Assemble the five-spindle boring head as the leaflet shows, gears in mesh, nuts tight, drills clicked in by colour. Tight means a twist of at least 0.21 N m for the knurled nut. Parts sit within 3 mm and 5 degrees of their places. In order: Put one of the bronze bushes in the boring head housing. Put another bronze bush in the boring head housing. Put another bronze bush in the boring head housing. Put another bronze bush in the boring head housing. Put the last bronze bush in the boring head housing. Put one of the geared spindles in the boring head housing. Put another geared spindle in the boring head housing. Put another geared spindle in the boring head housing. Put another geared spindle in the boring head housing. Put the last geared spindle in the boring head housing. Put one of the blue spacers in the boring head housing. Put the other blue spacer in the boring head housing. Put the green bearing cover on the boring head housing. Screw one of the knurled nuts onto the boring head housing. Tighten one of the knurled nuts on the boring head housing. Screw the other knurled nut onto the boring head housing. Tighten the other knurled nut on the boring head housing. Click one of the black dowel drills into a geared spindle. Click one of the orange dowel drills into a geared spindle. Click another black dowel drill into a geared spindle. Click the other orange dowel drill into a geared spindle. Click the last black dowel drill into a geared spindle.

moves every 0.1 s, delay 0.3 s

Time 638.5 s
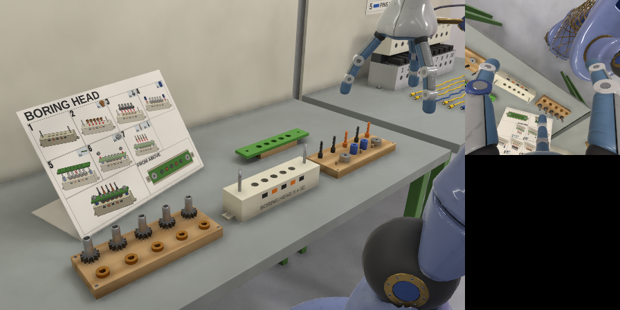C526 R568554424500600500433500426142t500418647i571541647m429541647e584509346

hold
B501497499
B504488496
B508475492
B511464489
B513455486
B515448483
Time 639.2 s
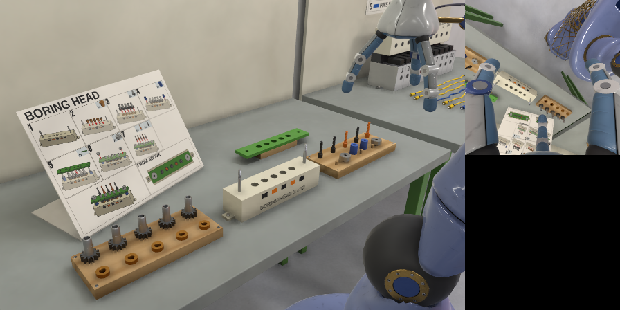C526 R571554428500600500432500427142t500418647i571541647m429541647e587509351

B517442481
B518440481
B517442482
B516446483
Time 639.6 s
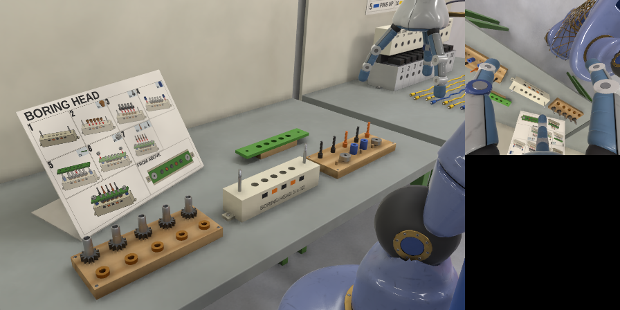C526 R585554449500600500429500430142t500418647i571541647m429541647e597509370

B514452484
B512460487
B509471491
B505484495
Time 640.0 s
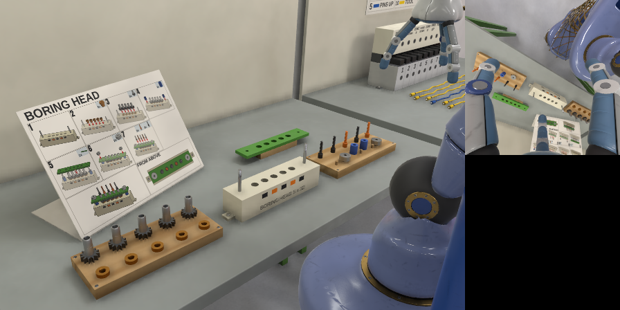C526 R602554470500600500425500434142t500418647i571541647m429541647e609509390

hold
hold
hold
hold
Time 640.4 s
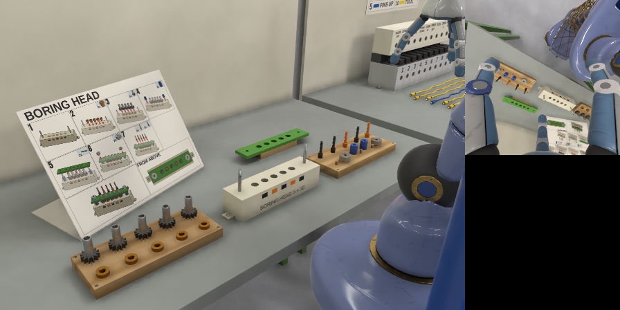C526 R608554476500600500424500435142t500418647i571541647m429541647e614509397

hold
hold
hold
hold
hold
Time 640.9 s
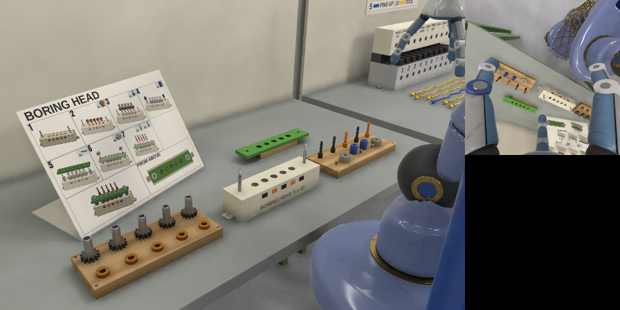C526 R608554476500600500424500435142t500418647i571541647m429541647e614509397

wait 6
R499494500t500505500i496498500m504498500
R497489499t500510500i491495500m509495500
R488493496t500511500i490494500m510494500
R477501493t500510500i491495500m509495500
R467509490t500507500i491495500m509495500
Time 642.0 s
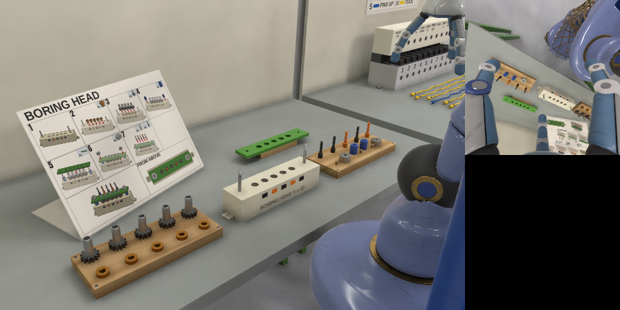C526 R607552476500600500424500435142t500421647i568539647m432539647e614509397

R460514488t500506500i491495500m509495500
R455518485500499500500t500505500i491495500m509495500
R453520484t500506500i491495500m509495500
R453522485t500507500i491495500m509495500
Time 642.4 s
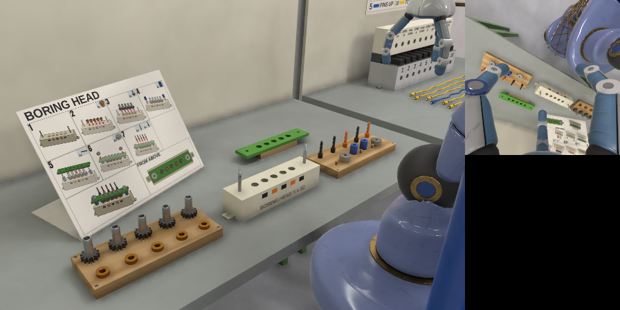C526 R594555472500600500424500435112t500434647i555532647m445532647e613509395

R452524486499499502500t500508500i491494500m509494500
R451524487t500508500i490494499m510494499
R450523487500499501500t500508499i490494494m510494494
R450522486t500508499i489494490m511494490
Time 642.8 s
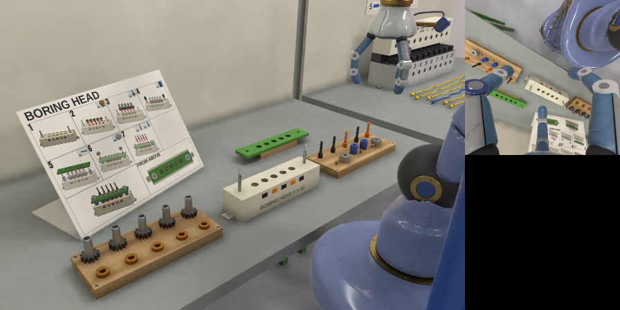C526 R573564465501600500425501434090t500443647i544526647m456526647e611509394

R450522486t500508500i489494487m511494487
R450523486500499502500t500511495i490494491m510495491
R450523486t500512491i491495495m509495495
R451522486500499501500t500511488i496497498m504497498
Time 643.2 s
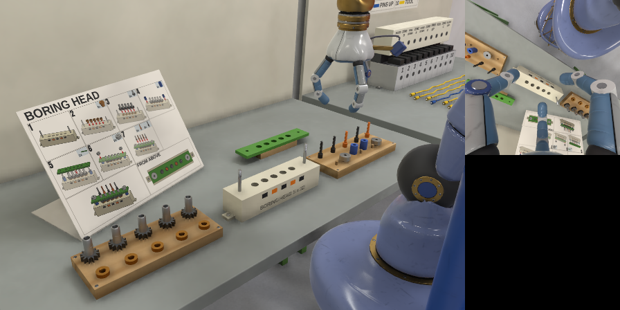C526 R552574459501600500425501434062t500453646i530518638m470517638e605506399

R451521486t500512490i496498499m504497499
R452522486500499502500t500509495i497498500m503498500
R453524486t500507498
R453525486500499501500t500505500
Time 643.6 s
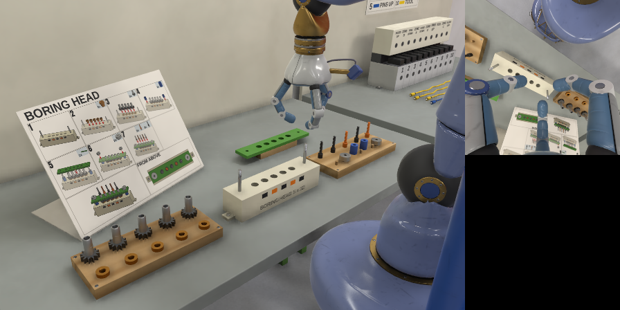C526 R531584453501600501426501433041t500468635i523513632m477513632e593503405

R451525485t500496502i496498498m504498498
R451526485500499502500t500506496i488494493m512494493
R452528484t500502499i500501500m500501500
R454531486
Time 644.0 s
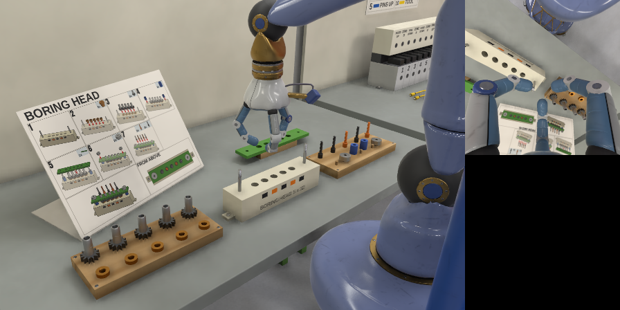C526 R510595447501600500427501432032t500474633i520511632m480511633e576503411

R457535489
R464539491500499501500t500500501
R472541493
R482538494m499500500
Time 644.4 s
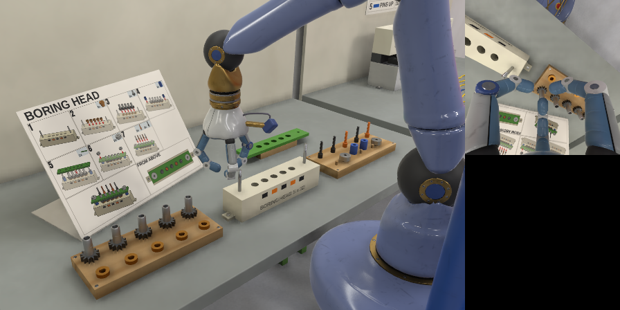C526 R491608441501600500427501431029t500476632i519512632m481512632e558507416

R491534496i501500500
R498525499
R500516500
hold
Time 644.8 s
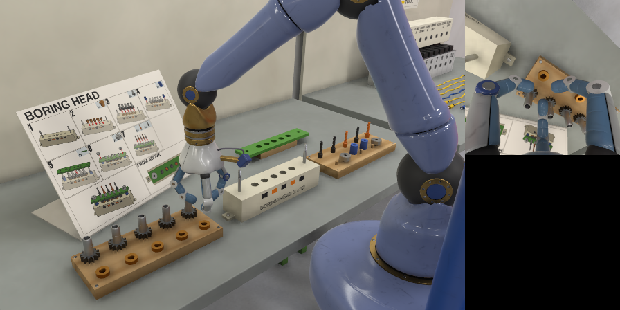C526 R483623438501600500428501431031t500476633i520512632m480512632e546512419

hold
R501500501
hold
R500501500
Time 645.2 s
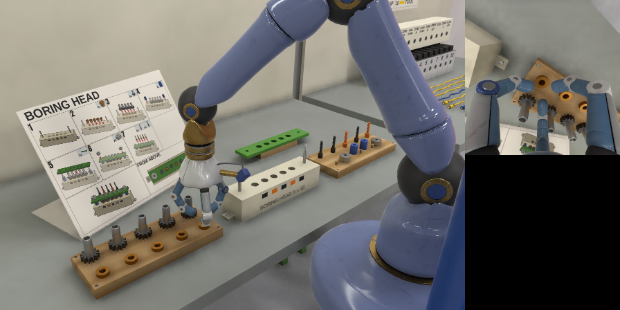C526 R482629438500600500428500431031t500476633i520512632m480512632e542514420

R500505500
R501510500e494503498
R502513500
R502513500
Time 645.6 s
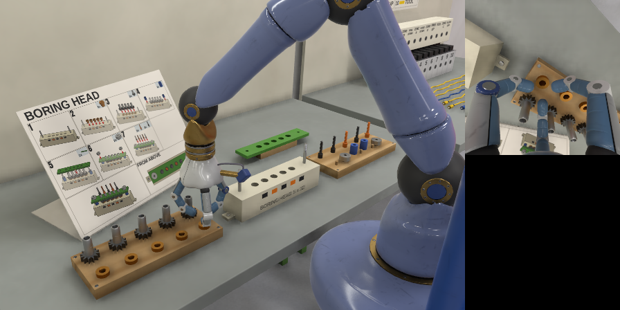C526 R483630438500600500428500431031t500476633i520512632m480512632e542515420

R501510501
R500507501
hold
R500502500
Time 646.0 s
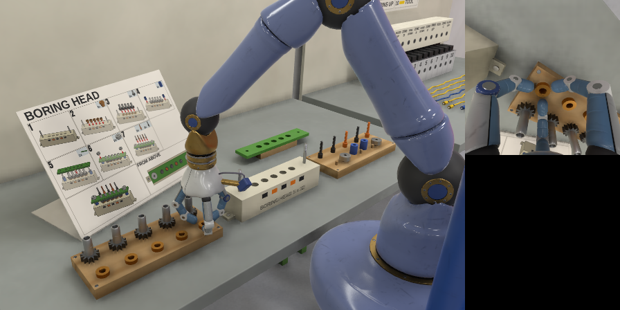C526 R483635438500600500428500431031t500477633i520512632m480512632e540516420

Ri500500501m500500501
hold
Rt500502501i498499501m502499501
Rt500504501i496498501m504498501
Rt500504500
Rt500504500i496498500m504497500
Rt500503500i496497500m504497500
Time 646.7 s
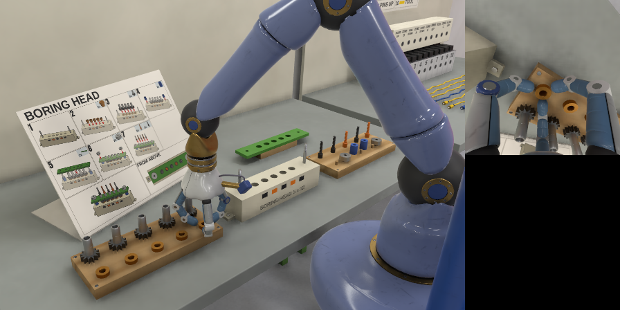C526 R483635438500600500428500431027t500478633i519511632m481511632e539517420

Rt500499500i500499500m501500500
Rt500501498i496497497m504498497
Rt500505497i492495495m508496495
Rt500507496i490494494m510494494
hold
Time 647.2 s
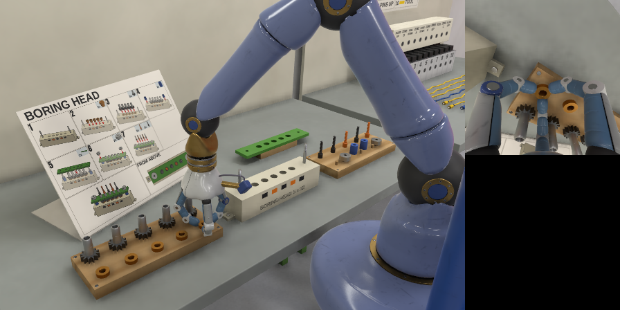C526 R483635438500600500428500431022t500481632i517509632m484509632e539517420

hold
R500497501
R500492501
R501486501
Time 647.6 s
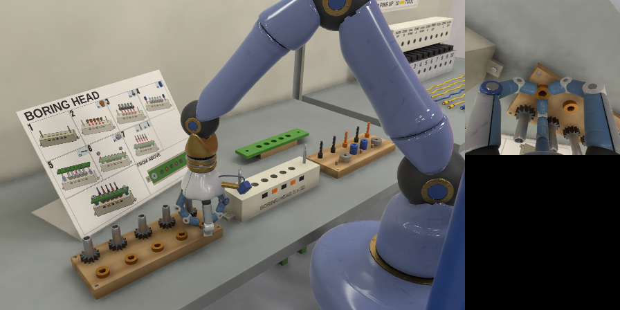C526 R483636438500600500428500431020t500482631i516509631m485509631e539517420

R502480501
R503471502
R505462504
R513459510499501500500
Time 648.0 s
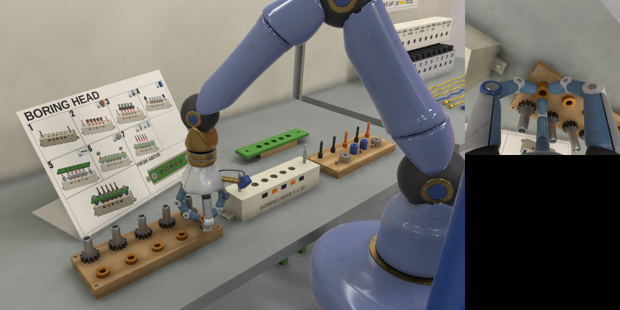C526 R483630439500600501428500431020t500482631i516509632m485508631e542515419

R521462517
R527468525500502499500
R531475532500503499500
R533482537500503499500
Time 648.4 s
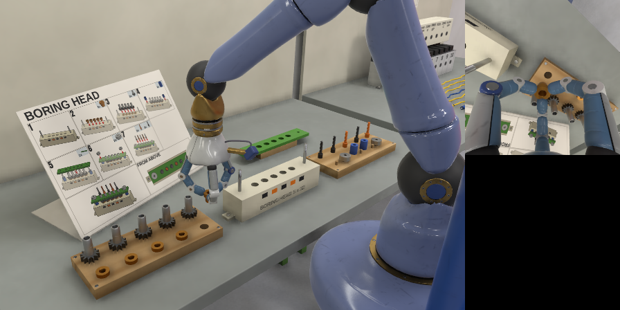C526 R489614443499600500427499431020t500482631i516509632m485508631e554509418

R533488538500503499500
R529498533
R524508527500502500500
R518517520
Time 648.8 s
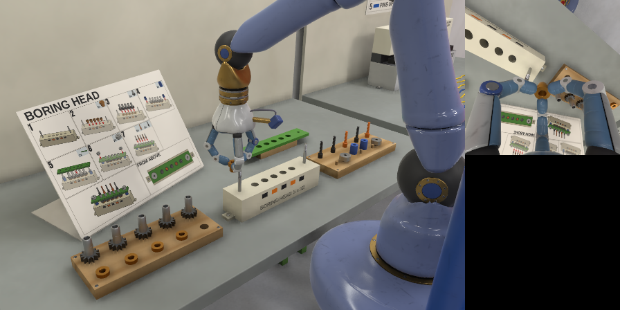C526 R502605458499600500424499435020t500482631i516509632m485508631e563506419

R513524514
R507528507501500499500
R503527502
R502521500
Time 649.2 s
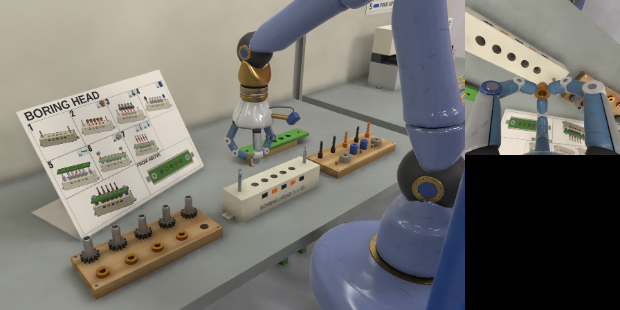C526 R511612467499600499423499436020t500482631i516509632m485508631e563507422

R502513500
R501506500
hold
hold
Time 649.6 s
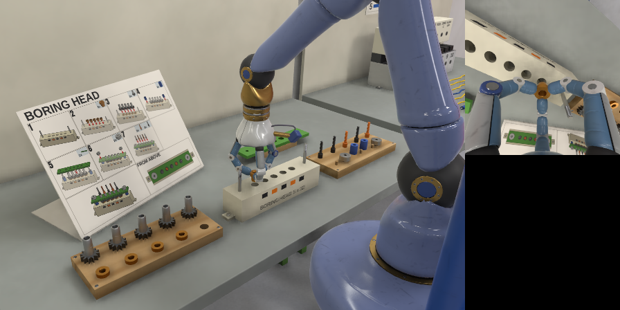C526 R512621468500600500423500436020t500482631i516509632m485508631e559508425

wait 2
R500501500
R499502500
R499502500
R500502500
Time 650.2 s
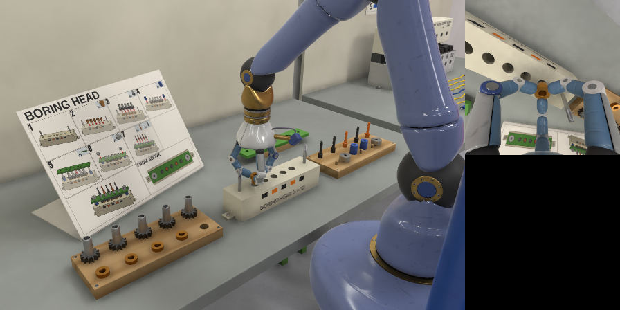C526 R512622468500600500423500436020t500482631i516509632m485508631e559508425

R501502501
R500502501
Ri491493494m509496495
hold
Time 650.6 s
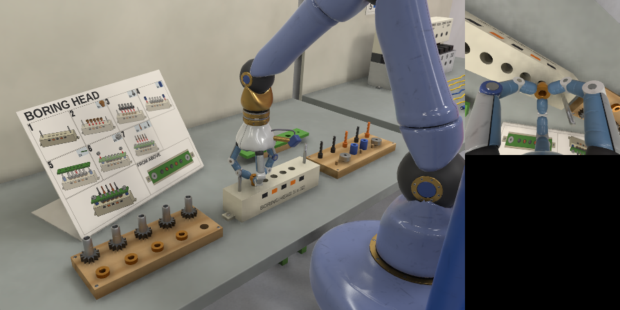C526 R512623468500600500423500436020t500482631i516509632m485508631e558509426

R500500500
R501501499
R501501500
hold
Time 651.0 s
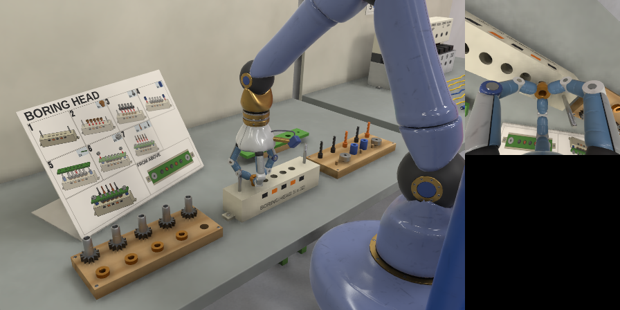C526 R511623468500600500423500436020t500481632i516509632m485509631e558509426

hold
hold
R500501500
hold
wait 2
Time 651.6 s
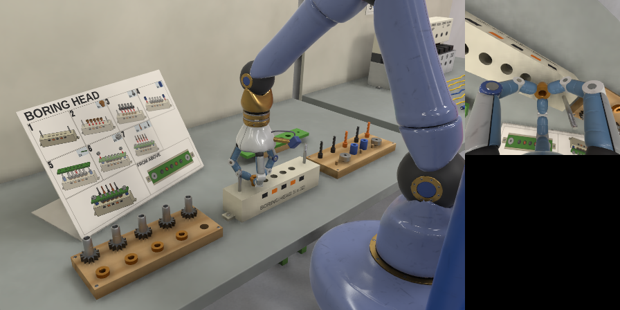C526 R512624468500600500423500436020t500481632i516508632m485508631e557509426

R500503500
R501507500
R501507501
R501504501
R501502500
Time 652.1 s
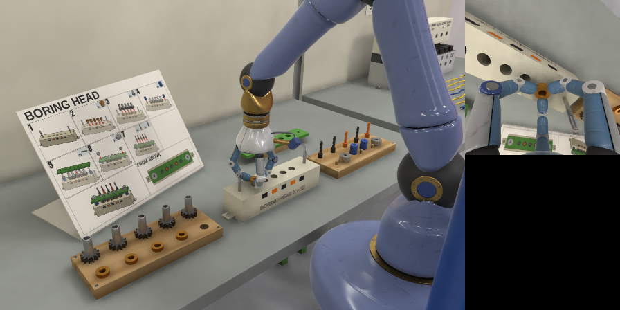C526 R512625468500600500423500436020t500481632i516508632m485509631e557509426

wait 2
Rt500504497i493496495m506496496
R501499501t500501499i497498499m502499499
Rt500499500i501500500m499500500
Rt500499500i501500500m499501500
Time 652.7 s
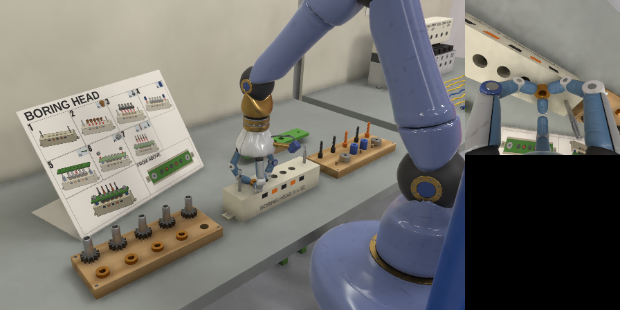C526 R512627468500600500423500436020t500481631i516508632m485509632e556510427

Rt500498500i502501500m499501500
R500499500t500497500m498501500
R500496500i502501500
R500491500
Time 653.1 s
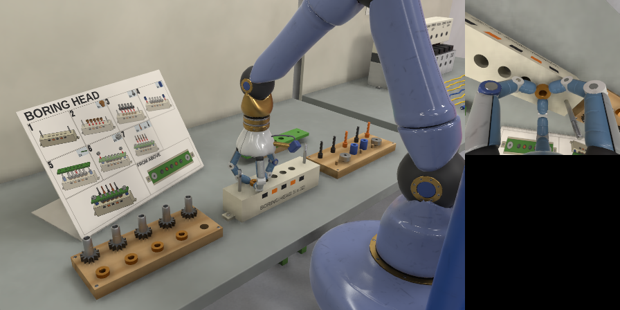C526 R512626468500600500423500436024t500480632i518510632m484510632e556510427

R499482499m498501500
R498475497t500499501i501501500m498501500
R495472493
R489472489
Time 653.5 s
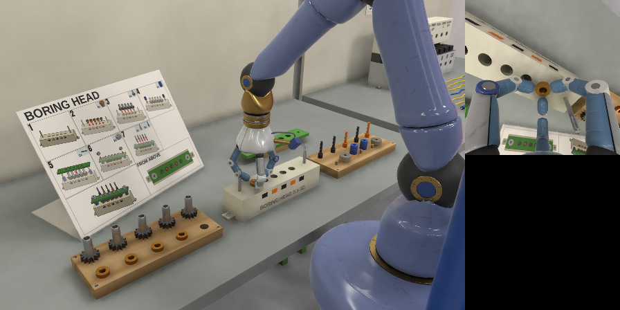C526 R512622468500600500423500436028t500477632i519511632m482511632e558508425

R481476481
R474483474500499500500
R467491469500498500500
R464498467499497500500
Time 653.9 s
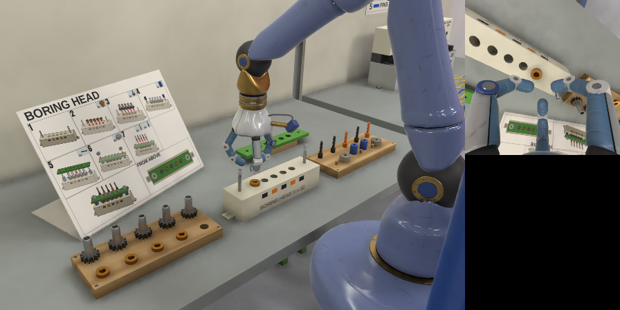C526 R508612464500600501423500436030t500477632i520511632m480512632e562507422

R463505465e479506494
R464509463499498500500
R466514464500498500500
R468518467500498501500
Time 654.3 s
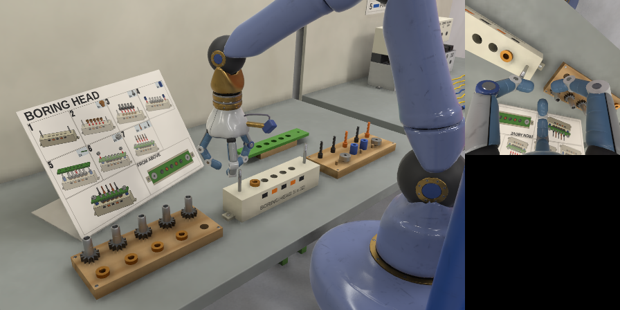C526 R492609449500600500425500434030t500477633i520511632m480512632e556508418

R470524470500498501500
R473528474
R481531483499499501500
R490532491
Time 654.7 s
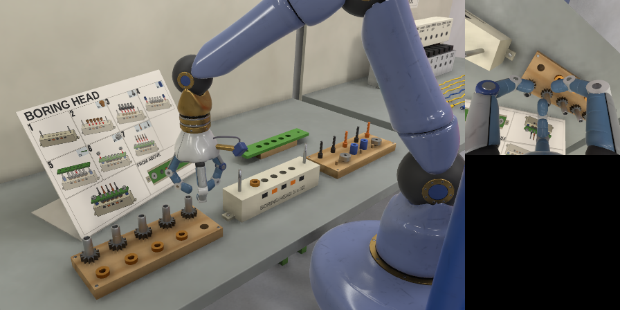C526 R478617434501600501427501431030t500477633i520511632m480512632e545513416

R496529497
R499523499
R500516500
R500510501
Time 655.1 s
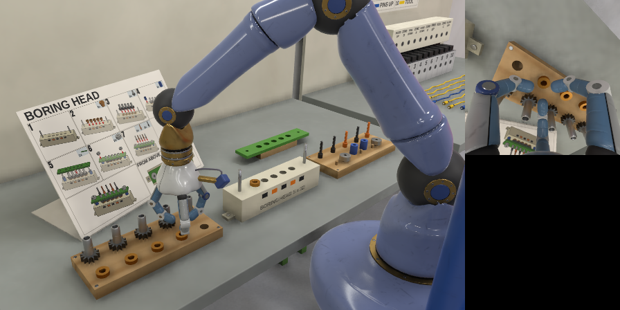C526 R472630429501600500428500431030t500477633i520511632m480512632e535519417

R500505501
hold
hold
Rt500505500i496498500m504498500
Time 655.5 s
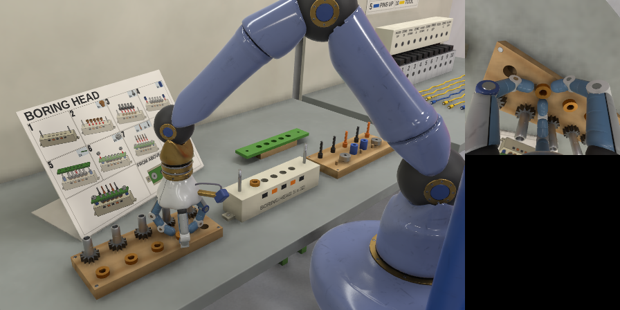C526 R472635429500600500428500431030t500477632i520511632m480512632e533520417

hold
Rt500505500
Rt500503500i496498500m504497500
Rt500500499i498499499m502499499
Rt500502497i494497496m506496496
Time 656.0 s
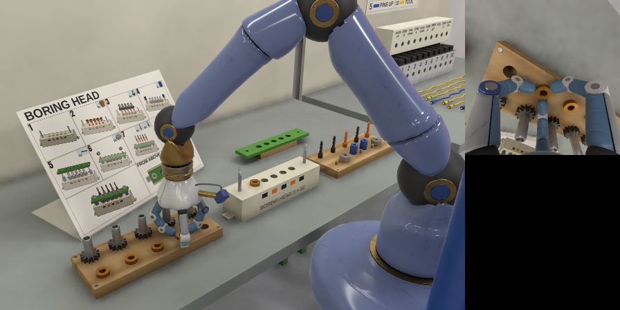C526 R472635429500600500428500431023t500481632i517510632m483510632e533520417

Rt500506496i490494493m509495493
Rt500507496m510494493
Rt500506497m509495495
hold
R501497500
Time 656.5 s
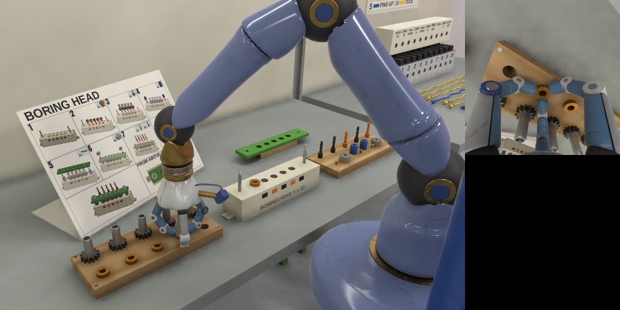C526 R472636429500600500428500431020t500482631i516509631m485509631e533520417

R501493500
R500488500
R500483500
R502476502
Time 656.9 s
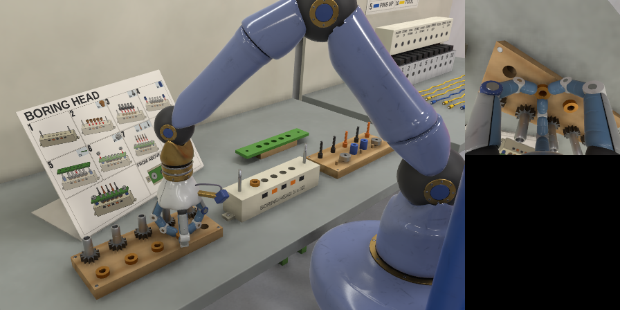C526 R472635429500600500428500431020t500482631i516509631m485509631e533520417

R506467506
R514462514
R522463523500501500500
R529469529
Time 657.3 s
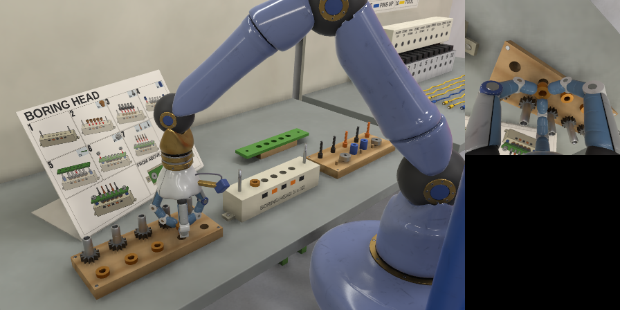C526 R472628429500600500428500431020t500482631i516509631m485508631e537518417

R534476533500502499500
R537482535500502499500
R539487536500502499500
R540490537500502499500
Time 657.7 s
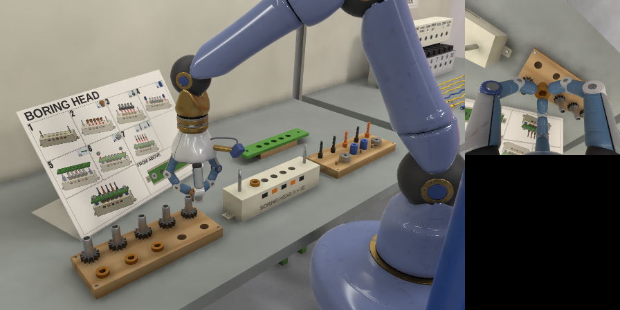C526 R483611440499600500427499432020t500482631i516509631m485508631e553509418

R540491538501502499500
R539495537501502499500
R537502535
R531510531500501500500
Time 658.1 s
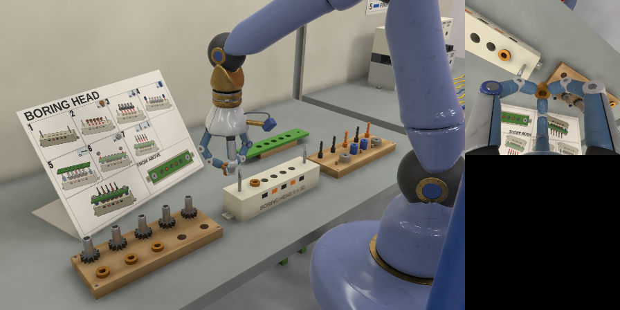C526 R500606456499600500425499434020t500482631i516509631m485508631e563506419

R524518524500501500500
R516525517
R509529509i492494495
R504526504
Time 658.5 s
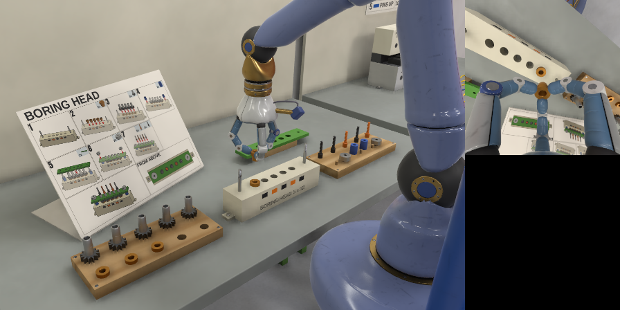C526 R514608470499600500424499436020t500482631i516509631m485508631e566506422

R501519501e488504504
R500511500
hold
hold
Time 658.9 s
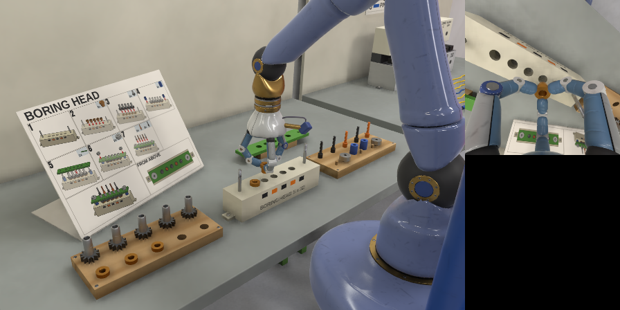C526 R518620474499600500423499436020t500482632i516509632m485509631e561508426

R500499500
hold
R500500500
R500502500
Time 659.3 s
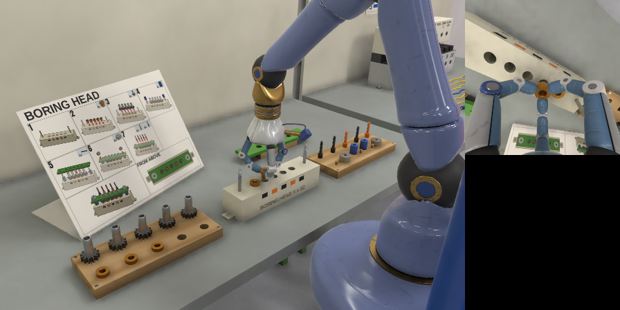C526 R518622473499600500423499436020t500482632i516509632m485509631e560508426

R500503500
R500503499
R500503499
R500502500
hold
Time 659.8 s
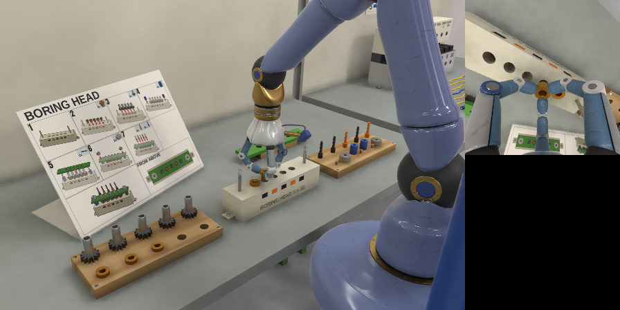C526 R518623474499600500423499436020t500482632i516509632m485509631e559508426

R499500499
hold
R500500499
R501501500
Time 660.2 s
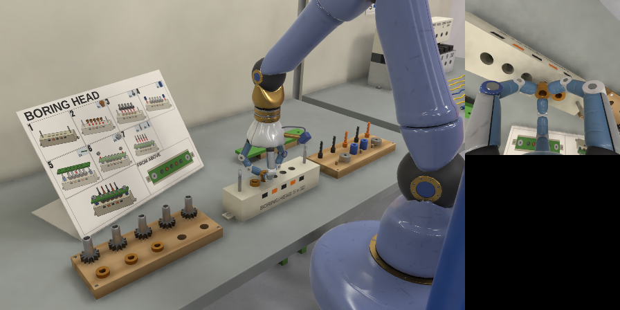C526 R518623473499600500423499436020t500482632i516509632m485509631e559509426

R501501501i491493494m508496495
hold
R500500501
hold
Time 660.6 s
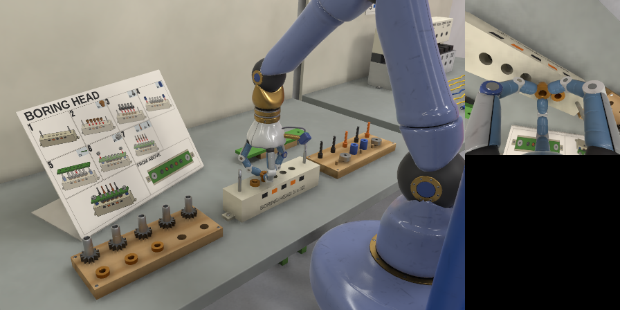C526 R518624473499600500423499436020t500482632i516509632m485509631e559509427

hold
R500500500
hold
hold
hold
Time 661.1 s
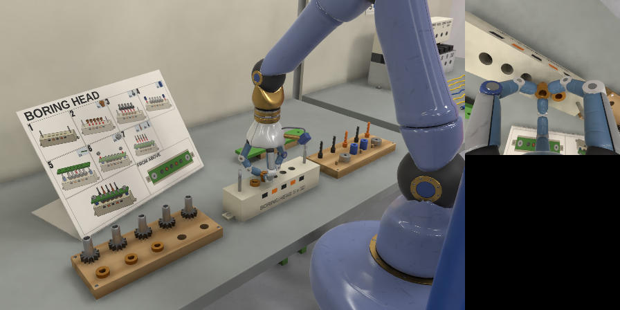C526 R518624473499600500423499436020t500482632i517508632m485509631e559509427

hold
R500500501
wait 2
R501503501
R501506501
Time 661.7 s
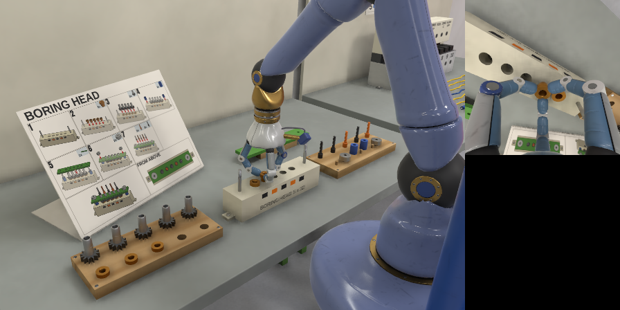C526 R518624473499600500423499436020t500482632i517508632m486509631e559509427

R500507501
R500506501i491494494m507494495
hold
hold
hold
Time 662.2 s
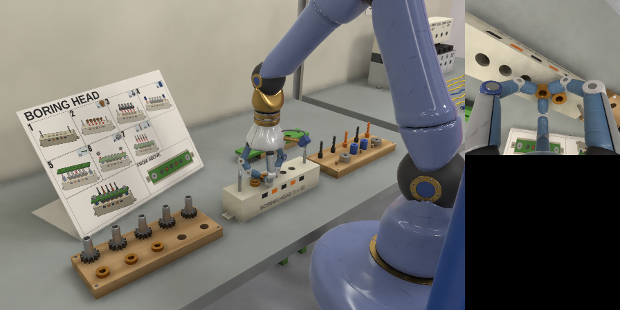C526 R518626473499600500423500436020t500482631i517508632m486509631e557509428

R501500501t500503498i495497497m504497498
R501499501t500499500i499500500m501500500
Ri501500500m499500500
Rt500498500i501500500m499501500
Rt500498500i502500500m498501500
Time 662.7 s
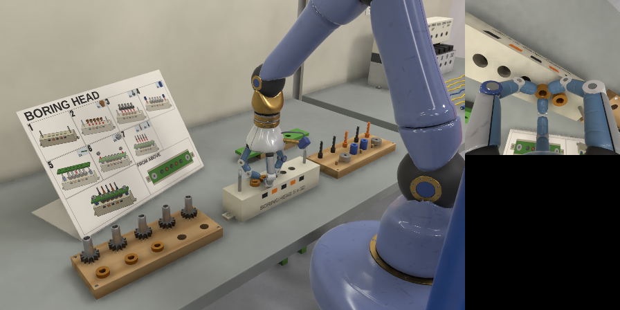C526 R518626473499600500423500436020t500482631i517509632m485509632e557509428

R500499500t500497500i502501500m498501500
R500495500i502501499m498501499
R499489500m499500499
R499480499i501501500m498501500
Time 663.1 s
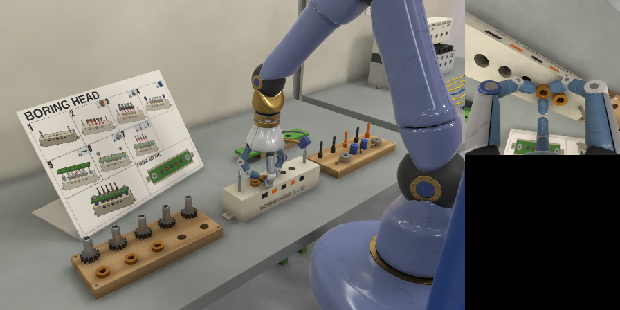C526 R518626474499600500423500436025t500479632i519510632m483511632e558509428

R497473497t500499501i500501501
R491470490m498501501
R482472482
R473479474500499499500
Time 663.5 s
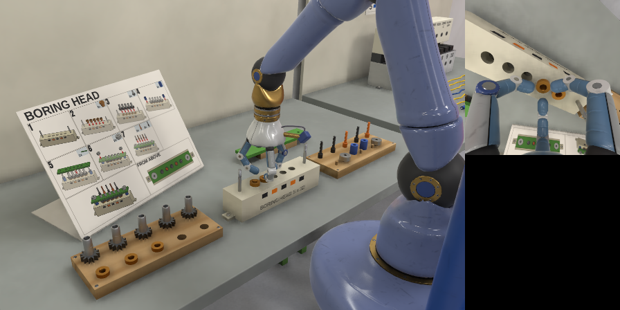C526 R517620473499600500423499436029t500477632i520511632m482511632e562507425

R467486469
R462496466499499500500
R460502464499498500500
R459505464
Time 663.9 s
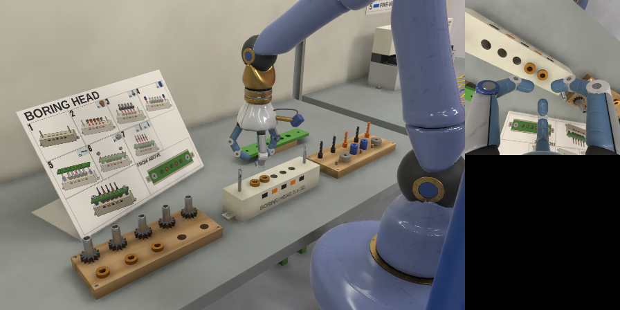C526 R508609464500600501424500435030t500477633i520511632m480512632e563506420

R460505464500498501500
R460505463
R460505461500498501500
R460508462
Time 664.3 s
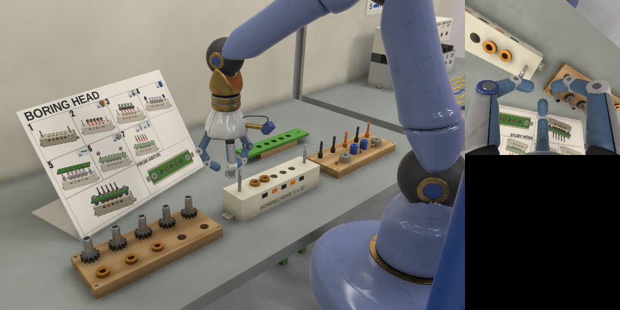C526 R491610449501600500425501434030t500477633i520511632m480512632e554509419

R460513464499499501500
R464520467499499501500e468517491
R470526471
R479531478500499501500
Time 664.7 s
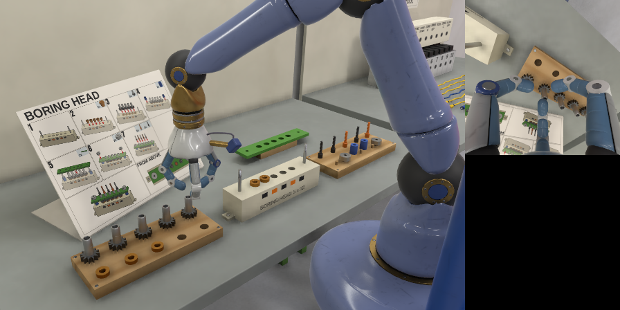C526 R474613432500600501427501432030t500477633i520511632m480512632e542514416

R487533486
R494531493
R498526498
R500519500
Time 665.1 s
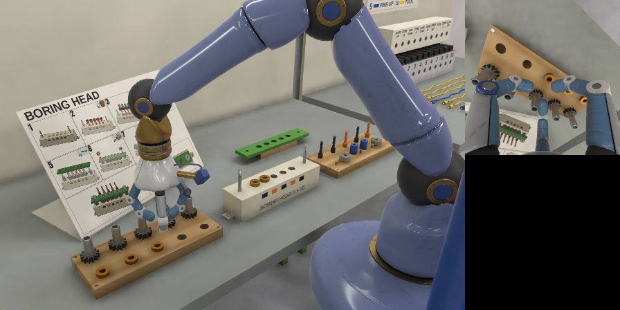C526 R462625421501600500428501431030t500477633i520511632m480512632e530522413

R500512500
R500505500
hold
hold
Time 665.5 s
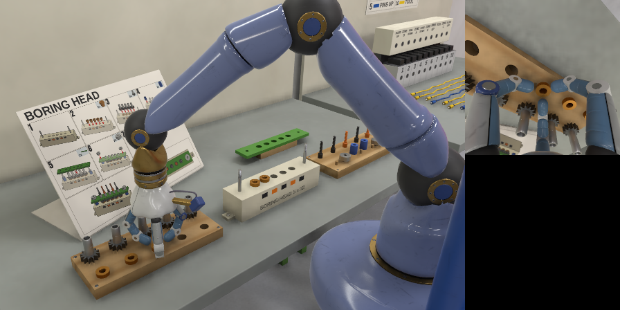C526 R461635420500600500428500431030t500477633i520511632m480512632e526525413

Rt500505500i496498500m504497500
hold
hold
Rt500503501i496498501m504498501
Rt500500499i498499499m502499499
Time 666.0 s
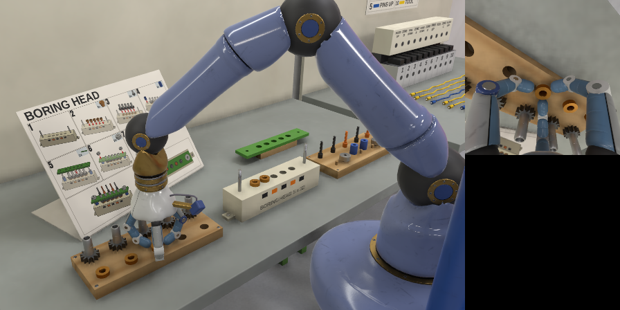C526 R461635419500600500428500431026t500479632i519511632m482511632e526525413

Rt500503497i494497496m506497496
Rt500506495i490495493m510494493
hold
hold
hold
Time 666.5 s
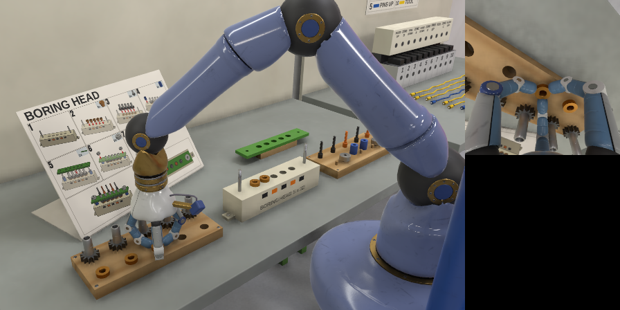C526 R461636419499600500428500431021t500481631i516509631m484509632e526525413

R500498501
R500495501i492495495
R501489501i492494495
R502482501
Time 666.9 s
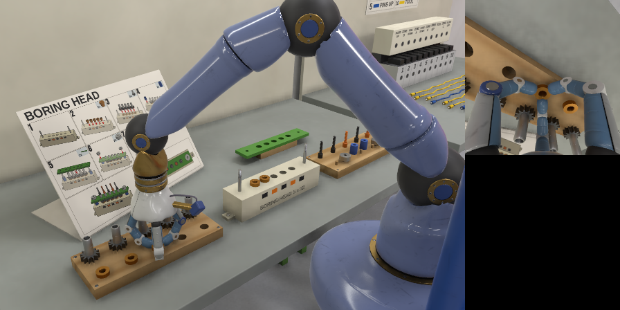C526 R461636419500600500428500431020t500482631i516509631m485509631e526525413

R504474503t500504498i493495496m507496496
R506466506
R511463512m506497496
R519466519t500505498i492495495m507496496
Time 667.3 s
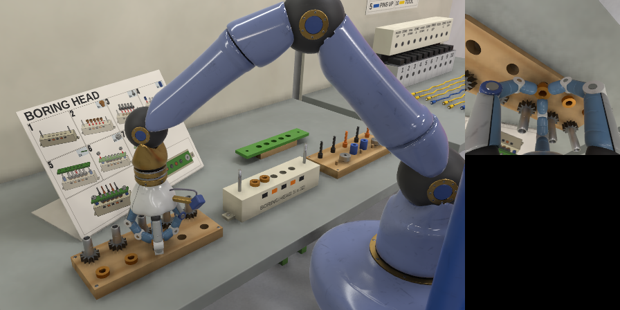C526 R461630420499600500428500431020t500482631i516509631m485508631e530522413

R527472525500501499500t500506497i491495494m508496495
R532478530
R536484533500501500500
R539489536500501500500
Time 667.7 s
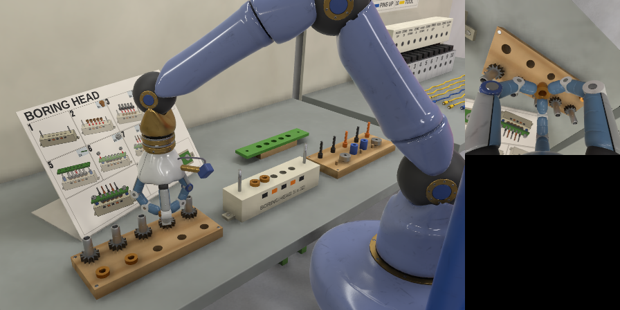C526 R466617425499600500428500431020t500481631i516509631m485508631e538516415

R540491537500502499500
R539492537
R539492537500501499500
R540492537500502499500
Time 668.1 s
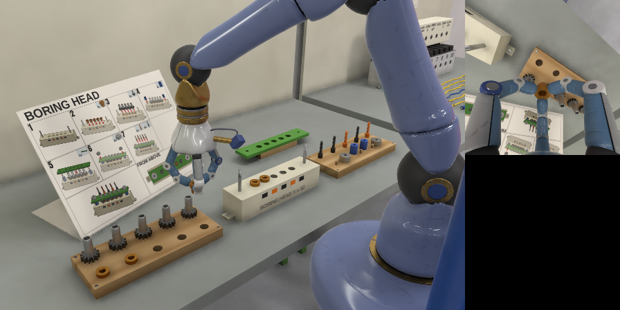C526 R484609441499600500426499432020t500482631i516509631m485508631e554509418

R540493537
R540495537501501499500
R540499536501502499500
R538505535
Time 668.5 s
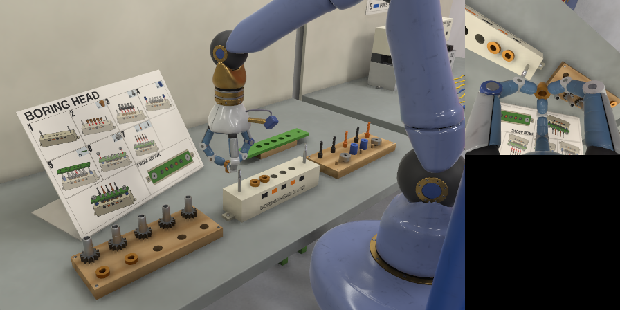C526 R501606457499600500425499434020t500482631i516509631m485508631e564506419

R532513531
R524520524
R516525516500501500500
R510528509i492494494e487505510
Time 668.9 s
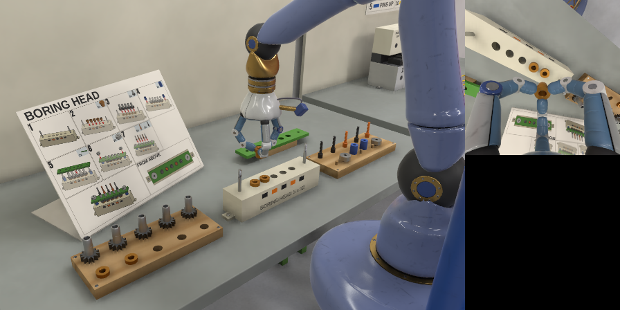C526 R516606471499600500424500435020t500482631i516509631m485508631e567505421

R505524505
R502517501
R501510499
hold
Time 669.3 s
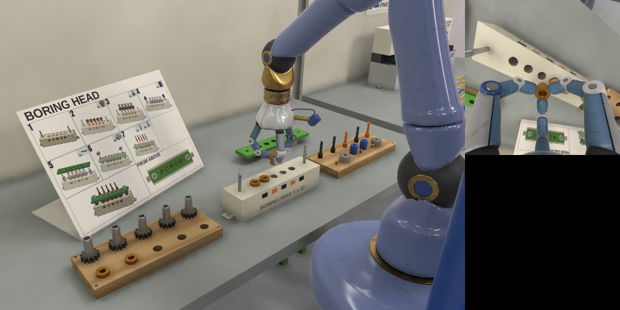C526 R524618479499600499423499436020t500482631i516509631m485508631e562507426

hold
hold
hold
R499501500
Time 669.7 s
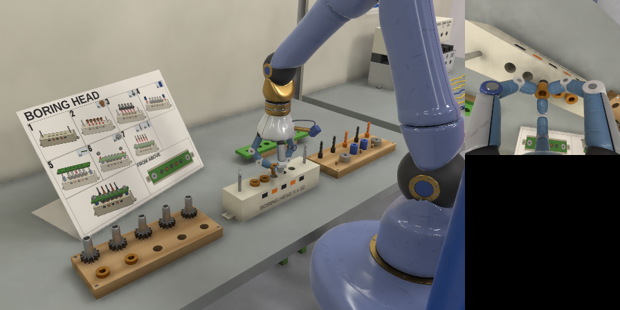C526 R524621479500600500423500436020t500482631i516509631m485508631e561508427

R499502500
R500503500
R501504500
R501503500
R500502500
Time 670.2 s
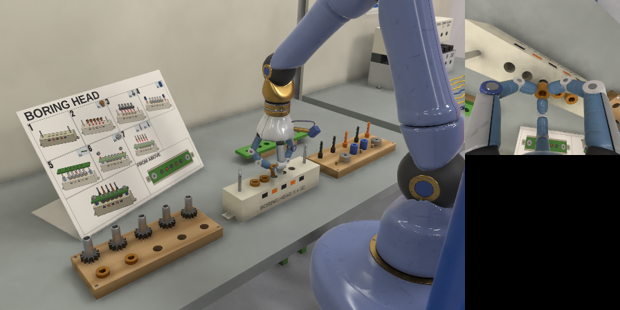C526 R524622479500600500423500436020t500482631i516509631m485508631e561508428

R499502500
R499502499
hold
R500501499
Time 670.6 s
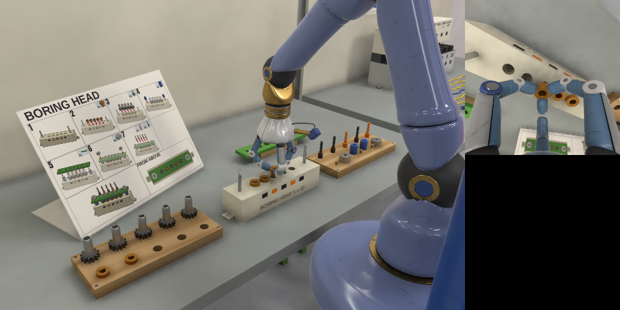C526 R524623479500600500423500436020t500482631i516509631m485508631e561508428

R501501500
hold
R500502500i492494495m507495496
hold
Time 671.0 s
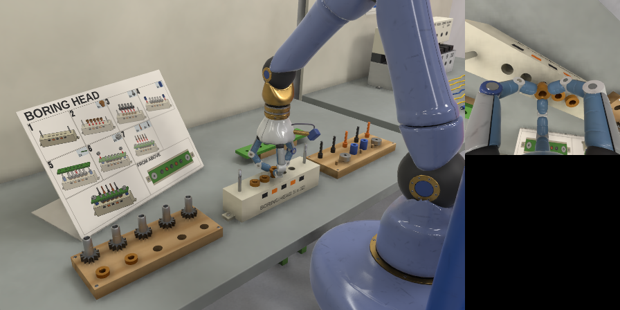C526 R524623478500600500423500436020t500482631i516509631m485509631e560508428

hold
hold
R500499500
R500497501
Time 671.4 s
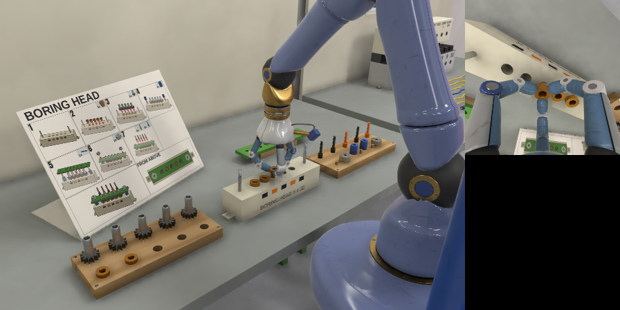C526 R524624478500600500423500436019t500482631i516509631m485508631e560508428

R500496501
R500496501
R500497500
hold
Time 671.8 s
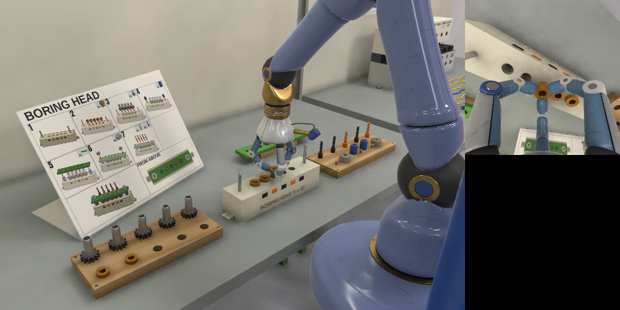C526 R524623479500600500423500436020t500482631i516508631m485508631e561508428

hold
R500500500
hold
R499501500
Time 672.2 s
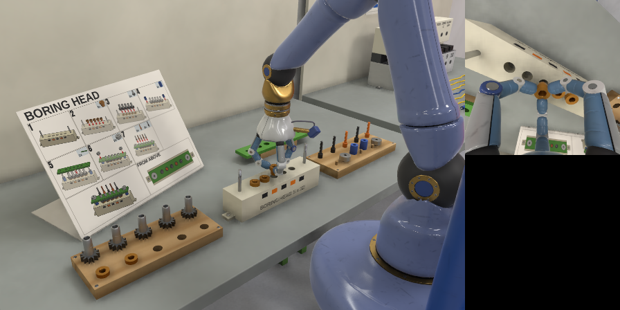C526 R524622479500600500423500436020t500482631i516508631m485508631e561508428

R499502499
R499503499
R500503499
R501502500
R501501501
hold
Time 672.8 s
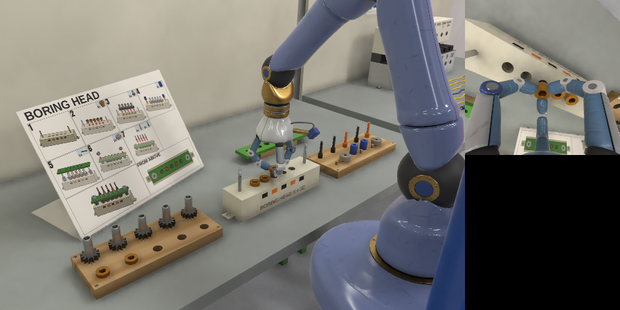C526 R524623478500600500423500436020t500482631i516508631m485508631e560508428

R499500500
hold
R499500499
R500500498
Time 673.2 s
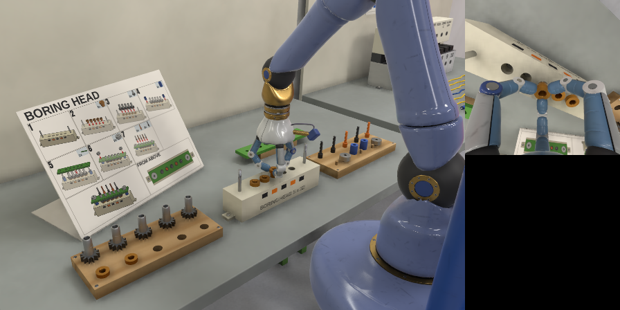C526 R524624478500600500423500436020t500482631i516508631m485508631e560509428

hold
R501500500
hold
R500501501
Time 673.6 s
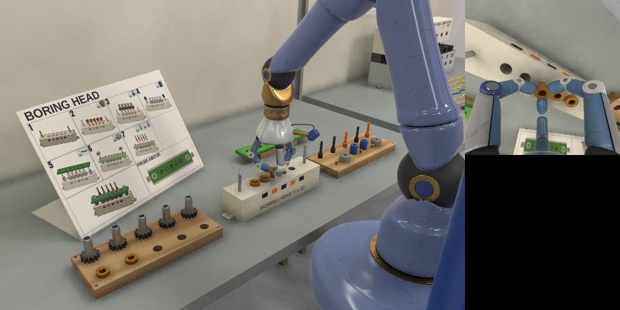C526 R524624478499600500423500436020t500481631i516508631m485508631e560508428

R500501502
R500501501
hold
hold
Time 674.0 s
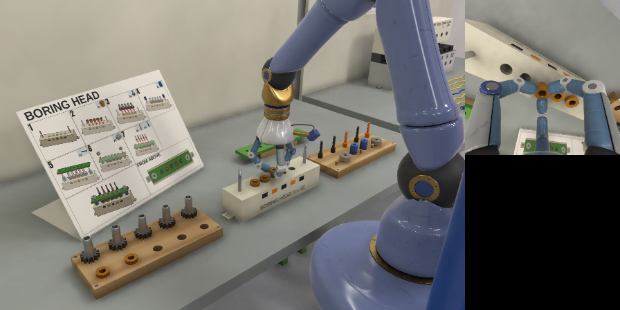C526 R524624478500600500423500436020t500481632i516508631m485508631e560509428

R500504500
R500507500
R500507501
R500505501t500507496i492493495m506497497
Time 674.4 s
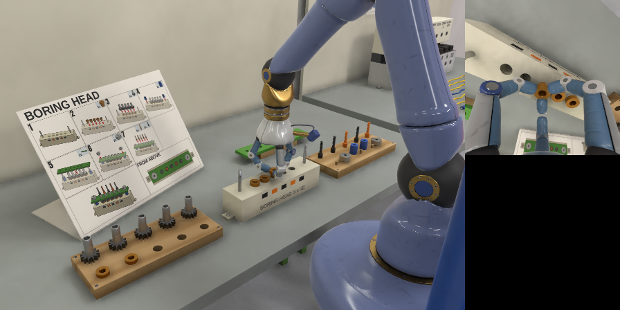C526 R524625478500600500423500436020t500481632i516508631m485508631e560509429

R499503501
hold
hold
R500501501t500503498i495497497m503498498
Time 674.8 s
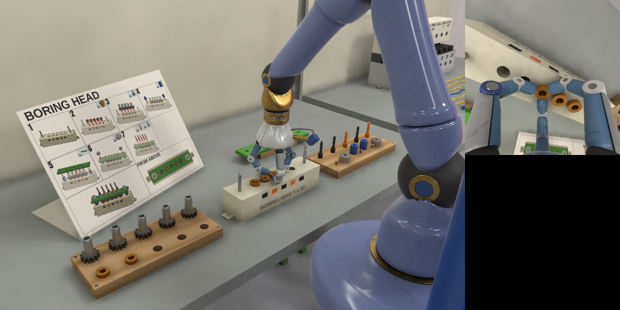C526 R524627478500600500423500436020t500482631i517508631m485508631e559509430

Rt500501500i499500500m501500500
R500500500t500499500i501500500m499500500
Rt500498500i501501500m498501500
Rt500497500i502501500m498501500
Ri502501500m498501500
R501496500t500498500m498501500
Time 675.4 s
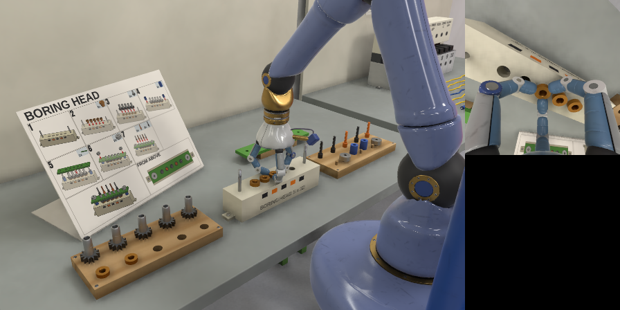C526 R524627478499600500423500436023t500480631i518509632m484509631e559509429

R501490499t500498500i502501500
R499481497i501501500m498501500
R496474494t500499501i500501501m498501501
R490470489i500501501
R483470484m499501501
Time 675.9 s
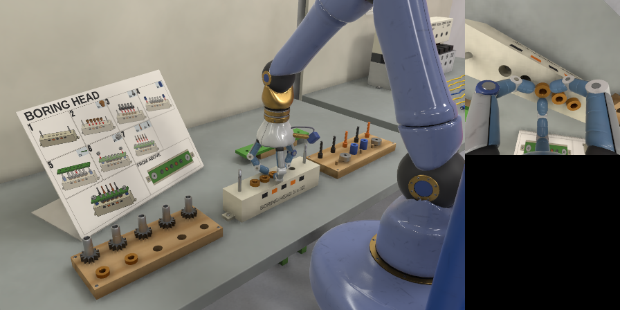C526 R524624478499600500423500436028t500477631i520510631m482510631e561508427

R473476476500499500500
R465483469
R461491465499499500500
R460497464499499500500
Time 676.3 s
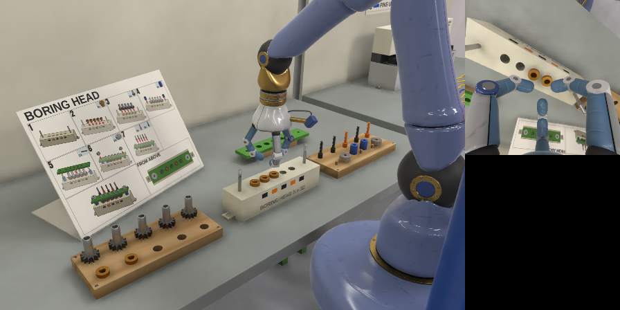C526 R518611472499600501423500436030t500476632i520511632m480511632e566506421

R461502465500499500500
R461504466500498500500
R461505466
R461506464499499501500
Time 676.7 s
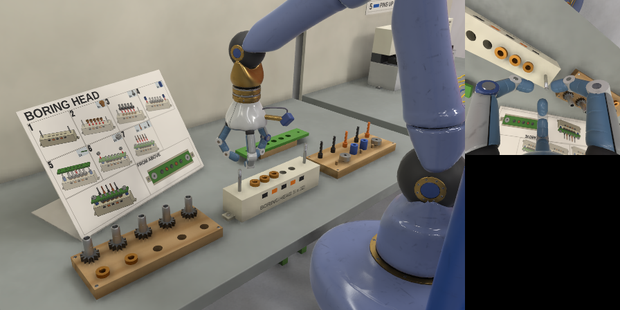C526 R501608457500600501424500435030t500476632i520511632m480511632e560507419

R460505463499499501500
R459503463499498501500e473511491
R458503463
R458503463500499501500
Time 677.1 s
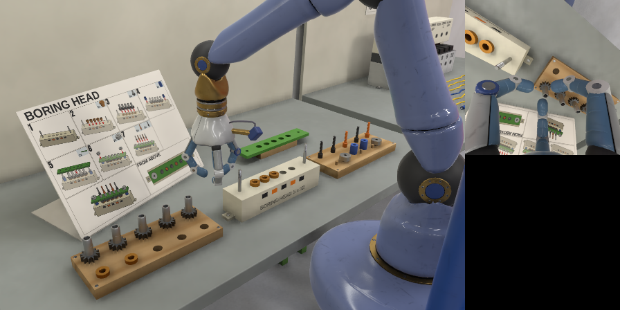C526 R486610444500600501425501433030t500476632i520511632m480511632e553509418

R458507465500499501500
R460512466
R465518468500499501500
R472524473
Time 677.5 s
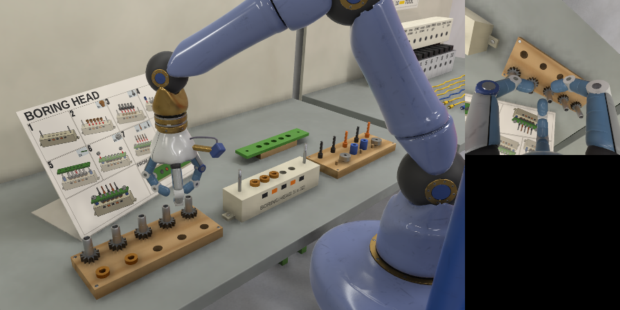C526 R466612426500600500427500432030t500476632i520511632m480512632e537517413

R480531481
R487535487
R494532494
R498526498
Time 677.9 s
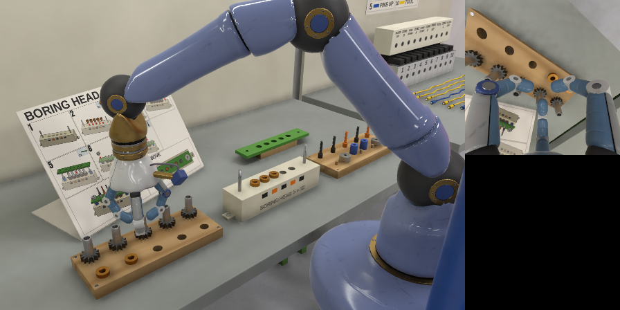C526 R452620413501600500428501431030t500477632i520511632m480512632e525527410

R500519501
R500512501
R500506500
hold
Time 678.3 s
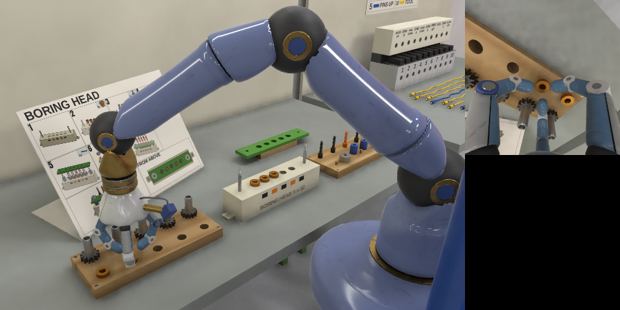C526 R449632410500600500428500431030t500477632i520511632m480512632e520531409

Ri500501501
Rm499501501
Rt500503501i498500501m502499501
Rt500505501i496498501m504498501
hold
Rt500504500i496498500m504498500
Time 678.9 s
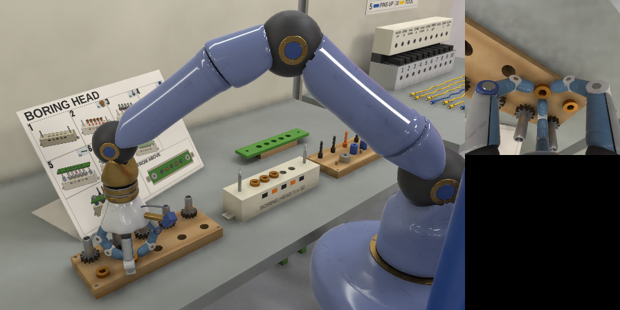C526 R449635410499600500428500431030t500477632i520511632m480511632e519532409

Rt500499500i499500500m504497500
Ri499499499m501499499
Rt500502498i495497497m504497497
R501501501t500506497i491495495m508496495
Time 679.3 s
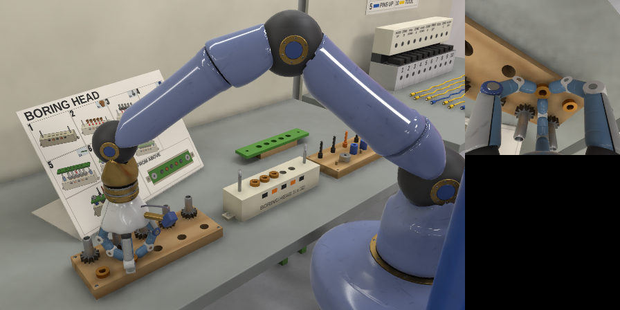C526 R449635410499600500428500431022t500480633i517510633m484509633e520532409

Rt500508495i489494493m510495493
Rt500508496i490494494
Rm509495494
R500497500
R499493500
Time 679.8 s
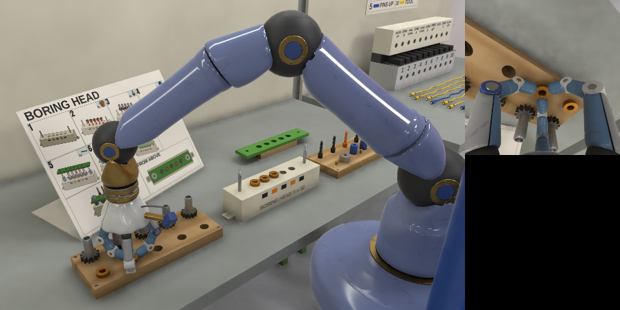C526 R449636410500600500428500431020t500481632i516509632m485508631e519532409

R499486500
R501480500
R504472503
R508465507
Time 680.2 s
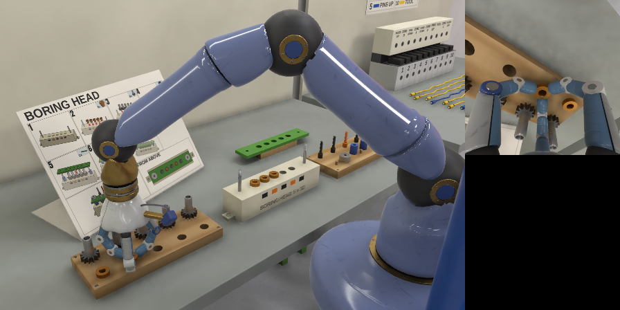C526 R449634410500600500428500431020t500481632i516509632m485508631e520532409

R516464514
R523467520500499499500
R530473527
R536480532
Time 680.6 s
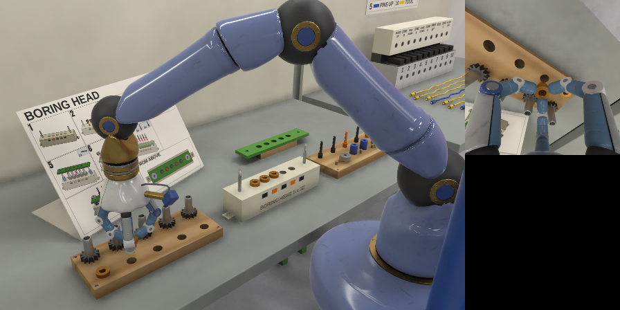C526 R452621412499600500428500431019t500481632i516509632m485508631e528524411

R539486534
R540490535t500507496i491493493m509495495
R540493536500499500500e529486504
R540495537
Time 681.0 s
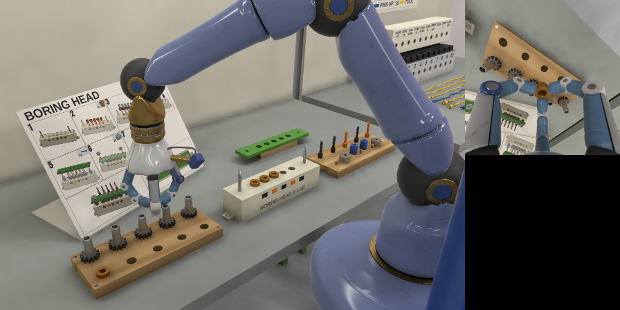C526 R465610424499600500428500430019t500481632i516509632m485508631e541514415

R540495538
R539494539
R539494537500499499500
R539494536
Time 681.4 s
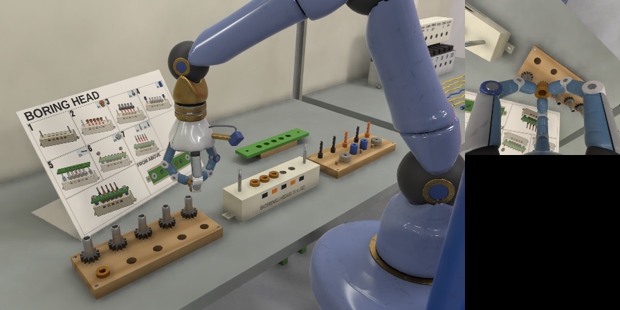C526 R483607440498600500429499430019t500481632i516509632m486508632e554509417

R540494536
R541494537
R540496537501499499500
R538499535
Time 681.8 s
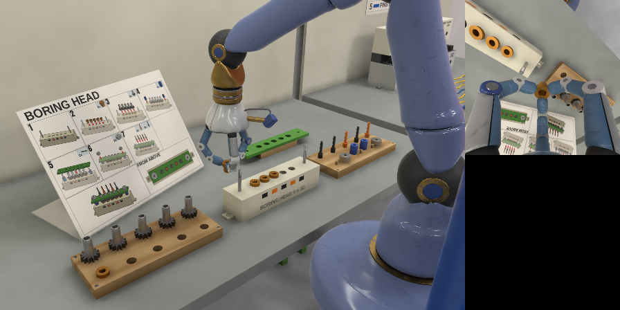C526 R500605456499600500430499429019t500481632i516509632m486508632e563506419

R537504533
R536510531500500499500
R529517526
R522524520
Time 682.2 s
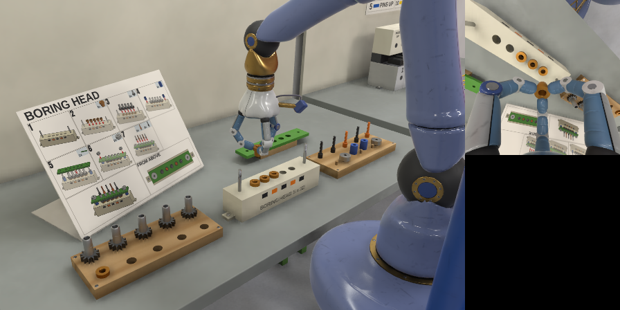C526 R515604470499600500430499428019t500481632i516509632m486508632e568505420

R514528513
R508528507
R504522503
R502515501
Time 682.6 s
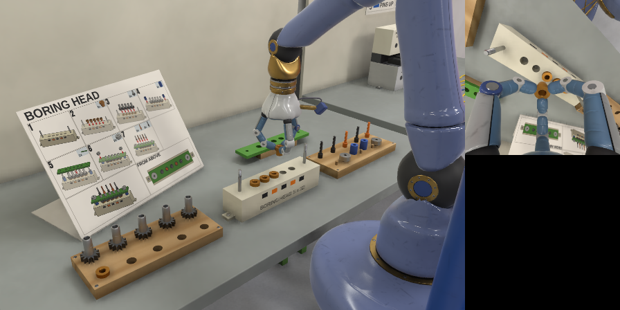C526 R529613482499600499430499428019t500481632i516509632m486508632e566507426

R500507500
hold
Ri491492493m508495495
hold
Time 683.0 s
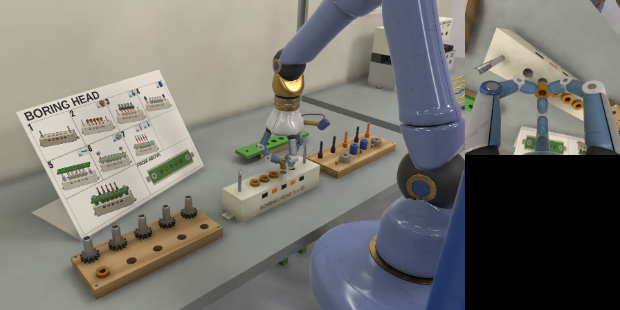C526 R530621483500600500430500428019t500481632i516509632m486508632e563508429

R500500500
R500501500
R500502500
R500503500
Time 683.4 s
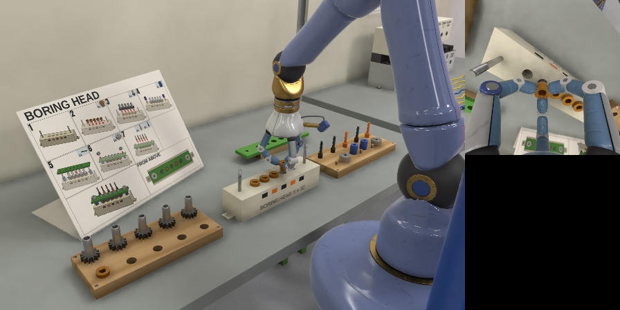C526 R530621483500600500430500428019t500481632i516508632m486508632e563508429

R500503500
R500503501
R500502501
R499501501
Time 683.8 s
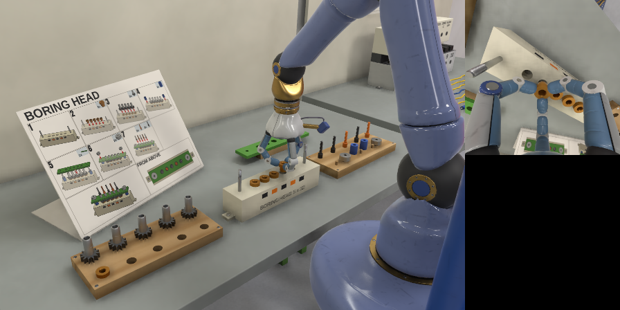C526 R530622483500600500430500428019t500481632i516508632m486508632e563508429

R499501500
R500501500
R501501500
R502500500
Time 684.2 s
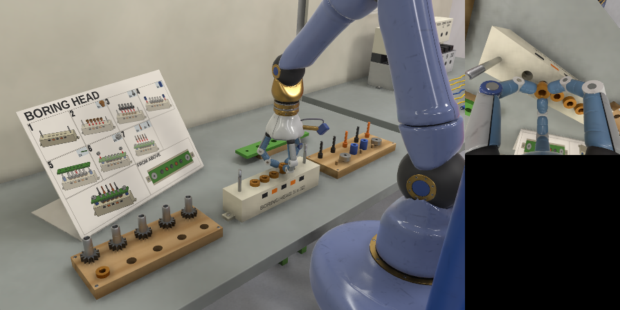C526 R530623484500600500430500428019t500481632i516508632m486508632e562509430

hold
R501501501
hold
hold
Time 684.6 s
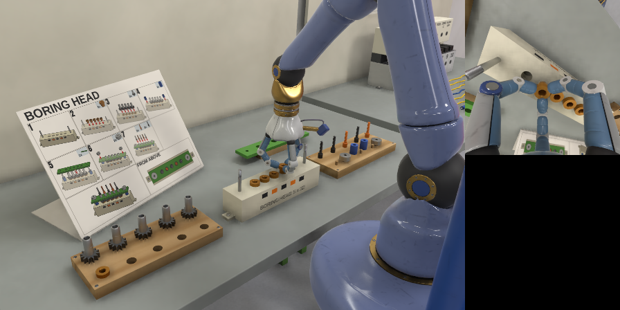C526 R530623483500600500430500428020t500481632i516508632m486508632e562509430

hold
R500504501
R499507501
R500507501
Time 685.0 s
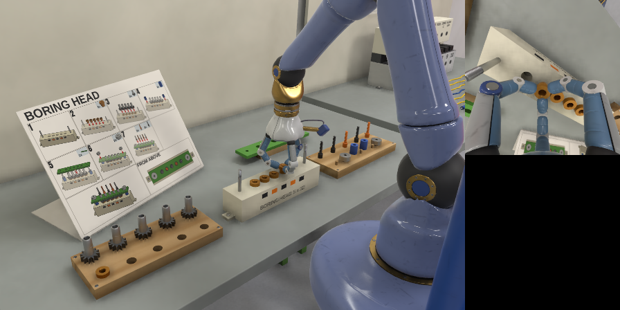C526 R530624483500600500430500428020t500481632i516508632m486508632e562509430

R500505500
hold
hold
Rt500505497i492495495m505495496
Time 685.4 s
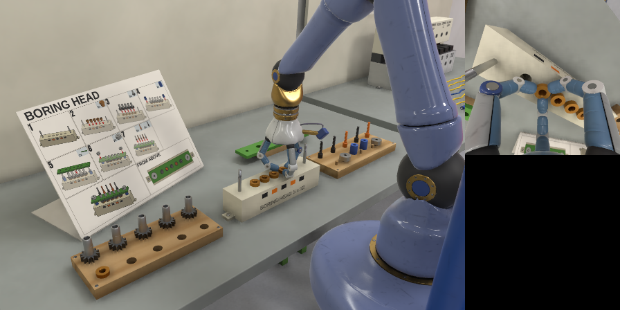C526 R530626483500600500430500428020t500481632i516508632m486508632e561510431

R501499500t500502499i497498499m502498499
Rt500499500i501500500m500501500
Rt500499500i501500500m499501500
Rt500498500i502501500m499501500
R500499500t500498500i502501500m498501500
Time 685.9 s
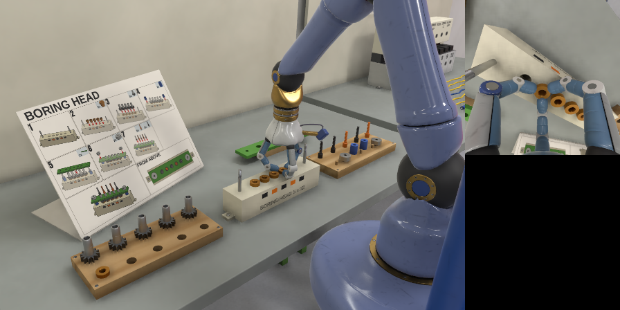C526 R530626483500600500430500428020t500481632i516509632m485508632e561509431

R500496500t500497500i503501500m497501500
R500490500m498501499
R501482499t500499500i501501500m497501500
R500476497m498501500
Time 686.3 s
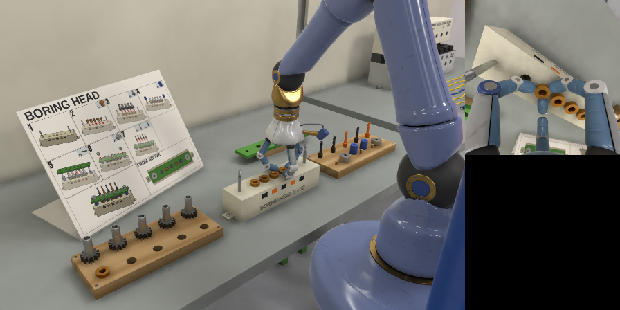C526 R530626483500600500430500428025t500478632i519510632m483510632e561509431

R493472493i500501500
R484471488
R474475479500499500500
R467482471
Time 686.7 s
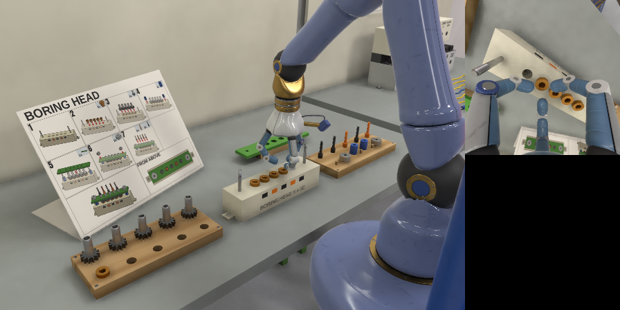C526 R530618482499600500430500428029t500477632i520511632m481511632e566507426

R462490467499499500500
R459496466
R457501466499499500500
R457502466
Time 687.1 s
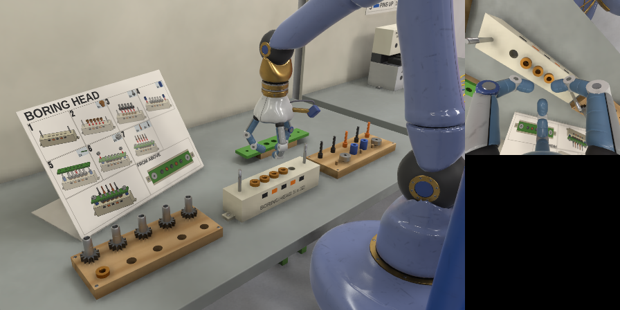C526 R520609474500600501431500428030t500477632i520511632m480511632e567506422

R459503466e479505495
R461504465500499501500
R461505463500498501500
R461506463
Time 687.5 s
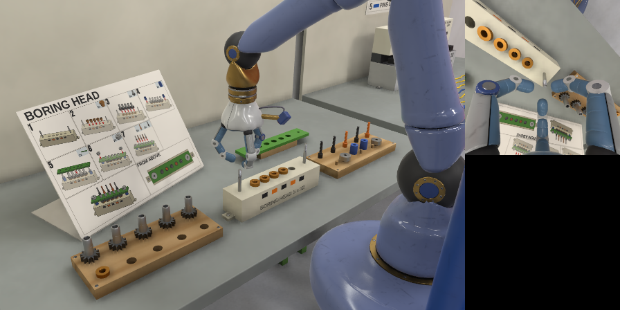C526 R501608459500600500432500427030t500477632i520511632m480511632e561507420

R461506464
R461505464500499501500
R461504463
R461505463499499501500
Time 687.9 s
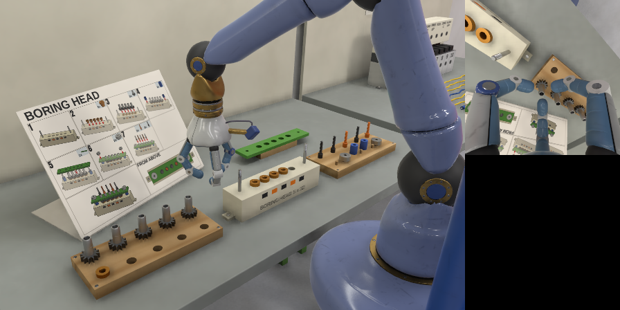C526 R482610442500600500433501426030t500477632i520511632m480511632e548511417

R462505464499499501500
R463505466500499501500
R463507465500499501500
R463511465e470524485
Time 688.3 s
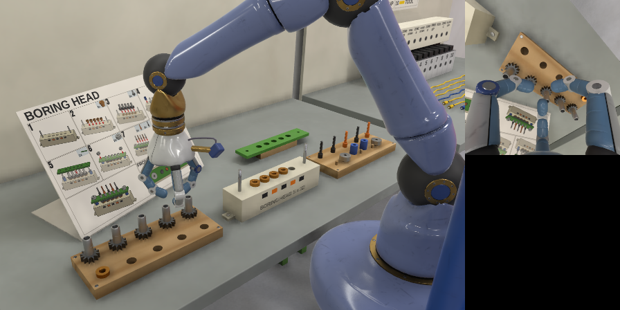C526 R467612427500600500434500425030t500477632i520511632m480511632e539515415

R464517469500499501500
R468524473
R475528479
R483530485499499501500
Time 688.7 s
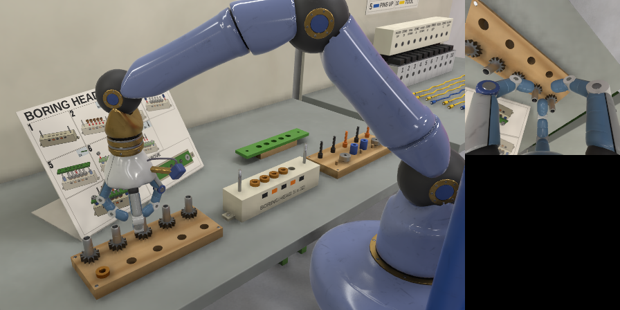C526 R449616410500600500435501424030t500477632i520511632m480511632e523528408

R491528492
R497524496
R499518498
R500512500
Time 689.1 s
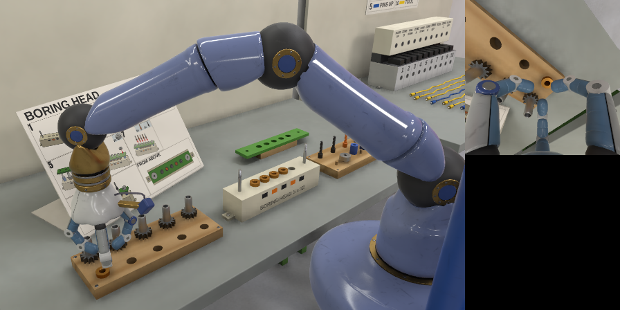C526 R439629402500600500436500423030t500477632i520511632m480511632e514539405

R500506501
hold
Rt500499501m499501501
hold
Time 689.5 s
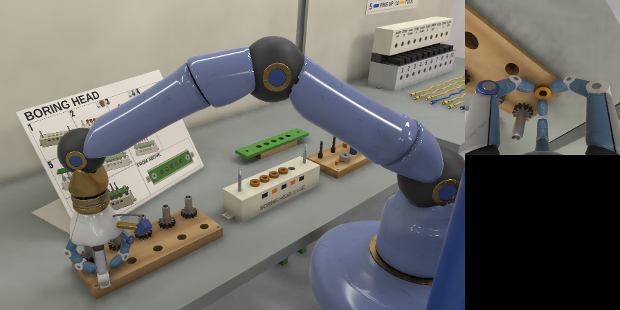C526 R439635401500600500436500423030t500477632i520511632m480511632e513541405

Rt500502501i498499501m501499501
Rt500505501i496498501m503498501
Rm504498501
Rt500504500i496498500m504498500
Rt500503500i500501500m500501500
Rt500499500i499500500m501500500
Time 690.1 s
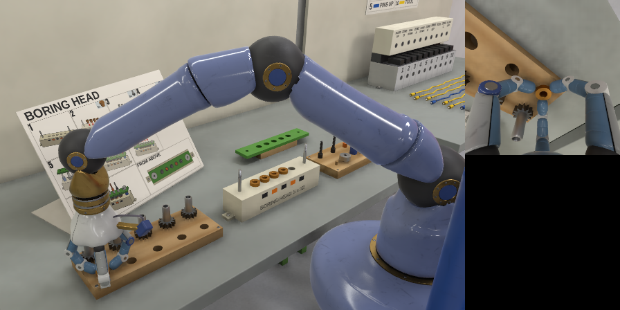C526 R439635401499600500436500423024t500481633i518510633m482510633e513540405

Rt500501498i495497497m505497497
Rt500504497i491494495m509494495
Rt500507496i489494493m512493493
Rm511495494
R501500501
R500497501
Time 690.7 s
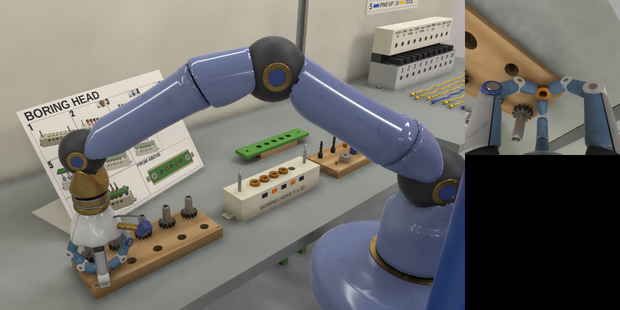C526 R439636401499600500436499423020t500483631i516508632m483509632e513541405

R500492501t500505497
R499485501
R500478501
R504471503
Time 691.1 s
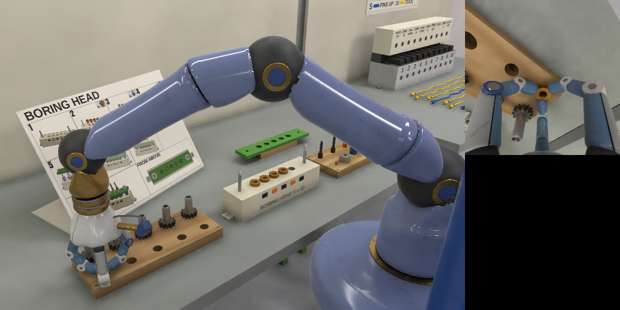C526 R439635401500600500436500423020t500483631i516509632m484509632e513540405

R511466508
R520465517
R527468526
R533473532500499499500
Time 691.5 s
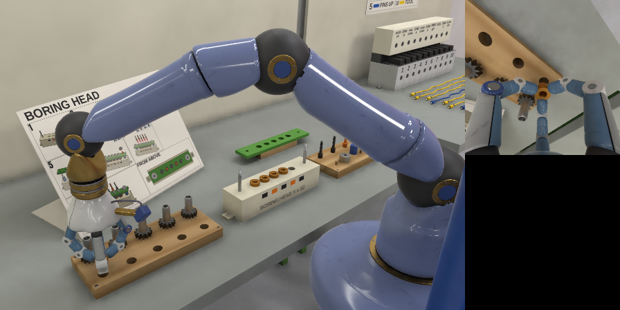C526 R439626402499600500436499423020t500483631i516509632m484509632e516537406

R537478535500498499500
R539484536
R541489537501498499500e532478507
R541492537501498499500
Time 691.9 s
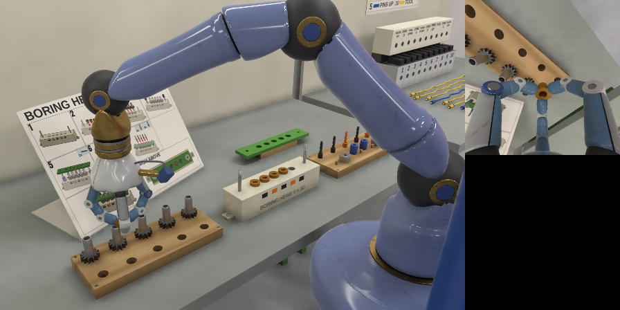C526 R452612414499600500436499423020t500483631i516509632m484509632e531521412

R541492537500498499500
R542493539500498499500
R542493539500498499500
R541493536500498499500
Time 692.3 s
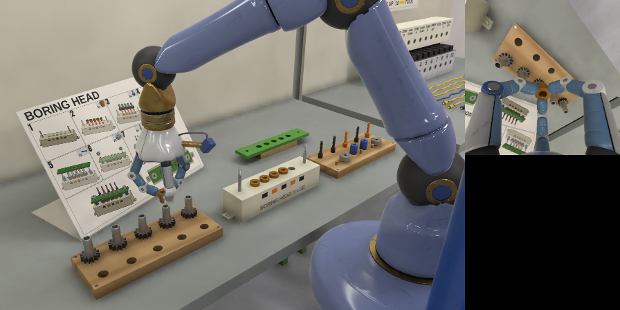C526 R469607429499600500439499421020t500483631i516509632m484509632e545512415

R541494534500498499500
R542494534500498499500
R543494535501498499500
R543494536501498499500
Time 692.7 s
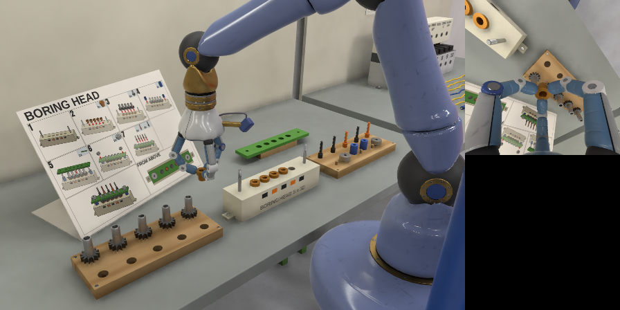C526 R487604445499600500441499419020t500483631i516509632m484509632e558508418

R541493536500498499500
R539493537500498499500
R538494536
R540498535500499499500
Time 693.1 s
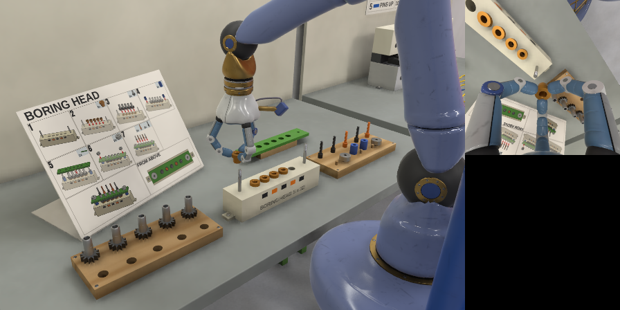C526 R506602461499600500444499417020t500483631i516509632m484509632e567505418

R541502535
R537508532501499500500
R531515527501499500500
R523525520501499499500
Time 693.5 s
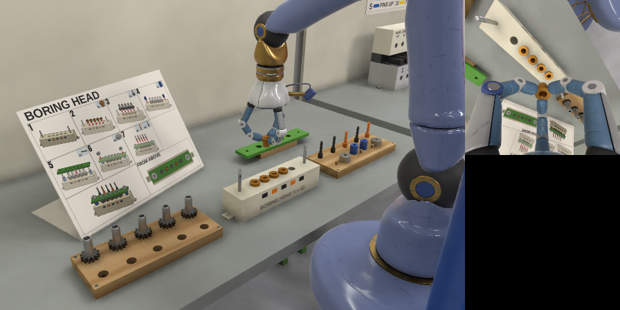C526 R523600476499600499445499416020t500483631i516509632m484509632e571505420

R516532514
R508534508
R503532503
R500524501i489496494m511495493
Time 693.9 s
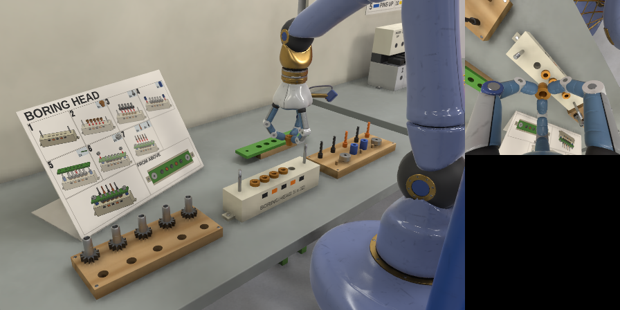C526 R534607486499600500447499415020t500483631i516509632m484509632e570506424

R500515500
R500506500e494502501
R500501500
hold
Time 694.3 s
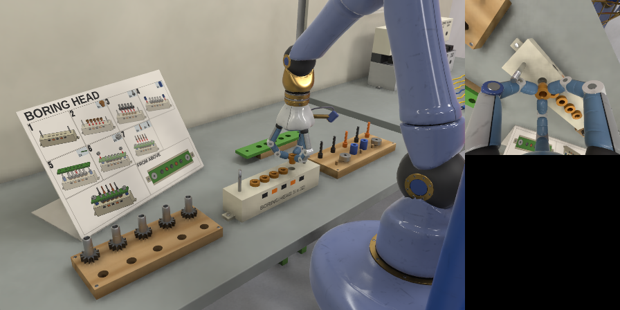C526 R536621489500600500447500415020t500483631i516509632m484509632e564508431

hold
R500501500
R500503500
R501503501
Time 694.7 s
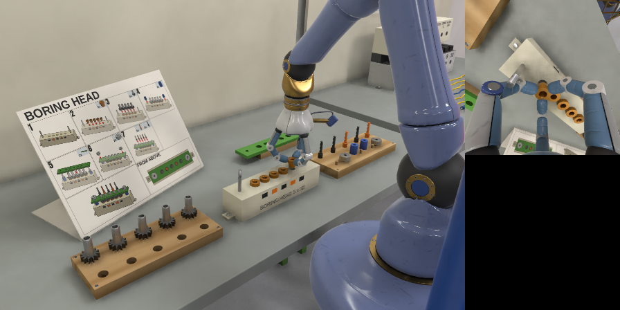C526 R536622489500600500447500415020t500483631i516509632m484509632e564508430

R501503501
R500503501
hold
R499501500
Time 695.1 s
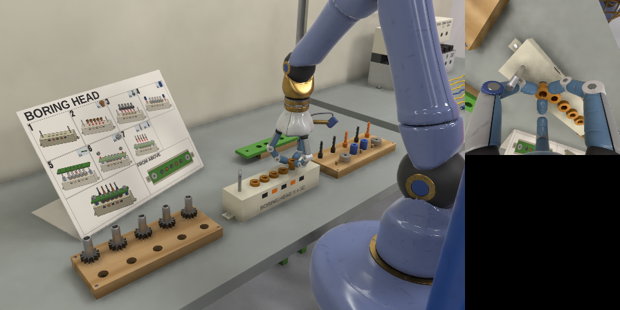C526 R537623489500600500447500415020t500483631i516509632m484509632e563509431

hold
R500501499
R501501499
R502501500
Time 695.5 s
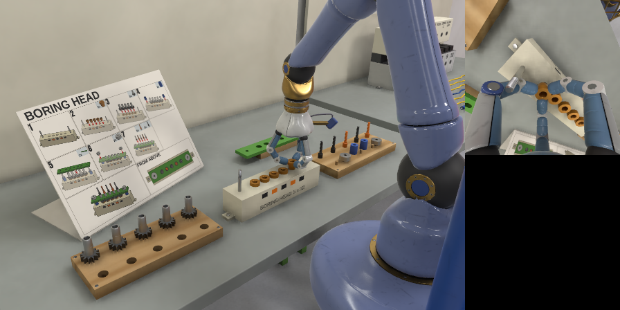C526 R536623489500600500447500415019t500484631i516509632m484509632e563509432

hold
hold
R500502500
Rt500504499m512496493
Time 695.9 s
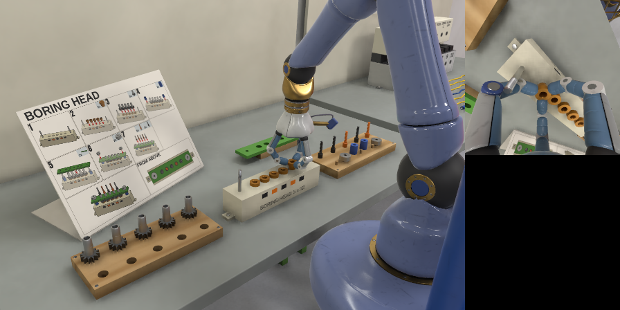C526 R537624489500600500447500415019t500484630i516509632m484509631e563509431

R500501500
R500501500
hold
R500501500
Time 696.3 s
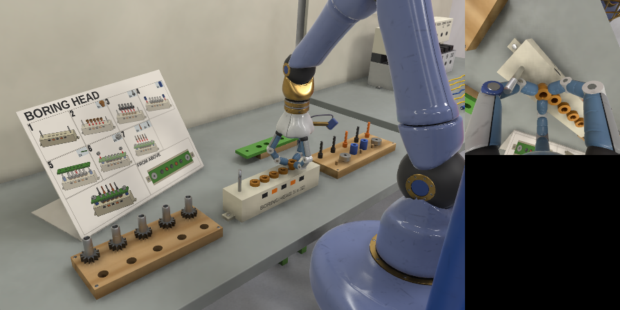C526 R537624489500600500447500415019t500484631i516509632m484509631e563509431

R500499500
R501496501
R500495501
R500495500
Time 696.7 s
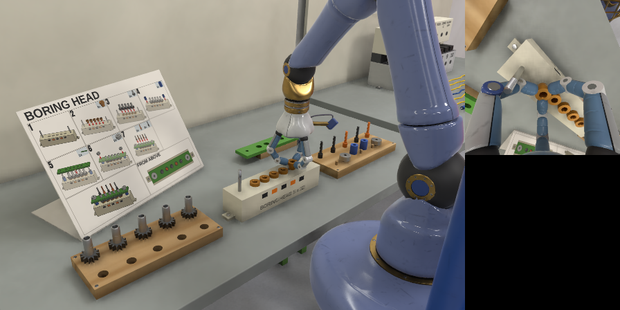C526 R537623489500600500447500415019t500483631i516509632m484509631e563509431

hold
hold
hold
hold
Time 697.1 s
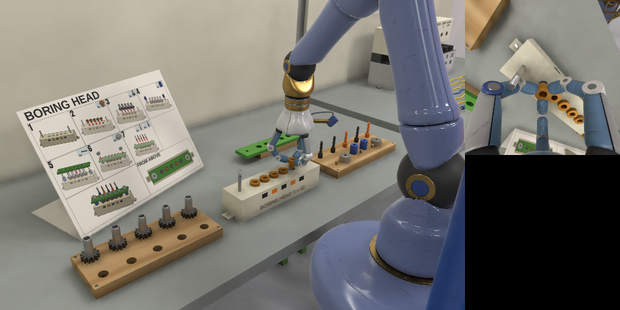C526 R537622489500600500447500415019t500483632i516509632m484509631e564508431

R499502500
R499503500
R500504501
hold
R500501501
R499500500
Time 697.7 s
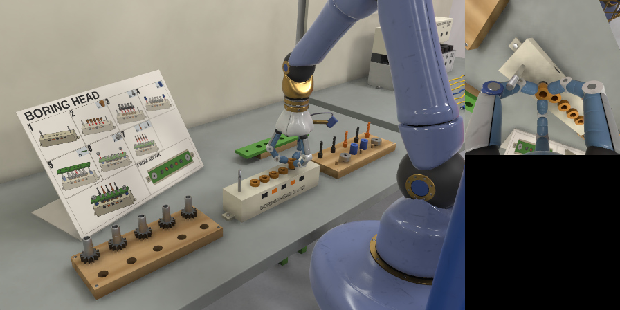C526 R536623489500600500447500415019t500483632i516509632m484509631e563509431

hold
R499501499
hold
R500501499
R501501499
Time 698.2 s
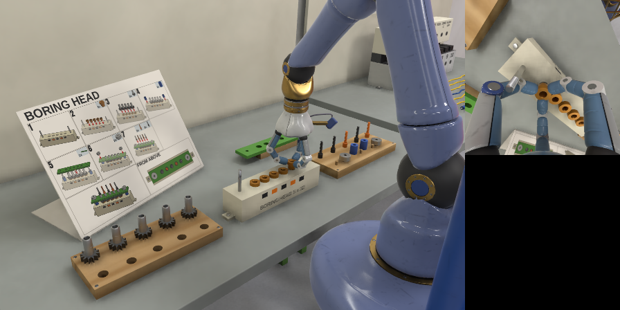C526 R536623489500600500447500415019t500483632i516509632m484509631e563509432

R501501500
R501501501
hold
R500500501
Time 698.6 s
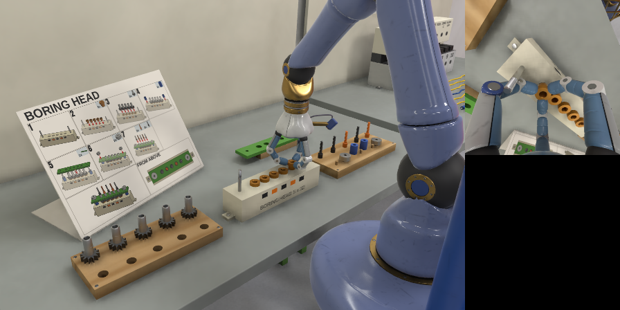C526 R536624489500600500447500415019t500483632i516509632m484509631e563509432

hold
hold
R500500500
hold
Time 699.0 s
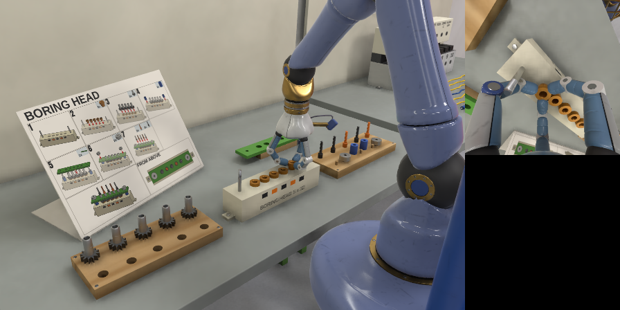C526 R537624489500600500447500415019t500483632i516509632m484509631e562509432

hold
R500504500
R499507500
R499507501
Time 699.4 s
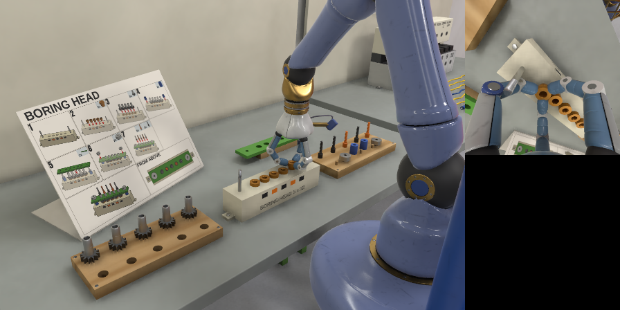C526 R537624489500600500447500415019t500483632i516509632m484509631e562509432

R499505501m511495494
hold
hold
R499501501t500502499i494498497m506497497
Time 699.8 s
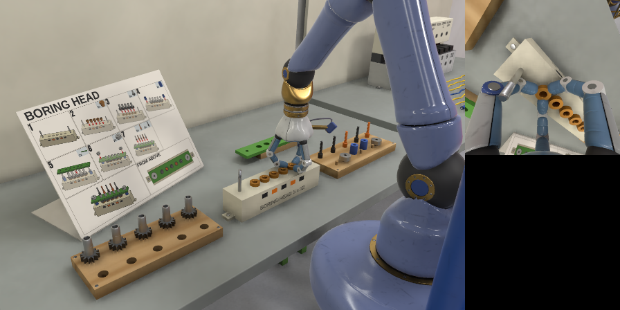C526 R536627489500600500447500415019t500484631i516509631m484509631e561510433

R499500501t500501500i499500500m501500500
Rt500499500i501500500m499500500
Rt500498500i501501500m499501500
Rt500497500i501501500m498501500
R500500500t500497500i502501500m498502500
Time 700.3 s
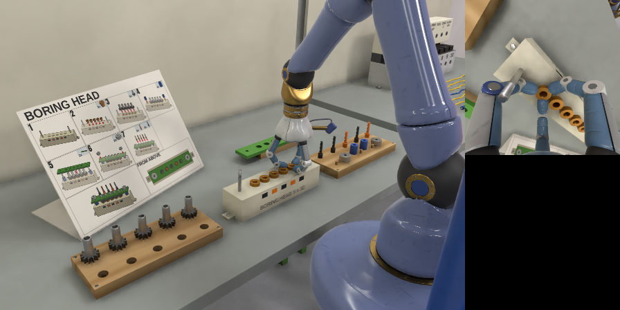C526 R536626489500600500447500415021t500483632i517509632m484510632e561510433

R500496500t500497500i502501500m497502500
R500490500i502501500
R501480499i501501500m499500500
R501471497t500498500
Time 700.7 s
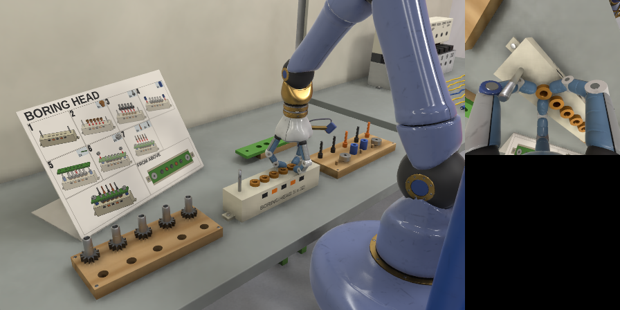C526 R536626489500600500447500415026t500480632i519510632m482511632e562510433

R500464497t500498501m500500501
R498461497i500501501
R493468494
R488478490
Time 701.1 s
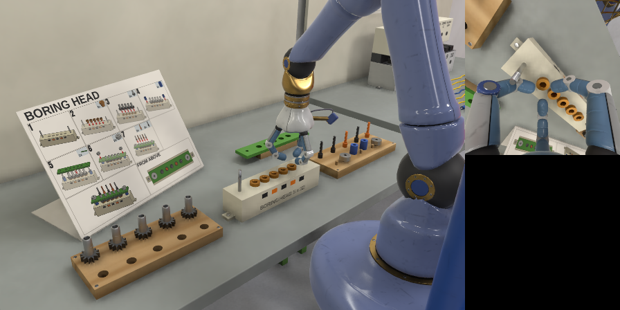C526 R536616488499600501447500415029t500478632i520511632m480511632e567507427

R487488490
R490495492m499500500
R494499496
hold
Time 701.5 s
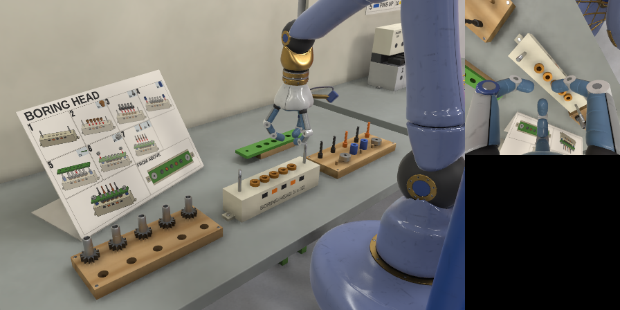C526 R533605486500600501447500415031t500477633i520512633m480512633e570505423

R500500500
hold
hold
Rt500493506i506503506m494503506
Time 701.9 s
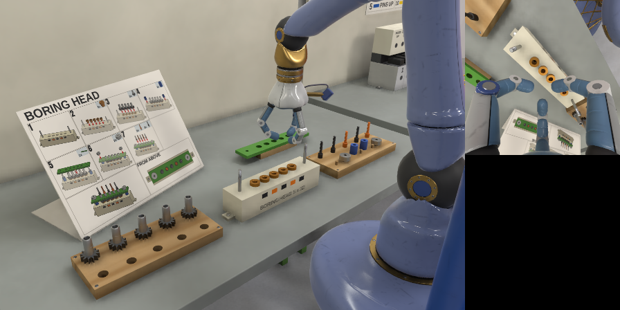C526 R531603484500600500447500415031t500477633i520512633m479512633e570505422

Rt500480512i521512514m479512514
Rt500460515i536521515m464521515
Rt500454509i542524508m458525508
Rt500463502i529517501m471517501
Rt500479497i518510497m483510497
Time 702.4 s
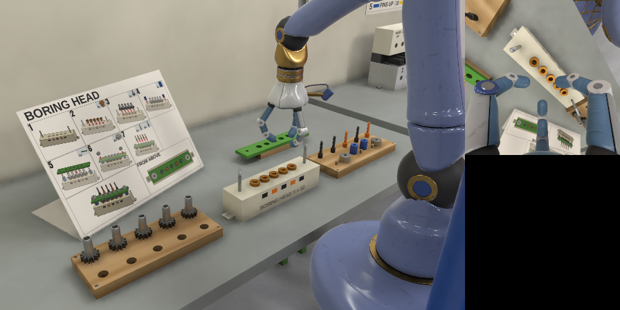C526 R531603484500600500447500415073t500457645i539523646m461522646e570505422

Rt500491498i507504498m493504498
hold
hold
R499494499t500506500i498499500m503498500
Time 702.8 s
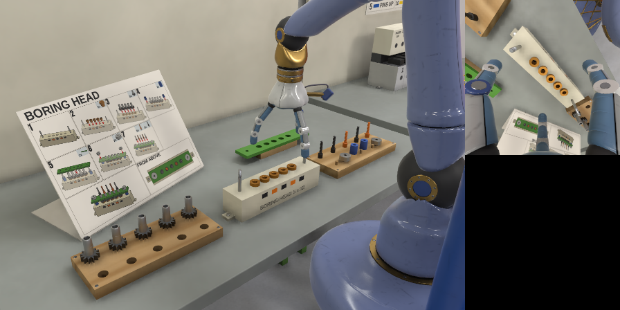C526 R531604484500600500447500415142t500419647i570540647m431540647e570505422

R496488498t500513500i493496500m508495500
R488487494500501500500t500512500i490494500m510494500
R478489489500502500500t500510500i491494500m510494500
R467494481500503500500t500506500i491495500m510495500
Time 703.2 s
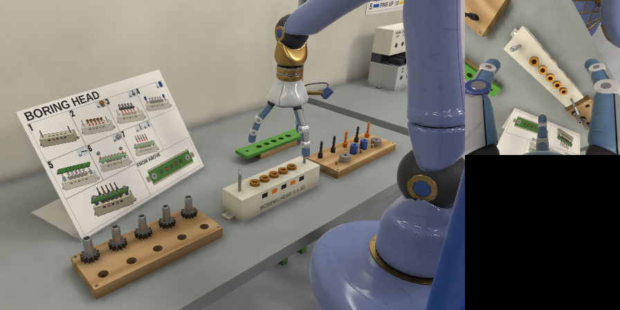C526 R530601483500600500447500415138t500424647i568539647m433539647e571505421

R459499475499504500500t500505500i491495500m510495500
R453503471499506500500t500504500i491495500m510494500
R450504470500506501500t500505500i491495500m510494500
R451506470500506501500t500507500i491495500m510494500
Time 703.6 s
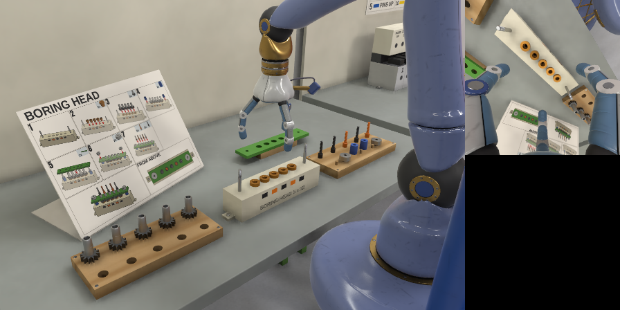C526 R517598475500600500443500418112t500435647i556532647m445532647e568505420

R454507472500507501500t500508500i490495500m510494500
R456511474500506501500t500508500i490494500m510494500
R458516475500505501500t500508500i490494500m510494500e470511499
R462523476499505501500t500508500i490494500m510494500
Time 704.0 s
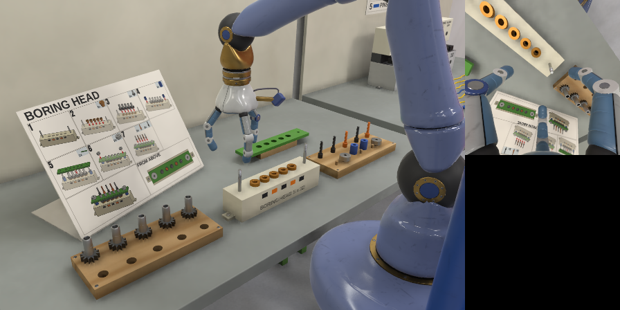C526 R496601463500600500435501424090t500443647i545526647m457525647e558508421

R466529477499504501500t500508500i489494500m511494500
R474533483500502501500t500511500i489494500m511494500
R482535489t500512500i489493500m511494500
R490532495500501501500t500512500i489493500m507496500
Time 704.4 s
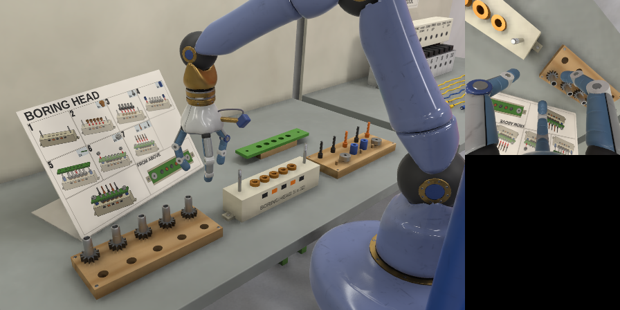C526 R479610452500600500430500429065t500453647i533519647m469518647e545513421

R496527499t500513500i495497500m505497500
R499519501t500513499i495497499m504498499
R500511501t500504499i497498499
R501505500t500503498i491495497m508495497
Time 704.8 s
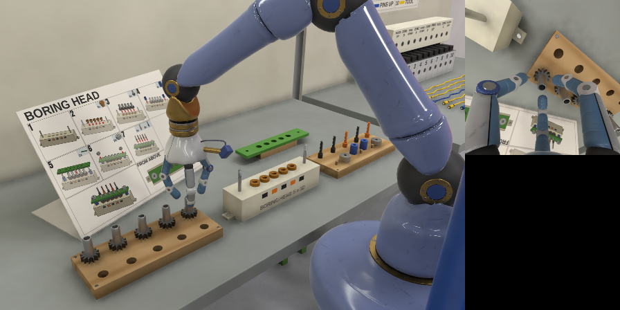C526 R473624449500600500429500430038t500467647i521512647m479512647e537518422

Rt500502500i499499500m501499500
Rt500503501
Rt500503501i503502501
R500500501t500504501i499500501m501500501
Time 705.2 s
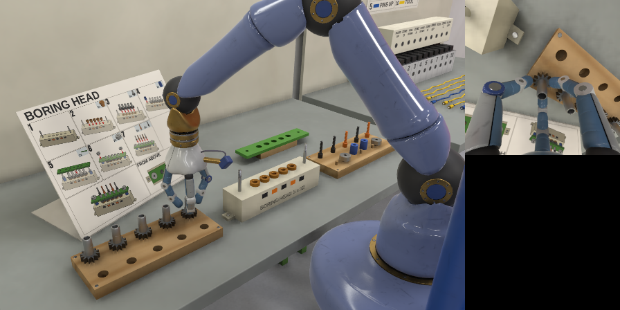C526 R474627449500600500429500430025t500474646i516509645m484509645e536519423

Rt500505500i496498500m504498500
Rt500505500
Rt500506500i495497500m504497500
Rt500505500i496498500m504498500
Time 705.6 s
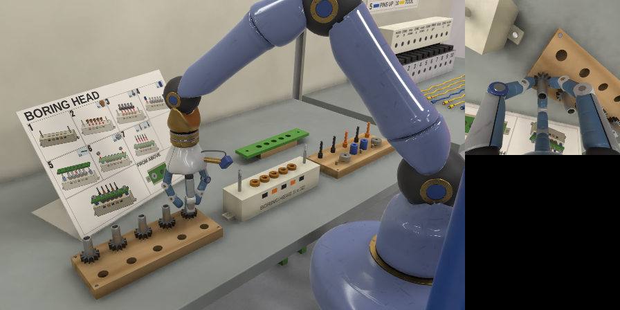C526 R474627449499600500429500430024t500479647i517510647m484510647e536519423

Rt500505500i496497500m504498500
Rt500501500i500500499m504497500
Rt500505498i494497497m505497497
Rt500509495i488493493m511494493
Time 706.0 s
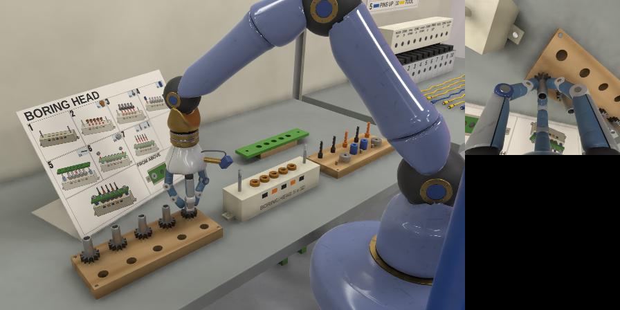C526 R474627449499600500429500430014t500484647i513508647m487507647e536519423

Rt500510495i487492493m511494493
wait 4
R500499500
R500495500
R500491500
R501487500
R501484500
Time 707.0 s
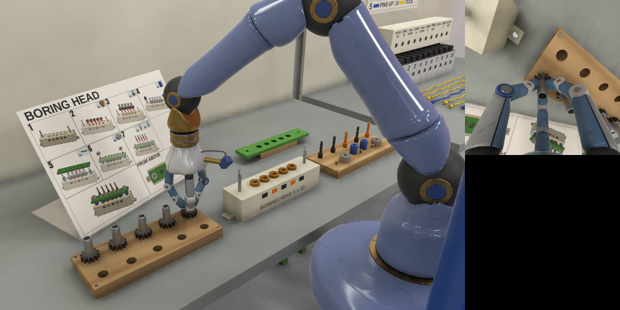C526 R473627449500600500429500430012t500486646i512507647m489507646e536519423

R501475501
R503466503t500510495i486492492m512493493
R512460507t500511494i485491491m514492492
R522460511500501499500t500513494i483490490m515491491
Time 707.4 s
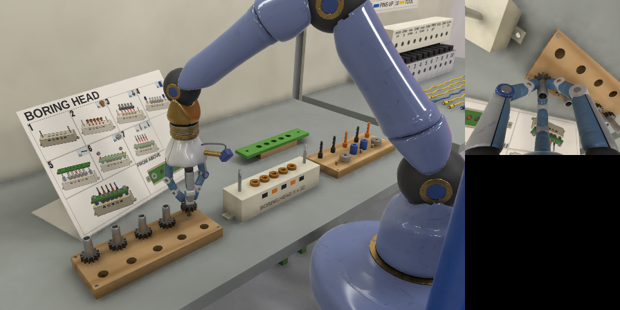C526 R474621449499600500429500430012t500486646i512507647m489507646e539517422

R532465514500502499500
R538471518500503500500t500512494i484490490
R542478521500503500500
R544484523500503499500
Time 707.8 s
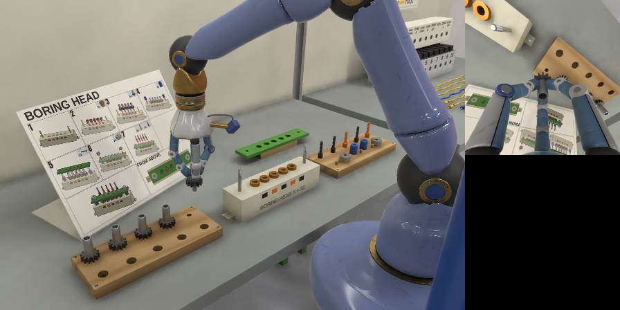C526 R480604453499600500428500431011t500486646i512507646m489506646e551511421

R542492522500503499500
R538500519500503499500
R530511514
R522520511500501499500
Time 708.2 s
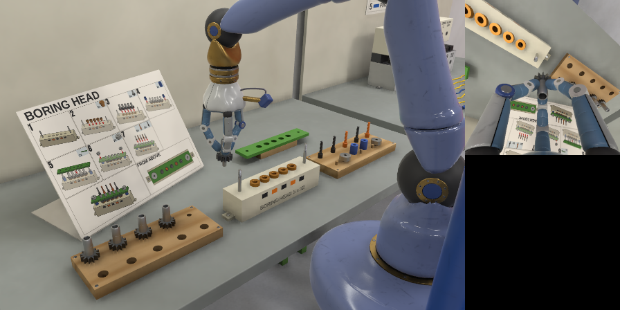C526 R498596462499600500425499434011t500486646i512507646m489506646e564506419

R513526507
R506526504
R502521501
R500514500
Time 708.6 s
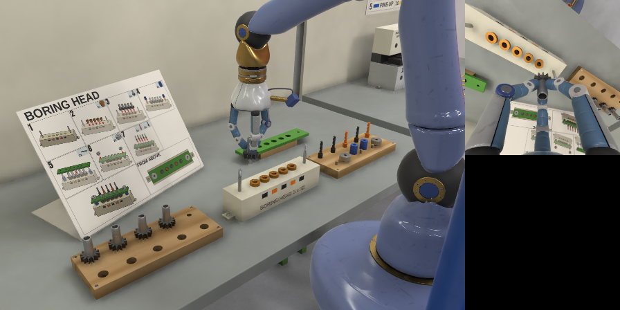C526 R509600467499600500423500436011t500486646i512507646m489506646e566505419

hold
R500501500
hold
hold
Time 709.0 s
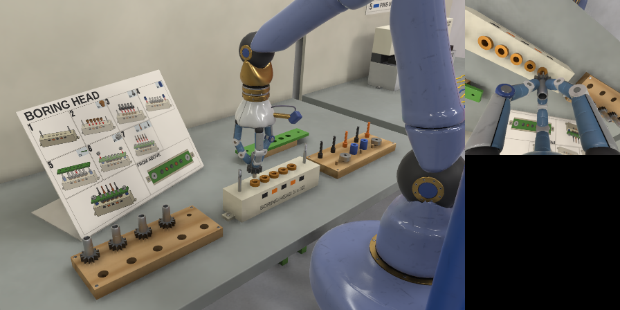C526 R511610468500600500423500436011t500486646i512507646m489506646e563507421

R501501499
R501502499
R501503499
R501503499
R501502500
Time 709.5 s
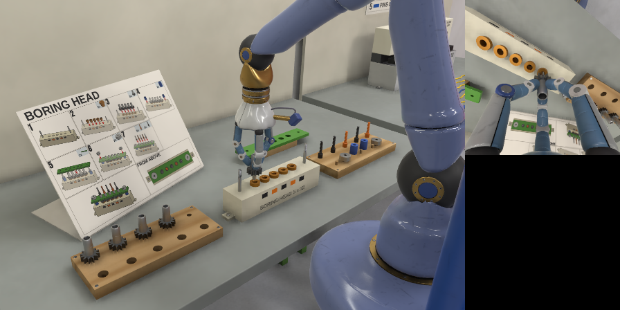C526 R511611468500600500423500436011t500486646i512507646m489506646e563507421

R500502500
R500502500
R500501499
R500501500i485489490m516492490
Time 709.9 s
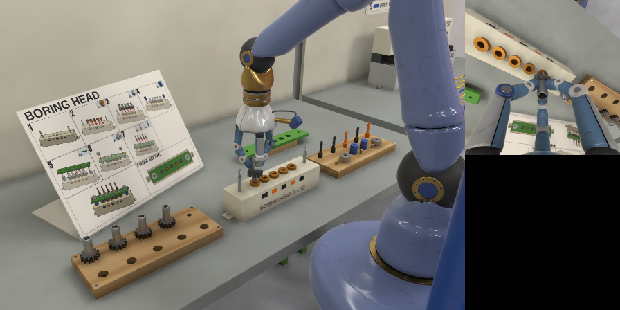C526 R511612468500600500423500436011t500486646i512507646m489506646e563507422

R500500500
hold
hold
R500504501
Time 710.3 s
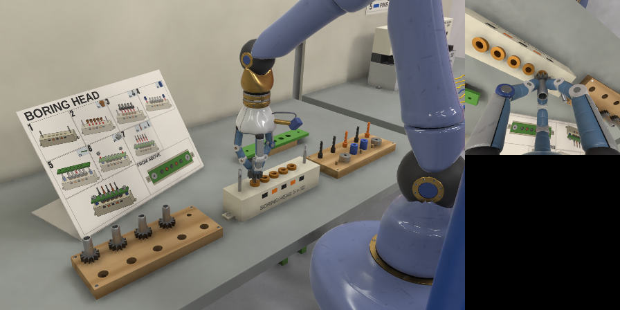C526 R511613468500600500423500436011t500486646i512507646m489507646e562507422

R500508501
R500508501
R500506500
hold
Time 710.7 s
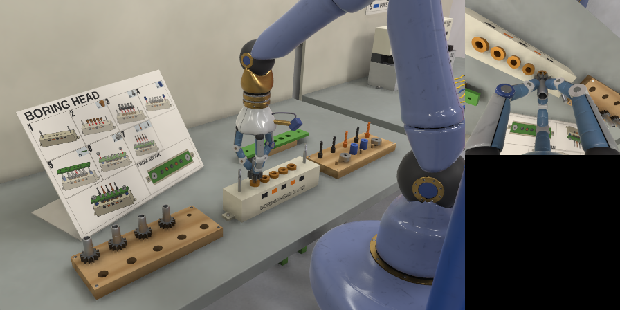C526 R511614468500600500423500436011t500486646i512507646m489507646e562507423

Rt500513493m514492491
hold
hold
Rt500507497i492495496m508496496
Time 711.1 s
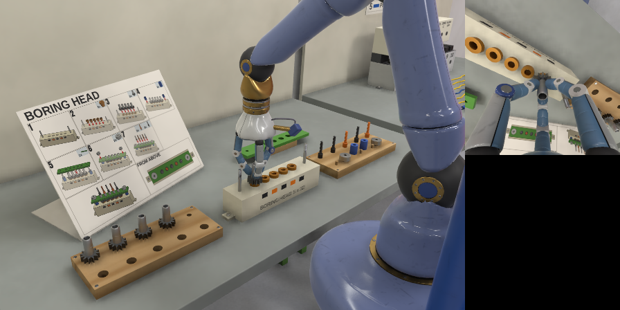C526 R511616468500600500423500436011t500486646i512507646m489507646e561507423

R501499501t500500501i499500500m501500500
Rt500499500i501500500m499500500
R501498500t500498500i501500500m499501500
R500492500t500498499i502501499m499501499
R500485500t500498499i502501499m498501499
R499477498t500496500i505503500m495503500
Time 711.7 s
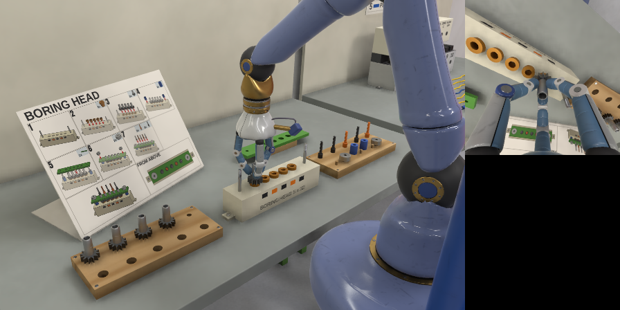C526 R512616468500600500423500436014t500484647i514508647m488508647e561507423

R496472496t500496500i504502500
R487473492500499500500m496502501
R477478488499498500500i501501500
R466487482499496500500
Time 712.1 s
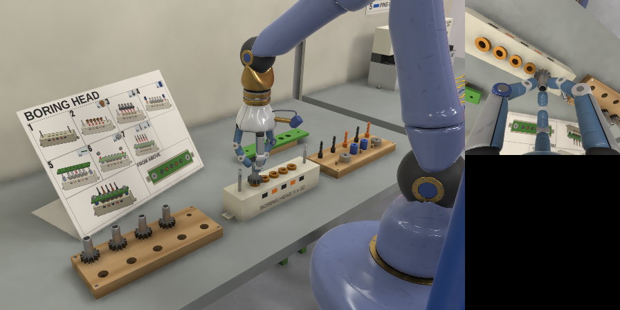C526 R511610468500600500423500436019t500482646i516509646m486509646e564506421

R458494476500495500500m499500500e478505498
R454501473500494500500
R452505472500494500500
R452509473500494501500
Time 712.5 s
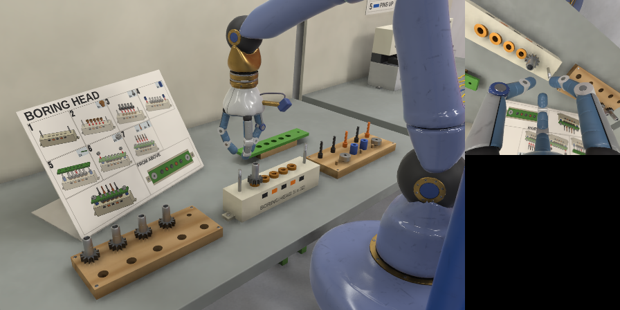C526 R502601463500600500425500433026t500479646i519511646m482511647e563506420

R452513474500494501500
R457520475499495501500
R463527479499496501500
R473533484
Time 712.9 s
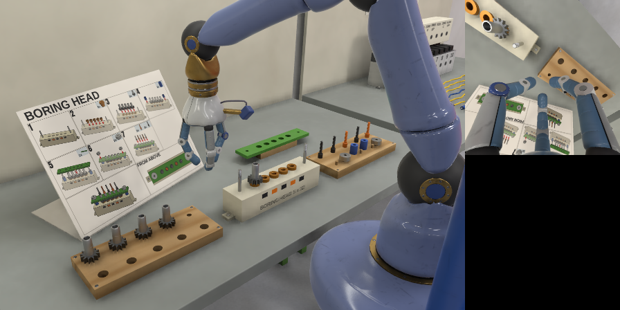C526 R479603449500600501432501426026t500479646i519511646m482511647e546512419

R483536490500499501500
R491532495
R496526498
R499518500
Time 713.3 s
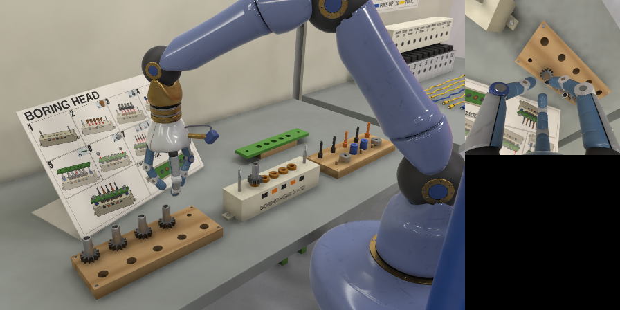C526 R465615441501600500436500423026t500479646i519511646m482511647e534520420

R500512501
R500506501
hold
hold
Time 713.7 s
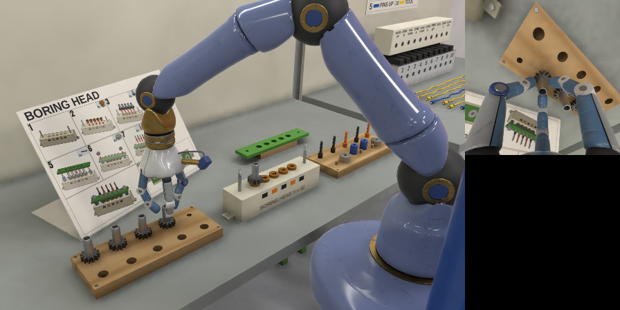C526 R463625440500600500436500423026t500479646i519511646m482511647e530523421

hold
Rt500505500i496498500m504497500
hold
Rt500505500i496498500m504498500
Rt500505500i496497500m505498500
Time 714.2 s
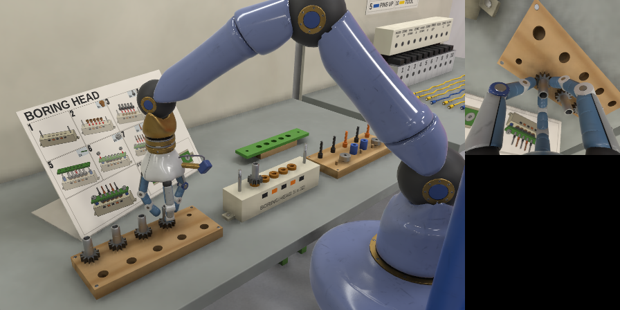C526 R463626440500600500436500423025t500480646i518511647m482510647e530523421

Rt500505500i496497500m505498500
Rt500505500i498499500m505497500
Rt500502499i496498498m504498498
Rt500507496i490494494m510494494
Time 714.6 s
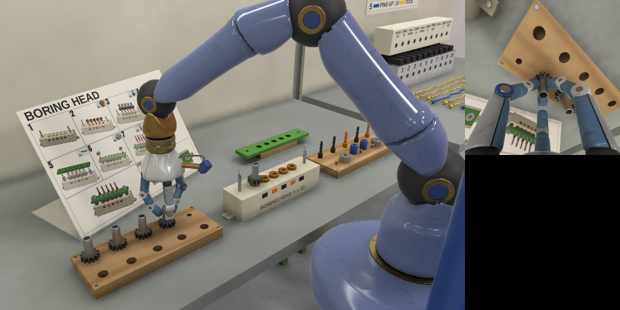C526 R463626440500600500436500423014t500486647i514508647m487508647e530523421

Rt500511493i485491490m514491490
Rt500508495i488493493m511493493
Rt500508496
Ri488494494m512494493
Rt500509496
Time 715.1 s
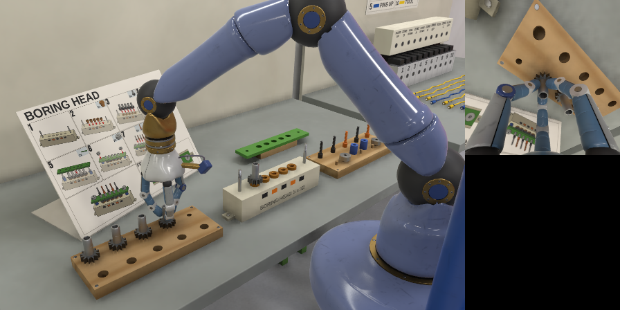C526 R463627440500600500436500423011t500487646i513507646m488506646e530523421

hold
R501498500i487494493m513494493
R501494500
R500490500t500510495i486493493
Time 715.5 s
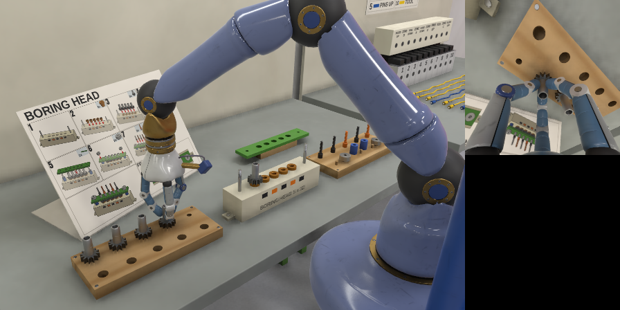C526 R463627440500600500436500423011t500487646i513507646m488507646e530523421

R499486500m514493492
R501479500i486493492
R504471502t500511494i484492491m515492491
R510464506m516492491
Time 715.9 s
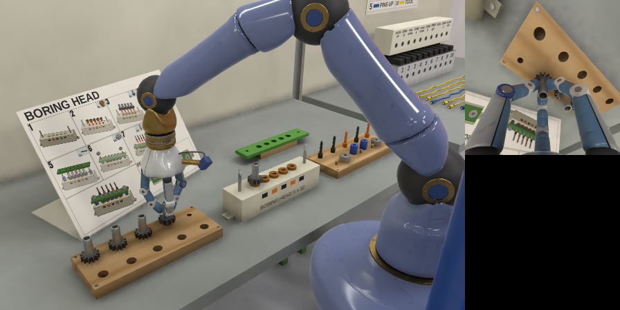C526 R463623440500600500436500423011t500487646i513507646m488507646e531522420

R519460512500501500500
R528461517500502500500
R536465521500504499500
R541472524500504499500
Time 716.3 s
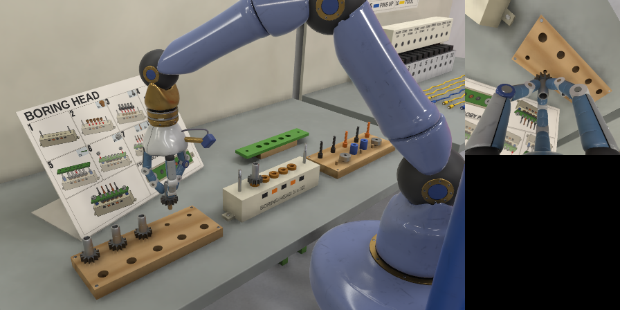C526 R467608443499600500436499423011t500488646i513507646m488507646e540516420

R544478527500505499500
R545483530500505499500
R544486531500505499500
R544490529500505499500
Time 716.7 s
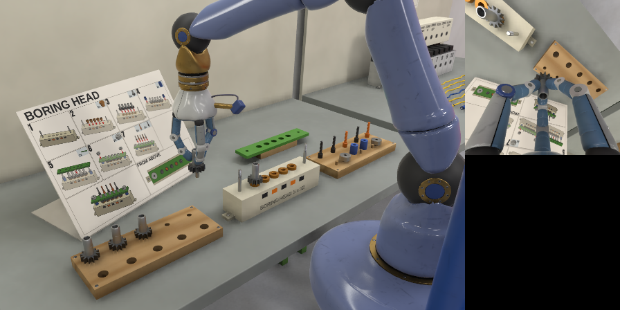C526 R482597451499600500432499427011t500488646i513507646m488507646e551510420

R544493528500505499500
R542499525500505499500
R539508522500504499500
R530517517
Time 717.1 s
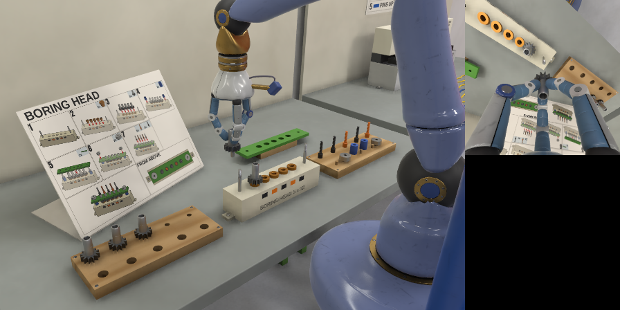C526 R503591466499600500426499433011t500488646i513507646m488507646e565505419

R519525511
R511530506500501500500
R505531502
R502525500
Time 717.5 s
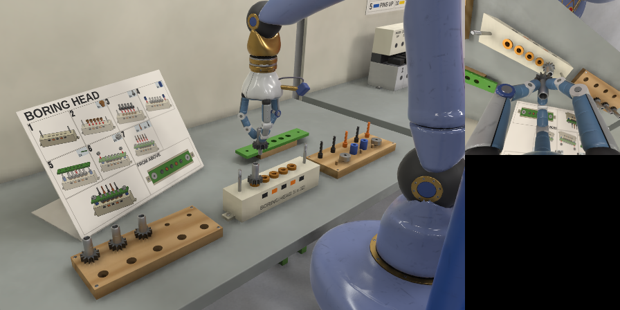C526 R516598473500600500424499435011t500488646i513507646m488507646e569505420

R501517499
R501510500
hold
R500500500
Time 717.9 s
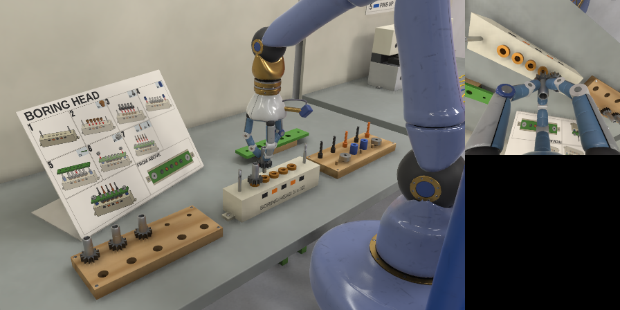C526 R517609473500600499423499436011t500488646i513507646m488507646e566506422

hold
hold
R500501501
R500502502
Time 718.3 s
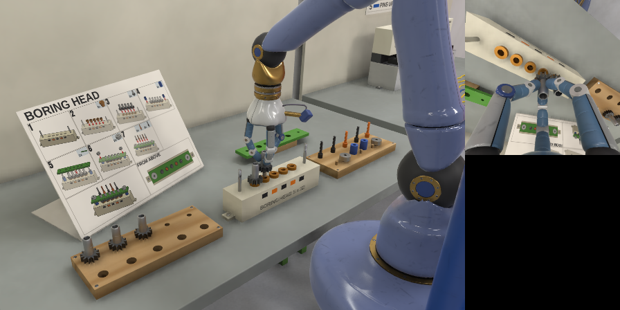C526 R518610473499600500423499436011t500488646i513507646m488507646e565506423

hold
R501501500
R501502499
R500502499e496501497
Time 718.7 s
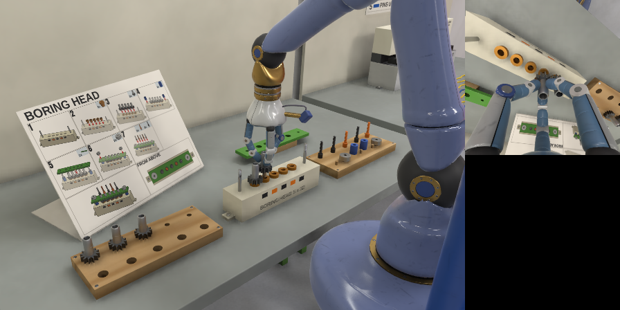C526 R518611474499600500423499436011t500488646i513507646m488507646e565506423

R500502500e496501498
R500502499
hold
R500500500
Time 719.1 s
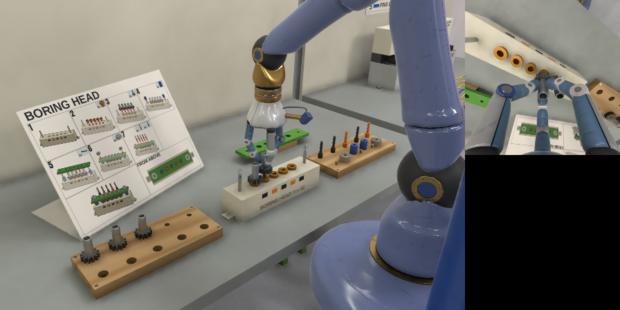C526 R518612474499600500423499436011t500488646i513507646m488507646e564507422

hold
Ri483493491m516492490
R500500500
R500503500
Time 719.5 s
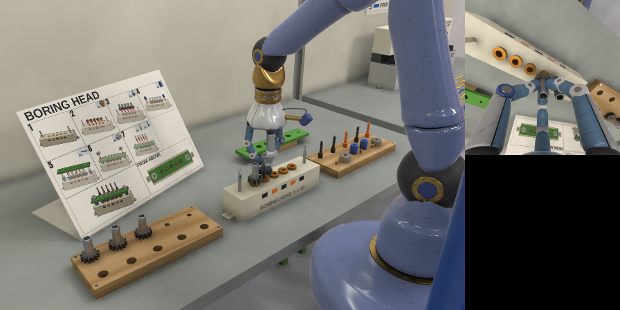C526 R518613474499600500423499436011t500488646i513507646m488507646e564507423

R501507499
R501507500
R501506500
R501503500
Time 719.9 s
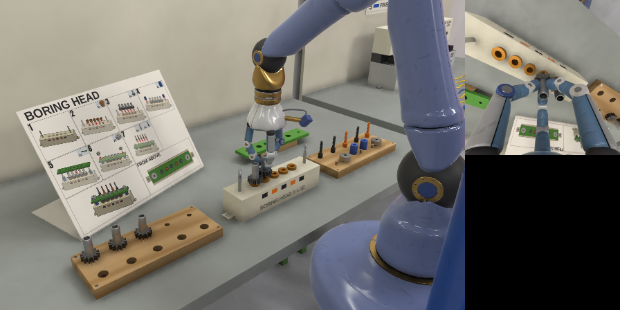C526 R518614474499600500423499436011t500488646i513508646m488507646e563507423

hold
hold
Rt500507496i487494493m512494493
Rt500503499i495498498m504498498
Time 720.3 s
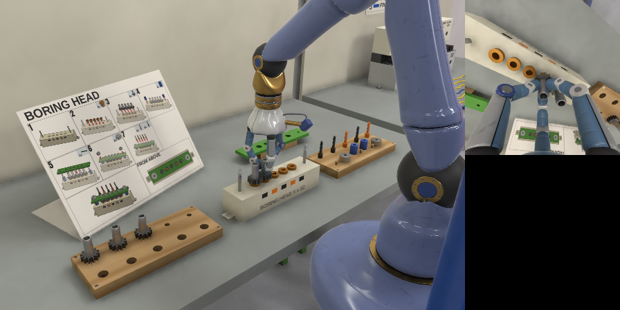C526 R518616474499600500423499436011t500488645i513508646m488507646e562507424

R500499500t500499500i501500500m499500500
R500498500t500499500i501501500m499501500
R500493500t500498500i501501500m499501500
R499486499t500498500i501501500m499501500
R497478498t500495500i504502500m496502500
R493474496t500495500
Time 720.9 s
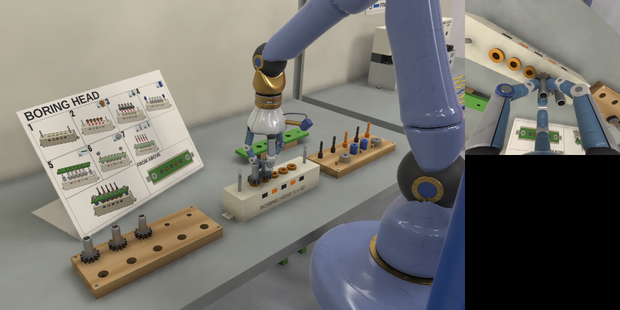C526 R518615474499600500423499436015t500486646i515509647m486508646e563507423

R485475490t500495501i503501500
R475479484500499500500m498501500
R466485477
R460490473500498499500
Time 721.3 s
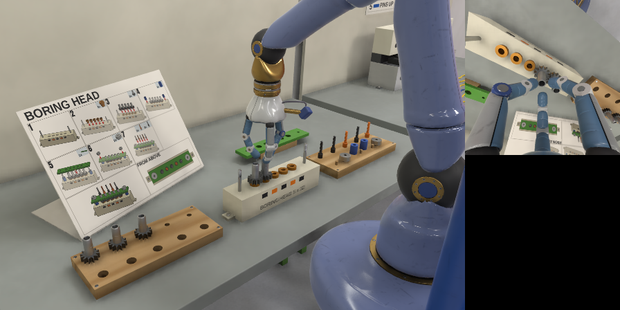C526 R516606472499600500423499436023t500481646i518510647m483510646e566505420

R456495471500498500500
R455500471
R456503471500498501500
R457504470
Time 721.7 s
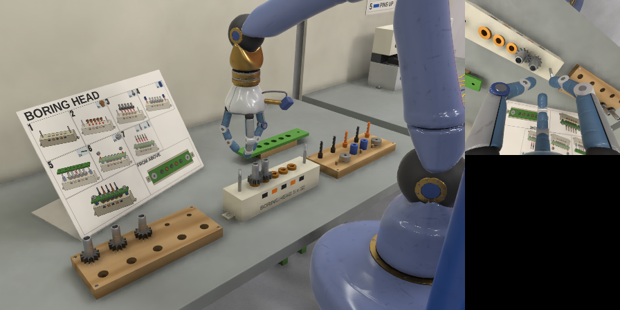C526 R501599462500600501425501434026t500479647i519510647m482511646e561507419

R455504468499498500500
R453506469499498501500
R453511470500498501500
R456516472500498501500e465519493
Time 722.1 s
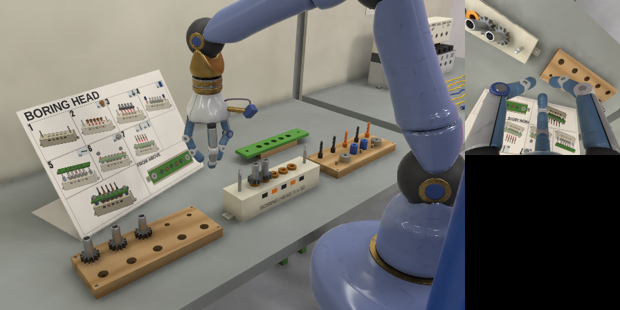C526 R481601449500600501426501433026t500479647i519510647m482511646e549511419

R459520475
R464523479500499501500
R474529486
R483533491
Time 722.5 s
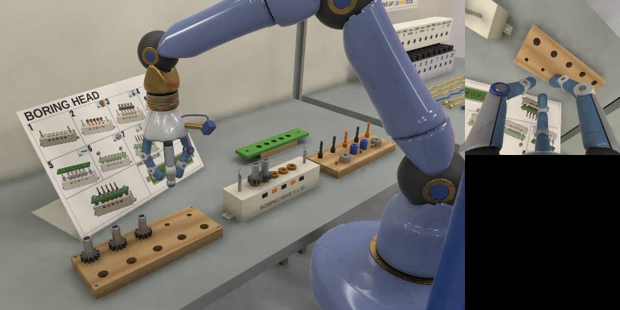C526 R462606436501600500428501430026t500479647i519510647m482511646e534519417

R492531496
R498526499
R501518501
R501512502
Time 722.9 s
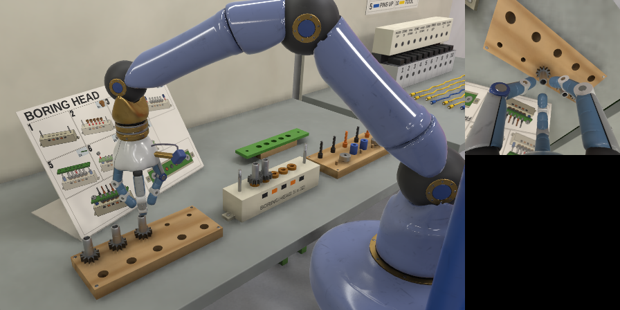C526 R451619430501600500429501430026t500479647i519510647m482511646e524527416

hold
hold
R500500500
hold
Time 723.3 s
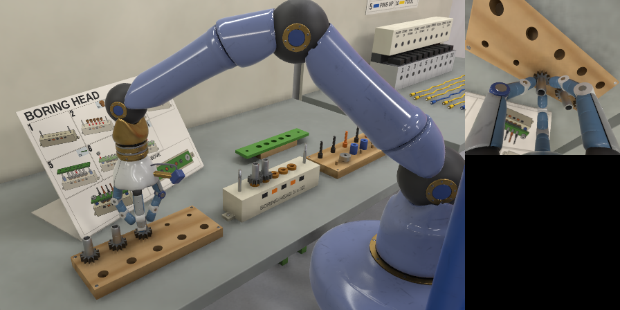C526 R451626430500600500429500430026t500479647i519510647m482511646e523529416

Rt500503500i497499500m502499500
Rt500506500i495498500m504498500
Ri495497500
Rt500506500i495497500m504498500
Rt500500499i495497500m504497500
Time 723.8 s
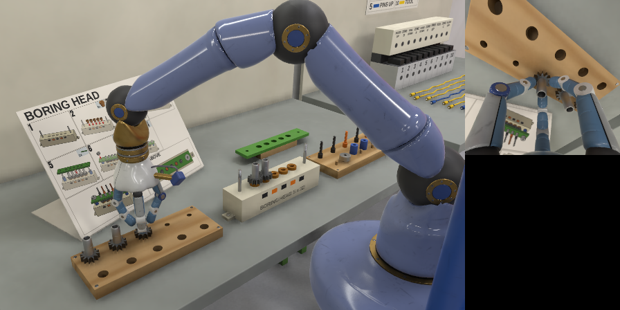C526 R451626430500600500429500430024t500481647i518510647m482510646e523529416

Rt500499499i495497499m504497500
Ri499499499m504497500
Rt500505498i495497497m503498498
Rt500511496i489494494m509496494
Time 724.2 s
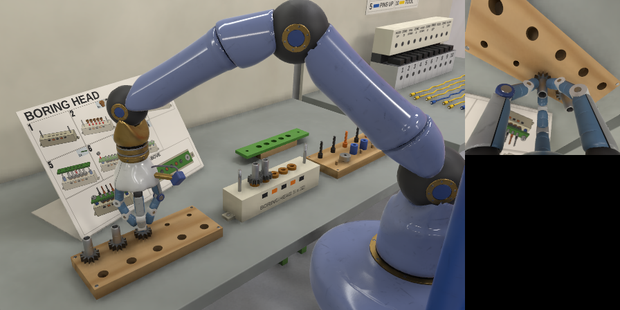C526 R451626430500600500429500430015t500484647i513508647m487508647e523529416

Rt500512495i487493493m511495493
R500499500t500510496m511494494
R501496500i488492493
R501492500
R501488501
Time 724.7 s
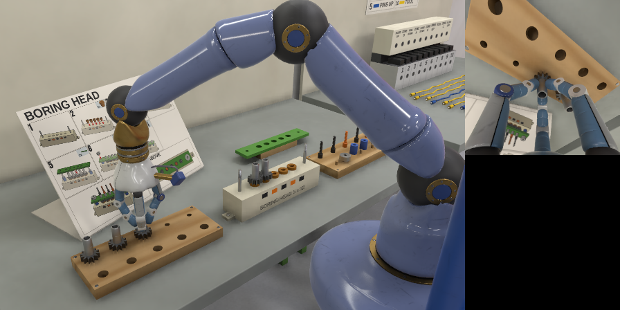C526 R451626430500600500429500430012t500486646i512507647m488507646e523529416

R500485502
R501477503t500510496i487491493m511493494
R505468505t500511495i486490491m513492492
R513463509t500512494i484489490m514492491
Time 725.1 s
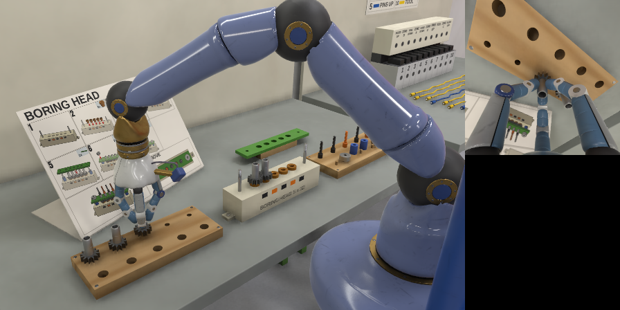C526 R451623430500600500429500430012t500485646i512507647m488507646e524528416

R522463513t500513494m515491491
R531467518500501500500
R537472523
R541478528500501499500
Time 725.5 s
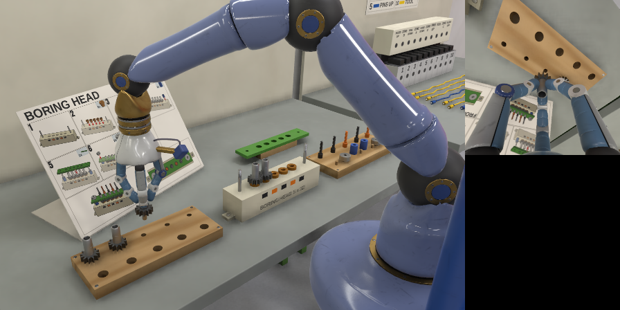C526 R455609433499600500429500430011t500485647i512507647m488507646e532520417

R542485532500501499500
R543489532500502499500
R544489532500502499500
R545488530500502499500
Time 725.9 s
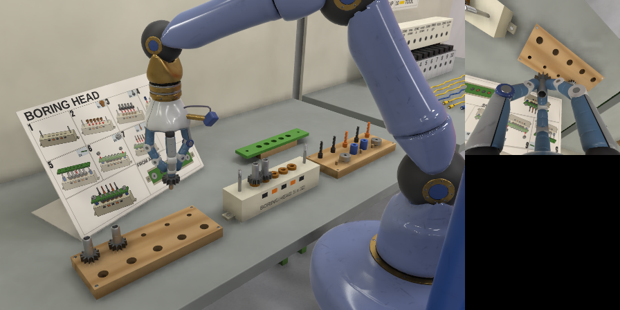C526 R471598444499600500428499431011t500486647i512507647m489506646e547512419

R546488529500502499500
R546489528
R545491527500502499500
R543493527
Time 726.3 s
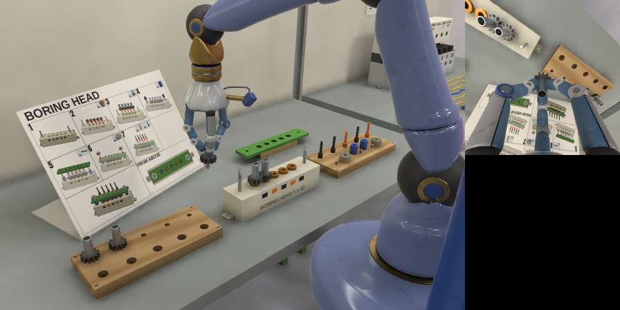C526 R488594456499600500426499433011t500486647i512507647m489506646e557508419

R542496527500501499500
R539504525500501499500t500513493i484488489m514493492
R534513522500501499500
R525522515
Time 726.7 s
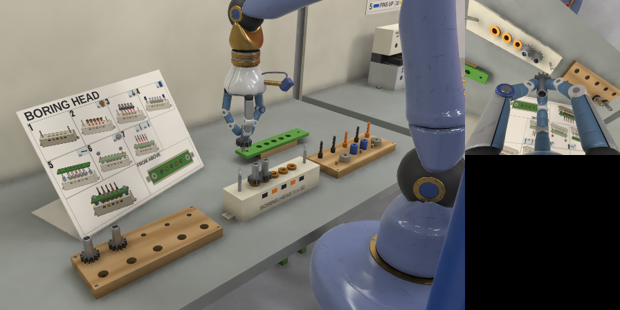C526 R509590469499600500424499435011t500485647i512507647m489506646e569505418

R516528508
R508531504
R503530502
R500522501
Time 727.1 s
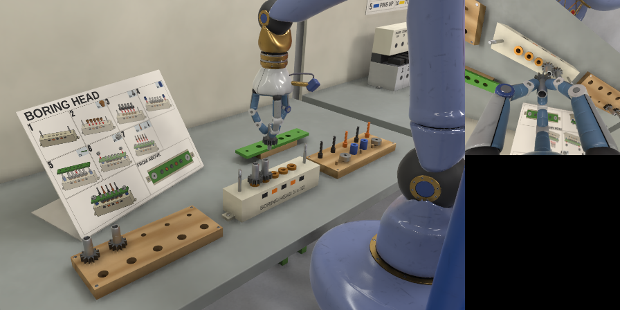C526 R522596477500600499423499436011t500486646i512507647m489506646e571504419

R499514500
R500506500
hold
hold
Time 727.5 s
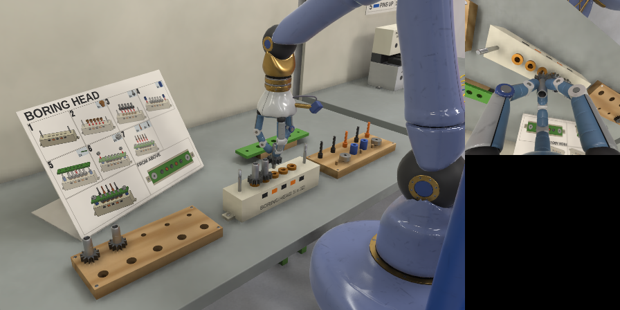C526 R524609478500600500423500436011t500486646i512507647m489506646e567506423

hold
R500501500
R501503500
hold
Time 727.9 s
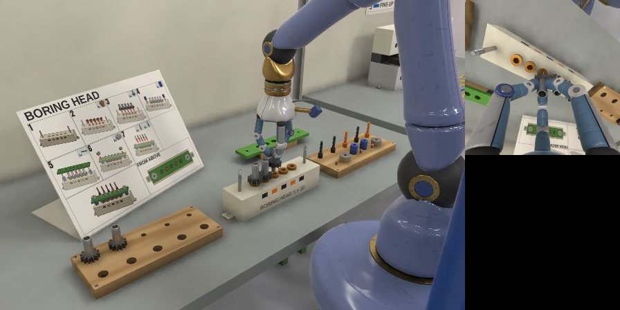C526 R524610478500600500423500436011t500486646i512507647m489506646e567506423

R501501500
R501501499
R500502499
R500502500
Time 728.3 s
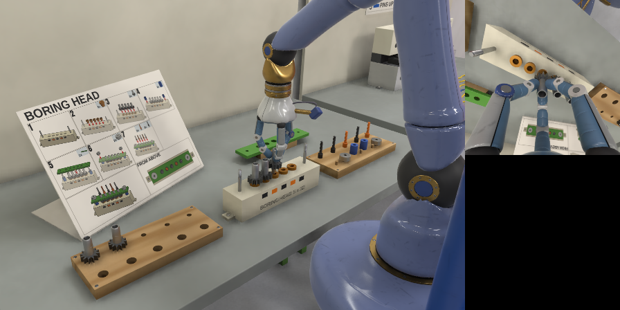C526 R524611478500600500423500436011t500486646i512507647m489506646e566506423

R500502501
R500501500
R500500500
hold
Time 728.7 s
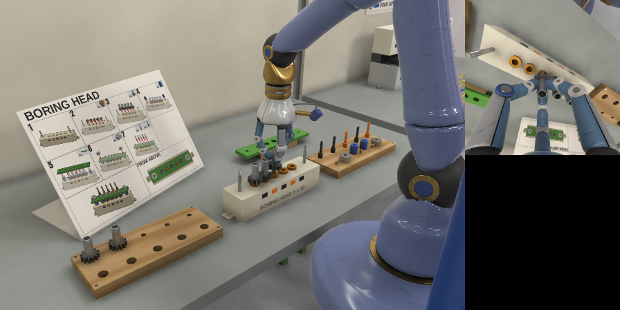C526 R524612478500600500424500436011t500486646i512507647m489506646e566506424

hold
R499504500
R499508500e493502500
R499508500
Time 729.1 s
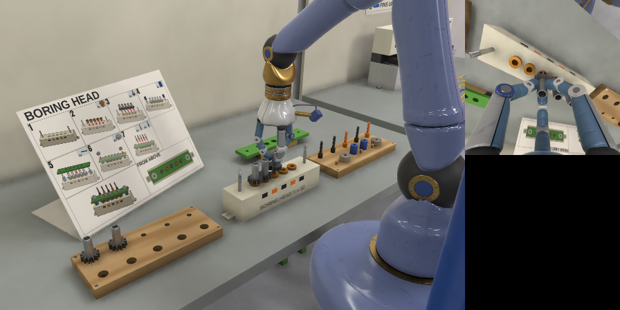C526 R524612478500600500423500436011t500486646i512507647m489506646e566506424

R500506500
hold
R500501500
hold
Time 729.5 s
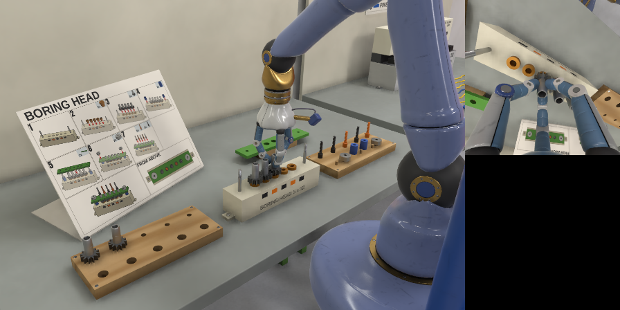C526 R524615478500600500423500436011t500486646i512507647m489506646e563507424

hold
R500500500t500510495i488490492m510494494
R499499500t500503499i496497498m503498499
Rt500499500i501500500m499500500
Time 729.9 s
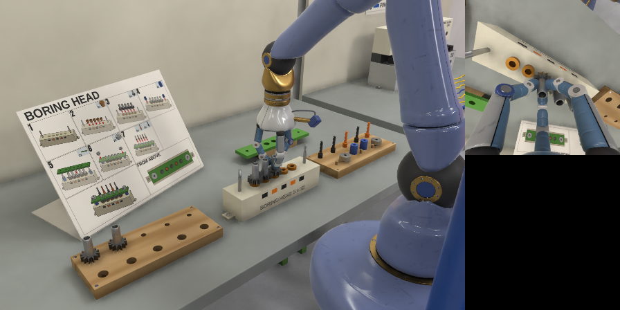C526 R524615478500600500423500436012t500485647i512507647m489506646e563507424

R500499500t500499500i501501500m499501500
R500493500t500499500i501501500m499501500
R499486500t500498499i501501499m498501499
R498478500t500495499i505503499m496503500
R495472499m495503500
R488473493t500497500i504502500m496502501
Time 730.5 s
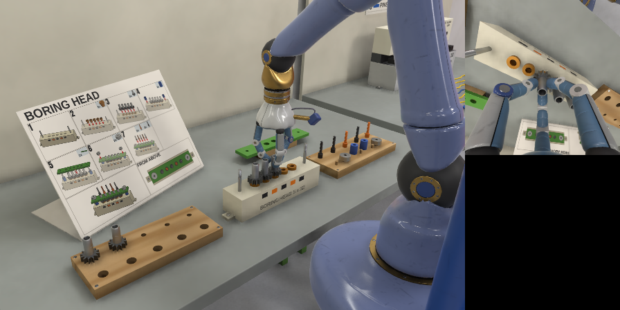C526 R523612478500600500423500436016t500483647i514508647m487508646e565506423

R479478485500499500500
R469484477500498500500
R461490471500498500500
R456495470500497500500
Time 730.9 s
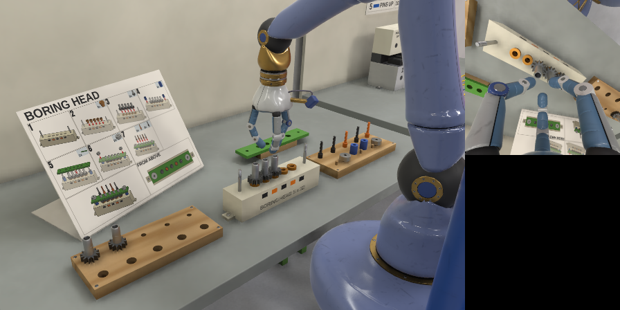C526 R518601475500600500424500435026t500478646i518510646m483510646e568505420

R455499471499497500500m499501500
R455502473499497501500
R455504472500496501500
R455504471500496501500
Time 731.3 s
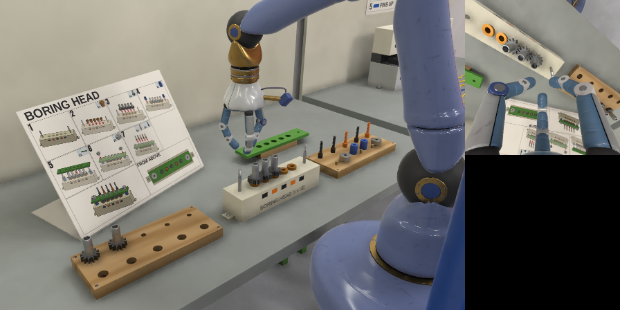C526 R500599463501600500426501432026t500478646i518510646m482510646e562506419

R456503470500496501500
R456503470499496501500
R456504470499496501500
R456505471500497501500
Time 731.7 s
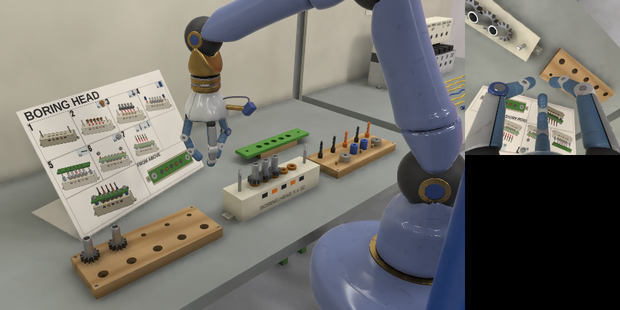C526 R481600450500600501430501428027t500478646i518510646m481511646e550510419

R456505470500497501500e468518491
R456508470500497501500
R457513470500497501500
R462520474500497501500
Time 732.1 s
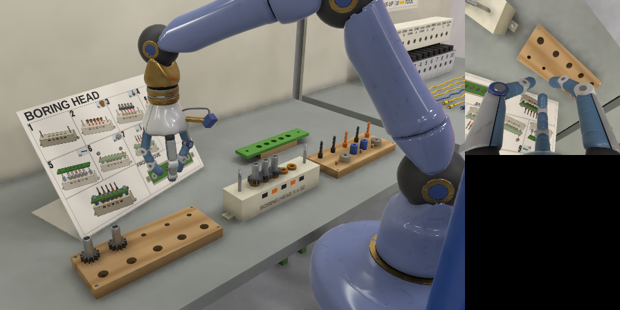C526 R461602437500600500434500425027t500478646i518510646m481511646e537518417

R468526478
R476530484500499501500
R484532491
R492531496
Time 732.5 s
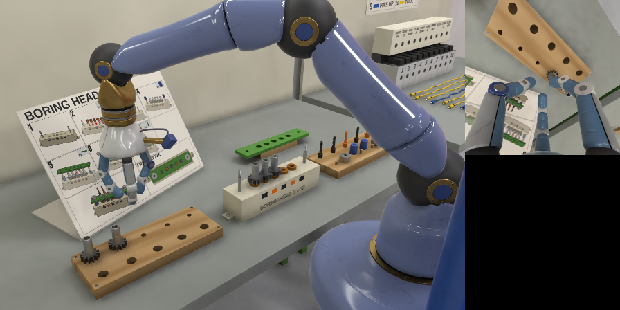C526 R445610425501600500437501422027t500478646i519510646m481511646e522529414

R498527499
R500519500
R500512500
R500505500
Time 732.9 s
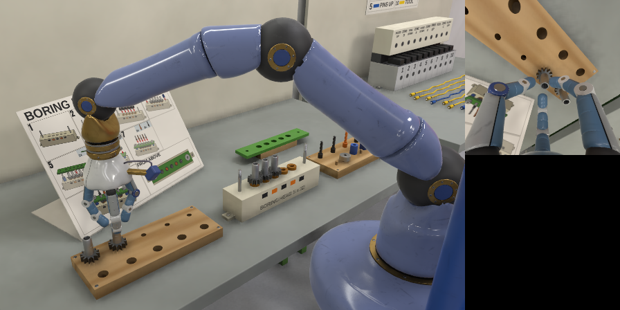C526 R440623422500600500437500422027t500478646i519510646m481511646e517536414

hold
hold
R500498499
R500497498
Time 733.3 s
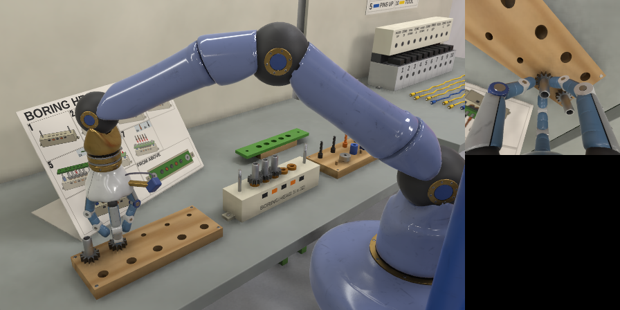C526 R440626422500600500437500422027t500478646i519510646m481511646e516537414

R500499498
R500502499
hold
hold
hold
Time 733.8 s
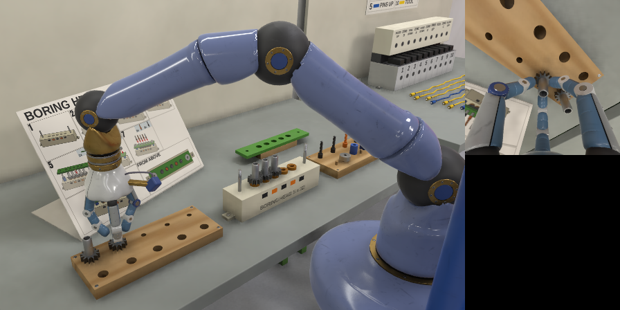C526 R440626421500600500437500422027t500478646i519510646m481511646e516537413

Rt500504500i496498500m504498500
hold
Rt500504500m504498500
Rt500504500i496498500m504497500
Rt500504500i496498500m504497500
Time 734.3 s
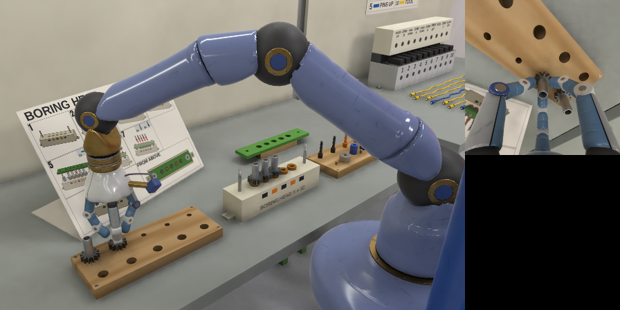C526 R440627421500600500437500422022t500481646i516509646m484510647e516537413

Rt500504500i496498500m504497500
Rt500499500i501500500m504498500
Rt500503499i496497498m504498498
Rt500508496i489494494m510495494
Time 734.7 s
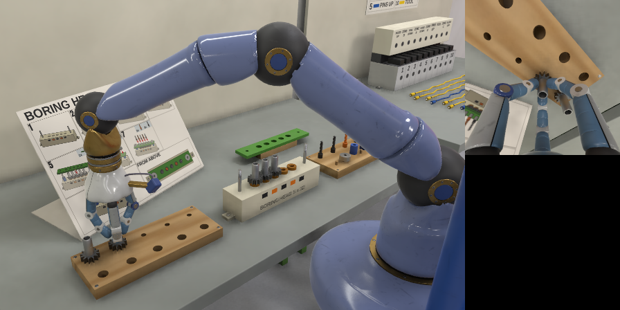C526 R440626421500600500437500422014t500485647i514508647m487507647e516537413

Rt500510496i487493493m511494493
Rt500509496
hold
hold
hold
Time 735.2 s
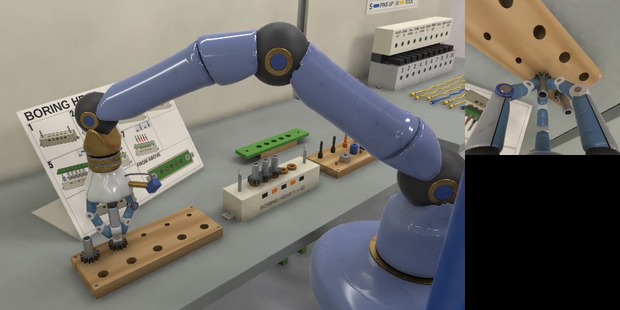C526 R440627421500600500437500422012t500486646i513507647m489507646e516537413

R501498500
R501494499
R500490499
R500487499
R501482501
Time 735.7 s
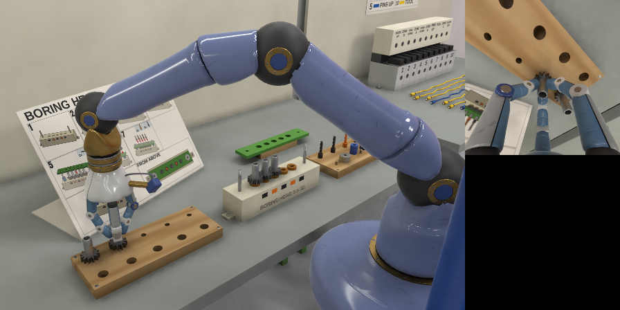C526 R440626421500600500437500422012t500486646i513507646m489507646e516536413

R503473502t500509495i487492492m511493493
R508466506t500511494i485491491m512492492
R515463512t500512494i484490490m514491491
R524465518500501500500
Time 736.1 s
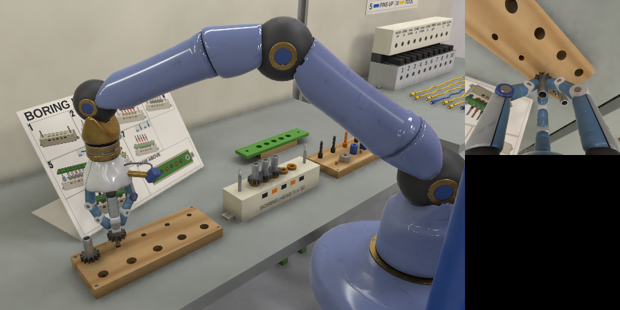C526 R441618422500600500437500422012t500486646i513507646m489506646e518533413

R533470523500502500500
R539477526500502499500
R542483529500503499500
R543487530500503499500
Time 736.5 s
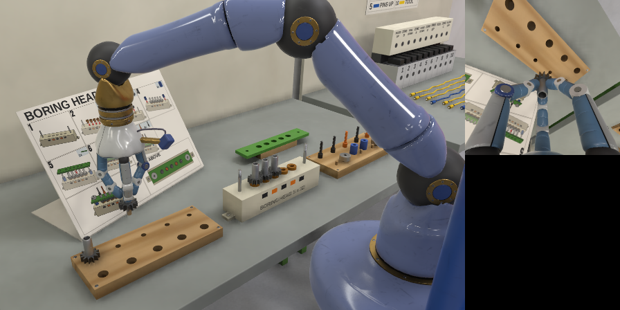C526 R448605427499600500437500423011t500486646i513507646m489506646e525526415

R544489529500503499500
R544491530500503499500
R544491531500503499500
R544490532500504499500
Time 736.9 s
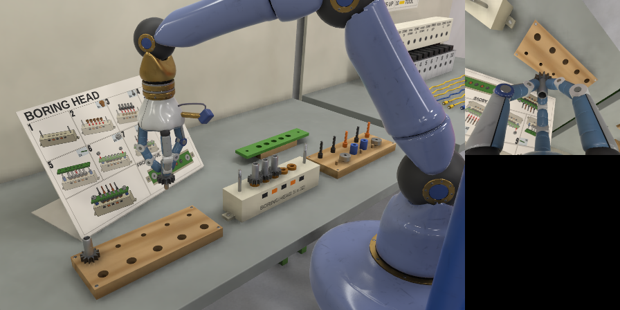C526 R466598440499600500434499425011t500486646i513507646m489506646e540515418

R543490531500504499500
R542492530500503499500
R541493529500503499500
R541493529500503499500
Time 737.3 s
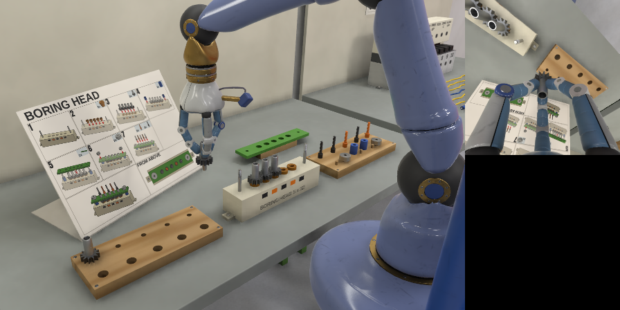C526 R488593454499600500429499429011t500486646i513507646m489506646e557508419

R542492530500503499500
R543494531500503499500
R543498529500503499500
R542503526501503500500
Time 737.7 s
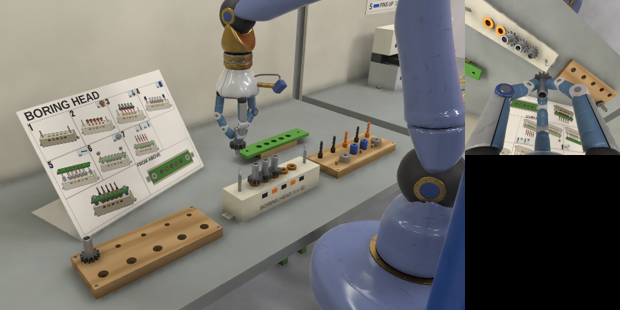C526 R506590467499600500426499432011t500486646i513507646m489506646e567505419

R539510523501502500500
R532517519500502499500
R522526514
R513531508
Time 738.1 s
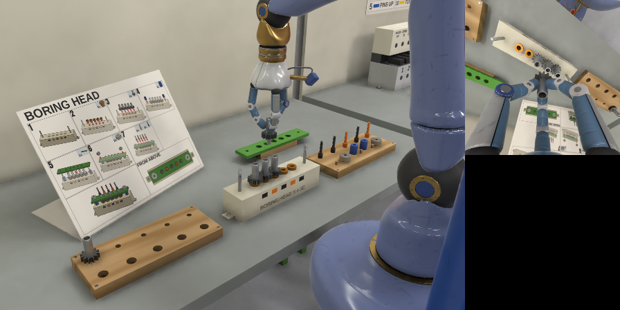C526 R524592479499600500424499435011t500486646i513507646m489506646e573504419

R506531503
R502526501
R500518500e491502503
R500509500
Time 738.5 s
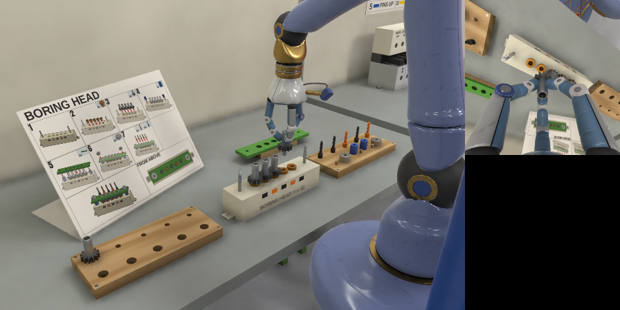C526 R530603483500600499423499436011t500486646i513507646m489506646e571505421

R500503500t501512494m513492492
hold
hold
hold
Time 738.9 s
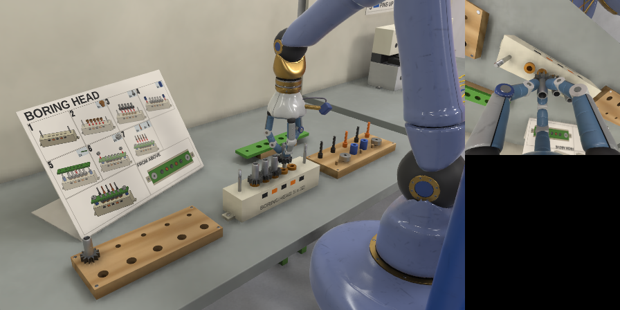C526 R530610483500600500423500436011t500486646i513507646m489506646e567506424

R499499500
R498500501500501500500
R498501501500502500500
R499501501500502500500
R500501501
R500502501
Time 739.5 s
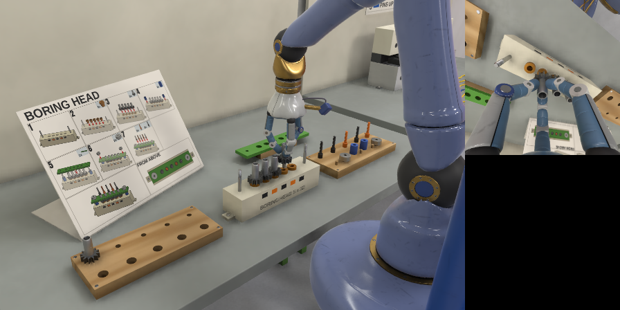C526 R530610483500600500423500437011t500486646i513507646m489506646e567506424

hold
R500501500
R500501500
R500501500
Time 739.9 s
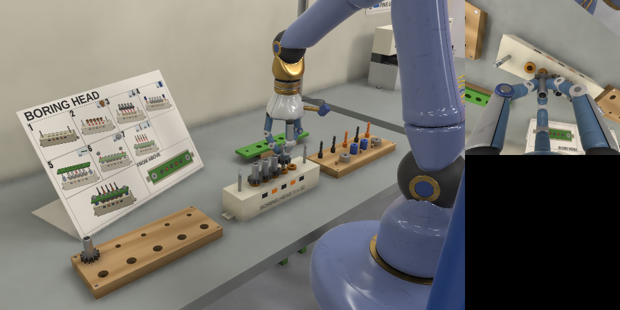C526 R530611484500600500422500438011t500486646i513507646m489506646e566506425

R500502499
R501503499
Rt501513493m512491492
hold
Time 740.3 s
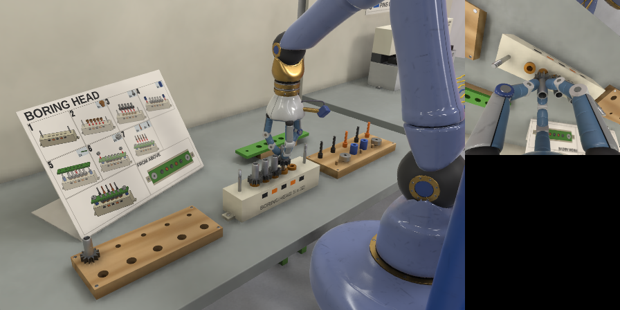C526 R530612484500600500422500438011t500486646i513507646m489506646e566506425

hold
R500503500
R500507500
R500508500
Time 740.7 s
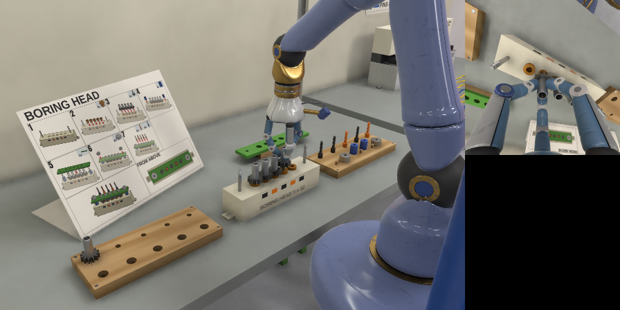C526 R530612484500600500422500438011t500486646i513507646m489506646e566506425

R500507500
hold
hold
hold
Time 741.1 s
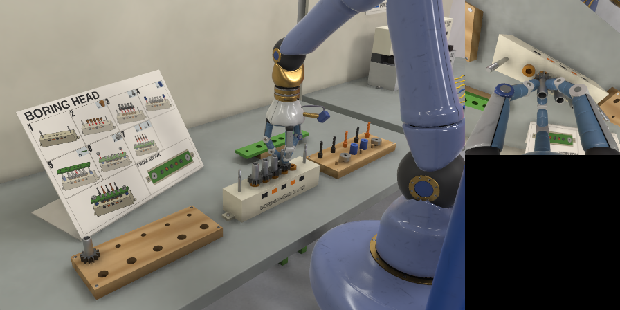C526 R530615484500600500422500438011t500486646i513507646m489506646e564507426

Rt501509496i488492494m510494495
Rt500503498i496497498m503498498
Rt500499500i501500500m499500500
R500498500t500499500i501501500m499500500
R500492500t500498500i501501500m499501500
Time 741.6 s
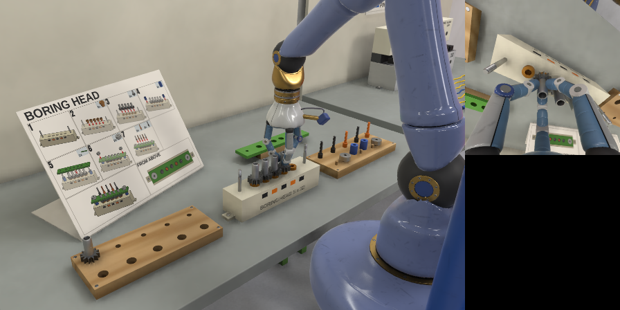C526 R530616484500600500422500438011t500486646i513507646m489506646e564507426

R499484501t500498500i501501500m498501500
R498475499t500496499i503502499m497502499
R496469497t500497500m497502500
R489470491500501500500m496502500
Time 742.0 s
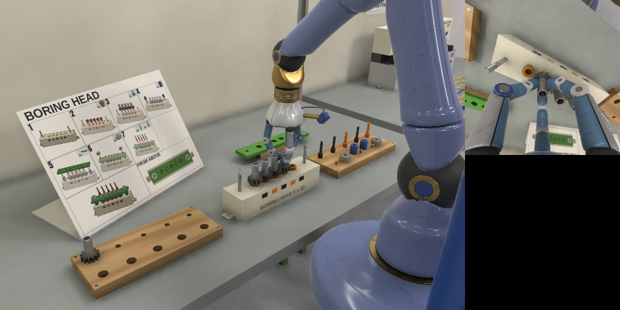C526 R530613484500600500422500438016t500483646i515508647m487507646e566507425

R481475485500502500500m497502501
R471482479500502500500t500499501i501501501
R464487475499503500500m498501501
R459492472499504500500t500499500
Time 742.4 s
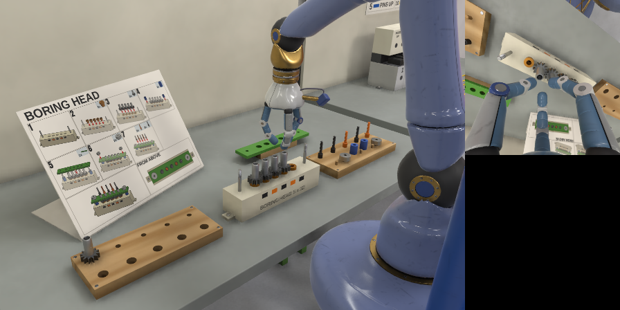C526 R527602482499600500421500438022t500480646i517510646m484509646e569505421

R456498470500505500500m499501500
R455502469500505500500
R455504469499505501500
R455504470499505501500
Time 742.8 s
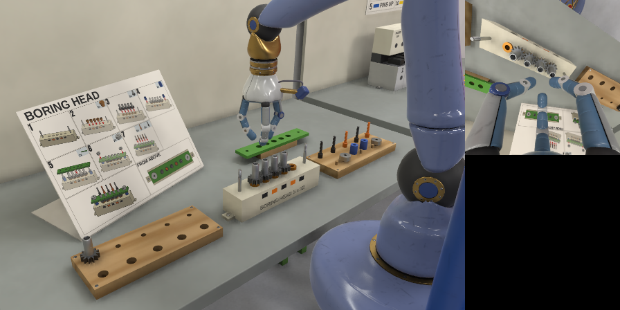C526 R513596471500600500419500442026t500479647i518511647m482510647e568505419

R455504470500505501500
R455504469500505501500
R456504468500506501500e472511494
R457504467500506501500e471512492
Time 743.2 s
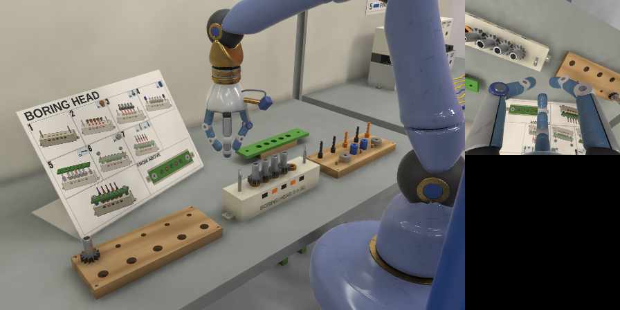C526 R491598456500600500414501449026t500479646i518511647m482511646e555508419

R457504467500505501500e471514492
R457504468500505501500
R457504468500505501500
R457505467499505501500
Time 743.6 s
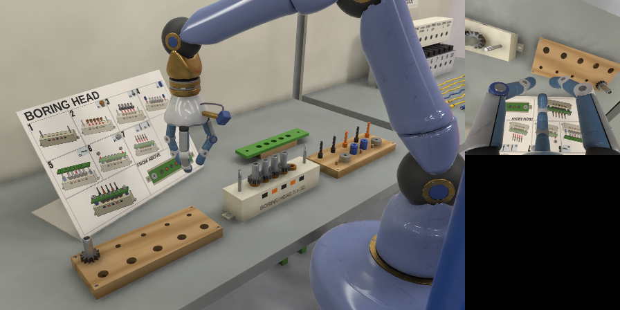C526 R471600442501600501410501457026t500479646i518511647m482511646e542514416

R457506468499505501500
R457510470500504501500
R457515471500504501500
R460521473500503501500
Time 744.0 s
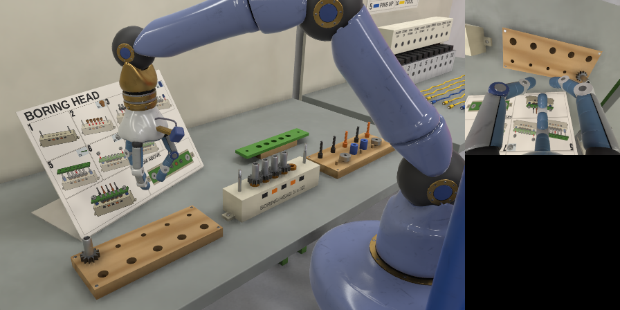C526 R453601428501600500407501464026t500479646i518511647m482511646e528524413

R465527478500502501500
R475531485
R485533492500501501500
R492530497
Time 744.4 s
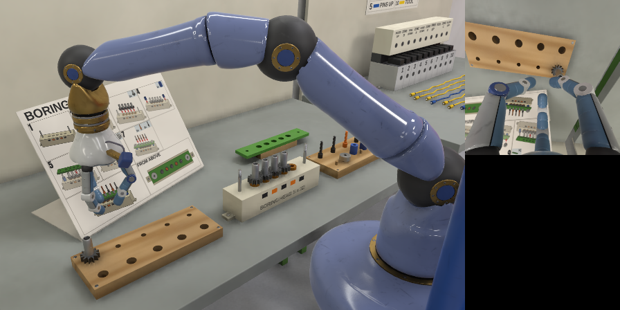C526 R437607416501600500405501469026t500479646i518511647m482511646e516536409

R496525499
R499517500
R501511500
hold
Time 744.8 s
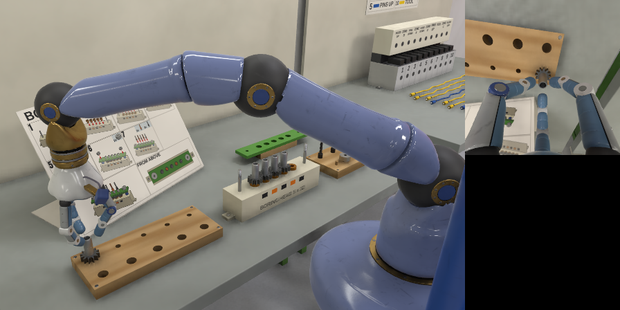C526 R429622412501600501404501470026t500479646i518511647m482511646e508549408

R500501500
hold
hold
Rt500504500i495497500m504498500
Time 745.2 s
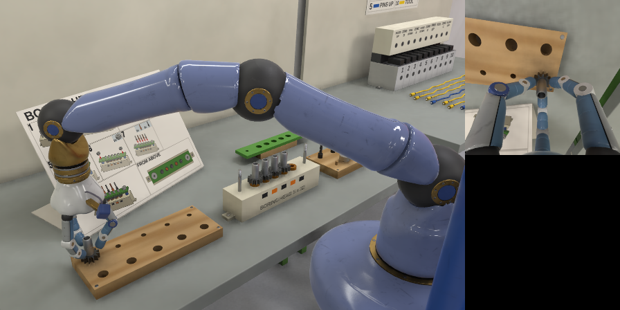C526 R429627411500600501405500470026t500479646i518511647m482511646e508549408

hold
Rt500504500i495497500m504498500
Rt500504500i495497500m504498500
Rt500505500i495497500m504498500
Rt500499500i495497500m504497500
Rt500501500i498498499m501499500
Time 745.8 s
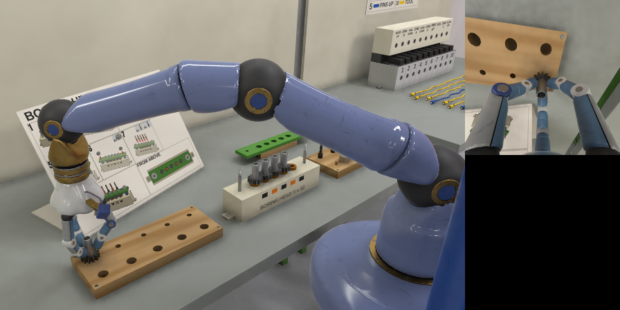C526 R429627412500600501405500470017t500483646i514508647m485509646e508549408

Rt500506497i492495495m507496496
Rt500512494i487492491m512493492
Rt500515493i483490489m516491490
hold
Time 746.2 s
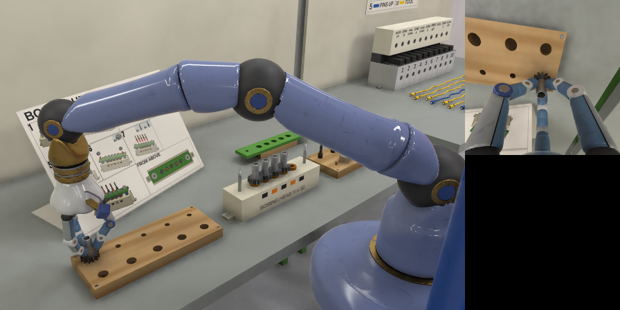C526 R429626411500600501405500470014t500483647i512507648m487507647e508549408

Rt500513494
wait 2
R501497501
R501494501
R501490501
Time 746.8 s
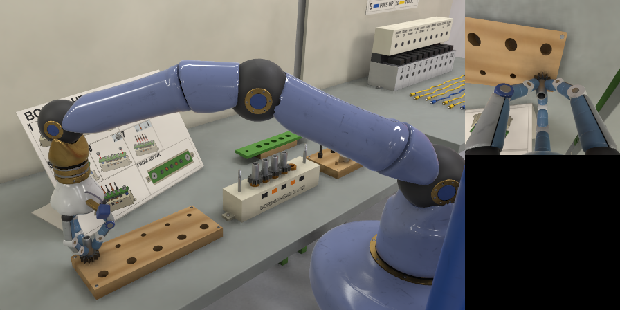C526 R429627412500600501405500470011t500485646i510506647m488507646e508549408

R501487500
R502480500
R503472501
R508467506
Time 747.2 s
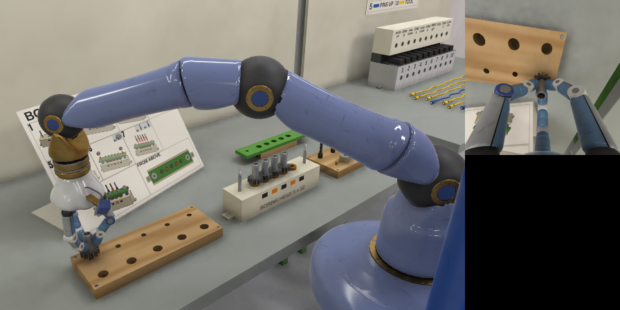C526 R429623412500600501405500470011t500485646i510506647m488507646e509548408

R515467512
R523469518500501500500
R532473523
R538478526500501500500e533462505
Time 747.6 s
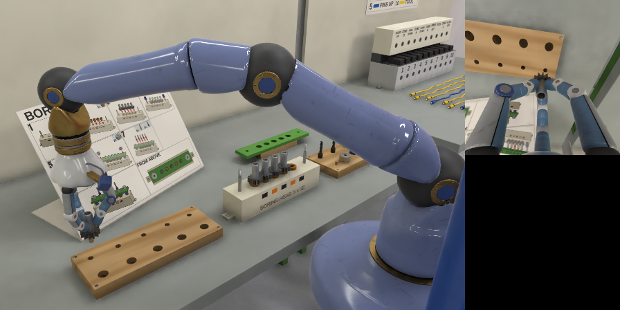C526 R433610414500600501405500470011t500485646i510506647m488507646e513540409

R542484527500502499500
R543488528
R543491531500501499500
R543492533500502499500
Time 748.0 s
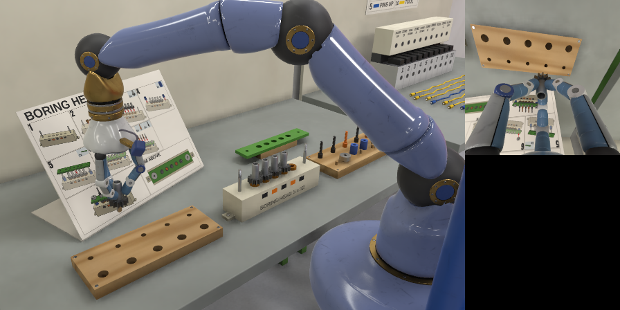C526 R448601425499600500404499472011t500485646i510506647m488507646e527524412

R544492533500502499500
R544491533500502499500
R543490533
R543490533500502499500i485490490m514490491
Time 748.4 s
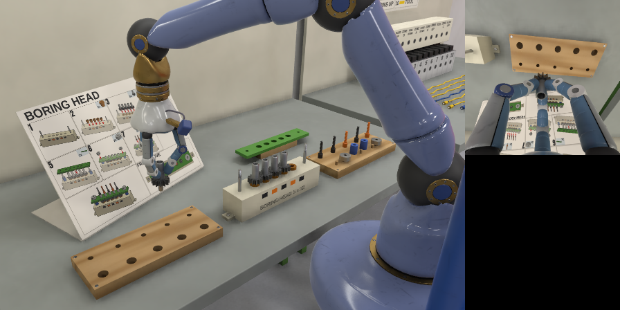C526 R467597439499600500403499475011t500485646i510506647m488507646e542514415

R545490533
R545491531500502499500
R544493529
R543492528500502499500
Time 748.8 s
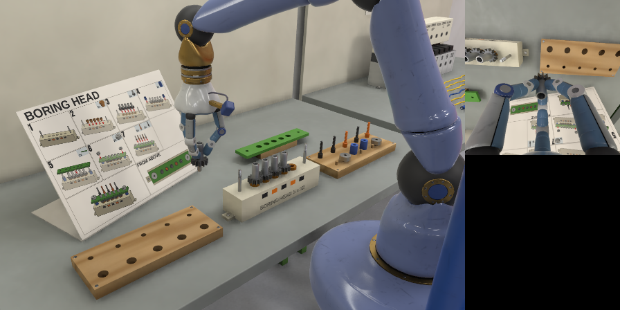C526 R486593453499600500403499477011t500485646i510506646m488507646e555508417

R543490528
R543490530501502499500
R544493531
R544497531500501499500
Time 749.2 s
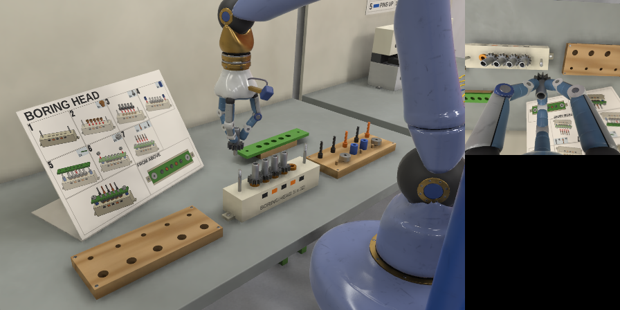C526 R505590465499600500402499480011t500485646i510506646m488507646e567505417

R543501532500502499500
R539506530
R533513525
R526521519
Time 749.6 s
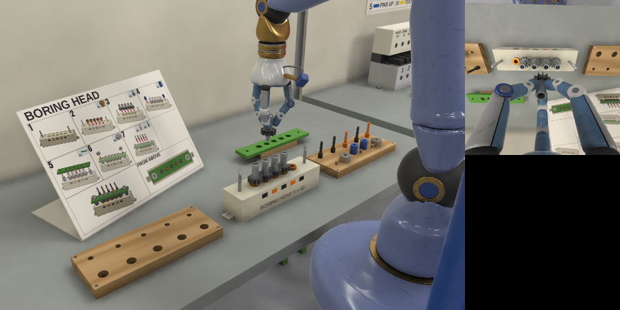C526 R524589479499600500402499482011t500485646i510506646m488507646e573504418

R518528514
R510531509
R503531503
R499525500t500513493i486490491
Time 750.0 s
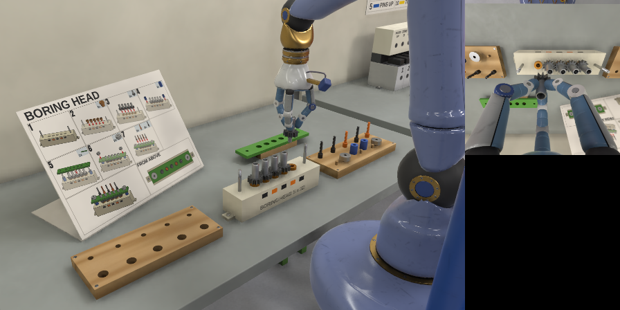C526 R535597488500600500402500482011t500485646i510506646m488507646e571505422

R499517500
R500509500e493502501
R500503500
hold
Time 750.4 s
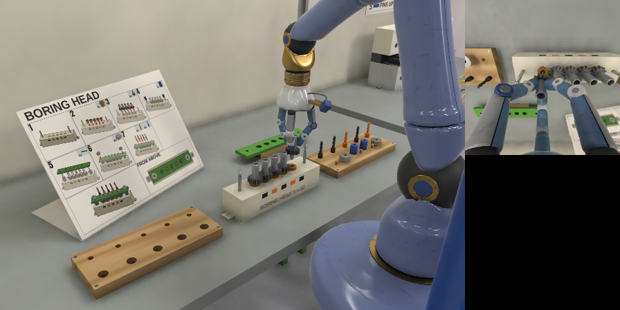C526 R536609489500600500402500482011t500485646i510506646m488507646e567506425

hold
R500501499
R501503499
R501504499
R500504499
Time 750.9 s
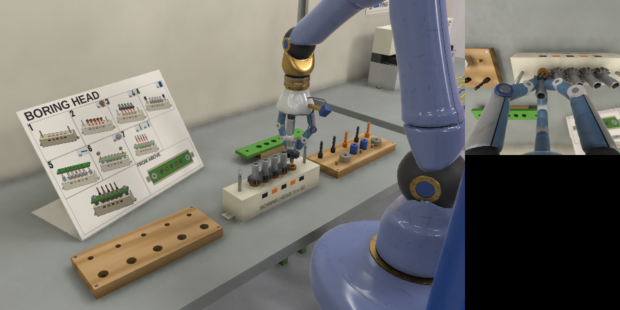C526 R536610489500600500402500482011t500485646i510506646m488507646e566506425

R500503499
R500503499
R500503500
R500502500
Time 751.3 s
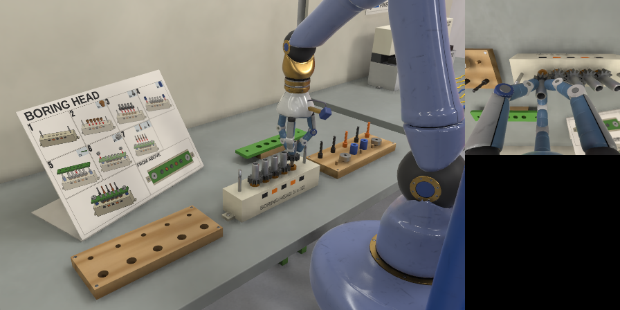C526 R536612488500600500402500482011t500485646i510506646m488507646e565507425

R500501500
hold
hold
hold
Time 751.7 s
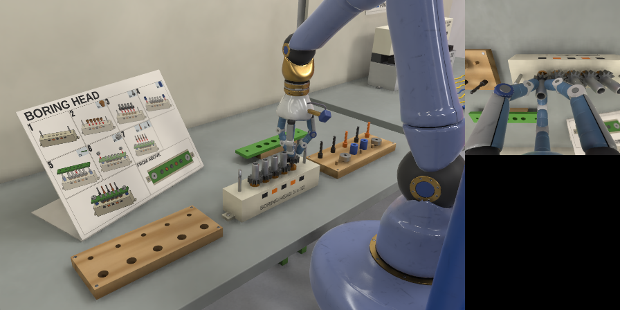C526 R536613488500600500402500482011t500485646i510506646m488507646e565507426

R499504500
R499508499
R500508500
R500505500
R500503500
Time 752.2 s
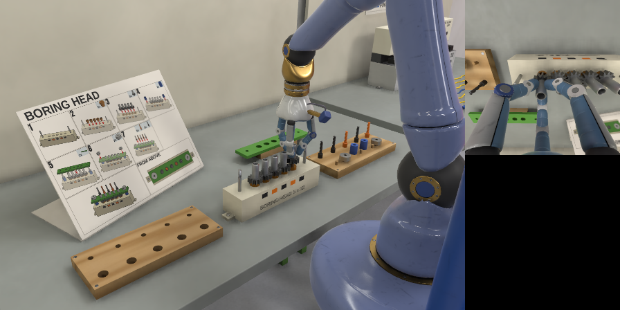C526 R536614488500600500402500482011t500485646i511506646m488507646e564507426

hold
hold
Rt500507497i493495496m507495496
R501500499t500500501i499500500m501500500
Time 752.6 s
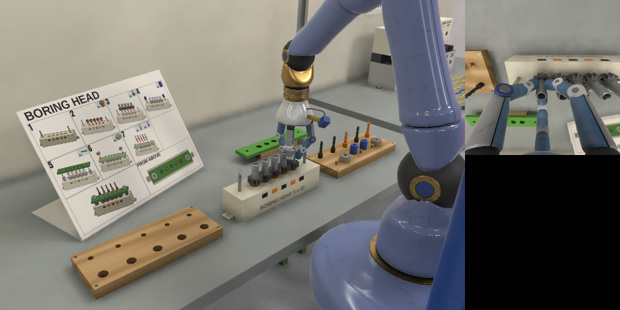C526 R536616488500600500402500482011t500485646i511506646m488507646e563508427

Rt500499500i501500500m499500500
R500499500t500498500i501501500m499501500
R499494500t500498499i502501499m499501499
R499486500t500498499i502501499m498501499
R501476501500501500500t500495500i507504500m496502500
R504469504i506504500
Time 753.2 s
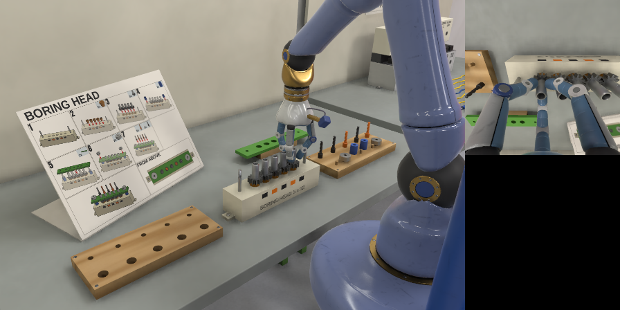C526 R536615488500600500402500482016t500482647i513507647m486508646e564507426

R510468508500503500500t500498501m497502501
R517471512500506500500
R526476520500510500500t500501500
R532483527499514500500
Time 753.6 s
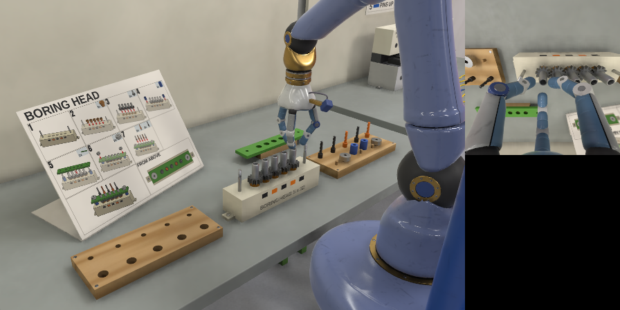C526 R538603489500600501401500485026t500478647i518510646m483510646e569505423

R536490531499518500500
R539496533500522500500
R540501533501524499500
R540506533501524499500
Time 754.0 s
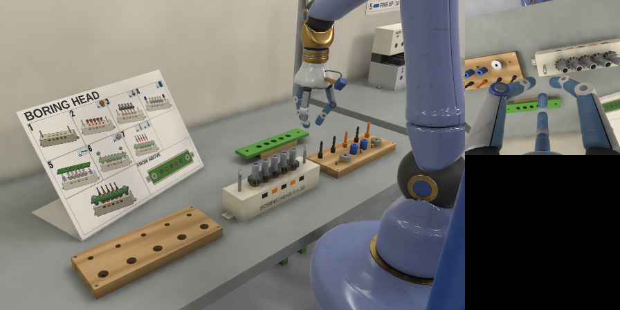C526 R551595500499600500400499505026t500479647i519511646m482511647e570506426

R539510534500523500500
R539513534500522500500
R539517532501520499500e493517533
R536522527501517499500e495517531
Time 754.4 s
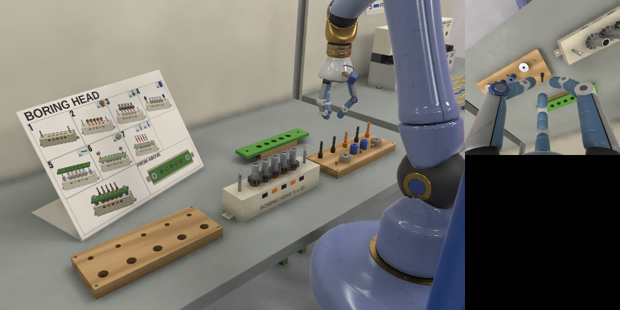C526 R568597514499600499408500540026t500479647i519511646m482511647e567510438

R530528520501513500500
R523532515501508500500
R514533509501504500500
R506531504
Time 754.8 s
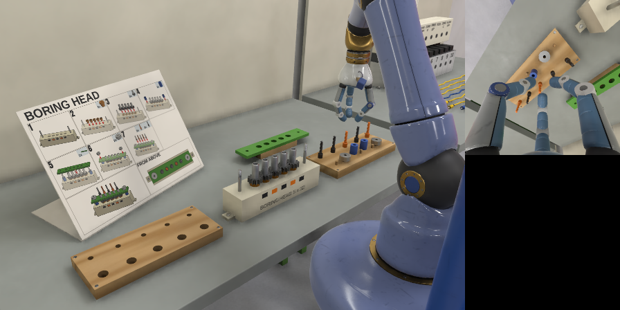C526 R583607526500600499421500562026t500479647i519511646m482511647e565518452

R503523501
R501514499
R500507499
hold
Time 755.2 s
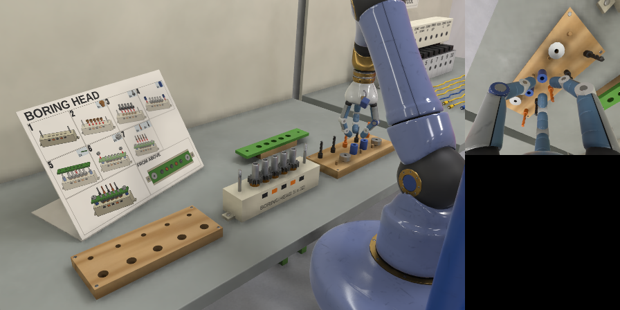C526 R587619529500600500424500565026t500479647i519511646m482511647e566522459

hold
hold
R500505500t500496500i503502501m496502500
R500511500
R500514500
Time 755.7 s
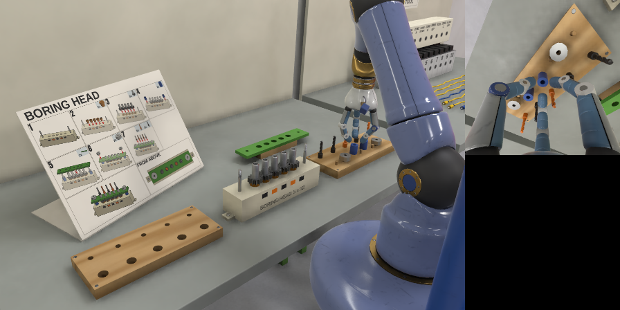C526 R587621529500600500424500565026t500479647i519511646m482511647e566523459

R500513500
R500510501
R500507501
hold
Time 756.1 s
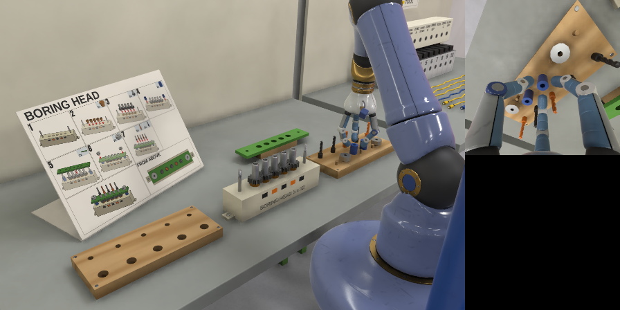C526 R587626529500600500424500564034t500475647i521513647m479512647e565525461

hold
R500500500
hold
Rt500503500i497498500m503499500
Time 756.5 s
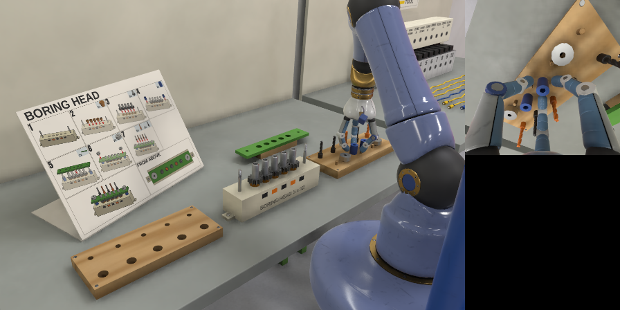C526 R587628529500600500424500565034t500475647i522513647m478513647e565525462

Rt500505500i495497500m504497500
Rt500505500m504497500
Rt500505500i495497500m504497500
Rt500505500i495497500m505498500
Rt500505500i495497500m505498500
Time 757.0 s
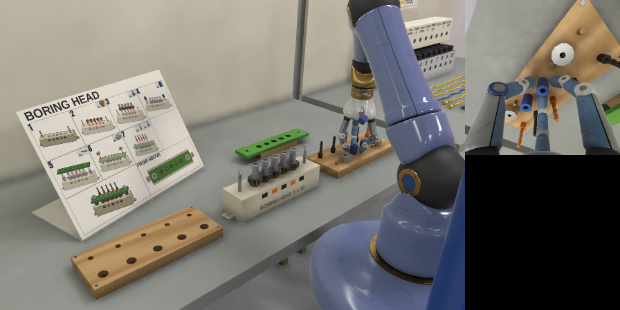C526 R587629529500600500424500565026t500479647i518510647m481511647e565525462

Rt500505500i497498499m502499500
Rt500503498i494497497m505497497
Rt500508496i488493493m511494494
Rt500512493i483490489m517490490
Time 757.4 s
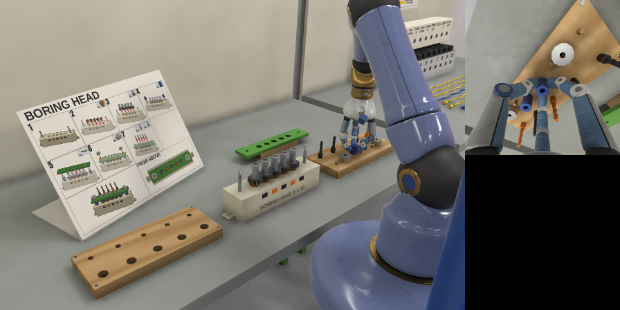C526 R587629529500600500424500565019t500483647i515509648m484509647e565525462

Rt500513493i482490489m517491490
Rt500512494
R500498500i484491491
R500493500
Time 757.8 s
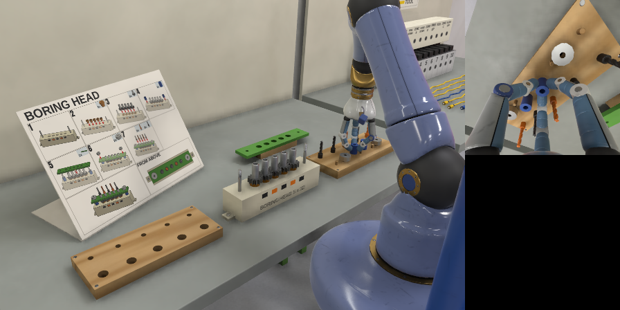C526 R587629529500600500424500565016t500485646i514508646m485508646e565525462

R499487500m517492491
R496478497
R493470494500499500500e496488483
R486466488500497500500
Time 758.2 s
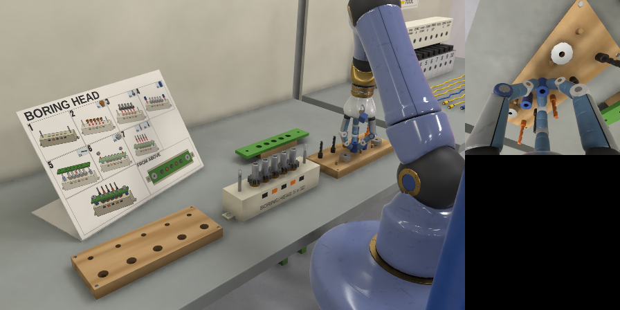C526 R587626529500600500424500565016t500485646i514508646m485508646e566524461

R477469482500496500500
R470474476500495500500
R465479472499493500500
R463484469499491500500
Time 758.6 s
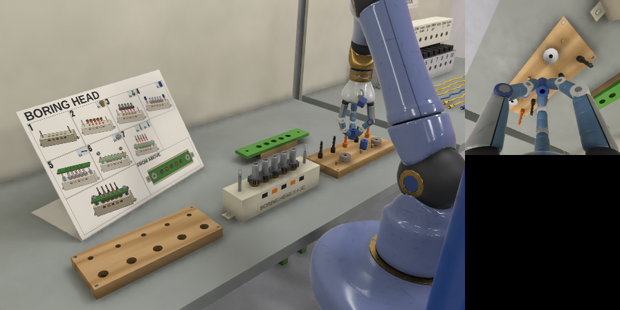C526 R583614525500600501422499562016t500485646i514508646m485508646e565520455

R462487467499491500500
R461490466499490500500
R460492467499489500500
R460494468499489500500
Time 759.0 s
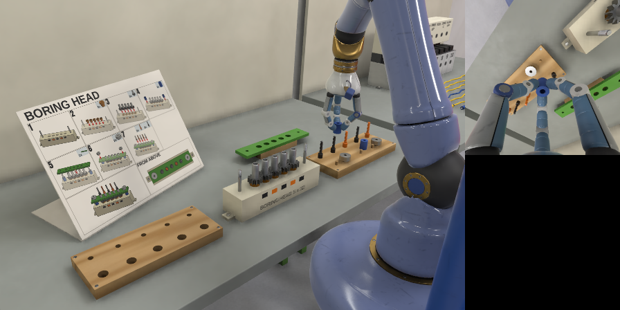C526 R568606513500600501415499553016t500485646i514508646m485508646e565512440

R460494468499488500500
R460494468499488500500
R459493468499489500500i483492491m518492491
R458492467500489501500
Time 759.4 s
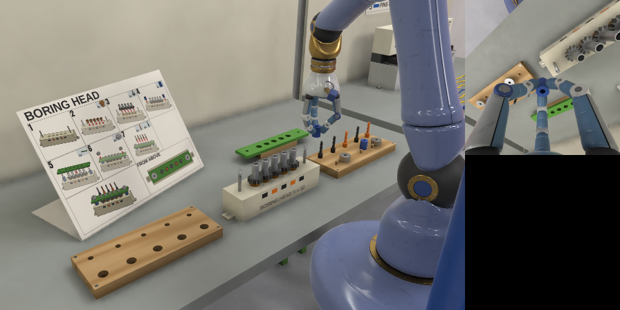C526 R548602497500600501407500537016t500485646i514507646m485508646e569506425

R459491467500489501500
R460493467499489500500
R459495468499490500500
R458497468499491501500
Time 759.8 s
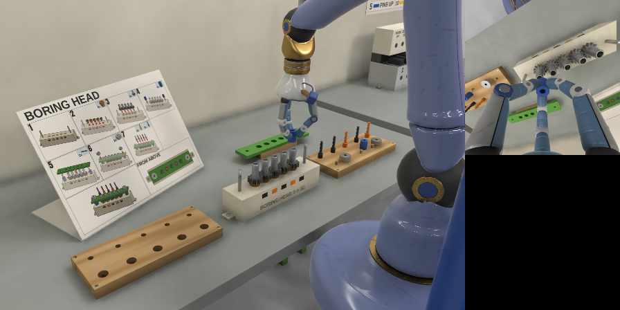C526 R531599482500600501402500521016t500485646i514508646m485508646e571505419

R459498468499491501500
R465501471499492500500
R472506475499494500500
R480510483500497501500
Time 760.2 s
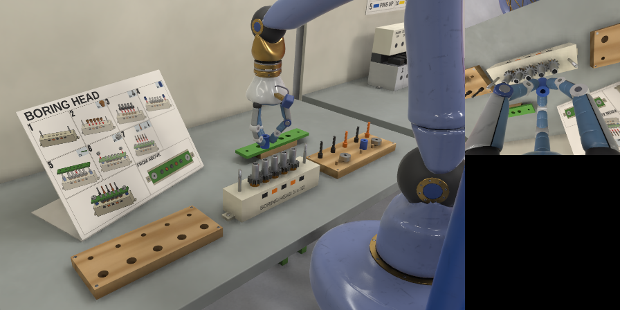C526 R513597468500600501400500506016t500485646i514508646m485508646e568505417

R486514490i482493491m519493490
R493514495
R498511499
R501506500
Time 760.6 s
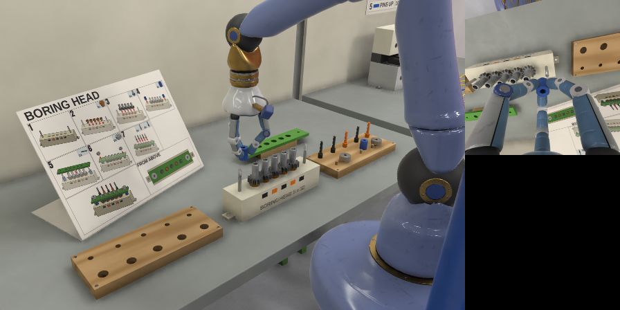C526 R504600461500600501400500501016t500485646i514508646m485508646e564506417

hold
hold
hold
R500501500
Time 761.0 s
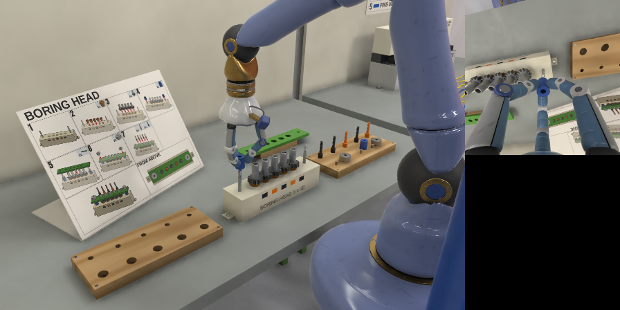C526 R503604460500600501400500501016t500485646i514508647m485509646e562506417

R500502499500499500500
R500503499
R500502499
R500502500
R500502500e497500497
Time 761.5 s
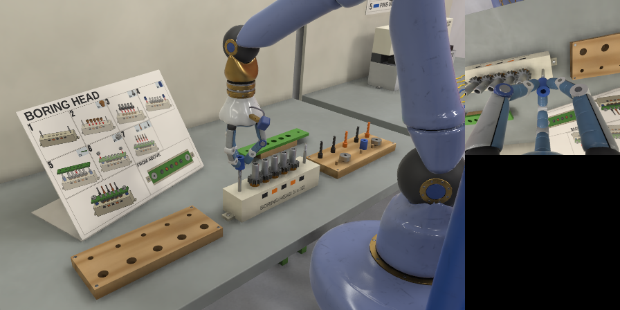C526 R503605460500600501400500500016t500485646i514508647m485509646e562506417

R500503500t500510496i481493490m518492490
R500503500
hold
hold
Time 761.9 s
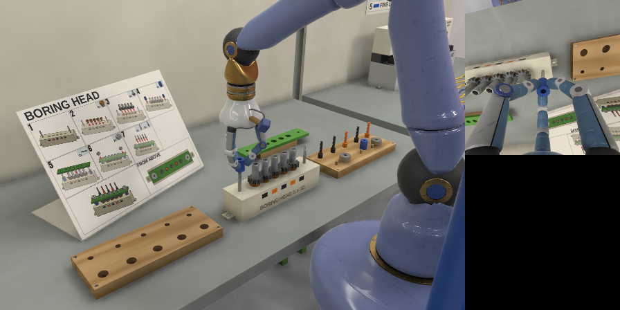C526 R503606460500600500400500500016t500485646i514508647m485509646e560506417

hold
R500504499
R500510499
R500515500
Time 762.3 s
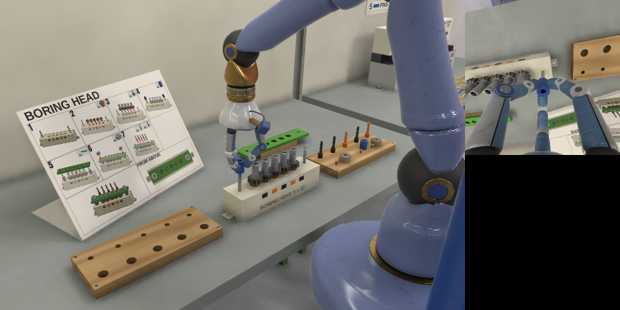C526 R503607460500600501400500500016t500486646i514509647m485509646e560506417

R499517501
R500517501
R500516501
R500513500
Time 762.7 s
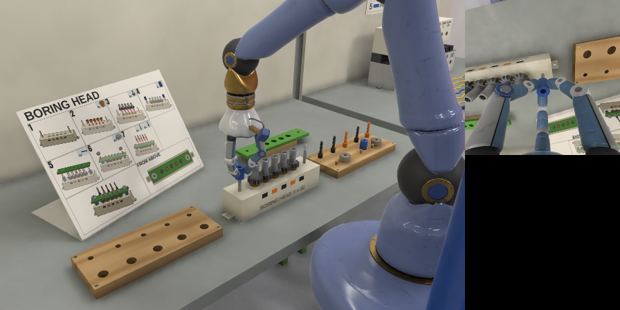C526 R503613460500600500400500500016t500485646i514509647m485509646e557508418

R500510500
R500507500
R500505500
R500503500
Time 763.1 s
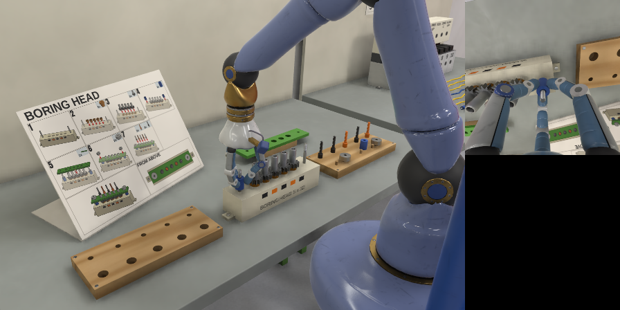C526 R503619460500600501400500500016t500485646i514509647m485509646e554509419

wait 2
R500501500t500505498i490496496m510496496
R500500500t500501500i499500500m501500500
Rt500499500i501500500m499500500
R500499500t500498500i501501500m499501500
R501493500t500498499i501501499m499501499
R501484501t500497499i502501499m498501499
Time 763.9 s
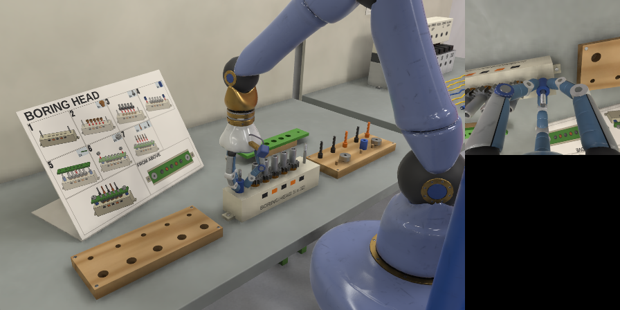C526 R503620460500600501400500500019t500484647i515509647m484509647e554509419

R501474501t500493500i507504499m494504499
R500467501t500493500i506503500m495503500
R505465505500501500500m497502500
R512467511500503500500t500498500
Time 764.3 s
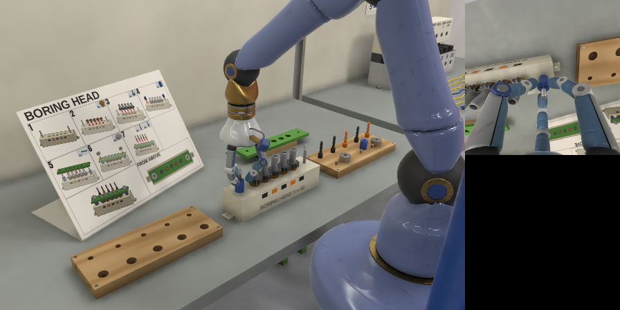C526 R503613460500600501400500500025t500480646i518511646m481511646e557507418

R522473519499504500500
R529480525499506499500
R535489531500508499500
R538496534500509500500
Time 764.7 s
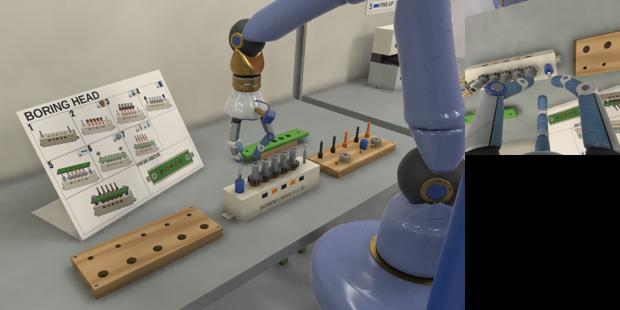C526 R508599465499600500400499503034t500476646i522513647m478513646e566505417

R540499534500510500500
R541501533500511499500
R540503531501511499500
R539505531501512499500
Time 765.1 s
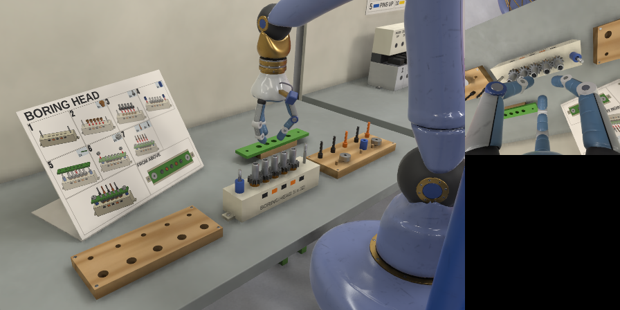C526 R524596479499600500401499517034t500475646i522513647m478513646e570504419

R541505532500513499500
R542504533500513499500
R543503533501512500500
R544502533501512500500e491506518
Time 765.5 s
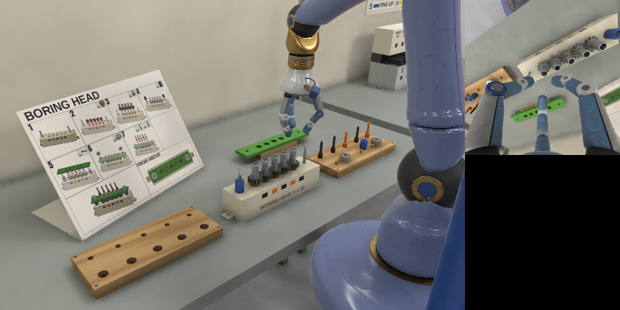C526 R542598492500600500406500534034t500475646i522513647m478513646e570505423

R543501533501513499500
R540502532501512499500
R542503532501512500500
R543504533500512500500
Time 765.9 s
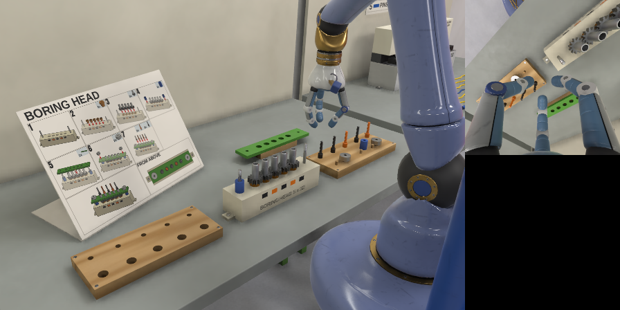C526 R560599507500600500414500551034t500475646i522513647m478513646e566508431

R542505534500511499500
R541507534501510499500
R540512532501508500500
R537517529501507500500
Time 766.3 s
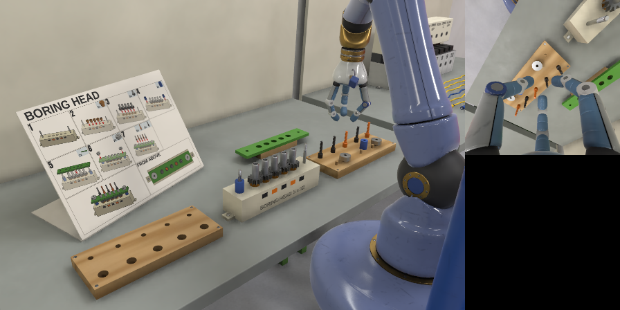C526 R579601521500600499424500565034t500475646i522513647m478513646e565514446

R530525525501506499500
R521530519501504499500
R511531512
R503528506e498512511
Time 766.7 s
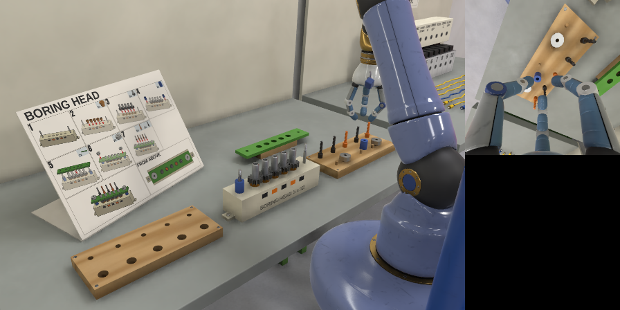C526 R594608534500600499432501574034t500475646i522513647m478513646e569523461

R499521502e496508506
R499513501501500500500e497504503
R500506500
hold
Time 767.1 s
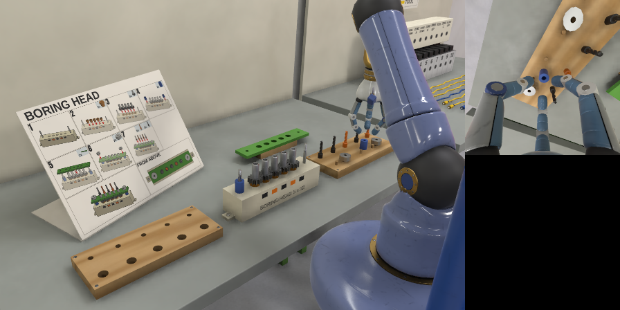C526 R597620537500600499433501574034t500475646i522513647m478513646e569529467

hold
hold
R499506500
R499512500
R499514499
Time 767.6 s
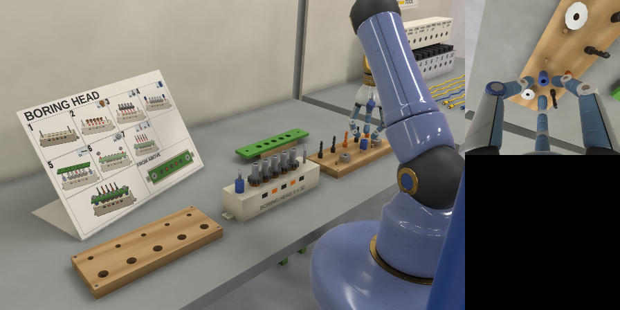C526 R597622537500600500433500575034t500475646i522513647m478513646e569530468

R499512499
R499509500
R500506500
R501503500
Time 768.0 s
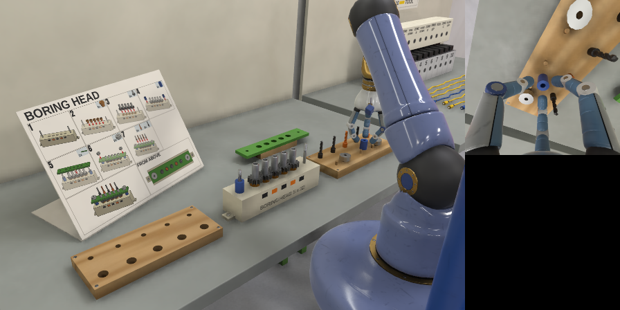C526 R597627537500600500433500575034t500475646i522513647m478513646e568531469

hold
hold
hold
Rt500504500i496497500m503498500
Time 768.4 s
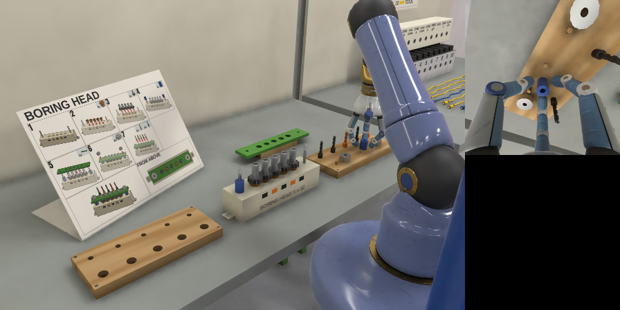C526 R597629537500600500433500575034t500475646i522513647m478513646e568532470

hold
Rt500504500i496497500
Rt500504501i495498500m503498501
Rt500504501i495498500m503498501
Rt500505500i495498500m504498500
Rt500506500i495497500m505497500
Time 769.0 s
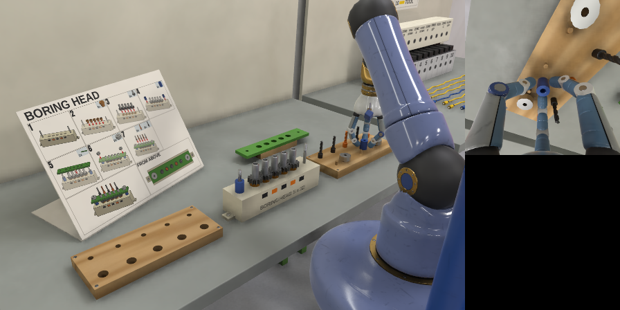C526 R597629537500600500433500575026t500480646i518510647m481511646e568532470

Rt500502499i499499499m501499499
Rt500506497i493495496m507496496
Rt500510494i487492492m514492492
Rt500514493i483490490m518490490
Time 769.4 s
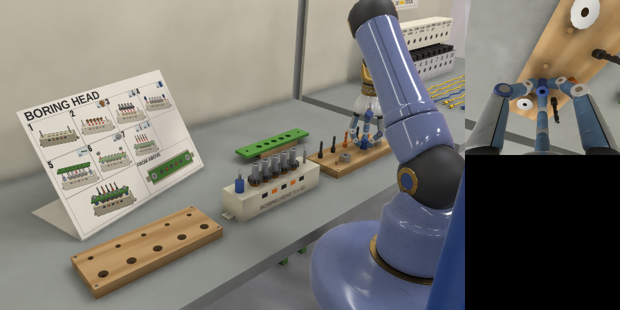C526 R597629537500600500433500575019t500484648i514509648m483509648e568532470

Rt500513494m517491491
Rt500512494
hold
R500496500
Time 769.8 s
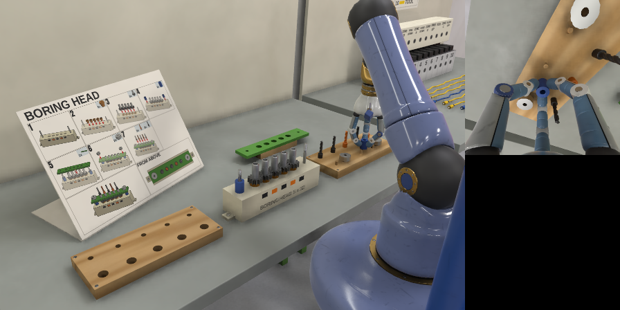C526 R597629537500600500433500575016t500485646i514508646m485509646e568532470

R500489500
R498480499500499500500
R494471496500498500500
R489466491500495500500
R482465485500491500500
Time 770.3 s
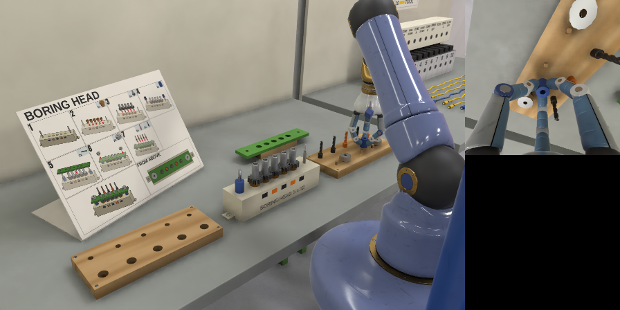C526 R597627537500600500433500574016t500485646i514508646m485509646e568531469

R473469479500485500500
R465474473499479500500
R460479469499474500500e493478464
R458484468499470500500
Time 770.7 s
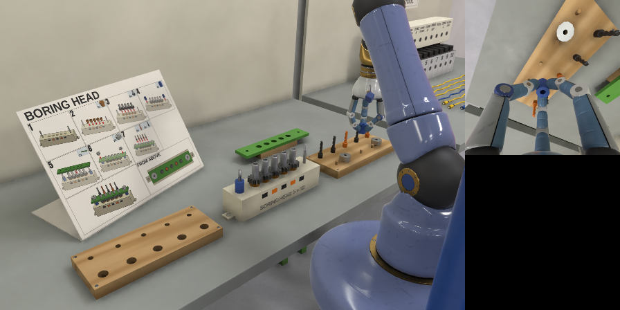C526 R591612532500600501426500567016t500485646i514508646m485509646e567521457

R458487467499468500500
R460488467499467500500
R460489467499468500500
R459491468499469500500i483491490m517492491
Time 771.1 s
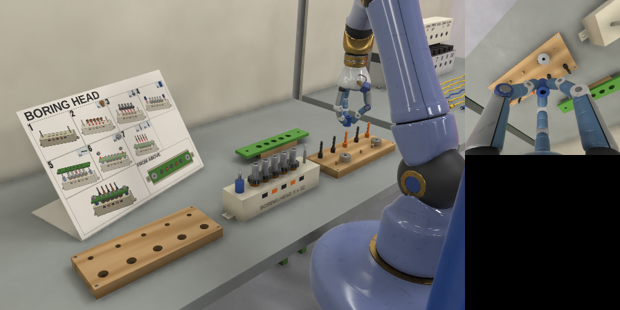C526 R574603519500600501405500532016t500485646i514508646m485509646e566512441

R461494470499472500500
R465498471499477500500
R473504476499485500500
R482509484499492501500
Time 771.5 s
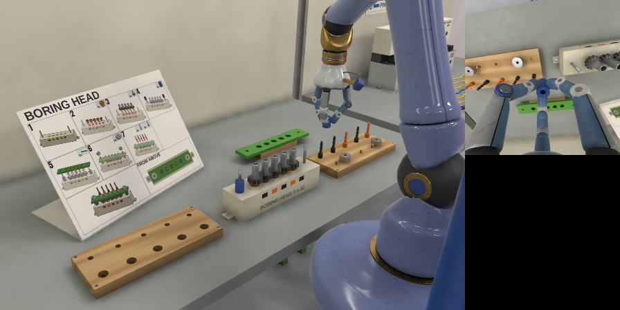C526 R557599505500600501401500486016t500485646i514508646m485509646e569507429

R490512492
R496512497500499500500
R499509499t500511495i482492490
hold
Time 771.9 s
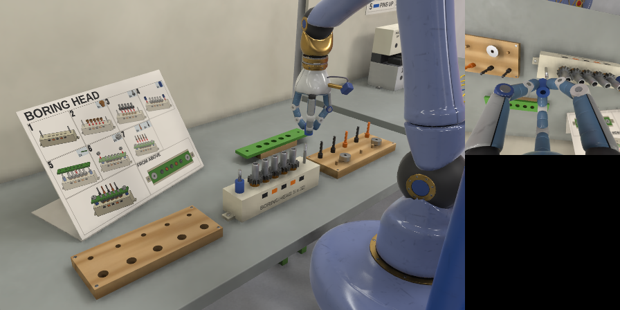C526 R547601497500600500406500467016t500486646i514508646m485509646e570506426

hold
hold
R501501499
R502502499
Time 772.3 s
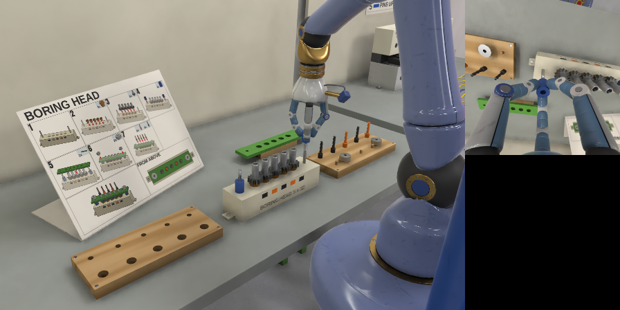C526 R546605496500600500406500466016t500486646i513508646m484509646e569506427

R502502499
R500503500
R499503500
R499503501
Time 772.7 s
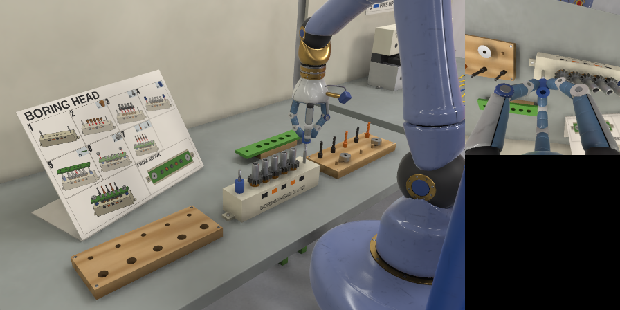C526 R546605496500600500406500466016t500486646i513508646m484509646e569506427

R500503500
hold
R500501500
hold
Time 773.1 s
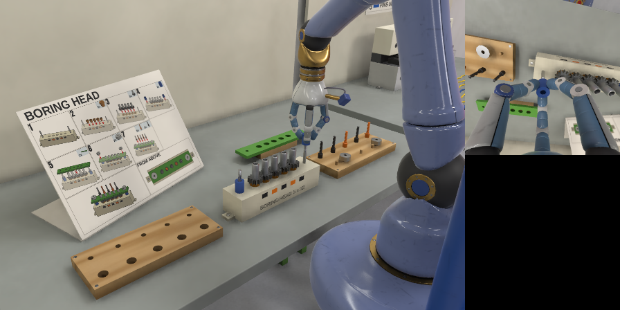C526 R546607496500600500406500466016t500486646i513508646m484509646e568506427

Ri482492490m518493491
hold
R501501500
R501504500
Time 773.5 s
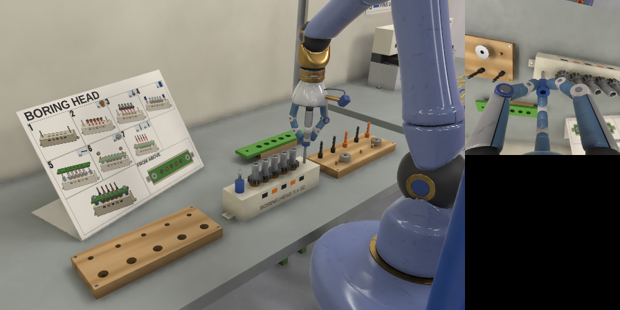C526 R546607496500600500406500466016t500486646i513508646m484509646e568507428

R500508499
R500513500
R500517501
R500517501
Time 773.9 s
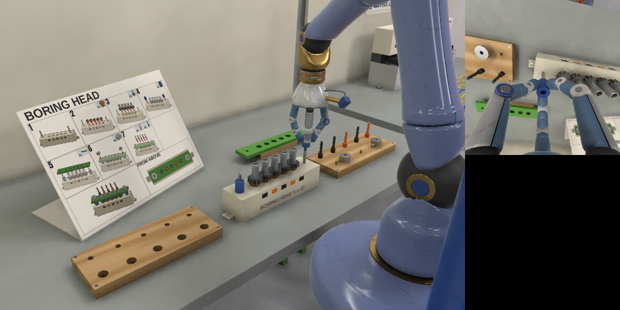C526 R546609496500600500406500466016t500486646i513508646m485509646e568507428

R500516500
R500514500
R500512500
R500509500
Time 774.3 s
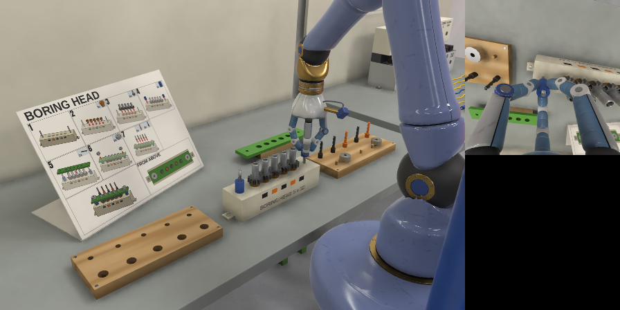C526 R546616496500600500406500466016t500486646i513508646m485509646e565508431

R500505499
Rt500510495i481493490
R500501500
hold
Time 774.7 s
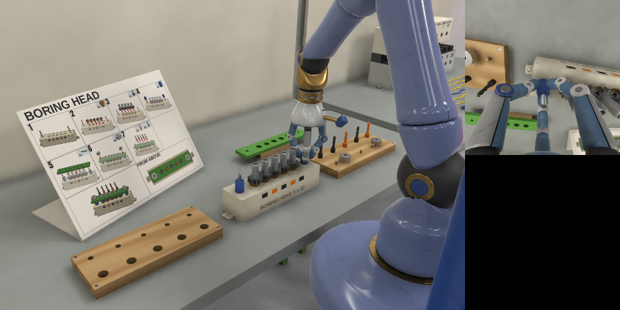C526 R546620496500600500406500466016t500486646i513508646m485509646e564509433

hold
R500500500t500507497i486495493m514495494
Rt500503499i495498498m505498498
R500500500t500499500i501500500m499500500
R500498500t500499500i501501500m499501500
R500493499t500498500i501501500m499501500
R501485500t500498500i502501500m499501500
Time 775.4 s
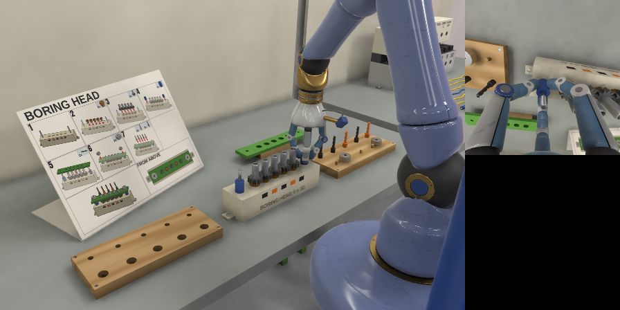C526 R546620496500600500406500466018t500485646i514509647m483510647e564509433

R500475502500501500500t500494500i505503500m496503500
R498468505500502500500t500488500i510505500m491505500
R495469513500506500500t500484500i513507500m487507500
R493474523499511500500t500482500i516508500m484509500
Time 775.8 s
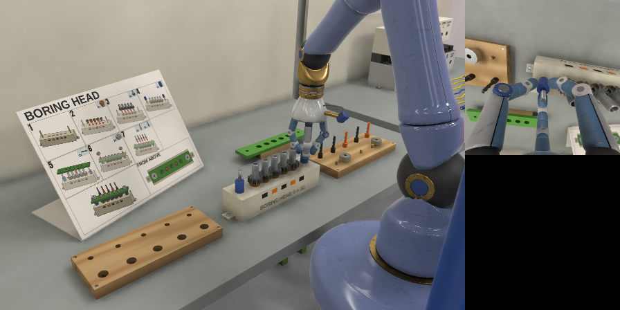C526 R546614496500600500406500467024t500482646i517511647m481511647e566508430

R490481535499519500500t500481500i516509500m483509500e480511519
R487488544500527500500t500481500i517509500m483509500
R484497549500534500500i512507500m489506500
R483504551500538500500
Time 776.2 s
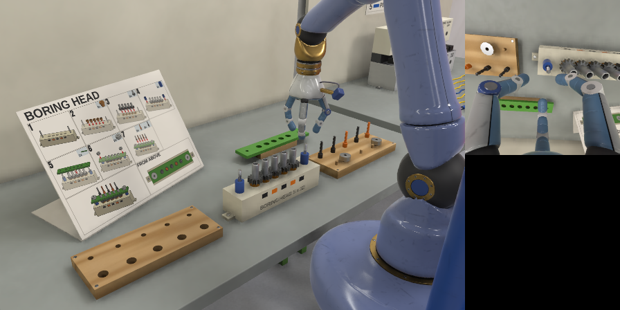C526 R544603503500600500402500479056t500464647i531518647m468519647e566508431

R483509552501539500500
R486512551502539500500
R486518548501535501500
R486524545501530501500
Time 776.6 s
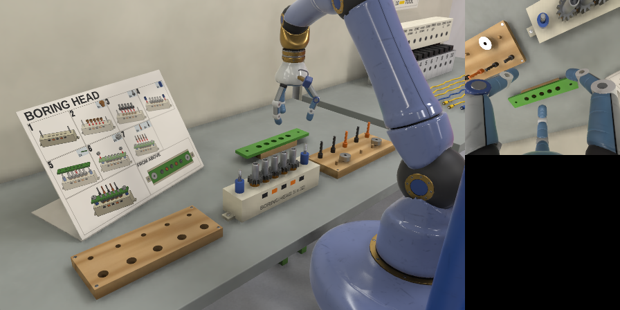C526 R536602526501600499407501536087t500448647i544526647m455526647e551522450

R487530538501522501500
R490534528501514501500
R494534518501507501500
R497531510
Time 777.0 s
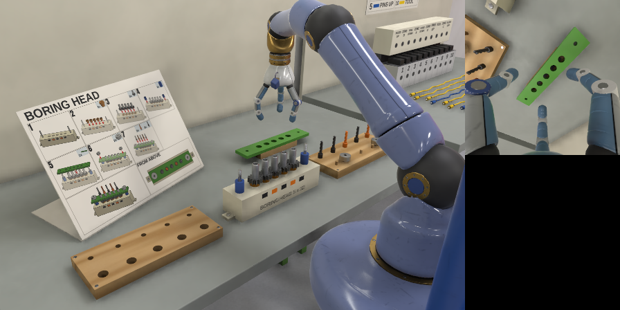C526 R530612545501600499431501572088t500448647i545526647m455526647e545540467

R500523505
R501515502
R500507500501500500500
hold
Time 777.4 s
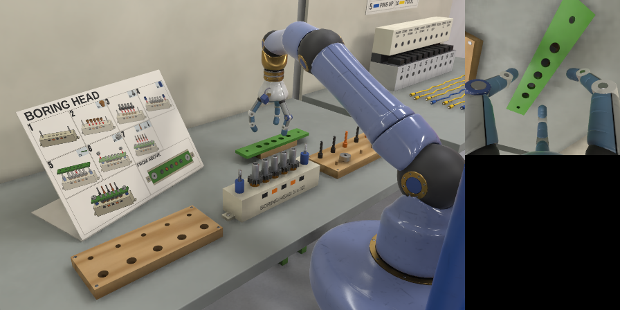C526 R528624550500600499436501577088t500448647i545526647m455526647e545549472

hold
hold
R501506501
R501512501
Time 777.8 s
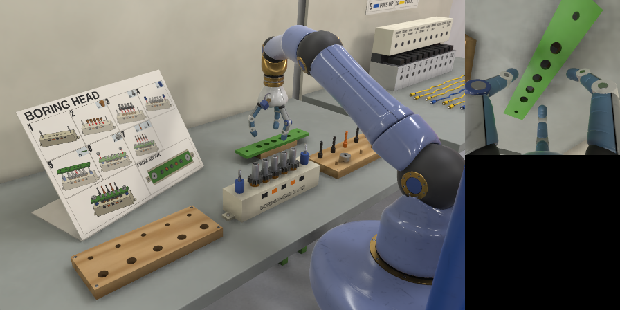C526 R528626550500600500436500577088t500448647i545526647m455526647e544549472

R500514500
R500513500
R500510500
R500507501
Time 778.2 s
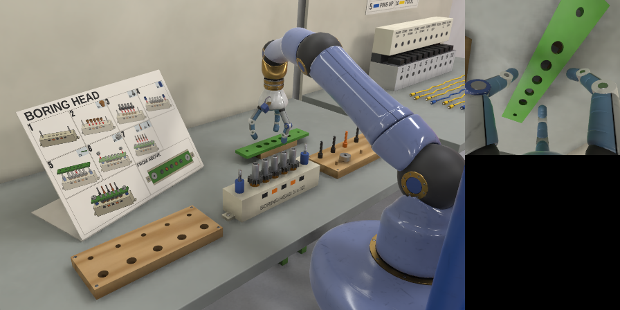C526 R528630551500600500436500577088t500448647i545526647m455526647e544551473

R500503500
hold
hold
hold
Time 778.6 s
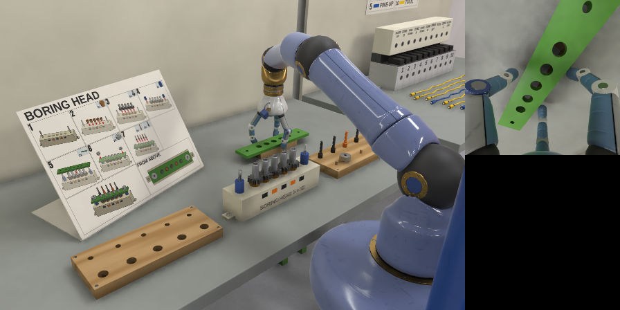C526 R528634551500600500436500577088t500448647i545526647m455526647e544552474

Rt500506500i496497500m504498500
R500500500t500511500i491495500m509495500
Rt500512500i490494500m510495500
Rt500501500i498499500m501499500
Rt500503499i497498499m503498499
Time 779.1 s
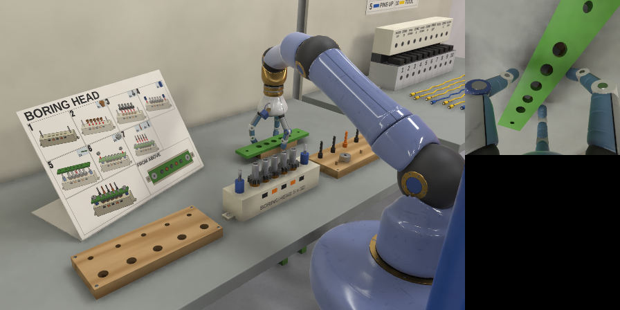C526 R528634551500600500436500577080t500453647i542524647m458524647e544552473

Rt500507498i493495498m507495498
Rt500510498i490493497m510494497
Ri491494498
R500495500t500514498i490492498m509492498e497500498
R500488499m507492499
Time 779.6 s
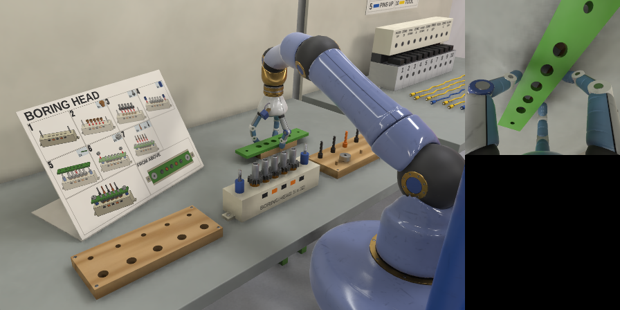C526 R528634551500600500436500577069t500456646i535522646m464522646e544552473

R499479496t500515498i494491499
R499469492t500513498m505491499
R498463484i496490498
R497465474
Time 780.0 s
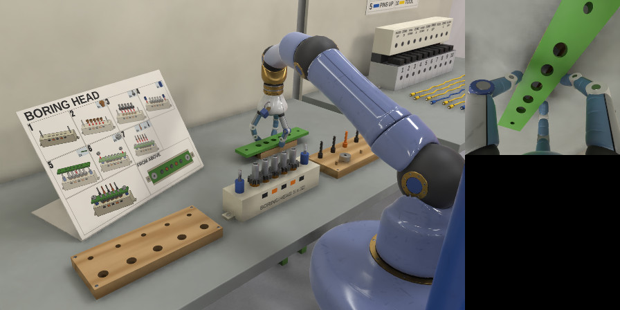C526 R528632551500600500436500576064t500456646i531521646m468521646e543552473

R497470466i496489498m504490498
R497474460
R496479458
R495483458t500514497i497490498m503490498
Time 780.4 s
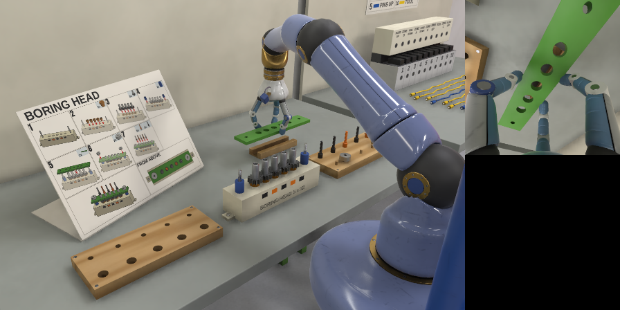C526 R527617542500600501436499577063t500456647i531521646m468521646e542537462

R495486458
R497486456
R498486455i498490498m502491498
R498488456e511479466
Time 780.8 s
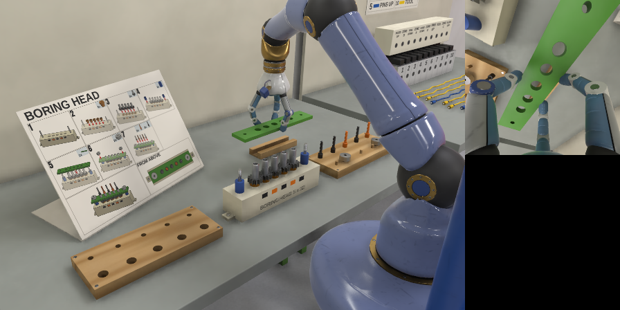C526 R525609524500600501436499576063t500455647i531520646m468520646e544523446

R496490456i499490499m501491499
R496492454
R496495454
R497497455
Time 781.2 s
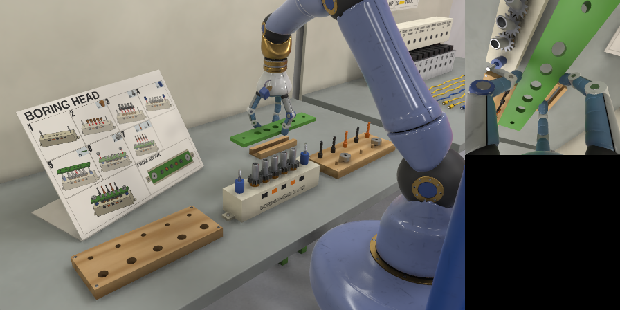C526 R524604505500600501436499576063t500455647i531520646m468520646e550513431

R497501462
R498508473
R499512484
R499512494
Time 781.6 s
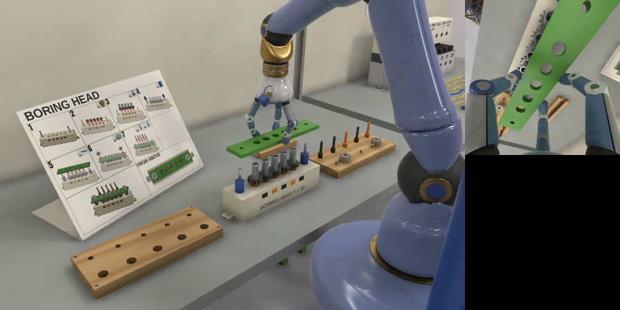C526 R522603486500600501436499576063t500455647i531520646m468520646e560507420

R500508499
hold
hold
hold
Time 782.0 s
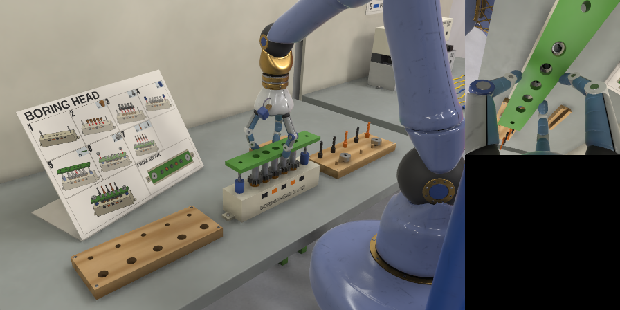C526 R522607480500600501436500577063t500455647i531520646m468520646e560507419

R500500500499501500500
R500500501
R500501501
R500501500499500500500
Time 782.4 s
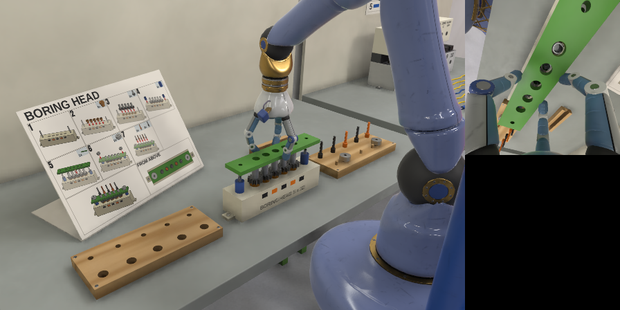C526 R522608480500600500436500577063t500455647i531520646m468520646e560507420

R500501500
R499501500500500500500
R499501500
R500502500
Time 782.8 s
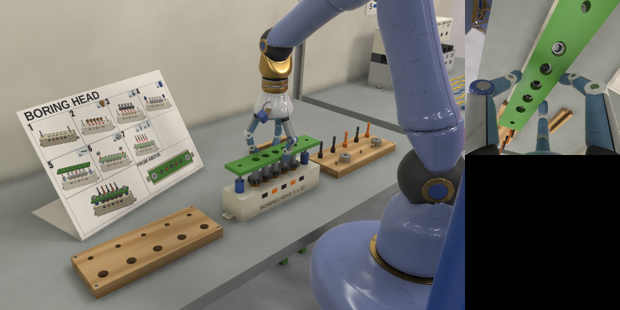C526 R522609480500600499436501577063t500455647i531520646m468520646e558507420

hold
hold
hold
R500503500
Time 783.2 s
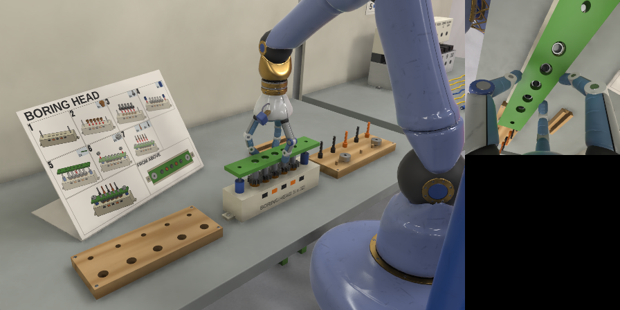C526 R522610480500600499436501577063t500455647i531519646m468520646e558508421

R500508500
R500510500
R501509500
R501507500
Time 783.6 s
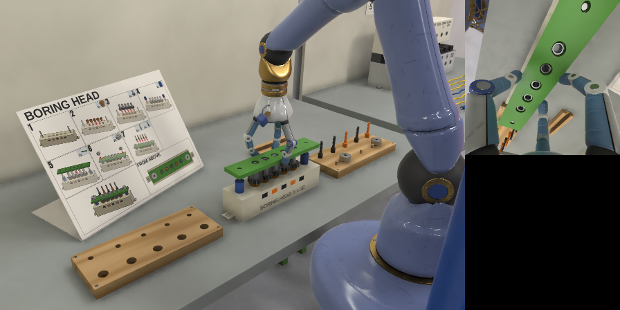C526 R522612480500600499436501577063t500455647i531519646m468520646e557508421

R500505500
hold
hold
hold
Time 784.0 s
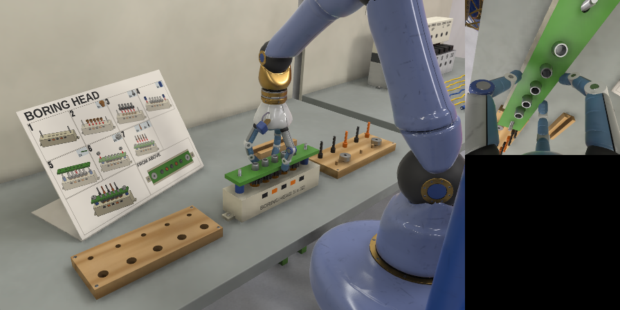C526 R522616481500600499436501577063t500455647i531519646m468520646e555509422

R500500500t500508499i499496500m500496500
Rt500499500i500499500m501500500
R500499500i501500500m499500500
R500498500t500499500i502501500m498500500
R500494500501500500500t500499500i503501500m497501500
R501488501501499500500t500498500i503501500m497501500
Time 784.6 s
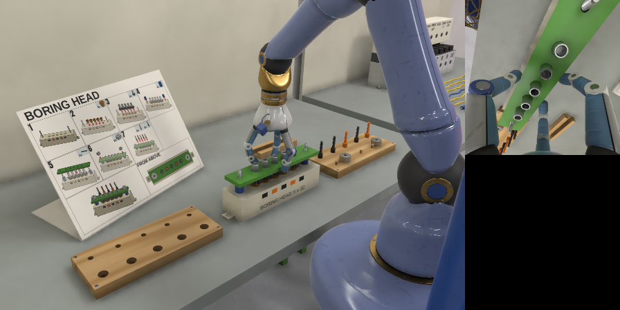C526 R522616481500600499436501577065t500453647i531520647m468521646e554509422

R506481504501498500500t500494500i510504500m491504500
R513478508500497500500t500495499
R523480513500492500500t500499499m493503500
R531485518500487500500t500503500
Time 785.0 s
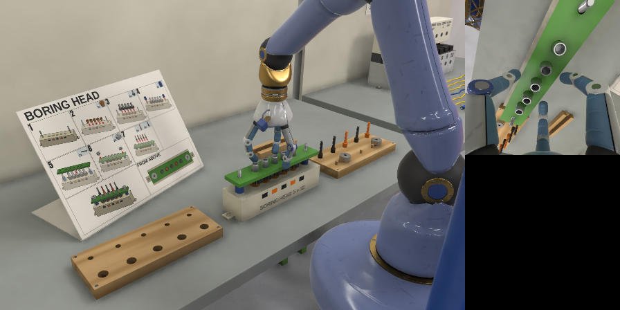C526 R522611481500600501435499576073t500450647i536522647m464522646e558508421

R538491523500482499500
R542496527500479499500
R544499528500477499500
R545501528500475500500
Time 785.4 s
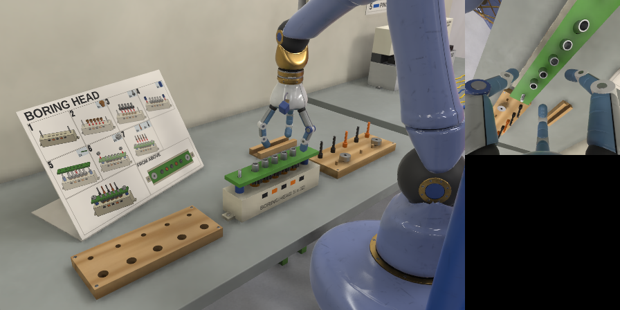C526 R535605489500600501422499563082t500450647i542525647m458525646e564506422

R545503528500474500500e497505517
R543505529501475499500
R541507528501477499500
R540510526500479499500
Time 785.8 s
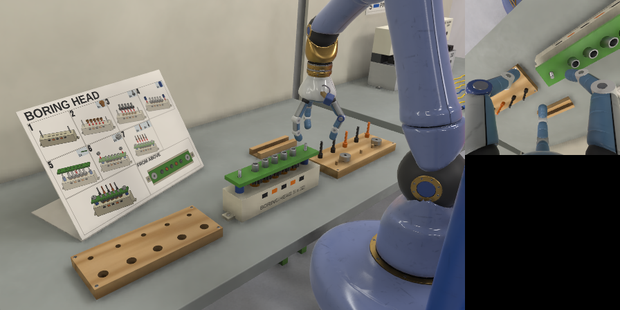C526 R555605501499600500405499531082t500451647i542525646m458525646e565508429

R536514524501483500500
R531517521501487500500
R522520514501493499500
R512522508501497499500
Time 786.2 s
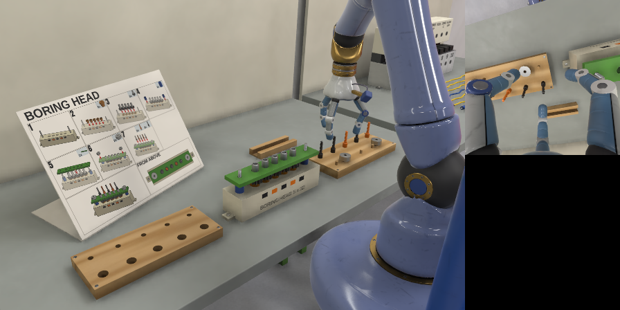C526 R572609513499600500400499500082t500451647i542525646m458525646e565512440

R504519502
R501513500
R499506500
hold
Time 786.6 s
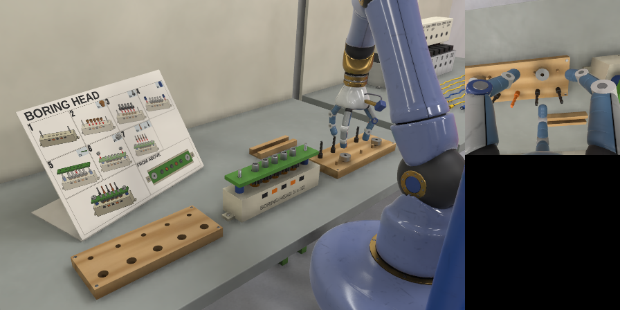C526 R579618517500600500400500493082t500451647i542525646m458525646e565515448

hold
hold
R500502500t500506499i495497500m505497500
R500505500t500511499i490494500m510494500
R499510500t500512500i490494500m510493500
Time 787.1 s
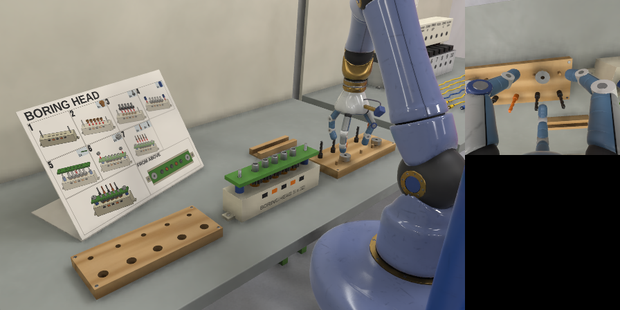C526 R578620517500600500400500493082t500451647i542525646m458525646e564516448

R500515499t500512500i490494500m510494500
R500519499t500501500i499499500m501499500
R500519500t500505499i493496498m507496499
R500515500t500502500i498499500m501499500e495507508
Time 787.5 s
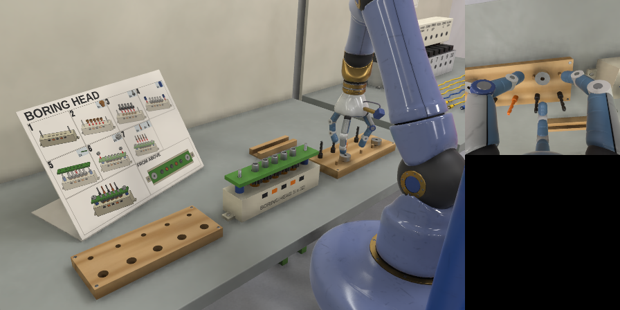C526 R578623517500600500400500493061t500462646i534520647m466520646e564517450

R501510500t500504500i496498500m504498500
R500505500t500503501i497498501m503498501
Rt500505499i493496498m508496498
Rt500501500i499499500m501500500
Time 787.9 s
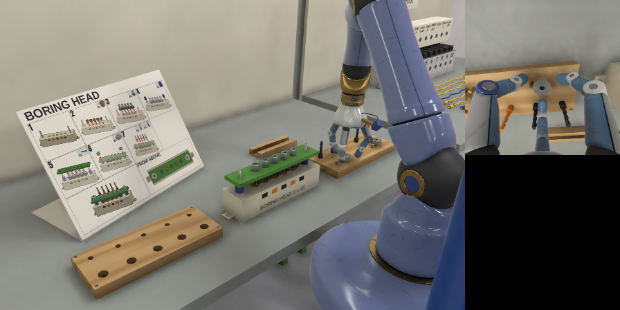C526 R578630517500600500400500493050t500467646i529517646m471517646e562520454

Rt500504499i495497499m505497499
Rt500501501i500500501m500500501
Rt500503501i497498501m503498501
Rt500503501i498499501m503498501
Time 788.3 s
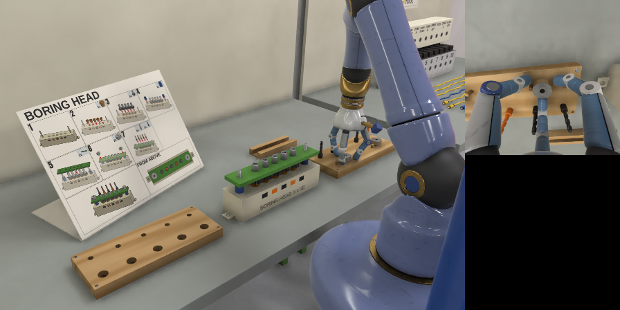C526 R578631517500600500400500493039t500472646i523514646m477514646e562520454

Rt500505500i496498500
Rt500505500i496498500m504497500
Rt500505500i496498500m505497500
Rt500505500i496498500m501500500
Rt500504498i496498498m505497497
Rt500509495i489493494m513493493
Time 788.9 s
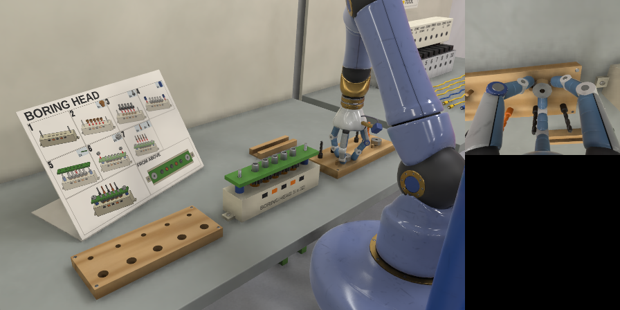C526 R578631517500600500400500493030t500477647i520512647m480512647e562520454

Rt500512494i486491492m516490491
Rt500511495m515491493
Ri486493493
R500498500
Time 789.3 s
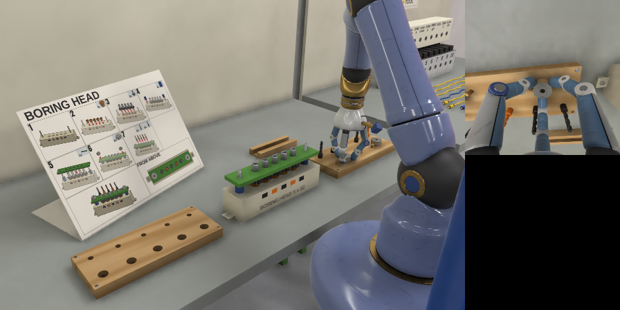C526 R578631517500600500400500493027t500479646i519511646m481511646e562520454

R500492500
R499484499
R494473497500498500500
R489464493500495500500t500512495i486492493m515490492
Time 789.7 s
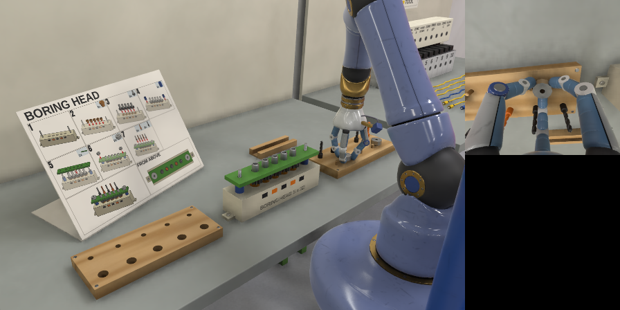C526 R578631517500600500400500493027t500479646i518511646m481511646e562520454

R481461486500490500500t500513494i484491492m517489491
R474464480499484500500t500515493i482490490m519488489
R466471474499477500500t500516493i481490490m520488489
R459477471499471500500t500515493
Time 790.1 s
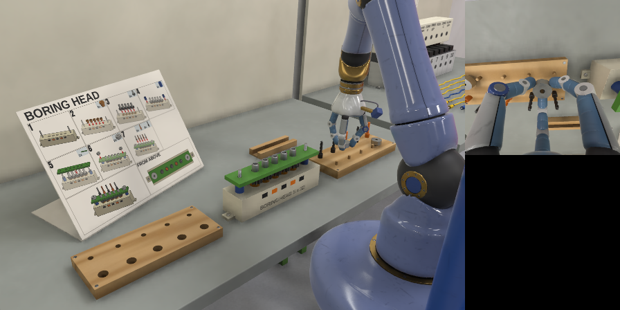C526 R573616514500600501401500485027t500479646i518511646m481511646e565513443

R455482468499466500500
R455487466499463500500
R457488465499461500500
R458488467499460500500
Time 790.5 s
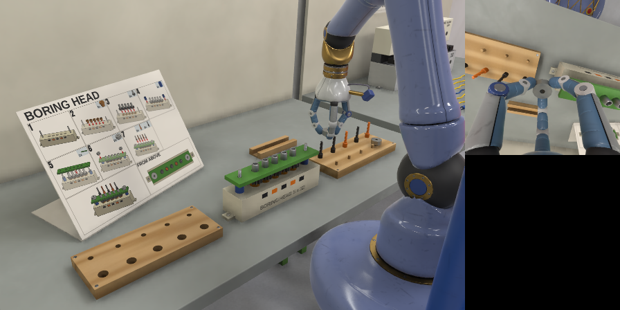C526 R557605502500600501415500447026t500479646i518510646m481511646e569507429

R458489468499459501500
R457490468499459501500
R456490467500460500500
R454490467500462500500
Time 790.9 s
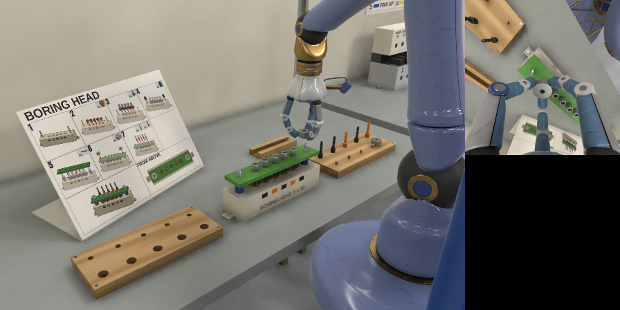C526 R538600487500600500460500408026t500479646i518510646m481511646e572505421

R453493468499464501500
R454497469499467501500
R458502471499472501500
R465508474499479500500
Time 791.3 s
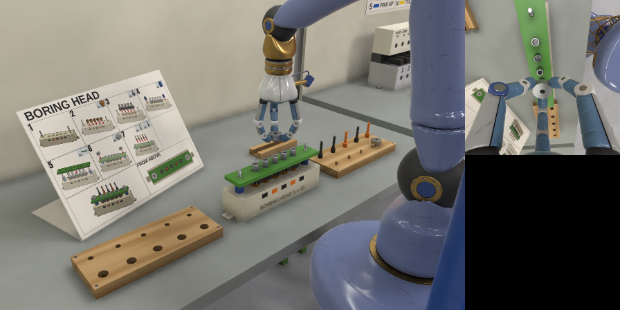C526 R518597473500600500517500402026t500479646i518510646m481511646e571504418

R476515482499487500500
R486520489500494501500
R495519496i480491490m520487489
R500515499e493502499
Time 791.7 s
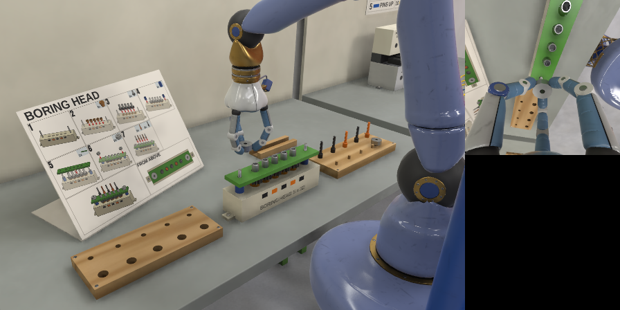C526 R504599463501600500547499412026t500479646i518510646m481511646e566505419

R501507500
hold
hold
R500500501
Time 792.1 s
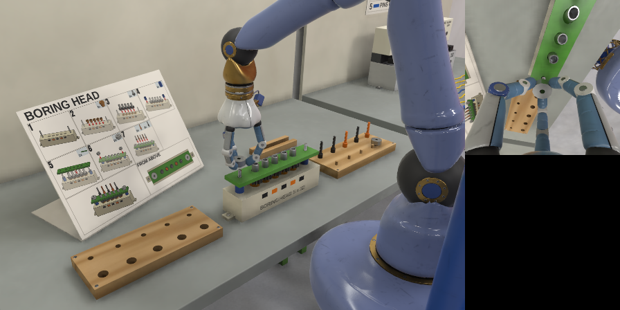C526 R502606461500600500550500413026t500479646i518511646m481511646e561507419

hold
R501501500
R502502499
R502503500
R501503500
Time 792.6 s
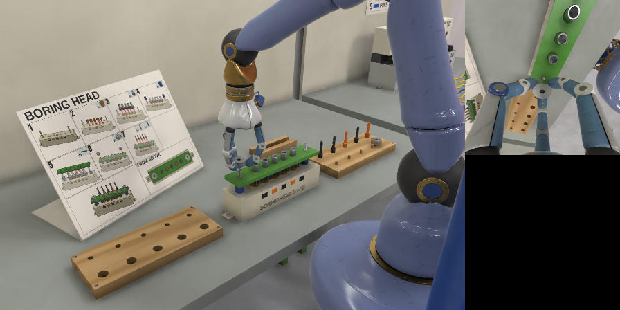C526 R502607461500600500550500413026t500479646i518511646m481511646e561507419

R500503500
R500502499
R500503500
R500503500
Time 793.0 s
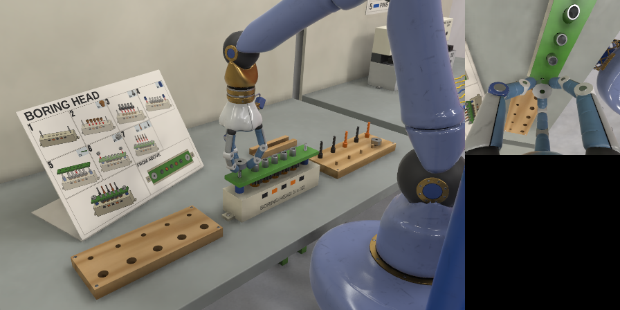C526 R502608461500600500550500413026t500479646i518511646m481511646e561507419

hold
hold
hold
R500503500
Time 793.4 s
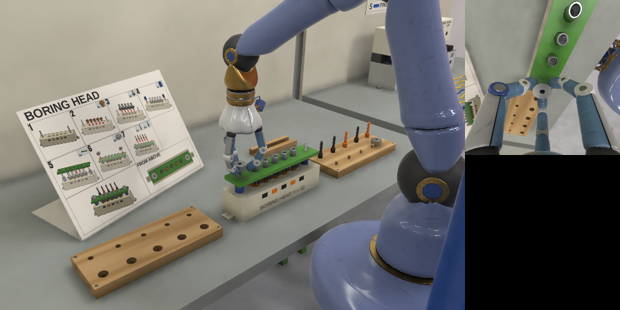C526 R502609461500600500550500413026t500479646i518511646m481511646e560507419

R500506499m521489489
R500506499
R500504500500502500500
R500502500500516500500
R500501500500532500500
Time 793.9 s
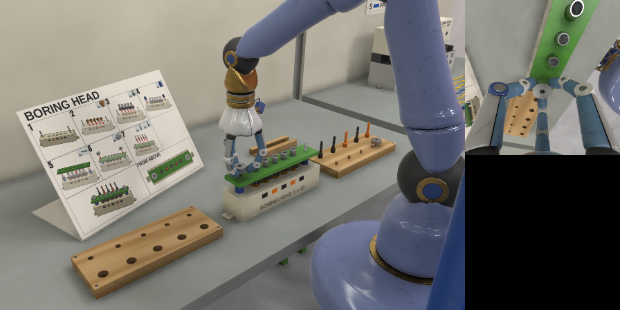C526 R502611461500600500550500413026t500479646i518511646m481511646e559507420

R501501500500545500500
R501500500500552500500
R501500499500556500500
R501500499500557500500m520487489
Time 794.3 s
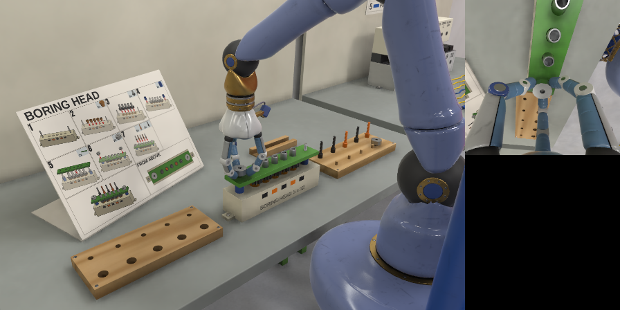C526 R502612461500600500520500402026t500479646i518510646m482512646e559507419

R500500499500556500500
R500500499500555500500
R500500500500555500500
R500501500499556500500e494501494
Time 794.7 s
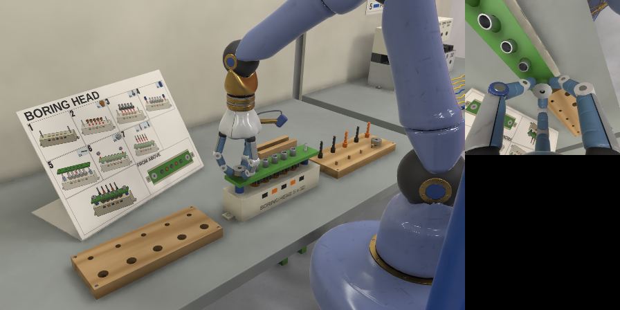C526 R503612460500600500441500420026t500479646i518510646m481511646e558507418

R500501500500556500500
R500501500500555500500
R500501500500555500500
R500501500500556500500
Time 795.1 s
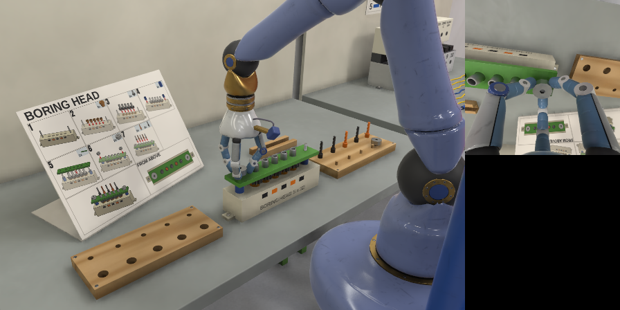C526 R502612460500600500400500490026t500479646i518510646m482511646e556508416

R500500500500556500500t500514494i479492490m519486489
R500500500500556500500
R500500501500556500500
R500500501500556500500e492502492
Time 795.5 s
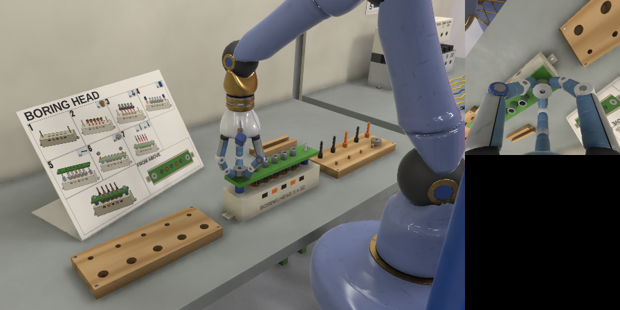C526 R502612460500600501426500567026t500479646i518510646m482512646e555508414

R500501501500555500500
R500501501500555500500
R500501501500555500500
R500501501500555500500
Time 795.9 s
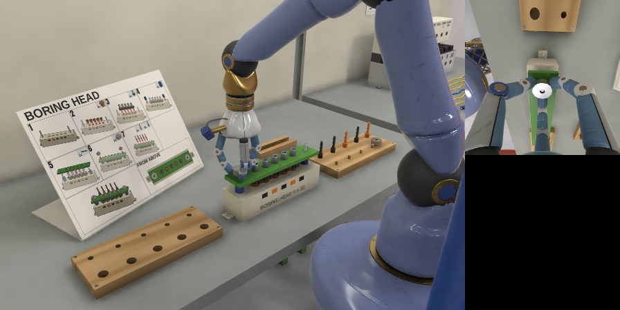C526 R502612460501600500490500599026t500479646i518511646m481511646e553508412

R500501501501556500500e491504489
R501501500501556500500
R501501500500556500500
R501500500500556500500
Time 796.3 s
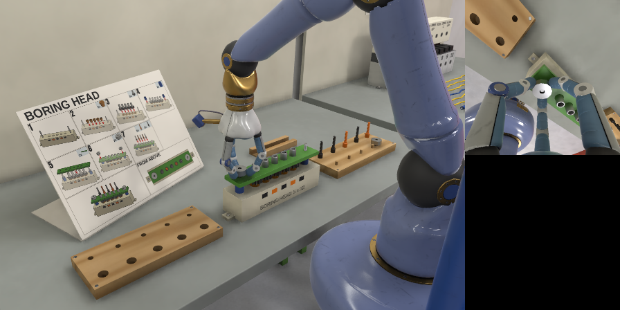C526 R501612460500600499574500567026t500479646i517510646m481510646e549510408

R501500500500555500500e486508484
R501501500500554500500
R500501500500549499500
R500501500500540499500
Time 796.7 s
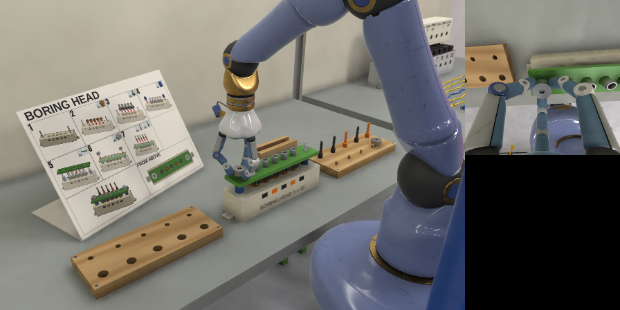C526 R502612461500600500599500490026t500479646i517511646m481510646e545512402

R500501500500523500500i481491490m520489489
hold
hold
R500501500500502500500t500511495i486493492m516491492
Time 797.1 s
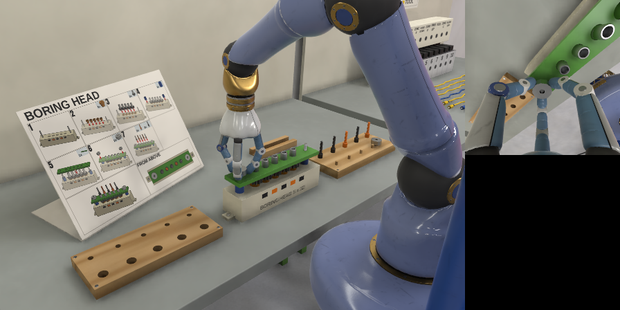C526 R502612461500600500572500431026t500479646i517511646m481510646e540515397

R500500501500503500500t500504499i495498498m505497498e494505495
Rt500499500i500501500m499500500e493506493
R500500500500496499500i501501500m499500500
R500500500500481500500t500498500i501501500m498500500
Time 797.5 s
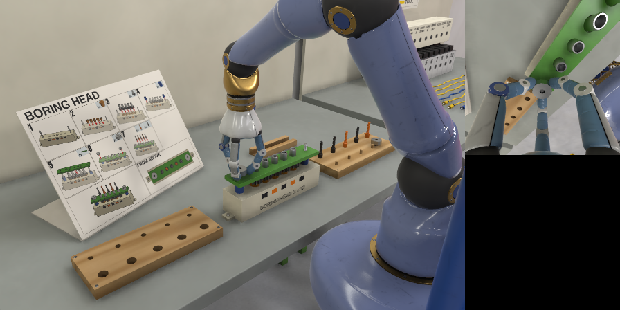C526 R502612461499600499569500427026t500479646i518510646m481511646e539516396

R500500501500466500500t500498500i501501500m498501500
R501499501500454500500t500497500i502501500m498502500
R501499500500446500500
R500499500500442500500i503501500
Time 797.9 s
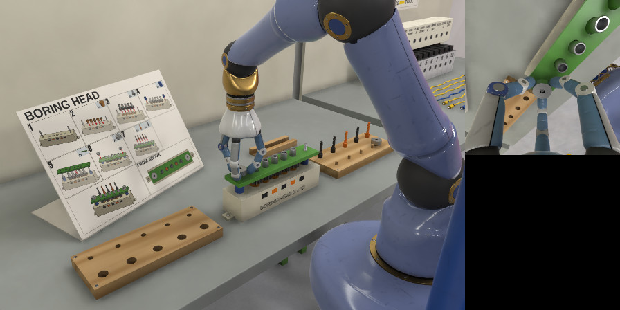C526 R502612461500600500577500436031t500477646i519512646m479511647e539516396

R499499500500442500500
R499499500500442500500t500499500
R500499500500442501500i501500500
R500499499500442501500
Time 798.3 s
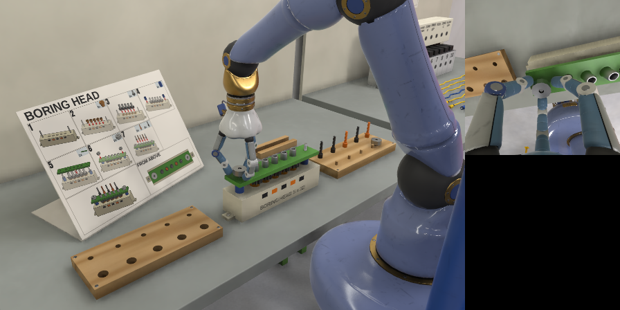C526 R502612461501600500600499507036t500474646i521513646m477513647e546512403

R500499499500442500500
R500499500500442500500i501500500
R500500500500443500500
R501500500500443500500
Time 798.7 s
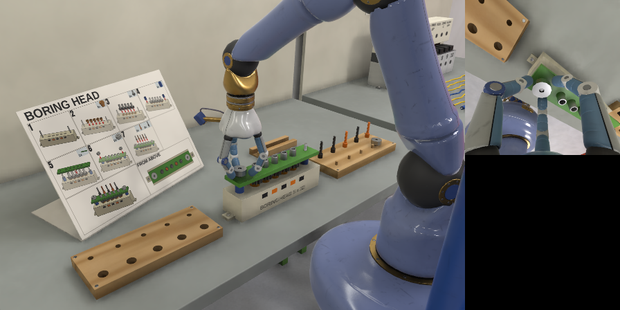C526 R502612460500600500549500587037t500473646i523513646m477513647e552509410

R501499500500442499500
R501499501500442499500
R500499500499442500500e502499503
R500498500499442500500
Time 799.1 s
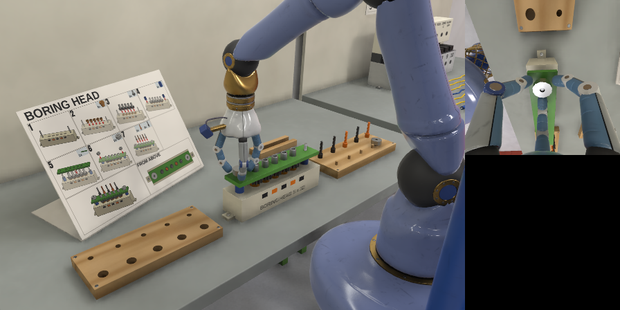C526 R502611460500600501465499594038t500473646i524513646m477513647e555508413

R500499500500442500500
R500500501500442500500
R500500500500442500500
R500500500500442500500
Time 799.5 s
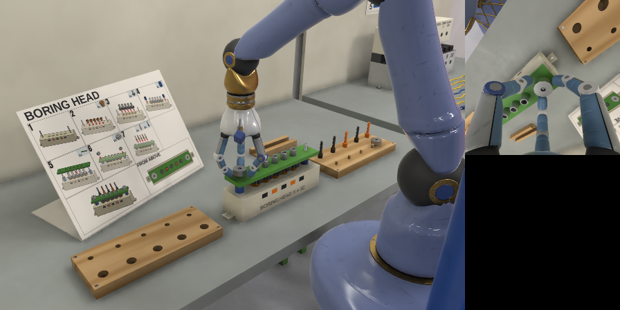C526 R502611460500600500410500544038t500473646i524513646m477513647e556508415

R500499500500442500500
R500499500500443500500
R500500500500442500500
R500500499500442500500
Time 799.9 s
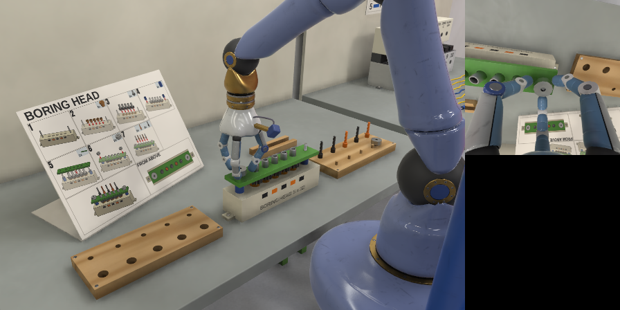C526 R503611460500600500414500449038t500473646i524513646m477513647e558507418

R500499499500443500500
R500500500500449500500
R500500500500459500500e500500499
R500500500500476500500
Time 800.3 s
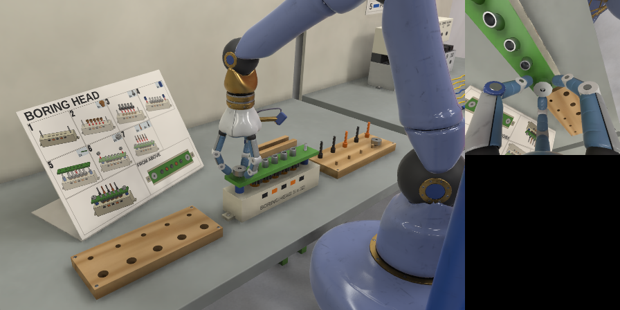C526 R502611461500600500483500401038t500473646i524513646m477513647e559507419

hold
hold
hold
R500500500500498500500t500502500i498499500m502499500
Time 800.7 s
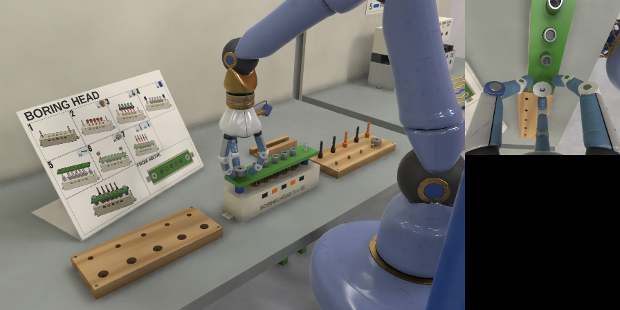C526 R502611461500600500532500405038t500473646i524513646m477513647e559507419

R500500500500496500500t500505500i496498500m504498500
R500499500500496500500m504498500
R500499500500500500500t500505500i496498500m504498500
R500499500500516500500t500499500i496498500m501500500
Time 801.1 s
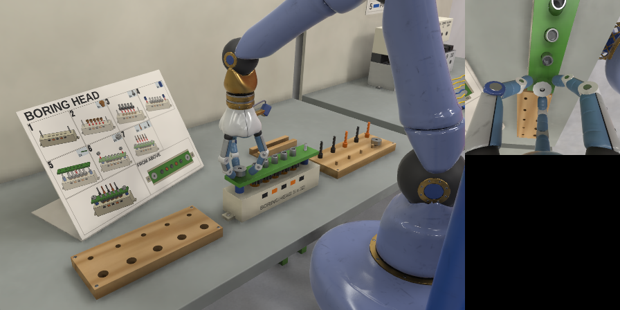C526 R502611461500600500534500406036t500474646i523513646m477513647e559507419

R500499500500533500500t500501500i500501500m501499500
R500500499500547500500t500507497i492496497m509494496
R500500500500555500500t500513494i485492492m516490491
R500500500500558500500t500517492i480489489m521488488
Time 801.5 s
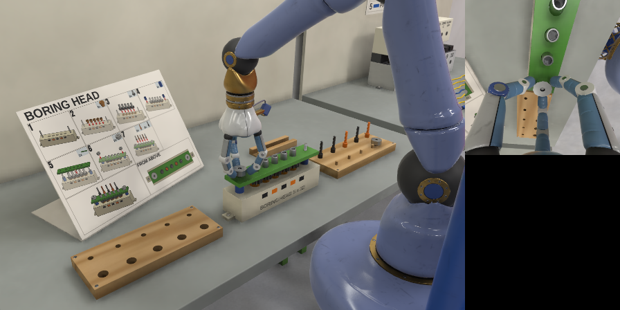C526 R502611461500600500520500402030t500477647i520511647m480512647e559507419

R500500500500558500500m519488489
R500499500500558500500
R500499500500558500500
R500499500500559500500e496501493
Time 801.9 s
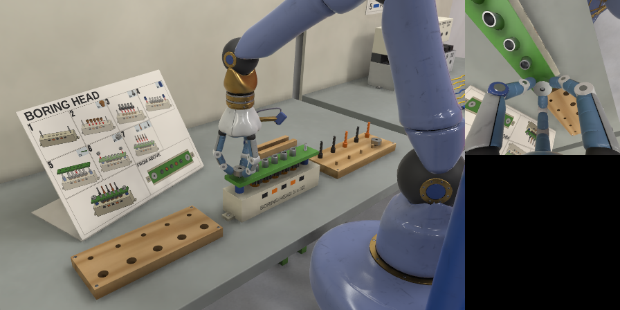C526 R502611460500600500443500418026t500479646i518510646m482511646e558507418

R500499500500559500500
R500499500500559500500
R500499500500558500500
R500499500500558500500
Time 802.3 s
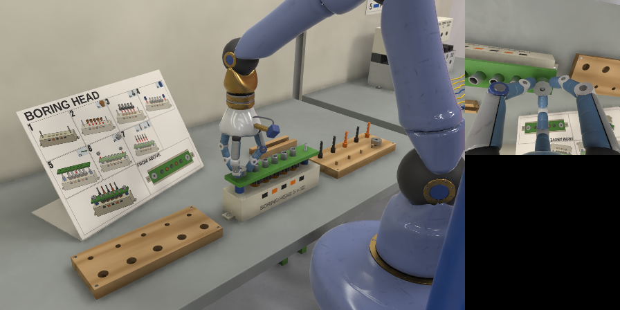C526 R502611460500600500402500481026t500479646i518510646m482511646e557508416

R500499500500558500500
R500499500500558500500
R500499500500558500500e494501492
R501500500500559500500
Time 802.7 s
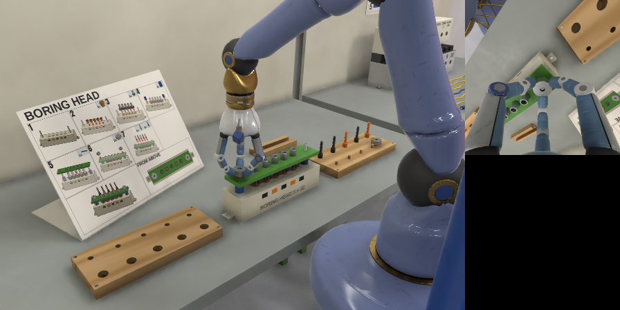C526 R502611460500600500430500571026t500479646i518510646m482511646e555508414

R501500500500559500500
R501500500500558500500
R500500500500558500500
R500500500501558500500e491504488
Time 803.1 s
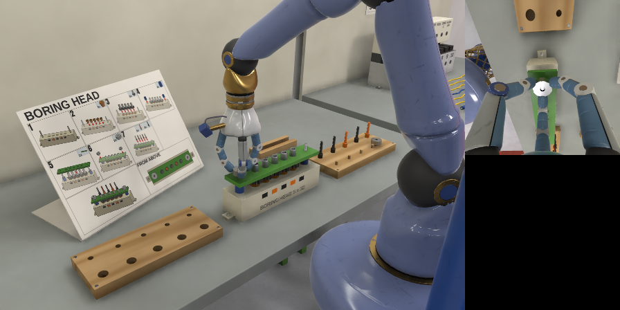C526 R502611460500600500510500599026t500479646i518510646m482511646e553509411

R500499500501559500500
R500500500500559500500
R500500501500558500500
R500500500500558500500
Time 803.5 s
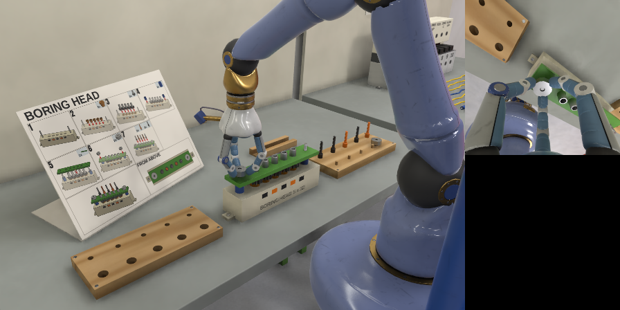C526 R501611460500600500583500556026t500479646i518510646m482511646e550510406

R500500500500557500500
R500500500500551500500e483511483
R500500500500542500500
R500500500500524500500
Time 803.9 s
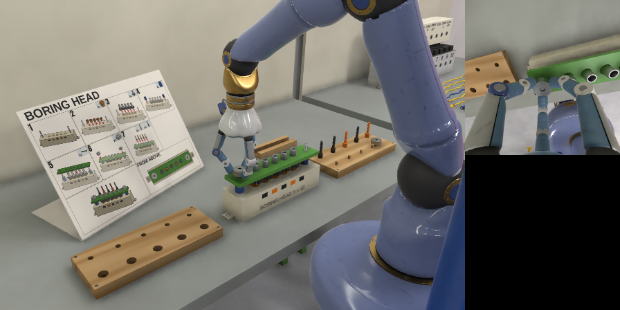C526 R502611461500600500596500472026t500479646i518510646m482511646e545513401

R500500500500508499500
hold
hold
R500500500500502500500t500512495i486492493m514491493
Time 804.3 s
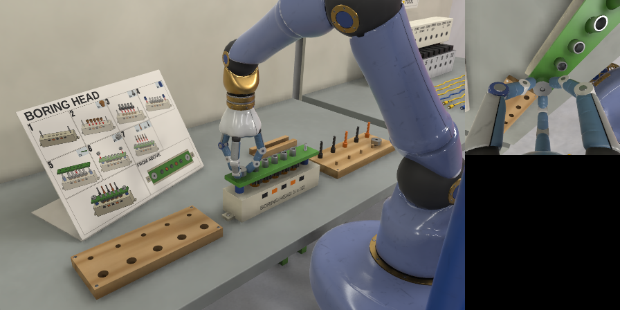C526 R502611461499600500570500429026t500479646i518510646m482511646e540515396

R500499500500503500500t500504499i495497498m505497498e495503496
Rt500499500i501500500m499500500e494504494
R500499501500497500500t500499500i501501500m499501500e496503497
R500499501500482500500t500498500i501501500m498501500e504498503
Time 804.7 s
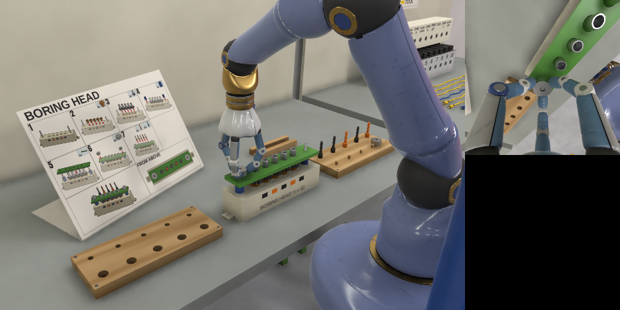C526 R502611461500600500569500428026t500479646i519510646m482511646e539516395

R500499500500466500500t500498500i501501500
R501499500500453500500t500497500i502501500m498501500
R501499500499446500500t500498499i502501499
R500499500500443500500t500499500i501501500
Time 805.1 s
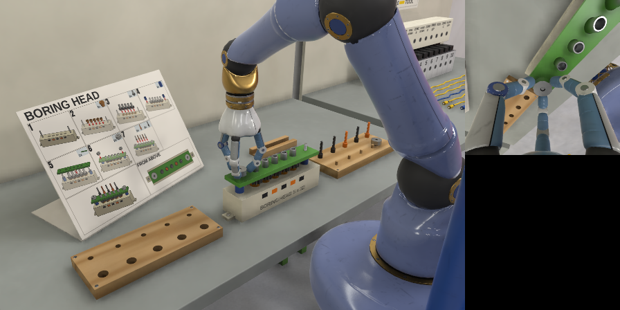C526 R502611461500600500576500435030t500477646i520511646m480512647e539516395

R500499500500442501500t500499500i501501500m498501500
R500499500500442500500i501501501
R500499501500442500500t500499500
R500499501500442500500m499500500
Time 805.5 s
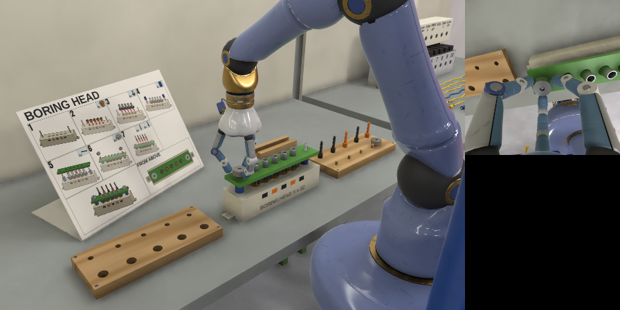C526 R501611460500600500598500518035t500474646i522513646m478513647e548511404

R501500500500442500500
R500500500500442500500
R500500500499443500500
R500499500499443500500
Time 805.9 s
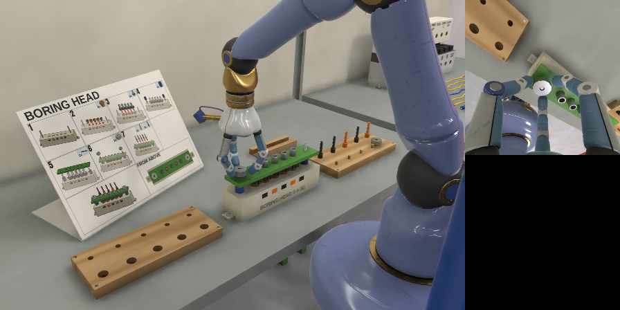C526 R502610460500600500559499581037t500473646i523514647m477514647e552509408

R500500500500442500500
R500500500500442500500
R500500500500442500500
R500500500500442500500e502499503
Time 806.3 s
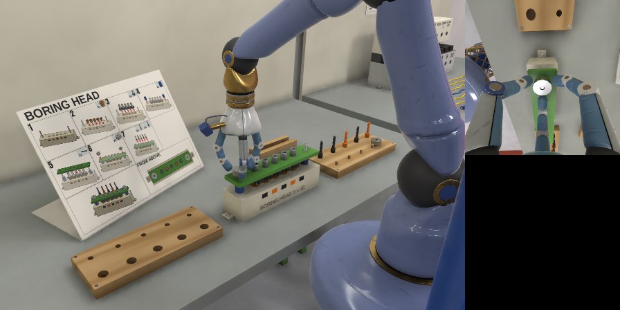C526 R502610460500600500465500594038t500473646i523514647m477514647e555508413

R500500500500442500500
R500500499500442500500
R500500500500442500500
R500500500500443500500
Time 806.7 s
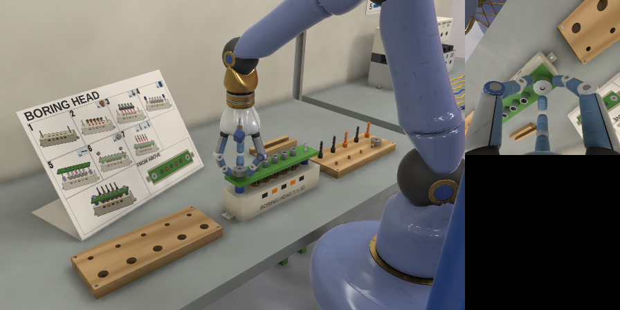C526 R502611460500600501406500534038t500473646i523514647m476514647e557507415

R500500500500442500500
R501499500500442500500
R501499500500442500500
R500500500500442500500
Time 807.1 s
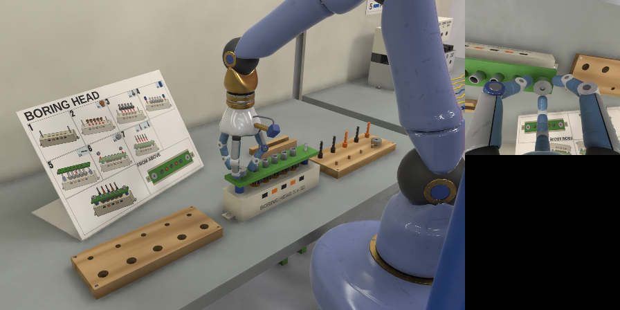C526 R502611460499600500414499450038t500473646i523514647m476514647e558507417

R500500500500443500500
R500501500500450500500e500500500
R500502500501459500500
R500501500501476500500
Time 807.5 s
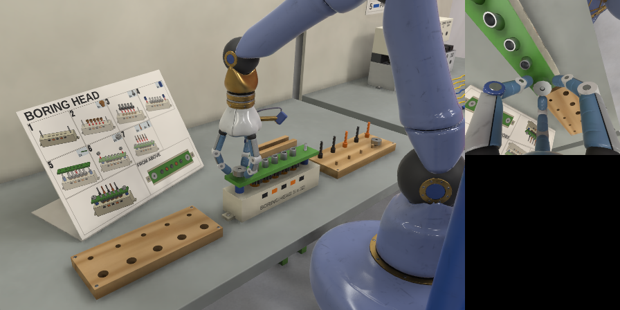C526 R502611461500600500483499401038t500473646i523514647m476514647e559507419

R500500501500492500500
R500500500
R500500500500500500500
hold
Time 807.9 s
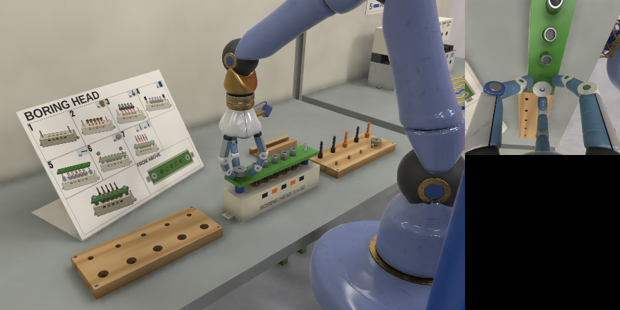C526 R502611461500600500532500405038t500473646i523514647m476514647e559507419

Rt500502500i497498500m502499500
R500500500500498500500t500504500i496497500m504497500
R500499500500496500500i495497500
R500499500500497500500t500504501i495497500m504497500
R500500500500501500500t500504501i495497500m505498500
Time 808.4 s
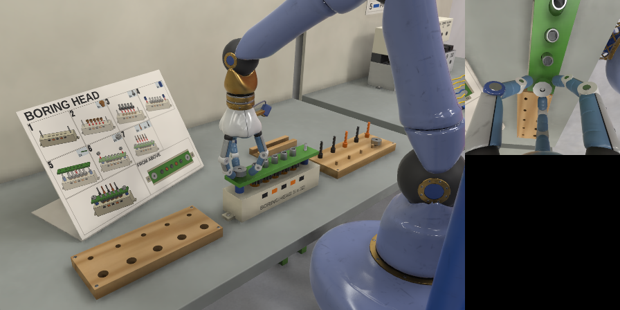C526 R502611461500600500533500406036t500474646i522513647m477513647e559507419

R500500500500515500500t500505500i500500499m501500499
R500500500500533500500t500505497i492495496m508496496
R500500500500547500500t500511494i483491491m515490492
R501500500500555500500t500515492i477488487m521486488
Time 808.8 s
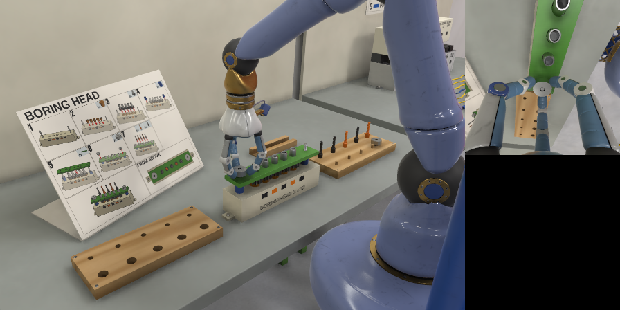C526 R502611461500600500532500405028t500478647i519511648m480512647e559507419

R500499500500558500500m520487489
R500498500500558500500
R500499501500558500500i478490488m519488489
R500499500500558500500e496500494
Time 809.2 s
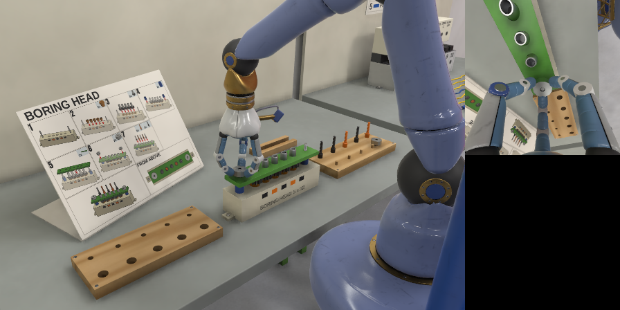C526 R502611461500600500462500408026t500479646i518510646m482511646e558507418

R500499500500559500500
R500500501500559500500
R500500501500559500500
R500499500500558500500
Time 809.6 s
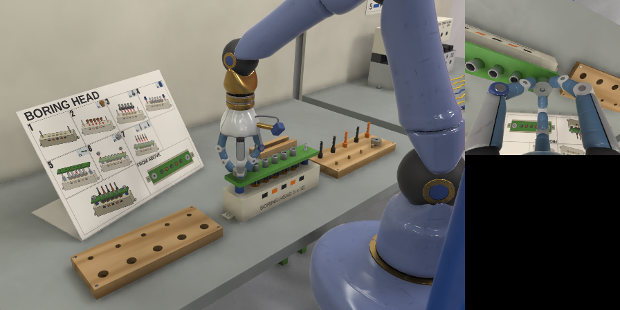C526 R502611460500600500405500470025t500479646i518510646m482511646e557507416

R500499501500558500500
R500500501500559500500e494502492
R501500501500558500500
R501500501500558500500
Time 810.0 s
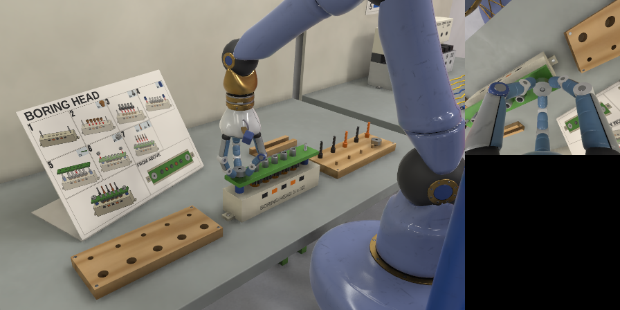C526 R502611460500600500416500554025t500479646i518510646m482511646e555508415

R501500501500559500500
R501500501501559500500
R501499501501558500500i478491489m518488490e493502490
R501499501500558500500
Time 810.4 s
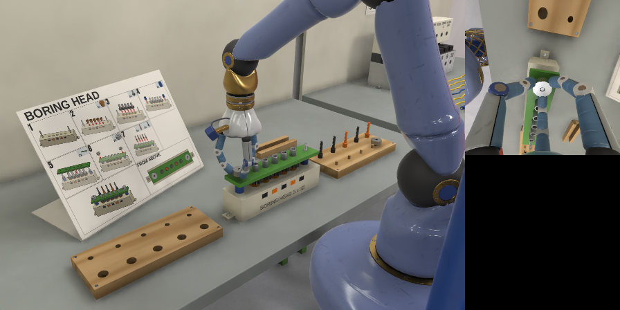C526 R502611460500600500477500597025t500479646i518509646m482511646e554508412

R501500500500558500500
R501500500500558500500
R501500500500558500500e488506486
R501500500500559500500
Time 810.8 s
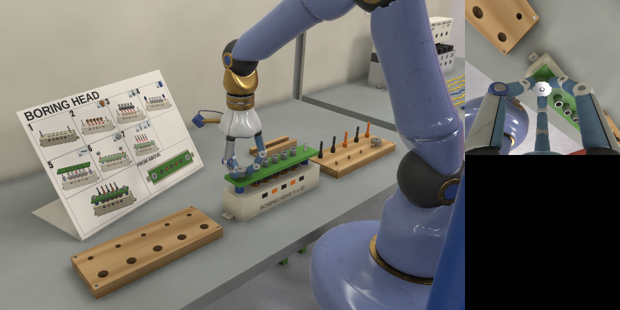C526 R501611460500600500569500573025t500479646i517510646m481510646e550510407

R501500500500559499500
R501500500500557499500
R500500500500551500500
R500500500500541500500
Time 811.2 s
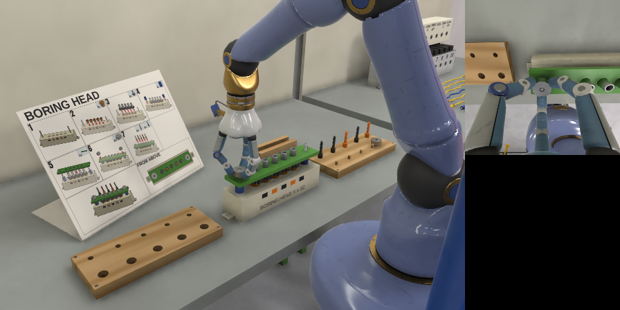C526 R502611461500600500600500493025t500479646i517510646m481509646e544513401

R500500500500524500500
hold
R500500500500501500500t500513494i483491491m517491491
Rt500511495i486493493m514493493
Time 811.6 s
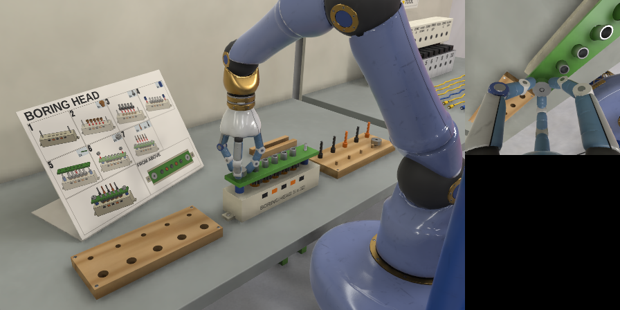C526 R502611461500600500573500431025t500479646i517510646m481510646e540516396

Rt500508496i489495495m511494495
R499500500500502500500t500503499i496498499m504498499
R499499500500503500500t500499500i500501500m500499500
R499498500t500499500i500501500m499500500
R500498500500497500500t500498500i501501500m498500500
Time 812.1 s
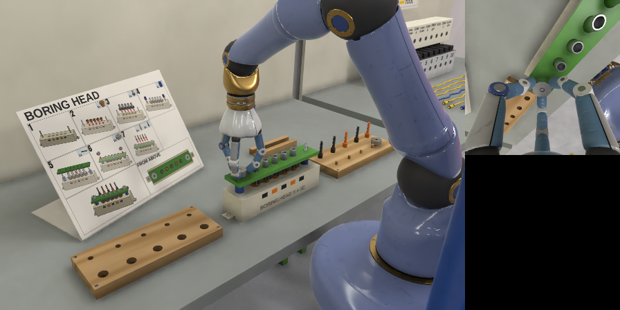C526 R502611461500600500570500429026t500479646i517510647m480510646e539516396

R500499500500482500500t500498500i501501499m498500499
R500499500500466500500t500496500i502501499m497501500
R500499500500453500500t500498500i502501499
R500499500500446500500m498501500
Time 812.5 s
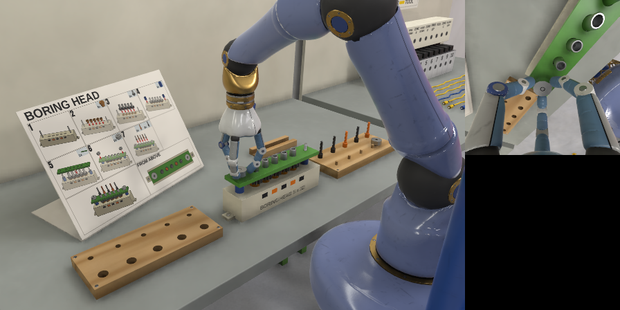C526 R502611461500600500572500431031t500477646i520512647m479511647e540515397

R500499500500443500500i502501500m499501500
R500499500500442500500t500499500i502501500m500501500
R500499500500442500500m500501500
R500499501500443501500m500501500e509496510
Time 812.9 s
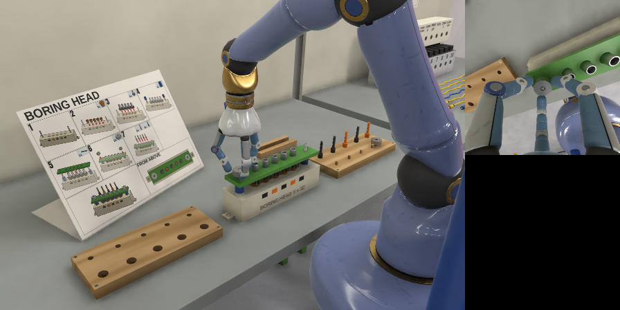C526 R501611460501600500600499496036t500474646i522513646m476512647e547511403

R500500501500443501500m500501500
R501500500500442500500
R501500500500442500500
R500500500500442500500
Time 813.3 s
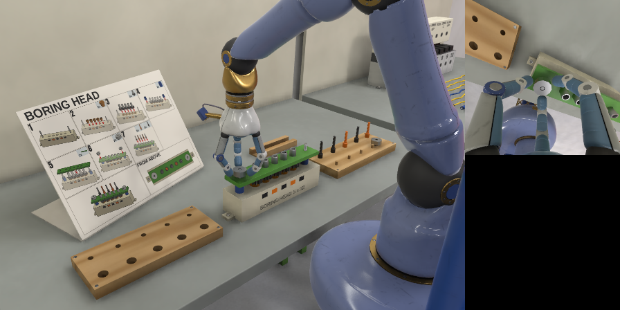C526 R501610460500600500567500574038t500473646i523514646m476513647e551509408

R500499500500442500500
R500499500500442500500
R500500500500442500500
R500500500500442499500
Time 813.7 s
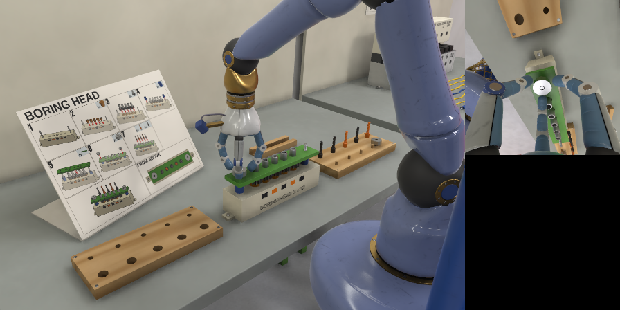C526 R502611460500600500497500600038t500473646i523514646m476513647e554508411

R500500500500442499500
R500500500500442500500e501500503
R500500500499443500500
R500500499500442500500
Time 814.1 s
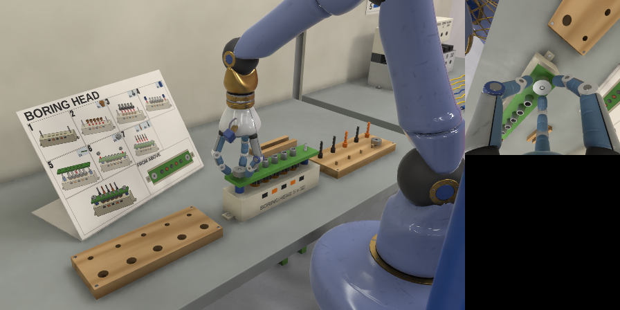C526 R502611460500600501415500553038t500473646i523514646m476513647e556508415

R500499500500442500500
R500499500500442500500
R500500500500442500500
R501500500500442500500
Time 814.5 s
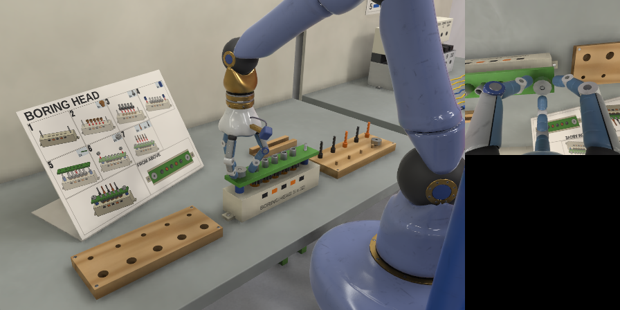C526 R502611460500600500405500469038t500473646i523514646m476513647e558507417

R501500500500442500500
R500500500500443500500
R499501500500450500500
R499502500500459500500
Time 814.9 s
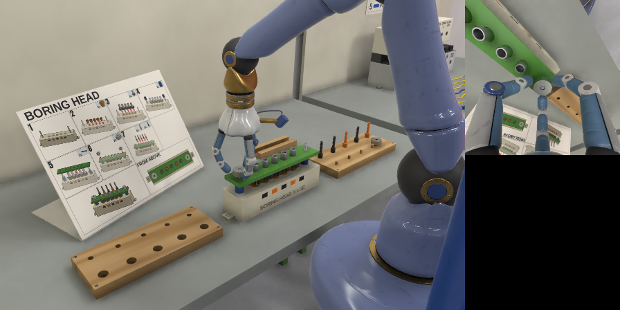C526 R502611461500600500462500407038t500473646i523514646m476513647e559507419

R500502500500476500500
hold
R500500500500499500500
hold
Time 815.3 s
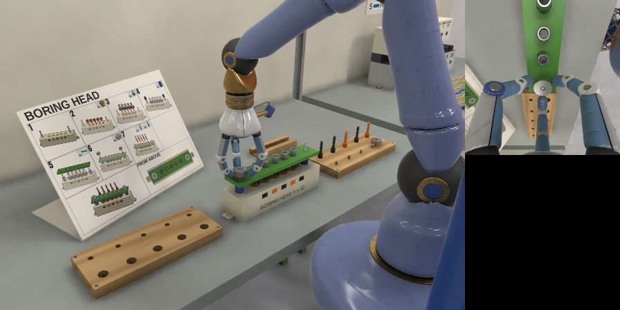C526 R502611461500600499530499404038t500473646i523514646m476513647e559507420

Rt500502500i498499500m503499500
R501500500500498500500t500504500i496497500m505498500
R501500500500496500500t500504500
R501500500500497500500t500504500i496497500m504497500
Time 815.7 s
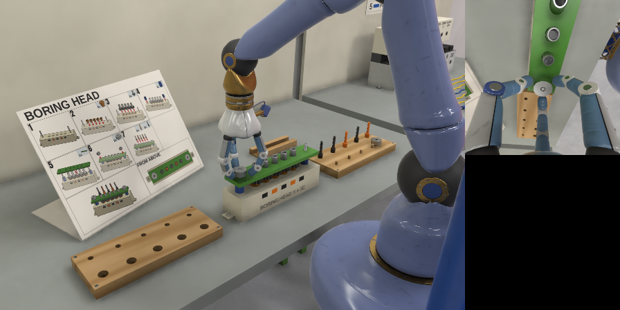C526 R502611461500600499532499405037t500473646i523514646m477513647e559507420

R501500500500501500500t500504500i496498500m505497500
R501500500500516500500t500501500i499500500m502499499e499500495
R500500499500533500500t500506497i493496496m509495495
R500500499500546500500t500512495i485492492m516489491
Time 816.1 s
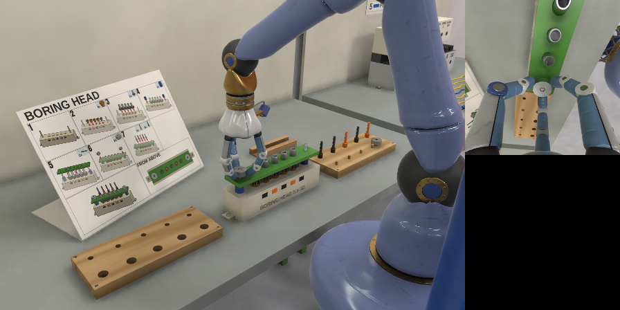C526 R502611461500600499535499406029t500477647i519511647m480511647e559507420

R501499500500554500500t500517492i481489489m519487488
R501499501500558500500
R500499501500559500500t500515493m519487489
R500499501500559500500
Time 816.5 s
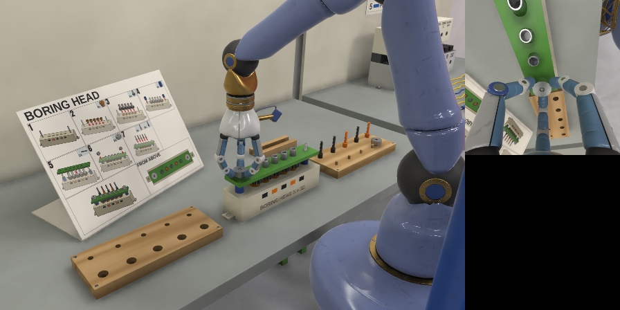C526 R502612460500600500483499401026t500478646i518510646m482511646e558507419

R501499501500558500500
R501499501500558500500e495500493
R501499501500559500500
R501499500500559500500m517486489
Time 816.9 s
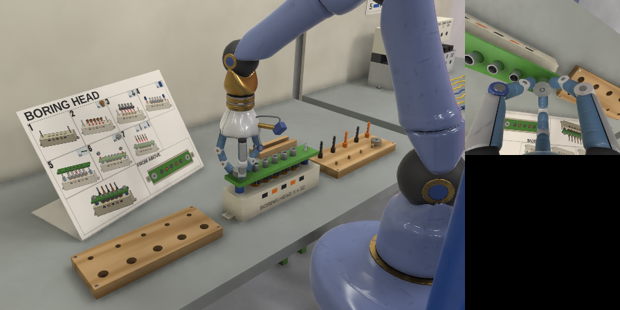C526 R502612460499600500409500460026t500479646i518510646m483512646e557508417

R501499500500558500500
R501499500500558500500
R501499500500559500500
R501499500500559500500
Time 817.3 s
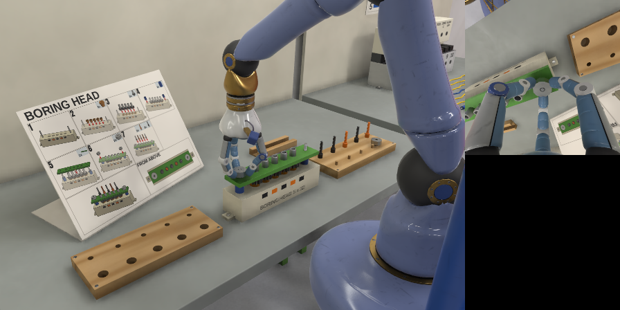C526 R502612460500600500410500544025t500479646i518510646m483512646e555508414

R501499500500559500500e494502492
R501499500500558500500
R501499499500558500500i481491490m516485490
R501499499500559500500
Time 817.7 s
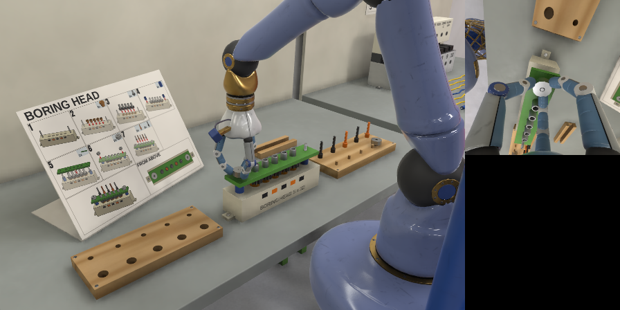C526 R502612460500600500478500597025t500479646i518510646m483511646e553508412

R501499499500559500500e492503489
R501499499500558500500
R501499499500558500500
R501499500500559500500
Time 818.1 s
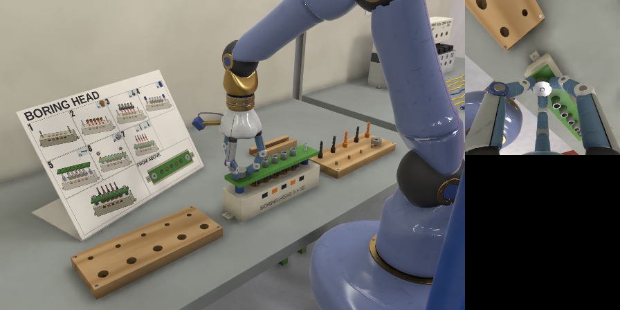C526 R502612460500600500561500579025t500479646i518510646m482511646e550509408

R500499499500559500500
R500499499500558500500e485510482
R500499500500557500500i483490491
R500499500500551500500
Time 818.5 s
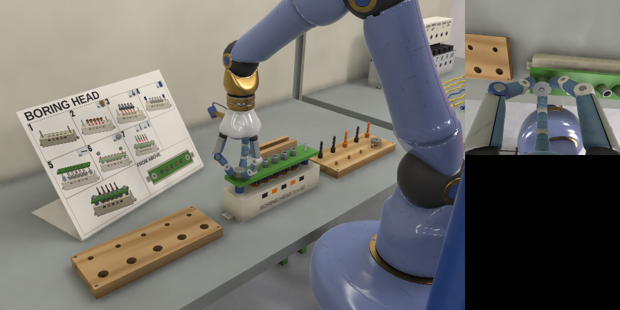C526 R502612461500600500599500515025t500478646i517510646m482510646e547511404

R500499500500541500500
R500499500500524499500
hold
R500499501500501500500t500513494i487491493m515489492
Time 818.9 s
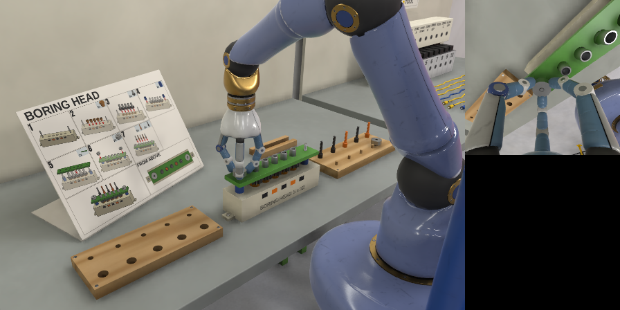C526 R502612461499600500576500434025t500478646i517510646m482510646e540516396

Rt500511495i490493494m512490493
Rt500508496i492494496m509492495
R500498501500502500500t500503499i497498499m503497499
R500498501500503500500t500499500i500501500m500500499
R499498501t500499500i501501500m499500500
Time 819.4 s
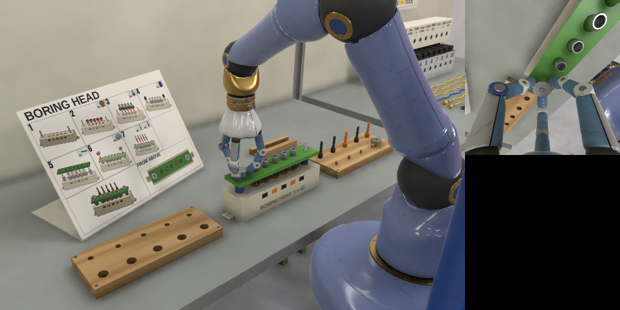C526 R502612461500600500571500429026t500478646i517510646m481510646e539517395

R500497500500497500500t500498500i501501500m499500500
R500497500500482500500t500498500i501500500m498500500
R500498500500466500500t500497500i502501499m498501499
R501498501500454500500t500499500
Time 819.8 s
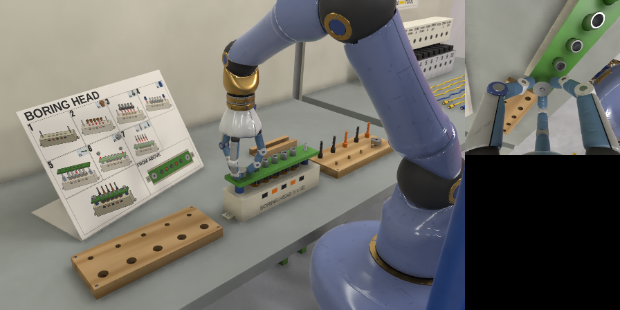C526 R502611461500600499569500427030t500477646i519512646m480512647e539517395

R501499500500446500500
R500499500500443500500t500499500i502501500m499501500
R500500500500442500500i502501501
R500500500500442500500
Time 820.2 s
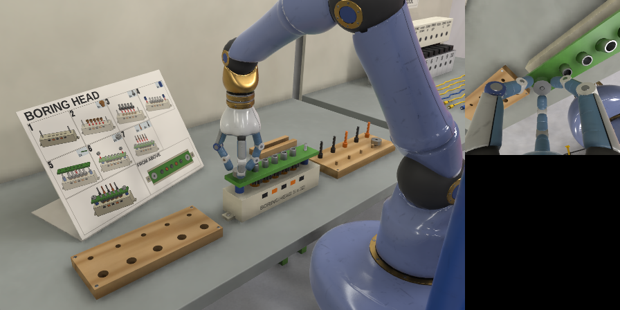C526 R502610461500600500597500475034t500474646i521513645m478512646e545512401

R500499500500442500500i502500501
R500499500500442501500
R500500500499442500500e506497508
R500500500500443500500
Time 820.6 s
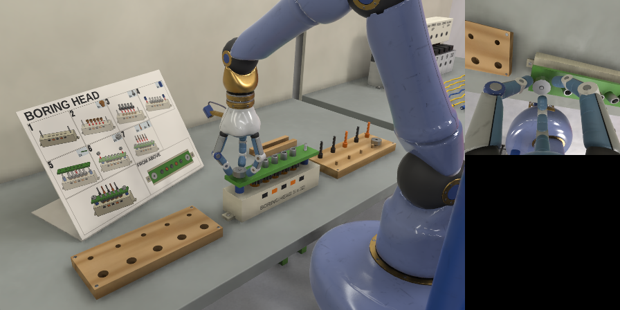C526 R502611460501600500581499558037t500473646i523514646m477513646e551510407

R499500499500443500500
R500500500500442500500
R500499500500442500500
R500499500499442500500
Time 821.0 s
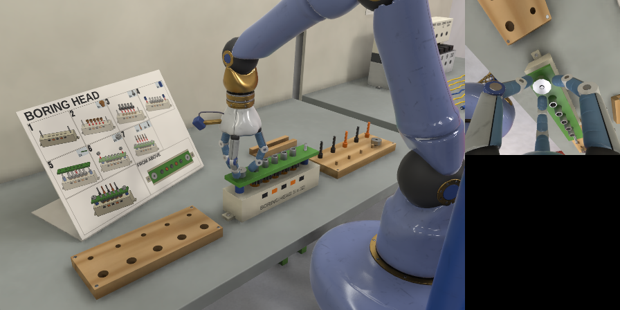C526 R502611460500600501508499600037t500473646i523513647m477513646e554508411

R500500500499442500500
R500500500500442500500
R500499500500442500500
R500499500500442500500e501500502
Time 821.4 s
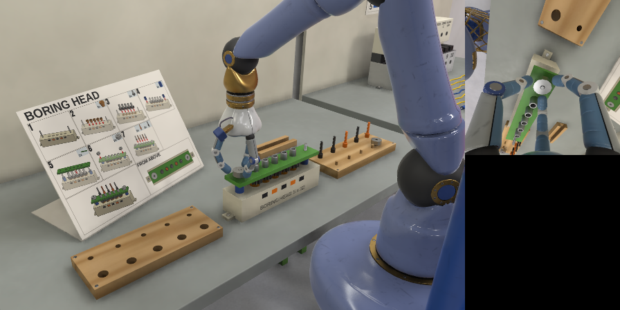C526 R502610460500600500429500570037t500473646i523513647m477513646e556508414

R500500500500442500500
R500501500500442500500
R500500500500442500500
R500500500500442500500
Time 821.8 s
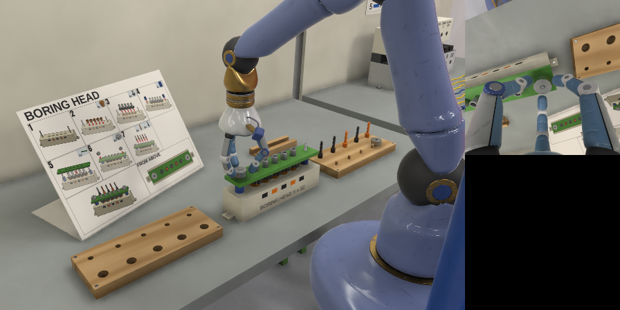C526 R502610460500600500400500491037t500473646i523513647m477513646e557507416

R500500500500442500500
R500500500500443500500
R500500500500444500500
R501501499500449500500
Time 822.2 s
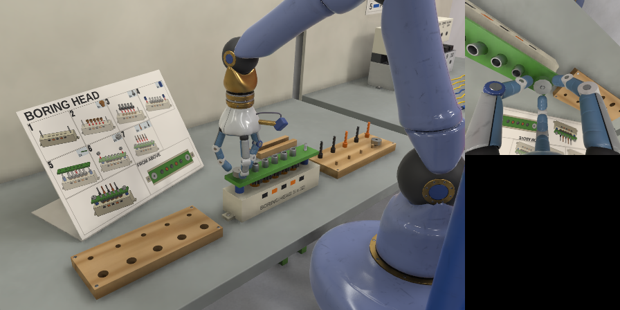C526 R502611461500600500443500418037t500473646i523513647m477513646e558507418

R501503499500458500500
R500503499500476500500
R500501500
hold
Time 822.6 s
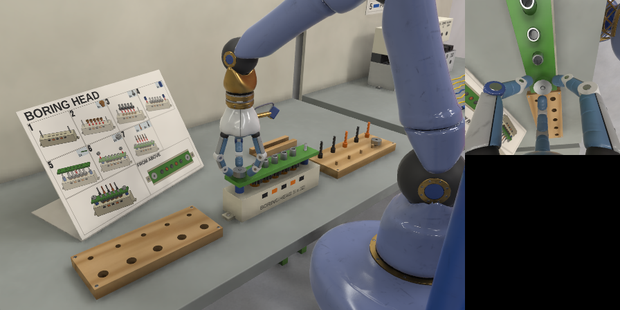C526 R502611461500600500511500401037t500473646i523513647m477513646e559507419

hold
R500500501500498501500t500502500i498499500m501500500
R500500501500496501500t500504500i496498500m503499500
R500500501500496500500t500504500i496498500
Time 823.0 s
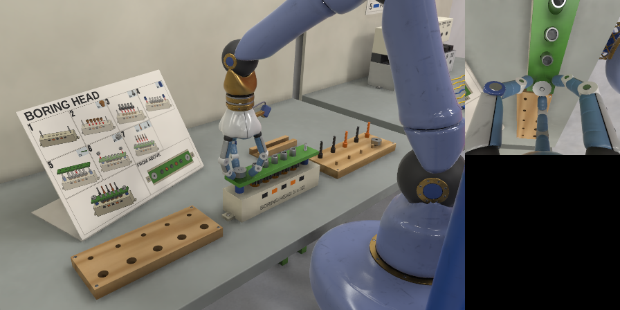C526 R502612460500600500532500405037t500473646i523513647m477513646e559507420

R499501500500500500500t500504500i496498500m503498500
R500500500500516500500t500504500i496498500m503498500
R500500500500533500500t500502501i499500500m503498501e496500495
R500500500500546500500t500502499i496498498m503498499
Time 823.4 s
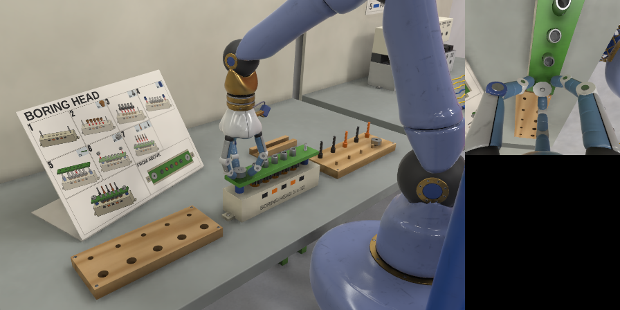C526 R502612461500600500536500407031t500477646i520512647m479512646e559507420

R500500500500553500500t500508496i488494494m510493495
R501500500500556500500t500514493i480490490m517489490
R501500500500558500500t500516492i479489488m518488489
R500500501500558500500t500515493
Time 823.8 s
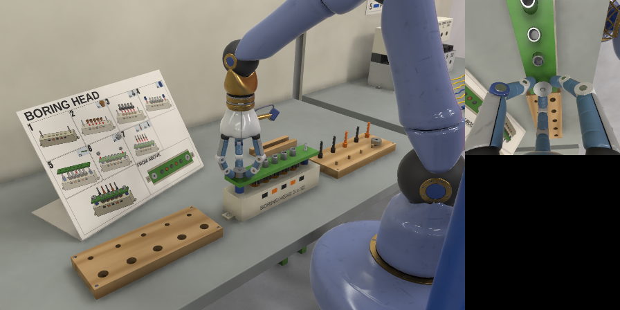C526 R502612461499600500484500401028t500478647i520511647m481512647e558507418

R500500501500557500500i480489489
R500500501500557500500
R500500501499557500500i480490489e494502493
R500499501499557500500
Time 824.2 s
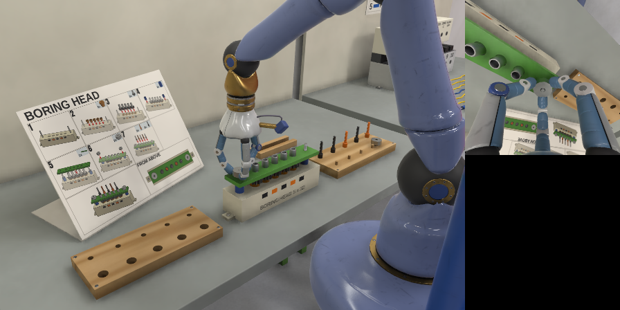C526 R503612460499600500415500448026t500480646i519510646m482511646e557507417

R499499501500558500500
R500499501500558500500
R500499501500557500500
R500500501500557500500
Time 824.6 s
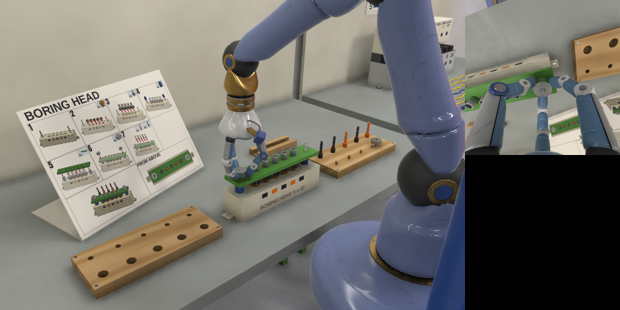C526 R502612460500600500405500530026t500480646i519510646m482511646e555508414

R500500502501557500500
R500499501500558500500e492502491
R500499501500557500500
R500499501500551500500i478493489m515487491
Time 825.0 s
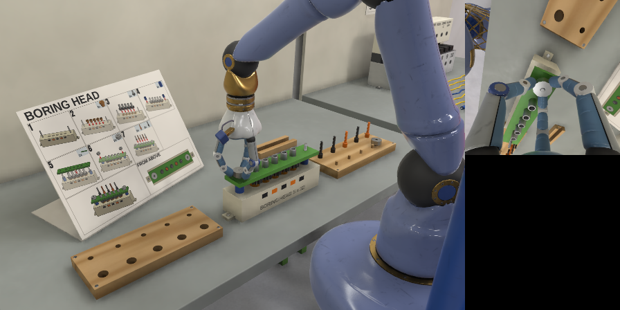C526 R502612460500600500461500592026t500479646i519509646m482511645e553509412

R499499501501541500500
R500499501501524500500i476498490m512483491
R501499501500509500500i476502491m512480490
Ri475504491m511478490
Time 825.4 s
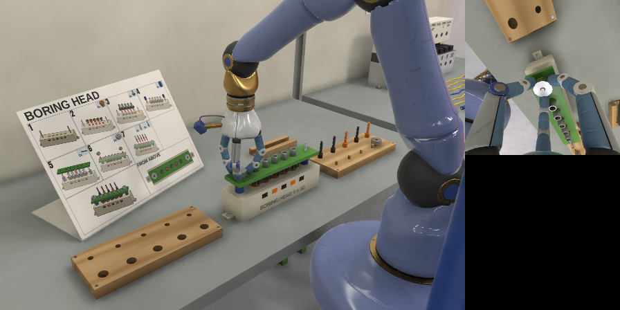C526 R502612460500600500537500593026t500479646i521505646m485515645e550509408

hold
R501499501500502500500i474505490m511477490
R500499501500511500500
R500498501500521500500i474505489m512479489
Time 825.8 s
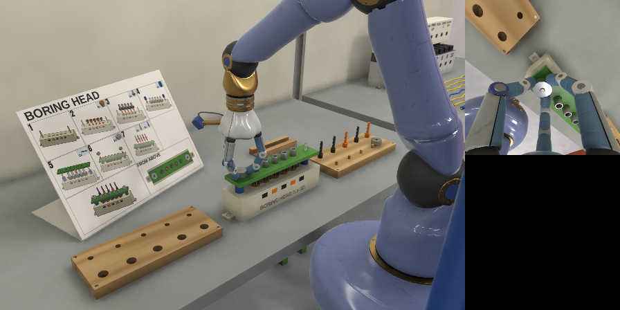C526 R501612460500600500550500587026t500479646i520504646m484515645e550510408

R501498500501525500500
R500499500500524500500i477499490
R500499500500516500500
hold
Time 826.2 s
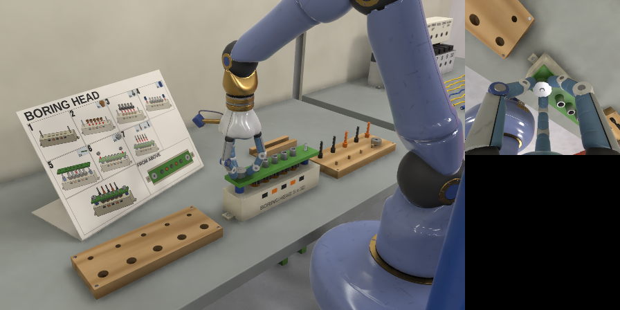C526 R501612460500600500566500575025t500479646i517510646m482512646e549510407

Rm512479489
hold
Rt500512495i484495493m512486492
Rt500504498i494500498m503494498
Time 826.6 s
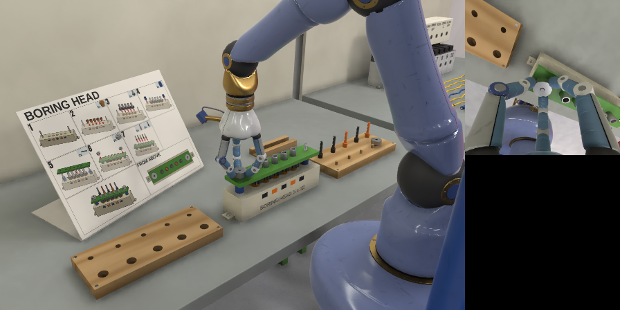C526 R501612460500600500578500562026t500479646i518510646m482512646e549510406

R500498500t500499500i500501500m499500500
Rt500499500i500502500m498500500
R500498500t500499500i501502500m498500500
R501493500t500498500i501502500m498500500
R501486501t500494500i506504500m495502500
R506480504500499500500t500493500m495502500
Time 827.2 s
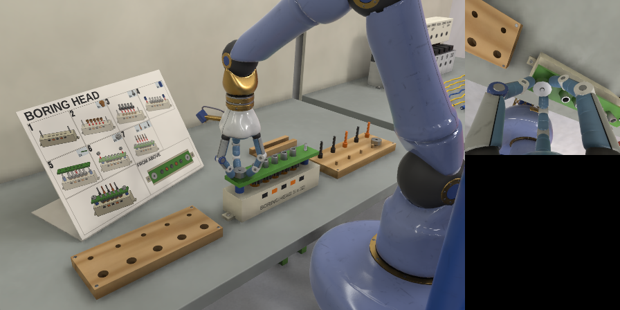C526 R501612460500600500579500562030t500477647i520510647m480514646e549510406

R513478508500497500500t500495500i505503500
R524481517500494500500e519494506
R533486526500491500500m499500500
R538491531500488499500m499500500
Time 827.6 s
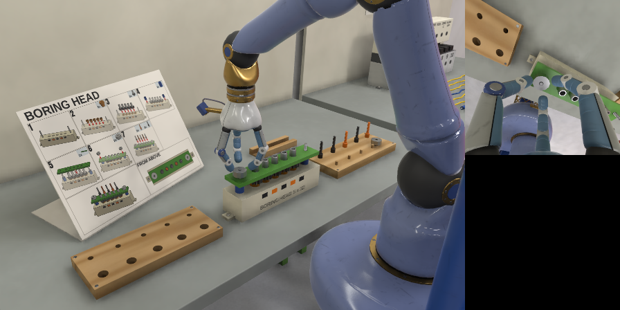C526 R503605461500600500578500563041t500471647i525514647m476515646e555508407

R541495533500485499500
R543499533500483499500
R543501533500483499500
R541502533500482500500
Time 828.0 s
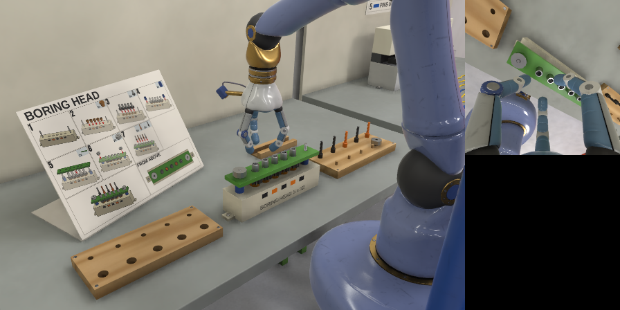C526 R515600471500600500570500572044t500470647i526515647m475515646e561506411

R540502534500481500500
R540502534501480499500
R540502533501480499500
R540501532501479499500
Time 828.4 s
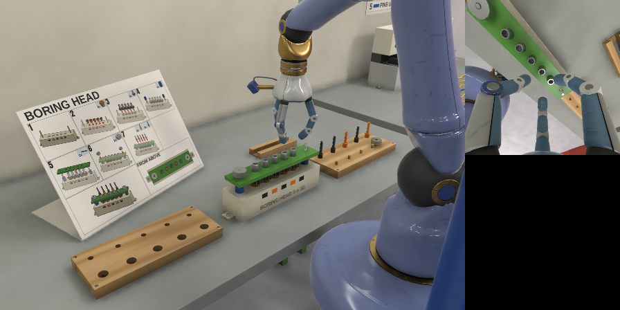C526 R536600487499600499545501589044t500470647i526515647m474515647e562506418

R540500532501479500500
R542501532501479500500
R543502533500480499500
R542502534500480499500e497513533
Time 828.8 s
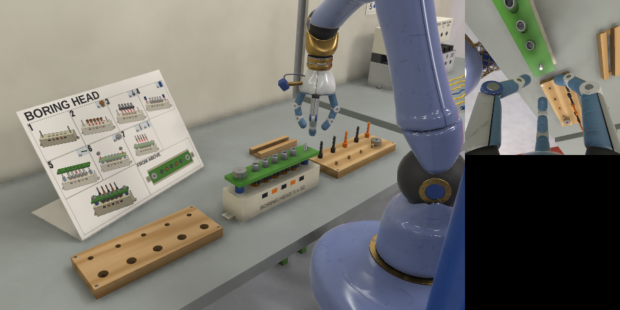C526 R551601500500600500520500598044t500470647i526515647m474515647e560508425

R541502533501480500500e501513533
R541501532501481500500
R542502531501482500500
R542505534501483500500
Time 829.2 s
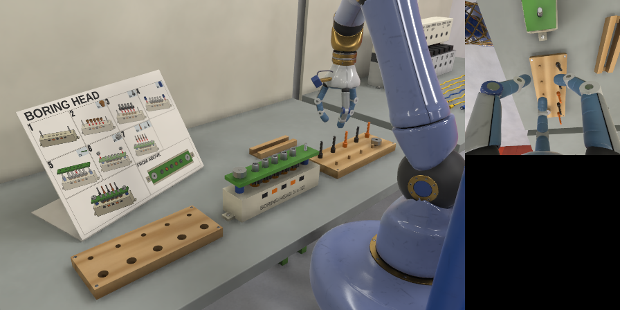C526 R572601516500600499486501599044t500470647i526515647m474515647e560514442

R542507536501484500500
R541511534501486499500
R537516530501488499500
R530523524502491500500
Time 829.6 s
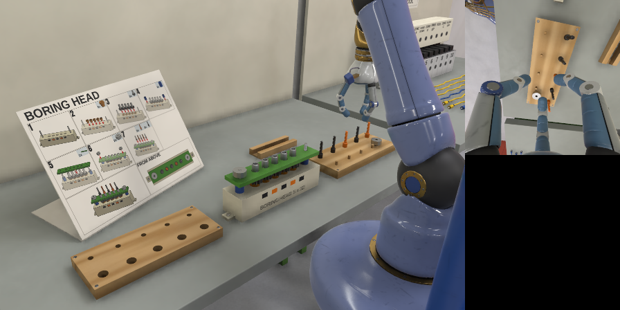C526 R588602528500600499463500593044t500470647i526515647m474515647e564519454

R524529519502494500500
R514531512501497500500
R506530506e500514512
R502522502
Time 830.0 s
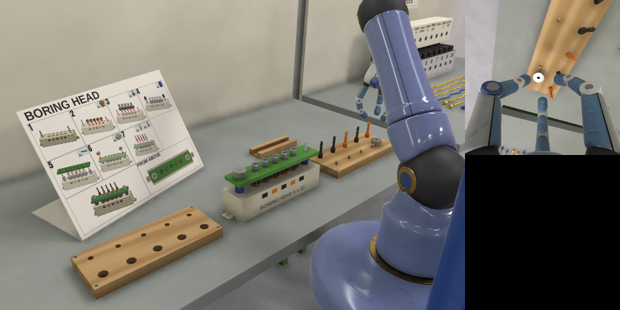C526 R605611542500600499446500584044t500470647i526515647m474515647e575532471

R500514500
R500507499
hold
hold
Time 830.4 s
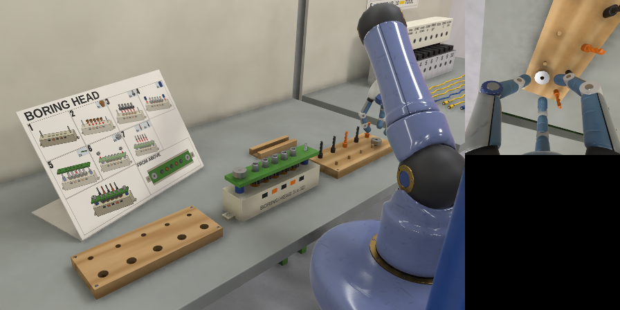C526 R608622545500600500444500583044t500470647i526515647m474515647e575537475

hold
R500505500
R500511499
R500513500
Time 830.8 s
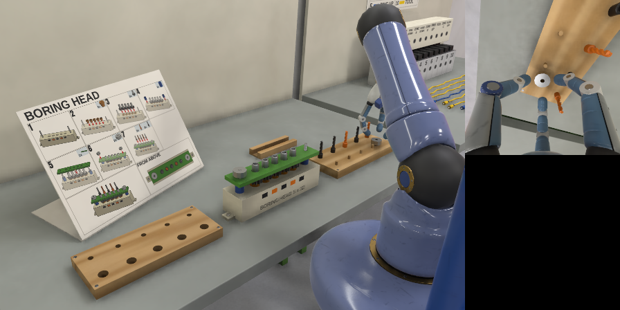C526 R608624544500600500444500583044t500470647i526515647m474515647e575537475

R500513500
R500510500
R500507500
R500503500
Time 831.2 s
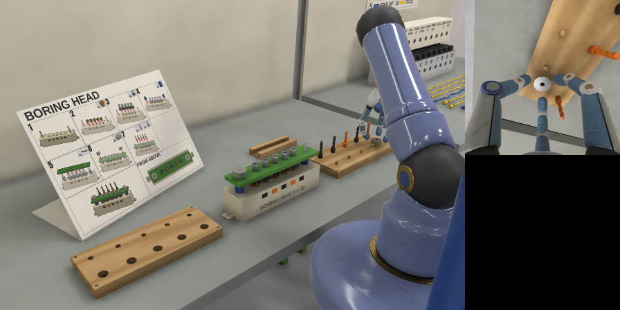C526 R608628544500600500444500583044t500470647i526515647m474515647e575538476

hold
hold
Rt500503500i497499500m502499500
Rt500505500i495498500m504497500
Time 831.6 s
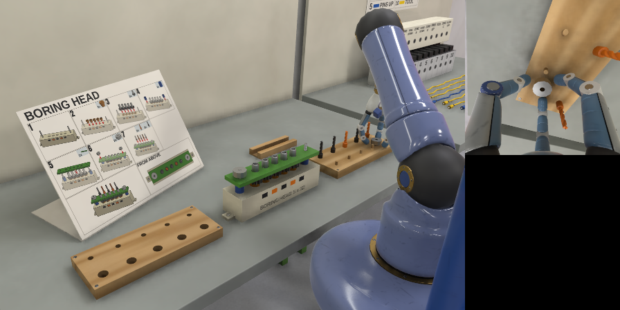C526 R608631544500600500445500583044t500470647i526515647m474515647e575539477

Rt500505500
Rt500505500i495497500m504497500
Rt500505500i495497500m504498500
Rt500505500i495497500m504498500
Rt500500499i499499500m504498500
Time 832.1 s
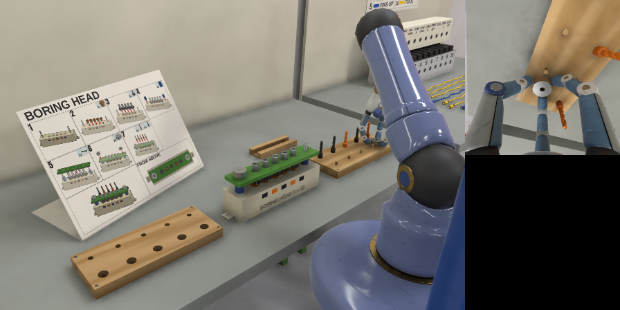C526 R608631544500600500445500583035t500474647i522513647m477513647e575539477

Rt500499499m504498500
Rt500505498i494496497m504498498
Rt500512496i486492493m511494494
Rt500514495i483490491m513492492
Ri484490492
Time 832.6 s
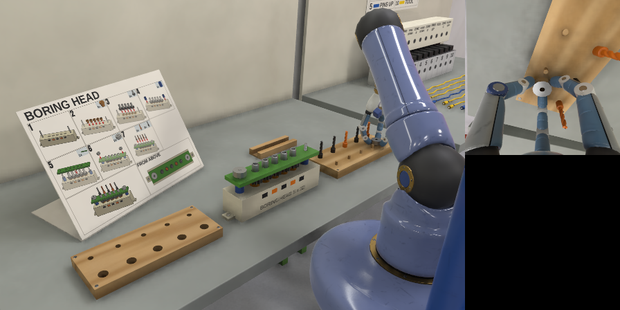C526 R608631544500600500445500583030t500476646i520512647m481511647e575539477

R500498500m513492493
R500492500m513493494
R499484499500499500500i486490493
R496473497500497500500
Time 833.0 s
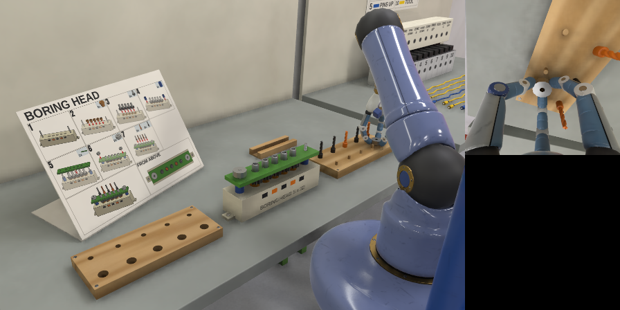C526 R608631544500600500445500583026t500478646i518511646m482510646e575539477

R492465493500494500500t500513495i485489492m515493493
R483462485500485500500t500514494i483488490m517491491
R473464477500475500500t500516493i481487489m518490490
R465470472500465500500i480487488m519489489e488470465
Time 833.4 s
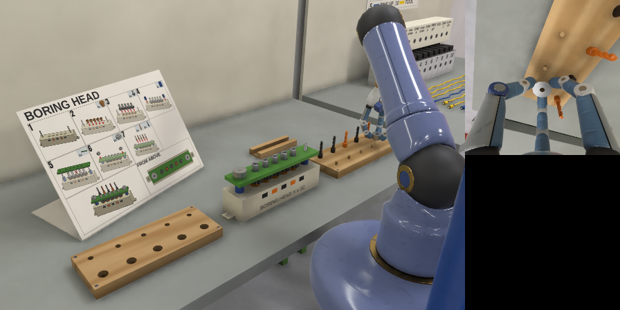C526 R607622544500600500442500581026t500479646i518511646m482510646e574533472

R461477471499457500500
R458484470499452500500t500516493
R458487470499448500500
R459490470499447500500
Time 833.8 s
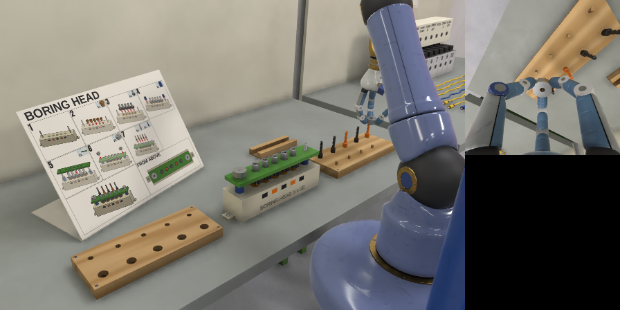C526 R595608534500600501414499551026t500479646i518511646m482510646e570520458

R460492470499447500500
R460494469499447500500
R460496468499448500500
R458496467500449500500
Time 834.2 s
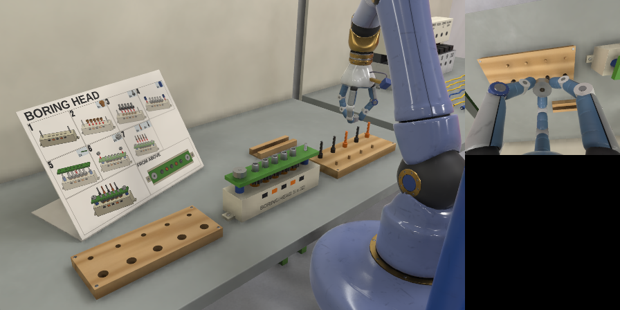C526 R578603521500600501403500476026t500479646i518511646m482510646e571511443

R456495466500450500500
R459496467499456500500
R465500472499465500500
R475507480499478501500
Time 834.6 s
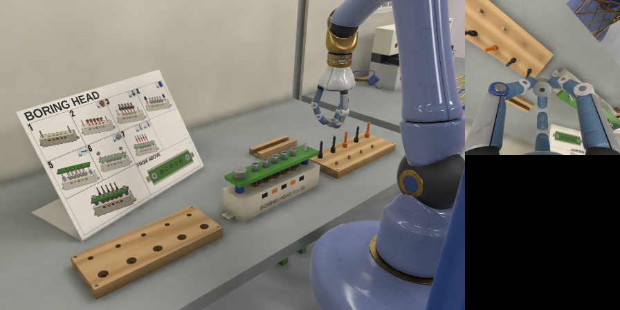C526 R562601509500600501440501420026t500479646i518511646m482510646e573508434

R483512488499489501500
R491513495
R497511500
R500507501500500500500
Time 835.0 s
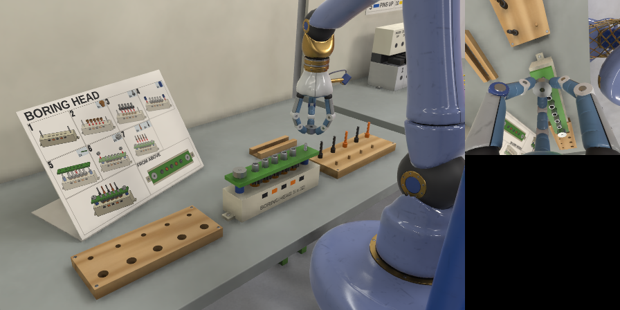C526 R547602497500600500489500401026t500479646i518511646m482510646e573506427

hold
Ri481486489m519490490
hold
hold
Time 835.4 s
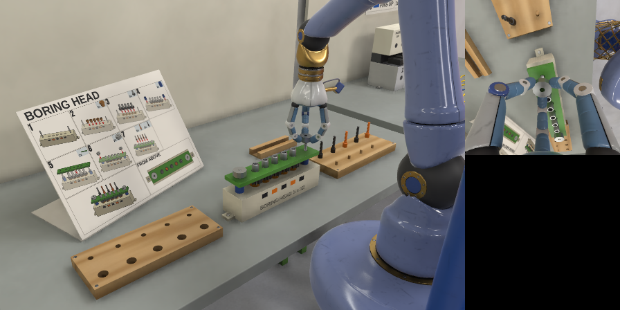C526 R545607496500600500493500400025t500479646i518511646m482510646e571506429

R501500500
hold
R501502500
R500503500
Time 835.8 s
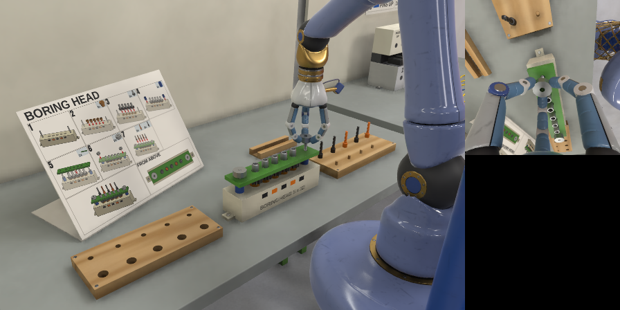C526 R545607496500600500493500400025t500479646i518510646m482510646e572506429

R500502500
R500501500
R500502500
R501502500
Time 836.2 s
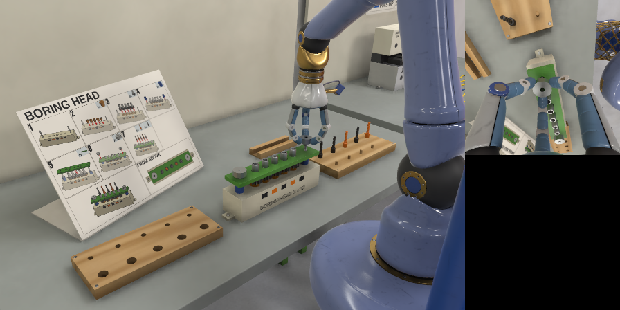C526 R545608496500600500493500400025t500479646i518510646m483510646e571507429

R501501500
hold
R500500500
hold
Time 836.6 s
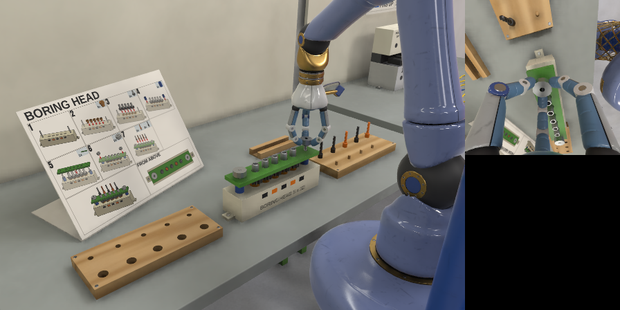C526 R545609496500600500493500400025t500479646i518510646m483510646e571507430

R500500500t500517492i479488488m518489490
R500503500
R500506500
R500505500
R500503500500503500500
R500502500500517500500
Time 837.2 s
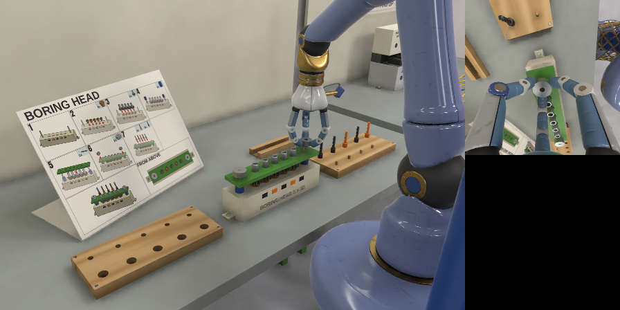C526 R545610496500600500493500400025t500479646i518511646m482510646e571507430

R500501500500532500500
R500500500500545500500
R500500500500552500500
R500501500500556500500e493501498
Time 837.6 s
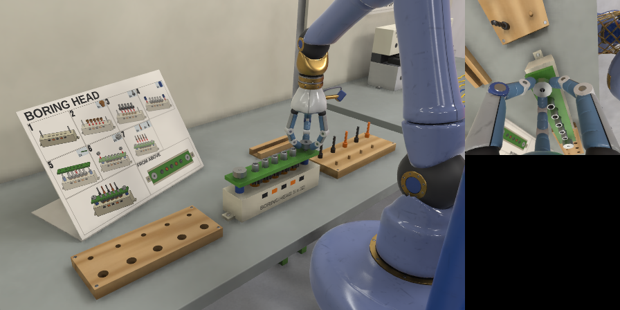C526 R545611496500600500469500405025t500479646i518511646m482510646e570507431

R500501500500556500500
R500501500500556500500
R500501500500557501500
R500501500500556501500
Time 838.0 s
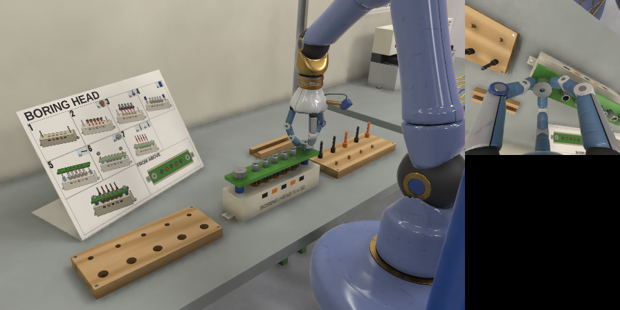C526 R545611496500600500410500457025t500479646i518511646m482510646e568507430

R500501500500556500500
R500501500500556500500
R500501500500556500500
R500500500500556500500
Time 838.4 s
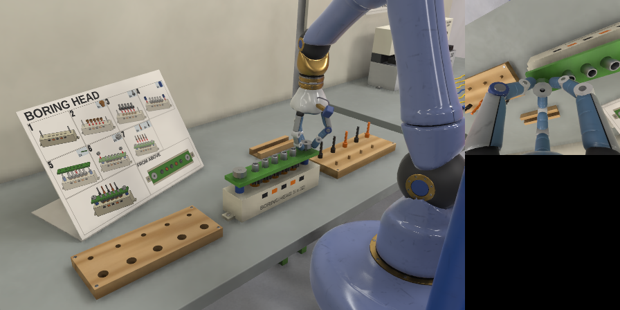C526 R545611496500600501404500529025t500479646i518511646m482510646e567507429

R500500500500556500500e491501498
R501501500500556500500
R501501500500557500500
R501500500500557500500
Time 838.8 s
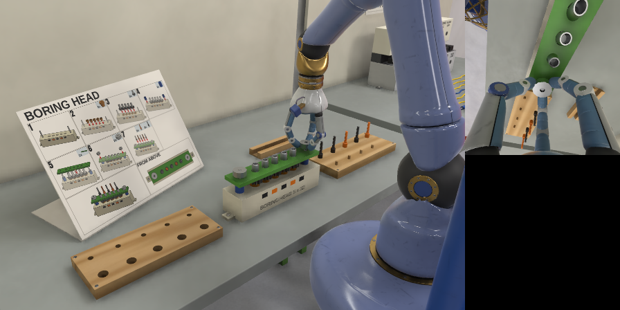C526 R545611496501600500468500595025t500479646i518511646m482510646e564508428

R500500500500556500500
R500501500500556500500
R501501500501556500500
R501501500501556500500e488503495
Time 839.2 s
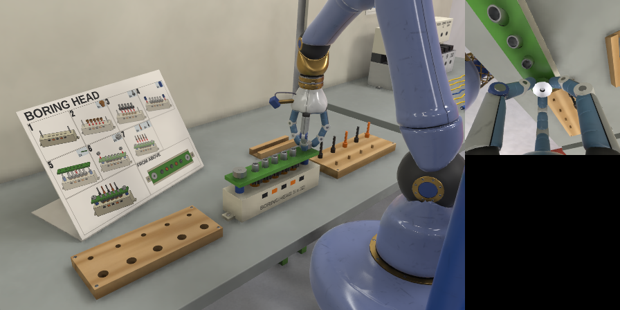C526 R545611496500600499550500587025t500479646i518511646m482511646e561508427

R501501500500556500500
R500501500500556500500
R500502499500556500500
R500502499500556499500
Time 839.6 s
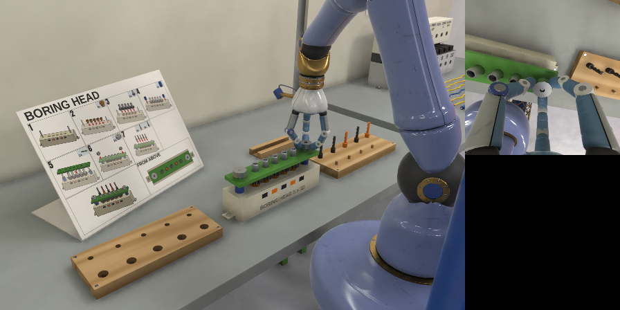C526 R545611496500600500598500520025t500479646i518510646m482510646e556509426

R500501499499555499500
R500501499500549500500i480488489m518488490
R499501499500540500500
R499501499500523500500
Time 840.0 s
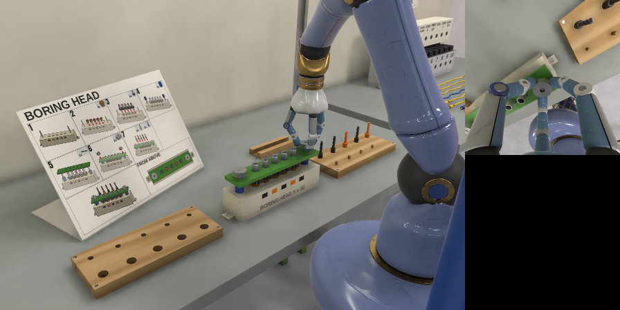C526 R545611496500600500581500441025t500479646i518510646m482510646e550511424

R500501500499508500500
hold
hold
R500501499500501500500t500512495i484491493m514491493
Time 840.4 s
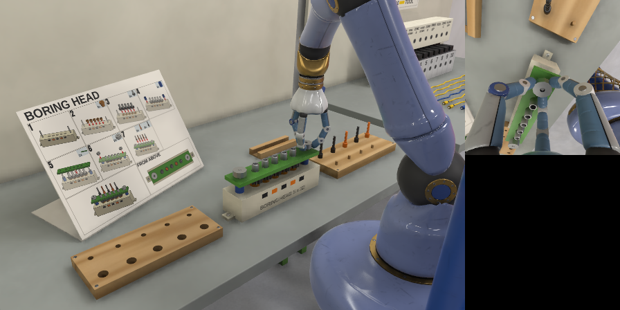C526 R545611496500600500553500415025t500479646i518510646m482510646e546513423

R500500499500503500500t500504499i495497498m505497498
Rt500499500i501500500m499500500
R500500500500496500500t500499500i501501500m499501500
R500500500500481500500t500499500i501501500m498501500
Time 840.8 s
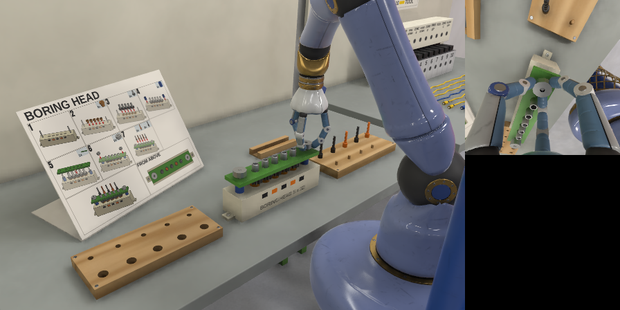C526 R545611496500600500550500414026t500478646i519511647m482510646e545513422

R501500500500466500500t500498500i501501500m498501500
R501500500500453500500t500497499i502501499m497502499
R501499500500445500500t500497499m498501500
R500499500500442500500
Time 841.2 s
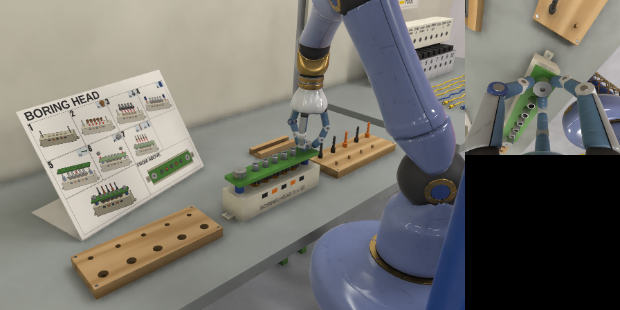C526 R545611496500600500565500424030t500476647i520512647m480511646e547513423

R500499500500441500500i502501500
R500499500500441500500t500500501m499501501
R500499500500442500500
R500499500500441500500m499501500
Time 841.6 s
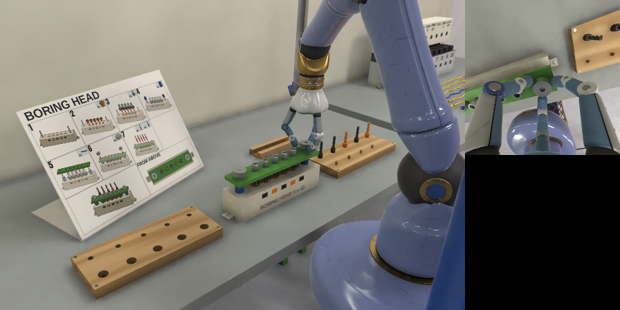C526 R545611496500600500600500508036t500473646i522513646m478513646e556509425

R500500500500441500500
R500500500500441500500
R500499500499442500500
R500499500499442500500e503500502
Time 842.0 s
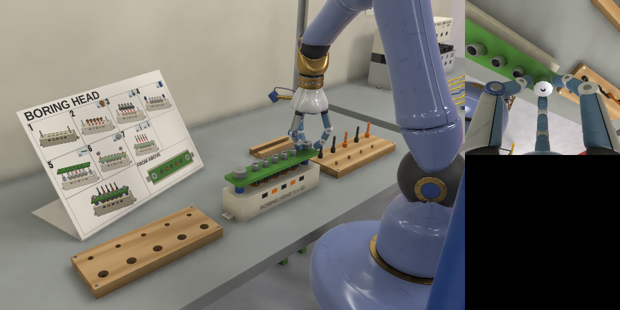C526 R545611496501600500557499582037t500473647i523513646m477513646e561508427

R500500500500442501500
R500500500500441500500
R500499500500441500500
R500500500500441500500
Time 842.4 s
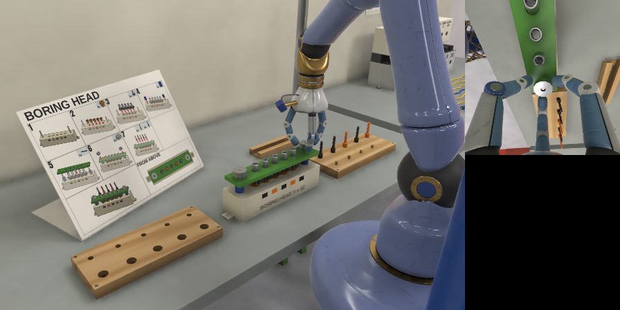C526 R545611495500600500473500596038t500473647i523513646m477514646e564508428

R500500500500441500500
R500499500500441500500
R500499500500442500500
R500500500500442500500
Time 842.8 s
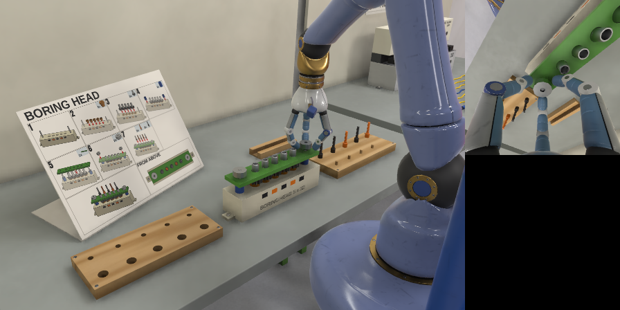C526 R545611495500600501413500550038t500473647i523513646m477514646e566507428

R500500500500441500500
R500499501500441500500
R501499501500443500500
R501500501500449500500
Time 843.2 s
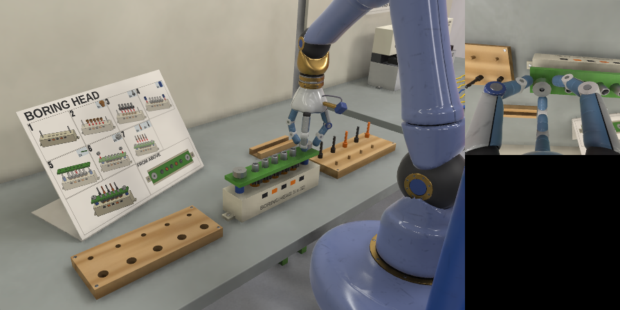C526 R545611496499600500411500454038t500473647i523513646m477514646e569507430

R500501500500458500500
R500501500501476500500
R500500500501492500500
hold
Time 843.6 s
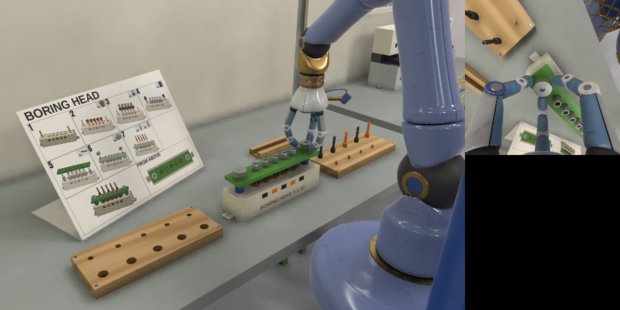C526 R545611496500600499467499406038t500473647i523513646m477514646e570507431

R500500500500500500500
R500500500
Rt500503500i498499500m502499500
R500500500500498500500t500505500i497498500m504498500
R500500500500496500500t500505500i497498500
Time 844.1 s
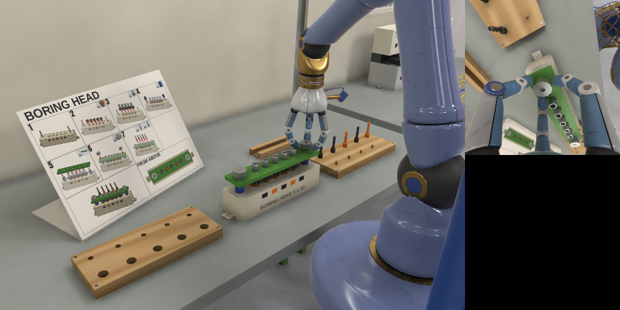C526 R545611496500600500474500403038t500473647i523513646m477514646e570507430

R500499500500497500500t500505500i496498500m504498500
R500499500500500500500t500501499m501499500
R500500500500516500500t500500499i496498500m499500500
R500500499500534500500t500507497i494496497m508495497
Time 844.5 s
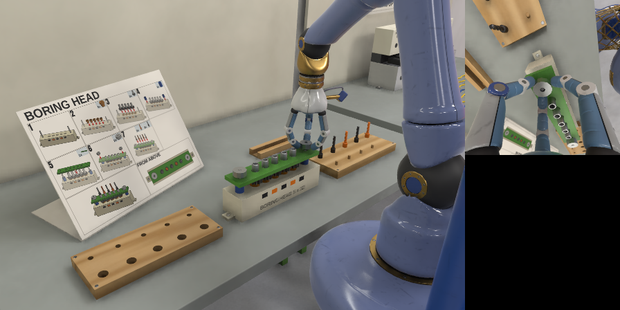C526 R545611496500600500478500403030t500478647i520512646m480512647e570507430

R499500499500547500500t500513495i487492493m515491492
R499500500500555500500t500518492i481490489m521488489e493501498
R499500500500559500500m519488489
R499499499500559500500i481491490m518488490
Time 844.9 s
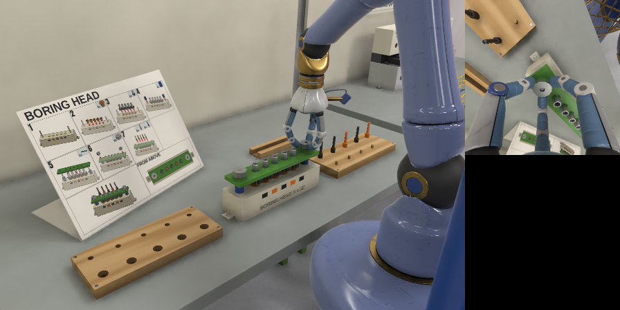C526 R546611496500600500446500416027t500478646i519510646m481511646e570507430

R500499499500559501500m517488490
R500500500500559501500
R500500500500559500500
R499500500499560500500
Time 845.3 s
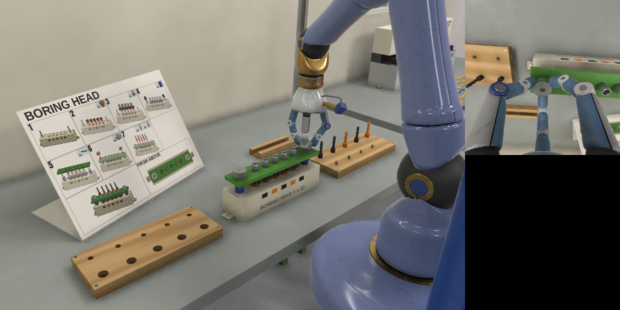C526 R545611496500600501400500498025t500479646i519509646m482511646e567507429

R499500500500559500500
R500500500500559500500
R500500500500559500500e491501497
R500500500500559500500
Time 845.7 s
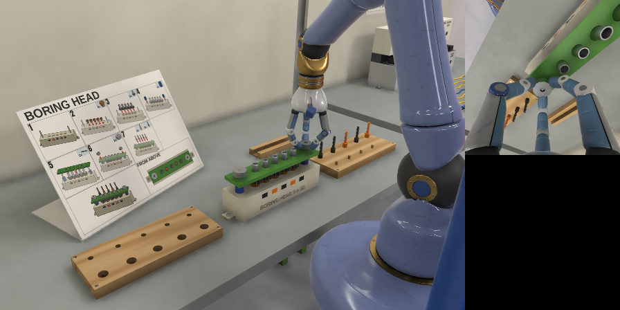C526 R545611495500600500435500576025t500480646i518510646m482511646e565508429

R500500500500559500500
R501500500500560500500
R501500500501559500500
R501500500501559500500t500516493m517487490
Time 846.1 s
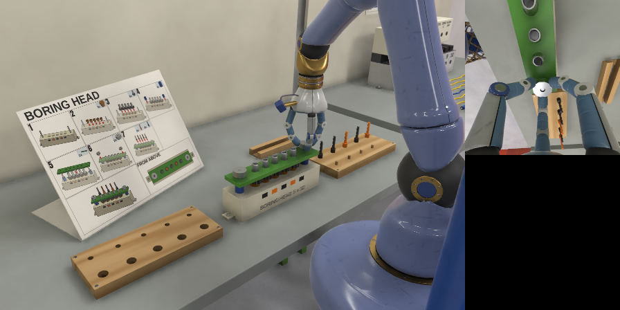C526 R545611496501600500507500600025t500480646i518510646m482511646e562508428

R501500500500559500500
R501500500500559500500e486503495
R501500500500559500500
R501500500500559500500
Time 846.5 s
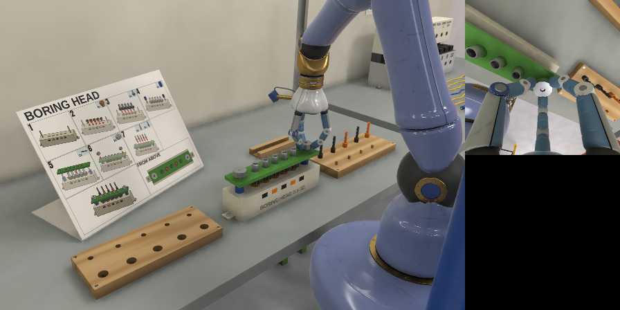C526 R544611496500600500582500557025t500480646i519510646m482511646e560508427

R501500500500559500500
R501500500500558499500
R500500500500552499500
R500500500500542500500
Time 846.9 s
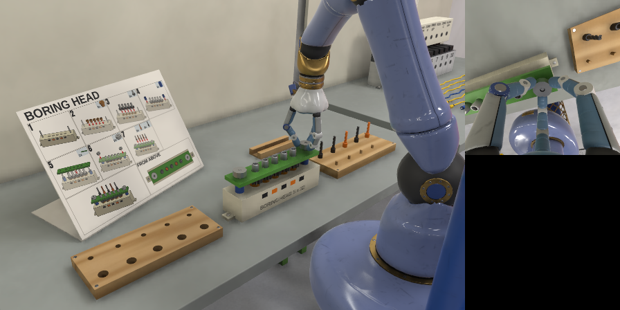C526 R545611497499600500592500462025t500479646i518510646m482510646e552511424

R501500500500525500500
hold
hold
hold
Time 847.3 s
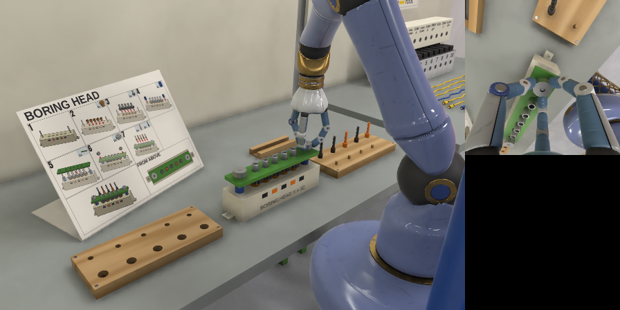C526 R545611497500600500553500415025t500480646i518510646m481511646e546513423

R500499500500502500500t500508497i490495496m509493496
R500499500500503500500t500501500i500499500m501500500
R500499500t500499500i501500500m499500500
R500499500500497500500t500498500i501501500m499501500
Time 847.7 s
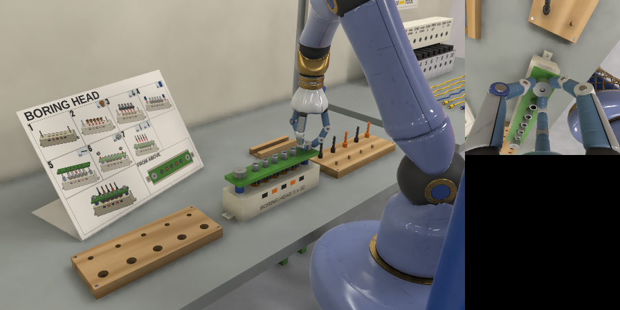C526 R545611497500600500552500414026t500479646i518510646m481511646e545513423

R500499500500482500500t500498499i501501499m498500499
R500498500500466500500t500498499i502501499m498501499
R500499500500453500500t500497500i503501500m498501500
R500500500500445500500t500498500i502501500
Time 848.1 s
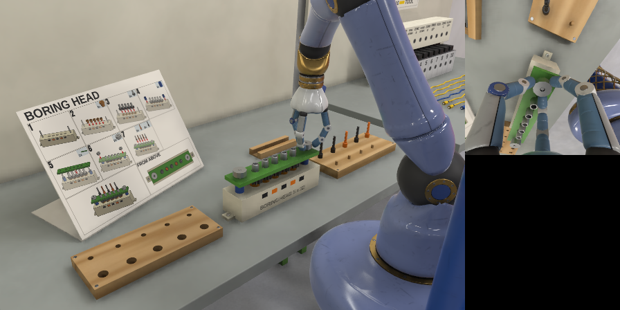C526 R545611497500600500560500420031t500477647i520511646m479512646e547513423

R500500500500442500500t500498500
R501499500500441500500m499501500
R500499500500441500500i501501500
R499500500500441500500m499501500
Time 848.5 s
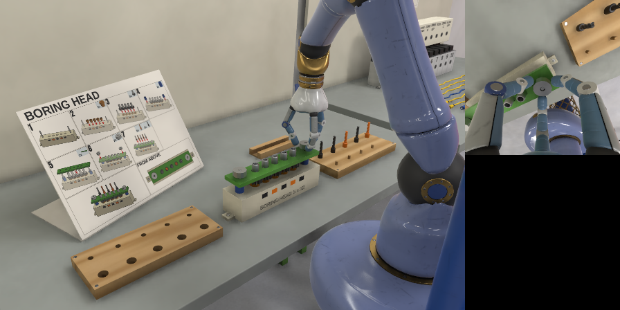C526 R545611496500600500597500474035t500474646i522512646m477513646e553510424

R500500500500442500500i501501501
R501500499500442500500
R500499499500441500500
R500499500500441500500
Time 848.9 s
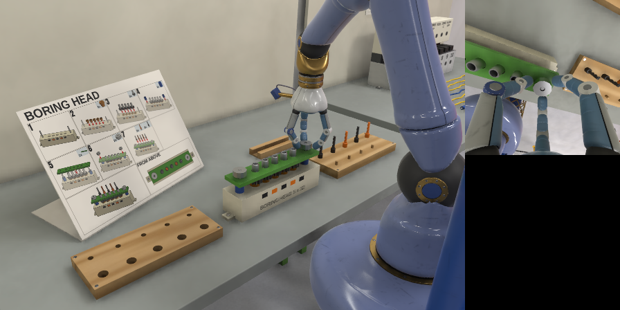C526 R544611496501600500574500567037t500473646i523513646m477513646e560508427

R500500500499442500500t500499501
R500500500499442500500
R501500500500441500500e503500501
R501500500500441500500
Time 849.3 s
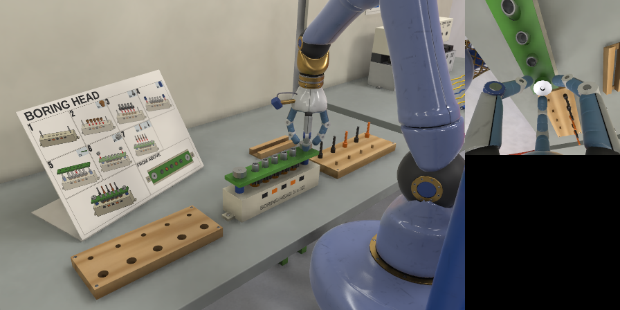C526 R545611495500600500495500600038t500473646i524514647m476514646e564507428

R500500500500441500500
R500500500500441500500
R500500500500441500500
R500500500500442500500
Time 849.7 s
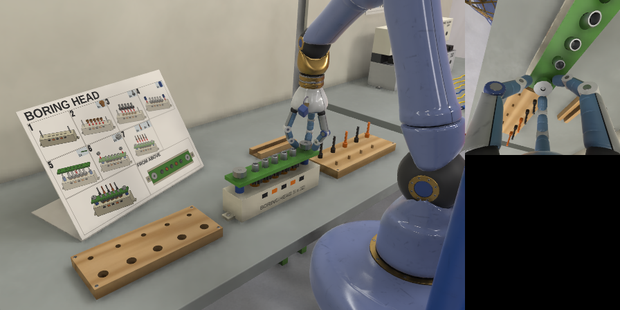C526 R545611495500600500427500568038t500472647i524514647m476514646e565507428

R500499500500442500500
R500499500500441500500
R500499500500441500500
R500500500500443500500
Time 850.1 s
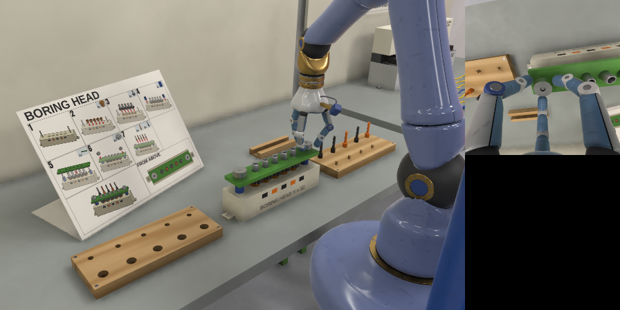C526 R546611496500600500403500476038t500472647i524514647m476514646e568507429

R500501500500449500500
R500502500500458500500
R500501500500475500500
hold
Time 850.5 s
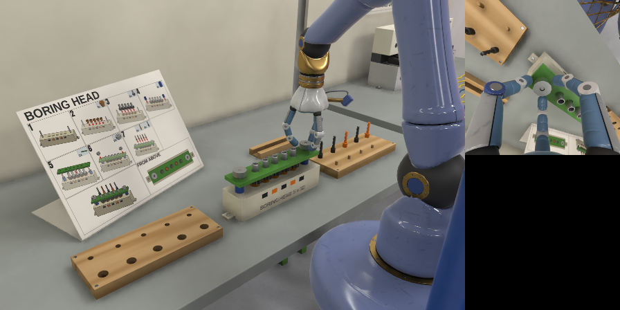C526 R546611496500600500453500412038t500472647i524514647m476514646e570507430

hold
hold
R499500500500498500500t500506500i495497500m504498501
R499499501500496500500
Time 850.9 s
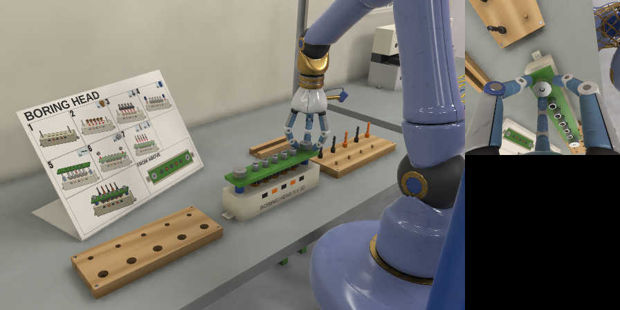C526 R545611496500600500474500403038t500472647i524514647m476514646e570507431

R500500501500497500500t500506500i495497500m504498500
R500500500500501500500t500501500m505497500
R500500500500516500500t500502499i498499499m502499499
R500500500500533500500t500508497i491495496m509495496
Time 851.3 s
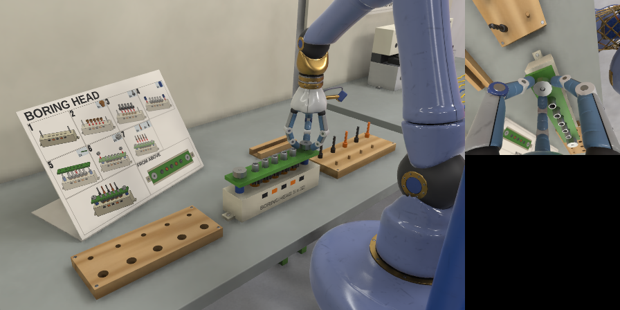C526 R545611497500600500478500403030t500477647i520512647m479512647e570507431

R500500500500547500500t500515493i483491491m515490491
R500500500500556500500t500518492i478488488m520487488
R500499500500559500500i479489488e493500497
R500499499500559500500
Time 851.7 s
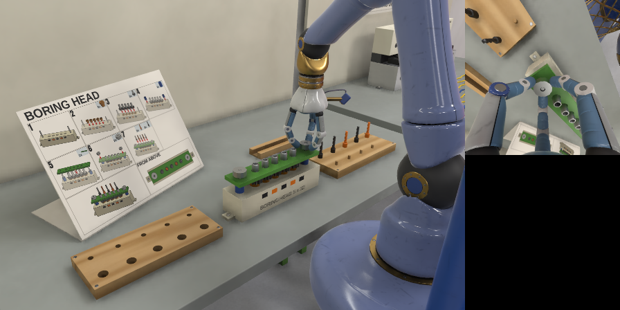C526 R545611496500600500438500421027t500479647i519510647m482512646e569507430

R499499499500559500500m518487489
R499499499500559500500i479490489
R499499500500559500500
R499499500500559500500
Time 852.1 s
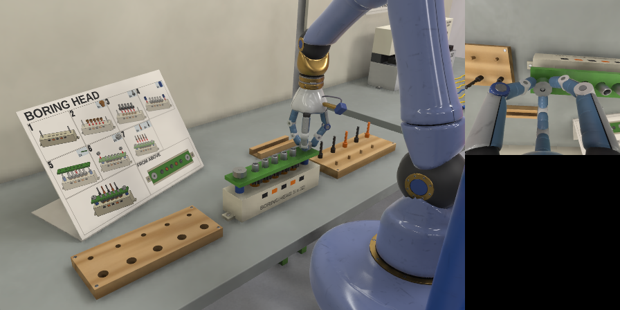C526 R545611496500600500400500498025t500480646i519510646m482511646e567507429

R499499500500559500500
R500499500500559500500
R500499500500559500500
R500499500500559500500e491501496
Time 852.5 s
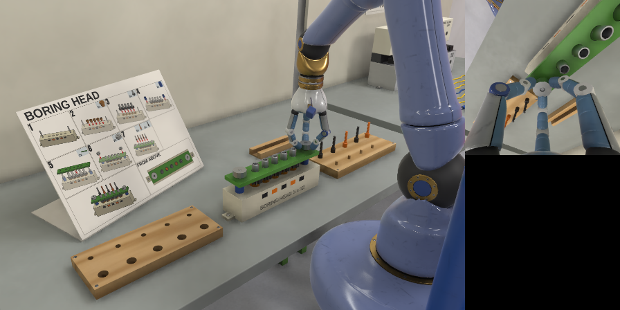C526 R545611496500600500435500576025t500479647i518510646m482511646e565507429

R500499500500560500500
R500499500500560500500
R501499500501559500500
R501499500501559500500
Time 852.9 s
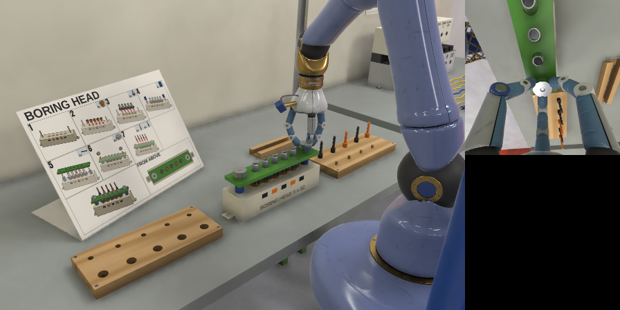C526 R545611496501600500507500600025t500480646i518510646m482511646e562508428

R501499499500559500500
R501499499500559500500
R501499499500559500500e485504495
R500500499500559500500
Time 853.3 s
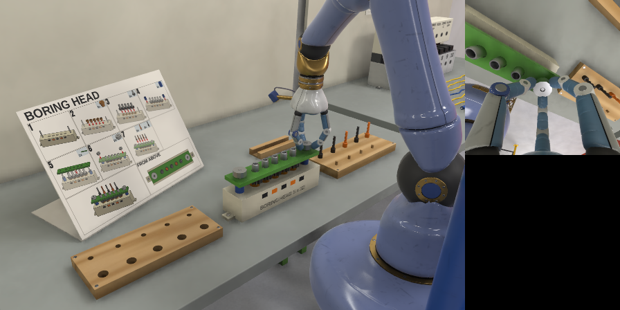C526 R544611496500600500588500547025t500480646i518510646m482511646e558509426

R500500499500559499500
R500500499500558500500
R500500499500552500500
R501500499500542500500
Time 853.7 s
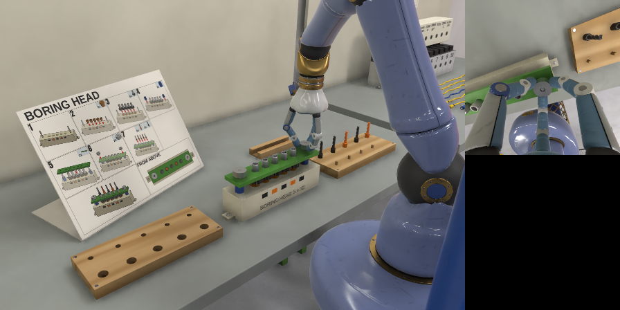C526 R545611496500600500592500462025t500479647i518510646m482511646e551511424

R501500499499525500500m518487490
hold
R500500499500501499500
hold
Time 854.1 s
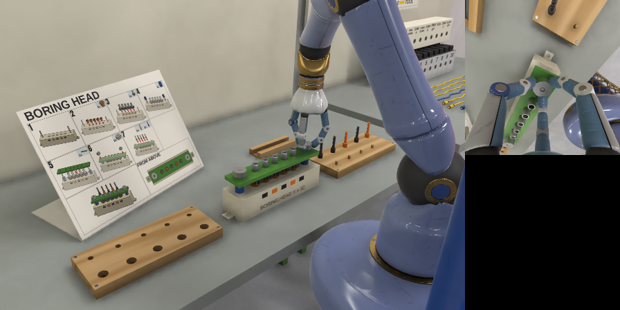C526 R545611497499600500555500417025t500479647i518510646m482511646e546513423

hold
R501499499500501500500t500513494i484492492m513490493
R500498499500503500500t500504498i494497498m505496498
R500498499499501500500t500499500i501500500m500501500
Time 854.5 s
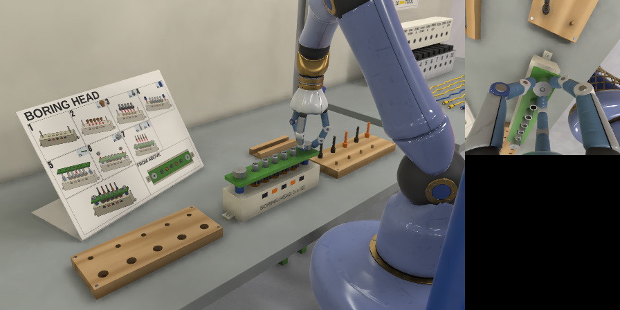C526 R545611497500600500552500415025t500479647i518510646m482510646e545514422

R500497500499496500500t500499500i501501500m499501500
R500497500500481500500t500499500i501501500m498501500
R500498501500465500500t500498499i501501499
R501500501500453500500t500496499i503502499m497502499
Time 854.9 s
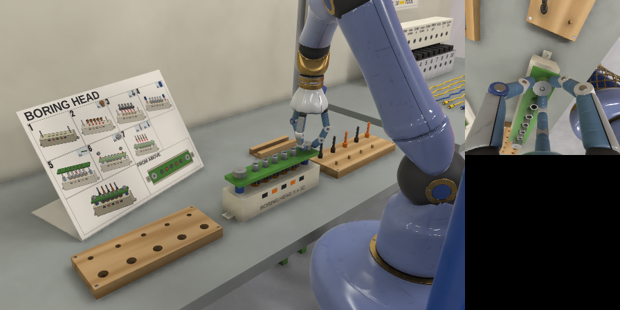C526 R545611496500600499552499415029t500477647i520511647m481511647e545514422

R500500501500445500500t500496500i503502500m497502500
R500499500500442500500t500498500
R500499499500441501500
R500499499500441501500
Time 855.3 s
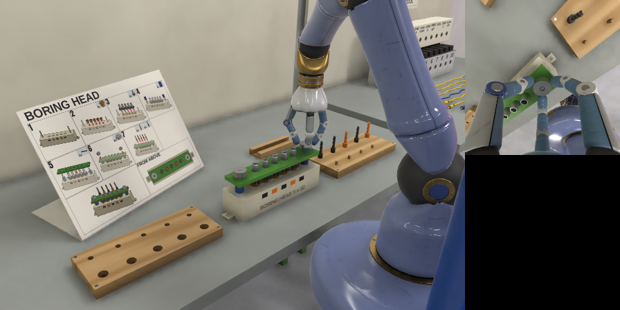C526 R545611497500600499593499464036t500473646i522513646m478513646e552511424

R500499500500442500500
R500500500500442500500
R500500500500441500500
R500500500500441500500
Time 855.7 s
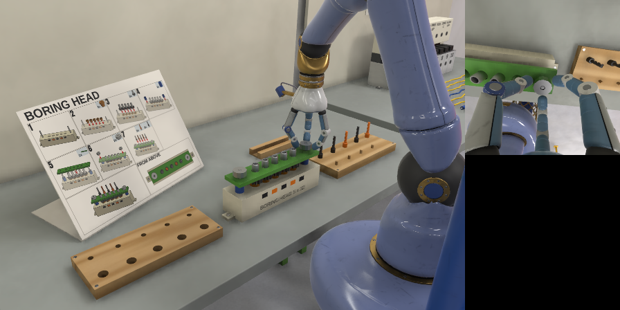C526 R545610496500600500587500549038t500473646i523514647m477513647e559508426

R500500500500441500500
R500500500500442500500
R501499500500442500500
R501500500500441500500
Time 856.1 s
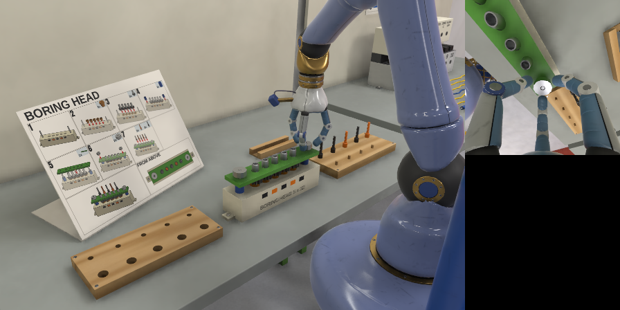C526 R545611496500600500517500599038t500473646i523514647m477513647e563508427

R500500500499441500500
R499500500499441500500e501501501
R500500500500441500500
R500500500500442500500
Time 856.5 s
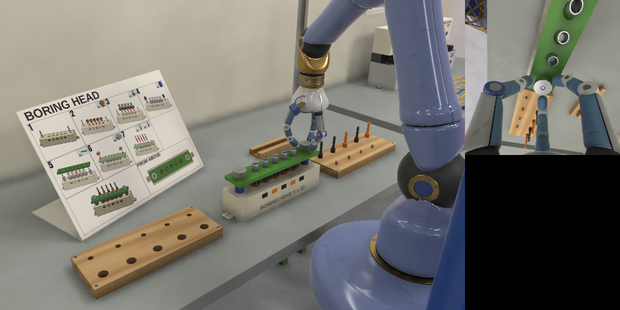C526 R545610496500600500434500575038t500473646i523514647m477513647e566507429

R501499500500442500500
R500500500500441500500
R500500500500441500500
R500499501500441500500
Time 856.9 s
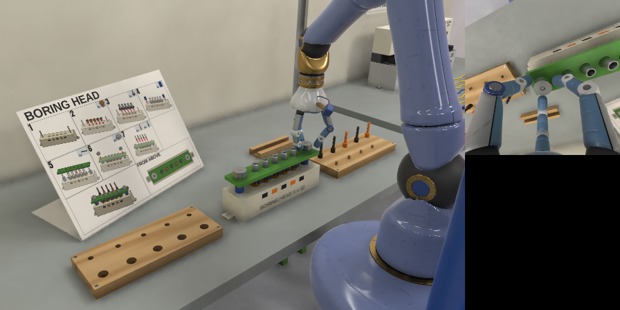C526 R545611496500600500400500508038t500473646i523514647m477513647e567507429

R499499501500443500500
R500501500501449500500
R500503500501458500500
R500502500500475500500
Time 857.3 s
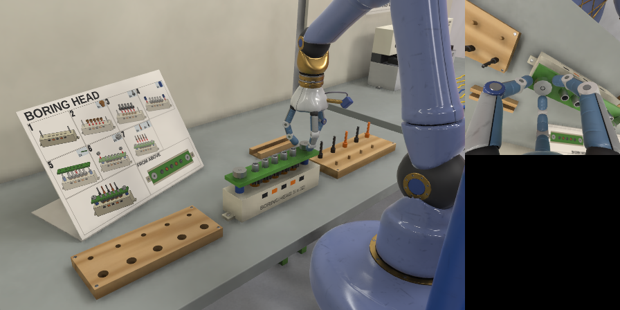C526 R545610496500600500430500428038t500473646i523514647m477513647e569507430

hold
hold
hold
R500500500500498500500t500504500i495497500m504498500
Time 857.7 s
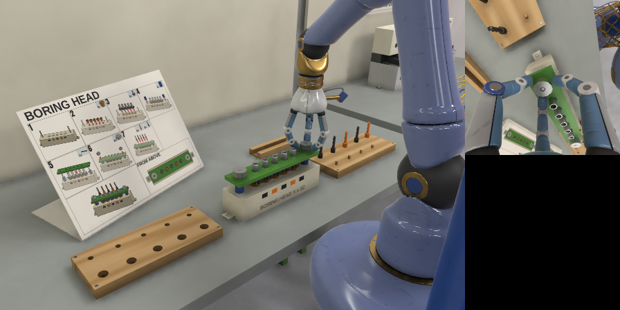C526 R545611497500600500474500403038t500473646i523514647m477513647e570507431

R500500499500496500500
R500501499500497500500t500504500m504497500
R500501500500501500500t500504500i495497500m504497500
R500500500500516500500t500499500i500500499m502499500
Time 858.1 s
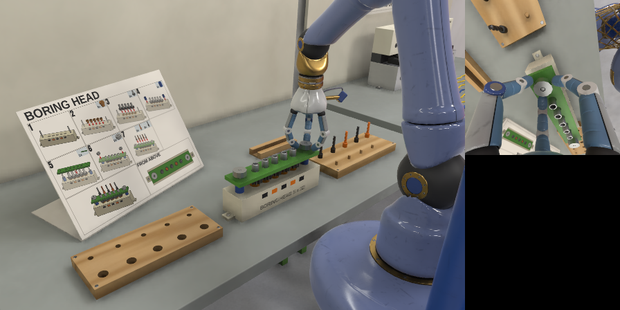C526 R545611496500600500477500403032t500476646i521512647m479512647e570507431

R500500500500533500500t500505498i491495496m507496497
R500501500500547500500t500511495i484491491m515491492
R500500500500555500500t500517492i479489488m520487488
R500499500500559500500i480490489m518486489
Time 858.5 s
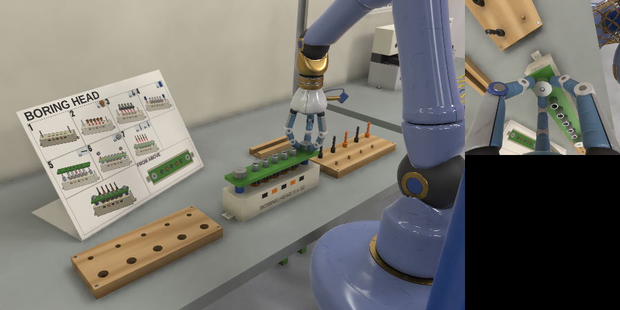C526 R545611496500600500455500411029t500477646i520511647m481512647e569507430

R500499500500559500500t500515493e493500497
R500499500500559500500
R500499500500560500500
R500500500500559500500i480491490
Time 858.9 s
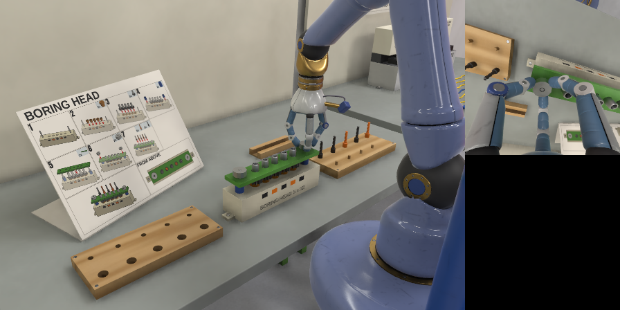C526 R545612496500600500403500475026t500478646i518509646m482512646e567507430

R500500500500559500500
R500500500500559500500
R500499500500559500500
R500499500500560500500
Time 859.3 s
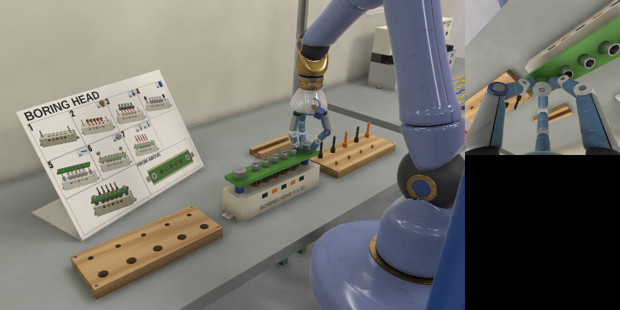C526 R545612496500600500420500560026t500478646i518510646m482511646e565508429

R501499500500560500500e491501496
R501499500500559500500m518486489
R501499499500559500500
R501499499500559500500
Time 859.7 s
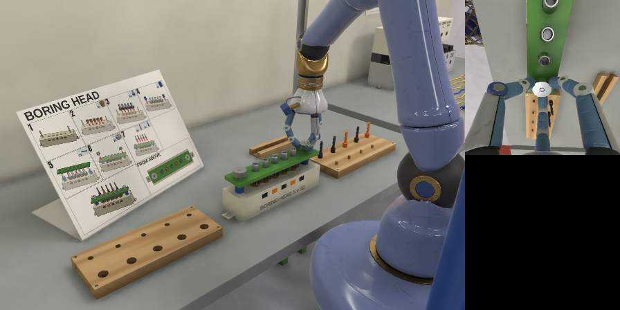C526 R545612496500600500497500600026t500478646i518510646m482511646e562508428

R500499500500559500500
R500499499500559500500
R500499499500559500500e486503494
R500499499500559500500
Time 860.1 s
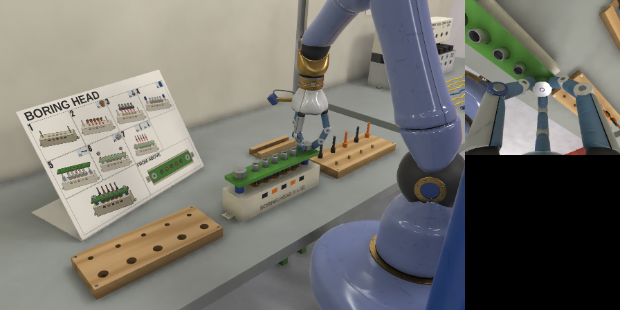C526 R545612496500600499575500566026t500478646i518510646m482511646e558509427

R500499499500559499500
R500499499500559499500
R500499499500558500500i481491490m517485489
R500499500500552500500
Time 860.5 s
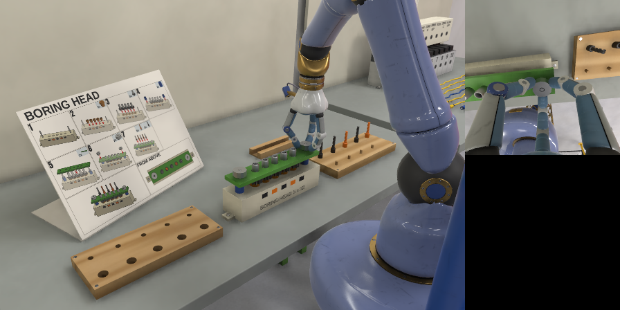C526 R545612496500600499598500483026t500478646i518510646m482511646e552511425

R500499500500542500500
R500499500500524500500
R500499500500508500500
Rt500513495i484493493m515487491
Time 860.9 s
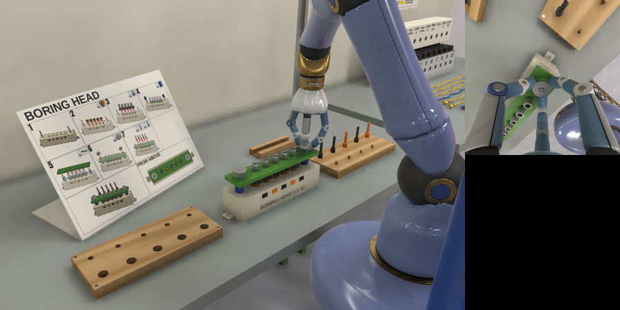C526 R545612496500600500559500419026t500478646i517510646m482510646e544514423

Rt500510496i487495494m512489492
Rm512489493
Ri487494494
R500499500500501500500t500505498i494497497m507494497
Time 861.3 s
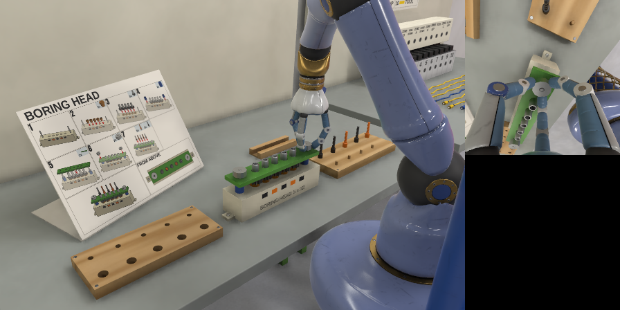C526 R545612496500600500553500415026t500478646i517510646m481510646e544514422

R499498500500503500500t500501500i500499500m501500500
R499498500500503500500t500499500i501500500m499500500
R499498500500500500500t500498500i501501500m499500500
R500498500500490500500i501501499m498500499
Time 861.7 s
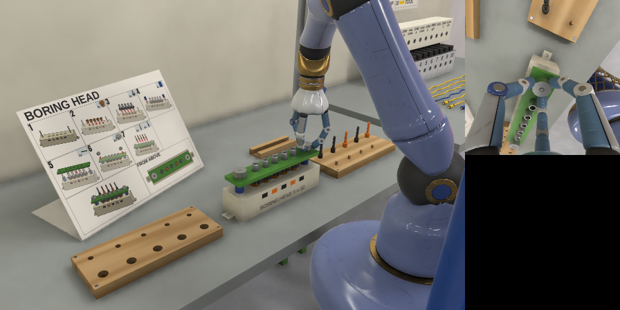C526 R545612496500600500552500415027t500477646i518510646m481511647e544514422

R500498500500474500500t500497499i501501499m498501499
R500498500500459500500t500498500
R500499500500448500500t500499500
R500499500500443500500i502501500m498501500
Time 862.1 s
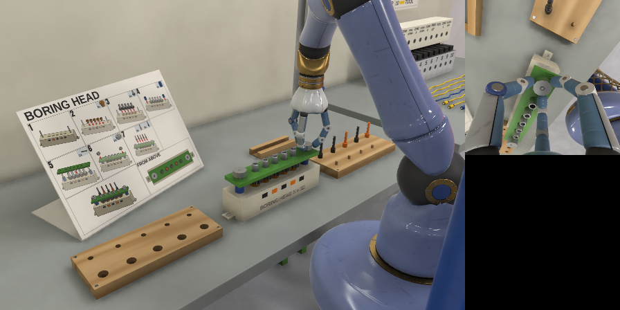C526 R545611496500600500565500424032t500475646i521512646m479511646e546513423

R500499500500441500500
R500499501500441500500
R500500501500442500500t500499500
R500500500500442500500m500501501
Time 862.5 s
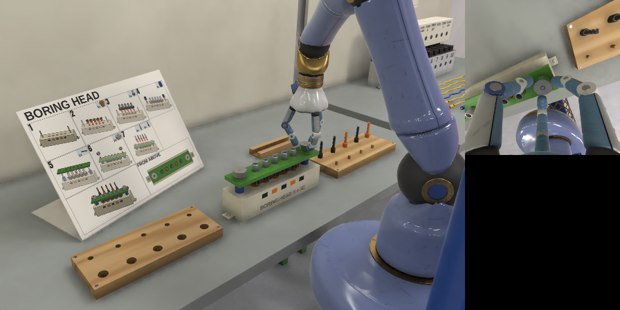C526 R545611496500600499599500486035t500474646i522513646m477512646e552510424

R500500500500441501500
R500500500500441500500
R500499500500442500500i501500501
R500499499500441500500
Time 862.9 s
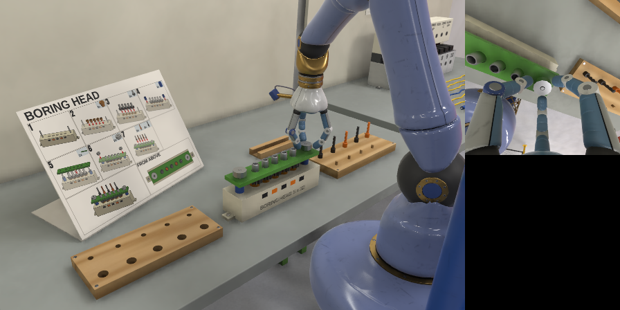C526 R544611496501600500574499567037t500473646i523513646m476513646e559509426

R501500499499441500500
R500501500499442500500
R500500500500442500500e503500501
R500499500500441500500
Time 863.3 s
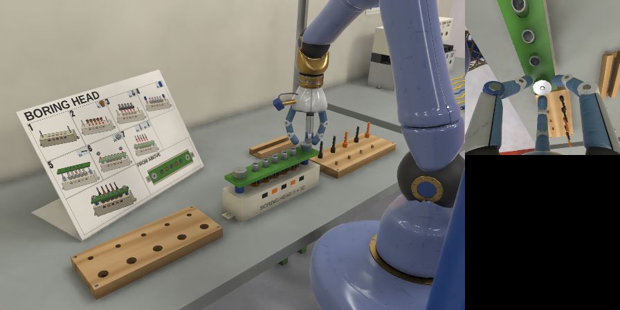C526 R545611495500600501495499600038t500473646i524513647m477514647e563508427

R500499499500441500500
R500500500500441500500
R500500500500441500500
R500500500500441500500
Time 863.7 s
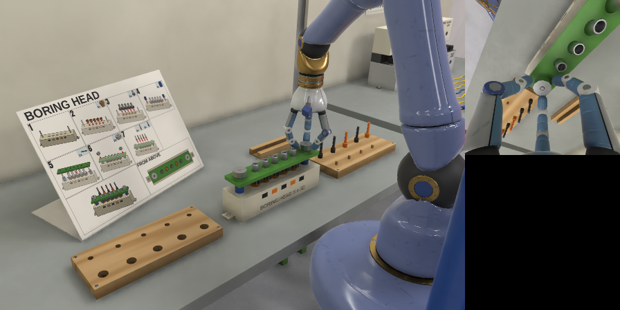C526 R545611495500600500413500550038t500473646i524513647m477514647e566507428

R500500500500442500500
R500500500500442500500
R500499500500441500500
R500500500500445500500
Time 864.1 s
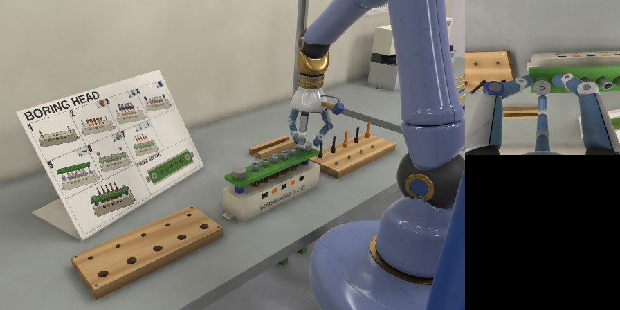C526 R545611496500600500406500465038t500473646i524513647m477514647e568507429

R501503500500452500500
R501503501500467500500
R501501501500485500500
R500500500
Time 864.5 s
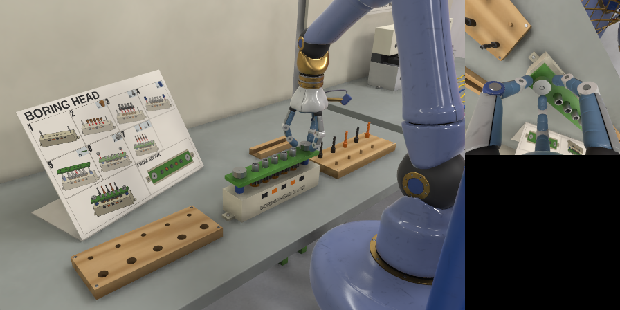C526 R545611496500600500461500408038t500473646i524513647m477514647e570507430

hold
hold
R500500500500498500500t500504501i495497500m505497500
R499500500500496500500
R499500500500496500500t500504500i494497499
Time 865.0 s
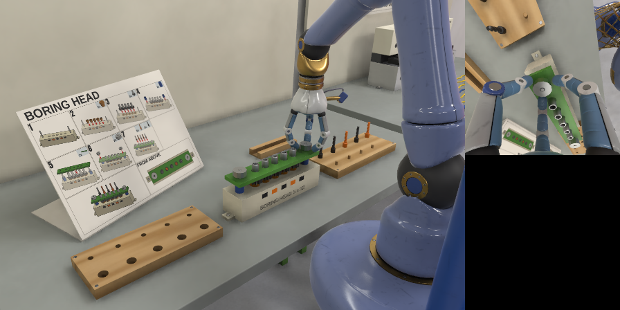C526 R545612496500600500474500403038t500473646i524513647m477514647e570507431

R500500500500500500500t500506500i494497500m505497500
R500501500500516500500t500501499i498499499m501499499
R500501500500534500500t500507498i491495496m509495496
R500501500500548500500t500512494i484491491m515491491
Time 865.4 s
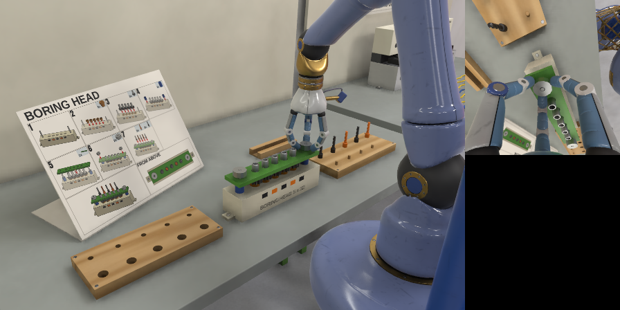C526 R545612496500600500478500402030t500476647i520511647m480511647e570507431

R500500500500556500500t500517492i478488488m521487488
R500500500500558500500e493500496
R500499500500559500500m520488489
R500499499500559500500
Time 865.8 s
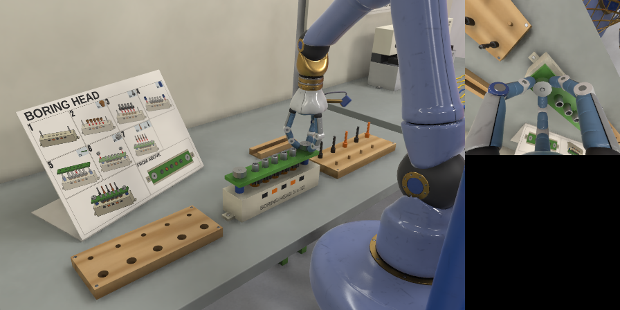C526 R545612496500600500430500429026t500478646i519510647m482511646e569507430

R500499500500559500500
R500499500500559500500
R500500500500559500500
R500500500500559500500
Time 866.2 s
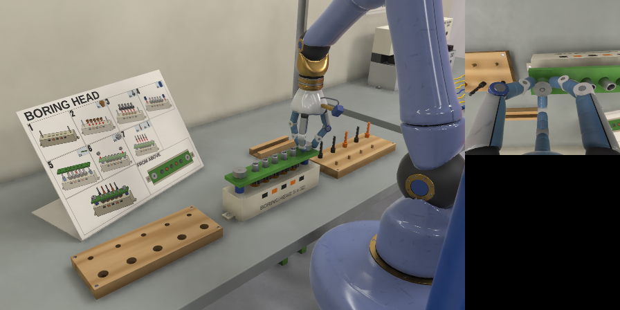C526 R545612496500600500400500509026t500479646i518510646m482510646e566507429

R500499500500559500500
R500499499500560500500e491501497
R500499499500560500500
R500499500500559500500
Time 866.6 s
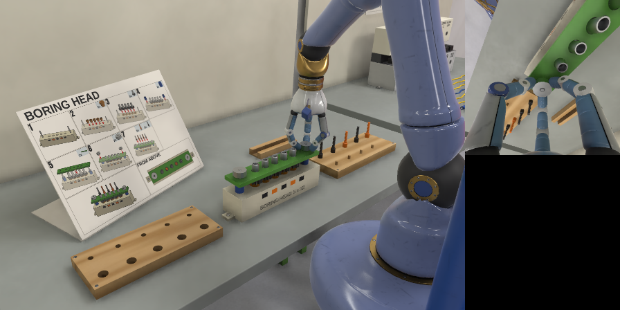C526 R545612496500600500444500583026t500479646i518510646m482510646e564508429

R500499500500559500500
R500499500500559500500
R499499500500559500500
R499499500500559500500e487504495
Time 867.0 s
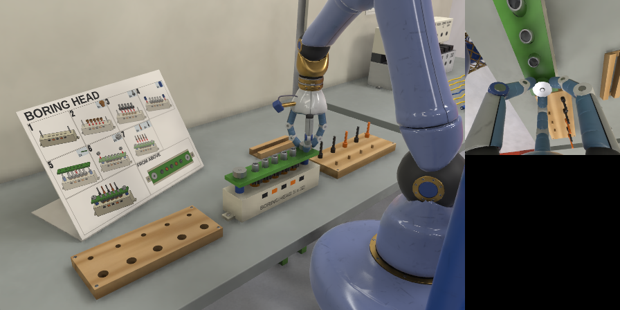C526 R545612496500600500530500596026t500479646i518510646m482510646e560508427

R500499499500559500500
R500499499500559500500
R500500500500559500500
R500500500500559500500e478508494
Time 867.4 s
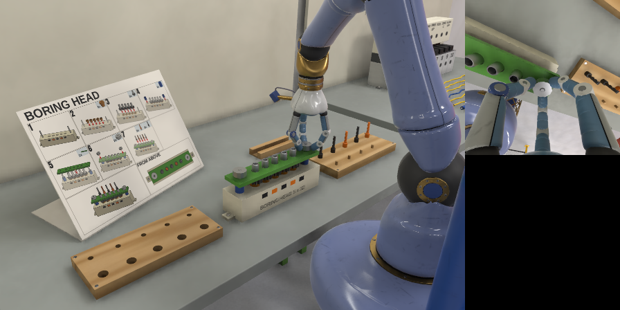C526 R544612496500600499593500537026t500479646i518510647m482511646e555510426

R500500500500558500500t500510496i484495493m512489493
R500500500500552499500t500511495i481496491m512487492
R499500500500543499500t500513495i477498490m512482491
R499499500500525500500t500515493i475499489m513479489
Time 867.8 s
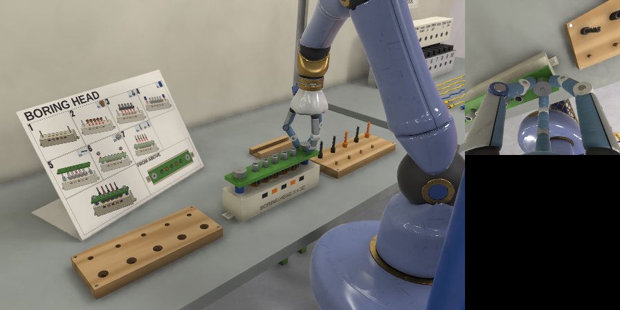C526 R545612496500600499588500452026t500479646i520507647m485514646e546513423

R500499499500509500500i473499488m513478489
Ri473500488m512477489
Ri472501488m512476489
Rt500511495i479497491m512484492
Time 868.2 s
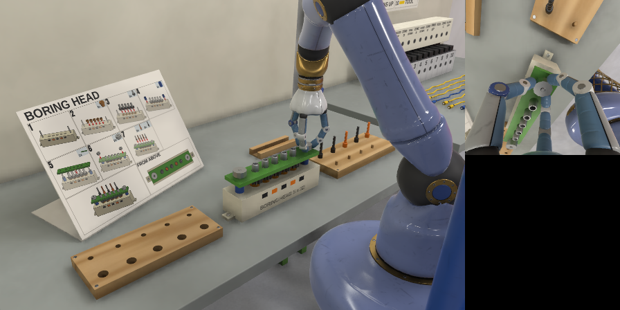C526 R545612497500600500553500416026t500479646i521505646m486515646e541516422

Rt500504499i493500498m504494498
Rt500499500i501499500m500501500
Ri501500500m499501500
R500498500t500499500i501501500m498501500
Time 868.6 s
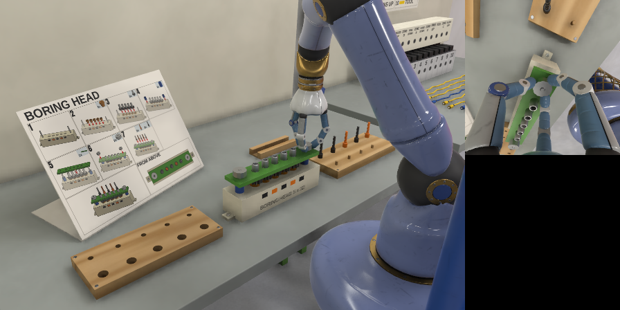C526 R545612496500600500553500415026t500479646i521506646m485514646e541516422

R501492501t500498500i501502500m498501500
R501486502500499500500t500497499i502503499m497502499
R504484505500493500500t500497499
R507485509500484500500t500498500i501504500m495500500
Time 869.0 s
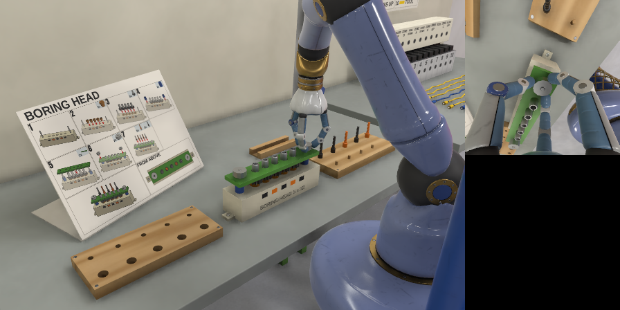C526 R545611496500600500553500415031t500476647i524506647m484516646e542515421

R510492515500469500500i500504501m495498501
R512499519500455500500i499504501m496497501
R512503520500449500500i499503500
R511505518500448500500i499502500m498499500
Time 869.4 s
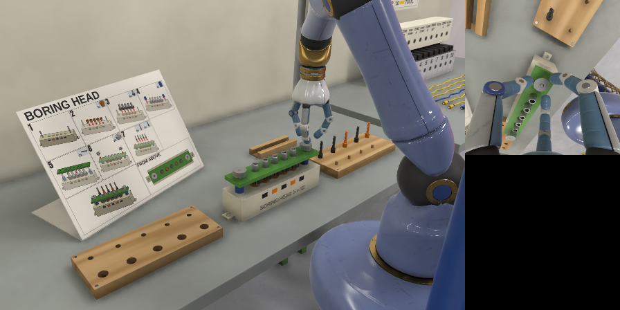C526 R546606498500600500563500422036t500474646i525508646m481517645e545514422

R510507517500447501500m499499500
R510508517500447501500
R510509517501447500500
R511511518501447500500
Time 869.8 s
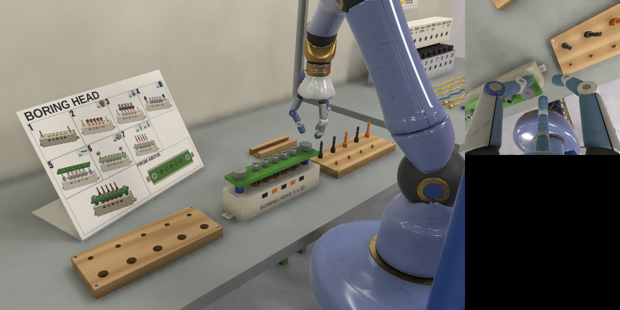C526 R551607507501600499600499493038t500473646i524513647m477514646e552513433

R512515520500448500500
R512520521500451501500
R511527518500462501500
R510533514501474500500
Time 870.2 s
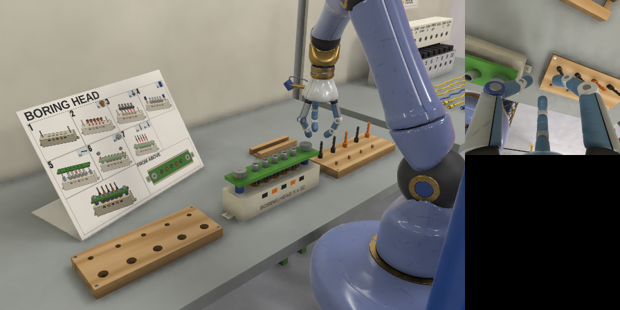C526 R556611515501600500575500566038t500473646i524513647m477514646e555516442

R506532508501487500500e495513517
R502527502
R501519500
R500512500
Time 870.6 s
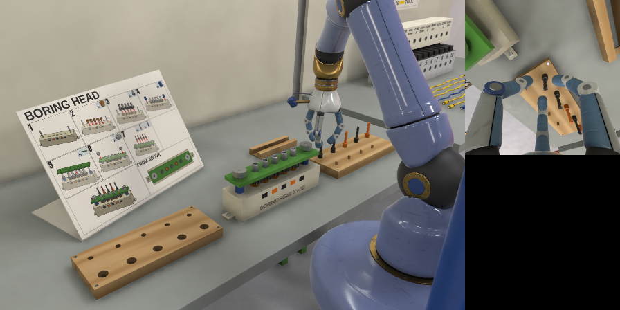C526 R560624522501600499534500594038t500473646i524513647m477514646e556521453

R500506500
hold
Ri500501500
hold
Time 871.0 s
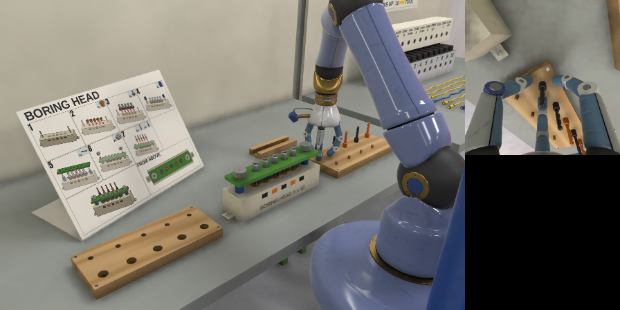C526 R561631522500600500533500594038t500473646i523513647m477514646e554524455

Rt500502500i498499500m502499500
Rt500504500i496498500m504498500
Rt500504500
Rt500504500i496498500m504498500
Rt500504500i496498500m504498500
R500496500t500504500i496498500m504498500
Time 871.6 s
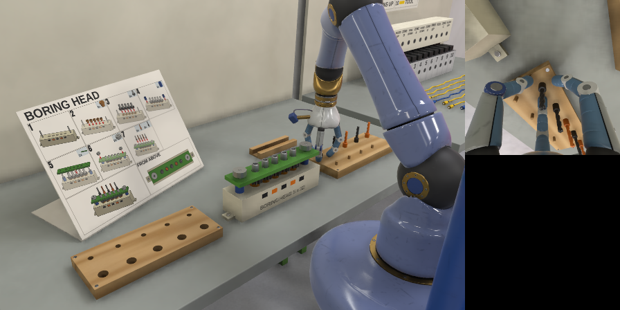C526 R561632522500600500533500594033t500476646i522512646m479513646e555524455

R500492500t500504500i496498500m504498500
R500487500t500504500i496498500m504497500
R501482500t500504500i496498500m504497500
R499473498500498500500t500504500i496498500m504497500
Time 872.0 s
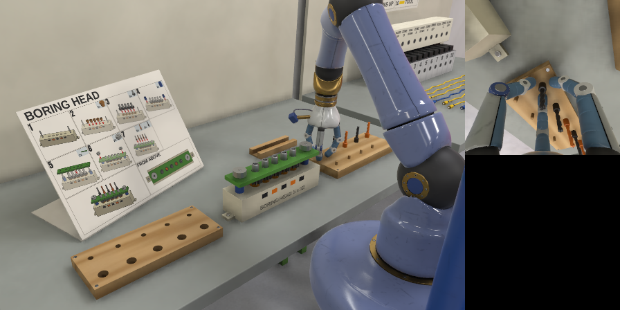C526 R561631522500600500533500594023t500480646i517510646m483510646e555523454

R494465494500496500500t500504500i496498500m504498500
R487461487500490500500t500504500i496498500m504498500
R481462479499482500500t500504500i496498500m504498500
R474468470499472500500t500504500i496498500m504497500
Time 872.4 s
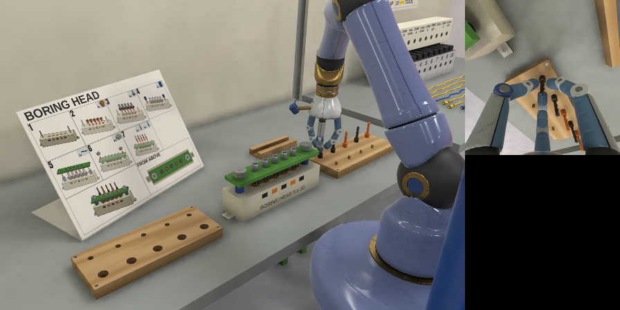C526 R560621521500600500531500595013t500485646i513507647m487507647e557518449

R470474464499463500500t500505500i496497500m504497500
R467478462500455500500t500505500i496497500m505497500
R466481463500450499500t500505500i495497500
R467485464499447499500t500504498i495497497m506497497
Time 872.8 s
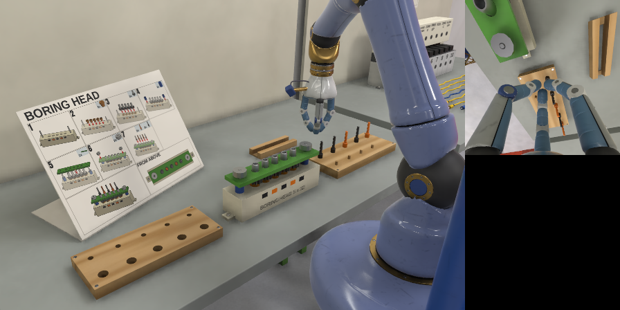C526 R553607513500600501506499600005t500490646i509506647m491505647e561512439

R468488464498447500500t500510495i488493492m513493492
R468488465499447500500t500515491i482489487m519489487
R467487464499448500500i482489488
R465489461499449500500t500514492
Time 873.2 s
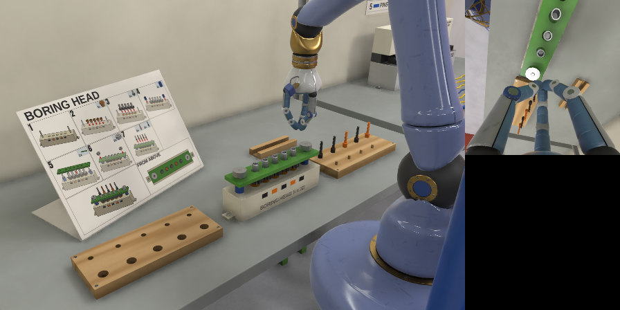C526 R539599497500600501439499579000t500493647i507504648m493504648e567507427

R465493460499452500500
R469500463499461500500
R474507470499471500500
R481515481499483500500
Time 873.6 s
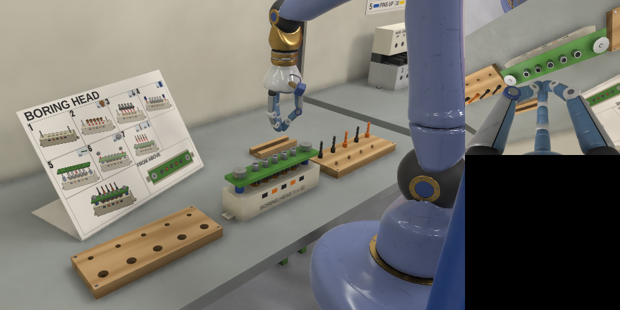C526 R523593479500600501400500503000t500494647i506503647m494503647e571504419

R488520490500493501500
R494519497
R498514500
hold
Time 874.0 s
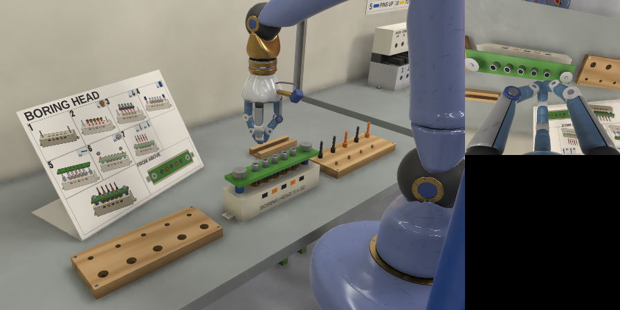C526 R513598468500600500406501466000t500494647i506503647m494503647e569505418

R500502500
hold
hold
R500494501i483490488
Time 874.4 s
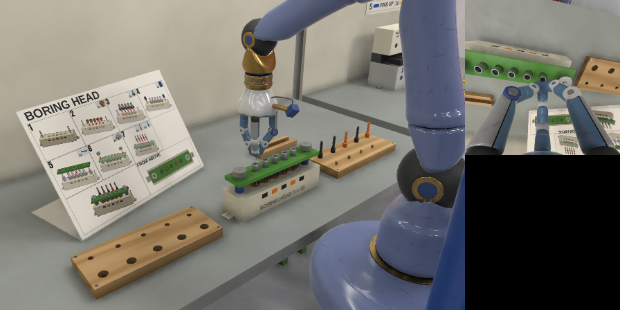C526 R512603468500600500406500466000t500494647i506503647m494503647e567505419

R501488502t500508495i489494492m511493492
R507486508t500496498i501500497m499500497
R514488516t500489500i509505500m490505500
R522493525499501499500t500489500i510506500m490506500
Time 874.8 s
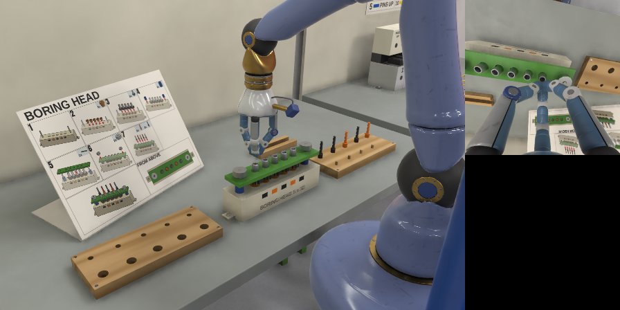C526 R512601468499600501406500466000t500494647i506503647m494503647e568505419

R528498531500502499500
R532502535500502500500
R533503536500502500500i502501501
R534505538500503500500
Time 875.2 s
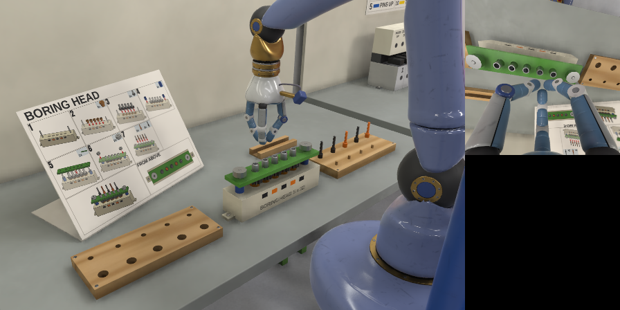C526 R519597476500600500406500467015t500483646i513508646m487507646e570505420

R535506538501503500500
R535506539501503500500
R534506538501502499500e491507520
R534508538501502499500
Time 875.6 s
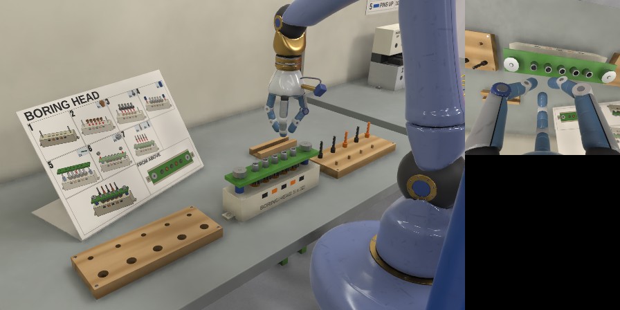C526 R532599490499600499405499470021t500482646i516509647m484509646e569506425

R533510537501502499500
R533516535501502500500
R530522530501502500500
R523528523
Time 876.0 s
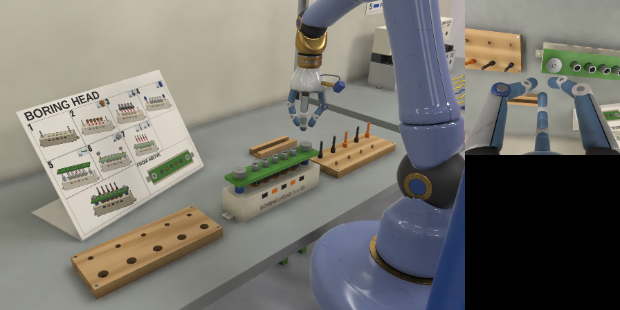C526 R549602509500600500404500474021t500482646i516509647m484509646e565510437

R516534516
R508536509
R502535504
R500530501
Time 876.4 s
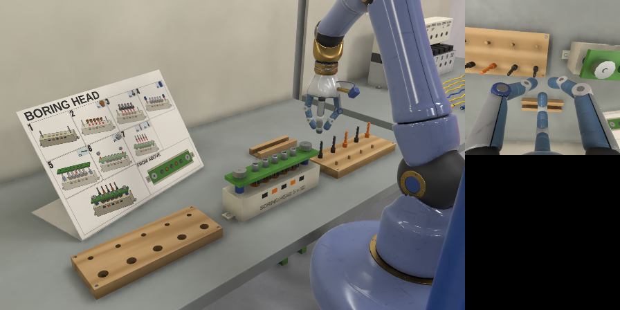C526 R560613520500600500403500476021t500482646i516509647m484509646e564516449

R500524500
R500516499
R499510499
R499505500
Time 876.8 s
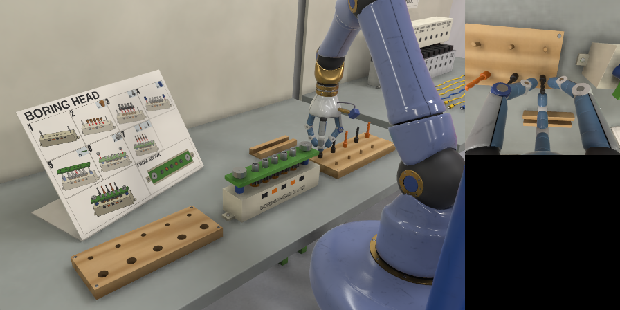C526 R562627522500600500403500476021t500482646i516509647m484509646e563520455

hold
hold
hold
Rt500504500i495497499m504498500
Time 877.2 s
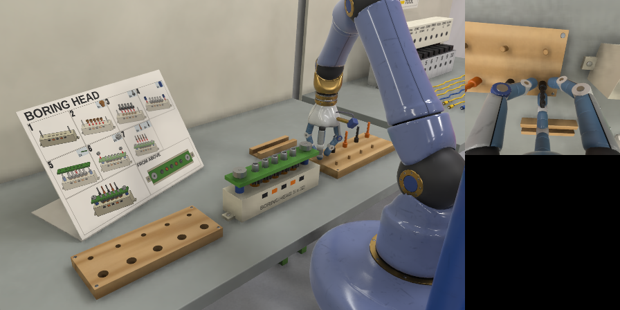C526 R562631522500600500403500476021t500482646i516509647m484509646e562521456

hold
Rt500504500i495497500m504498500
Rt500504500i496498500m504497500
Rt500504500i496498500m504497500
Rt500499500i500500499m502499500
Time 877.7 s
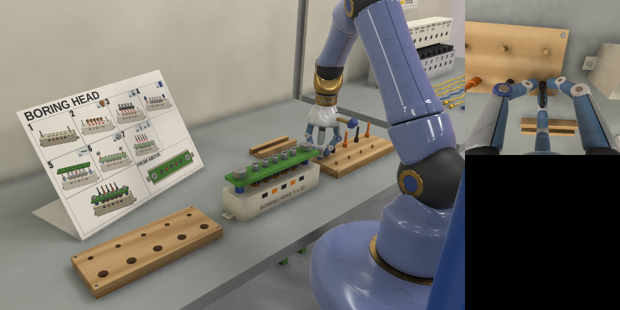C526 R562631522500600501403500476014t500485646i513507646m487508647e562521456

Rt500504498i493496496m506497496
Rt500509495i488493492m512493492
Ri488493493m511494493
hold
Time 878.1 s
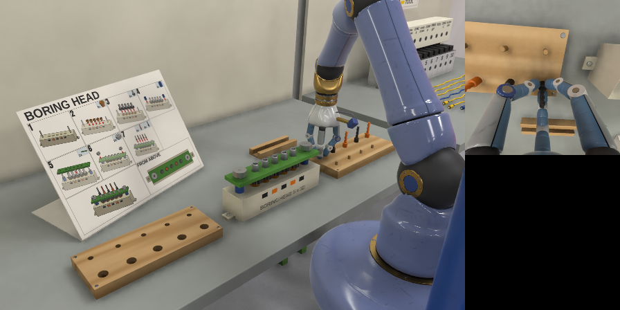C526 R562631522500600501403500476011t500486647i512507647m488507647e562521456

R500497500i489494494
R500494499
R500491500
R501487501
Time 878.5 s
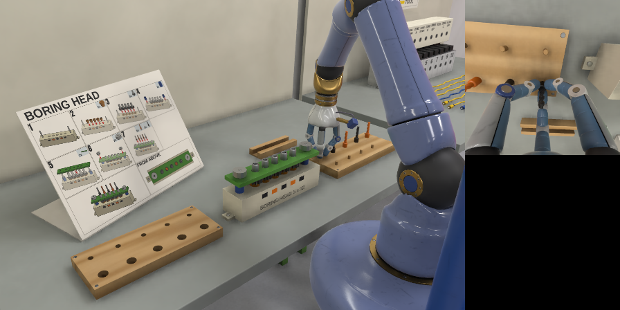C526 R562630522500600501403500476009t500487646i511506646m490506646e562521456

R501485501
R500486500
R500491500
R500496500
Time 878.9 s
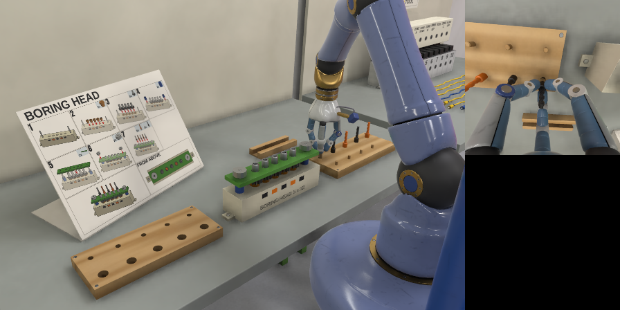C526 R562625522500600501403500476009t500487646i511506646m490506646e563519453

hold
hold
hold
R500492500
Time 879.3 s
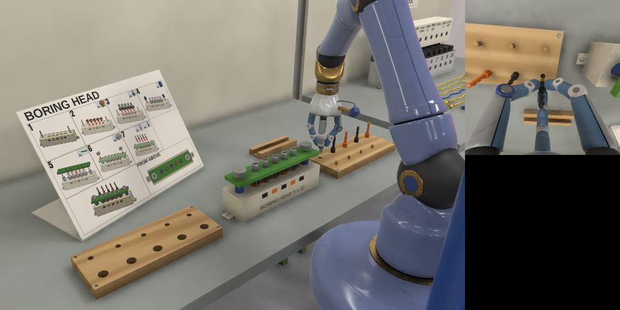C526 R562623522500600501403500476009t500487646i511506646m490506646e564518452

R498483499e498495492
R495473495
R491467490i490493495
R484465481499499500500t500509495i489493494m510493494
R475468473t500511495i487492493m512492493
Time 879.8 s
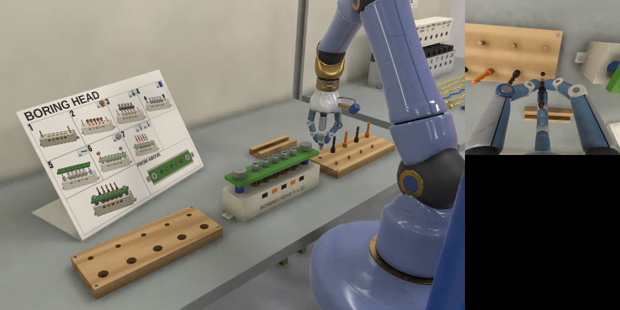C526 R561620522500600501403500476009t500487646i511506646m490506646e563517451

R469476465499498500500t500512494i486491492m514492492
R466483461i485491491m515491491
R463487459499498500500
R460490459499497500500
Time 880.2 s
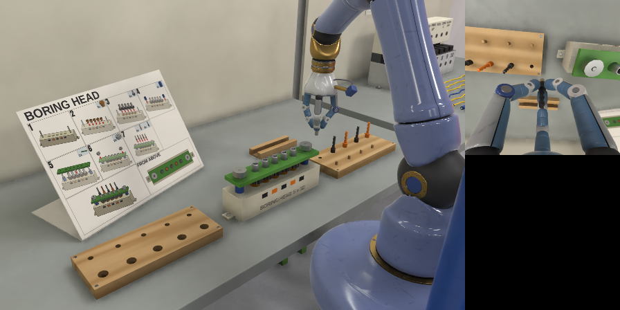C526 R553604513500600501403500475008t500487646i510506646m490506646e566510437

R460491458500497500500
R461492458500497500500
R461493459499497500500
R461495461499497500500
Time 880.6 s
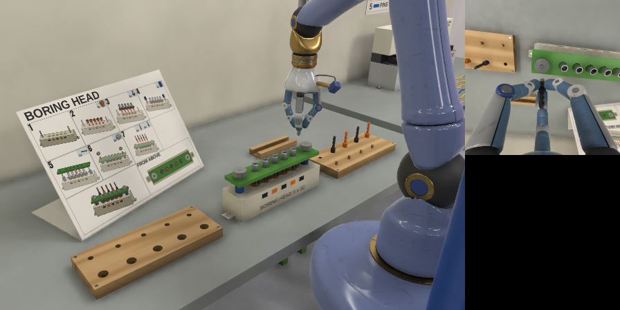C526 R539599497500600501404500472008t500487646i510506646m490506646e568507428

R465498463
R471501466499498501500
R479507475
R486513485
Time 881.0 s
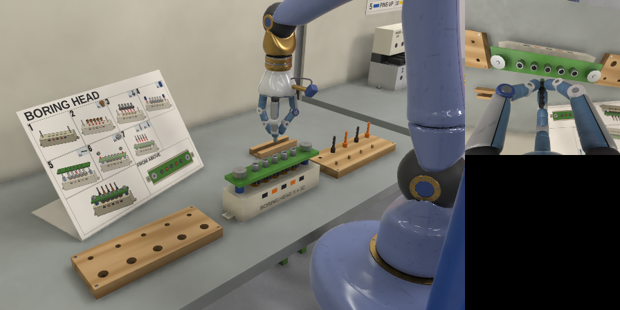C526 R520596478500600501406501467008t500487646i510505646m490506646e569505419

R492515493t500511495i488492493m512492493
R497512498t500509496i491494495m509494495
R500506500
R501502500m510493494
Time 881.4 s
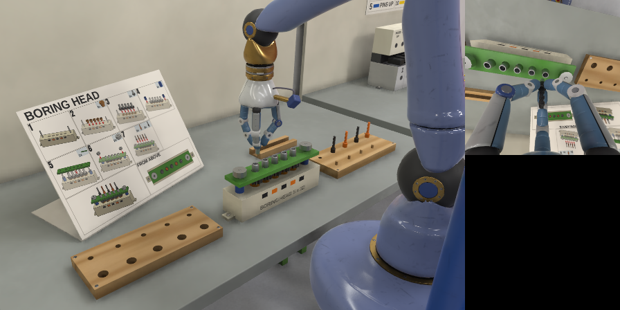C526 R512600468500600501406500466008t500487646i510505646m490506646e567505419

hold
R500500500
hold
R500501499
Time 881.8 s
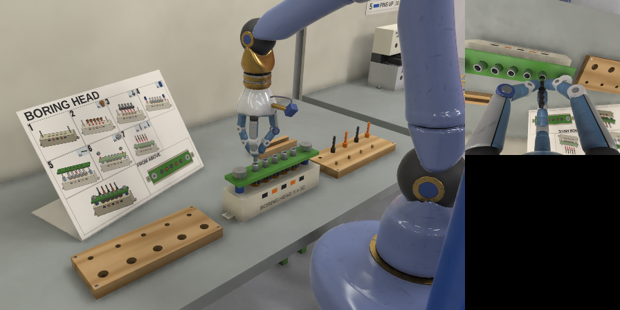C526 R511603468500600500406500466009t500487646i511505646m489506646e567505419

hold
R500502499
R500503499
R500503499
R500503500
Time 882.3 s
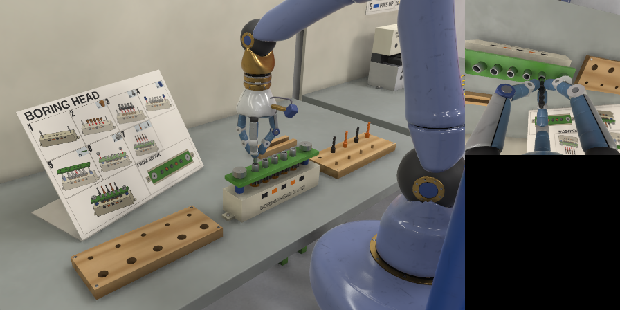C526 R511603468500600500406500466009t500487646i511505646m489506646e566505419

R500503501
R500502501
R500501500
hold
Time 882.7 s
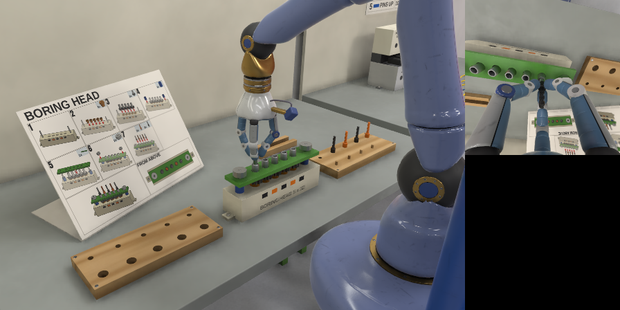C526 R511605468500600500406500466009t500487646i511505646m489506646e566505420

hold
R500503501
R500506501
R499508500
R499508500
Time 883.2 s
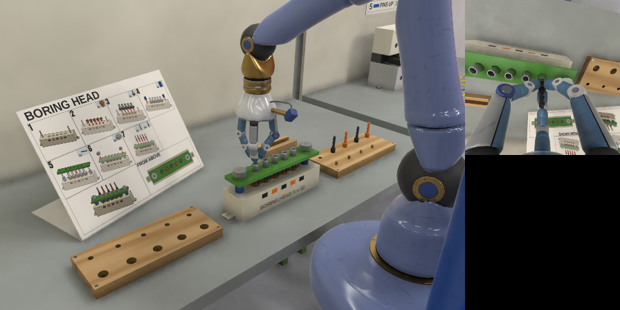C526 R511605468500600500406500466009t500487646i511505646m489506646e565506420

R499507500
R500506500t500510495i490494494
Rt500511494i488493493m511492493
Rt500512493i487492492m513491492
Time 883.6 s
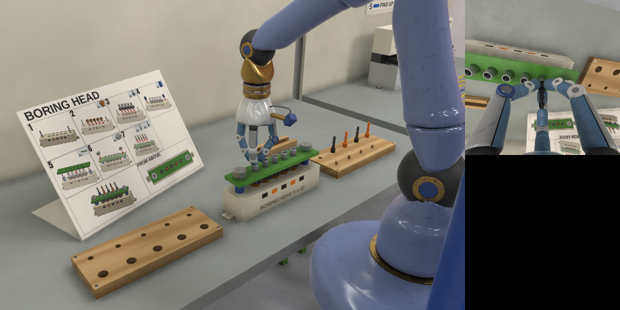C526 R511608468500600500406500466008t500487646i511505646m490506646e564506421

R500501500t500513493i486492492m514491491
R501498499
R500496499
R500494499t500511495i489493494m511492493
R500495500t500509496i491494495m509493495
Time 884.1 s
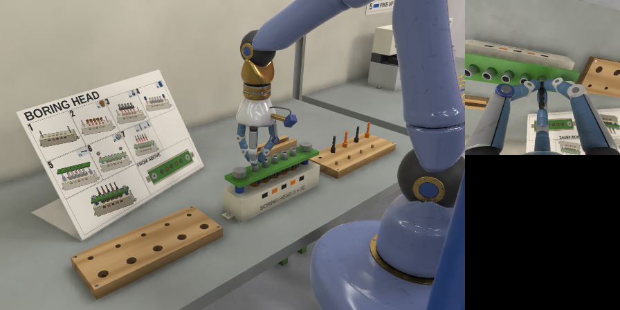C526 R511608468499600500406500466008t500487645i510505646m490506646e564506421

hold
hold
hold
R500501500
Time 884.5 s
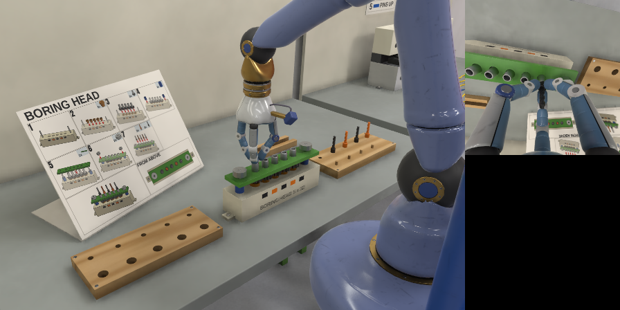C526 R511607468500600500406500466009t500487646i511505646m489506646e565506420

R500503500
R500503501
R500502501
hold
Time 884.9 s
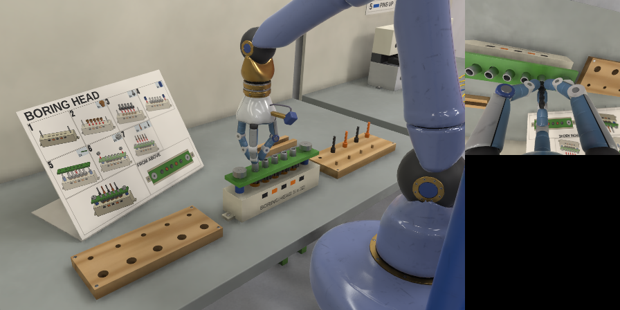C526 R511607468500600500406500466009t500487646i511505646m489506646e565506420

hold
R500499500t500507497i493496497m507495496
Rt500502499i498499499m502498499
R501499500t500499500i501500500m499500500
R501498500t500499500i501501500m499501500
R500492500t500498500i502501500m498501500
R500485500t500498499
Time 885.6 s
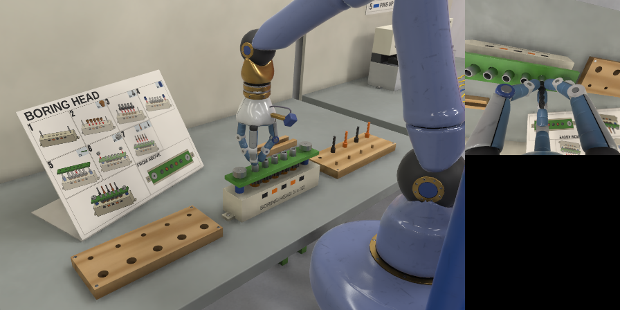C526 R511608468500600500406500466010t500486646i511506647m489506646e565506421

R501474500t500497500i503502500m497502500
R502465502i503502500m497502500
R507463507
R513467513
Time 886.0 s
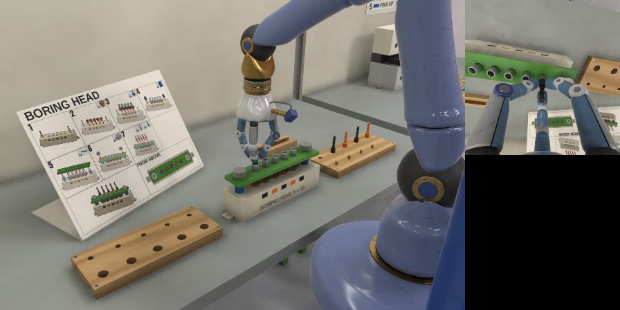C526 R512603468499600500406500466015t500484646i513507647m487507647e567505419

R523477523500501499500i501501500
R531487532t500499500
R535495537500501500500
R536501538500502500500
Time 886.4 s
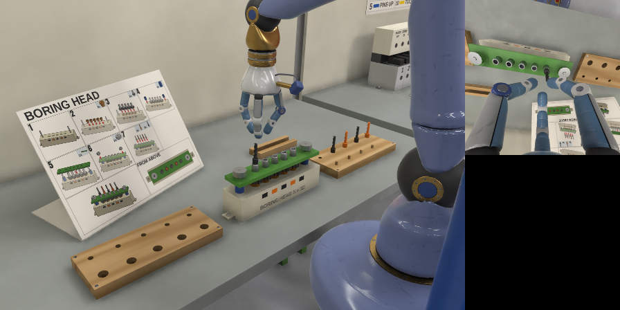C526 R514590471499600501406499466020t500482646i516508647m484509647e572504417

R537506538500502499500
R538510537500502499500
R538511537500502500500
R538510537501502500500
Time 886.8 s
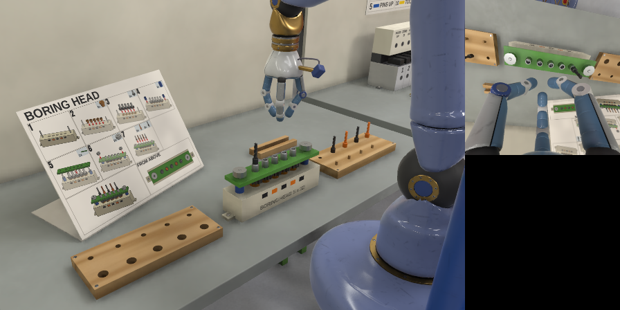C526 R531587488499600500405499468021t500481646i516509647m484509647e572505422

R538510539501502499500e490508522
R538510540501502499500
R537511540501502500500
R537512541501502500500
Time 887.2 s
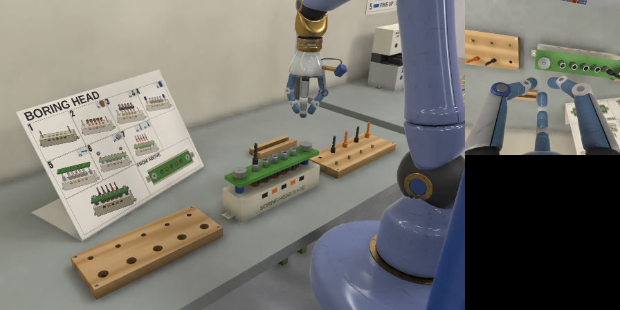C526 R545591502499600499404499471021t500481646i516509647m484509647e570506428

R538514539501502500500
R538517536
R535521534501502499500
R531526533
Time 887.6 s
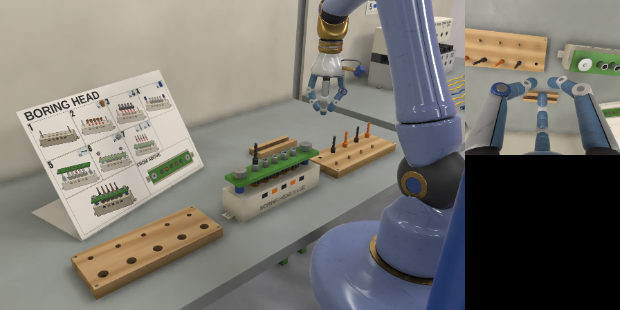C526 R564596521499600499404499474021t500481646i516509647m484509647e567514445

R526533527501501500500
R521538520
R513540512
R506541506e497515515
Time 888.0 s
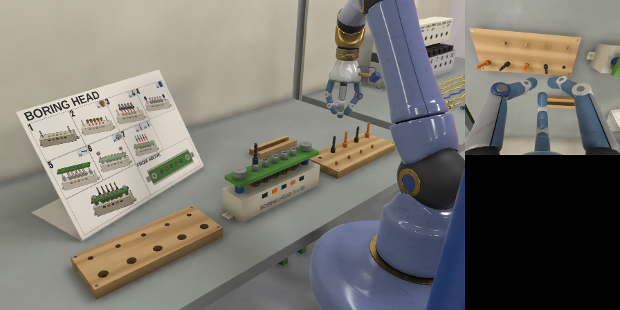C526 R578606536500600499403500476021t500481646i516509647m484509647e569523460

R501536502
R499528500
R499519500
R499511500
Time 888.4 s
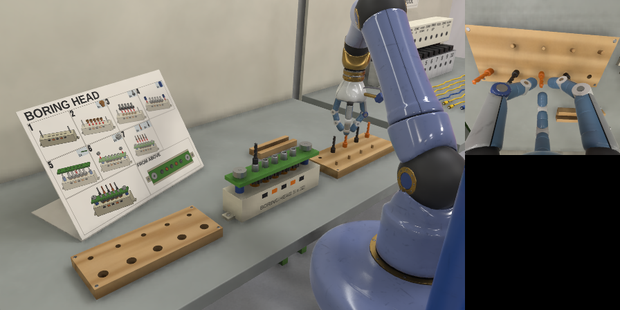C526 R584624541500600499403499476021t500481646i516509647m484509647e569530468

R500505500
hold
hold
hold
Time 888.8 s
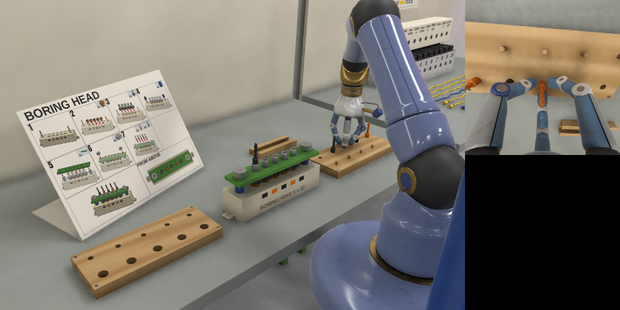C526 R584631541500600500403500476021t500481646i516509647m484509647e569532470

Rt500504500i496498500m504498500
hold
Rt500504500i495498500m504498500
Rt500504500i495497500m505497500
Rt500504500i495497500
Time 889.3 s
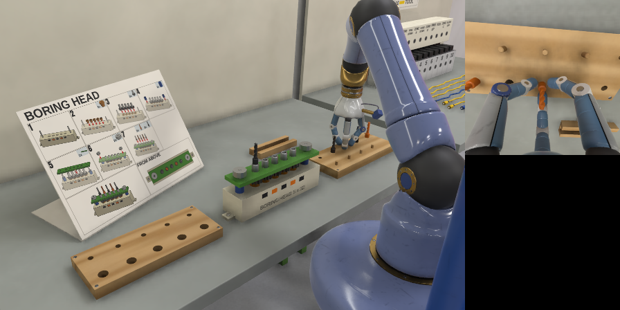C526 R584631541500600500403500476016t500484646i514508647m486508647e569532470

Rt500501500i499499499m501499499
Rt500505497i493496495m507496495
Rt500510494i487492491m513492491
Rt500513493i484490489m517491489
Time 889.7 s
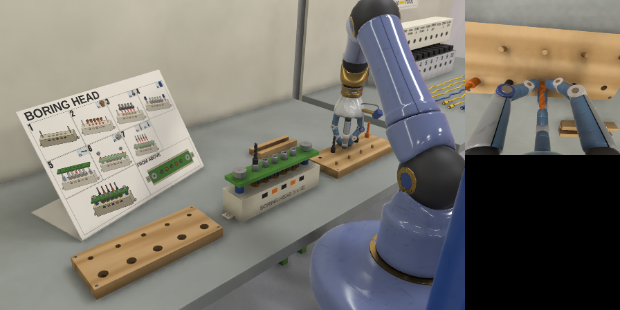C526 R584631541500600500403500476011t500486647i511507648m488507648e569532470

Rt500512494i485491491m516491491
Rm515491491
hold
R500498500
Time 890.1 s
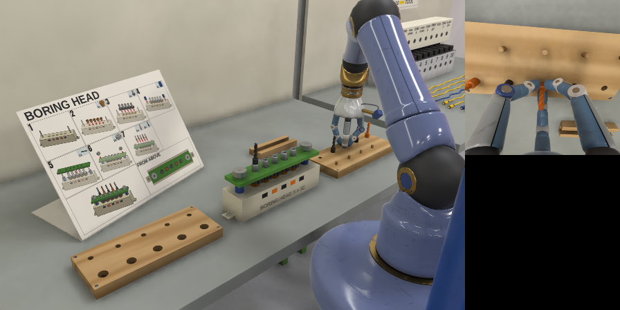C526 R584631541500600500403500476008t500487646i510506646m490506646e569532470

R500494500
R500489499
R500485499
R498478498
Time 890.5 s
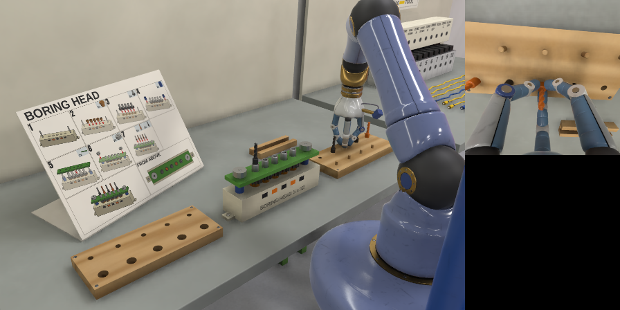C526 R584630541500600500403500476008t500487646i510506646m490506646e569531469

R495469496
R490464490
R482465482
R473469473500499500500
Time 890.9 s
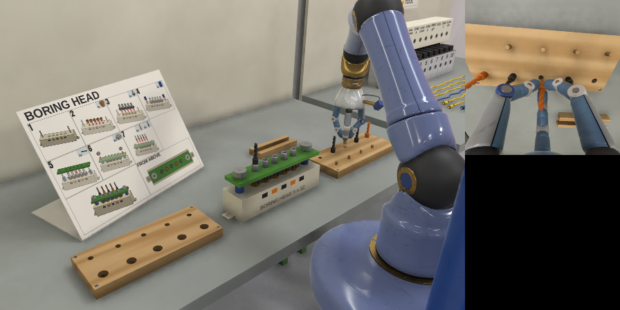C526 R583621540500600500403500476008t500487646i510506646m490506646e569527465

R467474465499498500500
R464479461499498500500
R462485459499498500500e494481462
R461489459499498500500
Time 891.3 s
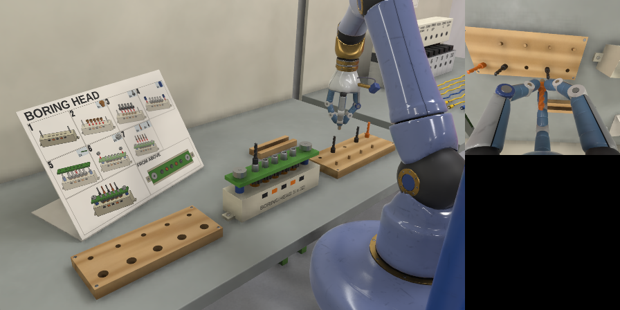C526 R572607529500600501403500475008t500487646i510506646m490506646e567517452

R461492460499498500500
R460493462499498500500
R459492464499498500500
R460491464499498500500
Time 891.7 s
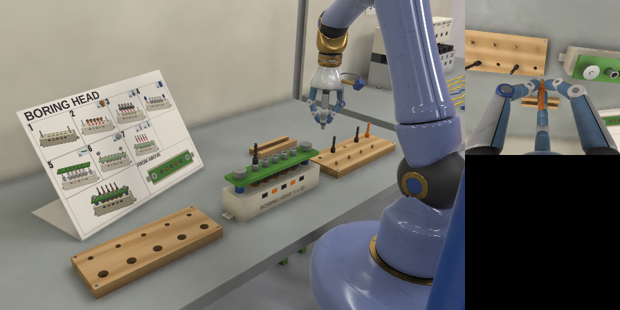C526 R556602511500600501404500472008t500487646i510506646m490506646e567510436

R461490462499498500500
R461490459499498500500
R461491458499498501500
R462495460499498501500
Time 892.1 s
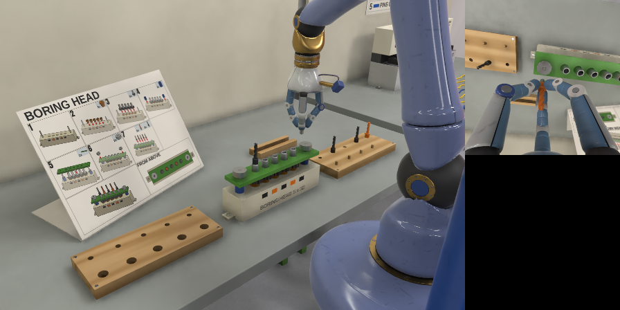C526 R538598495500600501405501469008t500487646i510506646m490506646e569506426

R466500464499498500500
R473506472
R482511482
R491513491
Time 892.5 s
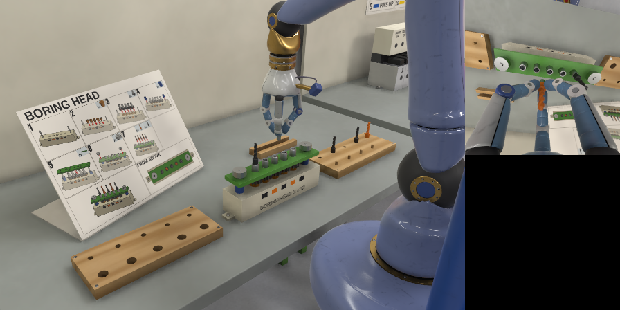C526 R524596480500600501406500467008t500487646i510506646m490506646e571505420

R496513496
R499510499
hold
hold
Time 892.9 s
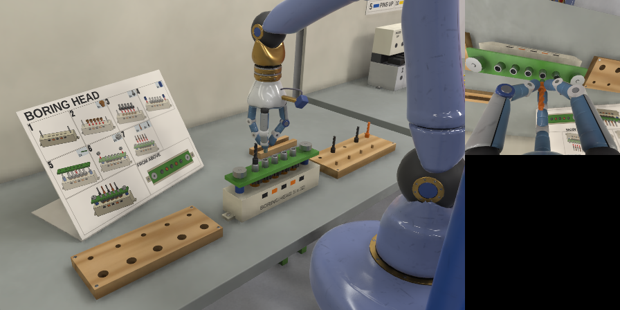C526 R517601473500600500406500466008t500487646i510506646m490506646e568505419

Rt500512494i485493492m514490491
hold
R500500500
R501501500
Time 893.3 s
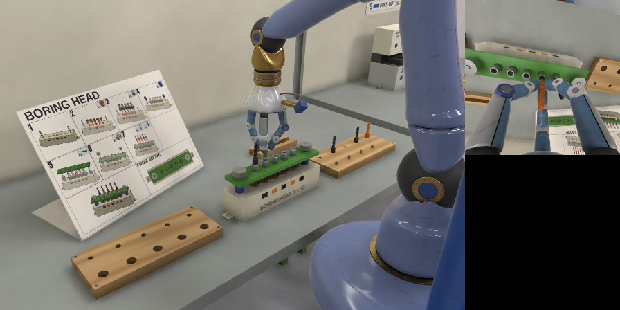C526 R517603473500600500406500466008t500487646i510506646m490506646e568505420

R501503500
R501504500
R500504500
R500503500
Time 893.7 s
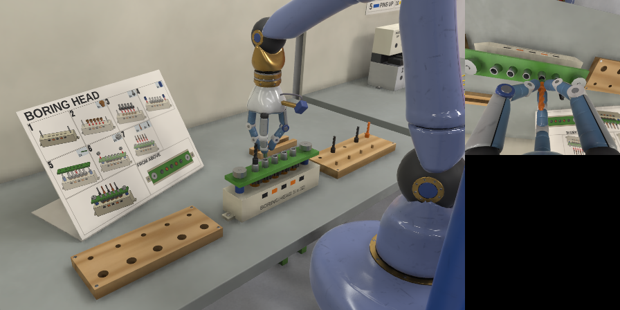C526 R518603473500600500406500466008t500487646i510506646m489506646e568505420

R501503500
R501503500
R501503500
hold
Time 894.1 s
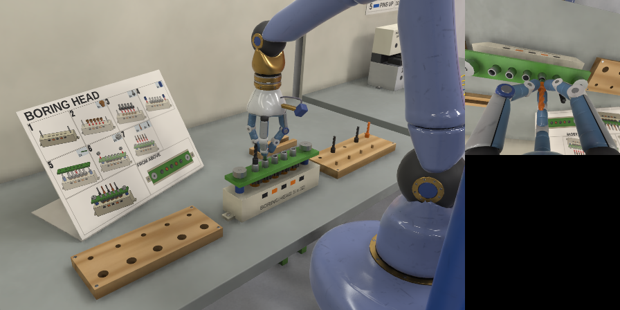C526 R518605473500600500406500466008t500487646i510506646m489506646e567505420

R500500500
hold
hold
R500502500
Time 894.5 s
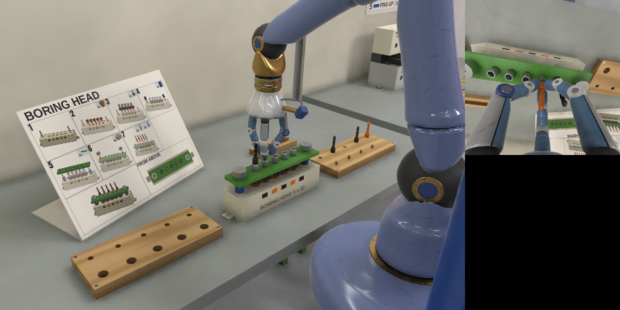C526 R518606473500600500406500466008t500487646i510506646m489506646e567506420

R499505500
R499507500
R500508500
R501506500
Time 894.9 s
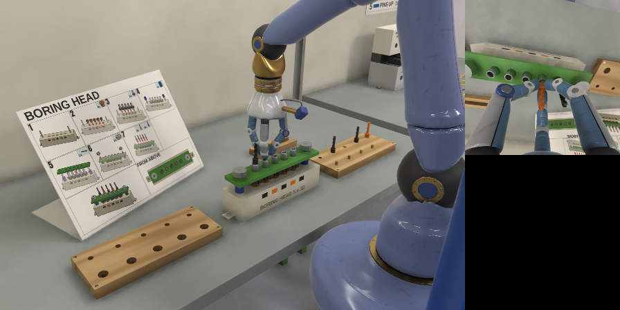C526 R518607473500600500406500466008t500487646i510506646m489506646e566506421

R501505500
hold
hold
R500502500
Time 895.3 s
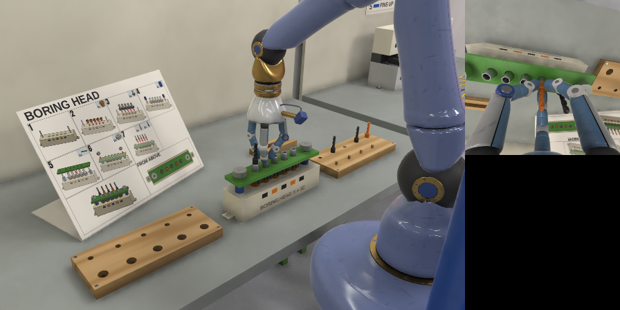C526 R518609473500600500406500466008t500487646i510506646m489506646e565506421

R500499500i487492492
R501497500
R501495499
hold
R500497500
hold
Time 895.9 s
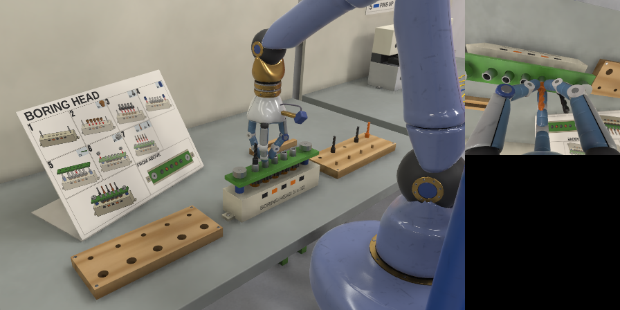C526 R518608473500600500406500466008t500487646i510506646m489506646e566506421

hold
R500501500
R499503500
R499503500
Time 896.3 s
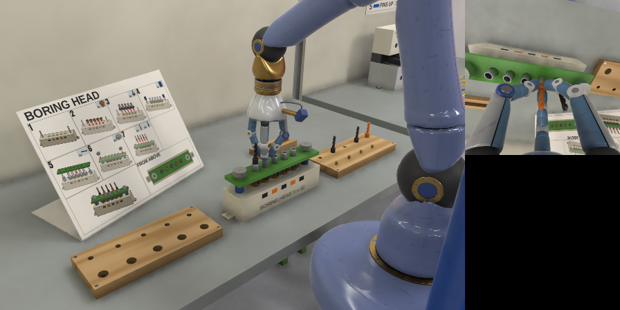C526 R518607473500600500406500466008t500487646i510506646m489506646e566506421

hold
R500500501
hold
hold
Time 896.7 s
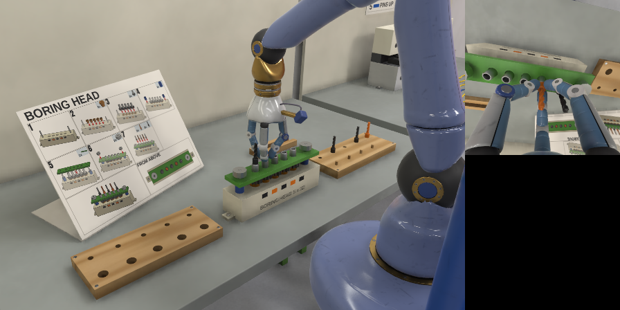C526 R518608473500600500406500466008t500487646i510506646m489506646e566506421

hold
Rt500507497i493496496m508495496
R500498500t500501500i499500500m501500500
Rt500499500i501500500m499500500
R500498500t500498500i501501500m499501500
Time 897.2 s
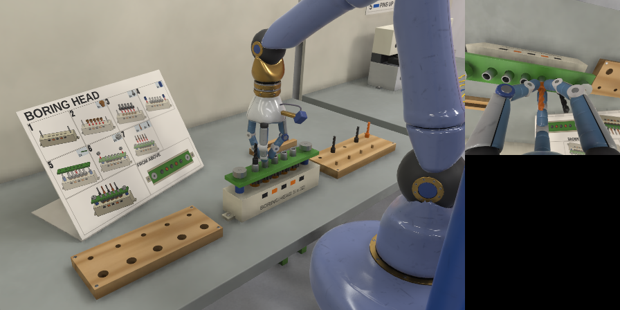C526 R518609473500600500406500466008t500487646i510506646m489506646e565506421

R501493500t500498499i502501499m498501499
R501486500t500498499i502501499m498501499
R501475500t500498500i502501500
R501466500i503502500m497501500
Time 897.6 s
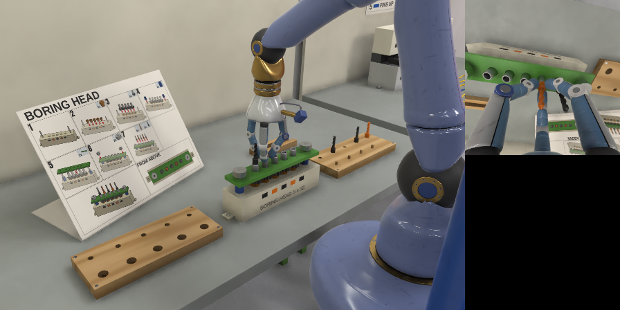C526 R518607473500600500406500466013t500484646i512507647m487507647e566506421

R504464504m498501501
R509466509t500499500i502501500
R514473516m499501500
R519482522i501501501
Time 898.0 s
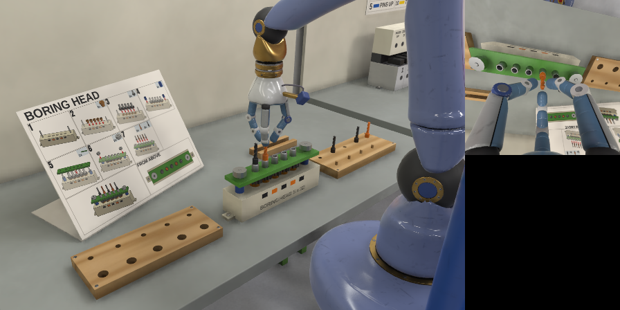C526 R519594473500600500406500466018t500482646i515508646m485508646e571504418

R526492529
R532500534
R535507537
R535512537
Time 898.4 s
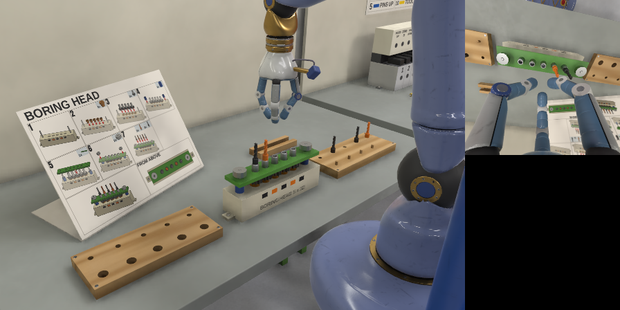C526 R527586483500600500406500466020t500482646i516509647m484509646e573504419

R536514538
R538515538
R538514539e489508524
R538513540
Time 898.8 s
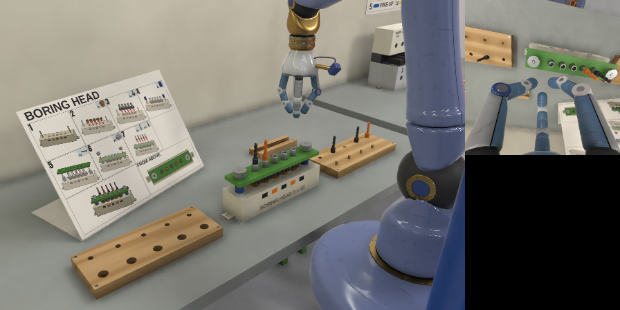C526 R542590499500600499406499466021t500482646i516510647m484509646e570506426

R535515539
R532519537
R530525534
R529531530
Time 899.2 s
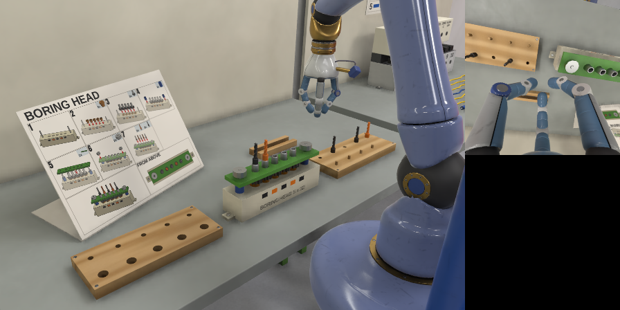C526 R558596516500600499406499466021t500482646i516510647m484509646e566511439

R524536524
R517538517
R508539510
R503538505
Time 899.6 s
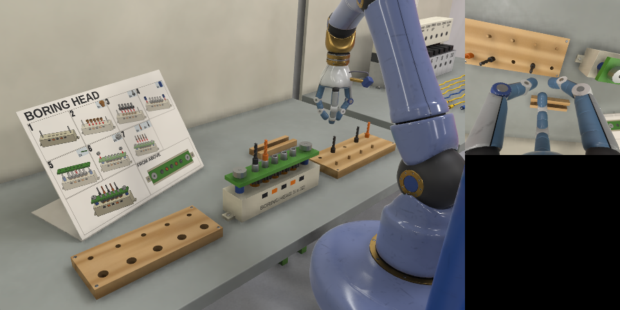C526 R571609529500600499406500466021t500482646i516510647m484509646e566518453

R500533502e494511512
R499526501e494509509
R499518499
R500511498
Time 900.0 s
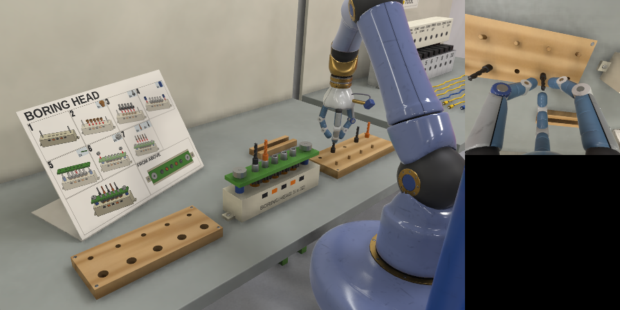C526 R573625532500600499406500466021t500482646i516510647m484509646e565524461

R500505499
hold
hold
hold
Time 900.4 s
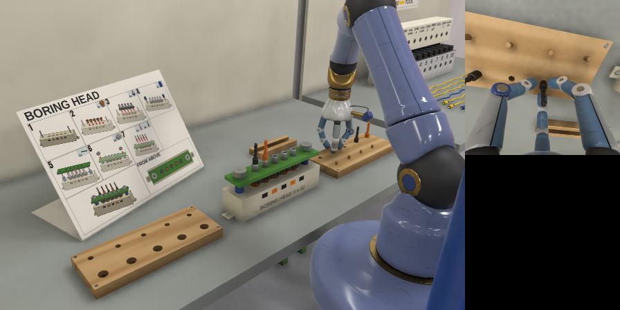C526 R573631532500600500406500466021t500482646i516510647m484509646e564526463

Rt500504501i495497500m504498501
hold
Rt500505500i495497499m504498500
Rt500506499i495497499m506497499
Rt500506500i497498500
Rt500502499i497498498m504498498
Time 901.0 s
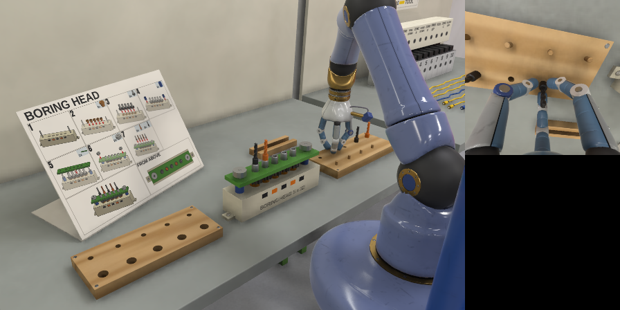C526 R573631532500600500406500466014t500485647i513508647m487508647e564526463

Rt500506496i490494494m509494494
Rt500511493i484491490m515491490
Rt500509495i488493493m511493493
Rm511494494
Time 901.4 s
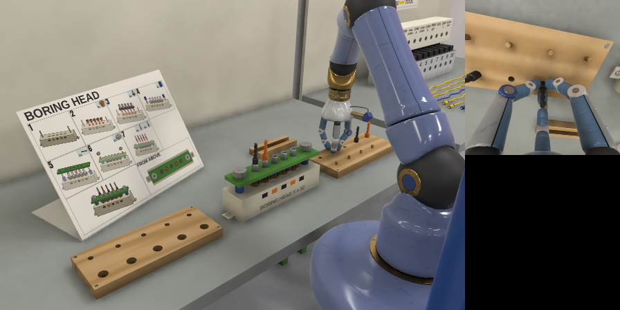C526 R573631532500600500406500466010t500487647i512507647m488507647e564526463

R500498500
R500495500
R500491500
R500488500
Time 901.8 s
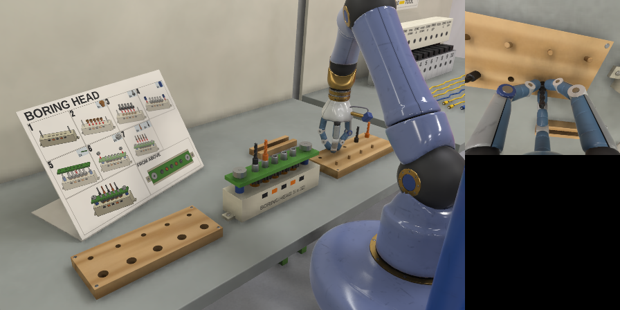C526 R573631532500600500406500466009t500488646i511506646m489506646e564526462

R500482499
R498474497
R493467491
R487465486i488493493
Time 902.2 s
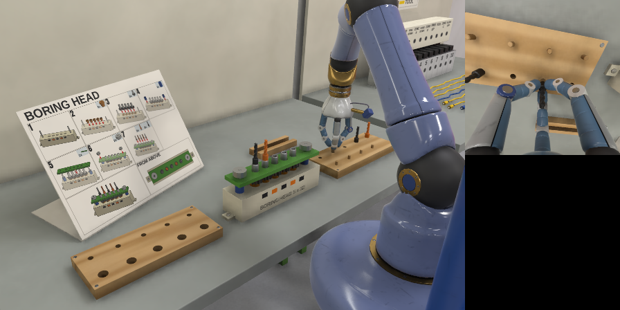C526 R573626532500600500406500466009t500488646i511506646m489506646e564524460

R480467479t500510495i487492492m512493493
R474472472t500511494i485491491m514492492
R470478466t500512494i484491490m515491491
R468484463
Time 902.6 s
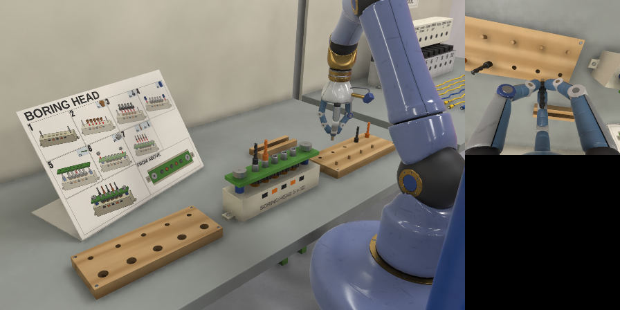C526 R569612527500600501406500466009t500488646i511506646m489506646e565517450

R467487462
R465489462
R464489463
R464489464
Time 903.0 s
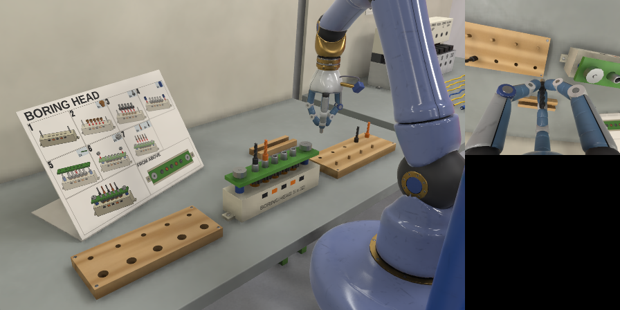C526 R556604512500600501406500466008t500488646i510506646m489506646e566509436

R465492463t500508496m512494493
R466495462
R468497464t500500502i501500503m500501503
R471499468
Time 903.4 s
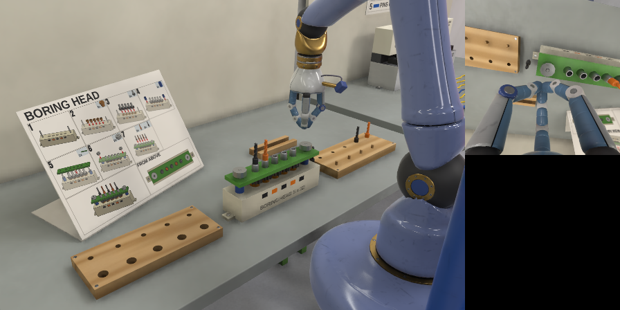C526 R541599496500600501406501466000t500492644i505503643m494503644e569506425

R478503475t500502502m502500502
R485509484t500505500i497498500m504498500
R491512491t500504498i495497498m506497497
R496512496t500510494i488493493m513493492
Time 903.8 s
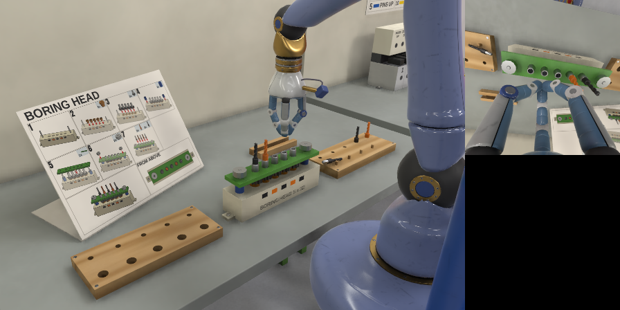C526 R527598482500600501406501466001t500491647i507504646m492504647e571505420

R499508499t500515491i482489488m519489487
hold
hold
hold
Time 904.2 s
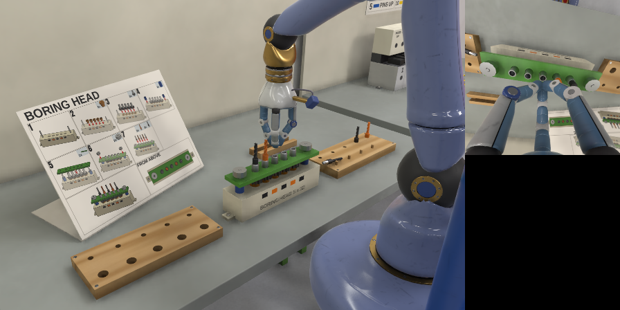C526 R524603478500600500406500466000t500493647i506504647m494503647e569505421

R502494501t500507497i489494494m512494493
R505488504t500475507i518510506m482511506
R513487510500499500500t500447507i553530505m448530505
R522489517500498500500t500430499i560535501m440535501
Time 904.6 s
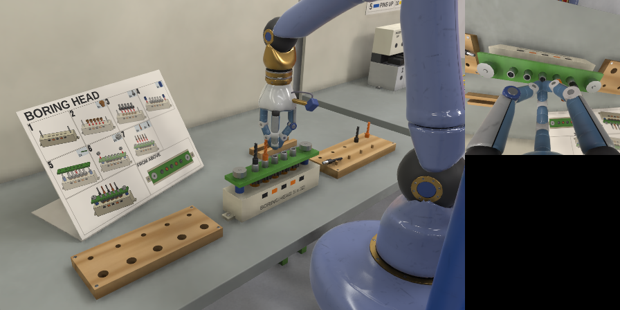C526 R524602478500600500406500466000t500493647i506503647m494503647e569505420

R532493525500498500500t500448494i550529494m450529494
R539496530500497500500t500472492
R542501532500496500500
R541505530500496500500t500497499
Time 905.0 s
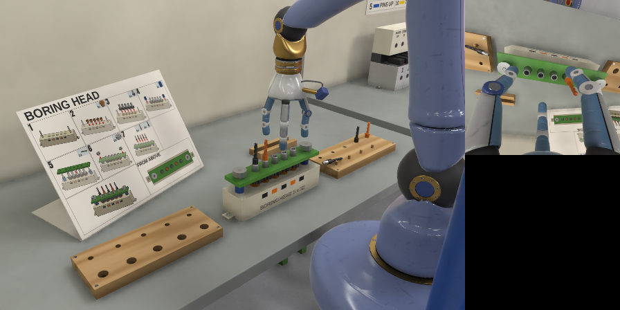C526 R533598485500600500407500464124t500428650i560534651m440534651e572505421

R539507529501497499500t500499500e493504514
R538509530501497499500
R536514530501497499500
R534520529501498500500
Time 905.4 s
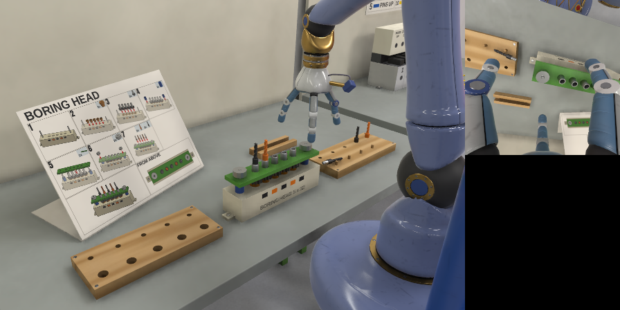C526 R551599499499600500409499459142t500418647i571541647m429541647e571506426

R527526523500498500500
R520530516
R512530509
R505527504
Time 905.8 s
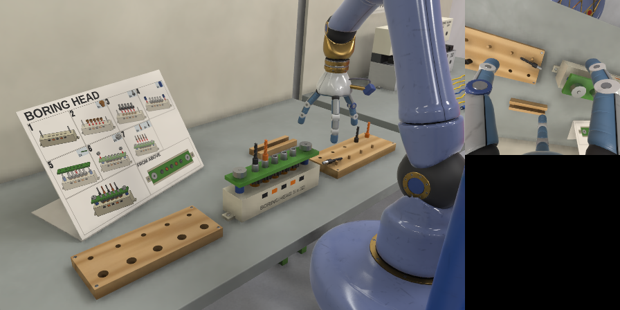C526 R565608511499600499411499455142t500418647i571541647m429541647e567510438

R501521502
R499514500
R500506499
hold
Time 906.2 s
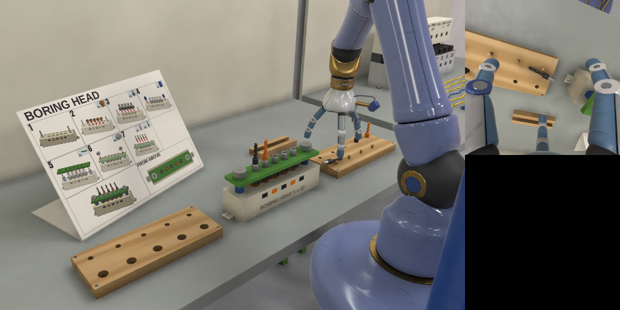C526 R569618513499600499411499455142t500418647i571541647m429541647e566513444

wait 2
Ri498499500m501499500
Ri491495503m509495503
hold
Ri491495503m509495503
Ri491495502m509495502
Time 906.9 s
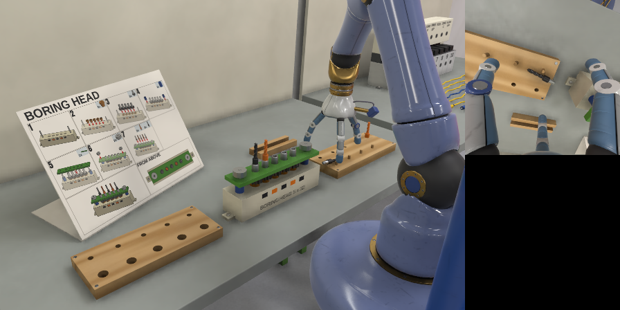C526 R569621513499600500411499455142t500418647i570540647m430540647e565514445

Ri491495502m509495502
Ri491495502m509495502
Ri491495502m509495502
Ri491495501m509495501
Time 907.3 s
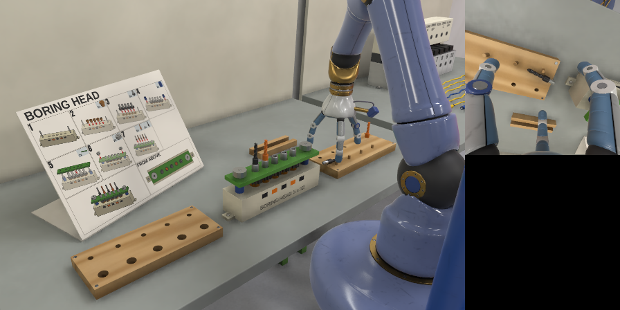C526 R569621513499600500411499455129t500418647i558534650m441534650e565514445

Ri491495501m509495501
Ri491495501m509495501
Ri491495500m509495500
R500501500i492496500m508495500
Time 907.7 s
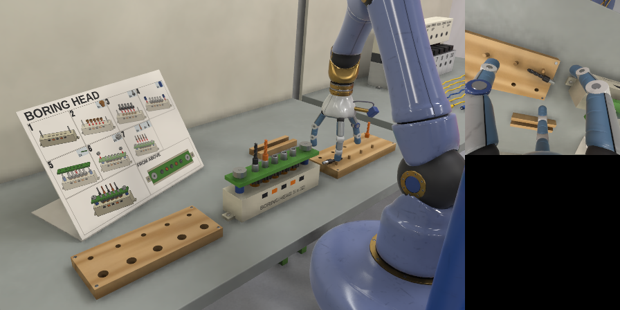C526 R569621513499600500411499455113t500418647i548528652m452528652e565514445

R500505500i492496500m508495500
R499511500i492495499m508495499
R499514500i493495499m508496499
R499514500i494496499m506497499
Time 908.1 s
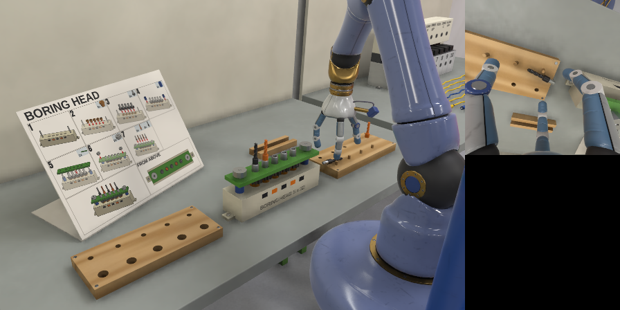C526 R569621513499600500411499455099t500418647i539523652m461523653e565514445

R499513500i495497499m505497499
R500511501i496498499
R501508501
R501505500i498499499m502499499
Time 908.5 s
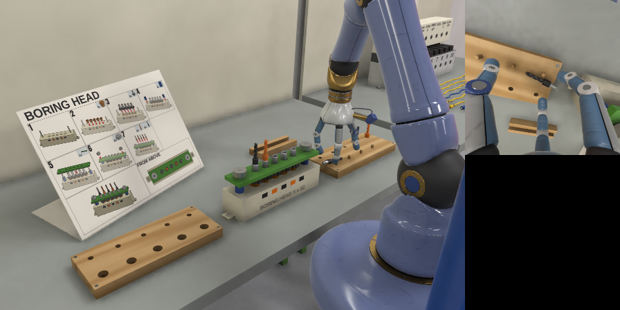C526 R568627513500600500411499455085t500418647i530517652m470518652e564516449

R500503499i498499499
Ri498499499
Ri498499499m502499499
R500500500i498499499
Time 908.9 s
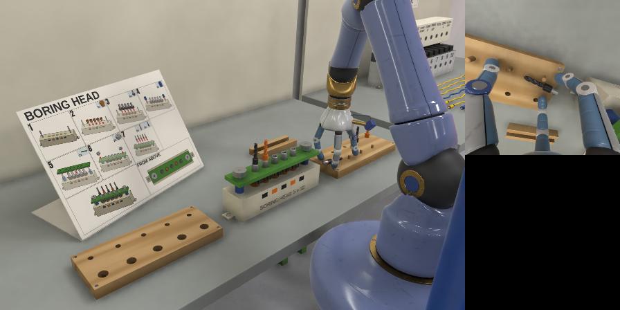C526 R568630514499600500411499455081t500418647i527516650m473516651e564517450

Ri494496498m497502499
Ri497498501m507496498
Ri497498501m504498500
Ri497498501m503498501
Ri495497499m503498501
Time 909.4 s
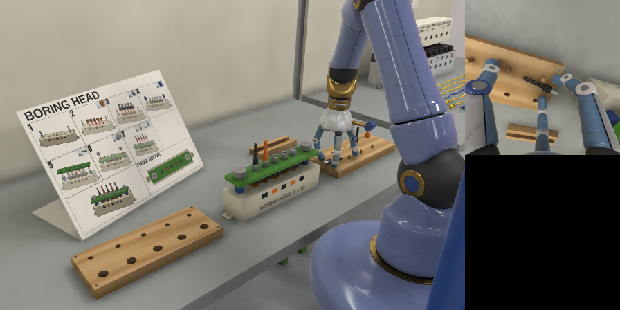C526 R568631513499600500411499455076t500418647i522512649m473515649e564517450

Ri494497499m504498500
Ri494497498m505497499
Ri495497499m505497499
Ri495497499m505497499
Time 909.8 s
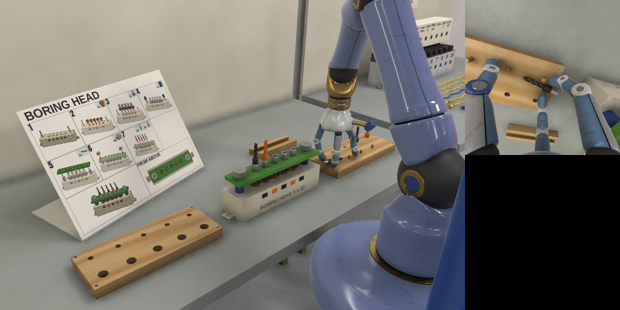C526 R568631513499600500411499455069t500418647i518510649m479512650e564517450

Ri495497499m505497499
Ri495497498m505497499
Ri494497498m505497499
Ri493497497m506497498
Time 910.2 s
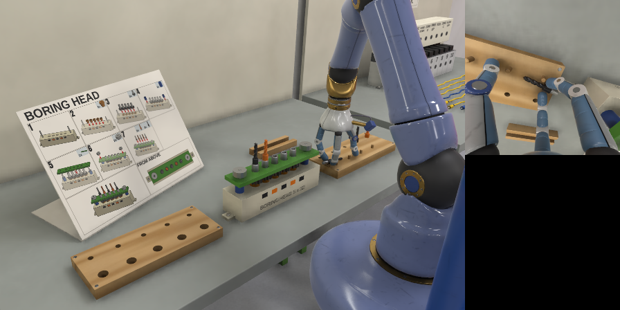C526 R568631513499600500411499455060t500418647i512507648m484509649e564517450

Rm506498498
R500501500i495498498
R500502500i495499498
R500503500
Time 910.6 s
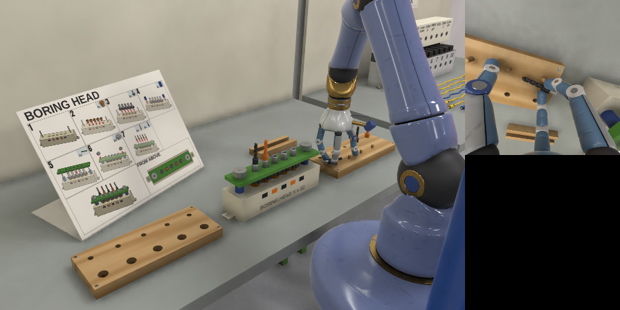C526 R568631513499600500411499455057t500418647i510505647m485507649e563517450

R500502500
R500497500
R500492500
R499487500
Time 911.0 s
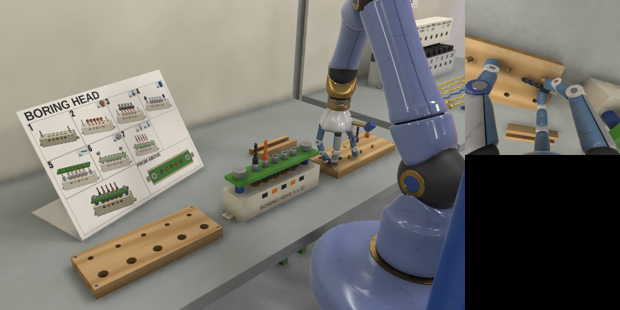C526 R568631513499600500411499455057t500418647i510505647m486507649e563517450

R500483499
R500481499
R500480499
R499481500
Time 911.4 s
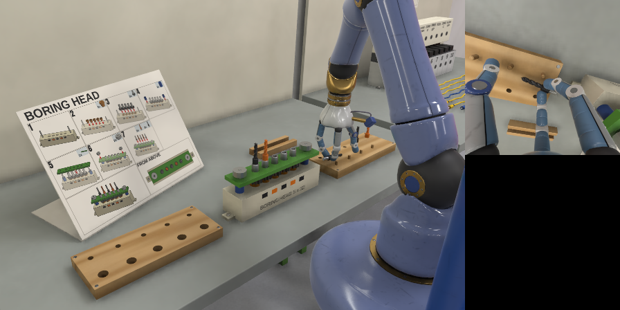C526 R568627513499600500411500455057t500418647i510505647m485507649e564516449

R499483501
R500488502e498498495
R501492500
hold
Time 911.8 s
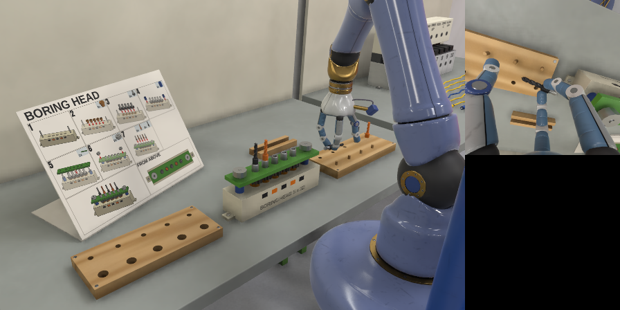C526 R568618513499600500411500455057t500418647i510505647m485507649e566513444

hold
hold
R500495501500499500500
R501490501
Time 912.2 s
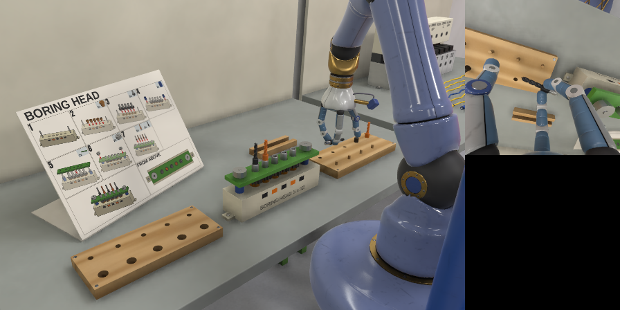C526 R568616513499600500411499455057t500418647i510505647m486507649e566512443

R501484501500497500500
R500480500500496500500
R500473499500495500500
R500468499500494500500
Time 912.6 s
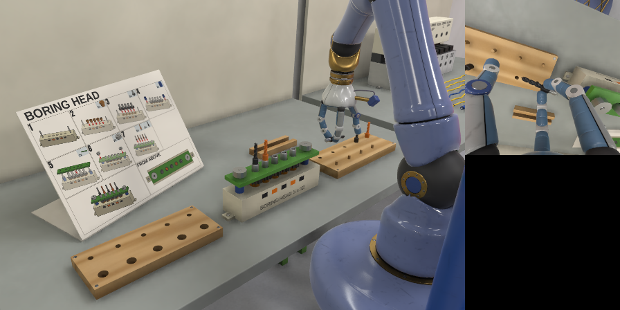C526 R568612514499600500412499453057t500418647i510505647m486507649e567512442

R499465498500493500500
R498465497500493500500
R495470496500493500500
R490476494499493500500
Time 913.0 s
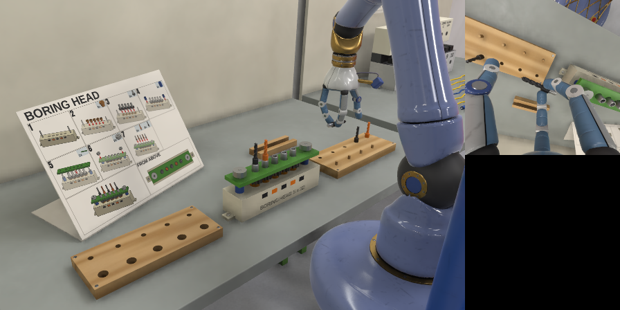C526 R568599513499600500416500446057t500418647i510505647m486507649e570509436

R486483490499493500500
R483489487500493500500
R480494483500492500500
R475498480499491500500
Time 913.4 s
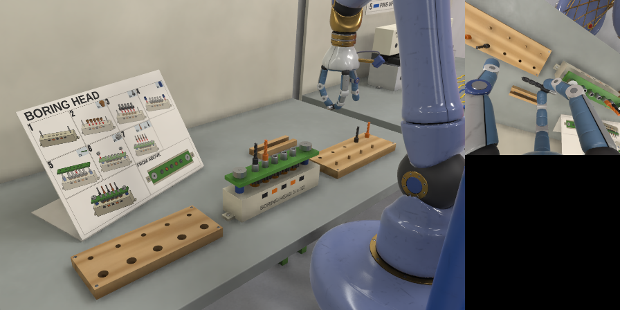C526 R564588510499600500422500437057t500418647i510505647m486507649e572507431

R473499478500491500500
R473499476500490500500
R474498476499489500500
R474498478499489500500
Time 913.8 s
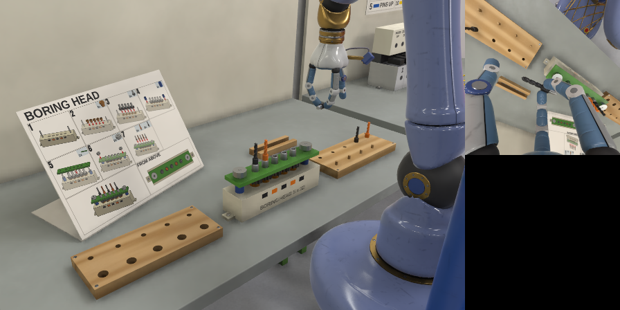C526 R556586503500600500430500429057t500418647i510505647m486507649e573506427

R473500477499489500500
R473500475500489500500
R472500475500488501500
R472499476499488501500
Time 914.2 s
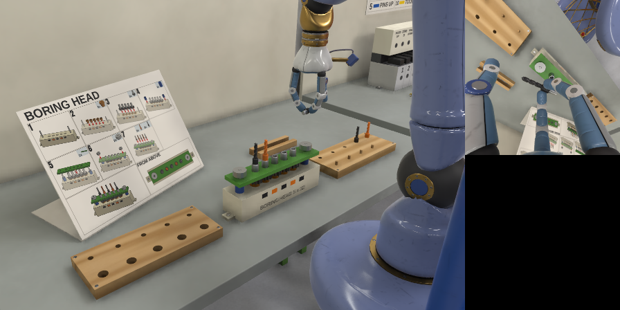C526 R543586492500600500444500417057t500418647i510505647m486507649e575504420

R473499477499489500500
R473499476500489500500
R473499476500488501500
R472500476499488501500
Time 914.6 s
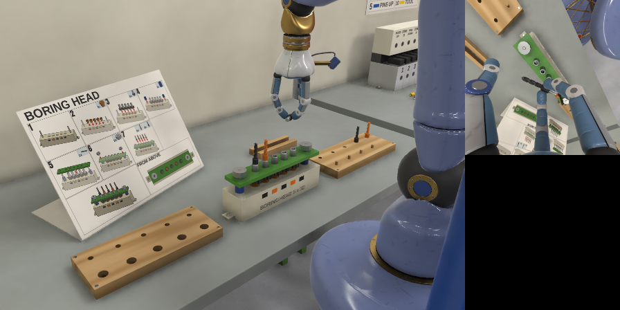C526 R530586481500600500459500409057t500418647i510505647m486507649e576504417

R471500476499489500500
R471501475500489500500
R472502476500488501500
R472502476499488501500
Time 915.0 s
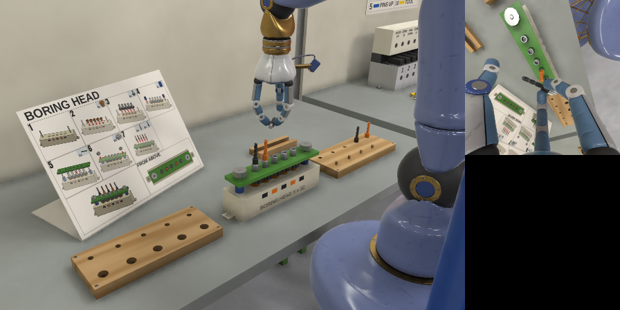C526 R518586471500600500476500403056t500418647i510504647m486507649e574504416

R472500476499489500500
R473499476500490500500
R474501476500490501500
R473504476500490501500
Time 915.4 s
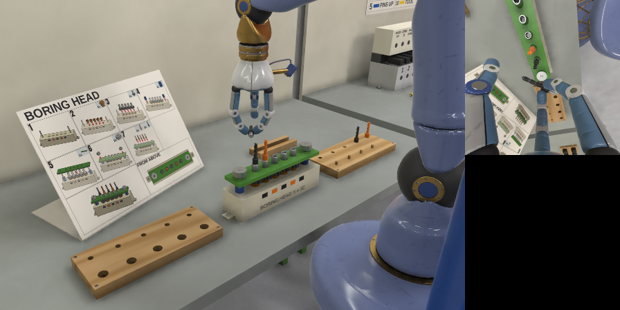C526 R506586460500600500493500400056t500418647i510504647m486507649e571504416

R474508477499490500500
R474511477499490500500
R474514478500490501500
R474516478500491501500
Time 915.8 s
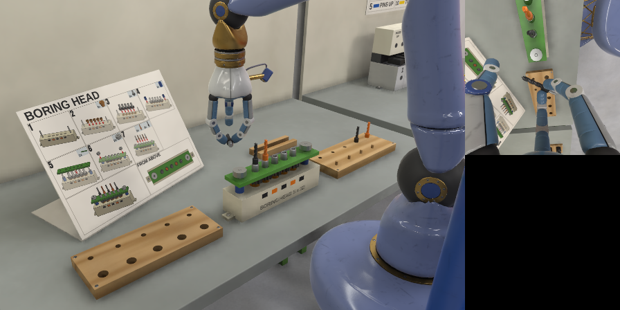C526 R494588450500600500508500400056t500418647i510504647m486507649e565505416

R476517479500492501500e480506498
R477518480500492501500
R479516481500493500500
R481514483500494500500
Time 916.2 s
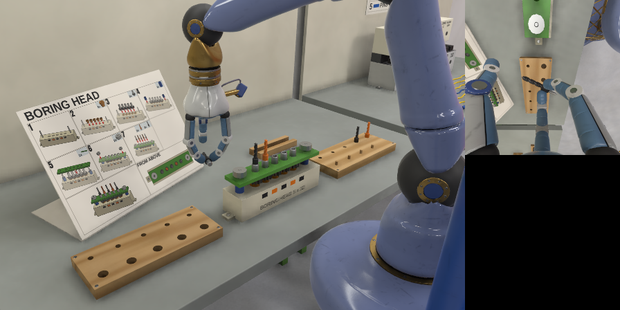C526 R483595440500600500522500402056t500418647i510504647m486507649e557508417

R484512486500495501500
R486509488500496501500
R490507492
R493505495499498501500
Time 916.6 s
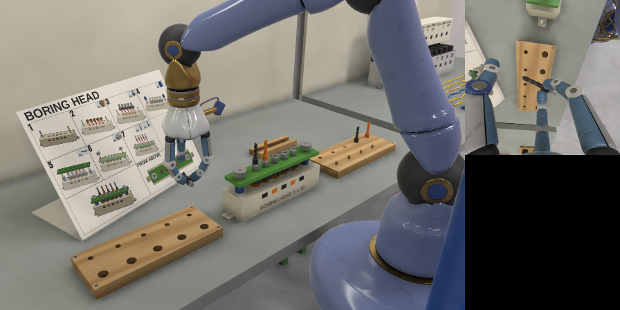C526 R474602433500600500531500405056t500418647i510504647m486507649e549511416

R496502497
R499500499500500500500
hold
hold
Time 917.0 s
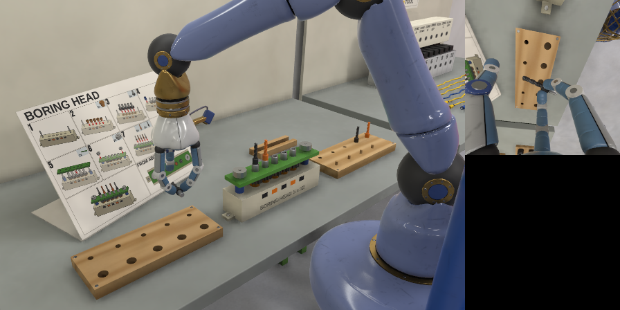C526 R471604430500600499534500406056t500418647i510504647m486507649e546512416

R501502500505500503500
R501505500511500505500
R501506499514500505500
R501506500514501505500
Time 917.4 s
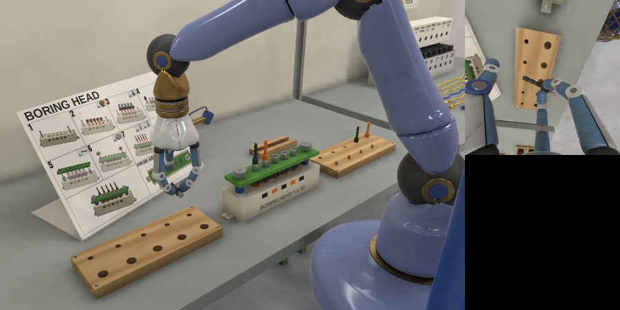C526 R471604430498600502534503406056t500418647i510504647m486507649e547512416

R501506499514501506500
R502505499515501506500
R501504498515500506500
R500505498514500506500
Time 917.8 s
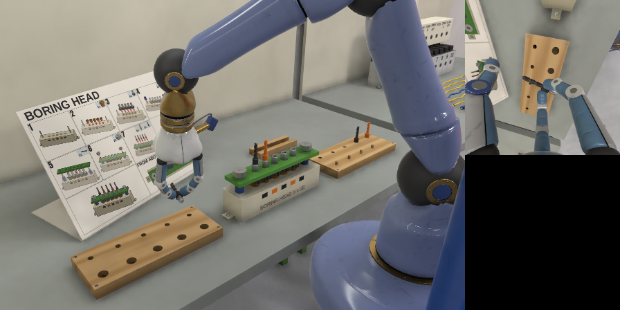C526 R471607431490597523532525408056t500418647i510504647m486507649e549510411

R501505499514501506500
R501505499515501506500
R501505498515500505500
R501506499514500505500
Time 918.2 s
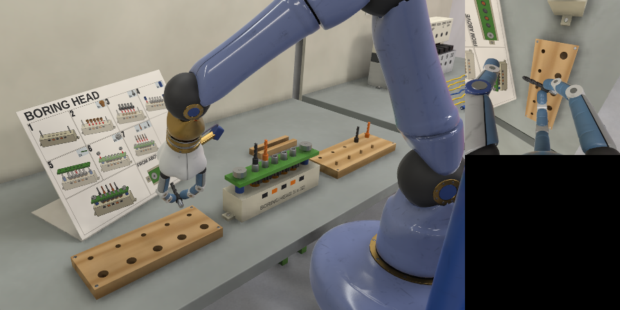C526 R471609431482589543528546416056t500418647i510504647m486507649e550509405

R500505499514500506500
R500505499515501506500
R500506498515501506500
R500506498514500506500
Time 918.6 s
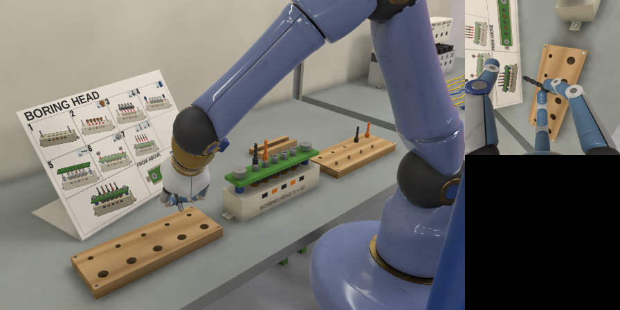C526 R471611431477578558524563426056t500418647i510504647m486507649e549510401

R500506499513500506500
R500506499511500505500e488511480
R500506499507500503500e491509485
R500505500
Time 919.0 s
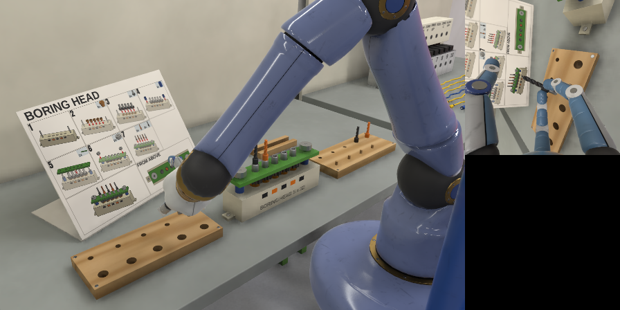C526 R471613430471561573517579441056t500418647i510504647m486507649e544514394

hold
R500501501
hold
hold
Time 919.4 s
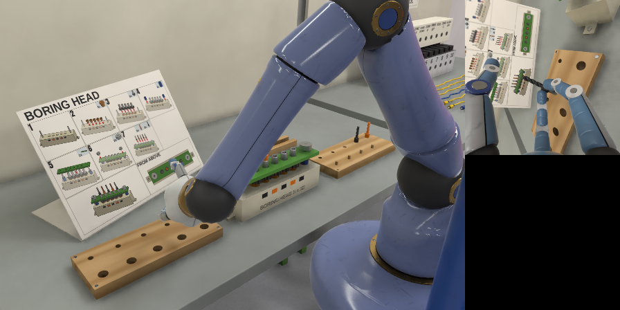C526 R471615430468554578514584448056t500418647i510504647m486507649e540517388

R501506501
R501511502500500499500
R500513503
R499513502
R500512501
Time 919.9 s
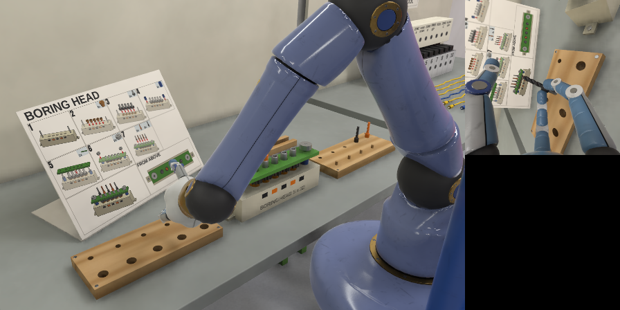C526 R471617431469554578514584448056t500418647i510504647m486507649e538519387

R500510501
R500508501
R500506501
R501504500
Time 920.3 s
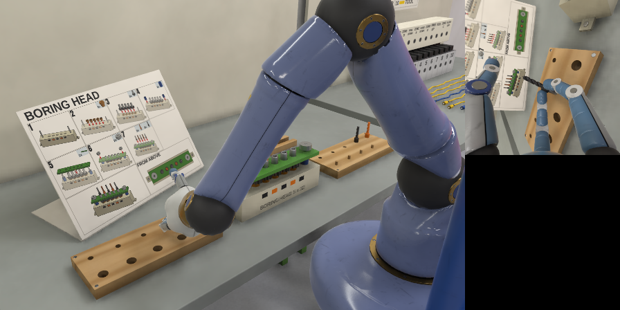C526 R471622431469554578515584448056t500418647i510504647m486507649e535522386

R501503499
hold
hold
hold
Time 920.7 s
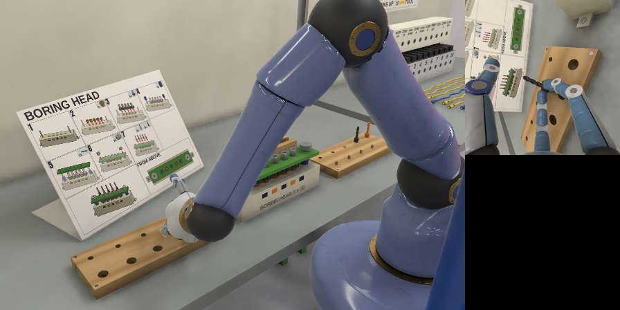C526 R471625432469554578515584448056t500418647i510504647m486507649e534523385

R503501499
R505502498
R504503497
R501505497
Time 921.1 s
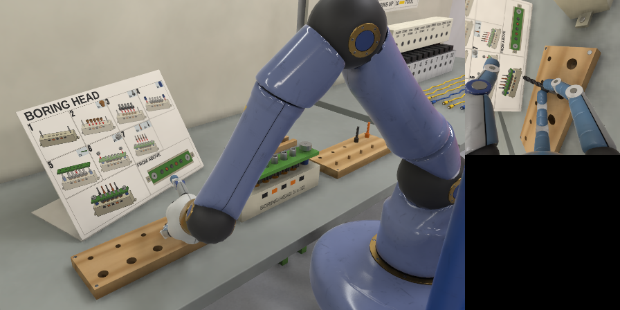C526 R471625431469554578515584448056t500418647i510504647m486507649e533523385

R501506498
R501506499
R501505499
R500504499
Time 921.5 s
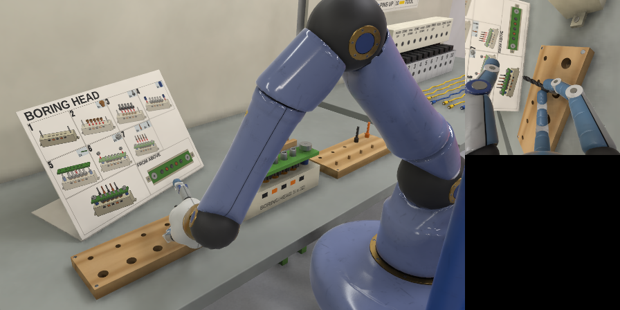C526 R472627430469554578515584448056t500418647i510504647m486507649e533523384

hold
R500501500
hold
hold
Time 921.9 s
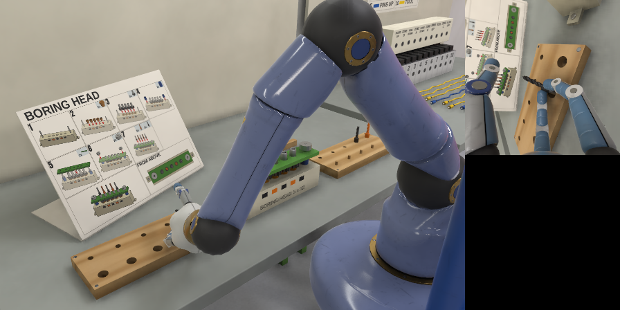C526 R472629430469554578515584448056t500418647i510504647m486507649e532525383

Ri503502500m497502500
hold
Rm497502500
Ri503502500m497502500
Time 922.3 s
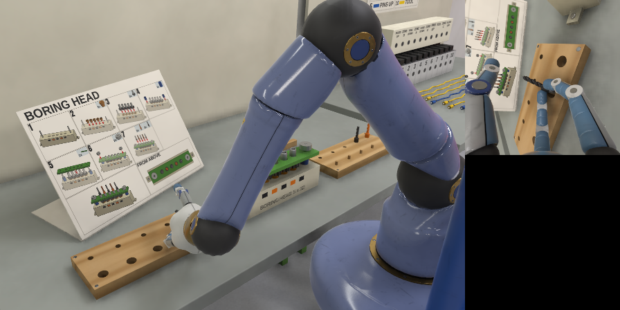C526 R472629430469554578515584448056t500418647i510504647m486507649e532525383

Ri503502500m498501499
Ri503502500m498502499
Ri503502500
Ri503502500m500501499
Ri503503500
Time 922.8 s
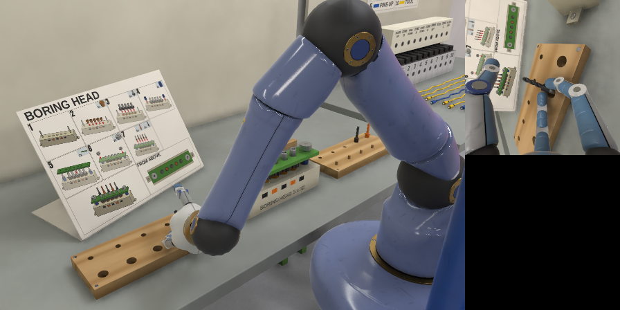C526 R472629430469554578515584448062t500418647i513507647m482509648e532525383

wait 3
R501497497
R502495494
R504491491
R505488489
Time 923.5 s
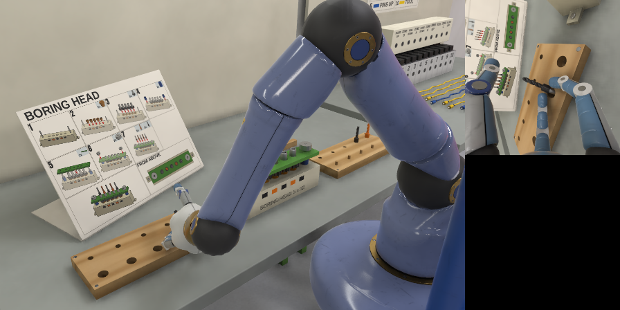C526 R472629430469554578515584448066t500418647i518511647m482510647e532525383

R505487488
R504487489
R503490491
R502493493
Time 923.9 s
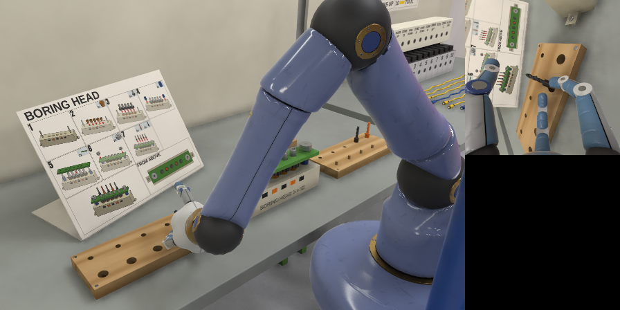C526 R474625425469554578515584448066t500418647i518511647m482510647e536522383

R501497496
hold
hold
R500492500495502500500t500509500i515509500m485509500
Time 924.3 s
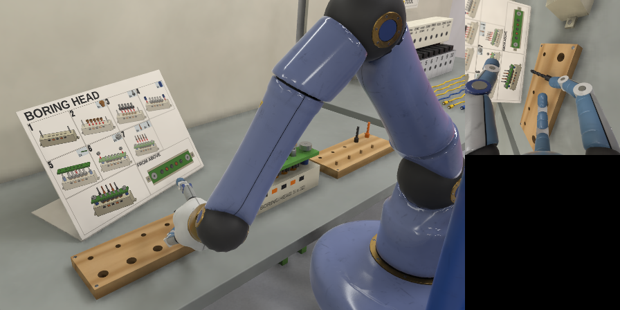C526 R475621422469554578515584448066t500418647i518511647m482510647e538520384

R500484499489503500500t500517500i518510500m482510500
R501480499484505500500t500521500
R501480499481506499500t500520499
R500481501480507499500t500518500
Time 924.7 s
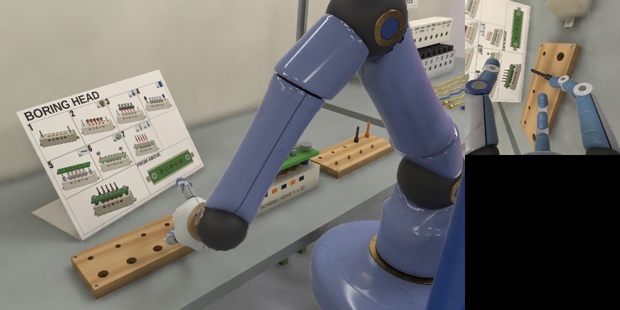C526 R475619421470558576514581443072t500423647i524514647m476514647e542517387

R500482503480507499500t500515500
R498483504480507498500t500512500
R496485507480508498500t500501499i497498499m503499499
R494489511480509497500t500504499i491495498m509495498
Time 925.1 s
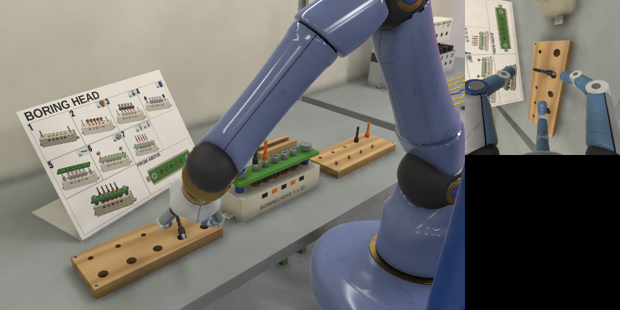C526 R476611421477577559508562422073t500448647i536521647m464520647e551510398

R493493514481509497500t500501500i499500500m500500499
R492496517481508496500t500507499i496498499m504498499
R492498518481508496500t500503501i505503501m495503501
R491499518481509495500
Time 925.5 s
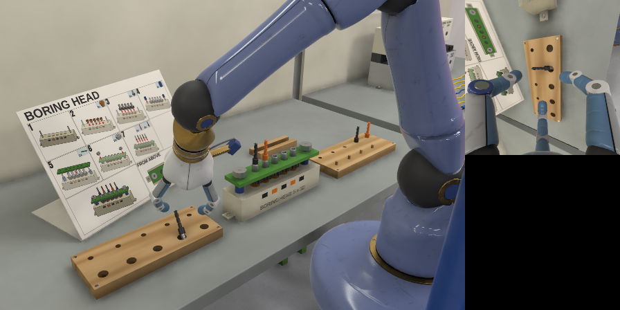C526 R474606424486592537499537407062t500455646i531518646m469518646e553508405

R491499518483509495500
R492500516487507496500
R494500513491505497500
R497500507
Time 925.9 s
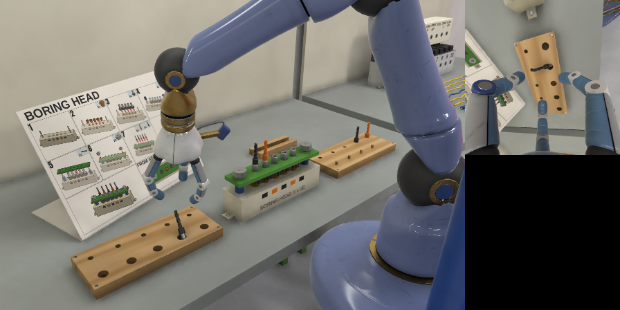C526 R471606431496599511488511401064t500459647i534520647m466520646e546512413

hold
R501500500500500500500
hold
R500501501500499500500t500504500i497498500m502499500
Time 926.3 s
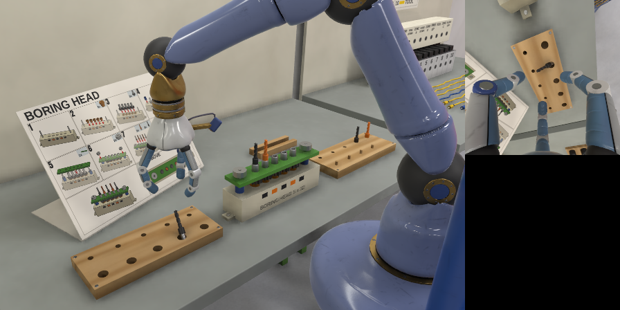C526 R469606435500600500482500402066t500459647i535521647m465520647e542514416

R500506501500495500500t500510500i493496500m507496500
R500513501500489500500t500513499i489494500m510494500
R500521502500480500500t500509500i489494500m510494500
R501527502500473500500t500506500i495497500m504497500e492506504
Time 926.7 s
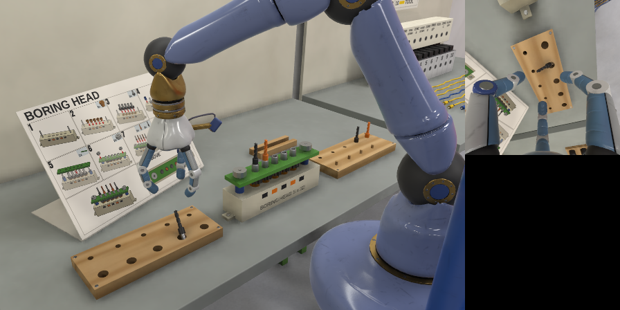C526 R469606435500600500484500401063t500461647i534520647m465520647e542514417

R501527502500473500500t500503500i496497500m504497500
R500524500500476500500t500504499i496498499m504498499
R500519500500481501500t500507497i491494496m509495497
R500514500500487501500t500502499i498499499m501500499
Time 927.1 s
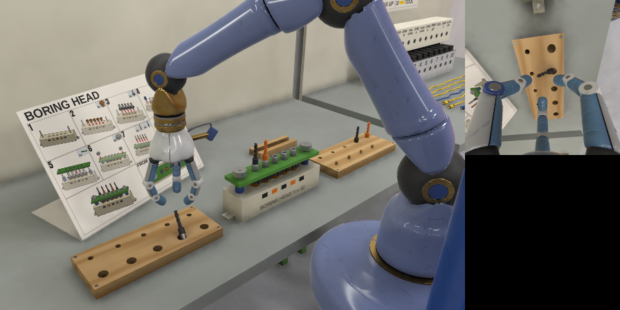C526 R469616436500600500516500401040t500473647i524514647m475514647e538517419

R500509500500492500500t500498501i502501501m499501501
R499506501500495500500m497502502
R500503501
R500501500
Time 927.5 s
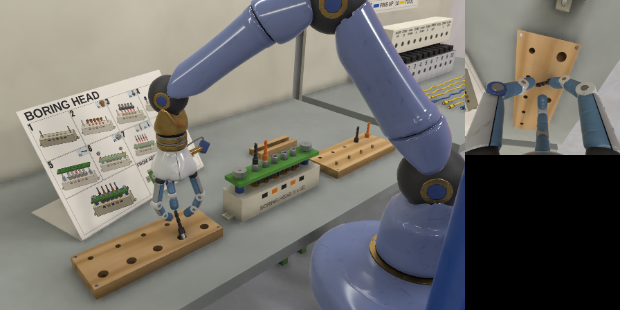C526 R469624436500600500540500408029t500477645i519511645m480512645e536519421

hold
hold
Rt500503500i497499500m503498500
Rt500509500i493496500m508496500
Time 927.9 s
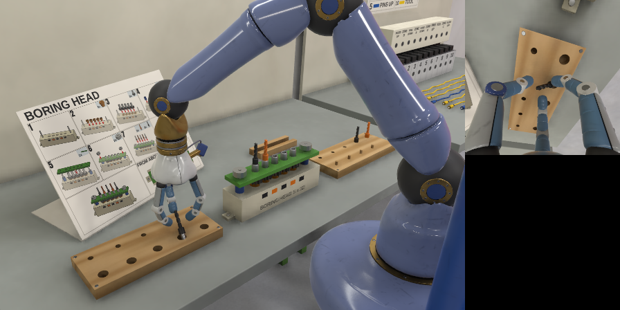C526 R468625436500600500543500410035t500474647i522513647m477513647e536519421

Rt500513500i489494500m511494500
Rt500509500i492495500m508495500
Rt500504498i494496497m506496497
Rt500502500i498499500m502498500
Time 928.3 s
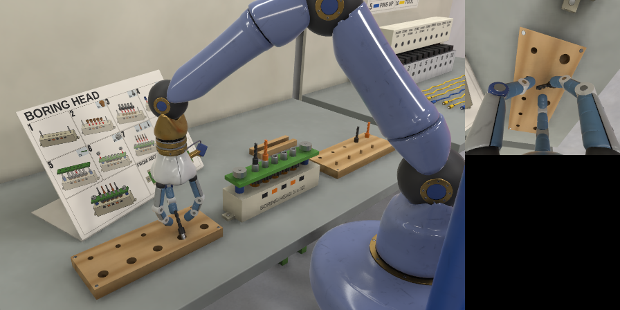C526 R468625436500600500543500410022t500482647i517510647m483510647e536519421

Rt500503499i497498499m503498499
Rt500507497i492496496m508495496
Rt500501500i499500500m501500500
Rt500501500i497499499m503499499
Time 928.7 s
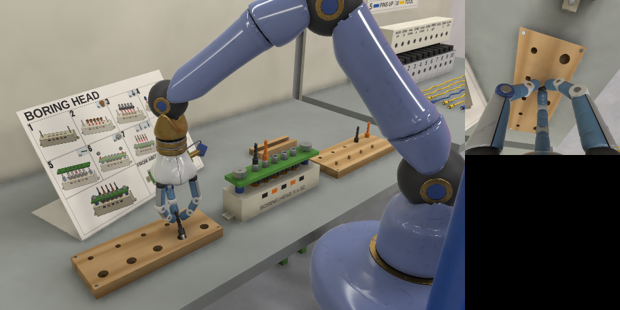C526 R468625436500600500543500410010t500487646i511507646m489506646e536519421

Rt500506498i492495496m509496496
Rt500511494i485492491m515492491
R501499500i486492491
R502498498t500508495i487493492m513493492
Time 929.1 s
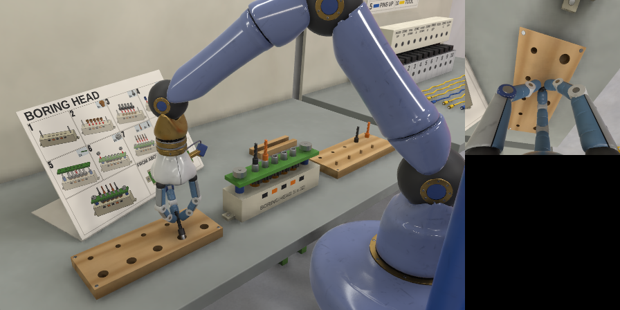C526 R468625436500600500543500410006t500489646i510506646m490505646e536519421

R504497496t500506497i488494493m512494493
R504497495i487494493
R503497495t500507497i487494492m514494492
R503496495
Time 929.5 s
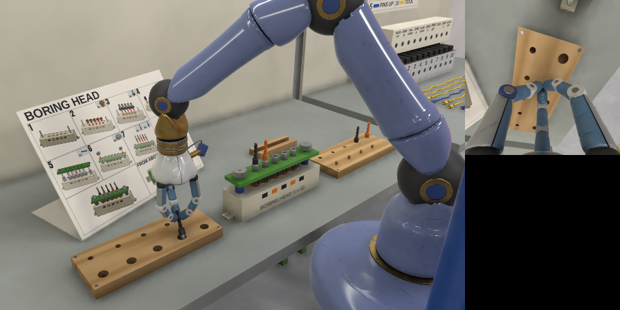C526 R469625435500600500543500410003t500492644i509504645m491504645e537518421

R503496494
R504497494t500505497i488495493m512496493
R504498494i489496494m511496494
R503498494t500504498i489497494m511497494
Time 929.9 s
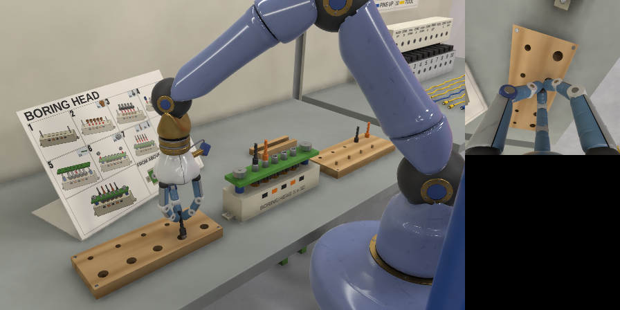C526 R471623433500600500543500410002t500492645i509504645m491504645e538517420

R502498494t500503498
R503499494i488496493m512497493
R503499494t500504498
Ri486496492m513496492
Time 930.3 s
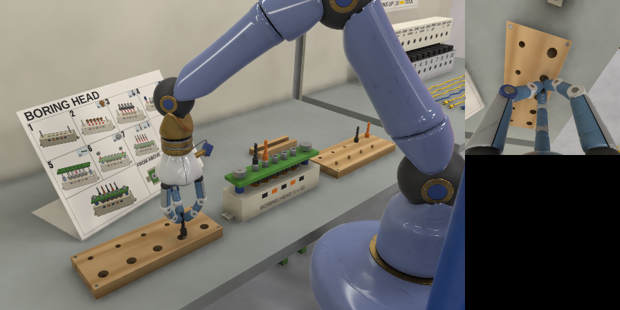C526 R472622430500600500543500410002t500493644i509505645m491504645e540516419

Rt500505497i484495491m515495491
hold
hold
Rt500503499i492497496m508498496
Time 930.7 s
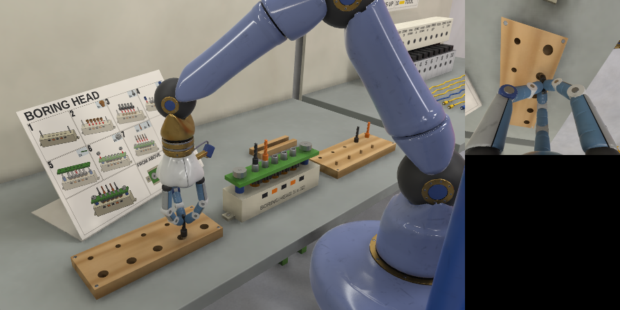C526 R473622429500600500543500410002t500493644i509504645m491504645e540515418

Rt500500501i500499500m501500500
Rt500499500i501500500m499500500
Rt500498500i501501500m499501500
Rt500497499i501501499m498501499
R500500500t500497500i502502499m498502499
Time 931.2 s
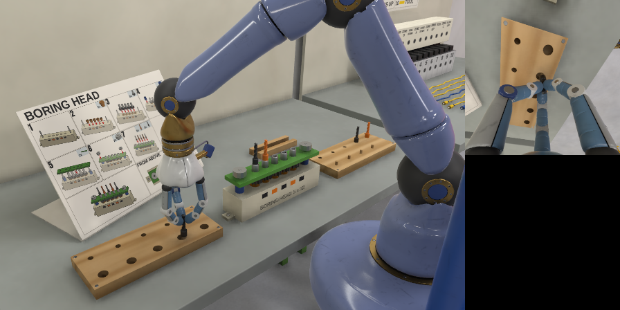C526 R473622429500600500543500410004t500492644i511505646m490505645e540515418

Rt500493501i505504500m495504500
Rt500492502i505504501m495504501
Rt500493502m495503501
Rt500496502i502502501m497502502
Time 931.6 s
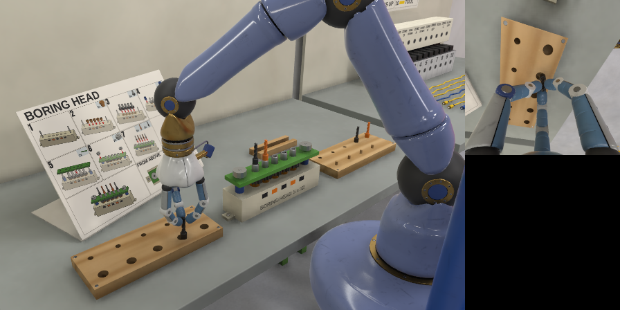C526 R473622429500600500543500410009t500489644i512506645m488506645e540515418

R501498500t500498501m498501501
R501495499
R501492499t500499500
R501489500i501500500
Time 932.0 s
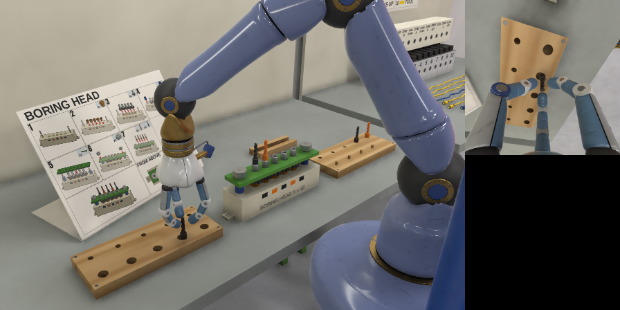C526 R473622429500600500543500410022t500481646i517510646m483510646e540515418

R500485500
R499482499
R499483499
R500487499
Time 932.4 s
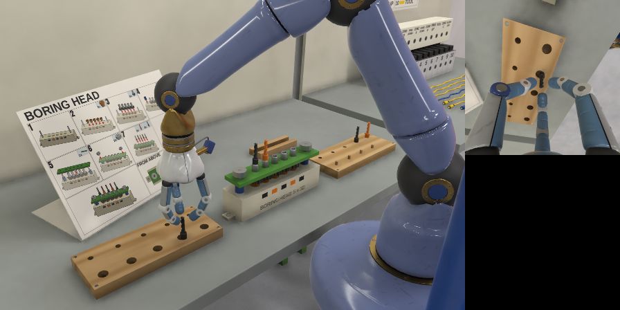C526 R473618428500600500543500410024t500480646i517510646m483510646e543514417

R501492500
R500496500
hold
hold
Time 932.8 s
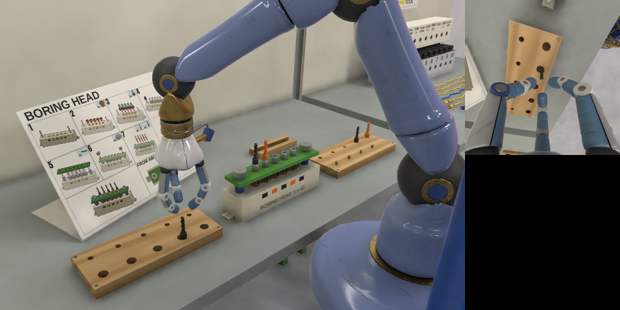C526 R473612428500600500543500410024t500480646i518510646m483510646e545513417

hold
R501507500t500501499i498499499m502499499
R500516500t500505498i493496497m507496497
R499525501t500501499i498499499m502499499
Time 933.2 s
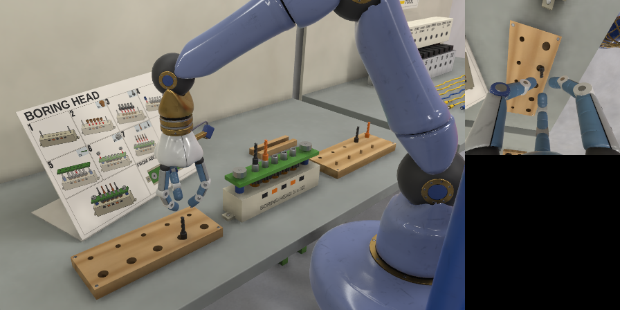C526 R473611428500600500543500410024t500480646i518510646m483510646e545513417

R498531502t500505498i494497497m506496497
R499531501t500508497i490494495m510494495
R500527500t500510496i488493493m512493493e487508500
R500519500t500495503i506503504m494504504e490506498
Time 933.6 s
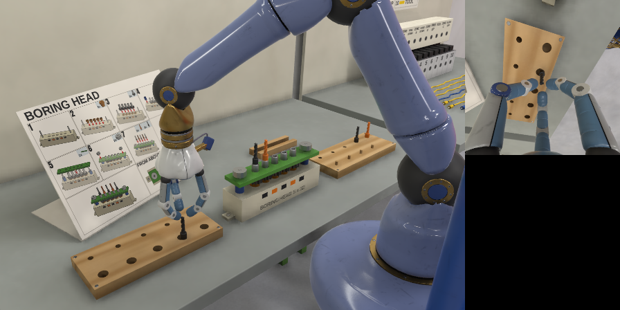C526 R472621428500600500543500410016t500483645i513508644m487507645e540515418

R501513501t500492504i510506506m490506506
R500508501t500492504i512506506m488507506
Rt500497501i506504502m494503502
Ri501501500m499501500
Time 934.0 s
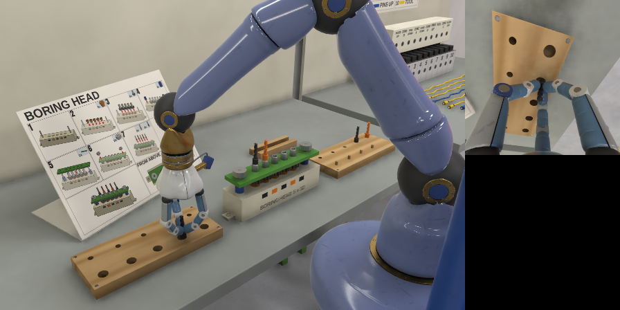C526 R472630428500600500543500410014t500483646i513507645m488507645e536518418

Rt500501499i498499499m501499499
R500500500t500504500i496498500m504498500
Rt500505500i495497500m505497500
Rt500505500
Rt500505500i495497500m505497500
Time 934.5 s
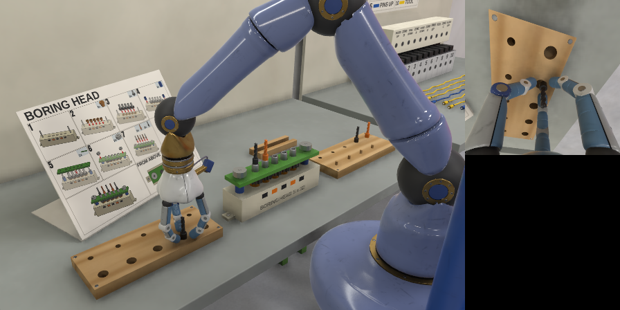C526 R472631429500600500543500410023t500481647i517510647m483510647e536518418

Rt500505500i495497500m505497500
Rt500505500i495497500m505497500
Rt500503498i495497497m505497497
Rt500508495i489493492m511494492
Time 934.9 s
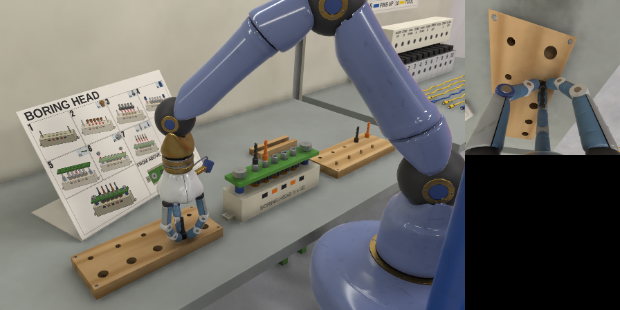C526 R472631429500600500543500410012t500487647i512507647m488507647e536518418

Rt500512492i483490488m517490488
Rt500513493
Rt500512494m516491490
hold
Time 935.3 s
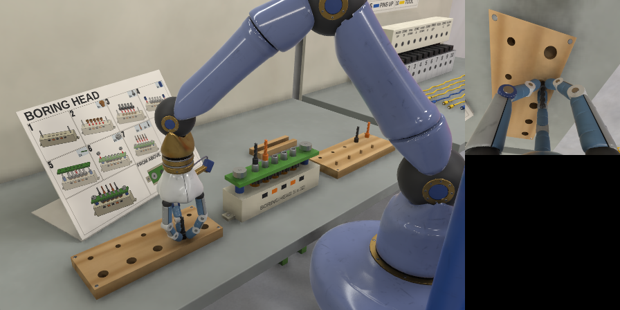C526 R472631429500600500543500410009t500488646i511506647m489506647e536518418

hold
hold
R501499500
R501496500
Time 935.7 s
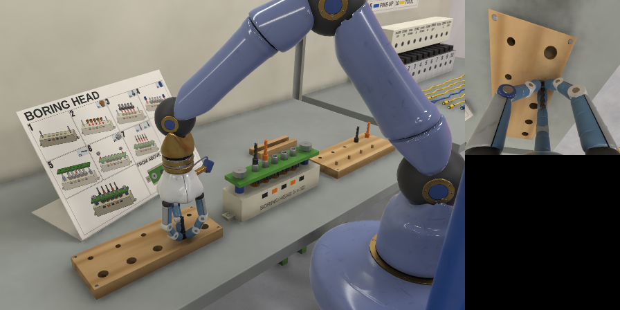C526 R472631429500600500543500410008t500488646i511506646m489506646e536518418

R500492500
R500488500
R501485500
R501485501
R500488501
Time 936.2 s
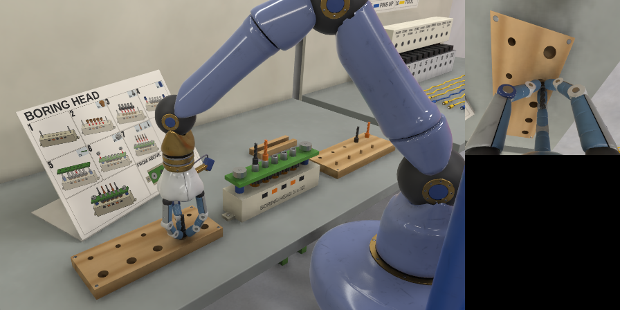C526 R472629429500600500543500410008t500488646i511506646m489506646e537517418

R499494500
R500498500
hold
hold
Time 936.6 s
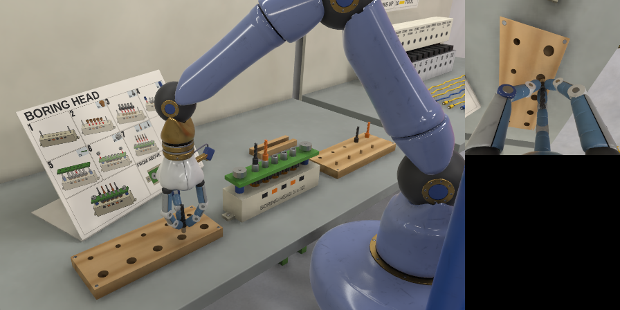C526 R472623429500600500543500410008t500488646i511506646m489506646e540516418

R500493500
R501485500
R504473503500502500500
R508464507500505500500
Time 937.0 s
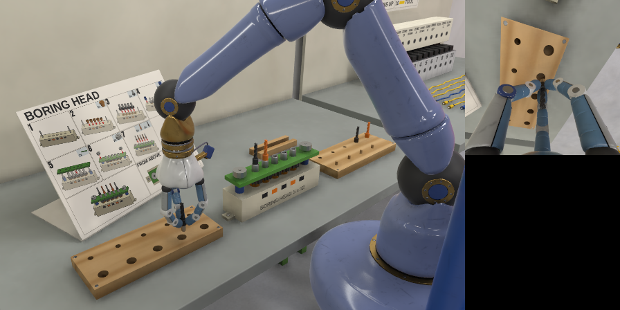C526 R472622429500600500543500410008t500488646i511506646m489506646e540515418

R515460514500510500500
R522461521500516500500
R527465526499523499500
R531469529499529499500
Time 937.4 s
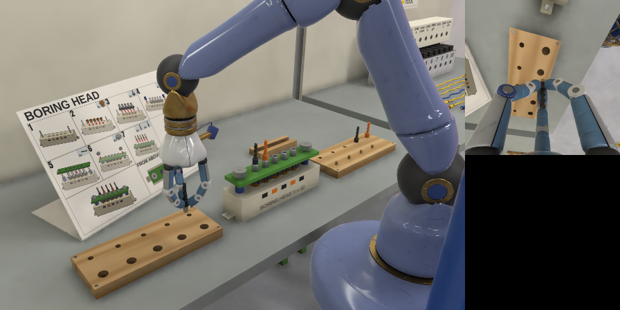C526 R476608432499600500535500406008t500488646i511506646m489506646e549511417

R534473532500534499500
R535476535500537499500
R535479535500539499500
R534482535500541499500
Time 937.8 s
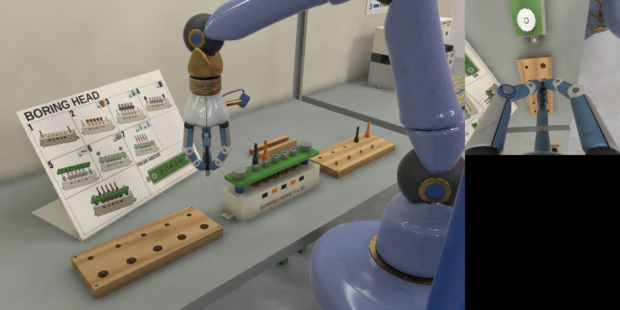C526 R489594444499600500495500400008t500488646i511506646m489506646e561506416

R536483536500541499500
R537484536500539499500
R537488535500537499500
R534494534501533499500
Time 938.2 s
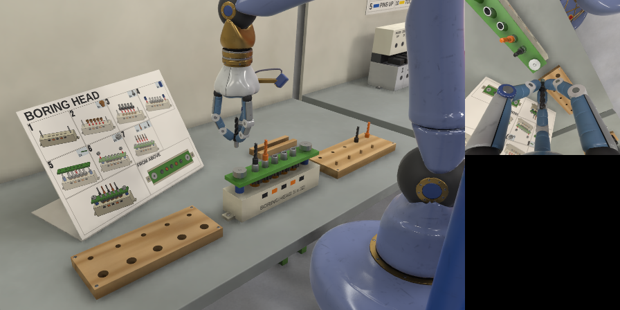C526 R504586459499600500440499420008t500488646i511506646m489506646e570504415

R530504529500525499500
R525513523500517499500
R517523515501510499500i483492490m517492490
R509530509
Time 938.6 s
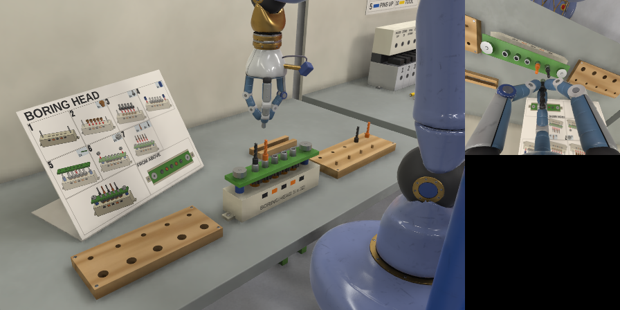C526 R519583473499600500410499457008t500488646i511506646m489506646e574504416

R503533505500501500500
R501531502
R500523501
R500514500
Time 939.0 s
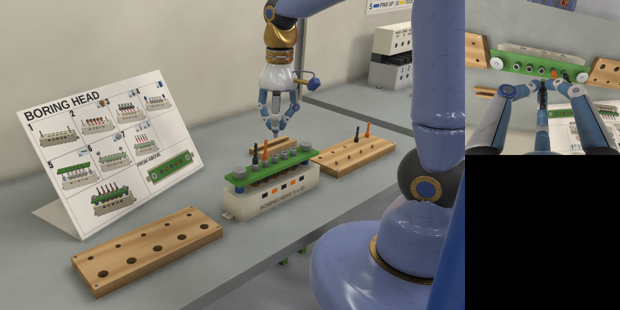C526 R524595478500600500406500466008t500489646i511506646m489506646e572504419

R500507499
hold
hold
hold
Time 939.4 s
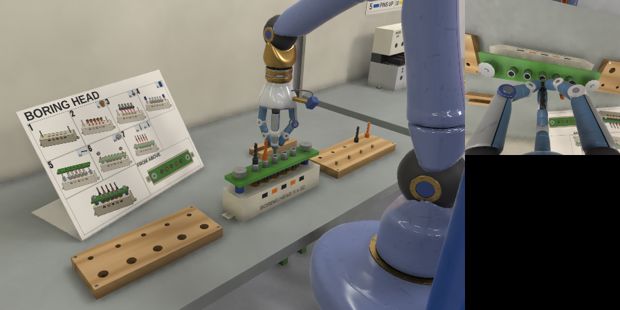C526 R524603478500600500406500466008t500489646i511506646m489506646e569505421

R501501500
R501503501
R501503501
R500502500
R500502499
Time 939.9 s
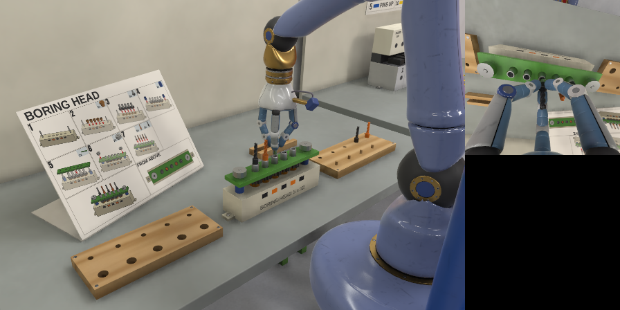C526 R524603478500600500406500466008t500489646i511506646m489506646e569505421

R500502500
R500502500
R500503500
R500502500
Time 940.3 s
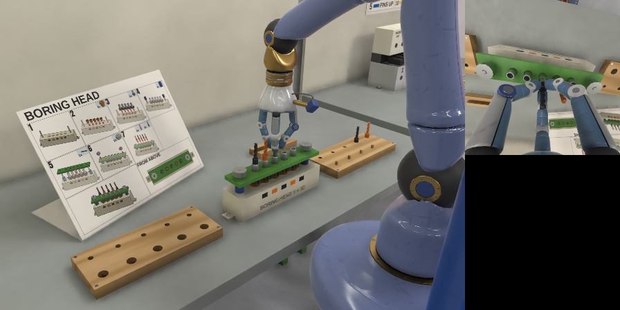C526 R524604478500600500406500466008t500489646i511506646m489506646e569505421

hold
hold
R500503501
R500507501
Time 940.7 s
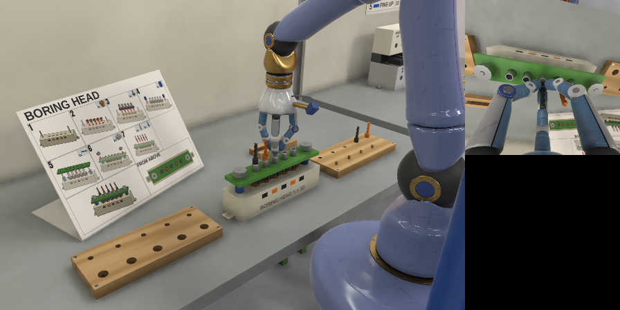C526 R524605478500600500406500466008t500489646i511506646m489506646e568505421

R500508500
R500507500
R500506500
R500505500
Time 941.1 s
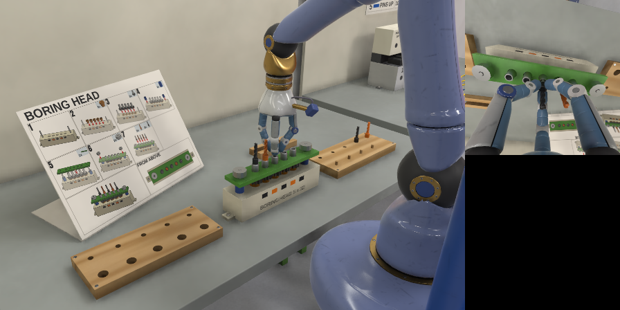C526 R524607478500600500406500466008t500489646i511506646m489506646e567506422

hold
R501504500
R501501500
R501498500
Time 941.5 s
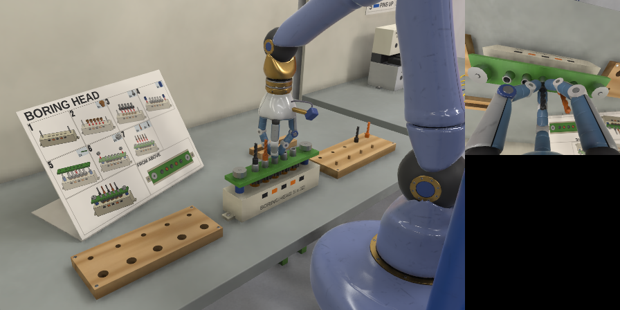C526 R524609478499600500406500466008t500489646i511507646m489506646e567506422

R500496500
R500494501
hold
hold
R500499500
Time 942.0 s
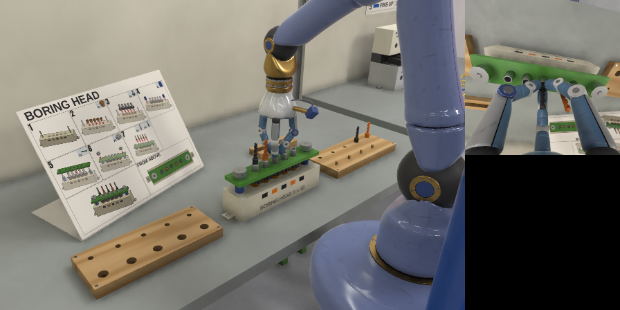C526 R524608478500600500406500466008t500489646i511507646m489506646e568506422

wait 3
R500500500
R500502500
R500502500
R499502499
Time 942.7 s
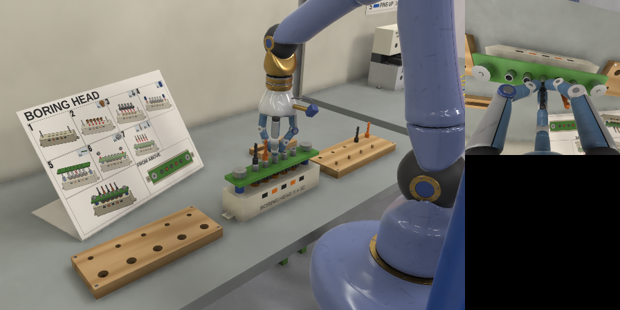C526 R524607478500600500406500466008t500489646i511507646m489506646e568506422

hold
hold
hold
Rt500506497i491496495m509496495
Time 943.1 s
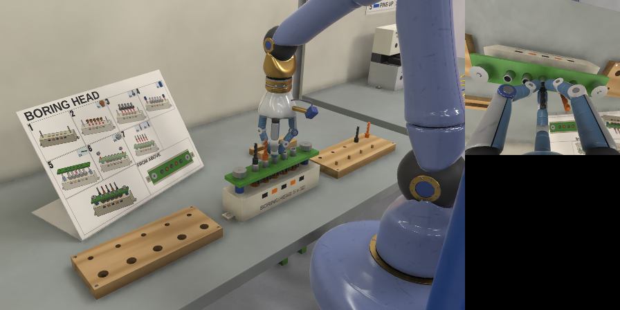C526 R524608478500600500406500466008t500489646i511507646m489506646e567506422

R500498500t500501500i499500500m501500500
Rt500499500i501500500m499500500
R501498500t500498500i501500500m499501500
R501493500t500498499i501501499m499501499
R500485500t500497499i502501499m498501499
R501472501t500496500i503502499m496502499
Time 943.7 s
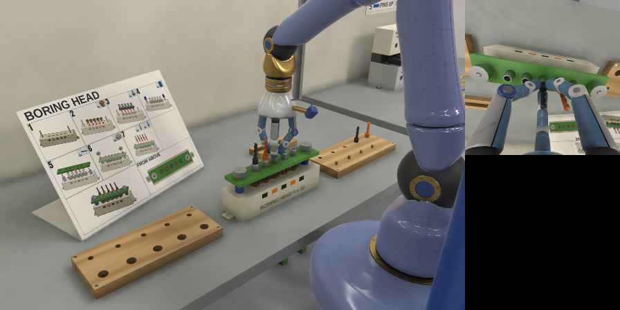C526 R524608478500600500406500466012t500487647i513507647m487507647e567506422

R503463502t500496501m497502500
R508463506
R513469512i501500501
R519478521t500499500
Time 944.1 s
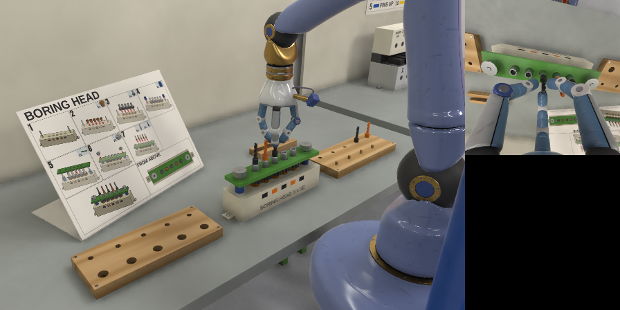C526 R525596479500600500406500466019t500483646i515509646m485509646e572504419

R525486529
R532494535
R538499538
R541504538
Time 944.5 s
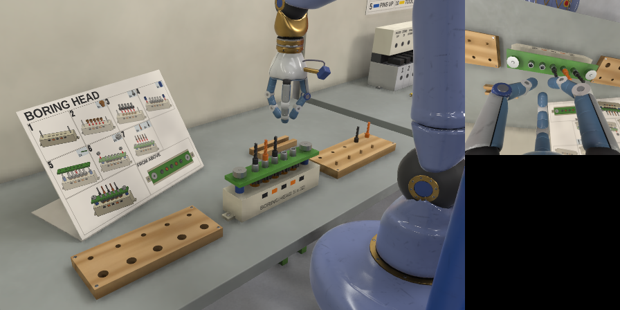C526 R533586487499600500406499466021t500481647i516509647m484509646e574504420

R542508537e491505519
R541510538
R540510539
R541509539
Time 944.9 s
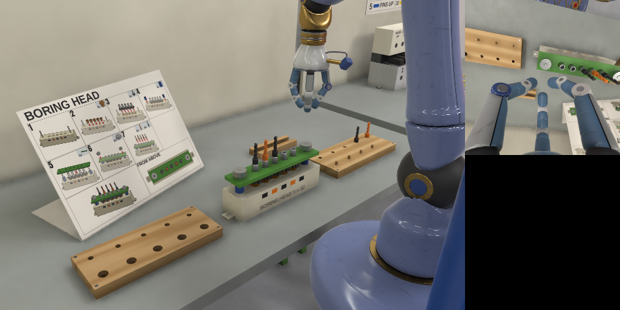C526 R550587503499600499406499466021t500481647i516509647m484509646e571506428

R540508539
R538510539
R537512539
R539511540
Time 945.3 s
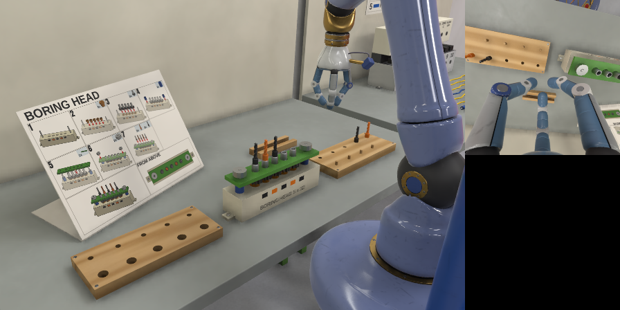C526 R567591520499600499406499466021t500481647i516509647m484509646e568511442

R540510540
R540511540
R539513539
R537520537e518535536
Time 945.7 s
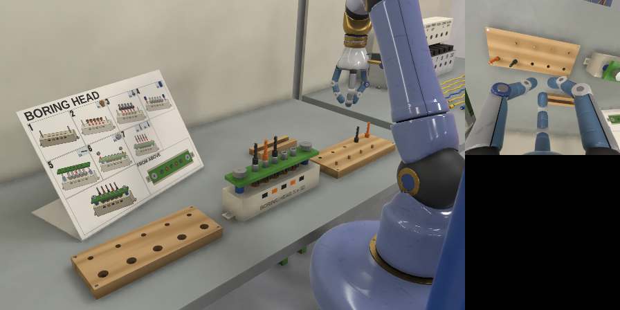C526 R584596537500600499406499466021t500481647i516509647m484510646e571521459

R534528533e519538533
R528534527e518535527
R521537521
R511540514
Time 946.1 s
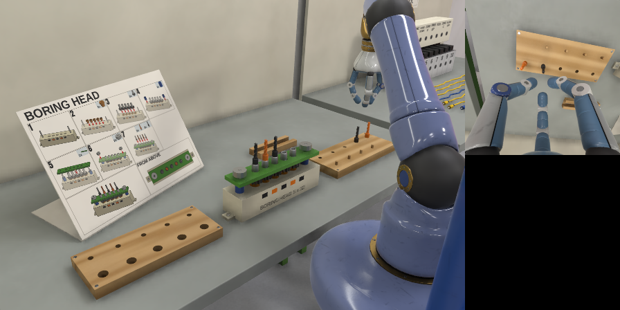C526 R600604553500600499406499466021t500481647i516509647m484510646e580537475

R504541507
R500535502
R499528500
R498520499
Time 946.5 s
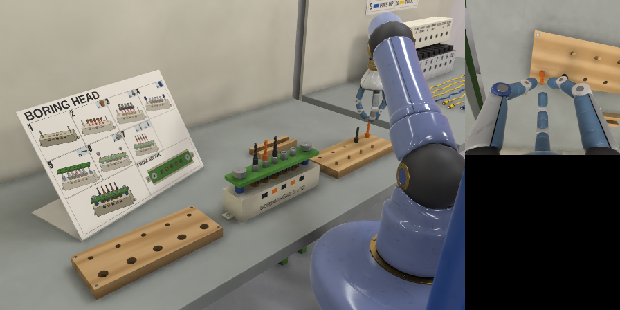C526 R607621559500600499406499466021t500481647i516509647m484510646e584548483

R499513499
hold
R500501500
hold
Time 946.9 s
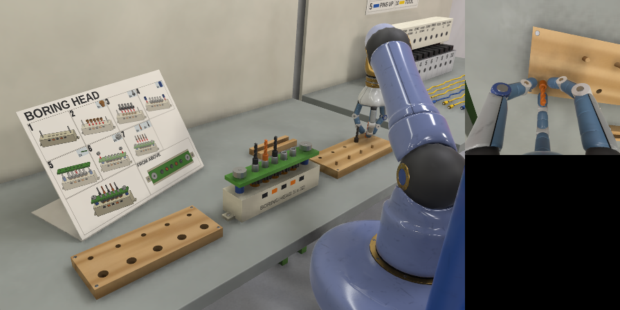C526 R606631559500600500406500466021t500481647i516509647m484510646e583550484

hold
Rt500505500i495497499m503498500
hold
Rt500505500i495497500m504498500
Rt500505500i496498500m504498500
Rt500505500i498499500m504497500
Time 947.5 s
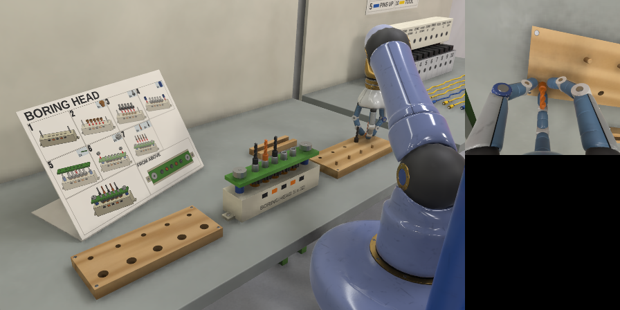C526 R606631559500600500406500466015t500485647i513507646m486508646e583550484

Rt500502499i496498498m503498498
Rt500507496i490494494m509494494
Rt500510494i485491491m514492491
Rt500509495i489494493m511494494
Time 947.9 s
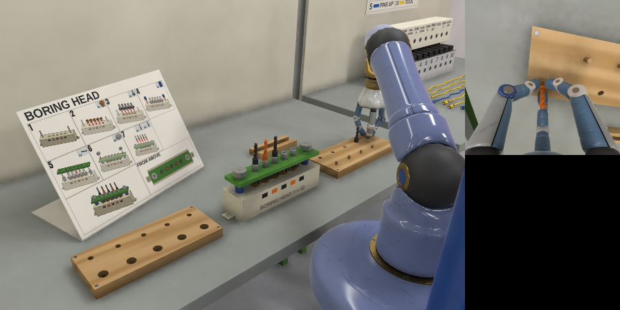C526 R606631559500600500406500466011t500487647i511507647m488508647e583550484

hold
hold
Ri489494494m511493494
R500498500
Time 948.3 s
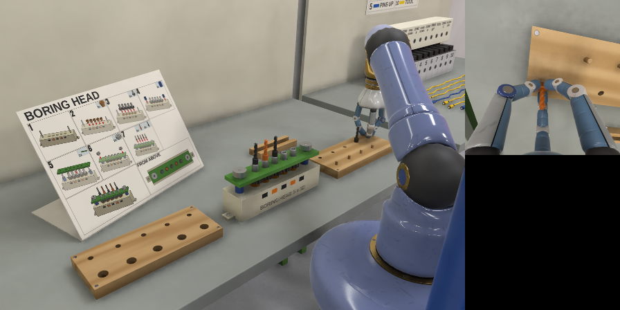C526 R606631559500600500406500466009t500488646i510506646m488507646e583550484

R500494500i488494493m511493493
R500489500t500509495m512493493
R500485499
R500485498i487493493
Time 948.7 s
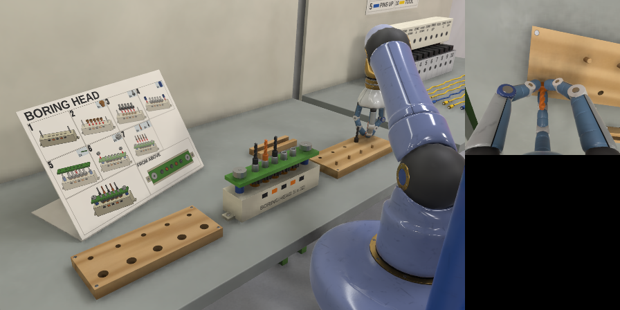C526 R606630559500600500406500466009t500488646i510506646m488507646e583549483

R500487499t500510495m513492493
R499491499i487493492m513492492
hold
R500499500i486493492m514492492
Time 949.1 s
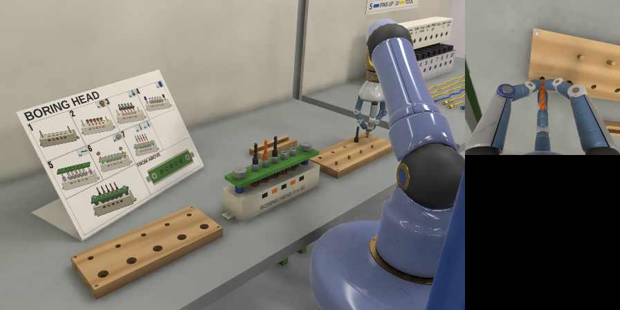C526 R606624559500600500406500466008t500488646i510506646m489507646e584547482

hold
Rt500511494m514492491
R500496500i485492491m515491491
R500489499
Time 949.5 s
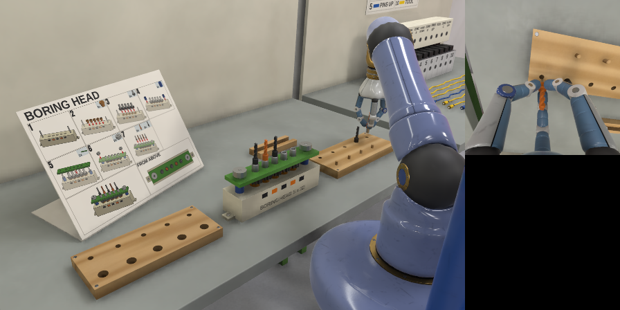C526 R606623559500600500406500466008t500488646i510506646m489507646e584547482

R497479497
R492469494
R485466487e487478485
R477470478
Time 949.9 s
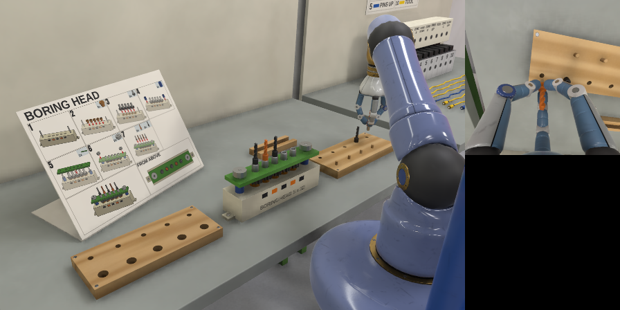C526 R606618558500600500406500466008t500488646i510506646m489507646e584545481

R470475472
R468479467
R466483463
R464487460
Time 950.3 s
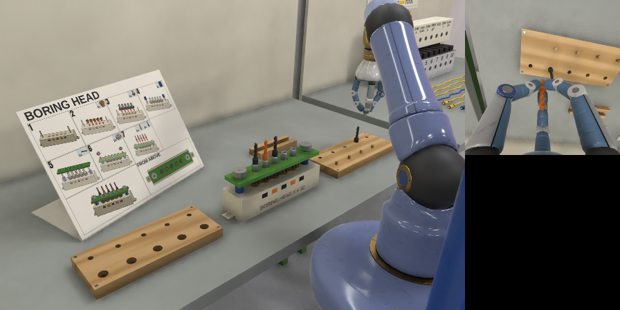C526 R597606550500600501406500466008t500488646i510505646m489507646e577532472

R462490460
R461493461
R461494461
R462494460e493482463
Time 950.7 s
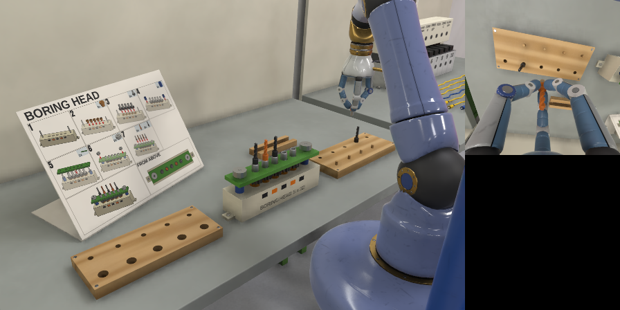C526 R582600534500600501406500466008t500488646i510505646m489507646e570518455

R462495459
R461496459
R461495460
R461493461
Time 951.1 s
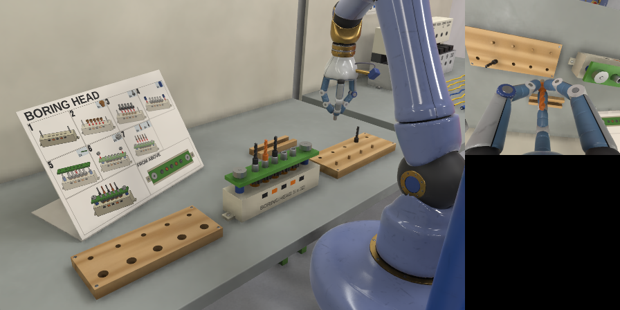C526 R565597516500600501406500466008t500488646i510505646m489507646e567510438

R461494462
R461496464
R462500465
R465505466
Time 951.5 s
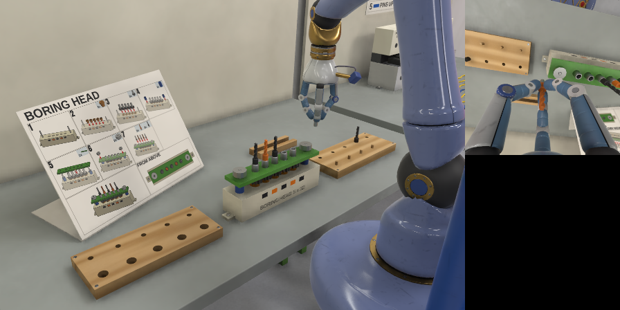C526 R548595500500600501406500466008t500488646i510505646m489507646e571506426

R472510472
R481515482
R489516491
R495513497
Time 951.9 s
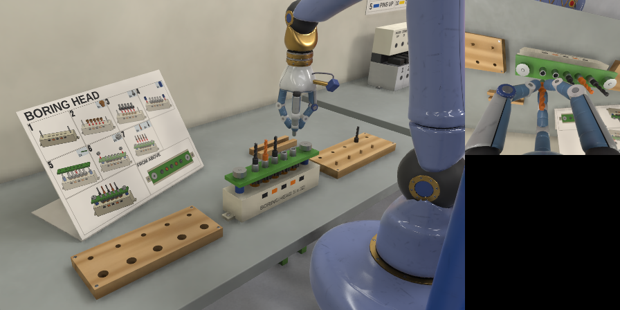C526 R534597485500600501406500466008t500488646i510505646m489507646e572504420

R499509500i485494492
hold
hold
hold
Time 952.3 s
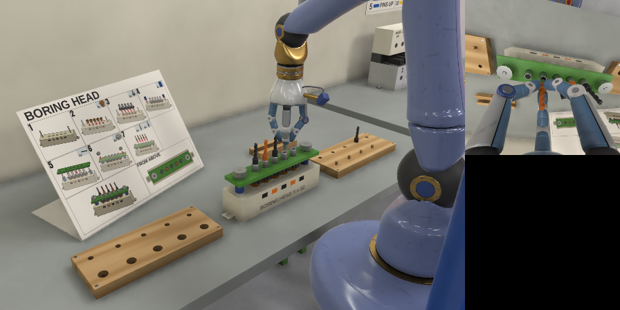C526 R531602483500600500406500466008t500488646i510505646m489507646e570505421

R499501500
R499502499
R499503499
R499503500
R500503500
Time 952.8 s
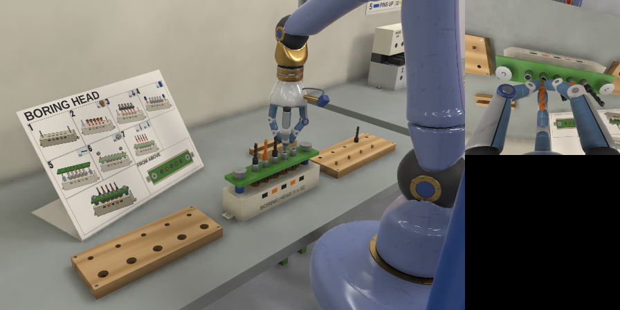C526 R531603483500600500406500466008t500488646i510505646m489507646e569505422

R500503500
R500503500
R500503500
hold
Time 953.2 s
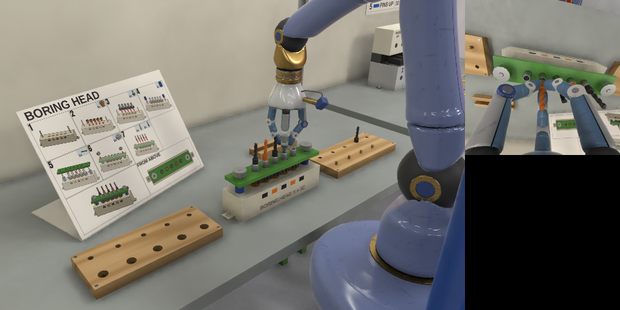C526 R530604483500600500406500466008t500488646i510505646m489507646e569505422

hold
hold
R499503500
R499506500
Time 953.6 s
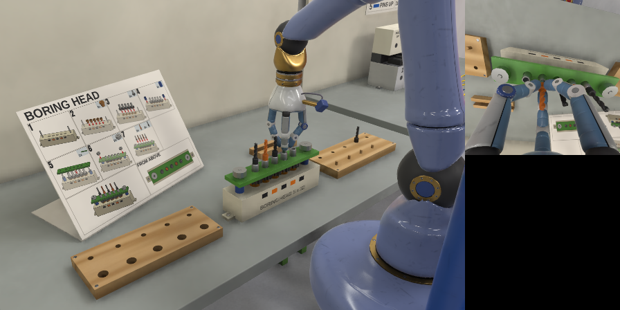C526 R530606483500600500406500466008t500488646i510505646m489507646e568505422

R500508500
R501507500
R500506500
R499506500
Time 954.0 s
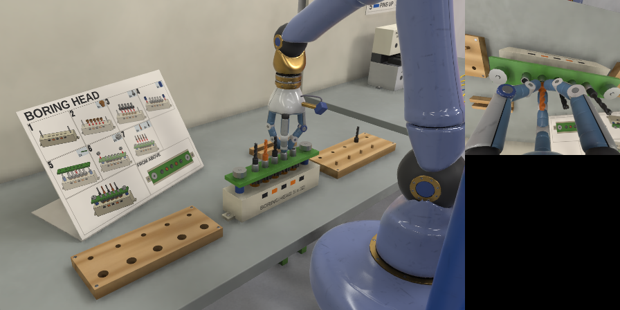C526 R530608483500600500406500466008t500488646i510505646m489507646e567506423

hold
R500505500
R500502500
R500499500
R500497499
R501495499
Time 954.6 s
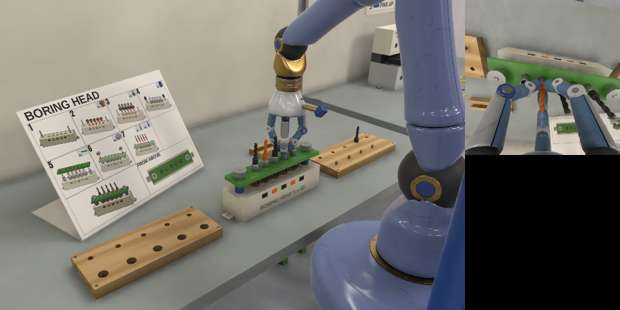C526 R530609483499600500406500466008t500488645i510505646m489507645e567506423

R501495500
Rm515490490
R500499500
hold
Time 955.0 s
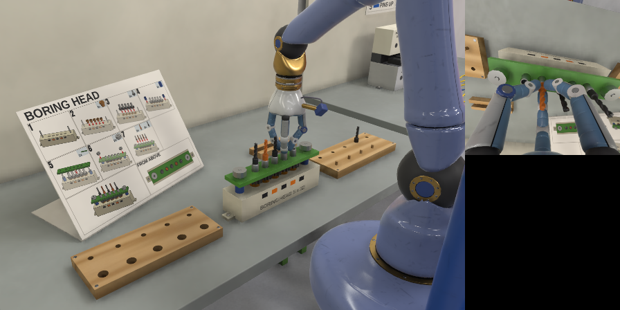C526 R530607483500600500406500466008t500488646i510505646m488507646e568506423

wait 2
R500501500
R500503500
R499503500
R499502500
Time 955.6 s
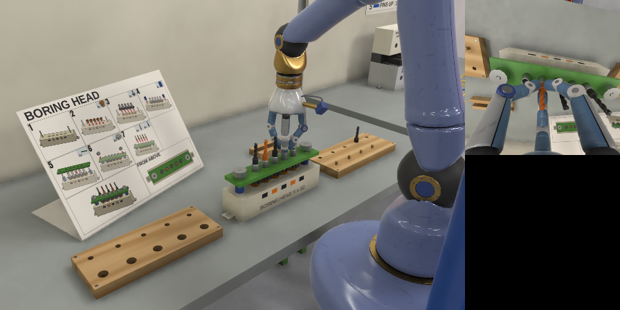C526 R530607483500600500406500466008t500488646i510505646m488507646e568505423

hold
hold
Rt500506497i492497496m508495495
R500500501t500501500i499500500m501500500
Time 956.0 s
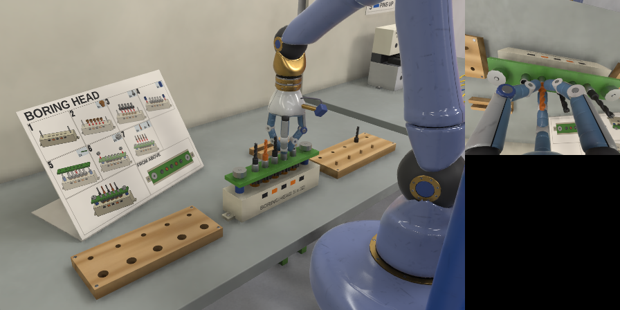C526 R530608483500600500406500466008t500488646i510505646m488507646e567506423

Rt500499500i501500500m499500500
R500499500t500498500i501501500m499501500
R500493500t500498500i502501500m498501500
R500486501t500498500i502502500
R501475501t500498500m498501500
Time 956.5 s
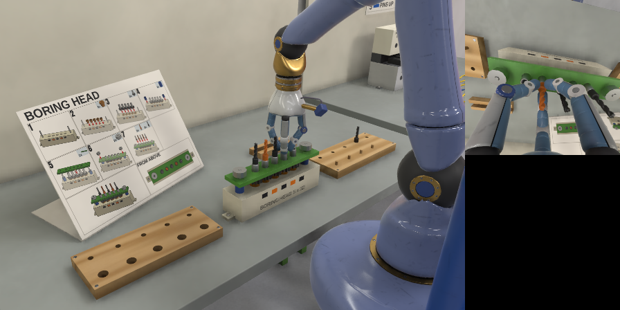C526 R530608483500600500406500466012t500486646i511506646m487508646e567506423

R502467501t500498500i503502500
R506464504t500498500
R510468509t500498500i503501500
R515475519
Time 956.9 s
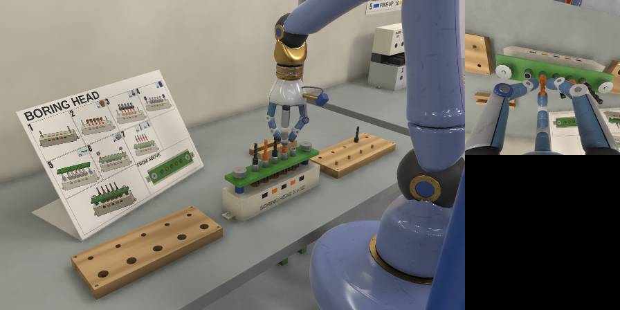C526 R530598483499600500406499466017t500484646i513508646m485509646e571505420

R521483527
R528491532m499500500
R534497534
R536504535
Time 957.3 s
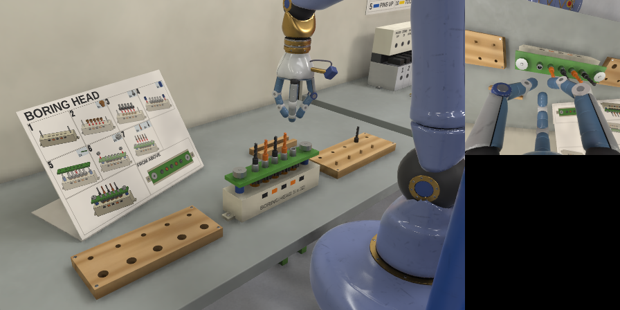C526 R537587491499600500406499466020t500482646i516509646m485509646e573504421

R536509535
R536512536e489509524
R538512537
R537512537
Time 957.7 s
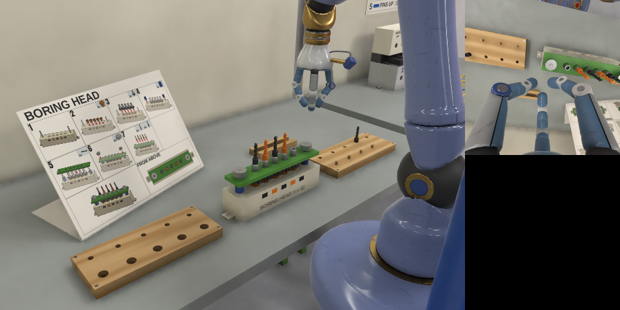C526 R552588506499600499406499466021t500482646i516509646m484509646e570507429

R537513536
R537514536
R536514537
R535516537
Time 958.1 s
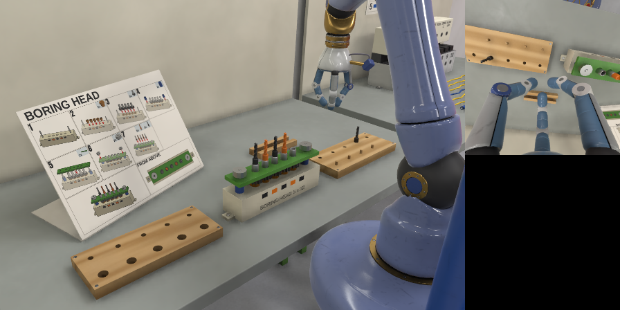C526 R566592520499600499406499466021t500482646i516509646m484509646e567511439

R533519536
R532524534
R530528532
R524533526
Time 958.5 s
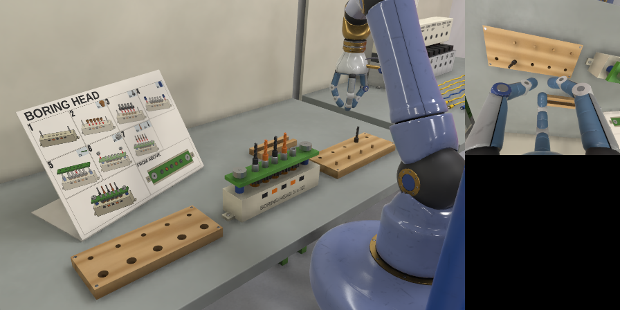C526 R583600537500600499406499466021t500482646i516509646m484509646e570522460

R518537518e505522521
R509538510e500517515
R503537505e499512509
R500532501e498509506
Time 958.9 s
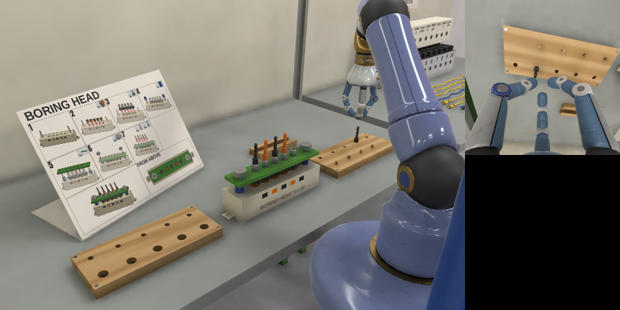C526 R594612548500600499406499466021t500482646i516509646m484509646e574531470

R500525500
R499518500
R499512500
R499505500
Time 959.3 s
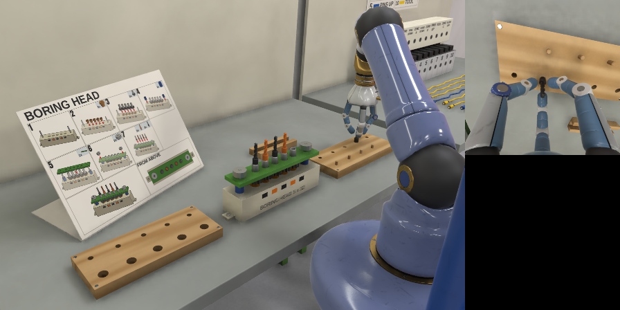C526 R595628550500600499406500466021t500482646i516509646m484509646e574539476

hold
hold
Rt500502500i498499500m502499500
Rt500504500i496498500m504498500
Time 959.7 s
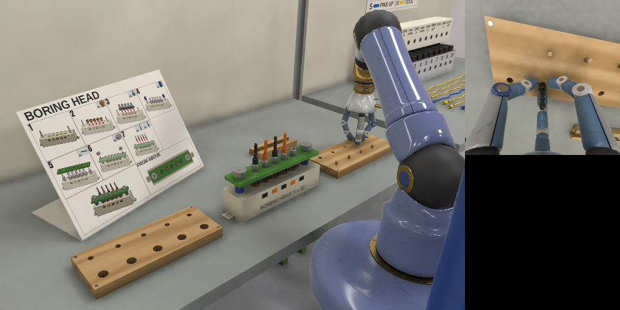C526 R595631550500600500406500466021t500482646i516509646m484509646e574540477

hold
Rt500504500i496498500m504498500
Rt500504500i496498500m504498500
Rt500504500i496498500m504498500
R500500500t500502499i497499498m503498498
Rt500506496i491495494m509495494
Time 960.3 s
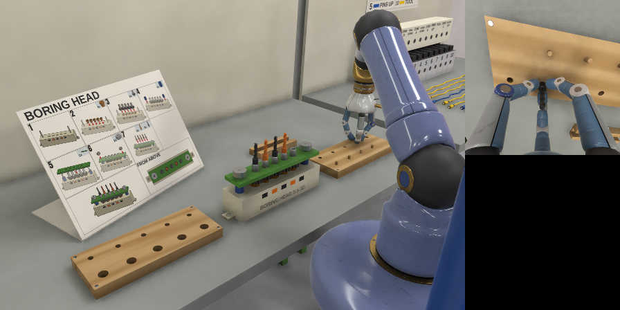C526 R595631550500600500406500466011t500487647i512507647m488507647e574540477

Rt500511493i485492490m515491490
Rt500512493i484491490m516491490
R500499500i485491491m515491491
R500496500t500511495
R500492501
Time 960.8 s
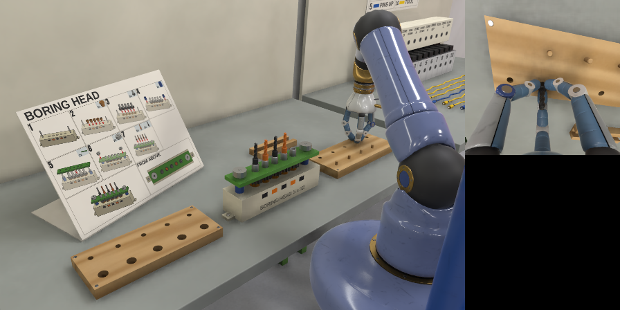C526 R595631550500600500406500466009t500488646i511506646m489506646e574540477

R500488501
R500485500
R500485500
R499488500
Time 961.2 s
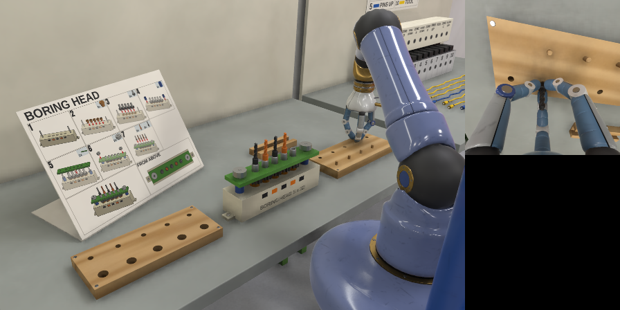C526 R595629550500600500406500466008t500488646i511506646m489506646e574539476

R499493499
hold
hold
hold
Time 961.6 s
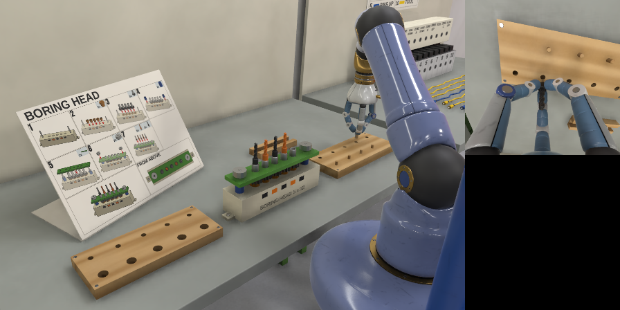C526 R595624550500600500406500466008t500488646i511506646m489506646e574537475

R500492500
R499483498
R496472495
R491465491
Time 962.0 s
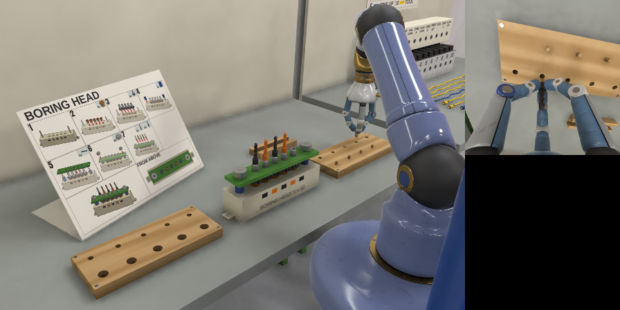C526 R595622550500600500406500466008t500488646i511506646m489506646e574536475

R483465483
R476470476
R469476470e484475468
R465483465e483475464
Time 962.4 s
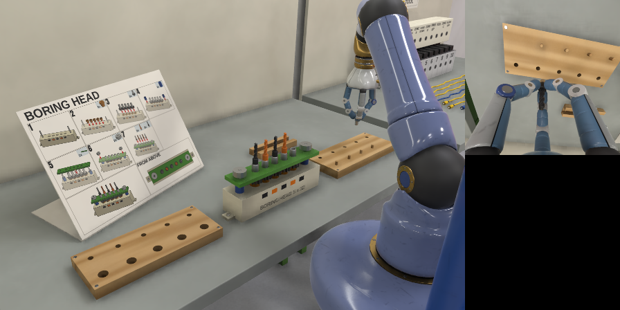C526 R591609546500600500406500466008t500488646i511506646m489506646e573529468

R463489461
R462493459
R461494458
R460493458
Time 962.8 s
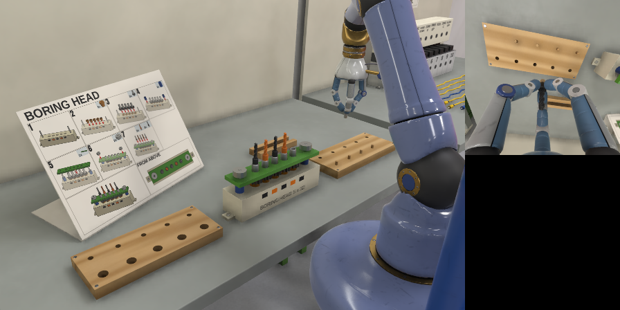C526 R578601534500600501406500466008t500488646i510506646m489506646e568520457

R462493458
R463494459
R462494458
R461495458
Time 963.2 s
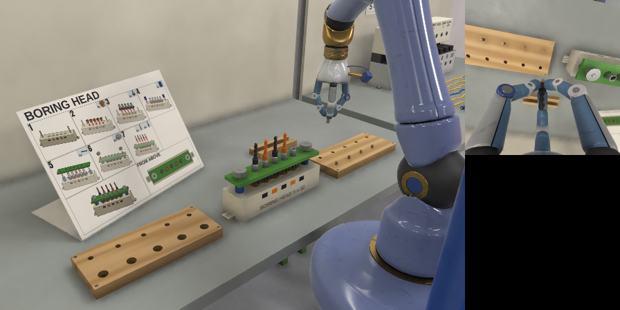C526 R560598513500600501406500466008t500488646i510506646m489506646e567509436

R463499461
R467503466t500512493i486492492m514491491
R475509476
R484513485
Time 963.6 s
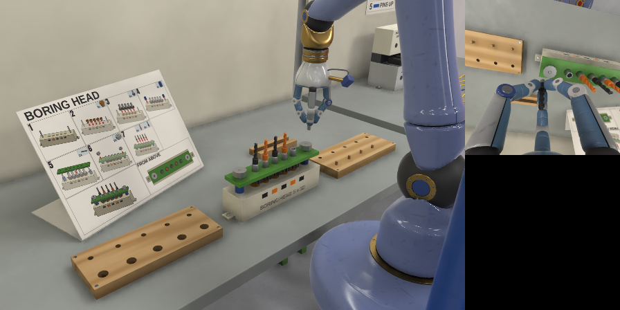C526 R544596496500600501406500466008t500488646i510505646m489506646e570505424

R493514493
R499512498
R501507500
hold
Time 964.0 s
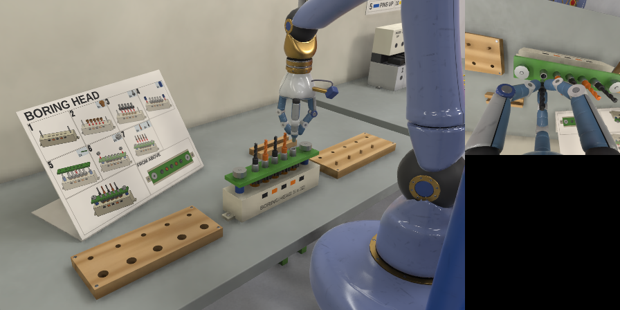C526 R536601488500600500406500466008t500488646i511506646m489506646e570505423

hold
R500501500
R500502500
R500502500
R500502500
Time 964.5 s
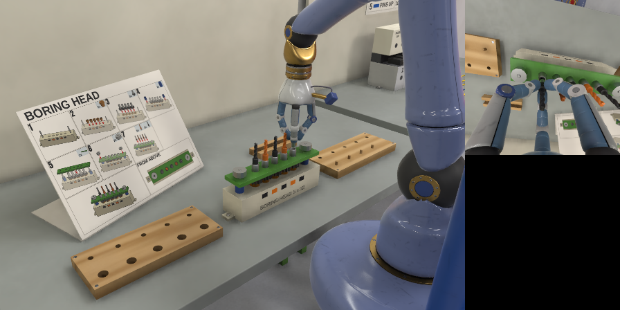C526 R536603488500600500406500466008t500488646i511506646m489506646e569505423

R500503500
R500503500
R500503500
R500503500
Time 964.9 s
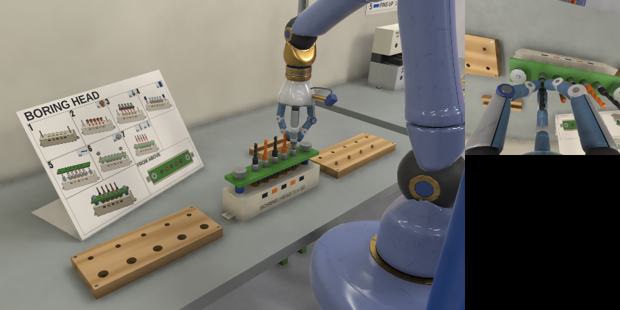C526 R536604488500600500406500466008t500488646i511506646m489506646e569505424

hold
hold
hold
R499503500
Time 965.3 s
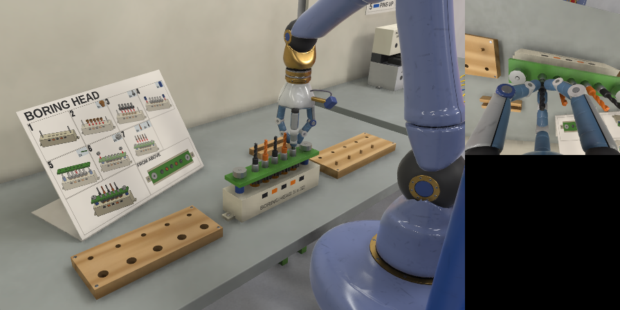C526 R536606488500600500406500466008t500488646i511506646m489506646e568506424

R499506499
R499507500
R500507500
R500506501
R500505501
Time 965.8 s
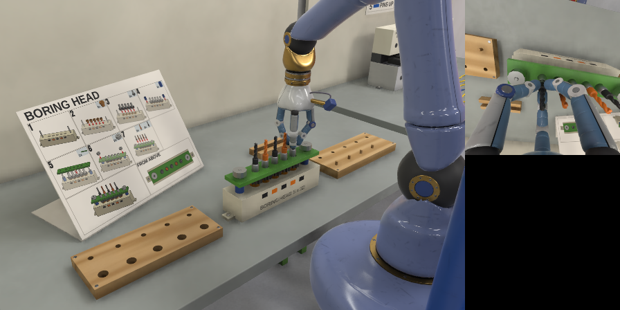C526 R536607488500600500406500466008t500488645i511506646m489506646e568506424

R499505501
R499504501
R500501501
R500499500
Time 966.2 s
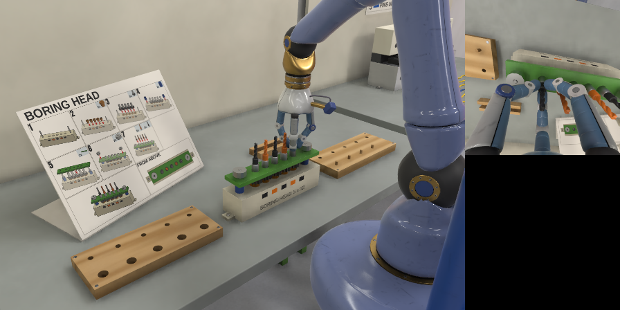C526 R536609488500600500406500466008t500488645i511505646m489506645e567506425

R500496500
R500494500
hold
R500498500
hold
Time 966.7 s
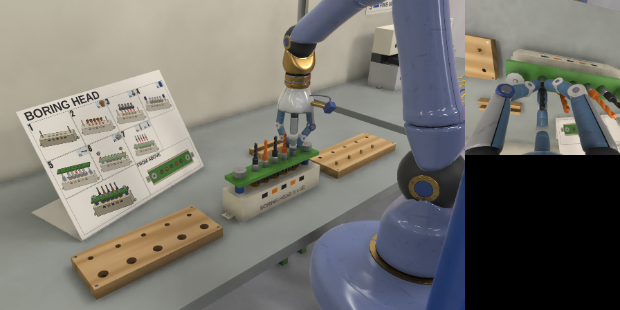C526 R536608488500600500406500466008t500488645i511505646m489506646e568506425

hold
hold
R500502500
R500504500
R499503500
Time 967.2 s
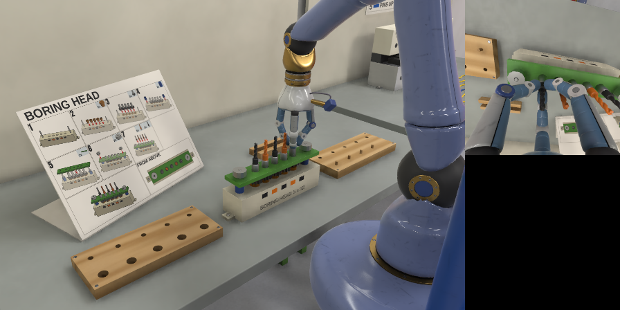C526 R536607488500600500406500466008t500488645i511505646m489506646e568506424

R499502500
hold
hold
R500501501t500509496i489494494m510493494
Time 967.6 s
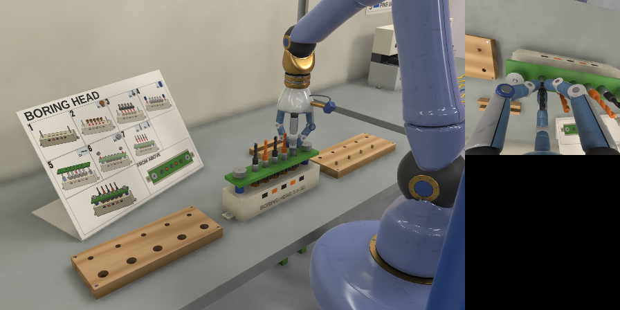C526 R536609488500600500406500466008t500488645i511505646m489506645e567506425

Rt500503499i496498498m504497498
R500500500t500499500i501500500m499500500
R500500500t500499500i501501500m499501500
R500497500t500498500i501501500m499501500
R500492500i502501500m498501500
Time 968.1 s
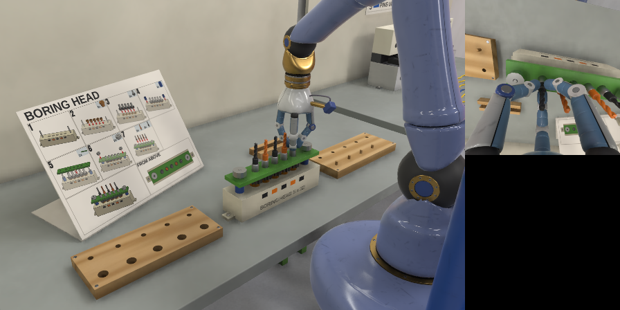C526 R536608488500600500406500466010t500486646i512506646m488506646e567506425

R500483500t500498499
R500475500
R500466501t500499500i502502500m498501500
R501460501t500498501
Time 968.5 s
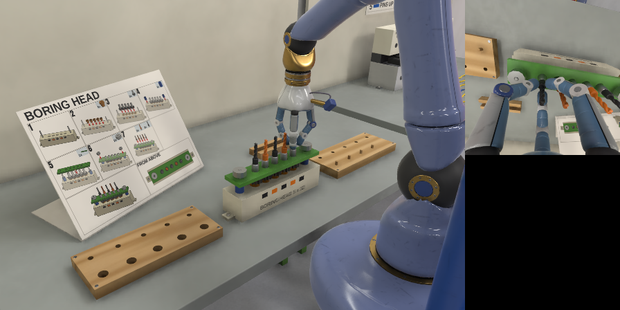C526 R536606488500600500406500466014t500485646i513507646m487507646e568506424

R503461497i502502500m498501500
R506467492m499501501
R510476485
R515485480
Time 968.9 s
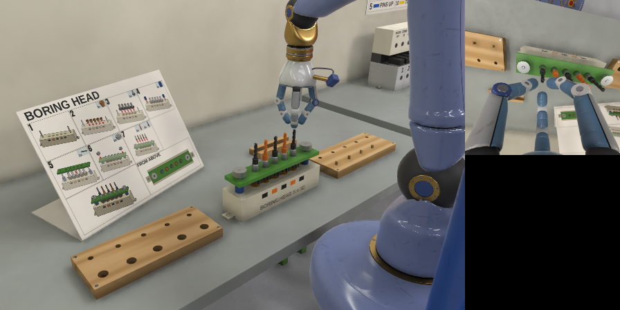C526 R537589488499600500406500466019t500482646i515508646m485508646e574504419

R518493478
R517497478
R513499483
R509500489
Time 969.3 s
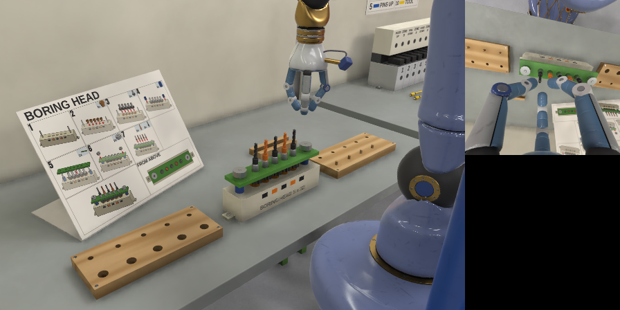C526 R542582480499600500406500466020t500482646i516509646m484509647e584503412

R505500495
hold
hold
hold
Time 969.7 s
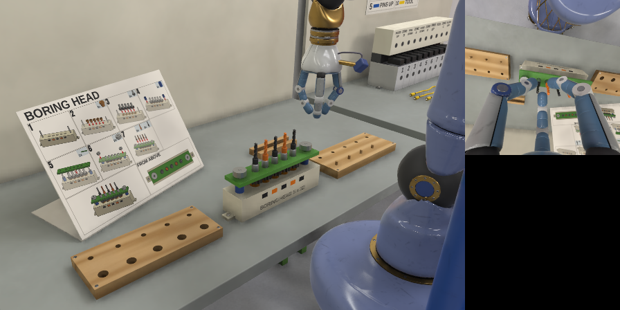C526 R547581475500600500406500466020t500482646i516509646m484509647e589503408

hold
hold
hold
hold
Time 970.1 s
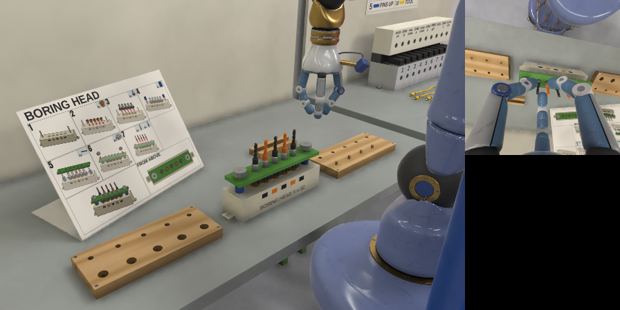C526 R547581475500600500406500466020t500482646i516509646m484509647e589503408

hold
hold
hold
hold
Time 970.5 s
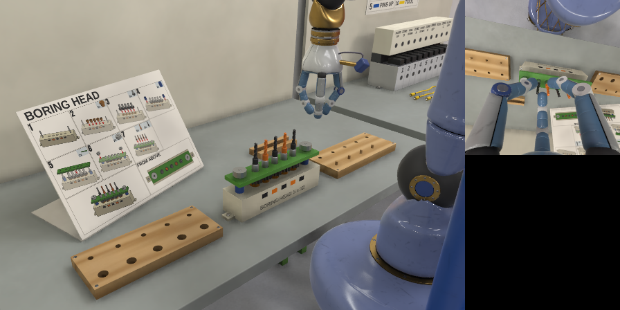C526 R547581475500600500406500466020t500482646i516509646m484509647e589503408

hold
hold
hold
hold
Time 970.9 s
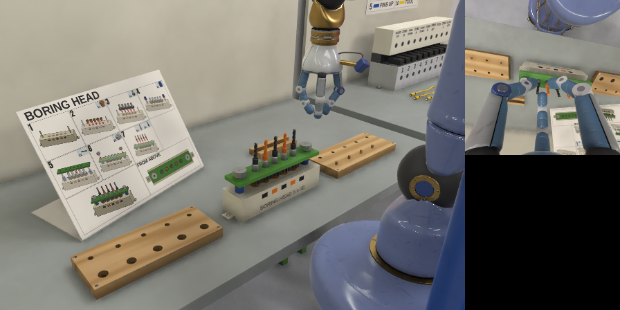C526 R547581475500600500406500466020t500482646i516509646m484509647e589503408

done
